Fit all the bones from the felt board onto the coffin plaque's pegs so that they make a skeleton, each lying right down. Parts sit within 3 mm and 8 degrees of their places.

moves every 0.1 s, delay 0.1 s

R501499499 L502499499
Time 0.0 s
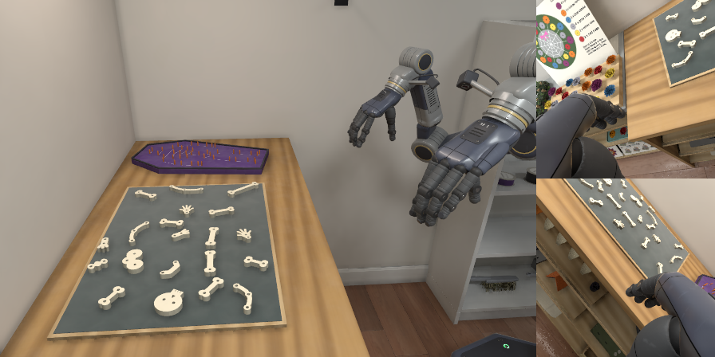C526 R576597510500600500408500460096t515488623i521606624m504606625r487607622l472604602e630612542 L571577385500600500592500540096t515512623i521394624m504394625r487393622l472396602e635591387

R501497499 L501497499
R502492500e500493500 L501492499e500493500
R502485500e501486500 L502486500e500486500
R502479500e500480500 L502479500e500480500
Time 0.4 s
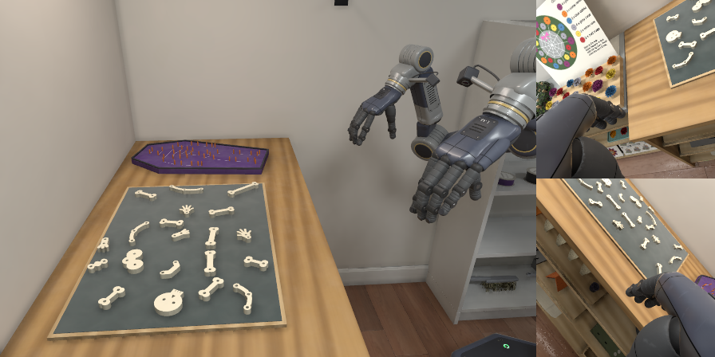C526 R576594510500600500408500460096t515488623i521606624m504606625r487607622l472604602e629610542 L571575384500600500592500540096t515512623i521394624m504394625r487393622l472396602e635590387

R502474499e497477500 L502475499e500475500
R501476499e498478500 L501476499e500477501
R501478499e499479500 L501478499e500479501
R501479500e499481500 L502480500e500480500
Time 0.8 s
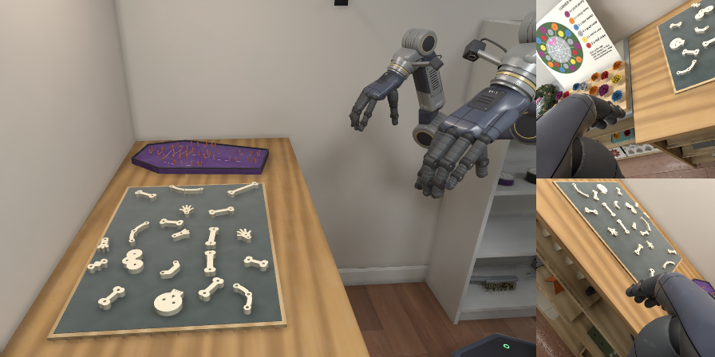C526 R576584510500600500408500460096t515488623i521606624m504606625r487607622l472604602e629600543 L571564384501600500592500540096t515512623i521394624m504394625r487393622l472396602e635580387

R501481500e500482499 L502482500e500482500
R501480499e500481499 L502480499e500481500
R502479499e500480500 L501478499e500479500
R502480499e500482500 L501480499e500481500
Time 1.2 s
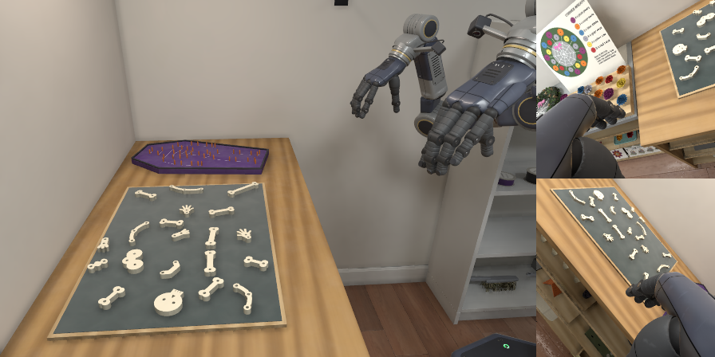C526 R576575510500600500408500460096t515488623i521606624m504606625r487607622l472604602e629591543 L571555385500600500592500540096t515512623i521394624m504394625r487393622l472396602e635571387

R502481500e500483499 L502482500e500482500
R501480500e500481499 L502481500e500481500
R501482499e501482500 L502482499e500482500
R502487499e503487499 L502487499e500487500
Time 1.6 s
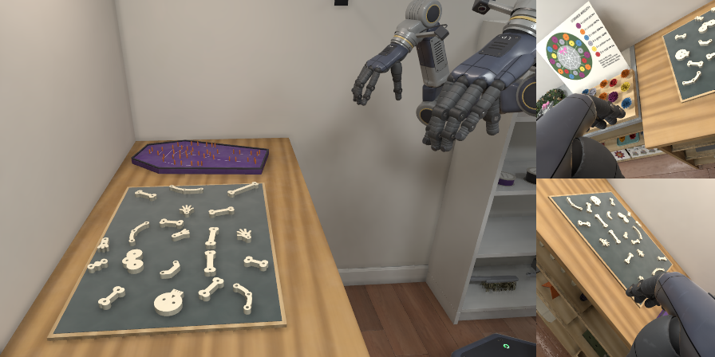C526 R576566510500600500408500460096t515488623i521606624m504606625r487607622l472604602e629583542 L571547385500600500592500540096t515512623i521394624m504394625r487393622l472396602e635562387

L501494499
R501498500
hold
L502498500
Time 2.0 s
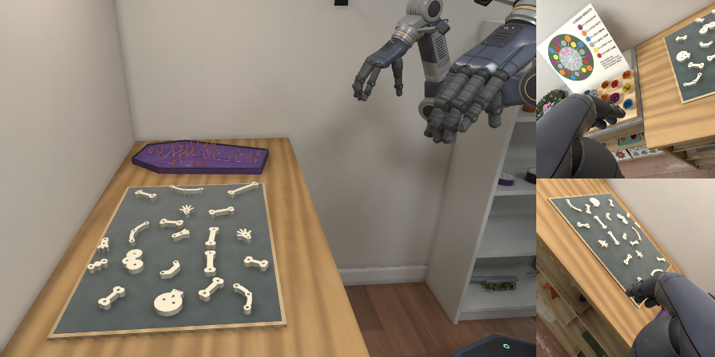C526 R576564510500600500408500460096t515488623i521606624m504606625r487607622l472604602e630580542 L571545384501600500592500540096t515512623i521394624m504394625r487393622l472396602e635559387

hold
hold
R501499499
R500500498499500501500
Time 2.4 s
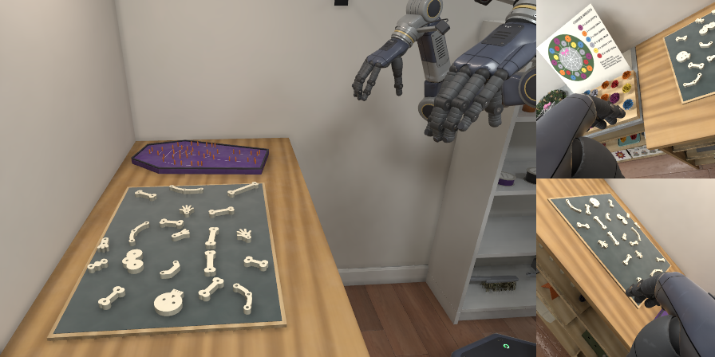C526 R576564510500600500408500460096t515488623i521606624m504606625r487607622l472604602e630579542 L571545385500600500592500540096t515512623i521394624m504394625r487393622l472396602e635559387

R498502497497500501500
R495504495495500501500e496511492
R493506494493500502500e494515488
R492508493492500502500e495518486
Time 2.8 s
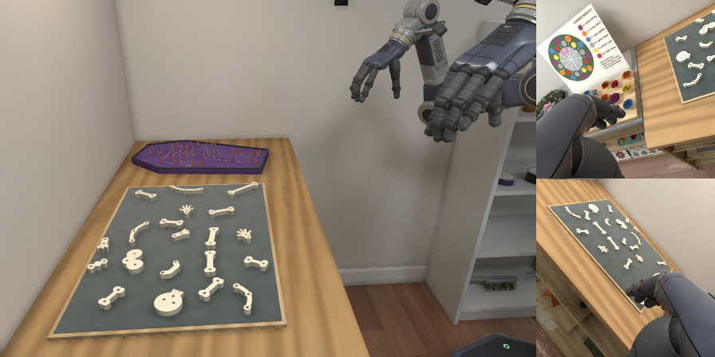C526 R574566508499600494408496460096t515488623i521606624m504606625r487607622l472604602e629582541 L571545385500600500592500540096t515512623i521394624m504394625r487393622l472396602e635559387

R490510493491500502500e496520484
R489513492489501502500e497523481
R488517490488501501500e498526478
R487521489488502500500e500527475
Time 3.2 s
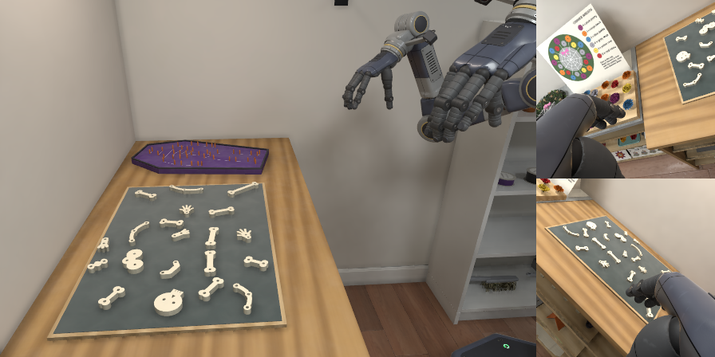C526 R568572504496598478408488462096t515488623i521606624m504606625r487607622l472604602e628591533 L571545385500600500592500540096t515512623i521394624m504394625r487393622l472396602e635559387

R487525489487503500500e502529472
R488531489486503499500e505531469
R490536488486504497500e509530467
R492541487487505496500e513529465
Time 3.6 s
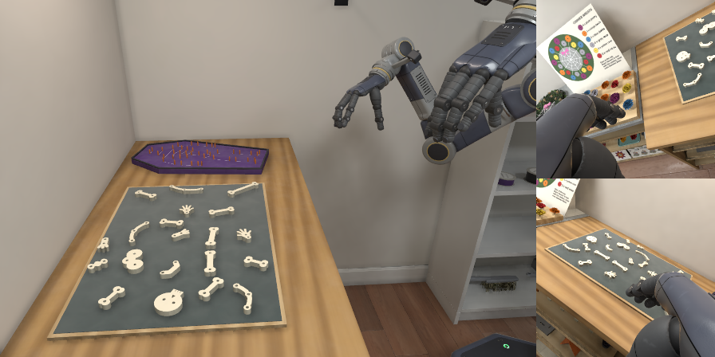C526 R562584498497591459407482469096t515488623i521606624m504606625r487607622l472604602e629604521 L571545385500600500592500540096t515512623i521394624m504394625r487393622l472396602e635559387

R495548486488506494500e517528463
R499555486488507492500e521527463
R504560485490507491500e526524464
R511565485492507489500e531521465
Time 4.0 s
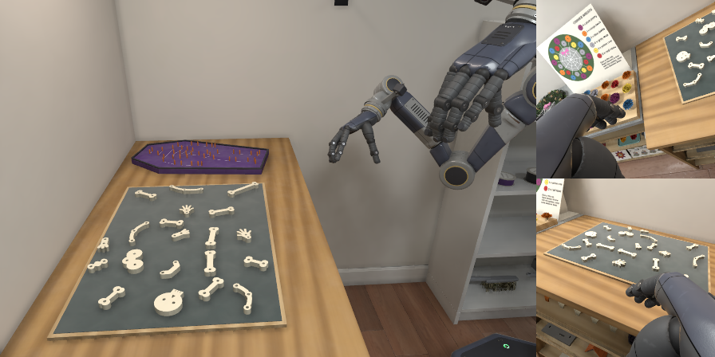C526 R560607492501581442402488481096t515488623i521606624m504606625r487607622l472604602e636617505 L571545385500600500592500540096t515512623i521394624m504394625r487393622l472396602e635559387

R519570485493507488500e535518466
R527574485495507486500e538515469
R535575486498506484500e541511473
R541579484502506484500e543507476
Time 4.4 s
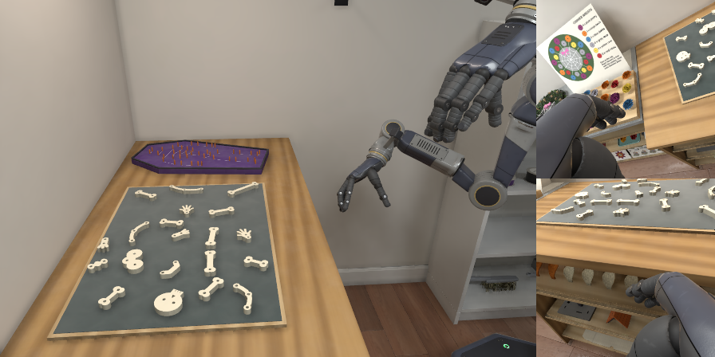C526 R570639485511574434401508492096t515488623i521606624m504606625r487607622l472604602e652625490 L571545385500600500592500540096t515512623i521394624m504394625r487393622l472396602e635559387

R544588477507505483500
R548595473513503483500
R555593476518500485500
R563585484520496488500e544493503
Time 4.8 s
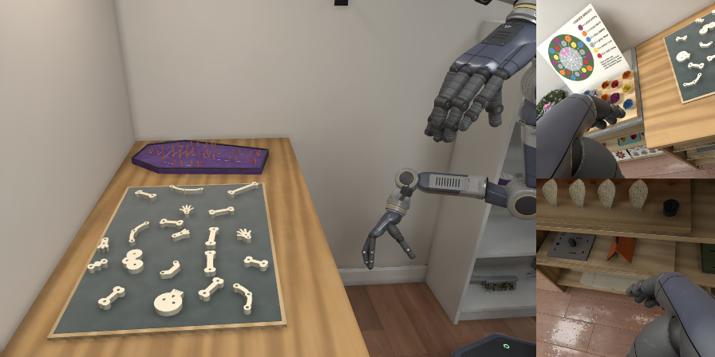C526 R591680475527578443406534501096t515488623i521606624m504606625r487607622l472604602e673627482 L571545385500600500592500540096t515512623i521394624m504394625r487393622l472396602e635559387

R569575495521493491500e543491511
R571564506521490495500e540489515
R569553513520487498500e535488518
R565542519518485499500e530486521
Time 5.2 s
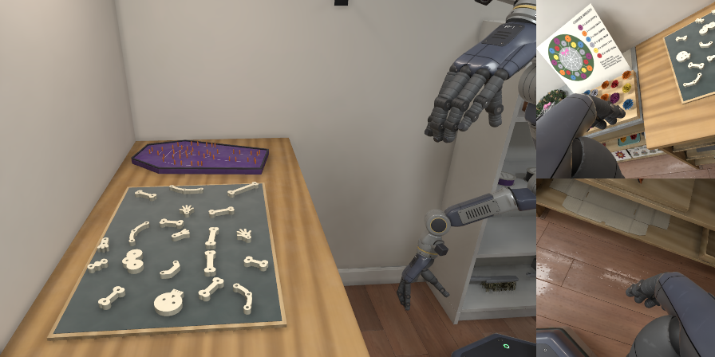C526 R623713476542587475410544502096t515488623i521606624m504606625r487607622l472604602e692623485 L571545385500600500592500540096t515512623i521394624m504394625r487393622l472396602e635559387

R559533524516485500500e525486523
R553525526513485501500e521486523
R546518526511485502500e518487521
R538513525509486502500e514488520
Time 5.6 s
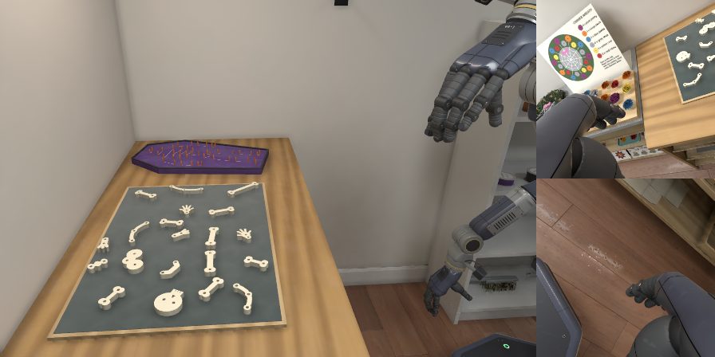C526 R648727489544589505411545491096t515488623i521606624m504606625r487607622l472604602e704617495 L571545385500600500592500540096t515512623i521394624m504394625r487393622l472396602e635559387

R532509522506488501500e510490518
R525505519505490501500e507491514
R518503515504492501500
R512502510502494501500
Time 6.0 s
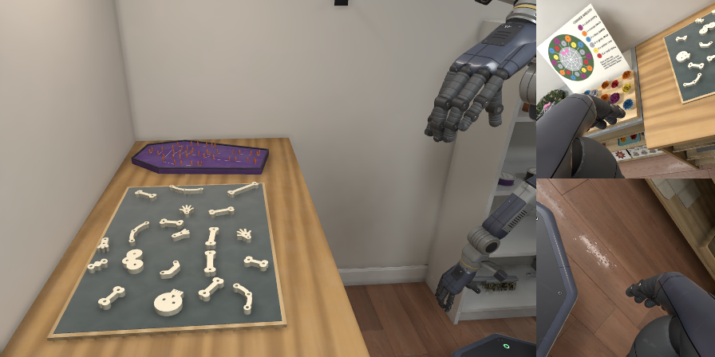C526 R661731499540589522413544479096t515488623i521606624m504606625r487607622l472604602e709612503 L571545385500600500592500540096t515512623i521394624m504394625r487393622l472396602e635559387

R507501506501497500500
R503500502
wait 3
Li499500500m500508500r500503501
Li497500500m500530494r500525500l501510505
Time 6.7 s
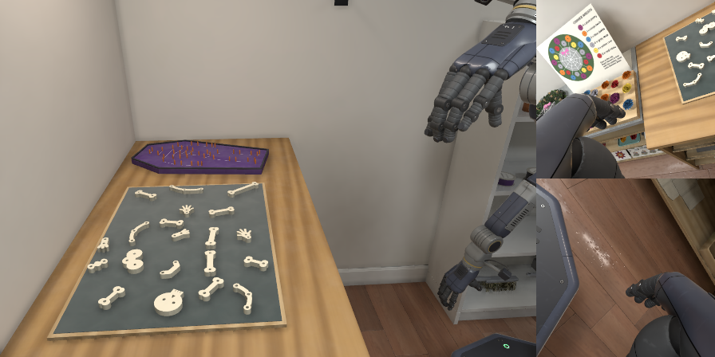C526 R663731501539589524414544477096t515488623i521606624m504606625r487607622l472604602e710611505 L571545385500600500592500540096t515512623i521394624m504394625r487393622l472396602e635559387

Li495500500m501553474r501555484l504540505
Li495500500m502552453r502560458l507562484
Lm502531456r503540446l506553457
Lm501510474r501514461l503526455
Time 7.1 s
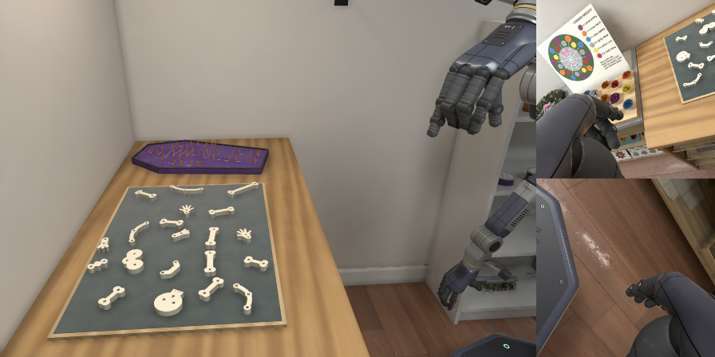C526 R663731501539589524414544477096t515488623i521606624m504606625r487607622l472604602e709611505 L571545385500600500592500540076t515512623i517395624m505446601r488446606l476436607e635559387

Lr501501483l500503472
Lm500501498r500500495l500500493
Ll501500498
Lr500500499l501500498
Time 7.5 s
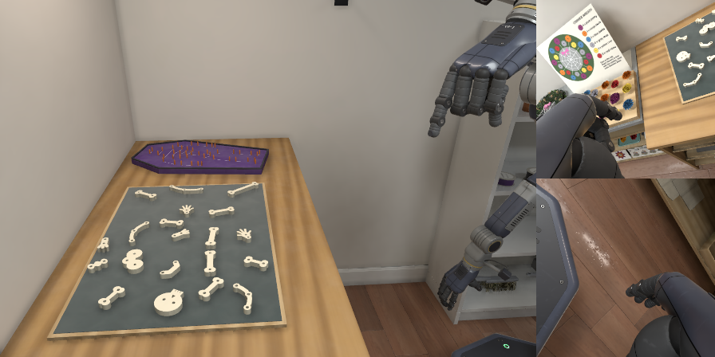C526 R663731501539589524414544477096t515488623i521606624m504606625r487607622l472604602e709611505 L571545385500600500592500540072t515512623i515395624m506456575r490460567l478461562e635559387

hold
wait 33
B501500499
B503501494
B506503486
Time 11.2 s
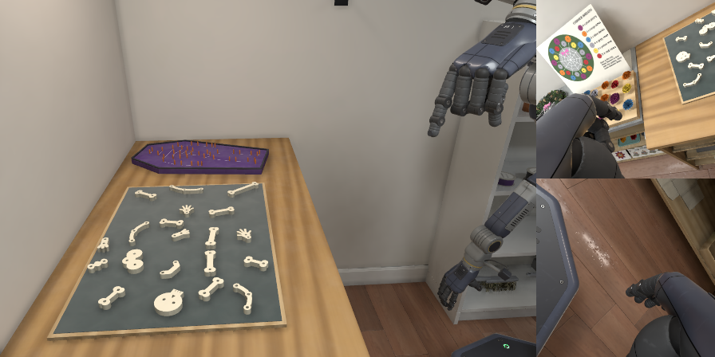C526 R663731501539589524413544477096t515488623i521606624m504606625r487607622l472604602e709611505 L571545385500600500592500540071t515512623i515395624m506457574r490460566l479461560e635559387

B509504478
B513505471
B517507464
B521508457
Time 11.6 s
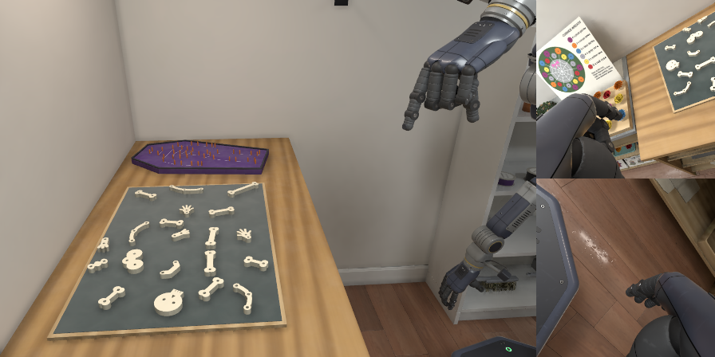C526 R664731501541589521412544483096t515488623i521606624m504606625r487607622l472604602e710611502 L563545392500600500594500533071t515512623i515395624m506457574r490460566l479461560e628559389

B523509450
B526510443
B528510438
B531511434
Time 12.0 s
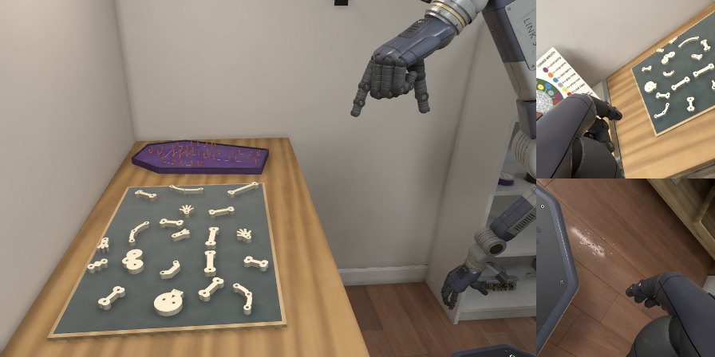C526 R665731499544589514410544498096t515488623i521606624m504606625r487607622l472604602e711611493 L548545408500600500599500517071t515512623i515395624m506457574r490460566l479461560e613559394

B533512430
B534512426
B535512423
B537513421
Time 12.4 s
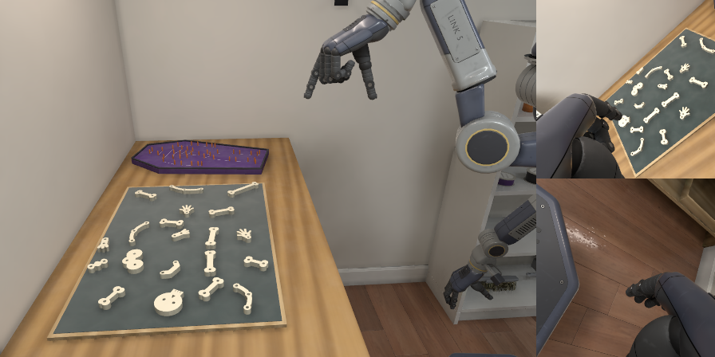C526 R667731497546589504412544518096t515488623i521606624m504606625r487607622l472604602e710611481 L532545434500600500600500494071t515512623i515395624m506457574r490460566l479461560e593559406

B537513420
B537513420
B537513420
B537512421
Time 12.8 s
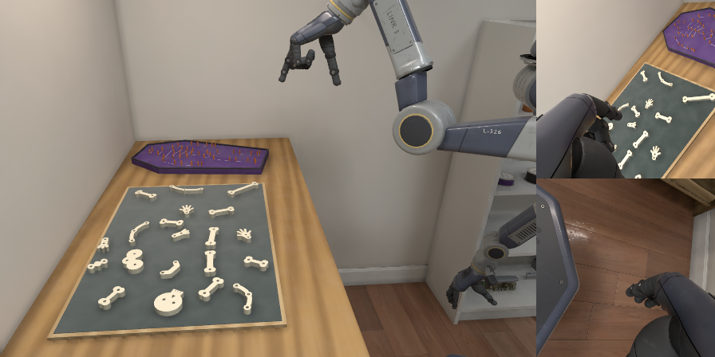C526 R668731494545589492420544539096t515488623i521606624m504606625r487607622l472604602e706611468 L522545466500600500595500470071t515512623i515395624m506457574r490460566l479461560e573559424

B536512423
B534512426
B532512430
B530511434
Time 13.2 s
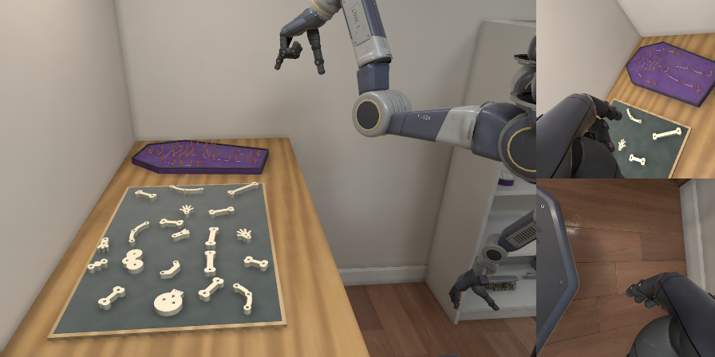C526 R668731491542589482431544557096t515488623i521606624m504606625r487607622l472604602e699611457 L519545499500600499585499448071t515512623i515395624m506457574r490460566l479461560e560559446

B528510439
B526509444
B523509450
B520508457
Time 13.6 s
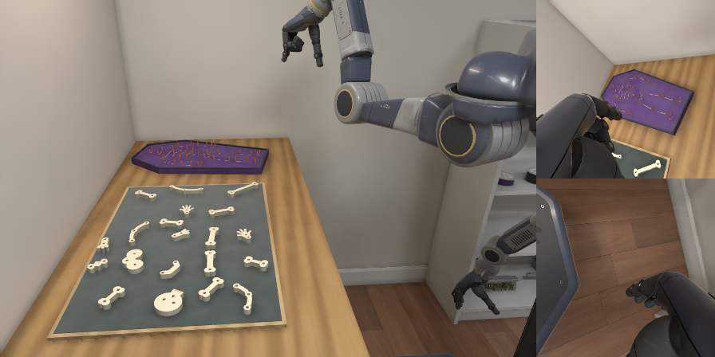C526 R668731489538589474443544569096t515488623i521606624m504606625r487607622l472604602e691611449 L523545524500600499574500433071t515512623i515395624m506457574r490460566l479461560e553559465

B516507464
B513505471
B510504479
B506502487
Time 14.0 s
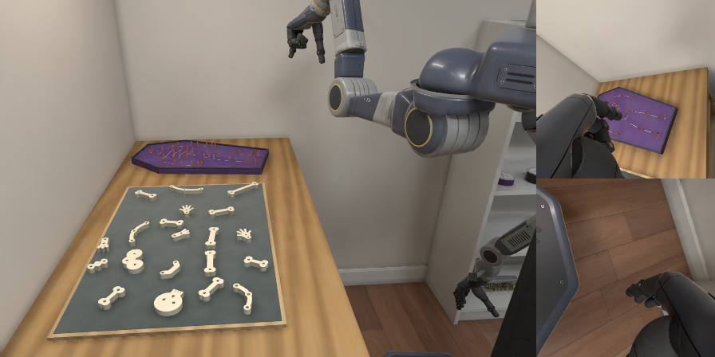C526 R667731488535589471450544575096t515488623i521606624m504606625r487607622l472604602e686611445 L527545538500600499567500426071t515512623i515395624m506457574r490460566l479461560e550559477

hold
hold
hold
hold
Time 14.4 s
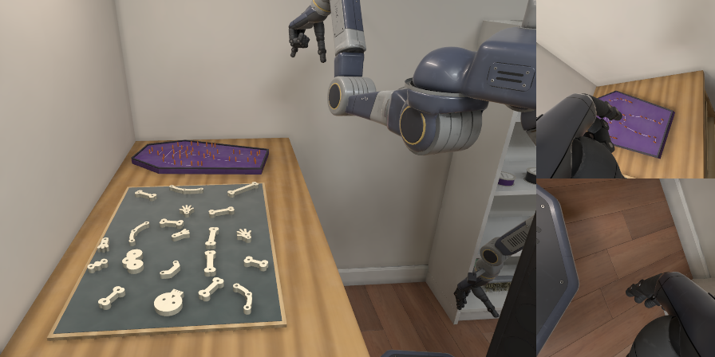C526 R667731487535589470452544575096t515488623i521606624m504606625r487607622l472604602e685611444 L529545540500600500566500425071t515512623i515395624m506457574r490460566l479461560e550559480

hold
hold
hold
hold
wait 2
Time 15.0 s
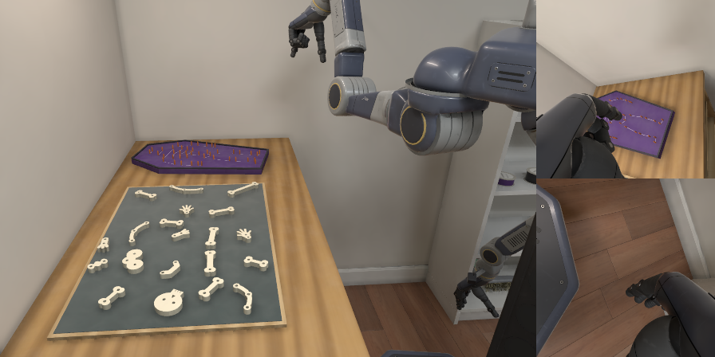C526 R667731487535589470452544575096t515488623i521606624m504606625r487607622l472604602e685611444 L528545540500600500566500425071t515512623i515395624m506457574r490460566l479461560e550559480

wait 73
L498502495500499500500t500496501i500509502
L495504491500498500500t500488502i500517502
L493506487500497500500t500489501i500516501e501511499
L491508484500497500500t500487500i500512500e515514502
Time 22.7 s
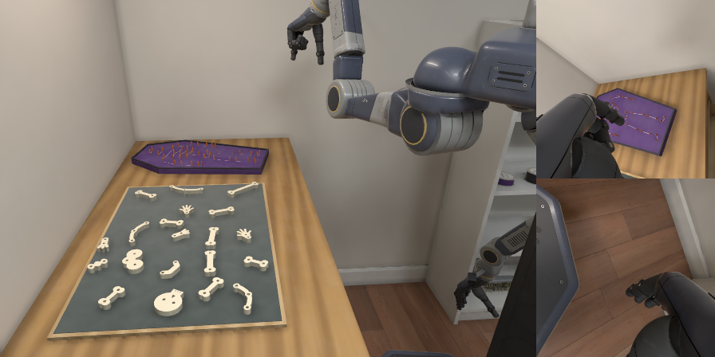C526 R667731487535589470452544575096t515488623i521606624m504606625r487607622l472604602e685611444 L527546537500600500568500426058t515505625i515407626m506457574r490460566l479461560e549560479

L488512481500496500500t500490500i500511500e522516503
L485514478500494500500t500489500i500512500e519517502
L484516475500493500500t500487500i500512500e515518500
L483517473499492501500t500489500i500510500e512518498
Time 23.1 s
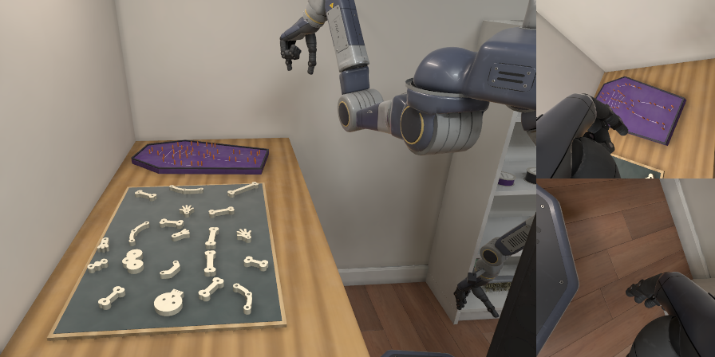C526 R667731488535589470452544575096t515488623i521606624m504606625r487607622l472604602e685611444 L521552529501600500573500432037t515492625i515422626m506457574r490460566l479461560e556567480

L482520470499492501500t500490500i500505500e508520496
L481523467500492500500t500491500i500504500e505522494
L480523467500492500500t500493499i501510498m500500499r500500499l500500499e509519495
L480522468499492501500t500499500i500501500m500499500r500499500e516514497
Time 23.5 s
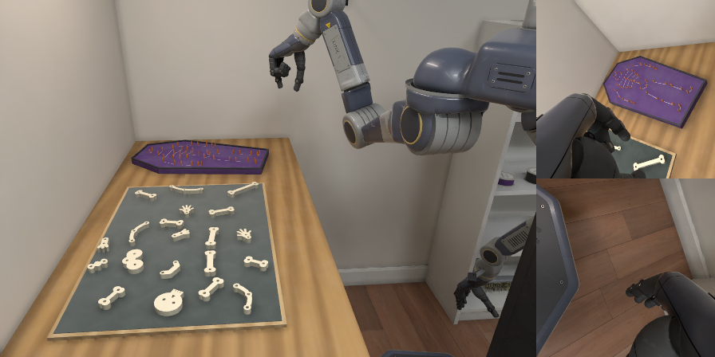C526 R667731487535589470452544575096t515488623i521606624m504606625r487607622l472604602e685611444 L513561516501600501581500441021t515479625i515429626m506457574r490460566l479461560e560577478

L481522469499492501500t500495499i500506499r500499500e519510498
L481521470499491500500t499500500i499496500m500500501r500500501e519506499
L481521470499491500500t500499500i499498500e519503500
L481522469500492500500e517502500
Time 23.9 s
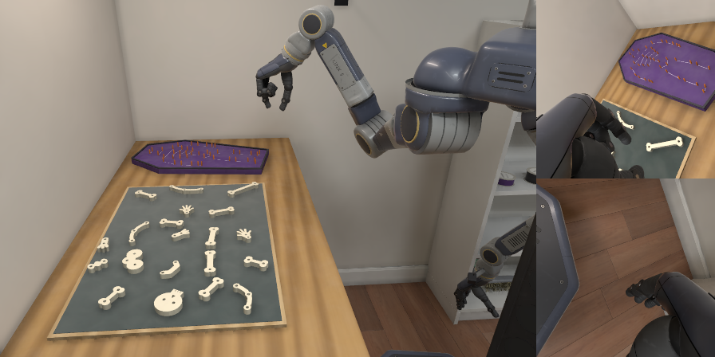C526 R667731487535589470452544575096t515488623i521606624m504606625r487607622l472604602e685611444 L504571502501600500588499452016t515476624i515433625m506456574r490460566l479461559e568581478

L480521468500492501500e507507497
L480520468499492501500i500499500e496512494
L481520469499492500500
L482519470500492500500
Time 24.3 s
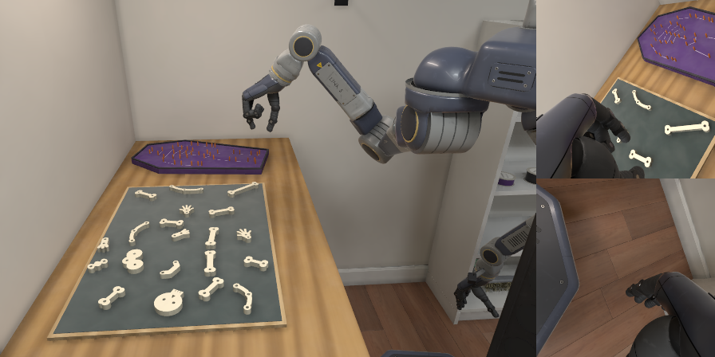C526 R667731487535589470452544575096t515488623i521606624m504606625r487607622l472604602e685611444 L495581488500600500593499464018t515476624i515430625m506457575r490460566l479461559e571584476

L482519469500491501500
L482520468500491500500
L481521469500492500500
L480522469500492500500
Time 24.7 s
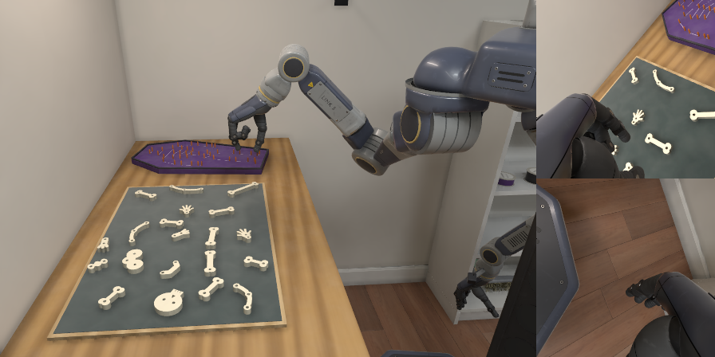C526 R667731487535589470452544575096t515488623i521606624m504606625r487607622l472604602e685611444 L487590475501600500597499476018t515476624i515430625m506457575r490460566l479461559e567591473

L479523469500492500500e491511492
L479524469500492500500e492510492
L480522470500492501500
L481520472500492501500e488514487
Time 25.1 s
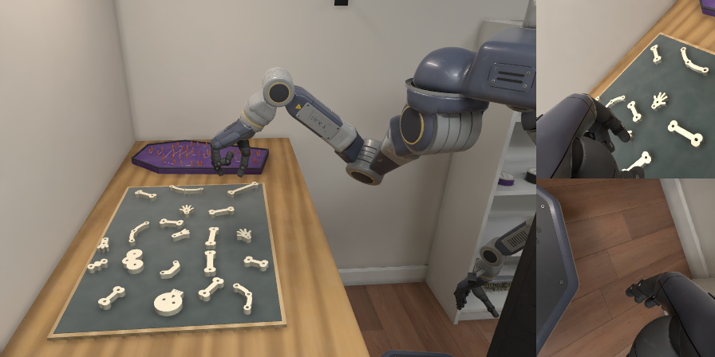C526 R667731487535589470452544575096t515488623i521606624m504606625r487607622l472604602e685611444 L478601461501600500599499489018t515476624i515430625m506457575r490460566l479461559e562596469

L484519474500493500500e489513487
L486518477500494500500
L490515482500496500500
L493513486500497501500
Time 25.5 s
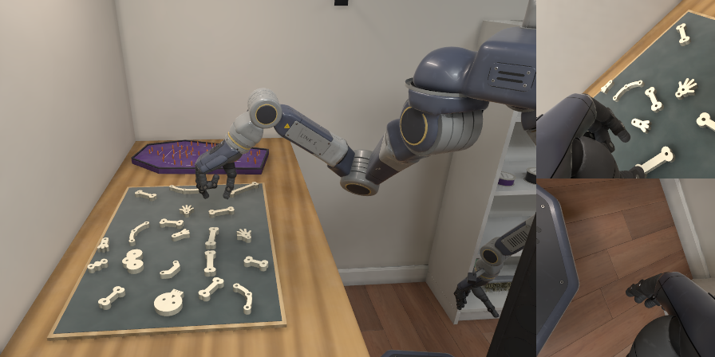C526 R667731487535589470452544575096t515488623i521606624m504606625r487607622l472604602e685611444 L470610450501600500600499499018t515476624i515430625m506457575r490460566l479461559e558601463

L497511492500498501500
L499509497
L501505499
L501501499
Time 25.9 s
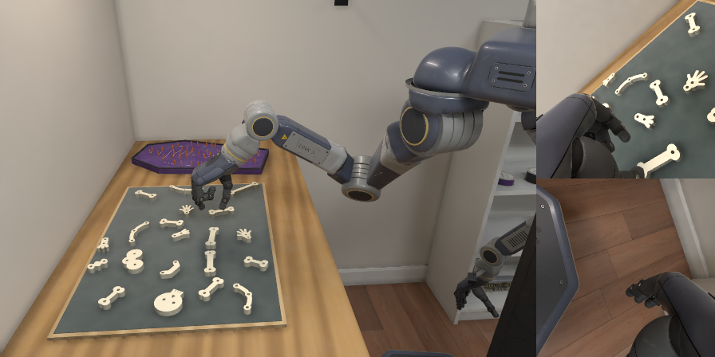C526 R667731487535589470452544575096t515488623i521606624m504606625r487607622l472604602e685611444 L469614447500600500600500501018t515476624i515430625m506457575r490460566l479461559e558604461

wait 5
L501499499
hold
hold
hold
L500501500
L500504500
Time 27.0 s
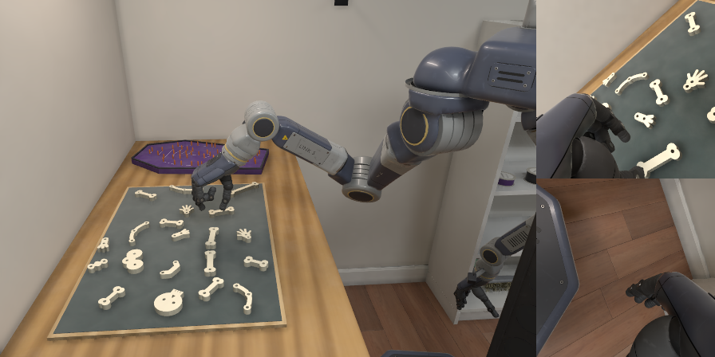C526 R667731487535589470452544575096t515488623i521606624m504606625r487607622l472604602e685611444 L469614447500600500600500501018t515476624i515430625m506457575r490460566l479461559e558604461

L500505499500500501500
L500505499
L500505499
L500505499
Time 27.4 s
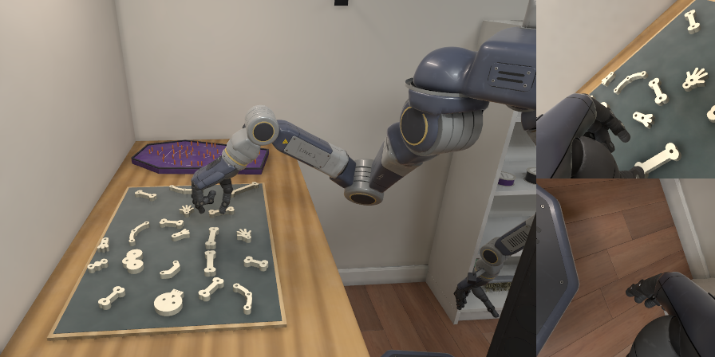C526 R667731487535589470452544575096t515488623i521606624m504606625r487607622l472604602e685611444 L469617447499600500600501501018t515476624i515430625m506457575r490460566l479461559e559605460

L500505500500500501500
L501505500
L501505499
L500504499
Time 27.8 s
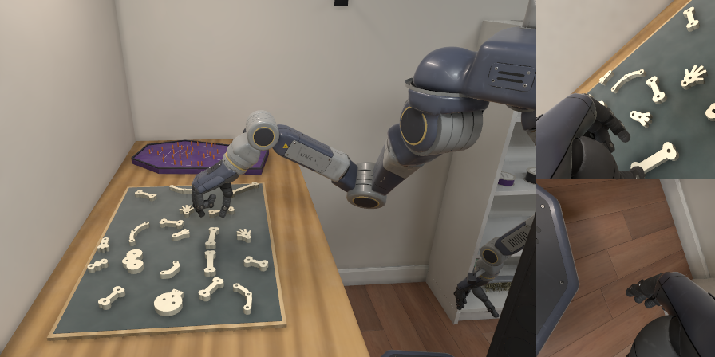C526 R667731487535589470452544575096t515488623i521606624m504606625r487607622l472604602e685611444 L469619447499600500600501501018t515476624i515430625m506457575r490460566l479461559e560607458

L500505499
L500505499500500501500
L500505499
L501505499
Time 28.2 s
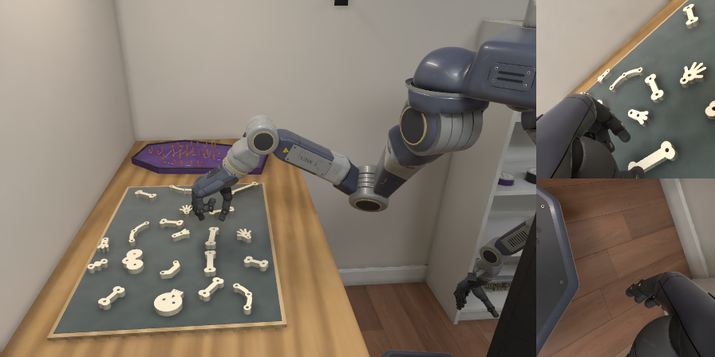C526 R667731487535589470452544575096t515488623i521606624m504606625r487607622l472604602e685611444 L468621447498600500600502501018t515476624i515430625m506457575r490460566l479461559e561608457

L501505500
L500505500
L500505499
L501505499
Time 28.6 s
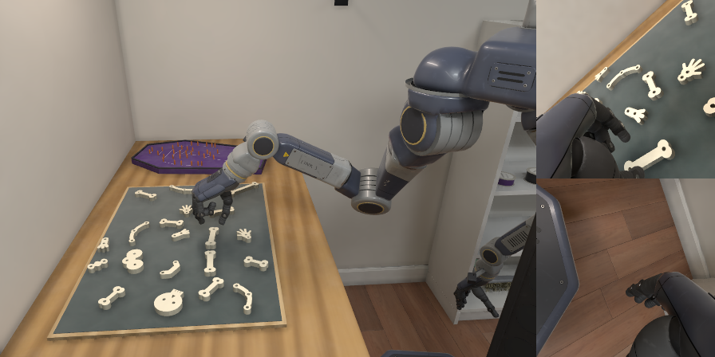C526 R667731487535589470452544575096t515488623i521606624m504606625r487607622l472604602e685611444 L468624448498600500600502501018t515476624i515430625m506457575r490460566l479461559e563609456

L501505499500500501500
L500505499
L500505499
L500505500
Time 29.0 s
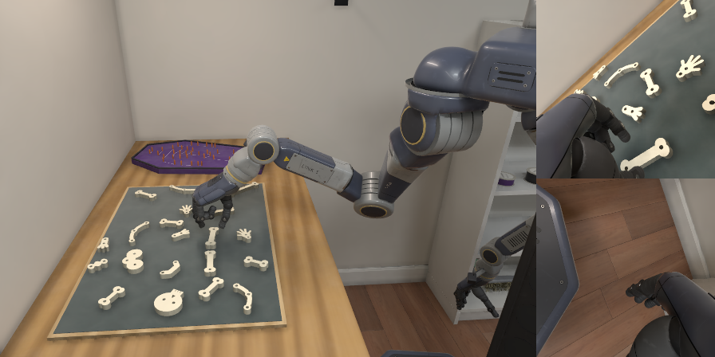C526 R667731487535589470452544575096t515488623i521606624m504606625r487607622l472604602e685611444 L468627447497600500600503501018t515476624i515430625m506457575r490460566l479461559e564611454

L500505500
L500505500
L500505500
L500505500
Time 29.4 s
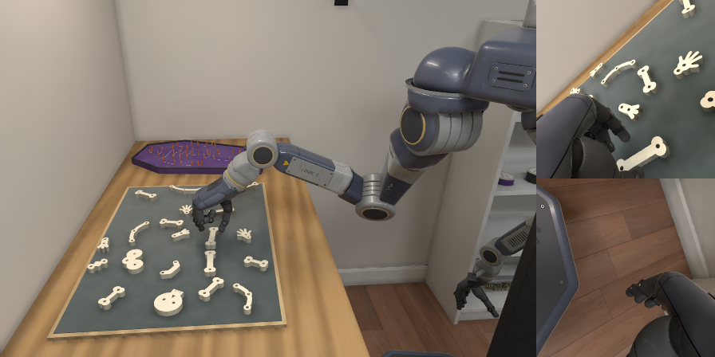C526 R667731487535589470452544575096t515488623i521606624m504606625r487607622l472604602e685611444 L468629448497600499600503501018t515476624i515430625m506457575r490460566l479461559e565612453

L500505499
L500505499e502500501
L500505499
L501505499
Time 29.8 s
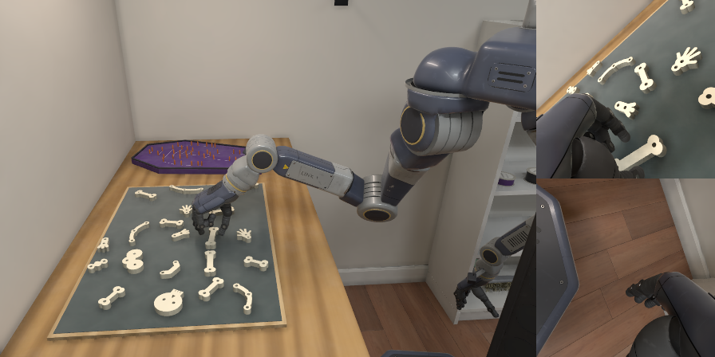C526 R667731487535589470452544575096t515488623i521606624m504606625r487607622l472604602e685611444 L467632448497600500600503501018t515476624i515430625m506457575r490460566l479461559e565612453

L501505499
L501505499
L501505499
hold
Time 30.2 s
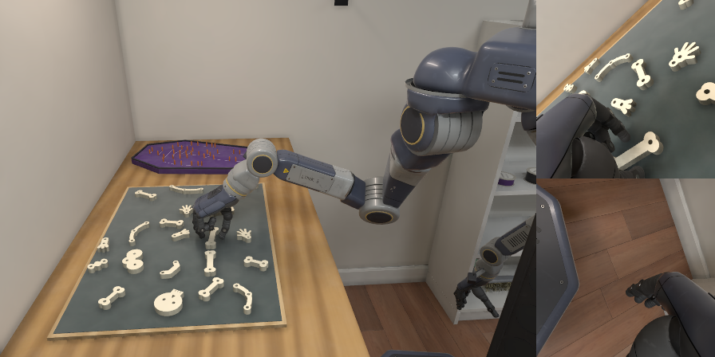C526 R667731487535589470452544575096t515488623i521606624m504606625r487607622l472604602e685611444 L468634448497600500600503501018t515476624i515430625m506457575r490460566l479461559e566613452

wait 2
Lt500496500i500504500
hold
Lt500495500
Lt500496500i500504500
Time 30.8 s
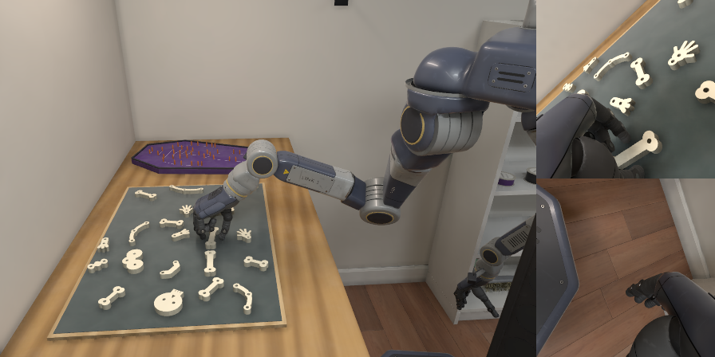C526 R667731487535589470452544575096t515488623i521606624m504606625r487607622l472604602e685611444 L468635448497600500600503501015t515474624i515432625m506457575r490460566l479461559e567613451

L500499499t500496500i500504500
Lt500496500i500504500
Lt500496500i500504500
Lt500496500i500504500
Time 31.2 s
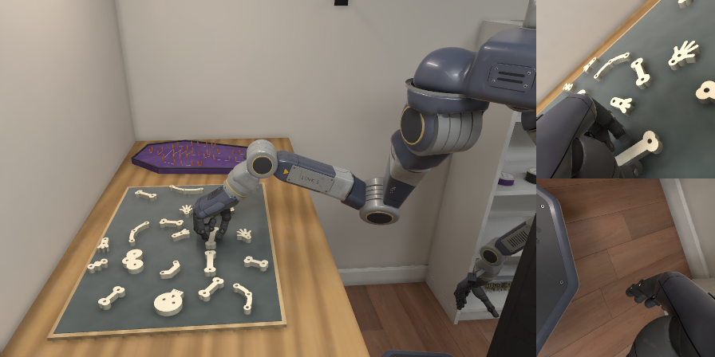C526 R667731487535589470452544575096t515488623i521606624m504606625r487607622l472604602e685611444 L468634448497600500600503501008t515470624i516436625m506457575r490460566l479461559e566613451

Lt500496500i500504500
Lt500496500i501504500
Li500503500
Lt500496499i500504499m500500499r500500499
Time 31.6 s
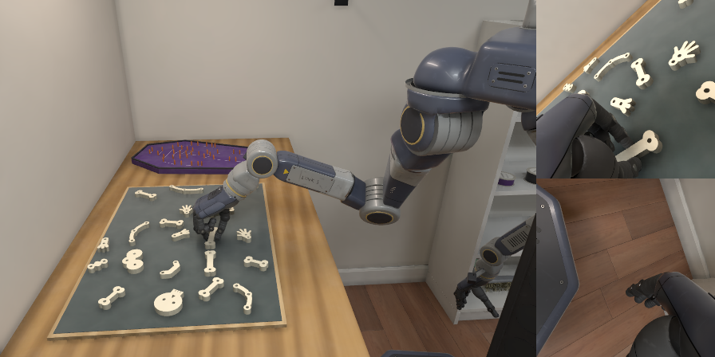C526 R667731487535589470452544575096t515488623i521606624m504606625r487607622l472604602e685611444 L468634448497600500600503501002t515466625i516440626m506457575r490460566l479461559e566613451

Lt500492497i501508497m500500497r500500497l500499498
Lt501489496i502511496l501500497
Lm500500497r500500497l501500497
Lt501488496i502511496m500500497r500500497l501499498
Lm500500497r500500497l501500498
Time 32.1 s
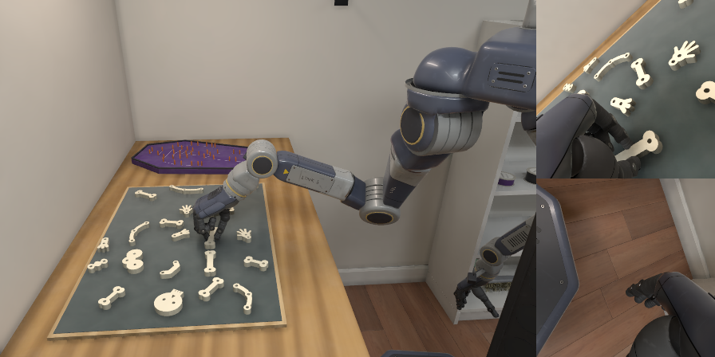C526 R667731487535589470452544575096t515488623i521606624m504606625r487607622l472604602e685611444 L468634448497600500600503501001t515465624i516442625m506456571r490460563l479461556e566613451

Lt501489497m500500497r500500497l500500498
hold
L500498499m500500497r500500497l500500498
L500494499
L501489499500501500500
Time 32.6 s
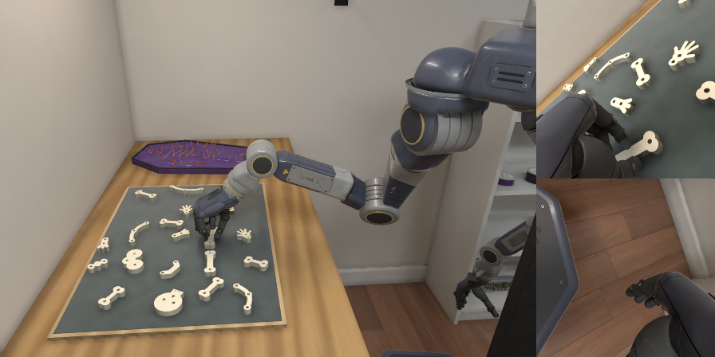C526 R667731487535589470452544575096t515488623i521606624m504606625r487607622l472604602e685611444 L467634447497600499600503501001t515465624i516442625m506456568r490460560l479461554e566613451

L500483499500502500500m500500497r500499498l500499498
L500480499500504500500
L502482500500507500500
L504485501500511500500m500499498r499499499l500499499
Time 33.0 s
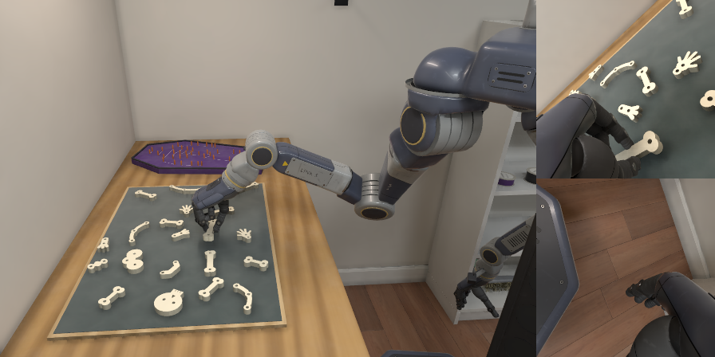C526 R667731487535589470452544575096t515488623i521606624m504606625r487607622l472604602e685611444 L467628447497600499600503497001t515465624i516442625m506456564r491459557l479460552e563611454

L504489502501514500500
L504492502501516500500
L505494501500517500500i501510497r500498499l500499500
L506495501500517500500
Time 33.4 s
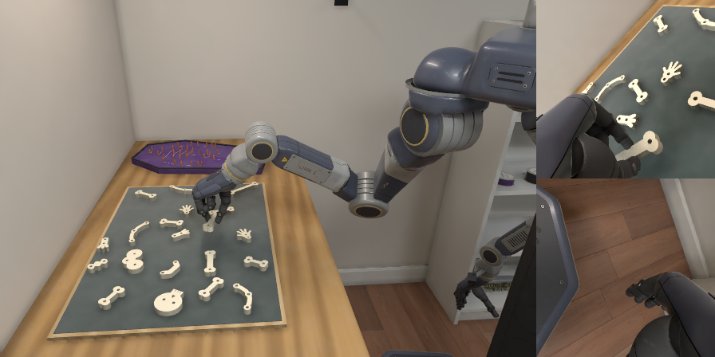C526 R667731487535589470452544575096t515488623i521606624m504606625r487607622l472604602e685611444 L469623449497600500597503477001t515465624i516442625m507455563r490459556l478459551e560611454

L505497501500517500500e491498499
L505498501501518500500e490498500
L505498502501518500500
L505498502500517500500
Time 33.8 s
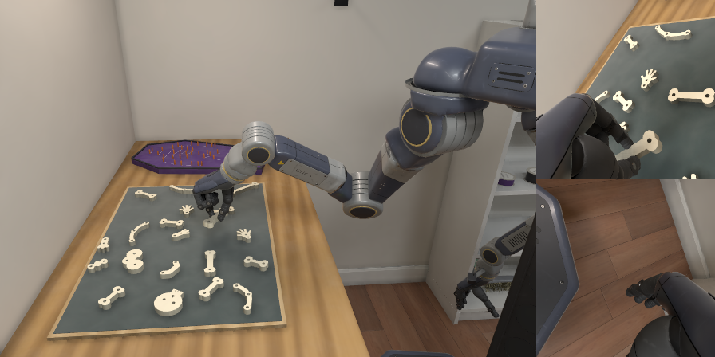C526 R667731487535589470452544575096t515488623i521606624m504606625r487607622l472604602e685611444 L471621449497600501587503452001t515465624i516441625m507455563r490457556l478458551e556610453

L504498502500517500500
L504499501501517500500
L505499501501517500500
L506499502500517500500
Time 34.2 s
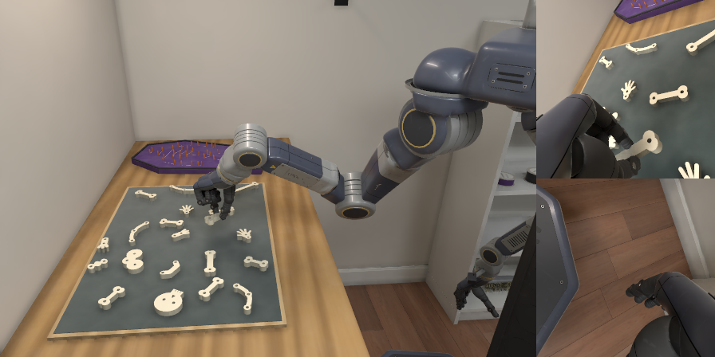C526 R667731487535589470452544575096t515488623i521606624m504606625r487607622l472604602e685611444 L473621451497600502571504430001t515465624i516441625m507455562r490457556l478458551e551610451

L506498502500517500500
L505499502500517499500
L504499501500517499500e487494499
L504498501500517500500e487493499
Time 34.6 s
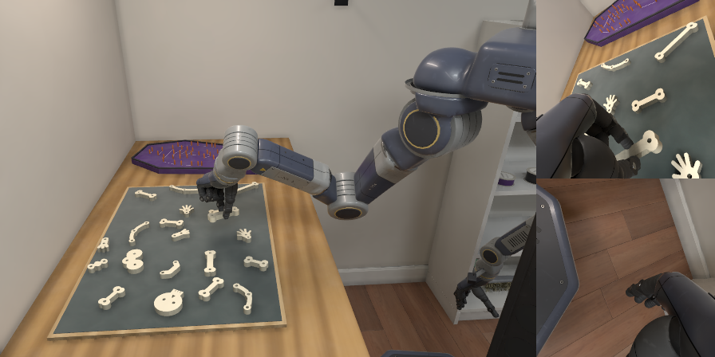C526 R667731487535589470452544575096t515488623i521606624m504606625r487607622l472604602e685611444 L475621452498600503550503414001t515465624i516441625m507455562r490457556l478458551e546609449

L504498501501517500500
L502496501501516501500e487501489
L502496501500514501500e488515467
L504499501500512500500e490521451
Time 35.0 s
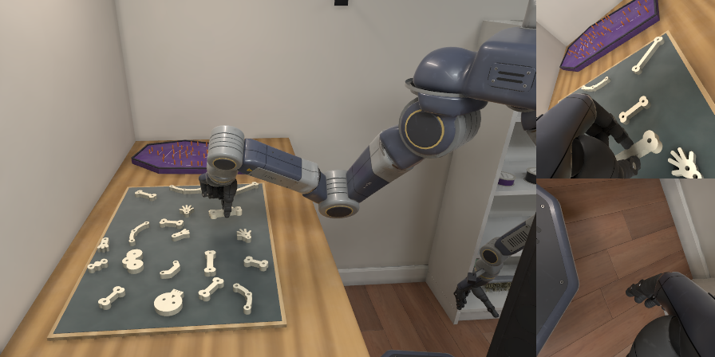C526 R667731487535589470452544575096t515488623i521606624m504606625r487607622l472604602e685611444 L476620453498600504526504404001t515465624i516441625m507455562r490457556l478458551e540608447

L506501500500512499500e491517451
L505500502501513499500e489509458
L505500503501515499500t502489496i502511496e488504465
L505499502501514500500e489500472
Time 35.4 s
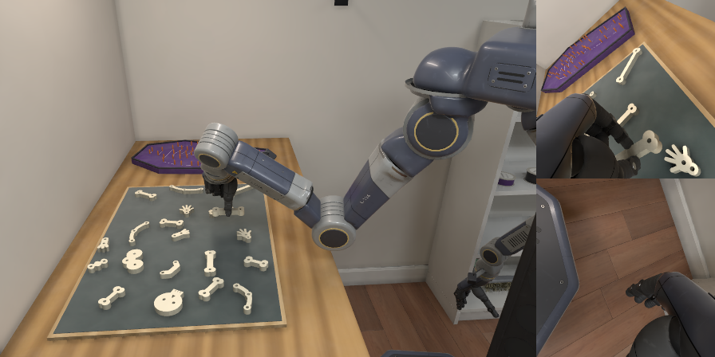C526 R667731487535589470452544575096t515488623i521606624m504606625r487607622l472604602e685611444 L478619453499600503506503400001t515464624i516441625m507455562r490457556l478458551e536615427

L504498501501512500500e490498478
L503498501500510500500e491497483
L503499500500508500500e493497486
L503500500501506500500e496498490
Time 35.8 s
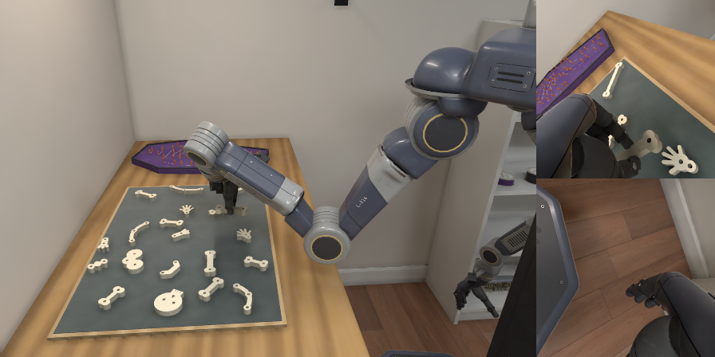C526 R667731487535589470452544575096t515488623i521606624m504606625r487607622l472604602e685611444 L479619454500600503487503401001t516465624i516442625m507455562r490457556l478458551e531614416

L503500500501504500500e497499494
L502499500
L501499500500501500500
L501499500
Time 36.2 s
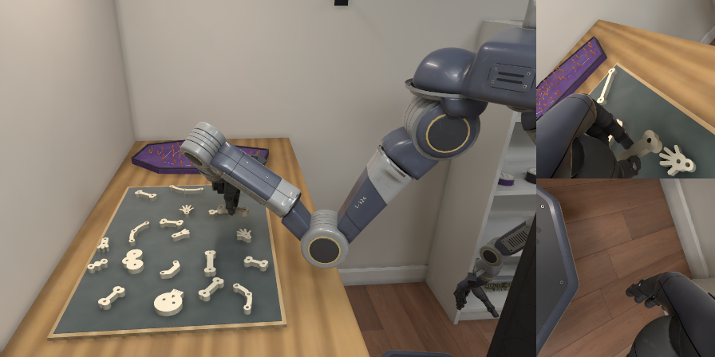C526 R667731487535589470452544575096t515488623i521606624m504606625r487607622l472604602e685611444 L480619454501600504480504402001t516465624i516442625m507455562r490457556l478458551e530614413

hold
B501500500
B505497500
B511493500
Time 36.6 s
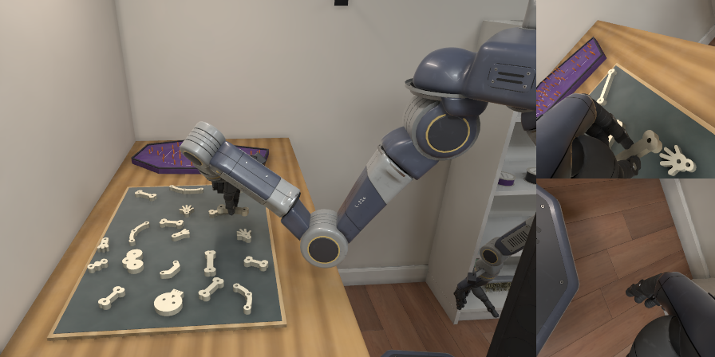C526 R667731487535589470452544575096t515488623i521606624m504606625r487607622l472604602e685611444 L480619454501600504479504402001t516465624i516442625m507455562r490457556l478458551e530613414

B519488500
B527483501
B534479501
B540476501
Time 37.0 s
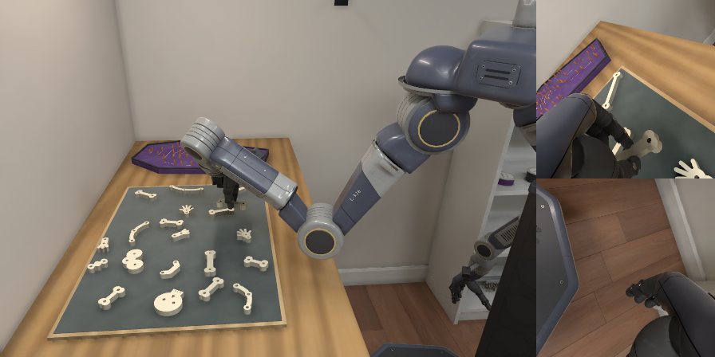C526 R666731496535589470451544575096t515488623i521606624m504606625r487607622l472604602e684611454 L479619463501600504480504402001t516465624i516442625m507455562r490457556l478458551e528613423

B545472501
B550470501
B553468501
B555466501
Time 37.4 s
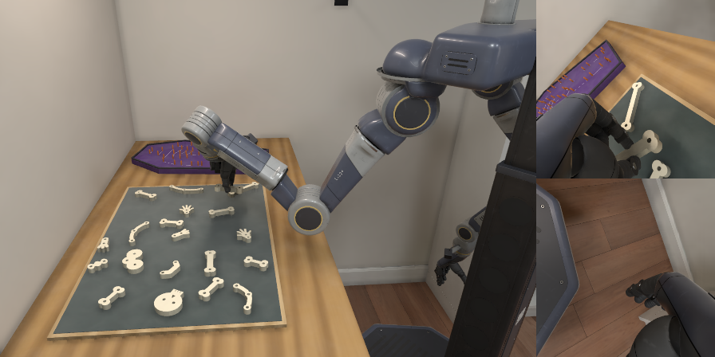C526 R661731520535589470451544575096t515488623i521606624m504606625r487607622l472604602e679611477 L475619486501600504480504402001t516465624i516442625m507455562r490457556l478458551e524613445

B557465501
B557465501
B556465501
B555466501
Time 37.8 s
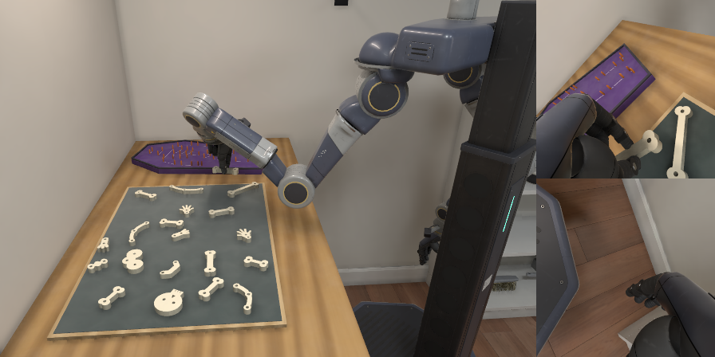C526 R656731549535589470451544575096t515488623i521606624m504606625r487607622l472604602e674611506 L469619515501600504480504402001t516465624i516442625m507455562r490457556l478458551e519613474

B552468501
B548471500
B544473500
B538477501
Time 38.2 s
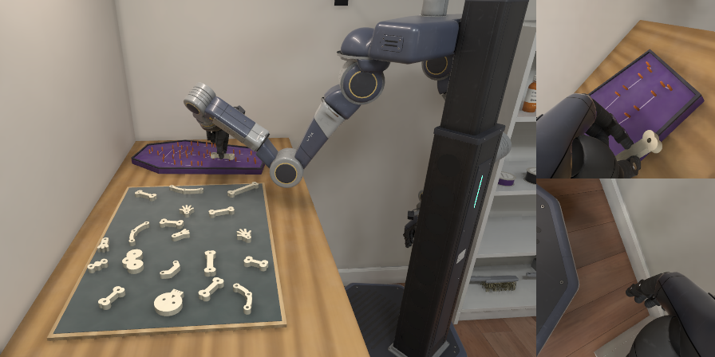C526 R651731577535589470451545575096t515488623i521606624m504606625r487607622l472604602e669611534 L464619542501600503480503402001t516465624i516442625m507455562r490457556l478458551e514613501

B532481501
B525485501
B517489500
B510494500
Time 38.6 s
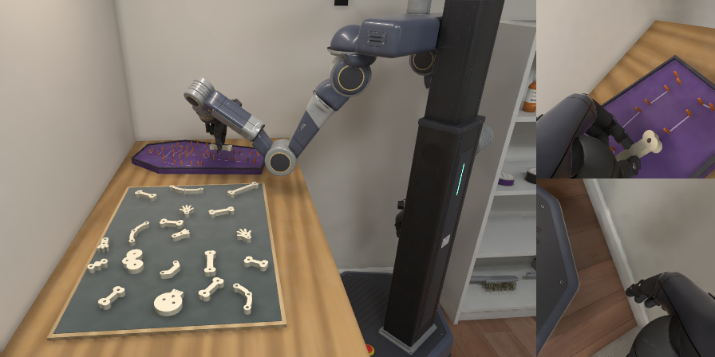C526 R648731594535589470451545575096t515488623i521606624m504606625r487607622l472604602e666611551 L461619559501600503481503402001t516465624i516442625m507455562r490457556l478458551e511613518

hold
hold
hold
hold
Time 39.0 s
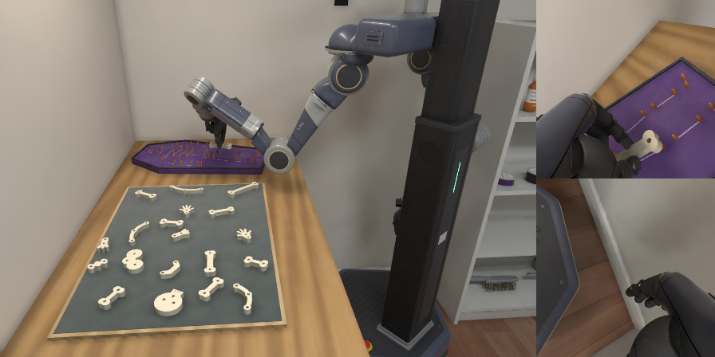C526 R647731596535589470451544575096t515488623i521606624m504606625r487607622l472604602e666611554 L461619561501600504481504402001t516465624i516442625m507455562r490457556l478458551e511614521

hold
hold
hold
hold
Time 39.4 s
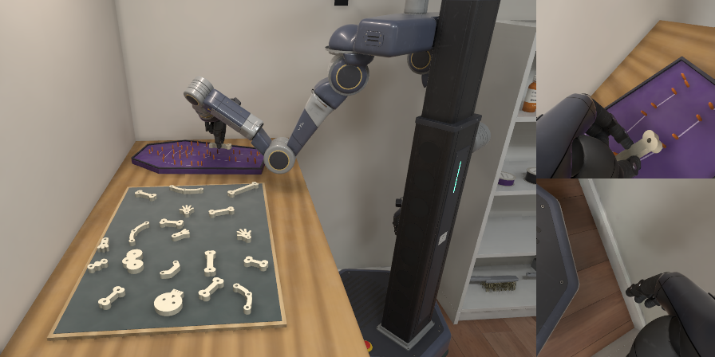C526 R647731597535589470451544575096t515488623i521606624m504606625r487607622l472604602e666611554 L461619561501600504481504402001t516465624i516442625m507455562r490457556l478458551e511613521

hold
Le498499486
Le496498476
Le495496475
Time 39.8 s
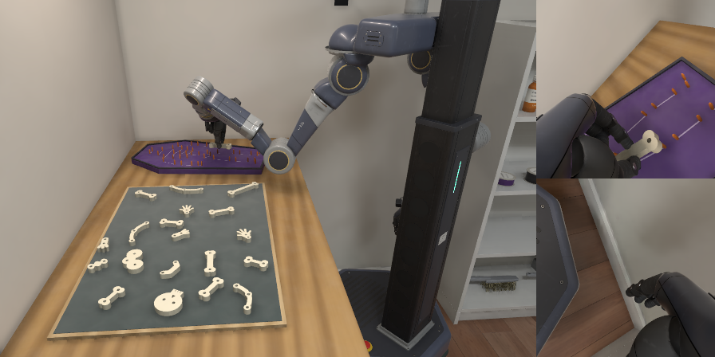C526 R647731597535589470451544575096t515488623i521606624m504606625r487607622l472604602e666611554 L461619561501600503481504402001t516465624i516442625m507455562r490457556l478458551e510613518

Le495495475
Le495493475
Le495492475
Le494490475
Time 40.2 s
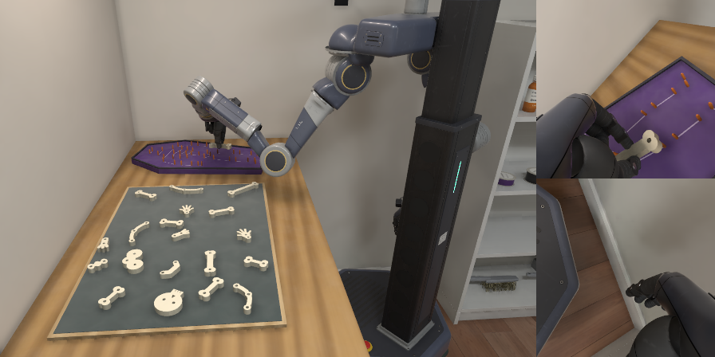C526 R647731597535589471451544575096t515488623i521606624m504606625r487607622l472604602e666611554 L461619561501600503481503402001t516465624i516442625m507455562r490457556l478458551e508611507

Le494488474
Le494486474
Le494485475
L501499500e493482475
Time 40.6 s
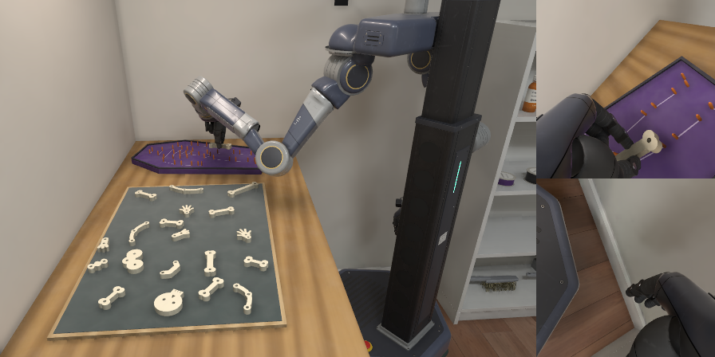C526 R647731596535589471451544575096t515488623i521606624m504606625r487607622l472604602e666611554 L461619561501600503481503402001t516465624i516442625m507455562r490457556l478458551e505606496

Le493480475
Le493478476
Le493475478
Le493473479
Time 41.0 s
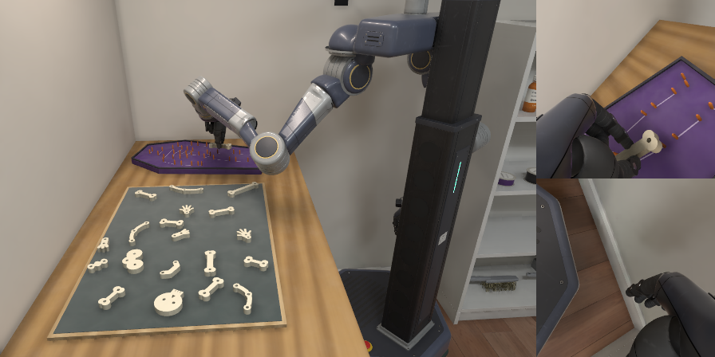C526 R647731597535589471451544575096t515488623i521606624m504606625r487607622l472604602e666611554 L461619561501600503481503402001t516465624i516442625m507455562r490457556l478458551e502597485

Le494477484
hold
hold
hold
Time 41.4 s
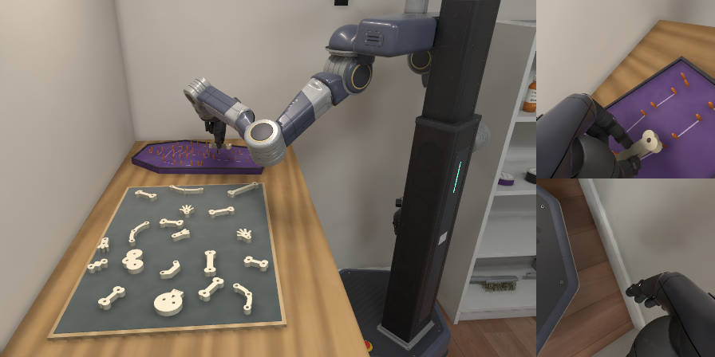C526 R647731597535589471451544575096t515488623i521606624m504606625r487607622l472604602e666611554 L461619561501600503481503402001t516465624i516442625m507455562r490457556l478458551e500588478

L501502502
L502504504501501500500
L502507505501502500500
L501510506501502501500
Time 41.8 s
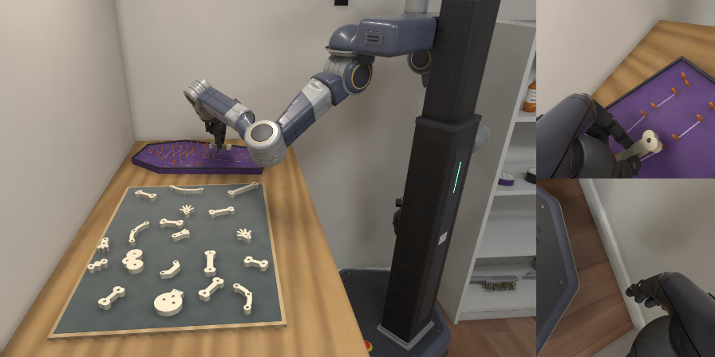C526 R647731596535589471451544575096t515488623i521606624m504606625r487607622l472604602e666611554 L461620562501600504480504402001t516465624i516442625m507455562r490457556l478458551e500589479

L501512505501502501500
L501511503
L501508501
L502505501
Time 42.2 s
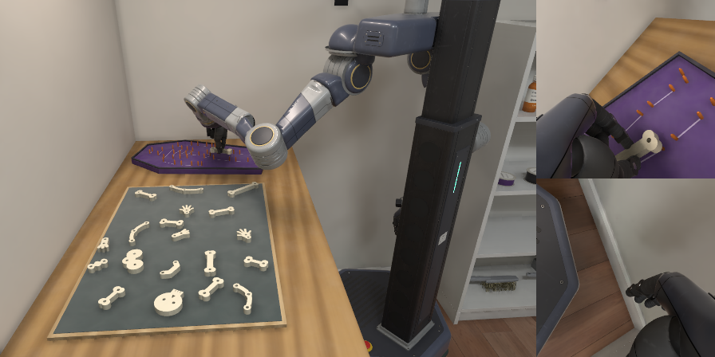C526 R647731597535589471451544575096t515488623i521606624m504606625r487607622l472604602e666611554 L461626564500600505477505403001t516465624i516442625m507455562r490457556l478458551e501591481

L501502500
L501500500
hold
hold
L501500500e498497498
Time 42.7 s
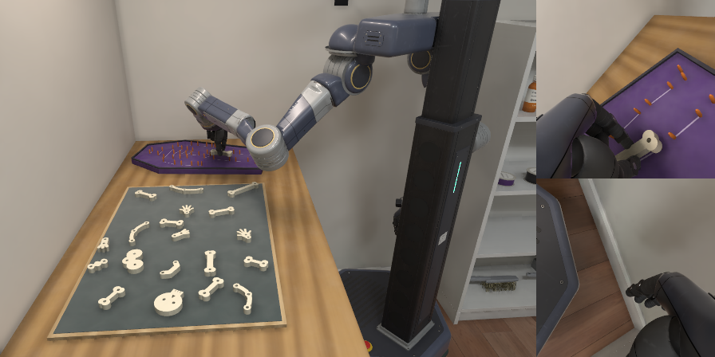C526 R647731597535589471451544575096t515488623i521606624m504606625r487607622l472604602e666611554 L461627565500600505478505403001t516465624i516442625m507455562r490457556l478458551e501592481

L501501500e498497499
L500502500
L501503500
L501503500500501500500
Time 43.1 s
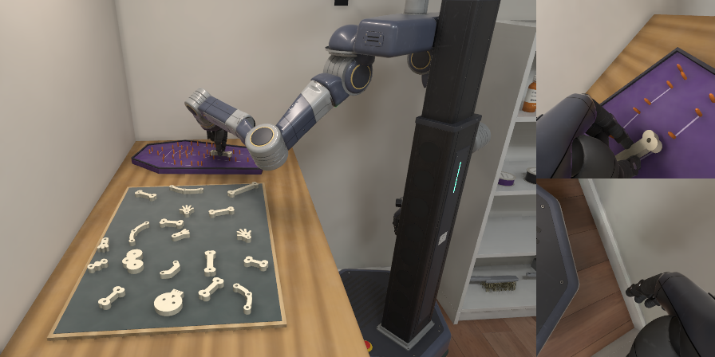C526 R647731596535589471451544575096t515488623i521606624m504606625r487607622l472604602e666611554 L461628565500600505478505403001t516465624i516442625m507455562r490457556l478458551e501591481

L500503499
L501504500
L502504501
L501504500
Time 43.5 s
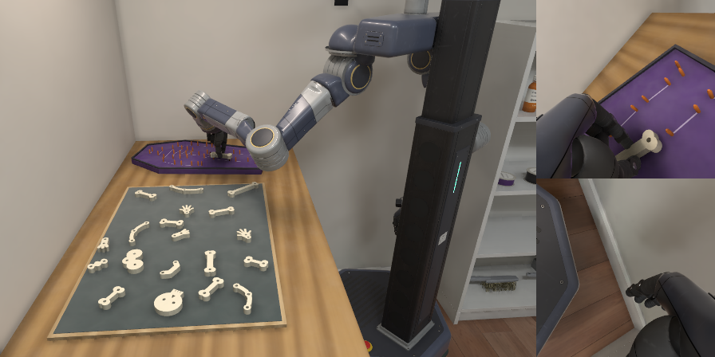C526 R647731597535589471451544575096t515488623i521606624m504606625r487607622l472604602e666611554 L461630565500600505477505403001t516465624i516442625m507455562r490457556l478458551e501592481

L501504500
L501503500
hold
hold
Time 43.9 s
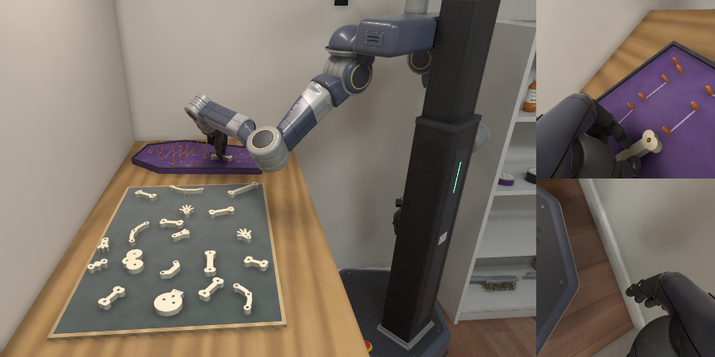C526 R647731597535589471451544575096t515488623i521606624m504606625r487607622l472604602e666611554 L461632565500600505477505403001t516465624i516442625m507455562r490457556l478458551e501593481

hold
Lt501495499i501506499
Lt501500500i500501500
Lt500502500i500499500
Lt500502500i500497500
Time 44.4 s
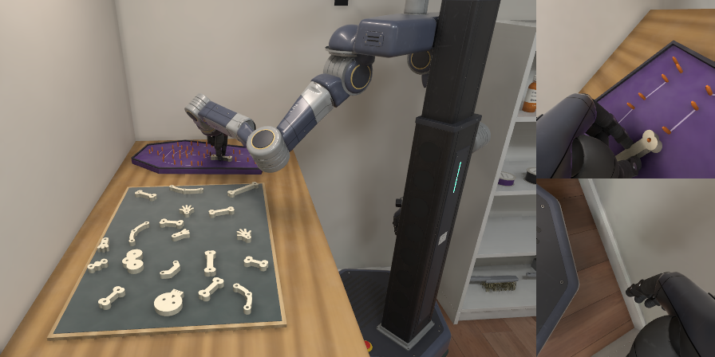C526 R647731597535589471451544575096t515488623i521606624m504606625r487607622l472604602e666611554 L461632565500600505477505403002t516465624i516441626m507455562r490457556l478458551e502593481

Lt500503500i500496500
Lt499507500i499493500m500500502r500501502l500501501
Lm500503504r500503503l501503503
Lm500501507r500502506l500502504
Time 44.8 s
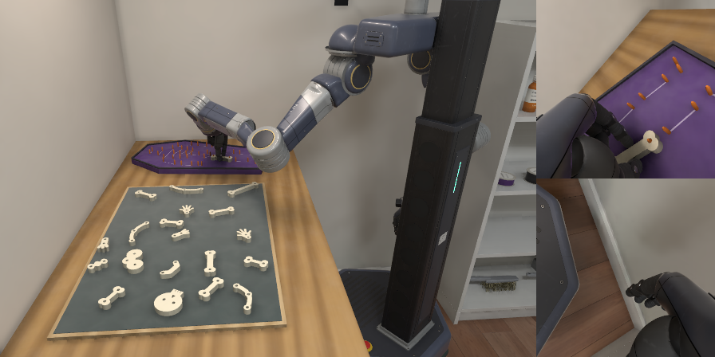C526 R647731597535589471451544575096t515488623i521606624m504606625r487607622l472604602e666611554 L461632565500600505477505403008t516469624i516437626m507455563r490457556l478458551e502593481

Li500498500m500500504r500501504l501502506
Lm500500503r500500503
Lm500499504r500500502l501500504
Lr500500502l500500502
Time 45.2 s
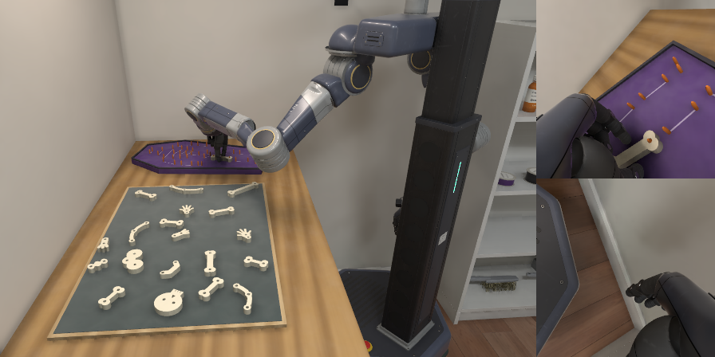C526 R647731597535589471451544575096t515488623i521606624m504606625r487607622l472604602e666611554 L461632565500600505477505403014t515474624i515432626m507456568r490459561l479461557e502593481

Lm500499504r500500502l500500502
Lr500500502
Lr500500502
R501498500 L501497499m500500501r500500502
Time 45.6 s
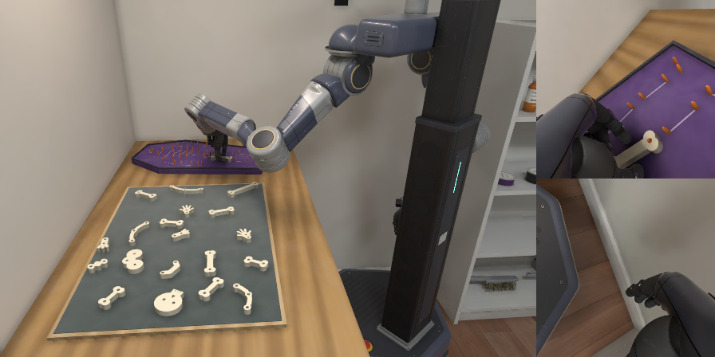C526 R647731597535589471451544575096t515488623i521606624m504606625r487607622l472604602e666611554 L461632565500600505477505403015t515474624i515432626m507456573r490459564l479461559e502593481

R501492500e500491500 L501491499e500491499
R500483500e499483500 L501482500e500482500
R500477500e500478499 L501476500e500478500
R501475500e502477498 L501474500e499478500
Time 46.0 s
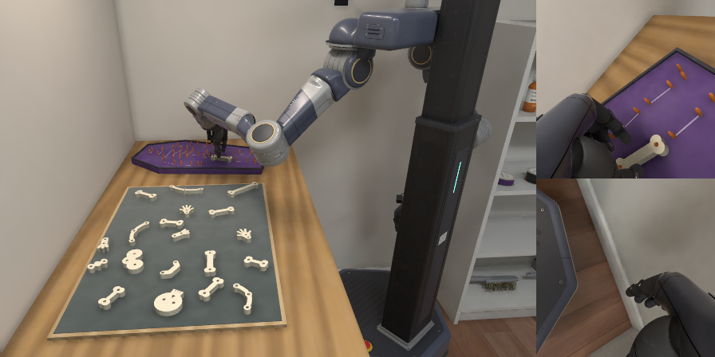C526 R647725597535589471451544575096t515488623i521606624m504606625r487607622l472604602e666607553 L461626565500600505477505403015t515474624i515432626m507456574r490459566l479461560e501589481

R501478499e501478499 L501477500e499479500
R501480500e500480500 L501479500e500479500
R500482500e499481501 L501482500e501481500
R500489500e497486503 L501488500e502484500
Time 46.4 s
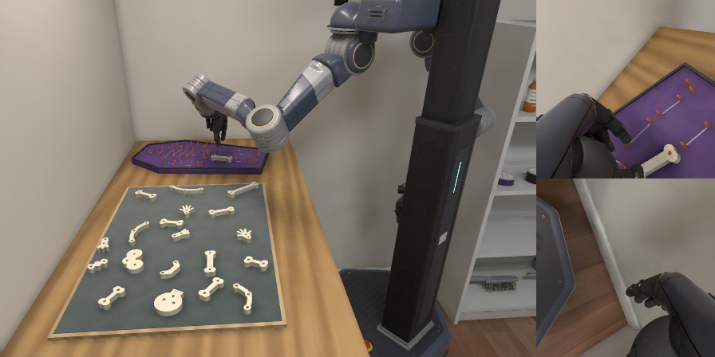C526 R647715597535589471451544575096t515488623i521606624m504606625r487607622l472604602e666597553 L461616565500600505477505403015t515474624i515432626m507456574r490459566l479461560e501579481

hold
R501500500
hold
hold
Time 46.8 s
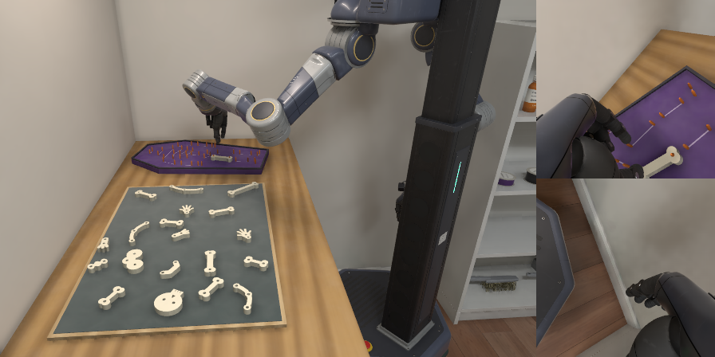C526 R647714597535589471451544575096t515488623i521606624m504606625r487607622l472604602e665593554 L461615565500600505477505403015t515474624i515432626m507456574r490459566l479461560e502575481

hold
L502498491500497500500
L503499482500493500500
L504500473500489500500
L504500467500487500500
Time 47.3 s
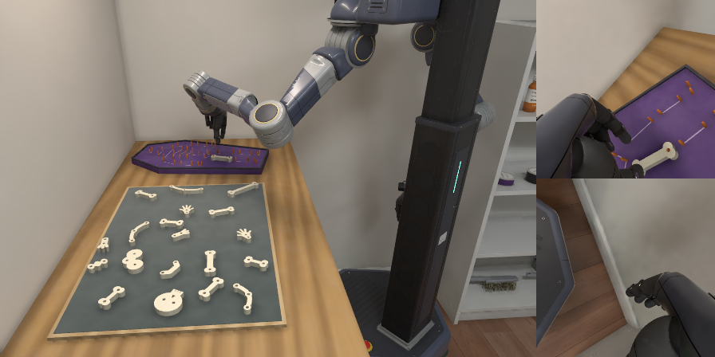C526 R647714597535589470451544575096t515488623i521606624m504606625r487607622l472604602e665593554 L461615561500600505482505402015t515474624i515432626m507456574r490459566l479461560e505577478

L504500464500486500500
L504500463499485500500e531506479
L504499462499485500500e532504480
L503498462500486500500e533510488
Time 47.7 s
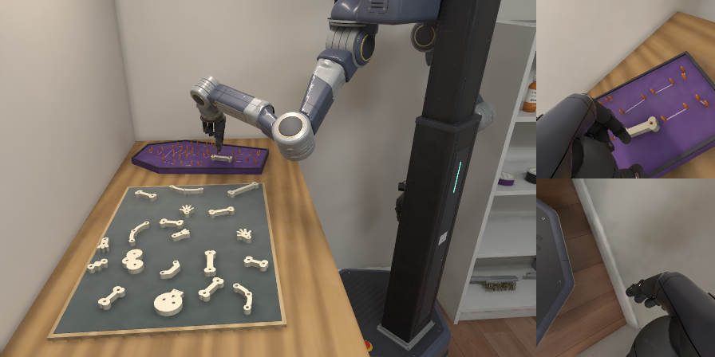C526 R647714596535589471451544575096t515488623i521606624m504606625r487607622l472604602e665593554 L462615545499600505504505400015t515474624i515432626m507456574r490459566l479461560e518581469

L502498466500487500500e534533515
L502499469499487500500e530545537
L502501468499487499500e524538540
L501501465499486499500e518527535
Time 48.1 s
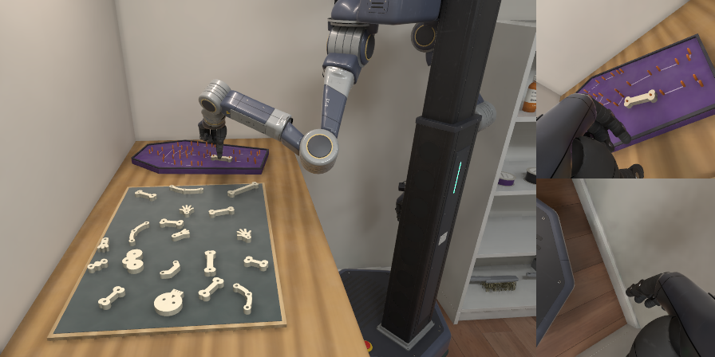C526 R647713596535589471451544575096t515488623i521606624m504606625r487607622l472604602e665593554 L463614529497600505525506403015t515474624i515432626m507456574r490459566l479461560e533593474

L502501462499485500500e514520529
L503500461499485500500e511514524
L504500460499485499500e508509519
L504501460499485499500e505506515
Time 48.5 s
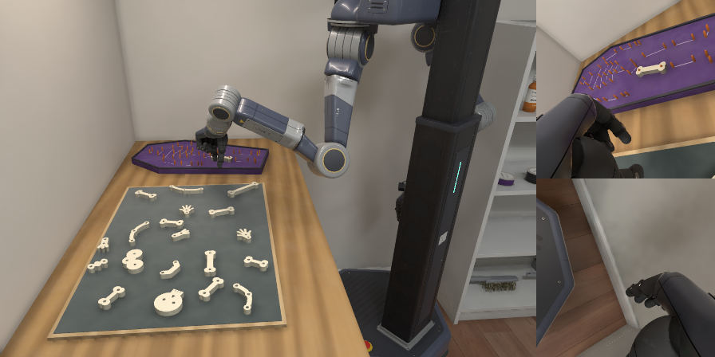C526 R647713596535589471451544575096t515488623i521606624m504606625r487607622l472604602e666593554 L464615513497600504547505412015t515474624i515432626m507456574r490459566l479461560e541603487

L503501461499485500500e503505512
L502501462499485500500e500504510
L503501462499485499500e497502509
L503500462500485500500e496501507
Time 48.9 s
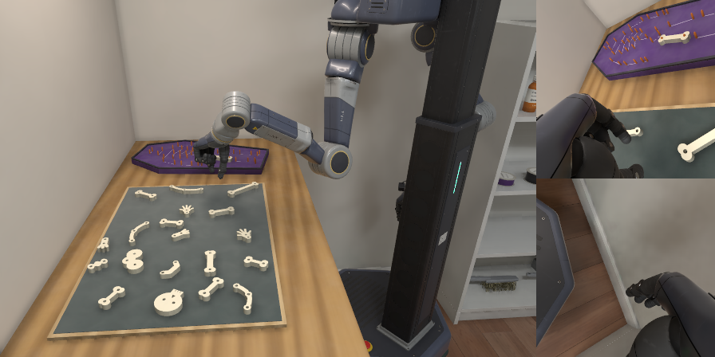C526 R647714596535589471451544575096t515488623i521606624m504606625r487607622l472604602e665593554 L465615495496600503566505425015t515474624i515432626m507456574r490459566l479461560e542605493

L504500462499485500500e495501505
L504500462499485500500e493500504
L504500461500485500500e491499503
L503500460499485500500e489497500
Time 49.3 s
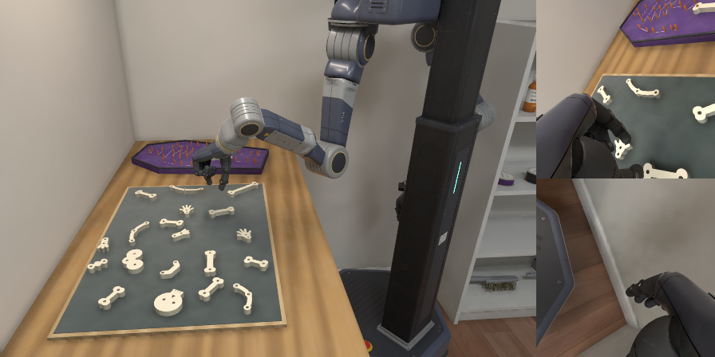C526 R647713596535589471451544575096t515488623i521606624m504606625r487607622l472604602e666593554 L467616477496600502582505443015t515474624i515432626m507456574r490459566l479461560e540606496

L502501460499485500500e488497499
L503502461500485500500e487496499
L503502463499485500500e487496499
L504502464499485500500e488496498
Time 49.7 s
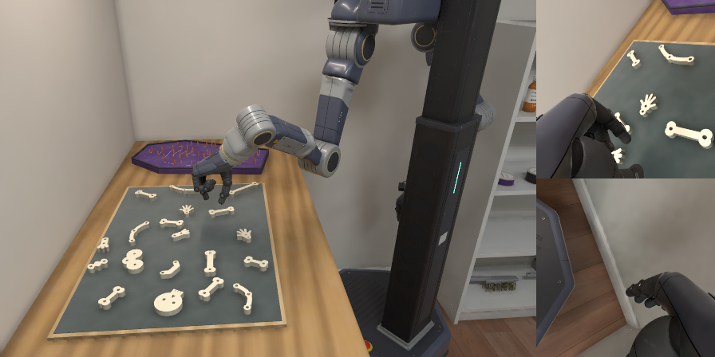C526 R647713596535589471451544575096t515488623i521606624m504606625r487607622l472604602e666593554 L468616459496600502593505464015t515474624i515432626m507456574r490459566l479461560e535604496

L504501464499485500500e488495496
L502501464499485500500e487494495
L502502463500485500500
L502503462500485500500
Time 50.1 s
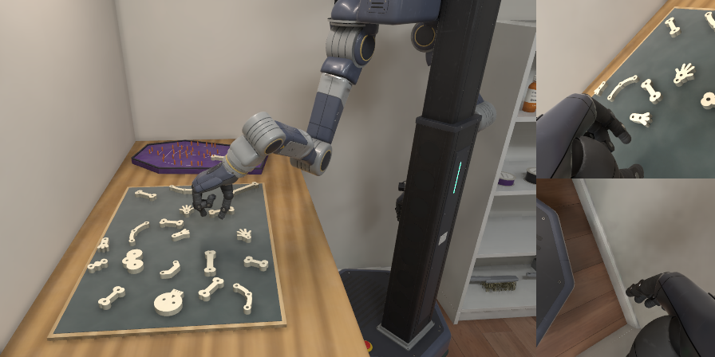C526 R647713596535589471451544575096t515488623i521606624m504606625r487607622l472604602e666593554 L469617443496600500599504486015t515474624i515432626m507456574r490459566l479461560e529602494

L503506464499485500500e489493493
L502512469499487500500e490494497
L501516478499490500500
L502517489
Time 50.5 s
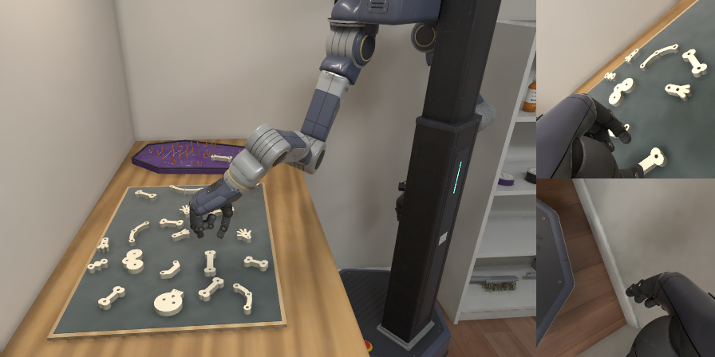C526 R647713596535589471451544575096t515488623i521606624m504606625r487607622l472604602e666593554 L470621427496600500600504508015t515474624i515432626m507456574r490459566l479461560e525599491

L502513498
L501506501500499500500
hold
hold
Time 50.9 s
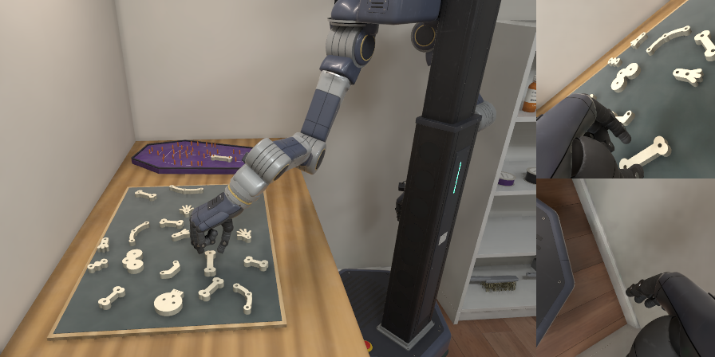C526 R647713596535589471451544575096t515488623i521606624m504606625r487607622l472604602e665593554 L470627423496600500599504513015t515474624i515432626m507456574r490459566l479461560e526599491

hold
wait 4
L500501500
L499505500500501500500
L499508500
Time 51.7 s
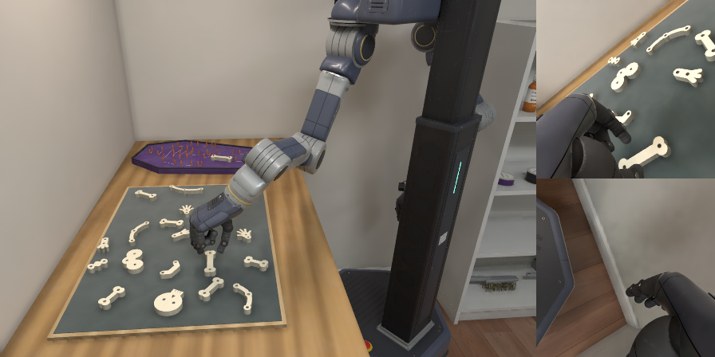C526 R647713596535589471451544575096t515488623i521606624m504606625r487607622l472604602e665593554 L470627424496600499599504513015t515474624i515432626m507456574r490459566l479461560e526599491

L499509501
L500510501
L501510501
L501508501
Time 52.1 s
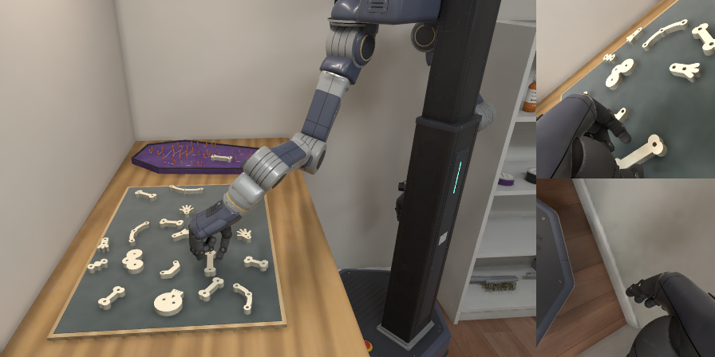C526 R647713596535589471451544575096t515488623i521606624m504606625r487607622l472604602e665593554 L470632424497600500599503512015t515474624i515432626m507456574r490459566l479461560e526600492

L501505501
hold
hold
hold
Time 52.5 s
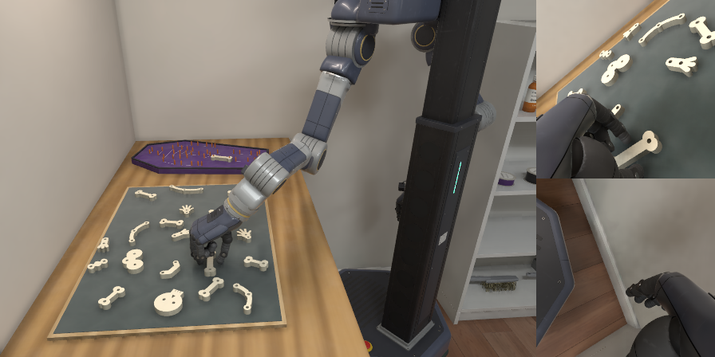C526 R647713596535589471451544575096t515488623i521606624m504606625r487607622l472604602e665593554 L470634424496600500599504512015t515474624i515432626m507456574r490459566l479461560e527600492

Lt500495500i500506500
hold
Li500506500
Lt500496500i500506500
Lt500496500i501506500
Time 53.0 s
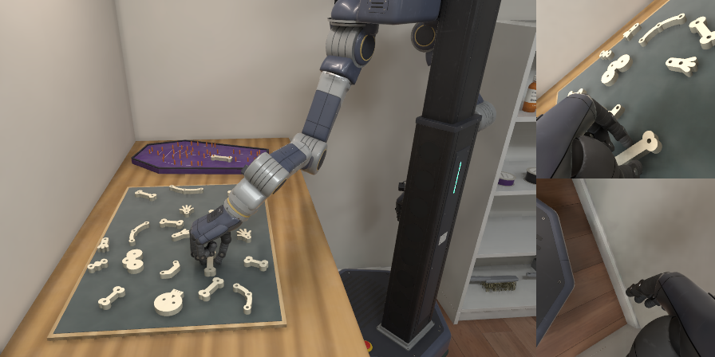C526 R647713596535589471451544575096t515488623i521606624m504606625r487607622l472604602e665593554 L470634424497600500599504512007t515469624i516438626m507456574r490459566l479461560e527600492

Lt500496500i501506500
Lt500498500i501505500
Lt500496499i500506498
L500500500t500492497i501509496m500500497r500500498l500500498
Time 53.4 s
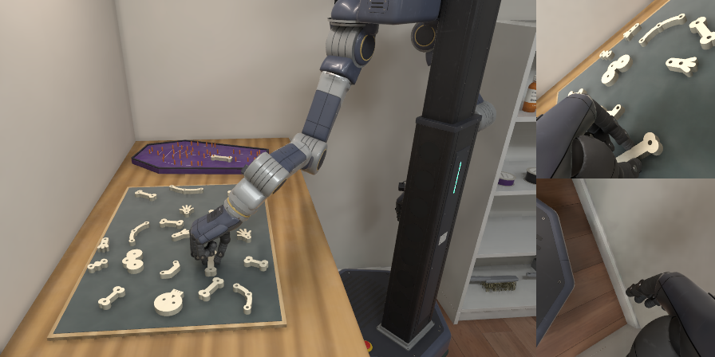C526 R647713596535589471451544575096t515488623i521606624m504606625r487607622l472604602e665593554 L470634424496600500599504512003t515467625i516442627m507456574r490459566l479461560e527600492

Lt501488496i502512495r500500497l501500497
Li502511496m500500497
Lt502488496m500500497r500500497l501499497
Lm500500497r500500497
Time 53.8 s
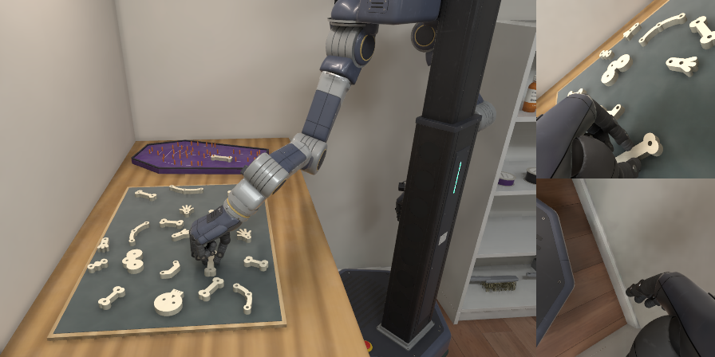C526 R647713596535589471451544575096t515488623i521606624m504606625r487607622l472604602e665593554 L470634424497600500599503512002t515467624i516443625m507456571r490460563l479461557e527600492

Li502512496m500500497l500500498
Lt501489497m500500497r500500497l500500498
L501494501
L500486501m500500497r500499497l500499498
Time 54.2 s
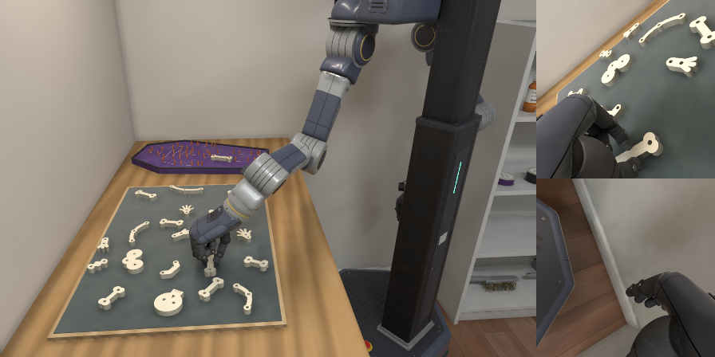C526 R647713596535589471451544575096t515488623i521606624m504606625r487607622l472604602e665593554 L470634424497600500599503512002t515466624i516443626m507456567r490460560l479460554e527600492

L499479507500502500500
L499474517500505500500m500500497l500499498
L499476528500508500500r499499498
L500481536500511500500
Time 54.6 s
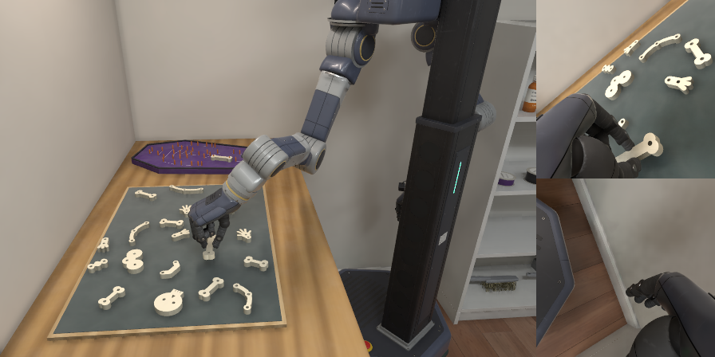C526 R647713596535589471451544575096t515488623i521606624m504606625r487607622l472604602e665593554 L469624429496600499600504507002t515467624i516443626m507456564r490459557l479459552e526600492

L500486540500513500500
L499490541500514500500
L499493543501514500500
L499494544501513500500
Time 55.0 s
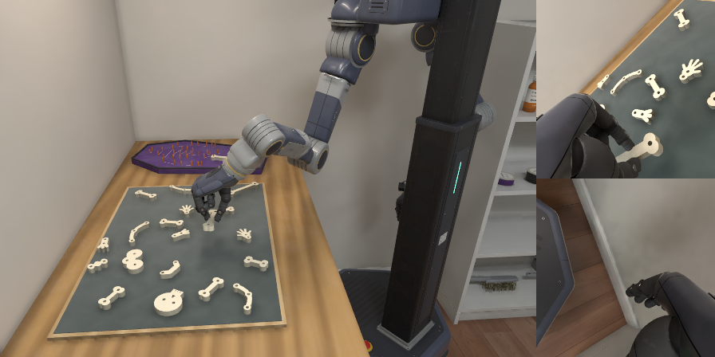C526 R647713596535589471451544575096t515488623i521606624m504606625r487607622l472604602e665593554 L469619446496600499599504488002t515466624i516443626m507456563r490458556l478459551e528603498

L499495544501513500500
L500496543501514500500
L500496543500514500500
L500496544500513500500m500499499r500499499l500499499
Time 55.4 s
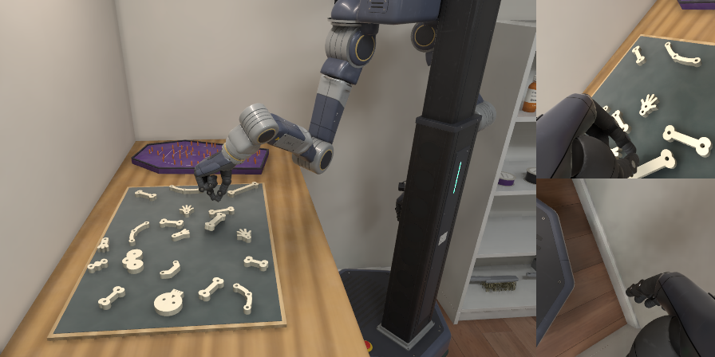C526 R647713596535589471451544575096t515488623i521606624m504606625r487607622l472604602e665593554 L468617466496600501594504467000t516461623i517450624m507456563r490458556l478459551e532606504

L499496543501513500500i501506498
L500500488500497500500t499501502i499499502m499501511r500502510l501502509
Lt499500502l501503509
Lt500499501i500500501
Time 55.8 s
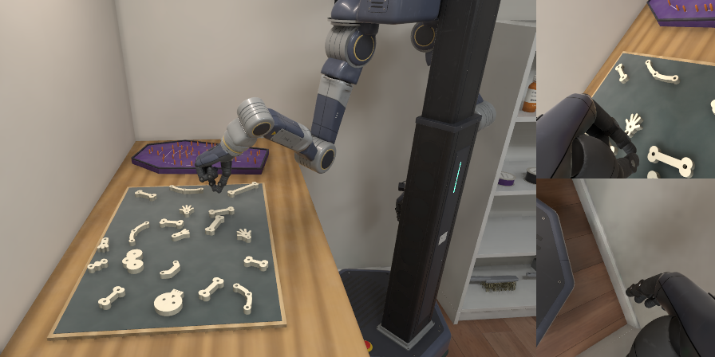C526 R647714597535589470451544575096t515488623i521606624m504606625r487607622l472604602e665593554 L468616471497600500593503462000t515462624i517449625m506457568r490460560l479460555e534607507

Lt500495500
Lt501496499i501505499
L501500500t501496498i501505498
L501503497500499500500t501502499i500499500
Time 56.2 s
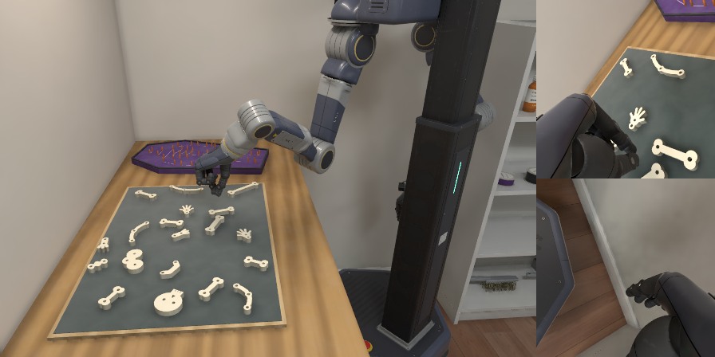C526 R647714596535589471451544575096t515488623i521606624m504606625r487607622l472604602e665593554 L468617471496600500593503462000t515460625i517449626m506457574r490460566l479461560e533606506

L501505493500498500500t500509500i498488501
L501507490500497500500t500513500i498483500
L500508489500496500500
L499509490500496500500
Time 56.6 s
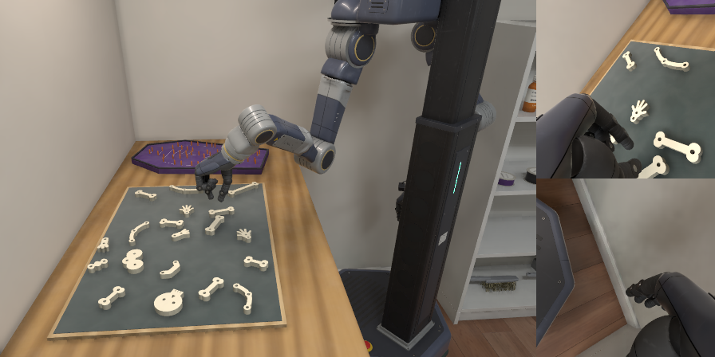C526 R647713596535589471451544575096t515488623i521606624m504606625r487607622l472604602e665593554 L468619467497600500594503466008t515470624i516438626m506456574r490460566l479461560e534606506

L499511490500497500500
L499512492500497500500
L500512494
L501510497
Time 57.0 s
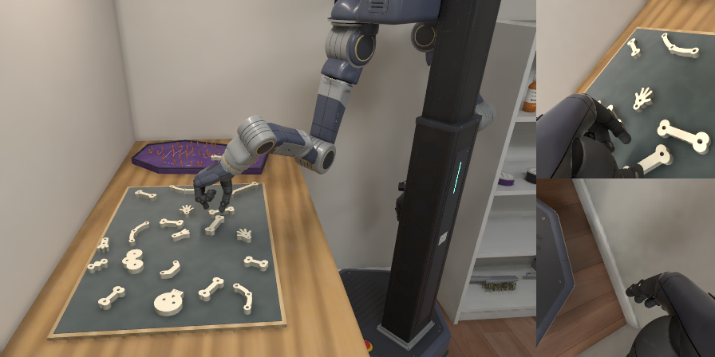C526 R647713596535589471451544575096t515488623i521606624m504606625r487607622l472604602e665593554 L467625463497600501595503470014t515474624i515432625m506456574r490460566l479461560e534606506

L501507499
hold
L500500500500499500500
hold
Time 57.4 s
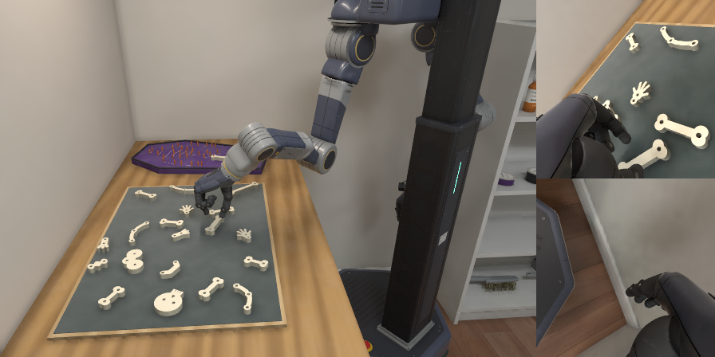C526 R647713596535589471451544575096t515488623i521606624m504606625r487607622l472604602e665593554 L467627462497600501596503471014t515474624i515432625m506456574r490460566l479461560e535607506

hold
L501500500
L502502499
L502504499500501500500
L502505499
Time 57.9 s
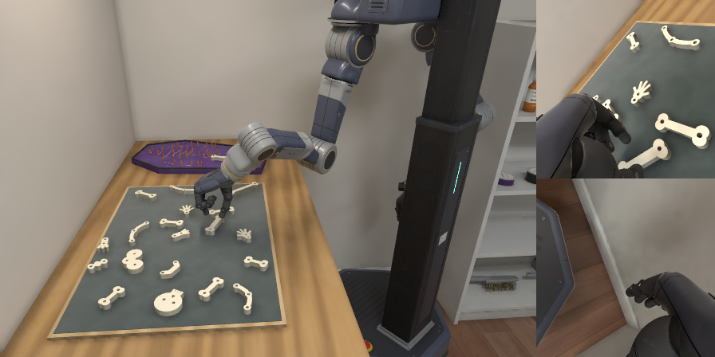C526 R647713596535589471451544575096t515488623i521606624m504606625r487607622l472604602e665593554 L468628462497600501596503471014t515474624i515432625m506456574r490460566l479461560e535607506

L502505499
L501505499
L501505500
L501505500
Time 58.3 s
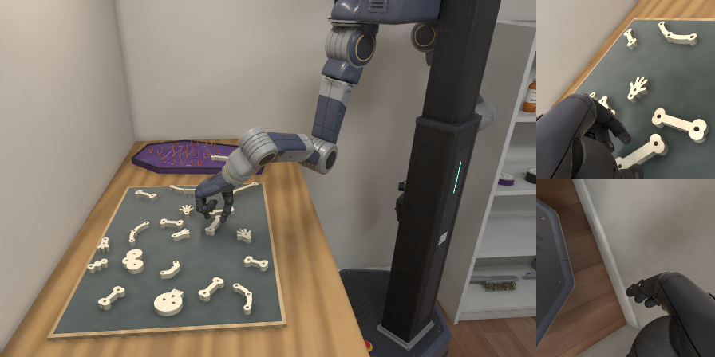C526 R647713596535589471451544575096t515488623i521606624m504606625r487607622l472604602e665593554 L468630461497600501595503470014t515474624i515432625m506456574r490460566l479461560e536607507

L500505500
L500505501
L500505501
L500504500
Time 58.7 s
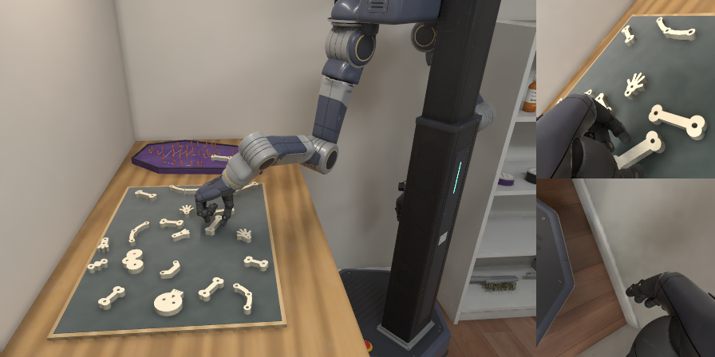C526 R647713596535589471451544575096t515488623i521606624m504606625r487607622l472604602e665593554 L468633462497600501596503471014t515474624i515432625m506456574r490460566l479461560e536607507

L500503500
hold
L501501500
L501501500
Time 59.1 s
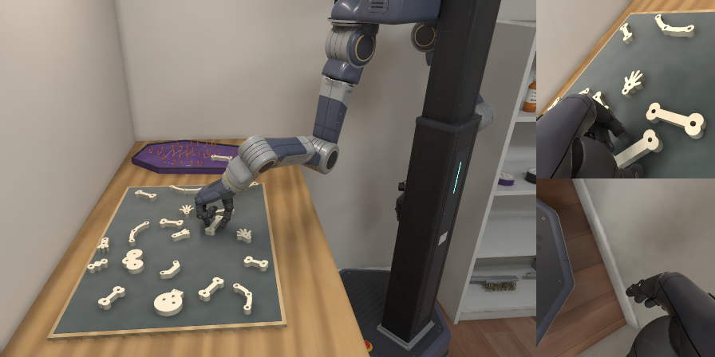C526 R647713596535589471451544575096t515488623i521606624m504606625r487607622l472604602e665593554 L468634462497600501595503470014t515474624i515432625m506456574r490460566l479461560e537607507

L501501500
L501501500
L500500500
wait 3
Lt499501501
hold
L501500500t500496500i500504500
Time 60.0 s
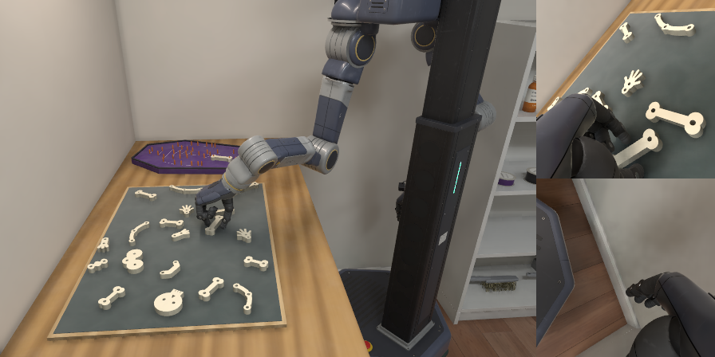C526 R647714596535589471451544575096t515488623i521606624m504606625r487607622l472604602e665593554 L468635461497600501595503470014t515474624i515432625m506456574r490460566l479461560e537607507

L501500500t500494500
Li500505500
Lt500495500i500505500
Lt500495500i500505500
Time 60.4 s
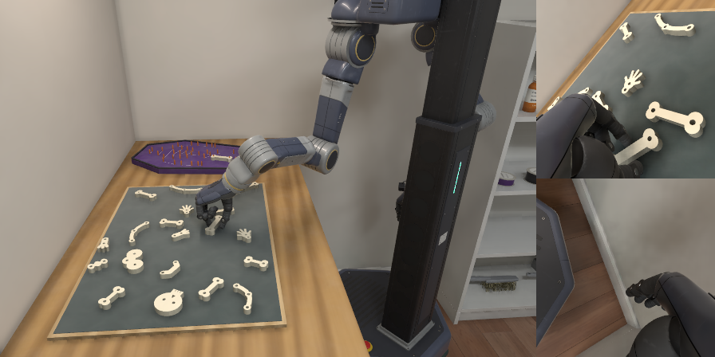C526 R647714596535589471451544575096t515488623i521606624m504606625r487607622l472604602e665593554 L468634461497600501596503470008t515470625i516437625m506456574r490460566l479461560e537607507

Lt499495500i500505500
Lt500494500i501505500
Lt500494499
Lt500495498i500504498
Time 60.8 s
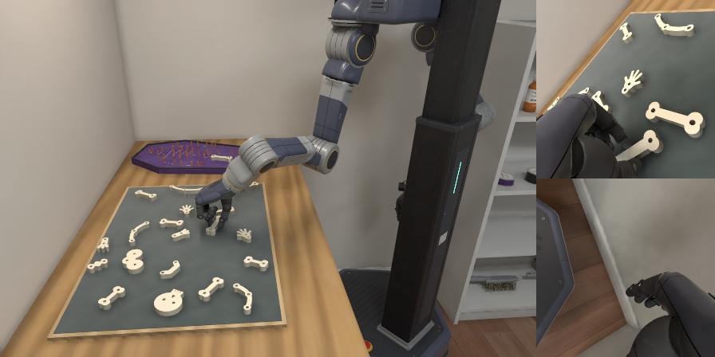C526 R647714596535589471451544575096t515488623i521606624m504606625r487607622l472604602e665593554 L468634461497600501595503470002t515466625i516441626m506456574r490460566l479461560e537607507

Lt501491497i501508497m500500497r500500497l500500498
Lt501491497i501509497l501500497
Lt501490497
Lm500500497r500500497l501499497
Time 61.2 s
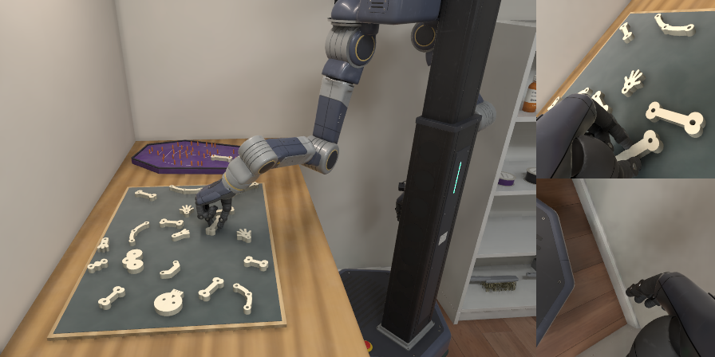C526 R647713596535589471451544575096t515488623i521606624m504606625r487607622l472604602e665593554 L468635461497600501595503470001t515466625i516442625m506456572r490460563l479461557e537607507

Lm500500497
Lr500500497l500500498
Lm500500497r500499497l500500498
hold
Lm500500497r500499497l500499498
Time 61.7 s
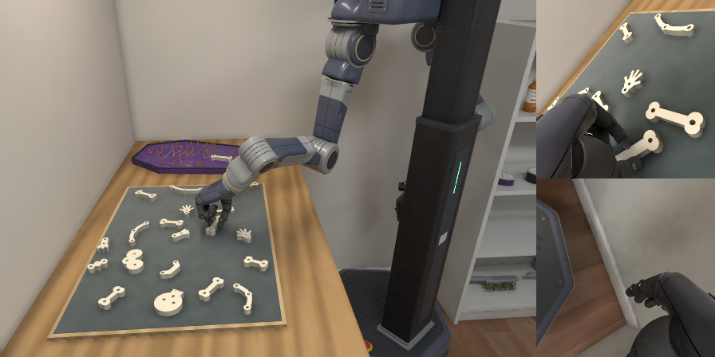C526 R647713596535589471451544575096t515488623i521606624m504606625r487607622l472604602e665593554 L468635461497600501595503470001t515465625i516442626m506456568r490460560l479461554e537607507

L500501500
Lm500500497r500499498l500499498
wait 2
L500498500m500499498r500499499l500499499
L500496500
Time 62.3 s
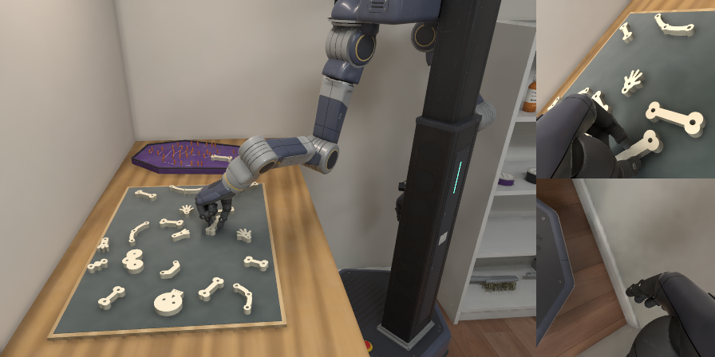C526 R647714596535589471451544575096t515488623i521606624m504606625r487607622l472604602e665593554 L468635461497600501595503470001t515465625i516442626m506456564r490458557l478459551e537607507

L500494500
L501491500
L501486501
L500483503500501500500
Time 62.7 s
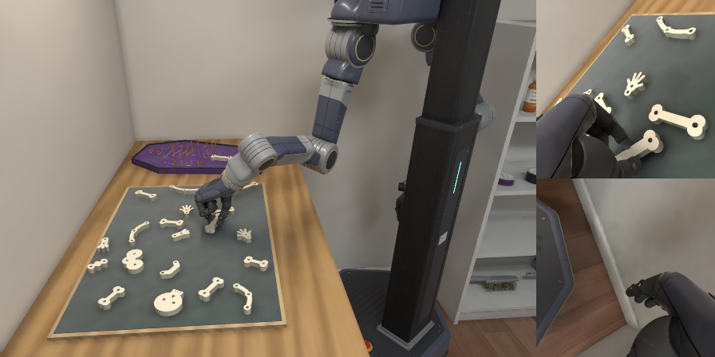C526 R647713596535589471451544575096t515488623i521606624m504606625r487607622l472604602e665593554 L468632461497600501595503470002t515465624i516442626m506455563r490458556l478458551e536607507

L500483511500504500500
L499484521500507500500
L499487529500509500500
L499491534500510500500
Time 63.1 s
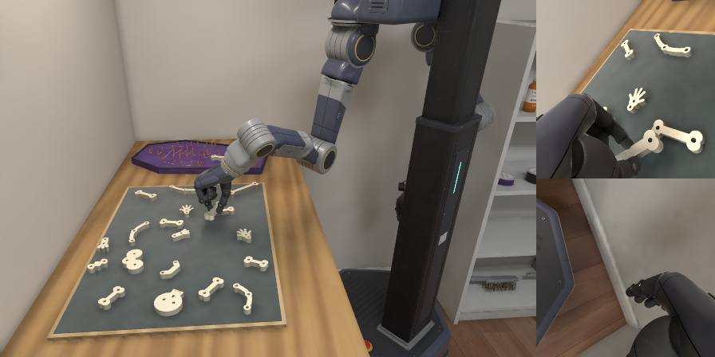C526 R647713596535589471451544575096t515488623i521606624m504606625r487607622l472604602e665593554 L467625466497600501594503465002t515465624i516442626m506455563r490458556l478458551e535607507

L499493535501510500500
L500495535501511500500
L501496534500511500500
L500496533500510500500
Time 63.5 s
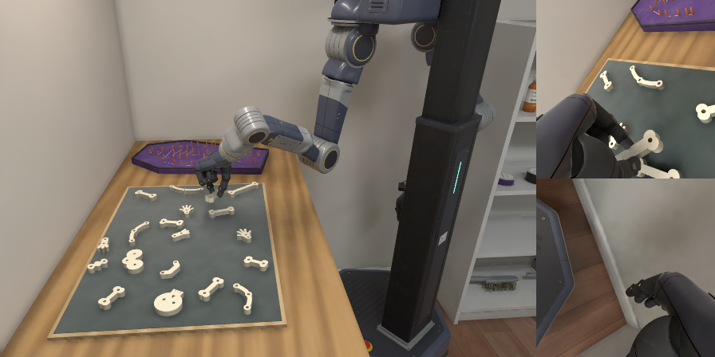C526 R647713596535589471451544575096t515488623i521606624m504606625r487607622l472604602e665593554 L467622482497600501587503450002t515465624i516442626m506455563r490458556l478458551e538608510

L499497533501511500500
L499497534501511500500
L499497535500510500500
L499498534500510500500
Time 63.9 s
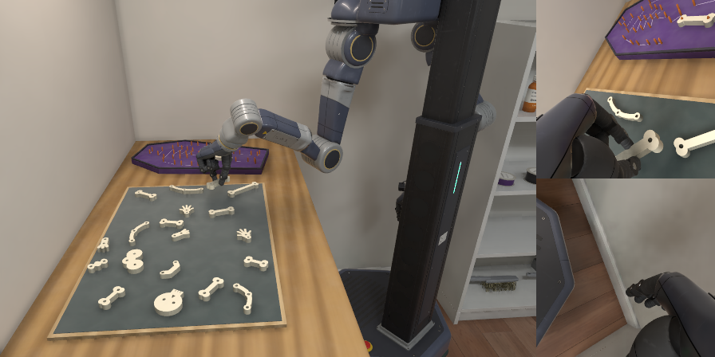C526 R647713596535589471451544575096t515488623i521606624m504606625r487607622l472604602e665593554 L466620497497600502577503437002t515465624i516442626m506455563r490458556l478458551e540608512

L499499535501511500500
L499499536501511500500
L499498535500511500500
L499497533500510500500
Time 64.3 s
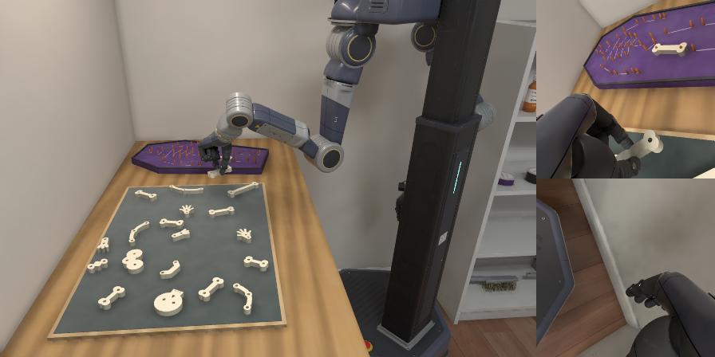C526 R647714596535589471451544575096t515488623i521606624m504606625r487607622l472604602e665593554 L466620513498600502566503425002t515465624i516442626m506455563r490458556l478458551e541609514

L500497533500510500500
L501498534501511500500
L500498534501511500500
L499498534500510500500
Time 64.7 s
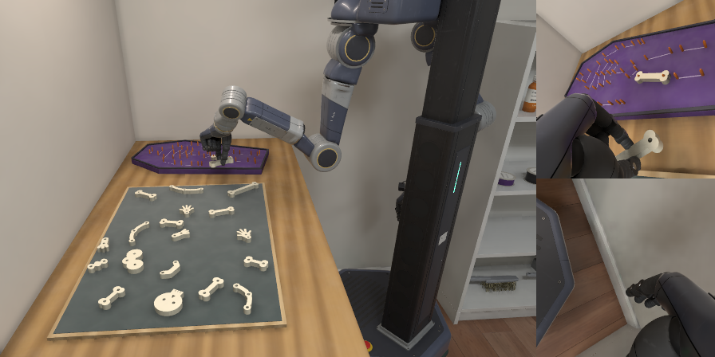C526 R647714596535589471451544575096t515488623i521606624m504606625r487607622l472604602e665593554 L465619528498600503553503415002t515465624i516442626m506455563r490458556l478458551e540608515

L498499533500510501500
L497499532501511501500
L498499531501511500500
L500498531500510500500
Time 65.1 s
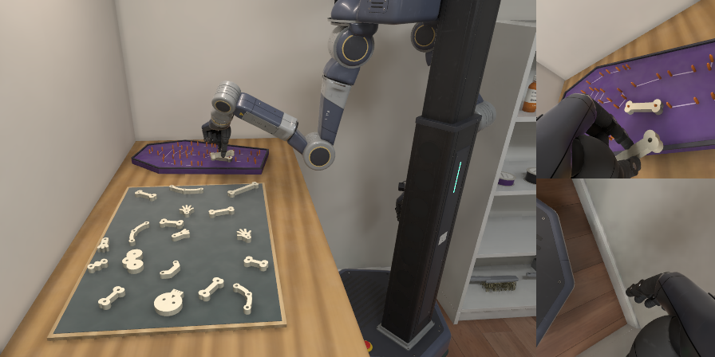C526 R647714597535589471451544575096t515488623i521606624m504606625r487607622l472604602e665593554 L464619543499600503538503407002t515465624i516442626m506455563r490458556l478458551e536608516

L501498532500510500500
L501498533501511500500
L500499533501511500500
L499501532500510501500t501491498i501509497r500499500
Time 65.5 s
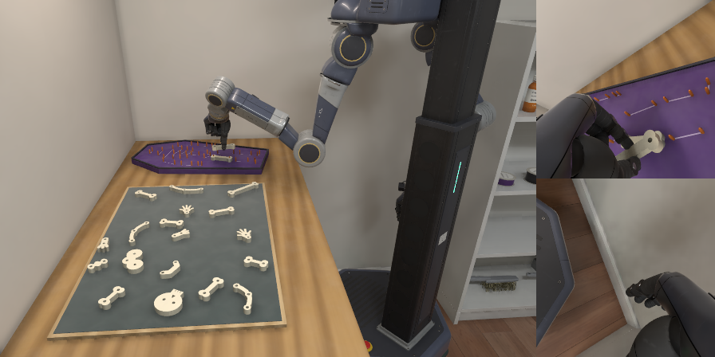C526 R647714597535589471451544575096t515488623i521606624m504606625r487607622l472604602e665593554 L464618558500600503522503402002t515465624i516442626m506455563r490458556l478458551e530606518

L498502532500510501500
L498503532501510500500
L499508530501509500500
L500513526500508500500
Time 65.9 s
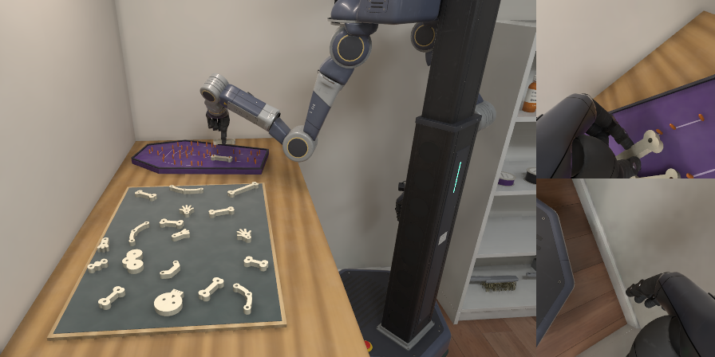C526 R647714597535589471451544575096t515488623i521606624m504606625r487607622l472604602e665593554 L463619572500600503506503400002t515465625i516442626m506455563r490457556l478458551e524603521

L500514516500505500500
L501513505
L502508500
hold
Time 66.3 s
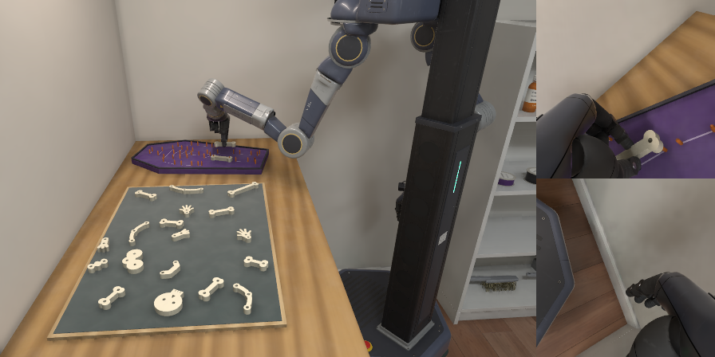C526 R647714597535589470451544575096t515488623i521606624m504606625r487607622l472604602e665593554 L462626580501600503498503400002t515465625i516442626m506455563r490457556l478458551e522602523

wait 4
L501499499
hold
L501499499
hold
hold
L501500498
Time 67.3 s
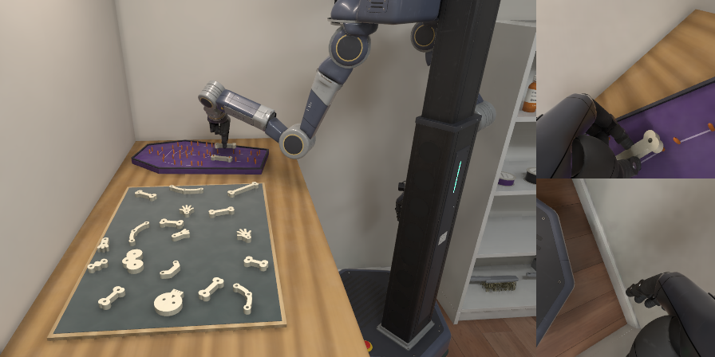C526 R647714597535589471451544575096t515488623i521606624m504606625r487607622l472604602e665593554 L463626580500600503498503400002t515465625i516442626m506455563r490457556l478458551e523603523

L501501498500500501500
L501502498
L500502498
L500502499
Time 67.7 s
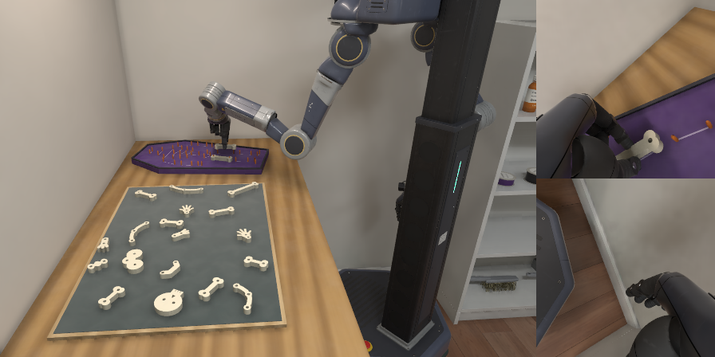C526 R647714597535589471451544575096t515488623i521606624m504606625r487607622l472604602e665593554 L463627579500600503498503400002t515465625i516442626m506455563r490457556l478458551e523603523

L500503499
L501504499
L501504499
L501505499
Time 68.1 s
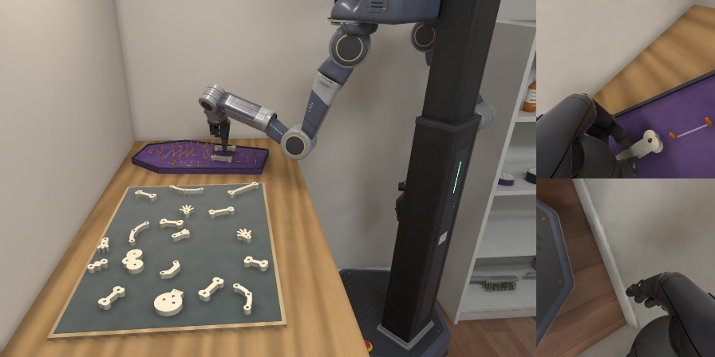C526 R647714597535589471451544575096t515488623i521606624m504606625r487607622l472604602e665593554 L462628579500600503498503400002t515465625i516442625m506455563r490457556l478458551e524603522

L501499500
hold
hold
hold
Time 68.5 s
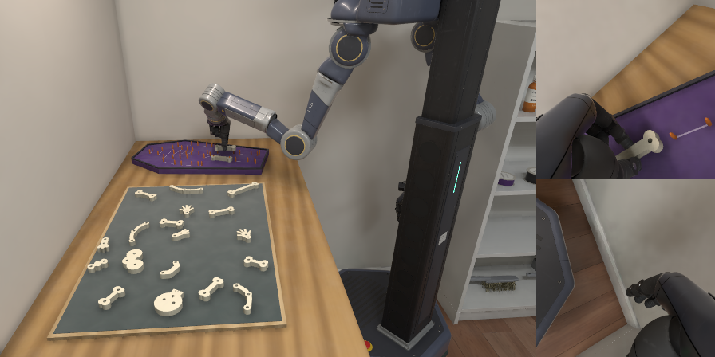C526 R647714597535589471451544575096t515488623i521606624m504606625r487607622l472604602e665593554 L462628579500600503498503400002t515465625i516442625m506455563r490457556l478458551e524603522

L501499499
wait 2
L500499500499500500500
L501499501497500500500
L501500501497500501500
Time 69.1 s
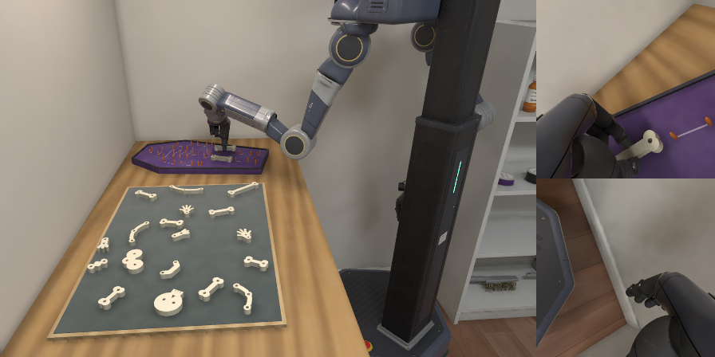C526 R647714597535589471451544575096t515488623i521606624m504606625r487607622l472604602e665593554 L462628579500600502498502400002t515465625i516442625m506455563r490457556l478458551e524603523

L501500501497500501500
L501500502497500500500
L501501501498500500500
hold
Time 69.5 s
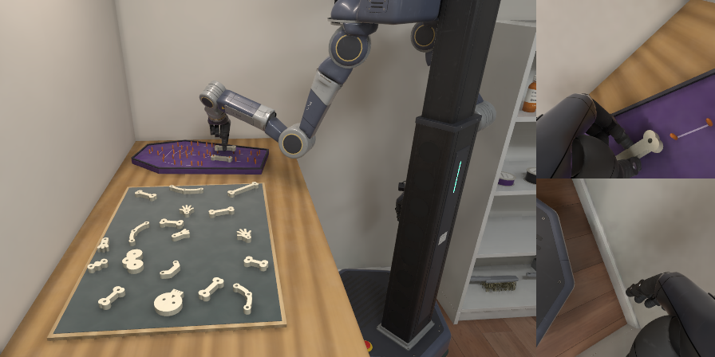C526 R647714597535589470451544575096t515488623i521606624m504606625r487607622l472604602e665593554 L462629580499600497498497400002t515465625i516442625m506455563r490457556l478458551e523603523

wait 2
L501500499
L501501499t502491497
L501501499
L501502499499500500500
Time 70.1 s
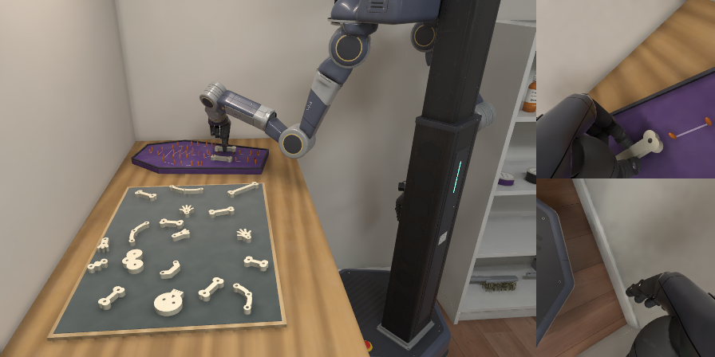C526 R647714597535589471451544575096t515488623i521606624m504606625r487607622l472604602e665593554 L463629580499600497498497400002t515465625i516442625m506455563r490457556l478458551e523603523

L501503499
L501503499
L501503499
L501504499
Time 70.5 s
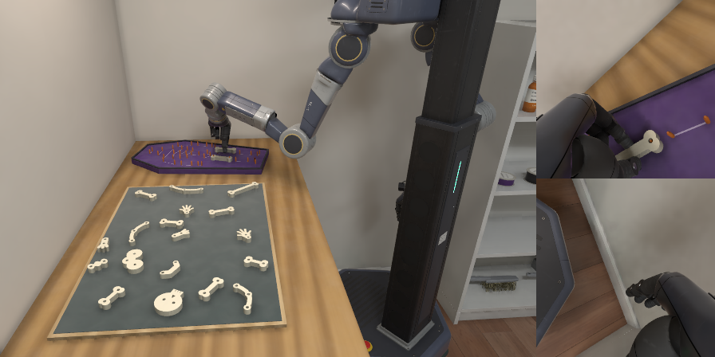C526 R647714597535589470451544575096t515488623i521606624m504606625r487607622l472604602e665593554 L463631580499600496498496400002t516465625i516442625m506455563r490457556l478458551e523603523

L501503499
L501501499
hold
hold
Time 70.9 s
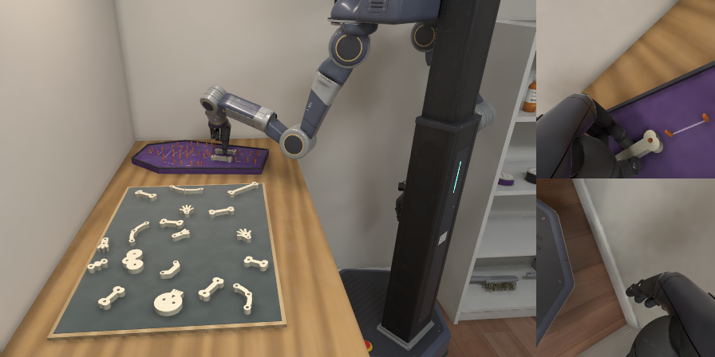C526 R647714597535589470451544575096t515488623i521606624m504606625r487607622l472604602e665593554 L463632580499600496498496400002t516465625i516442625m506455563r490457556l478458551e523603523

Lt501495498i501505498
Lt500499500i500501500
Lt500501500i500499500
Lt500503500i500498500
Lt500504500i499497500
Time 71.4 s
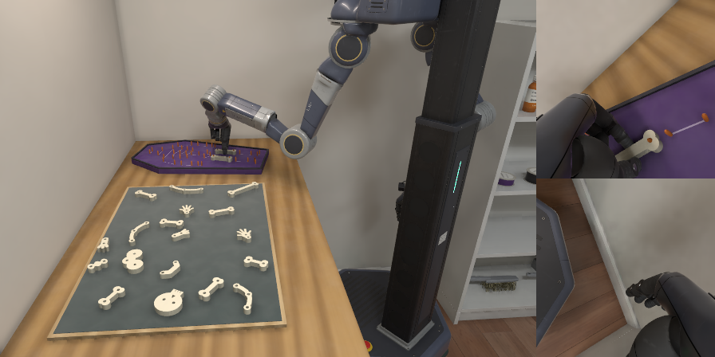C526 R647714597535589471451544575096t515488623i521606624m504606625r487607622l472604602e665593554 L463632580499600496498496400004t515466625i516440626m506455563r490457556l478458551e523603523

Lt500506500i499494500m500500502r500501501l500501501
Lt500507500i499491500r500500503
Li500490500m500501507r500502506l500501504
Li500492499m500503506r500501503
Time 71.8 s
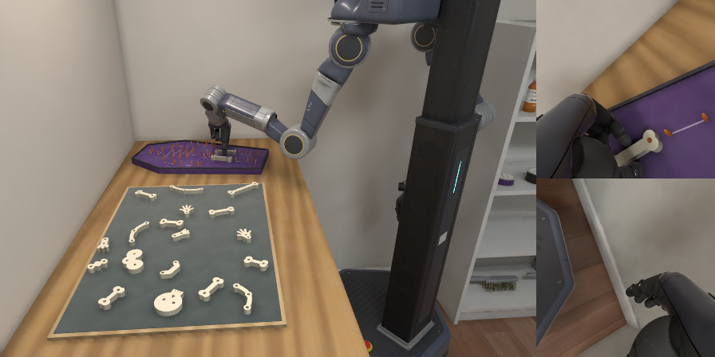C526 R647714597535589471451544575096t515488623i521606624m504606625r487607622l472604602e665593554 L463632580499600496498496400013t515473625i515433626m506455564r490457558l478459552e523603523

Lm500501507r500503504l501501506
Li499500500m500500505r500501505
Li500503501m500499504l501501504
Lr500500502l500500502
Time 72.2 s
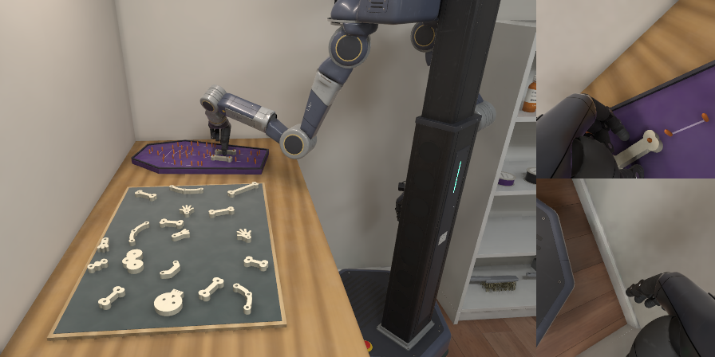C526 R647714597535589471451544575096t515488623i521606624m504606625r487607622l472604602e665593554 L463632580499600496498496400017t515475624i515428625m506457572r490460564l479461558e523603523

L500496499i500504500r500500501
L501492499l500500501
L501487500
L502483499500499500500
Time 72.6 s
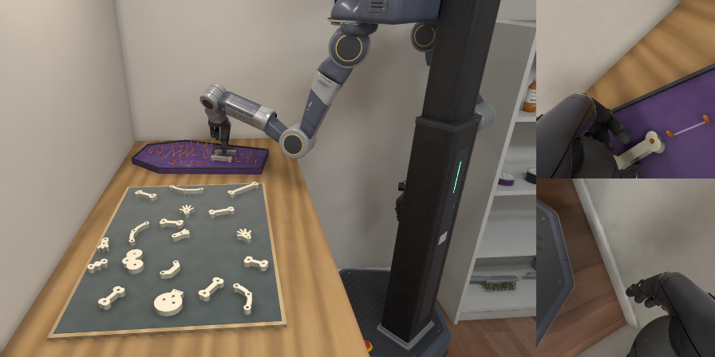C526 R647714597535589471451544575096t515488623i521606624m504606625r487607622l472604602e665593554 L463630580499600496498496400016t515475625i515431626m506456574r490460566l479461560e523603523

L503480497500498500500
L504481490501496500500
L506485479501490500500
L507489469500485500500
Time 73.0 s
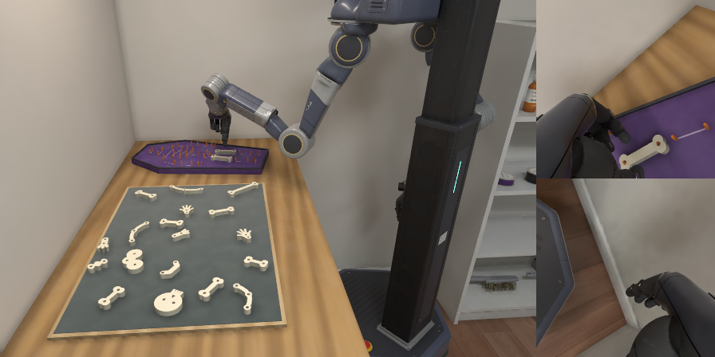C526 R647714597535589470451544575096t515488623i521606624m504606625r487607622l472604602e665593554 L464622577499600497504497400016t515475625i515431625m506456574r490460566l479461560e522603523

L507492464500484500500
L507495463501483499500
L507497463501483499500
L507498463500483500500
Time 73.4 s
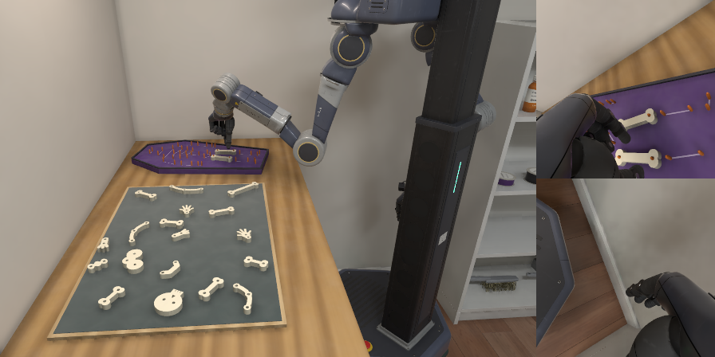C526 R647714596535589471451544575096t515488623i521606624m504606625r487607622l472604602e665593554 L467619561500600498529498404016t515475625i515432625m506456574r490460566l479461560e532606519

L508499464500483500500
L508498464500483500500
L508497463500483500500
L508498462500483500500
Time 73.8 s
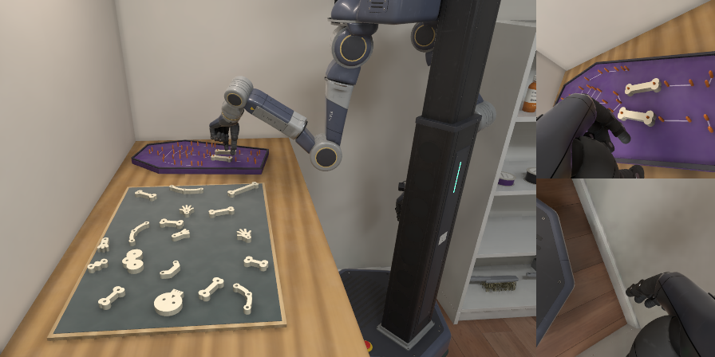C526 R647714597535589471451544575096t515488623i521606624m504606625r487607622l472604602e665593554 L470618544501600499554499416016t515475625i515432625m506456574r490460566l479461560e543609517

L508499463500483500500
L508500464500483500500
L508500464500483500500
L508499462500483500500
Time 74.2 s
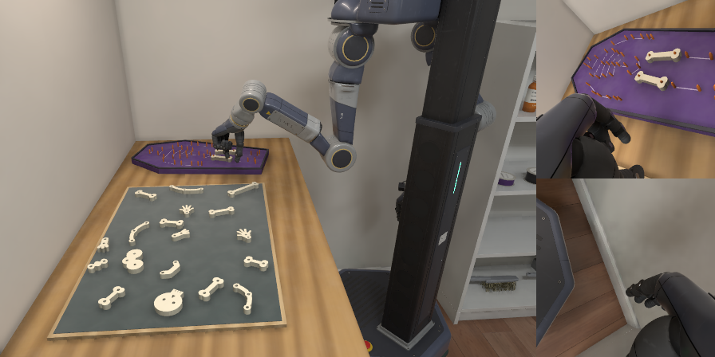C526 R647714597535589471451544575096t515488623i521606624m504606625r487607622l472604602e665593554 L474618528501600500574499433016t515475625i515432625m506456574r490460566l479461560e551610517

L507499461500483500500
L507500462500483500500
L507501463500483501500
L507501464500483501500
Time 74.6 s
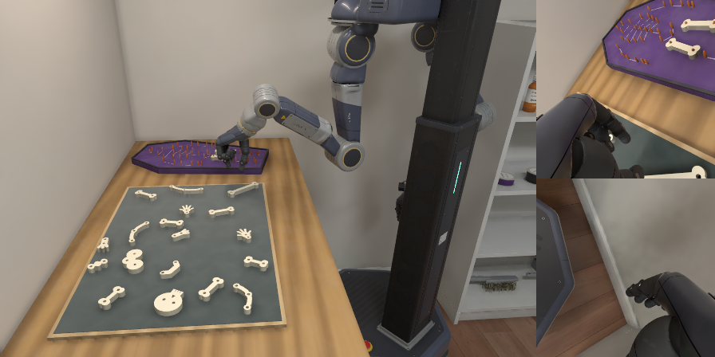C526 R647714596535589471451544575096t515488623i521606624m504606625r487607622l472604602e665593554 L477618511500600501589500455016t515475625i515432625m506456574r490460566l479461560e557610518

L507500464500483500500
L507499463500483500500
L507499461499483500500
L507500461499483500500
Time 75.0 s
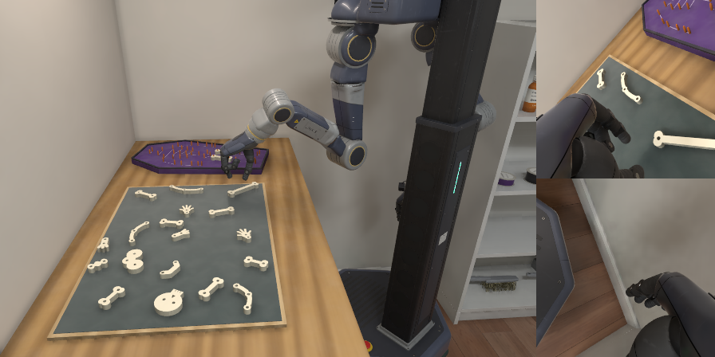C526 R647714596535589471451544575096t515488623i521606624m504606625r487607622l472604602e665593554 L480618494499600501598501480016t515475625i515432625m506456574r490460566l479461560e559610519

L507501462500483500500
L507502463500483501500
L508502464499483501500
L509502465499483500500
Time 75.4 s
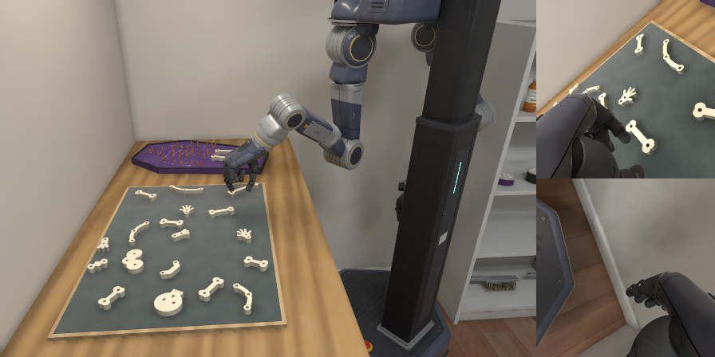C526 R647714596535589471451544575096t515488623i521606624m504606625r487607622l472604602e665593554 L483619477498600501600502507016t515475625i515432625m506456574r490460566l479461560e556610520

L508501464500482500500
L508502463500482501500
L508504465499483501500
L507507466499484500500
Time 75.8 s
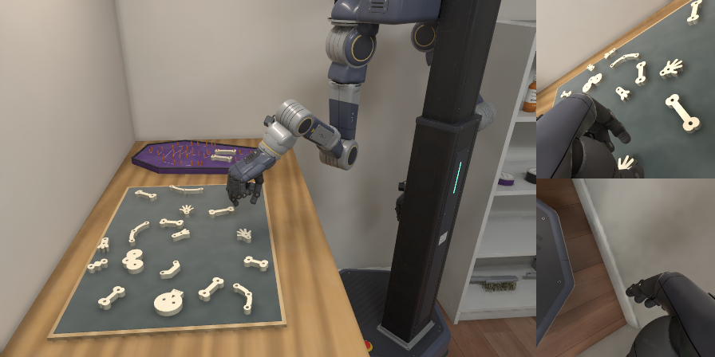C526 R647714596535589471451544575096t515488623i521606624m504606625r487607622l472604602e665593554 L487620461497600500594503534016t515475625i515432625m506456574r490460566l479461560e553610519

L506511467499484500500
L504514472499486500500
L503517483499492500500
L502515494
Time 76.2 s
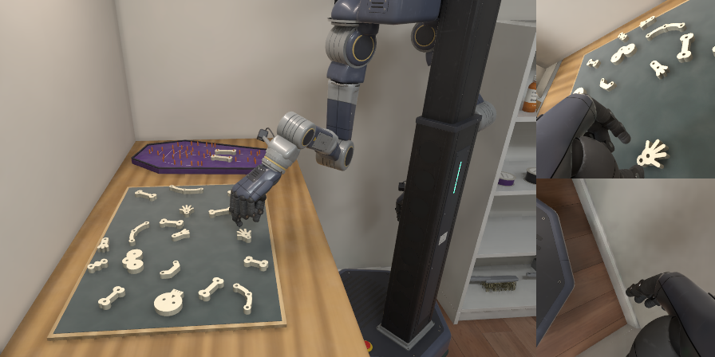C526 R647713596535589471451544575096t515488623i521606624m504606625r487607622l472604602e665593554 L489625447498600499585503553016t515475625i515432625m506456574r490460566l479461560e550610517

L501507499500499500500
L500501500
hold
hold
hold
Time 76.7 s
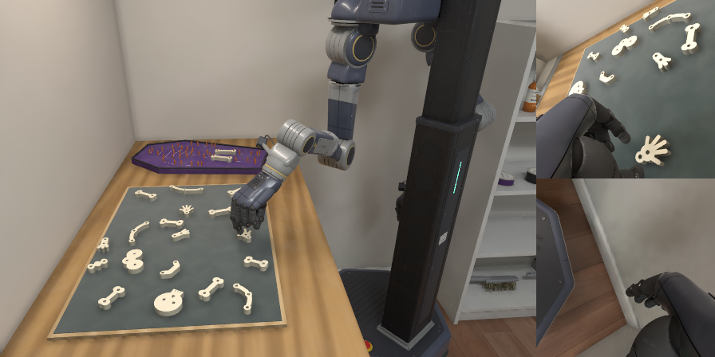C526 R647714596535589471451544575096t515488623i521606624m504606625r487607622l472604602e665593554 L490628446498600499584503555016t515475625i515432625m506456574r490460566l479461560e551610518

hold
L500499501
L500500502
L500500501
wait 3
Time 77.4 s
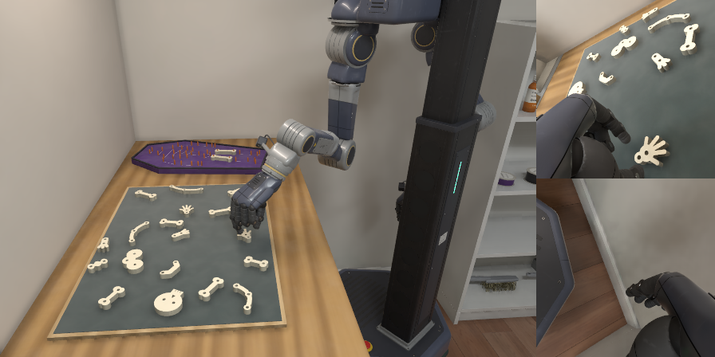C526 R647714596535589471451544575096t515488623i521606624m504606625r487607622l472604602e665593554 L489628447498600499584503555016t515475625i515432625m506456574r490460566l479461560e551610518

L500502500
L499504501499500501500
L499505501
L500505500
L500506500
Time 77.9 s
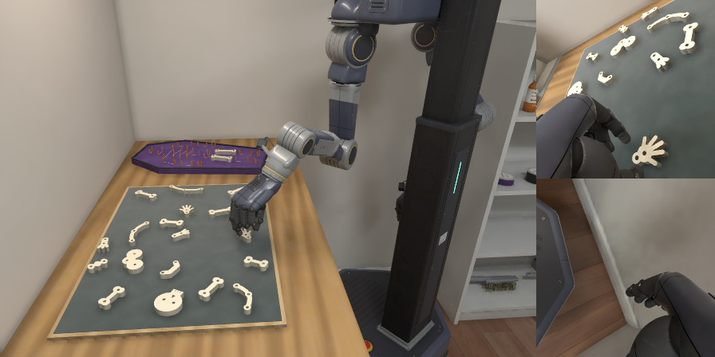C526 R647714596535589471451544575096t515488623i521606624m504606625r487607622l472604602e665593554 L489630447497600498584504555016t515475625i515432625m506456574r490460566l479461560e553610519

L500505500
L501505501
L501505501
L500505500
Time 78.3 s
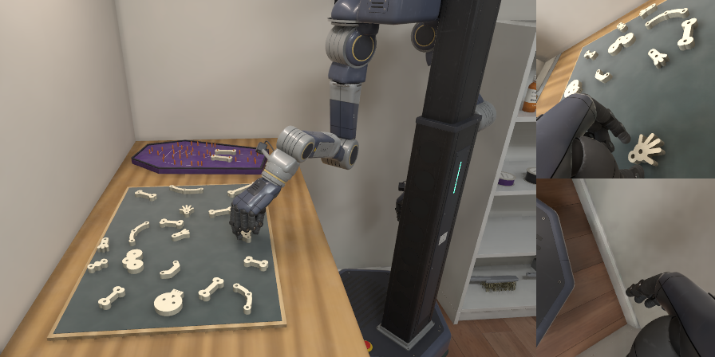C526 R647713596535589471451544575096t515488623i521606624m504606625r487607622l472604602e665593554 L489632447497600498584504555016t515475625i515432625m506456574r490460566l479461560e554610519

L500504500
L500503500
L501502500
L501501500
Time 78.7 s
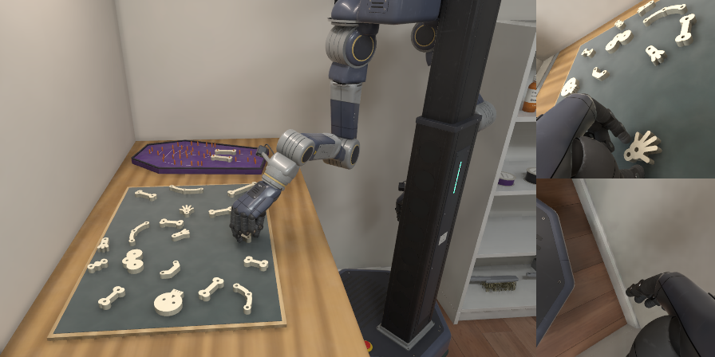C526 R647714596535589471451544575096t515488623i521606624m504606625r487607622l472604602e665593554 L489634447497600498584504555016t515475625i515432625m506456574r490460566l479461560e555610520

L501501501
L500500500
hold
hold
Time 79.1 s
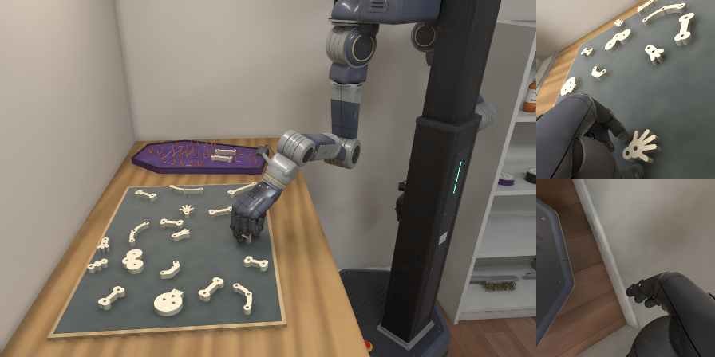C526 R647714596535589471451544575096t515488623i521606624m504606625r487607622l472604602e665593554 L489634447497600498584504555015t515474624i515432625m506456574r490460566l479461560e555610520

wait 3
Lt500495500i501506500
hold
Lt500495500
Lt500495500i500506500
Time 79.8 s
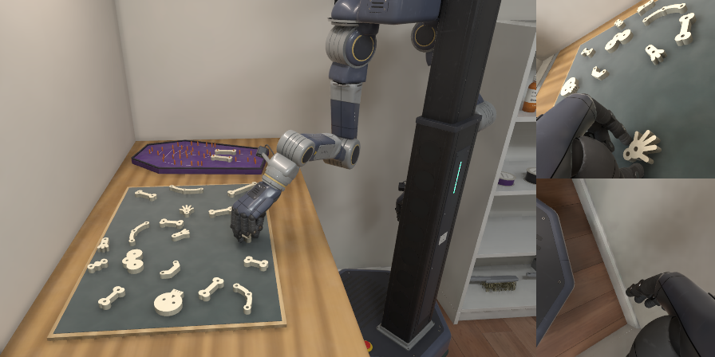C526 R647714596535589471451544575096t515488623i521606624m504606625r487607622l472604602e665593554 L489634447497600498584504555011t515472625i516436626m506456574r490460566l479461560e555610520

Lt500496500i500505500
Lt500495500i500505500
Lt500495500i501506500
Lt500499500i501506500
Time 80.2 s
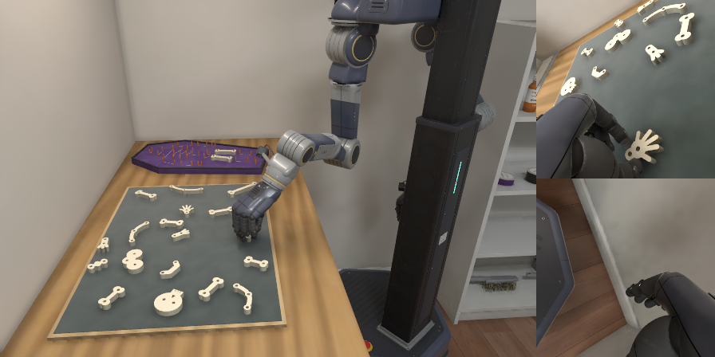C526 R647714596535589471451544575096t515488623i521606624m504606625r487607622l472604602e665593554 L489634447497600498584504555004t515467625i516441626m506456574r490460566l479461560e555610520

Lt500496498i501505498l500500499
Lt500491497i501508496m500500497r500500497l500500497
Lt501489496l501500497
Lt501489497i501508497m500500497r500500497
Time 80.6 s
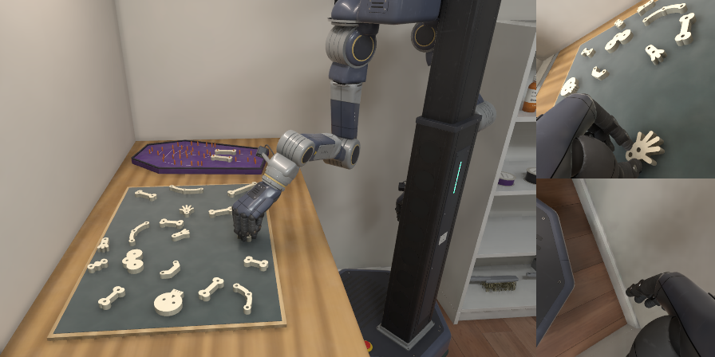C526 R647714596535589471451544575096t515488623i521606624m504606625r487607622l472604602e665593554 L489635447497600498584504555002t515467624i516444625m506456574r490460565l479461559e555610520

Lm500500497r500500497l501499498
L501498500t501491498m500500497r500500497l501500498
L501496500m500500497l500500498
L500494500m500500497r500500497l500500498
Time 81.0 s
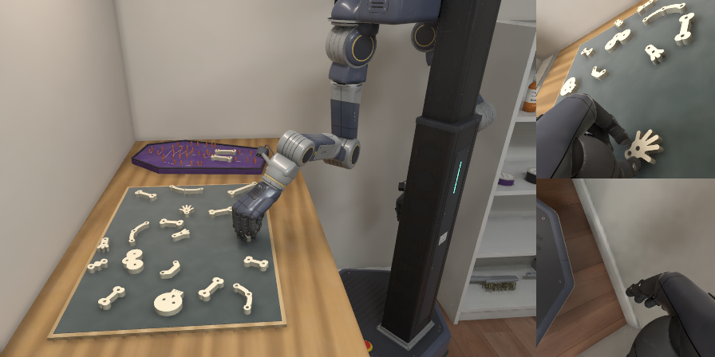C526 R647714596535589471451544575096t515488623i521606624m504606625r487607622l472604602e665593554 L489634447497600498584504555001t515465624i516443625m506456569r490460561l479460556e555610520

L500492500
L499489501500501500500m500500497r500499497l500499498
L498484502500502500500
L495483508500505499500m500500497l500499498
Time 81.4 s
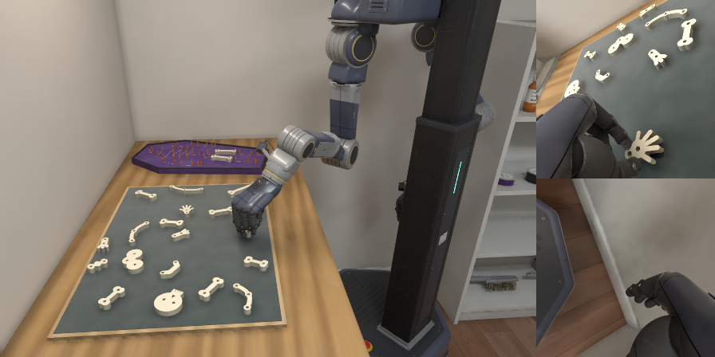C526 R647714596535589471451544575096t515488623i521606624m504606625r487607622l472604602e665593554 L489631447497600498584504554001t515465624i516443625m506456566r490460559l479460553e553610519

L491485517501511499500m500500497r499499499
L488488524501515500500
L487491527500516500500
L487493529500517500500m500499500r500499499l500499499
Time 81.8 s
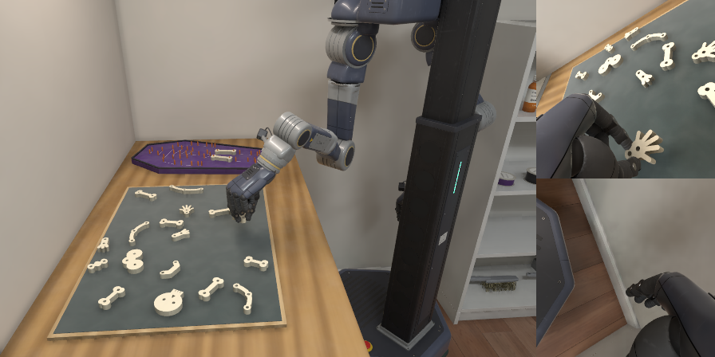C526 R647713596535589471451544575096t515488623i521606624m504606625r487607622l472604602e665593554 L485624454497600499591503541001t515465624i516443625m507456563r490459557l479459552e550610518

L488495530501517500500
L488495530501517500500
L488495530500517500500
L488496530500517499500
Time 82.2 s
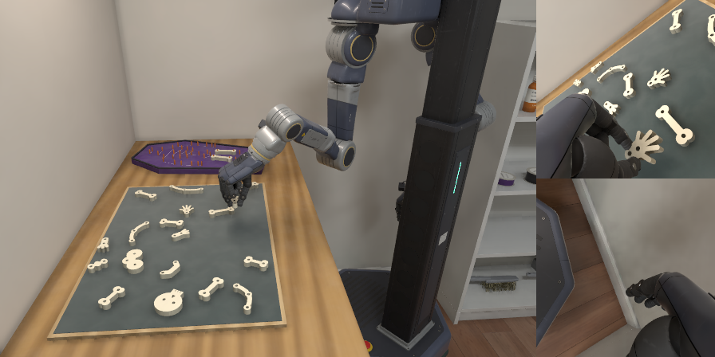C526 R647714596535589471451544575096t515488623i521606624m504606625r487607622l472604602e665593554 L479622467497600500599503516001t515465624i516443625m507455563r490458556l478458551e550610518

L488498531501517499500
L488498531501517500500
L487497530500517500500
L487498530500517500500
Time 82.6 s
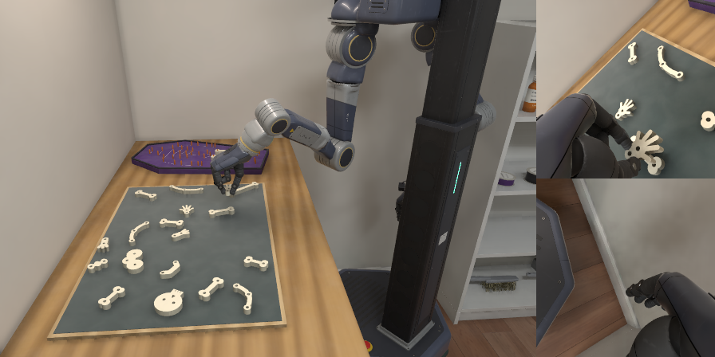C526 R647714596535589471451544575096t515488623i521606624m504606625r487607622l472604602e665593554 L474620481498600500599502489001t515465624i516443625m507455563r490458556l478458551e549610517

L489499529501517500500
L490499529501517500500
L489499528500517500500
L488499529500517500500
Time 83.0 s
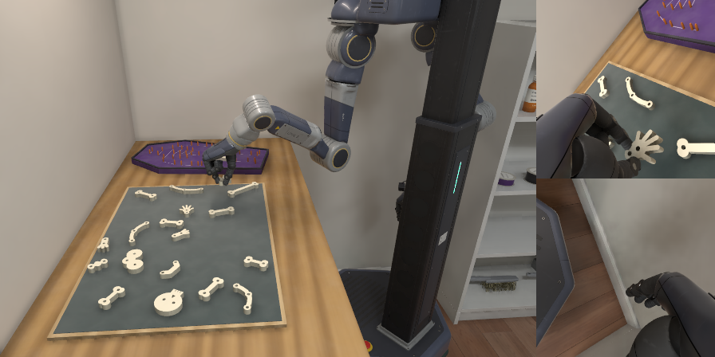C526 R647714596535589471451544575096t515488623i521606624m504606625r487607622l472604602e665593554 L468620494499600501593502463001t515465624i516443625m507455563r490458556l478458551e546609516

L487499529500517500500
L487497529500517499500
L488496529501517500500
L489496529501517500500
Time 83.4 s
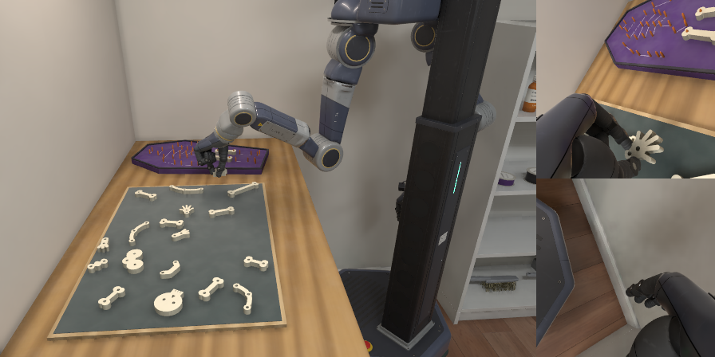C526 R647714596535589471451544575096t515488623i521606624m504606625r487607622l472604602e665593554 L462619507500600501580501440001t515465624i516443625m507455563r490458556l478458551e539608516

L490497528500516500500
L489498529500516500500
L488501531500517500500
L488502531500517500500
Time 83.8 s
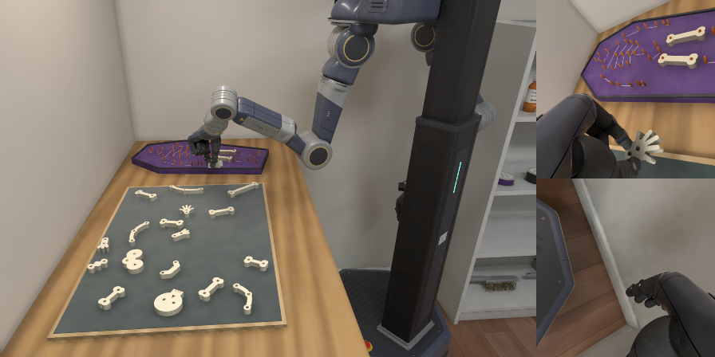C526 R647714596535589471451544575096t515488623i521606624m504606625r487607622l472604602e665593554 L457618520500600501562501421001t515465624i516443625m507455563r490458556l478458551e532607516

L487500531500517500500
L487499530501517500500
L488500529501517500500
L489501528500517500500
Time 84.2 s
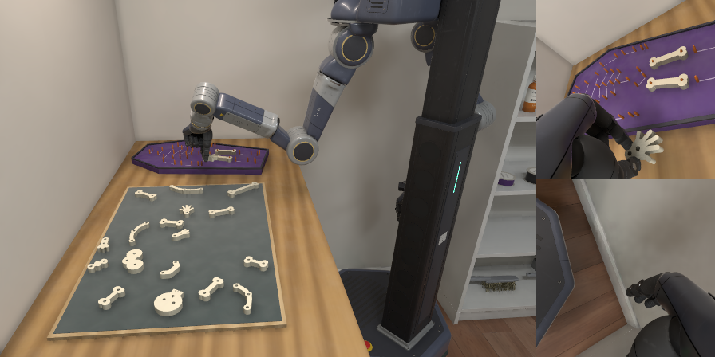C526 R647714597535589471451544575096t515488623i521606624m504606625r487607622l472604602e665593554 L451619534501600501538500408001t515465624i516443625m507455563r490458556l478458551e523603517

L489502528500516501500
L489503528500516501500
L489506526500516500500
L492509521501513500500
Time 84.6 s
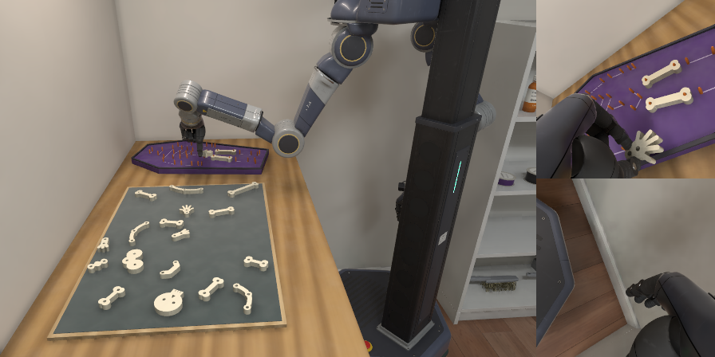C526 R647714597535589471451544575096t515488623i521606624m504606625r487607622l472604602e665593554 L446620547501600500513500401001t515465624i516443625m507455563r490458556l478458551e514598519

L495513513501507501500
L498512506500503501500
L500508501
L501504499
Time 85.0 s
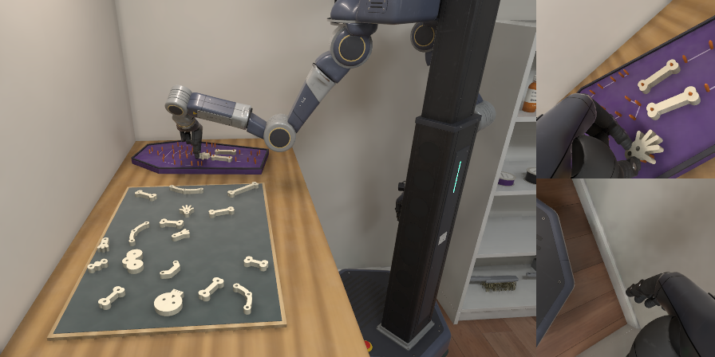C526 R647714597535589471451544575096t515488623i521606624m504606625r487607622l472604602e665593554 L443626554502600500500500400001t515465624i516443625m507455563r490458556l478458551e510595520

L501503499
L501502499
hold
hold
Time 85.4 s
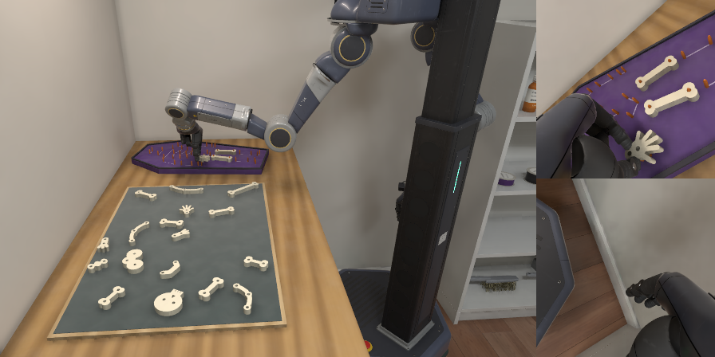C526 R647714597535589471451544575096t515488623i521606624m504606625r487607622l472604602e665593554 L442628553501600500500500400001t515465624i516443625m507455563r490458556l478458551e510596520

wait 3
L502498500
hold
hold
Lt502491497r500499500
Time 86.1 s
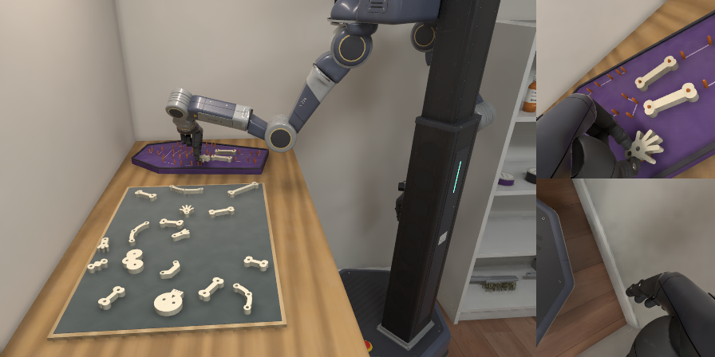C526 R647714597535589471451544575096t515488623i521606624m504606625r487607622l472604602e665593554 L443627553501600500500500400001t515465624i516443625m507455563r490458556l478458551e511596520

hold
L501499499
L501500499501501500500
L501500498501501499500
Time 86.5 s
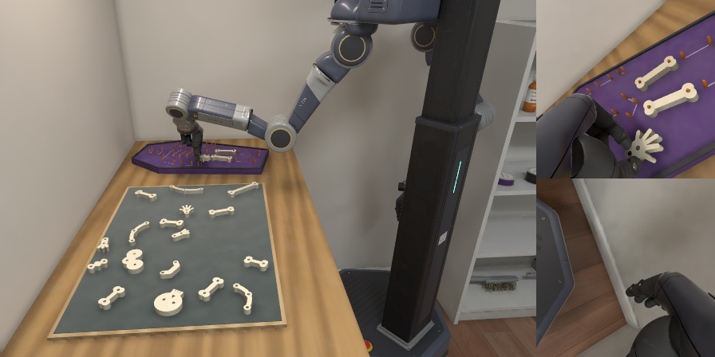C526 R647714597535589471451544575096t515488623i521606624m504606625r487607622l472604602e665593554 L443627553501600500500500400001t516465624i516443625m507455563r490457556l478458551e511596520

L500500498501501499500
L499501499
hold
L501500500
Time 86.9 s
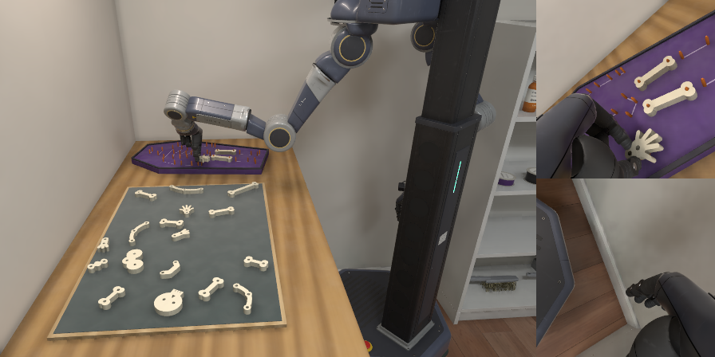C526 R647714597535589471451544575096t515488623i521606624m504606625r487607622l472604602e665593554 L442628553502600502498502400001t516465624i516443625m507455563r490457556l478458551e510595520

L501500500
hold
hold
hold
L501500500500501500500
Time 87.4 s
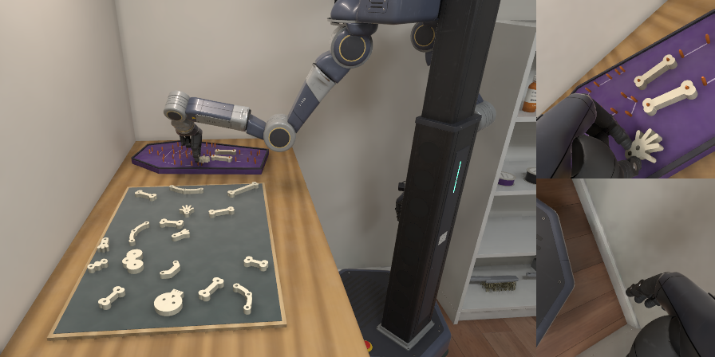C526 R647714597535589471451544575096t515488623i521606624m504606625r487607622l472604602e665593554 L442628553502600502498502400001t516465624i516443625m507455563r490457556l478458551e510595520

L502501499501503500500
L502501499501503500500
L501502500
L501504500
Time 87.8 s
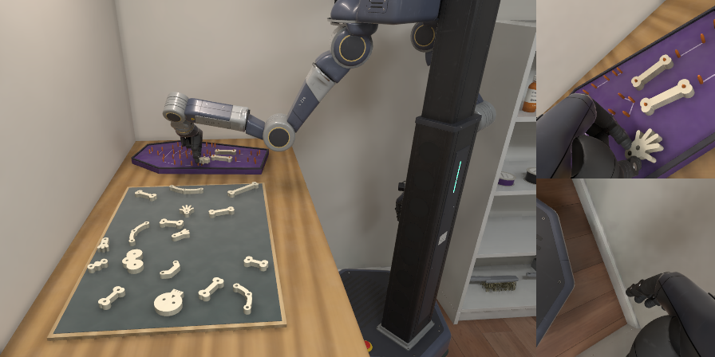C526 R647714597535589471451544575096t515488623i521606624m504606625r487607622l472604602e665593554 L442629553503600502495503400001t516465624i516443625m507455563r490457556l478458551e509595520

L500504499
L500504499
L501504500
L502503500t500492498
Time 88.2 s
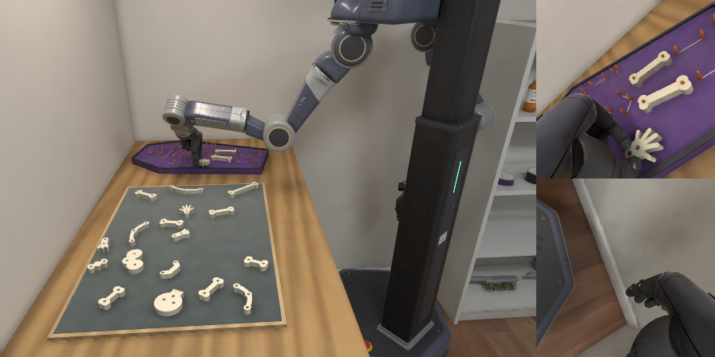C526 R647714597535589471451544575096t515488623i521606624m504606625r487607622l472604602e665593554 L442631553503600502495503400001t516465624i516443625m507455563r490457556l478458551e509595520

hold
hold
hold
L501499499t501496499i501505499
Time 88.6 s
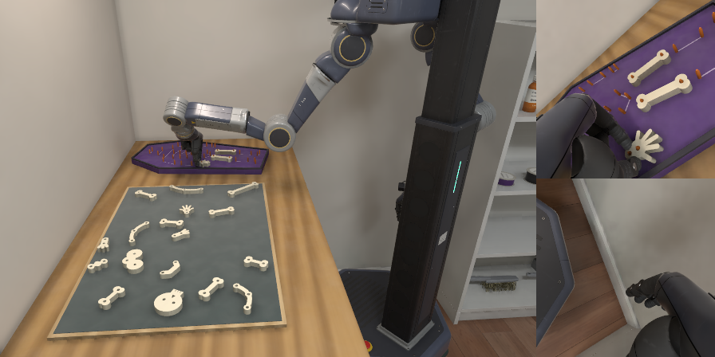C526 R647714597535589471451544575096t515488623i521606624m504606625r487607622l472604602e665593554 L442632553503600502495502400001t516465624i516443625m507455563r490457556l478458551e510595520

Lt501500500i500501500
Lt500502500i500499500
Lt500503500i500498500
Lt500504500i500496500
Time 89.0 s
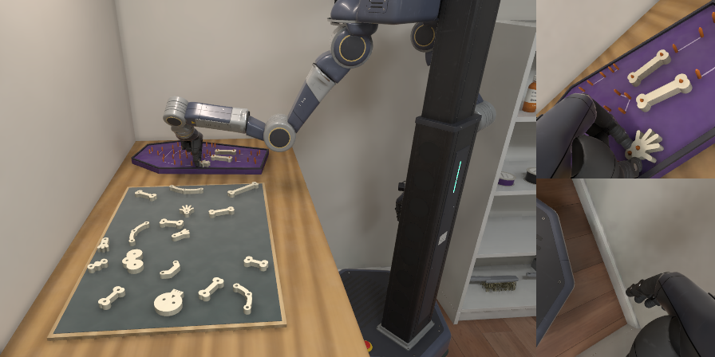C526 R647714597535589471451544575096t515488623i521606624m504606625r487607622l472604602e665593554 L442632553503600502495503400004t516467625i516441626m507455563r490457556l478458551e510595520

Lt500505500i499494500m500500502r500501502l500501501
Lm500503504r500502504l501503503
Lt499502500m500501504r500501503l500501504
Lm500501507r500501506l500501503
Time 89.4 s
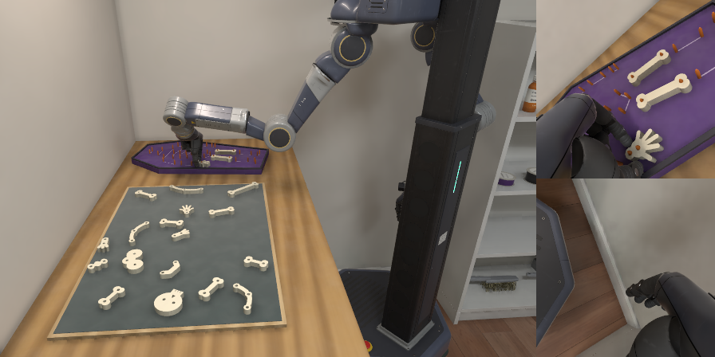C526 R647714597535589471451544575096t515488623i521606624m504606625r487607622l472604602e665593554 L442632553503600502495503400010t516471624i515435626m507456566r490459559l478460553e510595520

Lr500501505l500501506
Lm500500505r500501505
hold
L501498500t499501500m499500502r500500502
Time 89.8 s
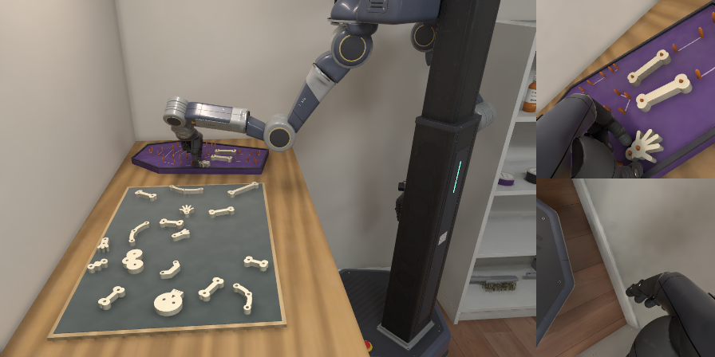C526 R647714597535589471451544575096t515488623i521606624m504606625r487607622l472604602e665593554 L442632553503600502495502400010t515471624i515435626m507456572r490460565l478461559e510595520

L501496500m499500502
L501491500
L501486499m500500501
L501483499
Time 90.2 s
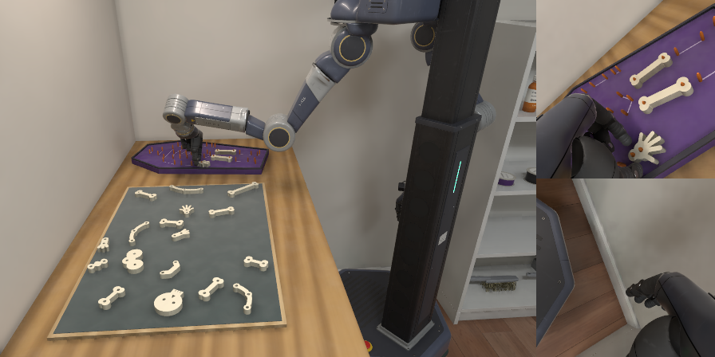C526 R647714597535589471451544575096t515488623i521606624m504606625r487607622l472604602e665593554 L442630553503600502495502400011t515472624i515435626m506457574r490460566l478461559e509595520

L502482497500499500500
L504484492500495500500
L508487483500490500500
L511490476500486500500
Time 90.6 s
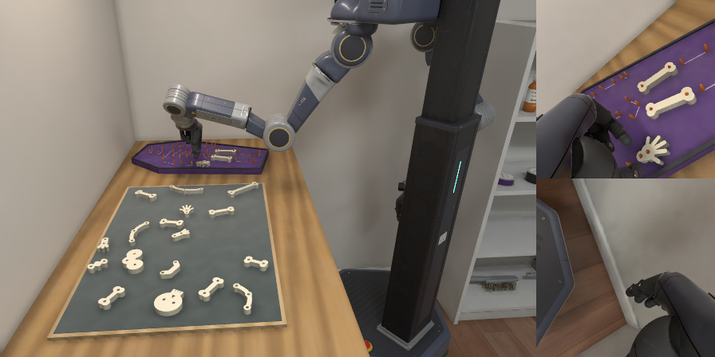C526 R647714597535589471451544575096t515488623i521606624m504606625r487607622l472604602e665593554 L443623550502600502501502400011t514472624i515435626m506457574r490460566l478461559e509595519

L512493473500484500500
L511494473500483500500
L510494474500483500500
L511495474500483500500
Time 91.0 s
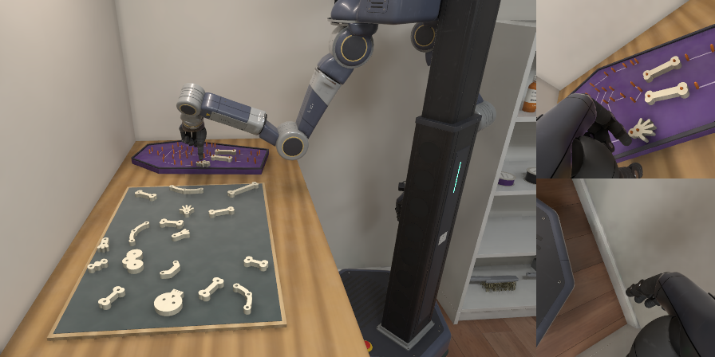C526 R647713596535589471451544575096t515488623i521606624m504606625r487607622l472604602e665593554 L448619539501600503526503403011t514472624i515435626m506457574r490460566l478461559e517600517

L512497472500483500500
L512498470500483500500
L511497470500483500500
L511497471500483500500
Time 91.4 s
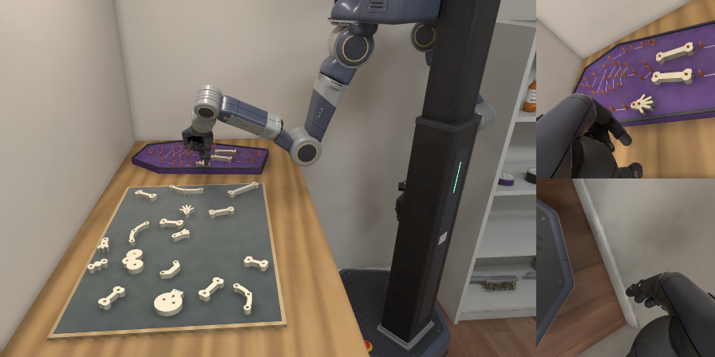C526 R647714596535589471451544575096t515488623i521606624m504606625r487607622l472604602e665593554 L453618526500600504551503414011t514472624i515435626m506457574r490460566l478461559e526604516

L512499473499483500500
L512499473499483499500
L512498472500483500500
L512499472500483500500
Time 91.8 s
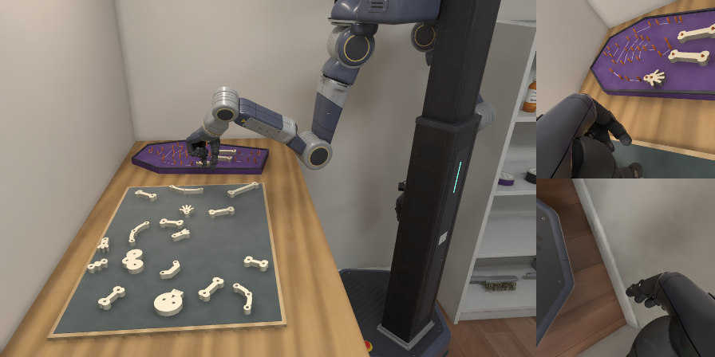C526 R647714597535589471451544575096t515488623i521606624m504606625r487607622l472604602e665593554 L458617513499600503572503430011t514472624i515435626m506457574r490460566l478461559e533607515

L513499472500483500500
L513499473500483500500
L512499473499483500500
L512500473499483500500
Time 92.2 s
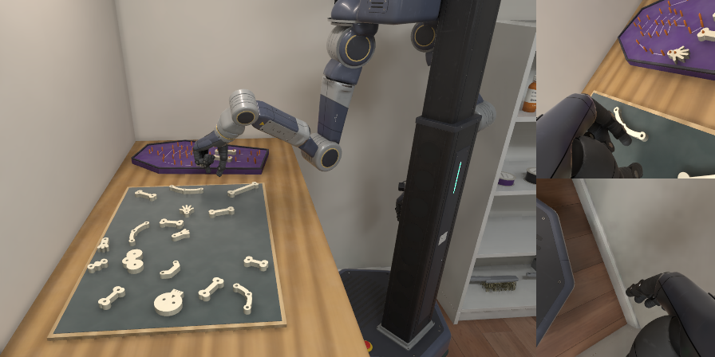C526 R647714596535589471451544575096t515488623i521606624m504606625r487607622l472604602e665593554 L463617501498600503588503452011t514472624i515435626m506457574r490460566l478461559e539608516

L512501473500483500500
L512500473500483500500
L512499472499483500500
L512499472499482500500
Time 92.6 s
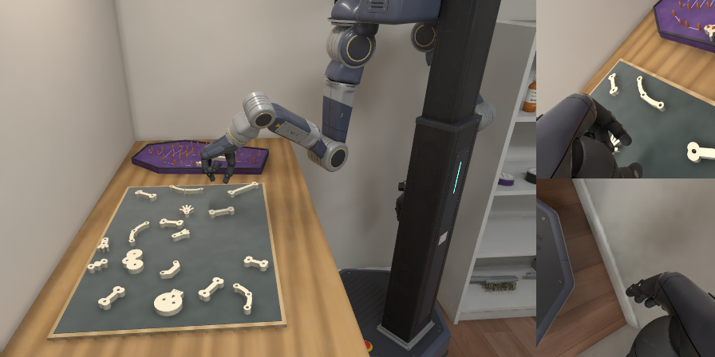C526 R647714596535589471451544575096t515488623i521606624m504606625r487607622l472604602e665593554 L468617489497600502597503477011t514472624i515435626m506457574r490460566l478461559e544609516

L511499473500483500500
L512499473500483500500
L512499473500483500500
L511500473499483500500
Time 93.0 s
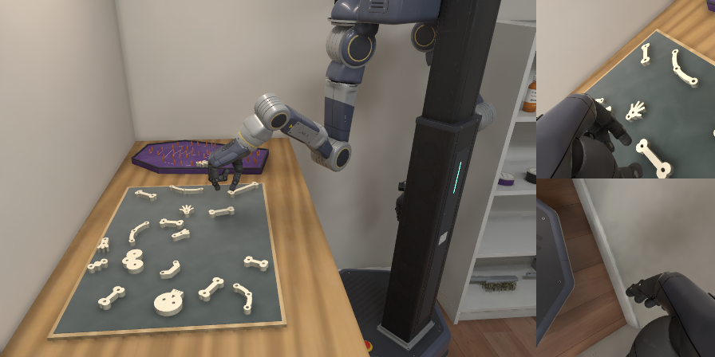C526 R647714596535589471451544575096t515488623i521606624m504606625r487607622l472604602e665593554 L474617476497600501600503504011t514472624i515435626m506457574r490460566l478461559e547609517

L510501472499483500500
L510501472500483500500
L511501472500482500500
L512501472499482499500
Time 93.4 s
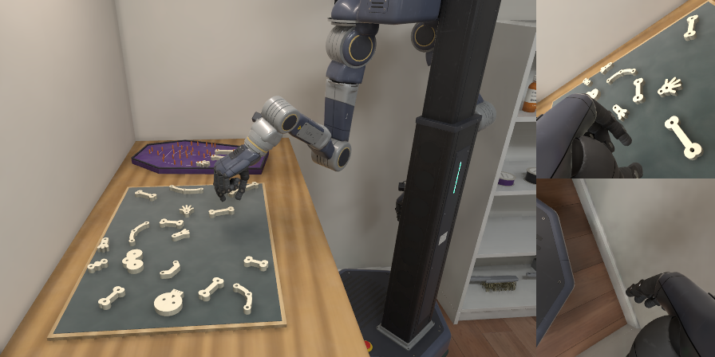C526 R647714596535589471451544575096t515488623i521606624m504606625r487607622l472604602e665593554 L478617463497600500595503530011t514472624i515435626m506457574r490460566l478461559e547609517

L512501473499483499500
L511501473499483500500
L511501474500483500500
L511501474500483500500
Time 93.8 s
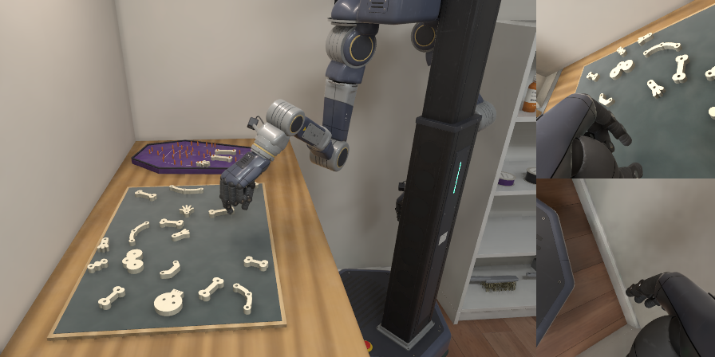C526 R647714596535589471451544575096t515488623i521606624m504606625r487607622l472604602e665593554 L483618451497600499584503555011t514472624i515435626m506457574r490460566l478461559e546609516

L511501473499483500500
L511502472499483500500
L512502472500482500500e493499493
L510501478500486500500
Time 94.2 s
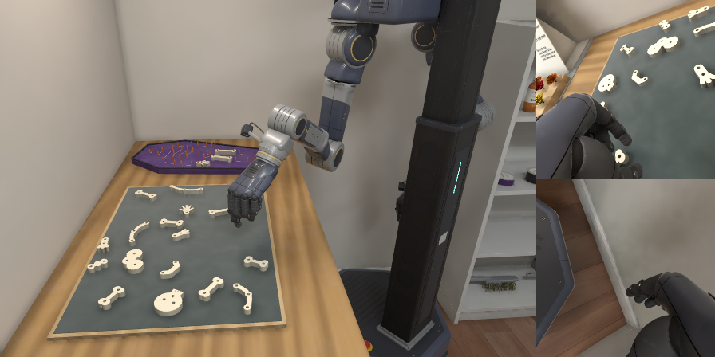C526 R647714596535589471451544575096t515488623i521606624m504606625r487607622l472604602e665593554 L488619439497600498566503575011t514472624i515435626m506457574r490460566l478461559e542609515

L505500490
hold
hold
hold
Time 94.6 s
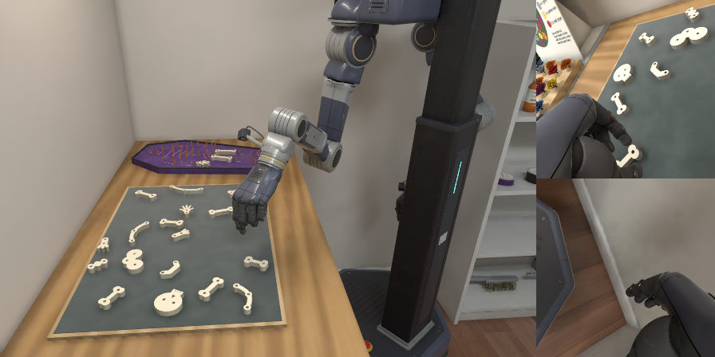C526 R647713596535589471451544575096t515488623i521606624m504606625r487607622l472604602e665593554 L490619434498600498559503581011t514472624i515435626m506457574r490460566l478461559e540608513

hold
L500500501
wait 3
L504503489499492500500
L509507477499485500500
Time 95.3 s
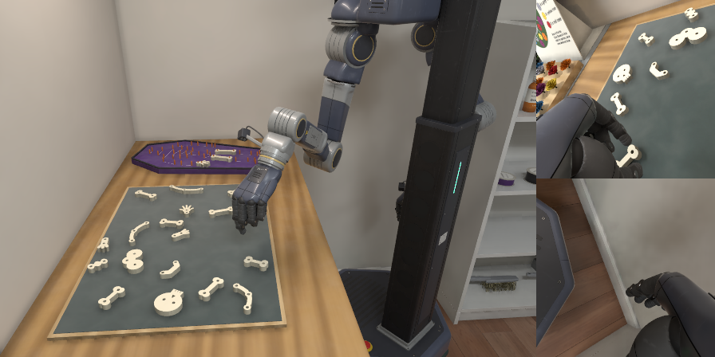C526 R647713596535589471451544575096t515488623i521606624m504606625r487607622l472604602e665593554 L490619435498600498559503580011t514472624i515435626m506457574r490460566l478461559e540609513

L509509475500485500500
L508512479500487499500
L505514487500491500500
L502515495499496500500
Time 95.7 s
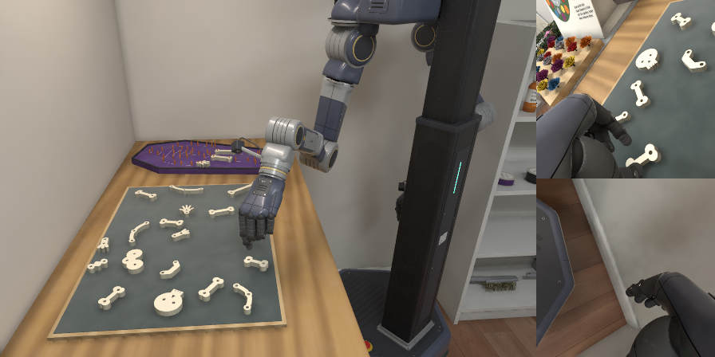C526 R647713596535589471451544575096t515488623i521606624m504606625r487607622l472604602e665593554 L494624425499600498541503591011t514472624i515435626m506457574r490460566l478461559e537608511

L502509499
L501503501500499500500
hold
L500499500
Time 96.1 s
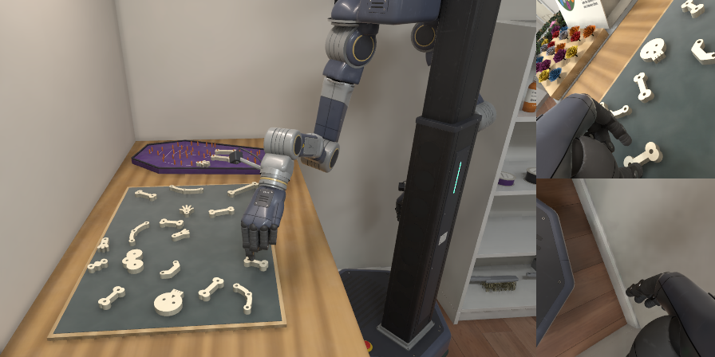C526 R647713596535589471451544575096t515488623i521606624m504606625r487607622l472604602e665593554 L494628423499600497537503593011t514472624i515435626m506457574r490460566l478461559e538608512

L500499500
L500501500
L500503499
L501505499
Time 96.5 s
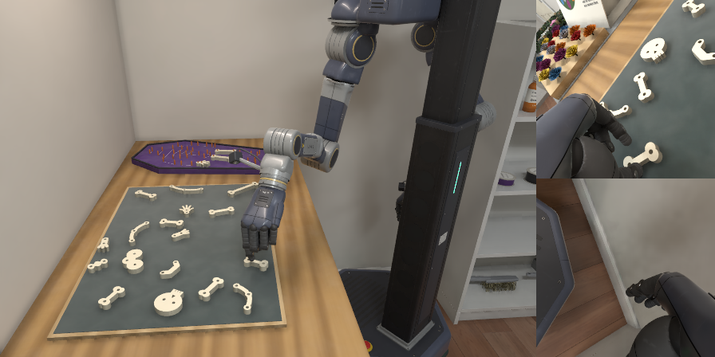C526 R647713596535589471451544575096t515488623i521606624m504606625r487607622l472604602e665593554 L494628423499600497536503593011t514472624i515435626m506457574r490460566l478461559e538608512

L501505500
L500506501
L500506501
L501506500
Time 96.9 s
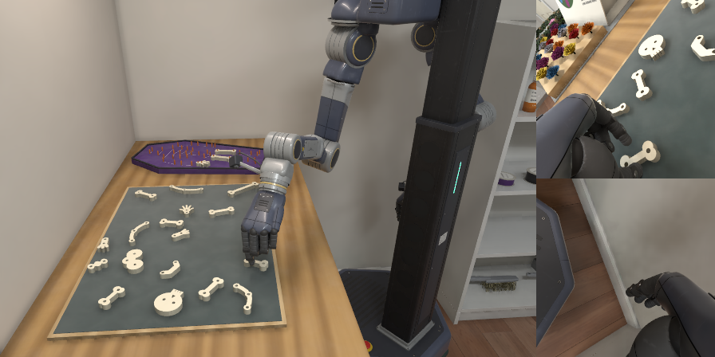C526 R647713596535589471451544575096t515488623i521606624m504606625r487607622l472604602e665593554 L494631423499600497536503593011t514472624i515435626m506457574r490460566l478461559e539608512

L501505500
L500505501
L500504501
L501503501
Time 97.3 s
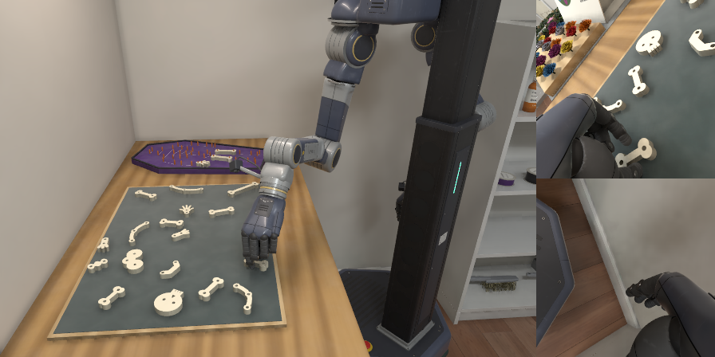C526 R647713596535589471451544575096t515488623i521606624m504606625r487607622l472604602e665593554 L494633423499600497536503593011t514472624i515435626m506457574r490460566l478461559e540608513

L501502500
L501501500
L501501500
hold
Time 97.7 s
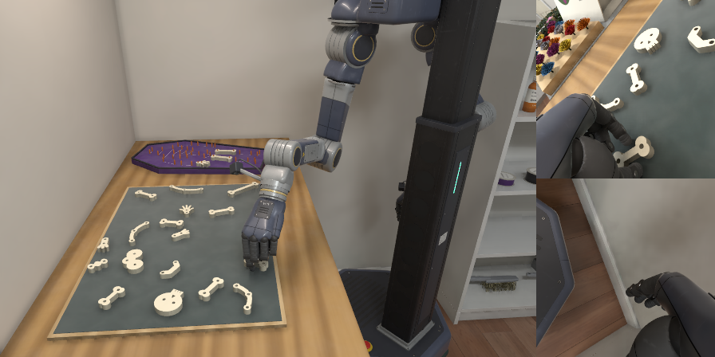C526 R647713596535589471451544575096t515488623i521606624m504606625r487607622l472604602e665593554 L495635423499600497537503593011t515472624i515435626m506457574r490460566l478461559e541609513

L500500500t501499500
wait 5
Lt500499500i500502500
Lt500495500i501507500
hold
Lt500495500i501507500
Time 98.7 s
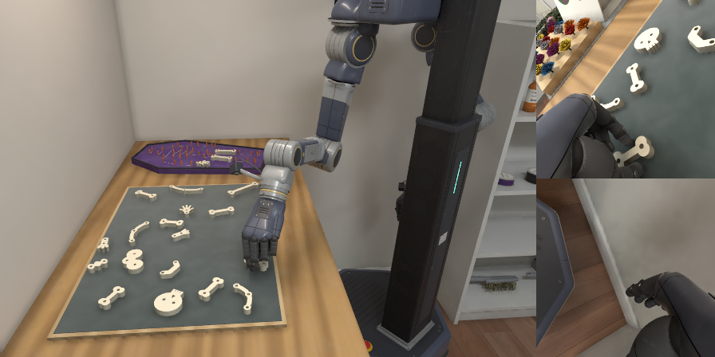C526 R647714596535589471451544575096t515488623i521606624m504606625r487607622l472604602e665593554 L495635423499600497537503593009t515471625i515437626m506457574r490460566l478461559e540609513

Lt500495500i500507500
Lt500495500i500507500
Lt500494500i501507499
L501500500t500497499
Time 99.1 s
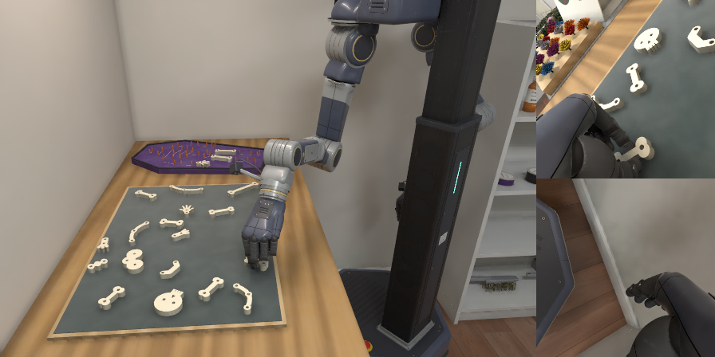C526 R647714596535589471451544575096t515488623i521606624m504606625r487607622l472604602e665593554 L494634423499600497537503593001t515466625i516444627m506457574r490460566l478461559e540609513

Lt501493497i502508497m500500499r500500499l501499499
Lt501490496i502511496m500500497r500500497l501499497
hold
Lt501489497m500500497r500500497
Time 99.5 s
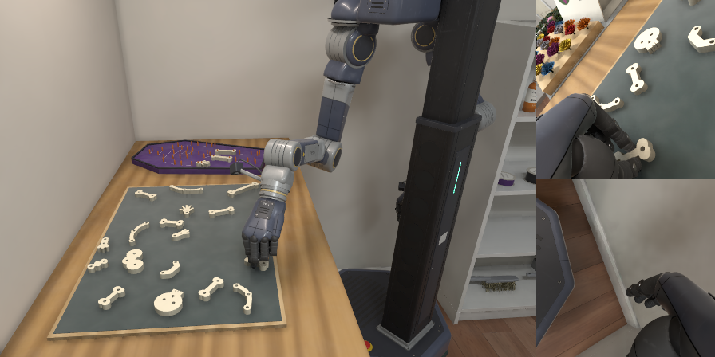C526 R647714596535589471451544575096t515488623i521606624m504606625r487607622l472604602e665593554 L495635423499600497536503593000t515466624i517447626m506457573r490460565l479461558e541609513

Lm500500497r500500497l500500498
hold
Lm500500497r500500497l500500498
Lm500500497r500500497l500499498
L500498500
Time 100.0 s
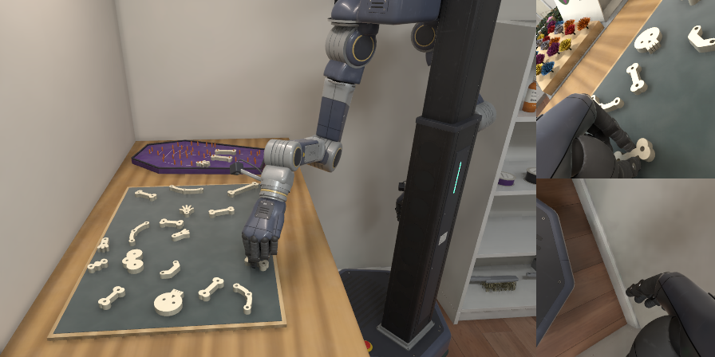C526 R647713596535589471451544575096t515488623i521606624m504606625r487607622l472604602e665593554 L495635423499600497536503593000t515466624i517447626m506457569r490460561l479460555e541609513

L500496500m500500497r500499497l500499498
L500494500
L501492500t502490497m500500497l500499498
L500488502499501500500m500499498r499499499
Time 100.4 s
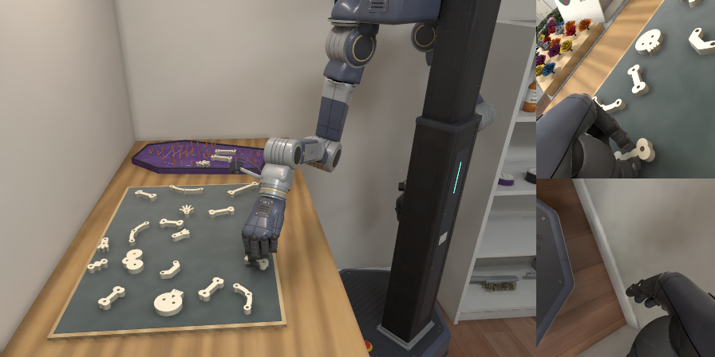C526 R647713596535589471451544575096t515488623i521606624m504606625r487607622l472604602e665593554 L495633423499600497537503593000t515465624i517446626m506456565r490459557l479459552e540608513

L498484504499502500500
L495483511500506500500
L492484519500511500500m500499499r500498499
L489488525500514500500
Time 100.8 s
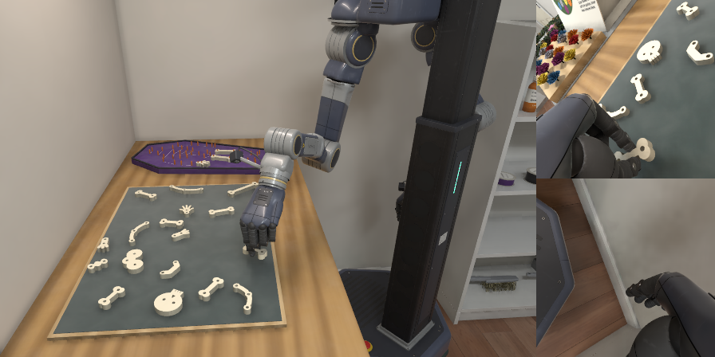C526 R647713596535589471451544575096t515488623i521606624m504606625r487607622l472604602e665593554 L493627425499600496541504591000t515466624i517447626m506455563r490458556l478458551e539608513

L488491527500516500500
L488493528501518500500
L488495528501518500500
L488497528500517500500
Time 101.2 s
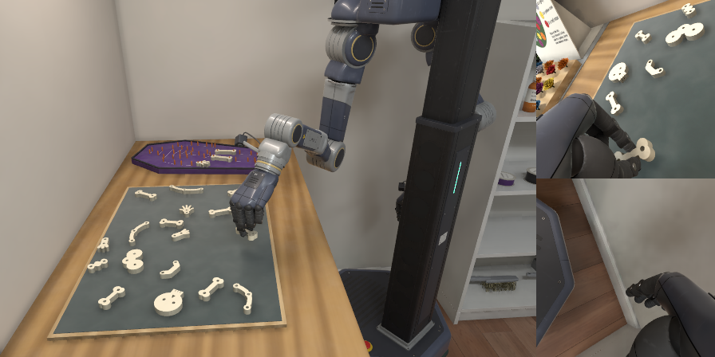C526 R647714596535589471451544575096t515488623i521606624m504606625r487607622l472604602e665593554 L488623437498600497562504579000t515466624i517447626m506455562r490457556l478458551e543609515

L487498529500517500500
L486498530500518500500
L487498529501518500500
L487497529501518500500
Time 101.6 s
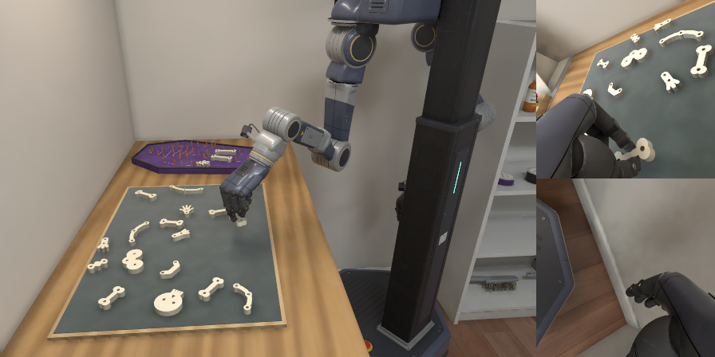C526 R647714596535589471451544575096t515488623i521606624m504606625r487607622l472604602e665593554 L482622450498600497581504559000t515466624i517447626m506455562r490457556l478458551e547610517

L488497528500517500500
L488497528500517500500
L487497530501518500500
L486497530501518501500
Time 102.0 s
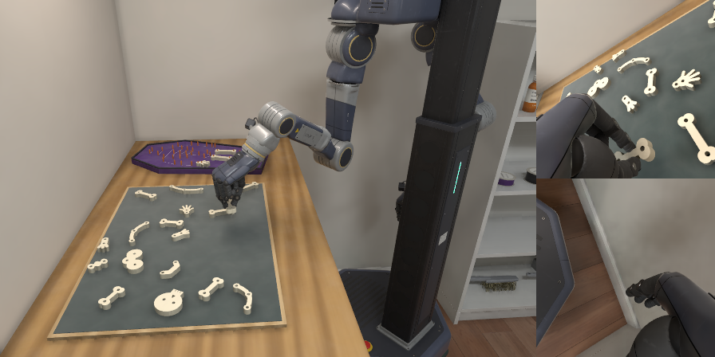C526 R647714596535589471451544575096t515488623i521606624m504606625r487607622l472604602e665593554 L476620463497600498594503535000t515466624i517447626m506455562r490457556l478458551e549610517

L486497529500517501500
L487497529500517500500
L487497529500518500500
L487498529500518500500
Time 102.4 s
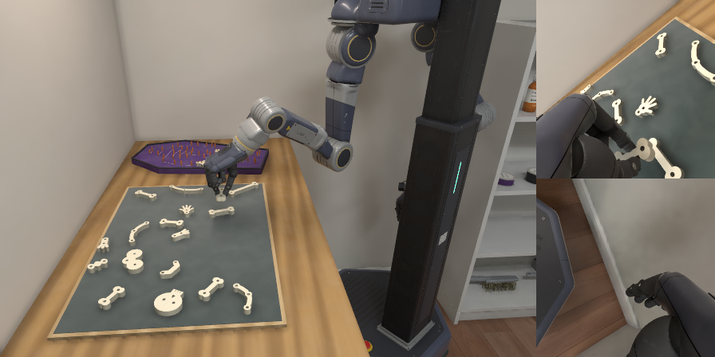C526 R647714596535589471451544575096t515488623i521606624m504606625r487607622l472604602e665593554 L470619476496600499600504508000t515466624i517447626m506455562r490457556l478458551e548610517

L487500530501517500500
L487501531501517500500t503489497
L486500530500517500500
L486500530500518500500
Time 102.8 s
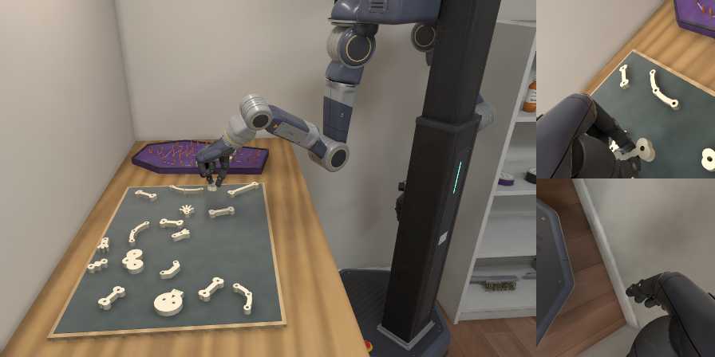C526 R647714596535589471451544575096t515488623i521606624m504606625r487607622l472604602e665593554 L463619490496600500598504481000t515466624i517447626m506455562r490457556l478458551e545609516

L487500528500518500500
L487500528501517500500
L486499528501517500500
L486498530500518500500
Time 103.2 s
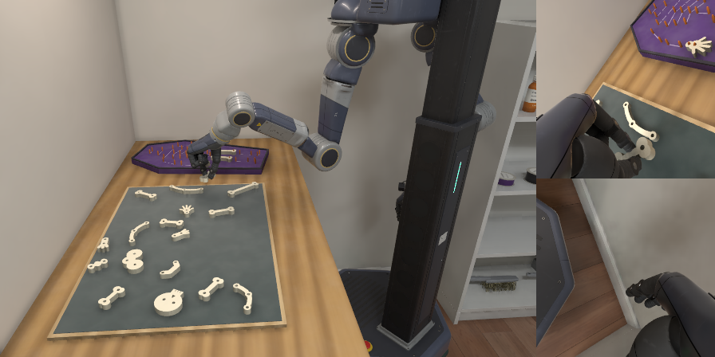C526 R647714596535589471451544575096t515488623i521606624m504606625r487607622l472604602e665593554 L457619503497600501589503455000t516465624i517446626m506455562r490457556l478458551e539608516

L486499530500517500500
L487500530500517501500
L488499530500518501500
L489499528501517500500
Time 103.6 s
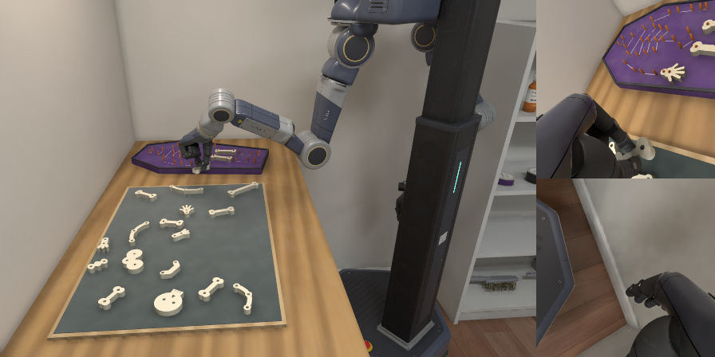C526 R647714596535589471451544575096t515488623i521606624m504606625r487607622l472604602e665593554 L450619516497600501574503432000t516465624i517446626m506455562r490457556l478458551e531606516

L489499528501517500500
L488498528500517500500
L487498529500518500500
L487498529500518500500
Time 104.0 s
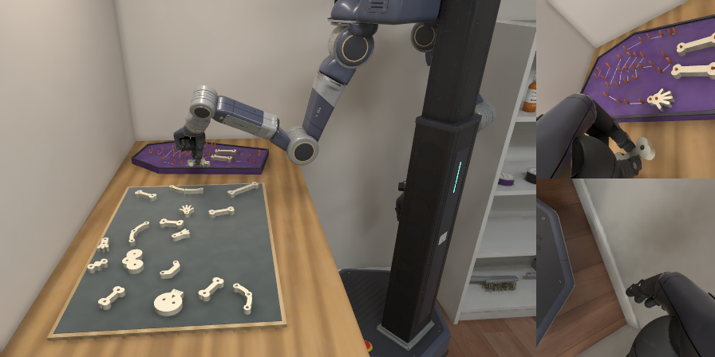C526 R647714596535589471451544575096t515488623i521606624m504606625r487607622l472604602e665593554 L445619529498600502553503415000t516465624i517446626m506455562r490457556l478458551e523603516

L488499530501517501500
L489500529501517501500
L489501528500517500500
L489503526500516500500
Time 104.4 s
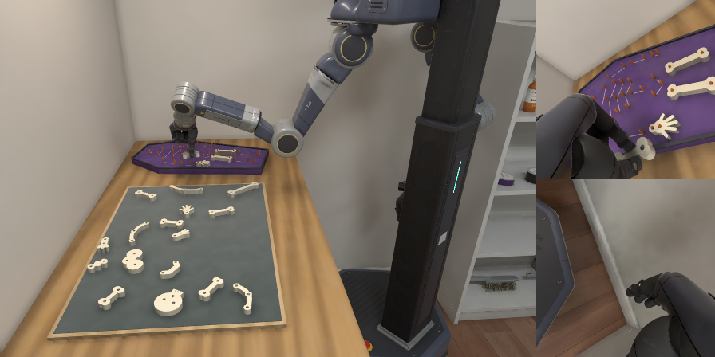C526 R647714597535589471451544575096t515488623i521606624m504606625r487607622l472604602e665593554 L439619542499600503527503404000t516465624i517446626m506455562r490457556l478458551e513598518

L489506524501515501500
L492509519501512501500
L495513511500507500500
L498511505
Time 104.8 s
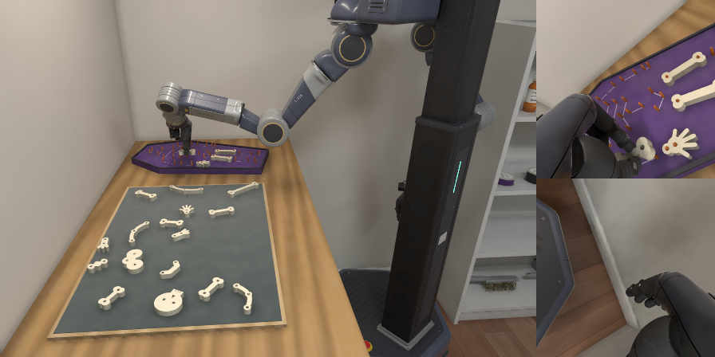C526 R647714597535589471451544575096t515488623i521606624m504606625r487607622l472604602e665593554 L434622553500600504505504400000t516465624i517446626m506455562r490457556l478458551e504591520

hold
L501500500500500501500
hold
hold
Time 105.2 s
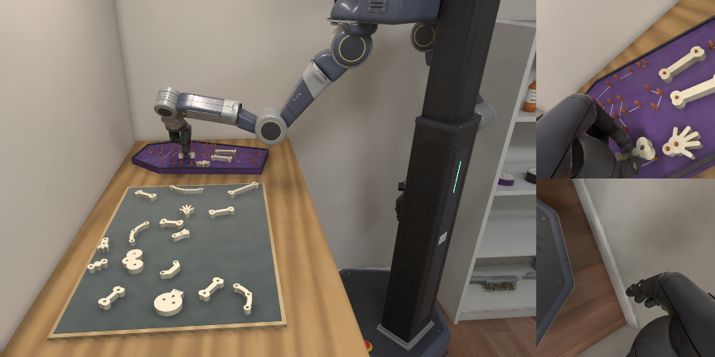C526 R647713596535589471451544575096t515488623i521606624m504606625r487607622l472604602e666593554 L433625554500600503502503400000t516465624i517446626m506455562r490457556l478458551e504590521

hold
hold
L502498499
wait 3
L501502500
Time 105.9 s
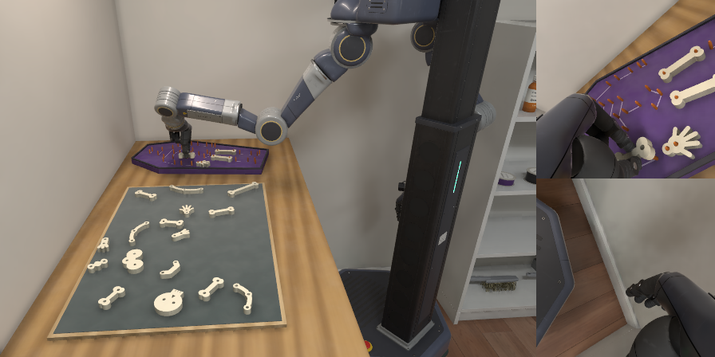C526 R647714597535589471451544575096t515488623i521606624m504606625r487607622l472604602e665593554 L433625554499600503502503400000t516465624i517446626m506455562r490457556l478458551e504591521

L501504499
L501504499
L501503499
hold
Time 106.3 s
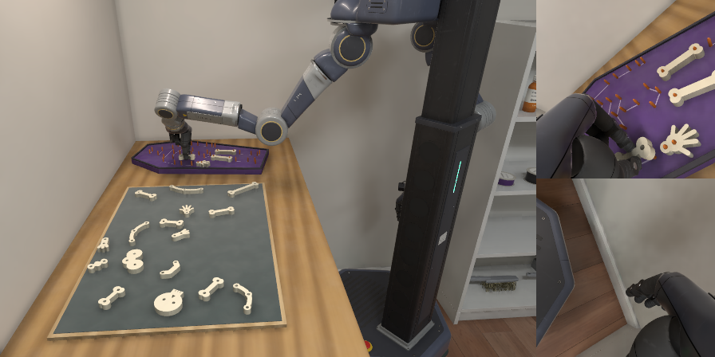C526 R647714597535589471451544575096t515488623i521606624m504606625r487607622l472604602e665593554 L433627554499600503502503400000t516465624i517446626m506455562r490457556l478458551e504591520

hold
Lt501489497i501509497
hold
hold
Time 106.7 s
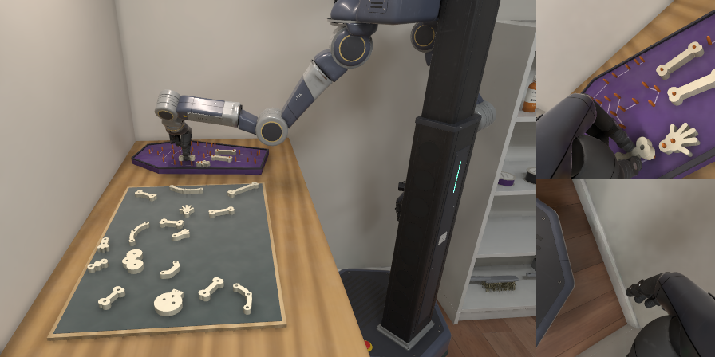C526 R647714597535589471451544575096t515488623i521606624m504606625r487607622l472604602e665593554 L433627554499600503502503400000t516465624i517446626m506455562r490457556l478458551e504591520

L501499499500503500500
L500499499501505501500
L499499499501504501500
L500498499500503501500
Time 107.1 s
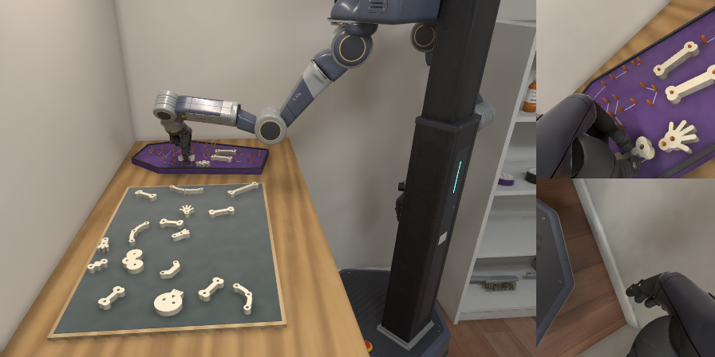C526 R647714597535589471451544575096t515488623i521606624m504606625r487607622l472604602e665593554 L433627554499600504498504400000t516465624i516446626m506455562r490457556l478458551e503590520

L501499500
hold
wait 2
L500500499
L500502499501501499500
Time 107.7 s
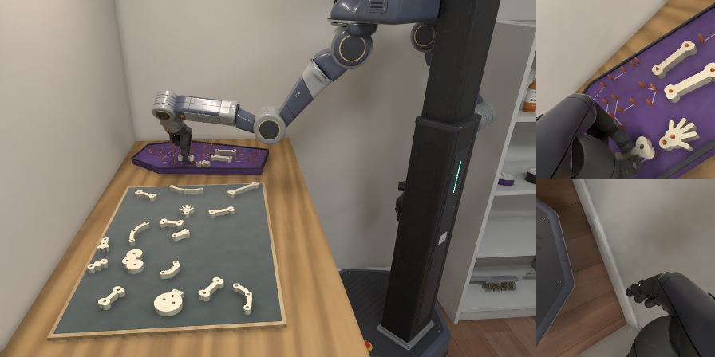C526 R647714597535589471451544575096t515488623i521606624m504606625r487607622l472604602e665593554 L433627554498600504496504400000t516465624i516446626m506455562r490457556l478458551e503590520

L501502499
L501502499501501500500
L501502499
L501503500
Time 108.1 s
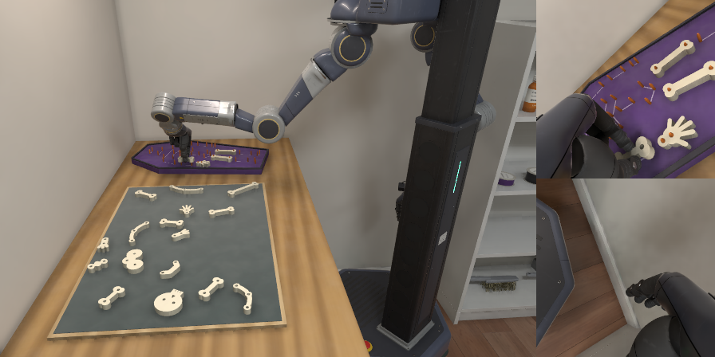C526 R647713596535589471451544575096t515488623i521606624m504606625r487607622l472604602e666593554 L433629554499600505494505400000t516465624i516446626m506455562r490457556l478458551e502589520

L501504500
L501504499
L501503499
L501503500
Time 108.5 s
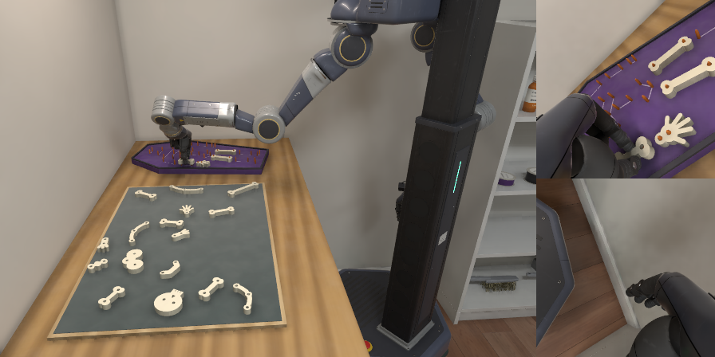C526 R647714597535589471451544575096t515488623i521606624m504606625r487607622l472604602e665593554 L432631554500600505494505400000t516465624i516446626m506455562r490457556l478458551e502589520

L501502501
hold
hold
Lt500492498i501508498
Lt500497499i500503499
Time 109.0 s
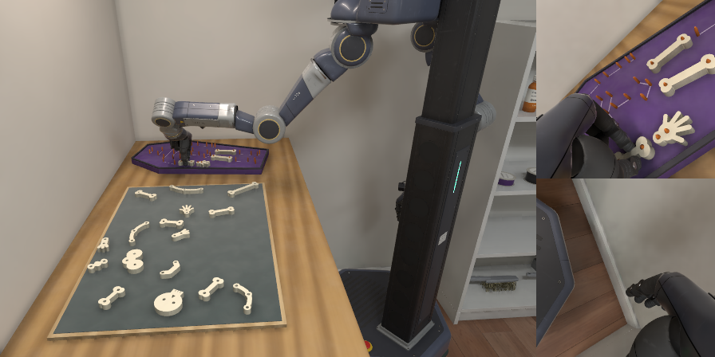C526 R647713597535589471451544575096t515488623i521606624m504606625r487607622l472604602e665593554 L433632554499600505494505400000t516465624i516446626m506455562r490457556l478458551e502589520

Lt500501500i500499500
Lt500502500i500497500
Lt500502500i499493501
Lt500503499i498490501
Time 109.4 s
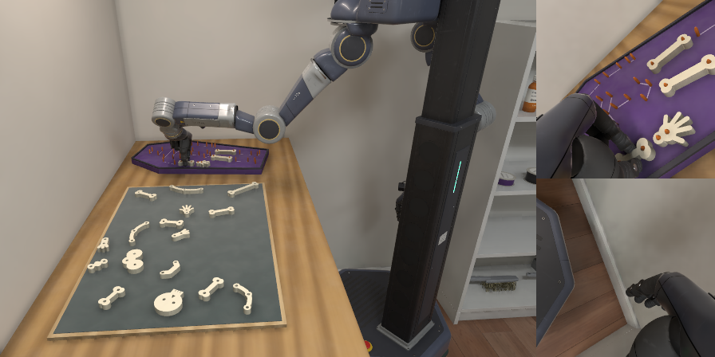C526 R647714597535589471451544575096t515488623i521606624m504606625r487607622l472604602e665593554 L433632554499600505494505400002t516468625i516446626m506455562r490457556l478458551e502589520

Lt500504499i498486500m500501505r500502504l501502502
Lt500502500i499489500m500502507r500501503l500502505
Lt500499500i500494499m500501508r500502507l500501504
Li500501498m500499504r500500504l500501503
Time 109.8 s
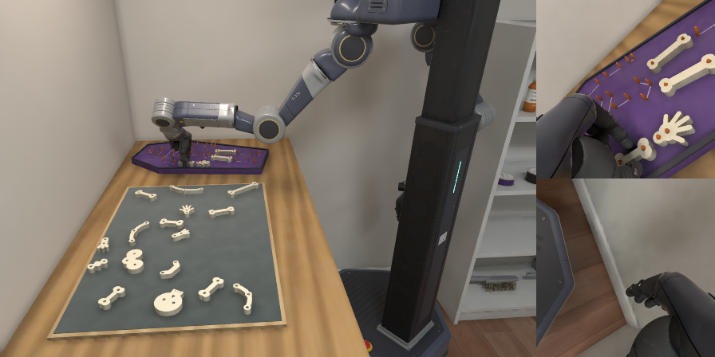C526 R647713597535589471451544575096t515488623i521606624m504606625r487607622l472604602e665593554 L432632554499600505494505400010t516471624i515436627m506456567r490458558l479460553e502589520

Li500503499m500499503r500501503l500500502
Li500503499m500500502r500500502
Lm500500502r500500502l500500502
L502497499m500500502r500500502
L502494499m500500502r500500502l501500502
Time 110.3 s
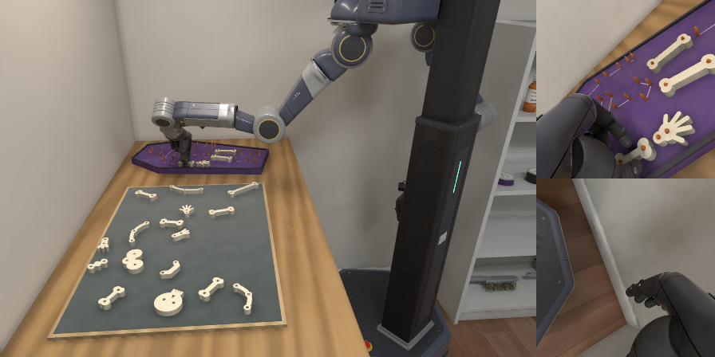C526 R647713596535589471451544575096t515488623i521606624m504606625r487607622l472604602e665593554 L432632554499600505494505400007t516469624i515437625m506456572r490459564l478460557e502589520

L501489500
L500485501m500501501r500501501
L500489501r500501501l500500501
hold
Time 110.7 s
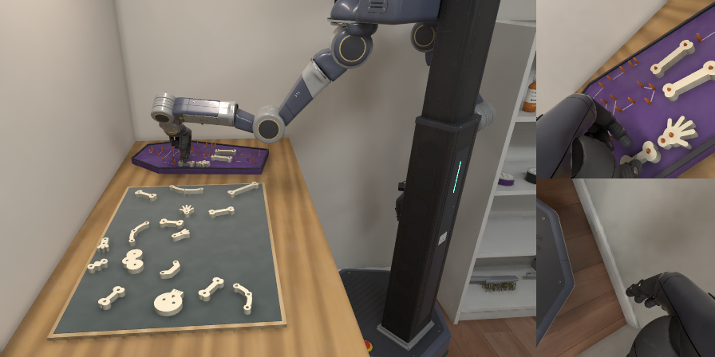C526 R647713596535589471451544575096t515488623i521606624m504606625r487607622l472604602e665593554 L433628554499600505494505400007t516469624i515437625m506456574r490459565l479460559e502589520

hold
L501499499
hold
hold
L501495500t500506500i500494500
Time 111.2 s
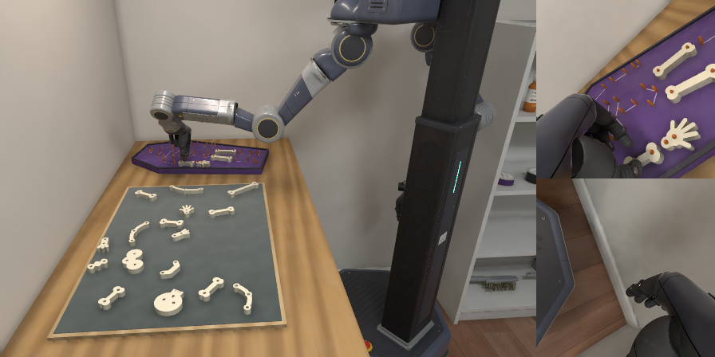C526 R647713597535589471451544575096t515488623i521606624m504606625r487607622l472604602e665593554 L432627554499600505494505400007t516469624i515438625m506457574r490460566l478461560e502589520

L502490499
L502486493500499500500
L502485485500497500500
L503487477500495500500
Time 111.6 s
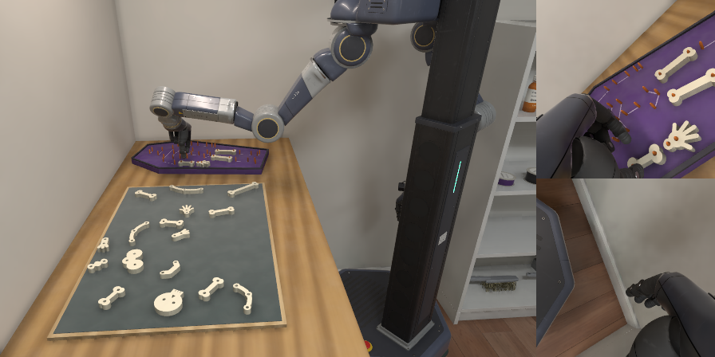C526 R647714597535589471451544575096t515488623i521606624m504606625r487607622l472604602e665593554 L433623553499600505495505400015t515474624i516432625m506457574r490460566l478461560e501588520

L506490471500494500500
L508492463500493500500
L508494458499493499500e508506482
L508496458499493499500
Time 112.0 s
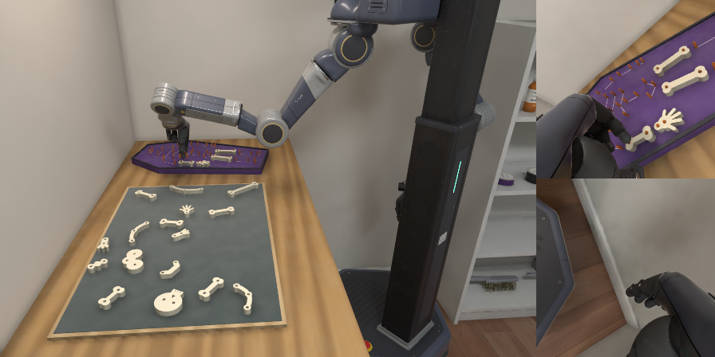C526 R647714596535589471451544575096t515488623i521606624m504606625r487607622l472604602e666593554 L434619540498600505504505400015t515475624i515432625m506457574r490460566l478461560e504591515

L508497459500492500500
L508497459500492500500
L507498459499492500500
L506500459499492500500
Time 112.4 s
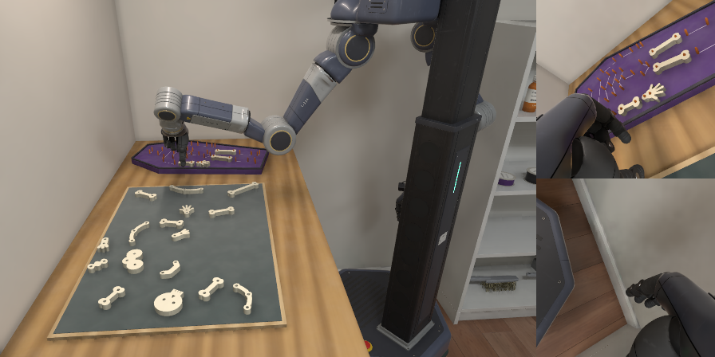C526 R647713596535589471451544575096t515488623i521606624m504606625r487607622l472604602e665593554 L438617521498600505516505401015t515475624i515432625m506457574r490460566l478461560e508593508

L506501459500492500500
L506500459500492499500
L507498460499492499500
L507498460499492500500
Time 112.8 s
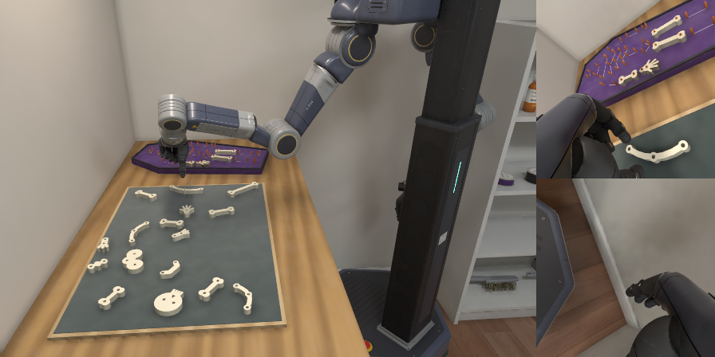C526 R647713596535589471451544575096t515488623i521606624m504606625r487607622l472604602e665593554 L440618502498600504529505404015t515475624i515432625m506457574r490460566l478461560e509593502

L507499458500492500500
L507499458500492500500
L507499460499492500500
L507500460499492500500
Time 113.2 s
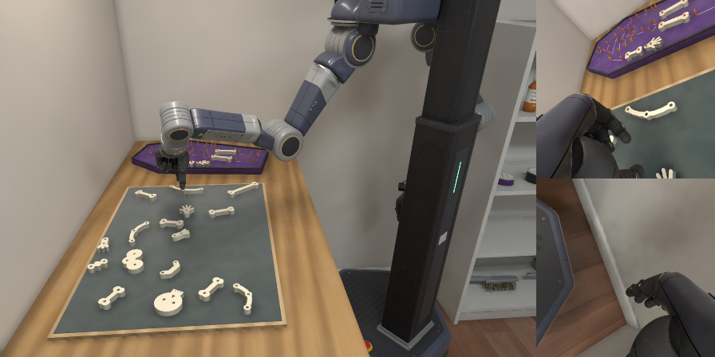C526 R647713596535589471451544575096t515488623i521606624m504606625r487607622l472604602e665593554 L443618484498600504540504409015t515475624i515432625m506457574r490460566l478461560e510592495

L507501459499492500500
L507503459499492500500
L507503461500492500500
L506505465500493500500
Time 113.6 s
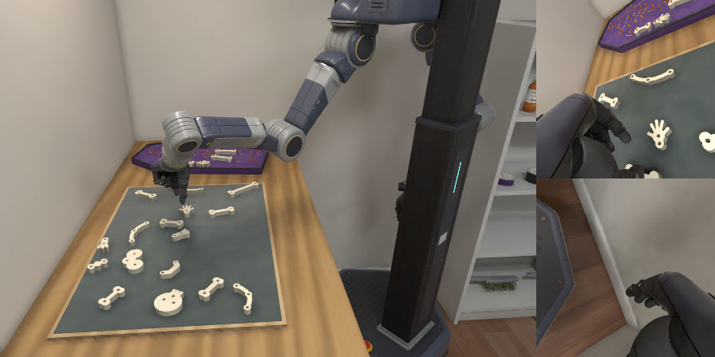C526 R647713596535589471451544575096t515488623i521606624m504606625r487607622l472604602e665593554 L446619465498600503552503414015t515475624i515432625m506457574r490460566l478461560e511589488

L504508470499494500500
L503512478499495500500
L502514485
L501513493
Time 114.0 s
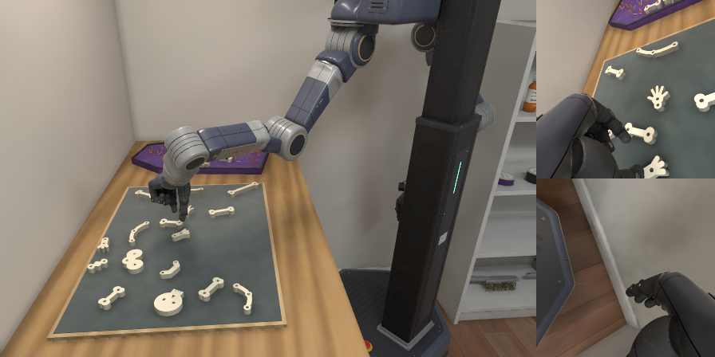C526 R647713596535589471451544575096t515488623i521606624m504606625r487607622l472604602e666593554 L448623452498600503560504420015t515475624i515432625m506457574r490460566l478461560e511585481

L500510498499499500500
L500506500
L500501501500500500500
hold
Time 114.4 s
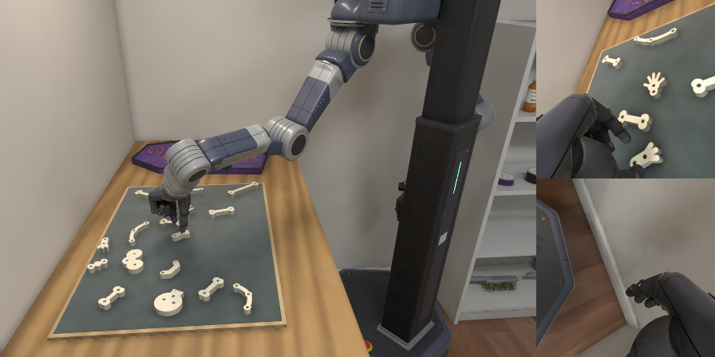C526 R647713596535589471451544575096t515488623i521606624m504606625r487607622l472604602e666593554 L448628450498600502561503421015t515475624i515432625m506457574r490460566l478461560e512585480

hold
hold
L501501500
L501504499
L502505499
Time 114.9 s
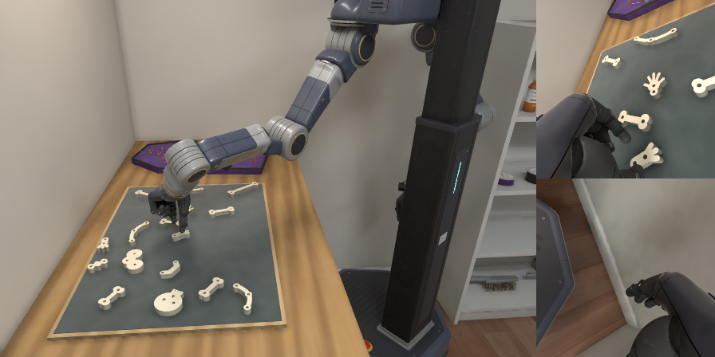C526 R647713596535589471451544575096t515488623i521606624m504606625r487607622l472604602e666593554 L447628450498600502560503420015t515475624i515432625m506457574r490460566l478461560e511585480

L502504500
L501505501
L501505501
L501505501
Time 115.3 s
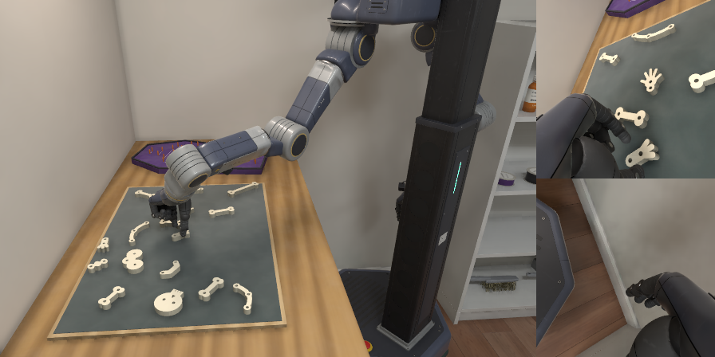C526 R647713596535589471451544575096t515488623i521606624m504606625r487607622l472604602e666593554 L448630449498600503560503420015t515475624i515432625m506457574r490460566l478461560e512585480

L500505500
L500505500
L501504501
L501503501
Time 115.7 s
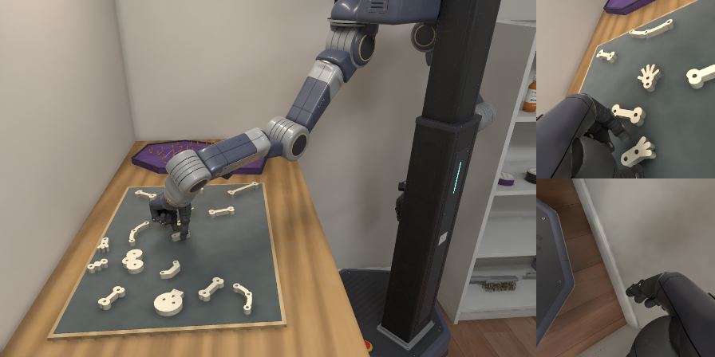C526 R647713596535589471451544575096t515488623i521606624m504606625r487607622l472604602e666593554 L448633449498600503560503420015t515475624i515432625m506457574r490460566l478461560e512585480

L501502501
L501502500
hold
L501500500
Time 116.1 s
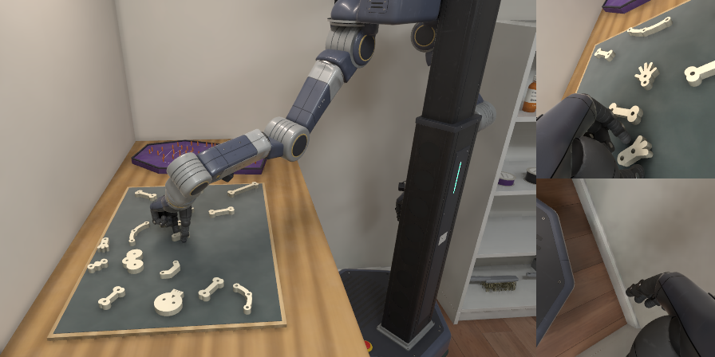C526 R647713596535589471451544575096t515488623i521606624m504606625r487607622l472604602e666593554 L448635449498600503560503420015t515475624i515432625m506457574r490460566l478461560e512586480

L501499501t499501500
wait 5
Lt500495500i499504500
hold
Li500505500
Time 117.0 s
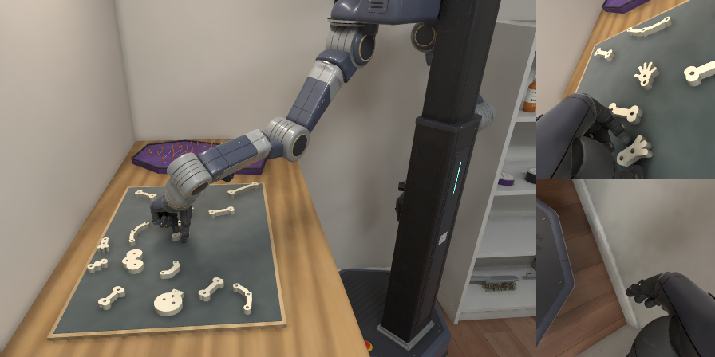C526 R647713596535589471451544575096t515488623i521606624m504606625r487607622l472604602e666593554 L448635449498600502560503420015t515475624i515432625m506457574r490460566l478461560e512586480

Lt500496500i501505500
Lt500497500i501505500
Lt500497500i500505500
Lt500496500i500505500
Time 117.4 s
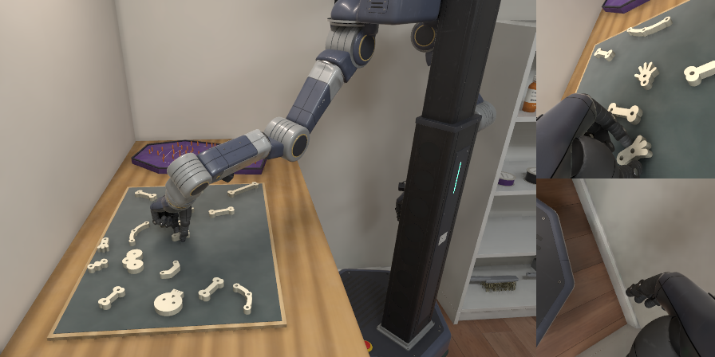C526 R647713596535589471451544575096t515488623i521606624m504606625r487607622l472604602e666593554 L448635449498600502560503420006t515469624i516438626m506457574r490460566l478461560e512586480

Li500505500
Lt500499500i500502499
Lt500495498i501506497m500500499r500500499l500500499
L501500500t501492497i502509496m500500497r500500497l501500497
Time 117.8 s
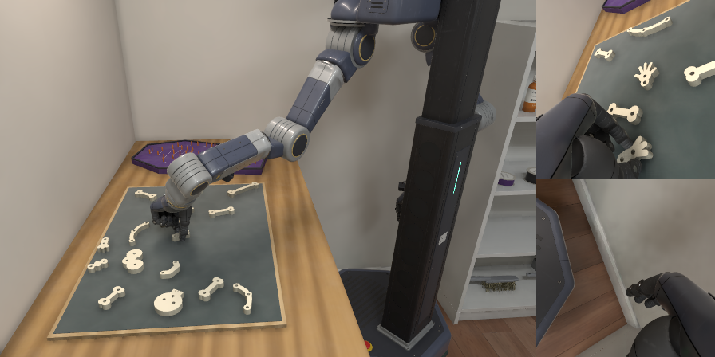C526 R647713596535589471451544575096t515488623i521606624m504606625r487607622l472604602e666593554 L448634449498600503560503420003t515468625i516441626m506457574r490460566l478461560e512586480

Li501508497
Lt501491498i501507498m500500497r500500497
L501498500m500500497r500500497l500500498
L501496500t501492498m500500497l500500498
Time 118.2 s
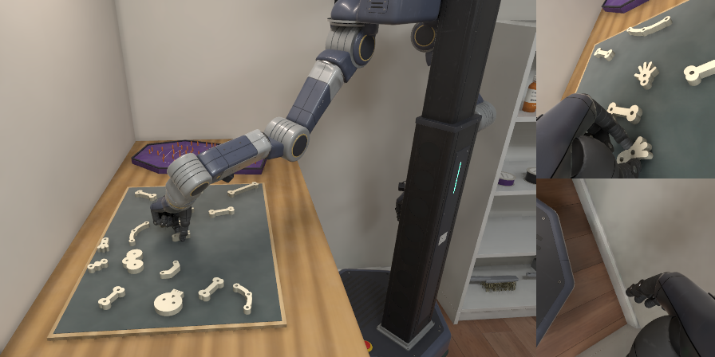C526 R647713596535589471451544575096t515488623i521606624m504606625r487607622l472604602e666593554 L448635449498600502560503420002t515467624i516442625m506457571r490460563l479460557e512586480

L501493500i501508498m500500497r500500497l500500498
L501491500m500500497r500500497l501499498
L501488501
L502485503m500500497r500499497l500499498
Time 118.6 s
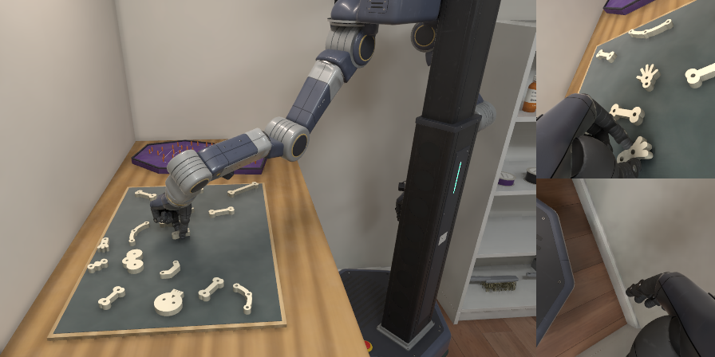C526 R647713596535589471451544575096t515488623i521606624m504606625r487607622l472604602e666593554 L448632449498600502560503420002t515467624i516442625m507456568r490460560l479460554e512585480

L505483510500499500500
L509483520500498500500m500500497l500500498
L512486528500497500500
L512490534500496500500m500499498r499499499l500499499
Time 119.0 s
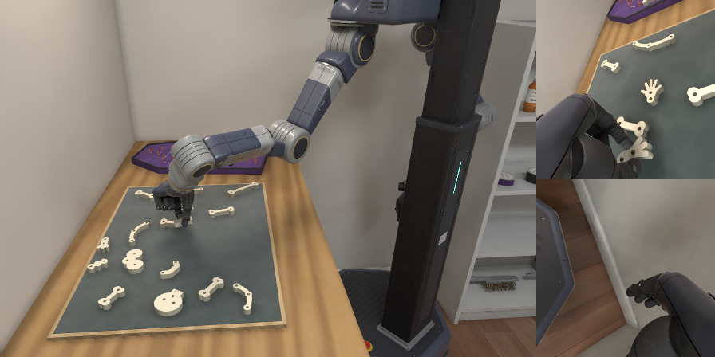C526 R647713596535589471451544575096t515488623i521606624m504606625r487607622l472604602e666593554 L450625454498600502562503421003t515467624i516442625m507456565r490459557l479459552e514589484

L511494536501496500500
L510496535501496500500
L510496535500496500500r500498499
L512497536500496500500
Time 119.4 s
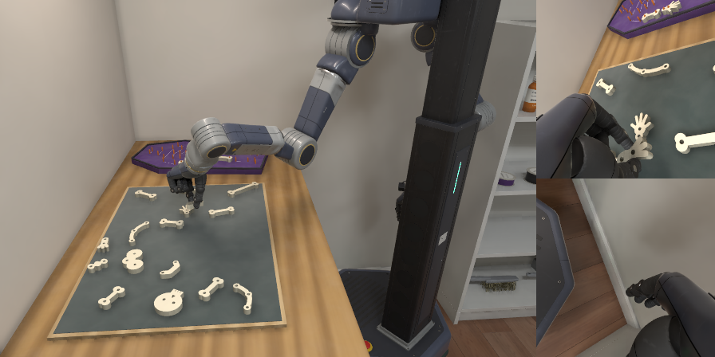C526 R647713596535589471451544575096t515488623i521606624m504606625r487607622l472604602e665593554 L455622469497600502567503425003t515467624i516442625m507455563r490459556l478458551e520598496

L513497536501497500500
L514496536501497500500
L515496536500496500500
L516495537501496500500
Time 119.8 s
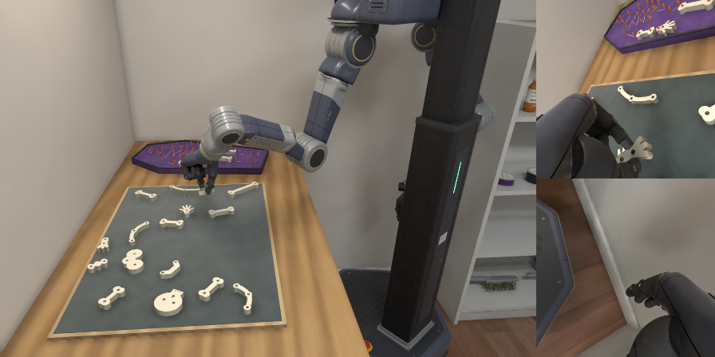C526 R647713596535589471451544575096t515488623i521606624m504606625r487607622l472604602e665593554 L460621485497600502571503429003t515467624i516442625m507455563r490457556l478458551e529605506

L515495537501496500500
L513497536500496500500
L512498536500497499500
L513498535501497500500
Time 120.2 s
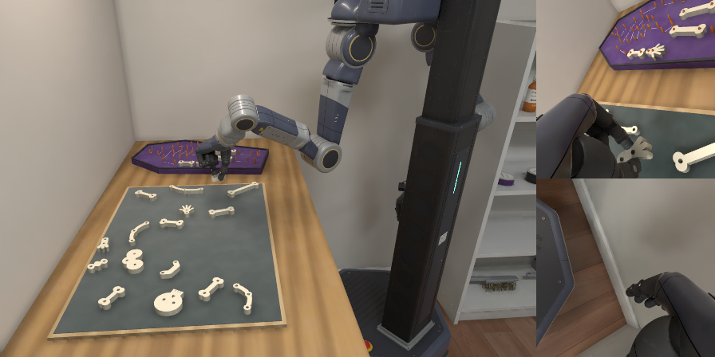C526 R647714596535589471451544575096t515488623i521606624m504606625r487607622l472604602e665593554 L466619502497600501575503434003t515467624i516442625m507455563r490457556l478458551e540609513

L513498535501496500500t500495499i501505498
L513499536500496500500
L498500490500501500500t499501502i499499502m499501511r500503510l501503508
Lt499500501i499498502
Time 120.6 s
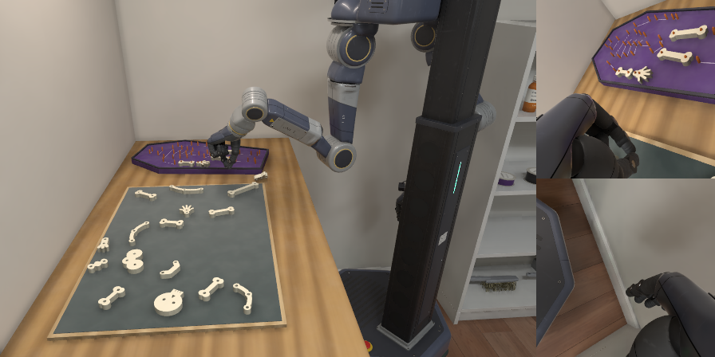C526 R647714596535589471451544575096t515488623i521606624m504606625r487607622l472604602e665593554 L471618518497600501579503439000t516461623i517449623m507455563r490457556l478458551e552610517

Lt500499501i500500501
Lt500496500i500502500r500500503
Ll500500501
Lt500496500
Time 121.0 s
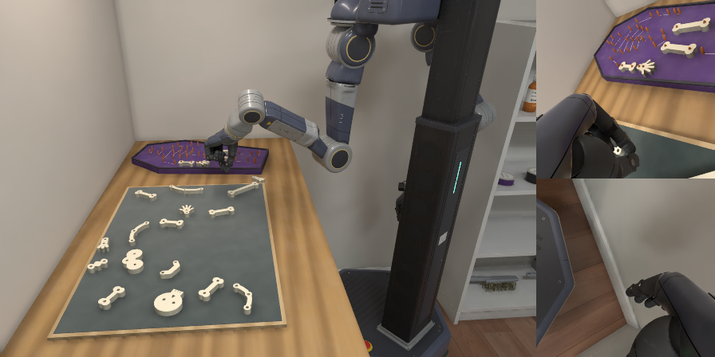C526 R647713596535589471451544575096t515488623i521606624m504606625r487607622l472604602e665593554 L469619511497600502577503437000t515461624i516447626m506456574r490460566l479461559e547610516

L501500501500501500500t500499500i500501500
L502500501500503500500t500505500i499495500
L503501503500506500500t500511500i499489500
L505501504500508500500t500512500i498484501
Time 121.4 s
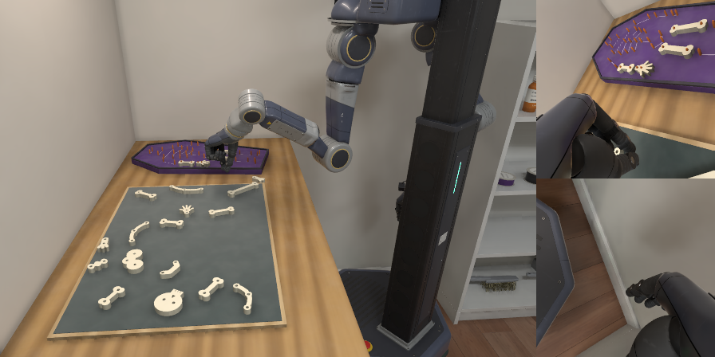C526 R647714596535589471451544575096t515488623i521606624m504606625r487607622l472604602e665593554 L470619512497600502576503435000t515460625i516446626m506456574r490460566l479461560e547609516

L506500505500511500500t500509500i499486500
L507500506500513500500i499495499
L508501508500515500500
L509501509500517500500i500502499
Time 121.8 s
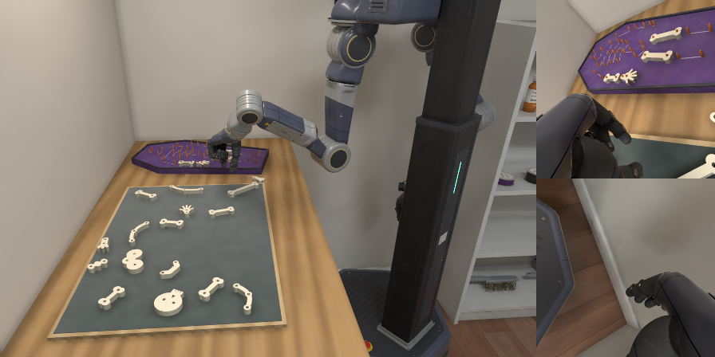C526 R647714596535589471451544575096t515488623i521606624m504606625r487607622l472604602e665593554 L472619514497600502565503424012t515472625i515432627m506456574r490460566l479461560e546609516

L509501508499518500500
L509501508499518500500
L510501509500517499500i500499500
L510501509500517499500e496499494
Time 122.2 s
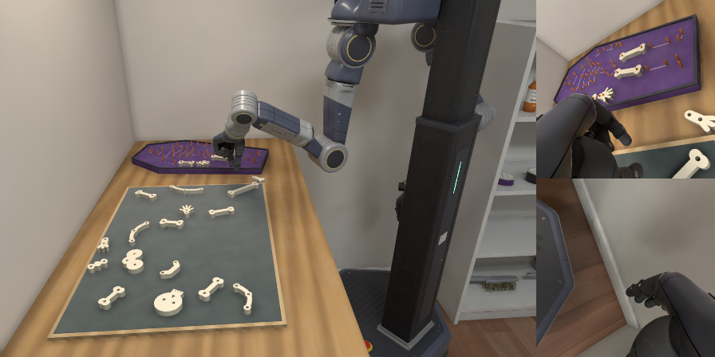C526 R647714596535589471451544575096t515488623i521606624m504606625r487607622l472604602e665593554 L476620518498600502542502409012t515472625i515435626m506456574r490460566l479461560e544609515

L508500508500516500500e499499486
L508501506500515500500e501499480
L509502505500514500500e502498478
L509502507500515500500e502497478
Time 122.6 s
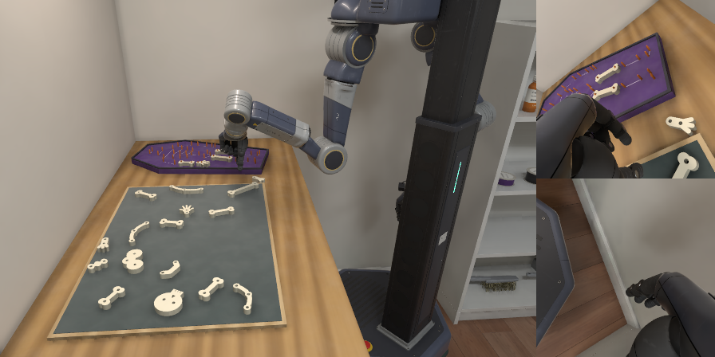C526 R647714597535589471451544575096t515488623i521606624m504606625r487607622l472604602e665593554 L480620521499600502518502402012t515473625i515434626m506456574r490460566l479461560e543609509

L509502509499517500500e500496478
L510502509499517499500e498495478
L510502509500517499500e497495479
L510502509500518500500e496495481
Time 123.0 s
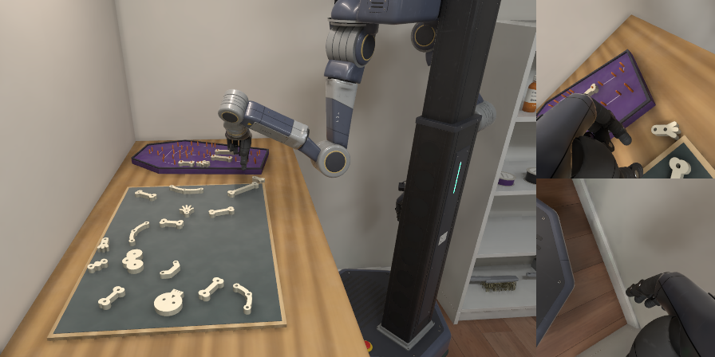C526 R647714596535589471451544575096t515488623i521606624m504606625r487607622l472604602e665593554 L484621525499600501493501400012t515473625i515434626m506456574r490460566l479461560e544607500

L510502509500518500500e494494483
L510502509500517500500e494494485
L509503509500517500500e493494487
L508504508500516500500e492494489
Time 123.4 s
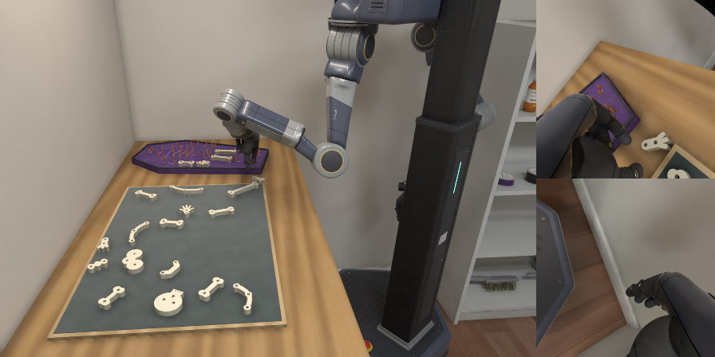C526 R647713596535589471451544575096t515488623i521606624m504606625r487607622l472604602e665593554 L488622529500600500466500406012t515473625i515434626m506456574r490460566l479461560e541605492

L507506507500514500500e493496492
L506509506500512500500e497498497
L505511505500509500500e500500501
L504512503500505500500e502501502
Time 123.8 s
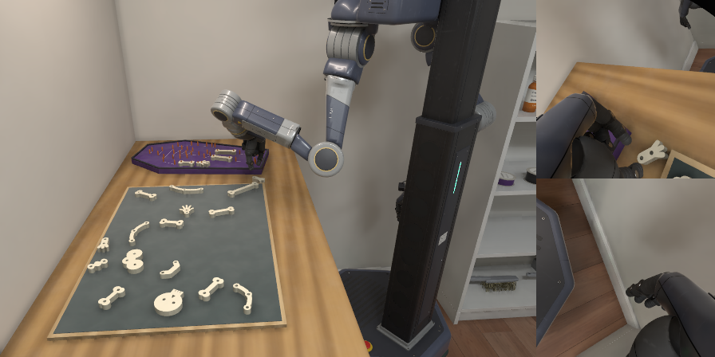C526 R647713596535589471451544575096t515488623i521606624m504606625r487607622l472604602e665593554 L491625532500600500446500416012t515473625i515434626m506456574r490460566l479461560e539603489

L502511501
L501506500
hold
hold
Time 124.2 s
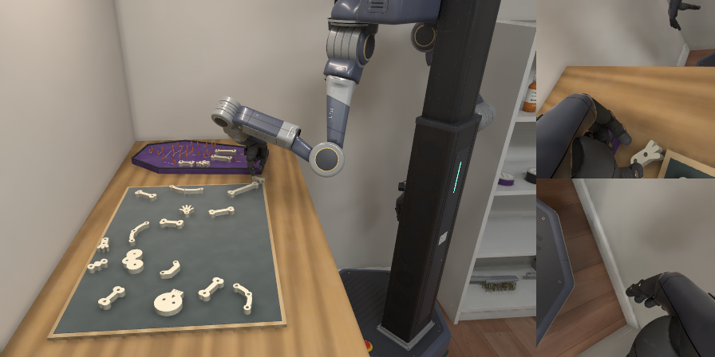C526 R647714597535589471451544575096t515488623i521606624m504606625r487607622l472604602e665593554 L492630533500600500442500419012t515473625i515434626m506456574r490460566l479461560e540603489

L500502500
L501504500
L501507500
L500510501
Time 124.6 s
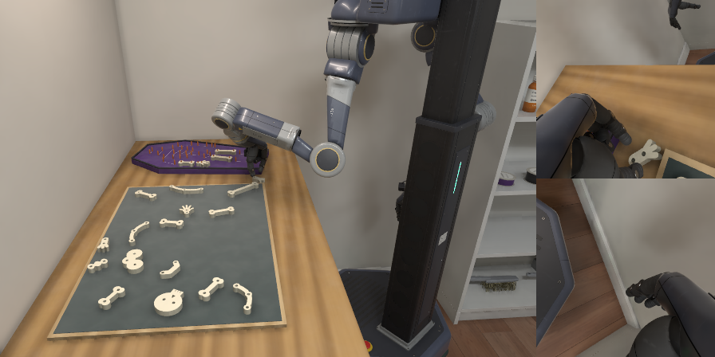C526 R647714596535589471451544575096t515488623i521606624m504606625r487607622l472604602e665593554 L492631533500600500442500418012t515473625i515434626m506456574r490460566l479461560e540604490

L500510501
L501508501
L501506500
L500504500
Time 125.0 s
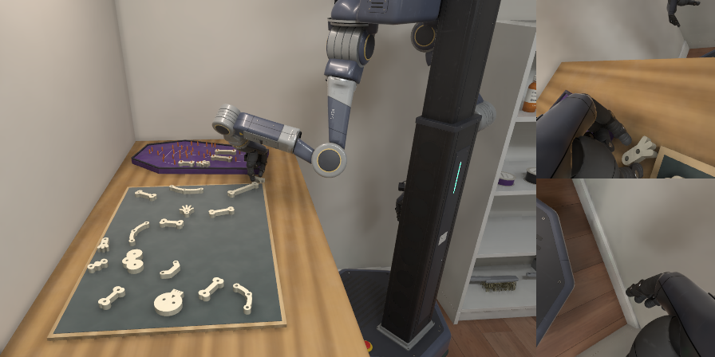C526 R647714596535589471451544575096t515488623i521606624m504606625r487607622l472604602e665593554 L492636533500600500442500418012t515473625i515434626m506456574r490460566l479461560e542604491

hold
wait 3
L501500499
hold
L501500500
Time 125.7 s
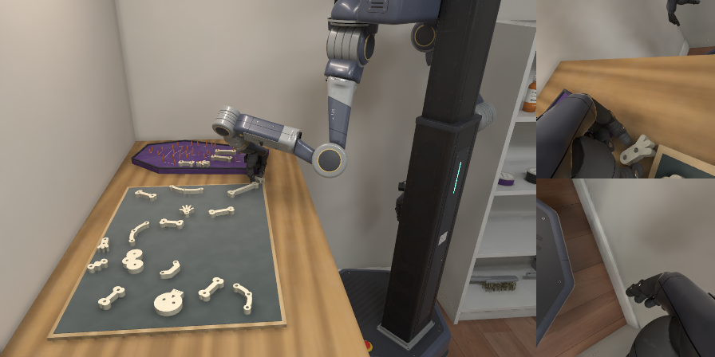C526 R647714596535589471451544575096t515488623i521606624m504606625r487607622l472604602e665593554 L492637533500600500442500418012t515473625i515434626m506456574r490460566l479461560e542604491

L500501500
L500501500
hold
hold
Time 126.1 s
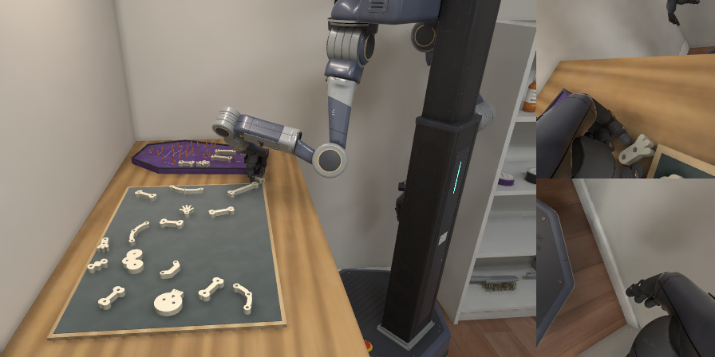C526 R647714596535589471451544575096t515488623i521606624m504606625r487607622l472604602e665593554 L492637533500600500442500418012t515473625i515434626m506456574r490460566l479461560e542604491

Lt500494500i500505500
hold
Li500506500
Lt500495500i501506500
Lt500495500i501506500
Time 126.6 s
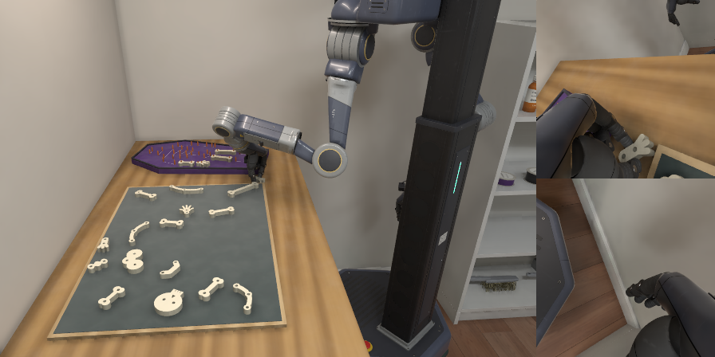C526 R647714596535589471451544575096t515488623i521606624m504606625r487607622l472604602e665593554 L492637533500600500442500418004t515467625i515439626m506456574r490460566l479461560e542604491

Lt500499500
Lt501496498i501506498r500500499l500500499
Lt501494497i501507497m501500497r500500497l500500498
Lt501490497i501508497l501500497
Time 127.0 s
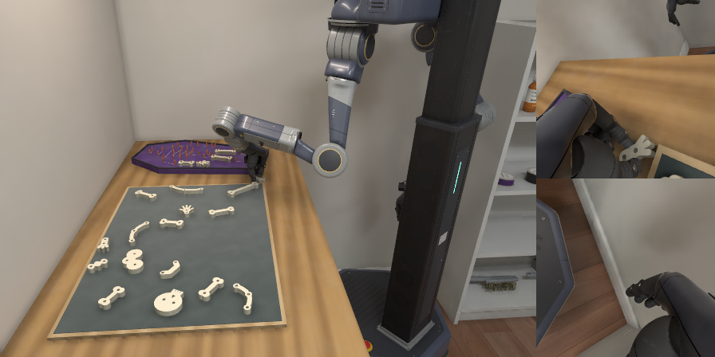C526 R647714596535589471451544575096t515488623i521606624m504606625r487607622l472604602e665593554 L492637533500600500442500418003t515467625i516441626m506456574r490460565l479461559e542604491

Lm500500497r500500497
Lt500492498m500500497r500500497l501500497
Lm500500497
L501498501
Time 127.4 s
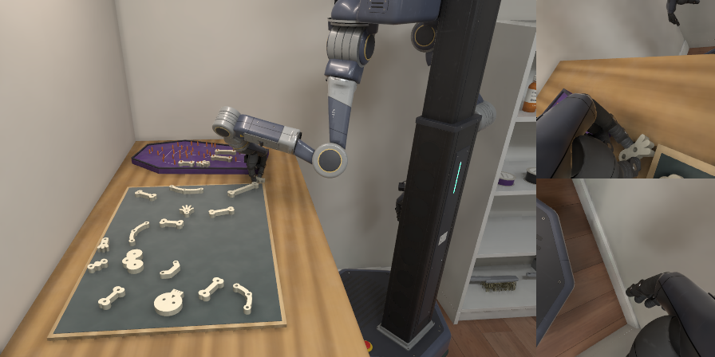C526 R647714596535589471451544575096t515488623i521606624m504606625r487607622l472604602e665593554 L492637533500600500442500418002t515466624i516441626m506456570r490460562l480461556e542604491

L502497501m500500497r500499498l500499499
L501496500
L500496500
Lt501492498r500499499l500499499
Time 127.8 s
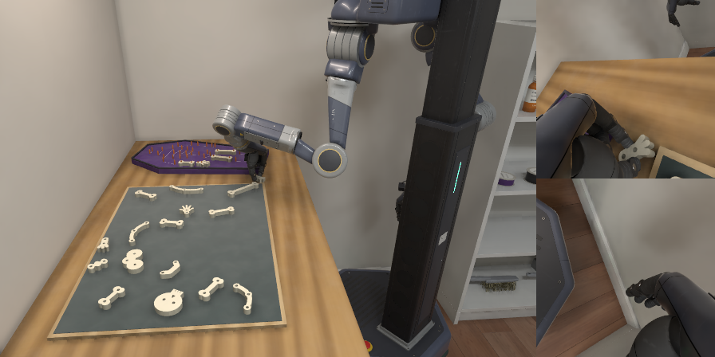C526 R647714596535589471451544575096t515488623i521606624m504606625r487607622l472604602e665593554 L492636533500600500442500418002t515466624i516441626m507456567r490459560l479460554e542604491

hold
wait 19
Lt502492498
hold
hold
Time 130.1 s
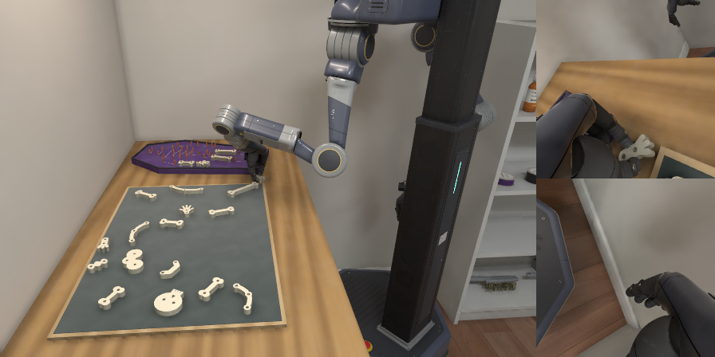C526 R647714596535589471451544575096t515488623i521606624m504606625r487607622l472604602e665593554 L492635533500600500442500418002t515466624i516441626m507456566r490458559l479459553e542604491

hold
L500498500
L500496500
L500493500
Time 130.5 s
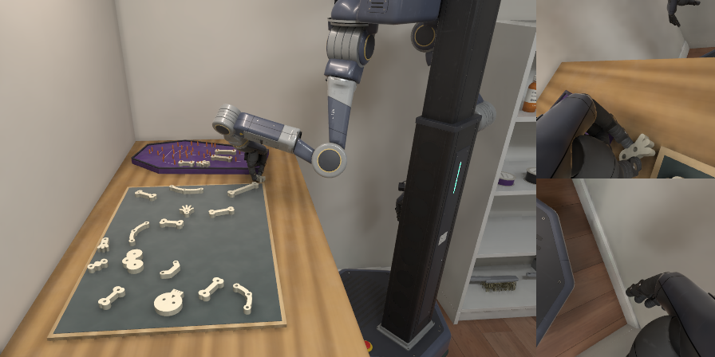C526 R647714596535589471451544575096t515488623i521606624m504606625r487607622l472604602e665593554 L492635533500600500442500418002t516466624i516441626m507456566r490458559l479459553e542604491

L501491500
L501491500
L500490501
L500486501
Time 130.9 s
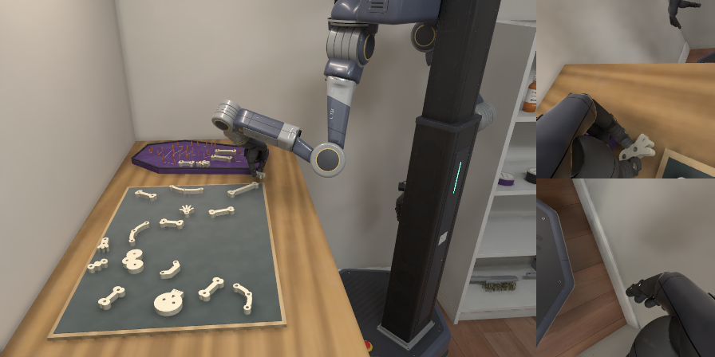C526 R647714596535589471451544575096t515488623i521606624m504606625r487607622l472604602e665593554 L492632533500600500442500418002t516466624i516441626m507456566r490458559l479459553e541604490

L500482501500498500500
L501480504500494500500
L501480508500491500500
L501484512500487500500
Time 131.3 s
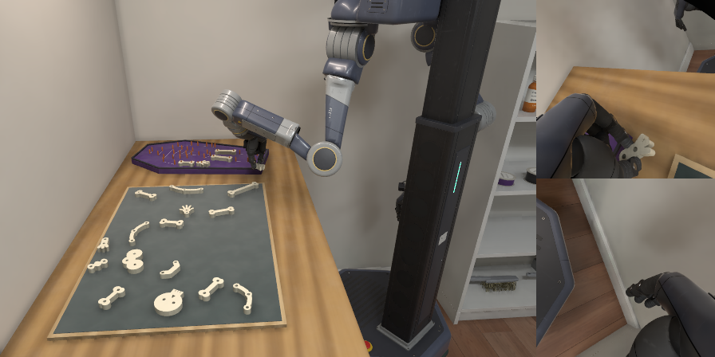C526 R647713596535589471451544575096t515488623i521606624m504606625r487607622l472604602e665593554 L492624534499600500446500416002t516466624i516441626m507456566r490458559l479459553e538603490

L501488514500484500500
L501491514500483499500
L501494514500482500500
L501495515500482500500
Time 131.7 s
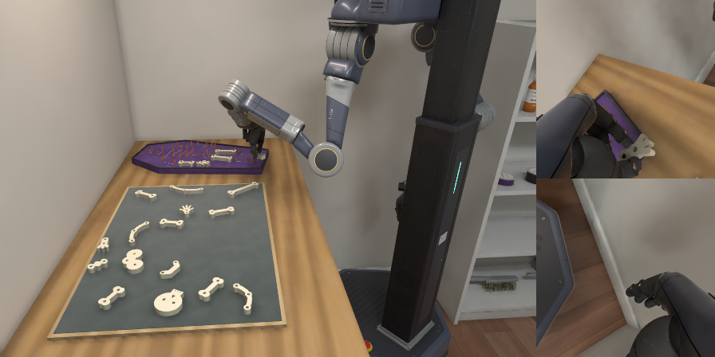C526 R647714596535589471451544575096t515488623i521606624m504606625r487607622l472604602e665593554 L492618540500600500466500406002t516466624i516441626m507456566r490458559l479459553e540605493

L501496515501483500500
L501497516501483501500e515507521
L500498516500482500500e515507524
L500498516500482500500e515505523
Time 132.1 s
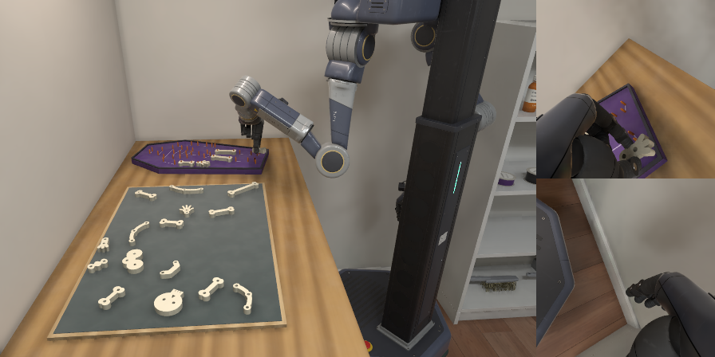C526 R647714596535589471451544575096t515488623i521606624m504606625r487607622l472604602e665593554 L492617547500600500493500400002t516466624i516441626m507456566r490458559l479459553e546608501

L500498515500482500500e516504520
L500499515500482500500e516503518
L501499515500483501500e516502517
L501499515500483501500e517501515
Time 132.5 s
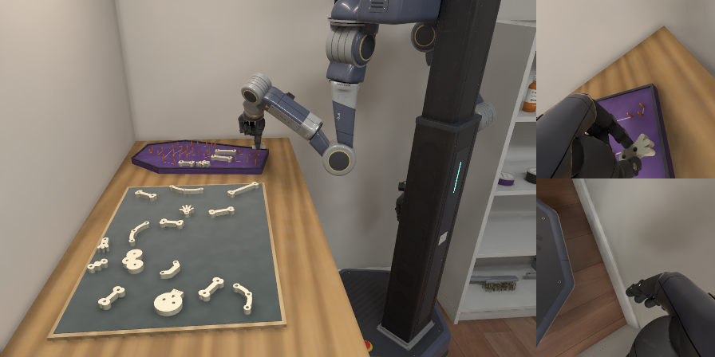C526 R647714597535589471451544575096t515488623i521606624m504606625r487607622l472604602e665593554 L492616554501600500521500402002t516466624i516441626m507456566r490458559l479459553e552609510

L501499516500482500500
L501499516500482500500
L501500516500482500500
L501501515500482501500
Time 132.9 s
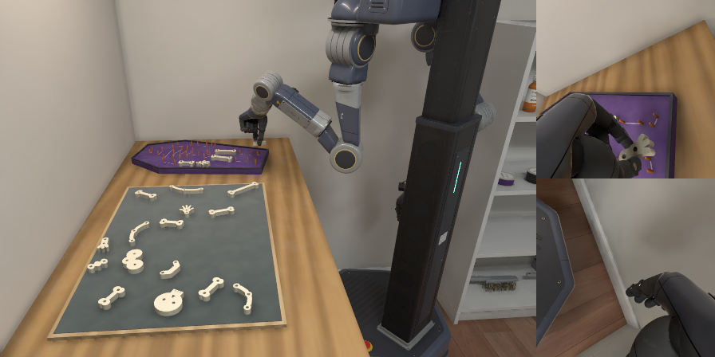C526 R647714597535589471451544575096t515488623i521606624m504606625r487607622l472604602e665593554 L492616561500600500547500412002t516466624i516441626m507456566r490458559l479459553e559610515

L501502515500483501500
L501502515500483500500
L500502514500482500500
L500502514501483501500
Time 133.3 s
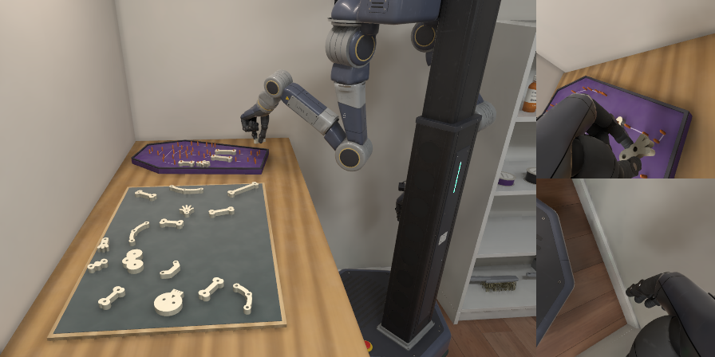C526 R647714597535589471451544575096t515488623i521606624m504606625r487607622l472604602e665593554 L492617568500600500569500428002t516466624i516441626m507456566r490458559l479459553e564609517

L501503514501484501500
L501504513500485500500
L500505511500487500500
L500509508500490500500
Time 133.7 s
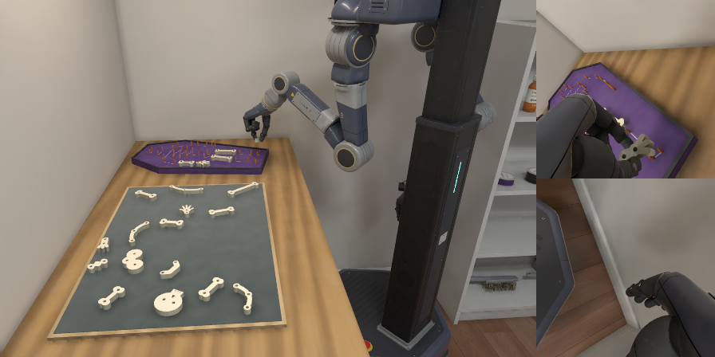C526 R647714597535589471451544575096t515488623i521606624m504606625r487607622l472604602e665593554 L492618574499600500585501448002t516466624i516441626m507456566r490458559l479459553e562609515

L501511505500492500500
L501511503
L501509501
L501507499
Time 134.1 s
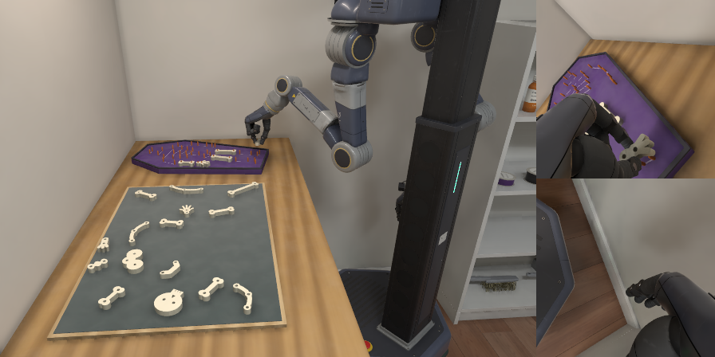C526 R647714597535589471451544575096t515488623i521606624m504606625r487607622l472604602e665593554 L492623577500600500591501458002t516466624i516441626m507456566r490458559l479459553e562609515

L501506499t500492498
L500505499
L500504499
hold
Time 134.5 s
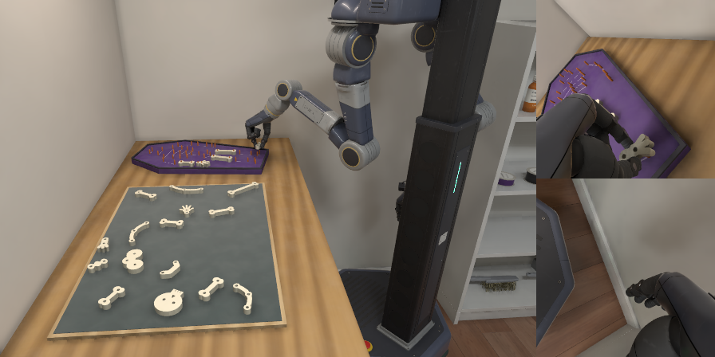C526 R647714597535589471451544575096t515488623i521606624m504606625r487607622l472604602e665593554 L492626577499600500591501458002t515466625i516441626m507456566r490458559l479459553e568608518

L501501499
L500500499
hold
L500500499500499500500
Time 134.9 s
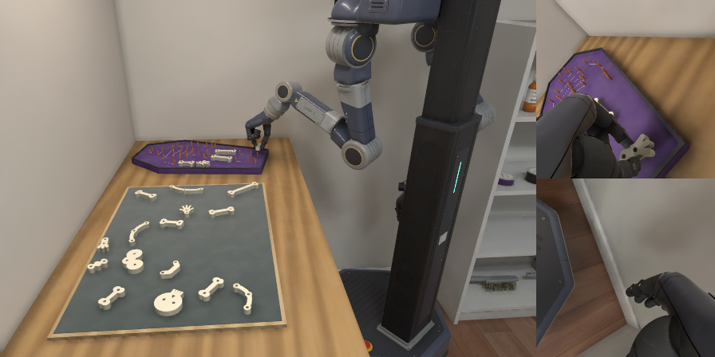C526 R647714597535589471451544575096t515488623i521606624m504606625r487607622l472604602e665593554 L492627577499600500591501458002t515466625i516441626m507456566r490458559l479459553e569608518

L500500500500499501500
L499501500
L499501500
L499501500
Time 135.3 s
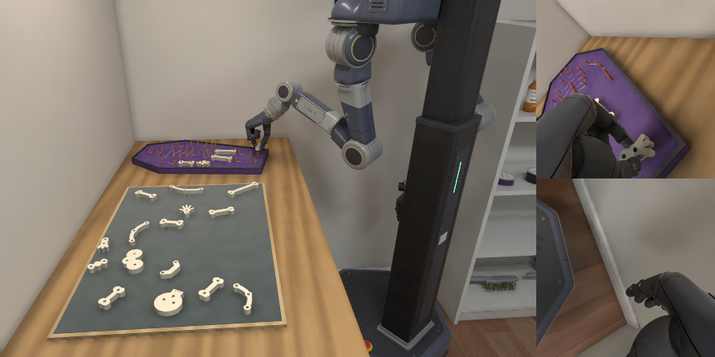C526 R647714597535589471451544575096t515488623i521606624m504606625r487607622l472604602e665593554 L492627577499600500591501459002t515466625i516441626m507456566r490458559l479459553e570608518

L499502500
hold
L500501500
hold
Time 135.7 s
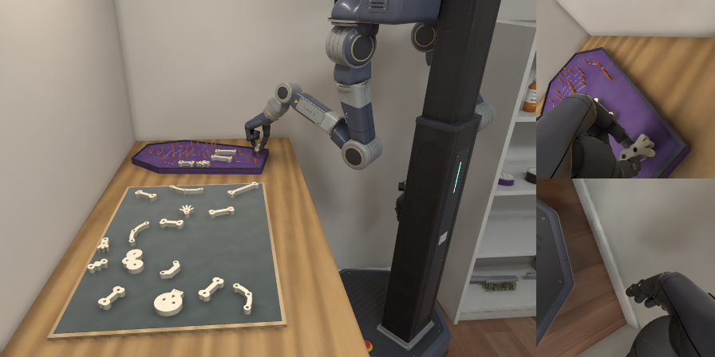C526 R647714597535589471451544575096t515488623i521606624m504606625r487607622l472604602e665593554 L492628577499600500591501459002t515466625i516441626m507456566r490458559l479459553e569608518

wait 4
L500500499
hold
hold
hold
L501500499501499500500
hold
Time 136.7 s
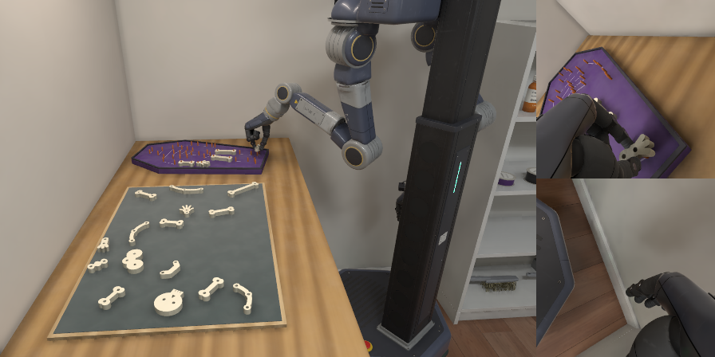C526 R647714597535589471451544575096t515488623i521606624m504606625r487607622l472604602e665593554 L492628577499600500591501459002t515466625i516441626m507456566r490458559l479459553e570608518

hold
L501500499
hold
L500499499
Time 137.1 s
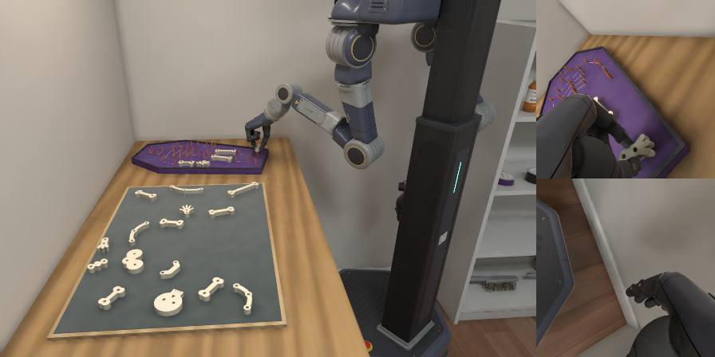C526 R647714597535589471451544575096t515488623i521606624m504606625r487607622l472604602e665593554 L492628577499600501592502460002t515466625i516441626m507456566r490458559l479459553e571608519

L500499499
hold
hold
hold
L501501499499500501500
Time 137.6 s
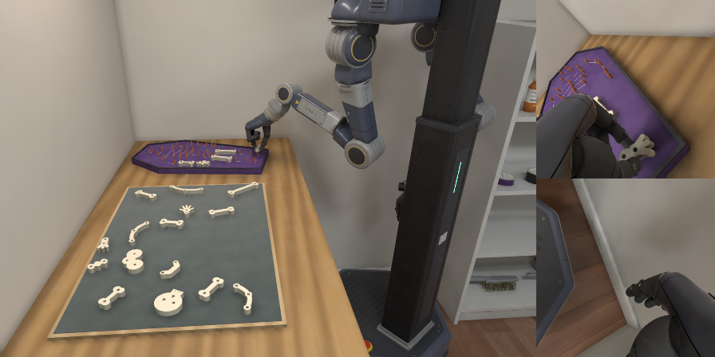C526 R647714597535589471451544575096t515488623i521606624m504606625r487607622l472604602e665593554 L492628577499600501592502460002t515466625i516441626m507456566r490458559l479459553e571608519

L501502499
L501502500500501500500
L501503500
L500504500
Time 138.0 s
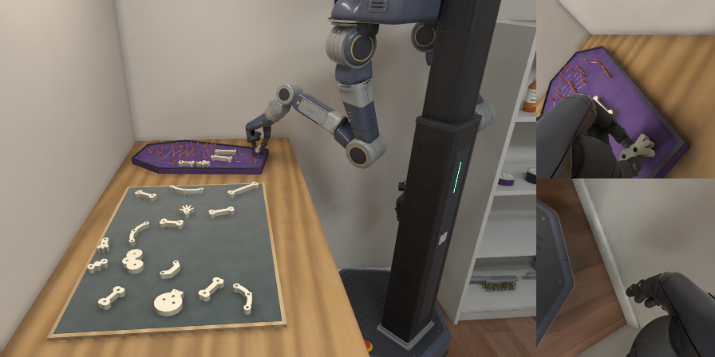C526 R647714597535589471451544575096t515488623i521606624m504606625r487607622l472604602e665593554 L492629577498600500591502459002t515466625i516441626m507456566r490458559l479459553e573607519

L500504499
L500504499
L500504499
L500504499
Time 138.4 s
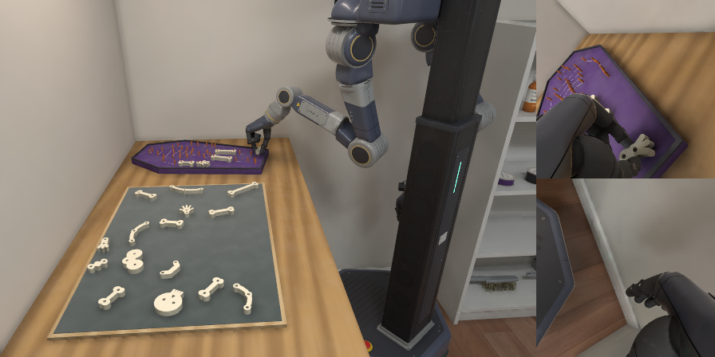C526 R647714597535589471451544575096t515488623i521606624m504606625r487607622l472604602e665593554 L492631577498600500591502459002t515465625i516441626m507456566r490458559l479459553e574607520

hold
L500501499
hold
hold
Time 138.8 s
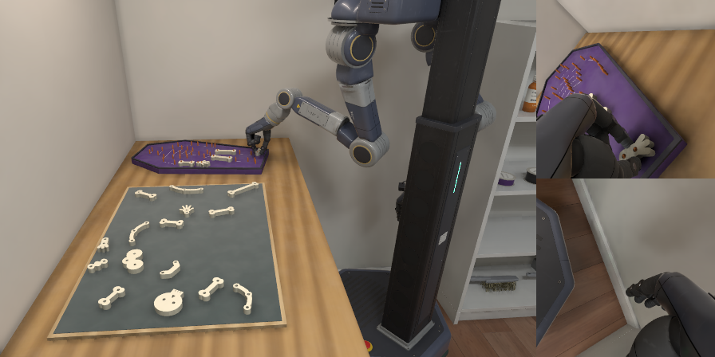C526 R647714597535589470451544575096t515488623i521606624m504606625r487607622l472604602e665593554 L492632577498600500591502459002t515465625i516441626m507456566r490458559l479459553e575607520

hold
Lt500496499i500504499
Lt500501500i500501500
Lt500502500i500499500
Lt500503500i500497500
Lt500504500i500496500
Lt500504500i499495500m500500502r500500502l500500502
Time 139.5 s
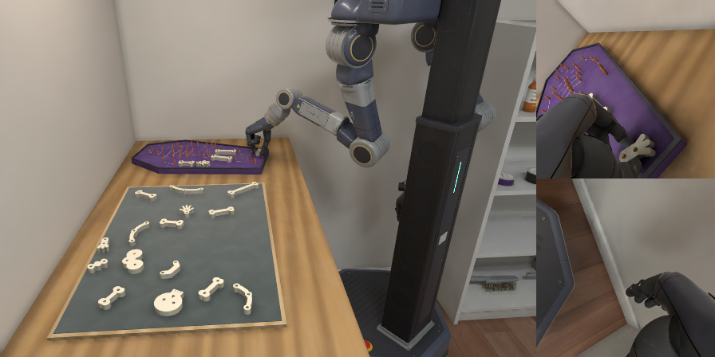C526 R647714597535589470451544575096t515488623i521606624m504606625r487607622l472604602e665593554 L492632577498600500591502459005t515468625i516439626m507456566r490458559l479459553e575607520

Lm500499503r500502503l500501504
Li499499500m500499504r500502503
Lm500499503r500502503l500501504
Li500501499r500500502l500500502
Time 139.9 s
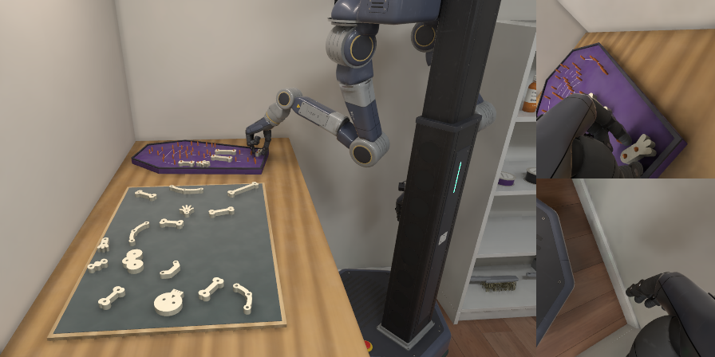C526 R647714597535589471451544575096t515488623i521606624m504606625r487607622l472604602e665593554 L492632577498600500591502459011t515471625i515434626m507455570r490460562l479460557e575607520

Lm500500502r500500502l500500502
Lr500500502
L500498500r500500502
L501496500m500501501
L501492499r500499501e499500502
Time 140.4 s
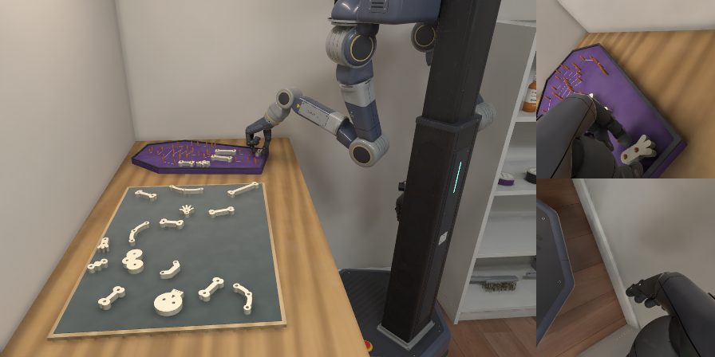C526 R647714597535589471451544575096t515488623i521606624m504606625r487607622l472604602e665593554 L492631577498600500591502459011t515471625i515435625m507455572r490461565l479461559e575607520

L501488499m500501501
L500489499m500501501
hold
L500499499m499500501
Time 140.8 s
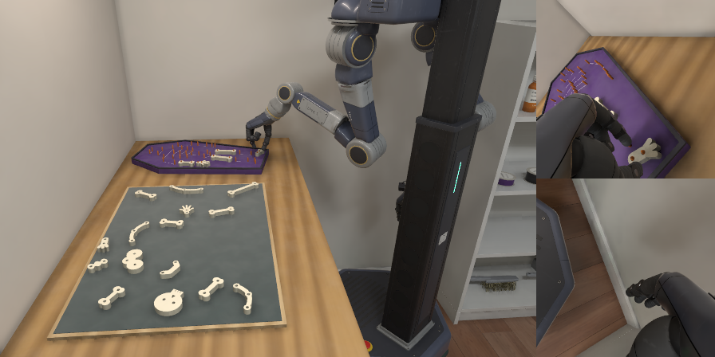C526 R647714597535589470451544575096t515488623i521606624m504606625r487607622l472604602e665593554 L492627577498600500591502459010t515471625i515435625m507456573r490460566l479461559e573607520

hold
hold
L500495499t500503500i500496500
L500490498
L497487494500498500500i500497500
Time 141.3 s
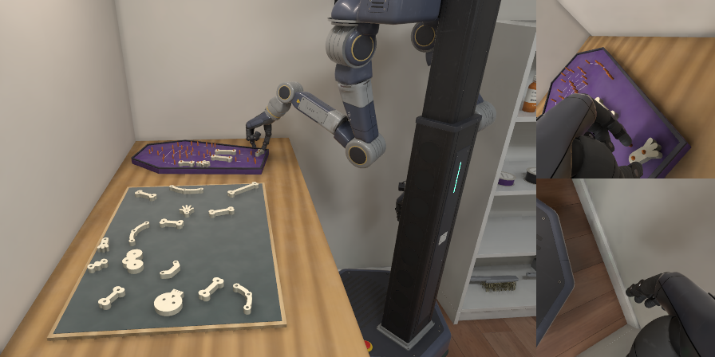C526 R647714597535589470451544575096t515488623i521606624m504606625r487607622l472604602e665593554 L492626577498600500591502459011t515472625i515435625m506456574r490460566l479461559e572608519

L494486488500497500500
L490488479500497500500
L486490470500495500500
L483493465500494500500
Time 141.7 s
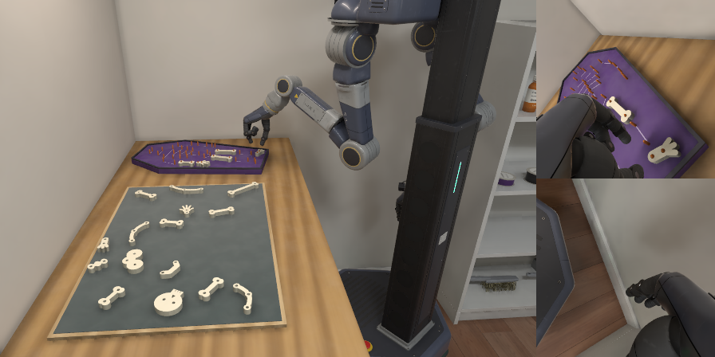C526 R647714597535589470451544575096t515488623i521606624m504606625r487607622l472604602e665593554 L490621571498600500593502462015t515474625i515432625m506456574r490460566l479461559e568608518

L481495462500493500500
L482496460500493500500
L484498459500493500500
L485500459500493500500
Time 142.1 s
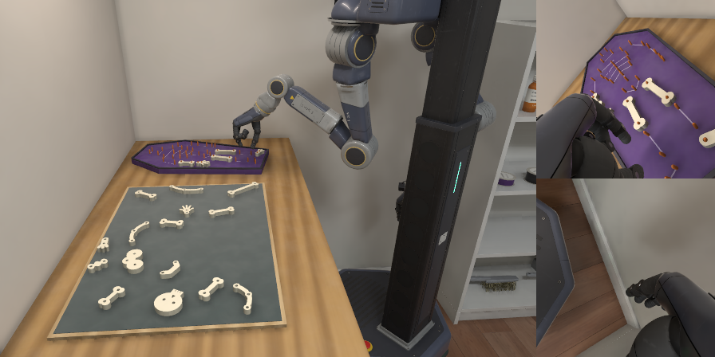C526 R647714597535589471451544575096t515488623i521606624m504606625r487607622l472604602e665593554 L482618554498600500596502472015t515474625i515432625m506456574r490460566l479461559e568608520

L484500459500493500500
L482499459500493500500
L480498459500493500500
L480499459500493500500
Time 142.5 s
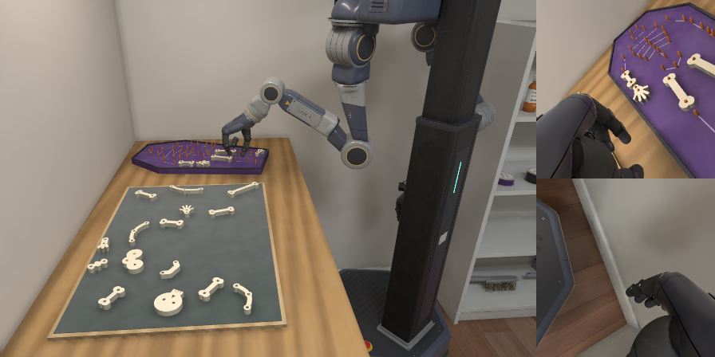C526 R647714597535589471451544575096t515488623i521606624m504606625r487607622l472604602e665593554 L475618536498600501598502483015t515474625i515432625m506456574r490460566l479461559e565609520

L482501460500493500500
L482500461499493500500
L482499461499493500500
L482500461500493500500
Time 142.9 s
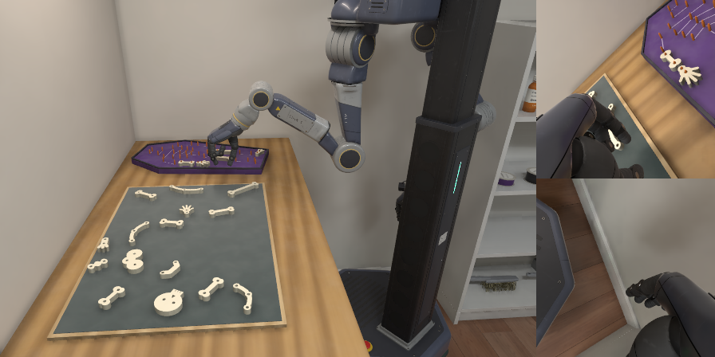C526 R647714596535589471451544575096t515488623i521606624m504606625r487607622l472604602e665593554 L466618518498600500600502493015t515474625i515432625m506456574r490460566l479461559e557610515

L481501461500492501500
L481501460500492501500
L481501460500493500500e480497489
L481501461500493500500
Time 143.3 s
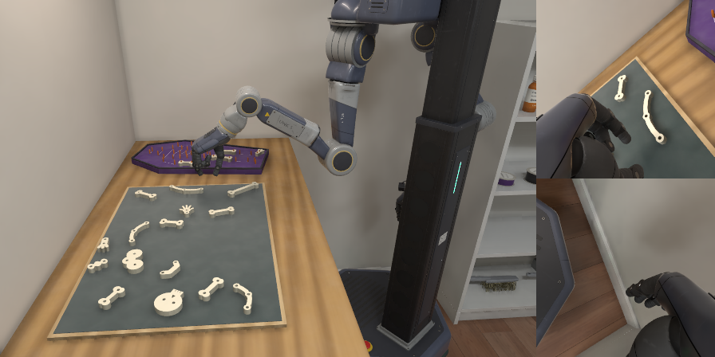C526 R647714596535589471451544575096t515488623i521606624m504606625r487607622l472604602e665593554 L457618500498600500600502505015t515474625i515432625m506456574r490460566l479461559e549609508

L483502462500493500500
L486505464499494501500
L489508468499495501500
L492513475500496500500
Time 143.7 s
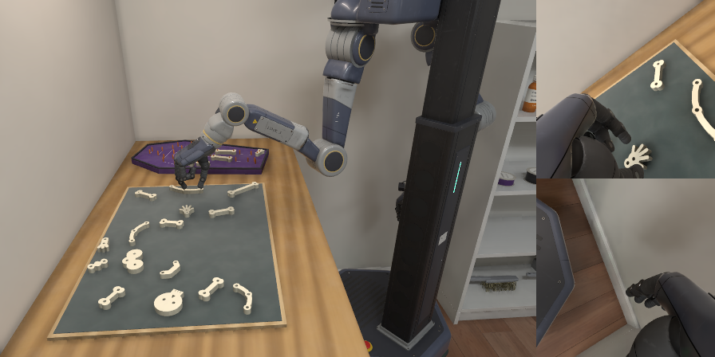C526 R647713596535589471451544575096t515488623i521606624m504606625r487607622l472604602e665593554 L450620483498600500599502515015t515474625i515432625m506456574r490460566l479461559e541607503

L495516484500497500500
L498514493
L500511498
L501506500
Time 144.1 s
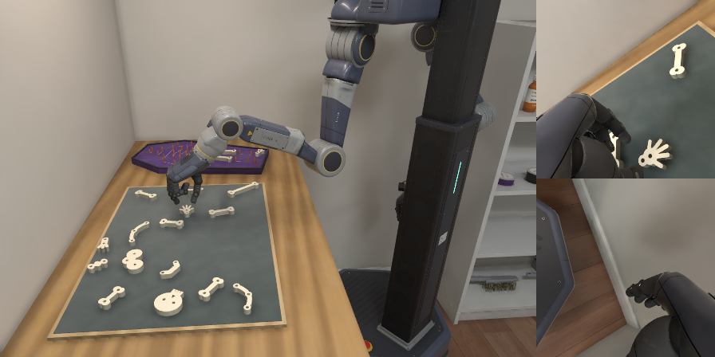C526 R647713596535589471451544575096t515488623i521606624m504606625r487607622l472604602e665593554 L447626475499600500598501519015t515474625i515432625m506456574r490460566l479461559e540607502

hold
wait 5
L501499501
hold
hold
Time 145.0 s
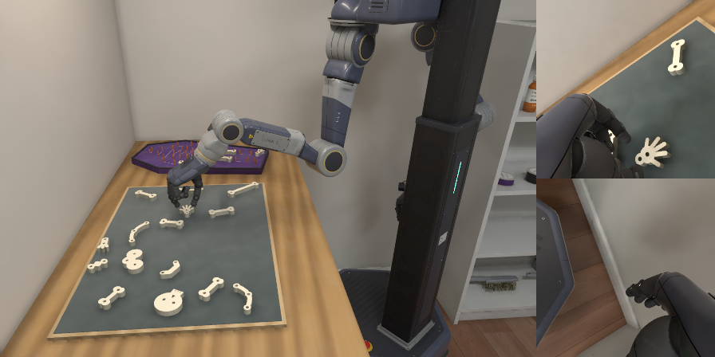C526 R647713596535589471451544575096t515488623i521606624m504606625r487607622l472604602e665593554 L447628475498600500598502519015t515474625i515432625m506456574r490460566l479461559e541607502

hold
L501502501
L501505501
L501508501
L501510500499500501500
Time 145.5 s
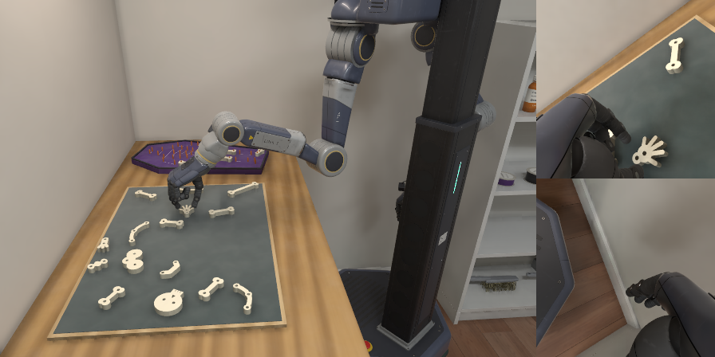C526 R647713596535589471451544575096t515488623i521606624m504606625r487607622l472604602e665593554 L447630475498600500598502519015t515474625i515432625m506456574r490460566l479461559e541607503

L502510500
L502509500
L501506500
L500503500e498501504
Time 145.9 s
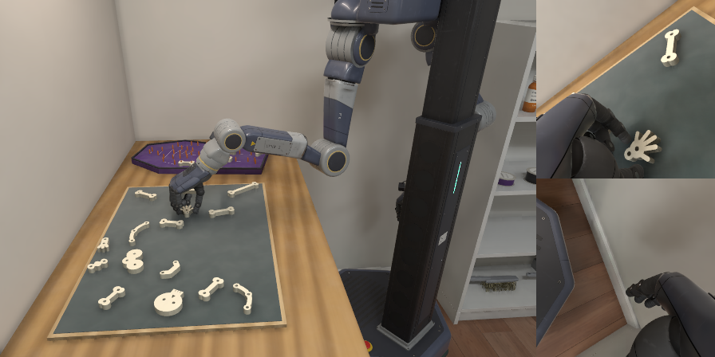C526 R647714596535589471451544575096t515488623i521606624m504606625r487607622l472604602e665593554 L448634475498600499598502519015t515474625i515432625m506456574r490460566l479461559e543608504

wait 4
L501500500
L501501500t500501500
hold
hold
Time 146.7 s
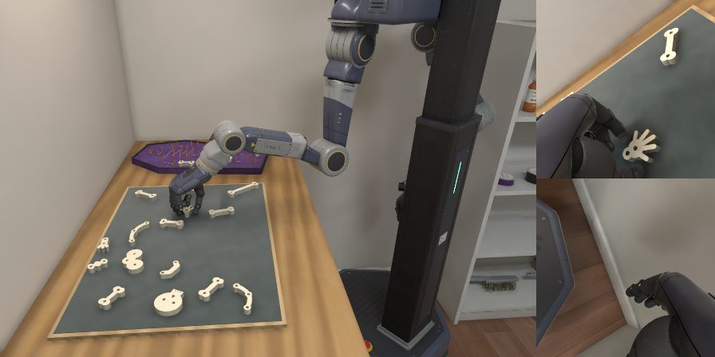C526 R647714596535589471451544575096t515488623i521606624m504606625r487607622l472604602e666593554 L447635475498600499598503519015t515474624i515432625m506456574r490460566l479461559e543608506

L500501500t500501500
hold
Lt500501500
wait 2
Lt500495500i500504500
hold
Li500504500
Lt500495500i500504500
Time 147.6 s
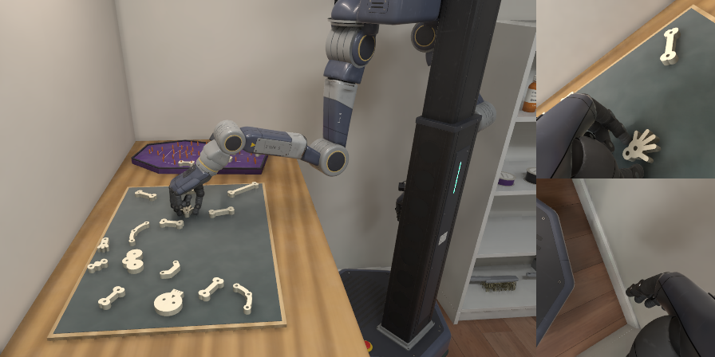C526 R647714596535589471451544575096t515488623i521606624m504606625r487607622l472604602e666593554 L447635475498600499598502519012t515473625i516435625m506456574r490460566l479461559e543608505

Lt500495500i500504500
Lt500495500i500504500
L500500500t500493499i500505500
Lt500493499i500505500
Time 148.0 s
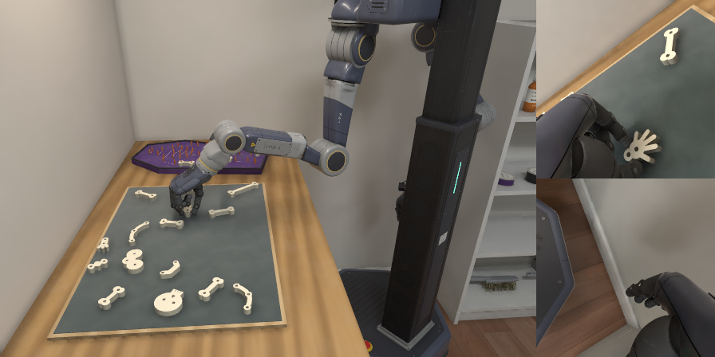C526 R647714596535589471451544575096t515488623i521606624m504606625r487607622l472604602e666593554 L448635475498600499598502519007t515469625i516439625m506456574r490460566l479461559e543608505

Li500505500
Lt500498499i500503499
Lt501494498i501506498m500500498r500500498l500500498
L500501500m501500497r500500497
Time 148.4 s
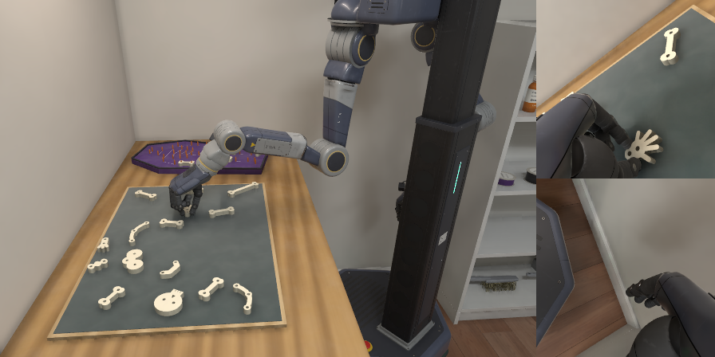C526 R647714596535589471451544575096t515488623i521606624m504606625r487607622l472604602e666593554 L447635475498600499598502519002t515466625i516442626m506456574r490460566l479461559e543608506

Lt501492498i501506498l501500497
Lt501493498m500500497r500500497
Lm500500497r500500497l500500498
hold
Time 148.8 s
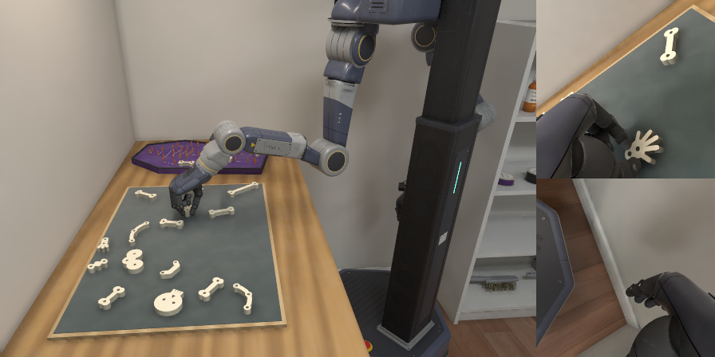C526 R647714596535589471451544575096t515488623i521606624m504606625r487607622l472604602e666593554 L447635475498600499598502519001t515466624i516443625m506456571r491460562l479461556e543608506

Lm500500497r499499498l500499498
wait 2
L500499500m500500499r500499499l500500499
L500496501
L500493500
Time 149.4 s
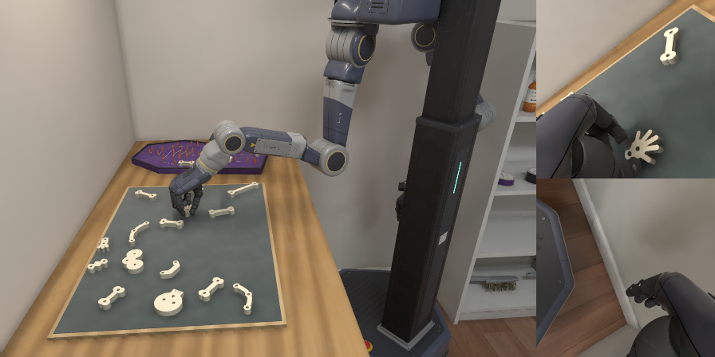C526 R647714596535589471451544575096t515488623i521606624m504606625r487607622l472604602e666593554 L447635475498600499598502519001t515466624i516443625m506456567r490459560l479460554e543608505

L501491499
L502487500
L502484504500502500500
L501482513500507500500
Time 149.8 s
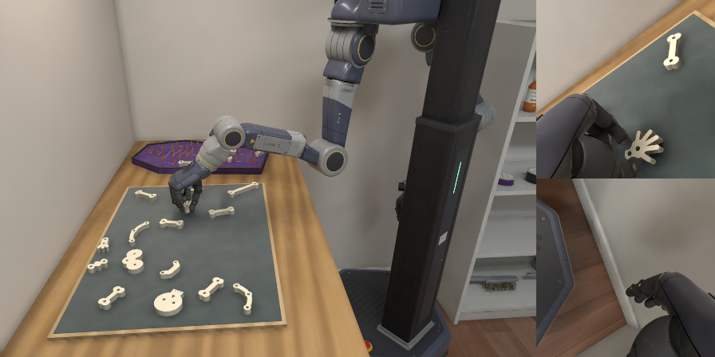C526 R647713596535589471451544575096t515488623i521606624m504606625r487607622l472604602e666593554 L447631475498600499598502519001t515466624i516442625m506456567r490458559l478460554e542608505

L501482523501511500500
L500486530500514500500
L499492534500516500500
L499494535500516500500
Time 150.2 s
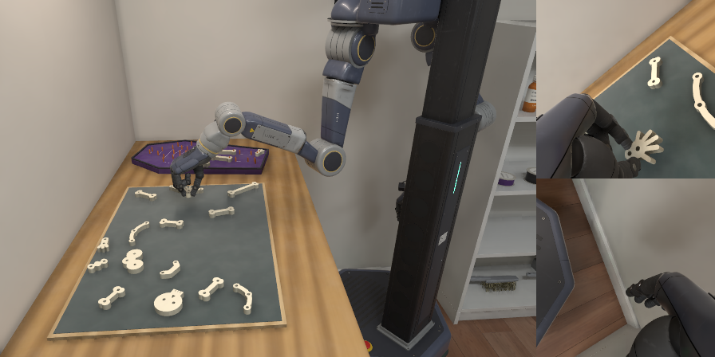C526 R647713596535589471451544575096t515488623i521606624m504606625r487607622l472604602e666593554 L447624485497600499600503504001t515466624i516442625m506456567r490458559l478460554e540608504

L500494535500516500500
L502495533501516499500
L503496532501517500500
L502497533500517500500
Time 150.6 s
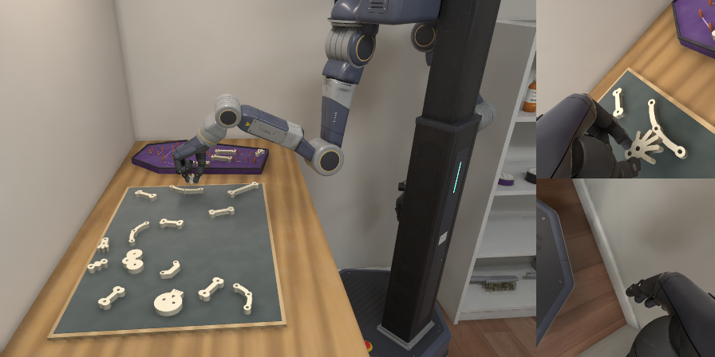C526 R647714596535589471451544575096t515488623i521606624m504606625r487607622l472604602e666593554 L447621500498600500598502479001t515466624i516442625m506456567r490458559l478460554e539607505

L502498535500516500500
L502498535501516500500
L501497535501516500500
L501497535500516500500
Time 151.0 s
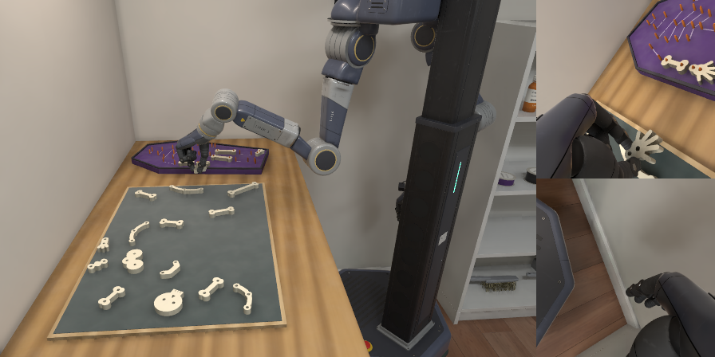C526 R647714596535589471451544575096t515488623i521606624m504606625r487607622l472604602e666593554 L448620515498600501589502455001t515466624i516442625m506456567r490458559l478460554e538607505

L501497534500516500500e491496495
L501497533501516500500
L501497532501516500500
L501497533500516500500
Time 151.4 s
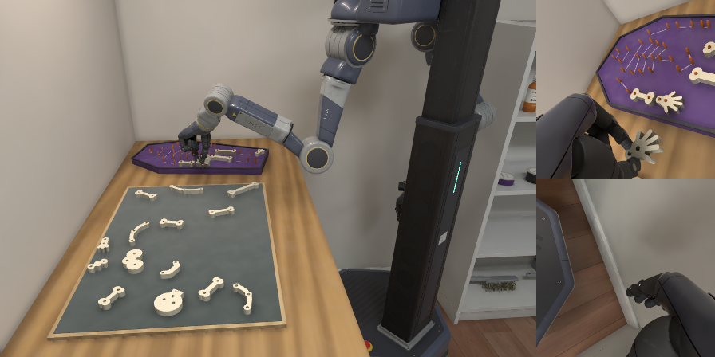C526 R647713596535589471451544575096t515488623i521606624m504606625r487607622l472604602e665593554 L448619531498600502575502434001t515466624i516442625m506456567r490458559l478460554e533605503

L500497534500516500500
L500498535501516500500
L501498534501516500500
L501498532500516501500
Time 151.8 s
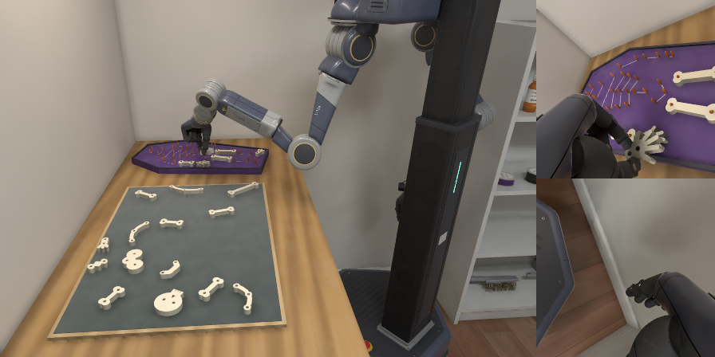C526 R647714597535589471451544575096t515488623i521606624m504606625r487607622l472604602e665593554 L448618546499600502556502417001t515466624i516442625m506456567r490458559l478460554e525603503

L501498531500516501500
L502499532501516500500
L502499533501516500500
L501499534500516500500
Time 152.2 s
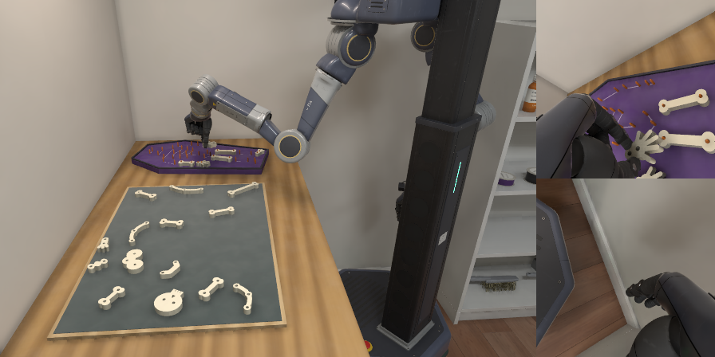C526 R647714597535589471451544575096t515488623i521606624m504606625r487607622l472604602e665593554 L448618561500600502533502406001t515466624i516442625m506456567r490458559l478460554e517599505

L501498534500516500500
L502499534501516501500
L502500535501516501500
L502502534500516500500
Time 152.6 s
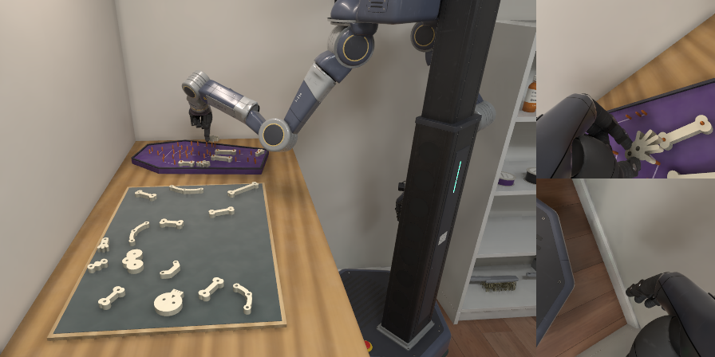C526 R647714597535589471451544575096t515488623i521606624m504606625r487607622l472604602e665593554 L448618576500600502509502400001t515466624i516442625m506456567r490458559l478460554e507593510

L502503533500516500500
L502505532501515501500
L502508528501514501500
L502511517500509500500
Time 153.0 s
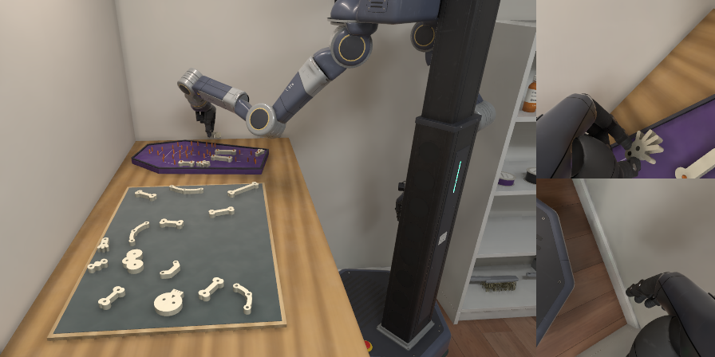C526 R647714597535589471451544575096t515488623i521606624m504606625r487607622l472604602e665593554 L449620592501600502484502401001t515466624i516442625m506456567r490458559l478460554e499586520

L502513506500504500500
L501511500
L500507499
L500504499
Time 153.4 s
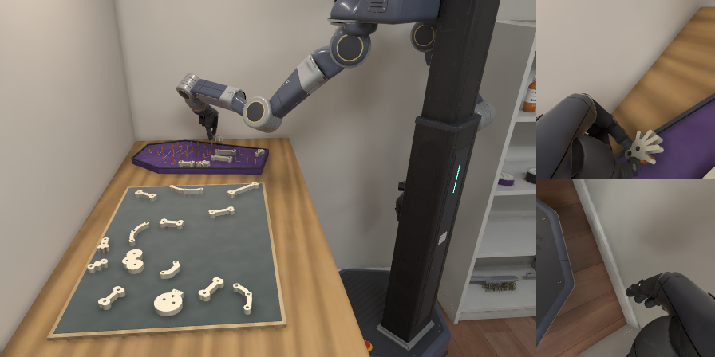C526 R647714597535589471451544575096t515488623i521606624m504606625r487607622l472604602e665593554 L449625596501600502475502403001t515466624i516442625m506456567r490458559l478460554e498584524

L501503500
hold
hold
hold
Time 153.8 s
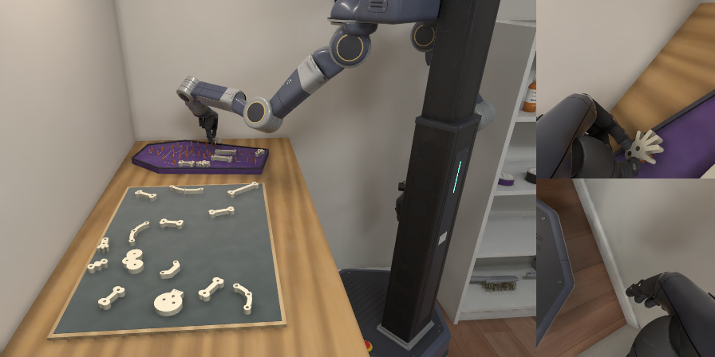C526 R647714597535589471451544575096t515488623i521606624m504606625r487607622l472604602e665593554 L449627597501600502475502403001t515466624i516442625m506456567r490458559l478460554e498584524

hold
L501499499
hold
L501499499
hold
L501499499
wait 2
L500499499501500500500
L500500499501500499500
L500501499
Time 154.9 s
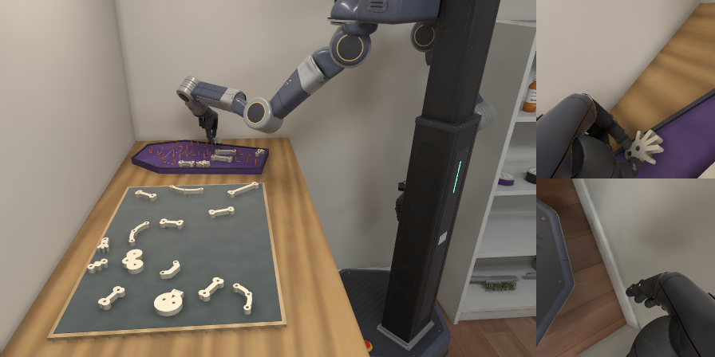C526 R647714597535589471451544575096t515488623i521606624m504606625r487607622l472604602e665593554 L449627596501600503475503403001t515466624i516442625m506456567r490458559l478460554e498584524

L500501500
Lt500494499i501507498m500500499
L501500500
L501500500
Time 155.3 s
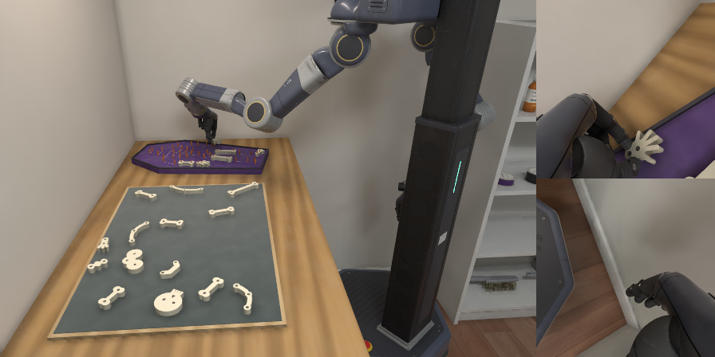C526 R647714597535589471451544575096t515488623i521606624m504606625r487607622l472604602e665593554 L448628596502600503475503403001t515466624i516443625m506456567r490458559l478460554e498584524

hold
hold
L501500500500499500500
hold
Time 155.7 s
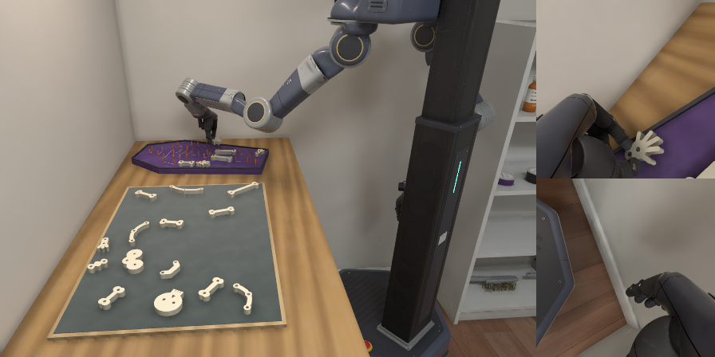C526 R647714597535589471451544575096t515488623i521606624m504606625r487607622l472604602e665593554 L448628596502600503475503403001t515466625i516443625m506456566r490458559l478460554e498584524

L501499499499498500500
L501499500498498500500
L501499500
hold
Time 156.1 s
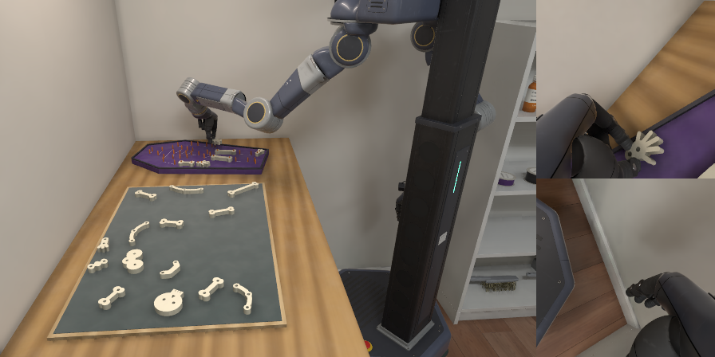C526 R647714597535589471451544575096t515488623i521606624m504606625r487607622l472604602e665593554 L448628596502600501478502403001t515466625i516443625m506456566r490458559l478460554e498584524

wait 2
L501499499
L501500499499499500500
hold
L502501500e498499497
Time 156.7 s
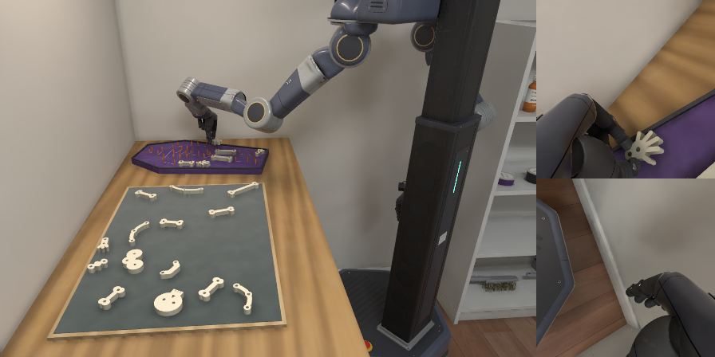C526 R647714597535589471451544575096t515488623i521606624m504606625r487607622l472604602e665593554 L448628596502600500479501402001t515466625i516443625m506456566r490458559l478460554e498584524

L502502500
L501503499
L501504500
L501504500
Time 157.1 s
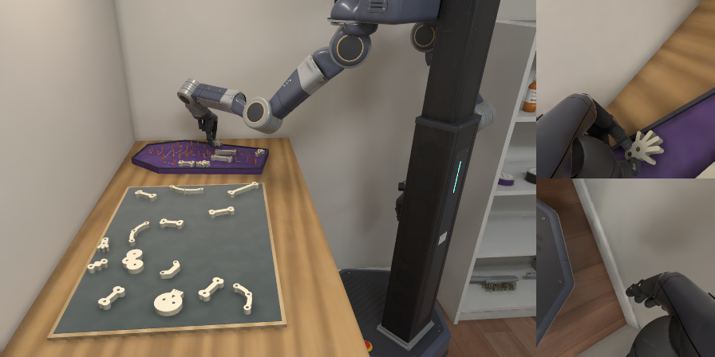C526 R647713597535589471451544575096t515488623i521606624m504606625r487607622l472604602e666593554 L449630596502600500479501402001t515466625i516443625m506456566r490458559l478460554e498584524

L501503499
L501503499
L501502499
hold
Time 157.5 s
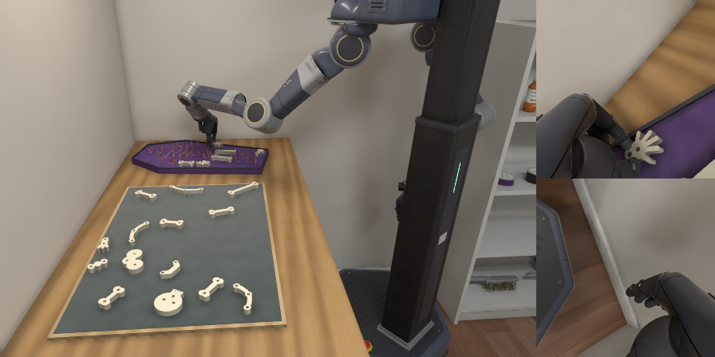C526 R647714597535589471451544575096t515488623i521606624m504606625r487607622l472604602e666593554 L449631596502600500479501402001t515466625i516443626m506456566r490458559l478460554e498584524

hold
Lt501495499i501504499
Lt500498500i500502500
Lt500501500i500499500
Lt500503500i500498500
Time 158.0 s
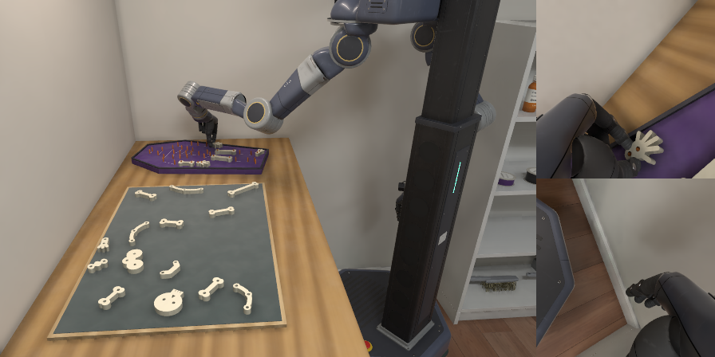C526 R647714597535589471451544575096t515488623i521606624m504606625r487607622l472604602e666593554 L449631596502600500479501402002t515466625i516442626m506456566r490458559l478460554e498584524

Lt500504499i500497499
Lt500505500i499496500
Lt500503500i499495500m500500502r500500502l500500502
Lm500499504l500500503
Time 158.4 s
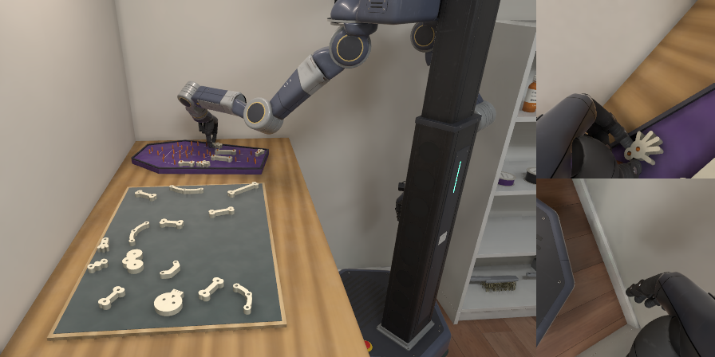C526 R647714597535589471451544575096t515488623i521606624m504606625r487607622l472604602e666593554 L449632596502600500479501402007t514470624i516439625m506456566r490458559l478460554e498584524

Lm500501507l500500503
Lr500500502l500500503
Lr500500502
Lm500500502
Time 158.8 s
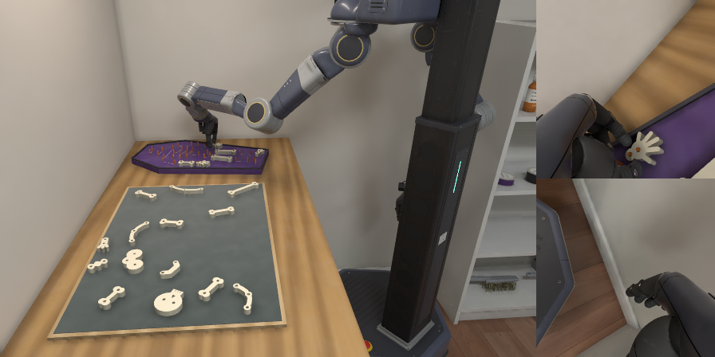C526 R647714597535589471451544575096t515488623i521606624m504606625r487607622l472604602e666593554 L449632596502600500479501402010t514471625i515435626m507457572r490458562l478460557e498584524

L501499500r500500502
L501497500l501501501
L501494500
L501489500r500501501
L501487500l500500501
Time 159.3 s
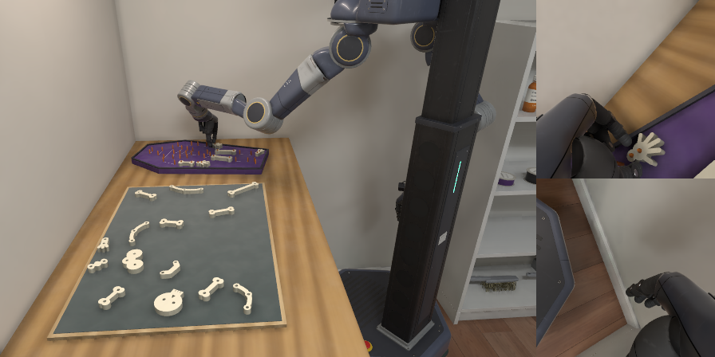C526 R647714597535589471451544575096t515488623i521606624m504606625r487607622l472604602e666593554 L449630596502600500478501402010t514471625i515435626m507457574r490458564l479461559e498584524

L501491500r500501501
Lr500501501
hold
hold
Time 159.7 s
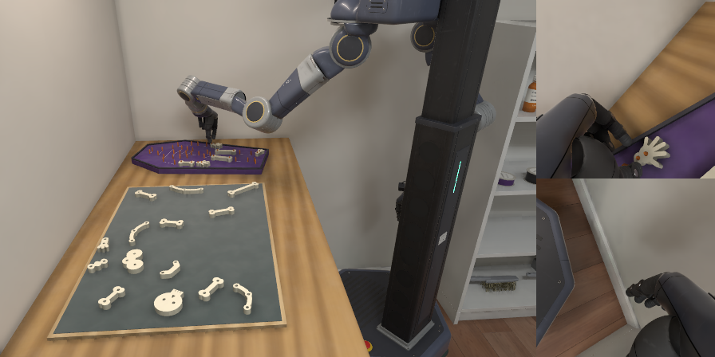C526 R647714597535589471451544575096t515488623i521606624m504606625r487607622l472604602e666593554 L449627596502600500479501402010t514471625i515435626m507457574r490460566l479461560e497584524

L500492496500499500500t501501500i500499500
L499485491500497500500
L498484479500493501500
L496487468500489500500
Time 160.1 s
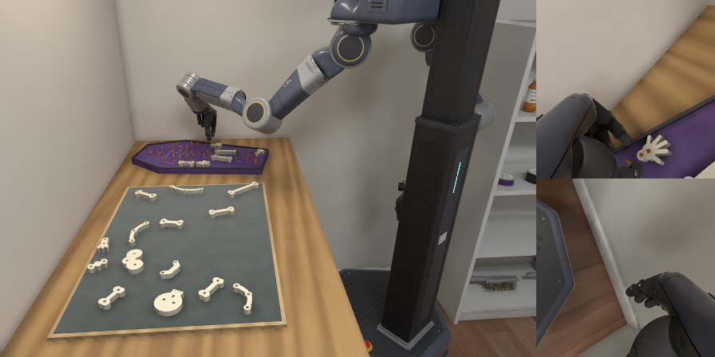C526 R647714597535589470451544575096t515488623i521606624m504606625r487607622l472604602e666593554 L448623594502600500482501402011t515472625i515434626m507457574r490460566l479461560e497584522

L494491462500486500500
L493494459500485500500
L494496458500484500500
L494497459500484500500
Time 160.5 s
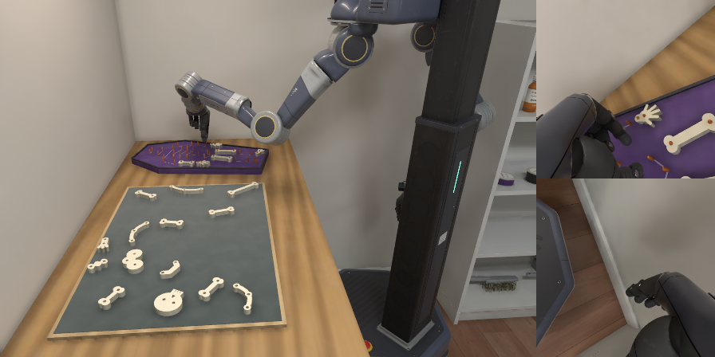C526 R647713596535589471451544575096t515488623i521606624m504606625r487607622l472604602e666593554 L445619576501600501504501400012t515472625i515434626m507456574r490460566l479461560e503590512

L492497460500484500500
L491497461500485500500
L492498460499485500500
L491498458499484500500e512505485
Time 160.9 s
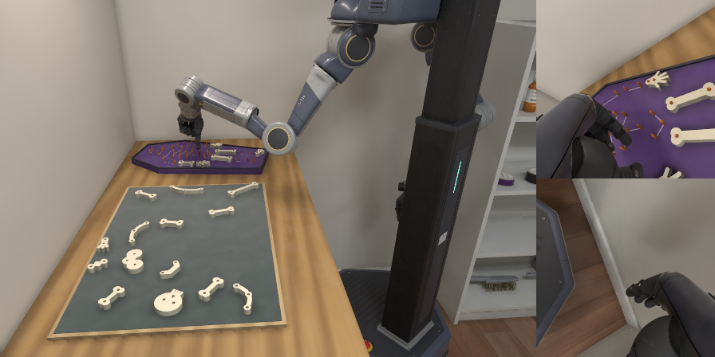C526 R647714597535589471451544575096t515488623i521606624m504606625r487607622l472604602e665593554 L441619558501600502528501404012t515472625i515434626m507456574r490460566l479461560e510595505

L491498458500484500500
L490498459500485500500
L491498460500485500500
L492498460499484501500
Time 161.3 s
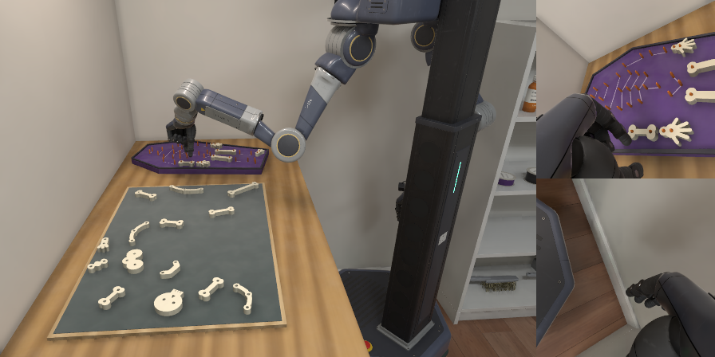C526 R647713596535589471451544575096t515488623i521606624m504606625r487607622l472604602e665593554 L437618540501600502551501414012t515472625i515434626m507456574r490460566l479461560e515597499

L493497460499484501500
L493497459500484500500
L493499458500484500500
L492500458500484500500
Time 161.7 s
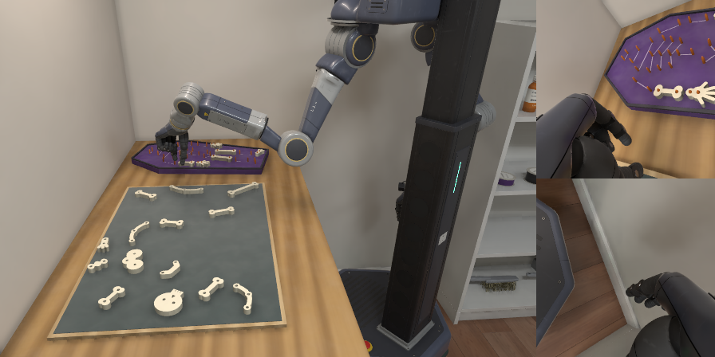C526 R647713596535589471451544575096t515488623i521606624m504606625r487607622l472604602e665593554 L433617521500600502571502429012t515472625i515434626m507456574r490460566l479461560e519598496

L493501458500485500500
L494500457499485500500
L495499459499484501500e503498490
L494498459500484501500
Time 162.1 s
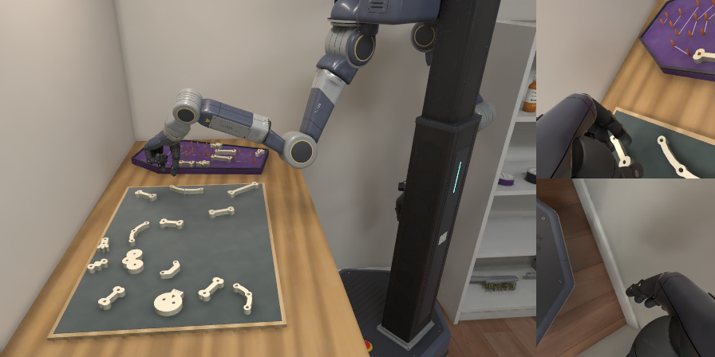C526 R647713596535589471451544575096t515488623i521606624m504606625r487607622l472604602e665593554 L430618502499600501586501449012t515472625i515434626m507456574r490460566l479461560e520598494

L494499459500484500500
L494501459499484500500
L493502460499484501500
L493502460499484501500
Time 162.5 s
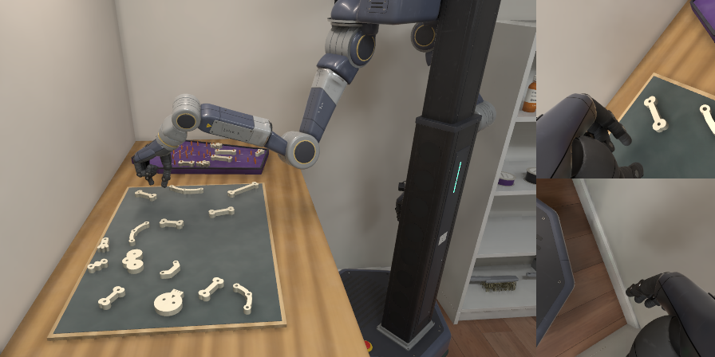C526 R647713596535589471451544575096t515488623i521606624m504606625r487607622l472604602e665593554 L427618483499600501596501471012t515472625i515434626m507456574r490460566l479461560e521596490

L493502460499485500500
L493502459500485500500
L492503459500484501500
L491504460499484501500
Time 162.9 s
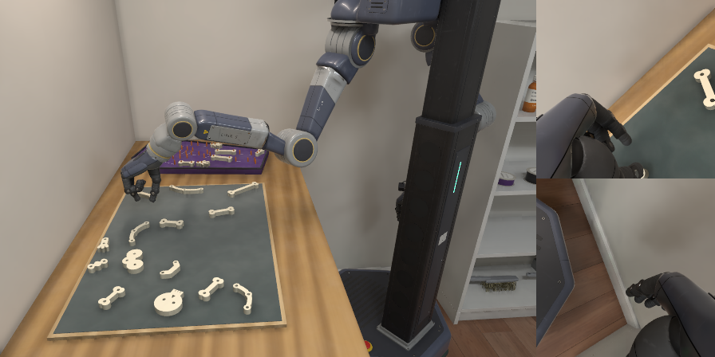C526 R647713596535589471451544575096t515488623i521606624m504606625r487607622l472604602e665593554 L423620465499600501600502495012t515472625i515434626m507456574r490460566l479461560e518594486

L492508463499485500500
L494512466499487500500
L496515479499492501500
L498515492499497501500
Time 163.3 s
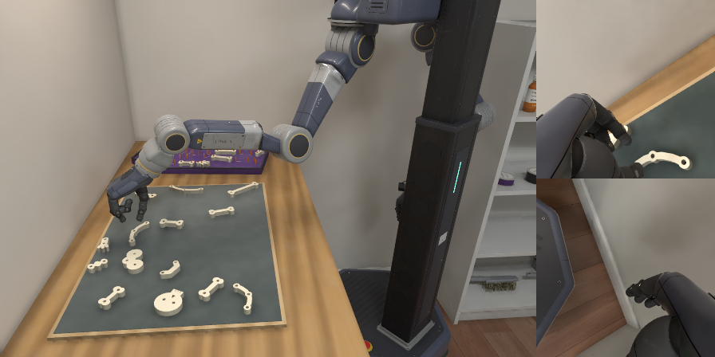C526 R647713596535589471451544575096t515488623i521606624m504606625r487607622l472604602e665593554 L420624449498600500599502516012t515472625i515434626m507456574r490460566l479461560e515590483

L500509499
L501502501
L501499501500500500500
hold
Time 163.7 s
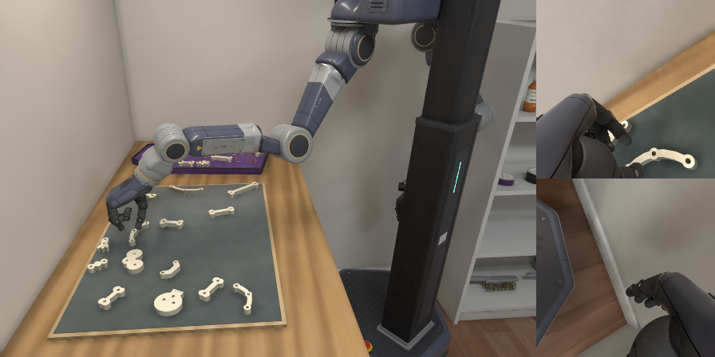C526 R647713596535589471451544575096t515488623i521606624m504606625r487607622l472604602e666593554 L419628448498600500598502518012t515472625i515434626m507456574r490460566l479461560e515590483

L501499501
L502502502
L502504502500499500500
L502506502
L501507502
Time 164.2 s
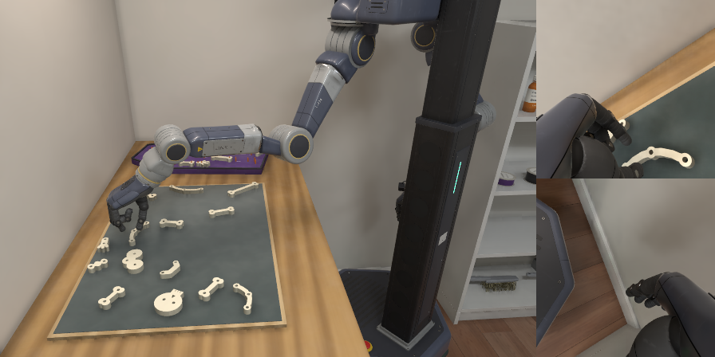C526 R647713596535589471451544575096t515488623i521606624m504606625r487607622l472604602e665593554 L419629448498600500598502518012t515472625i515434626m507456574r490460566l479461560e515590484

L501508501
L501508500
L502506500
L502503501
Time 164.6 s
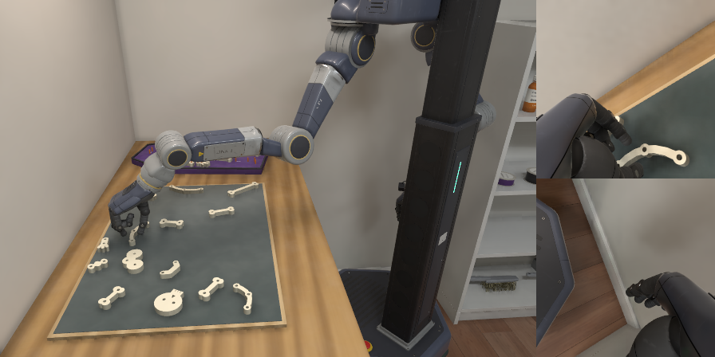C526 R647713596535589471451544575096t515488623i521606624m504606625r487607622l472604602e665593554 L420633448498600500598502519012t515472625i515434626m507456574r490460566l479461560e516591485

L501501500
L501500500
hold
hold
hold
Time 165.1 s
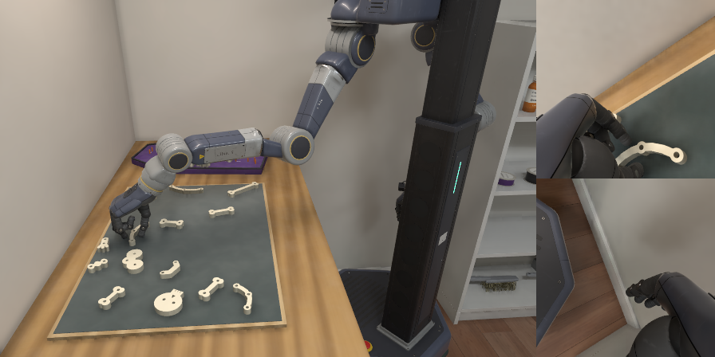C526 R647713596535589471451544575096t515488623i521606624m504606625r487607622l472604602e666593554 L420634448498600500598502519012t515472625i515434626m507456574r490460566l479461560e516591485

hold
hold
L501499501
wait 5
L500500501
hold
L501500500
L501500500
hold
L501500500
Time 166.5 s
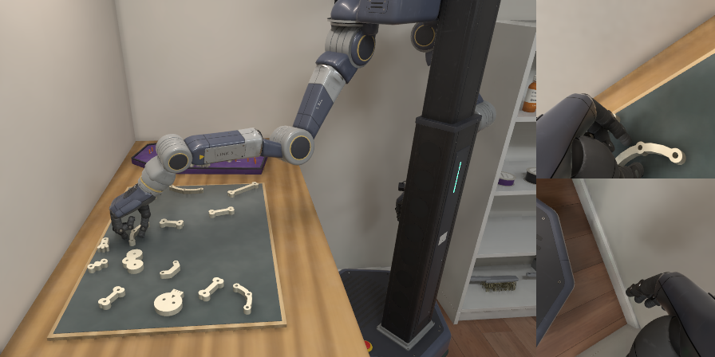C526 R647713596535589471451544575096t515488623i521606624m504606625r487607622l472604602e665593554 L420635449498600500598502519011t515472625i515434626m507456574r490460566l479461560e516591485

hold
Lt499500500
hold
Lt499494500i500507500
hold
Lt500494500i501507500
Lt500494500i501507500
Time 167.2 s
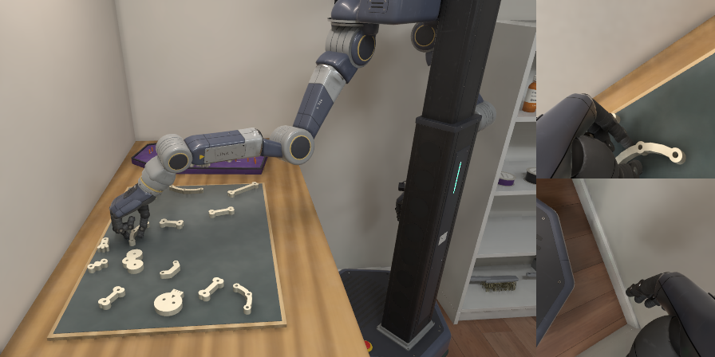C526 R647714596535589471451544575096t515488623i521606624m504606625r487607622l472604602e665593554 L420635449498600500598502519005t515468625i515440626m507456574r490460566l479461560e516591485

Lt500494500i501507500
Lt500493499i501507499
Lt500496499i500504499
Lt500492497i501508497m500500499r500500499l500500499
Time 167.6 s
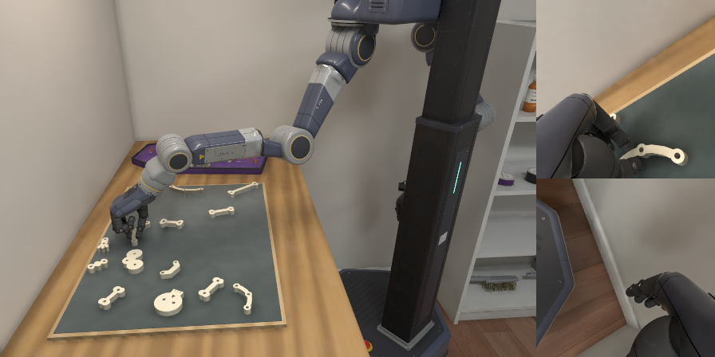C526 R647714596535589471451544575096t515488623i521606624m504606625r487607622l472604602e665593554 L420634449498600500598502519000t515466625i516445626m507456574r490460566l479461560e516591485

Lm500500497r500500497l500500497
Lt501491497i502508497l501500497
Li501508498m500500497r500500497
Lt501491498m500500497r500500497l501499498
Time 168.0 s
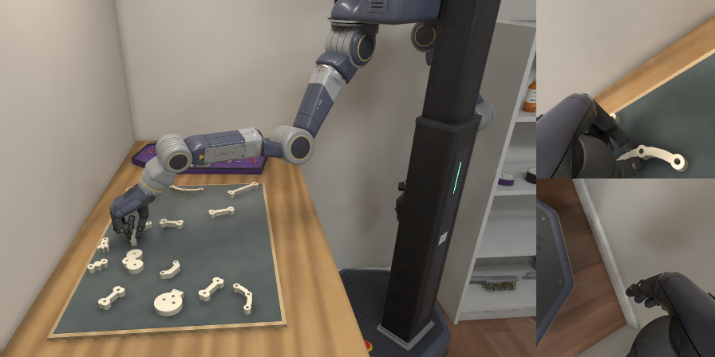C526 R647713596535589471451544575096t515488623i521606624m504606625r487607622l472604602e665593554 L420635449498600500598502519000t515465625i517446626m507456572r490460563l479461557e516591485

hold
L501499501m500500497r500499498l500500498
L501498501m500500497r500499498l500500498
L501497500
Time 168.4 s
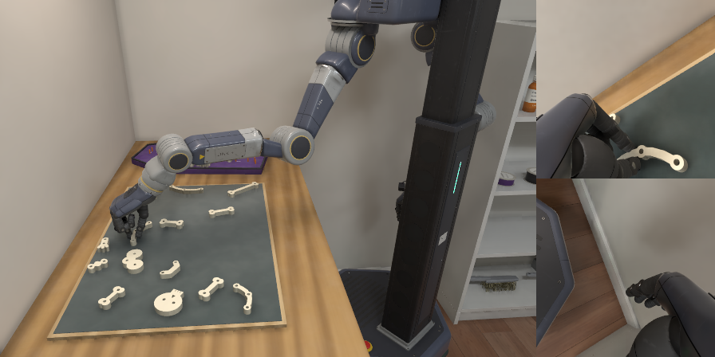C526 R647713596535589471451544575096t515488623i521606624m504606625r487607622l472604602e665593554 L420634449498600500598502519000t514465625i516446626m507456568r490460561l479460555e516591485

L501495500
L501495501
hold
hold
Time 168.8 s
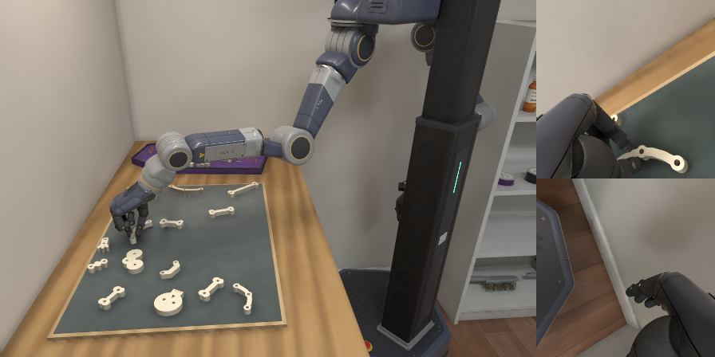C526 R647713596535589471451544575096t515488623i521606624m504606625r487607622l472604602e665593554 L420633449498600500598502519000t514465625i516446626m507456567r490459559l479460554e516591485

L500499500
hold
hold
L501497500
L501494500
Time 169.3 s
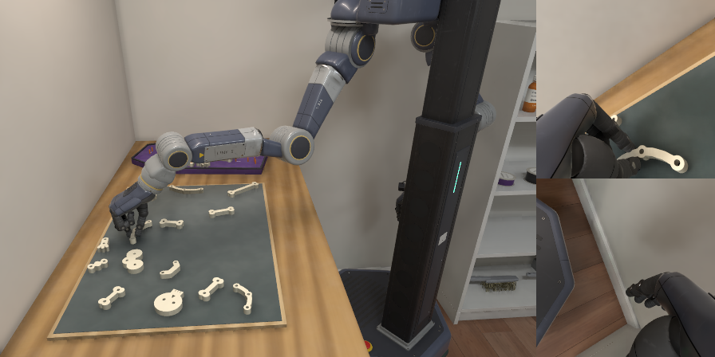C526 R647713596535589471451544575096t515488623i521606624m504606625r487607622l472604602e666593554 L420633449498600500598502519000t514465625i516446626m507456566r490459559l479460554e516591485

L501492500
L501491500t502491497r500499499
L501487500
L501483503
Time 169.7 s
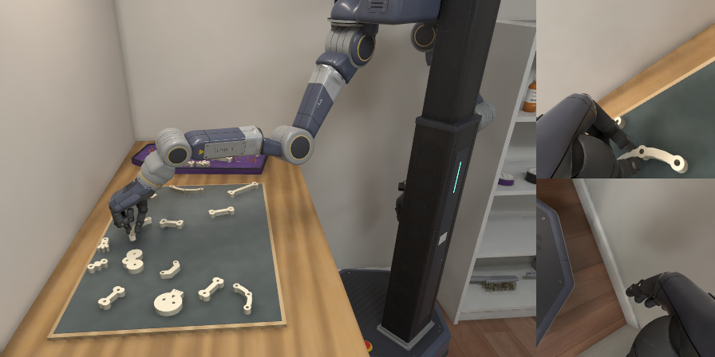C526 R647713596535589471451544575096t515488623i521606624m504606625r487607622l472604602e666593554 L420631449498600500598502519000t514465625i516446626m507456566r490459559l479460554e516591485

L501482514
L502483526500499501500
L502488532
L502492535
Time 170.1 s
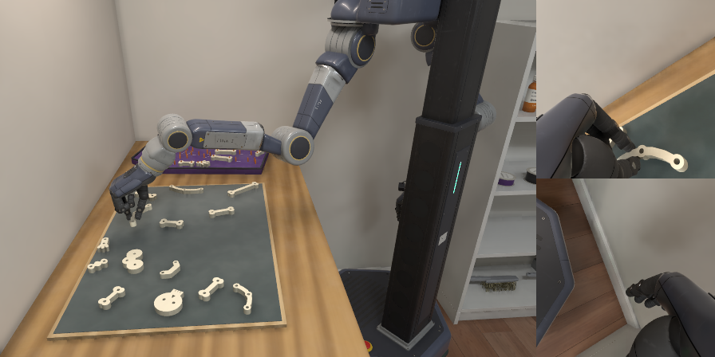C526 R647713596535589471451544575096t515488623i521606624m504606625r487607622l472604602e666593554 L420623455497600500598503519000t515465625i516446626m507456566r490458559l479460554e516592487

L502494536
L501495536500499500500
L500496535t502492498
L500497534
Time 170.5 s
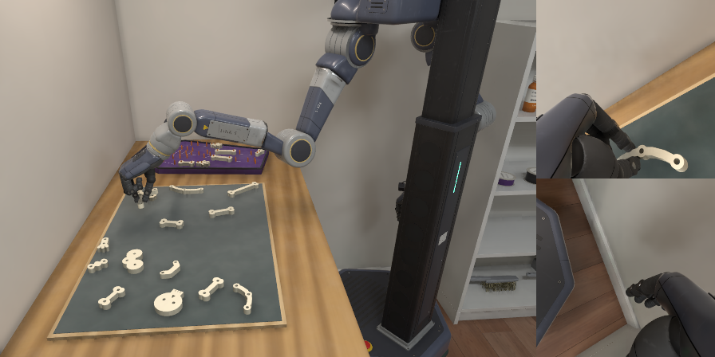C526 R647713596535589471451544575096t515488623i521606624m504606625r487607622l472604602e665593554 L420621470497600499598503520000t515465625i516446626m507456566r490458559l479460554e518596492

L501498535501500500500
L501497536501499501500
L501497535
L501497535
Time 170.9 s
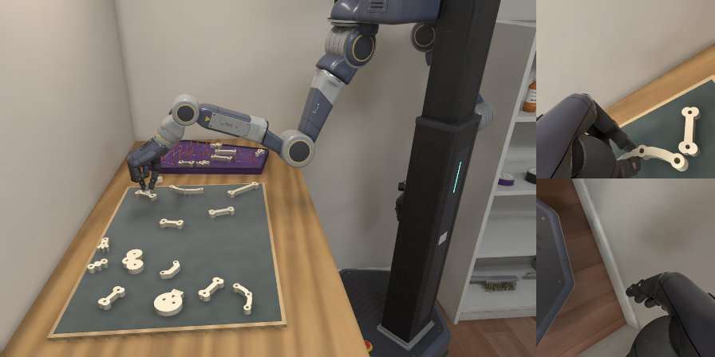C526 R647713596535589471451544575096t515488623i521606624m504606625r487607622l472604602e665593554 L420620486496600500598504521000t515465625i516446626m507456566r490458559l479460554e519599498

L502497535e500502506
L502497535500499500500
L501496535
L501496535
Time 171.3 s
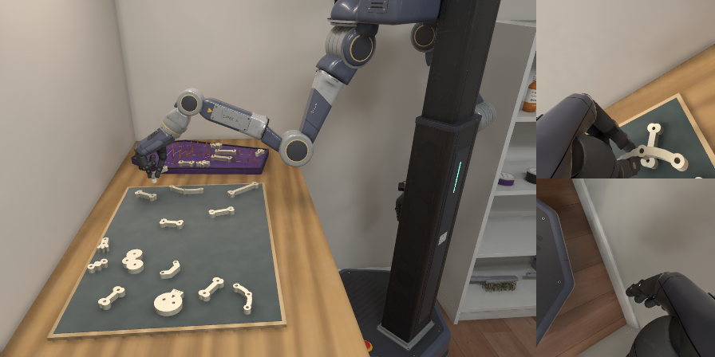C526 R647713597535589471451544575096t515488623i521606624m504606625r487607622l472604602e666593554 L420619502496600500597504523000t515465625i516446626m507456566r490458559l479460554e519600502

L502497535501500501500
L502497535
L502498534500499500500
L501499533
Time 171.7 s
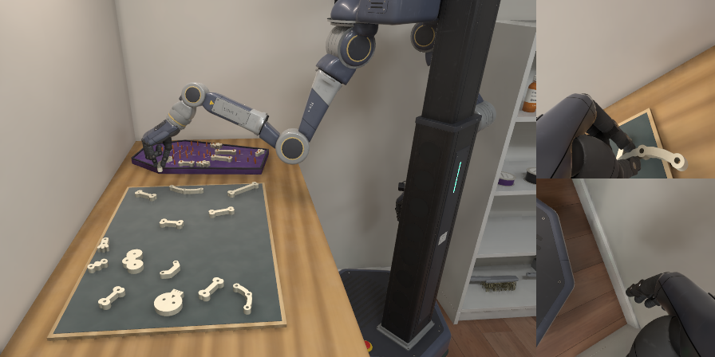C526 R647713596535589471451544575096t515488623i521606624m504606625r487607622l472604602e666593554 L420618518495600501597505523000t515465625i516446626m507456566r490458559l479460554e518600506

L502500534500499501500
L503500535
L503499535
L503498535
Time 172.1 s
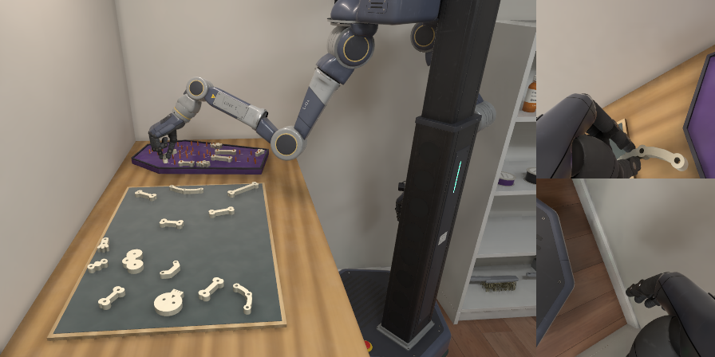C526 R647714597535589471451544575096t515488623i521606624m504606625r487607622l472604602e666593554 L421618533495600500597505525000t515465625i516446626m507456566r490458559l479460554e516599511

L502499535500499501500
L501501535e491494510
L501501534
L502500534501499501500
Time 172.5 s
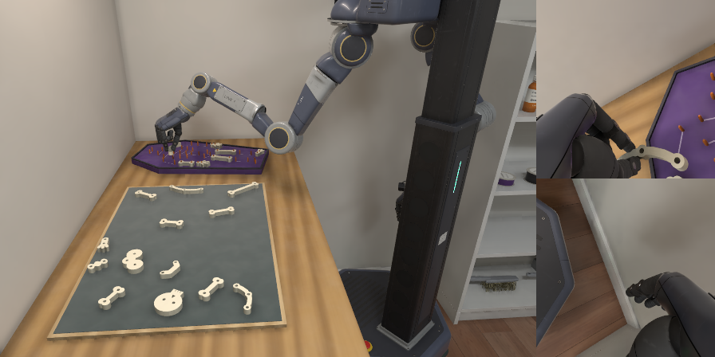C526 R647714597535589471451544575096t515488623i521606624m504606625r487607622l472604602e666593554 L421618549494600500597506525000t515465625i516446626m507456566r490458559l479460554e512597516

L502500534
L501502533
L502505532
L502508530500499500500
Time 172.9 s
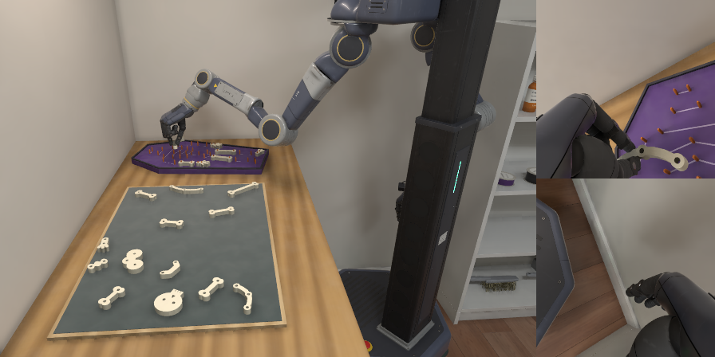C526 R647714597535589471451544575096t515488623i521606624m504606625r487607622l472604602e665593554 L421619564493600500596506526000t515465625i516446626m507456566r490458559l479460554e508594523

L502511520
L502512509
L502510502
L501506500
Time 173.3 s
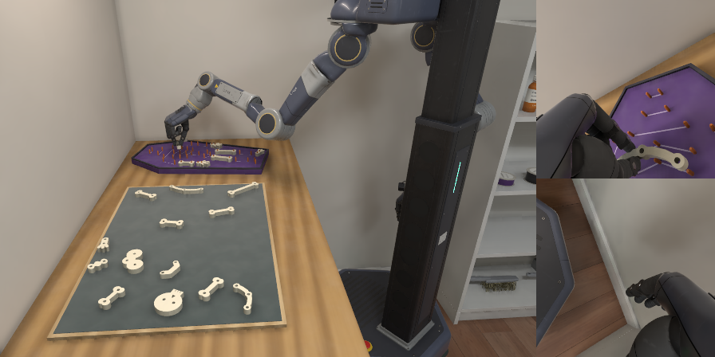C526 R647714597535589470451544575096t515488623i521606624m504606625r487607622l472604602e666593554 L421624574493600500596506527000t515465625i516446626m507456566r490458559l479460554e507592528

L501504499
L501502499
L500501499
hold
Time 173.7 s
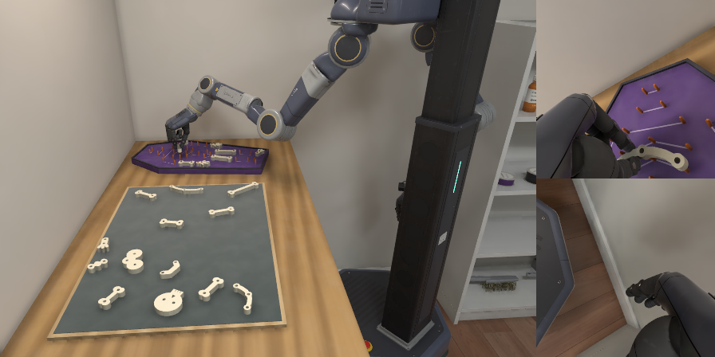C526 R647714597535589471451544575096t515488623i521606624m504606625r487607622l472604602e666593554 L421626574493600500596506527000t515465625i516446626m507456566r490458559l479460554e507593528

hold
L501498500
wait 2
L501499499500501501500
L502500499500502502500
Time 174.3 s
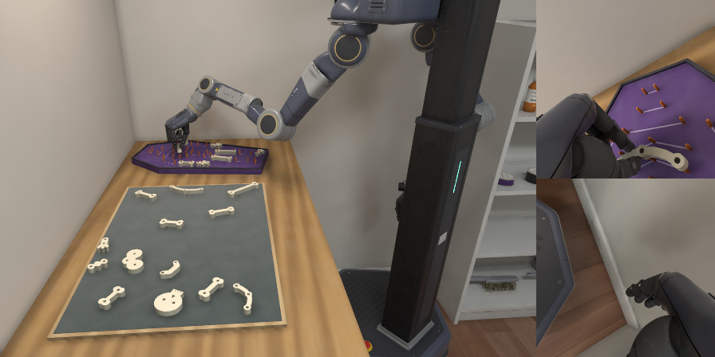C526 R647714597535589471451544575096t515488623i521606624m504606625r487607622l472604602e666593554 L421626574493600500596506527000t515465625i516446626m507456566r490458559l479460554e507593528

L502501499500502502500
L501501499
L501501499
L501501500500501500500
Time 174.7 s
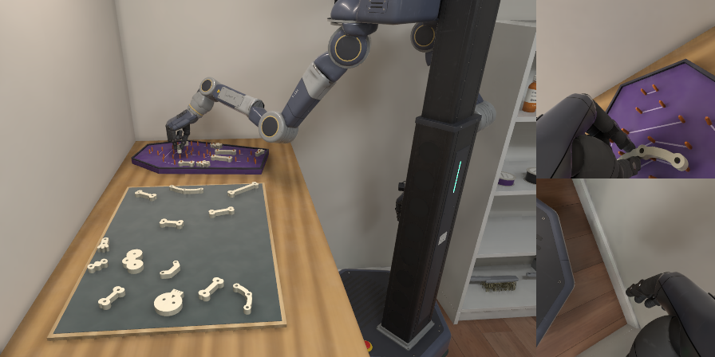C526 R647714597535589471451544575096t515488623i521606624m504606625r487607622l472604602e666593554 L421627574491600500596509525000t515465625i516446626m507456566r490458559l479460554e509594527

L501501500
hold
L501499499
hold
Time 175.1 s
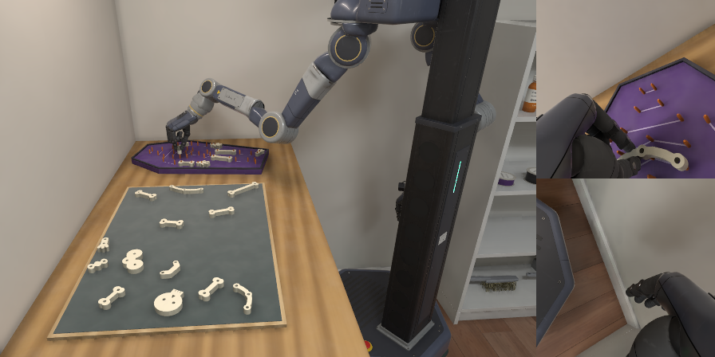C526 R647714597535589471451544575096t515488623i521606624m504606625r487607622l472604602e666593554 L422627574491600500597508524000t515465625i516446626m507456566r490458559l479460554e509594526

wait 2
L501501500501500501500
L501502500
L501502499
L501502499
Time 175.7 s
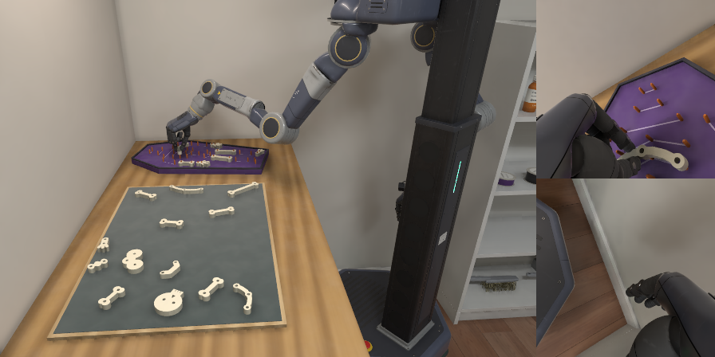C526 R647714597535589471451544575096t515488623i521606624m504606625r487607622l472604602e666593554 L422628574490600501597509524000t515465625i516446626m507456566r490458559l479460554e510595526

L501502499
L500502500
L500503500
L501503500
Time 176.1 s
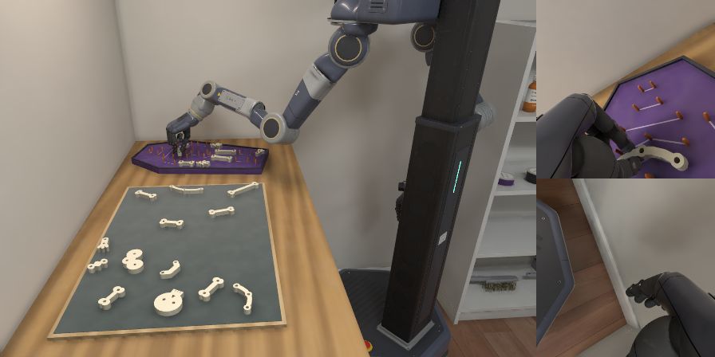C526 R647714597535589471451544575096t515488623i521606624m504606625r487607622l472604602e666593554 L421629574490600501597509524000t515465625i516446626m507456566r490458559l479460554e510595526

L501503499
L501502499
hold
hold
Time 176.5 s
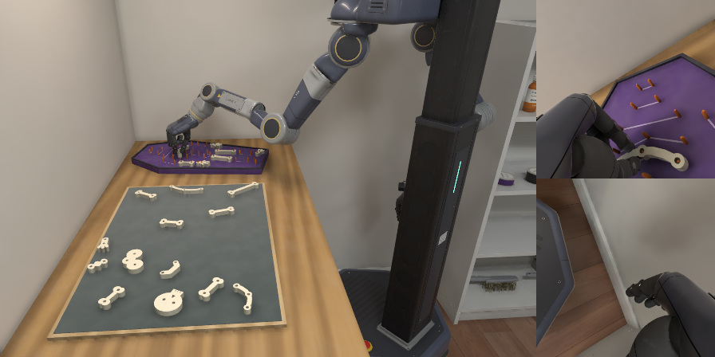C526 R647714597535589471451544575096t515488623i521606624m504606625r487607622l472604602e666593554 L421631574490600501597509524000t515465625i516446626m507456566r490458559l479460554e510595526

hold
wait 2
L501500499
hold
hold
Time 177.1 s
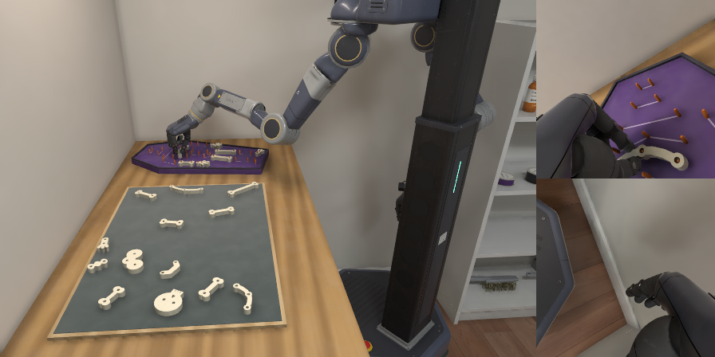C526 R647714597535589471451544575096t515488623i521606624m504606625r487607622l472604602e666593554 L422631573490600501597509524000t515465625i516446626m507456566r490458559l479460554e510595526

hold
Lt501496499i501504499
Lt499500500i500501500
Lt500502500i500499500
Lt500503500i499497500
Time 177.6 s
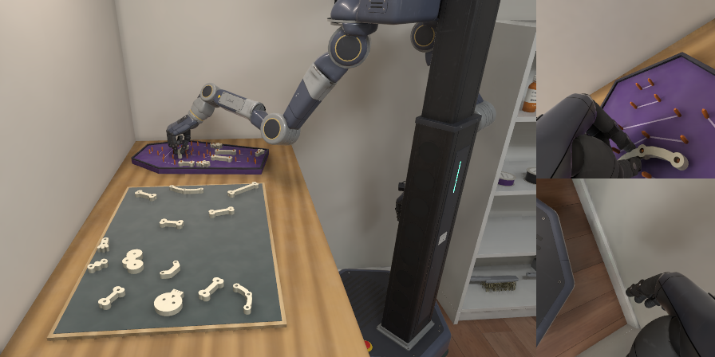C526 R647714597535589471451544575096t515488623i521606624m504606625r487607622l472604602e666593554 L422631573490600501597509524000t515466625i516446626m507456566r490458559l479460554e510595526

Lt500503500i499495500
Lt500505500i498489500m500500502r500500502l500500502
Lt500502500i499488499m500500505r500500503
Lt500499499i499493498m500500506r500500504
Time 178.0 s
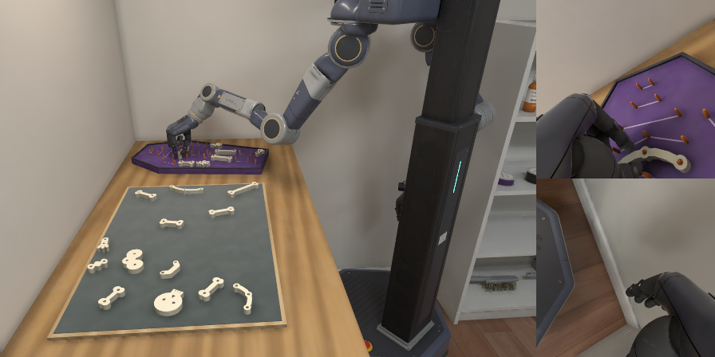C526 R647714597535589471451544575096t515488623i521606624m504606625r487607622l472604602e666593554 L421631573490600501597509524007t515471625i515441627m507456567r490458560l479460555e510595526

Lt500497499i500499499m500500505r499500503l500500502
Li500502500
Lr500500502l500500502
Lt500499500i500502500m499500501r500500502l500500502
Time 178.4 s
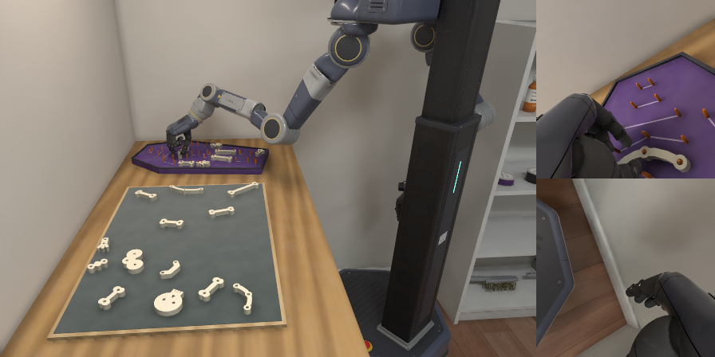C526 R647714597535589471451544575096t515488623i521606624m504606625r487607622l472604602e666593554 L422631573490600501597509524006t515468624i515438625m507457573r490459563l478460557e510595526

L500498500
L501496500r500501501
L501493500r500501501l501501501
L501490499
L500490499
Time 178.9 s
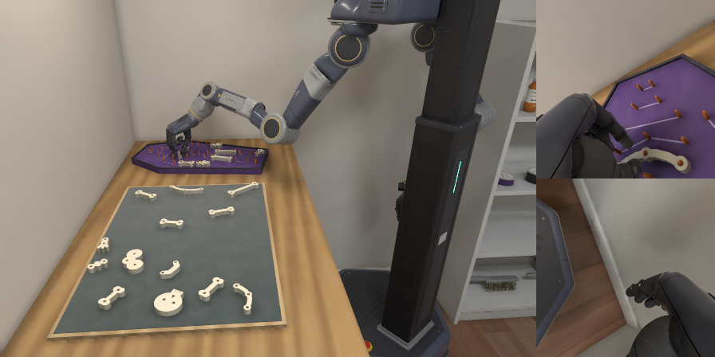C526 R647714597535589471451544575096t515488623i521606624m504606625r487607622l472604602e666593554 L422630573490600501597509524005t515468624i515439625m506457574r490459565l478460559e510595526

hold
L501498500
hold
hold
L501494499t500504500i500495500
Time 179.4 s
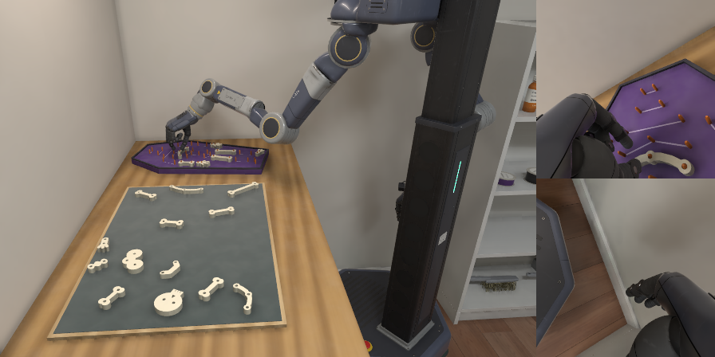C526 R647714597535589471451544575096t515488623i521606624m504606625r487607622l472604602e666593554 L421627573490600501597509524005t515468624i515439625m506457574r490460566l479461559e509595526

L501489497500499500500
L503485493500496500500t500504500e495497497
L505483489500494499500e496498497
L507486483500490499500e500500498
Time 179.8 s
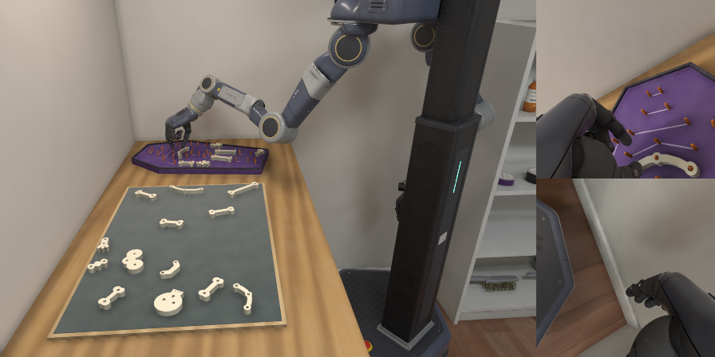C526 R647714597535589471451544575096t515488623i521606624m504606625r487607622l472604602e666593554 L422623572490600501596509527011t515471624i516435625m506456574r490460566l479461559e509594525

L508491478500487499500
L509494474500485499500
L509495472499483499500
L510496471499483499500
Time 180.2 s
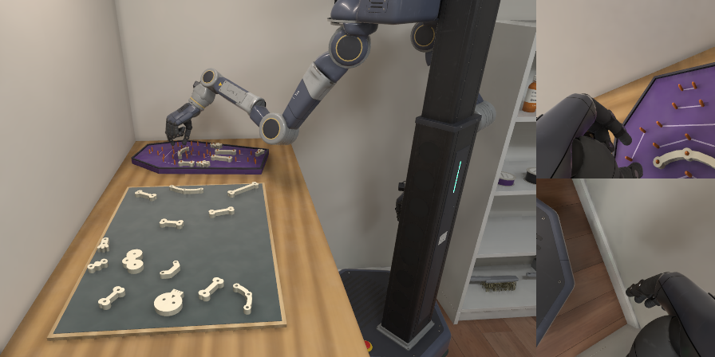C526 R647714597535589471451544575096t515488623i521606624m504606625r487607622l472604602e665593554 L425619563492600500589508544011t515472624i516434625m506456574r490460566l479461559e509595524

L510496471500483499500
L510497471500483499500
L510497472500483499500
L509498472500483499500
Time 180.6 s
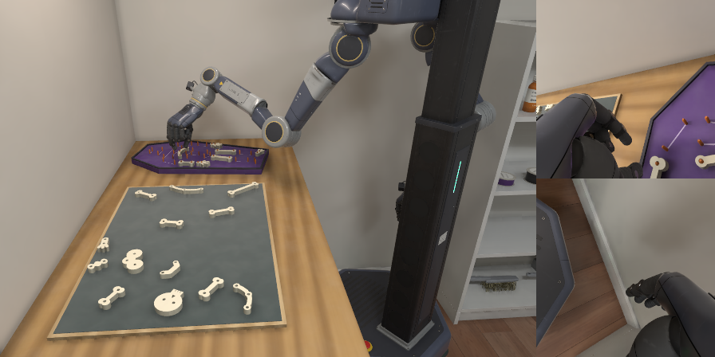C526 R647714597535589471451544575096t515488623i521606624m504606625r487607622l472604602e665593554 L429617550493600498575507566011t515472624i516434625m506456574r490460566l479461559e511596523

L508498473500483499500
L509500473500483498500
L510502473500483499500
L511502473500483499500
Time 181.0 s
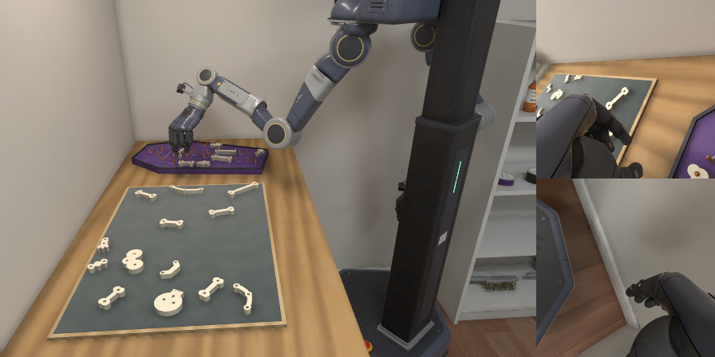C526 R647714597535589471451544575096t515488623i521606624m504606625r487607622l472604602e665593554 L433617538496600497555505584011t515472624i516434625m506456574r490460566l479461559e512597522

L511501472500483499500
L510500472500483499500
L510500472500483499500e499500493
L510502472501484499500e500500492
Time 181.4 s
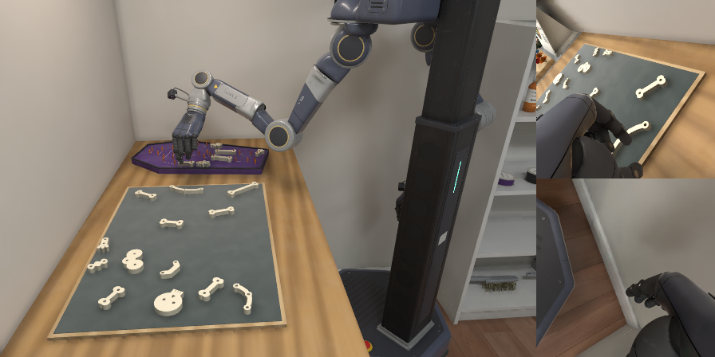C526 R647714597535589471451544575096t515488623i521606624m504606625r487607622l472604602e665593554 L438618525498600496531504595011t515472624i516434625m506456574r490460566l479461559e513597521

L511504471501484500500e502501493
L510506473500484500500
L508508476500486499500
L506512481500489499500
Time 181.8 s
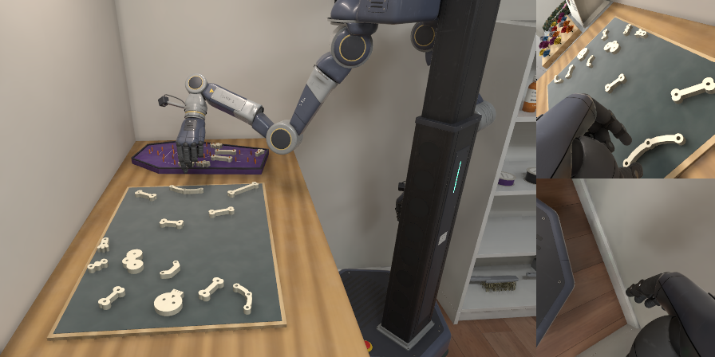C526 R647714596535589471451544575096t515488623i521606624m504606625r487607622l472604602e665593554 L442620513499600497506503600011t515472624i516434625m506456574r490460566l479461559e513598518

L505515487500493500500
L503515494500497500500
L501512498500499500500
hold
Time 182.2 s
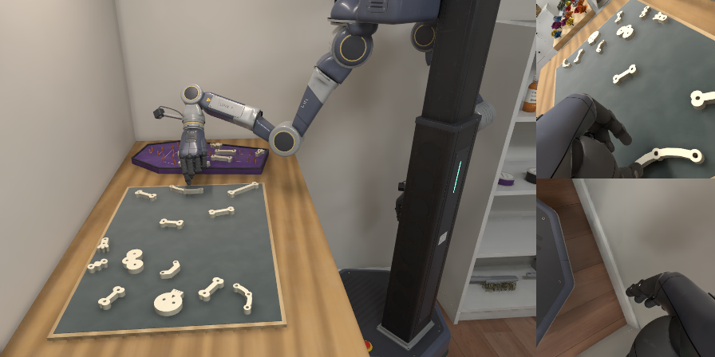C526 R647714597535589471451544575096t515488623i521606624m504606625r487607622l472604602e665593554 L444626507501600498494502600011t515472624i516434625m506456574r490460566l479461559e515599517

L501501500
hold
hold
L501502500
L501504500
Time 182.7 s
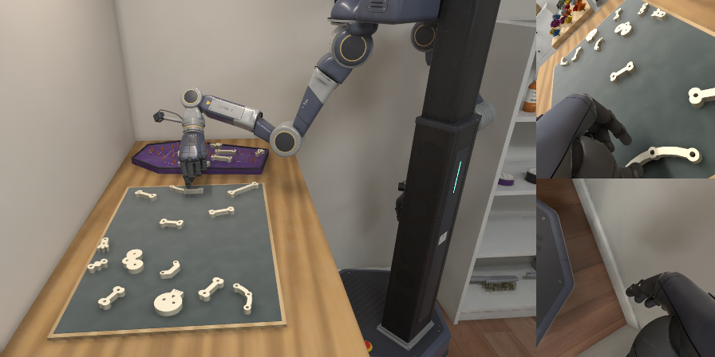C526 R647714597535589471451544575096t515488623i521606624m504606625r487607622l472604602e665593554 L444628507501600498494502600011t515472624i516434625m506456574r490460566l479461559e515599517

L501507500501500501500
L500508500
L500509500
L500508500
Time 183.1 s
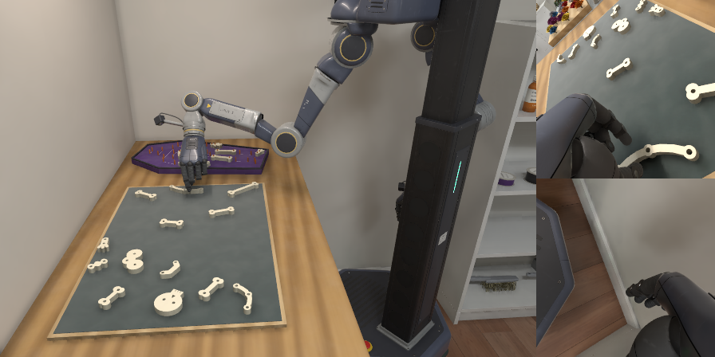C526 R647714597535589471451544575096t515488623i521606624m504606625r487607622l472604602e665593554 L444631507500600498494502600011t515472624i516434625m506456574r490460566l479461559e516600517

L501505500
L501502500
hold
hold
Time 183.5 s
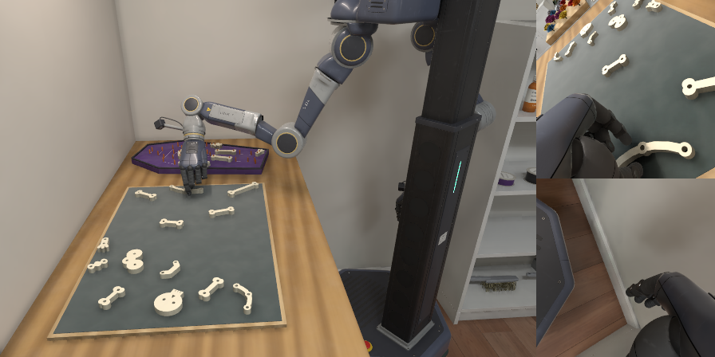C526 R647714597535589471451544575096t515488623i521606624m504606625r487607622l472604602e665593554 L444634507500600498494502600011t515472624i516434625m506456574r490460566l479461559e517600517

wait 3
L501500500
hold
L501501500
hold
L501500499
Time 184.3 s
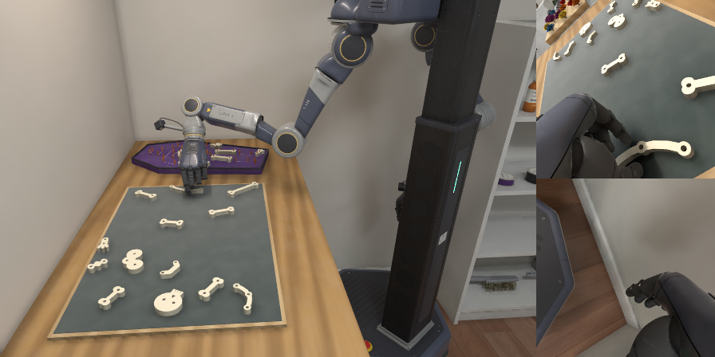C526 R647714597535589471451544575096t515488623i521606624m504606625r487607622l472604602e665593554 L444635507500600498494502600011t515472624i516434625m506456574r490460566l479461559e517600517

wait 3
Lt500495500i500505500
hold
Lt500495500i500505500
Lt500496500i500506500
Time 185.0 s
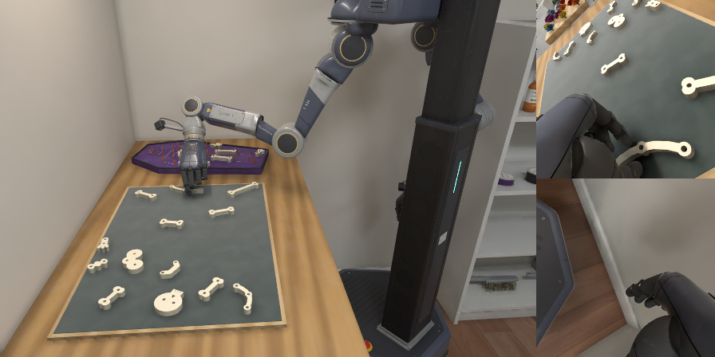C526 R647714597535589471451544575096t515488623i521606624m504606625r487607622l472604602e665593554 L444635507500600498494502600007t515469624i516437626m506457574r490460566l479461559e517600517

Lt500496500i500505500
Lt500496500i500506500
Lt500495500i501506500
L501500500t500499499i500502499
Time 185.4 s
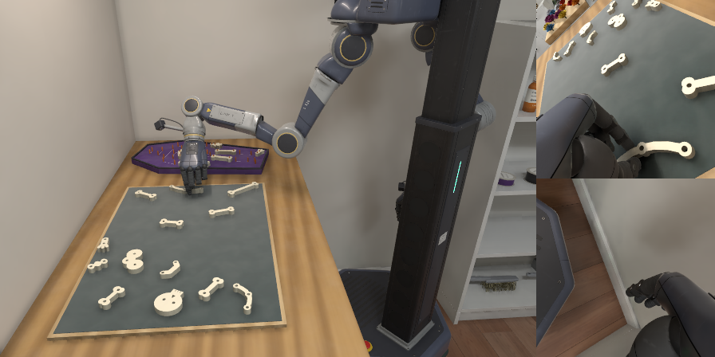C526 R647714597535589471451544575096t515488623i521606624m504606625r487607622l472604602e665593554 L444635507500600498494502600001t515466625i516443626m506457574r490460566l479461559e517600517

Lt500495498i501506497m500500499r500500499l500500499
Lt501494498i501506497m501500497r500500497l500500497
Lt501493498i501506498
Lm500500497r500500497
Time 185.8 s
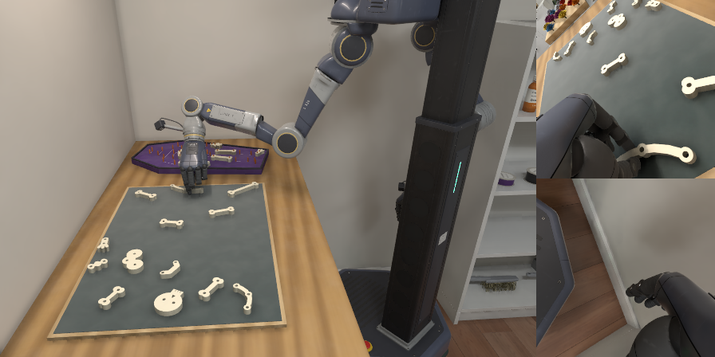C526 R647714597535589471451544575096t515488623i521606624m504606625r487607622l472604602e665593554 L444635507500600498494502600000t515465624i516445625m506456573r490460565l479461558e517600517

L500501499m500500497r500500497l501499498
hold
L501500500m500500497r500499498l500499498
hold
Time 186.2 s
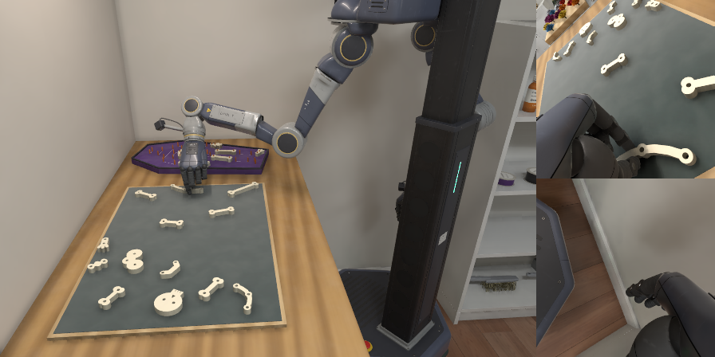C526 R647714597535589471451544575096t515488623i521606624m504606625r487607622l472604602e665593554 L444635507500600498494502600000t515465624i516445625m506456569r490460561l479460555e517600517

hold
hold
L501498499i501506498m500500499r500499499l500500499
L501496499
L501493499
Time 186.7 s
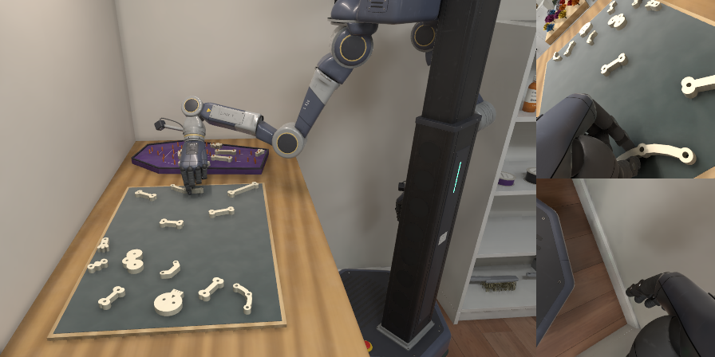C526 R647714597535589471451544575096t515488623i521606624m504606625r487607622l472604602e665593554 L444635507500600498494502600000t515465624i516445626m506456567r490459560l478460554e517600517

L501491500
L501490501
L501489502
L500486504500502500500
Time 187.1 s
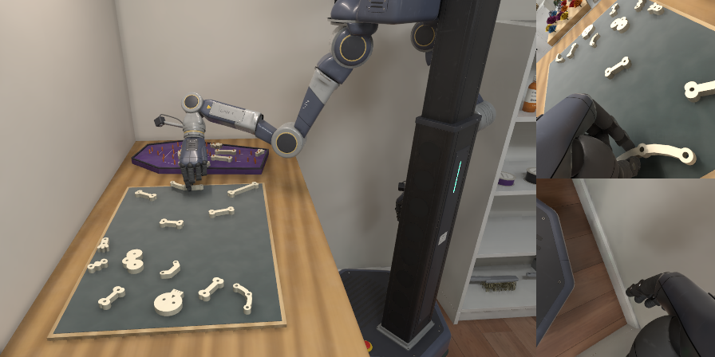C526 R647713597535589471451544575096t515488623i521606624m504606625r487607622l472604602e665593554 L444631507500600498494502600000t515465624i516445626m506456567r490458559l478460553e516600517

L498484507500505500500
L495485513500508500500
L493488518500512500500
L491490522500515500500
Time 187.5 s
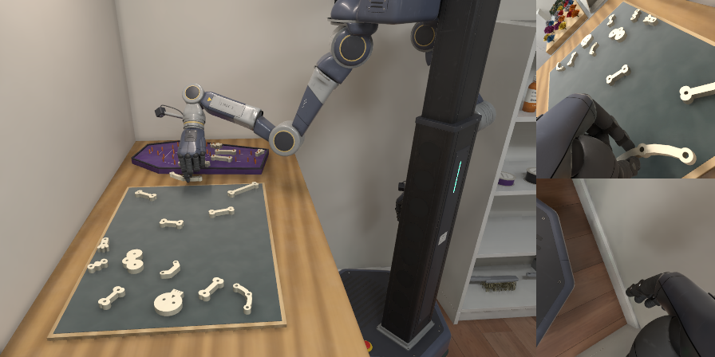C526 R647713596535589471451544575096t515488623i521606624m504606625r487607622l472604602e665593554 L442625511500600498501502600000t515465624i516445626m506456567r490458559l478460553e515599518

L490491524500516500500
L489493525500517500500
L489495526500517500500
L489496526500517500500
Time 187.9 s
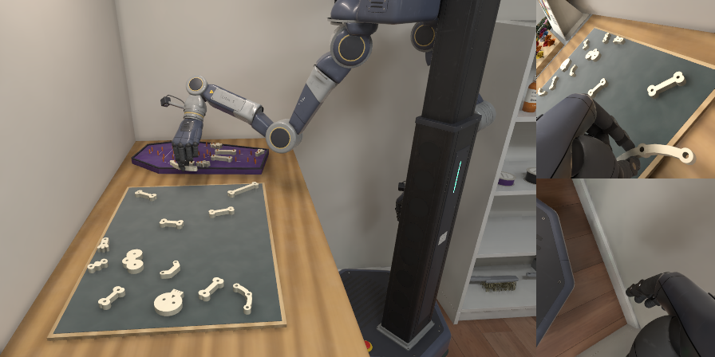C526 R647714597535589471451544575096t515488623i521606624m504606625r487607622l472604602e665593554 L437622521500600498526502597000t515465624i516445626m506456567r490458559l478460553e513597520

L489496525501517500500
L491496525501517500500
L492496525500517501500
L492496526500518501500
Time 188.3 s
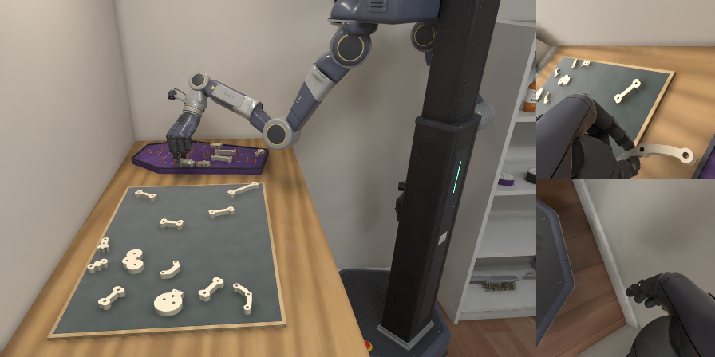C526 R647714597535589471451544575096t515488623i521606624m504606625r487607622l472604602e665593554 L432620533500600498550501587000t515465624i516445626m506456567r490458559l478460553e511596522

L491496527500518500500e494497501
L491497527501517500500e493496501
L491497525501517501500
L491497525500517501500
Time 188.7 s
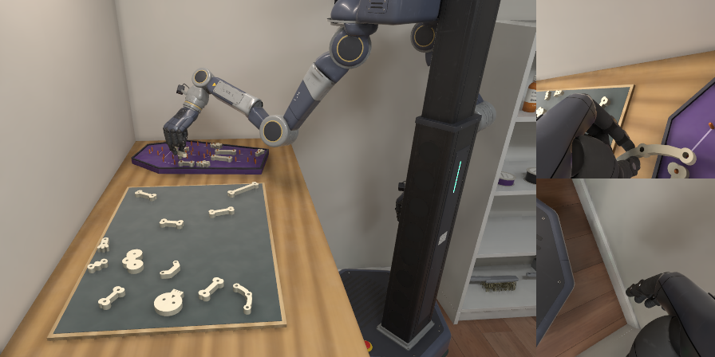C526 R647714597535589471451544575096t515488623i521606624m504606625r487607622l472604602e666593554 L428619545499600499572501570000t515465624i516445626m506456567r490458559l478460553e509595523

L491497526500517500500
L490497527501517500500
L490498526501517500500
L490498525500517501500
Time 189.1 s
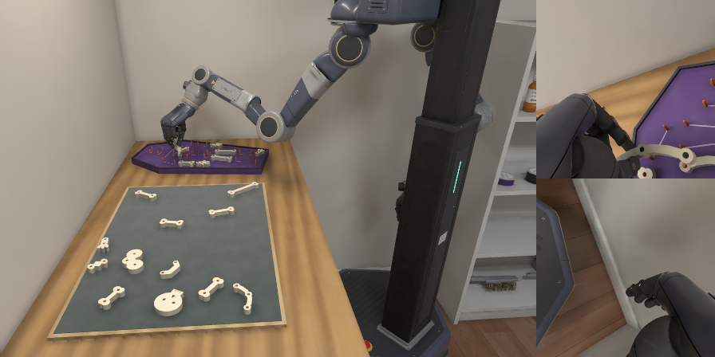C526 R647714597535589471451544575096t515488623i521606624m504606625r487607622l472604602e666593554 L423618557499600499588501548000t515465624i516445626m506456567r490458559l478460553e507593525

L490499525500517501500
L491501523501515500500
L492505519501513500500
L493508515500511501500
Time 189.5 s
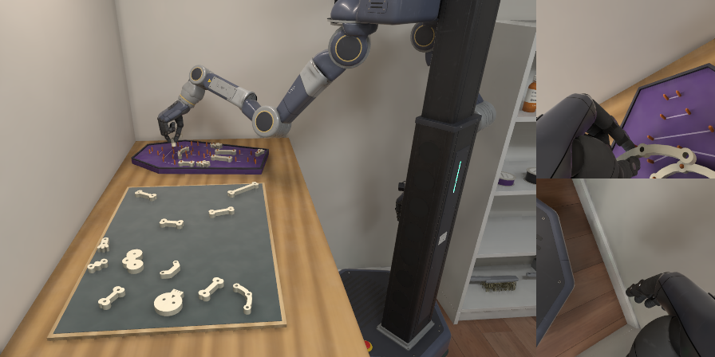C526 R647714597535589471451544575096t515488623i521606624m504606625r487607622l472604602e666593554 L418618569499600499597501525000t515465624i516445626m506456567r490458559l478460553e504590527

L496511510500508501500t502494499
L499511505
L501509501501501500500
L501507500
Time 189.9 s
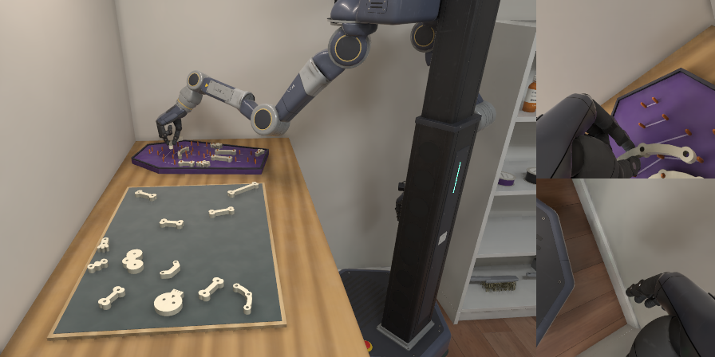C526 R647714597535589471451544575096t515488623i521606624m504606625r487607622l472604602e666593554 L416623574498600499599502513000t515465624i516445626m506456567r490458559l478460553e503589528

L501505499
L501504500
L501502500
L501500500
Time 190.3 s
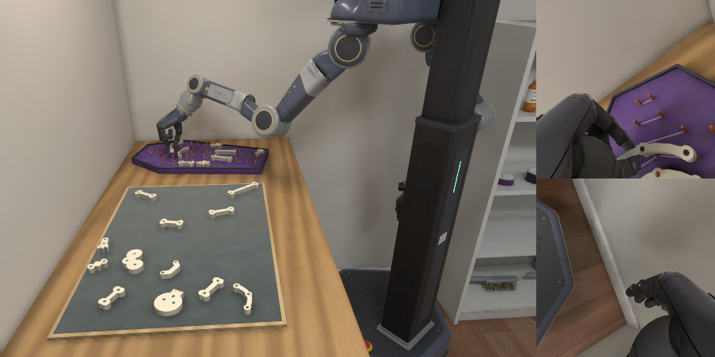C526 R647714597535589471451544575096t515488623i521606624m504606625r487607622l472604602e666593554 L416626574499600500599501513000t516465625i516445626m506456567r490458559l478460553e504590528

L501499500
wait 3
L501500500500499499500
L501501500500499498500
L501501500500499498500
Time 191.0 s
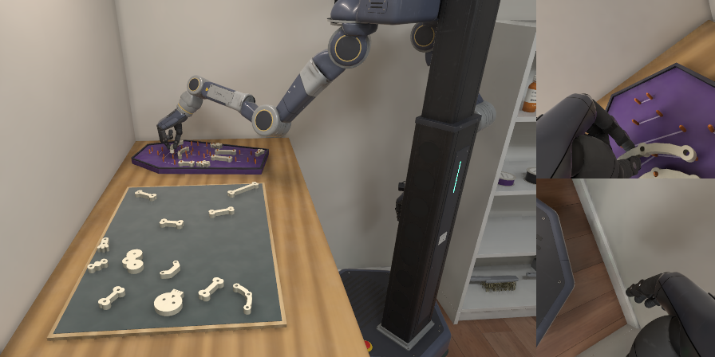C526 R647714597535589471451544575096t515488623i521606624m504606625r487607622l472604602e666593554 L416627574499600500599501513000t516465625i516445626m506456567r490458559l478460553e504589528

L501501500
L501501500
hold
hold
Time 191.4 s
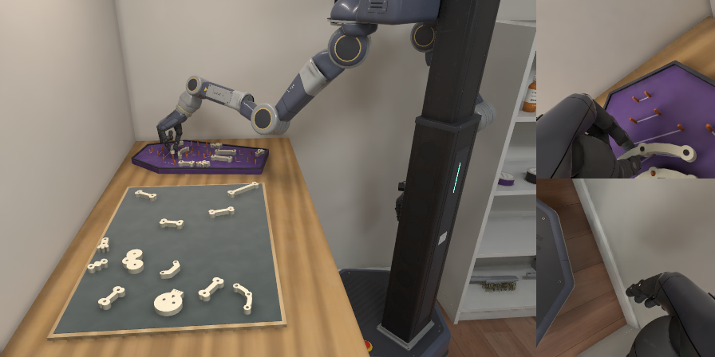C526 R647714597535589471451544575096t515488623i521606624m504606625r487607622l472604602e666593554 L416627574501600500599499514000t516465625i516445626m506456567r490458559l478460553e503589529

hold
L501500499
L500502500
L500502500
L501502500501499500500
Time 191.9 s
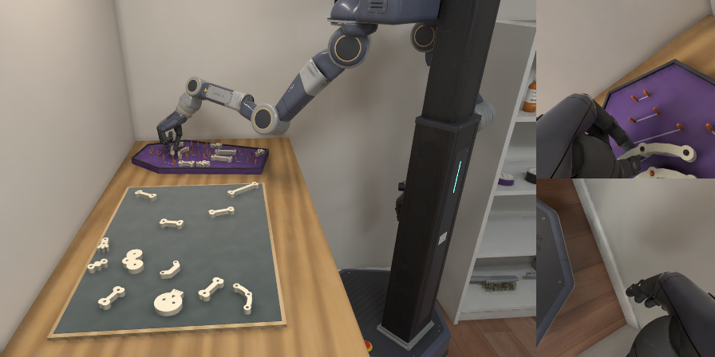C526 R647714597535589471451544575096t515488623i521606624m504606625r487607622l472604602e666593554 L416628574501600500599499514000t516465625i516445626m506456567r490458559l478460553e503589529

L501502500
L501502499500500500500
L501502499
L501502500
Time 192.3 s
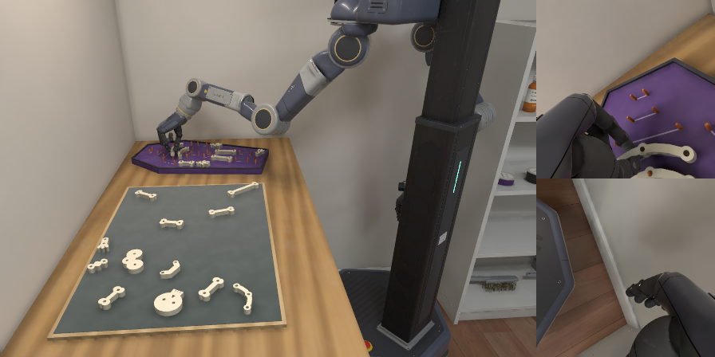C526 R647714597535589471451544575096t515488623i521606624m504606625r487607622l472604602e666593554 L416630574501600500599499515000t516465625i516445626m506456567r490458559l478460553e503589529

L501501500
hold
hold
hold
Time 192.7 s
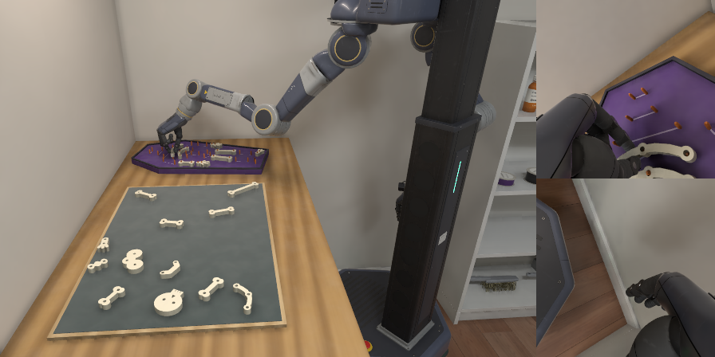C526 R647714597535589471451544575096t515488623i521606624m504606625r487607622l472604602e666593554 L416630574501600500599499515000t516465625i516445626m506456567r490458559l478460553e503589529

Lt500497499i500503499
Lt499500500i500501500
Lt500502500i500498500
Lt501503500i500497500
Lt501504500i500496500
hold
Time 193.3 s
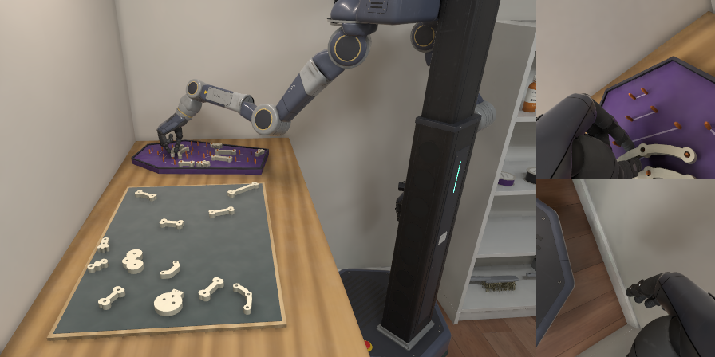C526 R647714597535589471451544575096t515488623i521606624m504606625r487607622l472604602e666593554 L416630574501600500599499515002t515467625i516443626m506456567r490458559l478460553e503589529

Lt499500500i499497500m500500502r500500502l500500502
Lr500501503l500501502
Lm500500502r500500502l500500502
Lm500500502r500501501l500500501
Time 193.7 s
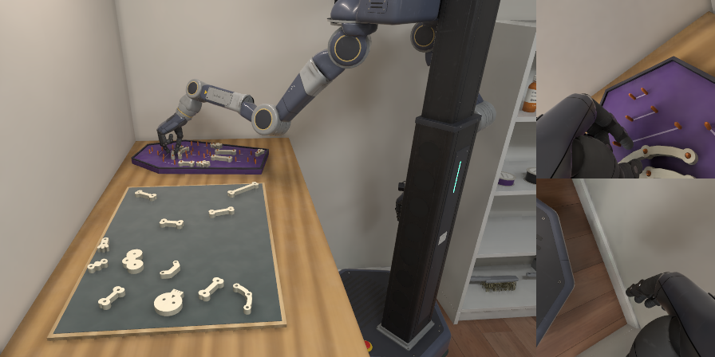C526 R647714597535589471451544575096t515488623i521606624m504606625r487607622l472604602e666593554 L416630574501600500599499515005t515468625i516440626m506456568r490458561l478460555e503589529

L501498500m500501503r500500502l500500502
L501496500m500501503
L501492500m500500503r500500502
L501490499r500500502l501500502
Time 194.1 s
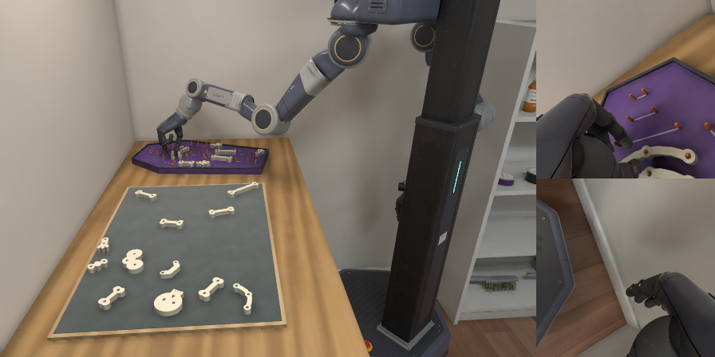C526 R647714597535589471451544575096t515488623i521606624m504606625r487607622l472604602e666593554 L416629574501600500599499515005t515468625i515439626m506457572r490459563l478460557e503589529

L501491499m500500502r500501502l501501502
L501495499m500500502l501500501
Lr500501501l500500501
Ll500500501
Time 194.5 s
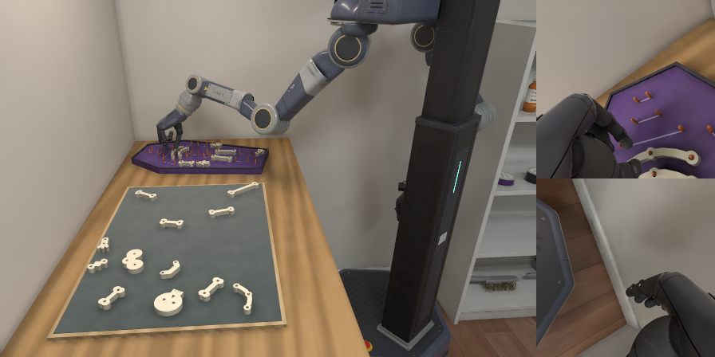C526 R647714597535589471451544575096t515488623i521606624m504606625r487607622l472604602e666593554 L416627574501600500599499515005t515468625i515439626m507457574r490460566l479461559e503589529

hold
L501496500t500505500i500494500
L501491499e497497497
L504486496500502500500
L509485490500504500500
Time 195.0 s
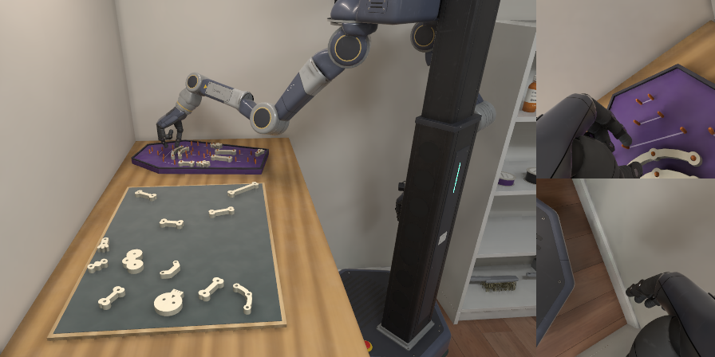C526 R647714597535589470451544575096t515488623i521606624m504606625r487607622l472604602e666593554 L416624574501600500599499514011t515472625i515434626m507457575r490460566l479461560e502588529

L515487483500506500500
L521489476500509500500
L526492473500512500500
L528494471500513500500
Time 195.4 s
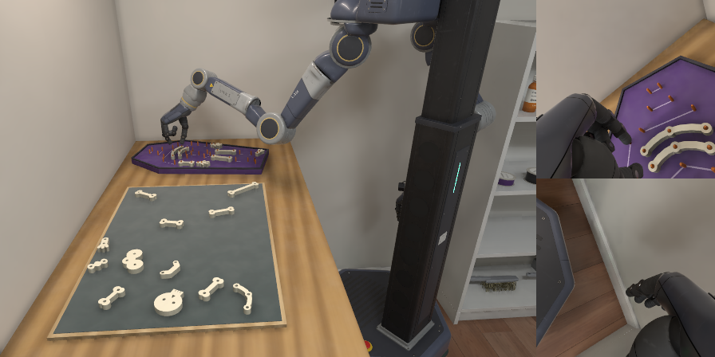C526 R647714597535589471451544575096t515488623i521606624m504606625r487607622l472604602e665593554 L423619566501600500600499502013t515473625i515433626m507457575r490460566l479461560e507593522

L530495470500514500500
L532496469500514500500
L531498469500514500500
L530500469500514500500
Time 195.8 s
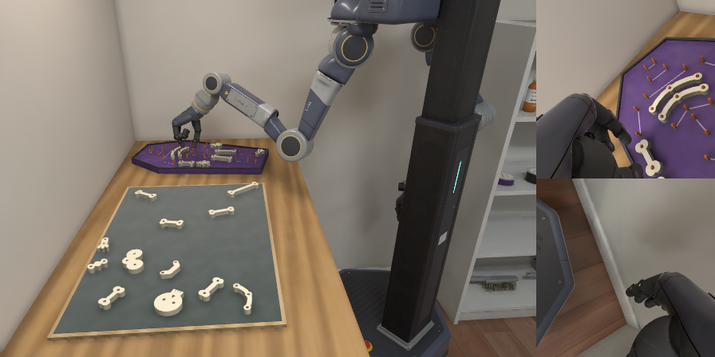C526 R647714597535589471451544575096t515488623i521606624m504606625r487607622l472604602e665593554 L437617552500600500598500481013t515473625i515433626m507457575r490460566l479461560e521602514

L530500469500513500500
L530499470500513500500
L529499470500514500500
L529500471500514500500
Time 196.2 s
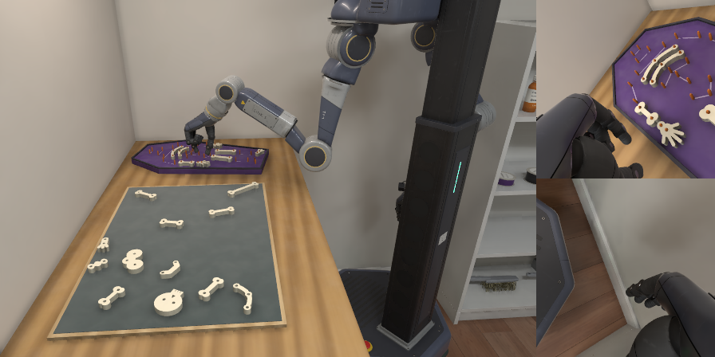C526 R647714597535589471451544575096t515488623i521606624m504606625r487607622l472604602e665593554 L450617539499600501592501461013t515473625i515433626m507457575r490460566l479461560e535607510

L529501470500514500500
L530502469500514499500
L530502468500514499500
L531503467500514500500
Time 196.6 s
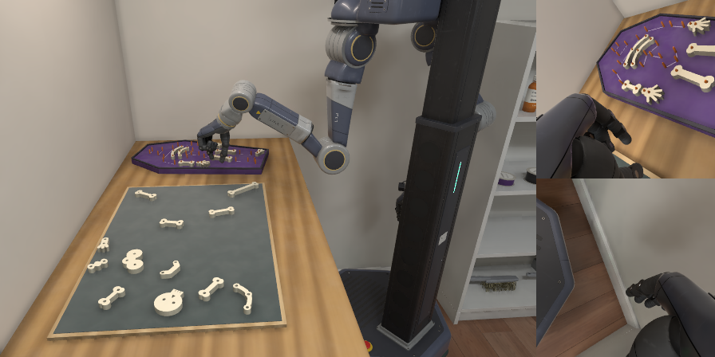C526 R647714597535589471451544575096t515488623i521606624m504606625r487607622l472604602e665593554 L463617525499600501582502442013t515473625i515433626m507457575r490460566l479461560e546609511

L531506468500513500500
L528509471500512499500
L522512476500510499500
L515516483500507499500
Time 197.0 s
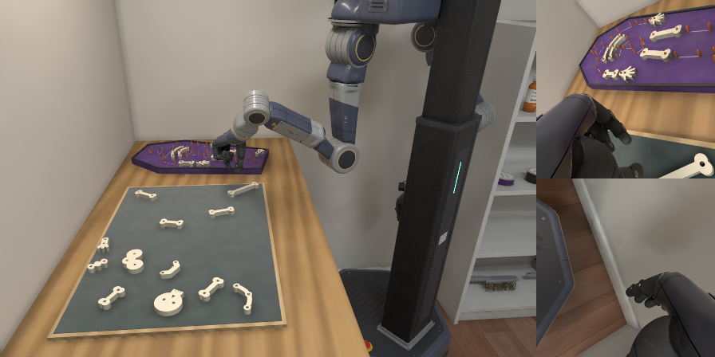C526 R647714596535589471451544575096t515488623i521606624m504606625r487607622l472604602e665593554 L476620512498600502569503428013t515473625i515433626m507457575r490460566l479461560e552610514

L508516491500505499500
L503514496
L501509499
L501504500
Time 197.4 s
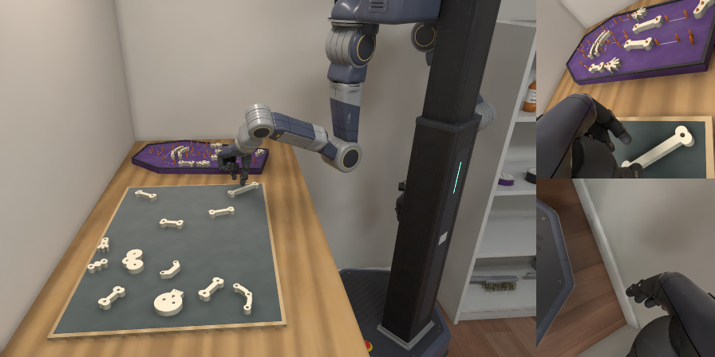C526 R647714596535589471451544575096t515488623i521606624m504606625r487607622l472604602e665593554 L479627508499600502565502424013t515473625i515433626m507457575r490460566l479461560e554610516

hold
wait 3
L499500500
hold
hold
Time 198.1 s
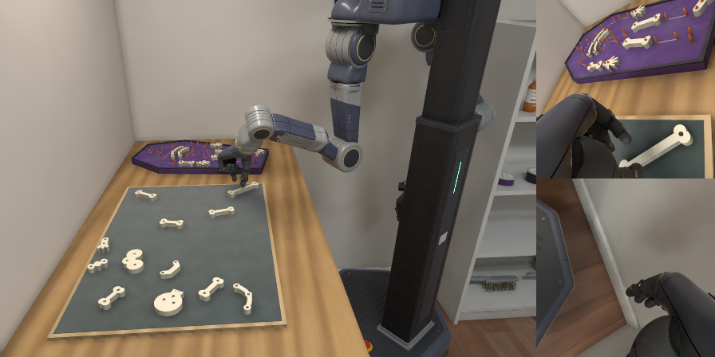C526 R647714596535589471451544575096t515488623i521606624m504606625r487607622l472604602e665593554 L479628508499600502565502424013t515473625i515433626m507457575r490460566l479461560e554610516

hold
L501502500
L501505500
L502508500500499501500
L502511500
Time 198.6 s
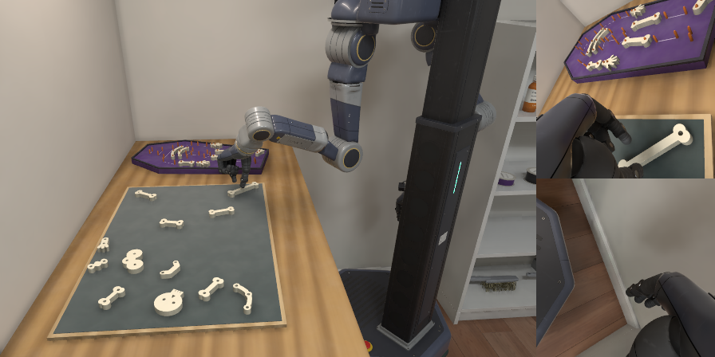C526 R647714596535589471451544575096t515488623i521606624m504606625r487607622l472604602e665593554 L479629509499600502565502424013t515473625i515433626m507457575r490460566l479461560e555610517

L501511499
L501509499
L500506499
L500504500
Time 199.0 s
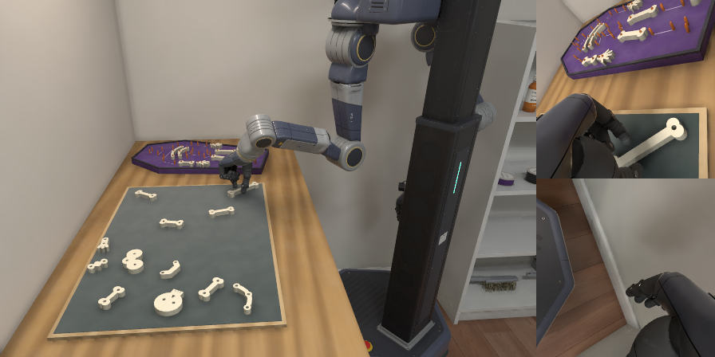C526 R647714596535589471451544575096t515488623i521606624m504606625r487607622l472604602e665593554 L480633508498600502565503424013t515473625i515433626m507457575r490460566l479461560e557610518

hold
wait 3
L501500500
L501501500
hold
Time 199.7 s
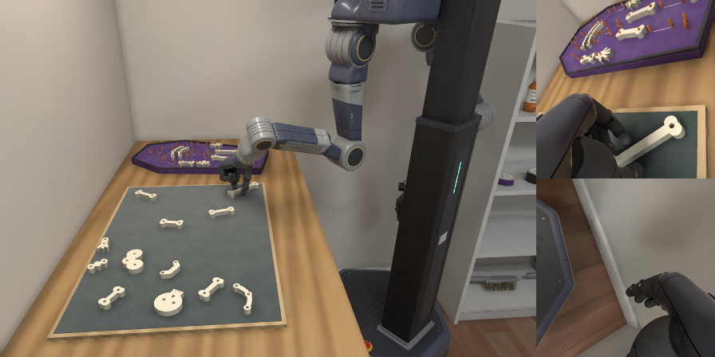C526 R647714596535589471451544575096t515488623i521606624m504606625r487607622l472604602e665593554 L480635508498600502565503424012t515473625i515433626m507457575r490460566l479461560e558610519

L500501500
hold
Lt500501500
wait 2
Lt500495500i500506500
hold
Li500506500
L500501500500500500500t500494500i500506500
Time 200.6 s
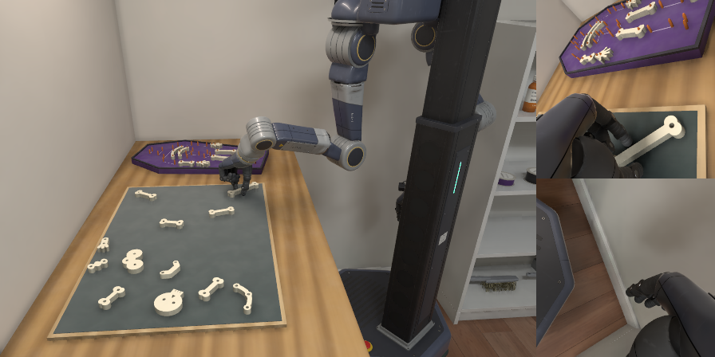C526 R647714596535589471451544575096t515488623i521606624m504606625r487607622l472604602e665593554 L480635508498600501565502424009t515471625i515437626m507457575r490460566l479461560e558610519

Lt500494500i500506500
Lt500494500i501506500
Lt500493499i501507499
Lt500495499i500504499
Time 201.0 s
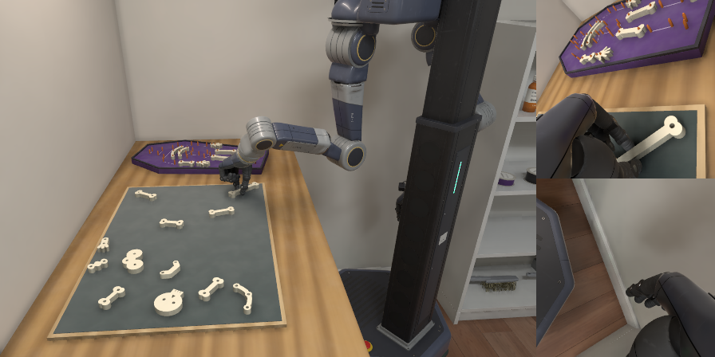C526 R647714596535589471451544575096t515488623i521606624m504606625r487607622l472604602e665593554 L480634508498600501565502424002t515467625i516443626m507457575r490460566l479461560e558610519

L500500500t501491497i501507497m500500498r500500498l500500498
Lm500500497r500500497
Lt501491497i501508497m500500497l501500497
L500500500m500500497r500500497
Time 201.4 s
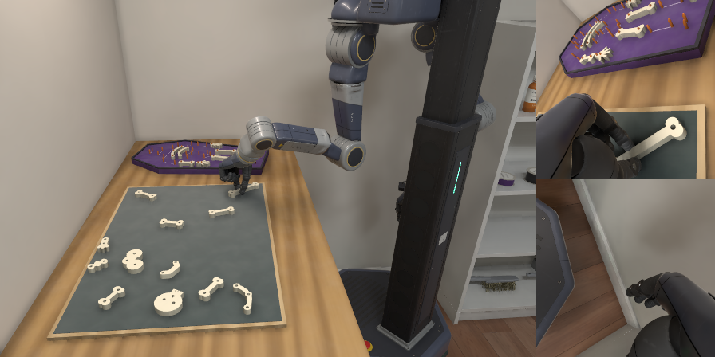C526 R647714596535589471451544575096t515488623i521606624m504606625r487607622l472604602e665593554 L480634508498600501565502424000t515466625i516444626m507457573r490460564l479461558e558610519

Lt501492498m500500497r500500497l501499498
Lm500500497l500500498
hold
L500499500i501508498m500500497r500499498l500499498
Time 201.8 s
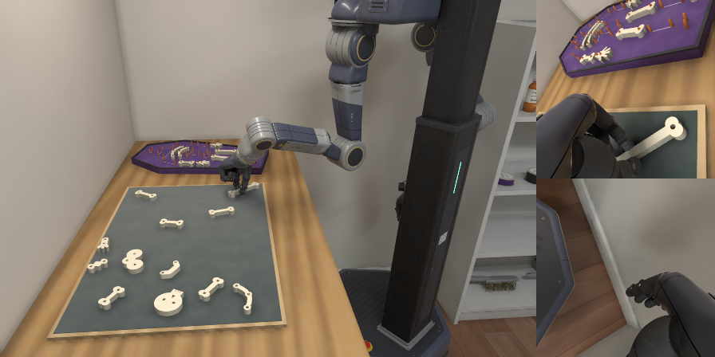C526 R647714596535589471451544575096t515488623i521606624m504606625r487607622l472604602e665593554 L480635508498600501565502424000t515466625i516444626m507456569r490460561l479460556e558610519

L501497500
L501495501
L501493500
L500491500
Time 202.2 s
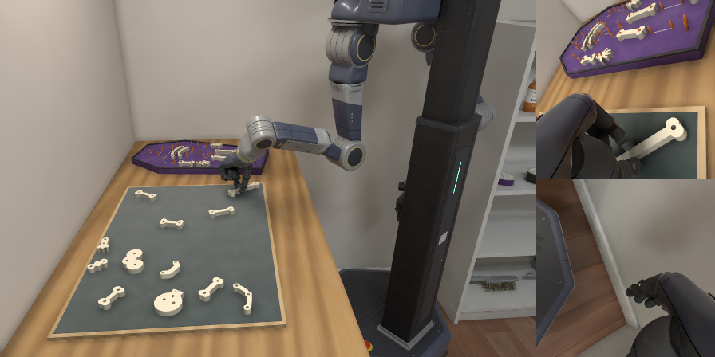C526 R647714596535589471451544575096t515488623i521606624m504606625r487607622l472604602e665593554 L480633508498600501565502424000t515466625i516444626m507456567r491459559l479459554e557610518

L499490500
L497488502
L495485505500499500500
L490485509500497500500
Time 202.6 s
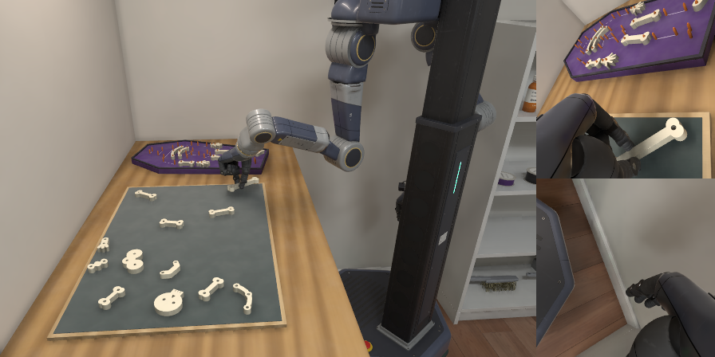C526 R647714596535589471451544575096t515488623i521606624m504606625r487607622l472604602e665593554 L479629509498600501565502424000t515466625i516444626m507456566r491459559l479459554e556610517

L483487514500495500500
L477489519500493500500
L474491523500492500500
L473492525500492500500
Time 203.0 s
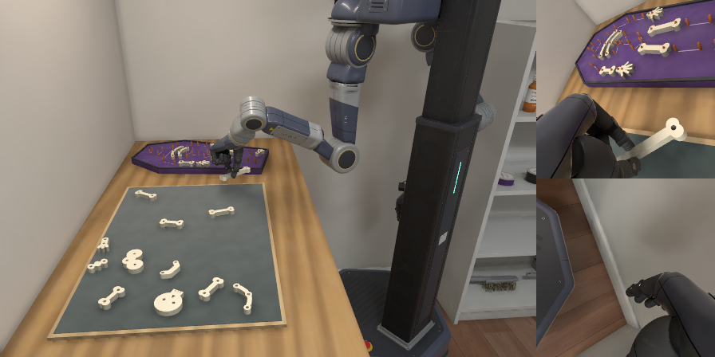C526 R647714596535589471451544575096t515488623i521606624m504606625r487607622l472604602e665593554 L472623515498600501571502429000t515466625i516444626m507456566r491459559l479459554e551610514

L474491525500492500500
L475492526500492501500
L475496527500492501500
L474497527500491501500
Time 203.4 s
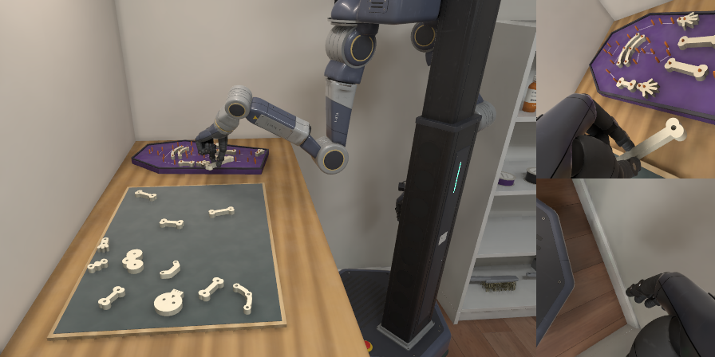C526 R647714596535589471451544575096t515488623i521606624m504606625r487607622l472604602e665593554 L460620526499600501579501439000t515466625i516444626m507456566r491459559l479459554e544609511

L474497527500491501500
L474497527501492500500
L474497527501492500500e476493498
L473497527500491501500
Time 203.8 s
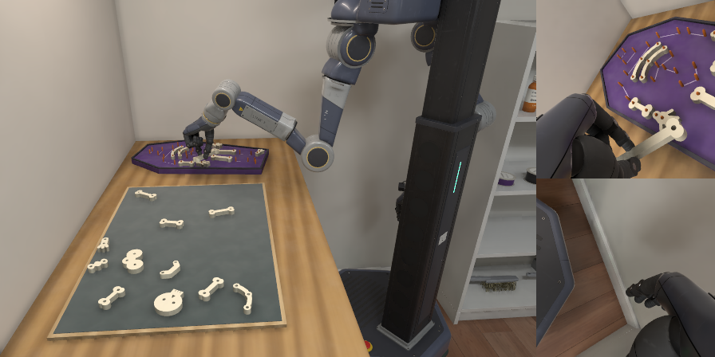C526 R647714597535589471451544575096t515488623i521606624m504606625r487607622l472604602e665593554 L448619538499600501586501450000t515466625i516444626m507456566r491459559l479459554e534607511

L472498526500491501500
L472498527500492501500
L473499527500492501500
L473500527500491500500
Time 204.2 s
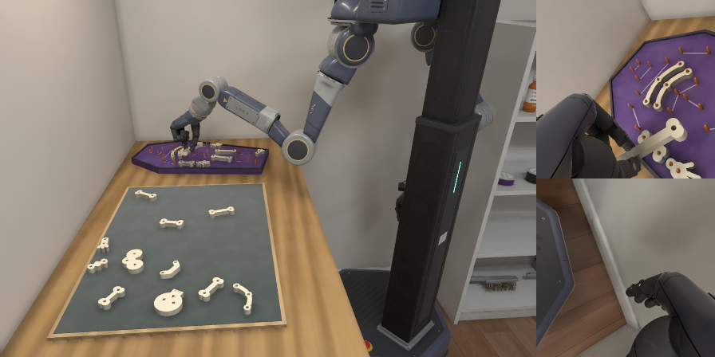C526 R647714597535589471451544575096t515488623i521606624m504606625r487607622l472604602e665593554 L435618550499600500592501462000t515466625i516444626m507456566r491459559l479459554e522603512

L474500527500491500500
L475500527500492501500
L475500529500492501500
L476501527500492501500
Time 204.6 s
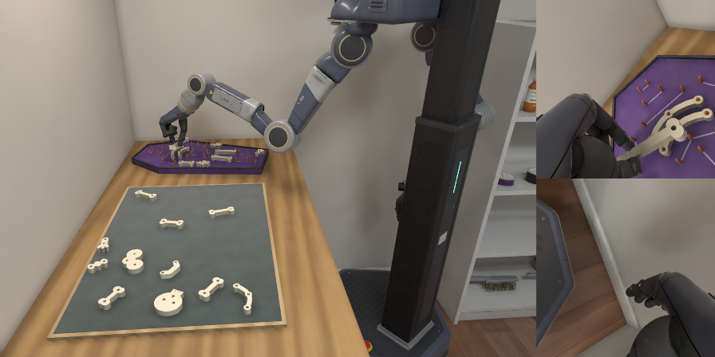C526 R647714597535589471451544575096t515488623i521606624m504606625r487607622l472604602e665593554 L422618563499600500597501474000t515466625i516444626m507456566r491459559l479459554e511596519

L478503523500492501500
L482506518500494501500
L487509513501496501500
L493510507501497500500
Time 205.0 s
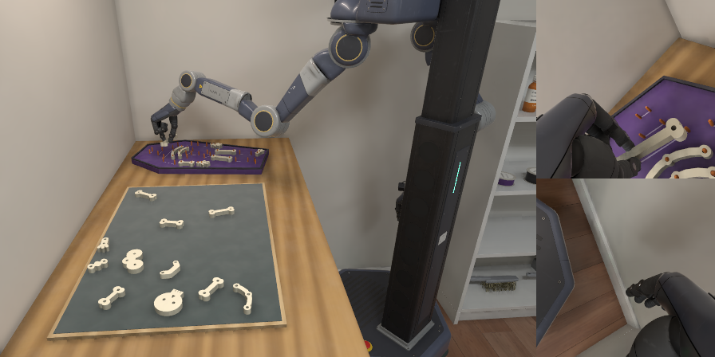C526 R647714597535589470451544575096t515488623i521606624m504606625r487607622l472604602e665593554 L412620574499600499599501485000t515466625i516444626m507456566r491459559l479459554e502588527

L499509502
L501507499
L501505498500500501500
L501503498
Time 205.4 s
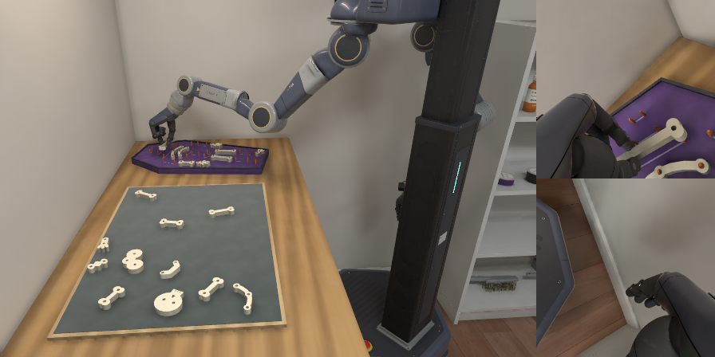C526 R647714597535589471451544575096t515488623i521606624m504606625r487607622l472604602e665593554 L410625576499600500599501488000t515466625i516444626m507456566r491459559l479459554e501587529

L502502499
L502501500
hold
hold
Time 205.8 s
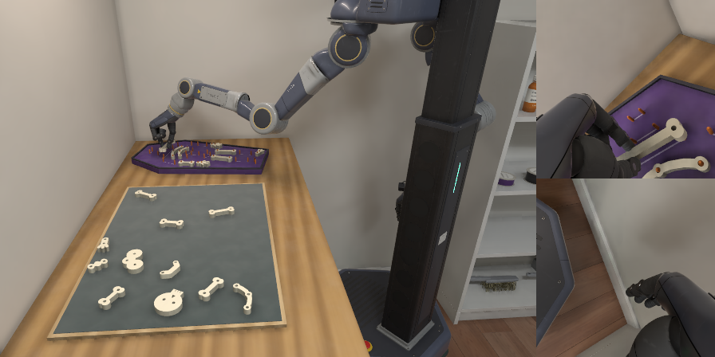C526 R647714597535589471451544575096t515488623i521606624m504606625r487607622l472604602e665593554 L410626575498600500599502488000t515466625i516444626m507456566r491459559l479459554e502588528

hold
hold
L501499499
L502499499
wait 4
L501500499501500501500
L501501499501500502500
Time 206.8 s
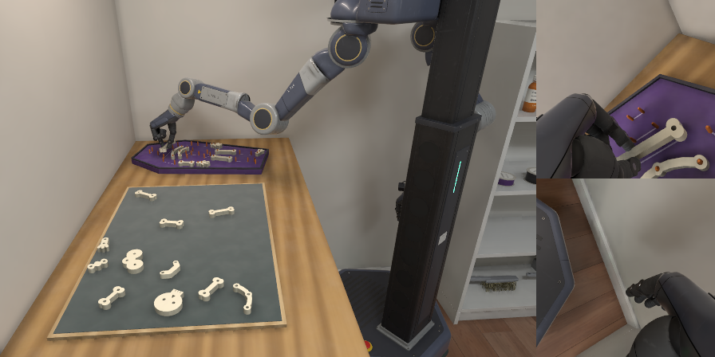C526 R647714597535589471451544575096t515488623i521606624m504606625r487607622l472604602e665593554 L410626575498600500599502488000t515466625i516444626m507456566r491459559l479459554e502588528

L501502499
L501502500501500501500t502492498i502509497m500499500r499499500
L500503500
L500502500
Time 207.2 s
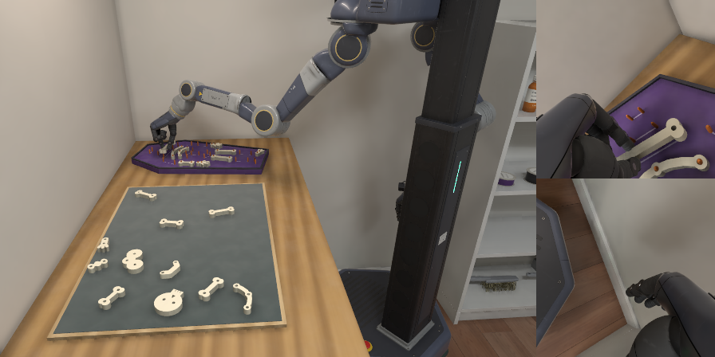C526 R647714597535589471451544575096t515488623i521606624m504606625r487607622l472604602e665593554 L410627575496600501599504488000t515466625i516444626m507456566r490459559l479459554e503589528

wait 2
L501499499
hold
L501499499499499500500
hold
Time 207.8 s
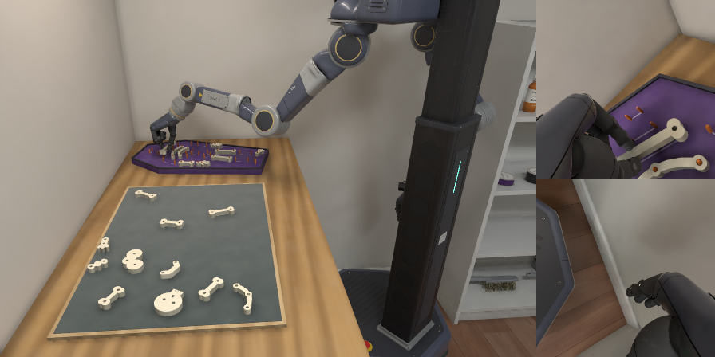C526 R647714597535589471451544575096t515488623i521606624m504606625r487607622l472604602e665593554 L410628575496600502599504488001t515466625i517445626m507456566r490458559l479459554e503589528

L502499500499499501500
hold
L502499500
hold
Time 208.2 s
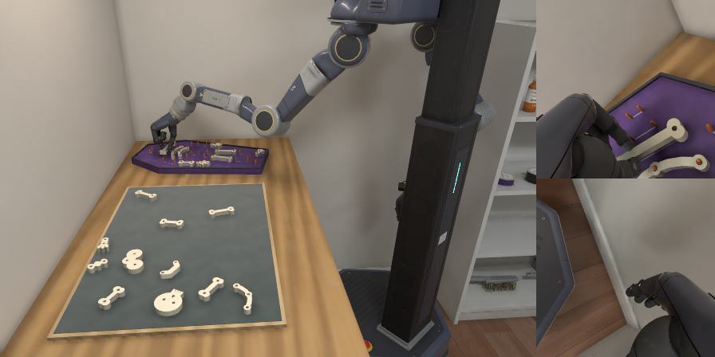C526 R647714597535589471451544575096t515488623i521606624m504606625r487607622l472604602e665593554 L410628575495600500599505489001t515466625i517445626m507456566r490458559l479459554e504589528

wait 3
L501499500501499500500
L501500499
L501501499
L501501499
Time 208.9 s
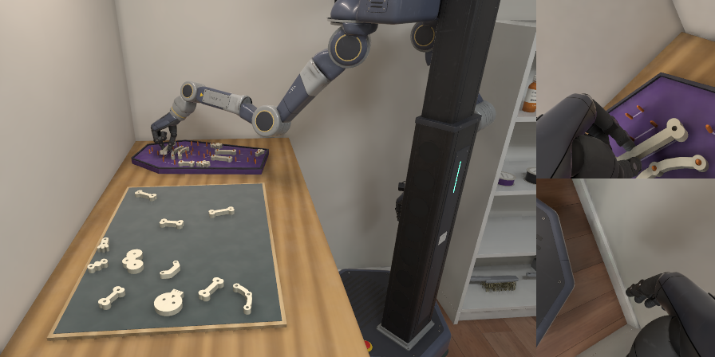C526 R647714597535589471451544575096t515488623i521606624m504606625r487607622l472604602e665593554 L410628575495600501599505490001t515466625i517445626m507456566r490458559l479459554e504589528

L501502499
L501502499
hold
hold
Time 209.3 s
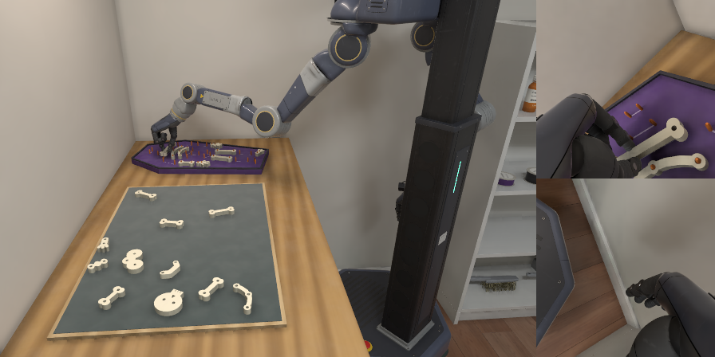C526 R647714597535589471451544575096t515488623i521606624m504606625r487607622l472604602e665593554 L410629575495600501599505490001t515466625i517445626m507456566r490458559l479459554e504590528

hold
Lt501496499i500504499
Lt499500500i500501500
Lt500502500i500499500
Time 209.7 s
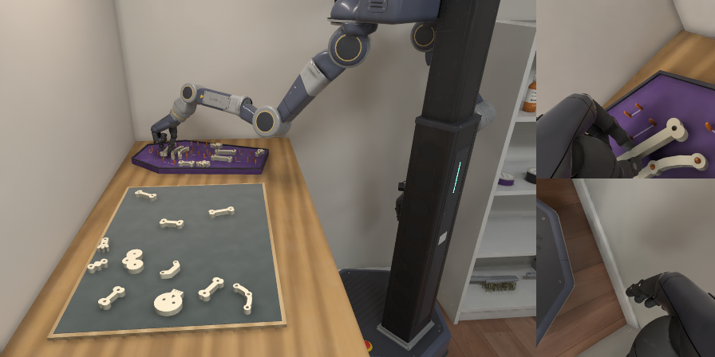C526 R647714597535589471451544575096t515488623i521606624m504606625r487607622l472604602e665593554 L410629575495600501599505490001t516466625i517444626m507456566r490458559l479459554e504590528

Lt500503500i500498500
Lt500504500i500496500
Lt500505500i499493499m500500502r500500502l500501501
L501499499i499495499m500502504r500502503
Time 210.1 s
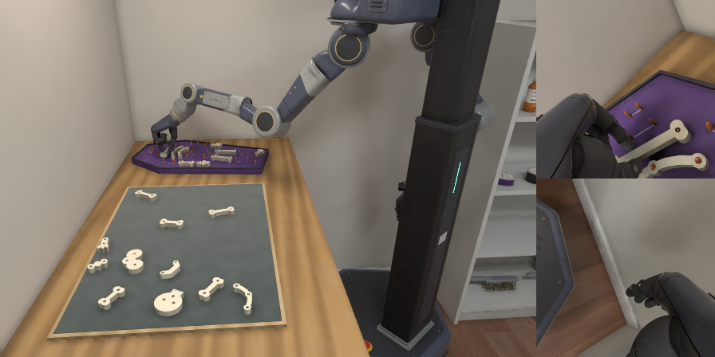C526 R647714597535589471451544575096t515488623i521606624m504606625r487607622l472604602e665593554 L410629575495600501599505490005t516468625i517441626m507456567r490458559l479459554e504590528

Li499497499m500501505r500502503l500501502
Lt499504500i499500500m500500505r500502503
Lm500500502r500500502l500500502
Lm499500502r500500502
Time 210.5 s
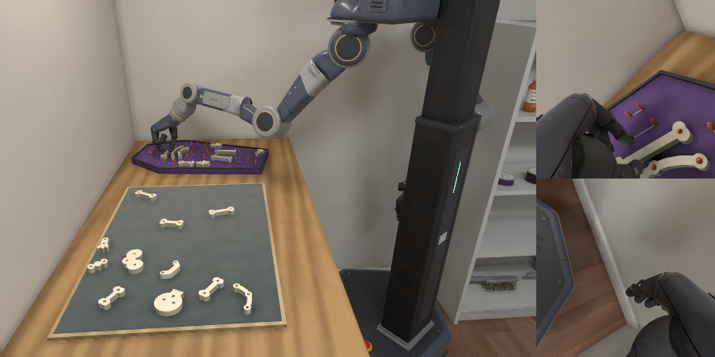C526 R647714597535589471451544575096t515488623i521606624m504606625r487607622l472604602e665593554 L410629575495600501599505490007t516469624i515437625m507456572r490461563l478460556e504590528

Lm499500502r500500502l500500502
L501498500t499504500r500500502
L501496500l501500502
L501493500t499502501r500499501
L501490500t500497501e496497497
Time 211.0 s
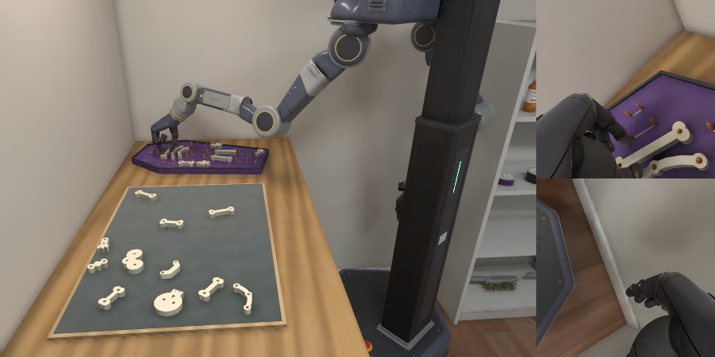C526 R647714597535589471451544575096t515488623i521606624m504606625r487607622l472604602e665593554 L410629575496600501599504490011t515473624i515438626m506457574r490460566l478460558e504590528

L501491500t500495500e496497497
Ll500501501e498499500
hold
hold
hold
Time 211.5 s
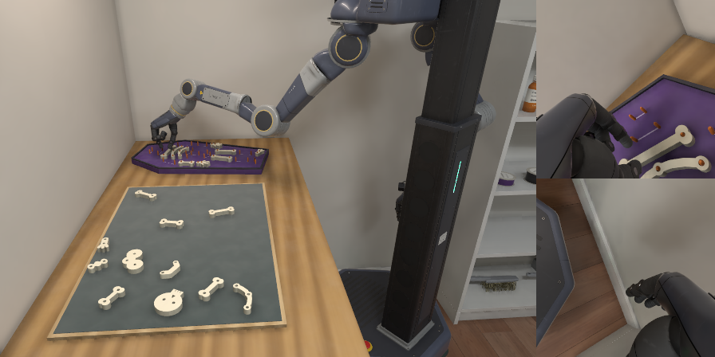C526 R647714597535589471451544575096t515488623i521606624m504606625r487607622l472604602e665593554 L410626575495600501599505490006t515469624i515438626m506457574r490460566l479461560e503589527

L501491498t500509500i500491500
L501484494t500517500i500483500
L505482483500497500500t500524500i499476500
L509484471500494499500t500521500i499479500
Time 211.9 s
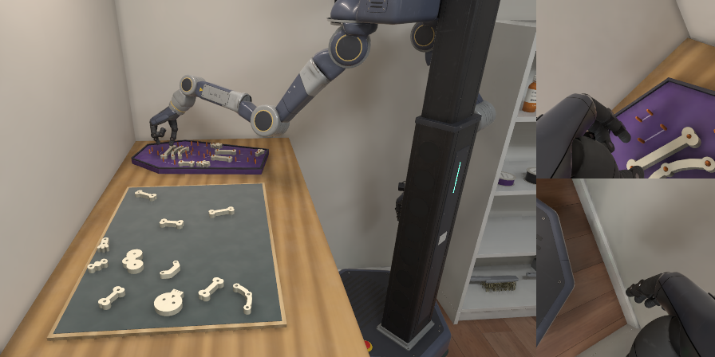C526 R647714597535589471451544575096t515488623i521606624m504606625r487607622l472604602e665593554 L411622573495600501599505491023t515479624i515426626m506456575r490460566l479461560e503589527

L510488463500493499500
L511491459500492500500
L512494458500492500500
L512496458500492499500
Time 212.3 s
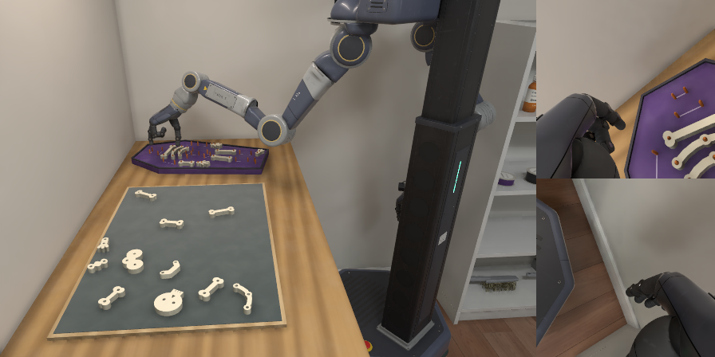C526 R647714596535589471451544575096t515488623i521606624m504606625r487607622l472604602e665593554 L415617556495600501600504502048t515497624i514410626m506456575r490460566l479461560e508594521

L512496458499491499500
L511496458499491500500
L509496459500492500500
L509496459500492499500
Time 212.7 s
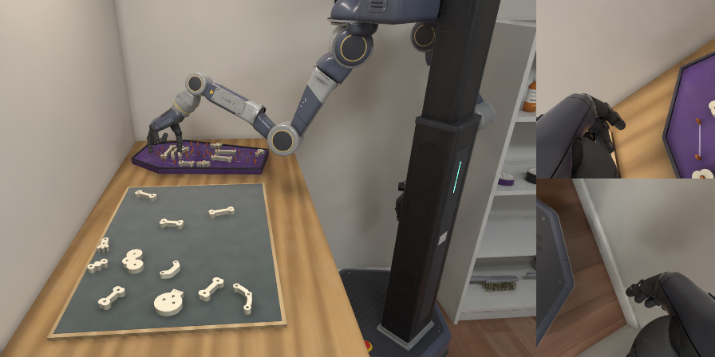C526 R647714597535589471451544575096t515488623i521606624m504606625r487607622l472604602e665593554 L420616537496600500599504516049t515497624i514410626m506456575r490460566l479461560e514598516

L509498459499492500500e508505488
L509500459499492500500
L510498458500491500500
L511496457500491499500
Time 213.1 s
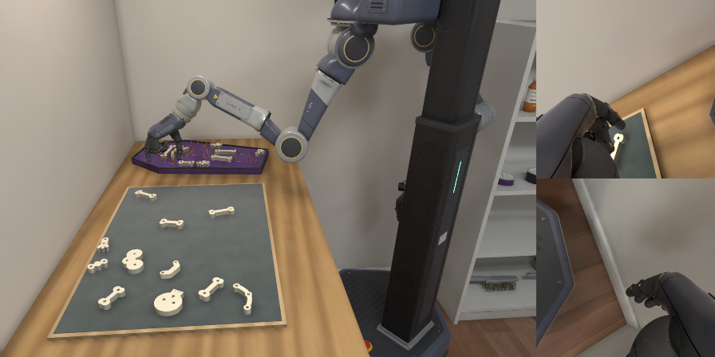C526 R647713597535589471451544575096t515488623i521606624m504606625r487607622l472604602e666593554 L424615519496600499596504528049t515497624i514410626m506456575r490460566l479461560e518601511

L511495456500492499500
L510496455500492500500
L510496456500492500500
L511496457500491500500
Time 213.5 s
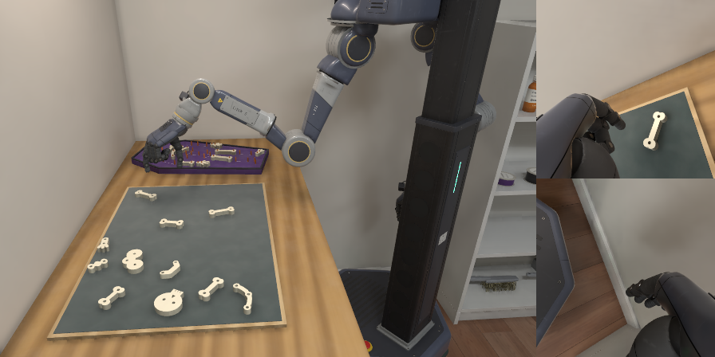C526 R647713596535589471451544575096t515488623i521606624m504606625r487607622l472604602e666593554 L428614499497600499591503540049t515497624i514410626m506456575r490460566l479461560e522602508

L511497459499491500500
L511498460499492500500
L511498459500492500500
L511498458500491499500
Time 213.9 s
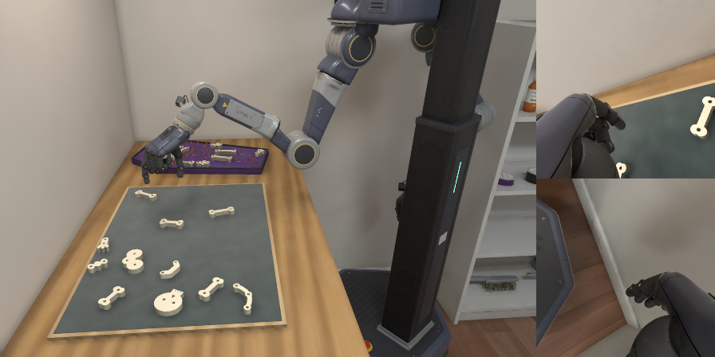C526 R647713596535589471451544575096t515488623i521606624m504606625r487607622l472604602e666593554 L433613480497600499585503552049t515497624i514410626m506456575r490460566l479461560e523602505

L510499458500491499500e500497488
L510499458500492500500
L510499458500492500500
L510499458499492500500
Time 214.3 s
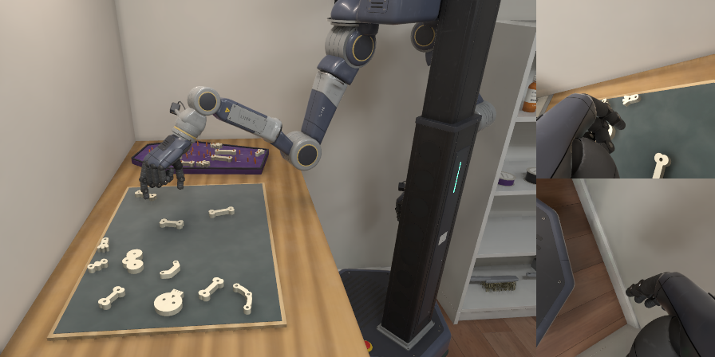C526 R647713596535589471451544575096t515488623i521606624m504606625r487607622l472604602e665593554 L438612461498600499578502563049t515497624i514410626m506456575r490460566l479461560e523601500

L510497458499492500500
L512497457500491500500
L512496458500491500500
L511496459500492500500
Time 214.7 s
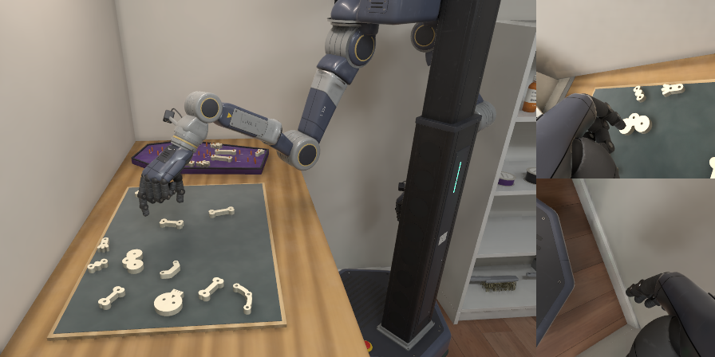C526 R647713596535589471451544575096t515488623i521606624m504606625r487607622l472604602e665593554 L442612442499600499569502573049t515497624i514410626m506456575r490460566l479461560e521599495

L511496460499492500500
L512497460499491500500
L512497459500491500500
L511496458500492500500e497488480
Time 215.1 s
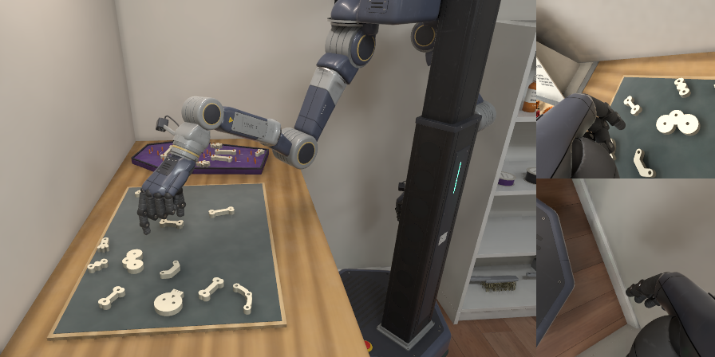C526 R647713596535589471451544575096t515488623i521606624m504606625r487607622l472604602e665593554 L447611423499600498559502581049t515497624i514410626m506456575r490460566l479461560e519595489

L511497458499492500500
L511497458499491500500
L510497461500492501500
L509497466500493501500
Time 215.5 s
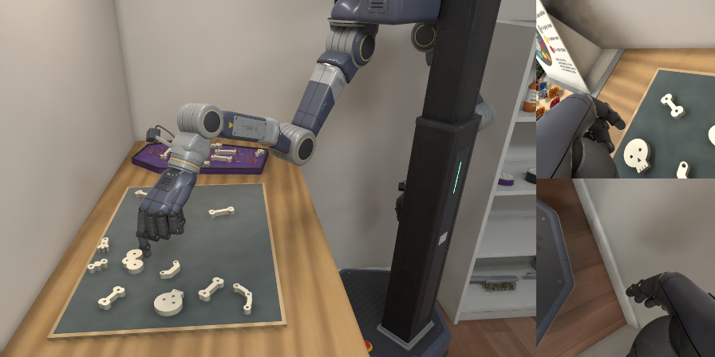C526 R647713596535589471451544575096t515488623i521606624m504606625r487607622l472604602e665593554 L452610404500600499548501588049t515497624i514410626m506456575r490460566l479461560e516589480

L508498473499494500500
L506499481499496500500
L504499490
hold
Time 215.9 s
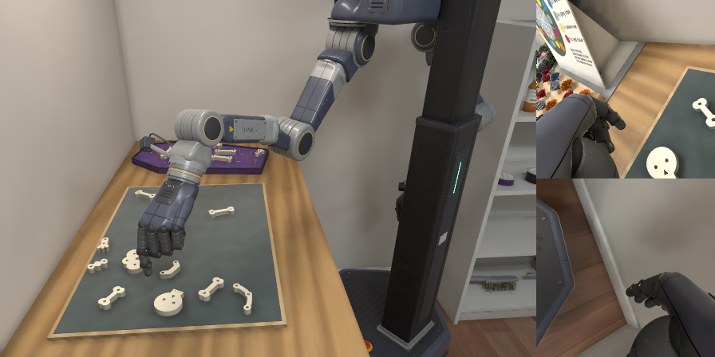C526 R647713596535589471451544575096t515488623i521606624m504606625r487607622l472604602e666593554 L455609393499600499541501591049t515497624i514410626m506456575r490460566l479461560e515583474

hold
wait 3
L500499501
hold
hold
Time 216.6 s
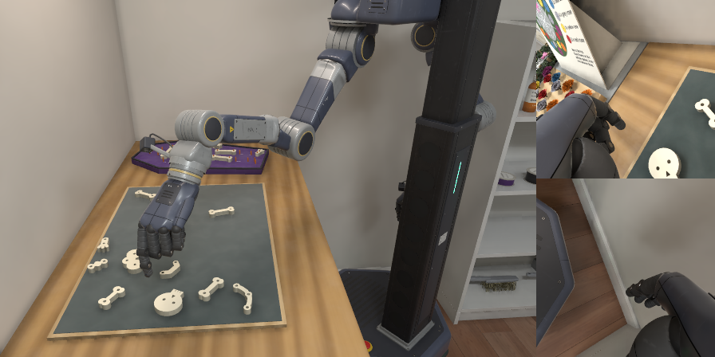C526 R647713596535589471451544575096t515488623i521606624m504606625r487607622l472604602e666593554 L455609393499600498541502591049t515497624i514410626m506456575r490460566l479461560e515583474

hold
R500502500 L501502501
R500509500e500509500 L501508501e500508499
R501517501e500517500 L500516501e500517499
R501523501e499522500 L500522501e500521500
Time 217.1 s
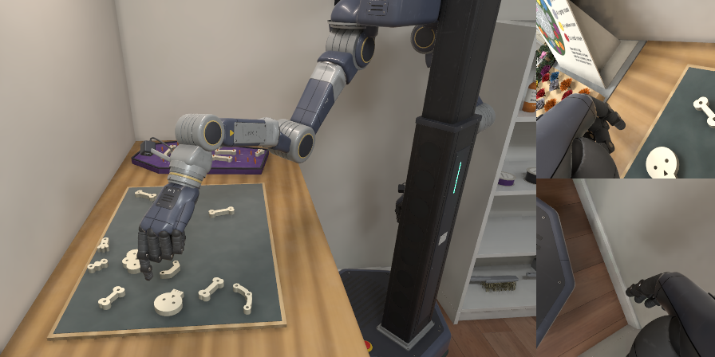C526 R647717596535589471451544575096t515488623i521606624m504606625r487607622l472604602e665595554 L455612393499600498541502591049t515497624i514410626m506456575r490460566l479461560e515584474

R500526500e498523502 L501524501e501522501
R500523500e499521501 L501522501e500521500
R501519500e500519499 L501518500e500519499
R501517500e501518498 L501516500e499518499
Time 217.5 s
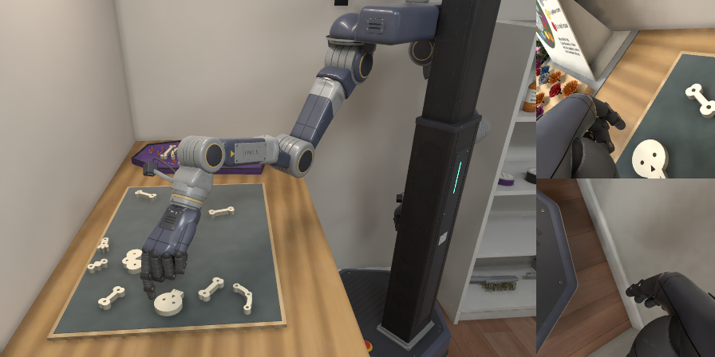C526 R647727596535589471451544575096t515488623i521606624m504606625r487607622l472604602e665605555 L455623393499600498541502591049t515497624i514410626m506456575r490460566l479461560e515594474

R500512501e503515496 L501511501e498516499
Le499508499
hold
hold
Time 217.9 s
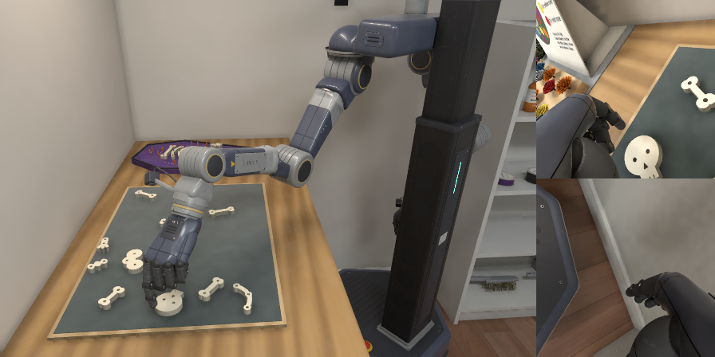C526 R647731596535589471451544575096t515488623i521606624m504606625r487607622l472604602e666611554 L455627393499600498541502591049t515497624i514410626m506456575r490460566l479461560e515601474

R501501500
hold
L500500501500499500500
L500503501
L500506501500499500500
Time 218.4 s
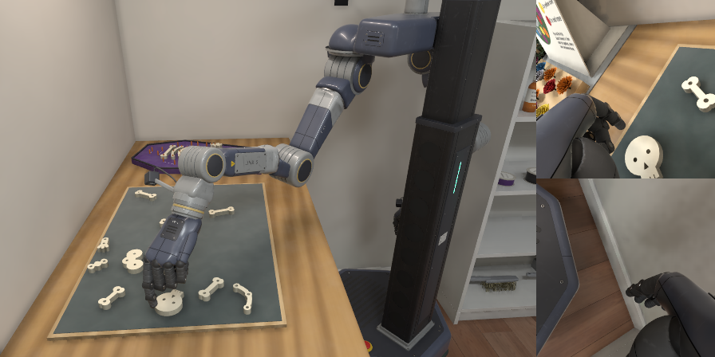C526 R647731596535589471451544575096t515488623i521606624m504606625r487607622l472604602e666611554 L455627393499600498541502591049t515497624i514410626m506456575r490460566l479461560e515601474

L501510501
L501511501
L500511501
L500509501
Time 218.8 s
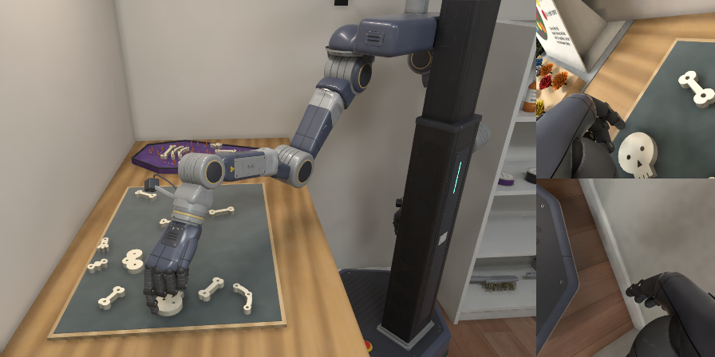C526 R647731596535589471451544575096t515488623i521606624m504606625r487607622l472604602e666611554 L455631393500600498540502592049t515497624i514410626m506456575r490460566l479461560e516602475

L501506501
L501502500
hold
L500499500
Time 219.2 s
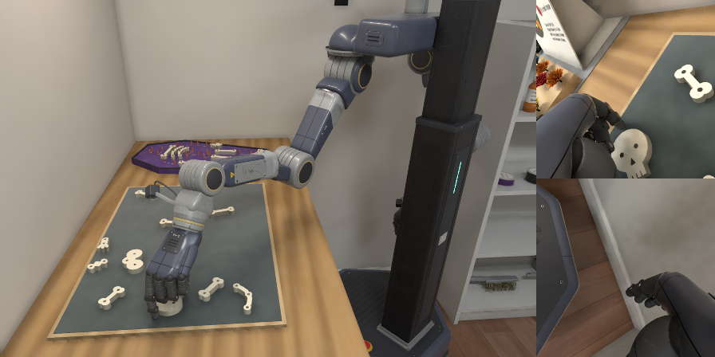C526 R647731596535589471451544575096t515488623i521606624m504606625r487607622l472604602e666611554 L455634393500600498540502592049t515497624i514410626m506456575r490460566l479461560e516602475

hold
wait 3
L501500500
L501501500
hold
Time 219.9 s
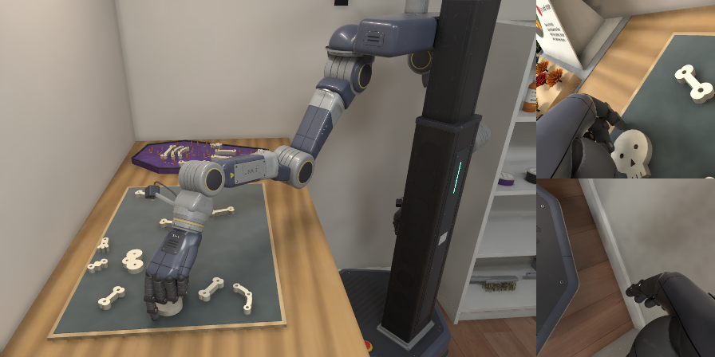C526 R647731596535589471451544575096t515488623i521606624m504606625r487607622l472604602e666611554 L454634393499600498540502592049t515497624i514410626m506456575r490460566l479461560e516602475

L501501501
hold
hold
Lt500495500i500503500
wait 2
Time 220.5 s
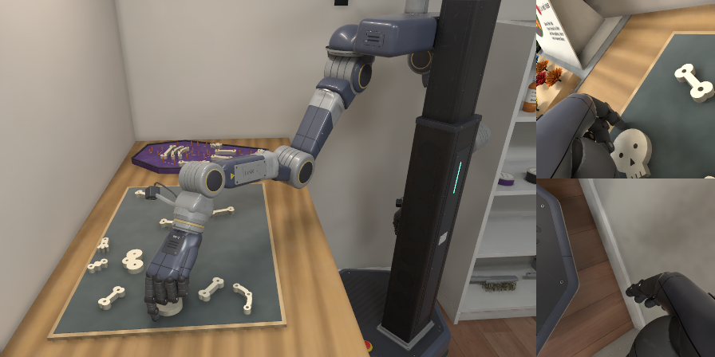C526 R647731596535589471451544575096t515488623i521606624m504606625r487607622l472604602e666611554 L455635393500600499540502592047t515496624i514411626m506456575r490460566l479461560e516602475

Lt500495500i500503500
Lt500495500i500503500
Li500503500
Lt500495500i500503500
Li500503500
Lt500495500i500504500
Li500504500
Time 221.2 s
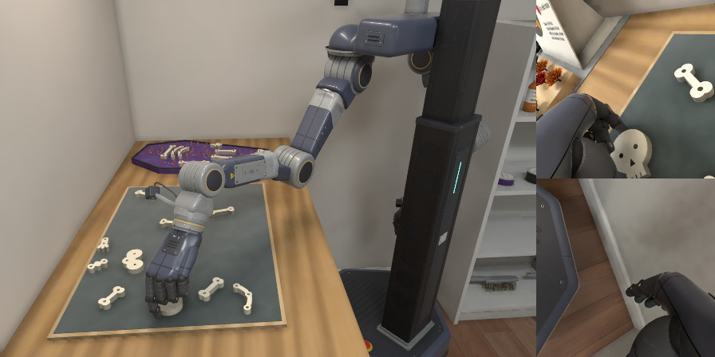C526 R647731596535589471451544575096t515488623i521606624m504606625r487607622l472604602e666611554 L454635393500600499540501592039t515491624i514417626m506456575r490460566l479461560e516602475

Lt500495500i500504500
Lt501498500i501501500
Lt501494500i501505499m500500498r500500498l500499499
Lt501492500i501507499m501500497r500500497l501500497
Lt500491500
Li500506500m500500497r500500497l501499497
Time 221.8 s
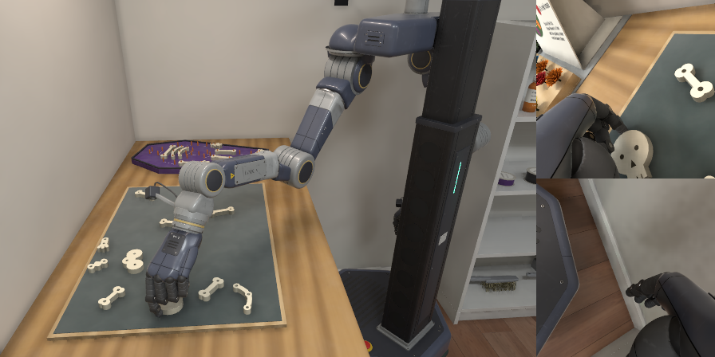C526 R647731596535589471451544575096t515488623i521606624m504606625r487607622l472604602e666611554 L455635393500600499540501592037t515491624i515420625m506456573r490460565l479461559e516602475

Lm500500497r500500497l501500497
Lt501491500m500500497
Lm500500497r500500497l500500498
hold
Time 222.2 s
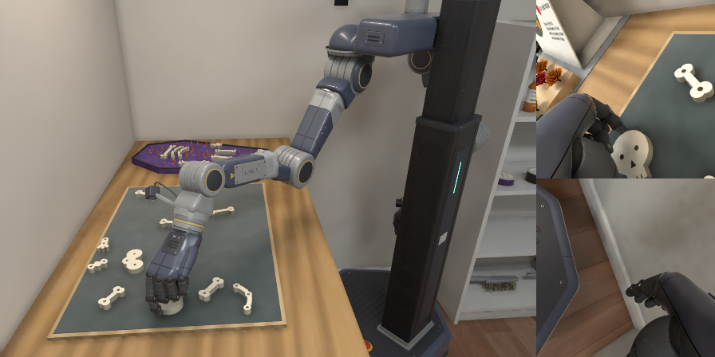C526 R647731596535589471451544575096t515488623i521606624m504606625r487607622l472604602e666611554 L455635393500600499540501592037t515490624i515420625m506456569r490460561l479461555e516602475

L500498501i501507499m500500497r500499498l500499498
L500497501
L501495500
L501495501m500499498r500499499l500499499
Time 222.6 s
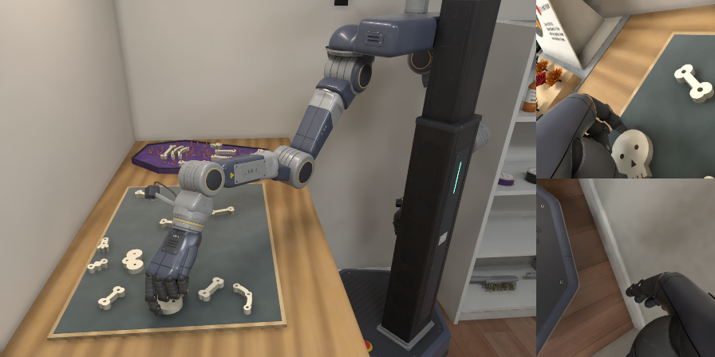C526 R647731596535589471451544575096t515488623i521606624m504606625r487607622l472604602e666611554 L454634393500600499540501592036t515489625i515420625m506456566r490459559l479460553e516602475

L501496501
hold
Lr499499499
hold
L500498500
L500496500
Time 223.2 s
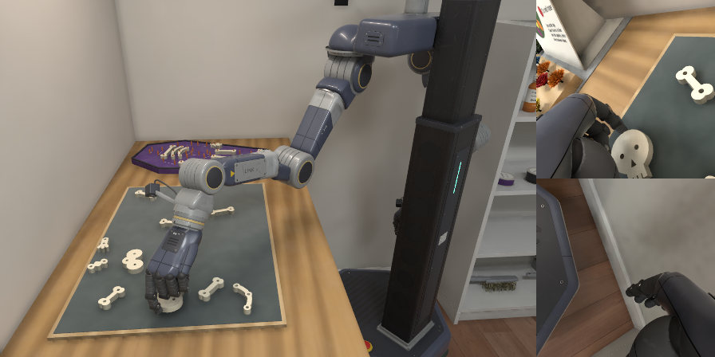C526 R647731596535589471451544575096t515488623i521606624m504606625r487607622l472604602e666611554 L455633393500600498540502592037t515489625i515420625m506455564r490458557l479459552e516602475

L500494501
L500492501
L501489501
L501487503
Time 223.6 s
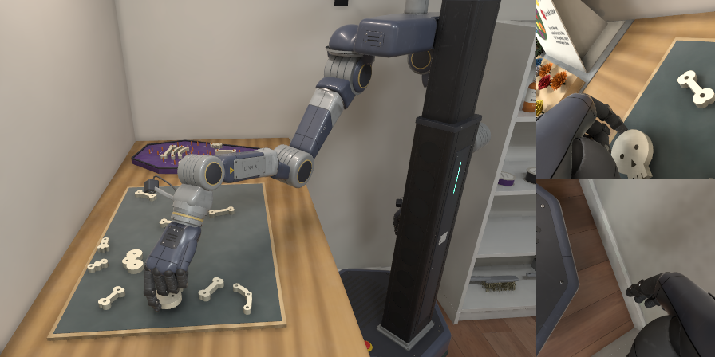C526 R647731596535589471451544575096t515488623i521606624m504606625r487607622l472604602e666611554 L454631393500600498540502592037t515489625i515420625m506455564r490458557l478459552e515601475

L499486508500501500500
L495487517500503500500
L492489525500505500500
L491492531500506500500
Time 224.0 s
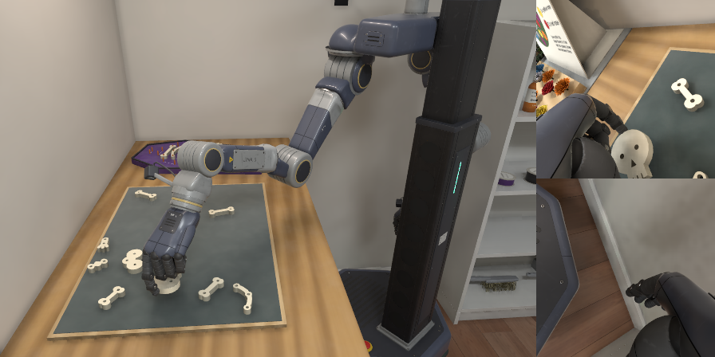C526 R647731596535589471451544575096t515488623i521606624m504606625r487607622l472604602e666611554 L453625399499600498543502590037t515489625i515420625m506455564r490458557l478459552e515602476

L491495534501507500500
L491496537501508499500
L491496538500507499500
L489496538500507500500
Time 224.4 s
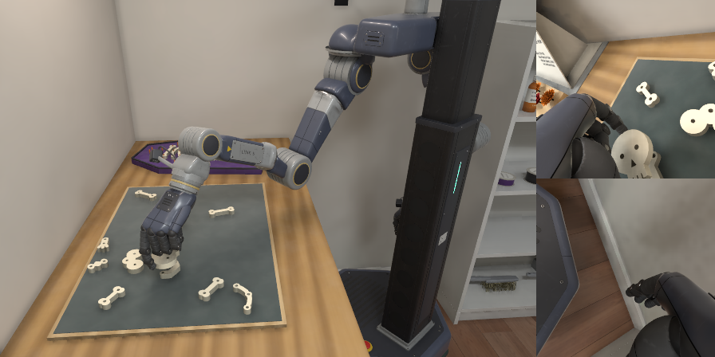C526 R647731596535589471451544575096t515488623i521606624m504606625r487607622l472604602e666611554 L448623414500600498552501585037t515489625i515420625m506455564r490458557l478459552e515606482

L488495538501507500500
L489495537501507500500
L489496536500508500500
L490496536500508500500e502505508
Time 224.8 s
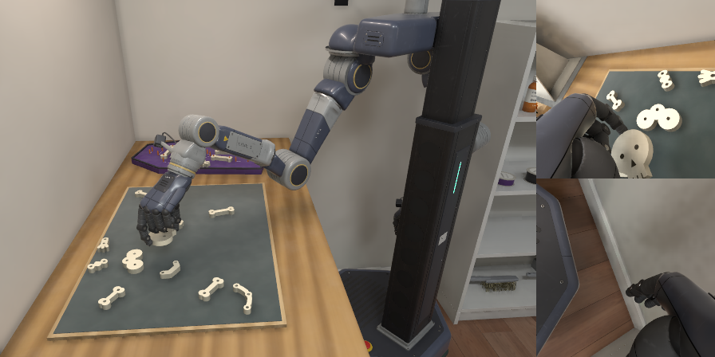C526 R647731596535589471451544575096t515488623i521606624m504606625r487607622l472604602e666611554 L443621431499600499561501579037t515489625i515420625m506455564r490458557l478459552e515610489

L490495537501507500500
L490496538501507500500
L490497538500508500500
L489497538500508500500
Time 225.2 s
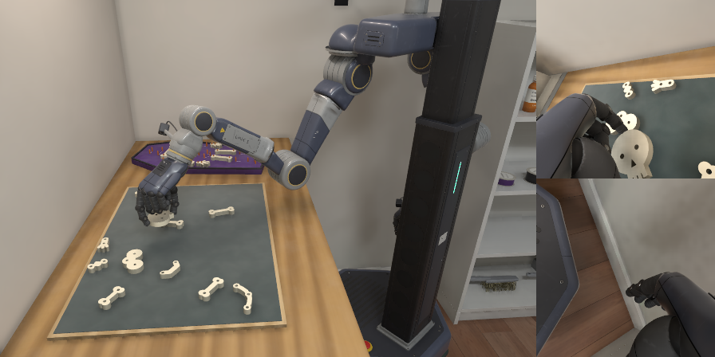C526 R647731596535589471451544575096t515488623i521606624m504606625r487607622l472604602e665611554 L438620448499600499570501571036t515489625i515420625m506455564r490458557l478459552e515612493

L489497538501507500500
L488498538501507500500
L488499538500507500500
L488499537500507499500
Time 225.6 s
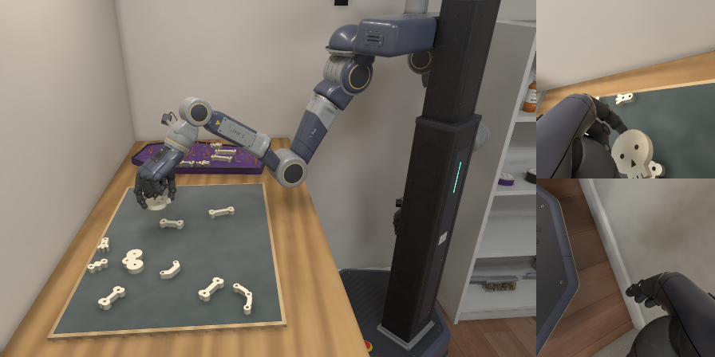C526 R647731596535589471451544575096t515488623i521606624m504606625r487607622l472604602e666611554 L432619465499600499578501563036t515489625i515420625m506455564r490458557l478459552e514613498

L488499536500507500500
L489498537501508500500
L490497538501508500500e495498505
L489497536500507500500
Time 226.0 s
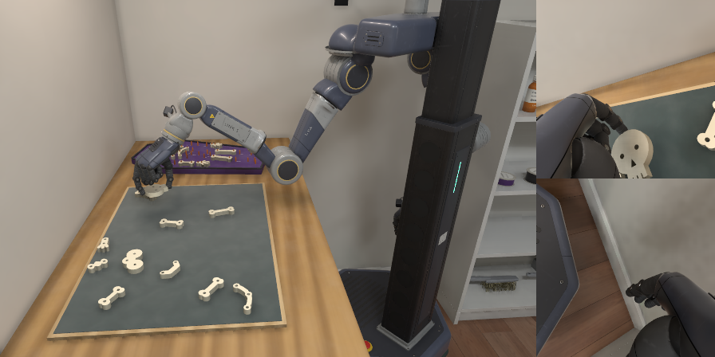C526 R647731596535589471451544575096t515488623i521606624m504606625r487607622l472604602e666611554 L426619481500600500585500553036t515489625i515420625m506455564r490458557l478459552e512613502

L489498535500507500500
L490498536500508500500
L490499536500507500500
L490499536501507501500
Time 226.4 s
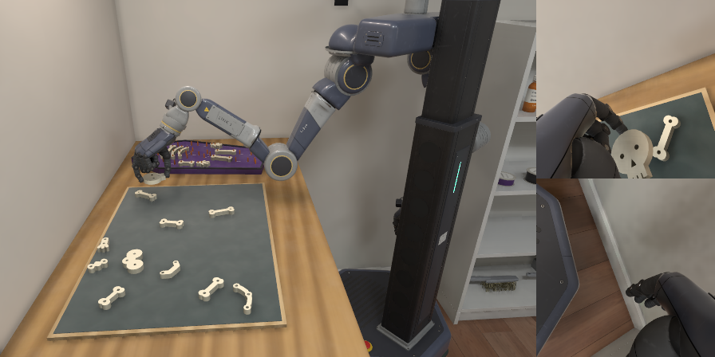C526 R647731596535589471451544575096t515488623i521606624m504606625r487607622l472604602e666611554 L421619498500600499590500543036t515489625i515420625m506455564r490458557l478459552e509612505

L490498536501508501500
L489498537500508500500
L488498538500507500500
L489498538500507500500
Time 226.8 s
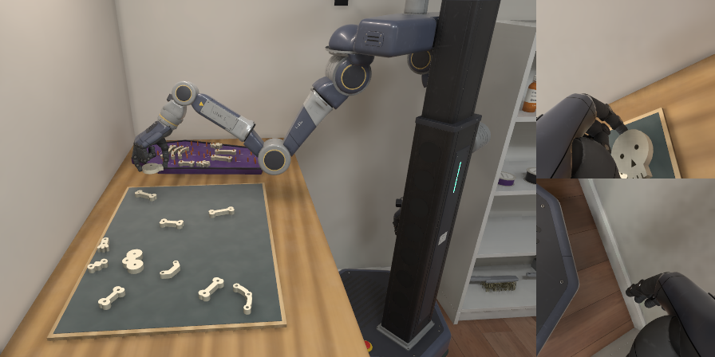C526 R647731596535589471451544575096t515488623i521606624m504606625r487607622l472604602e666611554 L416618514500600500595500533036t515489625i515420625m506455564r490458557l478459552e506610510

L490498537500507500500
L491499536500507500500
L490499536501507501500e490491508
L489498537501507501500
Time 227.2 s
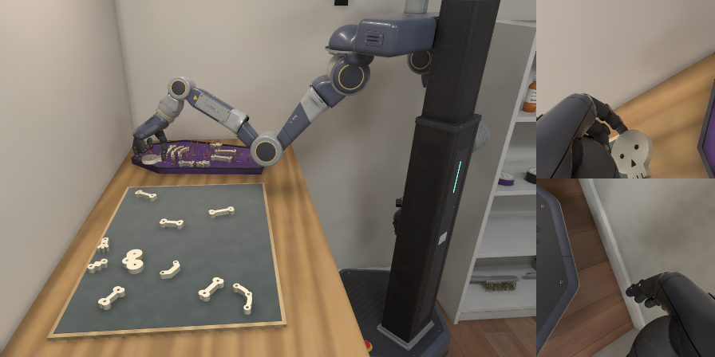C526 R647731596535589471451544575096t515488623i521606624m504606625r487607622l472604602e666611554 L410618531501600499598499522036t515489625i515420625m506455564r490458557l478459552e501606515

L489498537500508500500
L490498538500508500500
L491498538500507500500
L491499536501507501500
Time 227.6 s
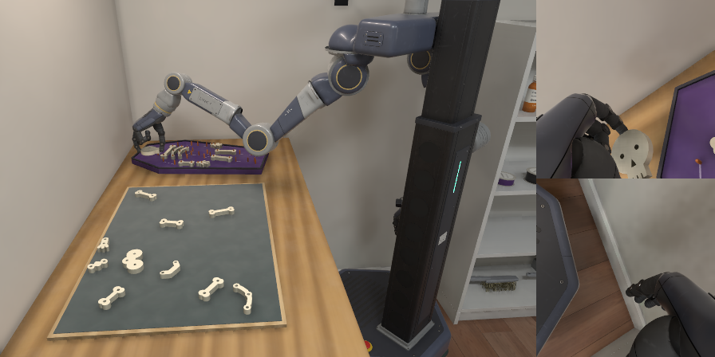C526 R647731597535589471451544575096t515488623i521606624m504606625r487607622l472604602e666611554 L405618548501600499599499510036t515489625i515420625m506455564r490458557l478459552e496600521

L491501535501507501500
L491502536500507500500
L492501530500506500500
L496500515
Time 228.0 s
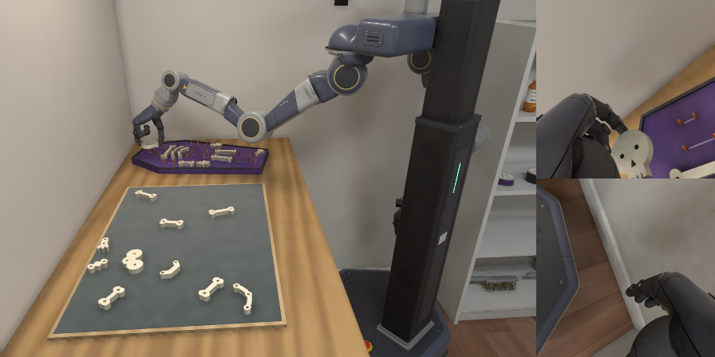C526 R647731596535589471451544575096t515488623i521606624m504606625r487607622l472604602e666611554 L400619564501600499600499500036t515489625i515420625m506455564r490458557l478459552e492594528

L500499503501501501500
hold
hold
hold
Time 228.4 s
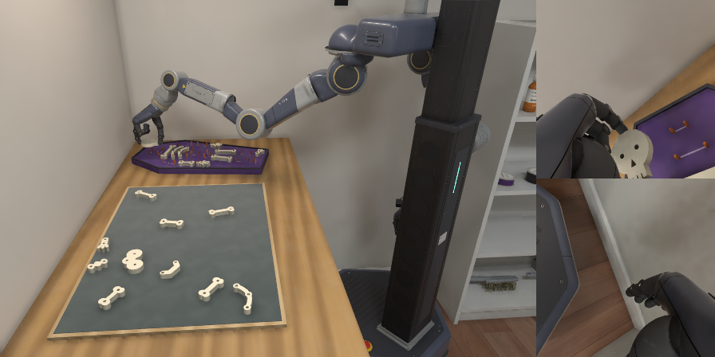C526 R647731596535589471451544575096t515488623i521606624m504606625r487607622l472604602e666611554 L399619566501600500600499498036t515489625i515420625m506455564r490458557l478459552e492592530

hold
L502499499
R500500500
L501499499499500500500
hold
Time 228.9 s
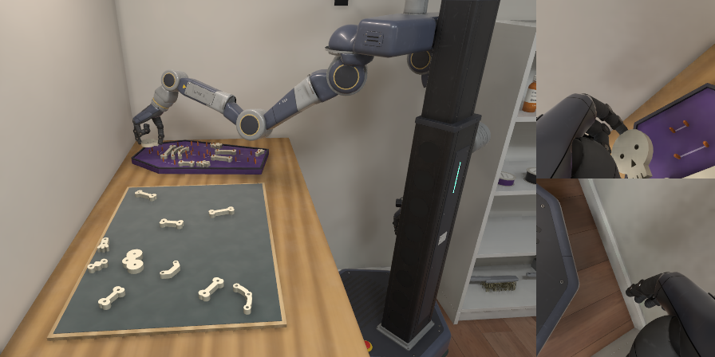C526 R647731596535589471451544575096t515488623i521606624m504606625r487607622l472604602e666611554 L400619566500600500600500498036t515489625i515420625m506455564r490458557l478459552e492592530

hold
L497500515500503500500
L492502530500506500500
L491504532500506500500
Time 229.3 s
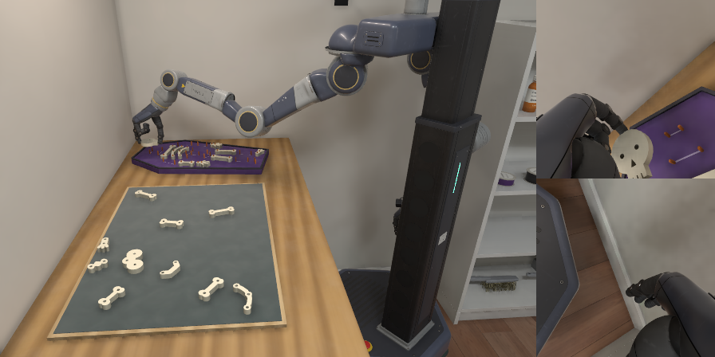C526 R647731596535589471451544575096t515488623i521606624m504606625r487607622l472604602e666611554 L398620571501600499600499494036t515489625i515420625m506455564r490458557l478459552e491591531

L492506526500505501500
L495509517501504501500
L499511509
L501509503
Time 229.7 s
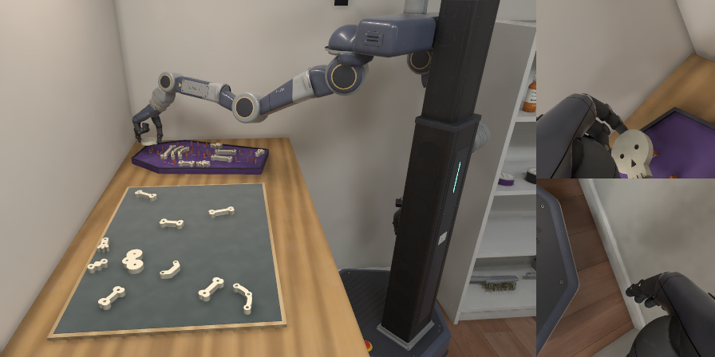C526 R647731597535589471451544575096t515488623i521606624m504606625r487607622l472604602e666611554 L395624581501600500599499487036t515489625i515420625m506455564r490458557l478459552e489582538

L501506500
L501503499
L501501500
L501500500
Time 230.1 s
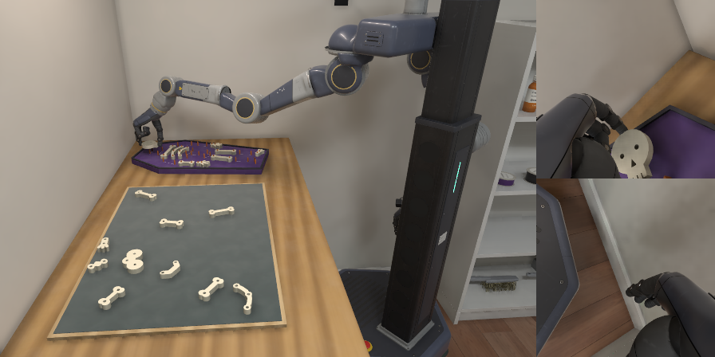C526 R647731596535589471451544575096t515488623i521606624m504606625r487607622l472604602e666611554 L395627581501600500599499488036t515489625i515420625m506455564r490458557l478459552e489583539

hold
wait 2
L502500500499500500500
L503500500
L503500500
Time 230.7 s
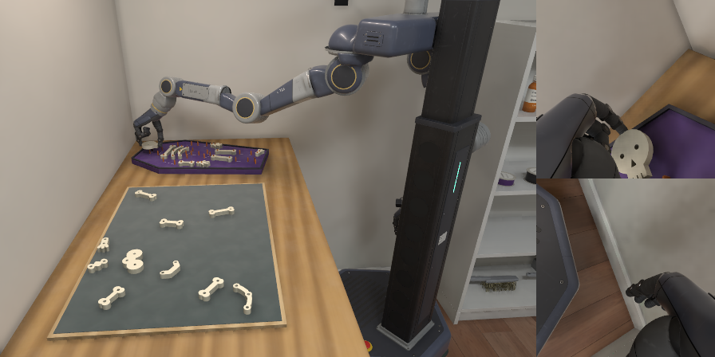C526 R647731596535589471451544575096t515488623i521606624m504606625r487607622l472604602e666611554 L395627581501600499599499488036t515489625i515420625m506455564r490458557l478459552e489583539

hold
L502501499
hold
L501500499
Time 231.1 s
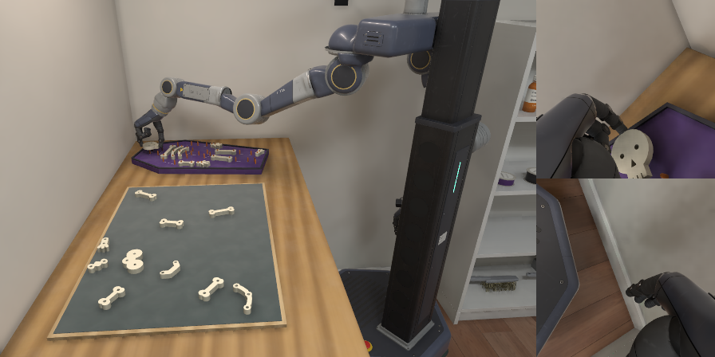C526 R647731596535589471451544575096t515488623i521606624m504606625r487607622l472604602e666611554 L395628581501600499599499488036t515489625i515420625m506455564r490458557l478459552e489584539

hold
L501499500
hold
L501499500
L501501500
L501502500
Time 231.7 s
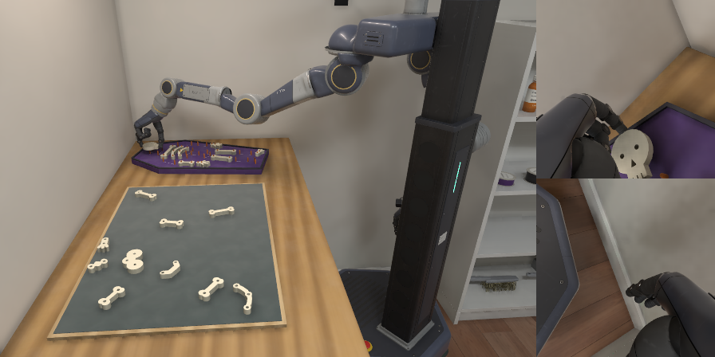C526 R647731596535589471451544575096t515488623i521606624m504606625r487607622l472604602e666611554 L395628581501600499599499488036t515489625i515420625m506455564r490458557l478459552e489584539

L501502500
L501502500
L501503499
L501503499
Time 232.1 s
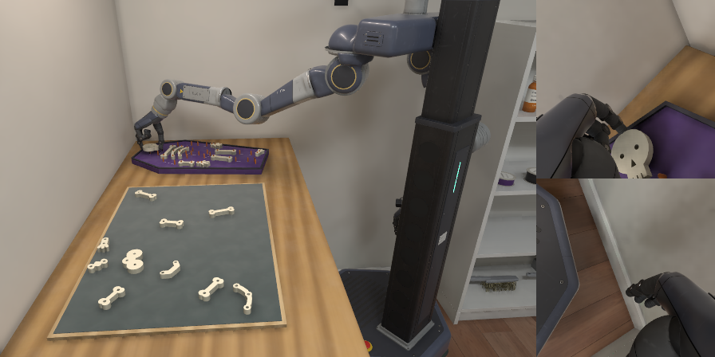C526 R647731596535589471451544575096t515488623i521606624m504606625r487607622l472604602e666611554 L395629581501600499599499488036t515489625i515420625m506455564r490458557l478459552e489584539

L501504499
L501503500
hold
hold
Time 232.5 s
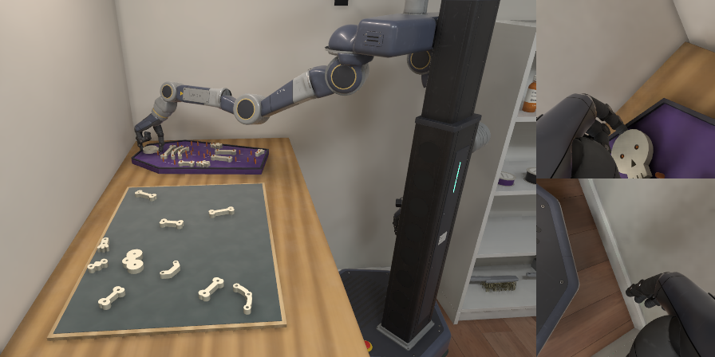C526 R647731596535589471451544575096t515488623i521606624m504606625r487607622l472604602e666611554 L395631581501600499599499488036t515489625i515420625m506455564r490458557l478459552e490584539

hold
hold
Lt500494500i500505500
Lt500498500i500502500
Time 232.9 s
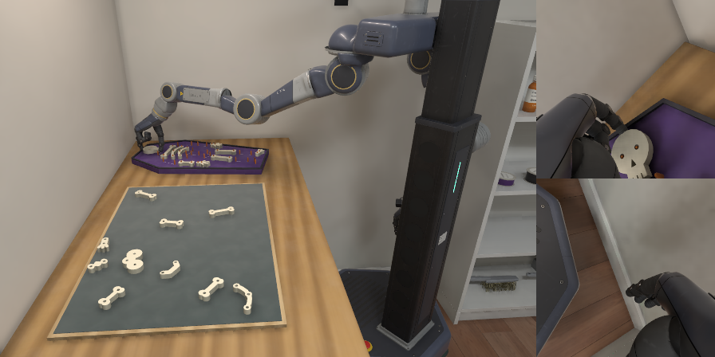C526 R647731596535589471451544575096t515488623i521606624m504606625r487607622l472604602e666611554 L395631581501600499599499488036t515489625i515420625m506455564r490458557l478459552e490584539

Lt500501500i500499500
Lt500502500i500498500
Lt500503500i500497500
Lt500503500i500497500
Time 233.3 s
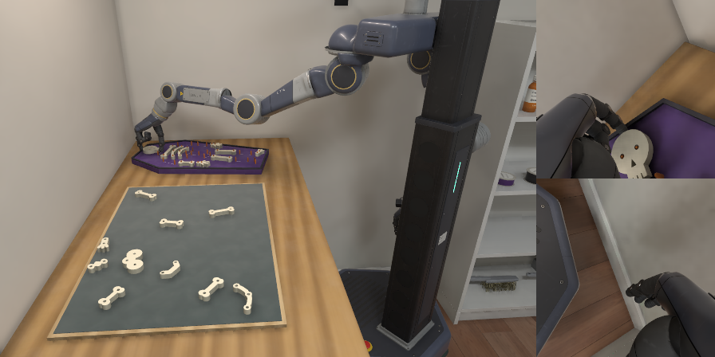C526 R647731596535589471451544575096t515488623i521606624m504606625r487607622l472604602e666611554 L395631581501600499599499488039t515491625i515418625m506455564r490458557l478459552e490584539

hold
Lt500501500i500497500m500500501
Li500497500
Lt500499500i500496500
hold
L501497500i500496500
L501494500i500495500
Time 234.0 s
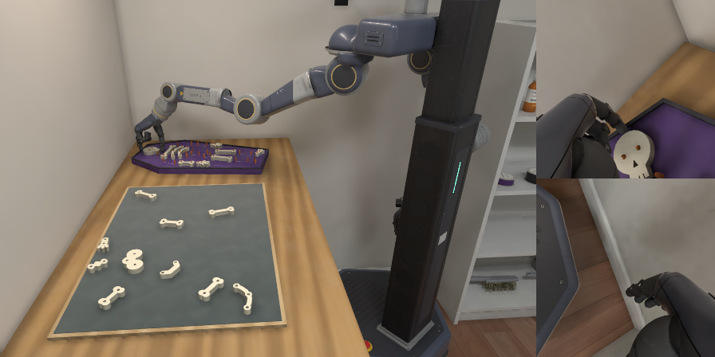C526 R647731596535589471451544575096t515488623i521606624m504606625r487607622l472604602e666611554 L395631581501600499599499488042t515493625i515416625m506455565r490458557l478459552e490584539

L501489500m500501502r500500502l500500502
L502485500i500501500m500501505
L502490499m500501507r500502506l500502505
L501496499m500500506r500501505
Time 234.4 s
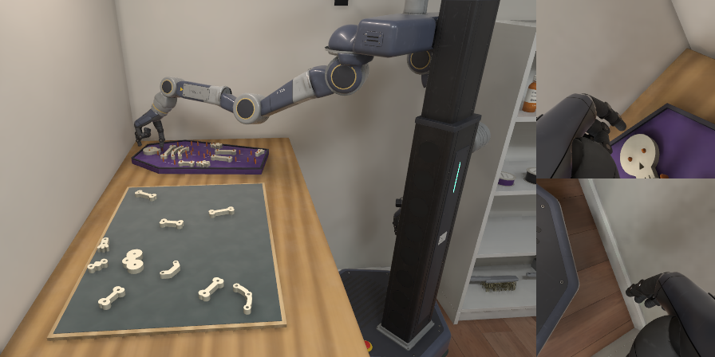C526 R647731597535589471451544575096t515488623i521606624m504606625r487607622l472604602e666611554 L395627582500600499599500488043t515492625i515413625m506456568r490458559l478459554e489583539

Lm500500504r500500504l500500503
L501499500r500500502l501500502
L501498500t500498500i500504500m500500502r500501503l501500503
L502491498500501500500t500490500i500512500l501501502
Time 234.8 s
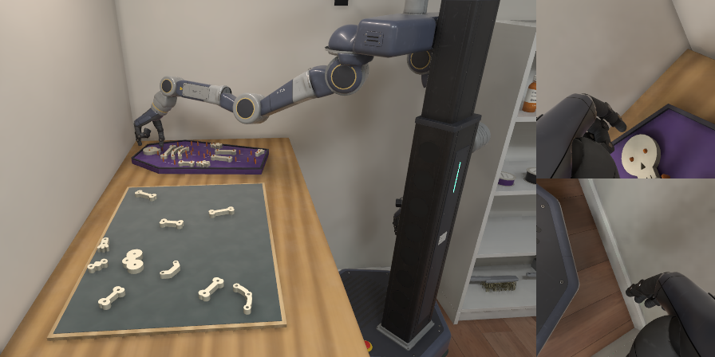C526 R647731596535589471451544575096t515488623i521606624m504606625r487607622l472604602e666611554 L395627581501600499599499488042t515492625i515414625m506457573r490459564l479460558e489583539

L504484493i500512500
L508484481500501500500t500490500i500512500
L512487470500502500500t500491500i500505500
L514491464500502500500t500491500i500505500
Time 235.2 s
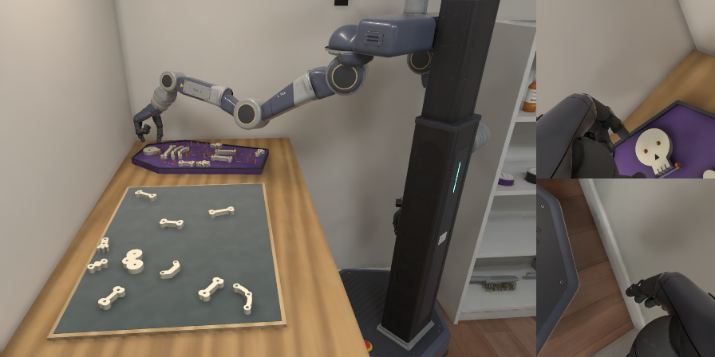C526 R647731597535589470451544575096t515488623i521606624m504606625r487607622l472604602e666611554 L398621576500600499599499486025t515482625i515427625m506456574r490460566l479461560e490586536

L514493461500503500500t500501500i500502500e508522473
L514494459500503500500t500497499i500508499m500500498r500499498l500500499e509519472
L514495458500503500500t500497500i500503500m499500500r500499500l500500501
L514498458500503500500t500494499i500503499m500500499r500500499l500500499
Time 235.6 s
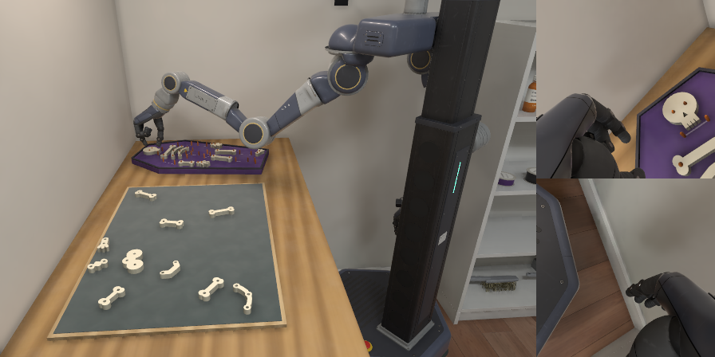C526 R647731596535589471451544575096t515488623i521606624m504606625r487607622l472604602e666611554 L403618558499600499598500482018t515477624i515433625m506456574r490460565l479461559e494597524

L514499458500503499500t500498500i500499500m500500501r500500501l500500501
L514499458500503499500t500499500
L514499458500503500500
L515498458500502500500
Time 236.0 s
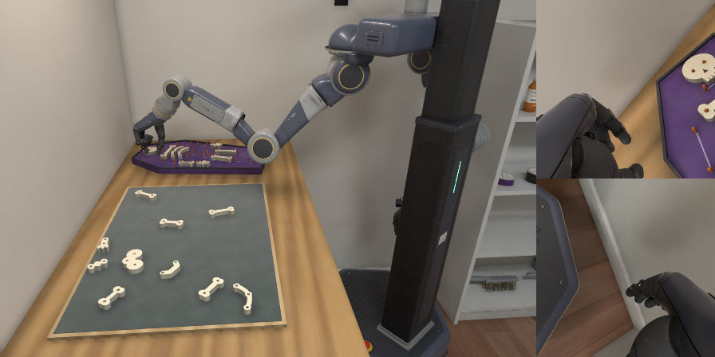C526 R647731596535589471451544575096t515488623i521606624m504606625r487607622l472604602e665611554 L410618540499600499597500477014t515474624i515433625m506457574r490460566l479461560e499604515

L516496458500502500500
L515497459500503500500
L514499459500503499500
L514500459500503499500
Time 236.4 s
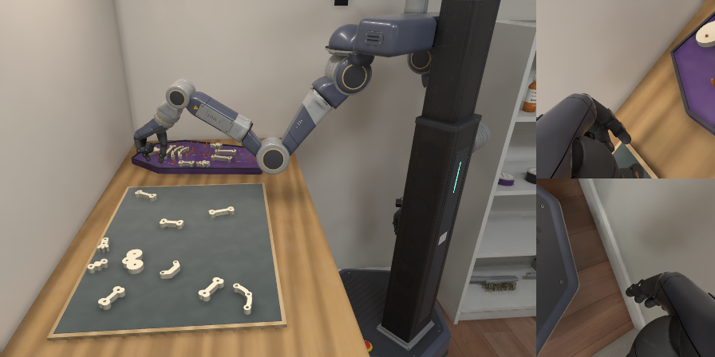C526 R647731596535589471451544575096t515488623i521606624m504606625r487607622l472604602e665611554 L416617521499600499596501473013t515473624i515433625m506457574r490460566l479461560e505608508

L514500459500503500500
L515499458
L516498457500502500500
L516500458500503500500e508501482
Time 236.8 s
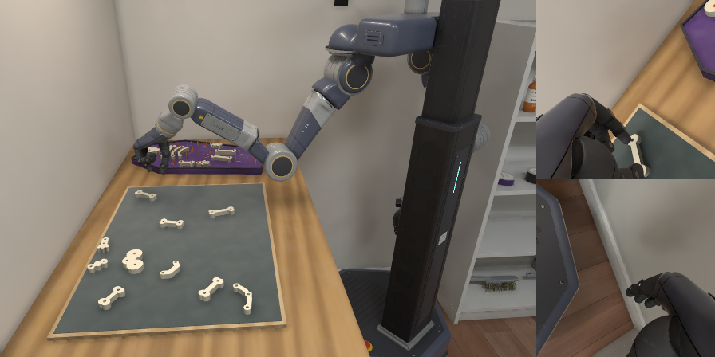C526 R647731596535589471451544575096t515488623i521606624m504606625r487607622l472604602e665611554 L422617502499600500595501470013t515473624i515433625m506457574r490460566l479461560e508610501

L515502460500503500500
L515501460500503500500
L515499459500503500500
L515498459500502500500
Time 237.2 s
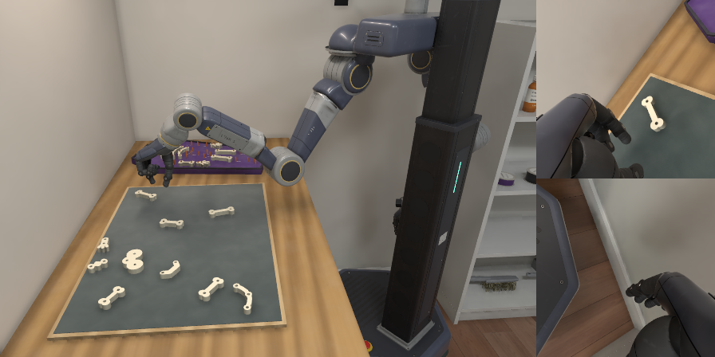C526 R647731596535589471451544575096t515488623i521606624m504606625r487607622l472604602e665611554 L429618484499600500594501465013t515473624i515433625m506457574r490460566l479461560e512610494

L515499459500502500500
L513498459500503500500
L512497460500503500500
L513500460500503500500
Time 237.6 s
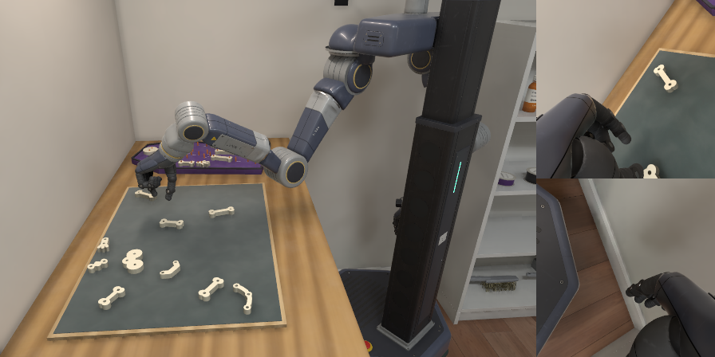C526 R647731596535589471451544575096t515488623i521606624m504606625r487607622l472604602e665611554 L435617465499600500592501461013t515473624i515433625m506457574r490460566l479461560e513608487

L515502460
L516501460500502500500
L517501461500503500500
L515501460500503500500
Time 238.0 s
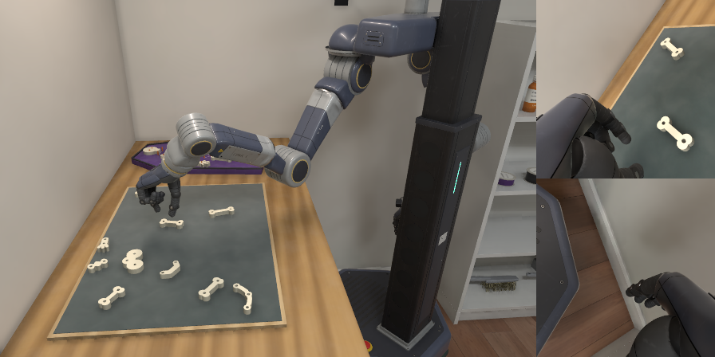C526 R647731596535589471451544575096t515488623i521606624m504606625r487607622l472604602e665611554 L441618447499600501591502458013t515473624i515433625m506457574r490460566l479461560e514603479

L514501459500503500500
L513503459
L513505460499502501500
L512507463499503501500
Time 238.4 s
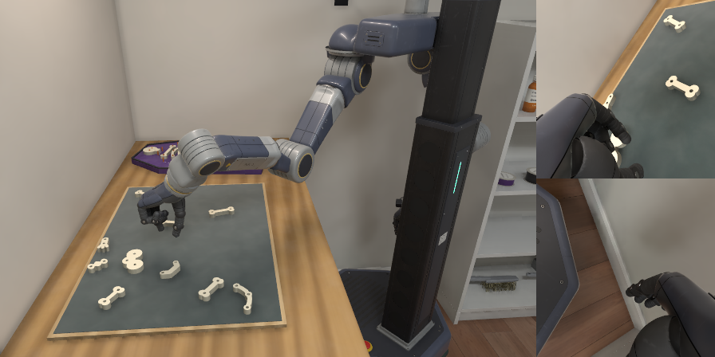C526 R647731596535589471451544575096t515488623i521606624m504606625r487607622l472604602e665611554 L448620429499600501589502454013t515473624i515433625m506457574r490460566l479461560e515595469

L511509468
L507513479500501500500
L503516491
L501510498499500500500
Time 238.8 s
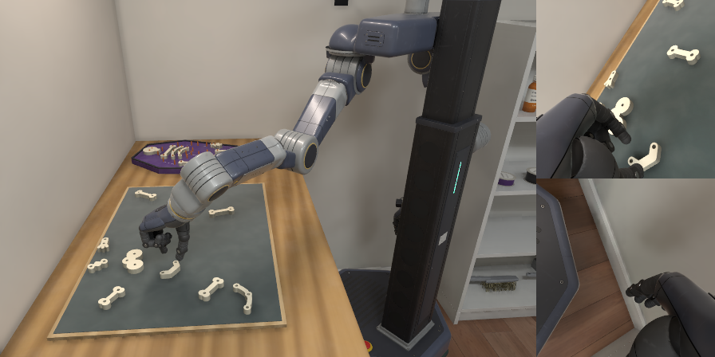C526 R647731596535589471451544575096t515488623i521606624m504606625r487607622l472604602e665611554 L451625417498600502587503451013t515473624i515433625m506457574r490460566l479461560e516586461

L500503500
hold
L501499501
hold
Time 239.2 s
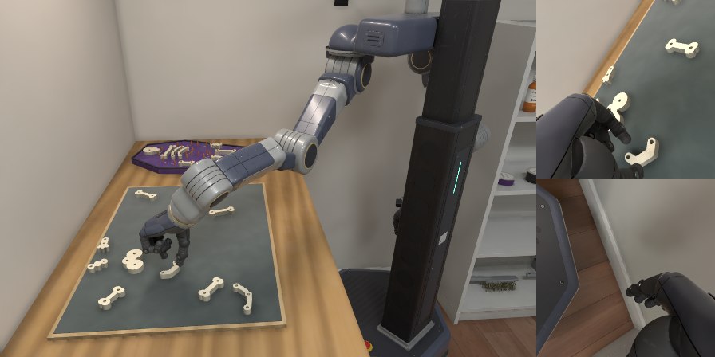C526 R647731596535589471451544575096t515488623i521606624m504606625r487607622l472604602e665611554 L451627416498600501588502452013t515473624i515433625m506457574r490460566l479461560e516586461

hold
L501502501
L501506501
L501509502
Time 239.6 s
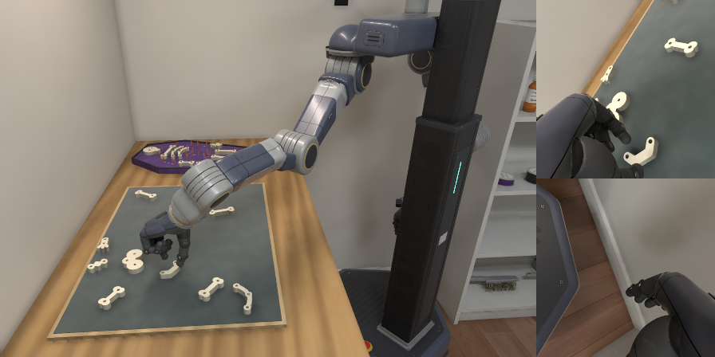C526 R647731596535589471451544575096t515488623i521606624m504606625r487607622l472604602e665611554 L452628416498600501588502452013t515473624i515433625m506457574r490460566l479461560e516586461

L501511502
L501510502
L501509502
L501506501
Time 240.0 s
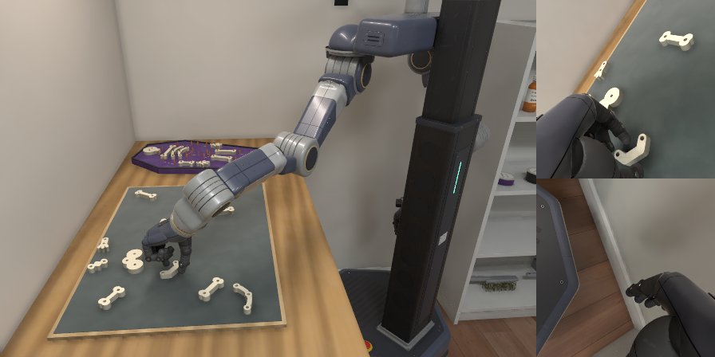C526 R647731596535589471451544575096t515488623i521606624m504606625r487607622l472604602e665611554 L452633417498600501588502452013t515473624i515433625m506457574r490460566l479461560e517588462

L501504501
hold
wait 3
Lt500495500i500503500
hold
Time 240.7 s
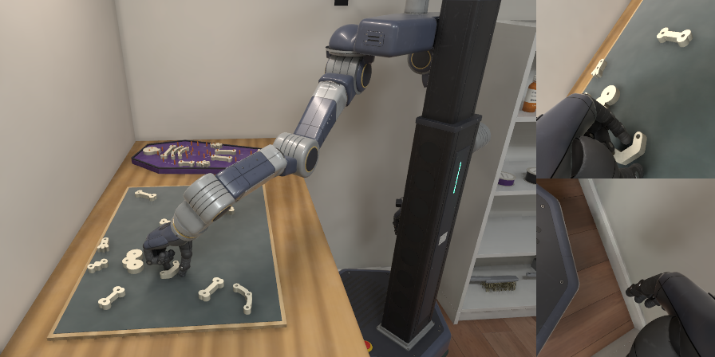C526 R647731596535589471451544575096t515488623i521606624m504606625r487607622l472604602e665611554 L452635417498600501588502452013t515473624i515433625m506457574r490460566l479461560e517589462

L500500501t500495500i500504500
Lt500495500i500504500
Lt500495500
Lt500495499i500504500
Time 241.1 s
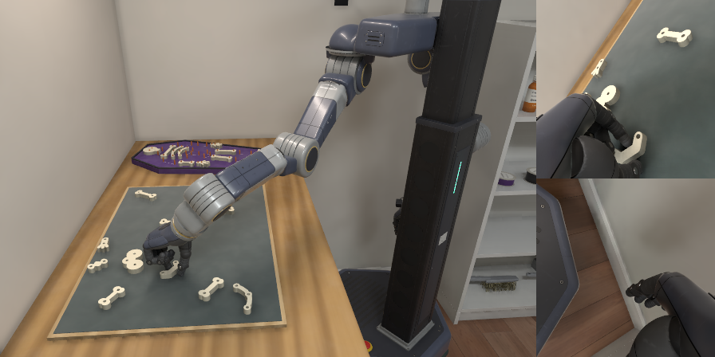C526 R647731596535589471451544575096t515488623i521606624m504606625r487607622l472604602e665611554 L452635417498600501588502452006t515469625i516437625m506457574r490460566l479461560e517589462

Lt500494499i500504500
Lt500494499i500504500
Lt500496500i500504500
Lt500498499i500503499r500500499l500500499
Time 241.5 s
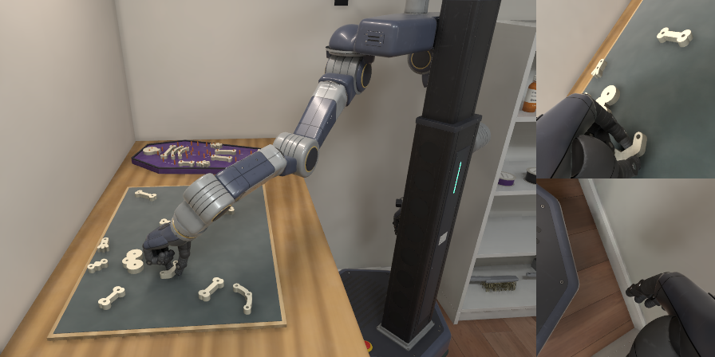C526 R647731596535589471451544575096t515488623i521606624m504606625r487607622l472604602e665611554 L452635417498600501588502452001t515464624i516440626m506457574r490460566l479461560e517589462

Lt501496498i501505498m500500497r500500497l501500497
hold
Lt501493498i501506498m500500497r500500497
Li501506499m500500497r500500497l500500497
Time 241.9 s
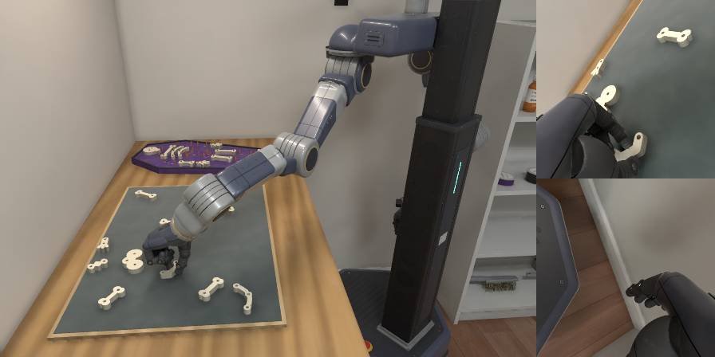C526 R647731596535589471451544575096t515488623i521606624m504606625r487607622l472604602e665611554 L452635417498600501588502452001t515465624i516442625m506456572r490460564l479461557e517589462

Lm500500497
hold
Lm500500497r500499498l500499499
L501499501
L500497501
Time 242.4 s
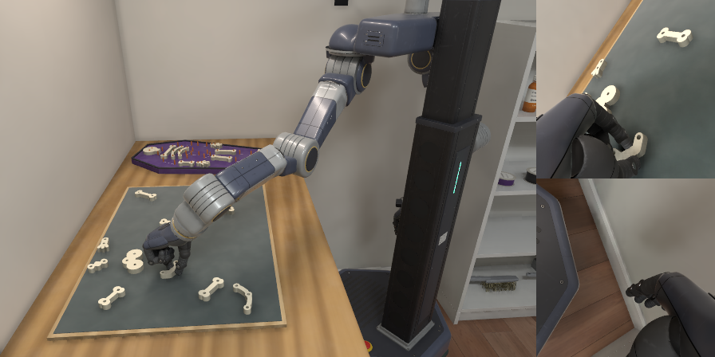C526 R647731596535589471451544575096t515488623i521606624m504606625r487607622l472604602e665611554 L452635417498600501588502452000t515464624i516442626m506456568r490460561l479461555e517589462

L500494501
L500492501
L500489502
L499485503
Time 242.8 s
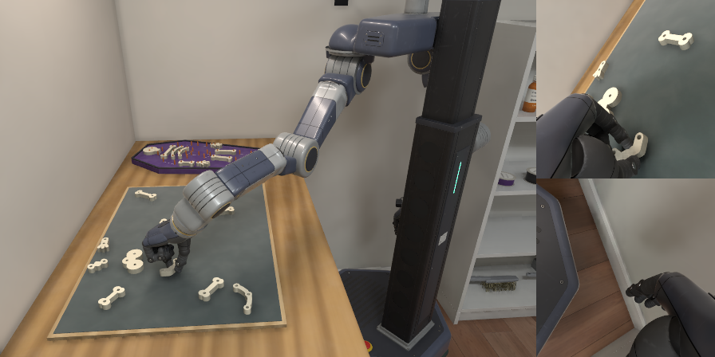C526 R647731596535589471451544575096t515488623i521606624m504606625r487607622l472604602e665611554 L452633417498600501588502452000t515464624i516442626m506456567r490459560l479460554e517589462

L498484509500499500500
L496485519500498500500
L494488529500498500500
L492490535500498500500
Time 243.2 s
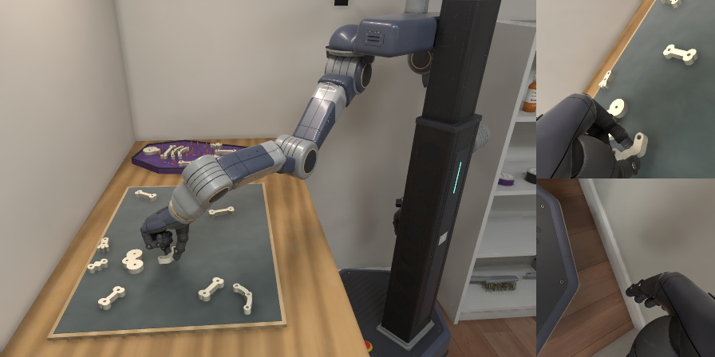C526 R647731596535589471451544575096t515488623i521606624m504606625r487607622l472604602e665611554 L450626421498600501588502453000t515464624i516442626m506456567r490459560l479460554e516592465

L491492537500498500500
L492494537500498500500
L491495536501498499500
L490496535501497499500
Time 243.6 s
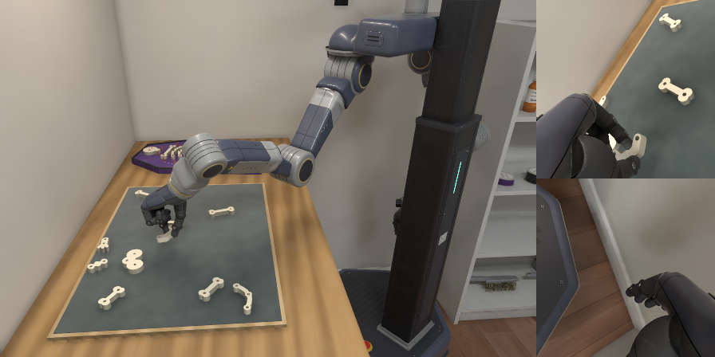C526 R647731596535589471451544575096t515488623i521606624m504606625r487607622l472604602e665611554 L446623437498600500590502456000t515464624i516442626m506456567r490459560l479460554e516601474

L489496535500497500500
L489496537500498500500
L489496538500498500500
L490496537500498500500
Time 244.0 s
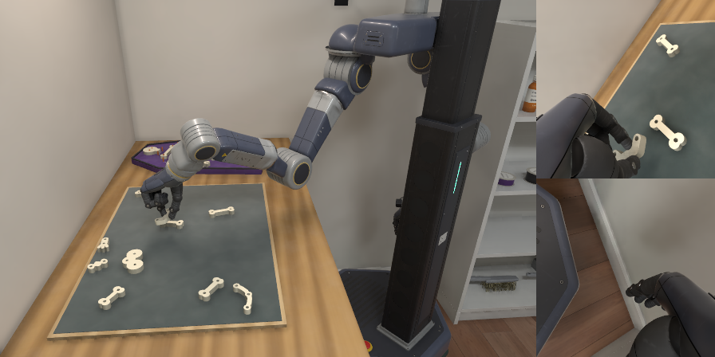C526 R647731596535589471451544575096t515488623i521606624m504606625r487607622l472604602e665611554 L441621453499600500592501460000t515464624i516442626m506456567r490459560l479460554e515607483

L492497537501498500500
L493499537501497500500
L493499537500497501500
L493498537500498501500
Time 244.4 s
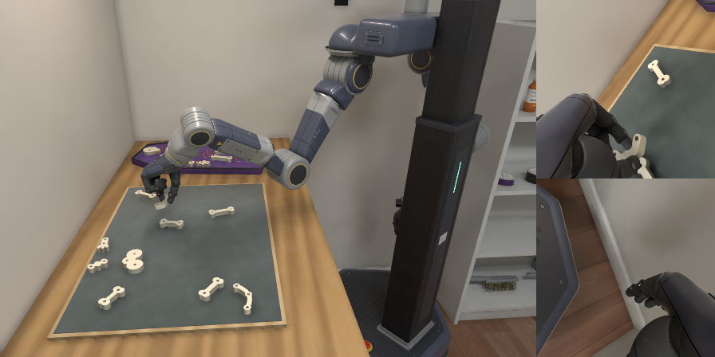C526 R647731596535589471451544575096t515488623i521606624m504606625r487607622l472604602e665611554 L437621470499600501593501463000t515464624i516442626m506456567r490459560l479460554e515611490

L492497537500498500500
L491495536500498500500
L491495535500498500500e498502509
L491496536500497500500e498501509
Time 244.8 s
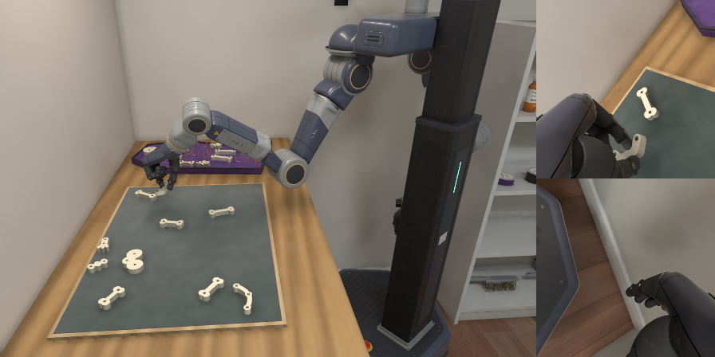C526 R647731596535589471451544575096t515488623i521606624m504606625r487607622l472604602e665611554 L432619486498600500594502467000t515464624i516442626m506456567r490459560l479460554e514613497

L491497536500497500500e497501511
L491498537500498500500
L491498537500498500500
L490497537500497501500t502494499r500499499l500499499
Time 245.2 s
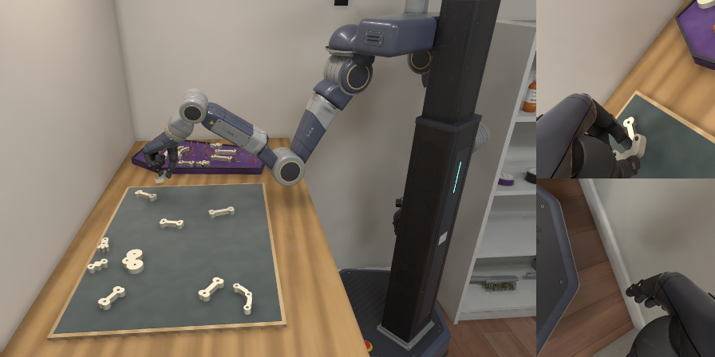C526 R647731596535589471451544575096t515488623i521606624m504606625r487607622l472604602e665611554 L428619502499600500595501470000t515464624i516442626m506456567r490459560l479460554e513613502

L490497538500497501500
L492497539500498500500
L493498539500498500500
L493499538500498501500
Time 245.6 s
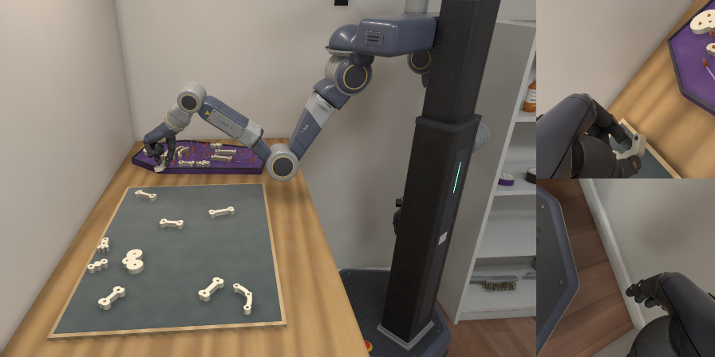C526 R647731596535589471451544575096t515488623i521606624m504606625r487607622l472604602e665611554 L423618519499600500597501474000t516464625i516442626m506456567r490458559l478459553e510612508

L492499536500498501500
L491498534501497500500
L491498535500497500500
L490499536500498500500
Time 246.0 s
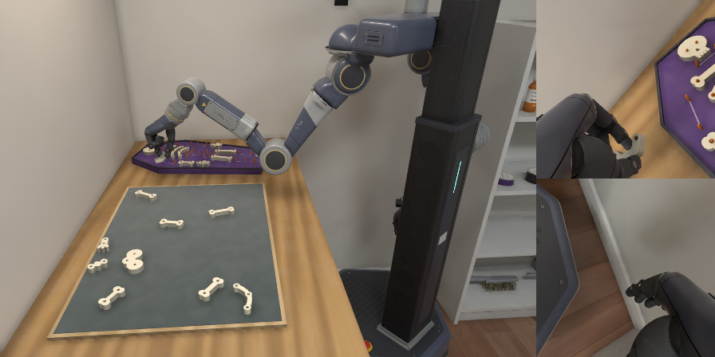C526 R647731596535589471451544575096t515488623i521606624m504606625r487607622l472604602e665611554 L419618536498600500598502478000t516464625i516441626m506456567r490458559l478459553e507610514

L491500536500498500500
L492500536500497501500
L492500536500497501500
L491501536500498501500
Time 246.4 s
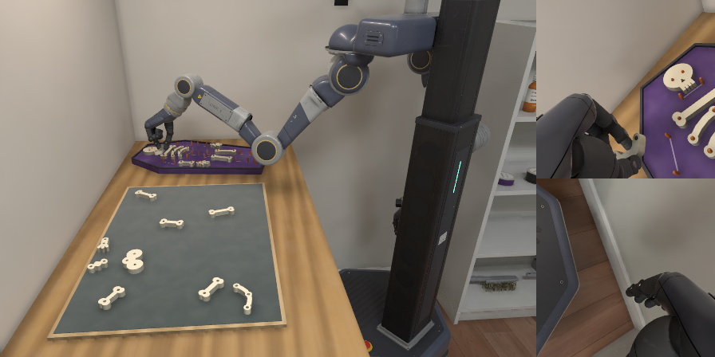C526 R647731596535589471451544575096t515488623i521606624m504606625r487607622l472604602e665611554 L414618552499600500598501482000t516464625i516441626m506456567r490458559l478459553e502606521

L491501536501498501500e489486515
L491501536501497500500t500494499i501507498e489485516
L492503534500497500500
L493506531500498501500
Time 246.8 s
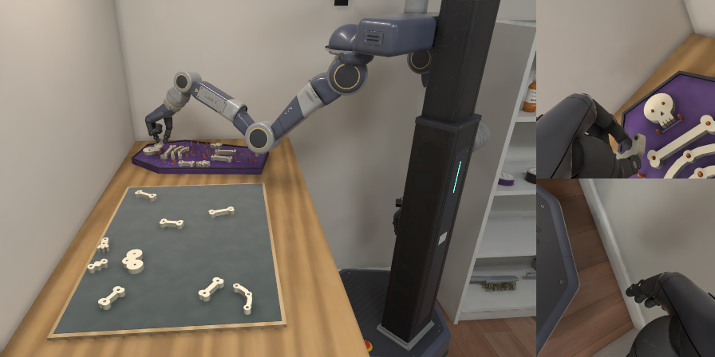C526 R647731597535589471451544575096t515488623i521606624m504606625r487607622l472604602e665611554 L409619569499600500599501486000t516464625i516442626m506456567r490458559l478459553e497600528

L495509523
L498512514
L499510506
L500505501500499500500
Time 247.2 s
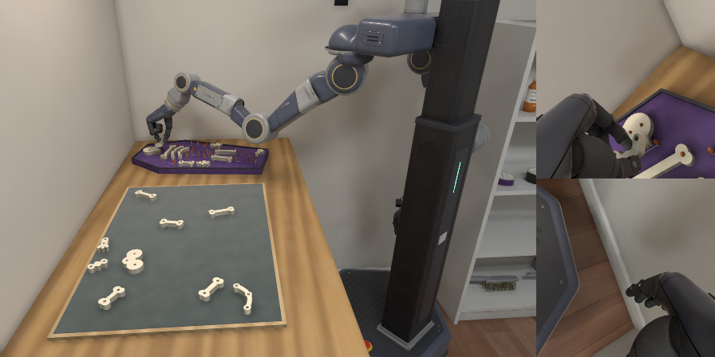C526 R647731597535589471451544575096t515488623i521606624m504606625r487607622l472604602e666611554 L407623579498600500599502487000t516464625i516442626m506456567r490458559l478459553e496597534

hold
hold
hold
L502501500
L502503500
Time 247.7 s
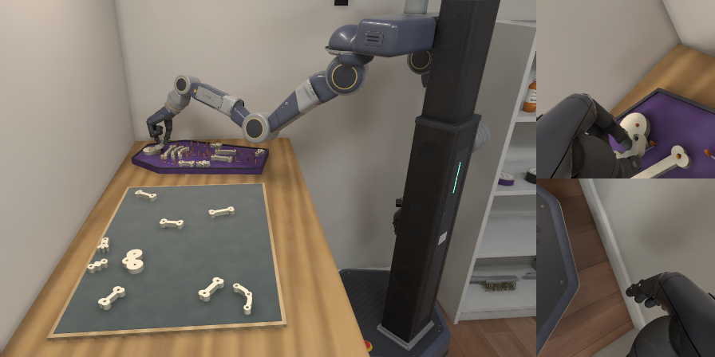C526 R647731596535589471451544575096t515488623i521606624m504606625r487607622l472604602e666611554 L406625580498600500599502488000t516464625i516442626m506456567r490458559l478459553e496597534

L501504501
L500503500
L501501500
hold
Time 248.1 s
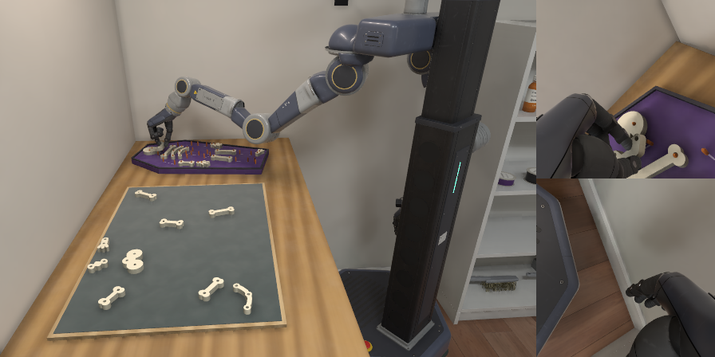C526 R647731596535589471451544575096t515488623i521606624m504606625r487607622l472604602e666611554 L406627580498600500599502488000t516464625i516442626m506456567r490458559l478459553e496597534

hold
hold
L500499500499500500500
L500500501496500500500
L501500502495501500500
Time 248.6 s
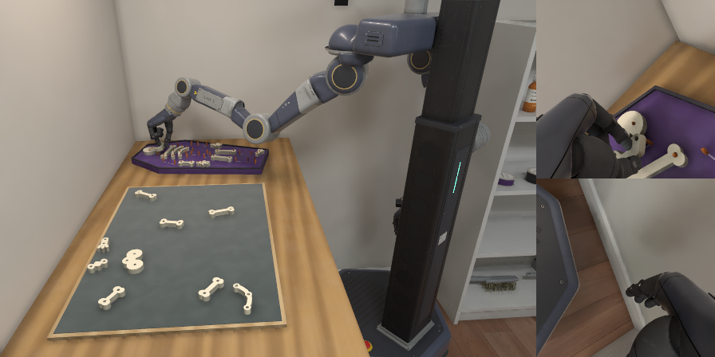C526 R647731596535589471451544575096t515488623i521606624m504606625r487607622l472604602e666611554 L406627580499600499599501488000t516464625i516442626m506456567r490458559l478459553e496597535

L501500502495501499500
L501500502494500499500
L501499502494500499500
L501499502496500500500
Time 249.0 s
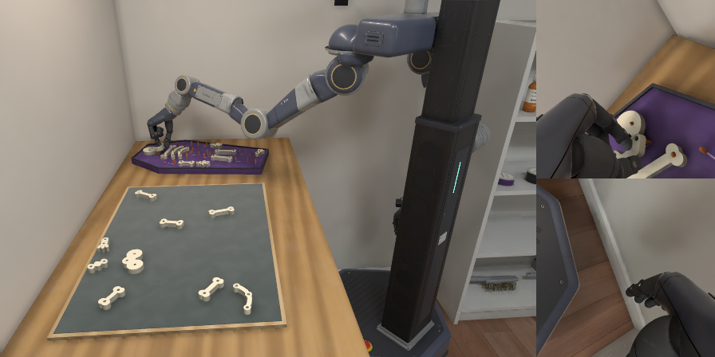C526 R647731597535589471451544575096t515488623i521606624m504606625r487607622l472604602e666611554 L406627581500600491599499488000t516464625i516442626m506456567r490458559l478459553e495594537

L501498501497500500500
L501499500
L501499500499500500500
hold
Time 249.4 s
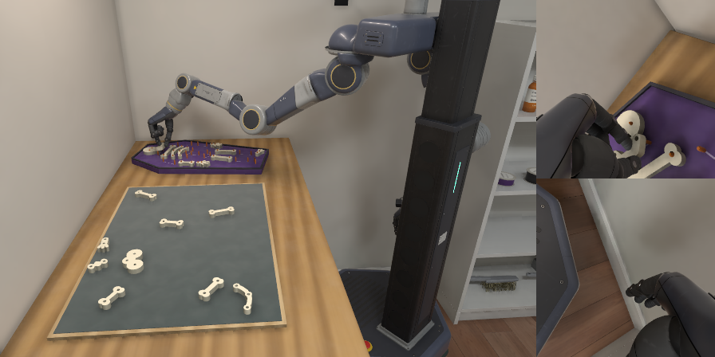C526 R647731597535589471451544575096t515488623i521606624m504606625r487607622l472604602e666611554 L406627581500599486599498488000t516464625i516442626m506456567r490458559l478459553e494592539

hold
hold
L501500499
L502501499499500500500
L502501500
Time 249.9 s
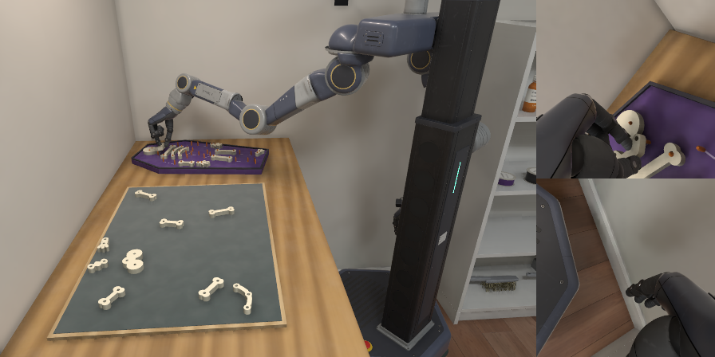C526 R647731596535589471451544575096t515488623i521606624m504606625r487607622l472604602e666611554 L406627581500599485599498488000t516464625i516442626m506456567r490458559l478459553e494592539

L501501500t500494498i501506498
L500502500
L500502500
L500502500
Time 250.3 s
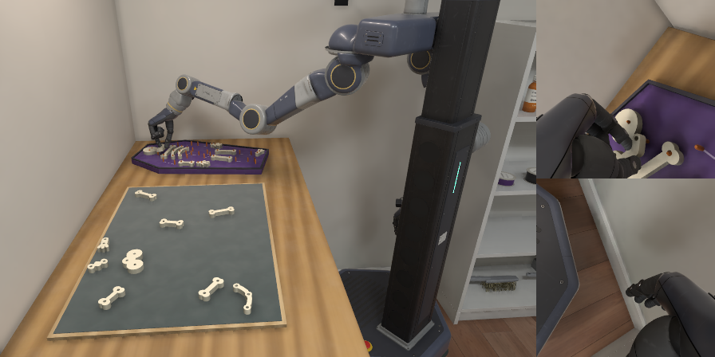C526 R647731596535589471451544575096t515488623i521606624m504606625r487607622l472604602e666611554 L406629581501599484599497488000t516464625i516442626m506456567r490458559l478459553e494592539

hold
hold
hold
L501500499
L502501500
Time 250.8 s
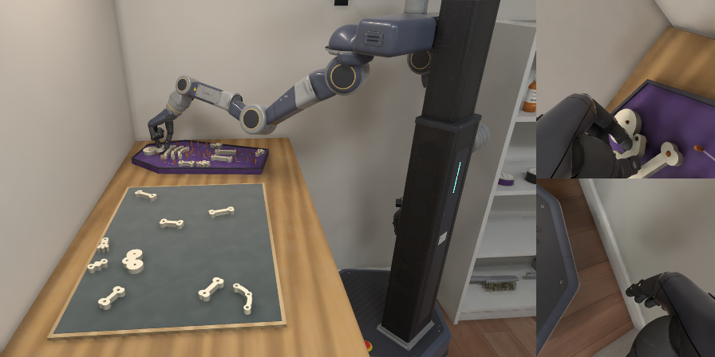C526 R647731596535589471451544575096t515488623i521606624m504606625r487607622l472604602e666611554 L406629581501599484599497488000t516464625i516442626m506456567r490458559l478459553e494592539

L502501500
L501502500
L501499500
hold
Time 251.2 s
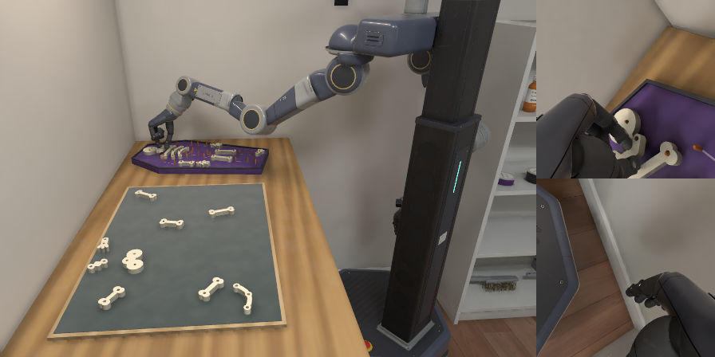C526 R647731596535589471451544575096t515488623i521606624m504606625r487607622l472604602e666611554 L406629582500599484599498488000t515464625i516442626m506456567r490458559l478459553e494592539

hold
hold
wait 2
Lt500495498i500505498
Lt500498499i500502499
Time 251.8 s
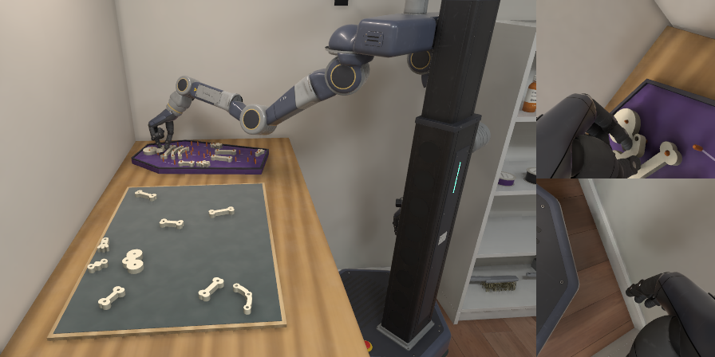C526 R647731597535589471451544575096t515488623i521606624m504606625r487607622l472604602e666611554 L406629582501599484599497488000t515464625i516442626m506456567r490458559l478459553e494592539

Lt500501500i500499500
Lt500502500i500498500
Lt500503500i500497500
Lt500504500i500495500
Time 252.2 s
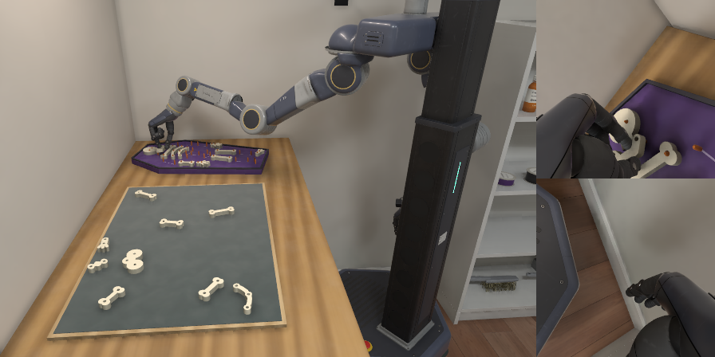C526 R647731596535589471451544575096t515488623i521606624m504606625r487607622l472604602e666611554 L406629582501599484599497488002t515466625i516441625m506456567r490458559l478459553e494592539

hold
Li499495500
Li499496501
Li499497501
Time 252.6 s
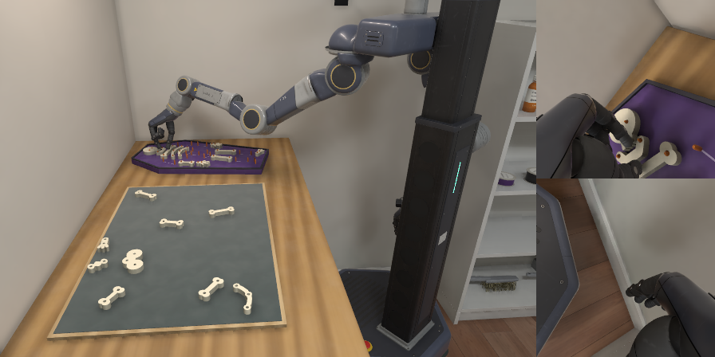C526 R647731596535589471451544575096t515488623i521606624m504606625r487607622l472604602e666611554 L407629582500599484599498488007t515469625i516437625m506456567r490458559l478459553e494592539

L501499499
L501498499
L501497499i500499500
hold
Lt500501500i500502499m500500502r500501503l500500502
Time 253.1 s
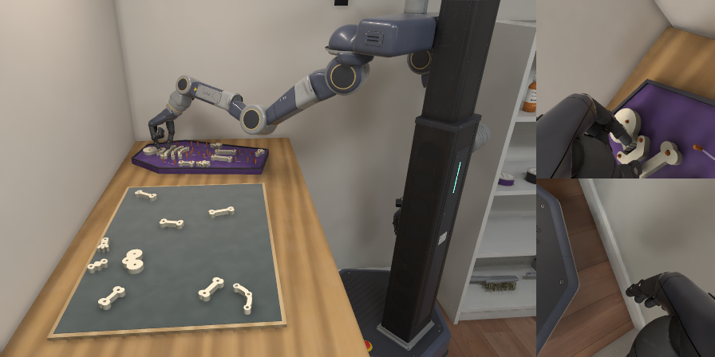C526 R647731597535589471451544575096t515488623i521606624m504606625r487607622l472604602e666611554 L407629582501599484599497488009t515469625i515434626m506456567r490458559l478459553e494592539

Lm500499504r500502503
Li500502500r500502504l501502503
L501498500t500503500i500498500m500499504r500501503l501502503
L501495500
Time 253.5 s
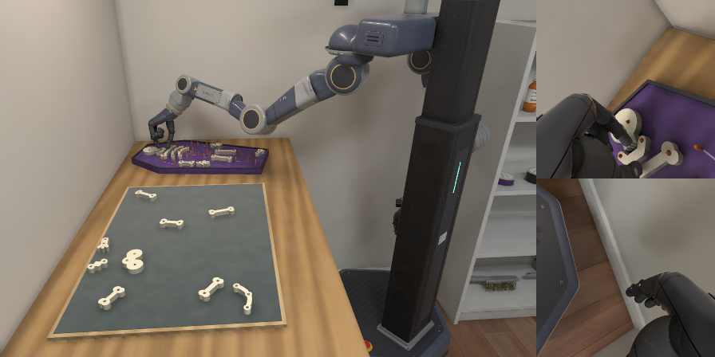C526 R647731597535589471451544575096t515488623i521606624m504606625r487607622l472604602e666611554 L407629581501599484599497488009t515470625i515436625m507456570r490460562l478459555e494592539

L501492500r500500502l500500502
L501489499m500500502r500500502l500500502
L501487497500499500500
L501484492501497500500m500501501
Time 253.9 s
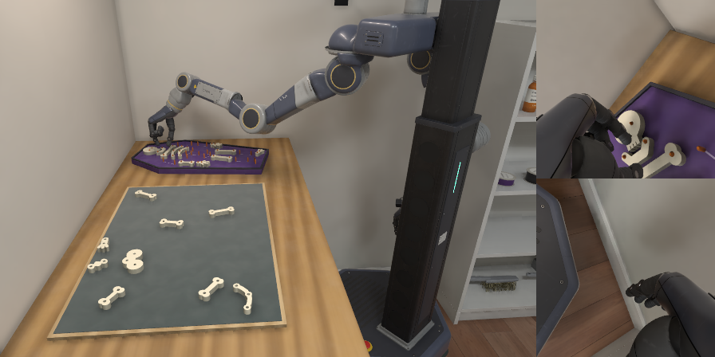C526 R647731597535589471451544575096t515488623i521606624m504606625r487607622l472604602e666611554 L407626582500599484599498488013t515473625i516434625m507455573r490460565l479461558e494591539

L502482486501494500500m500501501
L503486477501490500500
L504491469502487500500
L504495466502484501500
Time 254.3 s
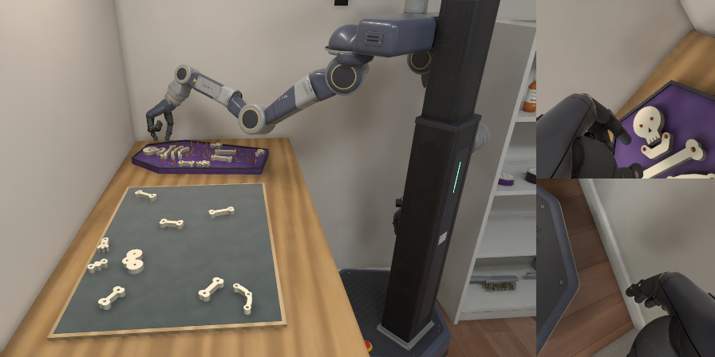C526 R647731597535589471451544575096t515488623i521606624m504606625r487607622l472604602e666611554 L407619575502599486600498497013t515473625i515433625m507456574r490460566l479461559e493592537

L503497465501483501500
L502498463501483501500
L502498462502484501500
L503498462502484501500
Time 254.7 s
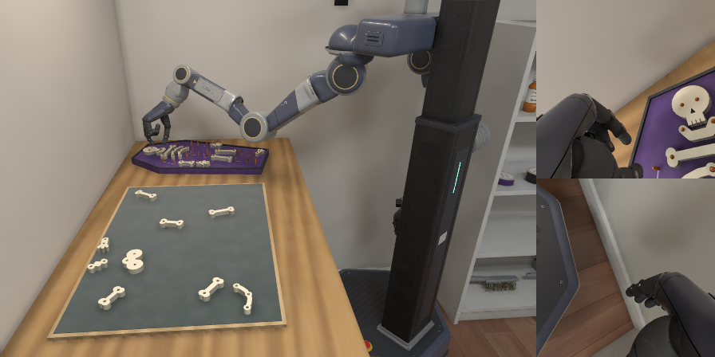C526 R647731596535589471451544575096t515488623i521606624m504606625r487607622l472604602e666611554 L408618560503599489598499522013t515473625i515433625m507456574r490460566l479461559e495596532

L503498462501483501500
L503497462501483501500
L503498462502483501500
L503500462501483501500
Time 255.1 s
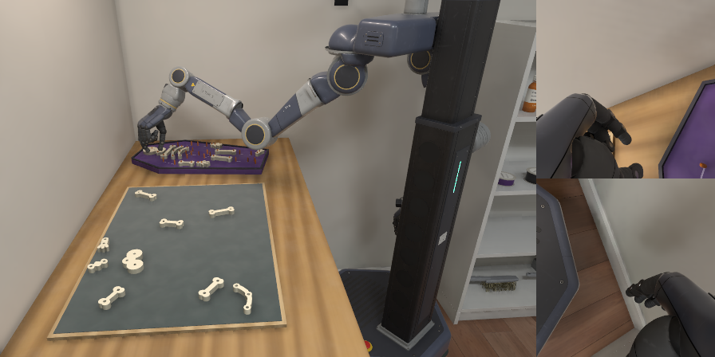C526 R647731596535589471451544575096t515488623i521606624m504606625r487607622l472604602e666611554 L409617543504600493589500547013t515473625i515433625m507456574r490460566l479461559e496599527

L504500461501483501500
L504500461501484502500
L504501461501484502500
L504503461501483502500
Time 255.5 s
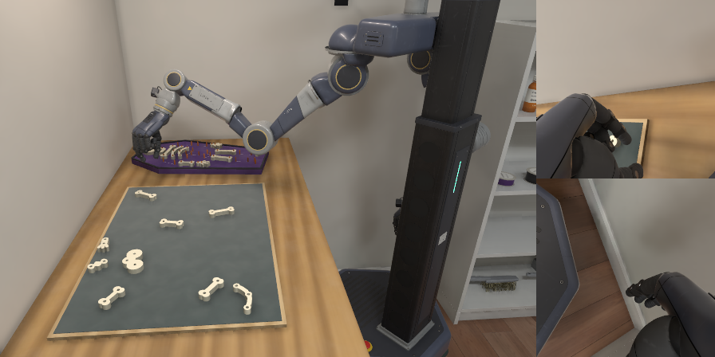C526 R647731596535589471451544575096t515488623i521606624m504606625r487607622l472604602e666611554 L410617525503600497574500568013t515473625i515433625m507456574r490460566l479461559e496600522

L505503462500483502500e500501487
L504506466500484501500
L502509470500485501500
L502512477500489502500
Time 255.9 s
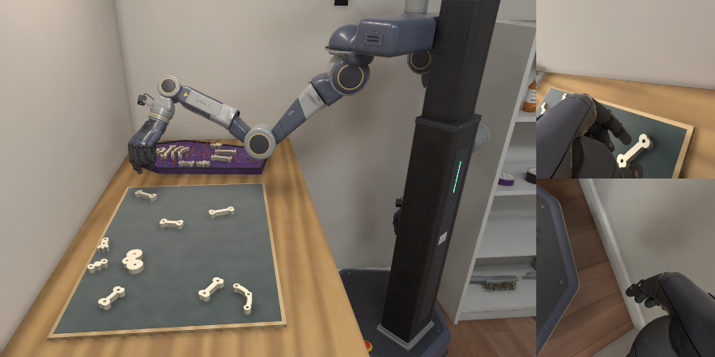C526 R647731596535589471451544575096t515488623i521606624m504606625r487607622l472604602e666611554 L412620509501600498554501584013t515473625i515433625m507456574r490460566l479461559e497601517

L502515484500493502500
L502515491500496501500
L502512497
L501506499
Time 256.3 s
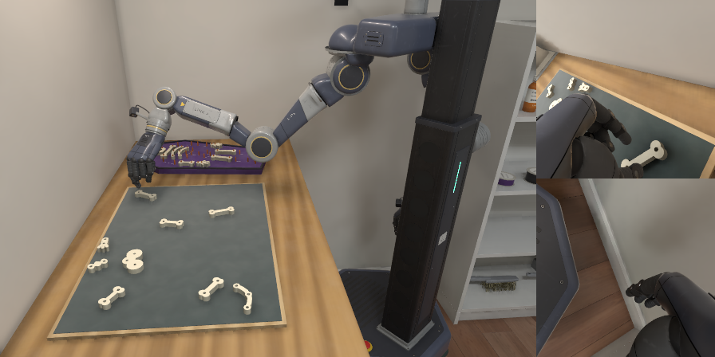C526 R647731596535589471451544575096t515488623i521606624m504606625r487607622l472604602e666611554 L412626501499600499543502591013t515473625i515433625m507456574r490460566l479461559e498602515

hold
hold
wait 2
L502501500
L503503499
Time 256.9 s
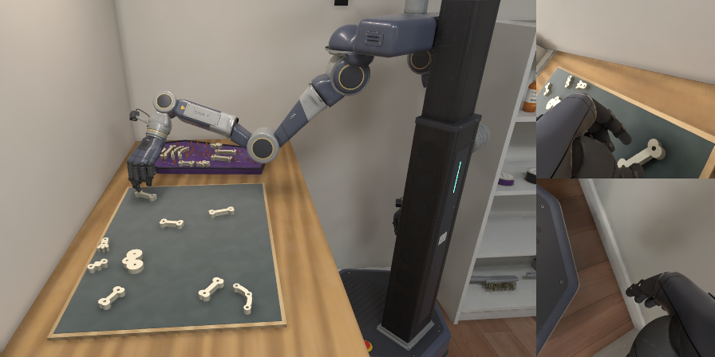C526 R647731596535589471451544575096t515488623i521606624m504606625r487607622l472604602e666611554 L412628501499600499542502591013t515473625i515433625m507456574r490460566l479461559e498603515

L503506499
L503508499
L502508499
L501506499
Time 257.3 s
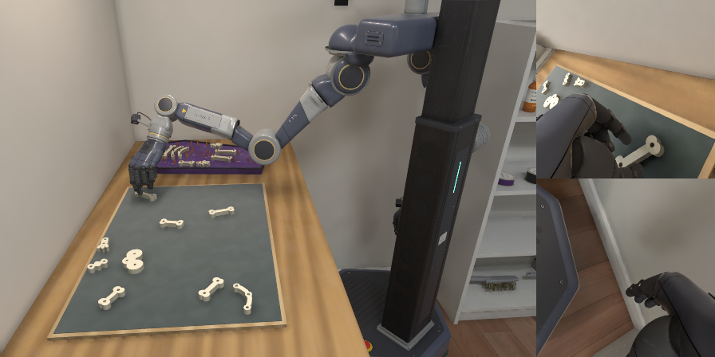C526 R647731596535589471451544575096t515488623i521606624m504606625r487607622l472604602e666611554 L413631501499600499542502591013t515473625i515433625m507456574r490460566l479461559e500604515

L501503500
L501502500
hold
hold
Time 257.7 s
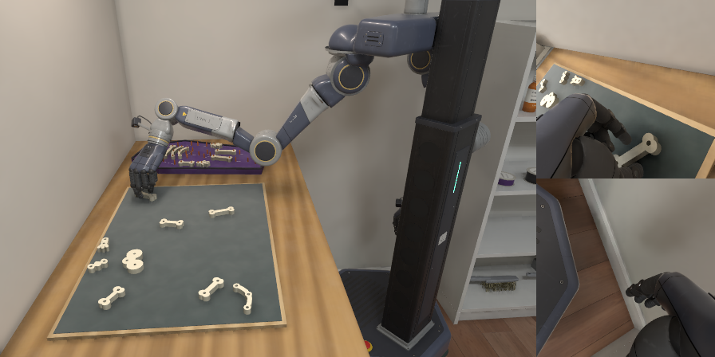C526 R647731596535589471451544575096t515488623i521606624m504606625r487607622l472604602e666611554 L413633500499600499542502591013t515473625i515433625m507456574r490460566l479461559e500605515

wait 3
L502500500
hold
L501500500
L501500500
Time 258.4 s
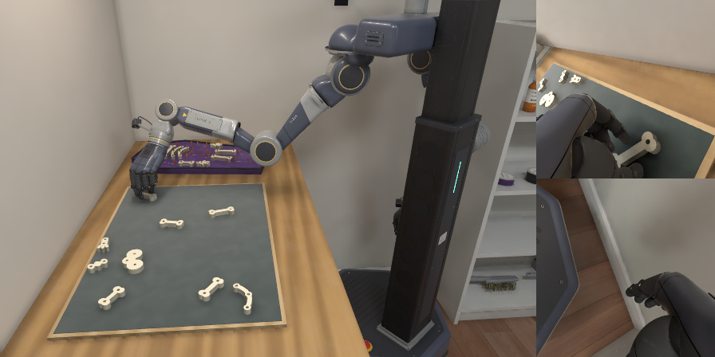C526 R647731596535589471451544575096t515488623i521606624m504606625r487607622l472604602e666611554 L413634500499600499542502591013t515473625i515433625m507456574r490460566l479461559e501605515

L501500500
hold
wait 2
Lt500494500i500505500
hold
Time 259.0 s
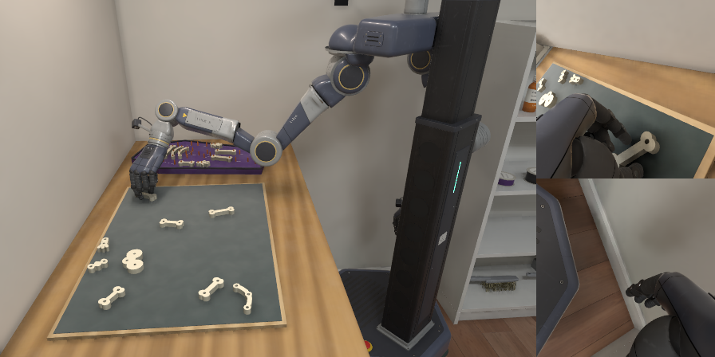C526 R647731596535589471451544575096t515488623i521606624m504606625r487607622l472604602e666611554 L413634501499600499542502591013t515473625i515434625m507456574r490460566l479461559e501605515

Lt500494500i500505500
Lt500495500i500505500
Lt500495500i500505500
Lt500495500i500505500
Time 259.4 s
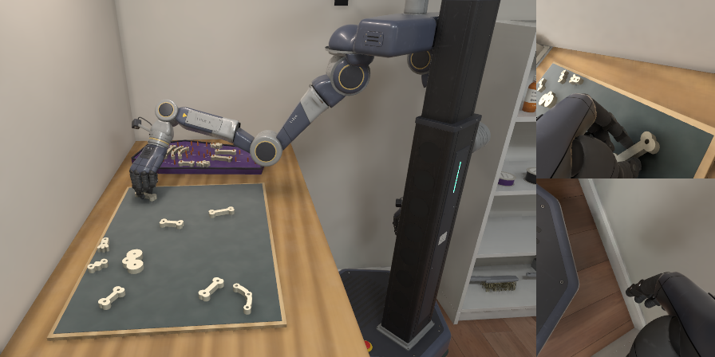C526 R647731596535589471451544575096t515488623i521606624m504606625r487607622l472604602e666611554 L413634501499600499542502591002t515466625i516440626m507456574r490460566l479461559e501605515

Lt500498500i500503500
Lt501495498i501505498m500500499r500499499
L501500499t501494497i501506497m500500497r500500497l500500498
Lt500491498i501508498
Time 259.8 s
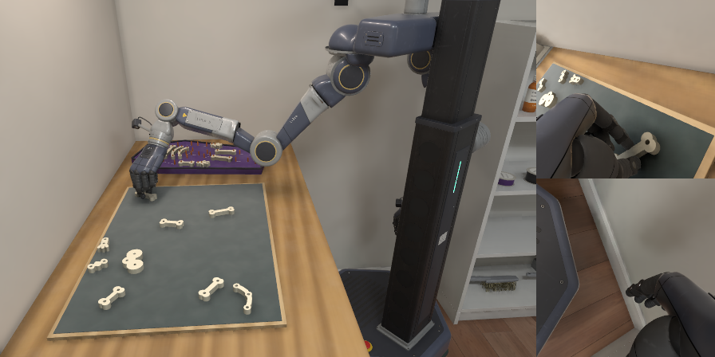C526 R647731596535589471451544575096t515488623i521606624m504606625r487607622l472604602e666611554 L413634501499600499543502590000t515464625i516442626m507456574r490460565l479461559e501605515

L501500500t500492498m500500497r500500497l501500497
L501500500m500500497r500500497
L502501500500500499500m500500497l501499498
hold
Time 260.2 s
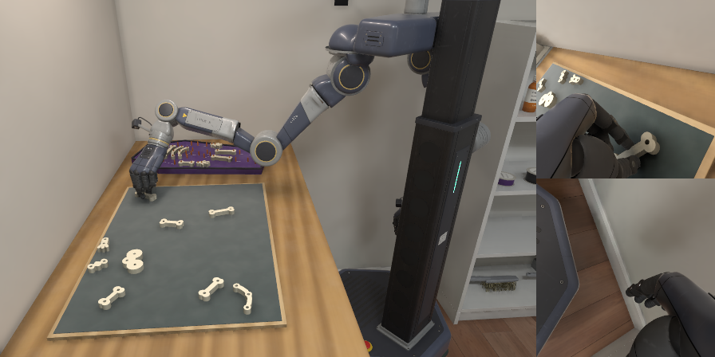C526 R647731596535589471451544575096t515488623i521606624m504606625r487607622l472604602e666611554 L413634500499600498542502591000t515464625i516442626m507456570r490460561l479461556e501605515

L501501500m500500497r500499498l500499498
hold
hold
L501499499
L502496499
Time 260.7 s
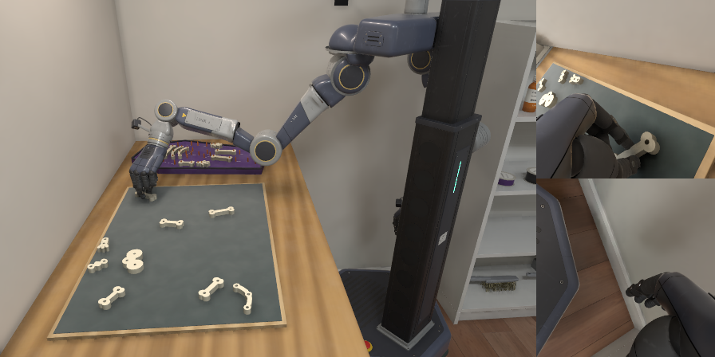C526 R647731596535589471451544575096t515488623i521606624m504606625r487607622l472604602e665611554 L413634500500600498543502591000t515464625i516442626m507456567r490459559l479460554e500605515

L502493500
L502491500
L502489500
L502486502
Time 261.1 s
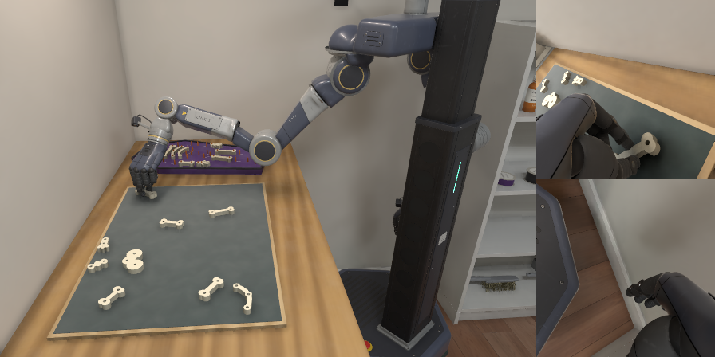C526 R647731596535589471451544575096t515488623i521606624m504606625r487607622l472604602e666611554 L413632500500600499542501591000t515464625i516442626m507456567r490459559l479460554e500605515

L502482507
L502479514
L502481524
L501485532499501500500
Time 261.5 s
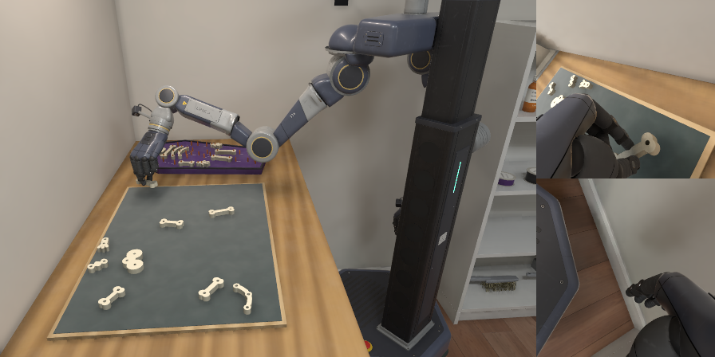C526 R647731596535589471451544575096t515488623i521606624m504606625r487607622l472604602e666611554 L414624505500600499542501591000t515464625i516442626m507456567r490459559l479460554e498603517

L502489535
L503491536500501500500
L504494536
L504496536
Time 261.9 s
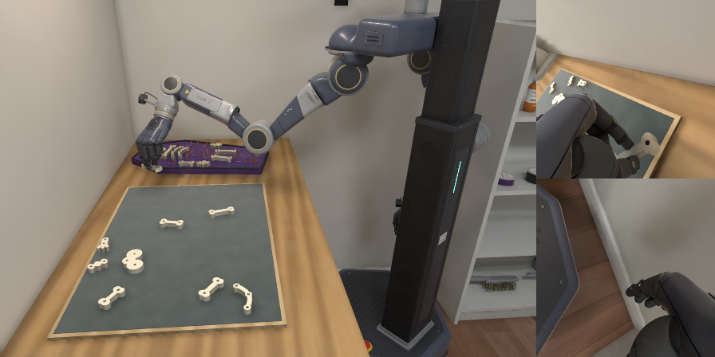C526 R647731597535589471451544575096t515488623i521606624m504606625r487607622l472604602e666611554 L414620521500600498544502590000t515464625i516442626m507456567r490459559l479460554e496600523

L503495536
L503495537501501500500
L503496537
L504498536500501500500t502493498i501508497r500499499
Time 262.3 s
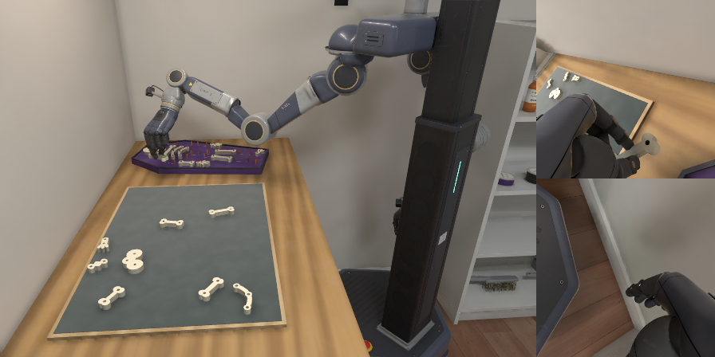C526 R647731597535589471451544575096t515488623i521606624m504606625r487607622l472604602e666611554 L415618538500600498545502589000t515464625i516442626m507456567r490459559l479460554e495596531

L504500536
L503502535
L502506528501501501500
L502510520
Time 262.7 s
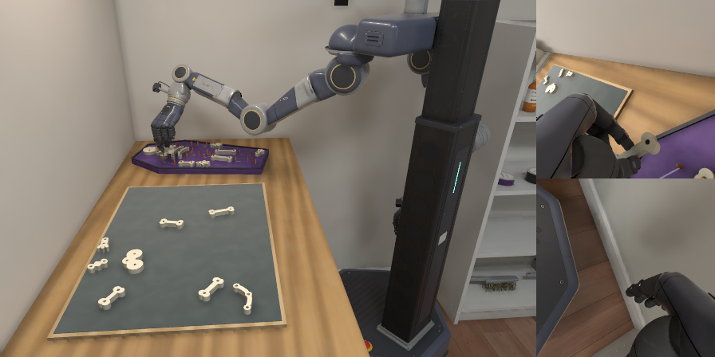C526 R647731597535589471451544575096t515488623i521606624m504606625r487607622l472604602e666611554 L416619554499600498545502589000t515464625i516442626m507456567r490458559l479460554e494591540

L502512511
L502510504500500500500
L502509499
L501506499
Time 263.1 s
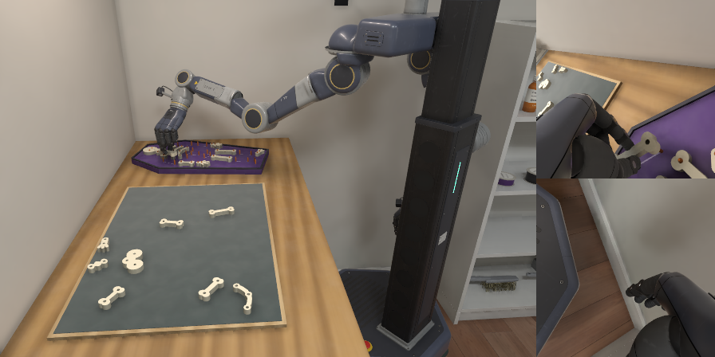C526 R647731597535589471451544575096t515488623i521606624m504606625r487607622l472604602e666611554 L416624558499600498546502589000t515464625i516442626m507456567r490458559l479460554e495591543

L501504499
L501502499
L501501500
hold
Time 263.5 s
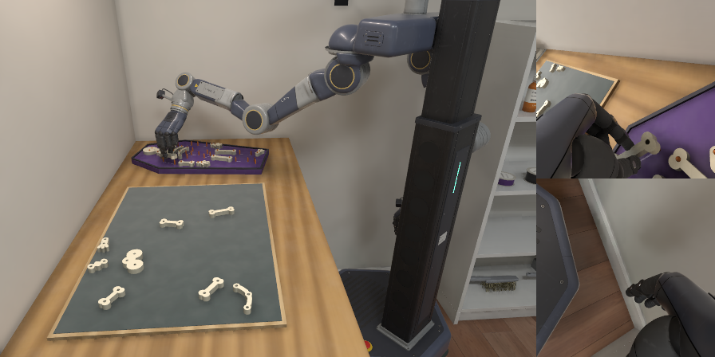C526 R647731596535589471451544575096t515488623i521606624m504606625r487607622l472604602e666611554 L416626558499600498546502589000t515464625i516442626m507456567r490458559l479460554e496592543

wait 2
L501499499
L502500498
L502500498499500499500
L501500498
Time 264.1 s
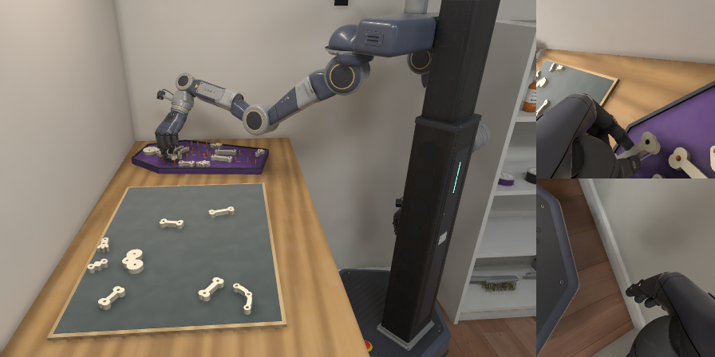C526 R647731597535589471451544575096t515488623i521606624m504606625r487607622l472604602e666611554 L417627558499600498546502589000t515464625i516442626m507456567r490458559l479460554e496592543

L501501499
hold
L501500499
hold
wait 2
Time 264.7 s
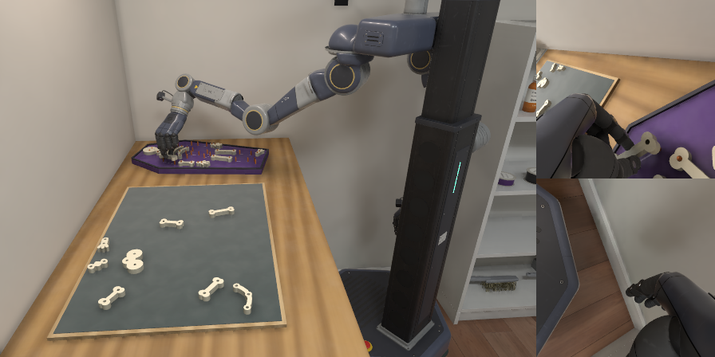C526 R647731597535589471451544575096t515488623i521606624m504606625r487607622l472604602e666611554 L417627557500600497546502589000t515464625i516442626m507456567r490458559l479460554e496592543

L501500500
hold
L501499501501501500500
L501499501
L501500500
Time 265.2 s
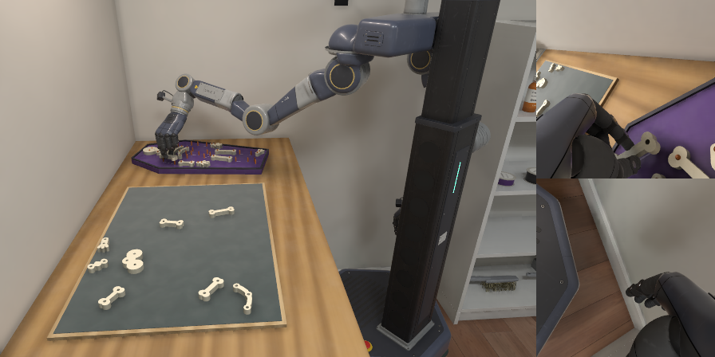C526 R647731597535589471451544575096t515488623i521606624m504606625r487607622l472604602e666611554 L417628558500600498547502588000t515464625i516442626m507456567r490458559l479460554e496592543

hold
L501500499
hold
hold
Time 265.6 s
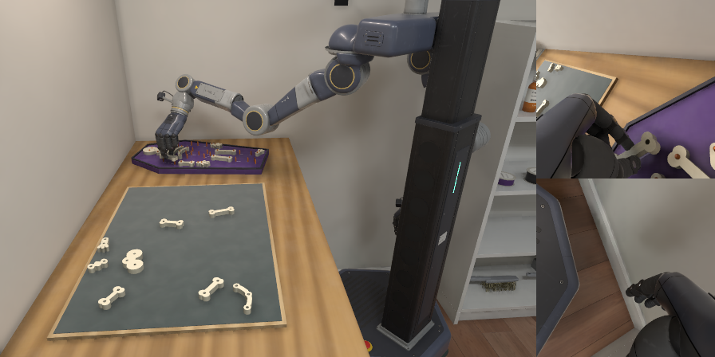C526 R647731597535589471451544575096t515488623i521606624m504606625r487607622l472604602e666611554 L417628557500600498547502588000t515464625i516442626m507456567r490458559l479460554e496593543

hold
L501500500
L501501501
L501502501499500500500
L501503500
L501504499
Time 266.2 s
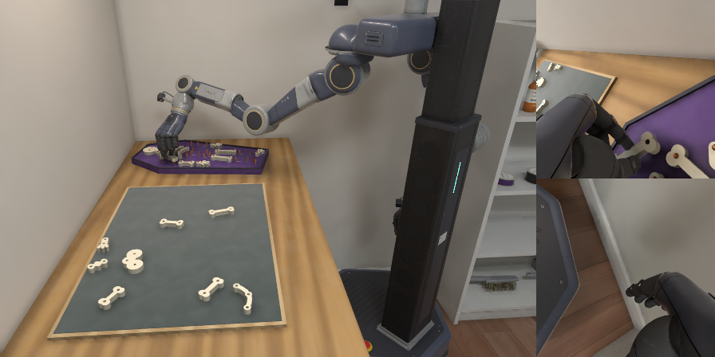C526 R647731596535589471451544575096t515488623i521606624m504606625r487607622l472604602e666611554 L417629558500600497547502588000t515464625i516442626m507456567r490458559l479460554e496592543

L501504499
L502504500t500492498
L502504500
hold
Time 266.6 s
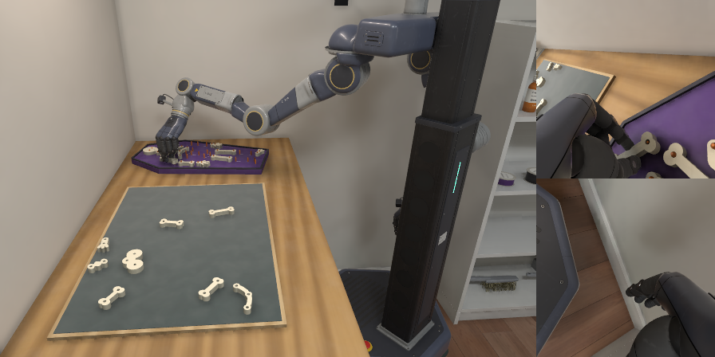C526 R647731596535589471451544575096t515488623i521606624m504606625r487607622l472604602e666611554 L417631558500600497547502588000t515464625i516442626m507456567r490458559l479460554e497593543

L501500500
hold
hold
Lt500495498i501506498
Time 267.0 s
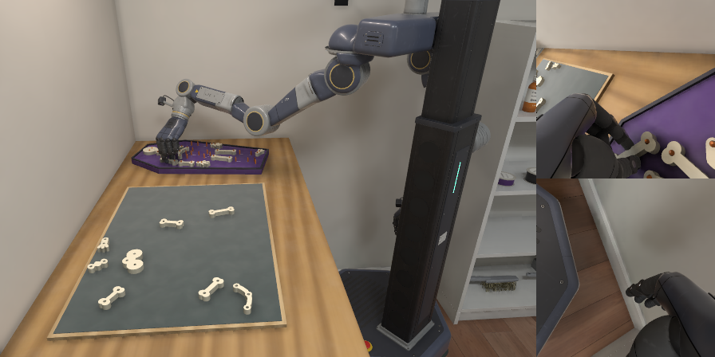C526 R647731596535589471451544575096t515488623i521606624m504606625r487607622l472604602e666611554 L417632558500600497547502588000t515464625i516442626m507456567r490458559l479460554e497593543

Lt500498500i500502500
Lt500501500i500499500
Lt500502500i500498500
Lt500503500i500497500
Lt500504500i499496500
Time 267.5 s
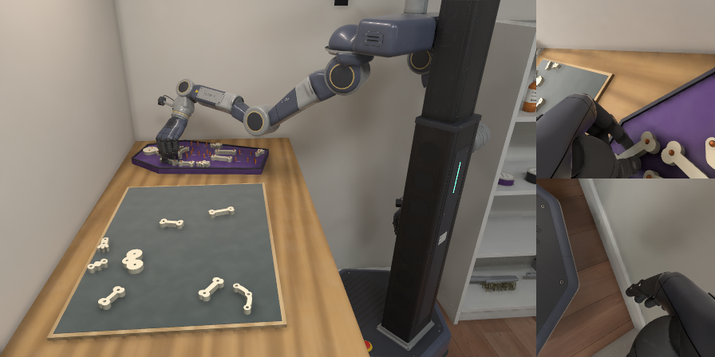C526 R647731597535589471451544575096t515488623i521606624m504606625r487607622l472604602e666611554 L417632558500600497547502588001t515465625i516440626m507456567r490458559l479460554e497593543

Lt500504500m500500502r500501503l500500502
Li500498499r500502503l500501504
Li500500499r500502504
Lm499500502r500501503l500501504
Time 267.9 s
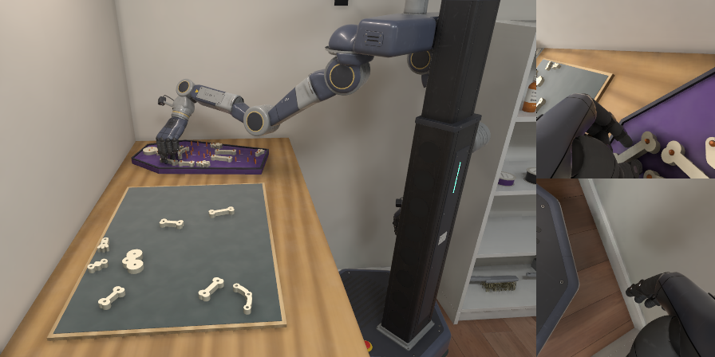C526 R647731596535589471451544575096t515488623i521606624m504606625r487607622l472604602e666611554 L417632558500600497547502588007t515469625i515437626m507456568r491459561l479460556e497593543

Ll500500502
Lm500500502r500500502
Lm500500502l500500501
L501497499m500500502r500500502
L501494499m500500502
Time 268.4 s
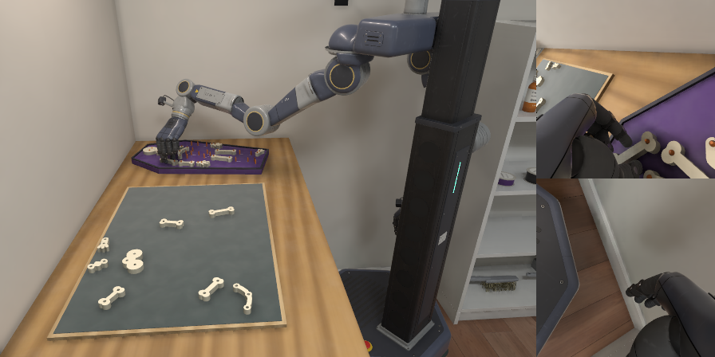C526 R647731597535589471451544575096t515488623i521606624m504606625r487607622l472604602e666611554 L417632558500600497547502588007t515469625i515437625m506456571r491461565l479461559e497593543

L501489499m500500502r499499501
L501485500m500500502
L501489500m500500502
hold
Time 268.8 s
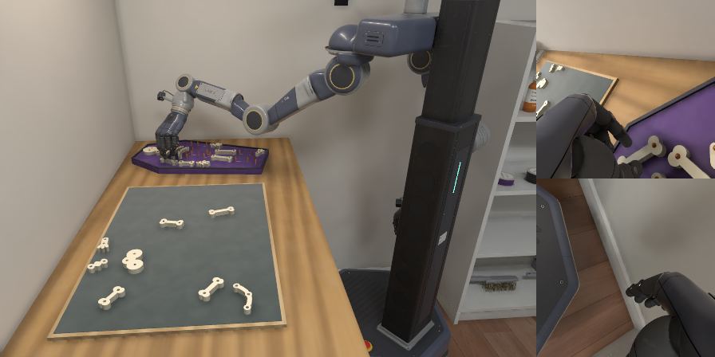C526 R647731596535589471451544575096t515488623i521606624m504606625r487607622l472604602e666611554 L417627558500600497547502588007t515469625i515437625m506457573r490460566l479461560e496592543

hold
L501499499
R500495500e500495500 L501494499e499495498
R501486500e500487500 L501486499e499487498
R501480499e500480499 L501479500e499481499
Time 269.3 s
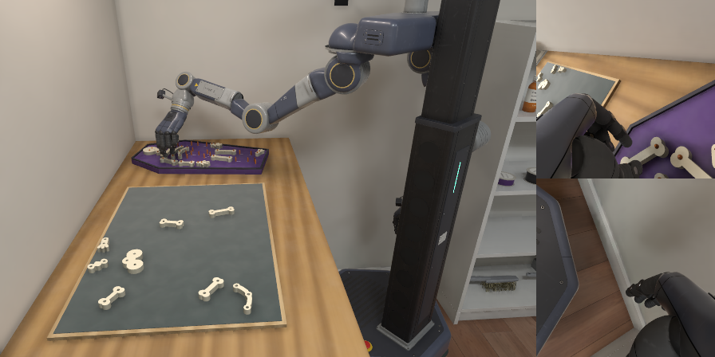C526 R647729597535589471451544575096t515488623i521606624m504606625r487607622l472604602e666610553 L417625558500600497547502588007t515469625i515437625m507457574r490460566l479461560e496591543

R501478499e501479499 L501477500e499479500
R500479500e501480500 L501478499e500480500
R500484500e498483502 L501483500e501481500
R501492500e497490503 L501491500e501488500
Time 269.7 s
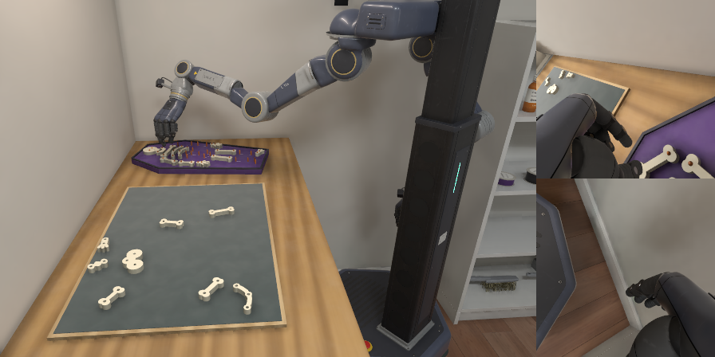C526 R647720597535589471451544575096t515488623i521606624m504606625r487607622l472604602e666601553 L417615558500600497547502588007t515469625i515437625m507457574r490460566l479461560e495583542

L501498500
R500500500
hold
hold
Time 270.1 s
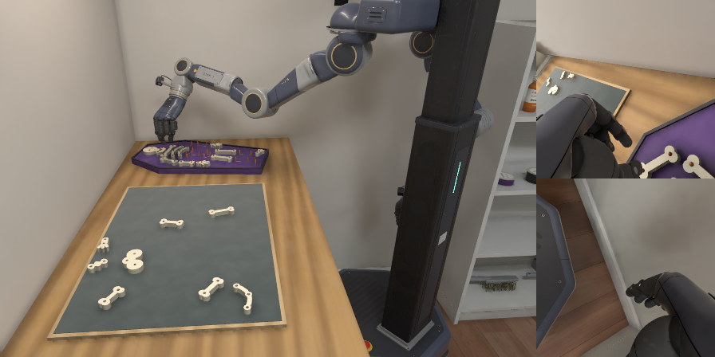C526 R647719597535589471451544575096t515488623i521606624m504606625r487607622l472604602e665598554 L417615558500600497547502588007t515469625i515437625m507457574r490460566l479461560e496579542

hold
B495504500
B484511499
B471520497
B462527496
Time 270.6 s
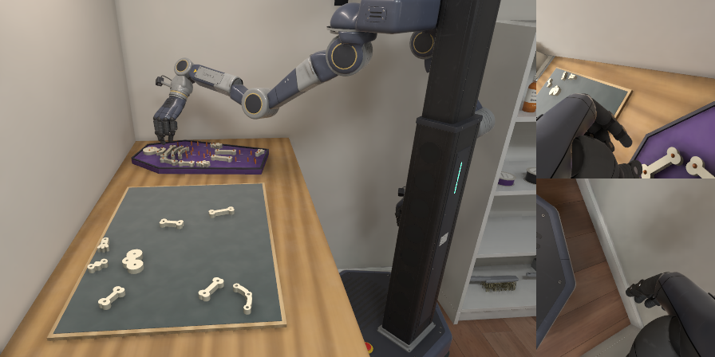C526 R648719594535589470451545575096t515488623i521606624m504606625r487607622l472604602e666598550 L417615556500600497547503588007t515469625i515437625m507457574r490460566l479461560e496580539

B457531496
B456531497
B461527497
B470521497
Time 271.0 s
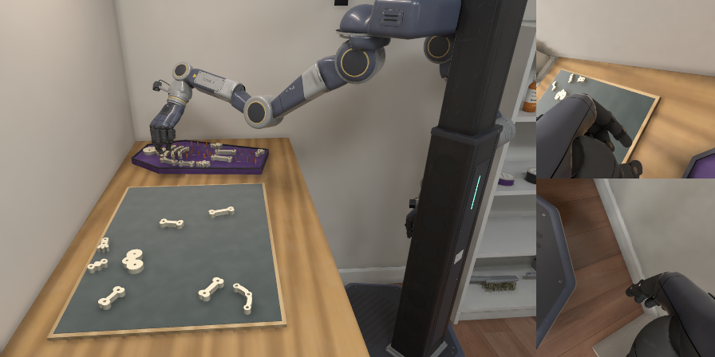C526 R651718569535589470452544576096t515488623i521606624m504606625r487607622l472604602e669598527 L420614533500600498548502588007t515469625i515437625m507457574r490460566l479461560e499580518

B482513498
hold
hold
hold
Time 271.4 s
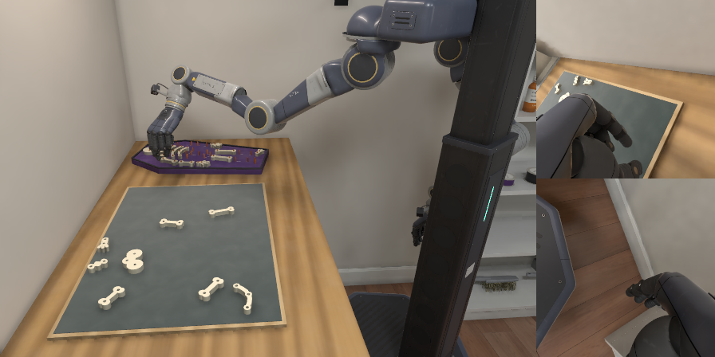C526 R653718558535589470452544576096t515488623i521606624m504606625r487607622l472604602e670598516 L422614523500600498548502588007t515469625i515437625m507457574r490460566l479461560e500579508

hold
hold
hold
hold
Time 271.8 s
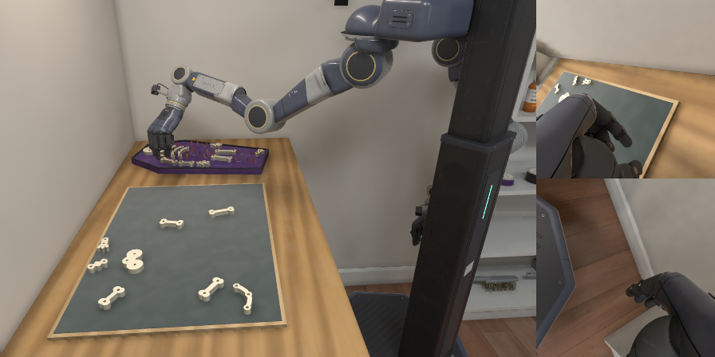C526 R652718559535589470452544576096t515488623i521606624m504606625r487607622l472604602e670598516 L421614525500600497548502588007t515469625i515437625m507457574r490460566l479461560e500579508

hold
hold
hold
L500499494500501500500t500505499i500495500
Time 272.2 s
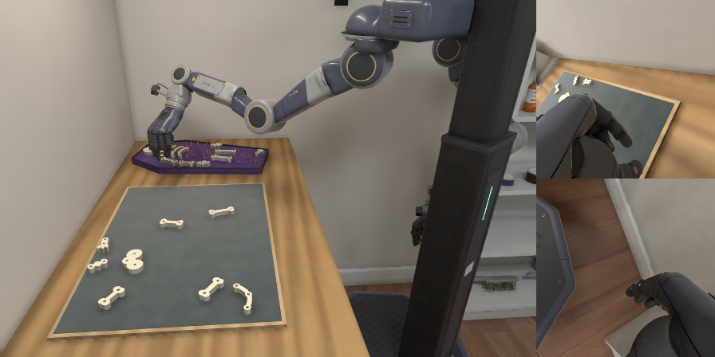C526 R652718559535589470452544576096t515488623i521606624m504606625r487607622l472604602e670598516 L421615525500600497548502588007t515469625i515437625m507457574r490460566l479461560e500579508

L499499488500503500500t500506499i500494500
L498499481500506500500
L497499475500507500500
L496500469500509500500
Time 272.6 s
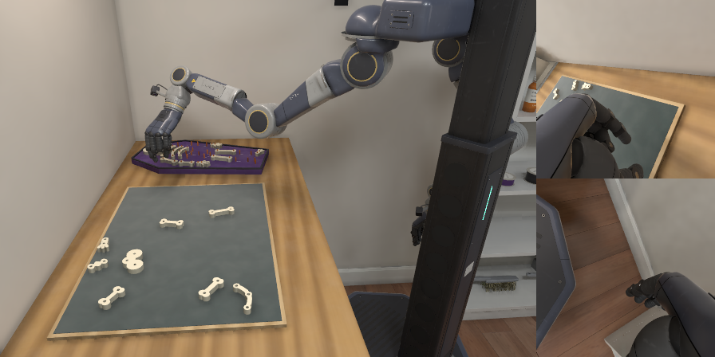C526 R652718559535589470452544576096t515488623i521606624m504606625r487607622l472604602e670598516 L421614520500600497552502585015t515474624i515432625m506456574r490460566l479461560e500583504

L495501464500511501500
L494502461500512501500
L492503459500512500500
L492504460500512500500
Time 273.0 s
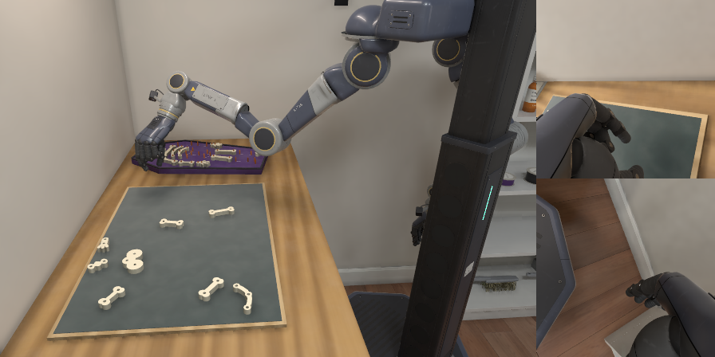C526 R652718559535589470452544576096t515488623i521606624m504606625r487607622l472604602e670598516 L418615504499600497565503576016t515475624i515431625m506456574r490460566l479461560e503590494

L493504460500512500500
L493502460501511501500
L493501459501511501500
L493500458500512500500
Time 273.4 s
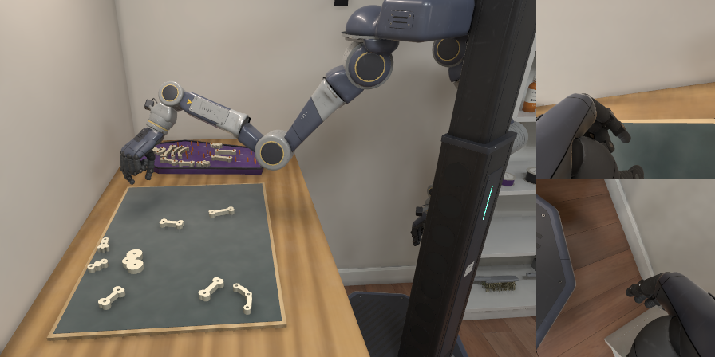C526 R652718559535589470452544576096t515488623i521606624m504606625r487607622l472604602e670598516 L414617486499600498578502562016t515475624i515431625m506456574r490460566l479461560e507595484

L492499459500512500500
L492501461500512501500
L493503461500512501500
L495504460500512500500
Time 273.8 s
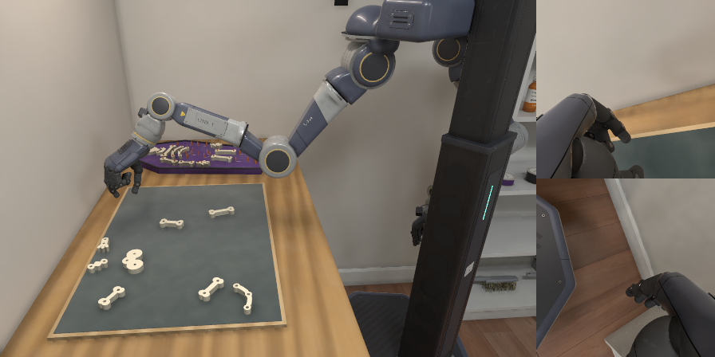C526 R652718559535589470452544576096t515488623i521606624m504606625r487607622l472604602e670598516 L410618468499600499588502547016t515475624i515431625m506456574r490460566l479461560e508596475

L495503459500512501500e499495478
L494504459500512501500e498493477
L495506462500511500500
L496508470501508501500
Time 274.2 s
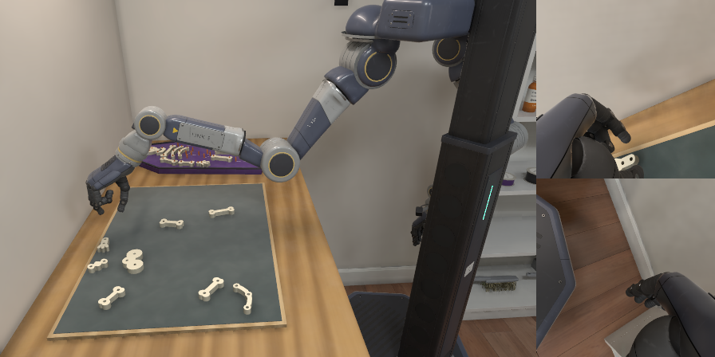C526 R652718559535589470452544576096t515488623i521606624m504606625r487607622l472604602e670598516 L407620450498600499596502529016t515475624i515431625m506456574r490460566l479461560e507593466

L497510479500506501500
L499511489
L501511496500501500500
L502507499
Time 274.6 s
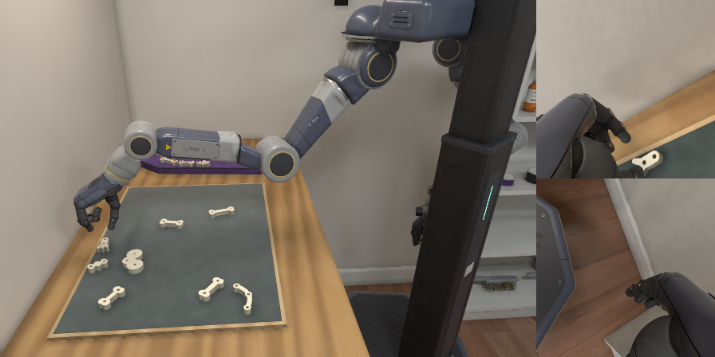C526 R652718559535589470452544576096t515488623i521606624m504606625r487607622l472604602e670598516 L405625440498600499598502520016t515475624i515431625m506456574r490460566l479461560e506591461

hold
hold
hold
L502502502
L502505503t500495499i500505499m500500498r500500498l500500498
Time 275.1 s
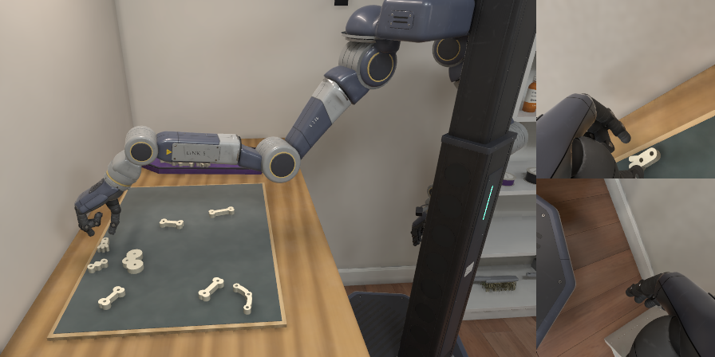C526 R652718559535589470452544576096t515488623i521606624m504606625r487607622l472604602e670598516 L406627440498600500598502520016t515475624i515431625m506456574r490460566l479461560e507591461

L501508503t500498500i500502500m499500500r501500500l501500500
L501510502500500501500
L501511501t500497500i500503500m500500498r500500498l500500499
L501509501t500501500i499500500m500500501r500500501l499500500
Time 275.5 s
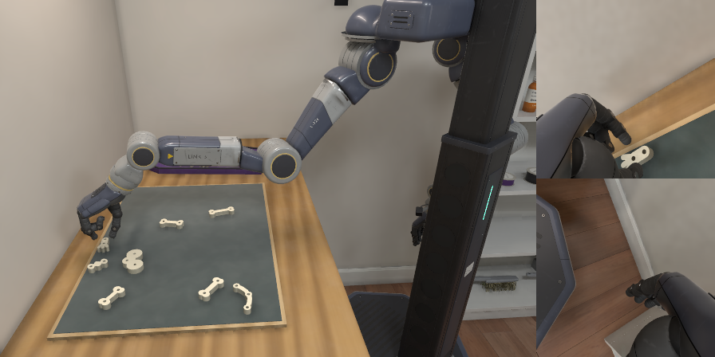C526 R652718559535589470452544576096t515488623i521606624m504606625r487607622l472604602e670598516 L406631441498600500598502520013t515473624i515433625m506457574r490460566l479461559e508593462

L501506501t500497499i500504499m500500499r500500499l500500499
L501504500t500501501i500499501m500500502r500500502l500500501
Lt500498500i500503500m500499500r499500500l501500500
Lt500497500i500504499m500500498r500500498l500499498
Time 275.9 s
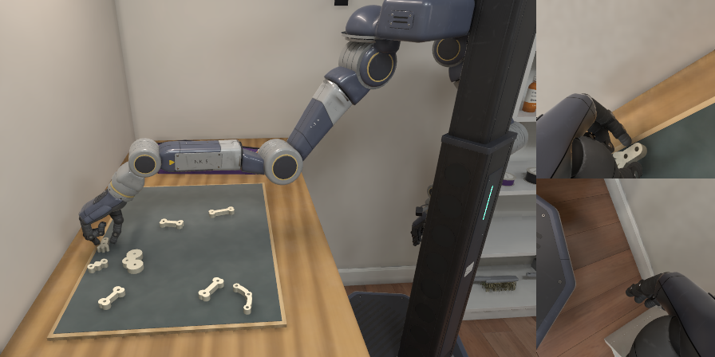C526 R652718559535589470452544576096t515488623i521606624m504606625r487607622l472604602e670598516 L406634441498600500598502520010t515471623i515435625m506457573r490460565l479461559e508593462

Lt500500501i500499500m500500501r500500501l500500501
Lr500500501l500500501
Lt500502501
Lt500501500
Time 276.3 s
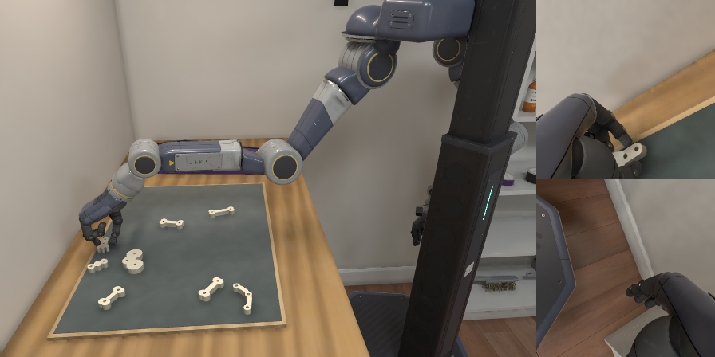C526 R652718559535589470452544576096t515488623i521606624m504606625r487607622l472604602e670598516 L406634441498600500598502520010t515471625i516435625m506457574r490460566l478461559e508593462

L501500500
hold
L501500500
L501500500
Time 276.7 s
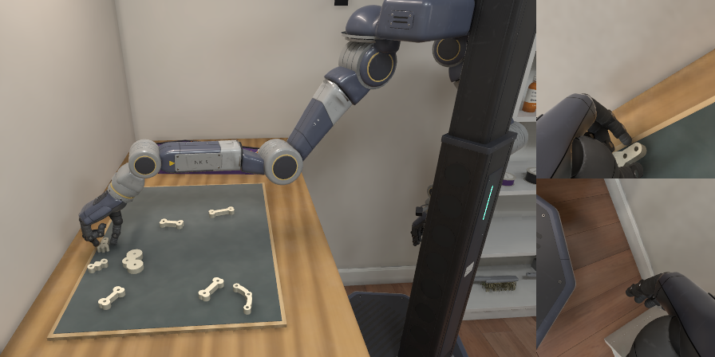C526 R652718559535589470452544576096t515488623i521606624m504606625r487607622l472604602e670598516 L406635441498600500598502520011t515472625i516434625m506457574r490460566l478461560e508593462

L501500500
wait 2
Lt500494500i500505500
hold
Lt500494500i500505500
Lt500494500i500506500
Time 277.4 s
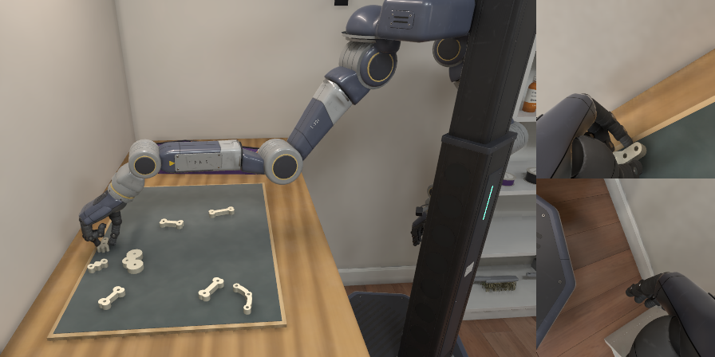C526 R652718559535589470452544576096t515488623i521606624m504606625r487607622l472604602e670598516 L406635441498600500598502520006t515468625i516438626m506457574r490460566l478461560e508593462

Lt500494500i500505500
Lt500493499
L501501500t501494498i501505498m500500499r500500499
Lt501492497i501507497m500500497r500500497l500500497
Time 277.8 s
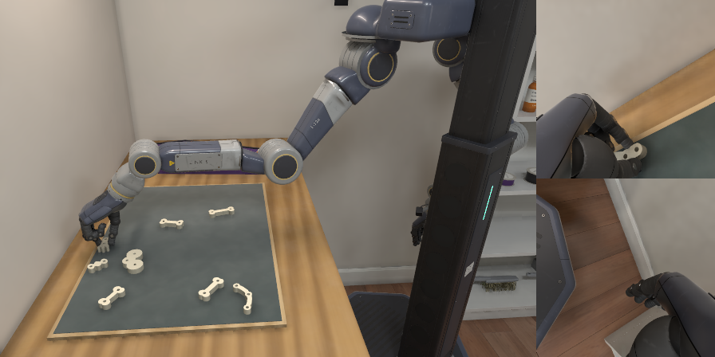C526 R652718559535589470452544576096t515488623i521606624m504606625r487607622l472604602e670598516 L406634441498600500598502520003t515466626i515441626m506457574r490460566l478461560e508593462

Lt501493497l501500497
Li501506498m500500497r500500497
Lm500500497r500500497l501499498
L501499501
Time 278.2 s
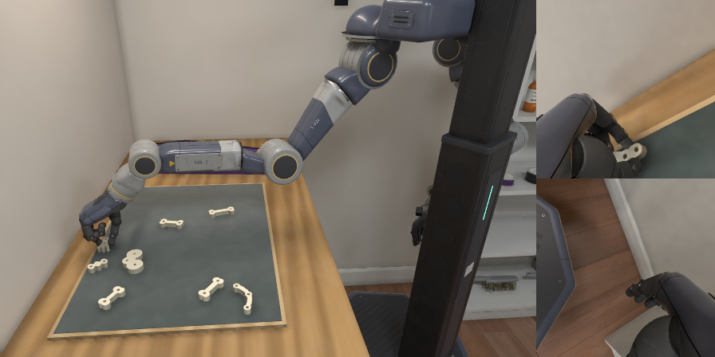C526 R652718559535589470452544576096t515488623i521606624m504606625r487607622l472604602e670598516 L406635441498600500598502520002t515467624i516441625m506456571r490460563l479461557e508593462

L501497501m500500497r500499497l500500498
L501494500m500500497l500500498
L501491500
L501488500
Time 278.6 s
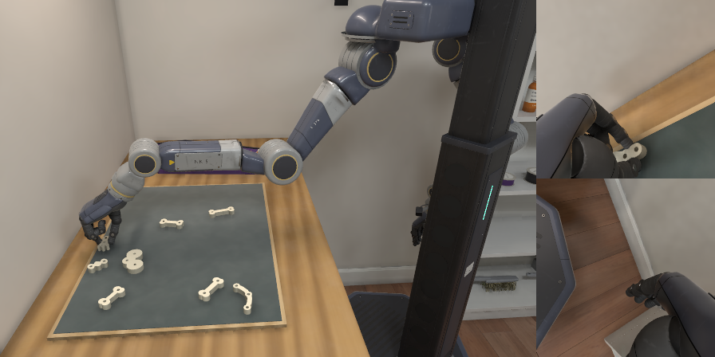C526 R652718559535589470452544576096t515488623i521606624m504606625r487607622l472604602e670598516 L406633441498600500598502520002t515466624i516441625m506456568r490459560l479460554e508593462

L501486501
L504485505
L509484511
L514486518
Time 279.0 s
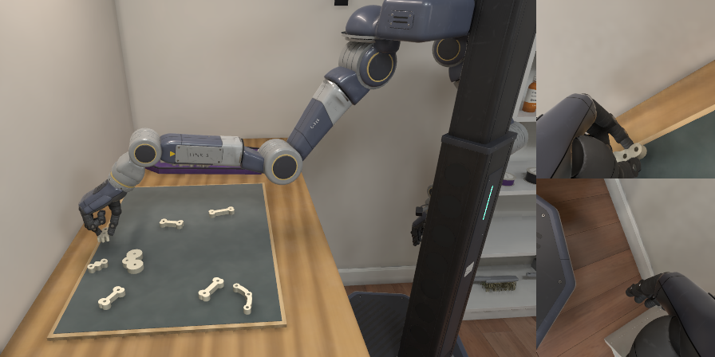C526 R652718559535589470452544576096t515488623i521606624m504606625r487607622l472604602e670598516 L407628443498600500598503520002t515466624i516441625m506456567r490459559l479460554e508593463

L518488523
L520492525
L520494525
L520495525
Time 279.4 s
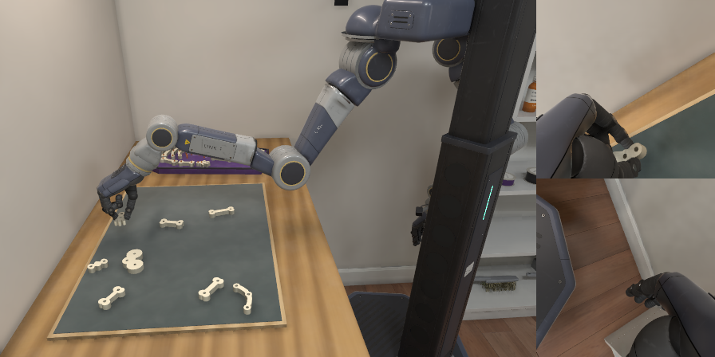C526 R652718559535589470452544576096t515488623i521606624m504606625r487607622l472604602e670598516 L414623453497600499598503520002t515466624i516441625m506456567r490459559l479460554e513599466

L520495526
L520495527
L520496528
L520498529
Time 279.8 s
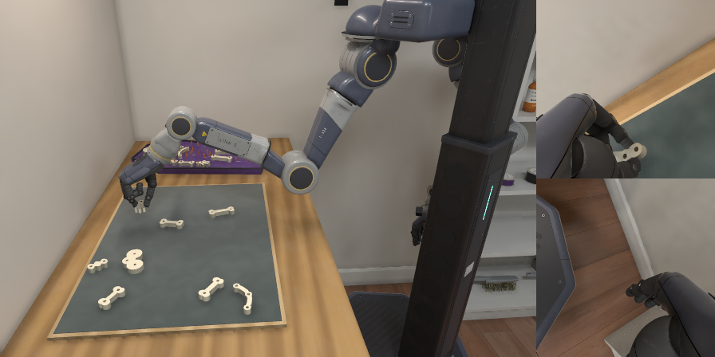C526 R652718559535589470452544576096t515488623i521606624m504606625r487607622l472604602e670598516 L423621465497600499598503520002t515466624i516441625m506456567r490459559l479460554e520604471

L520499529
L520498528
L519498527500501499500
L519498526
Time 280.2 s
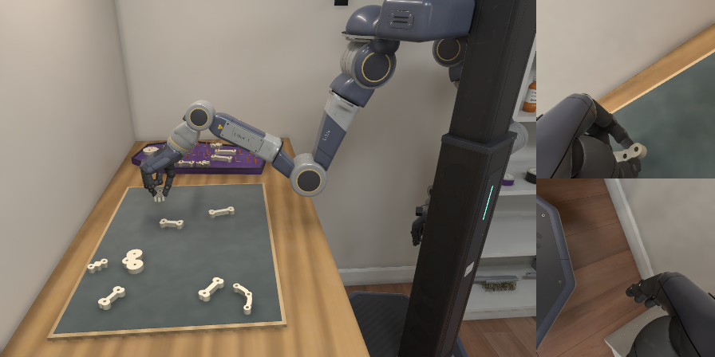C526 R652718559535589470452544576096t515488623i521606624m504606625r487607622l472604602e670598516 L432621478497600499598503520002t515466624i516441625m506456567r490459559l479460554e526608475

L520498525
L521499526e512505502
L520498527
L520497526
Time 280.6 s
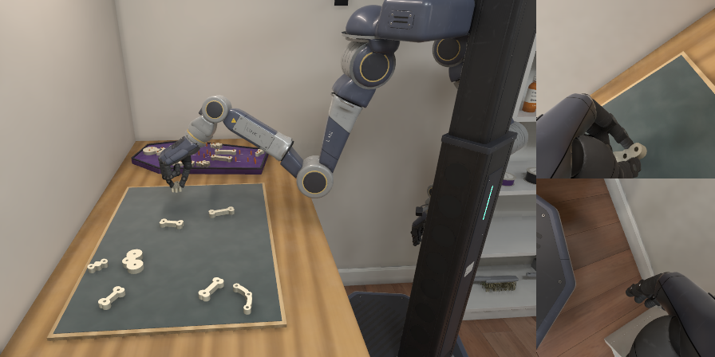C526 R652718559535589470452544576096t515488623i521606624m504606625r487607622l472604602e670598516 L440620489498600499598502519002t515466624i516441625m506456567r490459559l479460554e531610477

L521498527
L521498527
L520497527
L519496527
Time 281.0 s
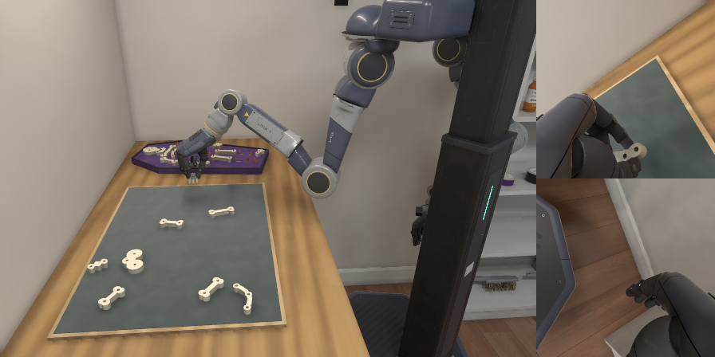C526 R652718559535589470452544576096t515488623i521606624m504606625r487607622l472604602e670598516 L449619502498600499598502519002t515466624i516441625m506456567r490459559l479460554e536612480

L520498527
L520499527
L519500526
L519500525
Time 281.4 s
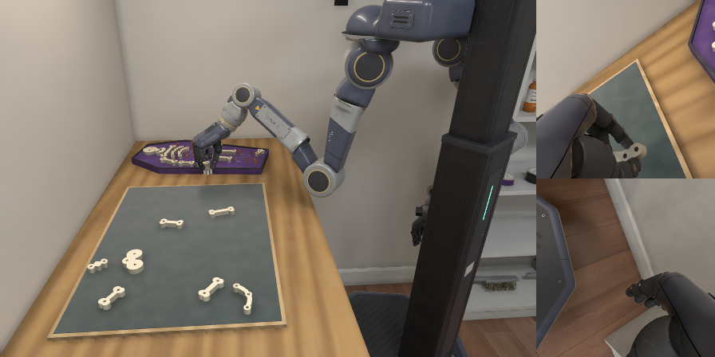C526 R652718559535589470452544576096t515488623i521606624m504606625r487607622l472604602e670598516 L458619514498600499598502519002t515466624i516441625m506456567r490459559l479460554e538612482

L521500524
L521499525
L520497525
L520497527
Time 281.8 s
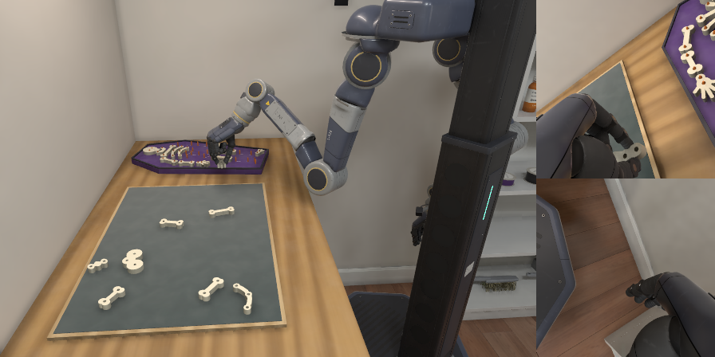C526 R652718559535589470452544576096t515488623i521606624m504606625r487607622l472604602e670598516 L466619526498600499598502519002t515466624i516441625m506456567r490459559l479460554e539612484

L520499528
L519500527
L518500526e491497507
L519501525
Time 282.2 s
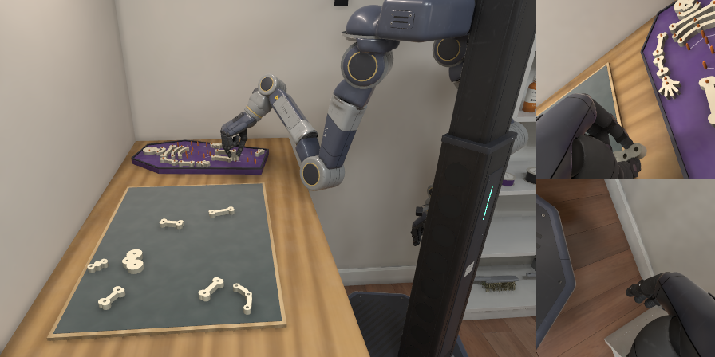C526 R652719559535589470452544576096t515488623i521606624m504606625r487607622l472604602e670598516 L475618538498600499598502519002t515466624i516441625m506456567r490459559l479460554e537612487

L518502525
L519502527
L519502527
L518503525
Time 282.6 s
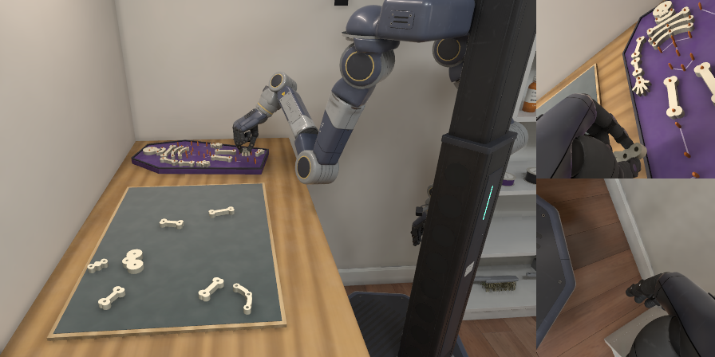C526 R652718559535589470452544576096t515488623i521606624m504606625r487607622l472604602e670598516 L483619550498600499598502519002t515466624i516441625m506456567r490459559l479460554e534610492

L516506522
L512510515
L506512507
L502509502
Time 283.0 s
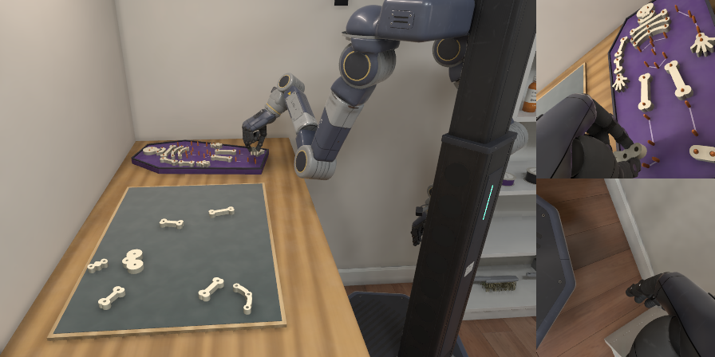C526 R652719559535589470452544576096t515488623i521606624m504606625r487607622l472604602e670598516 L489623559498600499598502519002t515466624i516441625m506456567r490459559l479460554e533609497

L501504500
hold
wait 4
L500500498
hold
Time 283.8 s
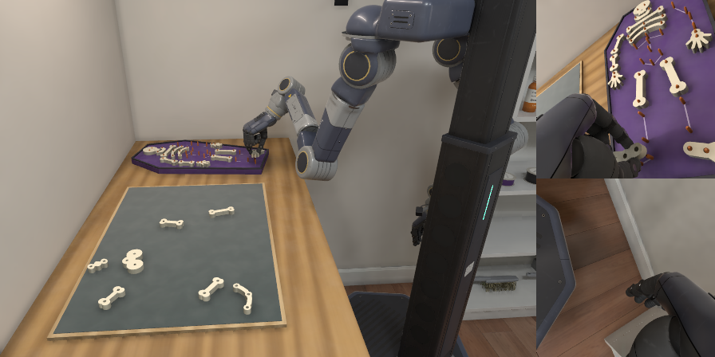C526 R652719559535589470452544576096t515488623i521606624m504606625r487607622l472604602e670598516 L489625559498600499598502519002t515466624i516441625m506456567r490459559l479460554e534609496

L500499499
hold
L500499499
hold
L501502499
L501504499
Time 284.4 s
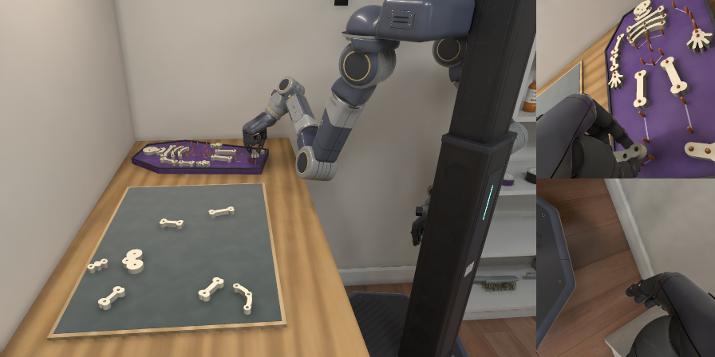C526 R652719559535589470452544576096t515488623i521606624m504606625r487607622l472604602e670598516 L489625559498600499598502519002t515466624i516441625m506456567r490459559l479460554e534609496

L501504500
L501503500
hold
hold
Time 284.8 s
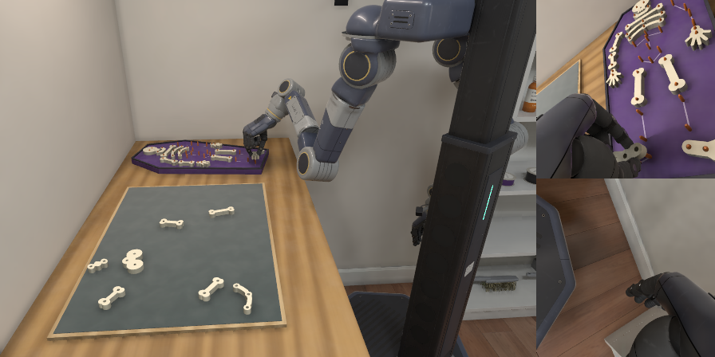C526 R652719559535589470452544576096t515488623i521606624m504606625r487607622l472604602e670598516 L489627559498600499598502519002t515466624i516441625m506456567r490459559l479460554e535610496

Lt502493498m500500499r500499499l500499500
hold
hold
L501500499
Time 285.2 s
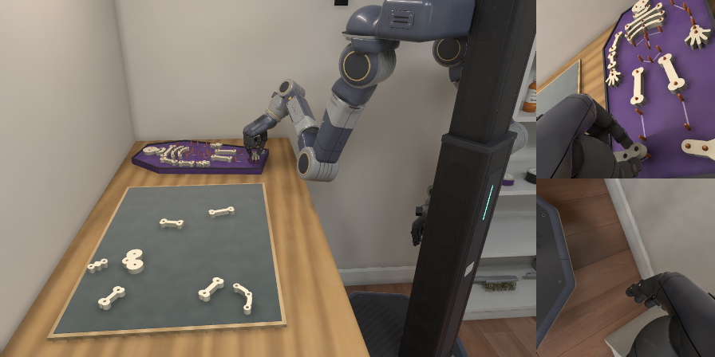C526 R652719559535589470452544576096t515488623i521606624m504606625r487607622l472604602e670598516 L489627559498600499598502519002t516466624i516441625m506456566r490459559l478459554e535610496

L502500498499499501500
hold
L501501499
L500502500
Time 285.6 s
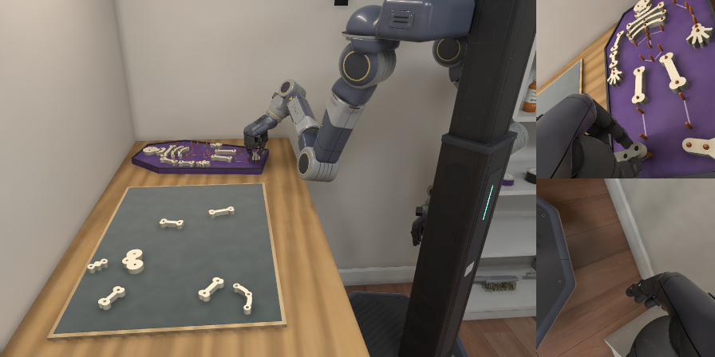C526 R652719559535589470452544576096t515488623i521606624m504606625r487607622l472604602e670598516 L490627559497600498598503520002t516466624i516441625m506456566r490458559l478459554e535610496

L500502499
hold
hold
Lt500494499
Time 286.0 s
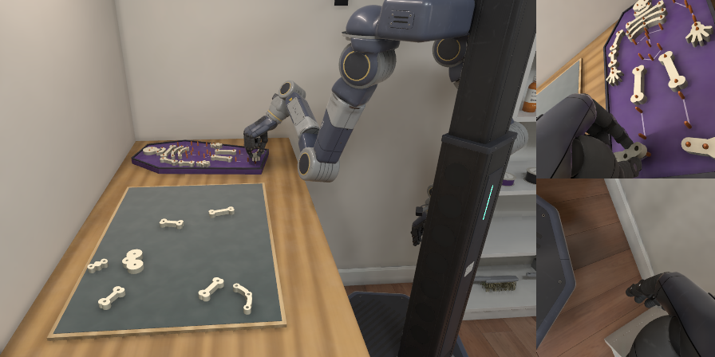C526 R652719559535589470452544576096t515488623i521606624m504606625r487607622l472604602e670598516 L489628559497600498598503520002t516466624i516441625m506456566r490458559l478459554e535610495

hold
hold
L501500500500501500500
L502500500500502500500
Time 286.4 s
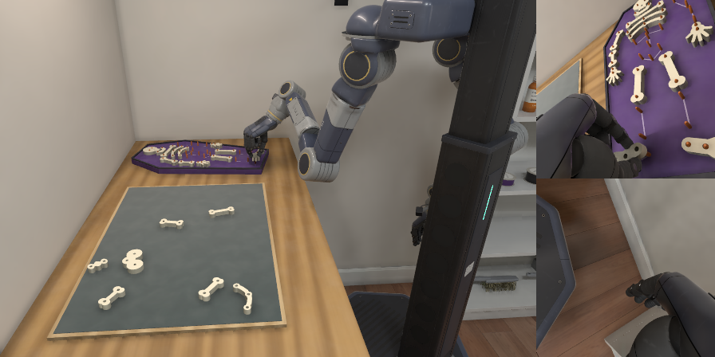C526 R652719559535589470452544576096t515488623i521606624m504606625r487607622l472604602e670598516 L490628559497600498598503520002t515466625i516441625m506456566r490458559l478459554e535610495

L502500500500503500500
hold
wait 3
L500500499
L499500499
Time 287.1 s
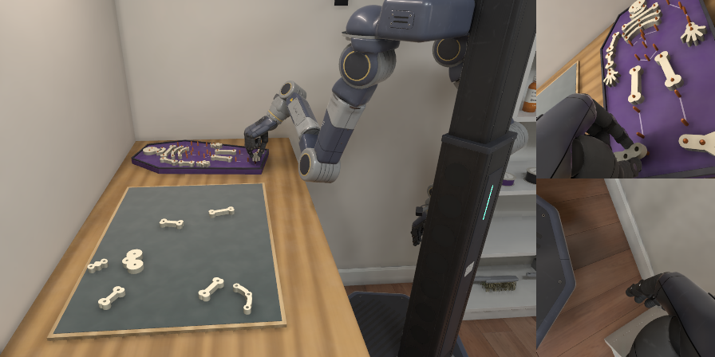C526 R652719559535589470452544576096t515488623i521606624m504606625r487607622l472604602e670598516 L490628559497600498599503517002t515466625i516441625m506456566r490458559l478459554e536610495

L499499499500499499500
hold
L500499499501500499500
hold
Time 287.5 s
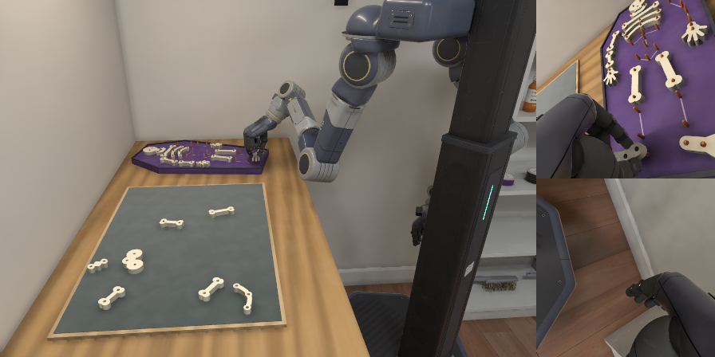C526 R652719559535589470452544576096t515488623i521606624m504606625r487607622l472604602e670598516 L490628559498600498598502517002t515466625i516441625m506456566r490458559l478459554e535610495

L501500498500500500500
L501500499
hold
hold
hold
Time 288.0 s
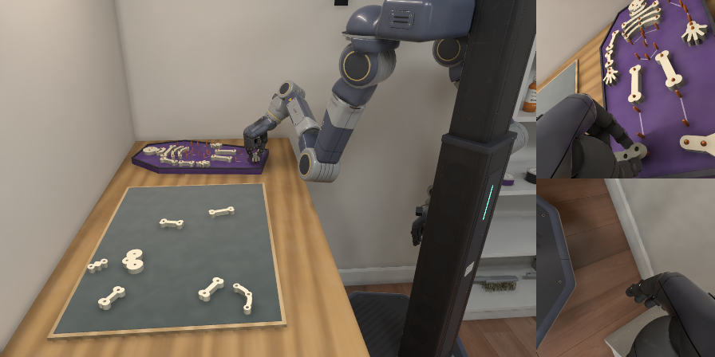C526 R652719559535589470452544576096t515488623i521606624m504606625r487607622l472604602e670598516 L490628559499600499599501517002t515466625i516441625m506456566r490458559l478459554e535610495

hold
L500500499500499499500
L500501499
L500501499
L500502498
L501503499
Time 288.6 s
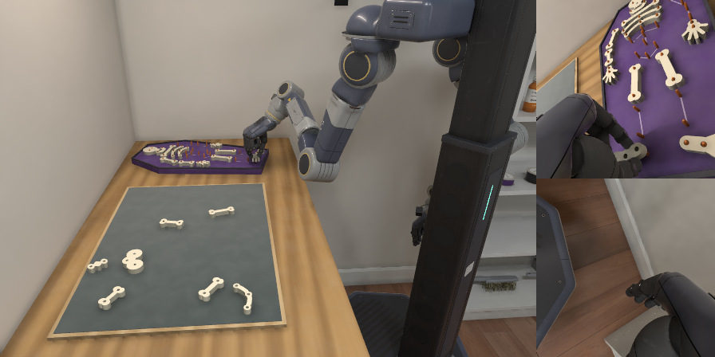C526 R652719559535589470452544576096t515488623i521606624m504606625r487607622l472604602e670598516 L489629559500600499598500518002t515466625i516441625m506456566r490458559l478459554e535610495

L501503499
L501504500
L500504500
L500503499
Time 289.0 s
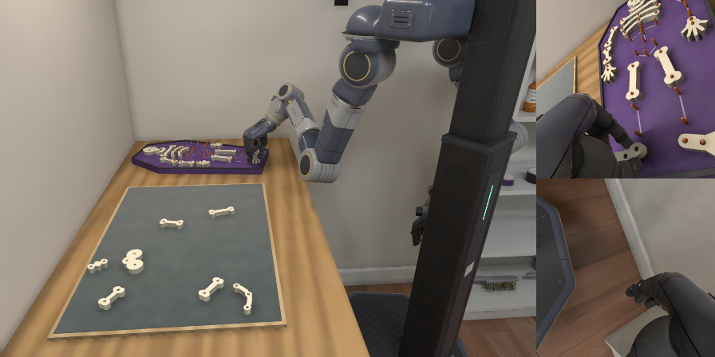C526 R652719559535589470452544576096t515488623i521606624m504606625r487607622l472604602e670598516 L490630559500600499598500518002t515466625i516441625m506456566r490458559l478459554e536610495

L500502498
hold
hold
Lt500495499i501505499
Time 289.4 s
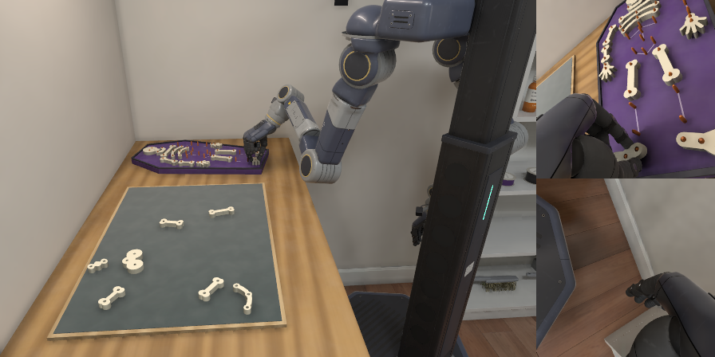C526 R652719559535589470452544576096t515488623i521606624m504606625r487607622l472604602e670598516 L490632559500600499598500518002t516466625i516441625m506456566r490458559l478459554e536611494

Lt500498500i500502500
Lt500501500i500499500
Lt500502500i499498500
Lt500503499i499496499
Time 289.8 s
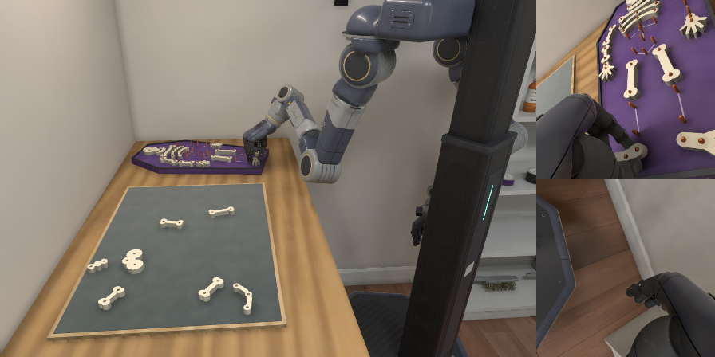C526 R652719559535589470452544576096t515488623i521606624m504606625r487607622l472604602e670598516 L489632559500600499598500518004t515467625i516441626m506456566r490458559l478459554e536611494

Lt500504500i499495500
Lt500503500m500501503r500501503l500500502
Lt500502500m500500505r500501505l500500503
Lm500500505l501502503
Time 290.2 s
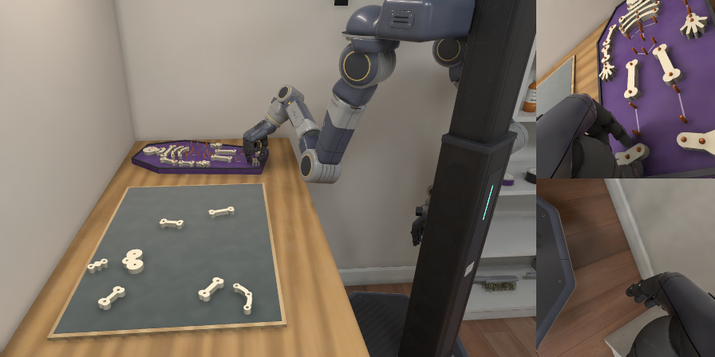C526 R652719559535589470452544576096t515488623i521606624m504606625r487607622l472604602e670598516 L489632559500600499598500518010t515471625i515436625m506456567r490459559l478459554e536611494

Lm500500505r500501504l501502503
Lt500499500m500500502r500500502l501501503
Lm500500502r500500502l500500502
hold
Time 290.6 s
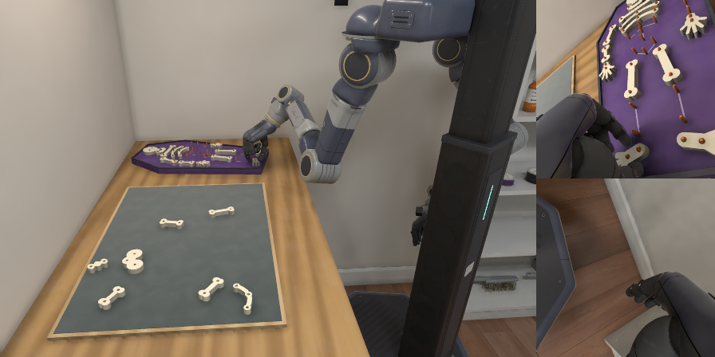C526 R652719559535589470452544576096t515488623i521606624m504606625r487607622l472604602e670598516 L489632559500600499598500518010t515471625i515435626m507457573r490460565l479461559e536611494

L501497500m500500502
L501494499
L501490499
L501488499
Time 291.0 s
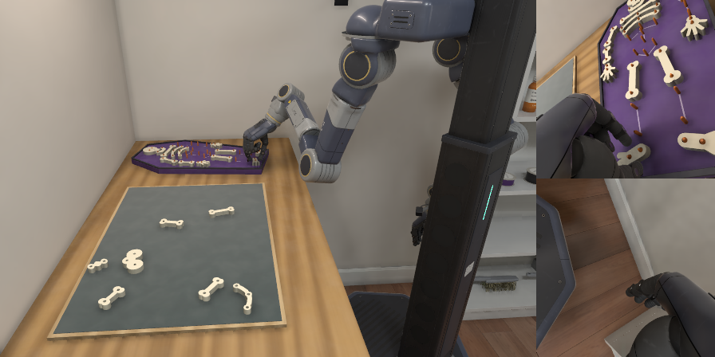C526 R652719559535589470452544576096t515488623i521606624m504606625r487607622l472604602e670598516 L490630559500600499598500518010t515471625i515435626m507457574r490460566l479461559e536610494

L501492499
hold
hold
L499491497t500503500i500497500
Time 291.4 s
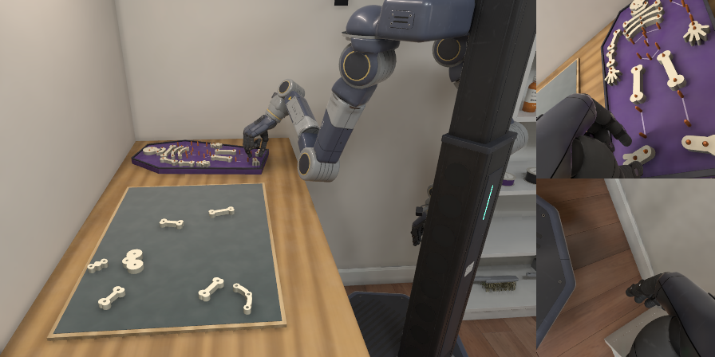C526 R652719559535589470452544576096t515488623i521606624m504606625r487607622l472604602e670598516 L490627559500600499598500518010t515471625i515435626m507457574r490460566l479461559e535610495

L498484493500498500500t500512500i500489500
L493484482500493500500t500520500i500481500
L487487471500490500500t500525500i500475500
L483491465500488500500t500524499i500476499e499502489
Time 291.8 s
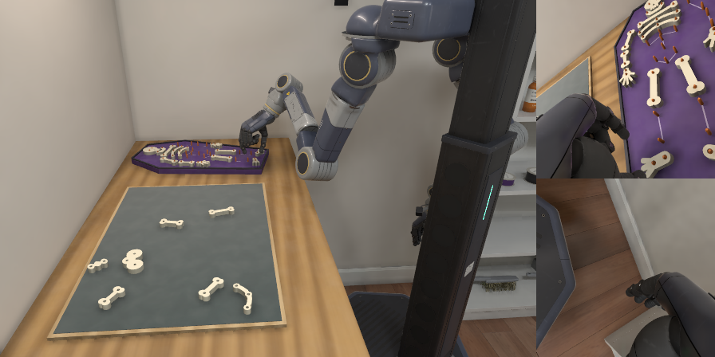C526 R652719559535589470452544576096t515488623i521606624m504606625r487607622l472604602e670598516 L487621553500600499597501525030t515485625i515421626m507457575r490460566l479461559e534610496

L481493462500487500500i500485499e498501489
L481494462500486500500
L483495462500486501500
L485496462500486501500t500501500
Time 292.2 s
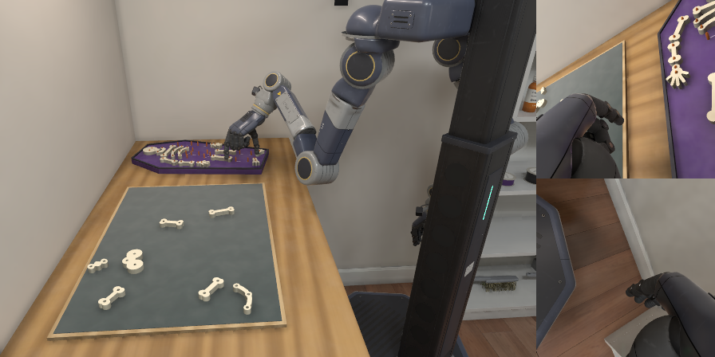C526 R652718559535589470452544576096t515488623i521606624m504606625r487607622l472604602e670598516 L479619537500600499590500544059t515504624i515402625m507457575r490460566l479461559e534610491

L485496462500486500500
L485498463500486500500
L485500464499486500500
L484500463499486500500
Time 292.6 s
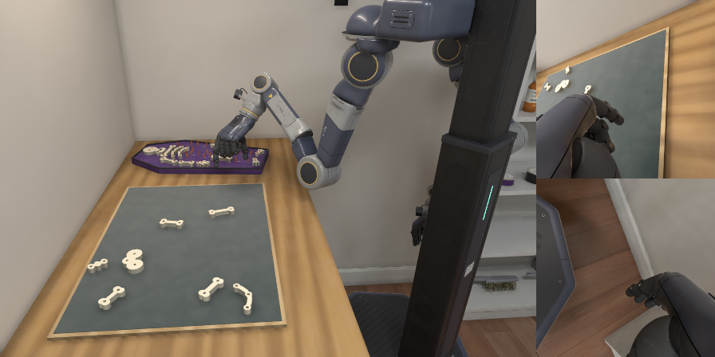C526 R652718559535589470452544576096t515488623i521606624m504606625r487607622l472604602e670598516 L472618520500600500578500562060t515505624i515402625m507457575r490460566l479461559e535611488

L483499463500487500500
L483499463500487501500
L484500462499486501500
L484500461499486500500
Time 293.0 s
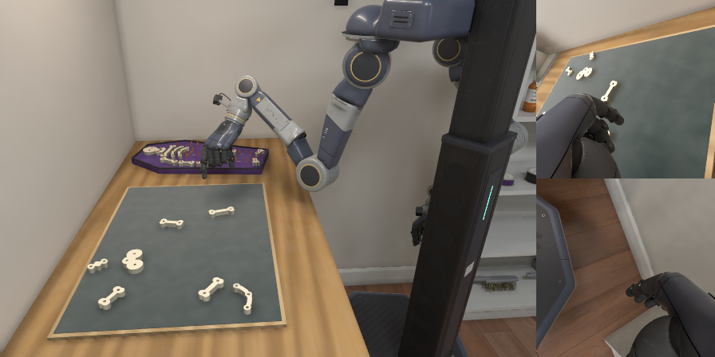C526 R652718559535589470452544576096t515488623i521606624m504606625r487607622l472604602e670598516 L464618503500600499563501577060t515505624i515402625m507457575r490460566l479461559e534611486

L483499461500486500500
L483499461500486501500
L483499462500486501500
L483500463500486500500e485494493
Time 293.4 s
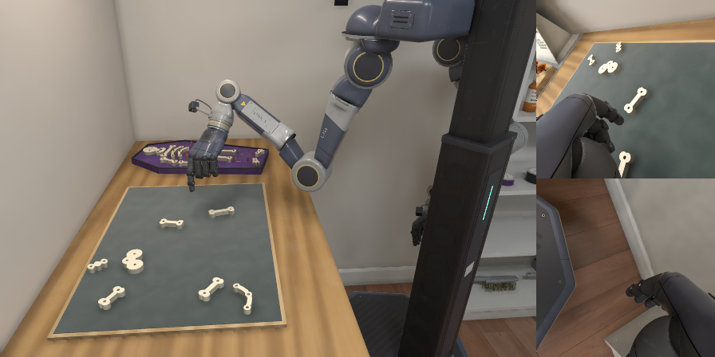C526 R652718559535589470452544576096t515488623i521606624m504606625r487607622l472604602e670598516 L457618486500600499545501589060t515505624i515402625m507457575r490460566l479461559e530610485

L483501465499486500500
L483500465499487500500
L483499465500487501500
L484499464500486501500
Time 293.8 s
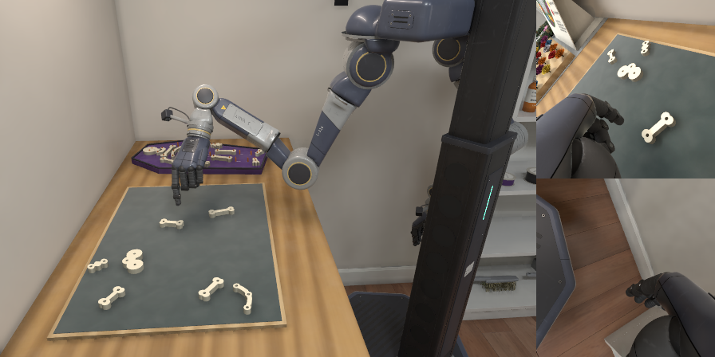C526 R652718559535589470452544576096t515488623i521606624m504606625r487607622l472604602e670598516 L449618469501600499525501597060t515505624i515402625m507457575r490460566l479461559e523606482

L484499462500486500500
L484499462499487501500
L484501463499486501500
L485502463500486500500
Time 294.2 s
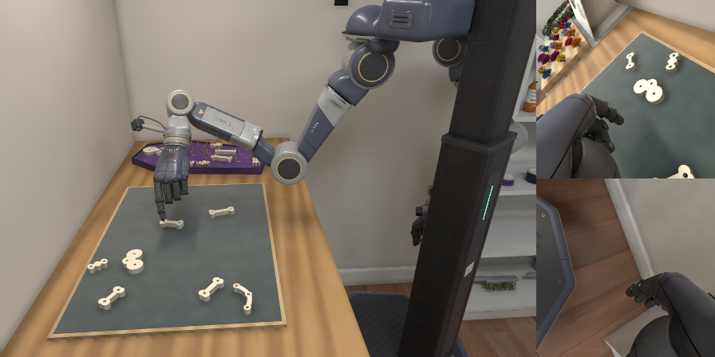C526 R652718559535589470452544576096t515488623i521606624m504606625r487607622l472604602e670598516 L441618453501600499504501600060t515505624i515402625m507457575r490460566l479461559e515601479

L485502463500487500500
L483502463499487501500
L481504464499486501500
L483508466500487501500
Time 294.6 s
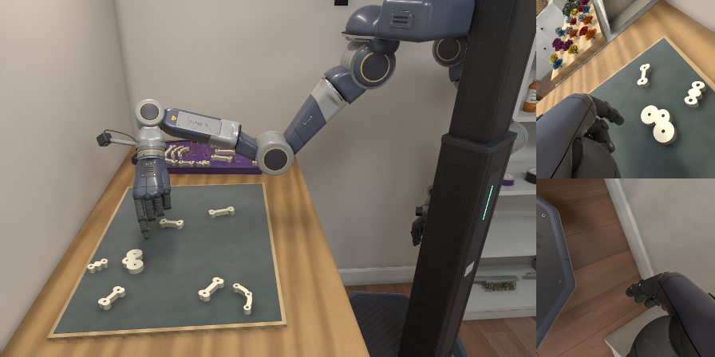C526 R652718559535589470452544576096t515488623i521606624m504606625r487607622l472604602e670598516 L433620436501600499482501598060t515505624i515402625m507457575r490460566l479461559e505593475

L487512471500489501500
L493515482499493501500
L498515492
L501509498
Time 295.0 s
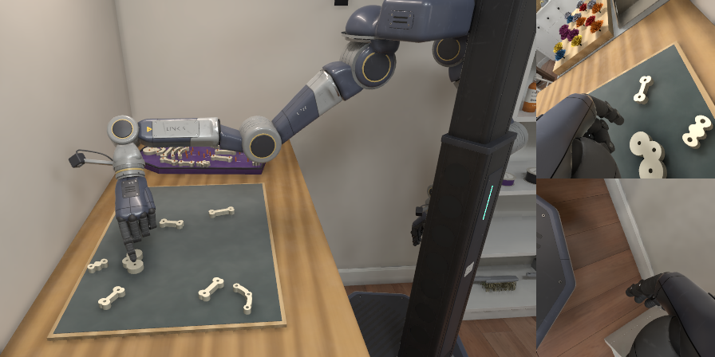C526 R652718559535589470452544576096t515488623i521606624m504606625r487607622l472604602e670598516 L428626425501600499469501595060t515505624i515402625m507457575r490460566l479461559e496582470

L501502500500500500500
hold
hold
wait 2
L502499501
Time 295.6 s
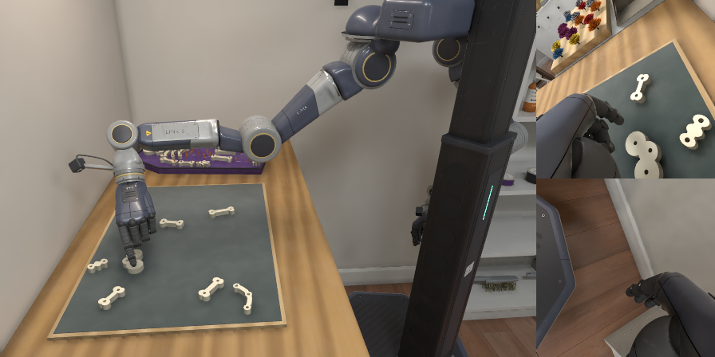C526 R652718559535589470452544576096t515488623i521606624m504606625r487607622l472604602e670598516 L428628425501600499468501595060t515505624i515402625m507457575r490460566l479461559e496582469

hold
hold
hold
L501501499
L501503498
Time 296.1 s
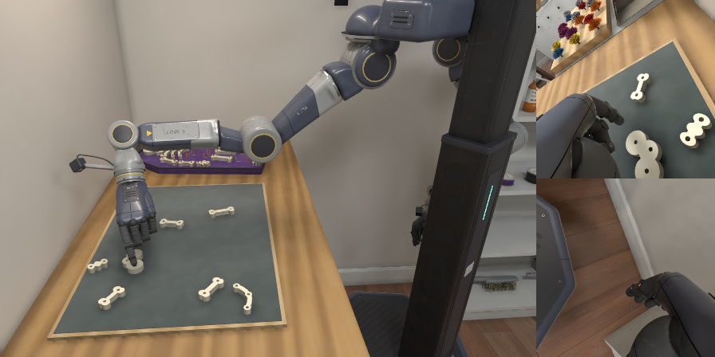C526 R652718559535589470452544576096t515488623i521606624m504606625r487607622l472604602e670598516 L428628425501600499469502595060t515505624i515402625m507457575r490460566l479461559e496582470

L501506498
L501509498500499501500
L502509499
L502508500500500500500
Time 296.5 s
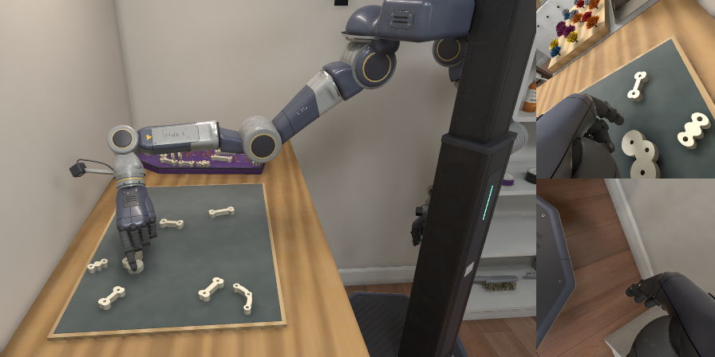C526 R652718559535589470452544576096t515488623i521606624m504606625r487607622l472604602e670598516 L428631424500600499468501595060t515505624i515402625m507457575r490460566l479461559e496582469

L501505500
L501502500
hold
hold
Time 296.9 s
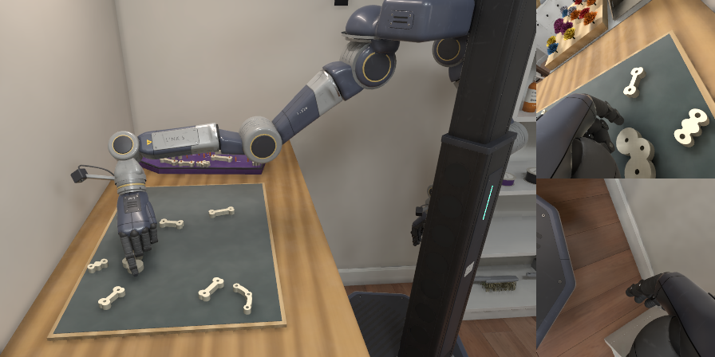C526 R652718559535589470452544576096t515488623i521606624m504606625r487607622l472604602e670598516 L428634424500600499468501595060t515505624i515402625m507457575r490460566l479461559e497582469

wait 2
L501500500
hold
L501500500
L501500500
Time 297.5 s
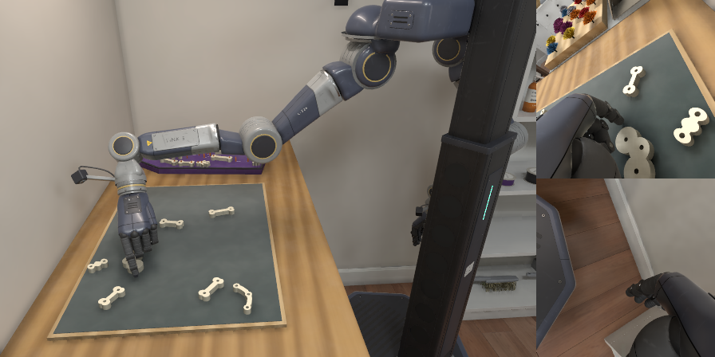C526 R652718559535589470452544576096t515488623i521606624m504606625r487607622l472604602e670598516 L428634424501600499468501595060t515505624i515402625m507457575r490460566l479461559e497582469

L501500500
hold
hold
Lt500495500i500505500
Lt500494500i500506500
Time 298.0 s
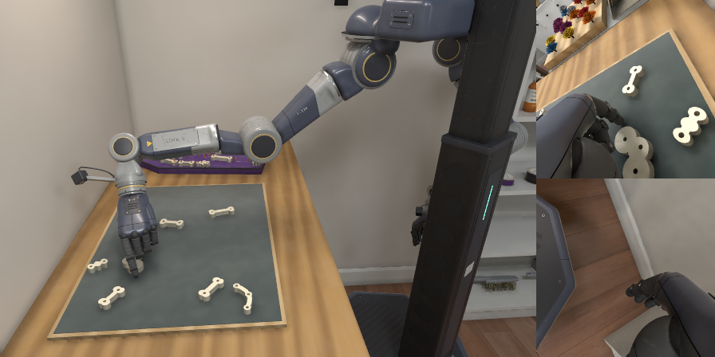C526 R652718559535589470452544576096t515488623i521606624m504606625r487607622l472604602e670598516 L428634424501600499468501595060t515505624i515402625m507457575r490460566l479461559e496582469

Lt500494500i500506500
Lt500494500i500506500
Lt500494500i500506500
Lt500494500i500506500
Lt500496500i500504500m500500499
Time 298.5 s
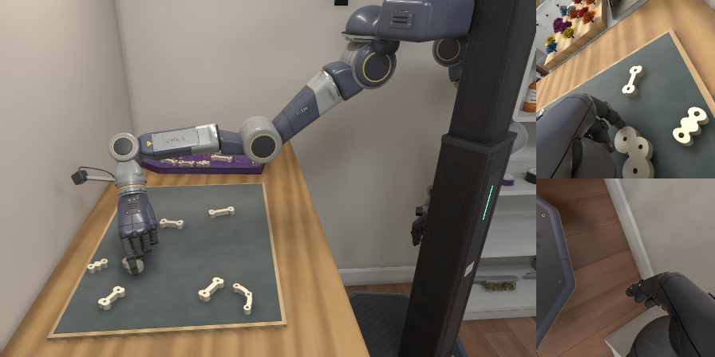C526 R652718559535589470452544576096t515488623i521606624m504606625r487607622l472604602e670598516 L428634424501600499468501595048t515497624i515411625m507457575r490460566l479461559e496582469

L501500500t500492501i501508501m500500497r500500498l500500498
Lr500500497
L502500500t500491500i501509500m500500497l501500497
L502501500m500500497r500500497
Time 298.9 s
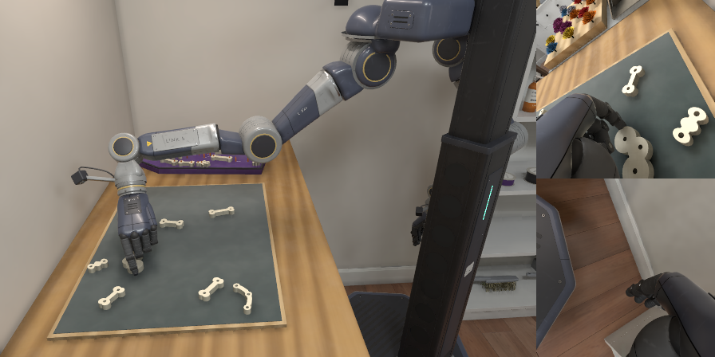C526 R652718559535589470452544576096t515488623i521606624m504606625r487607622l472604602e670598516 L428634424500600499468501595047t515496625i515411626m507457572r490460564l478461557e496582469

Lt500491500i500509500m500500497r500500497l501499498
Lm500500497l500500498
L501500500m500500497r500500497l500500498
hold
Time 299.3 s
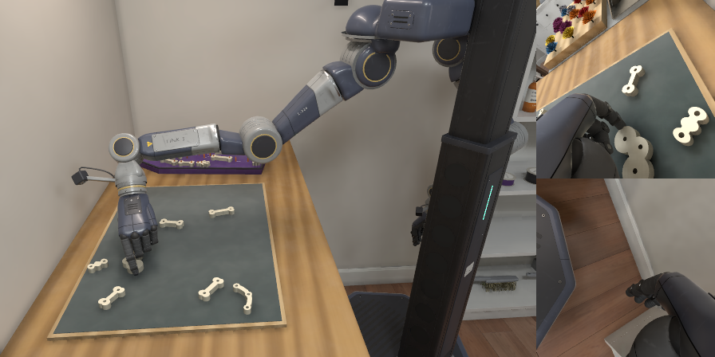C526 R652718559535589470452544576096t515488623i521606624m504606625r487607622l472604602e670598516 L428635424500600499468501595047t515496624i515412625m507457568r490460561l479460555e497582469

Lm500500497r500499498l500499498
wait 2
L501498500m500499499r499499499l500499499
L501496500
L501493501
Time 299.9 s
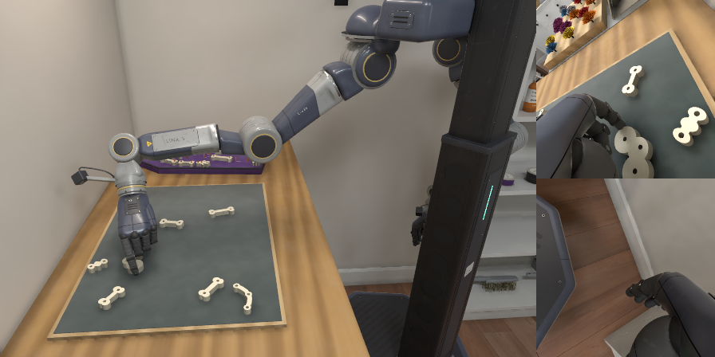C526 R652718559535589470452544576096t515488623i521606624m504606625r487607622l472604602e670598516 L428634424501600499468501595047t515496624i515412625m507456565r490459558l479459553e496582469

L502490501
L503488501
L502486502500501500500
L502485508500505500500
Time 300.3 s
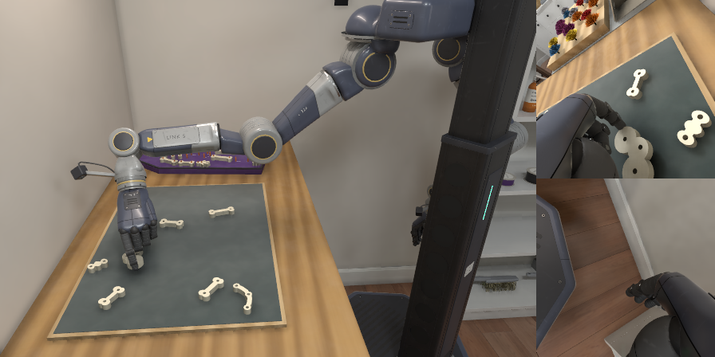C526 R652718559535589470452544576096t515488623i521606624m504606625r487607622l472604602e670598516 L429631424500600499468501595047t515496624i515412625m507456564r490458558l478459552e497582469

L503486514500509500500
L504489519500513500500
L505492522500516500500
L505494524500517500500
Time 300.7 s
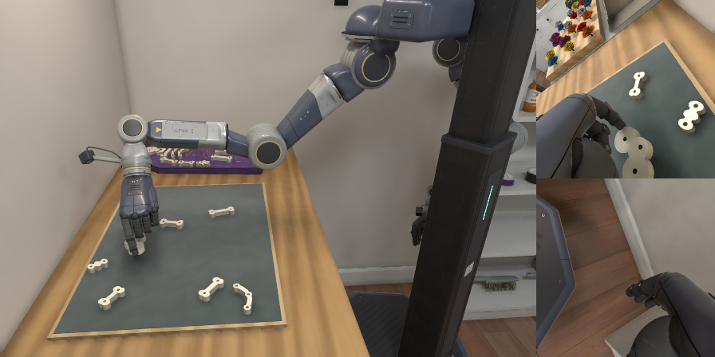C526 R652718559535589470452544576096t515488623i521606624m504606625r487607622l472604602e670598516 L429625430500600499481501598047t515496624i515412625m507456564r490458558l478459552e501588472

L504495525500517500500
L503495525500517500500
L503495525500518500500
L504495525500518500500
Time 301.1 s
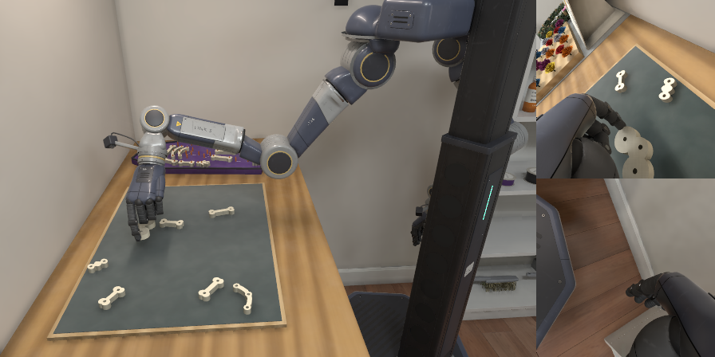C526 R652718559535589470452544576096t515488623i521606624m504606625r487607622l472604602e670598516 L431623441500600498507502600047t515496624i515412625m507456564r490458558l478459552e508596476

L505496526500517500500
L506497525500517500500
L505497524500517500500
L504497525500517500500
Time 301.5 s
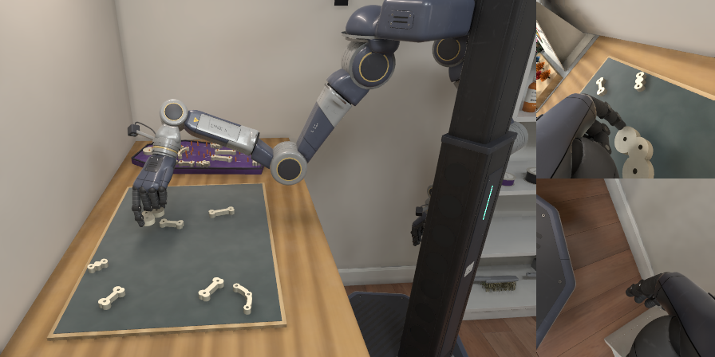C526 R652718559535589470452544576096t515488623i521606624m504606625r487607622l472604602e670598516 L432622453500600498534502594047t515496624i515412625m507456564r490458558l478459552e515601478

L504497526500517500500
L505497526500518500500
L505498527501518500500
L504498526501517500500
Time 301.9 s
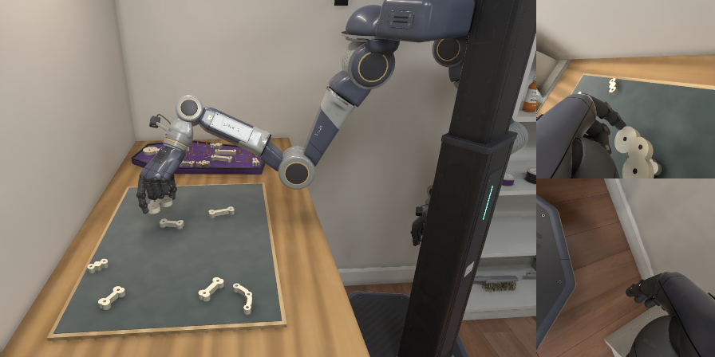C526 R652718559535589470452544576096t515488623i521606624m504606625r487607622l472604602e670598516 L434621464499600498559502581047t515496624i515412625m507456564r490458558l478459552e520605479

L503497524500517500500
L502498523500517500500
L503499524501517500500
L504499524501518500500
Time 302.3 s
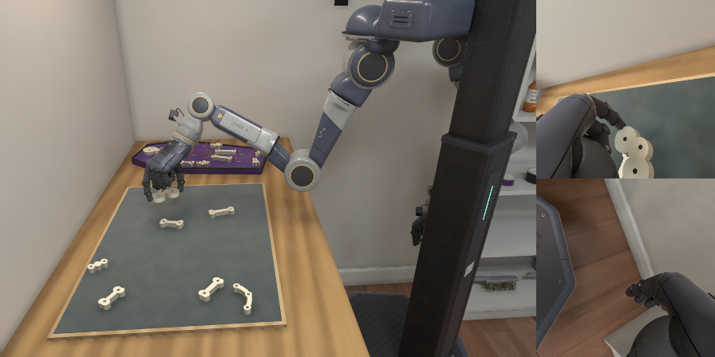C526 R652718559535589470452544576096t515488623i521606624m504606625r487607622l472604602e670598516 L435620476499600498578502563047t515496624i515412625m507456564r490458558l478459552e524607480

L503498523500518501500
L503497524500517500500
L503497525500517500500
L504497525500517500500e502501497
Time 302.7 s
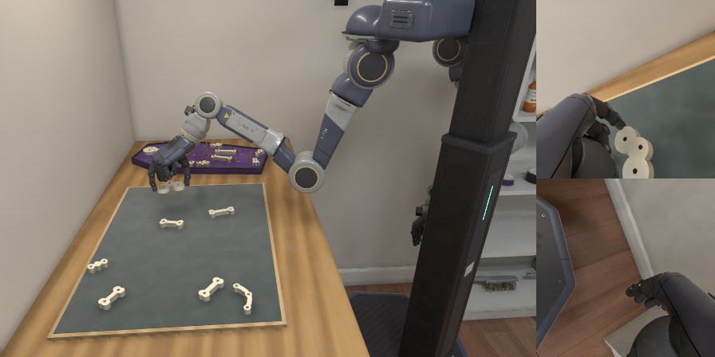C526 R652718559535589470452544576096t515488623i521606624m504606625r487607622l472604602e670598516 L436620487499600499592502539047t515496624i515412625m507456564r490458558l478459552e527608481

L505498526501517500500
L504498525501517500500
L503498526500518500500
L504498525500518500500
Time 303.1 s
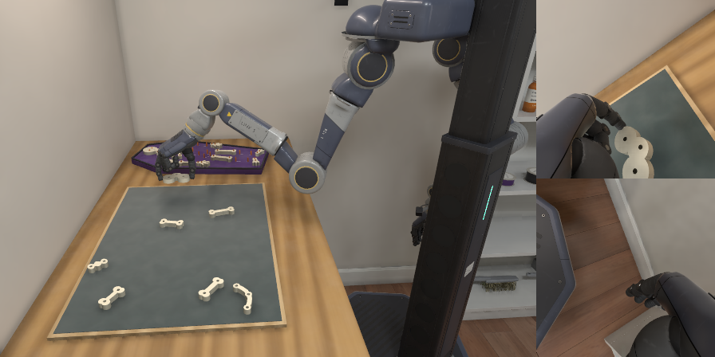C526 R652718559535589470452544576096t515488623i521606624m504606625r487607622l472604602e670598516 L437619499498600499599502513047t515496624i515412625m507456564r490458558l478459552e527608480

L505499525501517500500
L504498525501517500500
L504498525500518500500
L504499525500517500500
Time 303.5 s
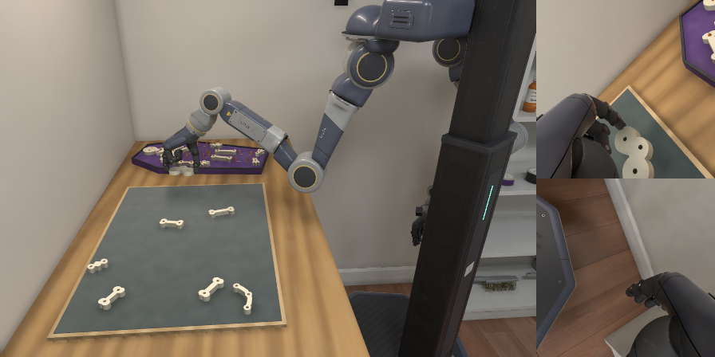C526 R652718559535589470452544576096t515488623i521606624m504606625r487607622l472604602e670598516 L438619510499600500599501486047t515496624i515412625m507456564r490458558l478459552e526608481

L505500525501517500500
L505499525501517500500
L504498524500517500500
L503499525500518500500
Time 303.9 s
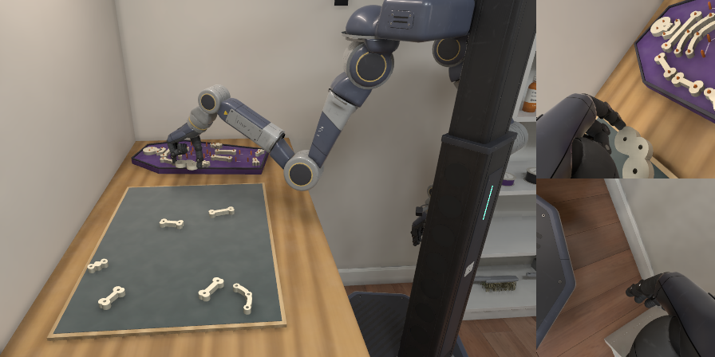C526 R652718559535589470452544576096t515488623i521606624m504606625r487607622l472604602e670598516 L440619522499600500592501460047t515496624i515412625m507456564r490458558l478459552e524607481

L504500526501518500500
L504499525501517501500
L503499524500517501500
L503499524500517500500
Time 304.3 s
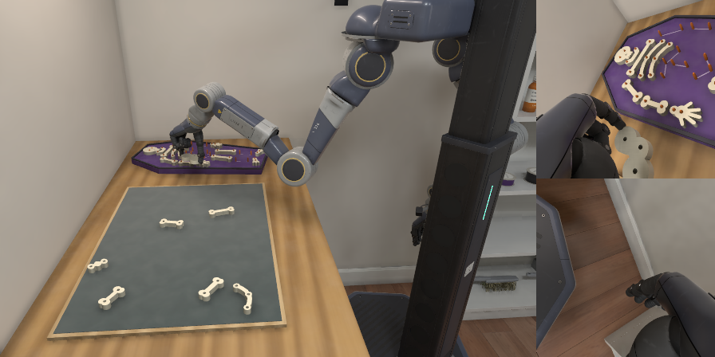C526 R652718559535589470452544576096t515488623i521606624m504606625r487607622l472604602e670598516 L441619533499600501577502436047t515496624i515412625m507456564r490458558l478459552e520605483

L504499522501516500500
L503499513501510500500
hold
hold
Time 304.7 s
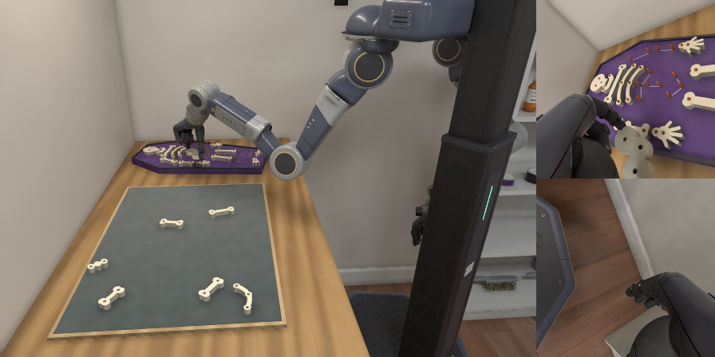C526 R652718559535589470452544576096t515488623i521606624m504606625r487607622l472604602e670598516 L442619542499600501561502421047t515496624i515412625m507456564r490458558l478459552e516602485

hold
hold
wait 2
L501500499
hold
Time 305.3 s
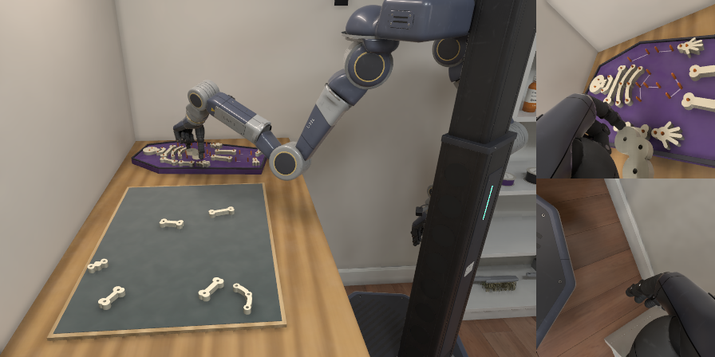C526 R652718559535589470452544576096t515488623i521606624m504606625r487607622l472604602e670598516 L442619542499600501561502421047t515496624i515412625m507456564r490458558l478459552e516602485

hold
hold
L502498511500508500500t501491500
L503497522500515500500
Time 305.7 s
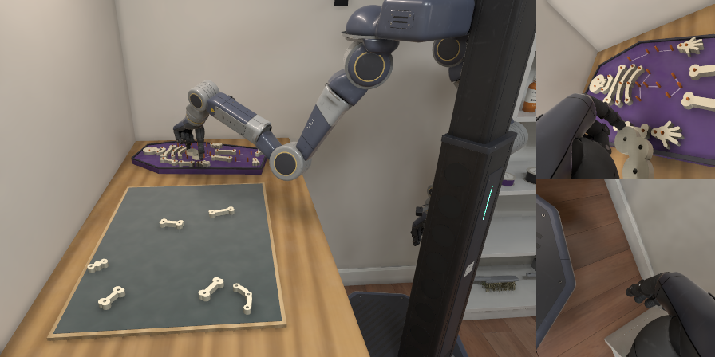C526 R652718559535589470452544576096t515488623i521606624m504606625r487607622l472604602e670598516 L442619543499600501560502420047t515496624i515412625m507456564r490458558l478459552e516602484

L504498526500517500500e484488505
L504499525500518500500
L504499524500518500500
L504500525501517500500
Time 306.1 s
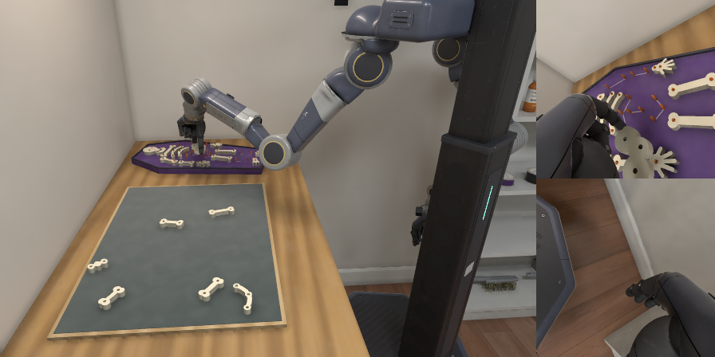C526 R652718559535589470452544576096t515488623i521606624m504606625r487607622l472604602e670598516 L443618554500600501536501407047t516496624i515412625m507456564r490458558l478459552e509597487

L504500525501517500500
L504500525501517501500
L504501524500517501500
L504502522500516500500
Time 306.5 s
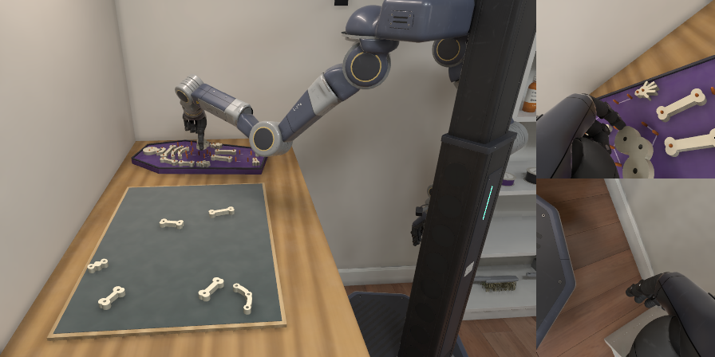C526 R652718559535589470452544576096t515488623i521606624m504606625r487607622l472604602e670598516 L445619566500600502510502400047t516496624i515412625m507456564r490458558l478459552e503590493

L503504519501514500500
L502507515501512500500
L501510509500507500500
L501511504500503500500
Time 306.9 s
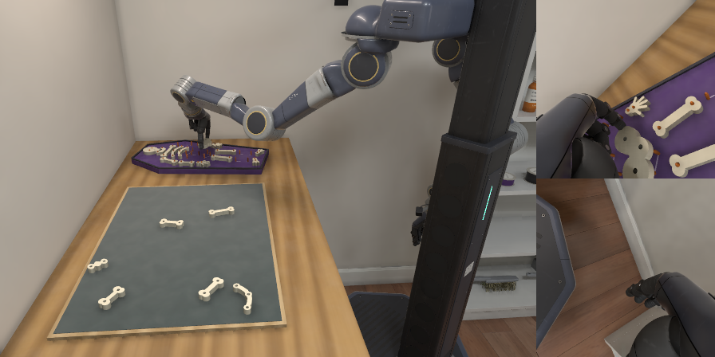C526 R652718559535589470452544576096t515488623i521606624m504606625r487607622l472604602e670598516 L446622574501600502489502401047t516496624i515412625m507456564r490458558l478459552e499583501

L501509501
L502506500
L502504499
L501503499
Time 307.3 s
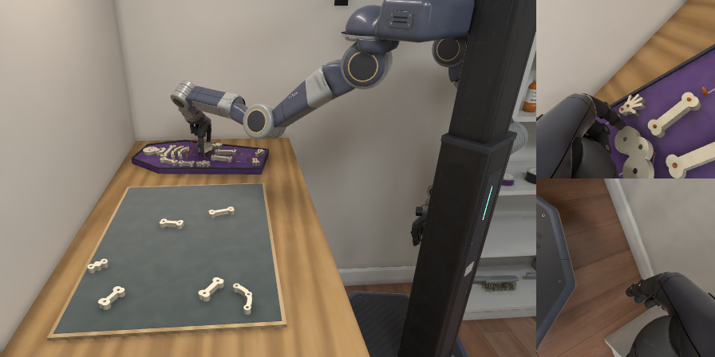C526 R652718559535589470452544576096t515488623i521606624m504606625r487607622l472604602e670598516 L446626575501600502488502401047t516496624i515412625m507456564r490458558l478459552e499582502

hold
hold
hold
L501500500
L501502500500500501500
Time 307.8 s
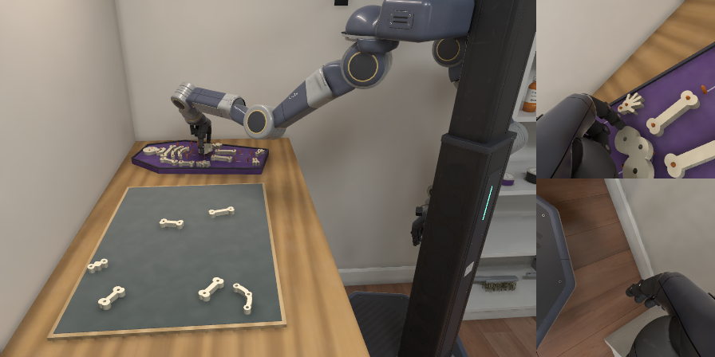C526 R652718559535589470452544576096t515488623i521606624m504606625r487607622l472604602e670598516 L446627574501600502488502401047t516496624i515412625m507456564r490458558l478459552e499582502

L502503500
L502503499
L501503500
L500503500
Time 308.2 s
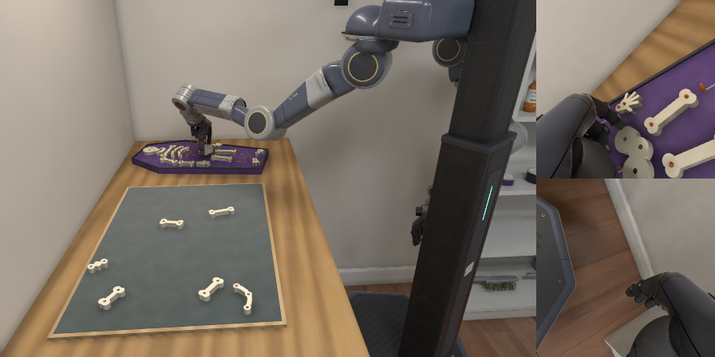C526 R652718559535589470452544576096t515488623i521606624m504606625r487607622l472604602e670598516 L446628575500600502488502401047t516496624i515412625m507456564r490458558l478459552e500583502

L501503500
L501504499
L502504499
L502503500
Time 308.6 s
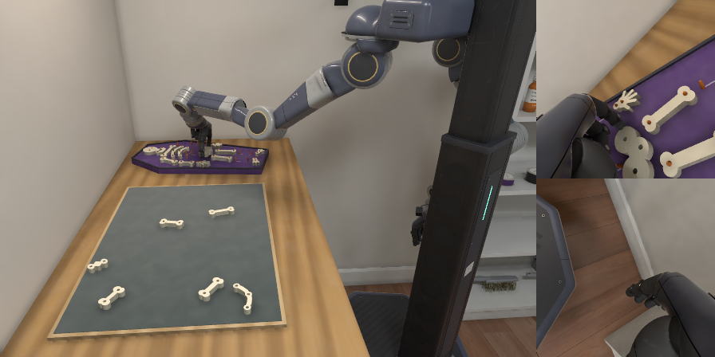C526 R652718559535589470452544576096t515488623i521606624m504606625r487607622l472604602e670598516 L446630575500600502488502401047t516496624i515412625m507456564r490458558l478459552e500583502

L502503500
hold
hold
hold
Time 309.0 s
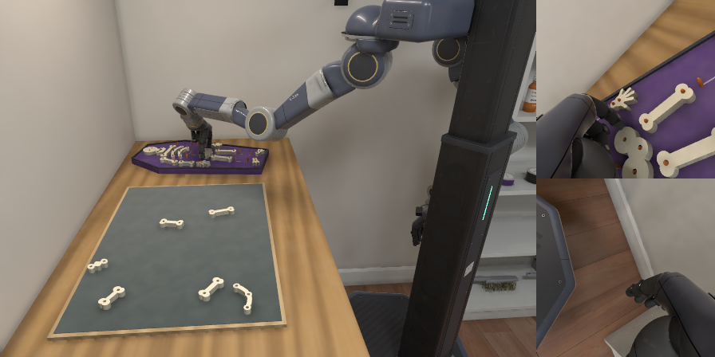C526 R652718559535589470452544576096t515488623i521606624m504606625r487607622l472604602e670598516 L446632575500600502488502401048t515497624i514412625m507456564r490458558l478459552e500584502

Lt500494500i500505500
Lt500499500i500501500
Lt500501500i500499500
Lt500502500i500497500
Lt500503500i500496500
Lt500505500i500494500m500500502r500500501l500501501
Lt500504500m500501505r500502503l500502504
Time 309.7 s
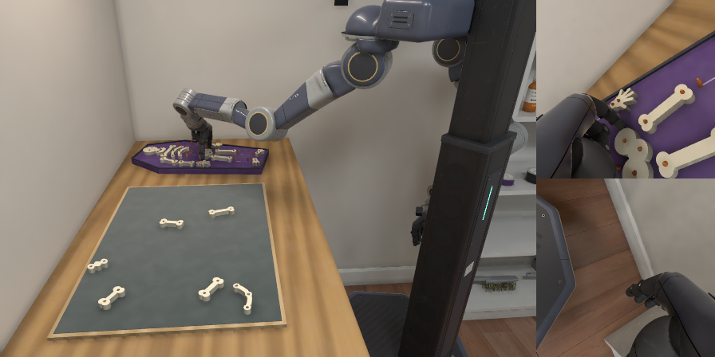C526 R652718559535589470452544576096t515488623i521606624m504606625r487607622l472604602e670598516 L446632575500600502488502401052t515499624i514408625m507456564r490458558l478459552e501584502

Lt501502500i501497500m500501507r501503504l500501503
Lm500500506r500501505l500501503
Lm500500505r500500504l500500503
Lt500499500r500499504
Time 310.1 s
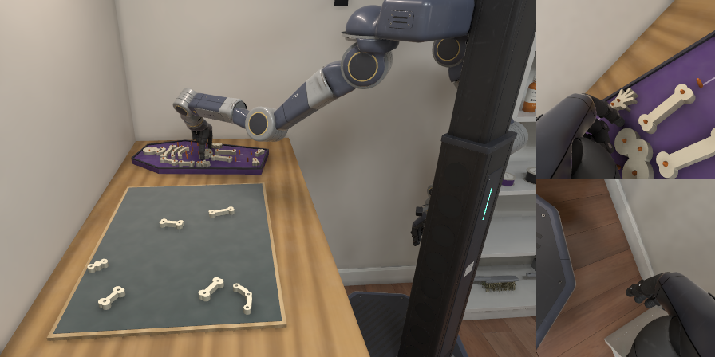C526 R652718559535589470452544576096t515488623i521606624m504606625r487607622l472604602e670598516 L446632575500600502488502401057t515502624i515404625m507456572r490461562l478460556e501584502

Lr500500502l501500502
L501498499r500500502l501501502
L501496499
L500493499
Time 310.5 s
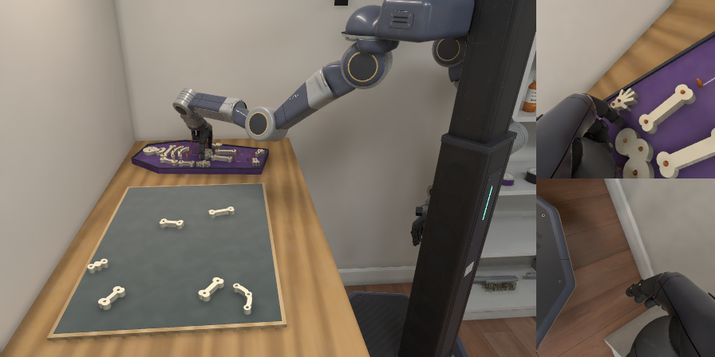C526 R652718559535589470452544576096t515488623i521606624m504606625r487607622l472604602e670598516 L446631575500600502488502401056t515501624i515404625m507457574r490460566l479461559e501584502

L500488500
L500487501
hold
hold
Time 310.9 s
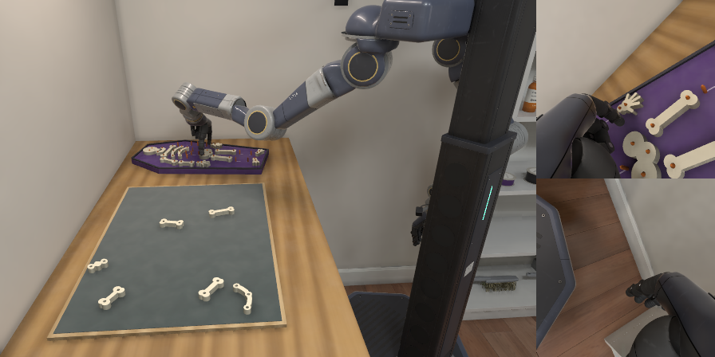C526 R652718559535589470452544576096t515488623i521606624m504606625r487607622l472604602e670598516 L446627575500600502488502401056t515501624i515404625m507457574r490460566l479461559e500583502

L501499499
hold
L501497499t500491500i500508500
L501494499t500486500i500513500
L501490496t500486500i500513500
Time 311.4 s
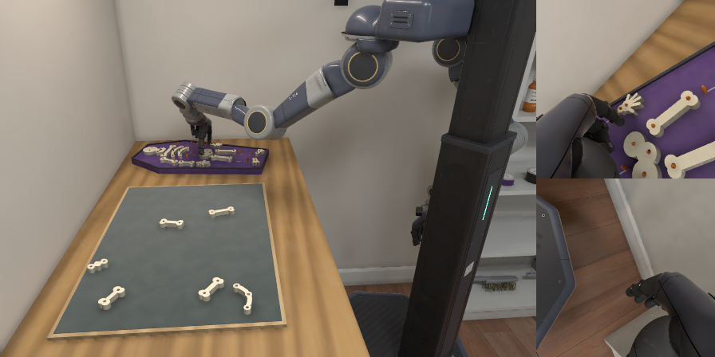C526 R652718559535589470452544576096t515488623i521606624m504606625r487607622l472604602e670598516 L446627575500600502488502401054t515500624i515406625m507457574r490460566l479461559e500583502

L502487492t500488500i500512500
L502487486t500489500i500512500
L500489477t500490500i500512500
L499492469t500491500i500511500
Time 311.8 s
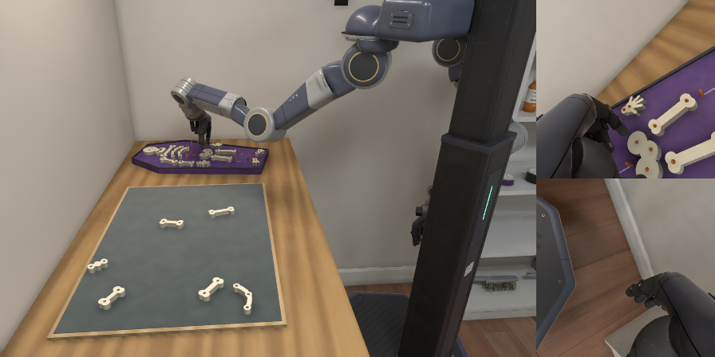C526 R652718559535589470452544576096t515488623i521606624m504606625r487607622l472604602e670598516 L446622571499600502488502401029t515484624i515423625m507457574r490460566l479461559e500584500

L498493462500501500500t500493500i500505500
L498495459t500498500i500504500
L499495458t500498500
L499496459i500504499r500499499e502506477
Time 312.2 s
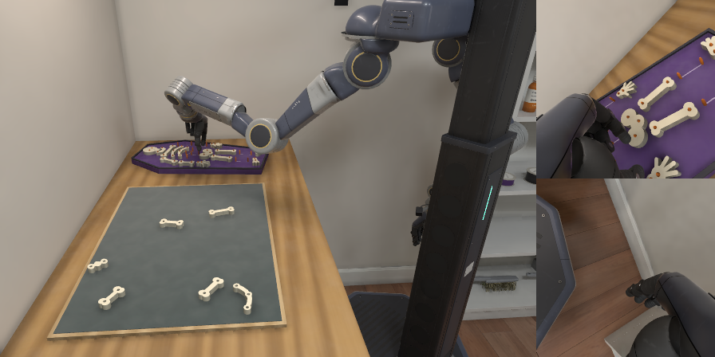C526 R652718559535589470452544576096t515488623i521606624m504606625r487607622l472604602e670598516 L445619555499600502487502401015t515475624i515432625m507457574r490460566l479461559e501588491

L498496460t499500500i500501500r500499500
L498496460t500498500i500503500
L498497459t500499500i500499500
L498498458500501499500
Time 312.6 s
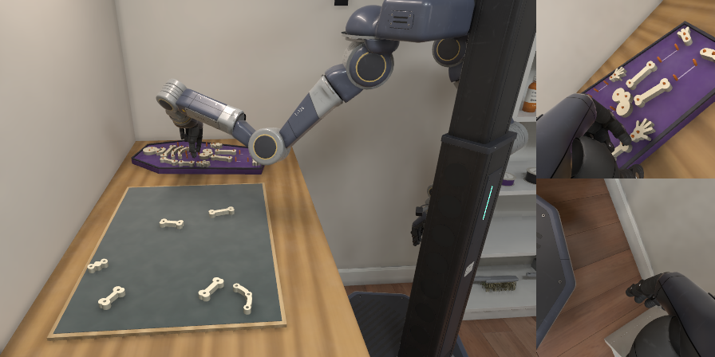C526 R652718559535589470452544576096t515488623i521606624m504606625r487607622l472604602e670598516 L444617537499600502487502401013t515474624i515434625m507457574r490459566l479461559e503591481

L499499458
L499499458
L498498458
L498499459
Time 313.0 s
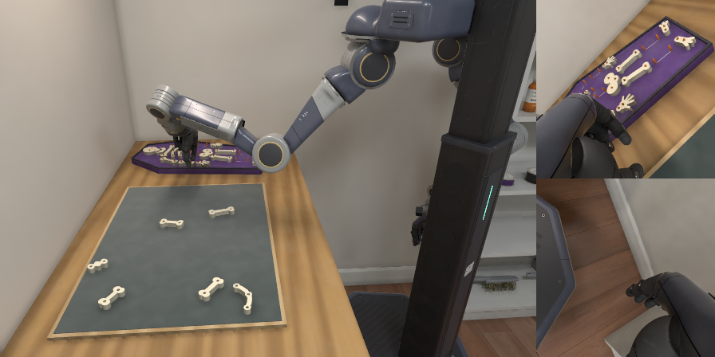C526 R652718559535589470452544576096t515488623i521606624m504606625r487607622l472604602e670598516 L443617518500600503486503401013t515473624i515434625m507457574r490459566l479461559e504592473

L499500458
L499500458
L498500459
L497500459
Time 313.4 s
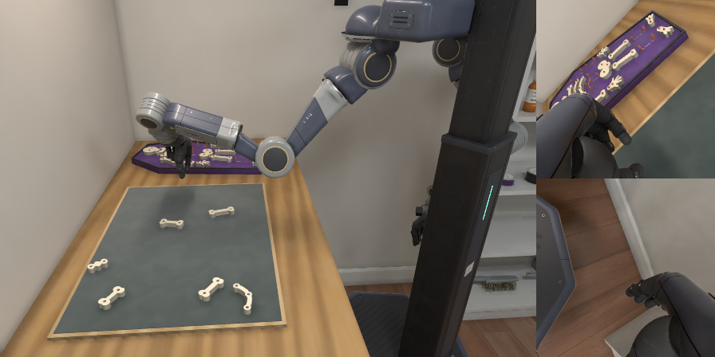C526 R652718559535589470452544576096t515488623i521606624m504606625r487607622l472604602e670598516 L442617499500600503486503401013t515473624i515434625m507457574r490459566l479461559e505592466

L497500458
L498501459500501500500
L500503460
L501506462
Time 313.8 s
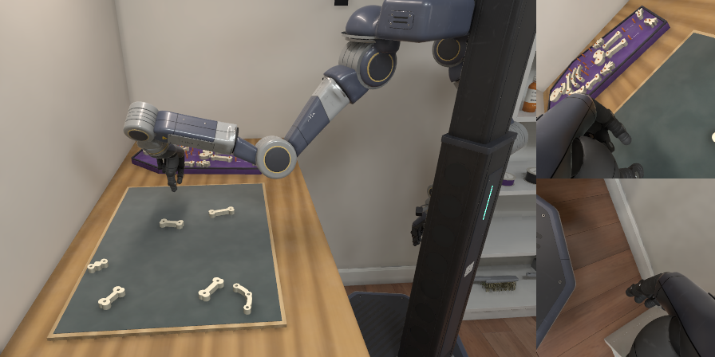C526 R652718559535589470452544576096t515488623i521606624m504606625r487607622l472604602e670598516 L441618481500600503486503401013t515473624i515434625m507457574r490459566l479461559e505589459

L500508467
L500510473
L500513481
L500515489
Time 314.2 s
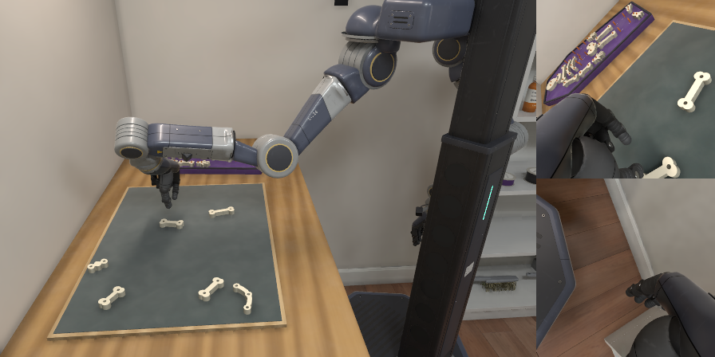C526 R652718559535589470452544576096t515488623i521606624m504606625r487607622l472604602e670598516 L441622466500600503485503401013t515473624i515434625m507457574r490459566l479461559e505585453

L500512496
L500508499
hold
hold
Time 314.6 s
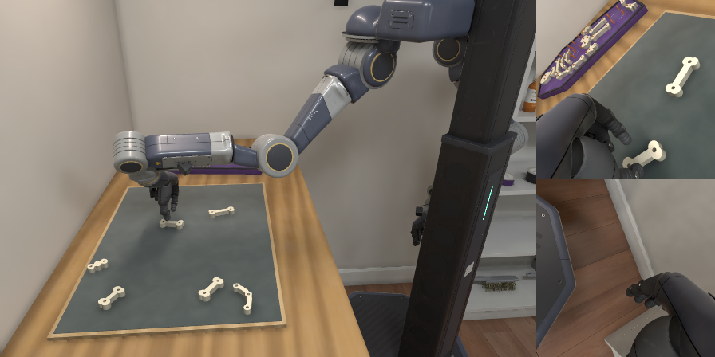C526 R652718559535589470452544576096t515488623i521606624m504606625r487607622l472604602e670598516 L440628463500600503485503401013t515473624i515434625m507457574r490459566l479461559e505585452

hold
hold
hold
L501499501
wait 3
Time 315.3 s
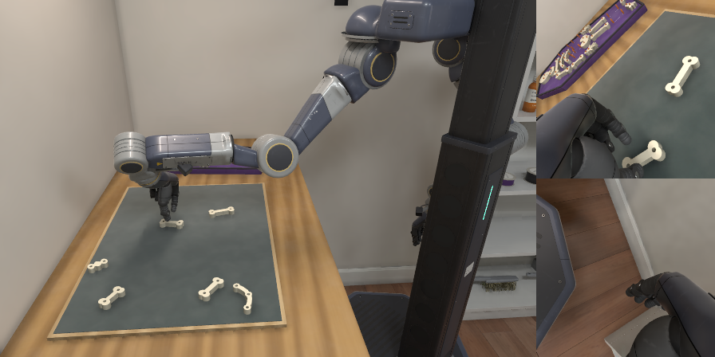C526 R652718559535589470452544576096t515488623i521606624m504606625r487607622l472604602e670598516 L440628463500600503485503401013t515473624i515434625m507457574r490459566l479461559e505585453

L501501501
L500503501499500500500
L500507500
L501509500
L502509500
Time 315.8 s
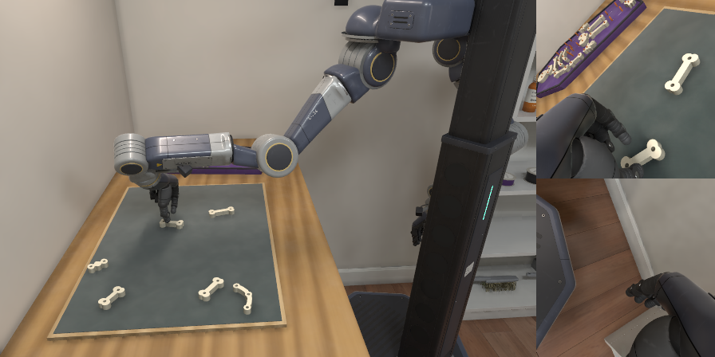C526 R652718559535589470452544576096t515488623i521606624m504606625r487607622l472604602e670598516 L440630463500600502485502401013t515473624i515434625m507457574r490459566l479461559e504585453

L502508500
L502506500
L502503500
hold
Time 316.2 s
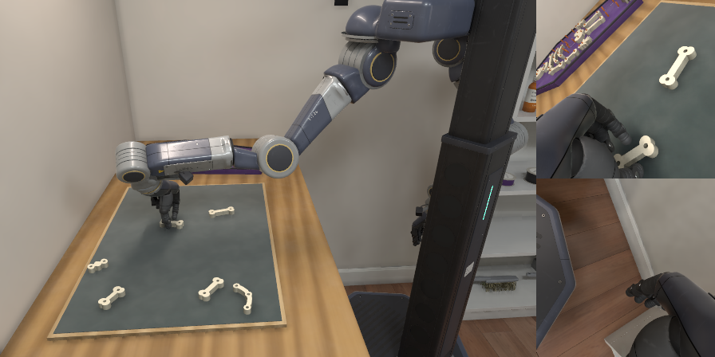C526 R652718559535589470452544576096t515488623i521606624m504606625r487607622l472604602e670598516 L440634463501600502485502401013t515473624i515434625m507457574r490459566l479461559e505586453

hold
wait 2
L501500500
hold
L501500500
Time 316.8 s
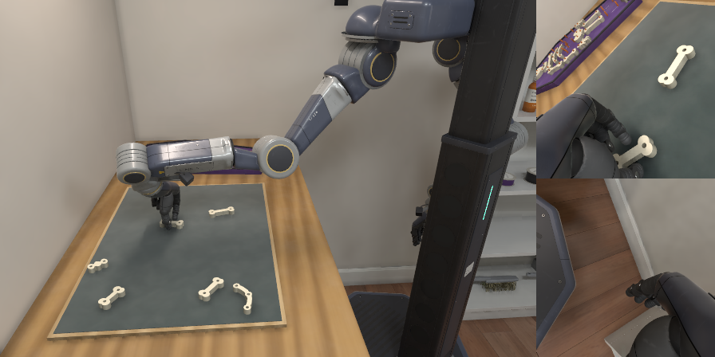C526 R652718559535589470452544576096t515488623i521606624m504606625r487607622l472604602e670598516 L440634463500600502485502401013t515473624i515434625m507457574r490459566l479461559e505586453

L501500500
L501500500
L501500500
hold
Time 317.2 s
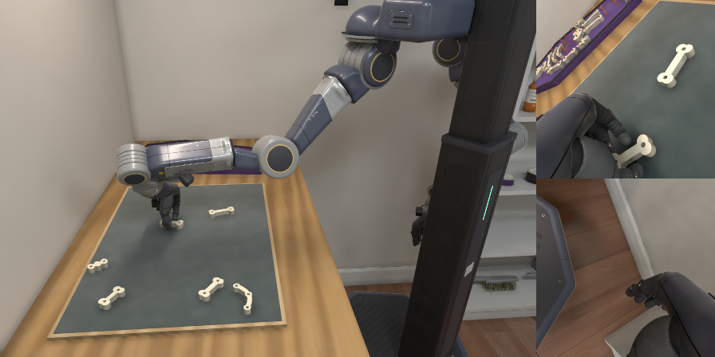C526 R652718559535589470452544576096t515488623i521606624m504606625r487607622l472604602e670598516 L440635463500600502485502401013t515473624i515434625m507457574r490459566l479461559e505586453

hold
Lt500496500i500503500
hold
Lt500495500
Lt500496500i500503500
Lt500496500i500503500
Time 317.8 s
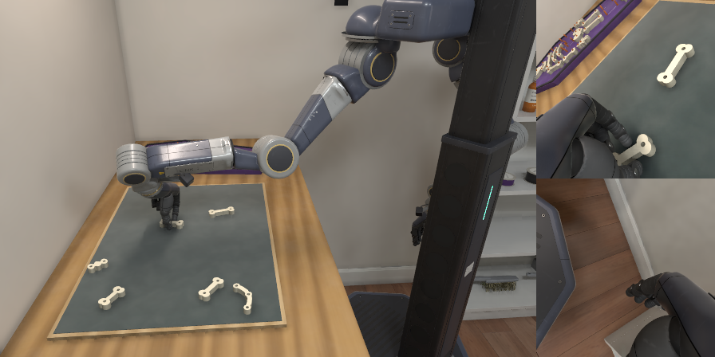C526 R652718559535589470452544576096t515488623i521606624m504606625r487607622l472604602e670598516 L440635463500600502485502401008t515470624i516437625m507457574r490459566l479461559e505586453

Lt500496500
Lt500495500i500503501
Lt500495500i500503501
Lt500495500i501504500
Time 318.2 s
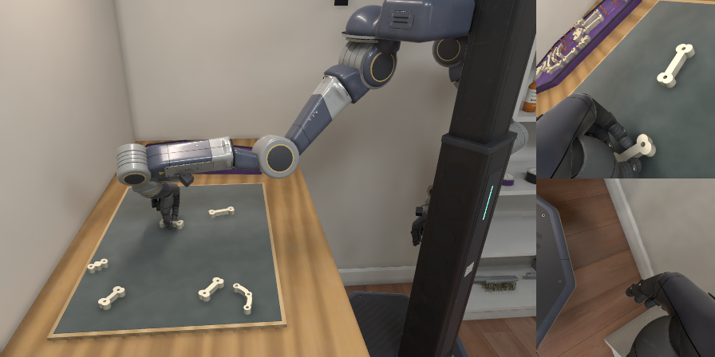C526 R652718559535589470452544576096t515488623i521606624m504606625r487607622l472604602e670598516 L440635463500600502485502401003t515466625i516440626m507457574r490459566l479461559e505586453

Lt500494500i501507500
Lt500497499i501504499
Lt500493497i501508497m500500498r500500498l500499498
Li501507497m500500497r500500497
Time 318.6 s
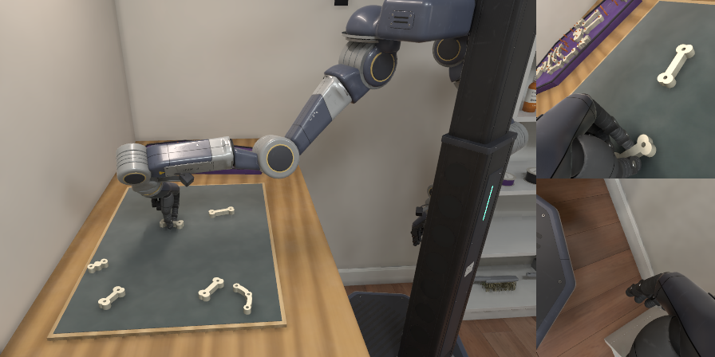C526 R652718559535589470452544576096t515488623i521606624m504606625r487607622l472604602e670598516 L440634463500600502485502401000t515465625i516442627m507457574r490459566l479461559e505586453

Lt501490498i501509498m500500497l501500497
Li501508498m500500497r500500497l500500498
hold
Lt501491497m500500497r500500497l500499498
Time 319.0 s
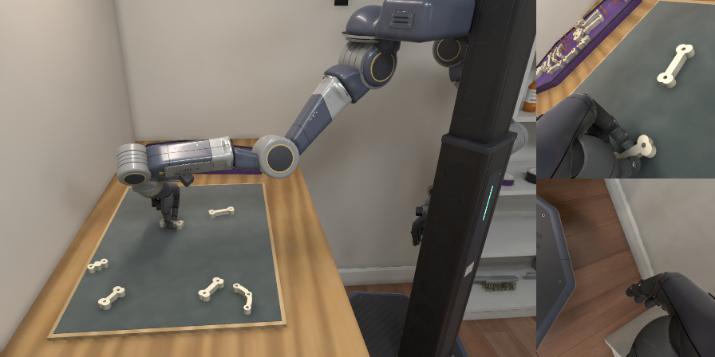C526 R652718559535589470452544576096t515488623i521606624m504606625r487607622l472604602e670598516 L440634463500600502485502401000t515464625i516443626m507457570r490459562l479461556e505586453

L501499501
L501497501
L501494500m500499498r500499498l500499499
L501491500
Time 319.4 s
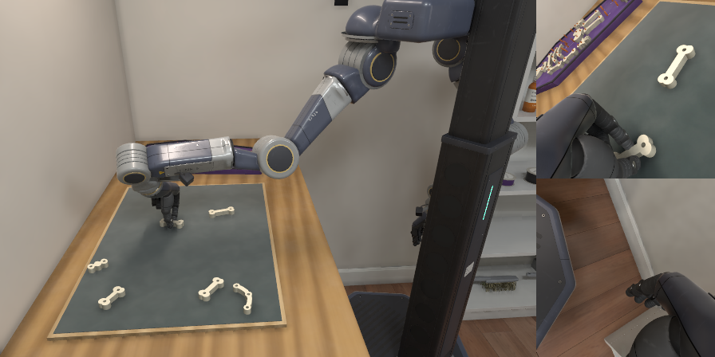C526 R652718559535589470452544576096t515488623i521606624m504606625r487607622l472604602e670598516 L440634463501600502485502401000t515464625i516443626m507456568r490459560l479460555e505586453

L502488501
L502485502
L504483508
L507483517
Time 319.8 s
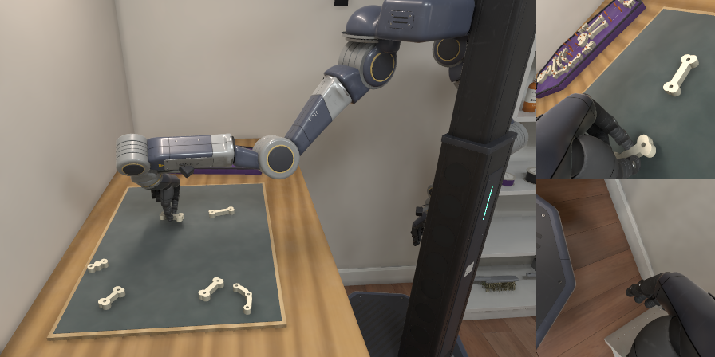C526 R652718559535589470452544576096t515488623i521606624m504606625r487607622l472604602e670598516 L441628464500600502485502401000t515464625i516443626m507455566r490458559l478459554e505586453

L510485525
L512488530
L513491532
L512493531
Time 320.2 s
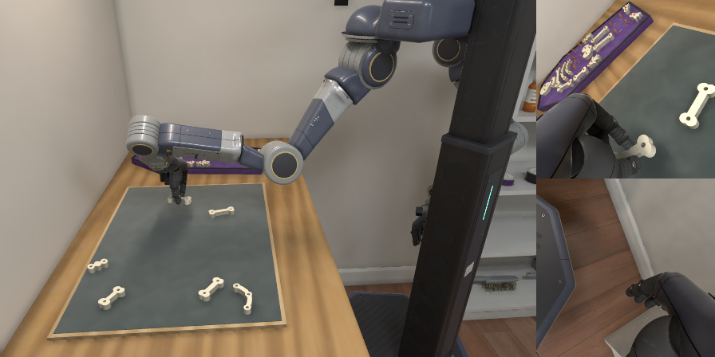C526 R652718559535589470452544576096t515488623i521606624m504606625r487607622l472604602e670598516 L445623475500600501485501401000t515464625i516443626m507455566r490458559l478459554e508591457

L512495532
L512497534
L512497534
L512497533
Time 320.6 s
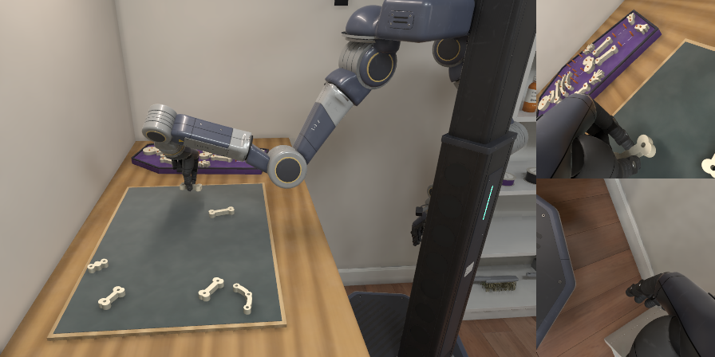C526 R652718559535589470452544576096t515488623i521606624m504606625r487607622l472604602e670598516 L450621490500600501485501401000t515464625i516443626m507455566r490458559l478459554e511596463

L512498532
L512498531
L513498531501501500500
L514498531
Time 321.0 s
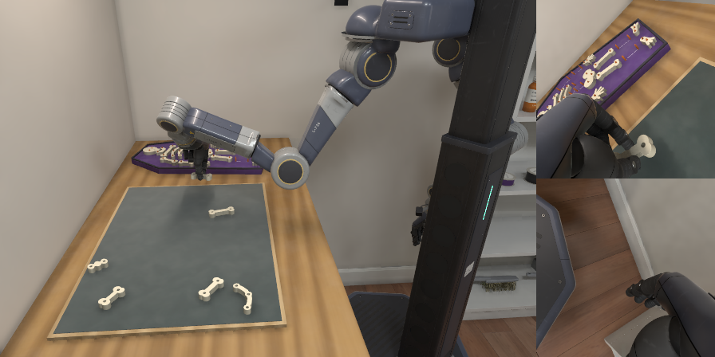C526 R652718559535589470452544576096t515488623i521606624m504606625r487607622l472604602e670598516 L455620505500600501485501401000t515464625i516443626m507455566r490458559l478459554e514600469

L514498531
L513497531
L514498531e504503507
L514498531
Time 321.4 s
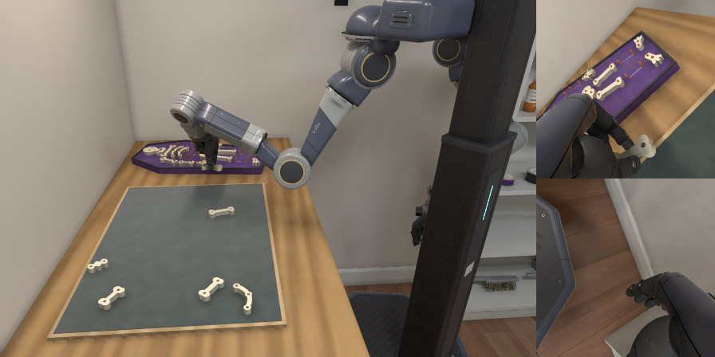C526 R652718559535589470452544576096t515488623i521606624m504606625r487607622l472604602e670598516 L460619519500600502485502401000t515464625i516443626m507455566r490458559l478459554e517602474

L514497531
L513497531
L513497531500501501500
L512498531
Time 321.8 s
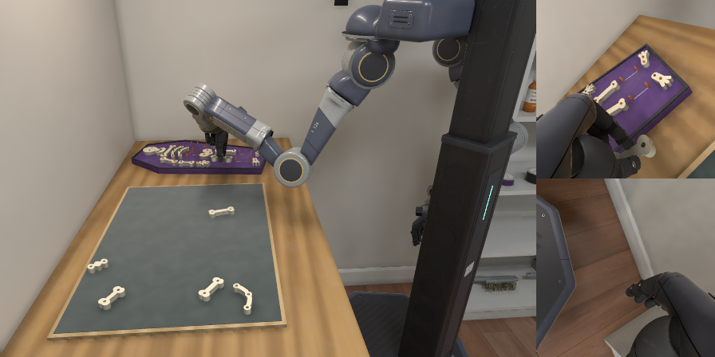C526 R652718559535589470452544576096t515488623i521606624m504606625r487607622l472604602e670598516 L466619533500600502484502401000t515464625i516443626m507455566r490458559l478459554e518603478

L512498531
L512498532
L511499533
L511499533
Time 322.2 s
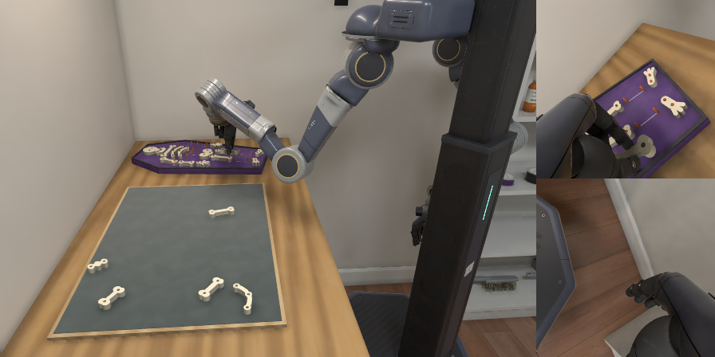C526 R652718559535589470452544576096t515488623i521606624m504606625r487607622l472604602e670598516 L471618548500600501484501401000t515464625i516443626m507455566r490458559l478459554e518603483

L512499533
L512500532
L512500531501501500500
L513501531
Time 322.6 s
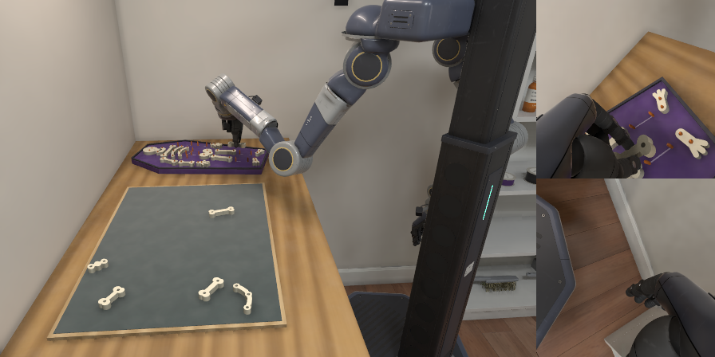C526 R652718559535589470452544576096t515488623i521606624m504606625r487607622l472604602e670598516 L476618563500600501483501401000t515464625i516443626m507455566r490458559l478459554e516602488

L513503530
L511506528
L508509521
L505513511t502491498
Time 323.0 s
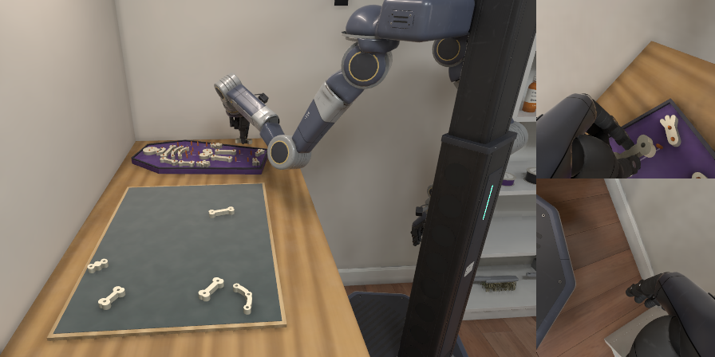C526 R652718559535589470452544576096t515488623i521606624m504606625r487607622l472604602e670598516 L480620576500600502482502402000t515464625i516443626m507455566r490458559l478459554e515600494

L503513504
L502509500
L501505499
L501504499
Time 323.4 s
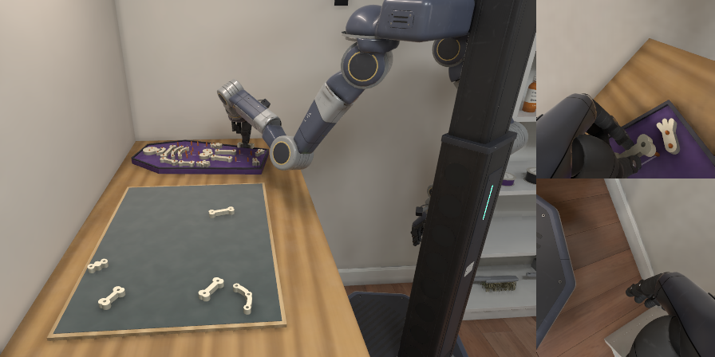C526 R652718559535589470452544576096t515488623i521606624m504606625r487607622l472604602e670598516 L481625578500600502483502402000t516464625i516443626m507455566r490458559l478459554e517601495

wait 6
L500499499
hold
hold
hold
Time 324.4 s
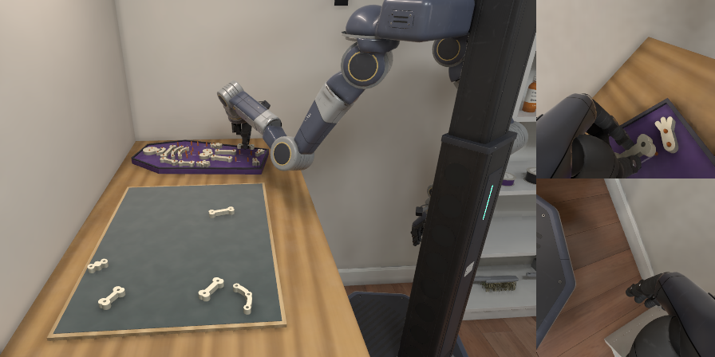C526 R652718559535589470452544576096t515488623i521606624m504606625r487607622l472604602e670598516 L481626578500600502483502402000t516464625i516442626m507455566r490458559l478459554e517602495

L500500499
L500501498499501500500
L500501498499502499500
L500502499
L500502499
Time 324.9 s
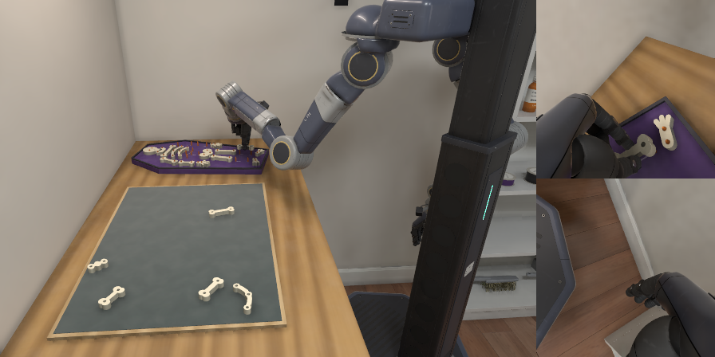C526 R652718559535589470452544576096t515488623i521606624m504606625r487607622l472604602e670598516 L481627578501600501481501402000t516464625i516442626m507455566r490458559l478459554e517601495

L500502498
L500502498
hold
hold
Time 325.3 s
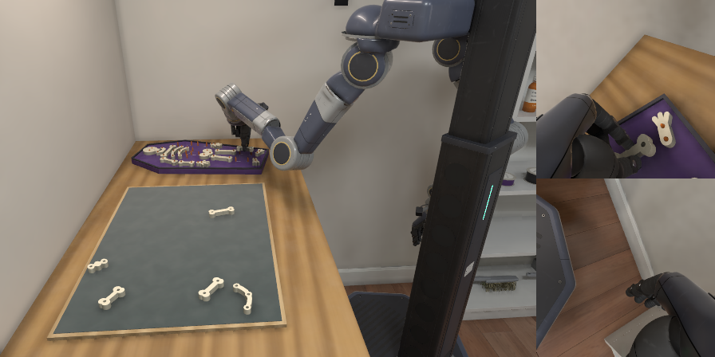C526 R652718559535589470452544576096t515488623i521606624m504606625r487607622l472604602e670598516 L481628577501600501481501402000t516464625i516442626m507455566r490458559l478459554e517601495

hold
hold
L501499500
hold
L501499500
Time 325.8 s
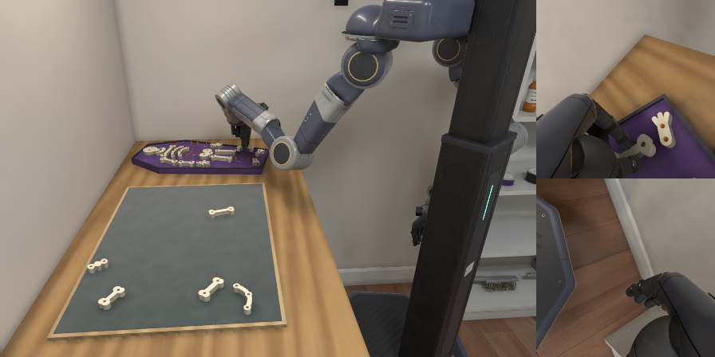C526 R652718559535589470452544576096t515488623i521606624m504606625r487607622l472604602e670598516 L481628577501600501481501402000t516464625i516442626m507455566r490458559l478459554e517601495

L501499500500500499500
hold
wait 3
L501499499501501501500
L501500500
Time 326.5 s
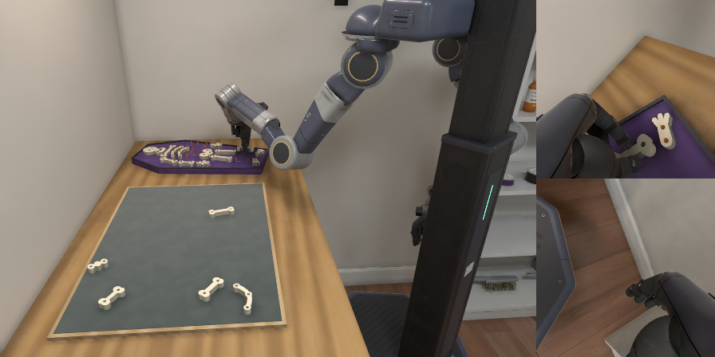C526 R652718559535589470452544576096t515488623i521606624m504606625r487607622l472604602e670598516 L481628578502600501481501402000t516464625i516442626m507455566r490458559l478459554e517601495

L501501500
L500502500
L500503500
L501504500
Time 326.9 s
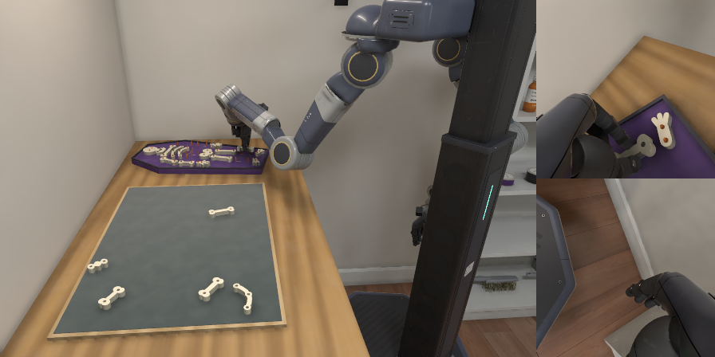C526 R652718559535589470452544576096t515488623i521606624m504606625r487607622l472604602e670598516 L481629578501600502480502402000t516464625i516442626m507455566r490458559l478459554e517601495

L501504499
L501504499
L501504499
L501503499
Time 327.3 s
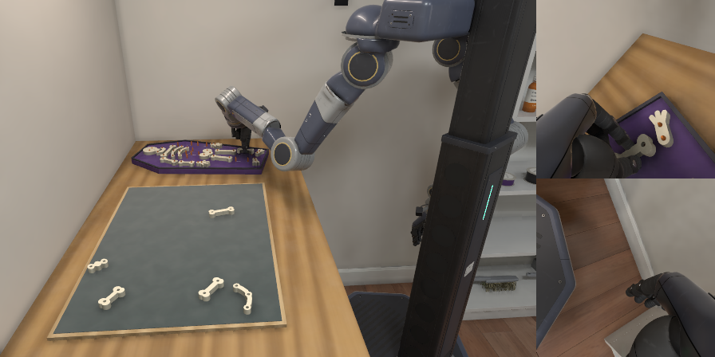C526 R652718559535589470452544576096t515488623i521606624m504606625r487607622l472604602e670598516 L481631578501600502480502402000t516464625i516443626m507455566r490458559l478459554e518602495

hold
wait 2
Lt500495499i500504499
Lt501500500i500501500
Lt500502500i500499500
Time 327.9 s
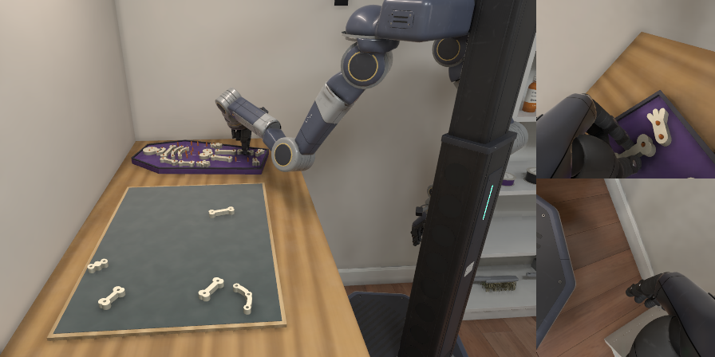C526 R652718559535589470452544576096t515488623i521606624m504606625r487607622l472604602e670598516 L481632578501600502480502402000t516464625i516442626m507455566r490458559l478459554e518602495

Lt500503500i500497500
Lt500504500i500496500
Lt500506499i499493499m500500502r500500502l500501501
Lt500504499i499495499m500502504r500502503l500502503
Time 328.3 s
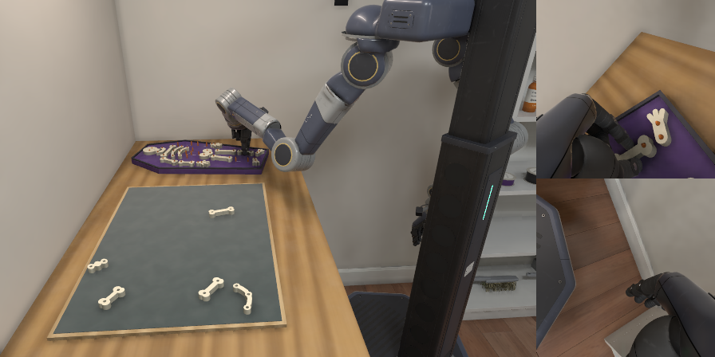C526 R652718559535589470452544576096t515488623i521606624m504606625r487607622l472604602e670598516 L481632578501600502480502402004t516467625i516440626m507455566r490458559l478459554e518602495

Li500498499m500501504r500502503l500501504
Lm499500505r500502503l501501504
Lt500499500i500501500m499500502r500500502l501500502
Lm500500502r500500502l500500502
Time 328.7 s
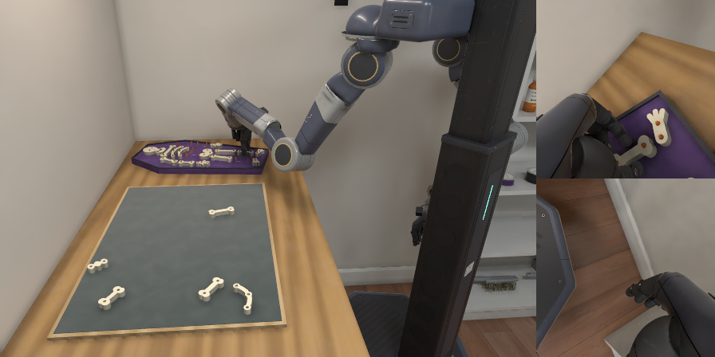C526 R652718559535589470452544576096t515488623i521606624m504606625r487607622l472604602e670598516 L481632578501600502480502402010t516471624i515436625m507457571r490461562l478461558e518602495

Lm500500502r500500502l500500501
L501498500r500500502
L501496500
L501492500r500499501
L501487500
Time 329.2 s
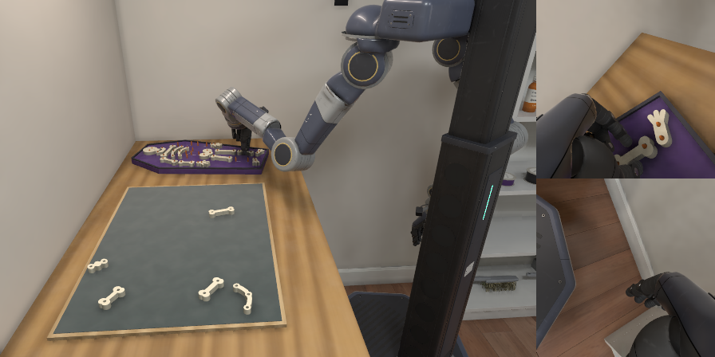C526 R652718559535589470452544576096t515488623i521606624m504606625r487607622l472604602e670598516 L481631578501600502480502402009t516470625i515436625m506457574r490461565l479461559e518602495

L501488500e494497499
L501494499
hold
hold
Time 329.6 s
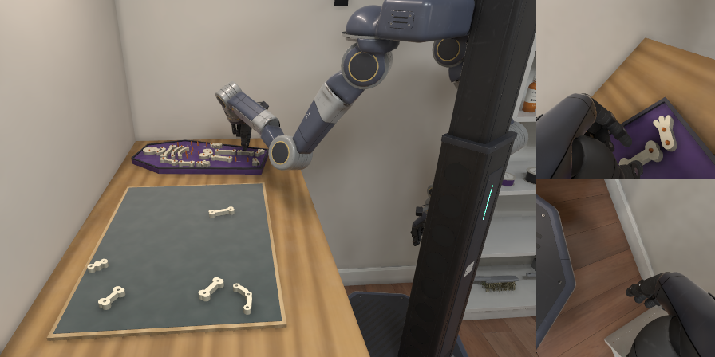C526 R652719559535589470452544576096t515488623i521606624m504606625r487607622l472604602e670598516 L481627578501600502480502402009t516470625i515436625m506457574r490460566l479461559e516601495

L501492498t500503500i500497500
L500485494500499500500
L499484484500496500500
L498486473500493500500
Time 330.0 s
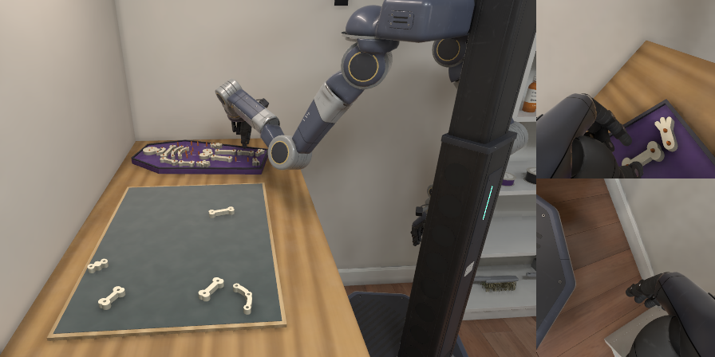C526 R652718559535589470452544576096t515488623i521606624m504606625r487607622l472604602e670598516 L481624577501600502481502402011t515472625i515434625m506456574r490460566l479461559e516601494

L497490466500491500500
L496494463500490500500
L496496462500491500500
L497497462499491500500
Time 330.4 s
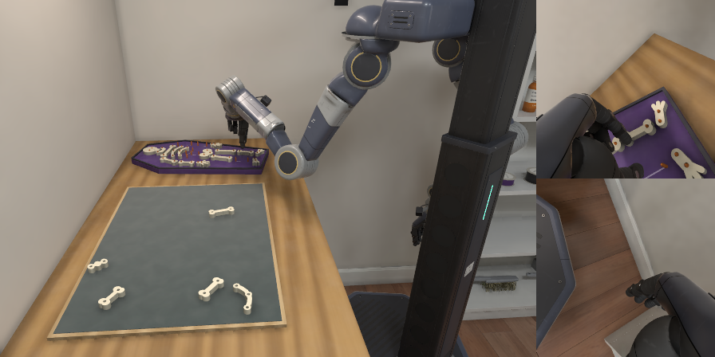C526 R652718559535589470452544576096t515488623i521606624m504606625r487607622l472604602e670598516 L480619563501600503494503400013t515473625i515433625m506456574r490460566l479461559e521605488

L497498462499490500500
L497498462500490500500
L498498462500491500500
L498498464499491500500
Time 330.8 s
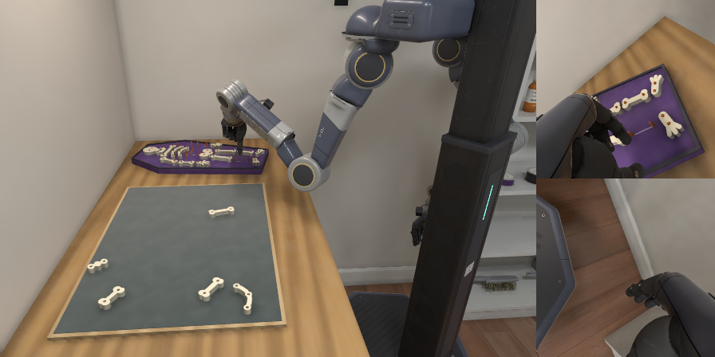C526 R652718559535589470452544576096t515488623i521606624m504606625r487607622l472604602e670598516 L478618546500600503509503400013t515473625i515433625m506456574r490460566l479461559e529609482

L497500464499491500500
L497501464500491500500
L497500463500491500500
L497499463499490500500
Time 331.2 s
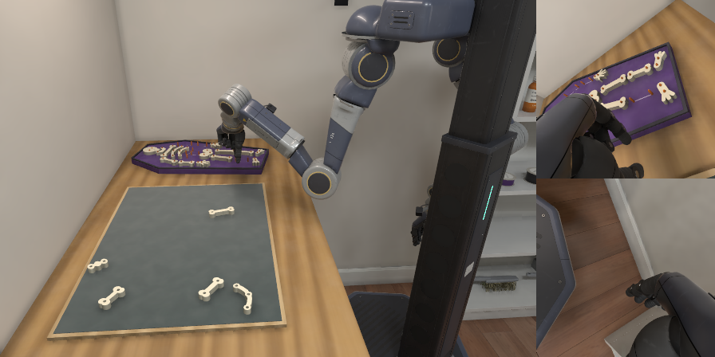C526 R652718559535589470452544576096t515488623i521606624m504606625r487607622l472604602e670598516 L477618530499600503523503403013t515473625i515433625m506456574r490460566l479461559e537612478

L498499462499490500500
L498500462500491500500
L499501463500491499500
L499501464499491499500
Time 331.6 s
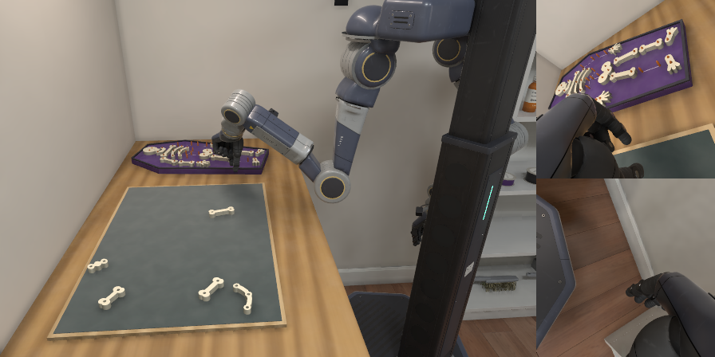C526 R652718559535589470452544576096t515488623i521606624m504606625r487607622l472604602e670598516 L476618513499600503538503407013t515473625i515433625m506456574r490460566l479461559e542613477

L498500465499490500500
L497500465500490500500
L496500464500491500500
L496500464499491500500
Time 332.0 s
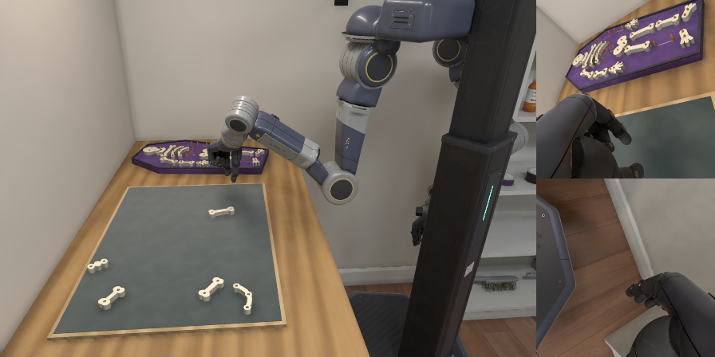C526 R652718559535589470452544576096t515488623i521606624m504606625r487607622l472604602e670598516 L475619497499600502551502414013t515473625i515433625m506456574r490460566l479461559e545614476

L496500464499490500500
L497500463500490500500
L498500463500491500500
L498500463499491500500
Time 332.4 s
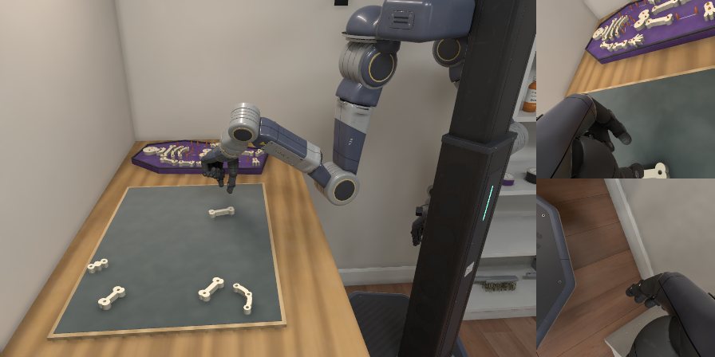C526 R652718559535589470452544576096t515488623i521606624m504606625r487607622l472604602e670598516 L473619480499600502563502423013t515473625i515433625m506456574r490460566l479461559e545614475

L498499463499490500500
L498498464500490500500
L497499464500491500500
L497501464499491500500e495497489
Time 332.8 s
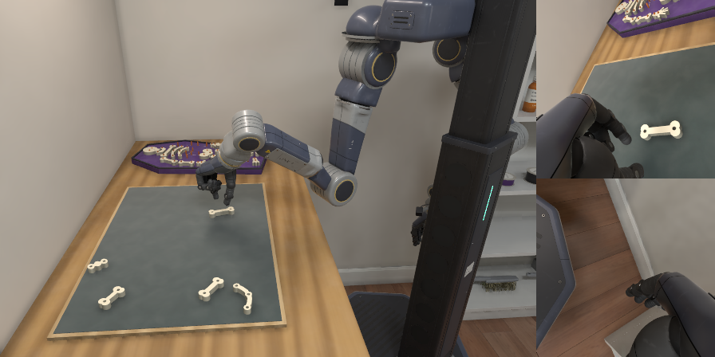C526 R652718559535589470452544576096t515488623i521606624m504606625r487607622l472604602e670598516 L472619463499600502574502433013t515473625i515433625m506456574r490460566l479461559e542613472

L497503466499491500500
L498504469500491500500
L499505475500493500500
L499505482499496501500
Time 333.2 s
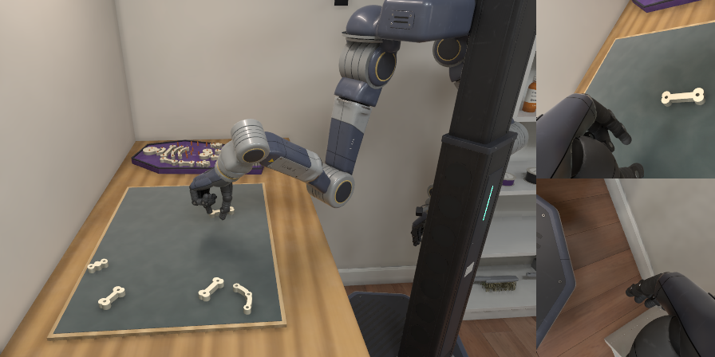C526 R652718559535589470452544576096t515488623i521606624m504606625r487607622l472604602e670598516 L470620448499600502583502444013t515473625i515433625m506456574r490460566l479461559e540612468

L500503491499498501500
L501501498500499500500
hold
hold
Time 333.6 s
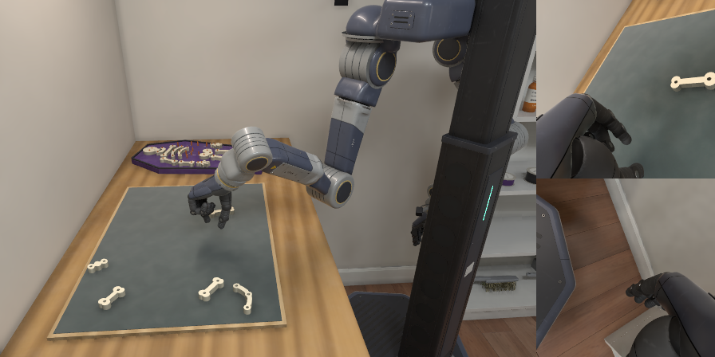C526 R652718559535589470452544576096t515488623i521606624m504606625r487607622l472604602e670598516 L470622443498600501585502448013t515473625i515433625m506456574r490460566l479461559e539611467

hold
hold
L500499501
hold
L500500501
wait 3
B497502500
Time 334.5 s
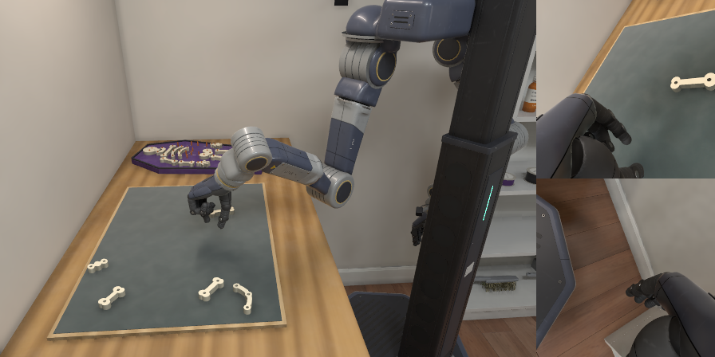C526 R652718559535589470452544576096t515488623i521606624m504606625r487607622l472604602e670598516 L470622443498600501585502448013t515473625i515433625m506456574r490460566l479461559e539611468

B488509500
L501499499 B476517501
B465525501
B458530501
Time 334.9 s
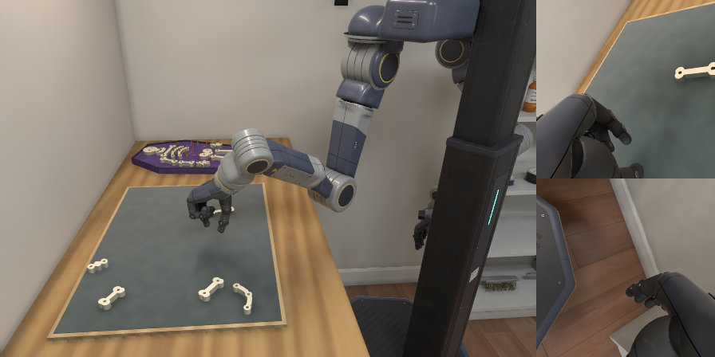C526 R653719551535589469452545575096t515488623i521606624m504606625r487607622l472604602e670598509 L471621435498600501585502448013t515473625i515433625m506456574r490460566l479461559e540611461

B456532501
B458530501
B464525501
B474518501
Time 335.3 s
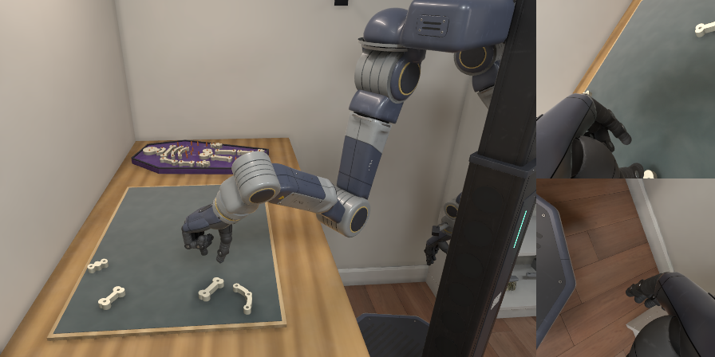C526 R655718526535589470452544576096t515488623i521606624m504606625r487607622l472604602e672598486 L473622410498600502585502448013t515473625i515433625m506456574r490460566l479461559e542611437

B486510501
hold
hold
hold
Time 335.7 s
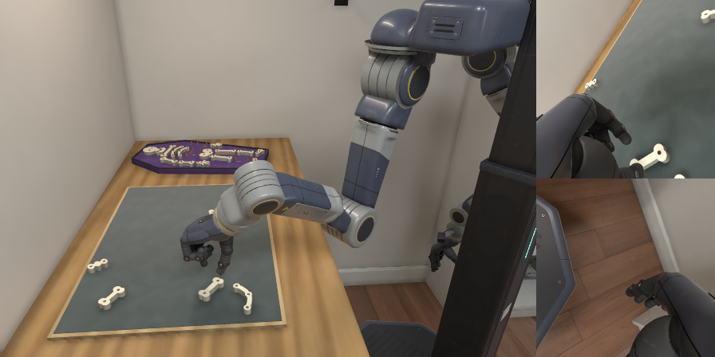C526 R656718520535589470452544575096t515488623i521606624m504606625r487607622l472604602e673598477 L474622403498600501585502448013t515473625i515433625m506456574r490460566l479461559e544611428

hold
hold
hold
hold
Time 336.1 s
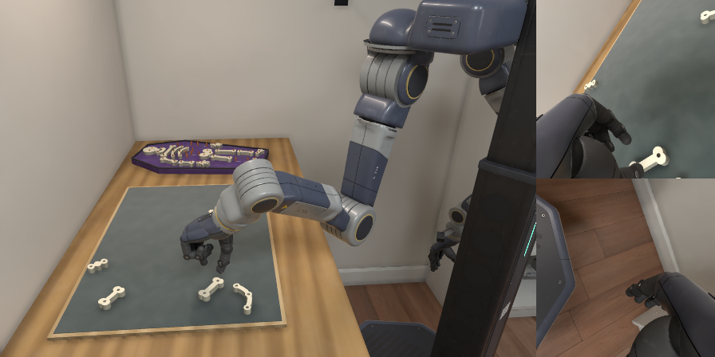C526 R656718521535589470452544575096t515488623i521606624m504606625r487607622l472604602e673598478 L474622404498600501585502448013t515473625i515433625m506456574r490460566l479461559e543611428

hold
L500505500
L499511499
L499517498
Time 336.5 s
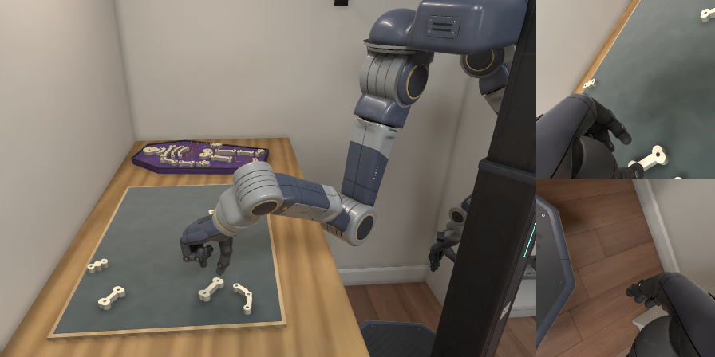C526 R656718521535589470452544575096t515488623i521606624m504606625r487607622l472604602e673598477 L474623404498600501585502448013t515473625i515433625m506456574r490460566l479461559e544612429

L499521498
L500520499
L501517499
L500512500
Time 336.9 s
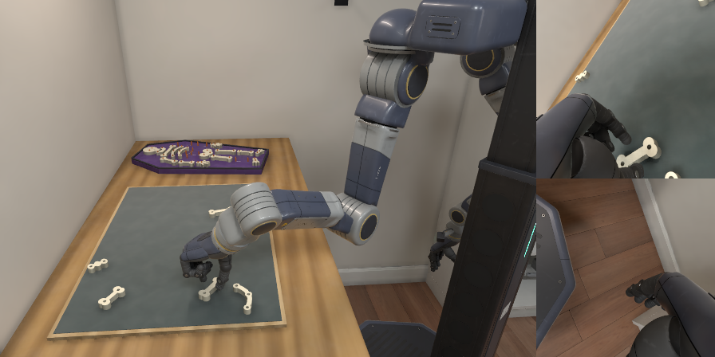C526 R656718521535589470452544575096t515488623i521606624m504606625r487607622l472604602e673598477 L473632403498600501585502448013t515473625i515433625m506456574r490460566l479461559e546612431

L500507501
L500502501
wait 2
Lt500494500i500505500
hold
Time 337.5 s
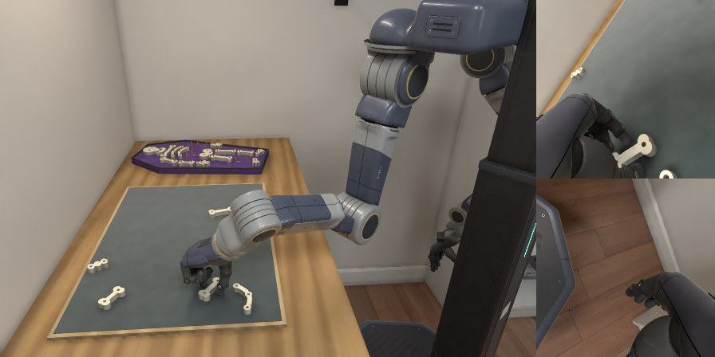C526 R656718521535589470452544575096t515488623i521606624m504606625r487607622l472604602e673598477 L473635403498600501585502448013t515473625i515433625m506456574r490460566l479461559e547613431

Li500505500
Lt499494500i500506500
Lt499495500i500505500
Lt500494500i501506500
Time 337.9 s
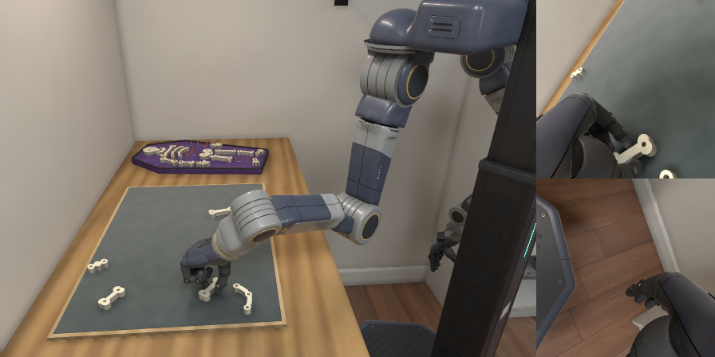C526 R656718521535589470452544575096t515488623i521606624m504606625r487607622l472604602e673598477 L473635403498600501585502448005t515468625i516439626m506456574r490460566l479461559e547613431

Lt500493500i501506500
Lt500496499i500504499
Lt501492497i501507497m500500498r500500498l500500498
Lm500500497r500500497
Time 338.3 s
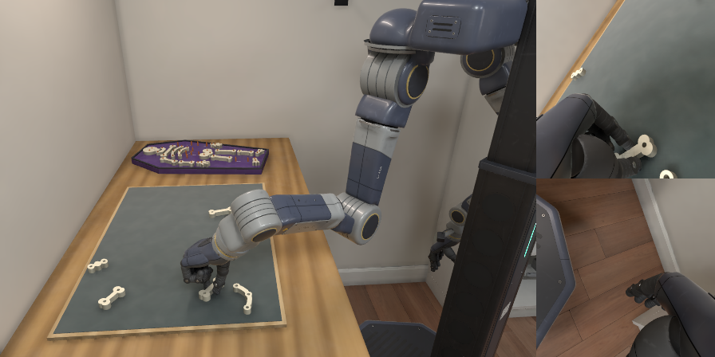C526 R656718521535589470452544575096t515488623i521606624m504606625r487607622l472604602e673598477 L473634403498600501585502448001t515465626i516443627m506456574r490460566l479461559e547613431

Lt501489497i502509498m500500497l501500497
Lm500500497r500500497
Lm500500497r500500497l501499498
hold
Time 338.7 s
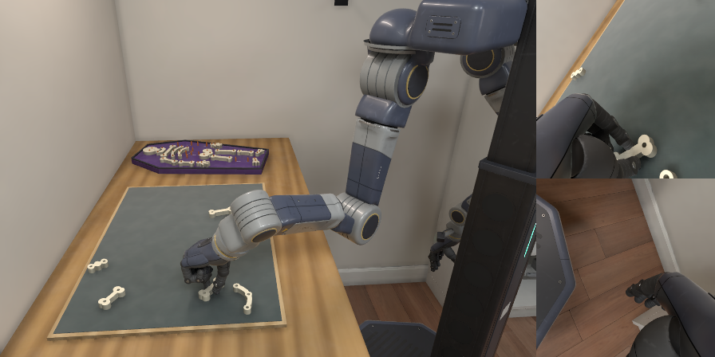C526 R656718521535589470452544575096t515488623i521606624m504606625r487607622l472604602e673598477 L473635403498600501585502448000t515465625i517443626m506456571r491460563l479461557e547613431

Lm500500497r499499498l500499498
L500499501
L500497501
L500495500
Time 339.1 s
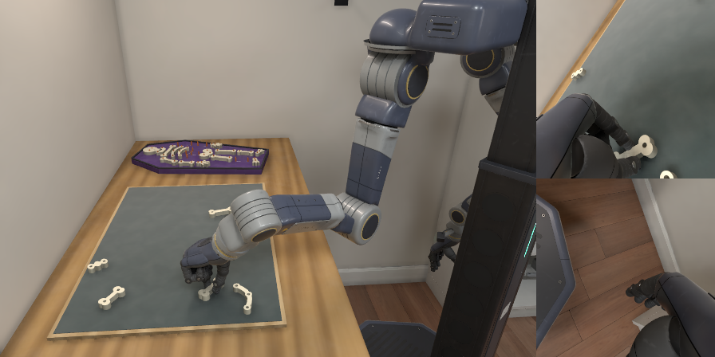C526 R656718521535589470452544575096t515488623i521606624m504606625r487607622l472604602e673598477 L473634403498600501586502448000t515464625i517443627m506456567r490459560l479459554e547613431

L500492500
L500489501
L501485503
L501484509500502500500
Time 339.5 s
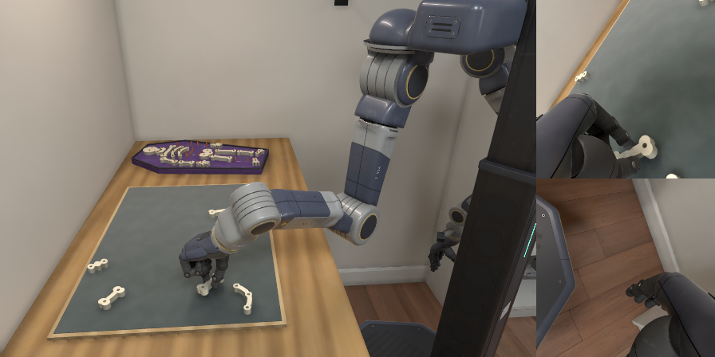C526 R656718521535589470452544575096t515488623i521606624m504606625r487607622l472604602e673598477 L473630403498600501586502448000t515464625i517443627m506456567r490459560l479459554e546612431

L502485519500504500500
L502488529500506500500
L502491535500507500500
L502493538500507500500
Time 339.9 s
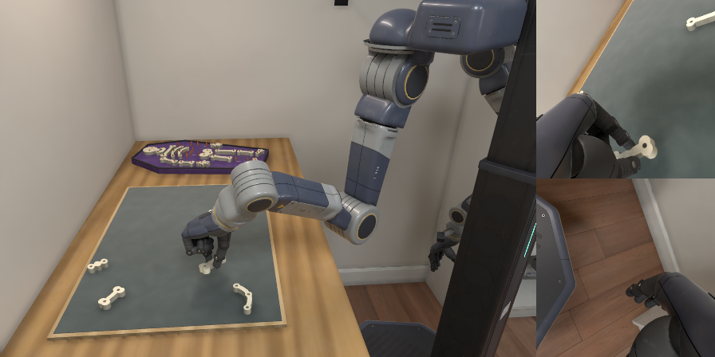C526 R656718521535589470452544575096t515488623i521606624m504606625r487607622l472604602e673598477 L473624413498600501582502442000t515464625i517443627m506456567r490459560l479459554e546613432

L502494539500507500500
L503495538500507500500
L503495536501508500500t502491498i500510497r500499499l500500499
L502496536501508500500
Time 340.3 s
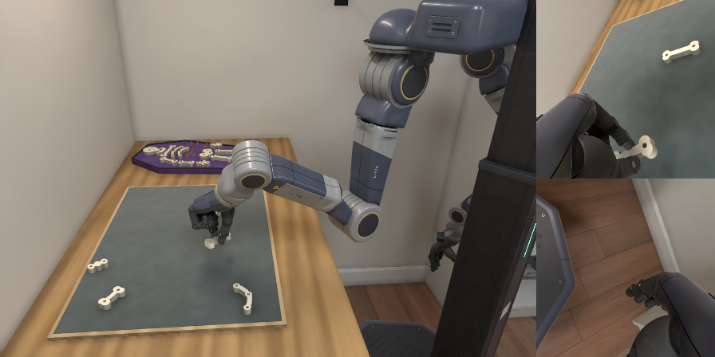C526 R656718521535589470452544575096t515488623i521606624m504606625r487607622l472604602e673598477 L474622430498600501575502434000t515464625i517443627m506456567r490459560l479459554e549614435

L502497538500507500500
L502497539500507500500
L502497537500508500500
L502497536501508500500
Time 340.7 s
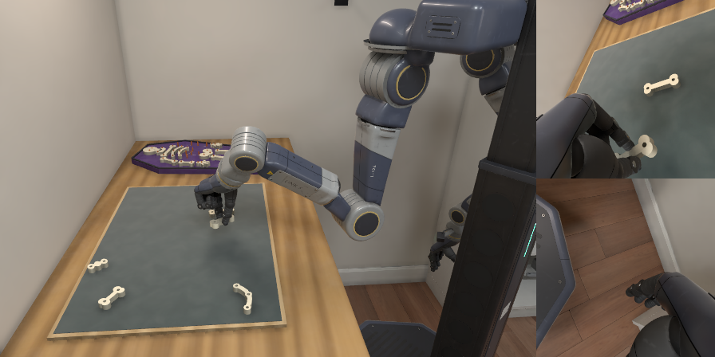C526 R656718521535589470452544575096t515488623i521606624m504606625r487607622l472604602e673598477 L475621447499600501566502425000t515465625i516443627m506456567r490458559l478459553e550614437

L502497536501507500500
L502497536500507500500
L502496537500507500500
L501497537501508500500
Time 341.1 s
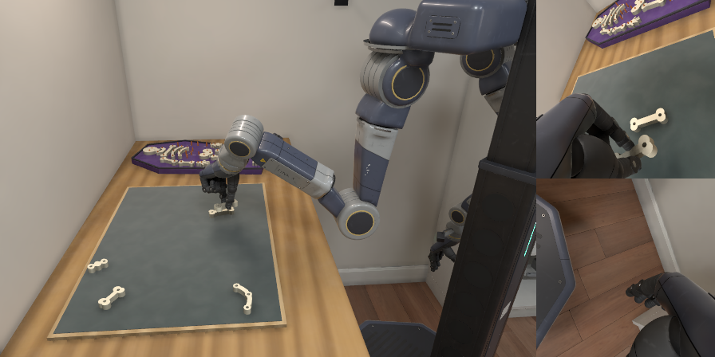C526 R656718521535589470452544575096t515488623i521606624m504606625r487607622l472604602e673598477 L475619464499600501557501418000t515465625i516443627m506456567r490458559l478459553e549614438

L501499536501508501500
L502500537500507501500
L502499538500507500500
L501499539500507500500
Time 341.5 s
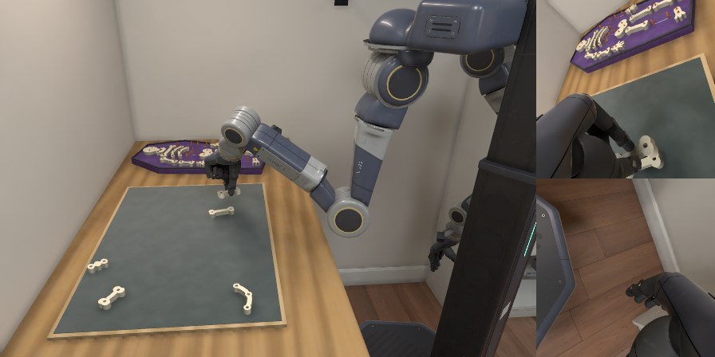C526 R656718521535589470452544575096t515488623i521606624m504606625r487607622l472604602e673598477 L476619481499600501547501412000t516465626i516443627m506456567r490458559l478459553e546613439

L502498538501508500500
L503498537501508500500e484495502
L502499538500507500500
L501499538500507501500
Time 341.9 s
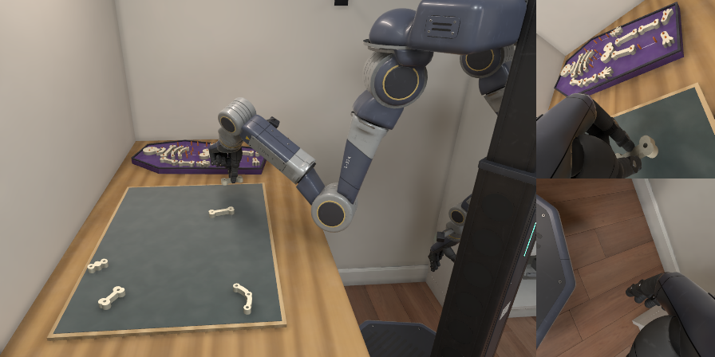C526 R656718521535589470452544575096t515488623i521606624m504606625r487607622l472604602e673598477 L476619498500600501536501407000t516465626i516443627m506456567r490458559l478459553e539611441

L502498537501507501500
L503498536501507500500
L504498536501508500500
L503498536501508500500
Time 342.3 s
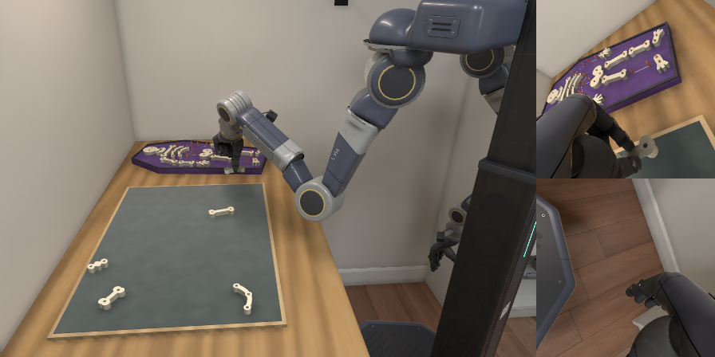C526 R656718521535589470452544575096t515488623i521606624m504606625r487607622l472604602e673598478 L477618515500600501525501403000t516465626i516443627m506456567r490458559l478459553e530608445

L503498536500507500500
L503499536500507501500
L502500536501507501500
L501500537501507500500
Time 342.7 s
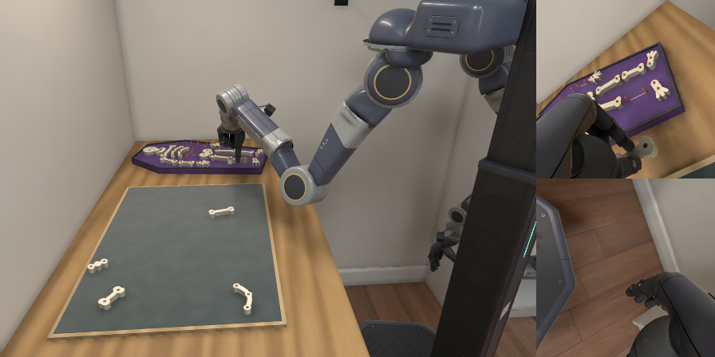C526 R656718521535589470452544575096t515488623i521606624m504606625r487607622l472604602e673598478 L477618532500600501514501401000t516465626i516443627m506456567r490458559l478459553e523603452

L501500538501508500500
L501501538501508500500
L502502537501507500500
L503504535501507501500
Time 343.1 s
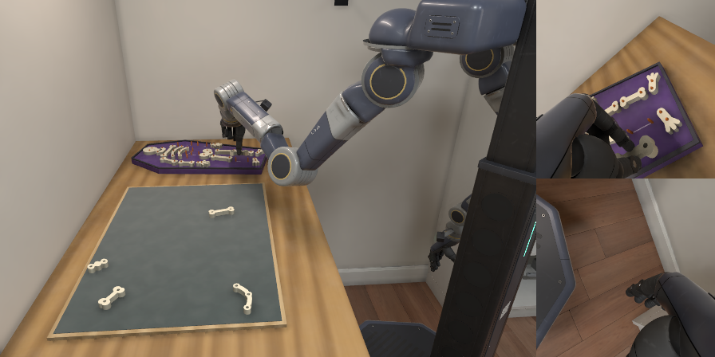C526 R656718521535589470452544575096t515488623i521606624m504606625r487607622l472604602e673598477 L478619549500600501502501400000t516465626i516443627m506456567r490458559l478459553e516596461

L503506532500506501500
L502509524500505500500t500491497i502510496
L501512512501503500500
L500512504
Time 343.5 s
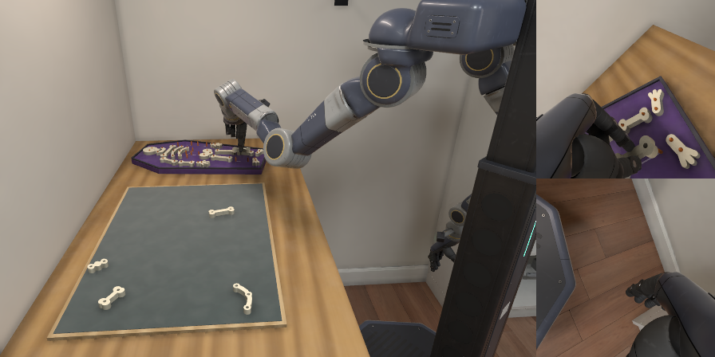C526 R656719521535589470452544575096t515488623i521606624m504606625r487607622l472604602e673598477 L478623562500600501493501400000t515465625i516444626m506456567r490458559l478459553e513589471

L501509500
L501505499
hold
hold
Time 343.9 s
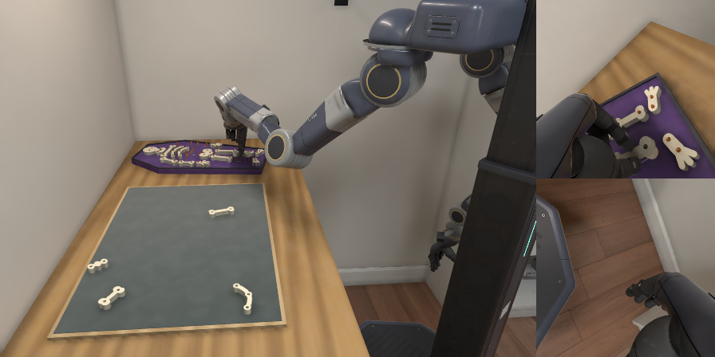C526 R656718521535589470452544575096t515488623i521606624m504606625r487607622l472604602e673598477 L478626562500600502493502400000t515465625i516444626m506456567r490458559l478459553e514589472

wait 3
L501499498
hold
L500499498
hold
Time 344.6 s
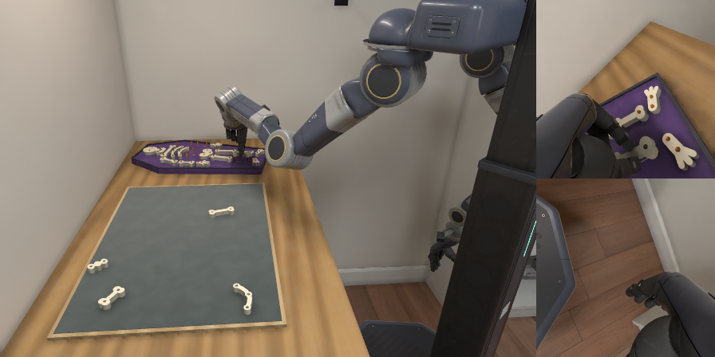C526 R656719521535589470452544575096t515488623i521606624m504606625r487607622l472604602e673598477 L479626562500600502493502400000t515465625i516444626m506456567r490458559l478459553e514590472

hold
L501501499
L501502499
hold
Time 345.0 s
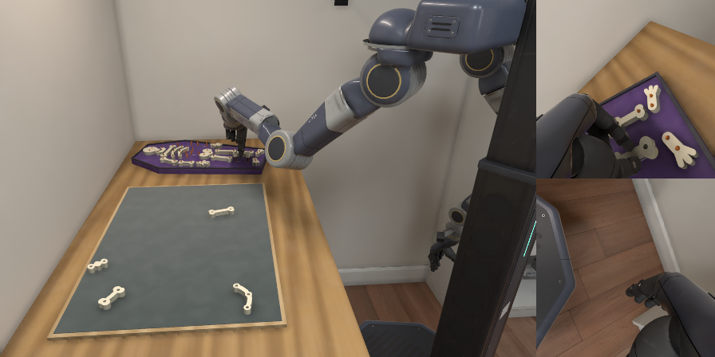C526 R656719521535589470452544575096t515488623i521606624m504606625r487607622l472604602e673598477 L478627562500600502493502400000t515465625i516444626m506456567r490458559l478459553e514590472

hold
hold
L501500500500499501500
L501500500500498501500
L501500500500497500500
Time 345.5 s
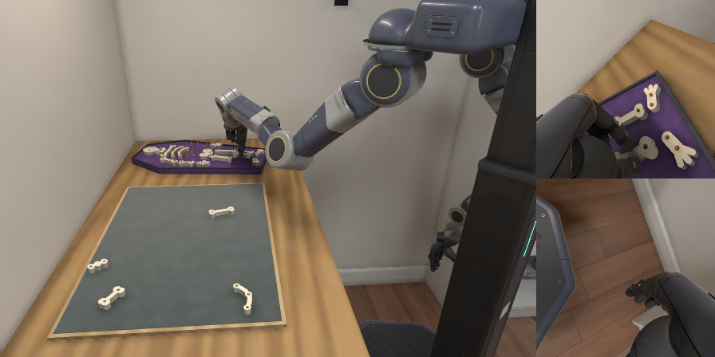C526 R656719521535589470452544575096t515488623i521606624m504606625r487607622l472604602e673598477 L478627562499600502494502400000t515465625i516444626m506456567r490458559l478459553e514590471

hold
L502500499500499501500
L501500499
hold
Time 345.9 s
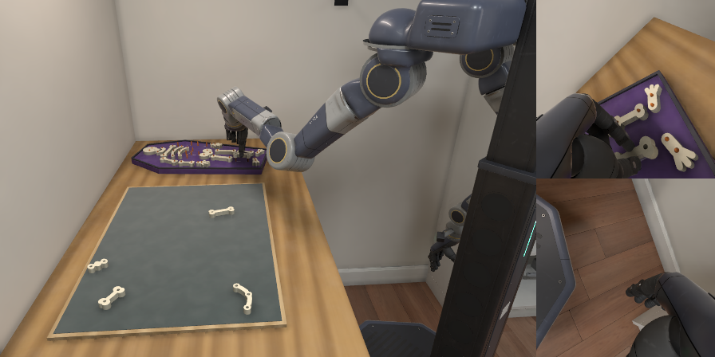C526 R656719521535589470452544575096t515488623i521606624m504606625r487607622l472604602e673598477 L479627562499600502497501400000t515465625i516444626m506456567r490458559l478459553e515591471

hold
hold
L501499499500499500500
L501499499499498500500
L500500499
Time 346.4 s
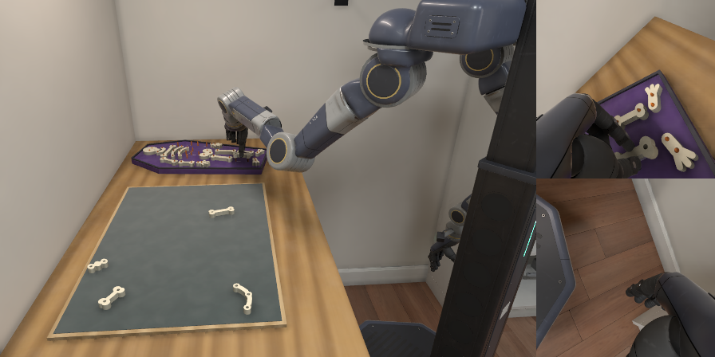C526 R656719521535589470452544575096t515488623i521606624m504606625r487607622l472604602e673598477 L479627562499600501498501400000t515465625i516444626m506456567r490458559l478459553e515591471

L500501500
L500502500
L501503499
L501503499
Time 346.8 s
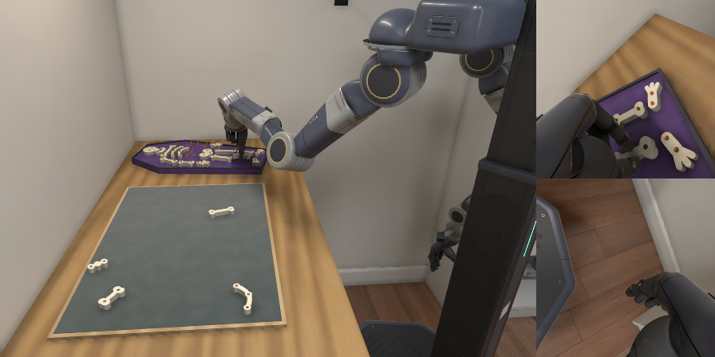C526 R656719521535589470452544575096t515488623i521606624m504606625r487607622l472604602e673598477 L478628562499600500499500400000t515465625i516444626m506456567r490458559l478459553e515591471

L501503499
L501503499
L501504499
L501503499
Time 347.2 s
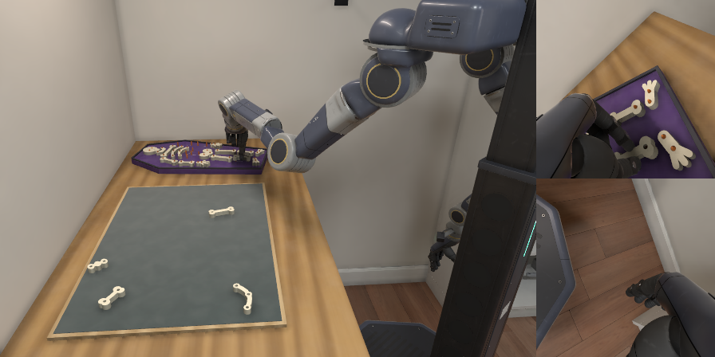C526 R656719521535589470452544575096t515488623i521606624m504606625r487607622l472604602e673598477 L479630562499600501499501400000t515465625i516444626m506456567r490458559l478459553e516592471

hold
hold
hold
Lt501495499i501505499
Lt500501500i500501500
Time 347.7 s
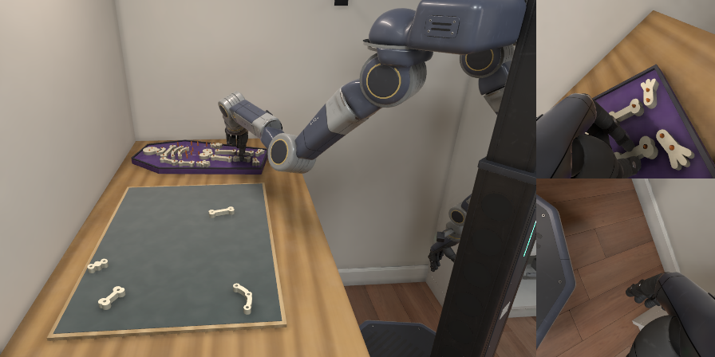C526 R656719521535589470452544575096t515488623i521606624m504606625r487607622l472604602e673598477 L479631562499600501499501400000t515465625i516444626m506456567r490458559l478459553e516592471

Lt500502500i500499500
Lt500503500i500498500
Lt500504500i499496500
Lt500506499i499493499m500500502r500500502l500500501
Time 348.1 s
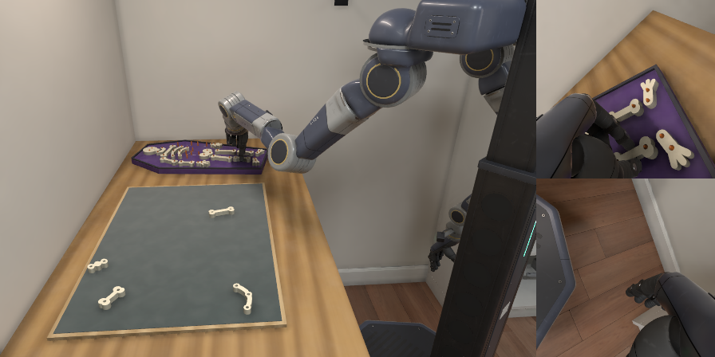C526 R656719521535589470452544575096t515488623i521606624m504606625r487607622l472604602e673598477 L479631562499600501499501400003t515467625i516442626m506456567r490458559l478459553e516592471

Lt500503499i499495499m500500504r500500503l500500503
Lm500500505r500500503
Lt500499500m500500505r500500503l500500503
hold
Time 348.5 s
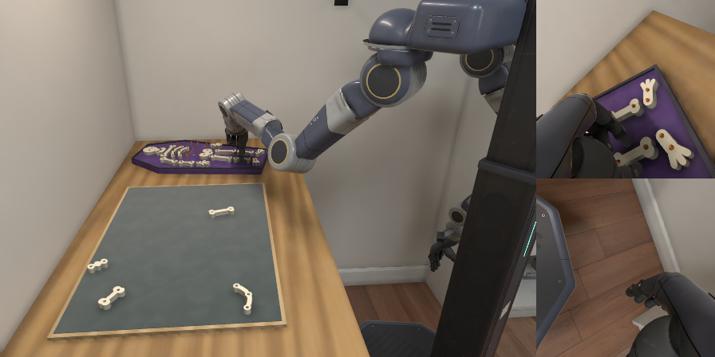C526 R656719521535589470452544575096t515488623i521606624m504606625r487607622l472604602e673598477 L479631562499600501499500400010t515471624i515436625m506456571r490458562l478460556e516592471

Lr500500502l500500502
Lm500500501r500500502
L500498500
L501496500r500501502l501501502
L501493499
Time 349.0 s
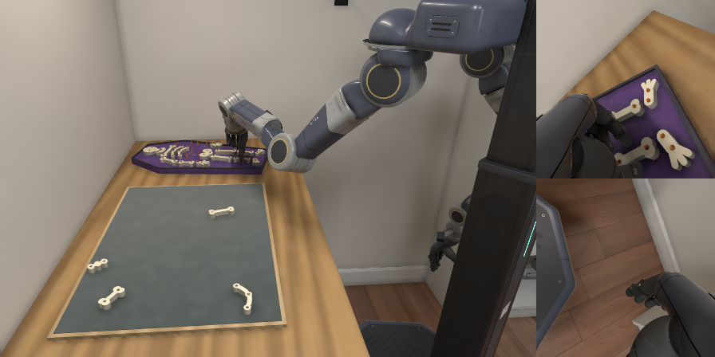C526 R656718521535589470452544575096t515488623i521606624m504606625r487607622l472604602e673598477 L479630562499600501499501400009t515470625i515436625m506457574r490459565l478460558e516592471

L500490498l501501501
L500491498
hold
hold
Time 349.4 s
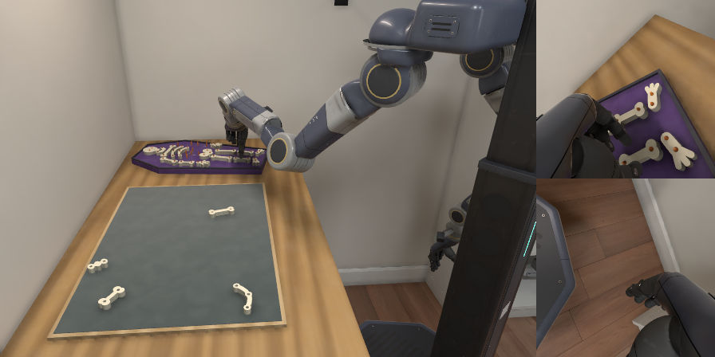C526 R656719521535589470452544575096t515488623i521606624m504606625r487607622l472604602e673598477 L479627562499600501499501400009t515470625i515436625m506457574r490459566l479461560e515591471

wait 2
L501494499t500502500i500498500
L501489498
L500486493500501500500
L501485486500503500500
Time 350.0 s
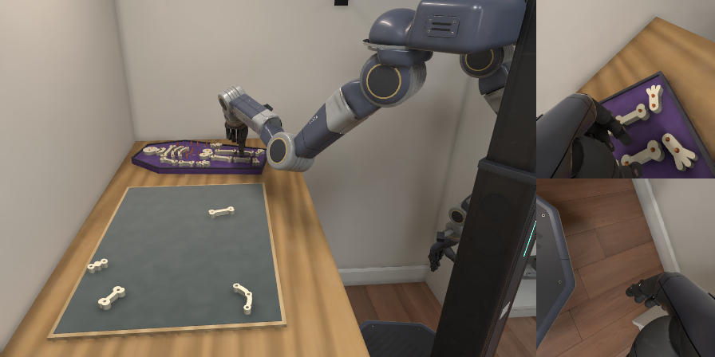C526 R656719521535589470452544575096t515488623i521606624m504606625r487607622l472604602e673598477 L479625561499600501499501400011t515472625i515435625m506456574r490459566l479461560e515591471

L502488477500504499500
L501492470500505499500e498508481
L500495464500507500500e499509477
L500497459500508500500
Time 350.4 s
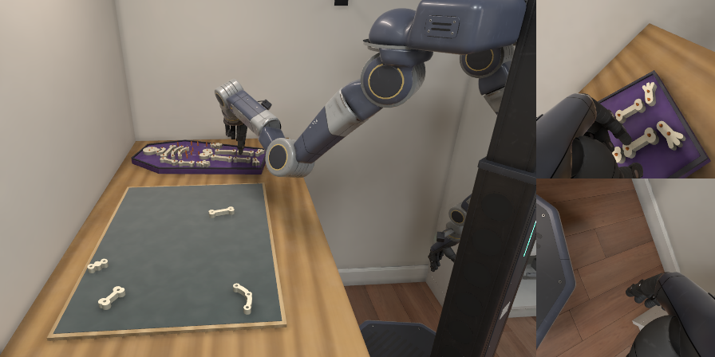C526 R656719521535589470452544575096t515488623i521606624m504606625r487607622l472604602e673598477 L479620552499600501493501400012t515472625i515434625m506456574r490459566l479461560e514593465

L502497458500508499500
L502497458500508499500
L503497458500508500500
L503498457499508500500
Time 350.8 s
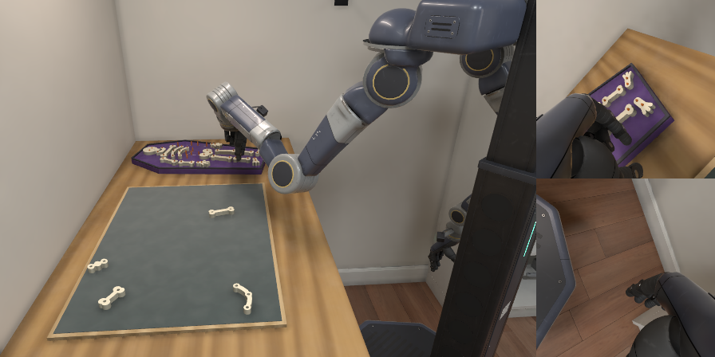C526 R656718521535589470452544575096t515488623i521606624m504606625r487607622l472604602e673598477 L479619534499600502481502402012t515472625i515434625m506456574r490459566l479461560e516599455

L502501457499508499500
L501502457500508499500
L500502456500508499500
L500501456499508499500
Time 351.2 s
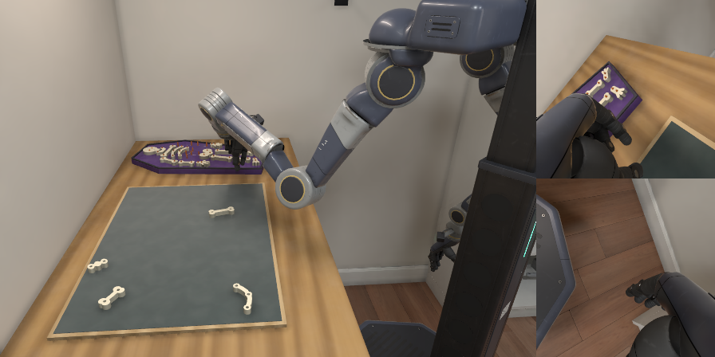C526 R656718521535589470452544575096t515488623i521606624m504606625r487607622l472604602e673598477 L480619515499600502469502405012t515472625i515434625m506456574r490459566l479461560e520602446

L500501458499508500500
L501501459499508500500
L503502458500508499500e503501480
L504502457500508499500e502499471
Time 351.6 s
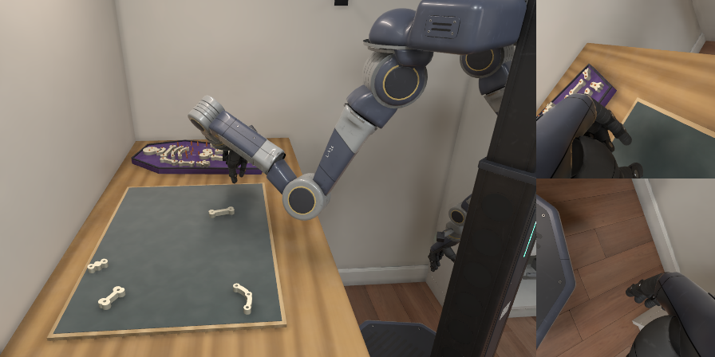C526 R656718521535589470452544575096t515488623i521606624m504606625r487607622l472604602e673598478 L480619496500600502458501409012t515472625i515434625m506456574r490459566l479461560e523604439

L504501457499508500500e500496467
L503500457499508500500e499493466
L502501458500508499500e500490465
L501503459500508499500e501488465
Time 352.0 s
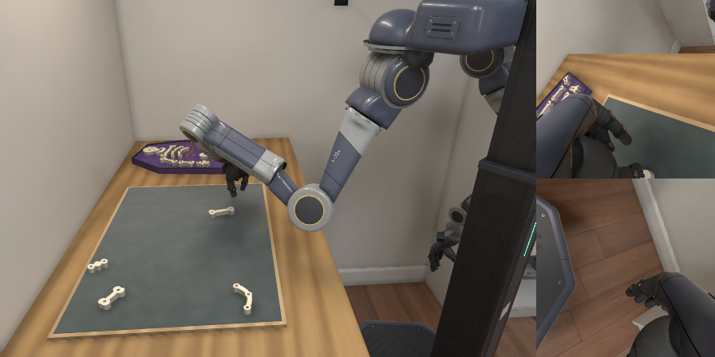C526 R656718521535589470452544575096t515488623i521606624m504606625r487607622l472604602e673598477 L482620477500600502447501415012t515472625i515434625m506456574r490459566l479461560e524603425

L501504462500507499500e503489469
L502504466500506499500e504491474
L503504471499505500500e504491478
L502504478499504500500e503492482
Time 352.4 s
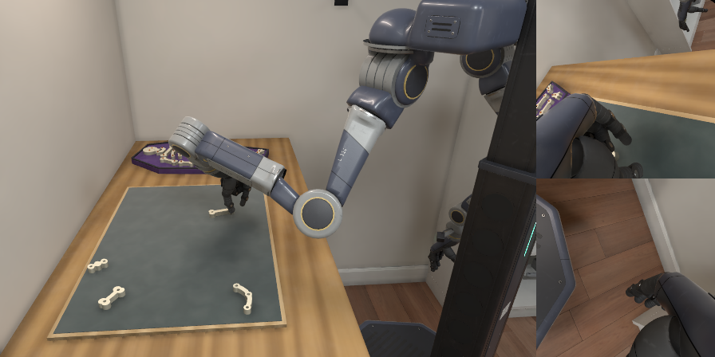C526 R656718521535589470452544575096t515488623i521606624m504606625r487607622l472604602e673598478 L483622460501600502438503422012t515472625i515434625m506456574r490459566l479461560e526598411

L501505487500503500500e502494488
L501507494e502497493
L501505498
hold
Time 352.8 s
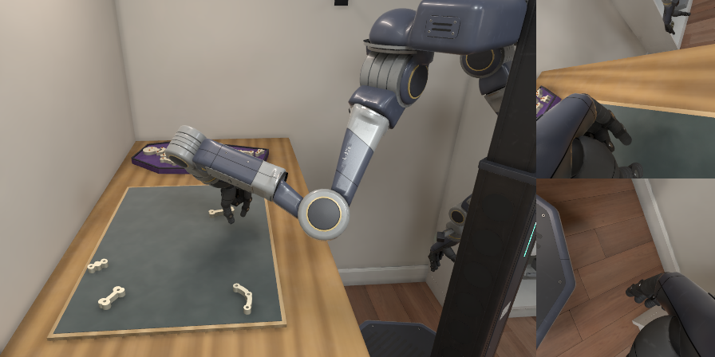C526 R656718521535589470452544575096t515488623i521606624m504606625r487607622l472604602e673598478 L483625453501600502435502424012t515472625i515434625m506456574r490459566l479461560e527596405

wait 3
L501500501
hold
L501499501
hold
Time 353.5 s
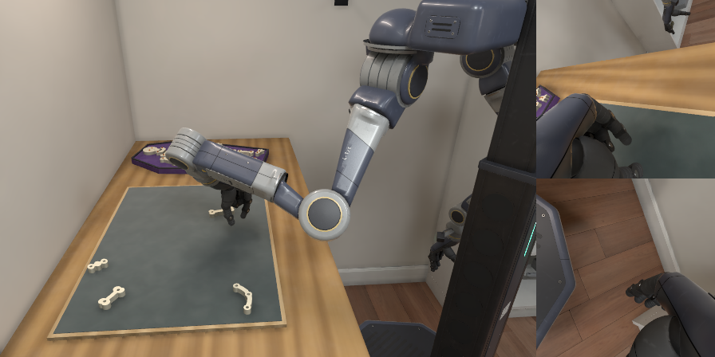C526 R656718521535589470452544575096t515488623i521606624m504606625r487607622l472604602e673598477 L483625453501600502435502424012t515472625i515434625m506456574r490459566l479461560e527596406

hold
hold
B497502500
B489507500
B478515500
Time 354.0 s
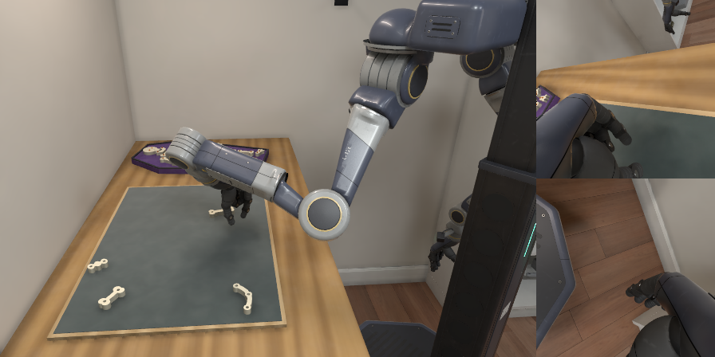C526 R656719520535589470452545575096t515488623i521606624m504606625r487607622l472604602e673598477 L483625453501600501435502424012t515472625i515434625m506456574r490459566l479461560e527596405

B468523499
B460529499
B454532499
B452533499
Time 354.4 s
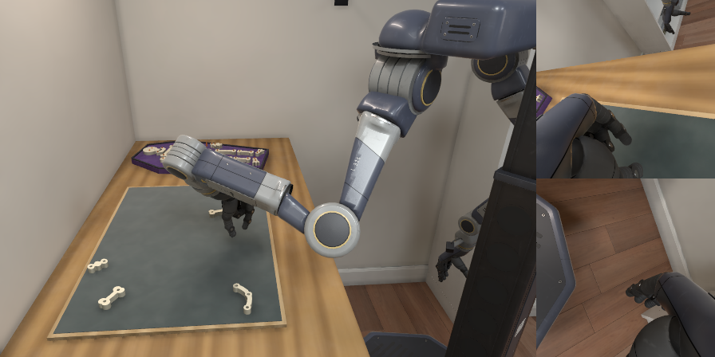C526 R658719504535589470452545575096t515488623i521606624m504606625r487607622l472604602e675598461 L485625437501600501434502425012t515472625i515434625m506456574r490459566l479461560e529596389

B453532499
B457530499
B463526499
B472520499
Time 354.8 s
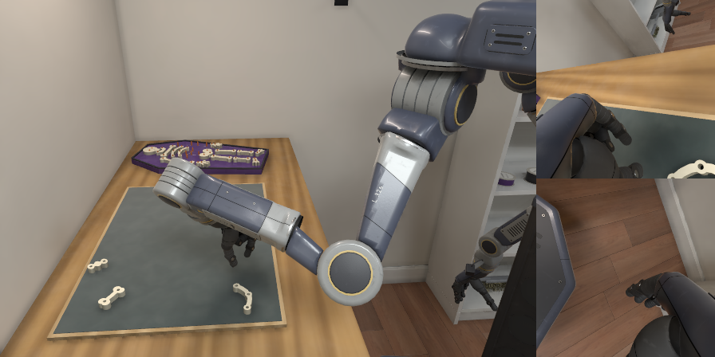C526 R661718478535589470452544576096t515488623i521606624m504606625r487607622l472604602e678598435 L488625411501600502434502425012t515472625i515434625m506456574r490459566l479461560e532596364

B483512500
hold
hold
hold
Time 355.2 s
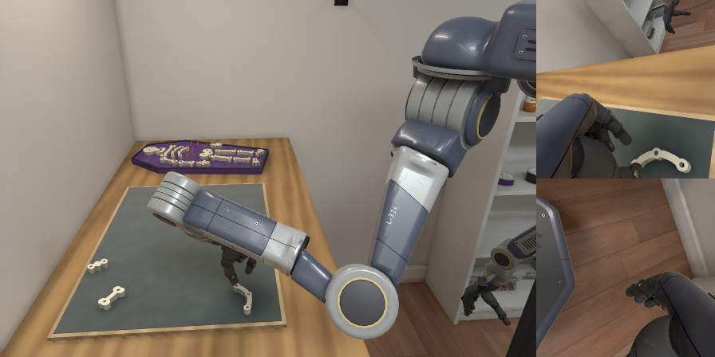C526 R662718468535589470452544576096t515488623i521606624m504606625r487607622l472604602e679598425 L489625401501600502434502425012t515472625i515434625m506456574r490459566l479461560e533596354

hold
hold
hold
hold
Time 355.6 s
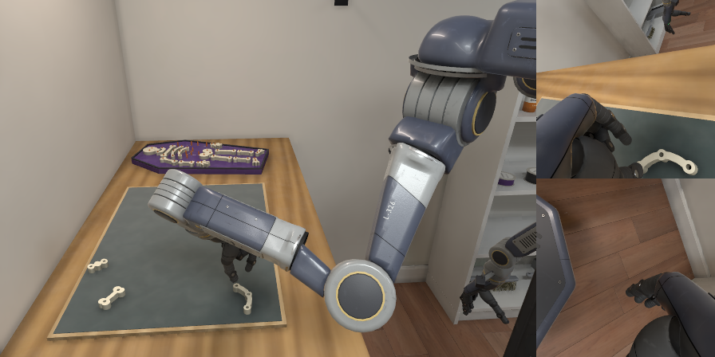C526 R662718469535589470452544576096t515488623i521606624m504606625r487607622l472604602e679598425 L489625402501600502434502425012t515472625i515434625m506456574r490459566l479461560e533596354

hold
L501500501
L502503499
L502507498e503498495
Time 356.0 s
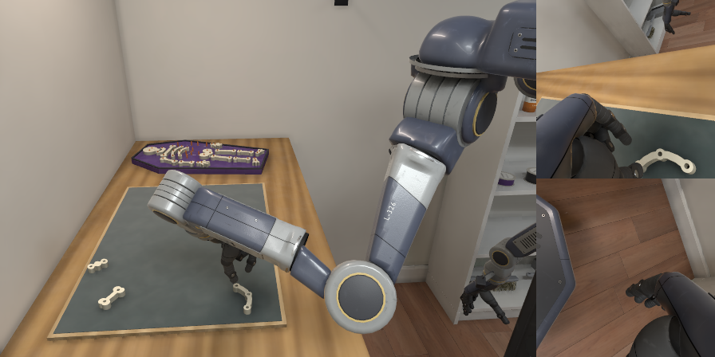C526 R662718469535589470452544576096t515488623i521606624m504606625r487607622l472604602e679598425 L489625402501600502434502425012t515472625i515434625m506456574r490459566l479461560e533596354

L502511498e503497492
L502514498e504500495
L502513500
L501511500
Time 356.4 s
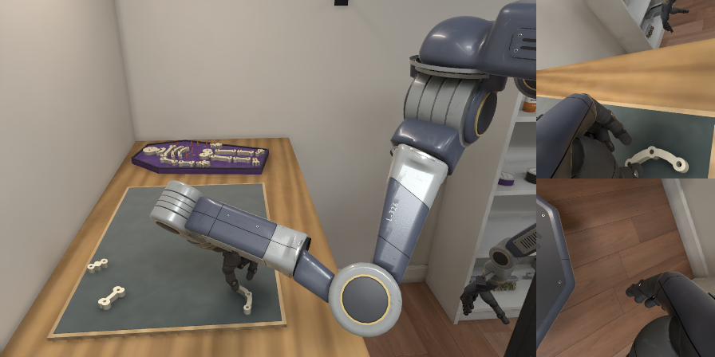C526 R662718469535589470452544576096t515488623i521606624m504606625r487607622l472604602e679598425 L489630401501600502434502425012t515472625i515434625m506456574r490459566l479461560e534596352

L501508500
L501504500
L500502500
hold
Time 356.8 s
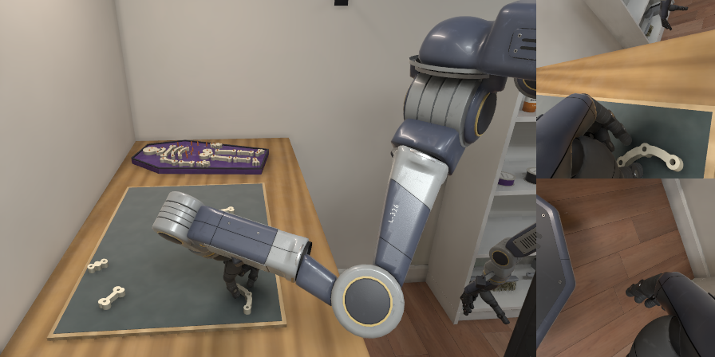C526 R662718469535589470452544576096t515488623i521606624m504606625r487607622l472604602e679598425 L489634401501600502434502425012t515472625i515434625m506456574r490459566l479461560e535597353

L501499500
hold
hold
L501500500
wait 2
L501500500
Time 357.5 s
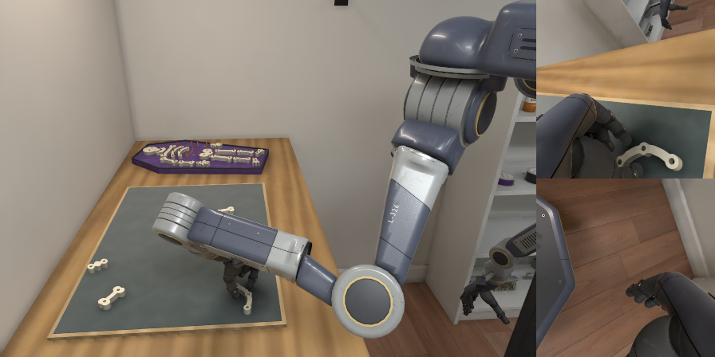C526 R662718469535589470452544576096t515488623i521606624m504606625r487607622l472604602e679598425 L489635401501600502434502425012t515472625i515434625m506456574r490459566l479461560e535597353

L501501500
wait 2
Lt500494500i500505500
hold
Lt500493500i500505500
Lt500493499i500505500
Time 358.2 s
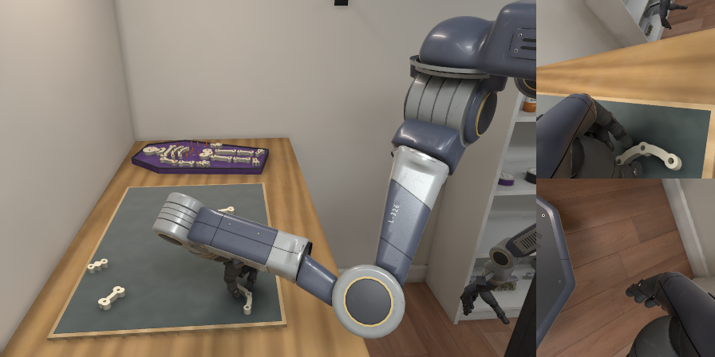C526 R662718469535589470452544576096t515488623i521606624m504606625r487607622l472604602e679598425 L489635401501600501434502425007t514469625i516438626m506456574r490459566l479461560e535597353

Lt501493499i501505500
L501500501t501494499i501506500
Lt501495500i501506500
Lt500498499i500503499
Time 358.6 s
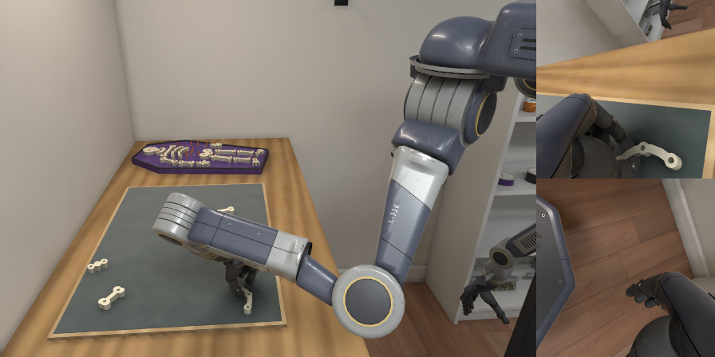C526 R662718469535589470452544576096t515488623i521606624m504606625r487607622l472604602e679598425 L489635401501600501434502425000t515464625i516443626m506456574r490459566l479461560e535597353

Lt501495498i501506497m500500498r500500498l500500498
L500501500m500500497r500500497
Lt501492498i501507498m500500497l500500497
Lm500500497r500500497
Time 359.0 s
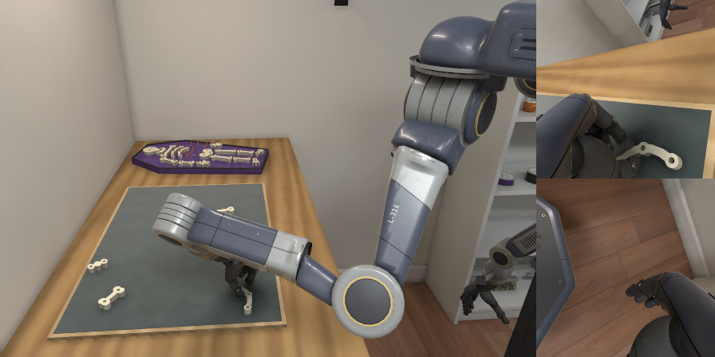C526 R662718469535589470452544576096t515488623i521606624m504606625r487607622l472604602e679598425 L489635401501600502434502425000t515464624i516444625m506456572r490460564l479461558e535597353

Lm500500497r500500497l500500498
Lt500493498m500500497l500500498
hold
L501499500m500500498r500499498l500499498
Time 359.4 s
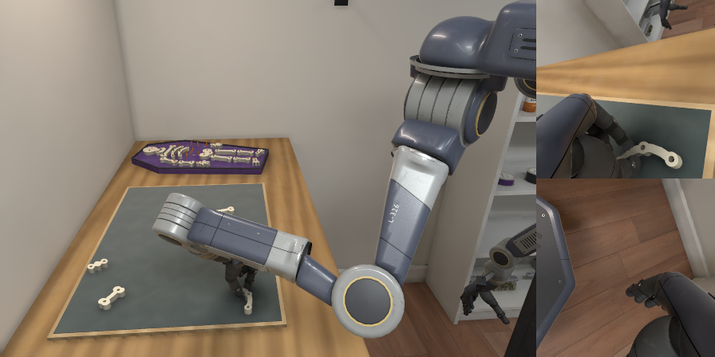C526 R662718469535589470452544576096t515488623i521606624m504606625r487607622l472604602e679598425 L489635401501600502434502425000t515464624i516444626m506456568r490460561l479461555e535597353

L501497500
L501495500
L501492501
L501489501
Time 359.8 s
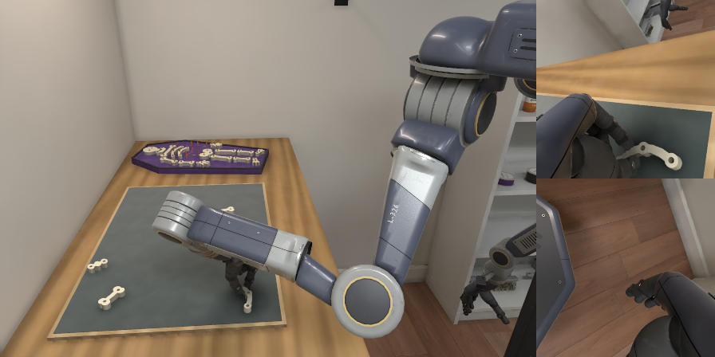C526 R662718469535589470452544576096t515488623i521606624m504606625r487607622l472604602e679598425 L489633401501600502434502425000t515464624i516444626m506456567r490459559l478460554e535597353

L501486501
L498484503500497500500
L495481508500492500500
L492483513500487500500
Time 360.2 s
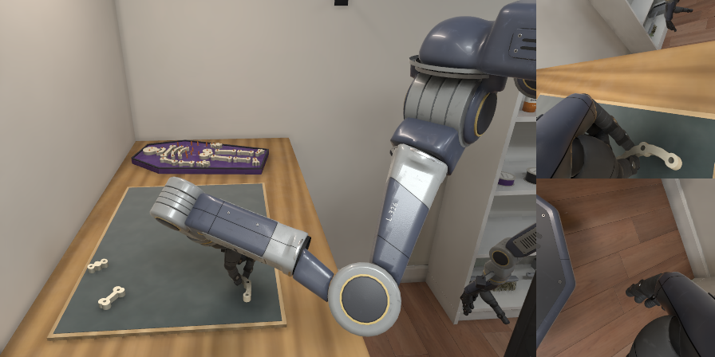C526 R662718469535589470452544576096t515488623i521606624m504606625r487607622l472604602e679598425 L489627402501600502437502422000t515464624i516444626m506456567r490459559l478460554e534596353

L490489516500484500500
L489494518500483500500
L490496520500483501500
L491497519500482501500e502503504
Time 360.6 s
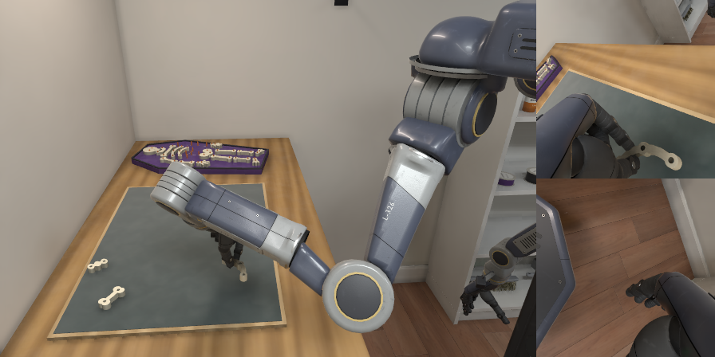C526 R662718469535589470452544576096t515488623i521606624m504606625r487607622l472604602e679598425 L484622410501600502458502409000t515464624i516444626m506456567r490459559l478460554e532596355

L490496518500482500500
L490497517501482500500
L490498518501482501500
L490498519500483501500
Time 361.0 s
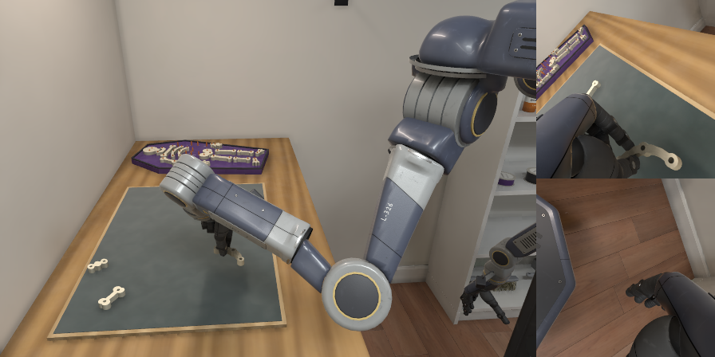C526 R662718469535589470452544576096t515488623i521606624m504606625r487607622l472604602e679598425 L479621418501600502485502401000t515464624i516444626m506456567r490459559l478460554e532598357

L489498519500483501500
L489498518500482501500
L489498518500482500500
L489498518500483500500
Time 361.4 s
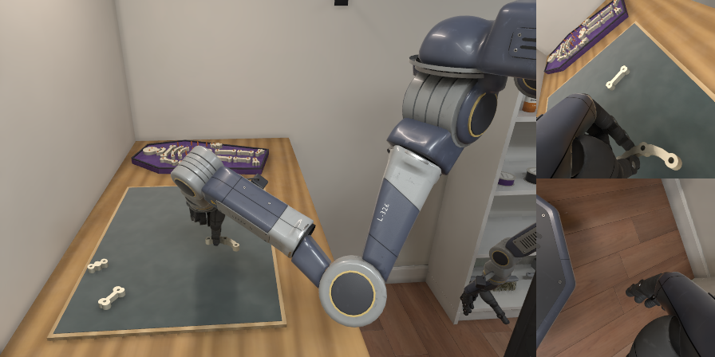C526 R662718469535589470452544576096t515488623i521606624m504606625r487607622l472604602e679598425 L473621427500600502512502401000t515464624i516444626m506456567r490459559l478460554e532600361

L489498518501483501500
L488498519501482501500e496501507
L488499520500482501500
L489499520500483501500
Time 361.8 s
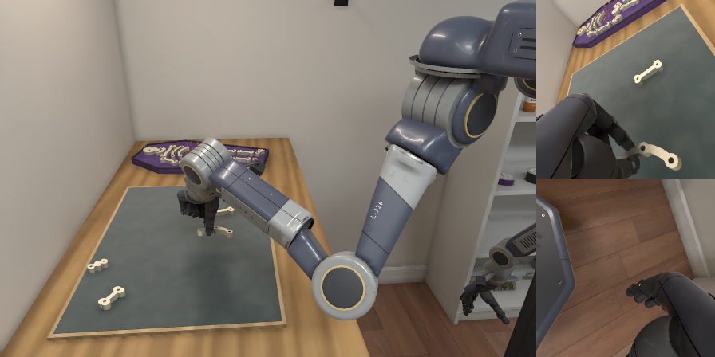C526 R662718469535589470452544576096t515488623i521606624m504606625r487607622l472604602e679598425 L467620435499600502538502408000t515464624i516444626m506456567r490459559l478460554e531600365

L489499519500483500500
L489499518500482500500
L489499518500482501500
L489499518500482501500
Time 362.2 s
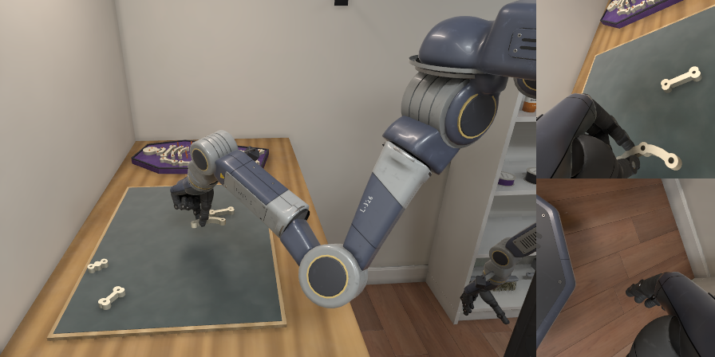C526 R662718469535589470452544576096t515488623i521606624m504606625r487607622l472604602e679598425 L462620444499600501562502422000t515464624i516444626m506456567r490459559l478460554e527600370

L489499518500482500500
L489499518500482500500
L490499518500482501500
L490499517500483501500e488493516
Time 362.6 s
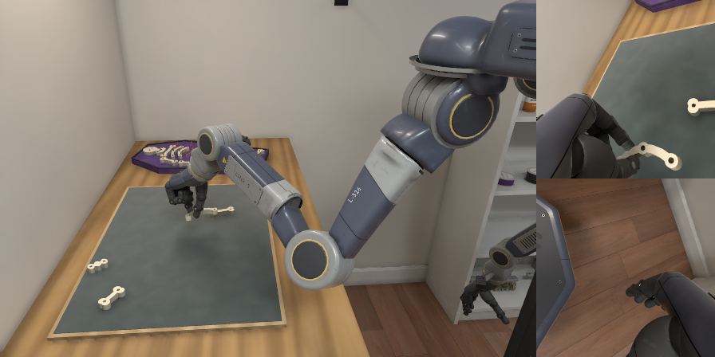C526 R662718469535589470452544576096t515488623i521606624m504606625r487607622l472604602e679598425 L456620452499600501581502442000t515464624i516444626m506456567r490459559l478460554e522599377

L490499517500483500500e487491517
L490499517500482500500e487491520
L488499517500482501500
L488499518500482501500
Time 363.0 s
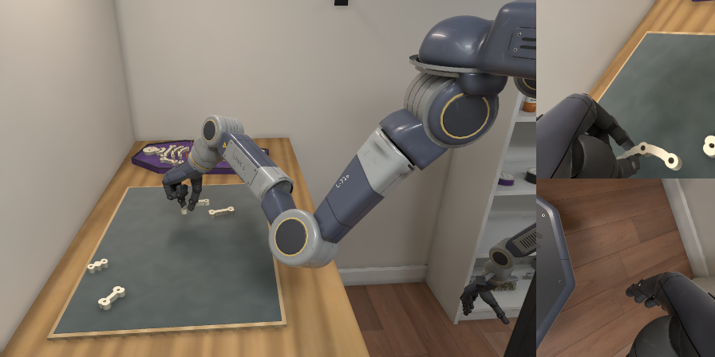C526 R662719469535589470452544576096t515488623i521606624m504606625r487607622l472604602e679598425 L451620460499600500594501466000t515464624i516444626m506456567r490459559l478460554e516595385

L489498518500482501500
L489498518500483500500
L489499519500483500500
L488499519500482501500
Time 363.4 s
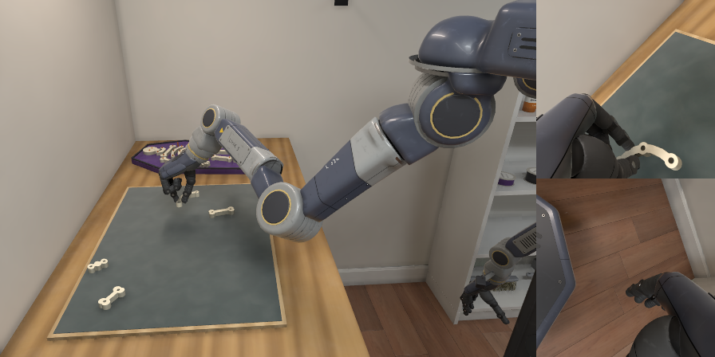C526 R662718469535589470452544576096t515488623i521606624m504606625r487607622l472604602e679598425 L445620468499600500600501492000t515464624i516444626m506456567r490459559l478460554e511590397

L489498519500482501500
L490497518500483501500
L490497516500485501500
L491497513501487500500
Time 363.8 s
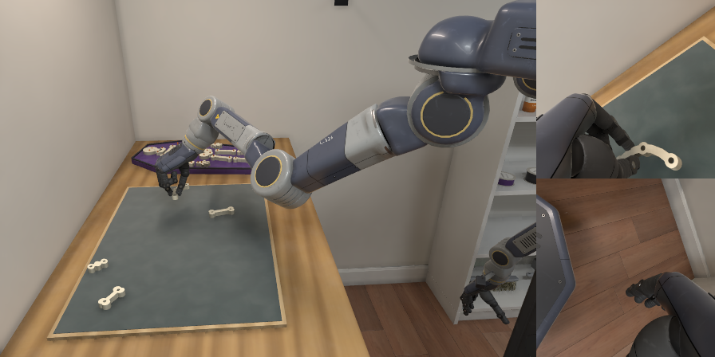C526 R662718469535589470452544576096t515488623i521606624m504606625r487607622l472604602e679598425 L440620476498600499598502519000t515464624i516444626m506456567r490459559l478460554e508581413

L494498510501490500500
L497499507500493501500
hold
hold
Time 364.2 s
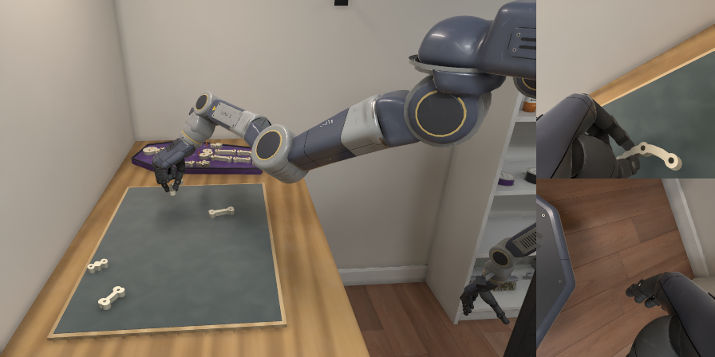C526 R662718469535589470452544576096t515488623i521606624m504606625r487607622l472604602e679598425 L437619481498600499594502533000t515464624i516444626m506456567r490459559l478460554e508573424

hold
hold
hold
L501500498
hold
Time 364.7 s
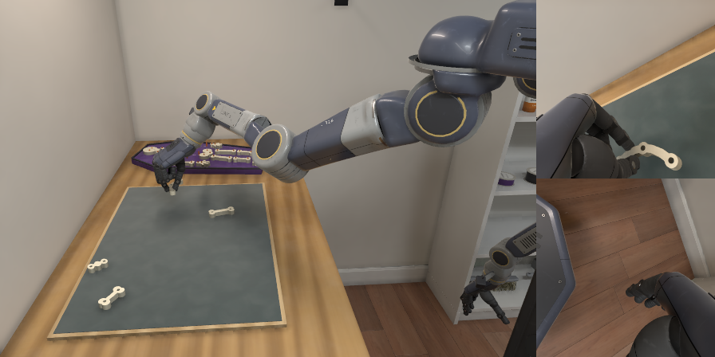C526 R662718469535589470452544576096t515488623i521606624m504606625r487607622l472604602e679598425 L437619481498600499594503533000t515464624i516444626m506456567r490459559l478460554e508573424

hold
hold
B502499500
B508495500
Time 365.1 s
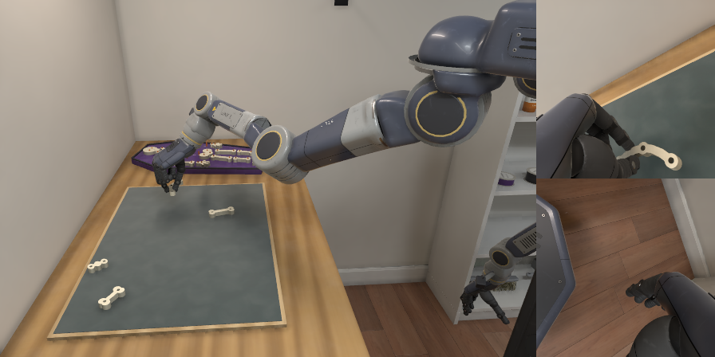C526 R662718469535589470452544576096t515488623i521606624m504606625r487607622l472604602e679598425 L437620480498600499594503533000t515464624i516444626m506456567r490459559l478460554e508573423

B516489501
B524483501
B532478501
B539473501
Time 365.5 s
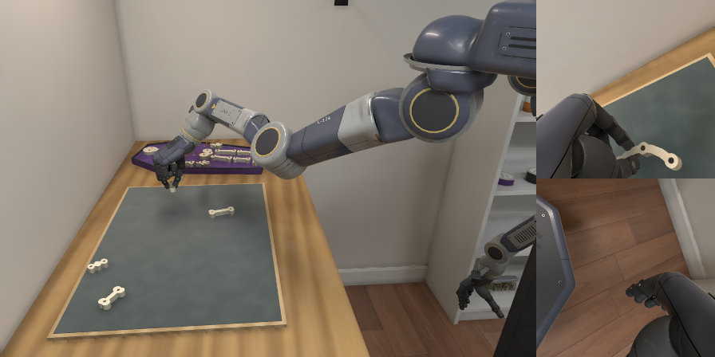C526 R661718476535589470452544576096t515488623i521606624m504606625r487607622l472604602e678598433 L436619487498600500594502533000t515464624i516444626m506456567r490459559l478460554e507573431

B544469501
Li501508497m500500499 B548467501
B551465501
B553464501
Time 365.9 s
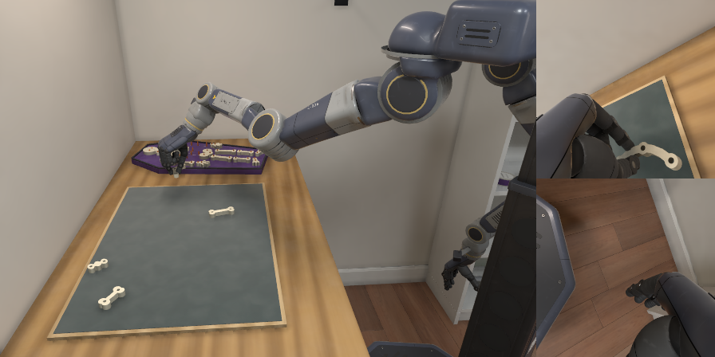C526 R658718500535589470452544575096t515488623i521606624m504606625r487607622l472604602e675598457 L433620510498600499594503533000t515464624i516444626m507456567r490459559l478460554e505573454

B554463501
B554463501
B551465501
B547468501
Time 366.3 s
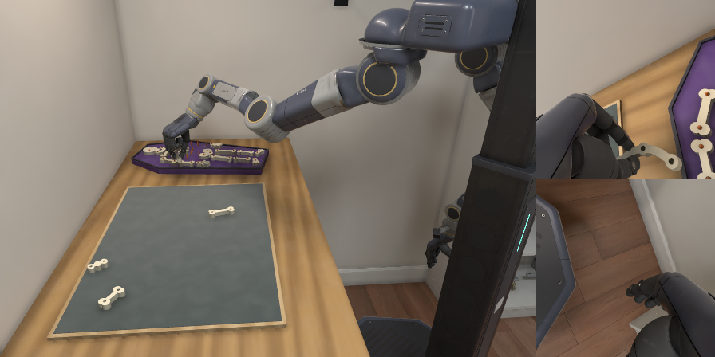C526 R654718529535589470451544575096t515488623i521606624m504606625r487607622l472604602e672598486 L429620539498600499594503533000t515464624i516444626m507456566r490459559l478460554e501573483

B543471501
L501498497 B537474501
B530479501
B523484501
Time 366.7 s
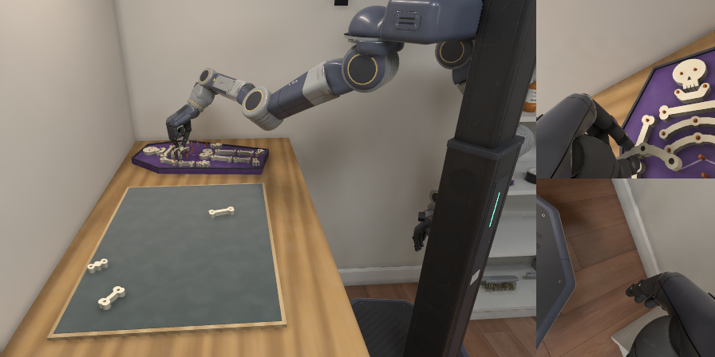C526 R651719553535589470451545575096t515488623i521606624m504606625r487607622l472604602e669598510 L426620562498600499594503534000t515464624i516444626m507456566r490459559l478460554e498573506

B515490500
B507495500
hold
hold
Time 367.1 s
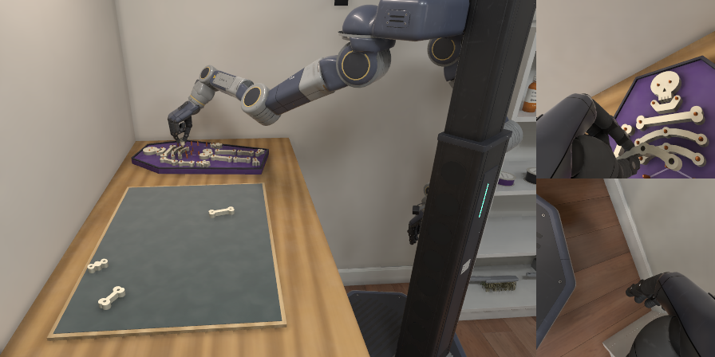C526 R650719562535589470451545575096t515488623i521606624m504606625r487607622l472604602e668598518 L425619571498600499594503534000t515464624i516444626m507456566r490459559l478460554e497573514

hold
hold
hold
hold
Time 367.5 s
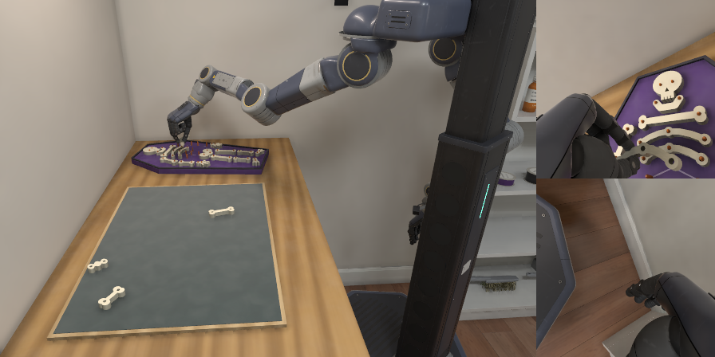C526 R650718561535589470451544575096t515488623i521606624m504606625r487607622l472604602e668598518 L425619570498600499594503534000t515464624i516444626m507456566r490459559l478460554e497573514

hold
hold
hold
L504502502500501500500
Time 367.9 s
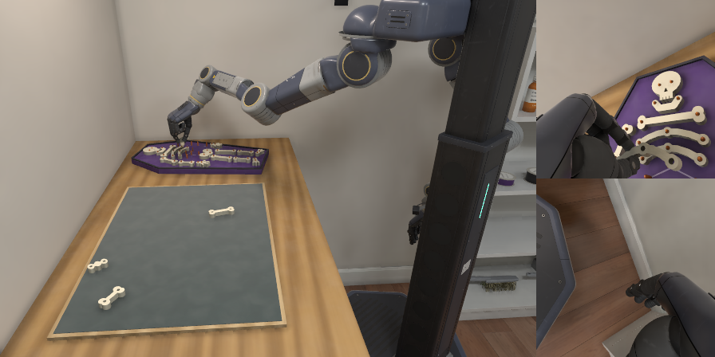C526 R650718562535589470451544575096t515488623i521606624m504606625r487607622l472604602e668598518 L425619570498600499594503534000t515464624i516444626m507456566r490459559l478460554e497573514

L506504504
L507506503501501501500
L506508502501502501500
L503510501
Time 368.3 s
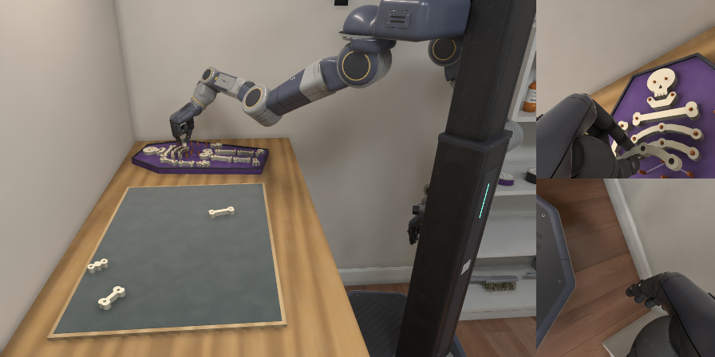C526 R650718562535589470451544575096t515488623i521606624m504606625r487607622l472604602e668598518 L427621572497600500595503533000t515464624i516444626m507456566r490459559l478460554e498575514

L502510500
L501509499
L501507500
L501504500
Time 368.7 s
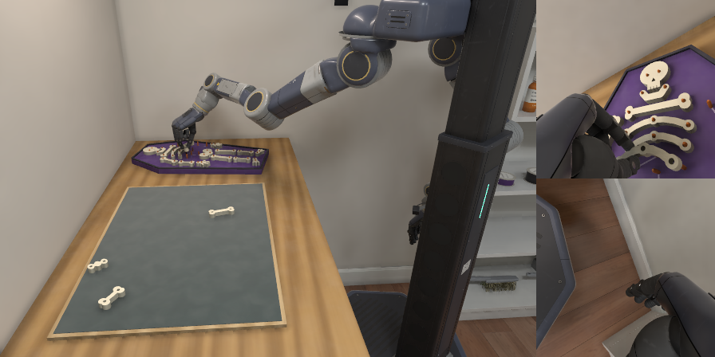C526 R650718562535589470451544575096t515488623i521606624m504606625r487607622l472604602e668598518 L428626572497600500595503531000t515464624i516444625m507456566r490459559l478460554e499577514

hold
L501500499
hold
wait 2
L501499499501500500500
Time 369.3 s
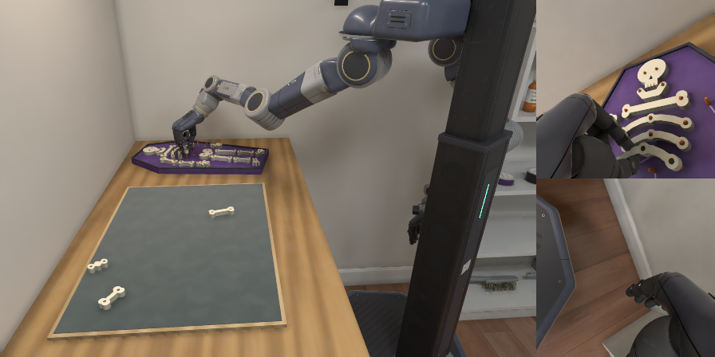C526 R650718562535589470451544575096t515488623i521606624m504606625r487607622l472604602e668598518 L428627572497600500595503531000t515464624i516444625m507456566r490459559l478460554e500577514

L500499499
hold
L501499499
L502500500
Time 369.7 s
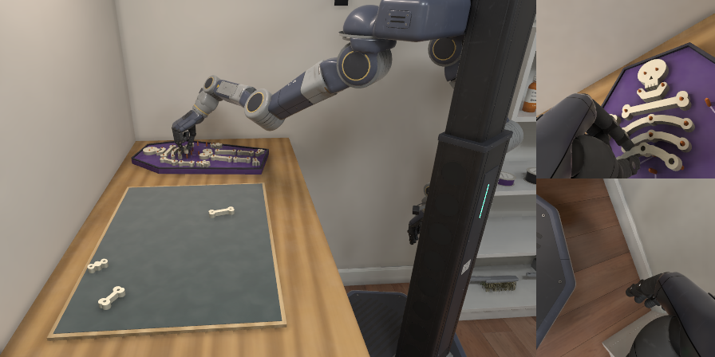C526 R650718562535589470451544575096t515488623i521606624m504606625r487607622l472604602e668598518 L428627572497600501595503531000t515464624i516444625m507456566r490459559l478460554e499577514

hold
L501500500
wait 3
L501500499500501500500
L501501499
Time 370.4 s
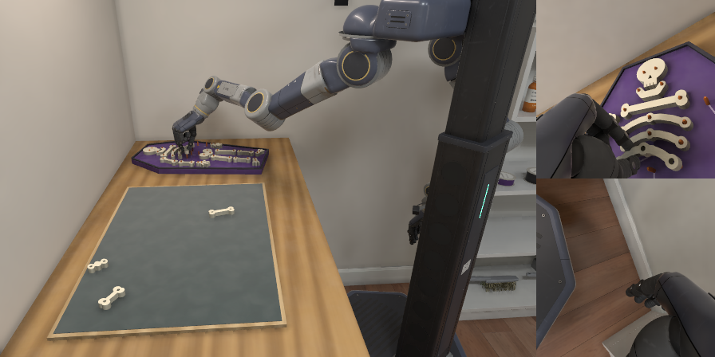C526 R650718562535589470451544575096t515488623i521606624m504606625r487607622l472604602e668598518 L428628572497600501595503531000t515464624i516444625m507456566r490459559l478460554e500577514

L500502499
L500503499
L500502500
L500502500
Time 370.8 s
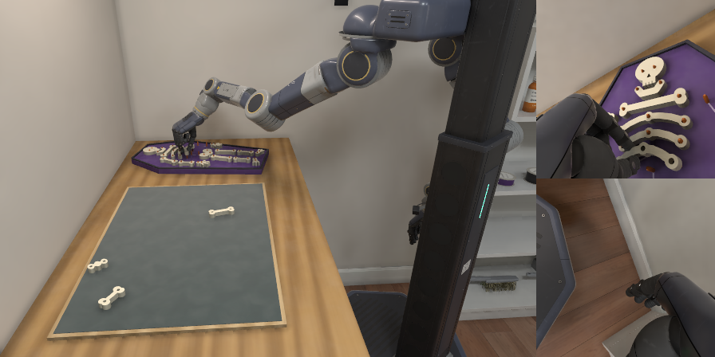C526 R650718562535589470451544575096t515488623i521606624m504606625r487607622l472604602e668598518 L428629572497600501595503530000t515464624i516444625m507456566r490459559l478460554e500578514

L500501500
L501501500
hold
L501500499
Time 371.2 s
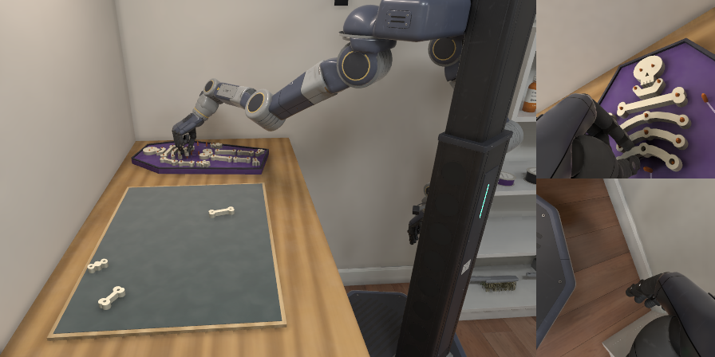C526 R650718562535589470451544575096t515488623i521606624m504606625r487607622l472604602e668598518 L428630572497600501595503530000t515464624i516444625m507456566r490459559l478460554e500577514

hold
hold
Lt502494499i501505499
Lt500498500i500502500
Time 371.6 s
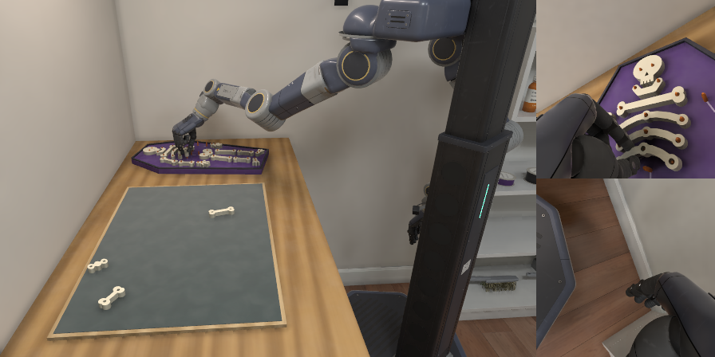C526 R650718562535589470451544575096t515488623i521606624m504606625r487607622l472604602e668598518 L428630572497600501595503530000t515464624i516444625m507456566r490459559l478460554e500578514

Lt500501500i500499500
Lt500502499i500498499
Lt500503499i500497499
Lt500503500
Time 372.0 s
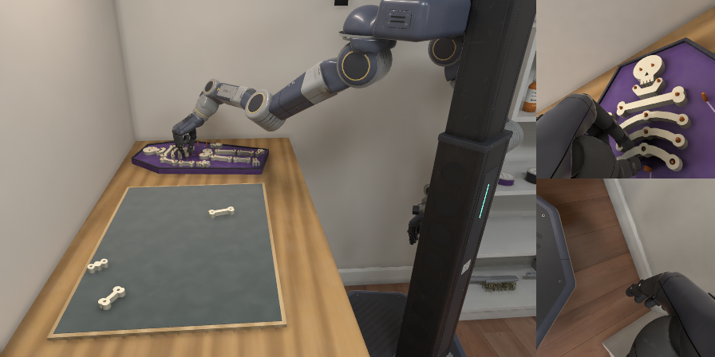C526 R650718562535589470451544575096t515488623i521606624m504606625r487607622l472604602e668598518 L428630572497600501595503530001t515465625i516443626m507456566r490459559l478460554e500578514

Li499497500m500500501
Lt500501500m500500502r500500502l500501502
Lm500499504r500500503l500501504
Lr500500503
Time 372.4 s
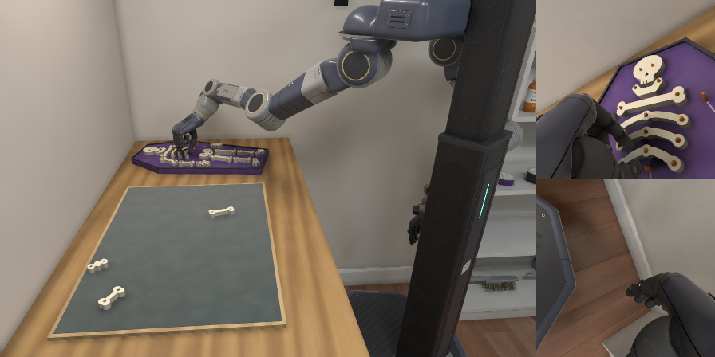C526 R650718562535589470451544575096t515488623i521606624m504606625r487607622l472604602e668598518 L428630572497600501595503530005t514468624i516440625m507456567r490459560l478460554e500578514

Lm500500502
L501497500m500500502r500500502
L501495500l501500501
L500492499m500500502
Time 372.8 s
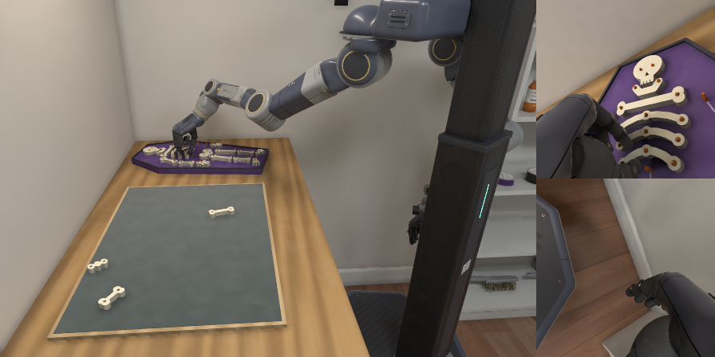C526 R650718562535589470451544575096t515488623i521606624m504606625r487607622l472604602e668598518 L428630572497600501595503530005t515468624i515439625m507456570r490459563l478461558e500578514

L500492499r500500502l500500501
L501494499m500500502l500500501
L501498499r500501501
Lr500501501
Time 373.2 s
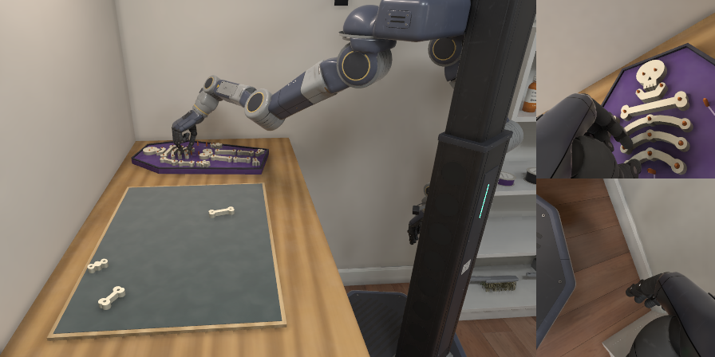C526 R650718562535589470451544575096t515488623i521606624m504606625r487607622l472604602e668598518 L428627573497600501595503530005t515468624i515439625m507456572r490459565l479461559e500577514

Lm499501501
L501498500t500505500i499495500
L501494499t500507500i499492500
L500489498
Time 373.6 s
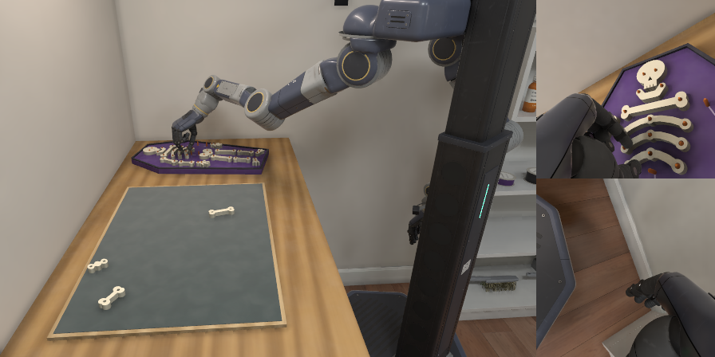C526 R650718562535589470451544575096t515488623i521606624m504606625r487607622l472604602e668598518 L428627573497600501595503530008t514470624i515437625m506456574r490460566l479461559e500577514

L498487491500503500500i500496500
L497487484500506500500
L496490474500508500500
L495493466500510500500
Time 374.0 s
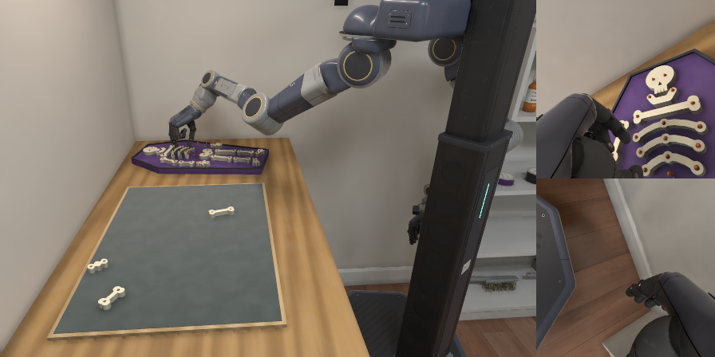C526 R650719562535589470451544575096t515488623i521606624m504606625r487607622l472604602e668598518 L427622568497600501597503524015t514475624i515432625m506457574r490460566l479461559e498579509

L494496460500512500500e499517458
L493497457500513500500
L491498457500513500500
L489499458500513500500
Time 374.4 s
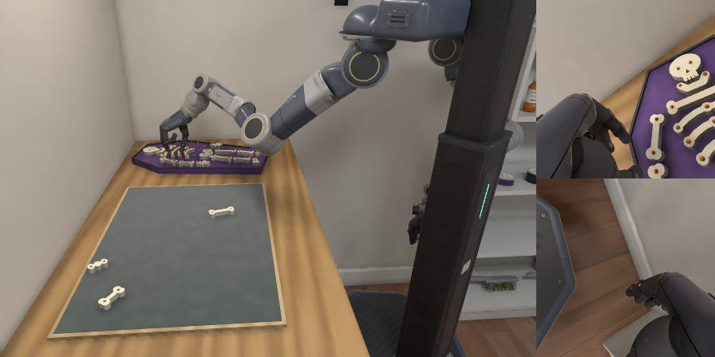C526 R650718561535589470451544575096t515488623i521606624m504606625r487607622l472604602e668598518 L424620550497600501600503506015t514475624i515432625m506457574r490460566l479461559e498587491

L489499459499513500500
L490499459499513500500
L491499459500513500500
L491499459500513500500e505501472
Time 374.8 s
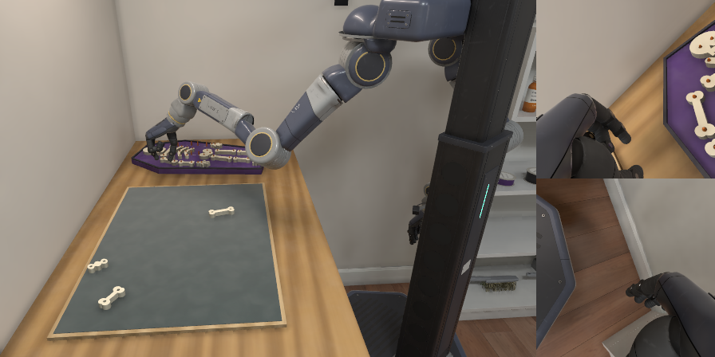C526 R650718562535589470451544575096t515488623i521606624m504606625r487607622l472604602e668598518 L419620531497600501599503486015t514475624i515432625m506457574r490460566l479461559e502591477

L491499458500513500500
L491499456500514500500
L491500456500514500500
L491500457499513500500
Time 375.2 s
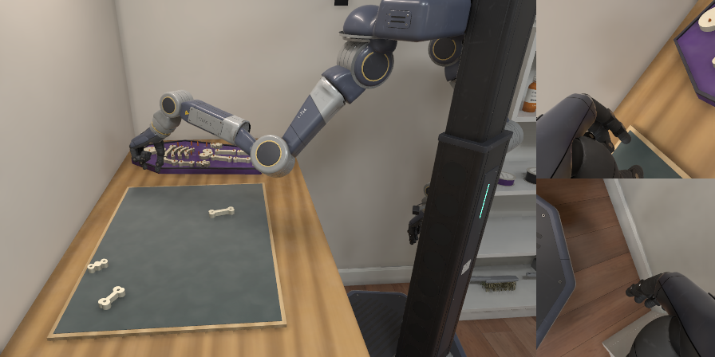C526 R650718561535589470451544575096t515488623i521606624m504606625r487607622l472604602e668598519 L414620512498600501594503465015t514475624i515432625m506457574r490460566l479461559e504591465

L491500458499513500500
L491500458500513500500
L492501457500513500500
L492500458500513500500
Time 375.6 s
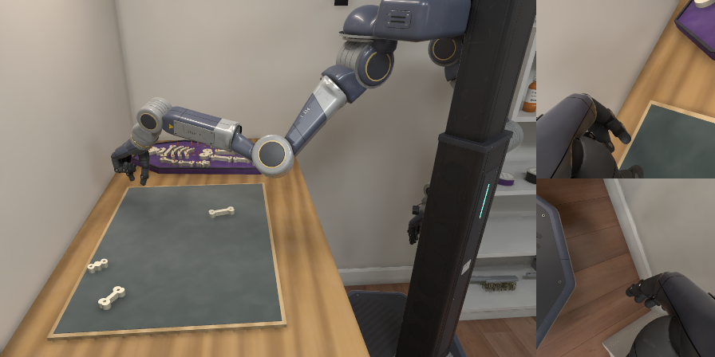C526 R650718562535589470451544575096t515488623i521606624m504606625r487607622l472604602e668598519 L410621493498600501585502447015t514475624i515432625m506457574r490460566l479461559e505588458

L491500461500513500500
L492501465499512501500
L493501471499510501500
L495502477499507500500
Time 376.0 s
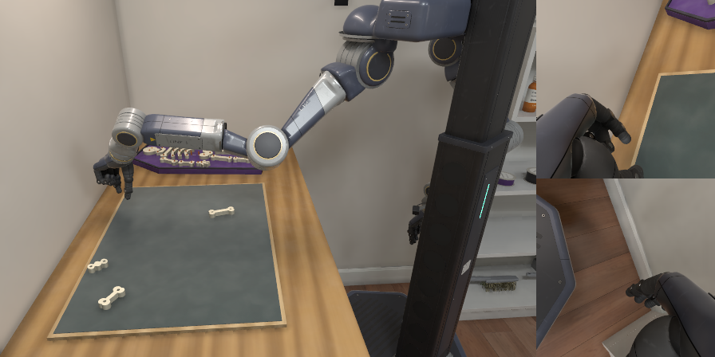C526 R650718561535589470451544575096t515488623i521606624m504606625r487607622l472604602e668598519 L406622476498600501574502432015t514475624i515432625m506457574r490460566l479461559e501581453

L497504485500505500500
L498504490500503500500
L500502495
hold
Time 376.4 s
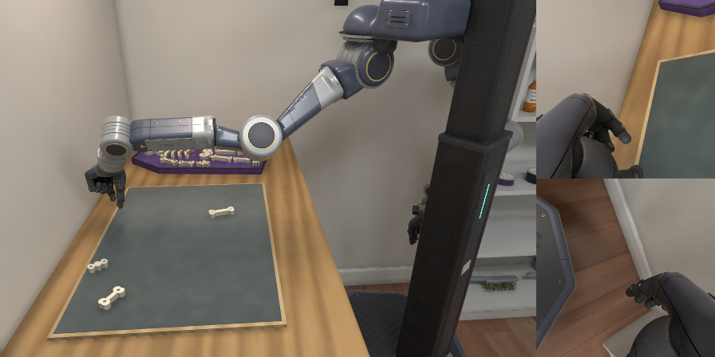C526 R650718561535589470451544575096t515488623i521606624m504606625r487607622l472604602e668598519 L404624470499600502569502427015t514475624i515432625m506457574r490460566l479461559e497576453

hold
B497502500
B490507499
B479515497
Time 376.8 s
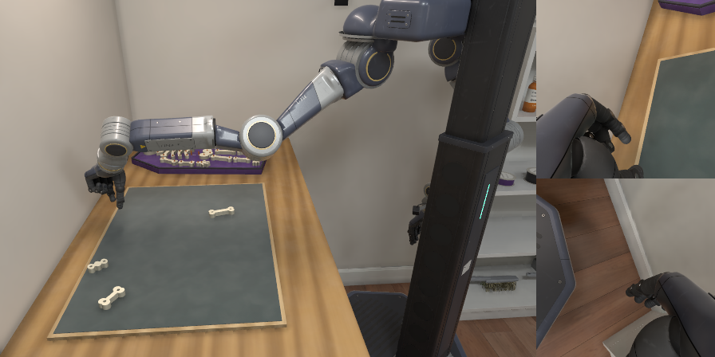C526 R650719561535589470451545575096t515488623i521606624m504606625r487607622l472604602e668598518 L404624469499600501569502428015t514475624i515432625m506457574r490460566l479461559e497576453

B469522495
B461528494
B455532494
L500500500 B451534494
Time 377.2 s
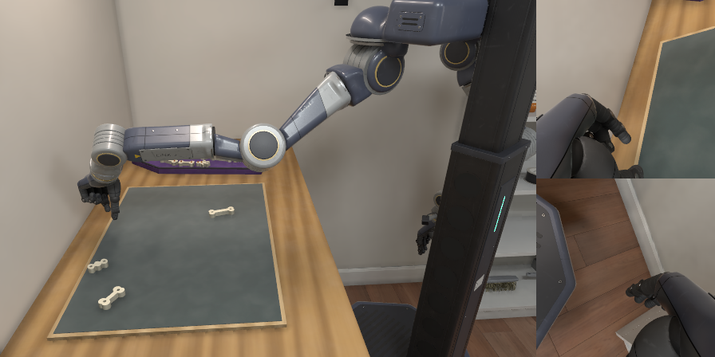C526 R653718541535589470452544576096t515488623i521606624m504606625r487607622l472604602e670598502 L406623454499600501568502427015t514475624i515432625m506457574r490460566l479461559e498576438

L500500501500501501500 B451535493
B454533493
L501499501500500500500 B458530494
B465525495
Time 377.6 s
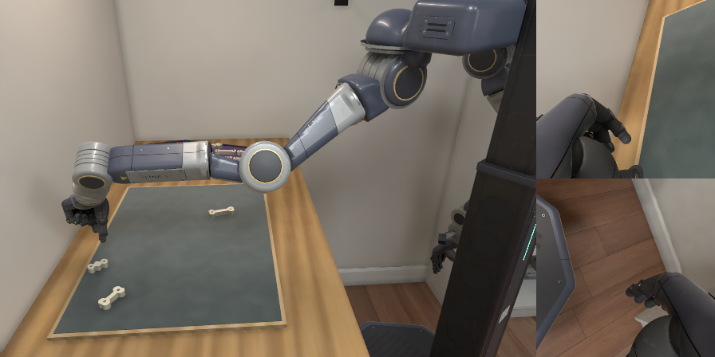C526 R657718514534589469454544577096t515488623i521606624m504606625r487607622l472604602e673598474 L408624431498600502566503425015t514475624i515432625m506457574r490460566l479461559e499576415

B474519496
B484511498
B493504499
hold
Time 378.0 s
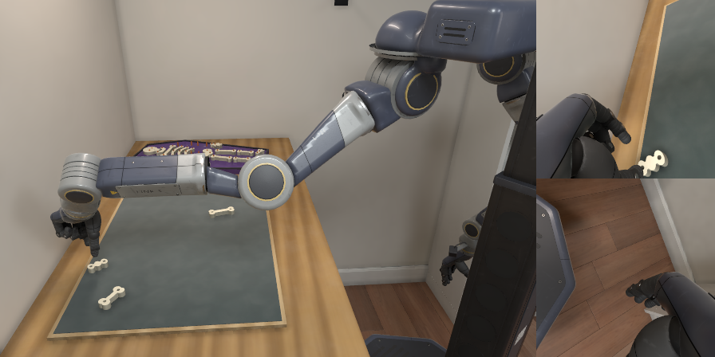C526 R658718501534589469455544577096t515488623i521606624m504606625r487607622l472604602e674598458 L408624420498600502565503424015t514475624i515432625m506457574r490460566l479461559e500576401

hold
hold
hold
hold
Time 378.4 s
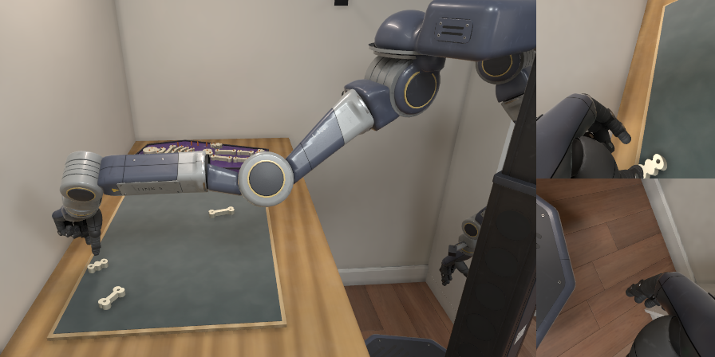C526 R658718502534589469455544577096t515488623i521606624m504606625r487607622l472604602e674598458 L408624422498600501565502424015t514475624i515432625m506457574r490460566l479461559e500576401

hold
hold
hold
hold
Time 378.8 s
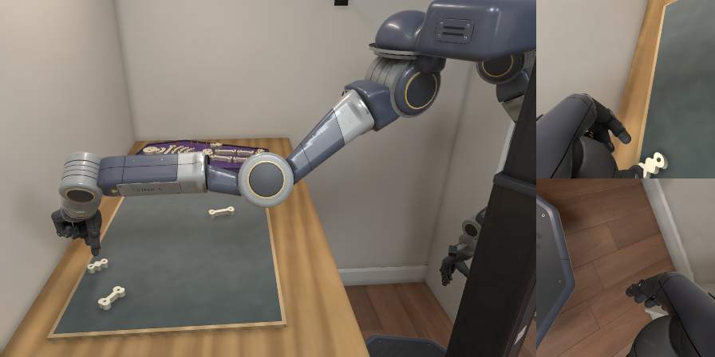C526 R658718502534589469455544577096t515488623i521606624m504606625r487607622l472604602e674598458 L408624422498600501565502424015t514475624i515432625m506457574r490460566l479461559e500576401

L501503497
L501507495
L502512495500499500500
L502516496
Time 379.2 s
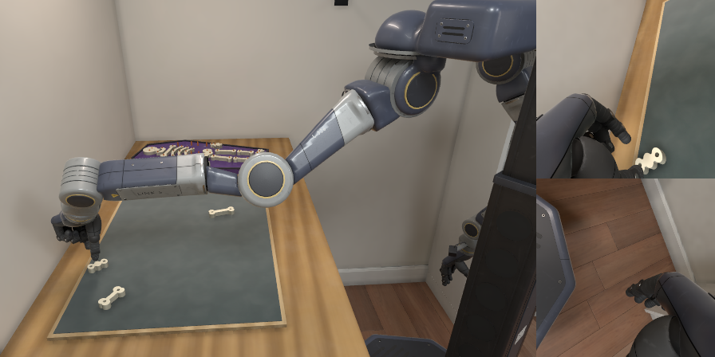C526 R658718502534589469455544577096t515488623i521606624m504606625r487607622l472604602e674598458 L408626420498600501565502424015t514475624i515432625m506457574r490460566l479461559e500576401

L502516497
L501513499
L501509500
L501505500
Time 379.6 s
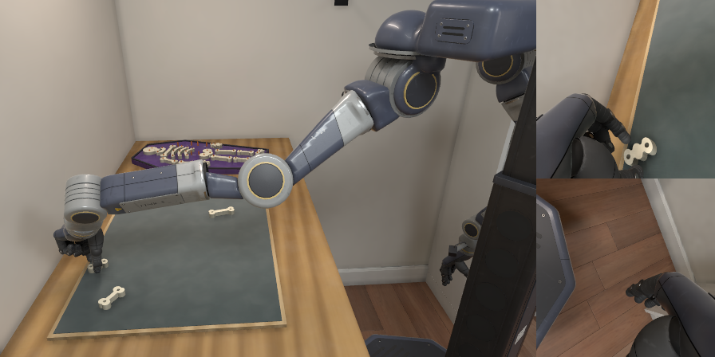C526 R658718502534589469455544577096t515488623i521606624m504606625r487607622l472604602e674598458 L409633419499600501566502425015t514475624i515432625m506457574r490460566l479461559e500577402

hold
hold
hold
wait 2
L502498501
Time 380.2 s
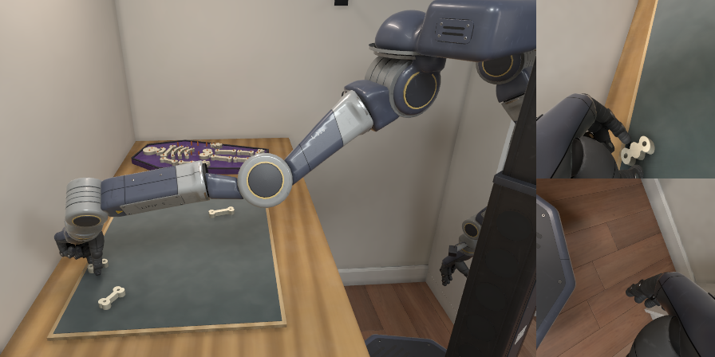C526 R658718502534589469455544577096t515488623i521606624m504606625r487607622l472604602e674598458 L408634419498600501566502425015t514475624i515432625m506457574r490460566l479461559e500577403

hold
hold
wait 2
L501500500
hold
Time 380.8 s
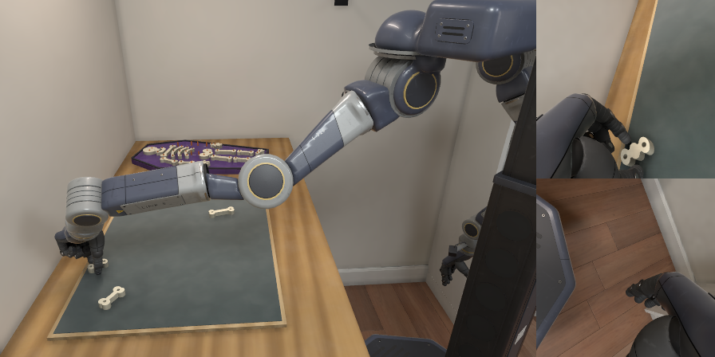C526 R658718502534589469455544577096t515488623i521606624m504606625r487607622l472604602e674598458 L409634419498600501566502425015t514475624i515432625m506457574r490460566l479461559e500577403

L501500500
hold
L501500500
hold
Lt501500500
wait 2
Lt501496500i500504500
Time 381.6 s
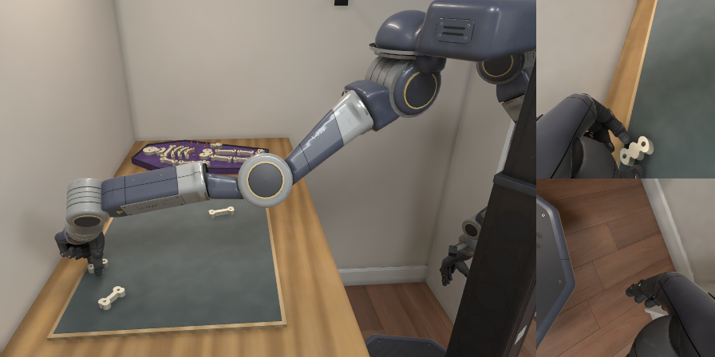C526 R658718502534589469455544577096t515488623i521606624m504606625r487607622l472604602e674598458 L409635419498600501566502425015t515475624i515432625m506457574r490460566l479461559e500577403

Lt500496500
Li500504500
Lt500496500i500504500
Lt500496500i500504500
Lt500496500i500504500
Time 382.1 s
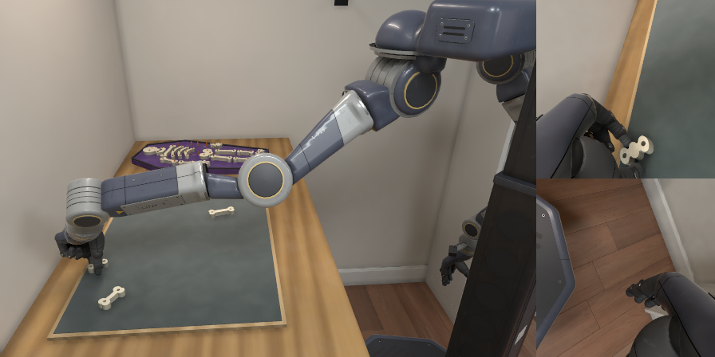C526 R658718502534589469455544577096t515488623i521606624m504606625r487607622l472604602e674598458 L409635419498600501566502425011t515472624i516436625m506457574r490460566l479461559e500577403

Lt500495500i500505500
Lt500495500i500505500
Lt500494500i500505500
L501500501t500497499i500501499
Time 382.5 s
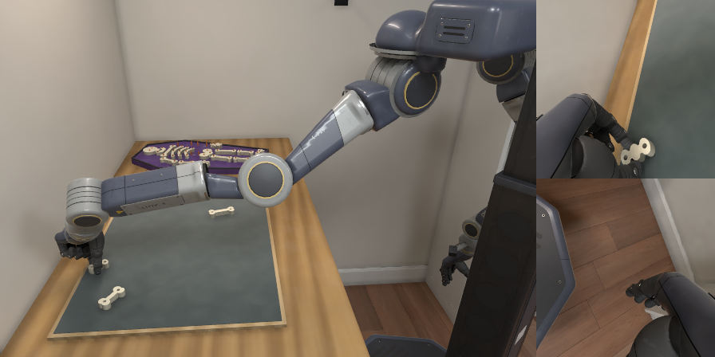C526 R658718502534589469455544577096t515488623i521606624m504606625r487607622l472604602e674598458 L409635419498600501566502425006t515470625i516441626m506457574r490460566l479461559e500577403

Lt501493498i501505498m500500499r500500499l500500499
L501500500m501500497r500500497l500500497
Lt501492498i501506498
Lm500500497r500500497
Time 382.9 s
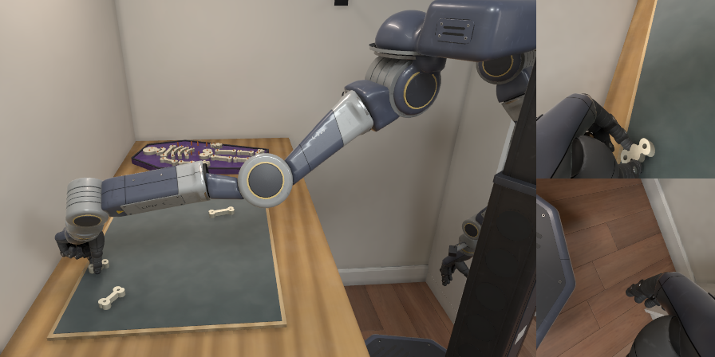C526 R658718502534589469455544577096t515488623i521606624m504606625r487607622l472604602e674598458 L409635419498600501566502425004t515469625i516443625m506456573r490460565l479461558e500577403

Lm500500497r500500497l501499498
Lm500500497l501499498
hold
L501498500i501505499m500500497r500499498l500499498
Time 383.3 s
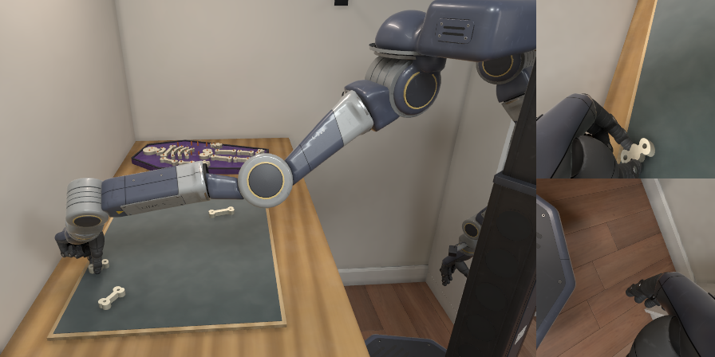C526 R658718502534589469455544577096t515488623i521606624m504606625r487607622l472604602e674598458 L409635419498600501566502425003t515468624i516443625m507456569r490460561l479460555e500577403

L502497500
L502495500
L501492500
L501489500
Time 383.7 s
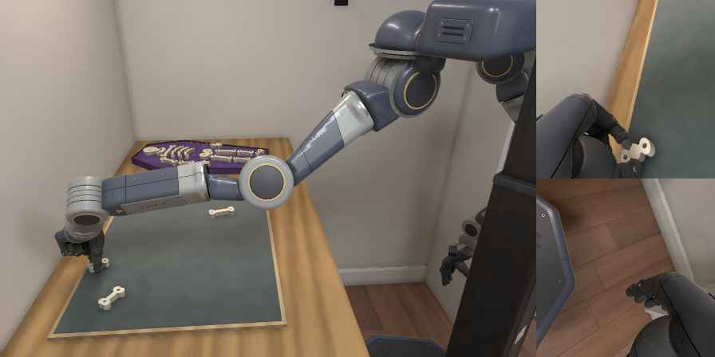C526 R658718502534589469455544577096t515488623i521606624m504606625r487607622l472604602e674598458 L409633419498600501566502425003t515468624i516442626m507456566r490459559l479459553e500577402

L501490500
L502489500
L502485501500501500500
L504484506500502500500
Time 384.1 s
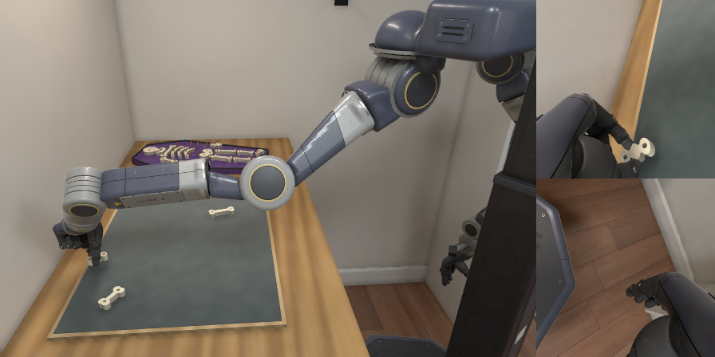C526 R658718502534589469455544577096t515488623i521606624m504606625r487607622l472604602e674598458 L409629419498600501566502425003t515468624i516442626m507456566r490459559l479459553e501577401

L506485512500504500500
L509488520500506500500
L511490526500508500500
L513493529500509500500
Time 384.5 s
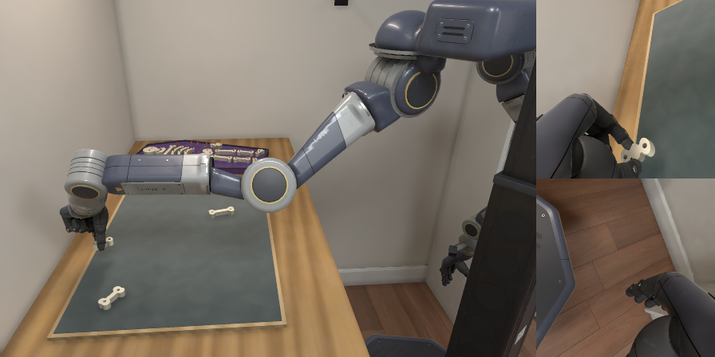C526 R658718502534589469455544577096t515488623i521606624m504606625r487607622l472604602e674598458 L412623426498600501560502420003t515468624i516442626m507456566r490459559l479459553e501578401

L514495530500509500500
L515497529501509499500
L514497528501510499500
L514497528500510500500
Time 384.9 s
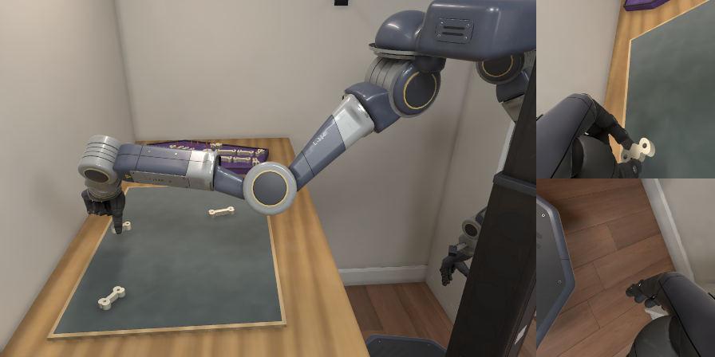C526 R658718502534589469455544577096t515488623i521606624m504606625r487607622l472604602e674598458 L417621439499600502548502412003t515468624i516442626m507456566r490459559l479459553e502581404

L514497529500509500500e500502505
L514496529500509500500
L513496530500510500500
L514497531501510500500t502494499r499499500
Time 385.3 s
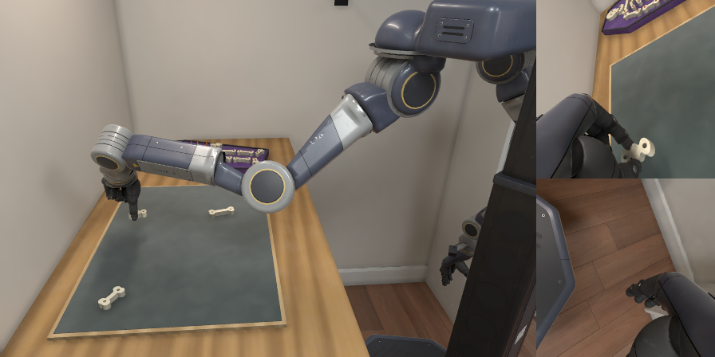C526 R658718502534589469455544577096t515488623i521606624m504606625r487607622l472604602e674598458 L423620452499600501534502406003t515468624i516442626m507456566r490459559l479459553e502582407

L515498529501509500500
L516499529500509500500
L516498529500509500500
L515497529500509500500
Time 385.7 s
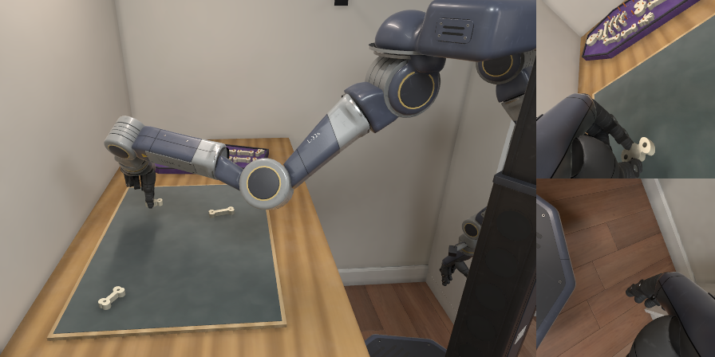C526 R658718502534589469455544577096t515488623i521606624m504606625r487607622l472604602e674598458 L429620466500600502520502402003t516468625i516442626m507456566r490458559l479459553e501583412

L516498529500510500500
L516498528501510500500
L515499528501509500500
L514499527500509500500
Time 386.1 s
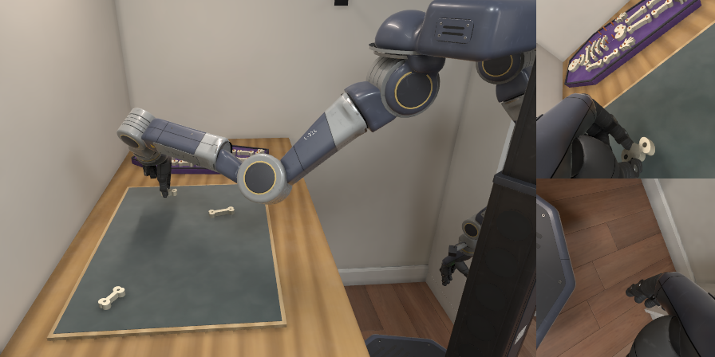C526 R658718502534589469455544577096t515488623i521606624m504606625r487607622l472604602e674598458 L435620479500600502505502400003t516468625i516442626m507456566r490458559l479459553e501584418

L514499527500509500500e495495511
L513499526500508500500
L512498523500508500500
L511497520501507500500
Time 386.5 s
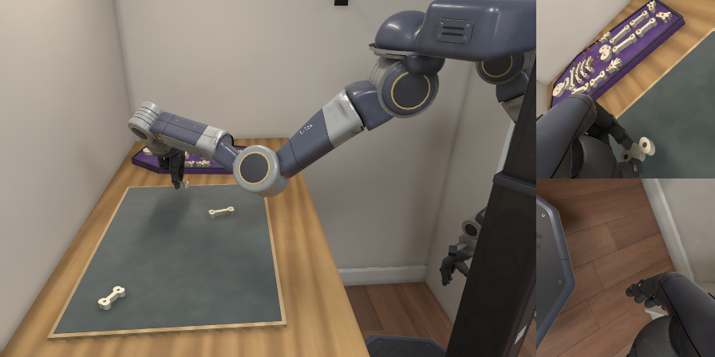C526 R658718502534589469455544577096t515488623i521606624m504606625r487607622l472604602e674598458 L441620491500600502492502400003t516468625i516442626m507456566r490458559l479459553e499582423

L508498517501505500500
L506499513500504500500
L504499509500503500500
L503498506
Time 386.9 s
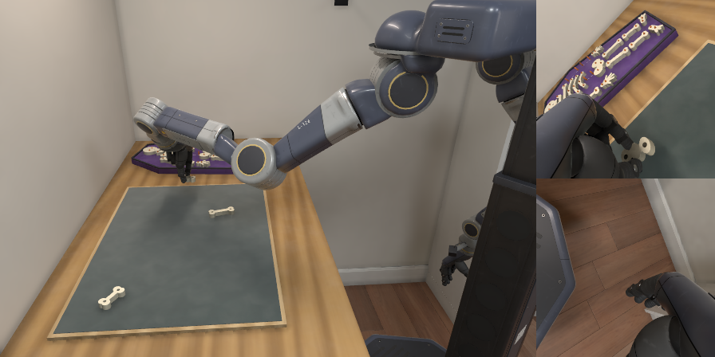C526 R658718502534589469455544577096t515488623i521606624m504606625r487607622l472604602e674598458 L444619498501600502484502401003t516468625i516442626m507456566r490458559l479459553e498580428

L502498502
Lt500495498
hold
hold
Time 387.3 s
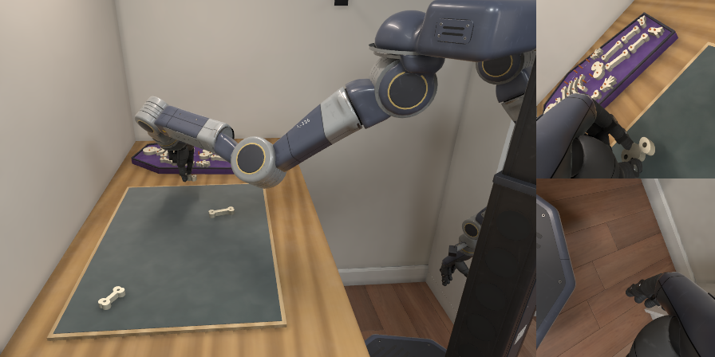C526 R658718502534589469455544577096t515488623i521606624m504606625r487607622l472604602e674598458 L444619499501600502483503401003t516468625i516442626m507456566r490458559l479459553e497580429

B502499500
B508494501
B516488502
B525481503
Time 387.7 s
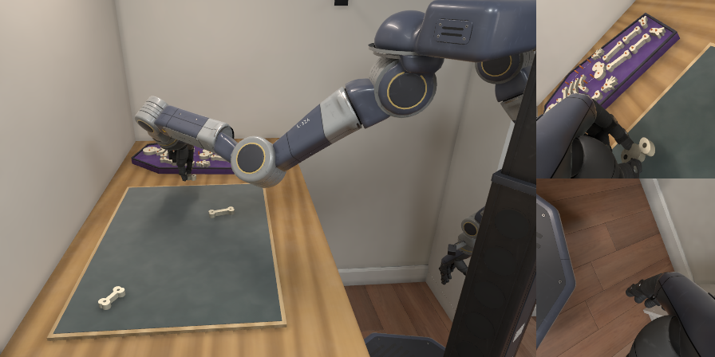C526 R658718504534589469454544577096t515488623i521606624m504606625r487607622l472604602e674598460 L444619501501600503484503401003t515468624i516442626m507456566r490458559l479459553e497580431

L501500504499501501500 B532476503
B539471504
B544467505
B548464506
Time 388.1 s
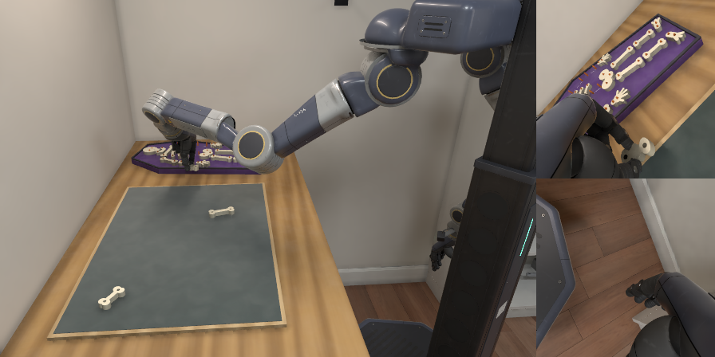C526 R656718524534589469454544577096t515488623i521606624m504606625r487607622l472604602e673598478 L443619519500600502484502401003t515468624i516442626m507456566r490458559l479459553e497580447

B551463506
B552462505
B552462505
B551462506
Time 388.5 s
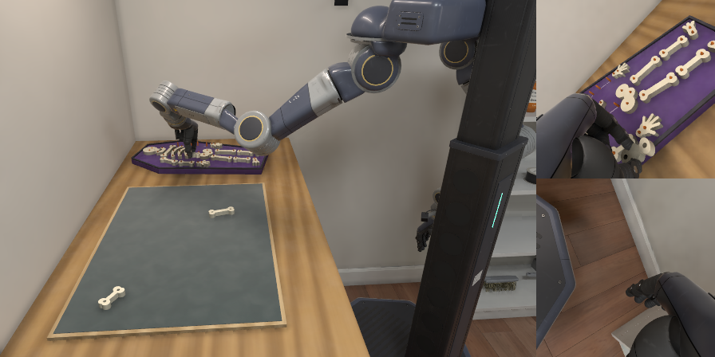C526 R654718554535589470452544576096t515488623i521606624m504606625r487607622l472604602e671598507 L440619545500600502486502401003t515468624i516442626m507456566r490458559l479459553e495580473

B548464506
B543468505
B538472504
B531477503
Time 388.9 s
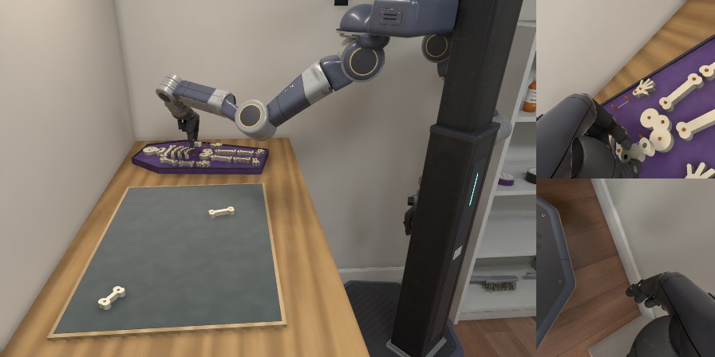C526 R651719580535589470451545575096t515488623i521606624m504606625r487607622l472604602e669598534 L437619568500600502487502401003t515468624i516442626m507456566r490458559l479459553e494580497

B524482502
B516488502
B507494501
hold
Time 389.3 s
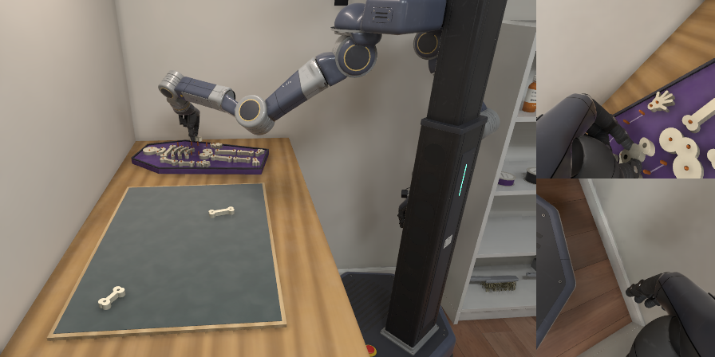C526 R649719592535589470450545574096t515488623i521606624m504606625r487607622l472604602e668598549 L436619578500600502488502401003t515468624i516442626m507456566r490458559l479459553e493580510

L501499497i501506498
hold
hold
hold
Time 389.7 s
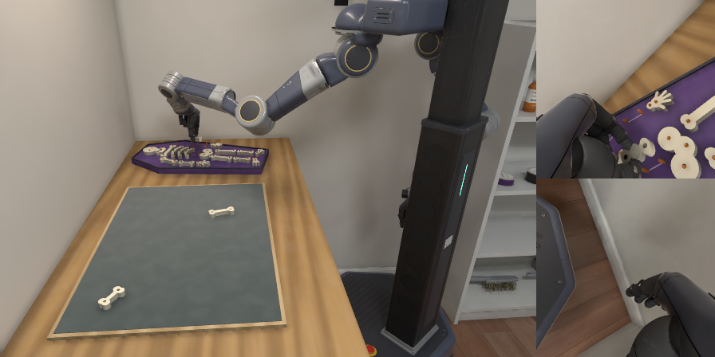C526 R649718592535589471450544575096t515488623i521606624m504606625r487607622l472604602e668598549 L436619577500600502488502401003t515468624i517443625m507456566r490458559l479459553e493580511

hold
hold
hold
hold
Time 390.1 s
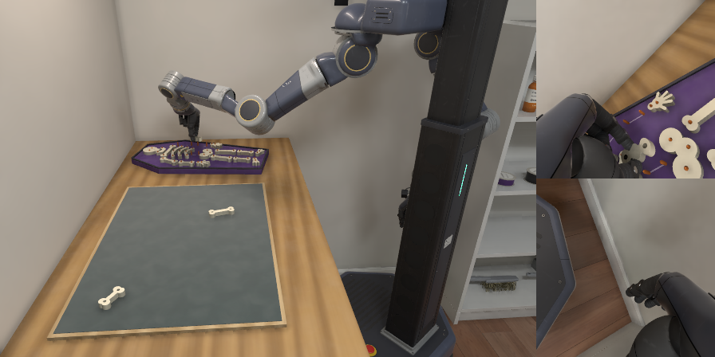C526 R649718592535589471451544575096t515488623i521606624m504606625r487607622l472604602e668598549 L436619578500600502488502401003t515468624i517443625m507456566r490458559l479459553e493580511

L499502498501499500500
L498504497
L498507497501499500500
L498509497501498500500
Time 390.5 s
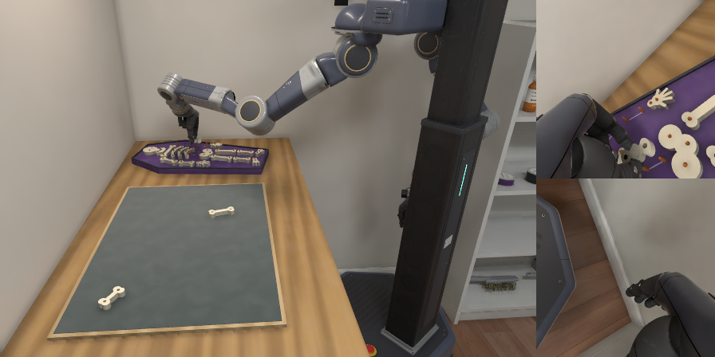C526 R649718592535589471451544575096t515488623i521606624m504606625r487607622l472604602e668598549 L435621577500600503489503401003t515468624i517443625m507456566r490458559l479459553e493580511

L499510497
L500510498
L500509499501500500500
L501506500
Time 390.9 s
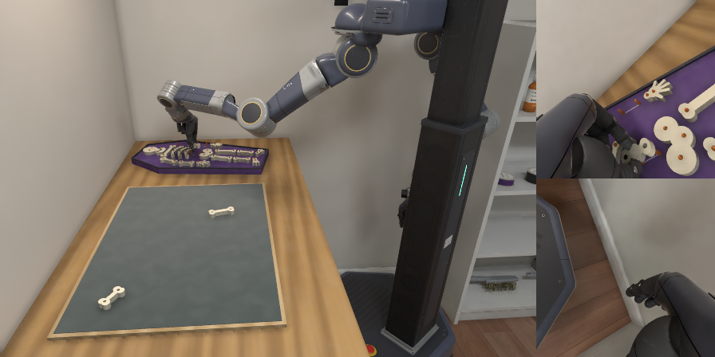C526 R649718592535589471451544575096t515488623i521606624m504606625r487607622l472604602e668598549 L434626576500600504490504401003t515468624i517443625m507456566r490458559l479459553e494582511

L501503500
L501501500
hold
hold
hold
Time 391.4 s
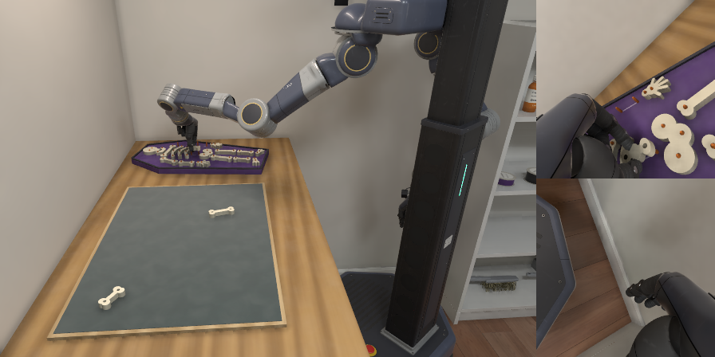C526 R649718592535589471451544575096t515488623i521606624m504606625r487607622l472604602e668598549 L434627576500600505490505401003t515468624i517443625m507456566r490458559l479459553e494582511

hold
L501500500499500500500
hold
L502501500
L502501500
L501501500
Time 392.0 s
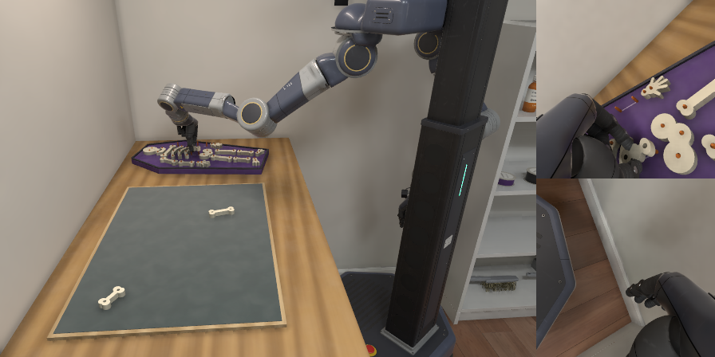C526 R649718592535589471451544575096t515488623i521606624m504606625r487607622l472604602e668598549 L434628576500600504490504401003t515468624i517443625m507456566r490458559l479459553e494582512

hold
hold
hold
hold
L501501500
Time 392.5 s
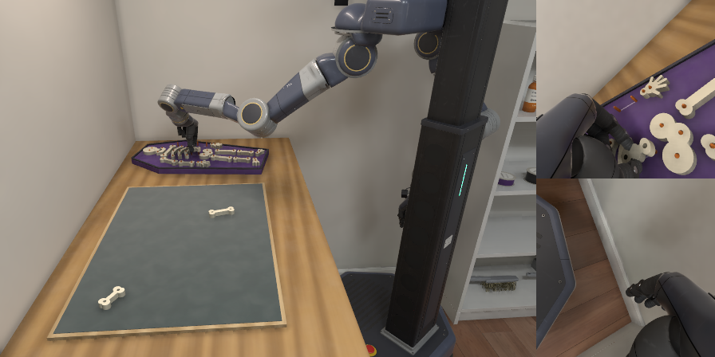C526 R649718592535589471451544575096t515488623i521606624m504606625r487607622l472604602e668598549 L434628576500600504490504401003t515468624i517443625m507456566r490458559l479459553e494582512

L501502500500500501500
L501503500
L501503499
L502503500
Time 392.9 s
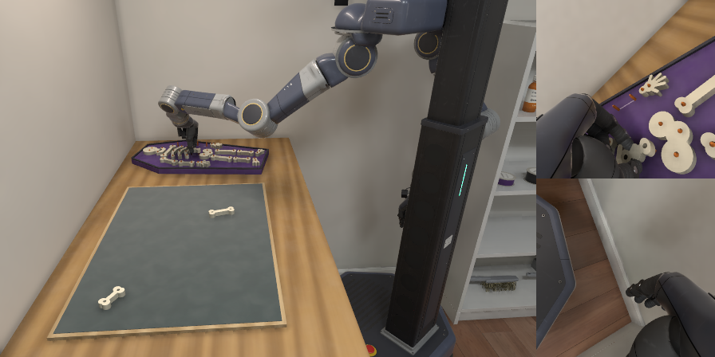C526 R649718592535589471451544575096t515488623i521606624m504606625r487607622l472604602e668598549 L434630577500600504490504401003t515468624i517443625m507456566r490458559l479459553e494583512

L502503500
L501503500
hold
hold
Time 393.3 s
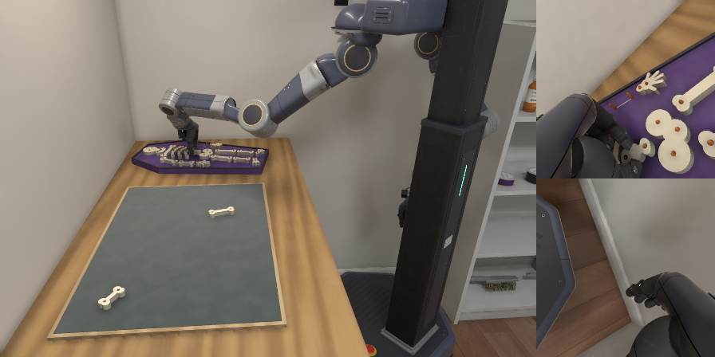C526 R649718592535589471451544575096t515488623i521606624m504606625r487607622l472604602e668598549 L434631577500600504490504401003t515468624i517443625m507456566r490458559l479459553e495583512

L501499499
hold
hold
Lt501497499i500503499
Lt500501500i500501500
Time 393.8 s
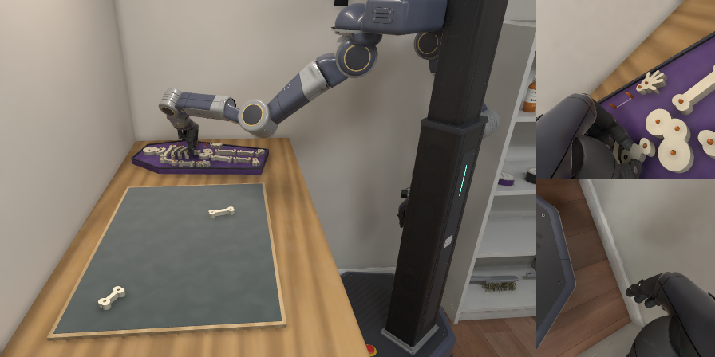C526 R649718592535589471451544575096t515488623i521606624m504606625r487607622l472604602e668598549 L434631576500600504490504401003t515468624i517443625m507456566r490458559l479459553e495583512

Lt500502500i500498500
Lt500503500i500497500
Lt500504500i500496500
Lt500504500i499493500m500500502r500500502l500501501
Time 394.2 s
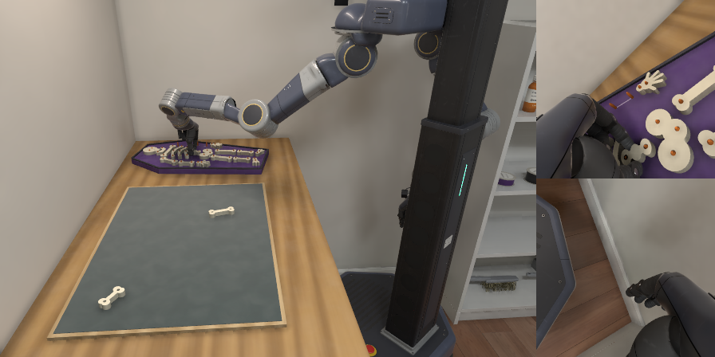C526 R649718592535589471451544575096t515488623i521606624m504606625r487607622l472604602e668598549 L434631576500600504490504401007t515471624i517441625m507456566r490458559l479459553e495583512

Lt500501500m500500505l500502503
Lt500499500i499496500
Lm500500505r500500502l501502503
Lm500500502r500500502l501501502
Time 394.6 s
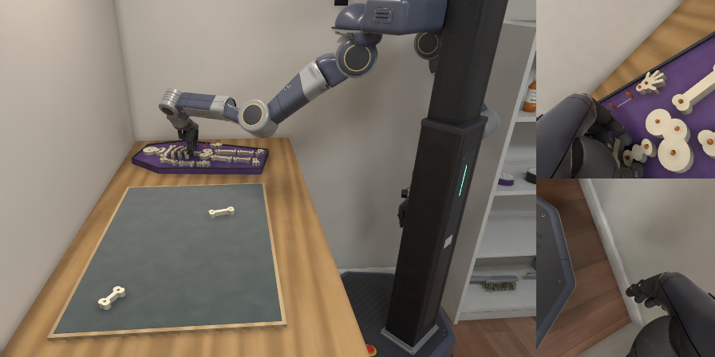C526 R649718592535589471451544575096t515488623i521606624m504606625r487607622l472604602e668598549 L434631576500600504490504401012t515473624i516434626m507456571r490458561l478461556e495583512

Lm500500502
Lm500500502r500500502l500500501
L501498500l500500501
L501496500r500500502
L501492500r500501501l500499501
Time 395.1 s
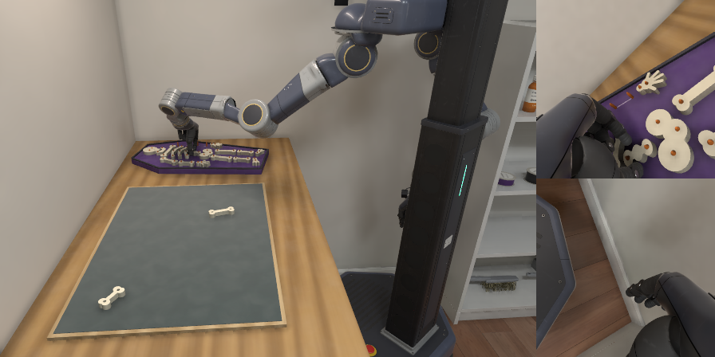C526 R649718592535589471451544575096t515488623i521606624m504606625r487607622l472604602e668598549 L434631577500600504490504401011t515472624i516434626m507457574r490459564l479462558e495583512

L501488499r500501501
L501489500l500499501
L501494500r500501501
L501498500
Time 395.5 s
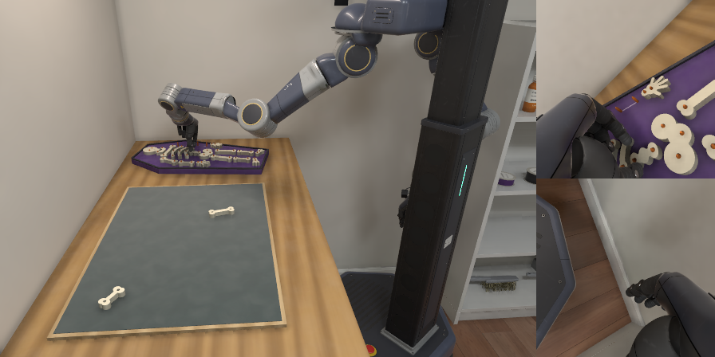C526 R649718592535589471451544575096t515488623i521606624m504606625r487607622l472604602e668598549 L434627576500600504490504401011t515472624i516434626m507457574r490459565l479461559e494582511

hold
hold
L501494499t500501500i500499500
L502489497
L504486492500499500500
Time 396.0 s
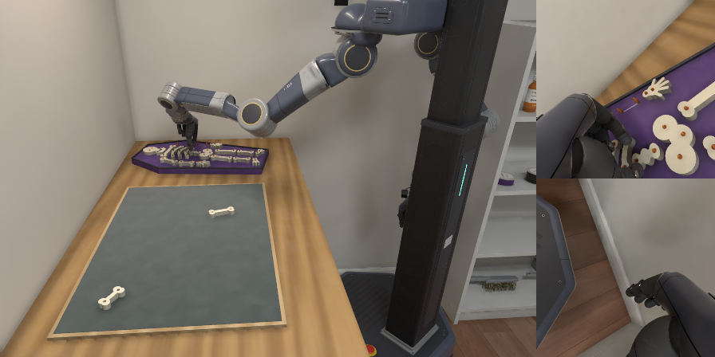C526 R649718592535589471451544575096t515488623i521606624m504606625r487607622l472604602e668598549 L434626576500600504490504401012t515472624i516434626m507457574r490460566l479461559e494582511

L506485487500498500500
L509487479500497500500
L511491472500497500500
L513494467500496499500e514512474
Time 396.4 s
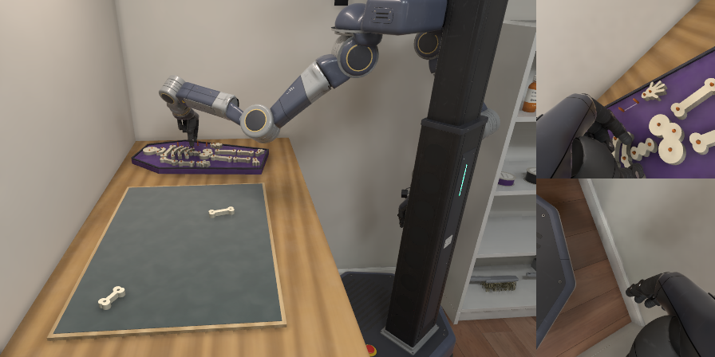C526 R649718592535589471451544575096t515488623i521606624m504606625r487607622l472604602e668598549 L437620569499600504494504400013t515473624i516433626m507457574r490460566l479461559e496585506

L515495464500495499500
L515497461499495500500
L514498460499495500500
L514498460500496499500
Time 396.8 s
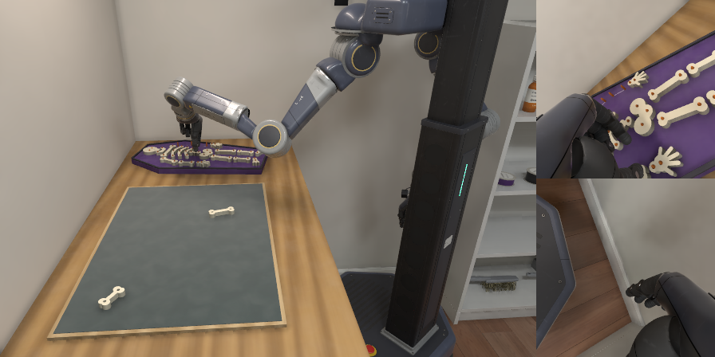C526 R649718592535589471451544575096t515488623i521606624m504606625r487607622l472604602e668598549 L443618552499600503501503400013t515473624i516433626m507457574r490460566l479461559e504591495

L515498460500496499500
L516498460499495500500
L516498460499495500500
L516499460500495499500e520507485
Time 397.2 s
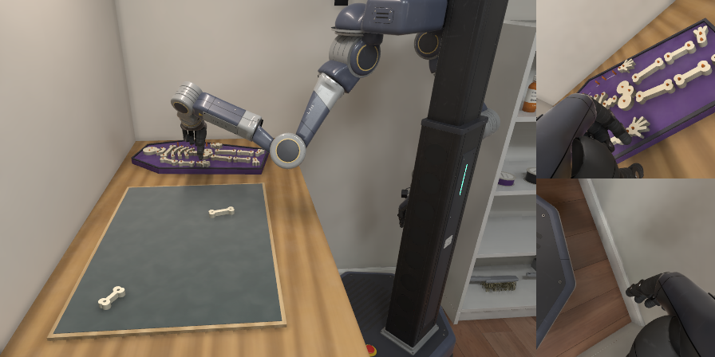C526 R649718592535589471451544575096t515488623i521606624m504606625r487607622l472604602e668598549 L450618534499600503509503400013t515473624i516433626m507457574r490460566l479461559e514597487

L515499461500495499500
L515500461499495500500
L515502461499495500500
L515502461500496499500
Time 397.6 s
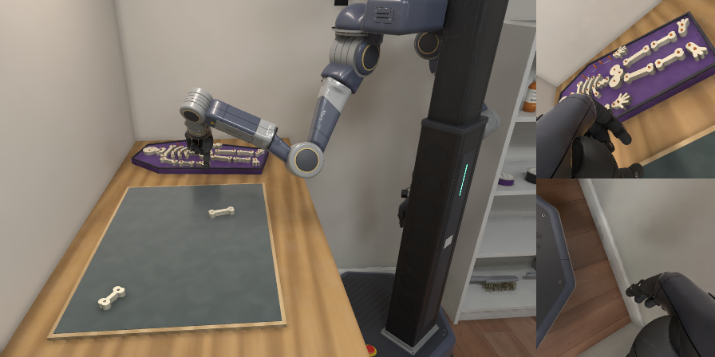C526 R649718592535589471451544575096t515488623i521606624m504606625r487607622l472604602e668598549 L456618517499600503517503402013t515473624i516433626m507457574r490460566l479461559e524601482

L516502461500496499500
L516500460499495500500
L516499460499495500500
L516500461499495499500
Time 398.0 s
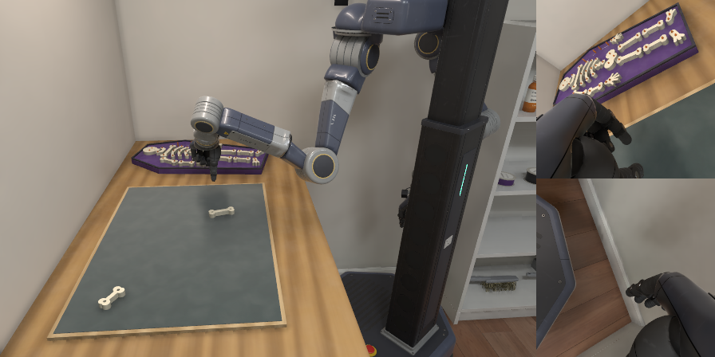C526 R649718592535589471450544575096t515488623i521606624m504606625r487607622l472604602e668598549 L463619499499600503524503403013t515473624i516433626m507457574r490460566l479461559e532603480

L515502462499495499500e508502498
L513505466500496500500e504504505
L511509472500497500500e503504506
L508513481499497499500e503504506
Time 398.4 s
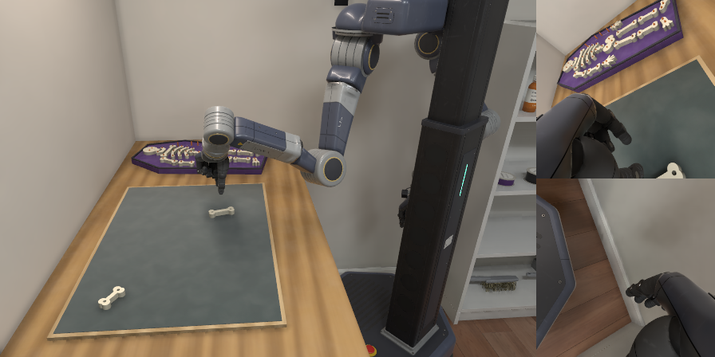C526 R649718592535589471450544575096t515488623i521606624m504606625r487607622l472604602e668598549 L469621483499600503531503405013t515473624i516433626m507457574r490460566l479461559e536604479

L505514487e502504507
L502513494e500504508
L501511499e500503508
L500506501
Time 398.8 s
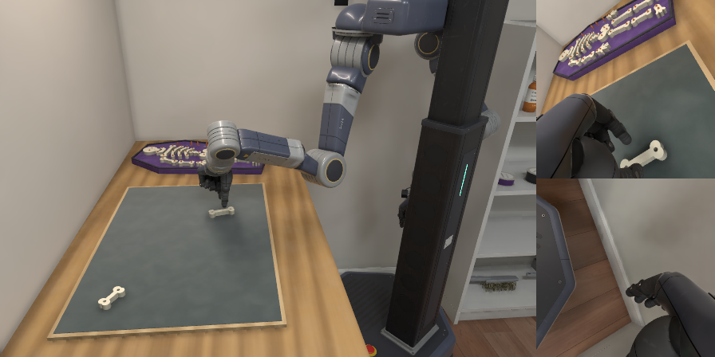C526 R649718592535589471450544575096t515488623i521606624m504606625r487607622l472604602e668598549 L471627477500600502533502406013t515473624i516433626m507457574r490460566l479461559e537606482

hold
L501500501
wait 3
L500500501
hold
hold
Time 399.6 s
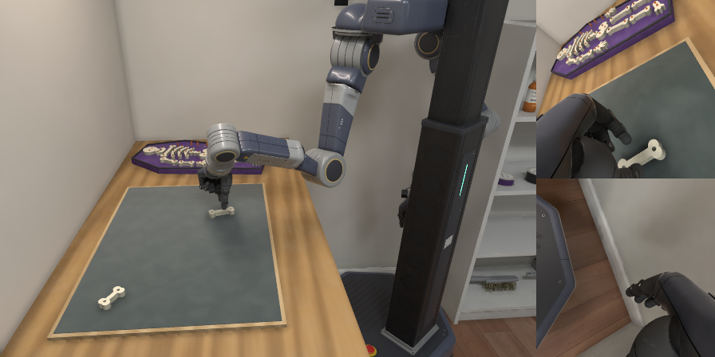C526 R649718592535589471450544575096t515488623i521606624m504606625r487607622l472604602e668598549 L471628478500600502533502406013t515473624i516433626m507457574r490460566l479461559e537606484

hold
L499502500
L498504499500499501500
L498507499
L499509499
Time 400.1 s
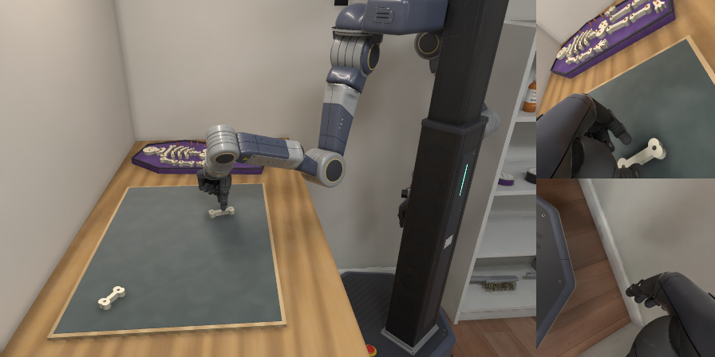C526 R649718592535589471450544575096t515488623i521606624m504606625r487607622l472604602e668598549 L470629478499600502533502406013t515473624i516433626m507457574r490460566l479461559e537607484

L499508500e498502505
L500506500e497502507
L501504501
L501502501
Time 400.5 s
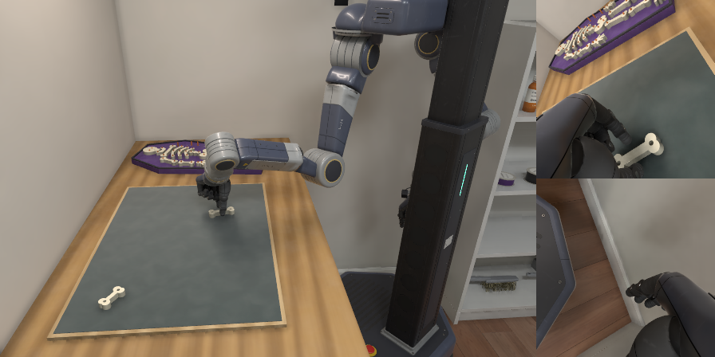C526 R649718592535589471450544575096t515488623i521606624m504606625r487607622l472604602e668598549 L470633477499600502534502406013t515473624i516433626m507457574r490460566l479461559e536607486

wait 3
L501500500
hold
L500501500
L500501501
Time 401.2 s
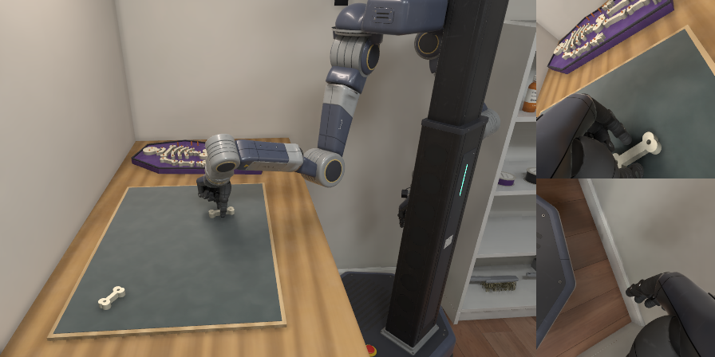C526 R649718592535589471450544575096t515488623i521606624m504606625r487607622l472604602e668598549 L470634477499600502534502406013t515473624i516433626m507457574r490460566l479461559e537608486

hold
L501500500
L501500500
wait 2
Lt500495500i500505500
hold
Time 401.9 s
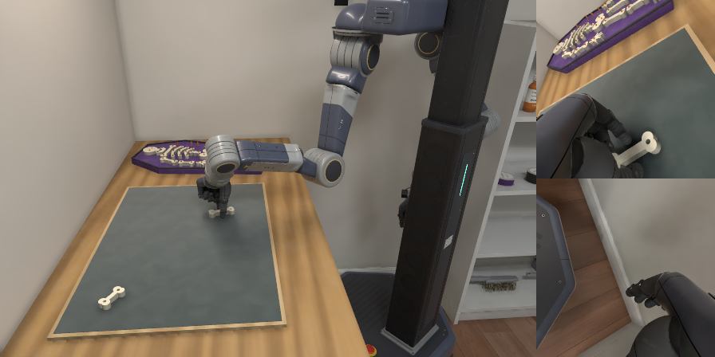C526 R649718592535589471450544575096t515488623i521606624m504606625r487607622l472604602e668598549 L470634477499600502534502406013t515473624i516433626m507457574r490460566l479461559e537608486

Lt500495500i500505500
Lt500496500i500506500
Lt500496500
Lt500496500i501506500
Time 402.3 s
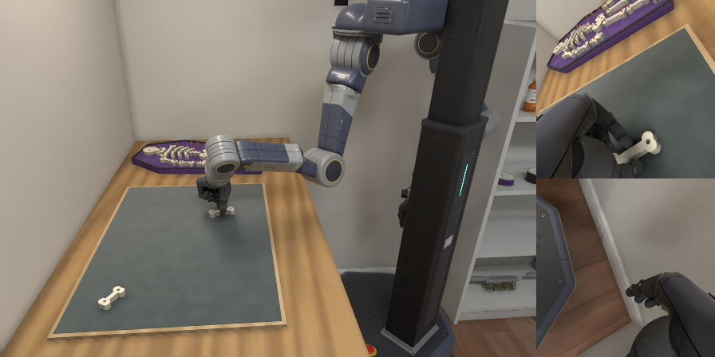C526 R649718592535589471450544575096t515488623i521606624m504606625r487607622l472604602e668598549 L470634477499600502534502406005t515468624i516439626m507457574r490460566l479461559e537608486

Lt500496500i501506500
Lt500498499i501504499
L501500500t500495498i501507497m500500497r500499498l500500498
L501501500i501506497r500500497
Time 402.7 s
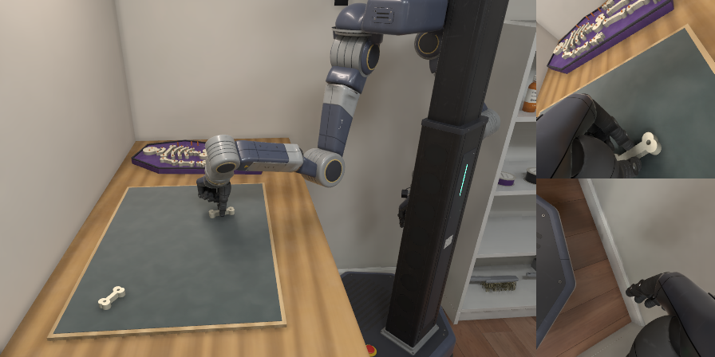C526 R649718592535589471450544575096t515488623i521606624m504606625r487607622l472604602e668598549 L470634478499600502534502406001t515466625i516443627m507457574r490460566l479461559e537608486

Lt501491498i501507498m500500497l501500497
Lm500500497r500500497
L500500501t501493498m500500497r500500497l501499498
L500501501
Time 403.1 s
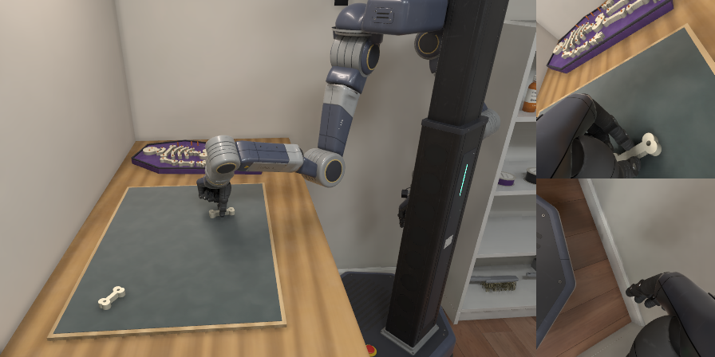C526 R649718592535589471450544575096t515488623i521606624m504606625r487607622l472604602e668598549 L470635477499600502534502406000t515465624i516443626m507456571r490460563l479461557e537608486

Lm500500497r500499498l500499498
hold
hold
Lr500499498l500500499
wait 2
L501498500
L501496501
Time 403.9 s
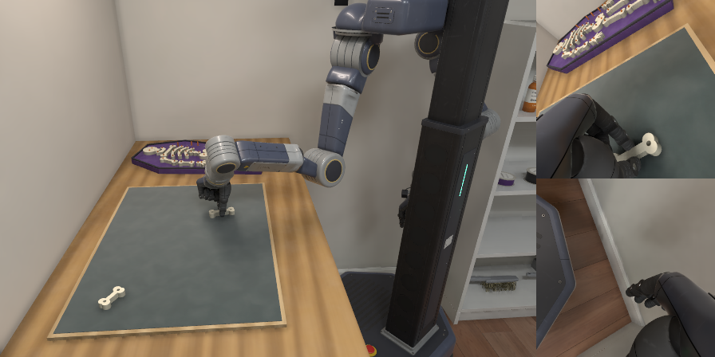C526 R649718592535589471450544575096t515488623i521606624m504606625r487607622l472604602e668598549 L470635478499600502534502406000t515465624i516444626m507456567r490458559l479459553e537608486

L500494501
L500491501
L500487502
L498484505
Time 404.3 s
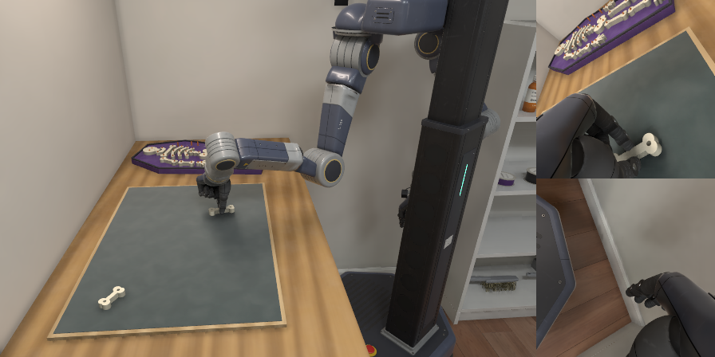C526 R649718592535589471450544575096t515488623i521606624m504606625r487607622l472604602e668598549 L470632478499600502534502406000t515465624i516444626m507456567r490458559l479460553e536607486

L495484515
L492487525501501500500
L490490530
L488490531500501500500
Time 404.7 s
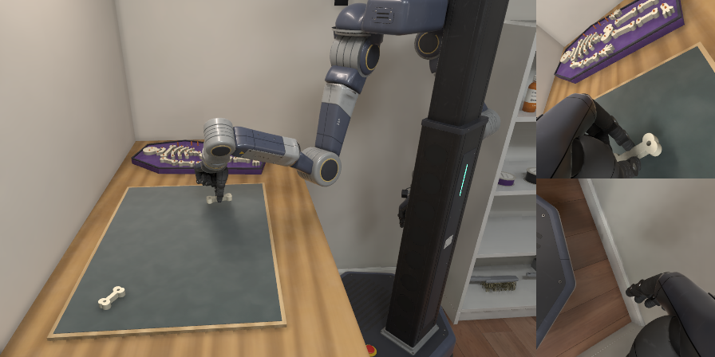C526 R649718592535589471450544575096t515488623i521606624m504606625r487607622l472604602e668598549 L467626484499600502533502406000t515465624i516444626m507456567r490458559l479460553e534607487

L487491532500501500500
L487493533500501500500
L487495533
L487496533500501500500
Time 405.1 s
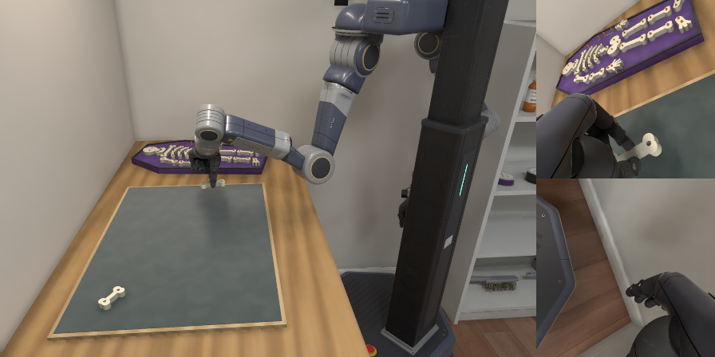C526 R649718592535589471450544575096t515488623i521606624m504606625r487607622l472604602e668598549 L461622498499600502532502405000t515465624i516444626m507456567r490458559l479460553e530607490

L488496533
L489496533501501501500
L489498533501501501500
L488500533t502493499e491497504
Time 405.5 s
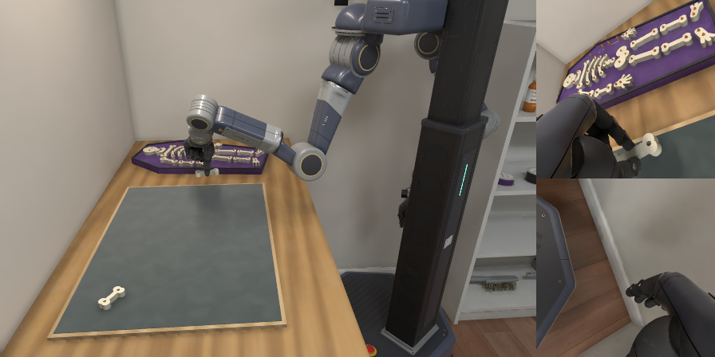C526 R649718592535589471451544575096t515488623i521606624m504606625r487607622l472604602e668598549 L455621513500600502530502405000t515465624i516444626m507456567r490458559l479460553e526606493

L488499534500501500500
L488498535
L487498535500501501500
L487499535
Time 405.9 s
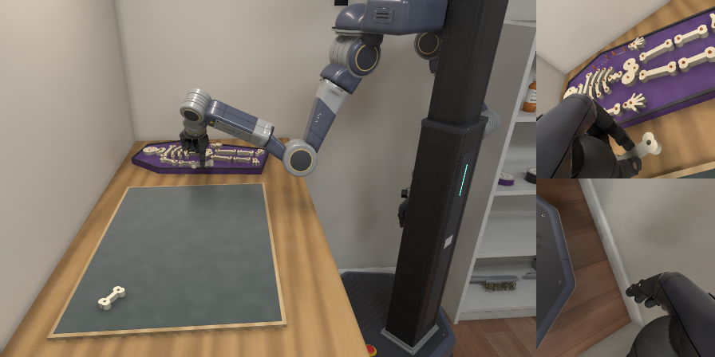C526 R649718592535589471451544575096t515488623i521606624m504606625r487607622l472604602e668598549 L449621529500600502529502404000t516465625i516444626m507456567r490458559l479460553e521604495

L487498534
L487497534500501500500
L487496534
L488497533501501501500
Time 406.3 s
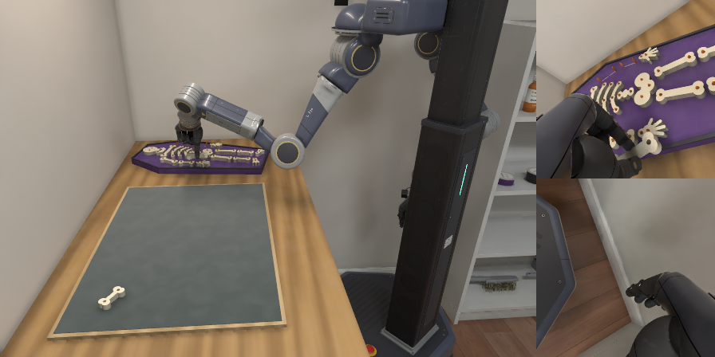C526 R649718592535589471451544575096t515488623i521606624m504606625r487607622l472604602e668598549 L443620544500600502528502404000t516465625i516444626m507456567r490458559l479460553e514600500

L490497533501501501500
L490497533
L489497533500501501500
L488497533
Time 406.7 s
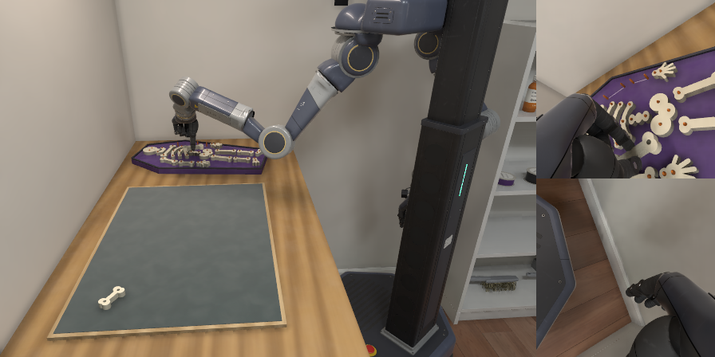C526 R649718592535589471451544575096t515488623i521606624m504606625r487607622l472604602e668598549 L437619559500600502526502404000t516465625i516444626m507456567r490458559l479460553e507596506

L487498533
L488500532501501500500
L489500533
L488499535500501501500
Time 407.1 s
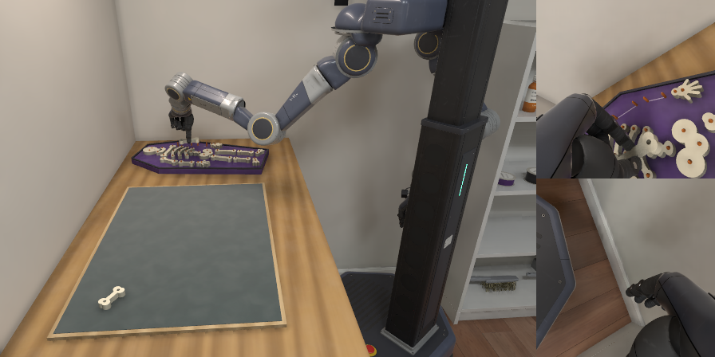C526 R649718592535589471451544575096t515488623i521606624m504606625r487607622l472604602e668598549 L431619574500600502525502403000t516465625i516444626m507456567r490458559l479460553e500589514

L488498535
L489499534500501501500
L490503531
L490507526501501501500
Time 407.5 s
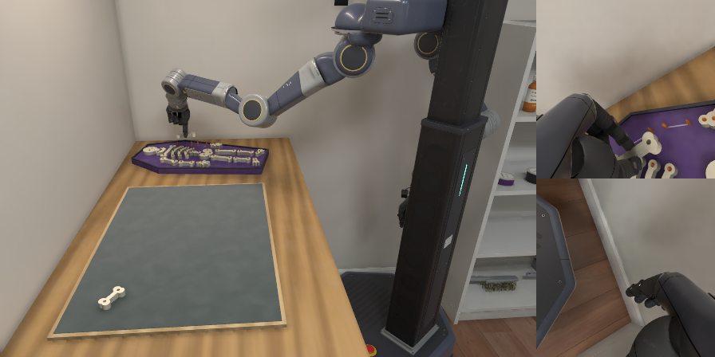C526 R649718592535589471451544575096t515488623i521606624m504606625r487607622l472604602e668598549 L425619590500600502523502403000t516465625i516444626m507456567r490458559l479460553e494579525

L494510516
L498512507
L500510502
L501506500
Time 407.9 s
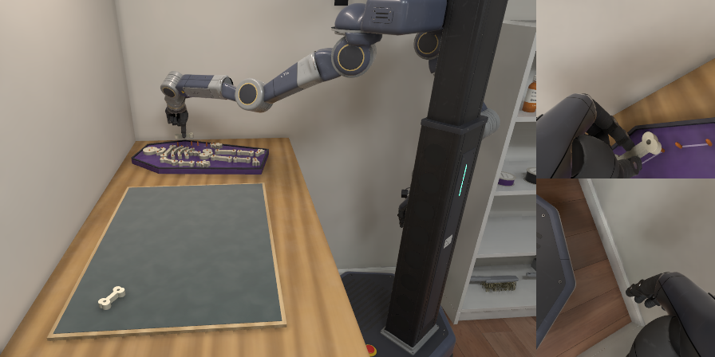C526 R649718592535589471451544575096t515488623i521606624m504606625r487607622l472604602e668598549 L422624598500600502522502402000t516465625i516444626m507456567r490458559l479460553e492572533

L501504500
L501503500
hold
hold
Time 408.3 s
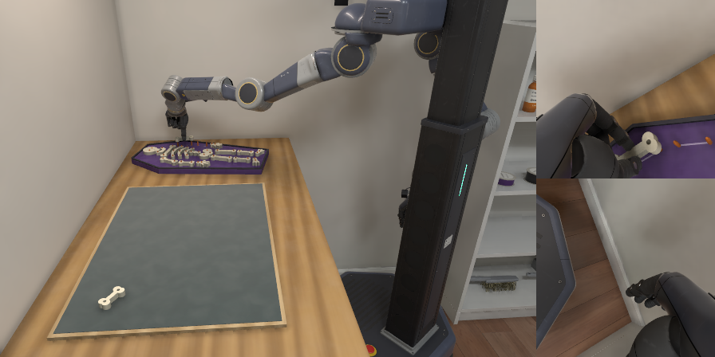C526 R649718592535589471451544575096t515488623i521606624m504606625r487607622l472604602e668598549 L422626598500600503522503403000t516465625i516444626m507456567r490458559l479460553e492571534

hold
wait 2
L502499499
L502499498
Lt500493498
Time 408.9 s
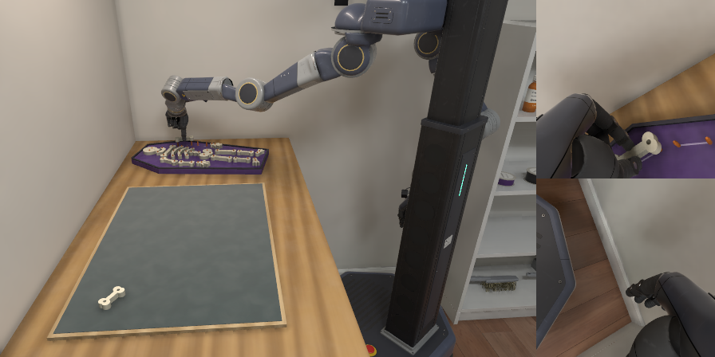C526 R649718592535589471451544575096t515488623i521606624m504606625r487607622l472604602e668598549 L422627598500600503522503403000t516465625i516444626m507456567r490458559l479460553e492572534

hold
hold
L501499500499500500500
L501499501498501500500
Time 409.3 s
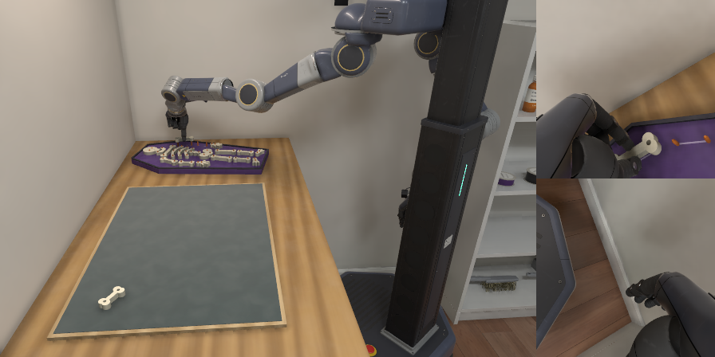C526 R649718592535589471451544575096t515488623i521606624m504606625r487607622l472604602e668598549 L422627598500600502522503403000t516465625i516444626m507456567r490458559l479460553e492572533

L501500501498502500500
L501501501498502500500
hold
L501501500
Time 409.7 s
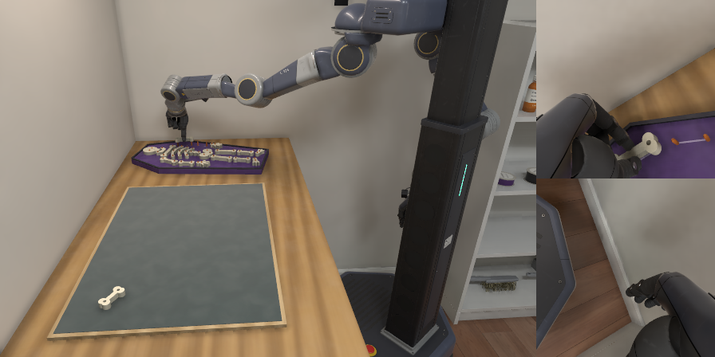C526 R649718592535589471451544575096t515488623i521606624m504606625r487607622l472604602e668598549 L422627598500600499520499402000t516465625i516444626m507456567r490458559l479460553e491568536

L501501499
hold
hold
hold
L501500500
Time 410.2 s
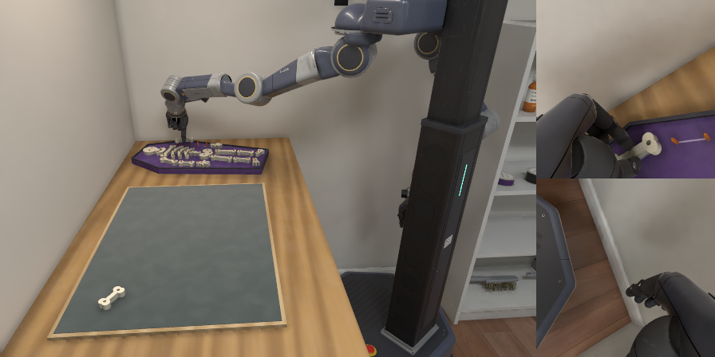C526 R649718592535589471451544575096t515488623i521606624m504606625r487607622l472604602e668598549 L422628598500600499520499402000t516465625i516444626m507456567r490458559l479460553e491568536

R501501500 L501501500
R500503500 L501501500
R500504500e500504500 L502502499e499505497
R501504500e501505499 L502502499e500508497
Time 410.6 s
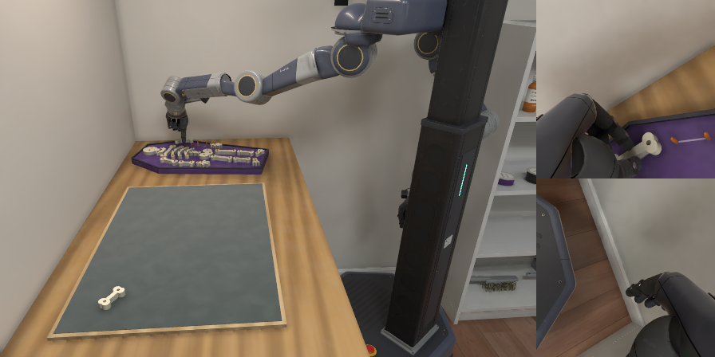C526 R649719592535589471450544575096t515488623i521606624m504606625r487607622l472604602e667599549 L422628599500600499520499402000t516465625i516444626m507456567r490458559l479460553e491567537

R501503499e501504499 L502504499e500506499
R500503500e500504500 L501503499e500503501
R500504500e499504500 L501503499e500503501
R501504500e499504500 L501502500e500503500
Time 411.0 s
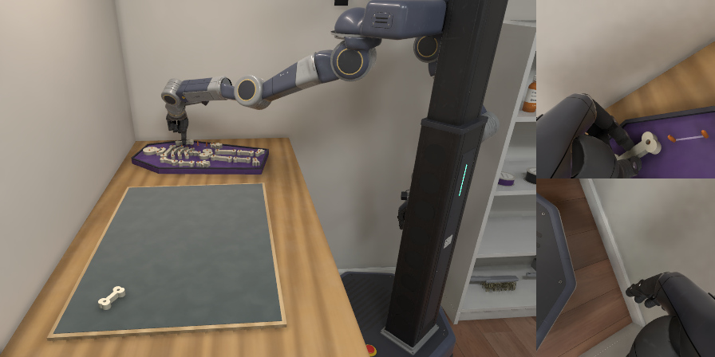C526 R649721592535589471450544575096t515488623i521606624m504606625r487607622l472604602e668601549 L422630598500600499520499402000t516465625i516443626m507456567r490458559l479460553e491570536

R501503500e500503500 L501501499e500502500
L501500499e500501501
R500501499
hold
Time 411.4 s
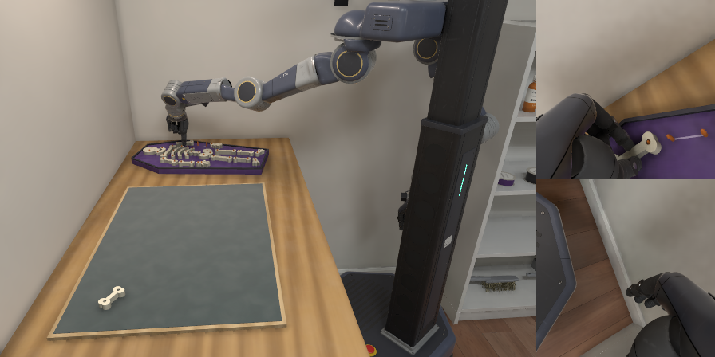C526 R649722592535589471450544575096t515488623i521606624m504606625r487607622l472604602e668602549 L422631598500600499520499402000t516465625i516443626m507456567r490458559l479460553e491571536

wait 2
Lt500497499i500503499
Lt500501500i500499500
Lt500502500i500498500
Lt500503500i500497500
R501500500 Lt500504500i500496500
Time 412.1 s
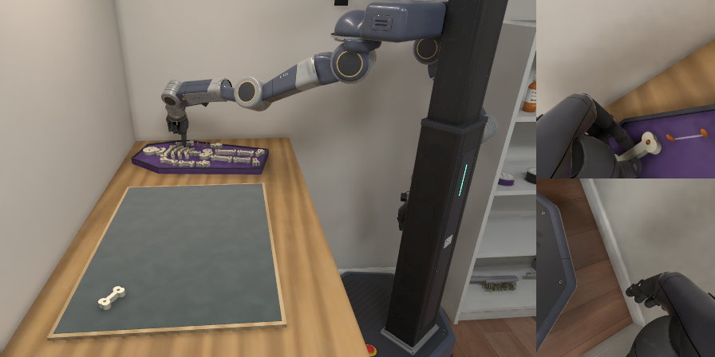C526 R649722592535589471450544575096t515488623i521606624m504606625r487607622l472604602e668602549 L422631598500600499520499402003t516467625i516442626m507456567r490458559l479460553e491571536

Lt500505500i499494500m500500502r500500502l500500502
Lt500502500m500501503r500502503l500502503
Li499497499m500502504r500502504l501502503
Lm500501504r500502503l501501503
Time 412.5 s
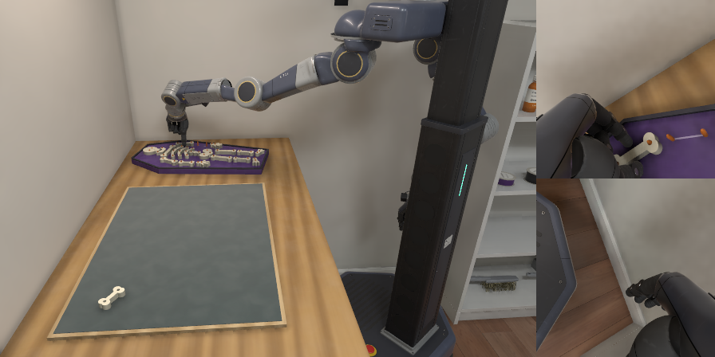C526 R649722592535589471450544575096t515488623i521606624m504606625r487607622l472604602e668602549 L422631598500600499520499402009t516471625i515436626m507457569r490460561l478461556e491571536

Lr500500502
Lr500500502l500500502
Lm499499502r500500502
L501498499i500501500r500500502l500500502
L501495499
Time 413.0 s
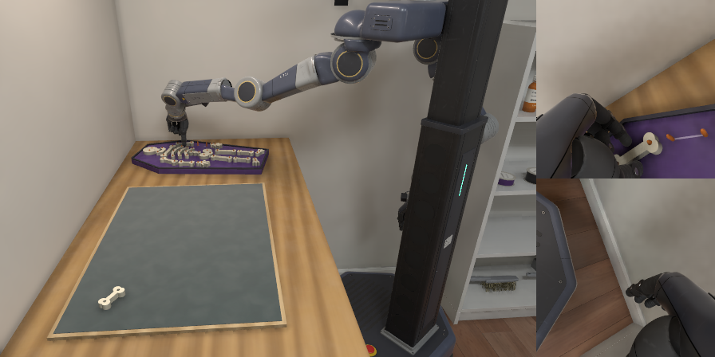C526 R649722592535589471451544575096t515488623i521606624m504606625r487607622l472604602e668602549 L422631598500600499520499402009t516471625i515435625m506457573r490461565l479461559e491571536

L501491499m500499501r500499501
L501487498
L501489498
hold
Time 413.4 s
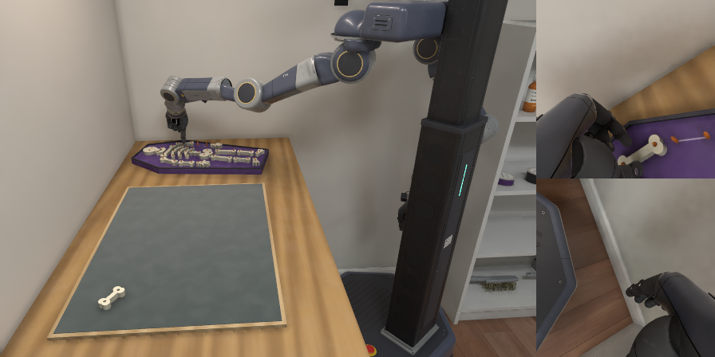C526 R649722592535589471451544575096t515488623i521606624m504606625r487607622l472604602e668602549 L422627598500600499520499402009t516471625i515436625m506456574r490460566l479461560e491572535

hold
hold
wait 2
L502490497t500502499i500498500
L502483492500499500500
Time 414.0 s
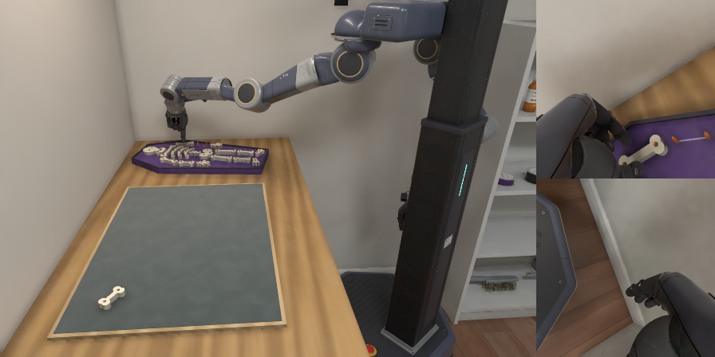C526 R649722592535589471450544575096t515488623i521606624m504606625r487607622l472604602e668602549 L422627598500600499520499402009t516471625i515436625m506456574r490460566l479461560e491572535

L501485479500496500500
L501489467500494500500t499500500
L500492460501494500500
L500495458501493500500
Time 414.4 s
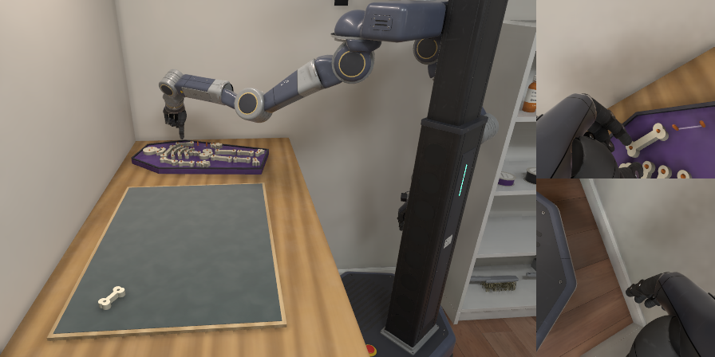C526 R649722592535589471450544575096t515488623i521606624m504606625r487607622l472604602e668602549 L422621589499600499525499403012t516472624i515435625m506456574r490460566l479461560e492579526

L501496458500493500500
L502497459500493500500
L502498459500493499500
L501499459500493499500e508510477
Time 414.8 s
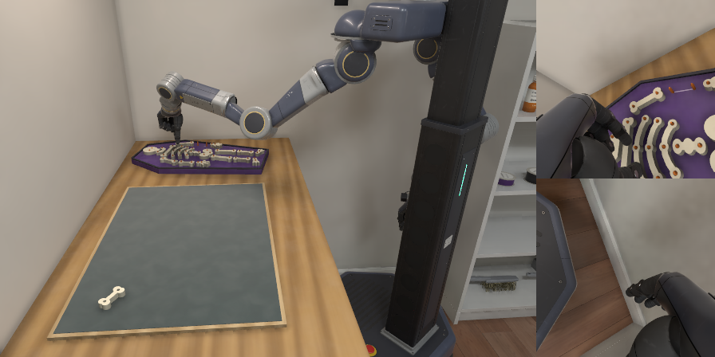C526 R649722592535589471451544575096t515488623i521606624m504606625r487607622l472604602e668602549 L422619571499600500536501407011t515472624i515435625m506456574r490460566l479461560e496588514

L500500459500493500500e508508478
L500500459500493500500e509508481
L502499460500493500500e509508483
L503498460500493500500
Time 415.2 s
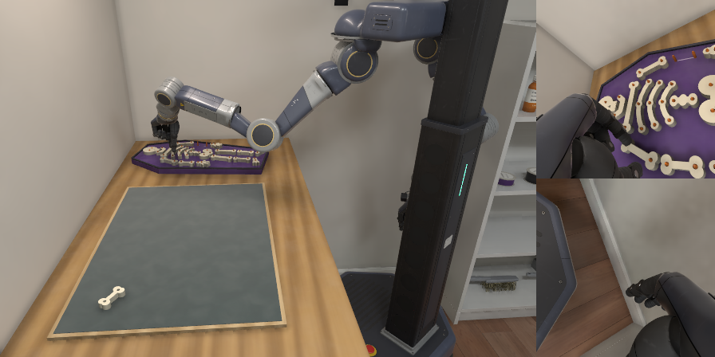C526 R649722592535589471451544575096t515488623i521606624m504606625r487607622l472604602e668602549 L422619552499600501546501411011t515472624i515435625m506456574r490460566l479461560e500593504

L503499459499493500500
L502501458499493500500
L502500457500493500500
L502499456500493500500
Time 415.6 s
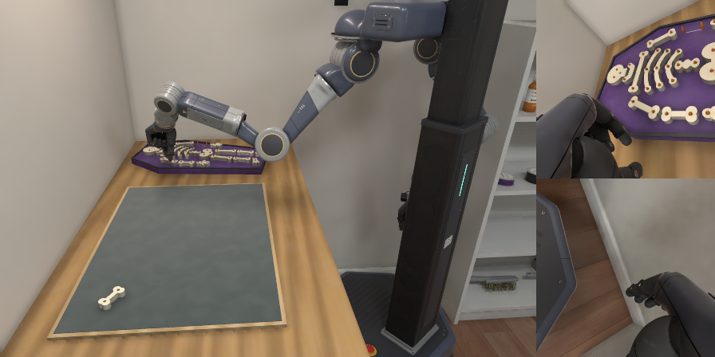C526 R649722592535589471451544575096t515488623i521606624m504606625r487607622l472604602e668602549 L423620534499600500556501417011t515472624i515435625m506456574r490460566l479461560e505596497

L501499457500493500500
L501500459500493500500
L500500460500493500500
L500499460500493500500
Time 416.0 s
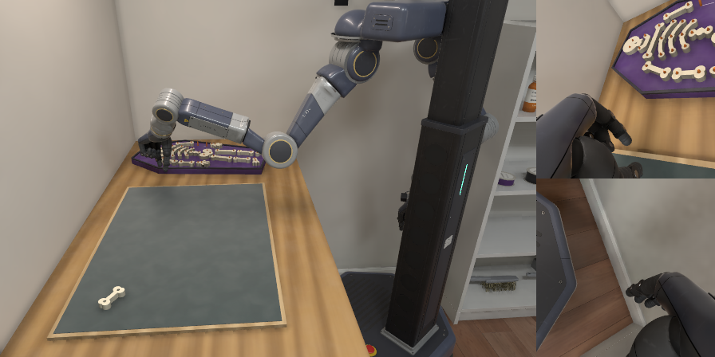C526 R649722592535589471451544575096t515488623i521606624m504606625r487607622l472604602e668602549 L423620515499600501564501423011t515472624i515435625m506456574r490460566l479461560e508597491

L501498460500493500500
L501499460500493500500
L500501460500493500500
L499502460500493500500
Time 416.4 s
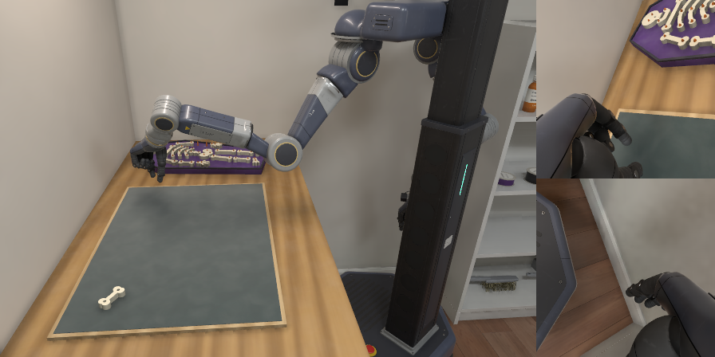C526 R649722592535589471451544575096t515488623i521606624m504606625r487607622l472604602e668602549 L423620497499600501572501431011t515472624i515435625m506456574r490460566l479461560e510597486

L500502460500493500500
L501501460500492501500e503495485
L502500459499492501500
L502501458499493500500
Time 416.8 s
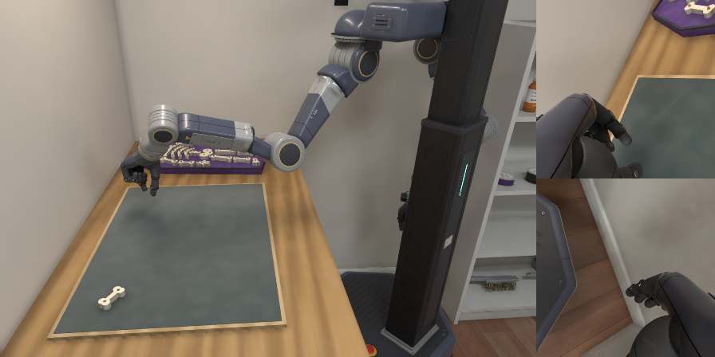C526 R649722592535589471451544575096t515488623i521606624m504606625r487607622l472604602e668602549 L422621478499600502580502440011t515472624i515435625m506456574r490460566l479461560e511594481

L502501458500493500500
L503501459500493500500
L502501460500493501500
L500502462500493501500
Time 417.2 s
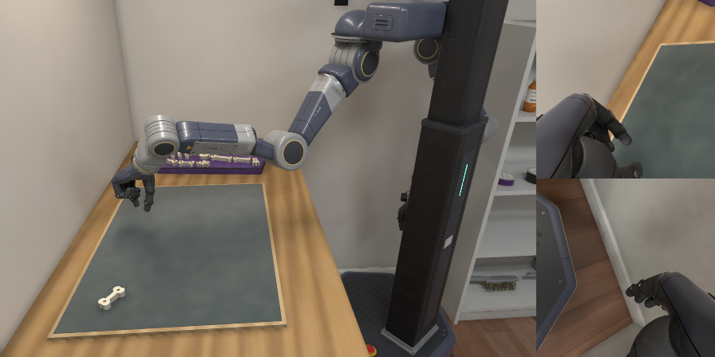C526 R649722592535589471451544575096t515488623i521606624m504606625r487607622l472604602e668602549 L423622459499600501586502449011t515472624i515435625m506456574r490460566l479461560e511590474

L499503471499495500500
L499503480499497500500
L500502491
L500500498
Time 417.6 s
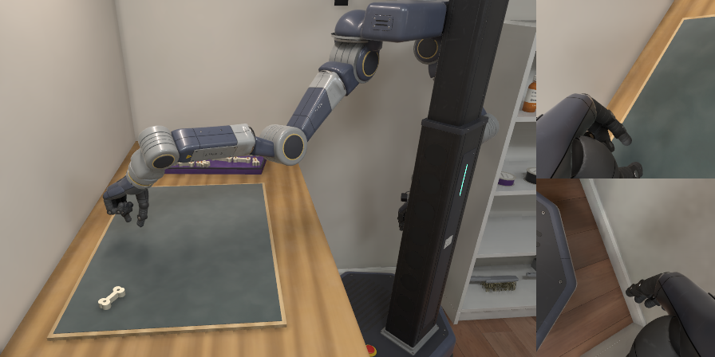C526 R649722592535589471451544575096t515488623i521606624m504606625r487607622l472604602e668602549 L423624446498600501590502456011t515472624i515435625m506456574r490460566l479461560e510585470

hold
L501499501
B499501500
B494505500
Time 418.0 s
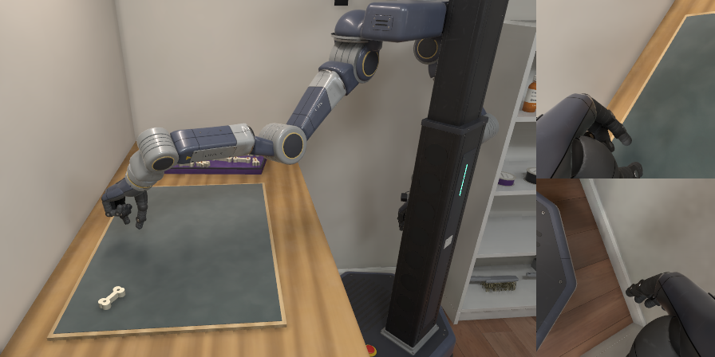C526 R649722592535589471450544575096t515488623i521606624m504606625r487607622l472604602e668602549 L423624445498600501590502456011t515472624i515435625m506456574r490460566l479461560e510585470

B484513500
B474521499
B465529499
B458534500
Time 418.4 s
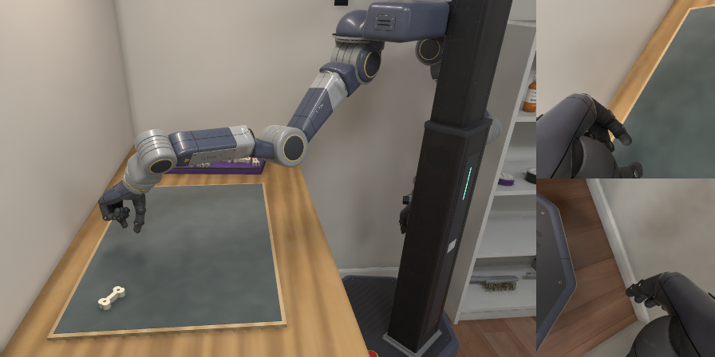C526 R650722584535589470451545575096t515488623i521606624m504606625r487607622l472604602e668602541 L423624438498600500590502456011t515472624i515435625m506456574r490460566l479461560e510585462

B455536500
B456535499
B460533499
B466528500
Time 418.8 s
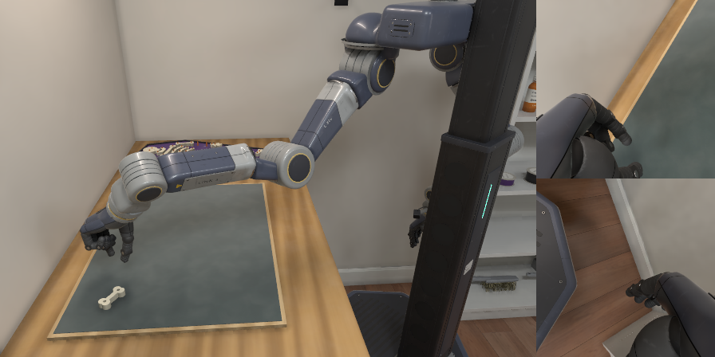C526 R651722558535589471451544575096t515488623i521606624m504606625r487607622l472604602e669602516 L424624412498600501590502456011t515472624i515435625m506456574r490460566l479461560e511585437

B474521500
B484513500
hold
hold
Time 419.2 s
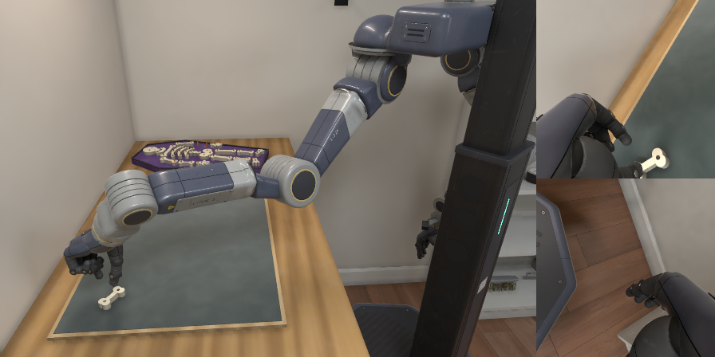C526 R652722542535589471451544575096t515488623i521606624m504606625r487607622l472604602e670602500 L425624396498600501590502456011t515472624i515435625m506456574r490460566l479461560e512585422

hold
hold
hold
hold
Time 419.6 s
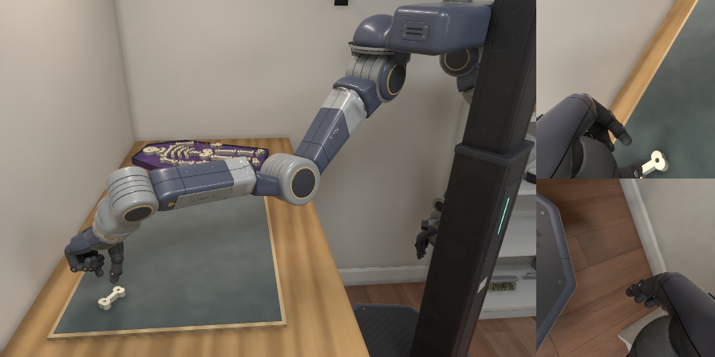C526 R652722544535589470451544575096t515488623i521606624m504606625r487607622l472604602e670602501 L425624398498600501590502456011t515472624i515435625m506456574r490460566l479461560e512585422

hold
hold
hold
hold
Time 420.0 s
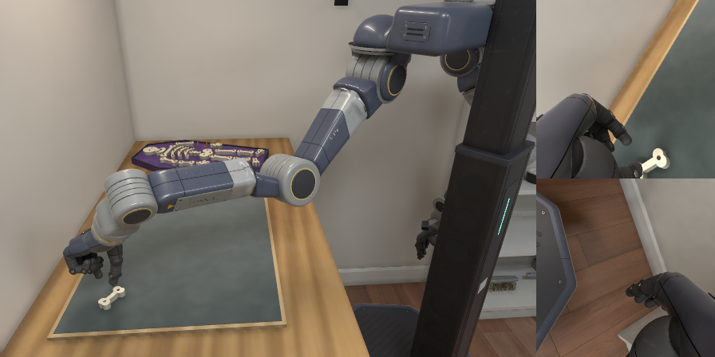C526 R652722543535589471451544575096t515488623i521606624m504606625r487607622l472604602e670602500 L425624397498600501590502456011t515472624i515435625m506456574r490460566l479461560e512585421

L502504499
L503508499500499500500
L504513499
L504516499
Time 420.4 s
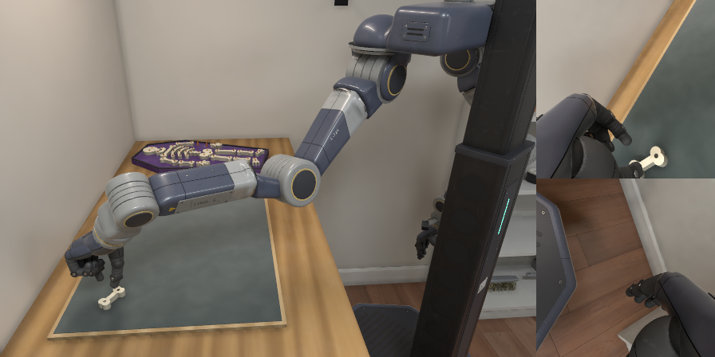C526 R652722543535589471451544575096t515488623i521606624m504606625r487607622l472604602e670602500 L425626397498600501590502456011t515472624i515435625m506456574r490460566l479461560e512585422

L503516500
L501513500
L500509501
L500505501
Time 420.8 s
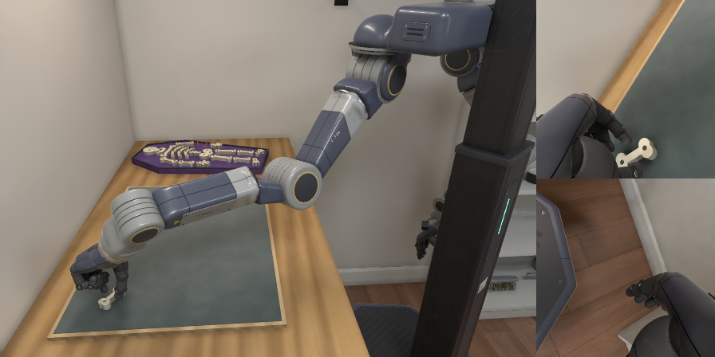C526 R652722543535589471451544575096t515488623i521606624m504606625r487607622l472604602e670602500 L426633396498600501590502457011t515472624i515435625m506456574r490460566l479461560e513587422

L501502501
L501500501
hold
hold
Lt500501500
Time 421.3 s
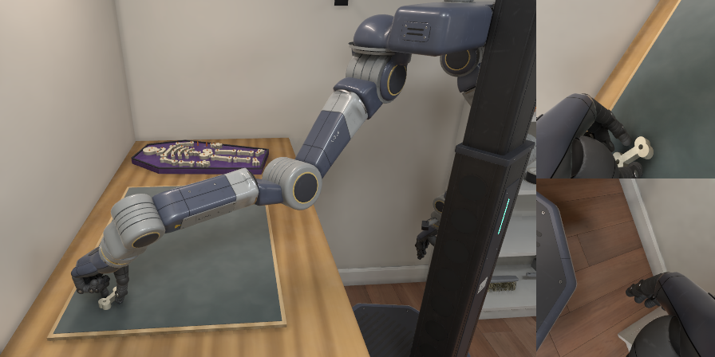C526 R652722543535589471451544575096t515488623i521606624m504606625r487607622l472604602e670602500 L426635397498600501590502457011t515472624i515435625m506456574r490460566l479461560e513587423

hold
L501500501
hold
Lt501501501
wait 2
Lt501495500i500504500
Lt501494500
Li500504500
L500500501t500494499i500504500
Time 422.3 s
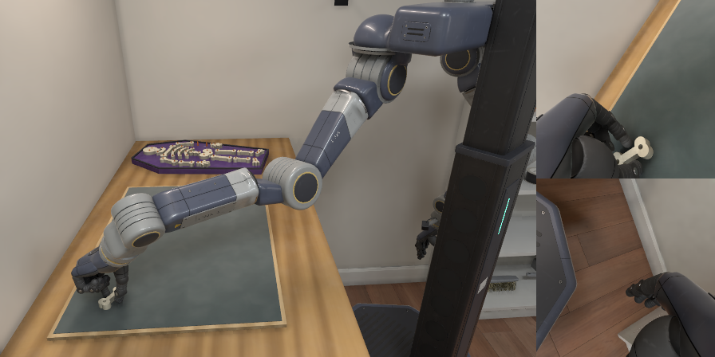C526 R652722543535589471451544575096t515488623i521606624m504606625r487607622l472604602e670602500 L426635397498600501590502456006t515469625i516438625m506456574r490460566l479461560e513587423

Lt500494499i500504500
Li500504500
Lt500496500i501505500
Lt500498500i501505500
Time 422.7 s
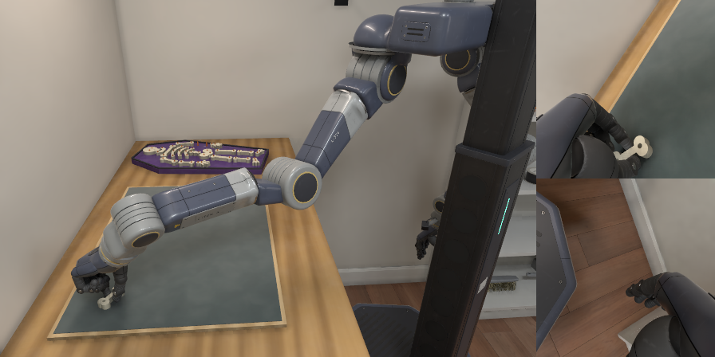C526 R652722543535589471451544575096t515488623i521606624m504606625r487607622l472604602e670602500 L426635397498600501590502456000t515464624i516442626m506456574r490460566l479461560e513587423

Lt500498499i500503499l500500499
Lt501495498i501505498m500500497r500500497l500500498
Ll501500497
Lt501492498i501506498m500500497r500500497
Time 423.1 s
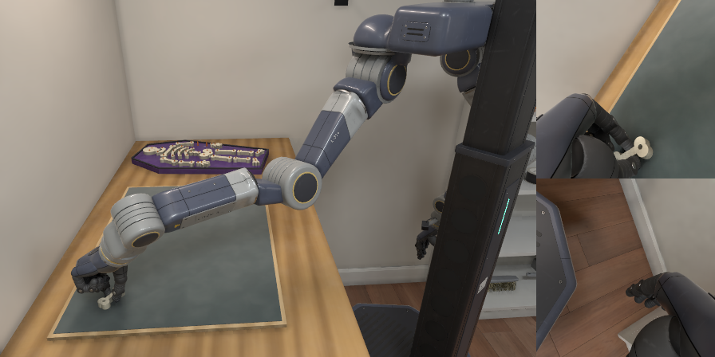C526 R652722543535589471451544575096t515488623i521606624m504606625r487607622l472604602e670602500 L426635397498600501590502456000t515464624i516444625m506456573r490460565l479461558e513587423

Lm500500497r500500497l501500497
Lt501493499m500500497r500500497
L500497501m500500497
L500494500m500500497r500499498l500499499
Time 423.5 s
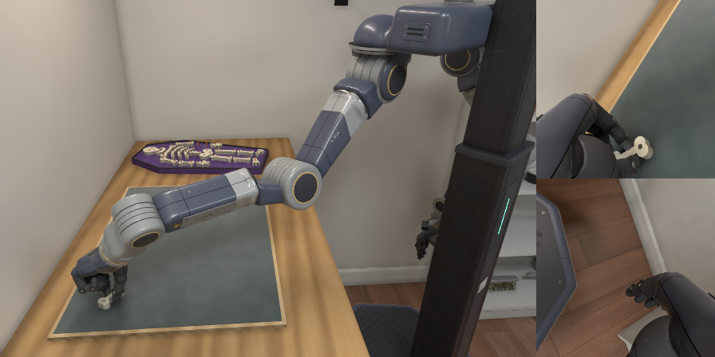C526 R652722543535589471451544575096t515488623i521606624m504606625r487607622l472604602e670602500 L426635397498600501590502457000t515463624i516443625m506456569r490460561l479461555e513587423

L501491500
L502488500
L502484502l500499499
L501482508500502500500
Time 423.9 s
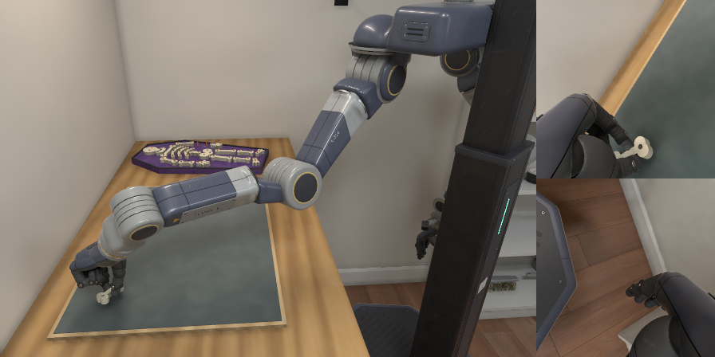C526 R652722543535589471451544575096t515488623i521606624m504606625r487607622l472604602e670602500 L426631397498600501590502456000t515463625i516443625m506456567r490459560l479460554e513587423

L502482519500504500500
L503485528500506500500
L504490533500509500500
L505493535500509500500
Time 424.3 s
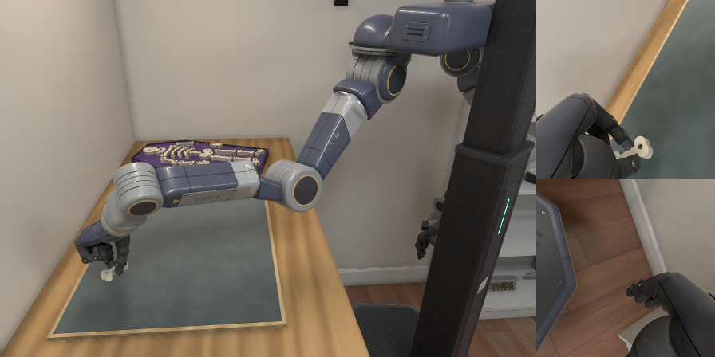C526 R652722543535589471451544575096t515488623i521606624m504606625r487607622l472604602e670602500 L427624406498600500587502450000t515463625i516443625m506456567r490459559l479459554e514589425

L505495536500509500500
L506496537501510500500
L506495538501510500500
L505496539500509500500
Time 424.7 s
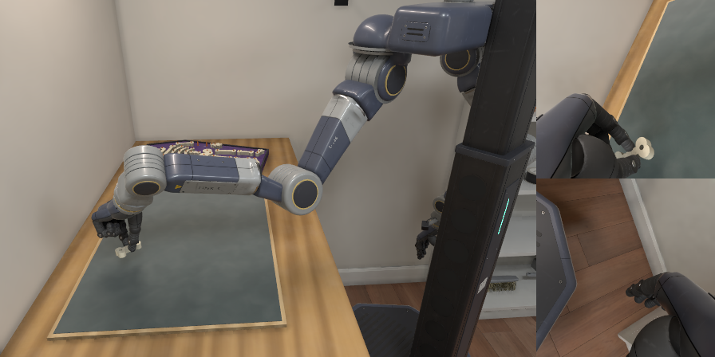C526 R652722543535589471451544575096t515488623i521606624m504606625r487607622l472604602e670602500 L429622423498600501578502438000t516461624i517446625m506456567r490459559l479459554e515594430

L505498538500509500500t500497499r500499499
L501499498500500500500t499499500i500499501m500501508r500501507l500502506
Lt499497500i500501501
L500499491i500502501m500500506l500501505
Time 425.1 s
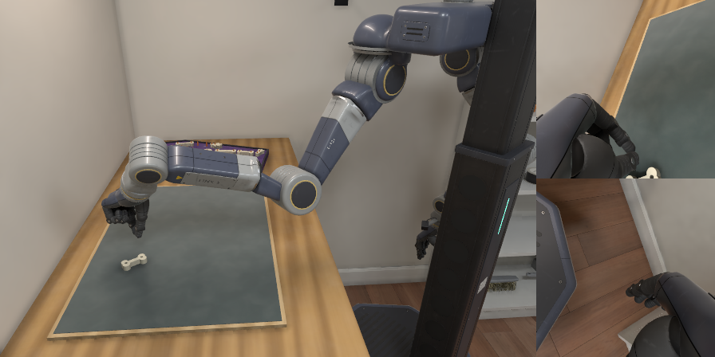C526 R652722543535589470451544575096t515488623i521606624m504606625r487607622l472604602e670602500 L429621429498600500575502434000t515459624i517446625m506457571r490459562l479461556e515596433

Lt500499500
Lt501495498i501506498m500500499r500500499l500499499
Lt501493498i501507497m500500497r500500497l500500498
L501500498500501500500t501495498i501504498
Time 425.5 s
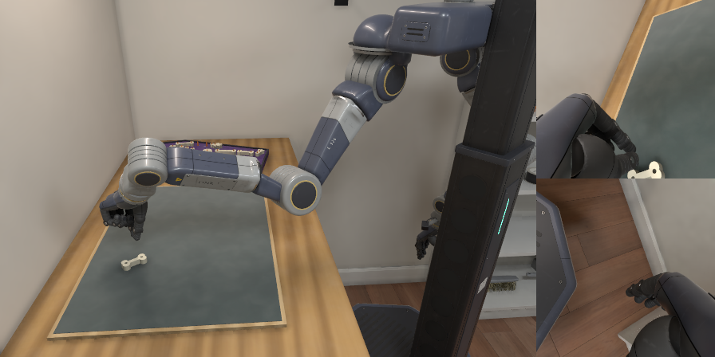C526 R652722543535589471451544575096t515488623i521606624m504606625r487607622l472604602e670602500 L429621429498600501575502434000t515459624i517448626m506457574r490460566l479461559e515596432

L500502495500504500500t500504500i499495500m500500499r500500499l501500500
L499506493500507500500t500512500i499489500m500500502r500500502l500500502
L499510492500508500500t500513500i499488500m500500503
L500513493500507500500
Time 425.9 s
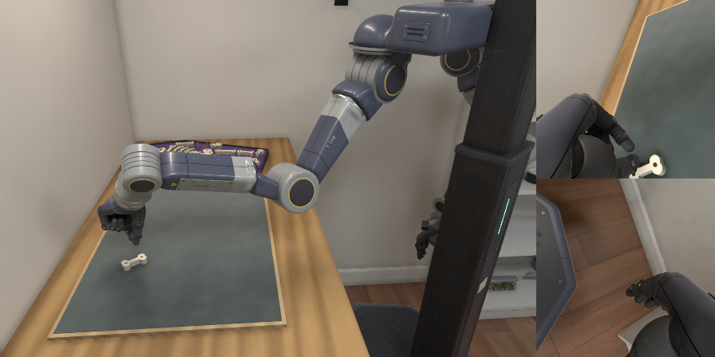C526 R652722543535589471451544575096t515488623i521606624m504606625r487607622l472604602e670602500 L429624427499600501569502428001t515465624i516441625m506457573r490460565l479461559e513594431

L501514494500506500500i499495500
L501512495500505500500
L500507497
L501503499
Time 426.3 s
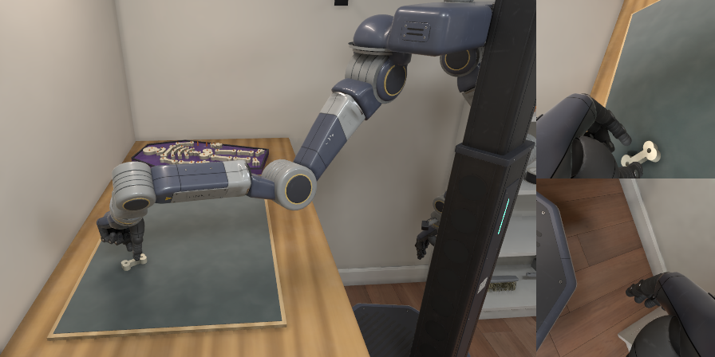C526 R652722543535589471451544575096t515488623i521606624m504606625r487607622l472604602e670602500 L429629424499600501563502422011t515472624i515435625m506457574r490460566l479461560e512591430

L501501500
hold
hold
L500500501
L500502501500501500500
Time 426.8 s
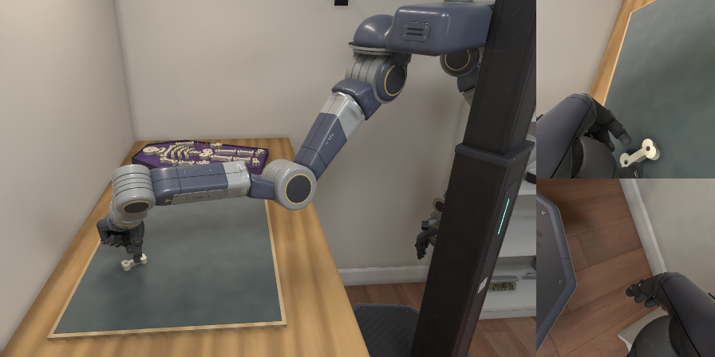C526 R652722543535589471451544575096t515488623i521606624m504606625r487607622l472604602e670602500 L428630424499600501563502422011t515472624i515435625m506457574r490460566l479461560e512591430

L500504500
L500505500
L500506500
L501505500
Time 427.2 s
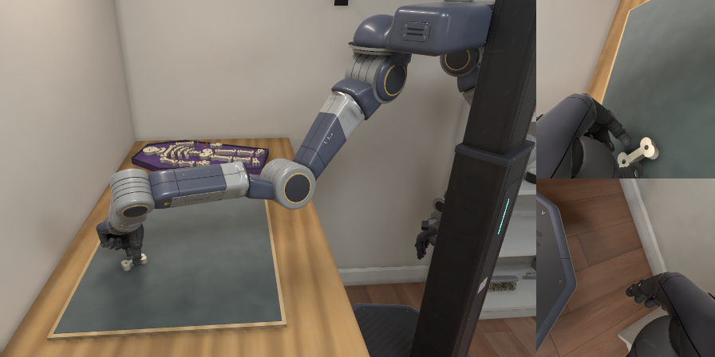C526 R652722543535589471451544575096t515488623i521606624m504606625r487607622l472604602e670602500 L428633424499600501562502422011t515472624i515435625m506457574r490460566l479461560e511591430

L501503501
hold
L501500500
hold
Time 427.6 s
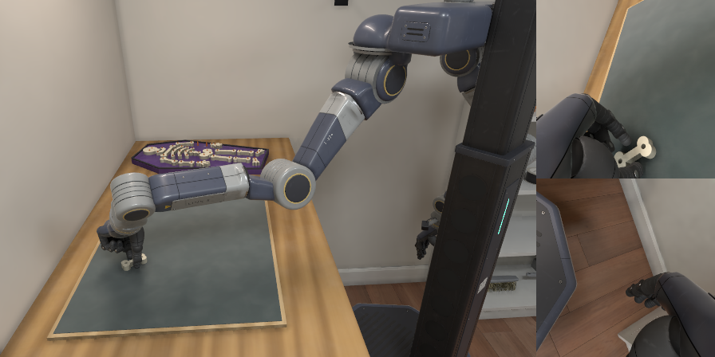C526 R652722543535589471451544575096t515488623i521606624m504606625r487607622l472604602e670602500 L428634424499600501562502422011t515472624i515435625m506457574r490460566l479461560e511591430

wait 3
L501500501
hold
L501501500
hold
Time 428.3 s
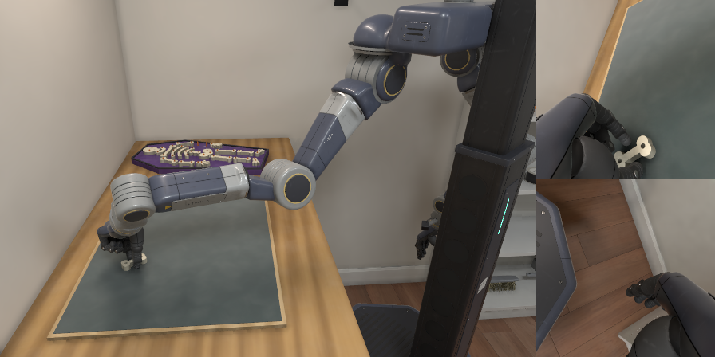C526 R652722543535589471451544575096t515488623i521606624m504606625r487607622l472604602e670602500 L428634424499600501562502422011t515472624i515435625m506457574r490460566l479461560e511591430

L501500500
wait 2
Lt500496500i501504500
hold
Li500504500
Lt500496500i500504500
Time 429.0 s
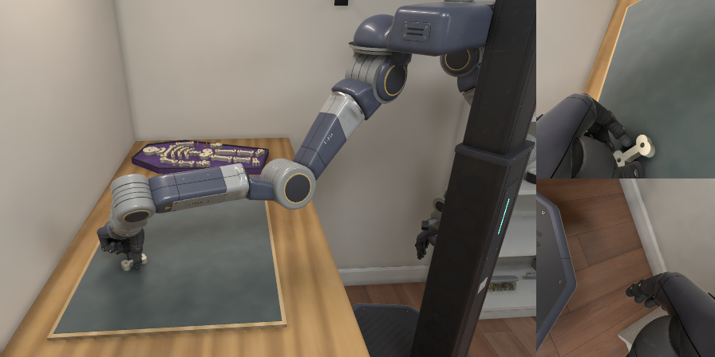C526 R652722543535589471451544575096t515488623i521606624m504606625r487607622l472604602e670602500 L428635424499600501562502422008t515470624i516437625m506457574r490460566l479461560e511591430

L501500501t500496500i500504500
Li501504500
Lt500496500i501505500
Lt500495500i500504500
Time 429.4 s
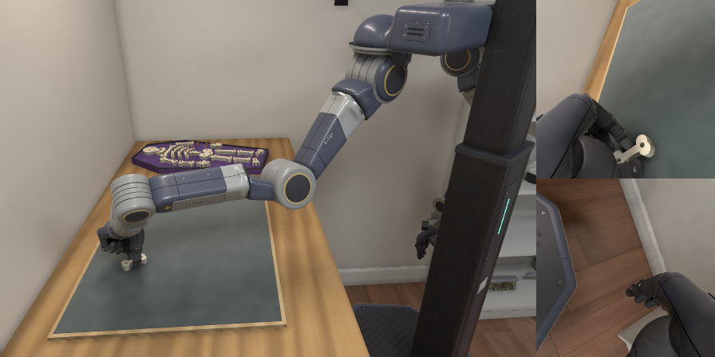C526 R652722543535589471451544575096t515488623i521606624m504606625r487607622l472604602e670602500 L428635424499600501562501422003t515467624i516442625m506457574r490460566l479461560e511591430

Lt500495500i500505500
Lt500498500i500502500
Lt500495498i501505498m500500499r500500499l500500499
Lm500500497r500500497l500500497
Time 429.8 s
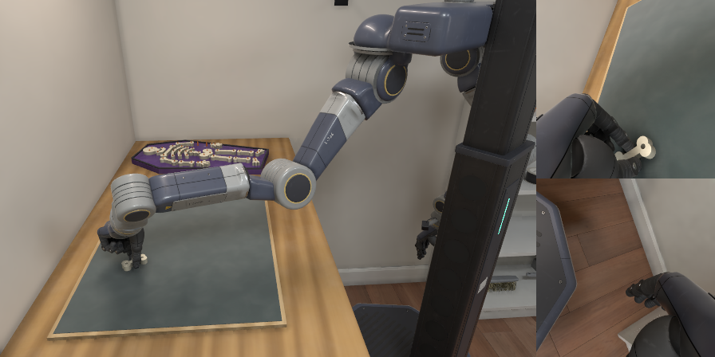C526 R652722543535589471451544575096t515488623i521606624m504606625r487607622l472604602e670602500 L428634424499600501562501422000t515466625i516444626m506457574r490460566l479461560e511591430

Lt500492498i501506498l501500497
Lm500500497r500500497
Lm500500497r500499498l500499498
hold
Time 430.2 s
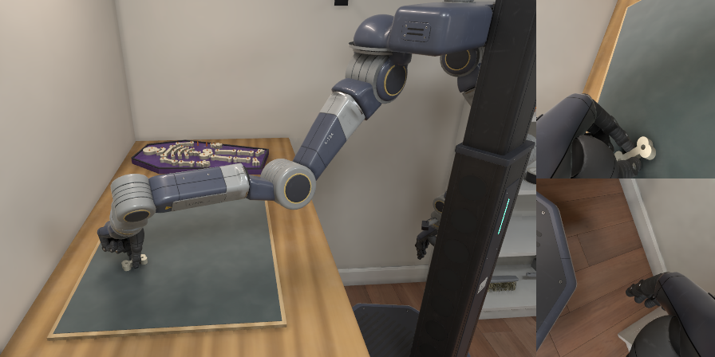C526 R652722543535589471451544575096t515488623i521606624m504606625r487607622l472604602e670602500 L428635424499600501562501422000t515465625i516445626m506456571r490460563l479461557e511591430

hold
L501498501
L501496501
L500493500
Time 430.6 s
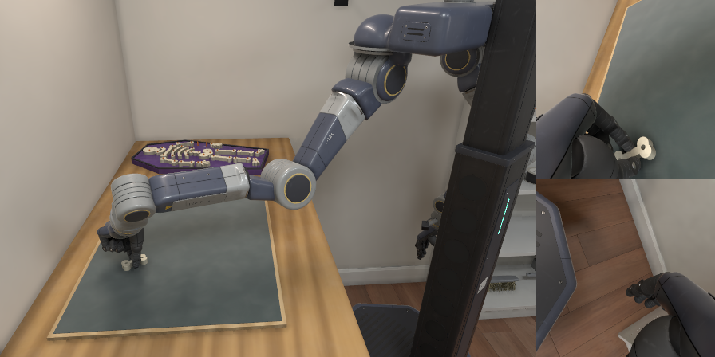C526 R652722543535589471451544575096t515488623i521606624m504606625r487607622l472604602e670602500 L428634424499600501562501422000t515465625i516445626m506456569r490459562l478460555e511591430

L500492499
L500492500
L501493500
L501495501
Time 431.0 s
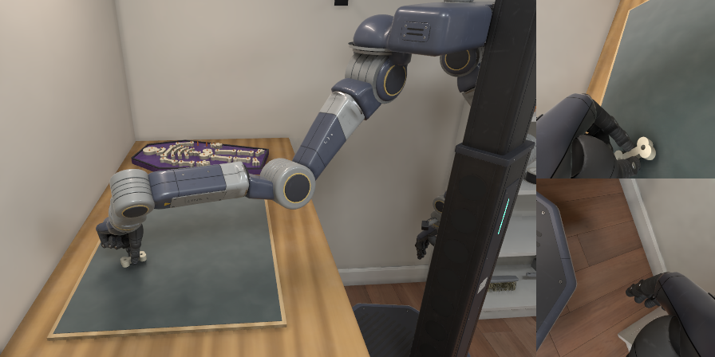C526 R652722543535589471451544575096t515488623i521606624m504606625r487607622l472604602e670602500 L428632424499600501563502422000t514465625i516445626m506456569r490459562l478460555e511591430

hold
hold
hold
L501496503
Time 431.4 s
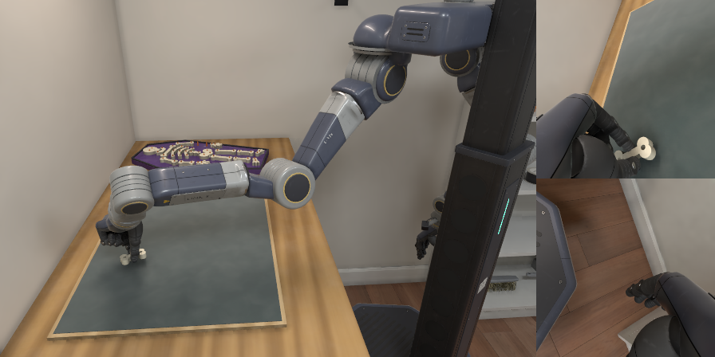C526 R652722543535589471451544575096t515488623i521606624m504606625r487607622l472604602e670602500 L428631424499600501562502422000t514465625i516445626m506456569r490459562l478460555e511591430

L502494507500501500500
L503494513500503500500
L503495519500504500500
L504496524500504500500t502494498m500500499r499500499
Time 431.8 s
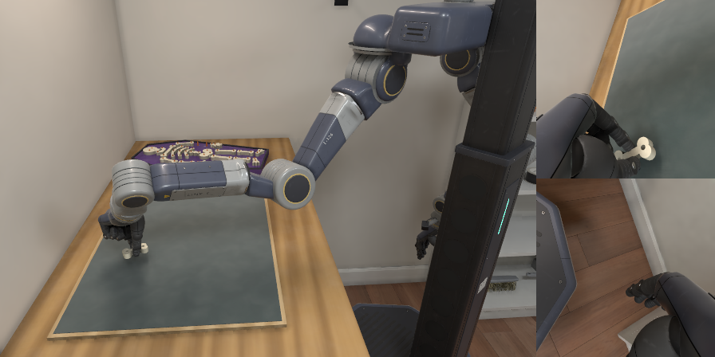C526 R652722543535589471451544575096t515488623i521606624m504606625r487607622l472604602e670602500 L428629428499600501560502420000t514465625i516445626m506456569r490459562l478460555e511592431

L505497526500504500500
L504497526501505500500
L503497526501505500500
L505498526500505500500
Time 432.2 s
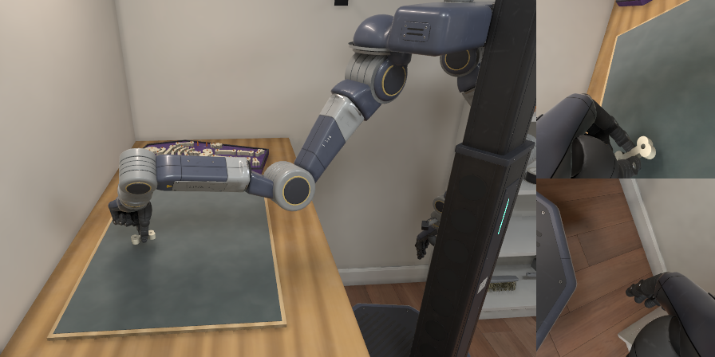C526 R652722543535589471451544575096t515488623i521606624m504606625r487607622l472604602e670602500 L430628440499600502554502416000t515465625i516445626m506456568r490459561l478460555e512595435

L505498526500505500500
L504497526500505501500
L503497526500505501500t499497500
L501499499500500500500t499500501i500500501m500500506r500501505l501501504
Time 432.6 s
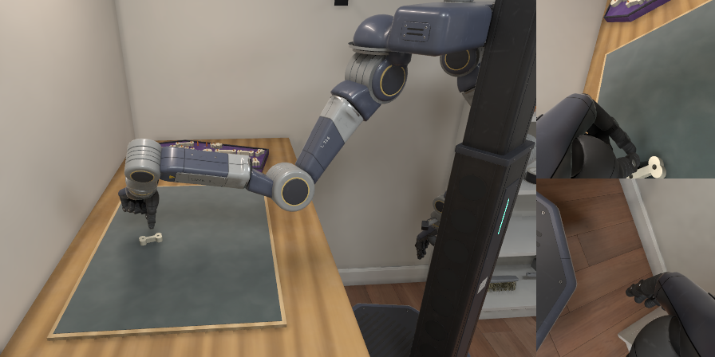C526 R652722543535589471451544575096t515488623i521606624m504606625r487607622l472604602e670602500 L431627451499600501548502412000t516461623i517449625m506456568r490459561l478460555e513597439

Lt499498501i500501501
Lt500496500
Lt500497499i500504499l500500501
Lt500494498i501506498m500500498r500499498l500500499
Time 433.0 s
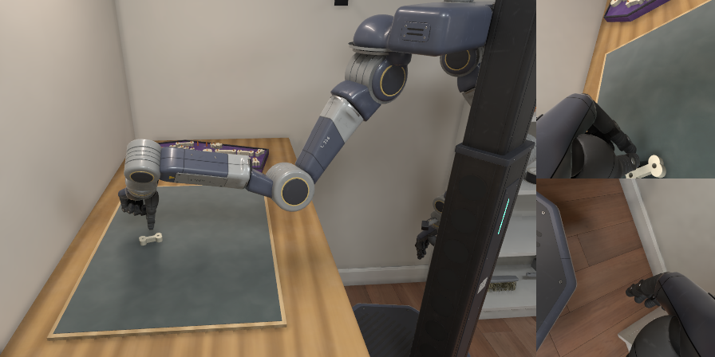C526 R652722543535589471451544575096t515488623i521606624m504606625r487607622l472604602e670602500 L431627450499600502548502413000t515461625i517448626m506457574r490460566l479461559e512597439

Lm500500497r500500498l500500498
L500499498500501500500t500498499i500501499
L498499495500503500500t500507500i499490501m500500501r500500501l501500500
L496501493500506500500t500516500i498479501r500500502l500500502
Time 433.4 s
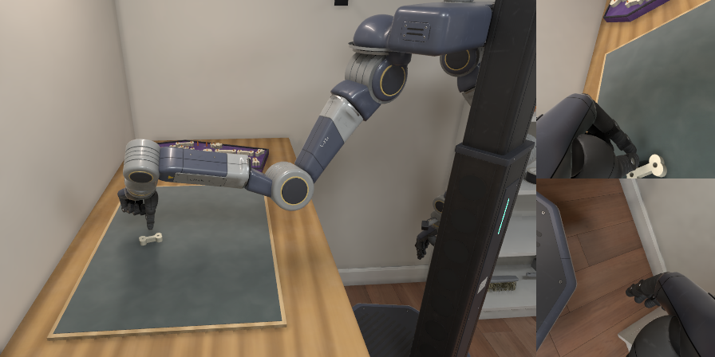C526 R652722543535589471451544575096t515488623i521606624m504606625r487607622l472604602e670602500 L431627449499600502547502412000t515461624i517449625m506456571r490460564l479461558e512597438

L494503492500507500500t500518500i498480500m500500503
L495504492500506500500t500513500i499487499
L496504493500505501500
L498504495500503501500
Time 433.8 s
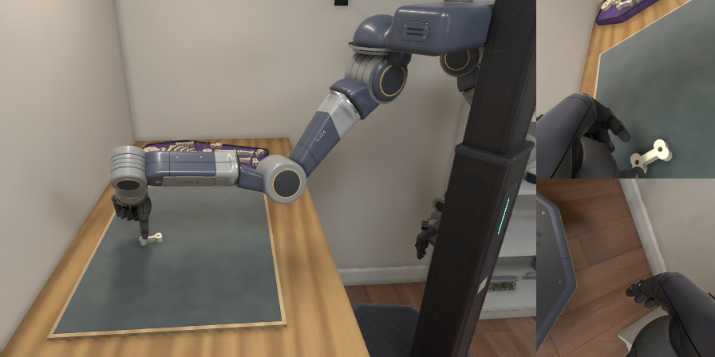C526 R652722543535589471451544575096t515488623i521606624m504606625r487607622l472604602e670602500 L428629445499600502539502408020t515478624i515429625m507456574r490460566l478461559e508592436

L499503497
hold
hold
L501500500500501500500
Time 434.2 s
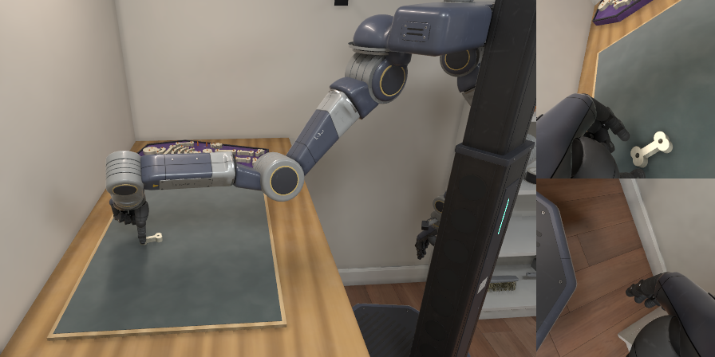C526 R652722543535589471451544575096t515488623i521606624m504606625r487607622l472604602e670602500 L427630444499600502537502407022t515479624i515428625m507456575r490460566l478461560e506590436

L501502500
L501503500
L502505500
L501505500
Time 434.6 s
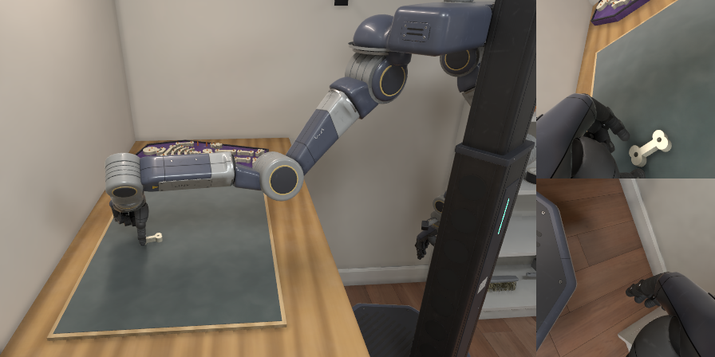C526 R652722543535589471451544575096t515488623i521606624m504606625r487607622l472604602e670602500 L427632444499600502536502407022t515479624i515428625m507456575r490460566l478461560e506590436

L500504500
L500502500
L501501500
hold
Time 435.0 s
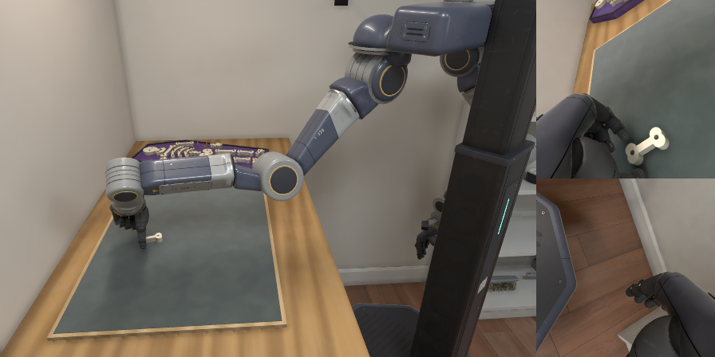C526 R652722543535589471451544575096t515488623i521606624m504606625r487607622l472604602e670602500 L427634444499600502536502407022t515479624i515428625m507456575r490460566l478461560e506590436

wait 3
L502500501
hold
L501500500
L501500500
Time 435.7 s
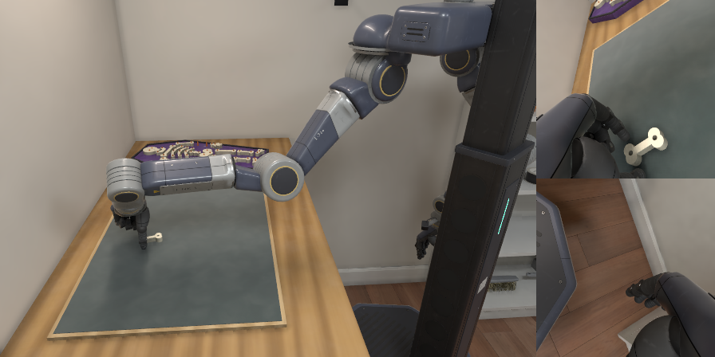C526 R652722543535589471451544575096t515488623i521606624m504606625r487607622l472604602e670602500 L427634444499600502536502407022t515479624i515428625m507456575r490460566l478461560e506590436

L501500500
L501500500
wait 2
Lt500494500i500504500
hold
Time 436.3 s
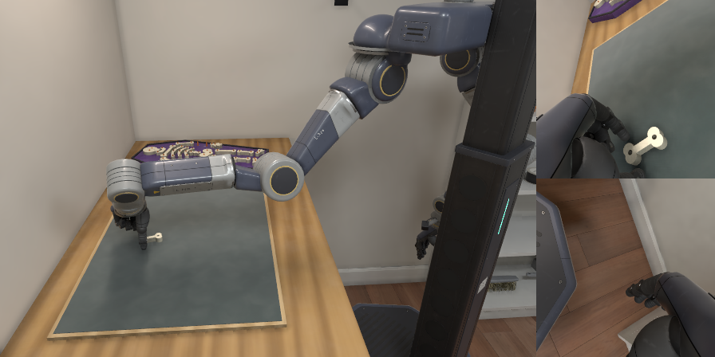C526 R652722543535589471451544575096t515488623i521606624m504606625r487607622l472604602e670602500 L427635444499600502536502407021t515479624i515428625m507456575r490460566l478461560e506590436

Li500504500
Lt500495500i500504500
Lt500495500i500504500
Lt500495500i500504500
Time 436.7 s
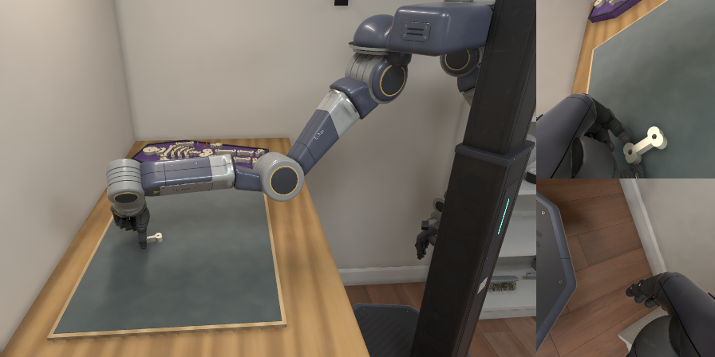C526 R652722543535589471451544575096t515488623i521606624m504606625r487607622l472604602e670602500 L427635444499600502536502407014t515474625i515432625m507457575r490460566l478461560e506590436

Lt500495500i500504500
Lt500498500i500501500
Lt501494498i501505498m500500498r500500499l501500499
Lt501493498i501506498m500500497r500500497l501500497
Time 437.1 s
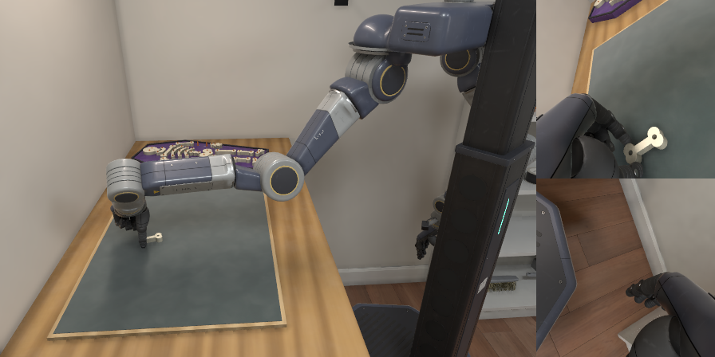C526 R652722543535589471451544575096t515488623i521606624m504606625r487607622l472604602e670602500 L427634444499600502536502407011t515472625i515435626m507456574r490460566l478461560e506590436

Lt501491498i501507499
Lt500492498m500500497r500500497
Lm500500497r500500497l500500498
Lm500500497l500500498
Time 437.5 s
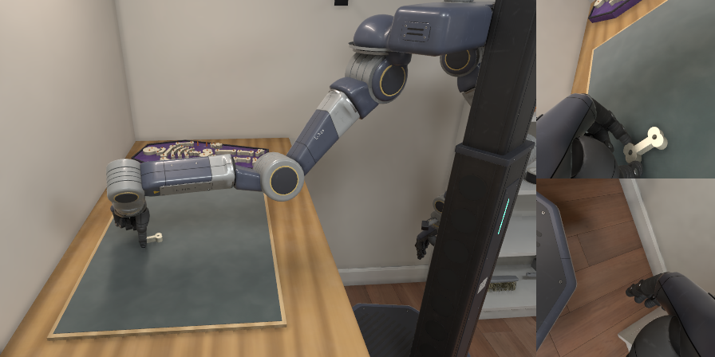C526 R652722543535589471451544575096t515488623i521606624m504606625r487607622l472604602e670602500 L427635444499600502536502407009t515470624i515435626m507456571r490460562l479461557e506590436

hold
L501499500i501507498m500500497r500499498l500499498
L501497500
L501494501
L500491501t501493498m500499498r500499499l500499499
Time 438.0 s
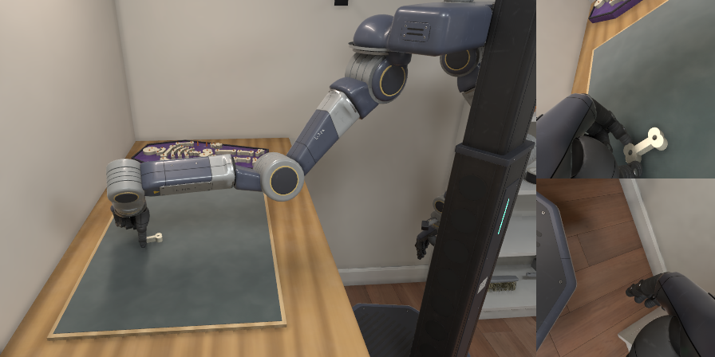C526 R652722543535589471451544575096t515488623i521606624m504606625r487607622l472604602e670602500 L427634444499600502536502407009t515470624i516436626m507456567r490459560l478460554e506590436

L500491501
L501493502500501500500
L502495506
L503496510500502500500
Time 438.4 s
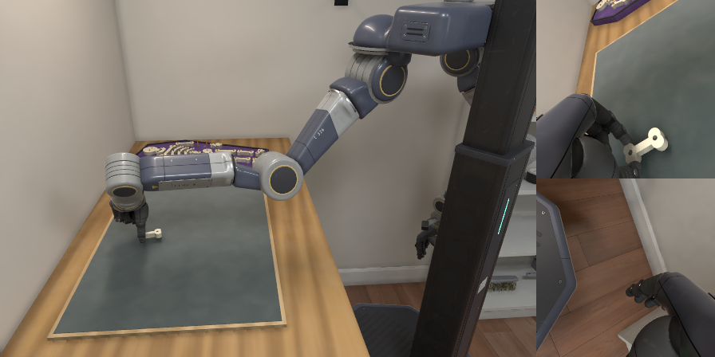C526 R652722543535589471451544575096t515488623i521606624m504606625r487607622l472604602e670602500 L427631445499600502536502407010t515470624i516436626m507455565r490458559l478459553e506590436

L504497514
L504496518500503500500
L504497522500504500500
L504497524500504500500
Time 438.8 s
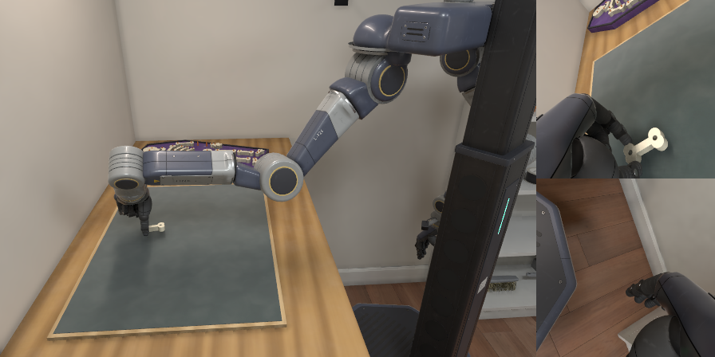C526 R652722543535589471451544575096t515488623i521606624m504606625r487607622l472604602e670602500 L428630451499600502533502405010t515470624i516436626m507455565r490458559l478459553e506591438

L505497524500504500500
L505498524500504500500
L505498523500504500500
L503497524500504500500
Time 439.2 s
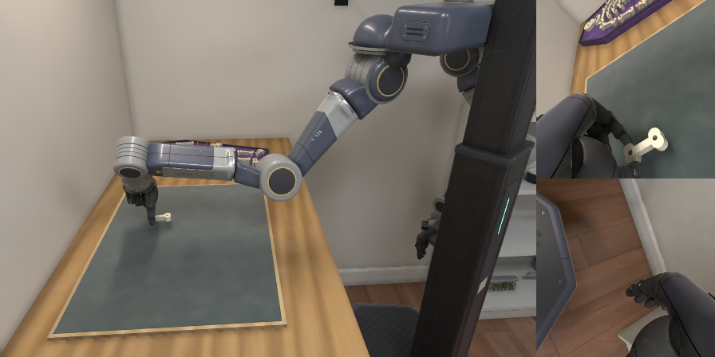C526 R652722543535589471451544575096t515488623i521606624m504606625r487607622l472604602e670602500 L429629461500600502527502404010t515470624i516436626m507455565r490458559l478459553e507593442

L502498524501503500500
L503498524501504500500
L504497523500504500500
L505497524500504500500t502493499i500507498r500499499
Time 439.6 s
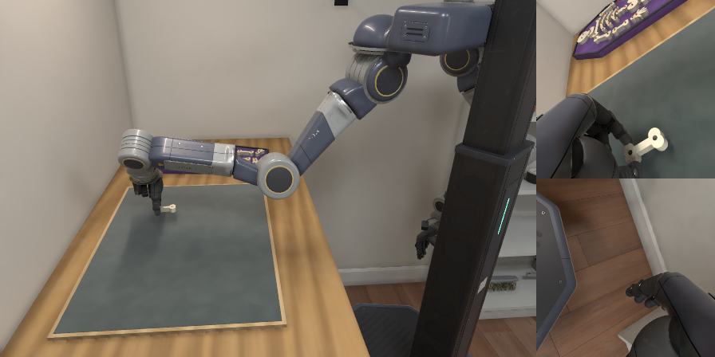C526 R652722543535589471451544575096t515488623i521606624m504606625r487607622l472604602e670602500 L430629472500600502521502402010t515470624i516436626m507455565r490458559l478459553e506594446

L505498525500504500500
L504498525500504500500
L505498525500504501500
L505499525500504501500
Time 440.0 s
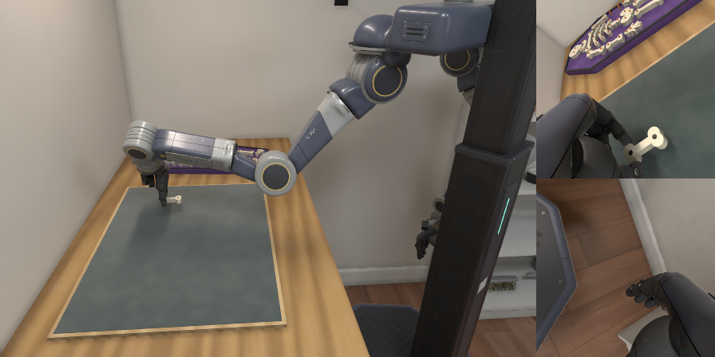C526 R652722543535589471451544575096t515488623i521606624m504606625r487607622l472604602e670602500 L432628483500600502515502401010t516471625i515436625m507455565r490458558l478459553e505595450

L505499524501504500500
L504497524501504500500
L503496522500503500500
L503497521500503500500
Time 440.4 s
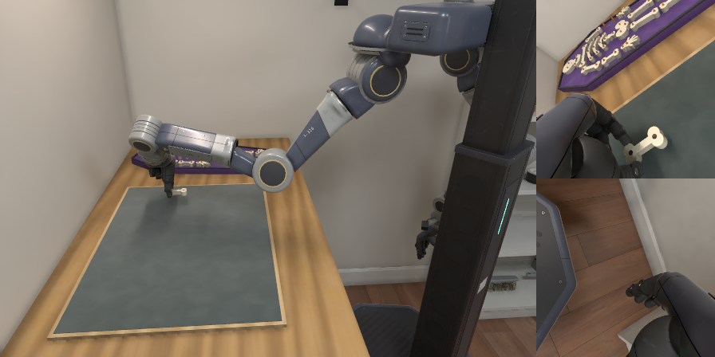C526 R652722543535589471451544575096t515488623i521606624m504606625r487607622l472604602e670602500 L433628494500600502508502400010t516471625i515436625m507455565r490458558l478459553e504595455

L503498519500503500500
L502498516500503500500
L502498513
L501499509
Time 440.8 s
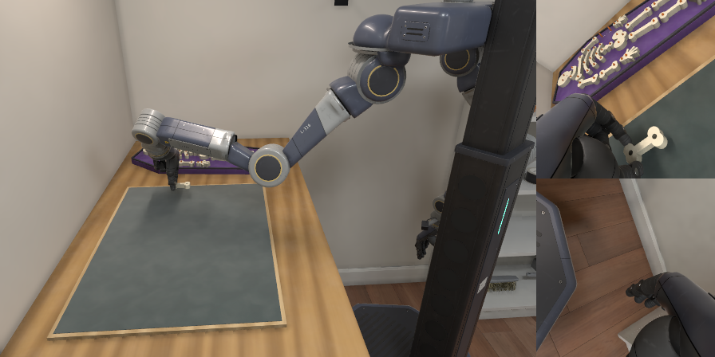C526 R652722543535589471451544575096t515488623i521606624m504606625r487607622l472604602e670602500 L434627503500600502504502400010t516471625i515436625m507455565r490458558l478459553e503593458

L501499505500501501500
hold
Lt500492498
hold
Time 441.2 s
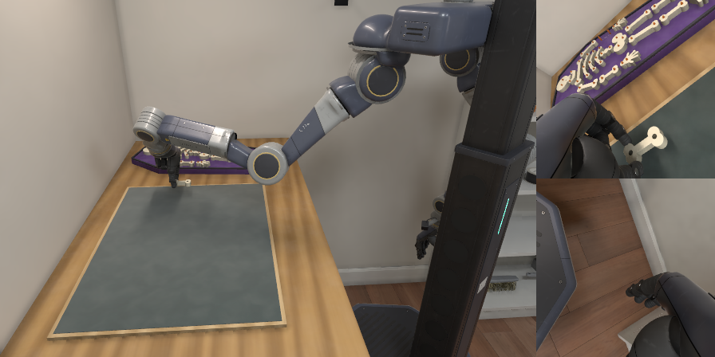C526 R652722543535589471451544575096t515488623i521606624m504606625r487607622l472604602e670602500 L434627506500600502502502400010t516471625i515436625m507455565r490458558l478459553e502593460

hold
hold
hold
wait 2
L501495499
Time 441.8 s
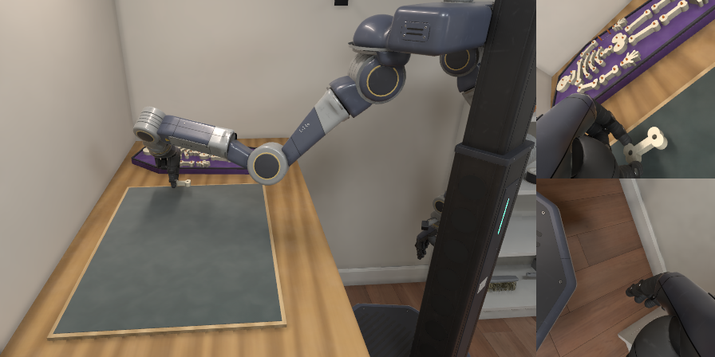C526 R652722543535589471451544575096t515488623i521606624m504606625r487607622l472604602e670602500 L434627506500600502502502400010t515471625i515436625m507455565r490458558l478459553e502593460

L501491501
L502490508500501500500
L503491516500503500500
L504493522500504500500
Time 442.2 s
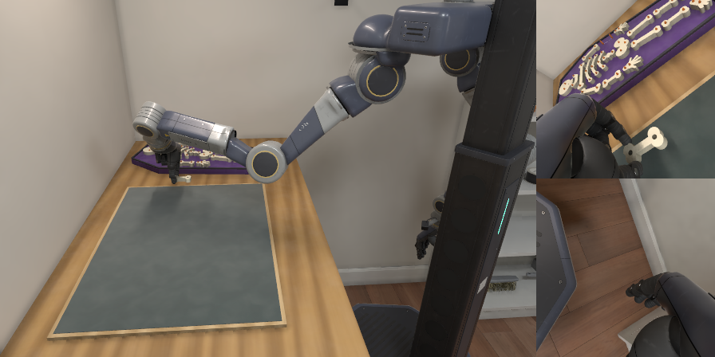C526 R652722543535589471451544575096t515488623i521606624m504606625r487607622l472604602e670602500 L434624508500600502501502400010t515471625i515436625m507455565r490458558l478459553e502592460

L505495526500505500500
L504496526500505500500
L503496526500504500500
L505497526501504500500
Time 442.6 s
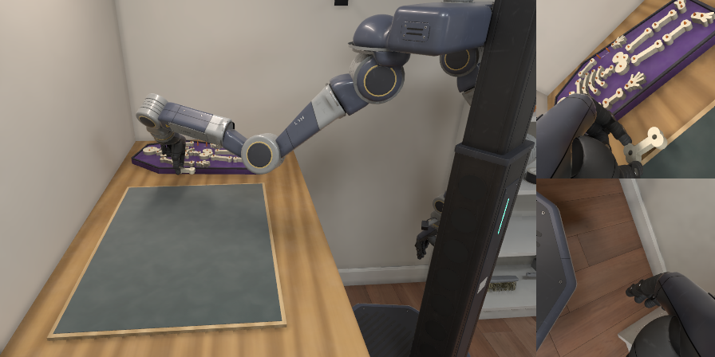C526 R652722543535589471451544575096t515488623i521606624m504606625r487607622l472604602e670602500 L435622519500600501494501400010t515471625i515436625m507455565r490458558l478459553e499589465

L506498527501505500500e495492511
L505499527500505500500
L505500527500504500500t499493498i501507498
L505499526501504501500
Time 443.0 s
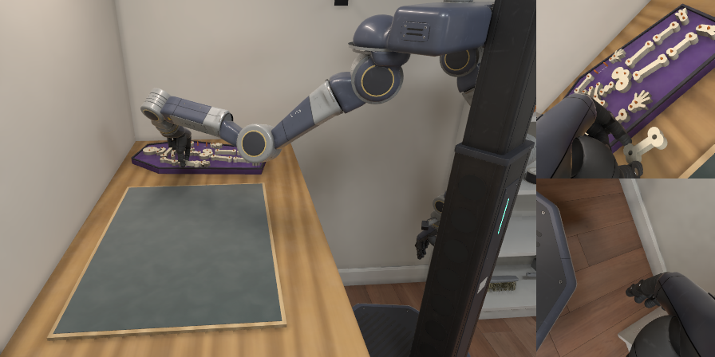C526 R652722543535589471451544575096t515488623i521606624m504606625r487607622l472604602e670602500 L437622532501600502487502401010t515471625i515436625m507455565r490458558l478459553e497585471

L504498524501505501500
L504498522500504500500
L503499521500503500500
L502499516500503500500
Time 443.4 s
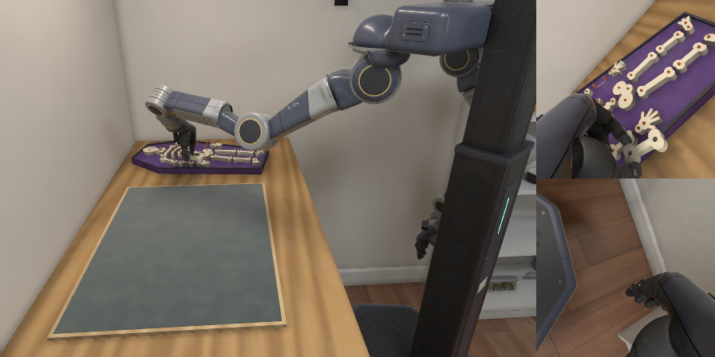C526 R652722543535589471451544575096t515488623i521606624m504606625r487607622l472604602e670602500 L438622542501600502480502402010t514471624i515436625m507455565r490458558l478459553e495581479

L502498510
L502498505
Lt502493498
L501500499
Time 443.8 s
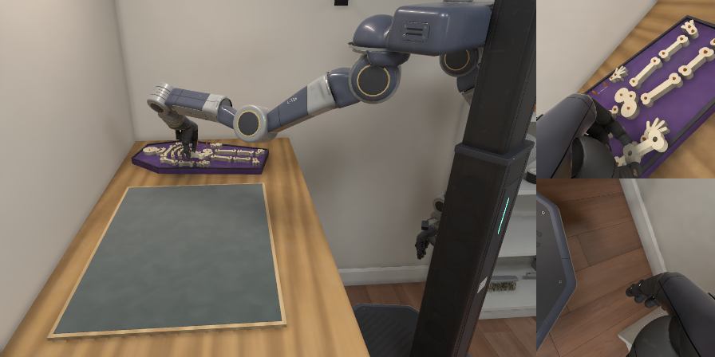C526 R652722543535589471451544575096t515488623i521606624m504606625r487607622l472604602e670602500 L439621547501600502478502402010t514471624i515436625m507455565r490458558l478459553e494577483

hold
hold
hold
B503498500
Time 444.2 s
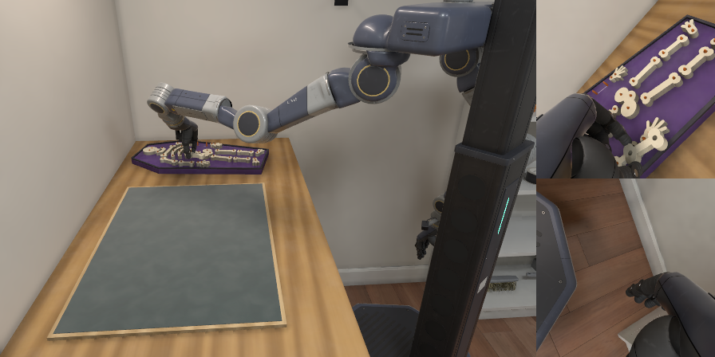C526 R652722543535589470451544575096t515488623i521606624m504606625r487607622l472604602e670602500 L439622547501600502478502402010t515471624i515436625m507455565r490458558l478459553e494577482

B510492500
B521484500
B532477500
B540471500
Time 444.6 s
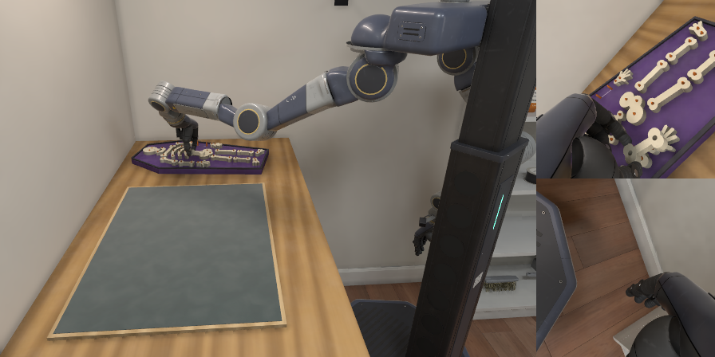C526 R651722551535589471451544575096t515488623i521606624m504606625r487607622l472604602e670602506 L438621553501600503479503402010t515471624i515436625m507455565r490458558l478459553e494577488

B545466501
B547465501
B546466500
B542468500
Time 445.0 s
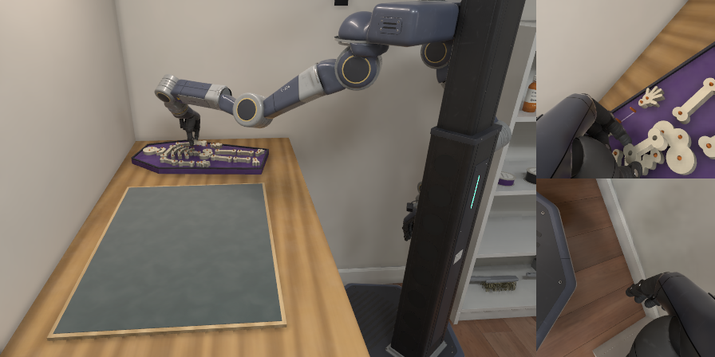C526 R649722577535589470451545575096t515488623i521606624m504606625r487607622l472604602e667602530 L435622580501600502479502402010t515471624i515436625m507455565r490458558l478459553e492577512

B536473500
B528479500
B518487500
hold
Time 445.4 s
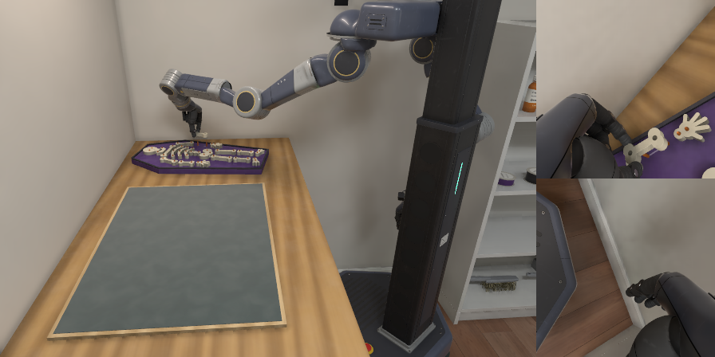C526 R647722595535589470451545575096t515488623i521606624m504606625r487607622l472604602e666602551 L434622599501600501479502402010t515471624i515436625m507455565r490458558l478459553e490578532

hold
hold
hold
hold
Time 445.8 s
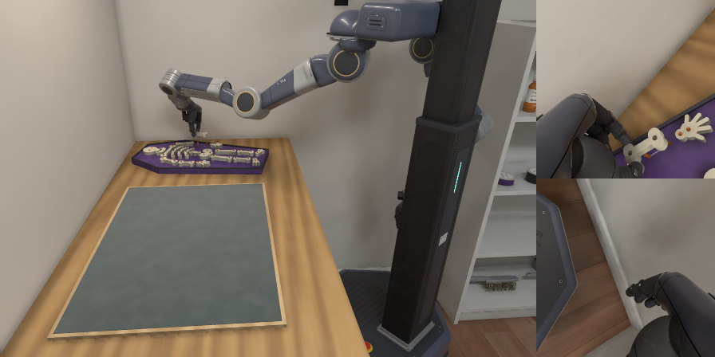C526 R647722595535589471451544575096t515488623i521606624m504606625r487607622l472604602e665602552 L434621597501600502479502402010t515471624i515436625m507455565r490458558l478459553e490578534

hold
hold
hold
hold
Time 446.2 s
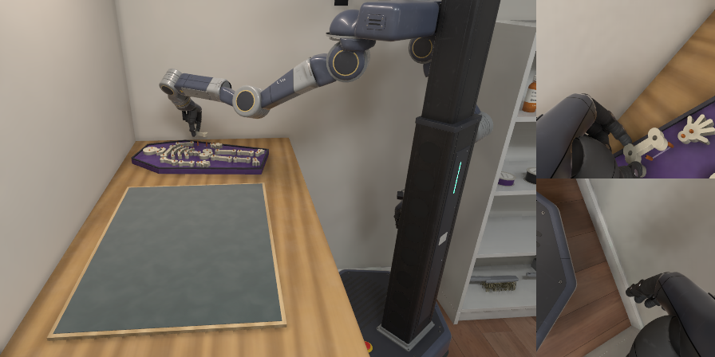C526 R647722596535589471451544575096t515488623i521606624m504606625r487607622l472604602e665602553 L434622599501600502479502402010t515471624i515436625m507455565r490458558l478459553e489577535

hold
L502501501
L503502501500499499500
L503504501
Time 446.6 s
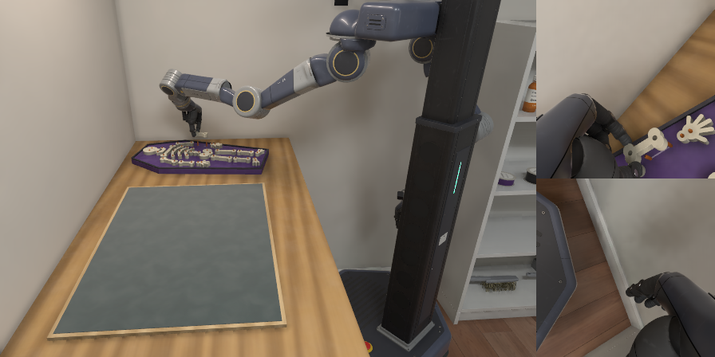C526 R647722596535589471451544575096t515488623i521606624m504606625r487607622l472604602e665602553 L434622599501600502479502402010t515471624i515436625m507455565r490458558l478459553e490577535

L502506501500499499500
L502507500
L502506500
L502505501
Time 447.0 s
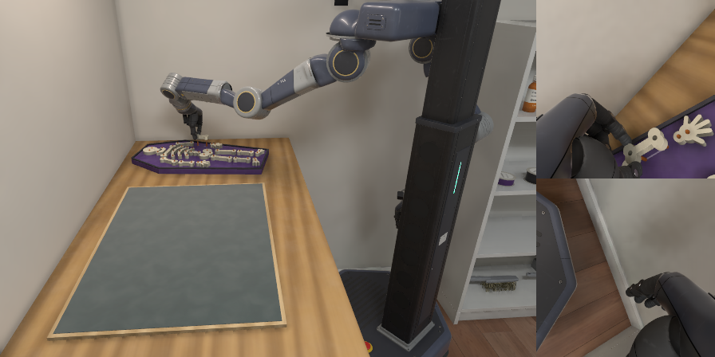C526 R647722596535589471451544575096t515488623i521606624m504606625r487607622l472604602e665602553 L435625599503600502480502402010t515471624i515436625m507455565r490458558l478459553e490578535

L501504501
L501502500
L501500499
hold
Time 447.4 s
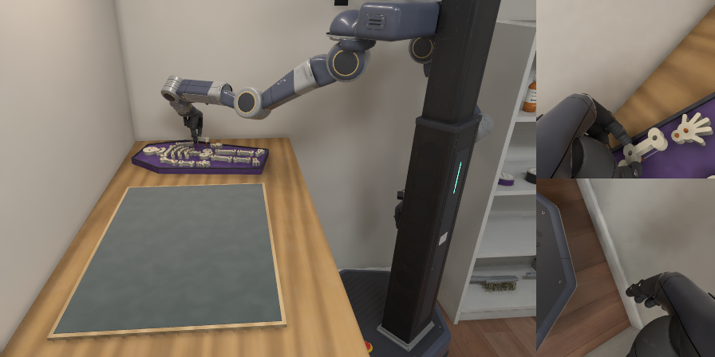C526 R647722596535589471451544575096t515488623i521606624m504606625r487607622l472604602e665602553 L435627599503600502480502402010t515471624i515436625m507455565r490458558l478459553e490578535

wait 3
L501500500500499500500
L500500500
L500501499
hold
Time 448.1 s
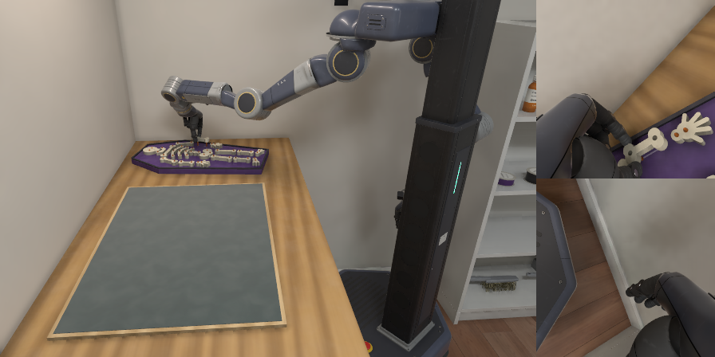C526 R647722596535589471451544575096t515488623i521606624m504606625r487607622l472604602e665602553 L434628599503600502481502402010t515471624i515436625m507455565r490458558l478459553e490579535

L501501500
hold
hold
L500499500
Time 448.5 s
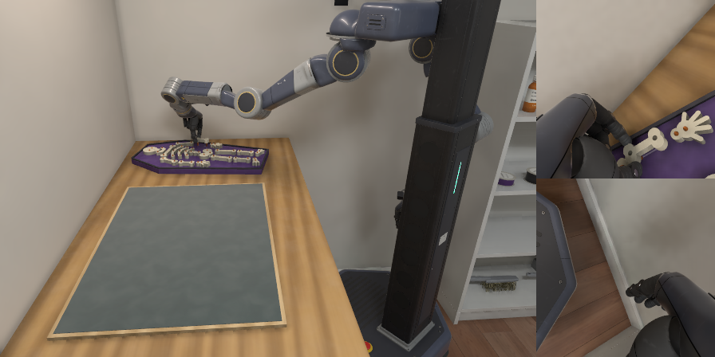C526 R647722596535589471451544575096t515488623i521606624m504606625r487607622l472604602e665602553 L434628599503600502481502402010t515471624i515436625m507455565r490458558l478459553e490578536

hold
hold
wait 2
L502500499
L502502499
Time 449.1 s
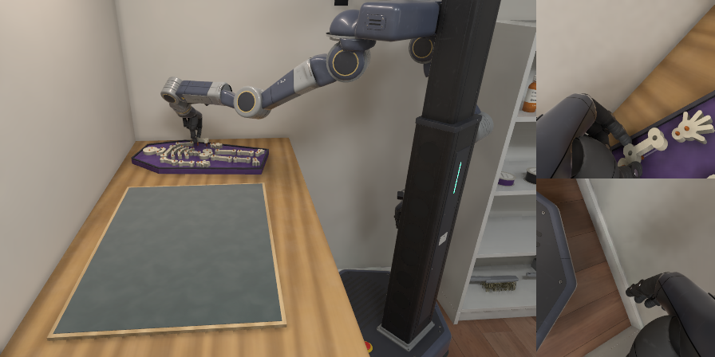C526 R647722596535589471451544575096t515488623i521606624m504606625r487607622l472604602e665602553 L434628599503600502481502402010t515471624i515436625m507455565r490458558l478459553e490578536

L501502499
L501502500
L501502500
L501502500
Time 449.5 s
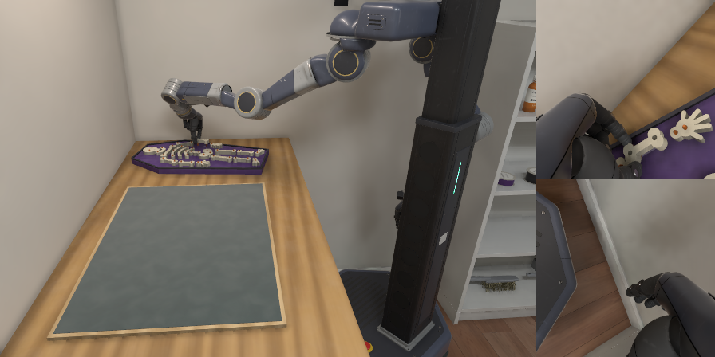C526 R647722596535589471451544575096t515488623i521606624m504606625r487607622l472604602e665602553 L434629599503600502481502402010t515471624i515436625m507455565r490458558l478459553e490578536

L501502499
L501503499
hold
hold
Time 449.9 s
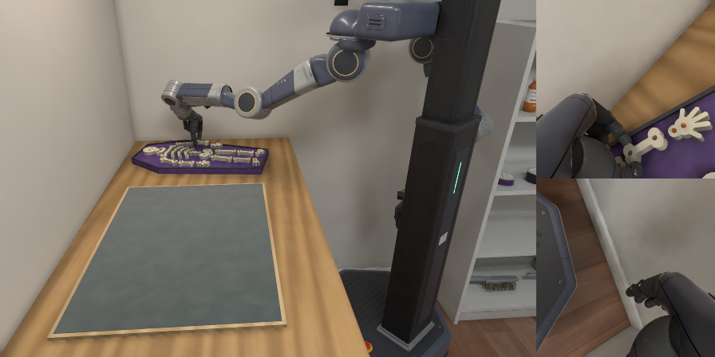C526 R647722596535589471451544575096t515488623i521606624m504606625r487607622l472604602e665602553 L434631599503600502481502402010t515471624i515436625m507455565r490458558l478459553e491578536

hold
Lt500496499i500504499
Lt499500500i500501500
Lt500502500i500498500
Lt500503500i500497500
Lt500503500i500496500
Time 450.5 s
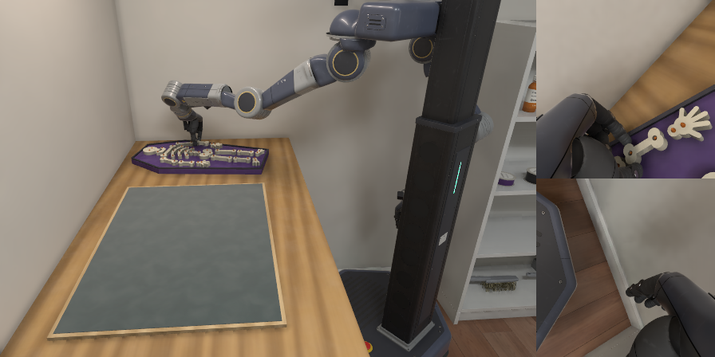C526 R647722596535589471451544575096t515488623i521606624m504606625r487607622l472604602e665602553 L434631599503600502481502402012t515473624i515434625m507455565r490458558l478459553e491578536

hold
Lt500502500m500501503r500502503l501501502
Lm500500506r500501505l501502503
Lr500500504l500501502
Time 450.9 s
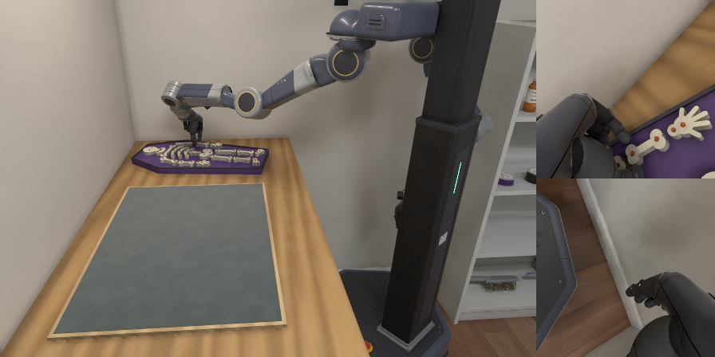C526 R647722596535589471451544575096t515488623i521606624m504606625r487607622l472604602e665602553 L434631599503600502481502402016t514475624i515431625m507456567r490459559l479460554e491578536

Lr500500504l500500502
L502498499m499500502r500500502l500500502
L502496499m499500502r500500502
L502493499r500500502l500500502
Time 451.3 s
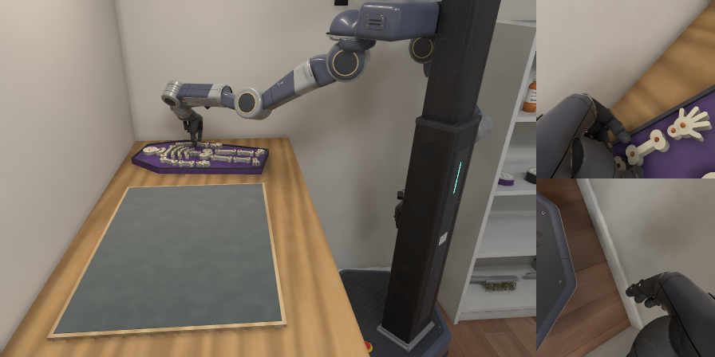C526 R647722596535589471451544575096t515488623i521606624m504606625r487607622l472604602e665602553 L434631599502600502481502402017t514476624i515431625m506456571r490459564l479460557e491579536

L502488499500501500500m500500502l500500502
L502488500r500501501
Lr500501501
Lm500501501l500500501
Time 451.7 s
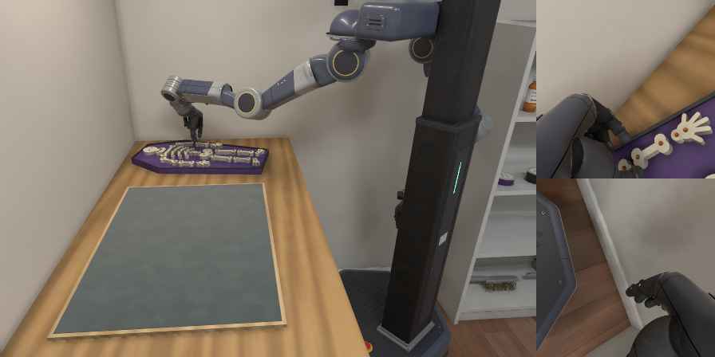C526 R647722596535589471451544575096t515488623i521606624m504606625r487607622l472604602e665602553 L435627599502600502480502402017t514476624i515431625m506456573r490459566l478461559e490579535

hold
hold
L501494499t501508500i500492500
L502487499t501517500i500483500
L501477498500499500500t500524500i500476500
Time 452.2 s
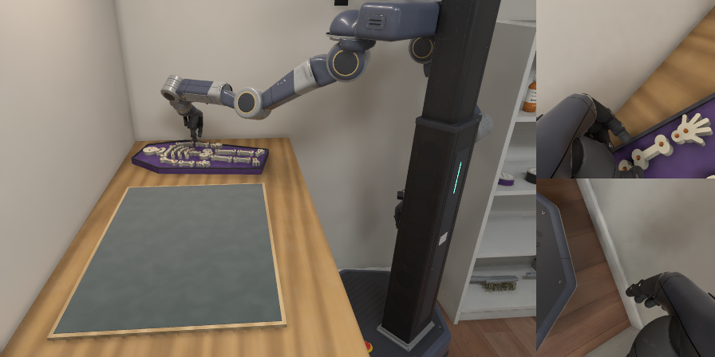C526 R647722596535589471451544575096t515488623i521606624m504606625r487607622l472604602e665602553 L435626599503600502480502402018t515477624i515429626m506457574r490460566l478461560e490578535

L500470496500498500500t500524500i500477500
L500467487500496501500t500520499i500482499
L501469477500493501500t500514498i500488497
L501475470500490500500
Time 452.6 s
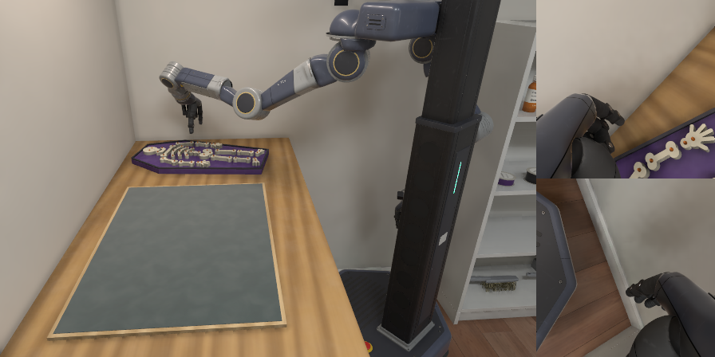C526 R647722596535589471451544575096t515488623i521606624m504606625r487607622l472604602e665602553 L434614597502600502484502401061t515505625i515400626m506457574r490460566l478461560e490579532

L500481466500488500500
L500486464500487500500
L499487464500487500500
L499487462499487500500e505509478
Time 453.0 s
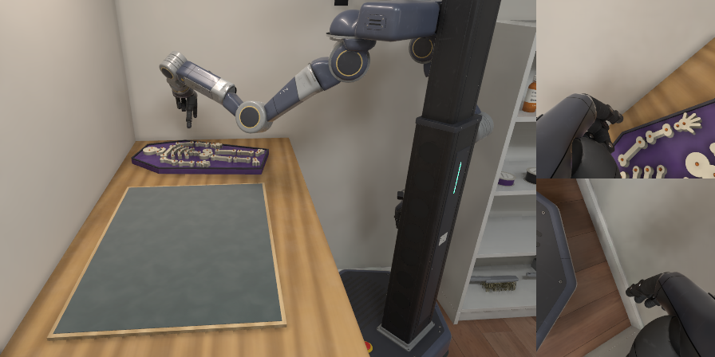C526 R647722595535589471451544575096t515488623i521606624m504606625r487607622l472604602e665602553 L434605582500600503501503400069t515512623i515399625m506457574r490460566l478461560e492586523

L500487461499487500500e505508478
L501487461500487500500
L501488462500487500500
L500490465499488500500
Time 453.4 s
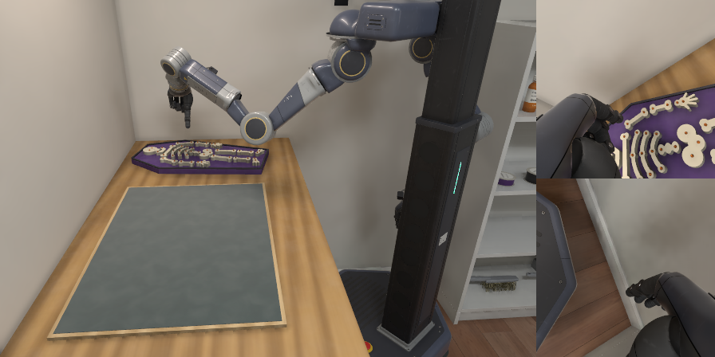C526 R647722596535589471451544575096t515488623i521606624m504606625r487607622l472604602e665602553 L434599565500600502522502402069t515512623i515399625m506457574r490460566l478461560e495591513

L499491470499490500500
L499492478500493500500
L501494486500495500500
L502496493
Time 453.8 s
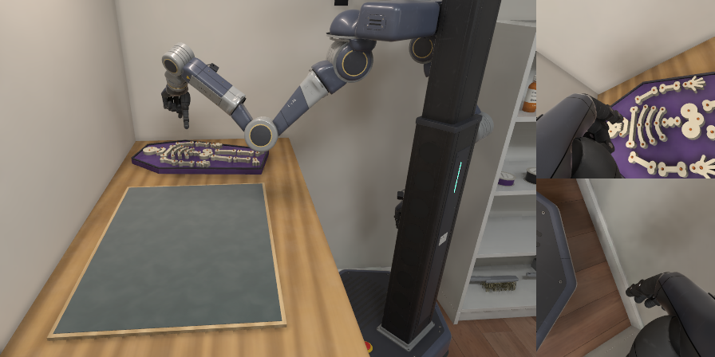C526 R647722595535589471451544575096t515488623i521606624m504606625r487607622l472604602e665602553 L433596552499600502537502407069t515512623i515399625m506457574r490460566l478461560e497592508

hold
L501499500
hold
hold
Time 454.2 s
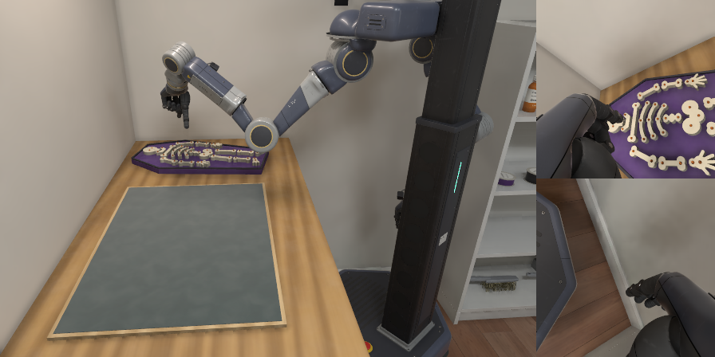C526 R647722596535589471451544575096t515488623i521606624m504606625r487607622l472604602e665602553 L433595550499600502539502408069t515512623i515399625m506457574r490460566l478461560e497592507

hold
hold
hold
hold
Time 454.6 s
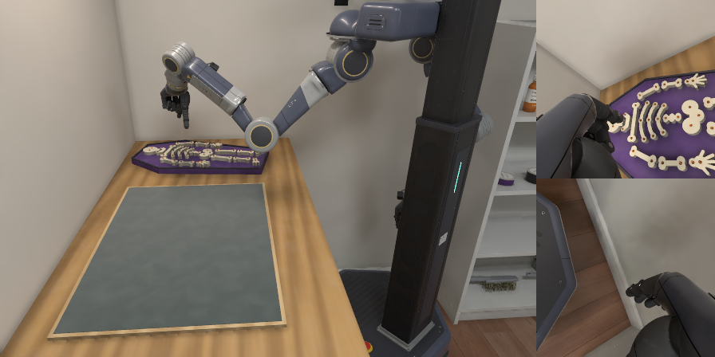C526 R647722596535589471451544575096t515488623i521606624m504606625r487607622l472604602e665602553 L433595550499600502539502408069t515512623i515399625m506457574r490460566l478461560e497592507

hold
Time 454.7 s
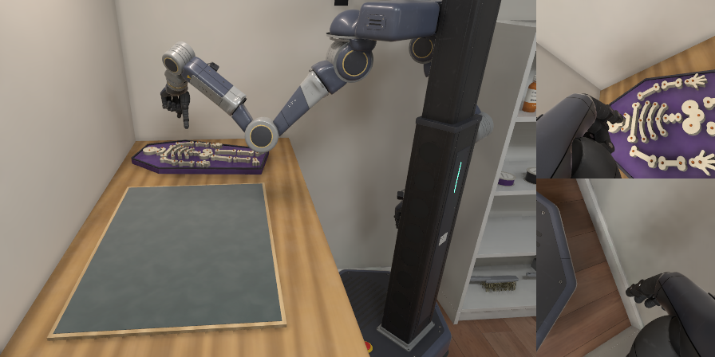C526 R647722596535589471451544575096t515488623i521606624m504606625r487607622l472604602e665602553 L433595550499600502539502408069t515512623i515399625m506457574r490460566l478461560e497592507

hold
hold
hold
hold
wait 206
done
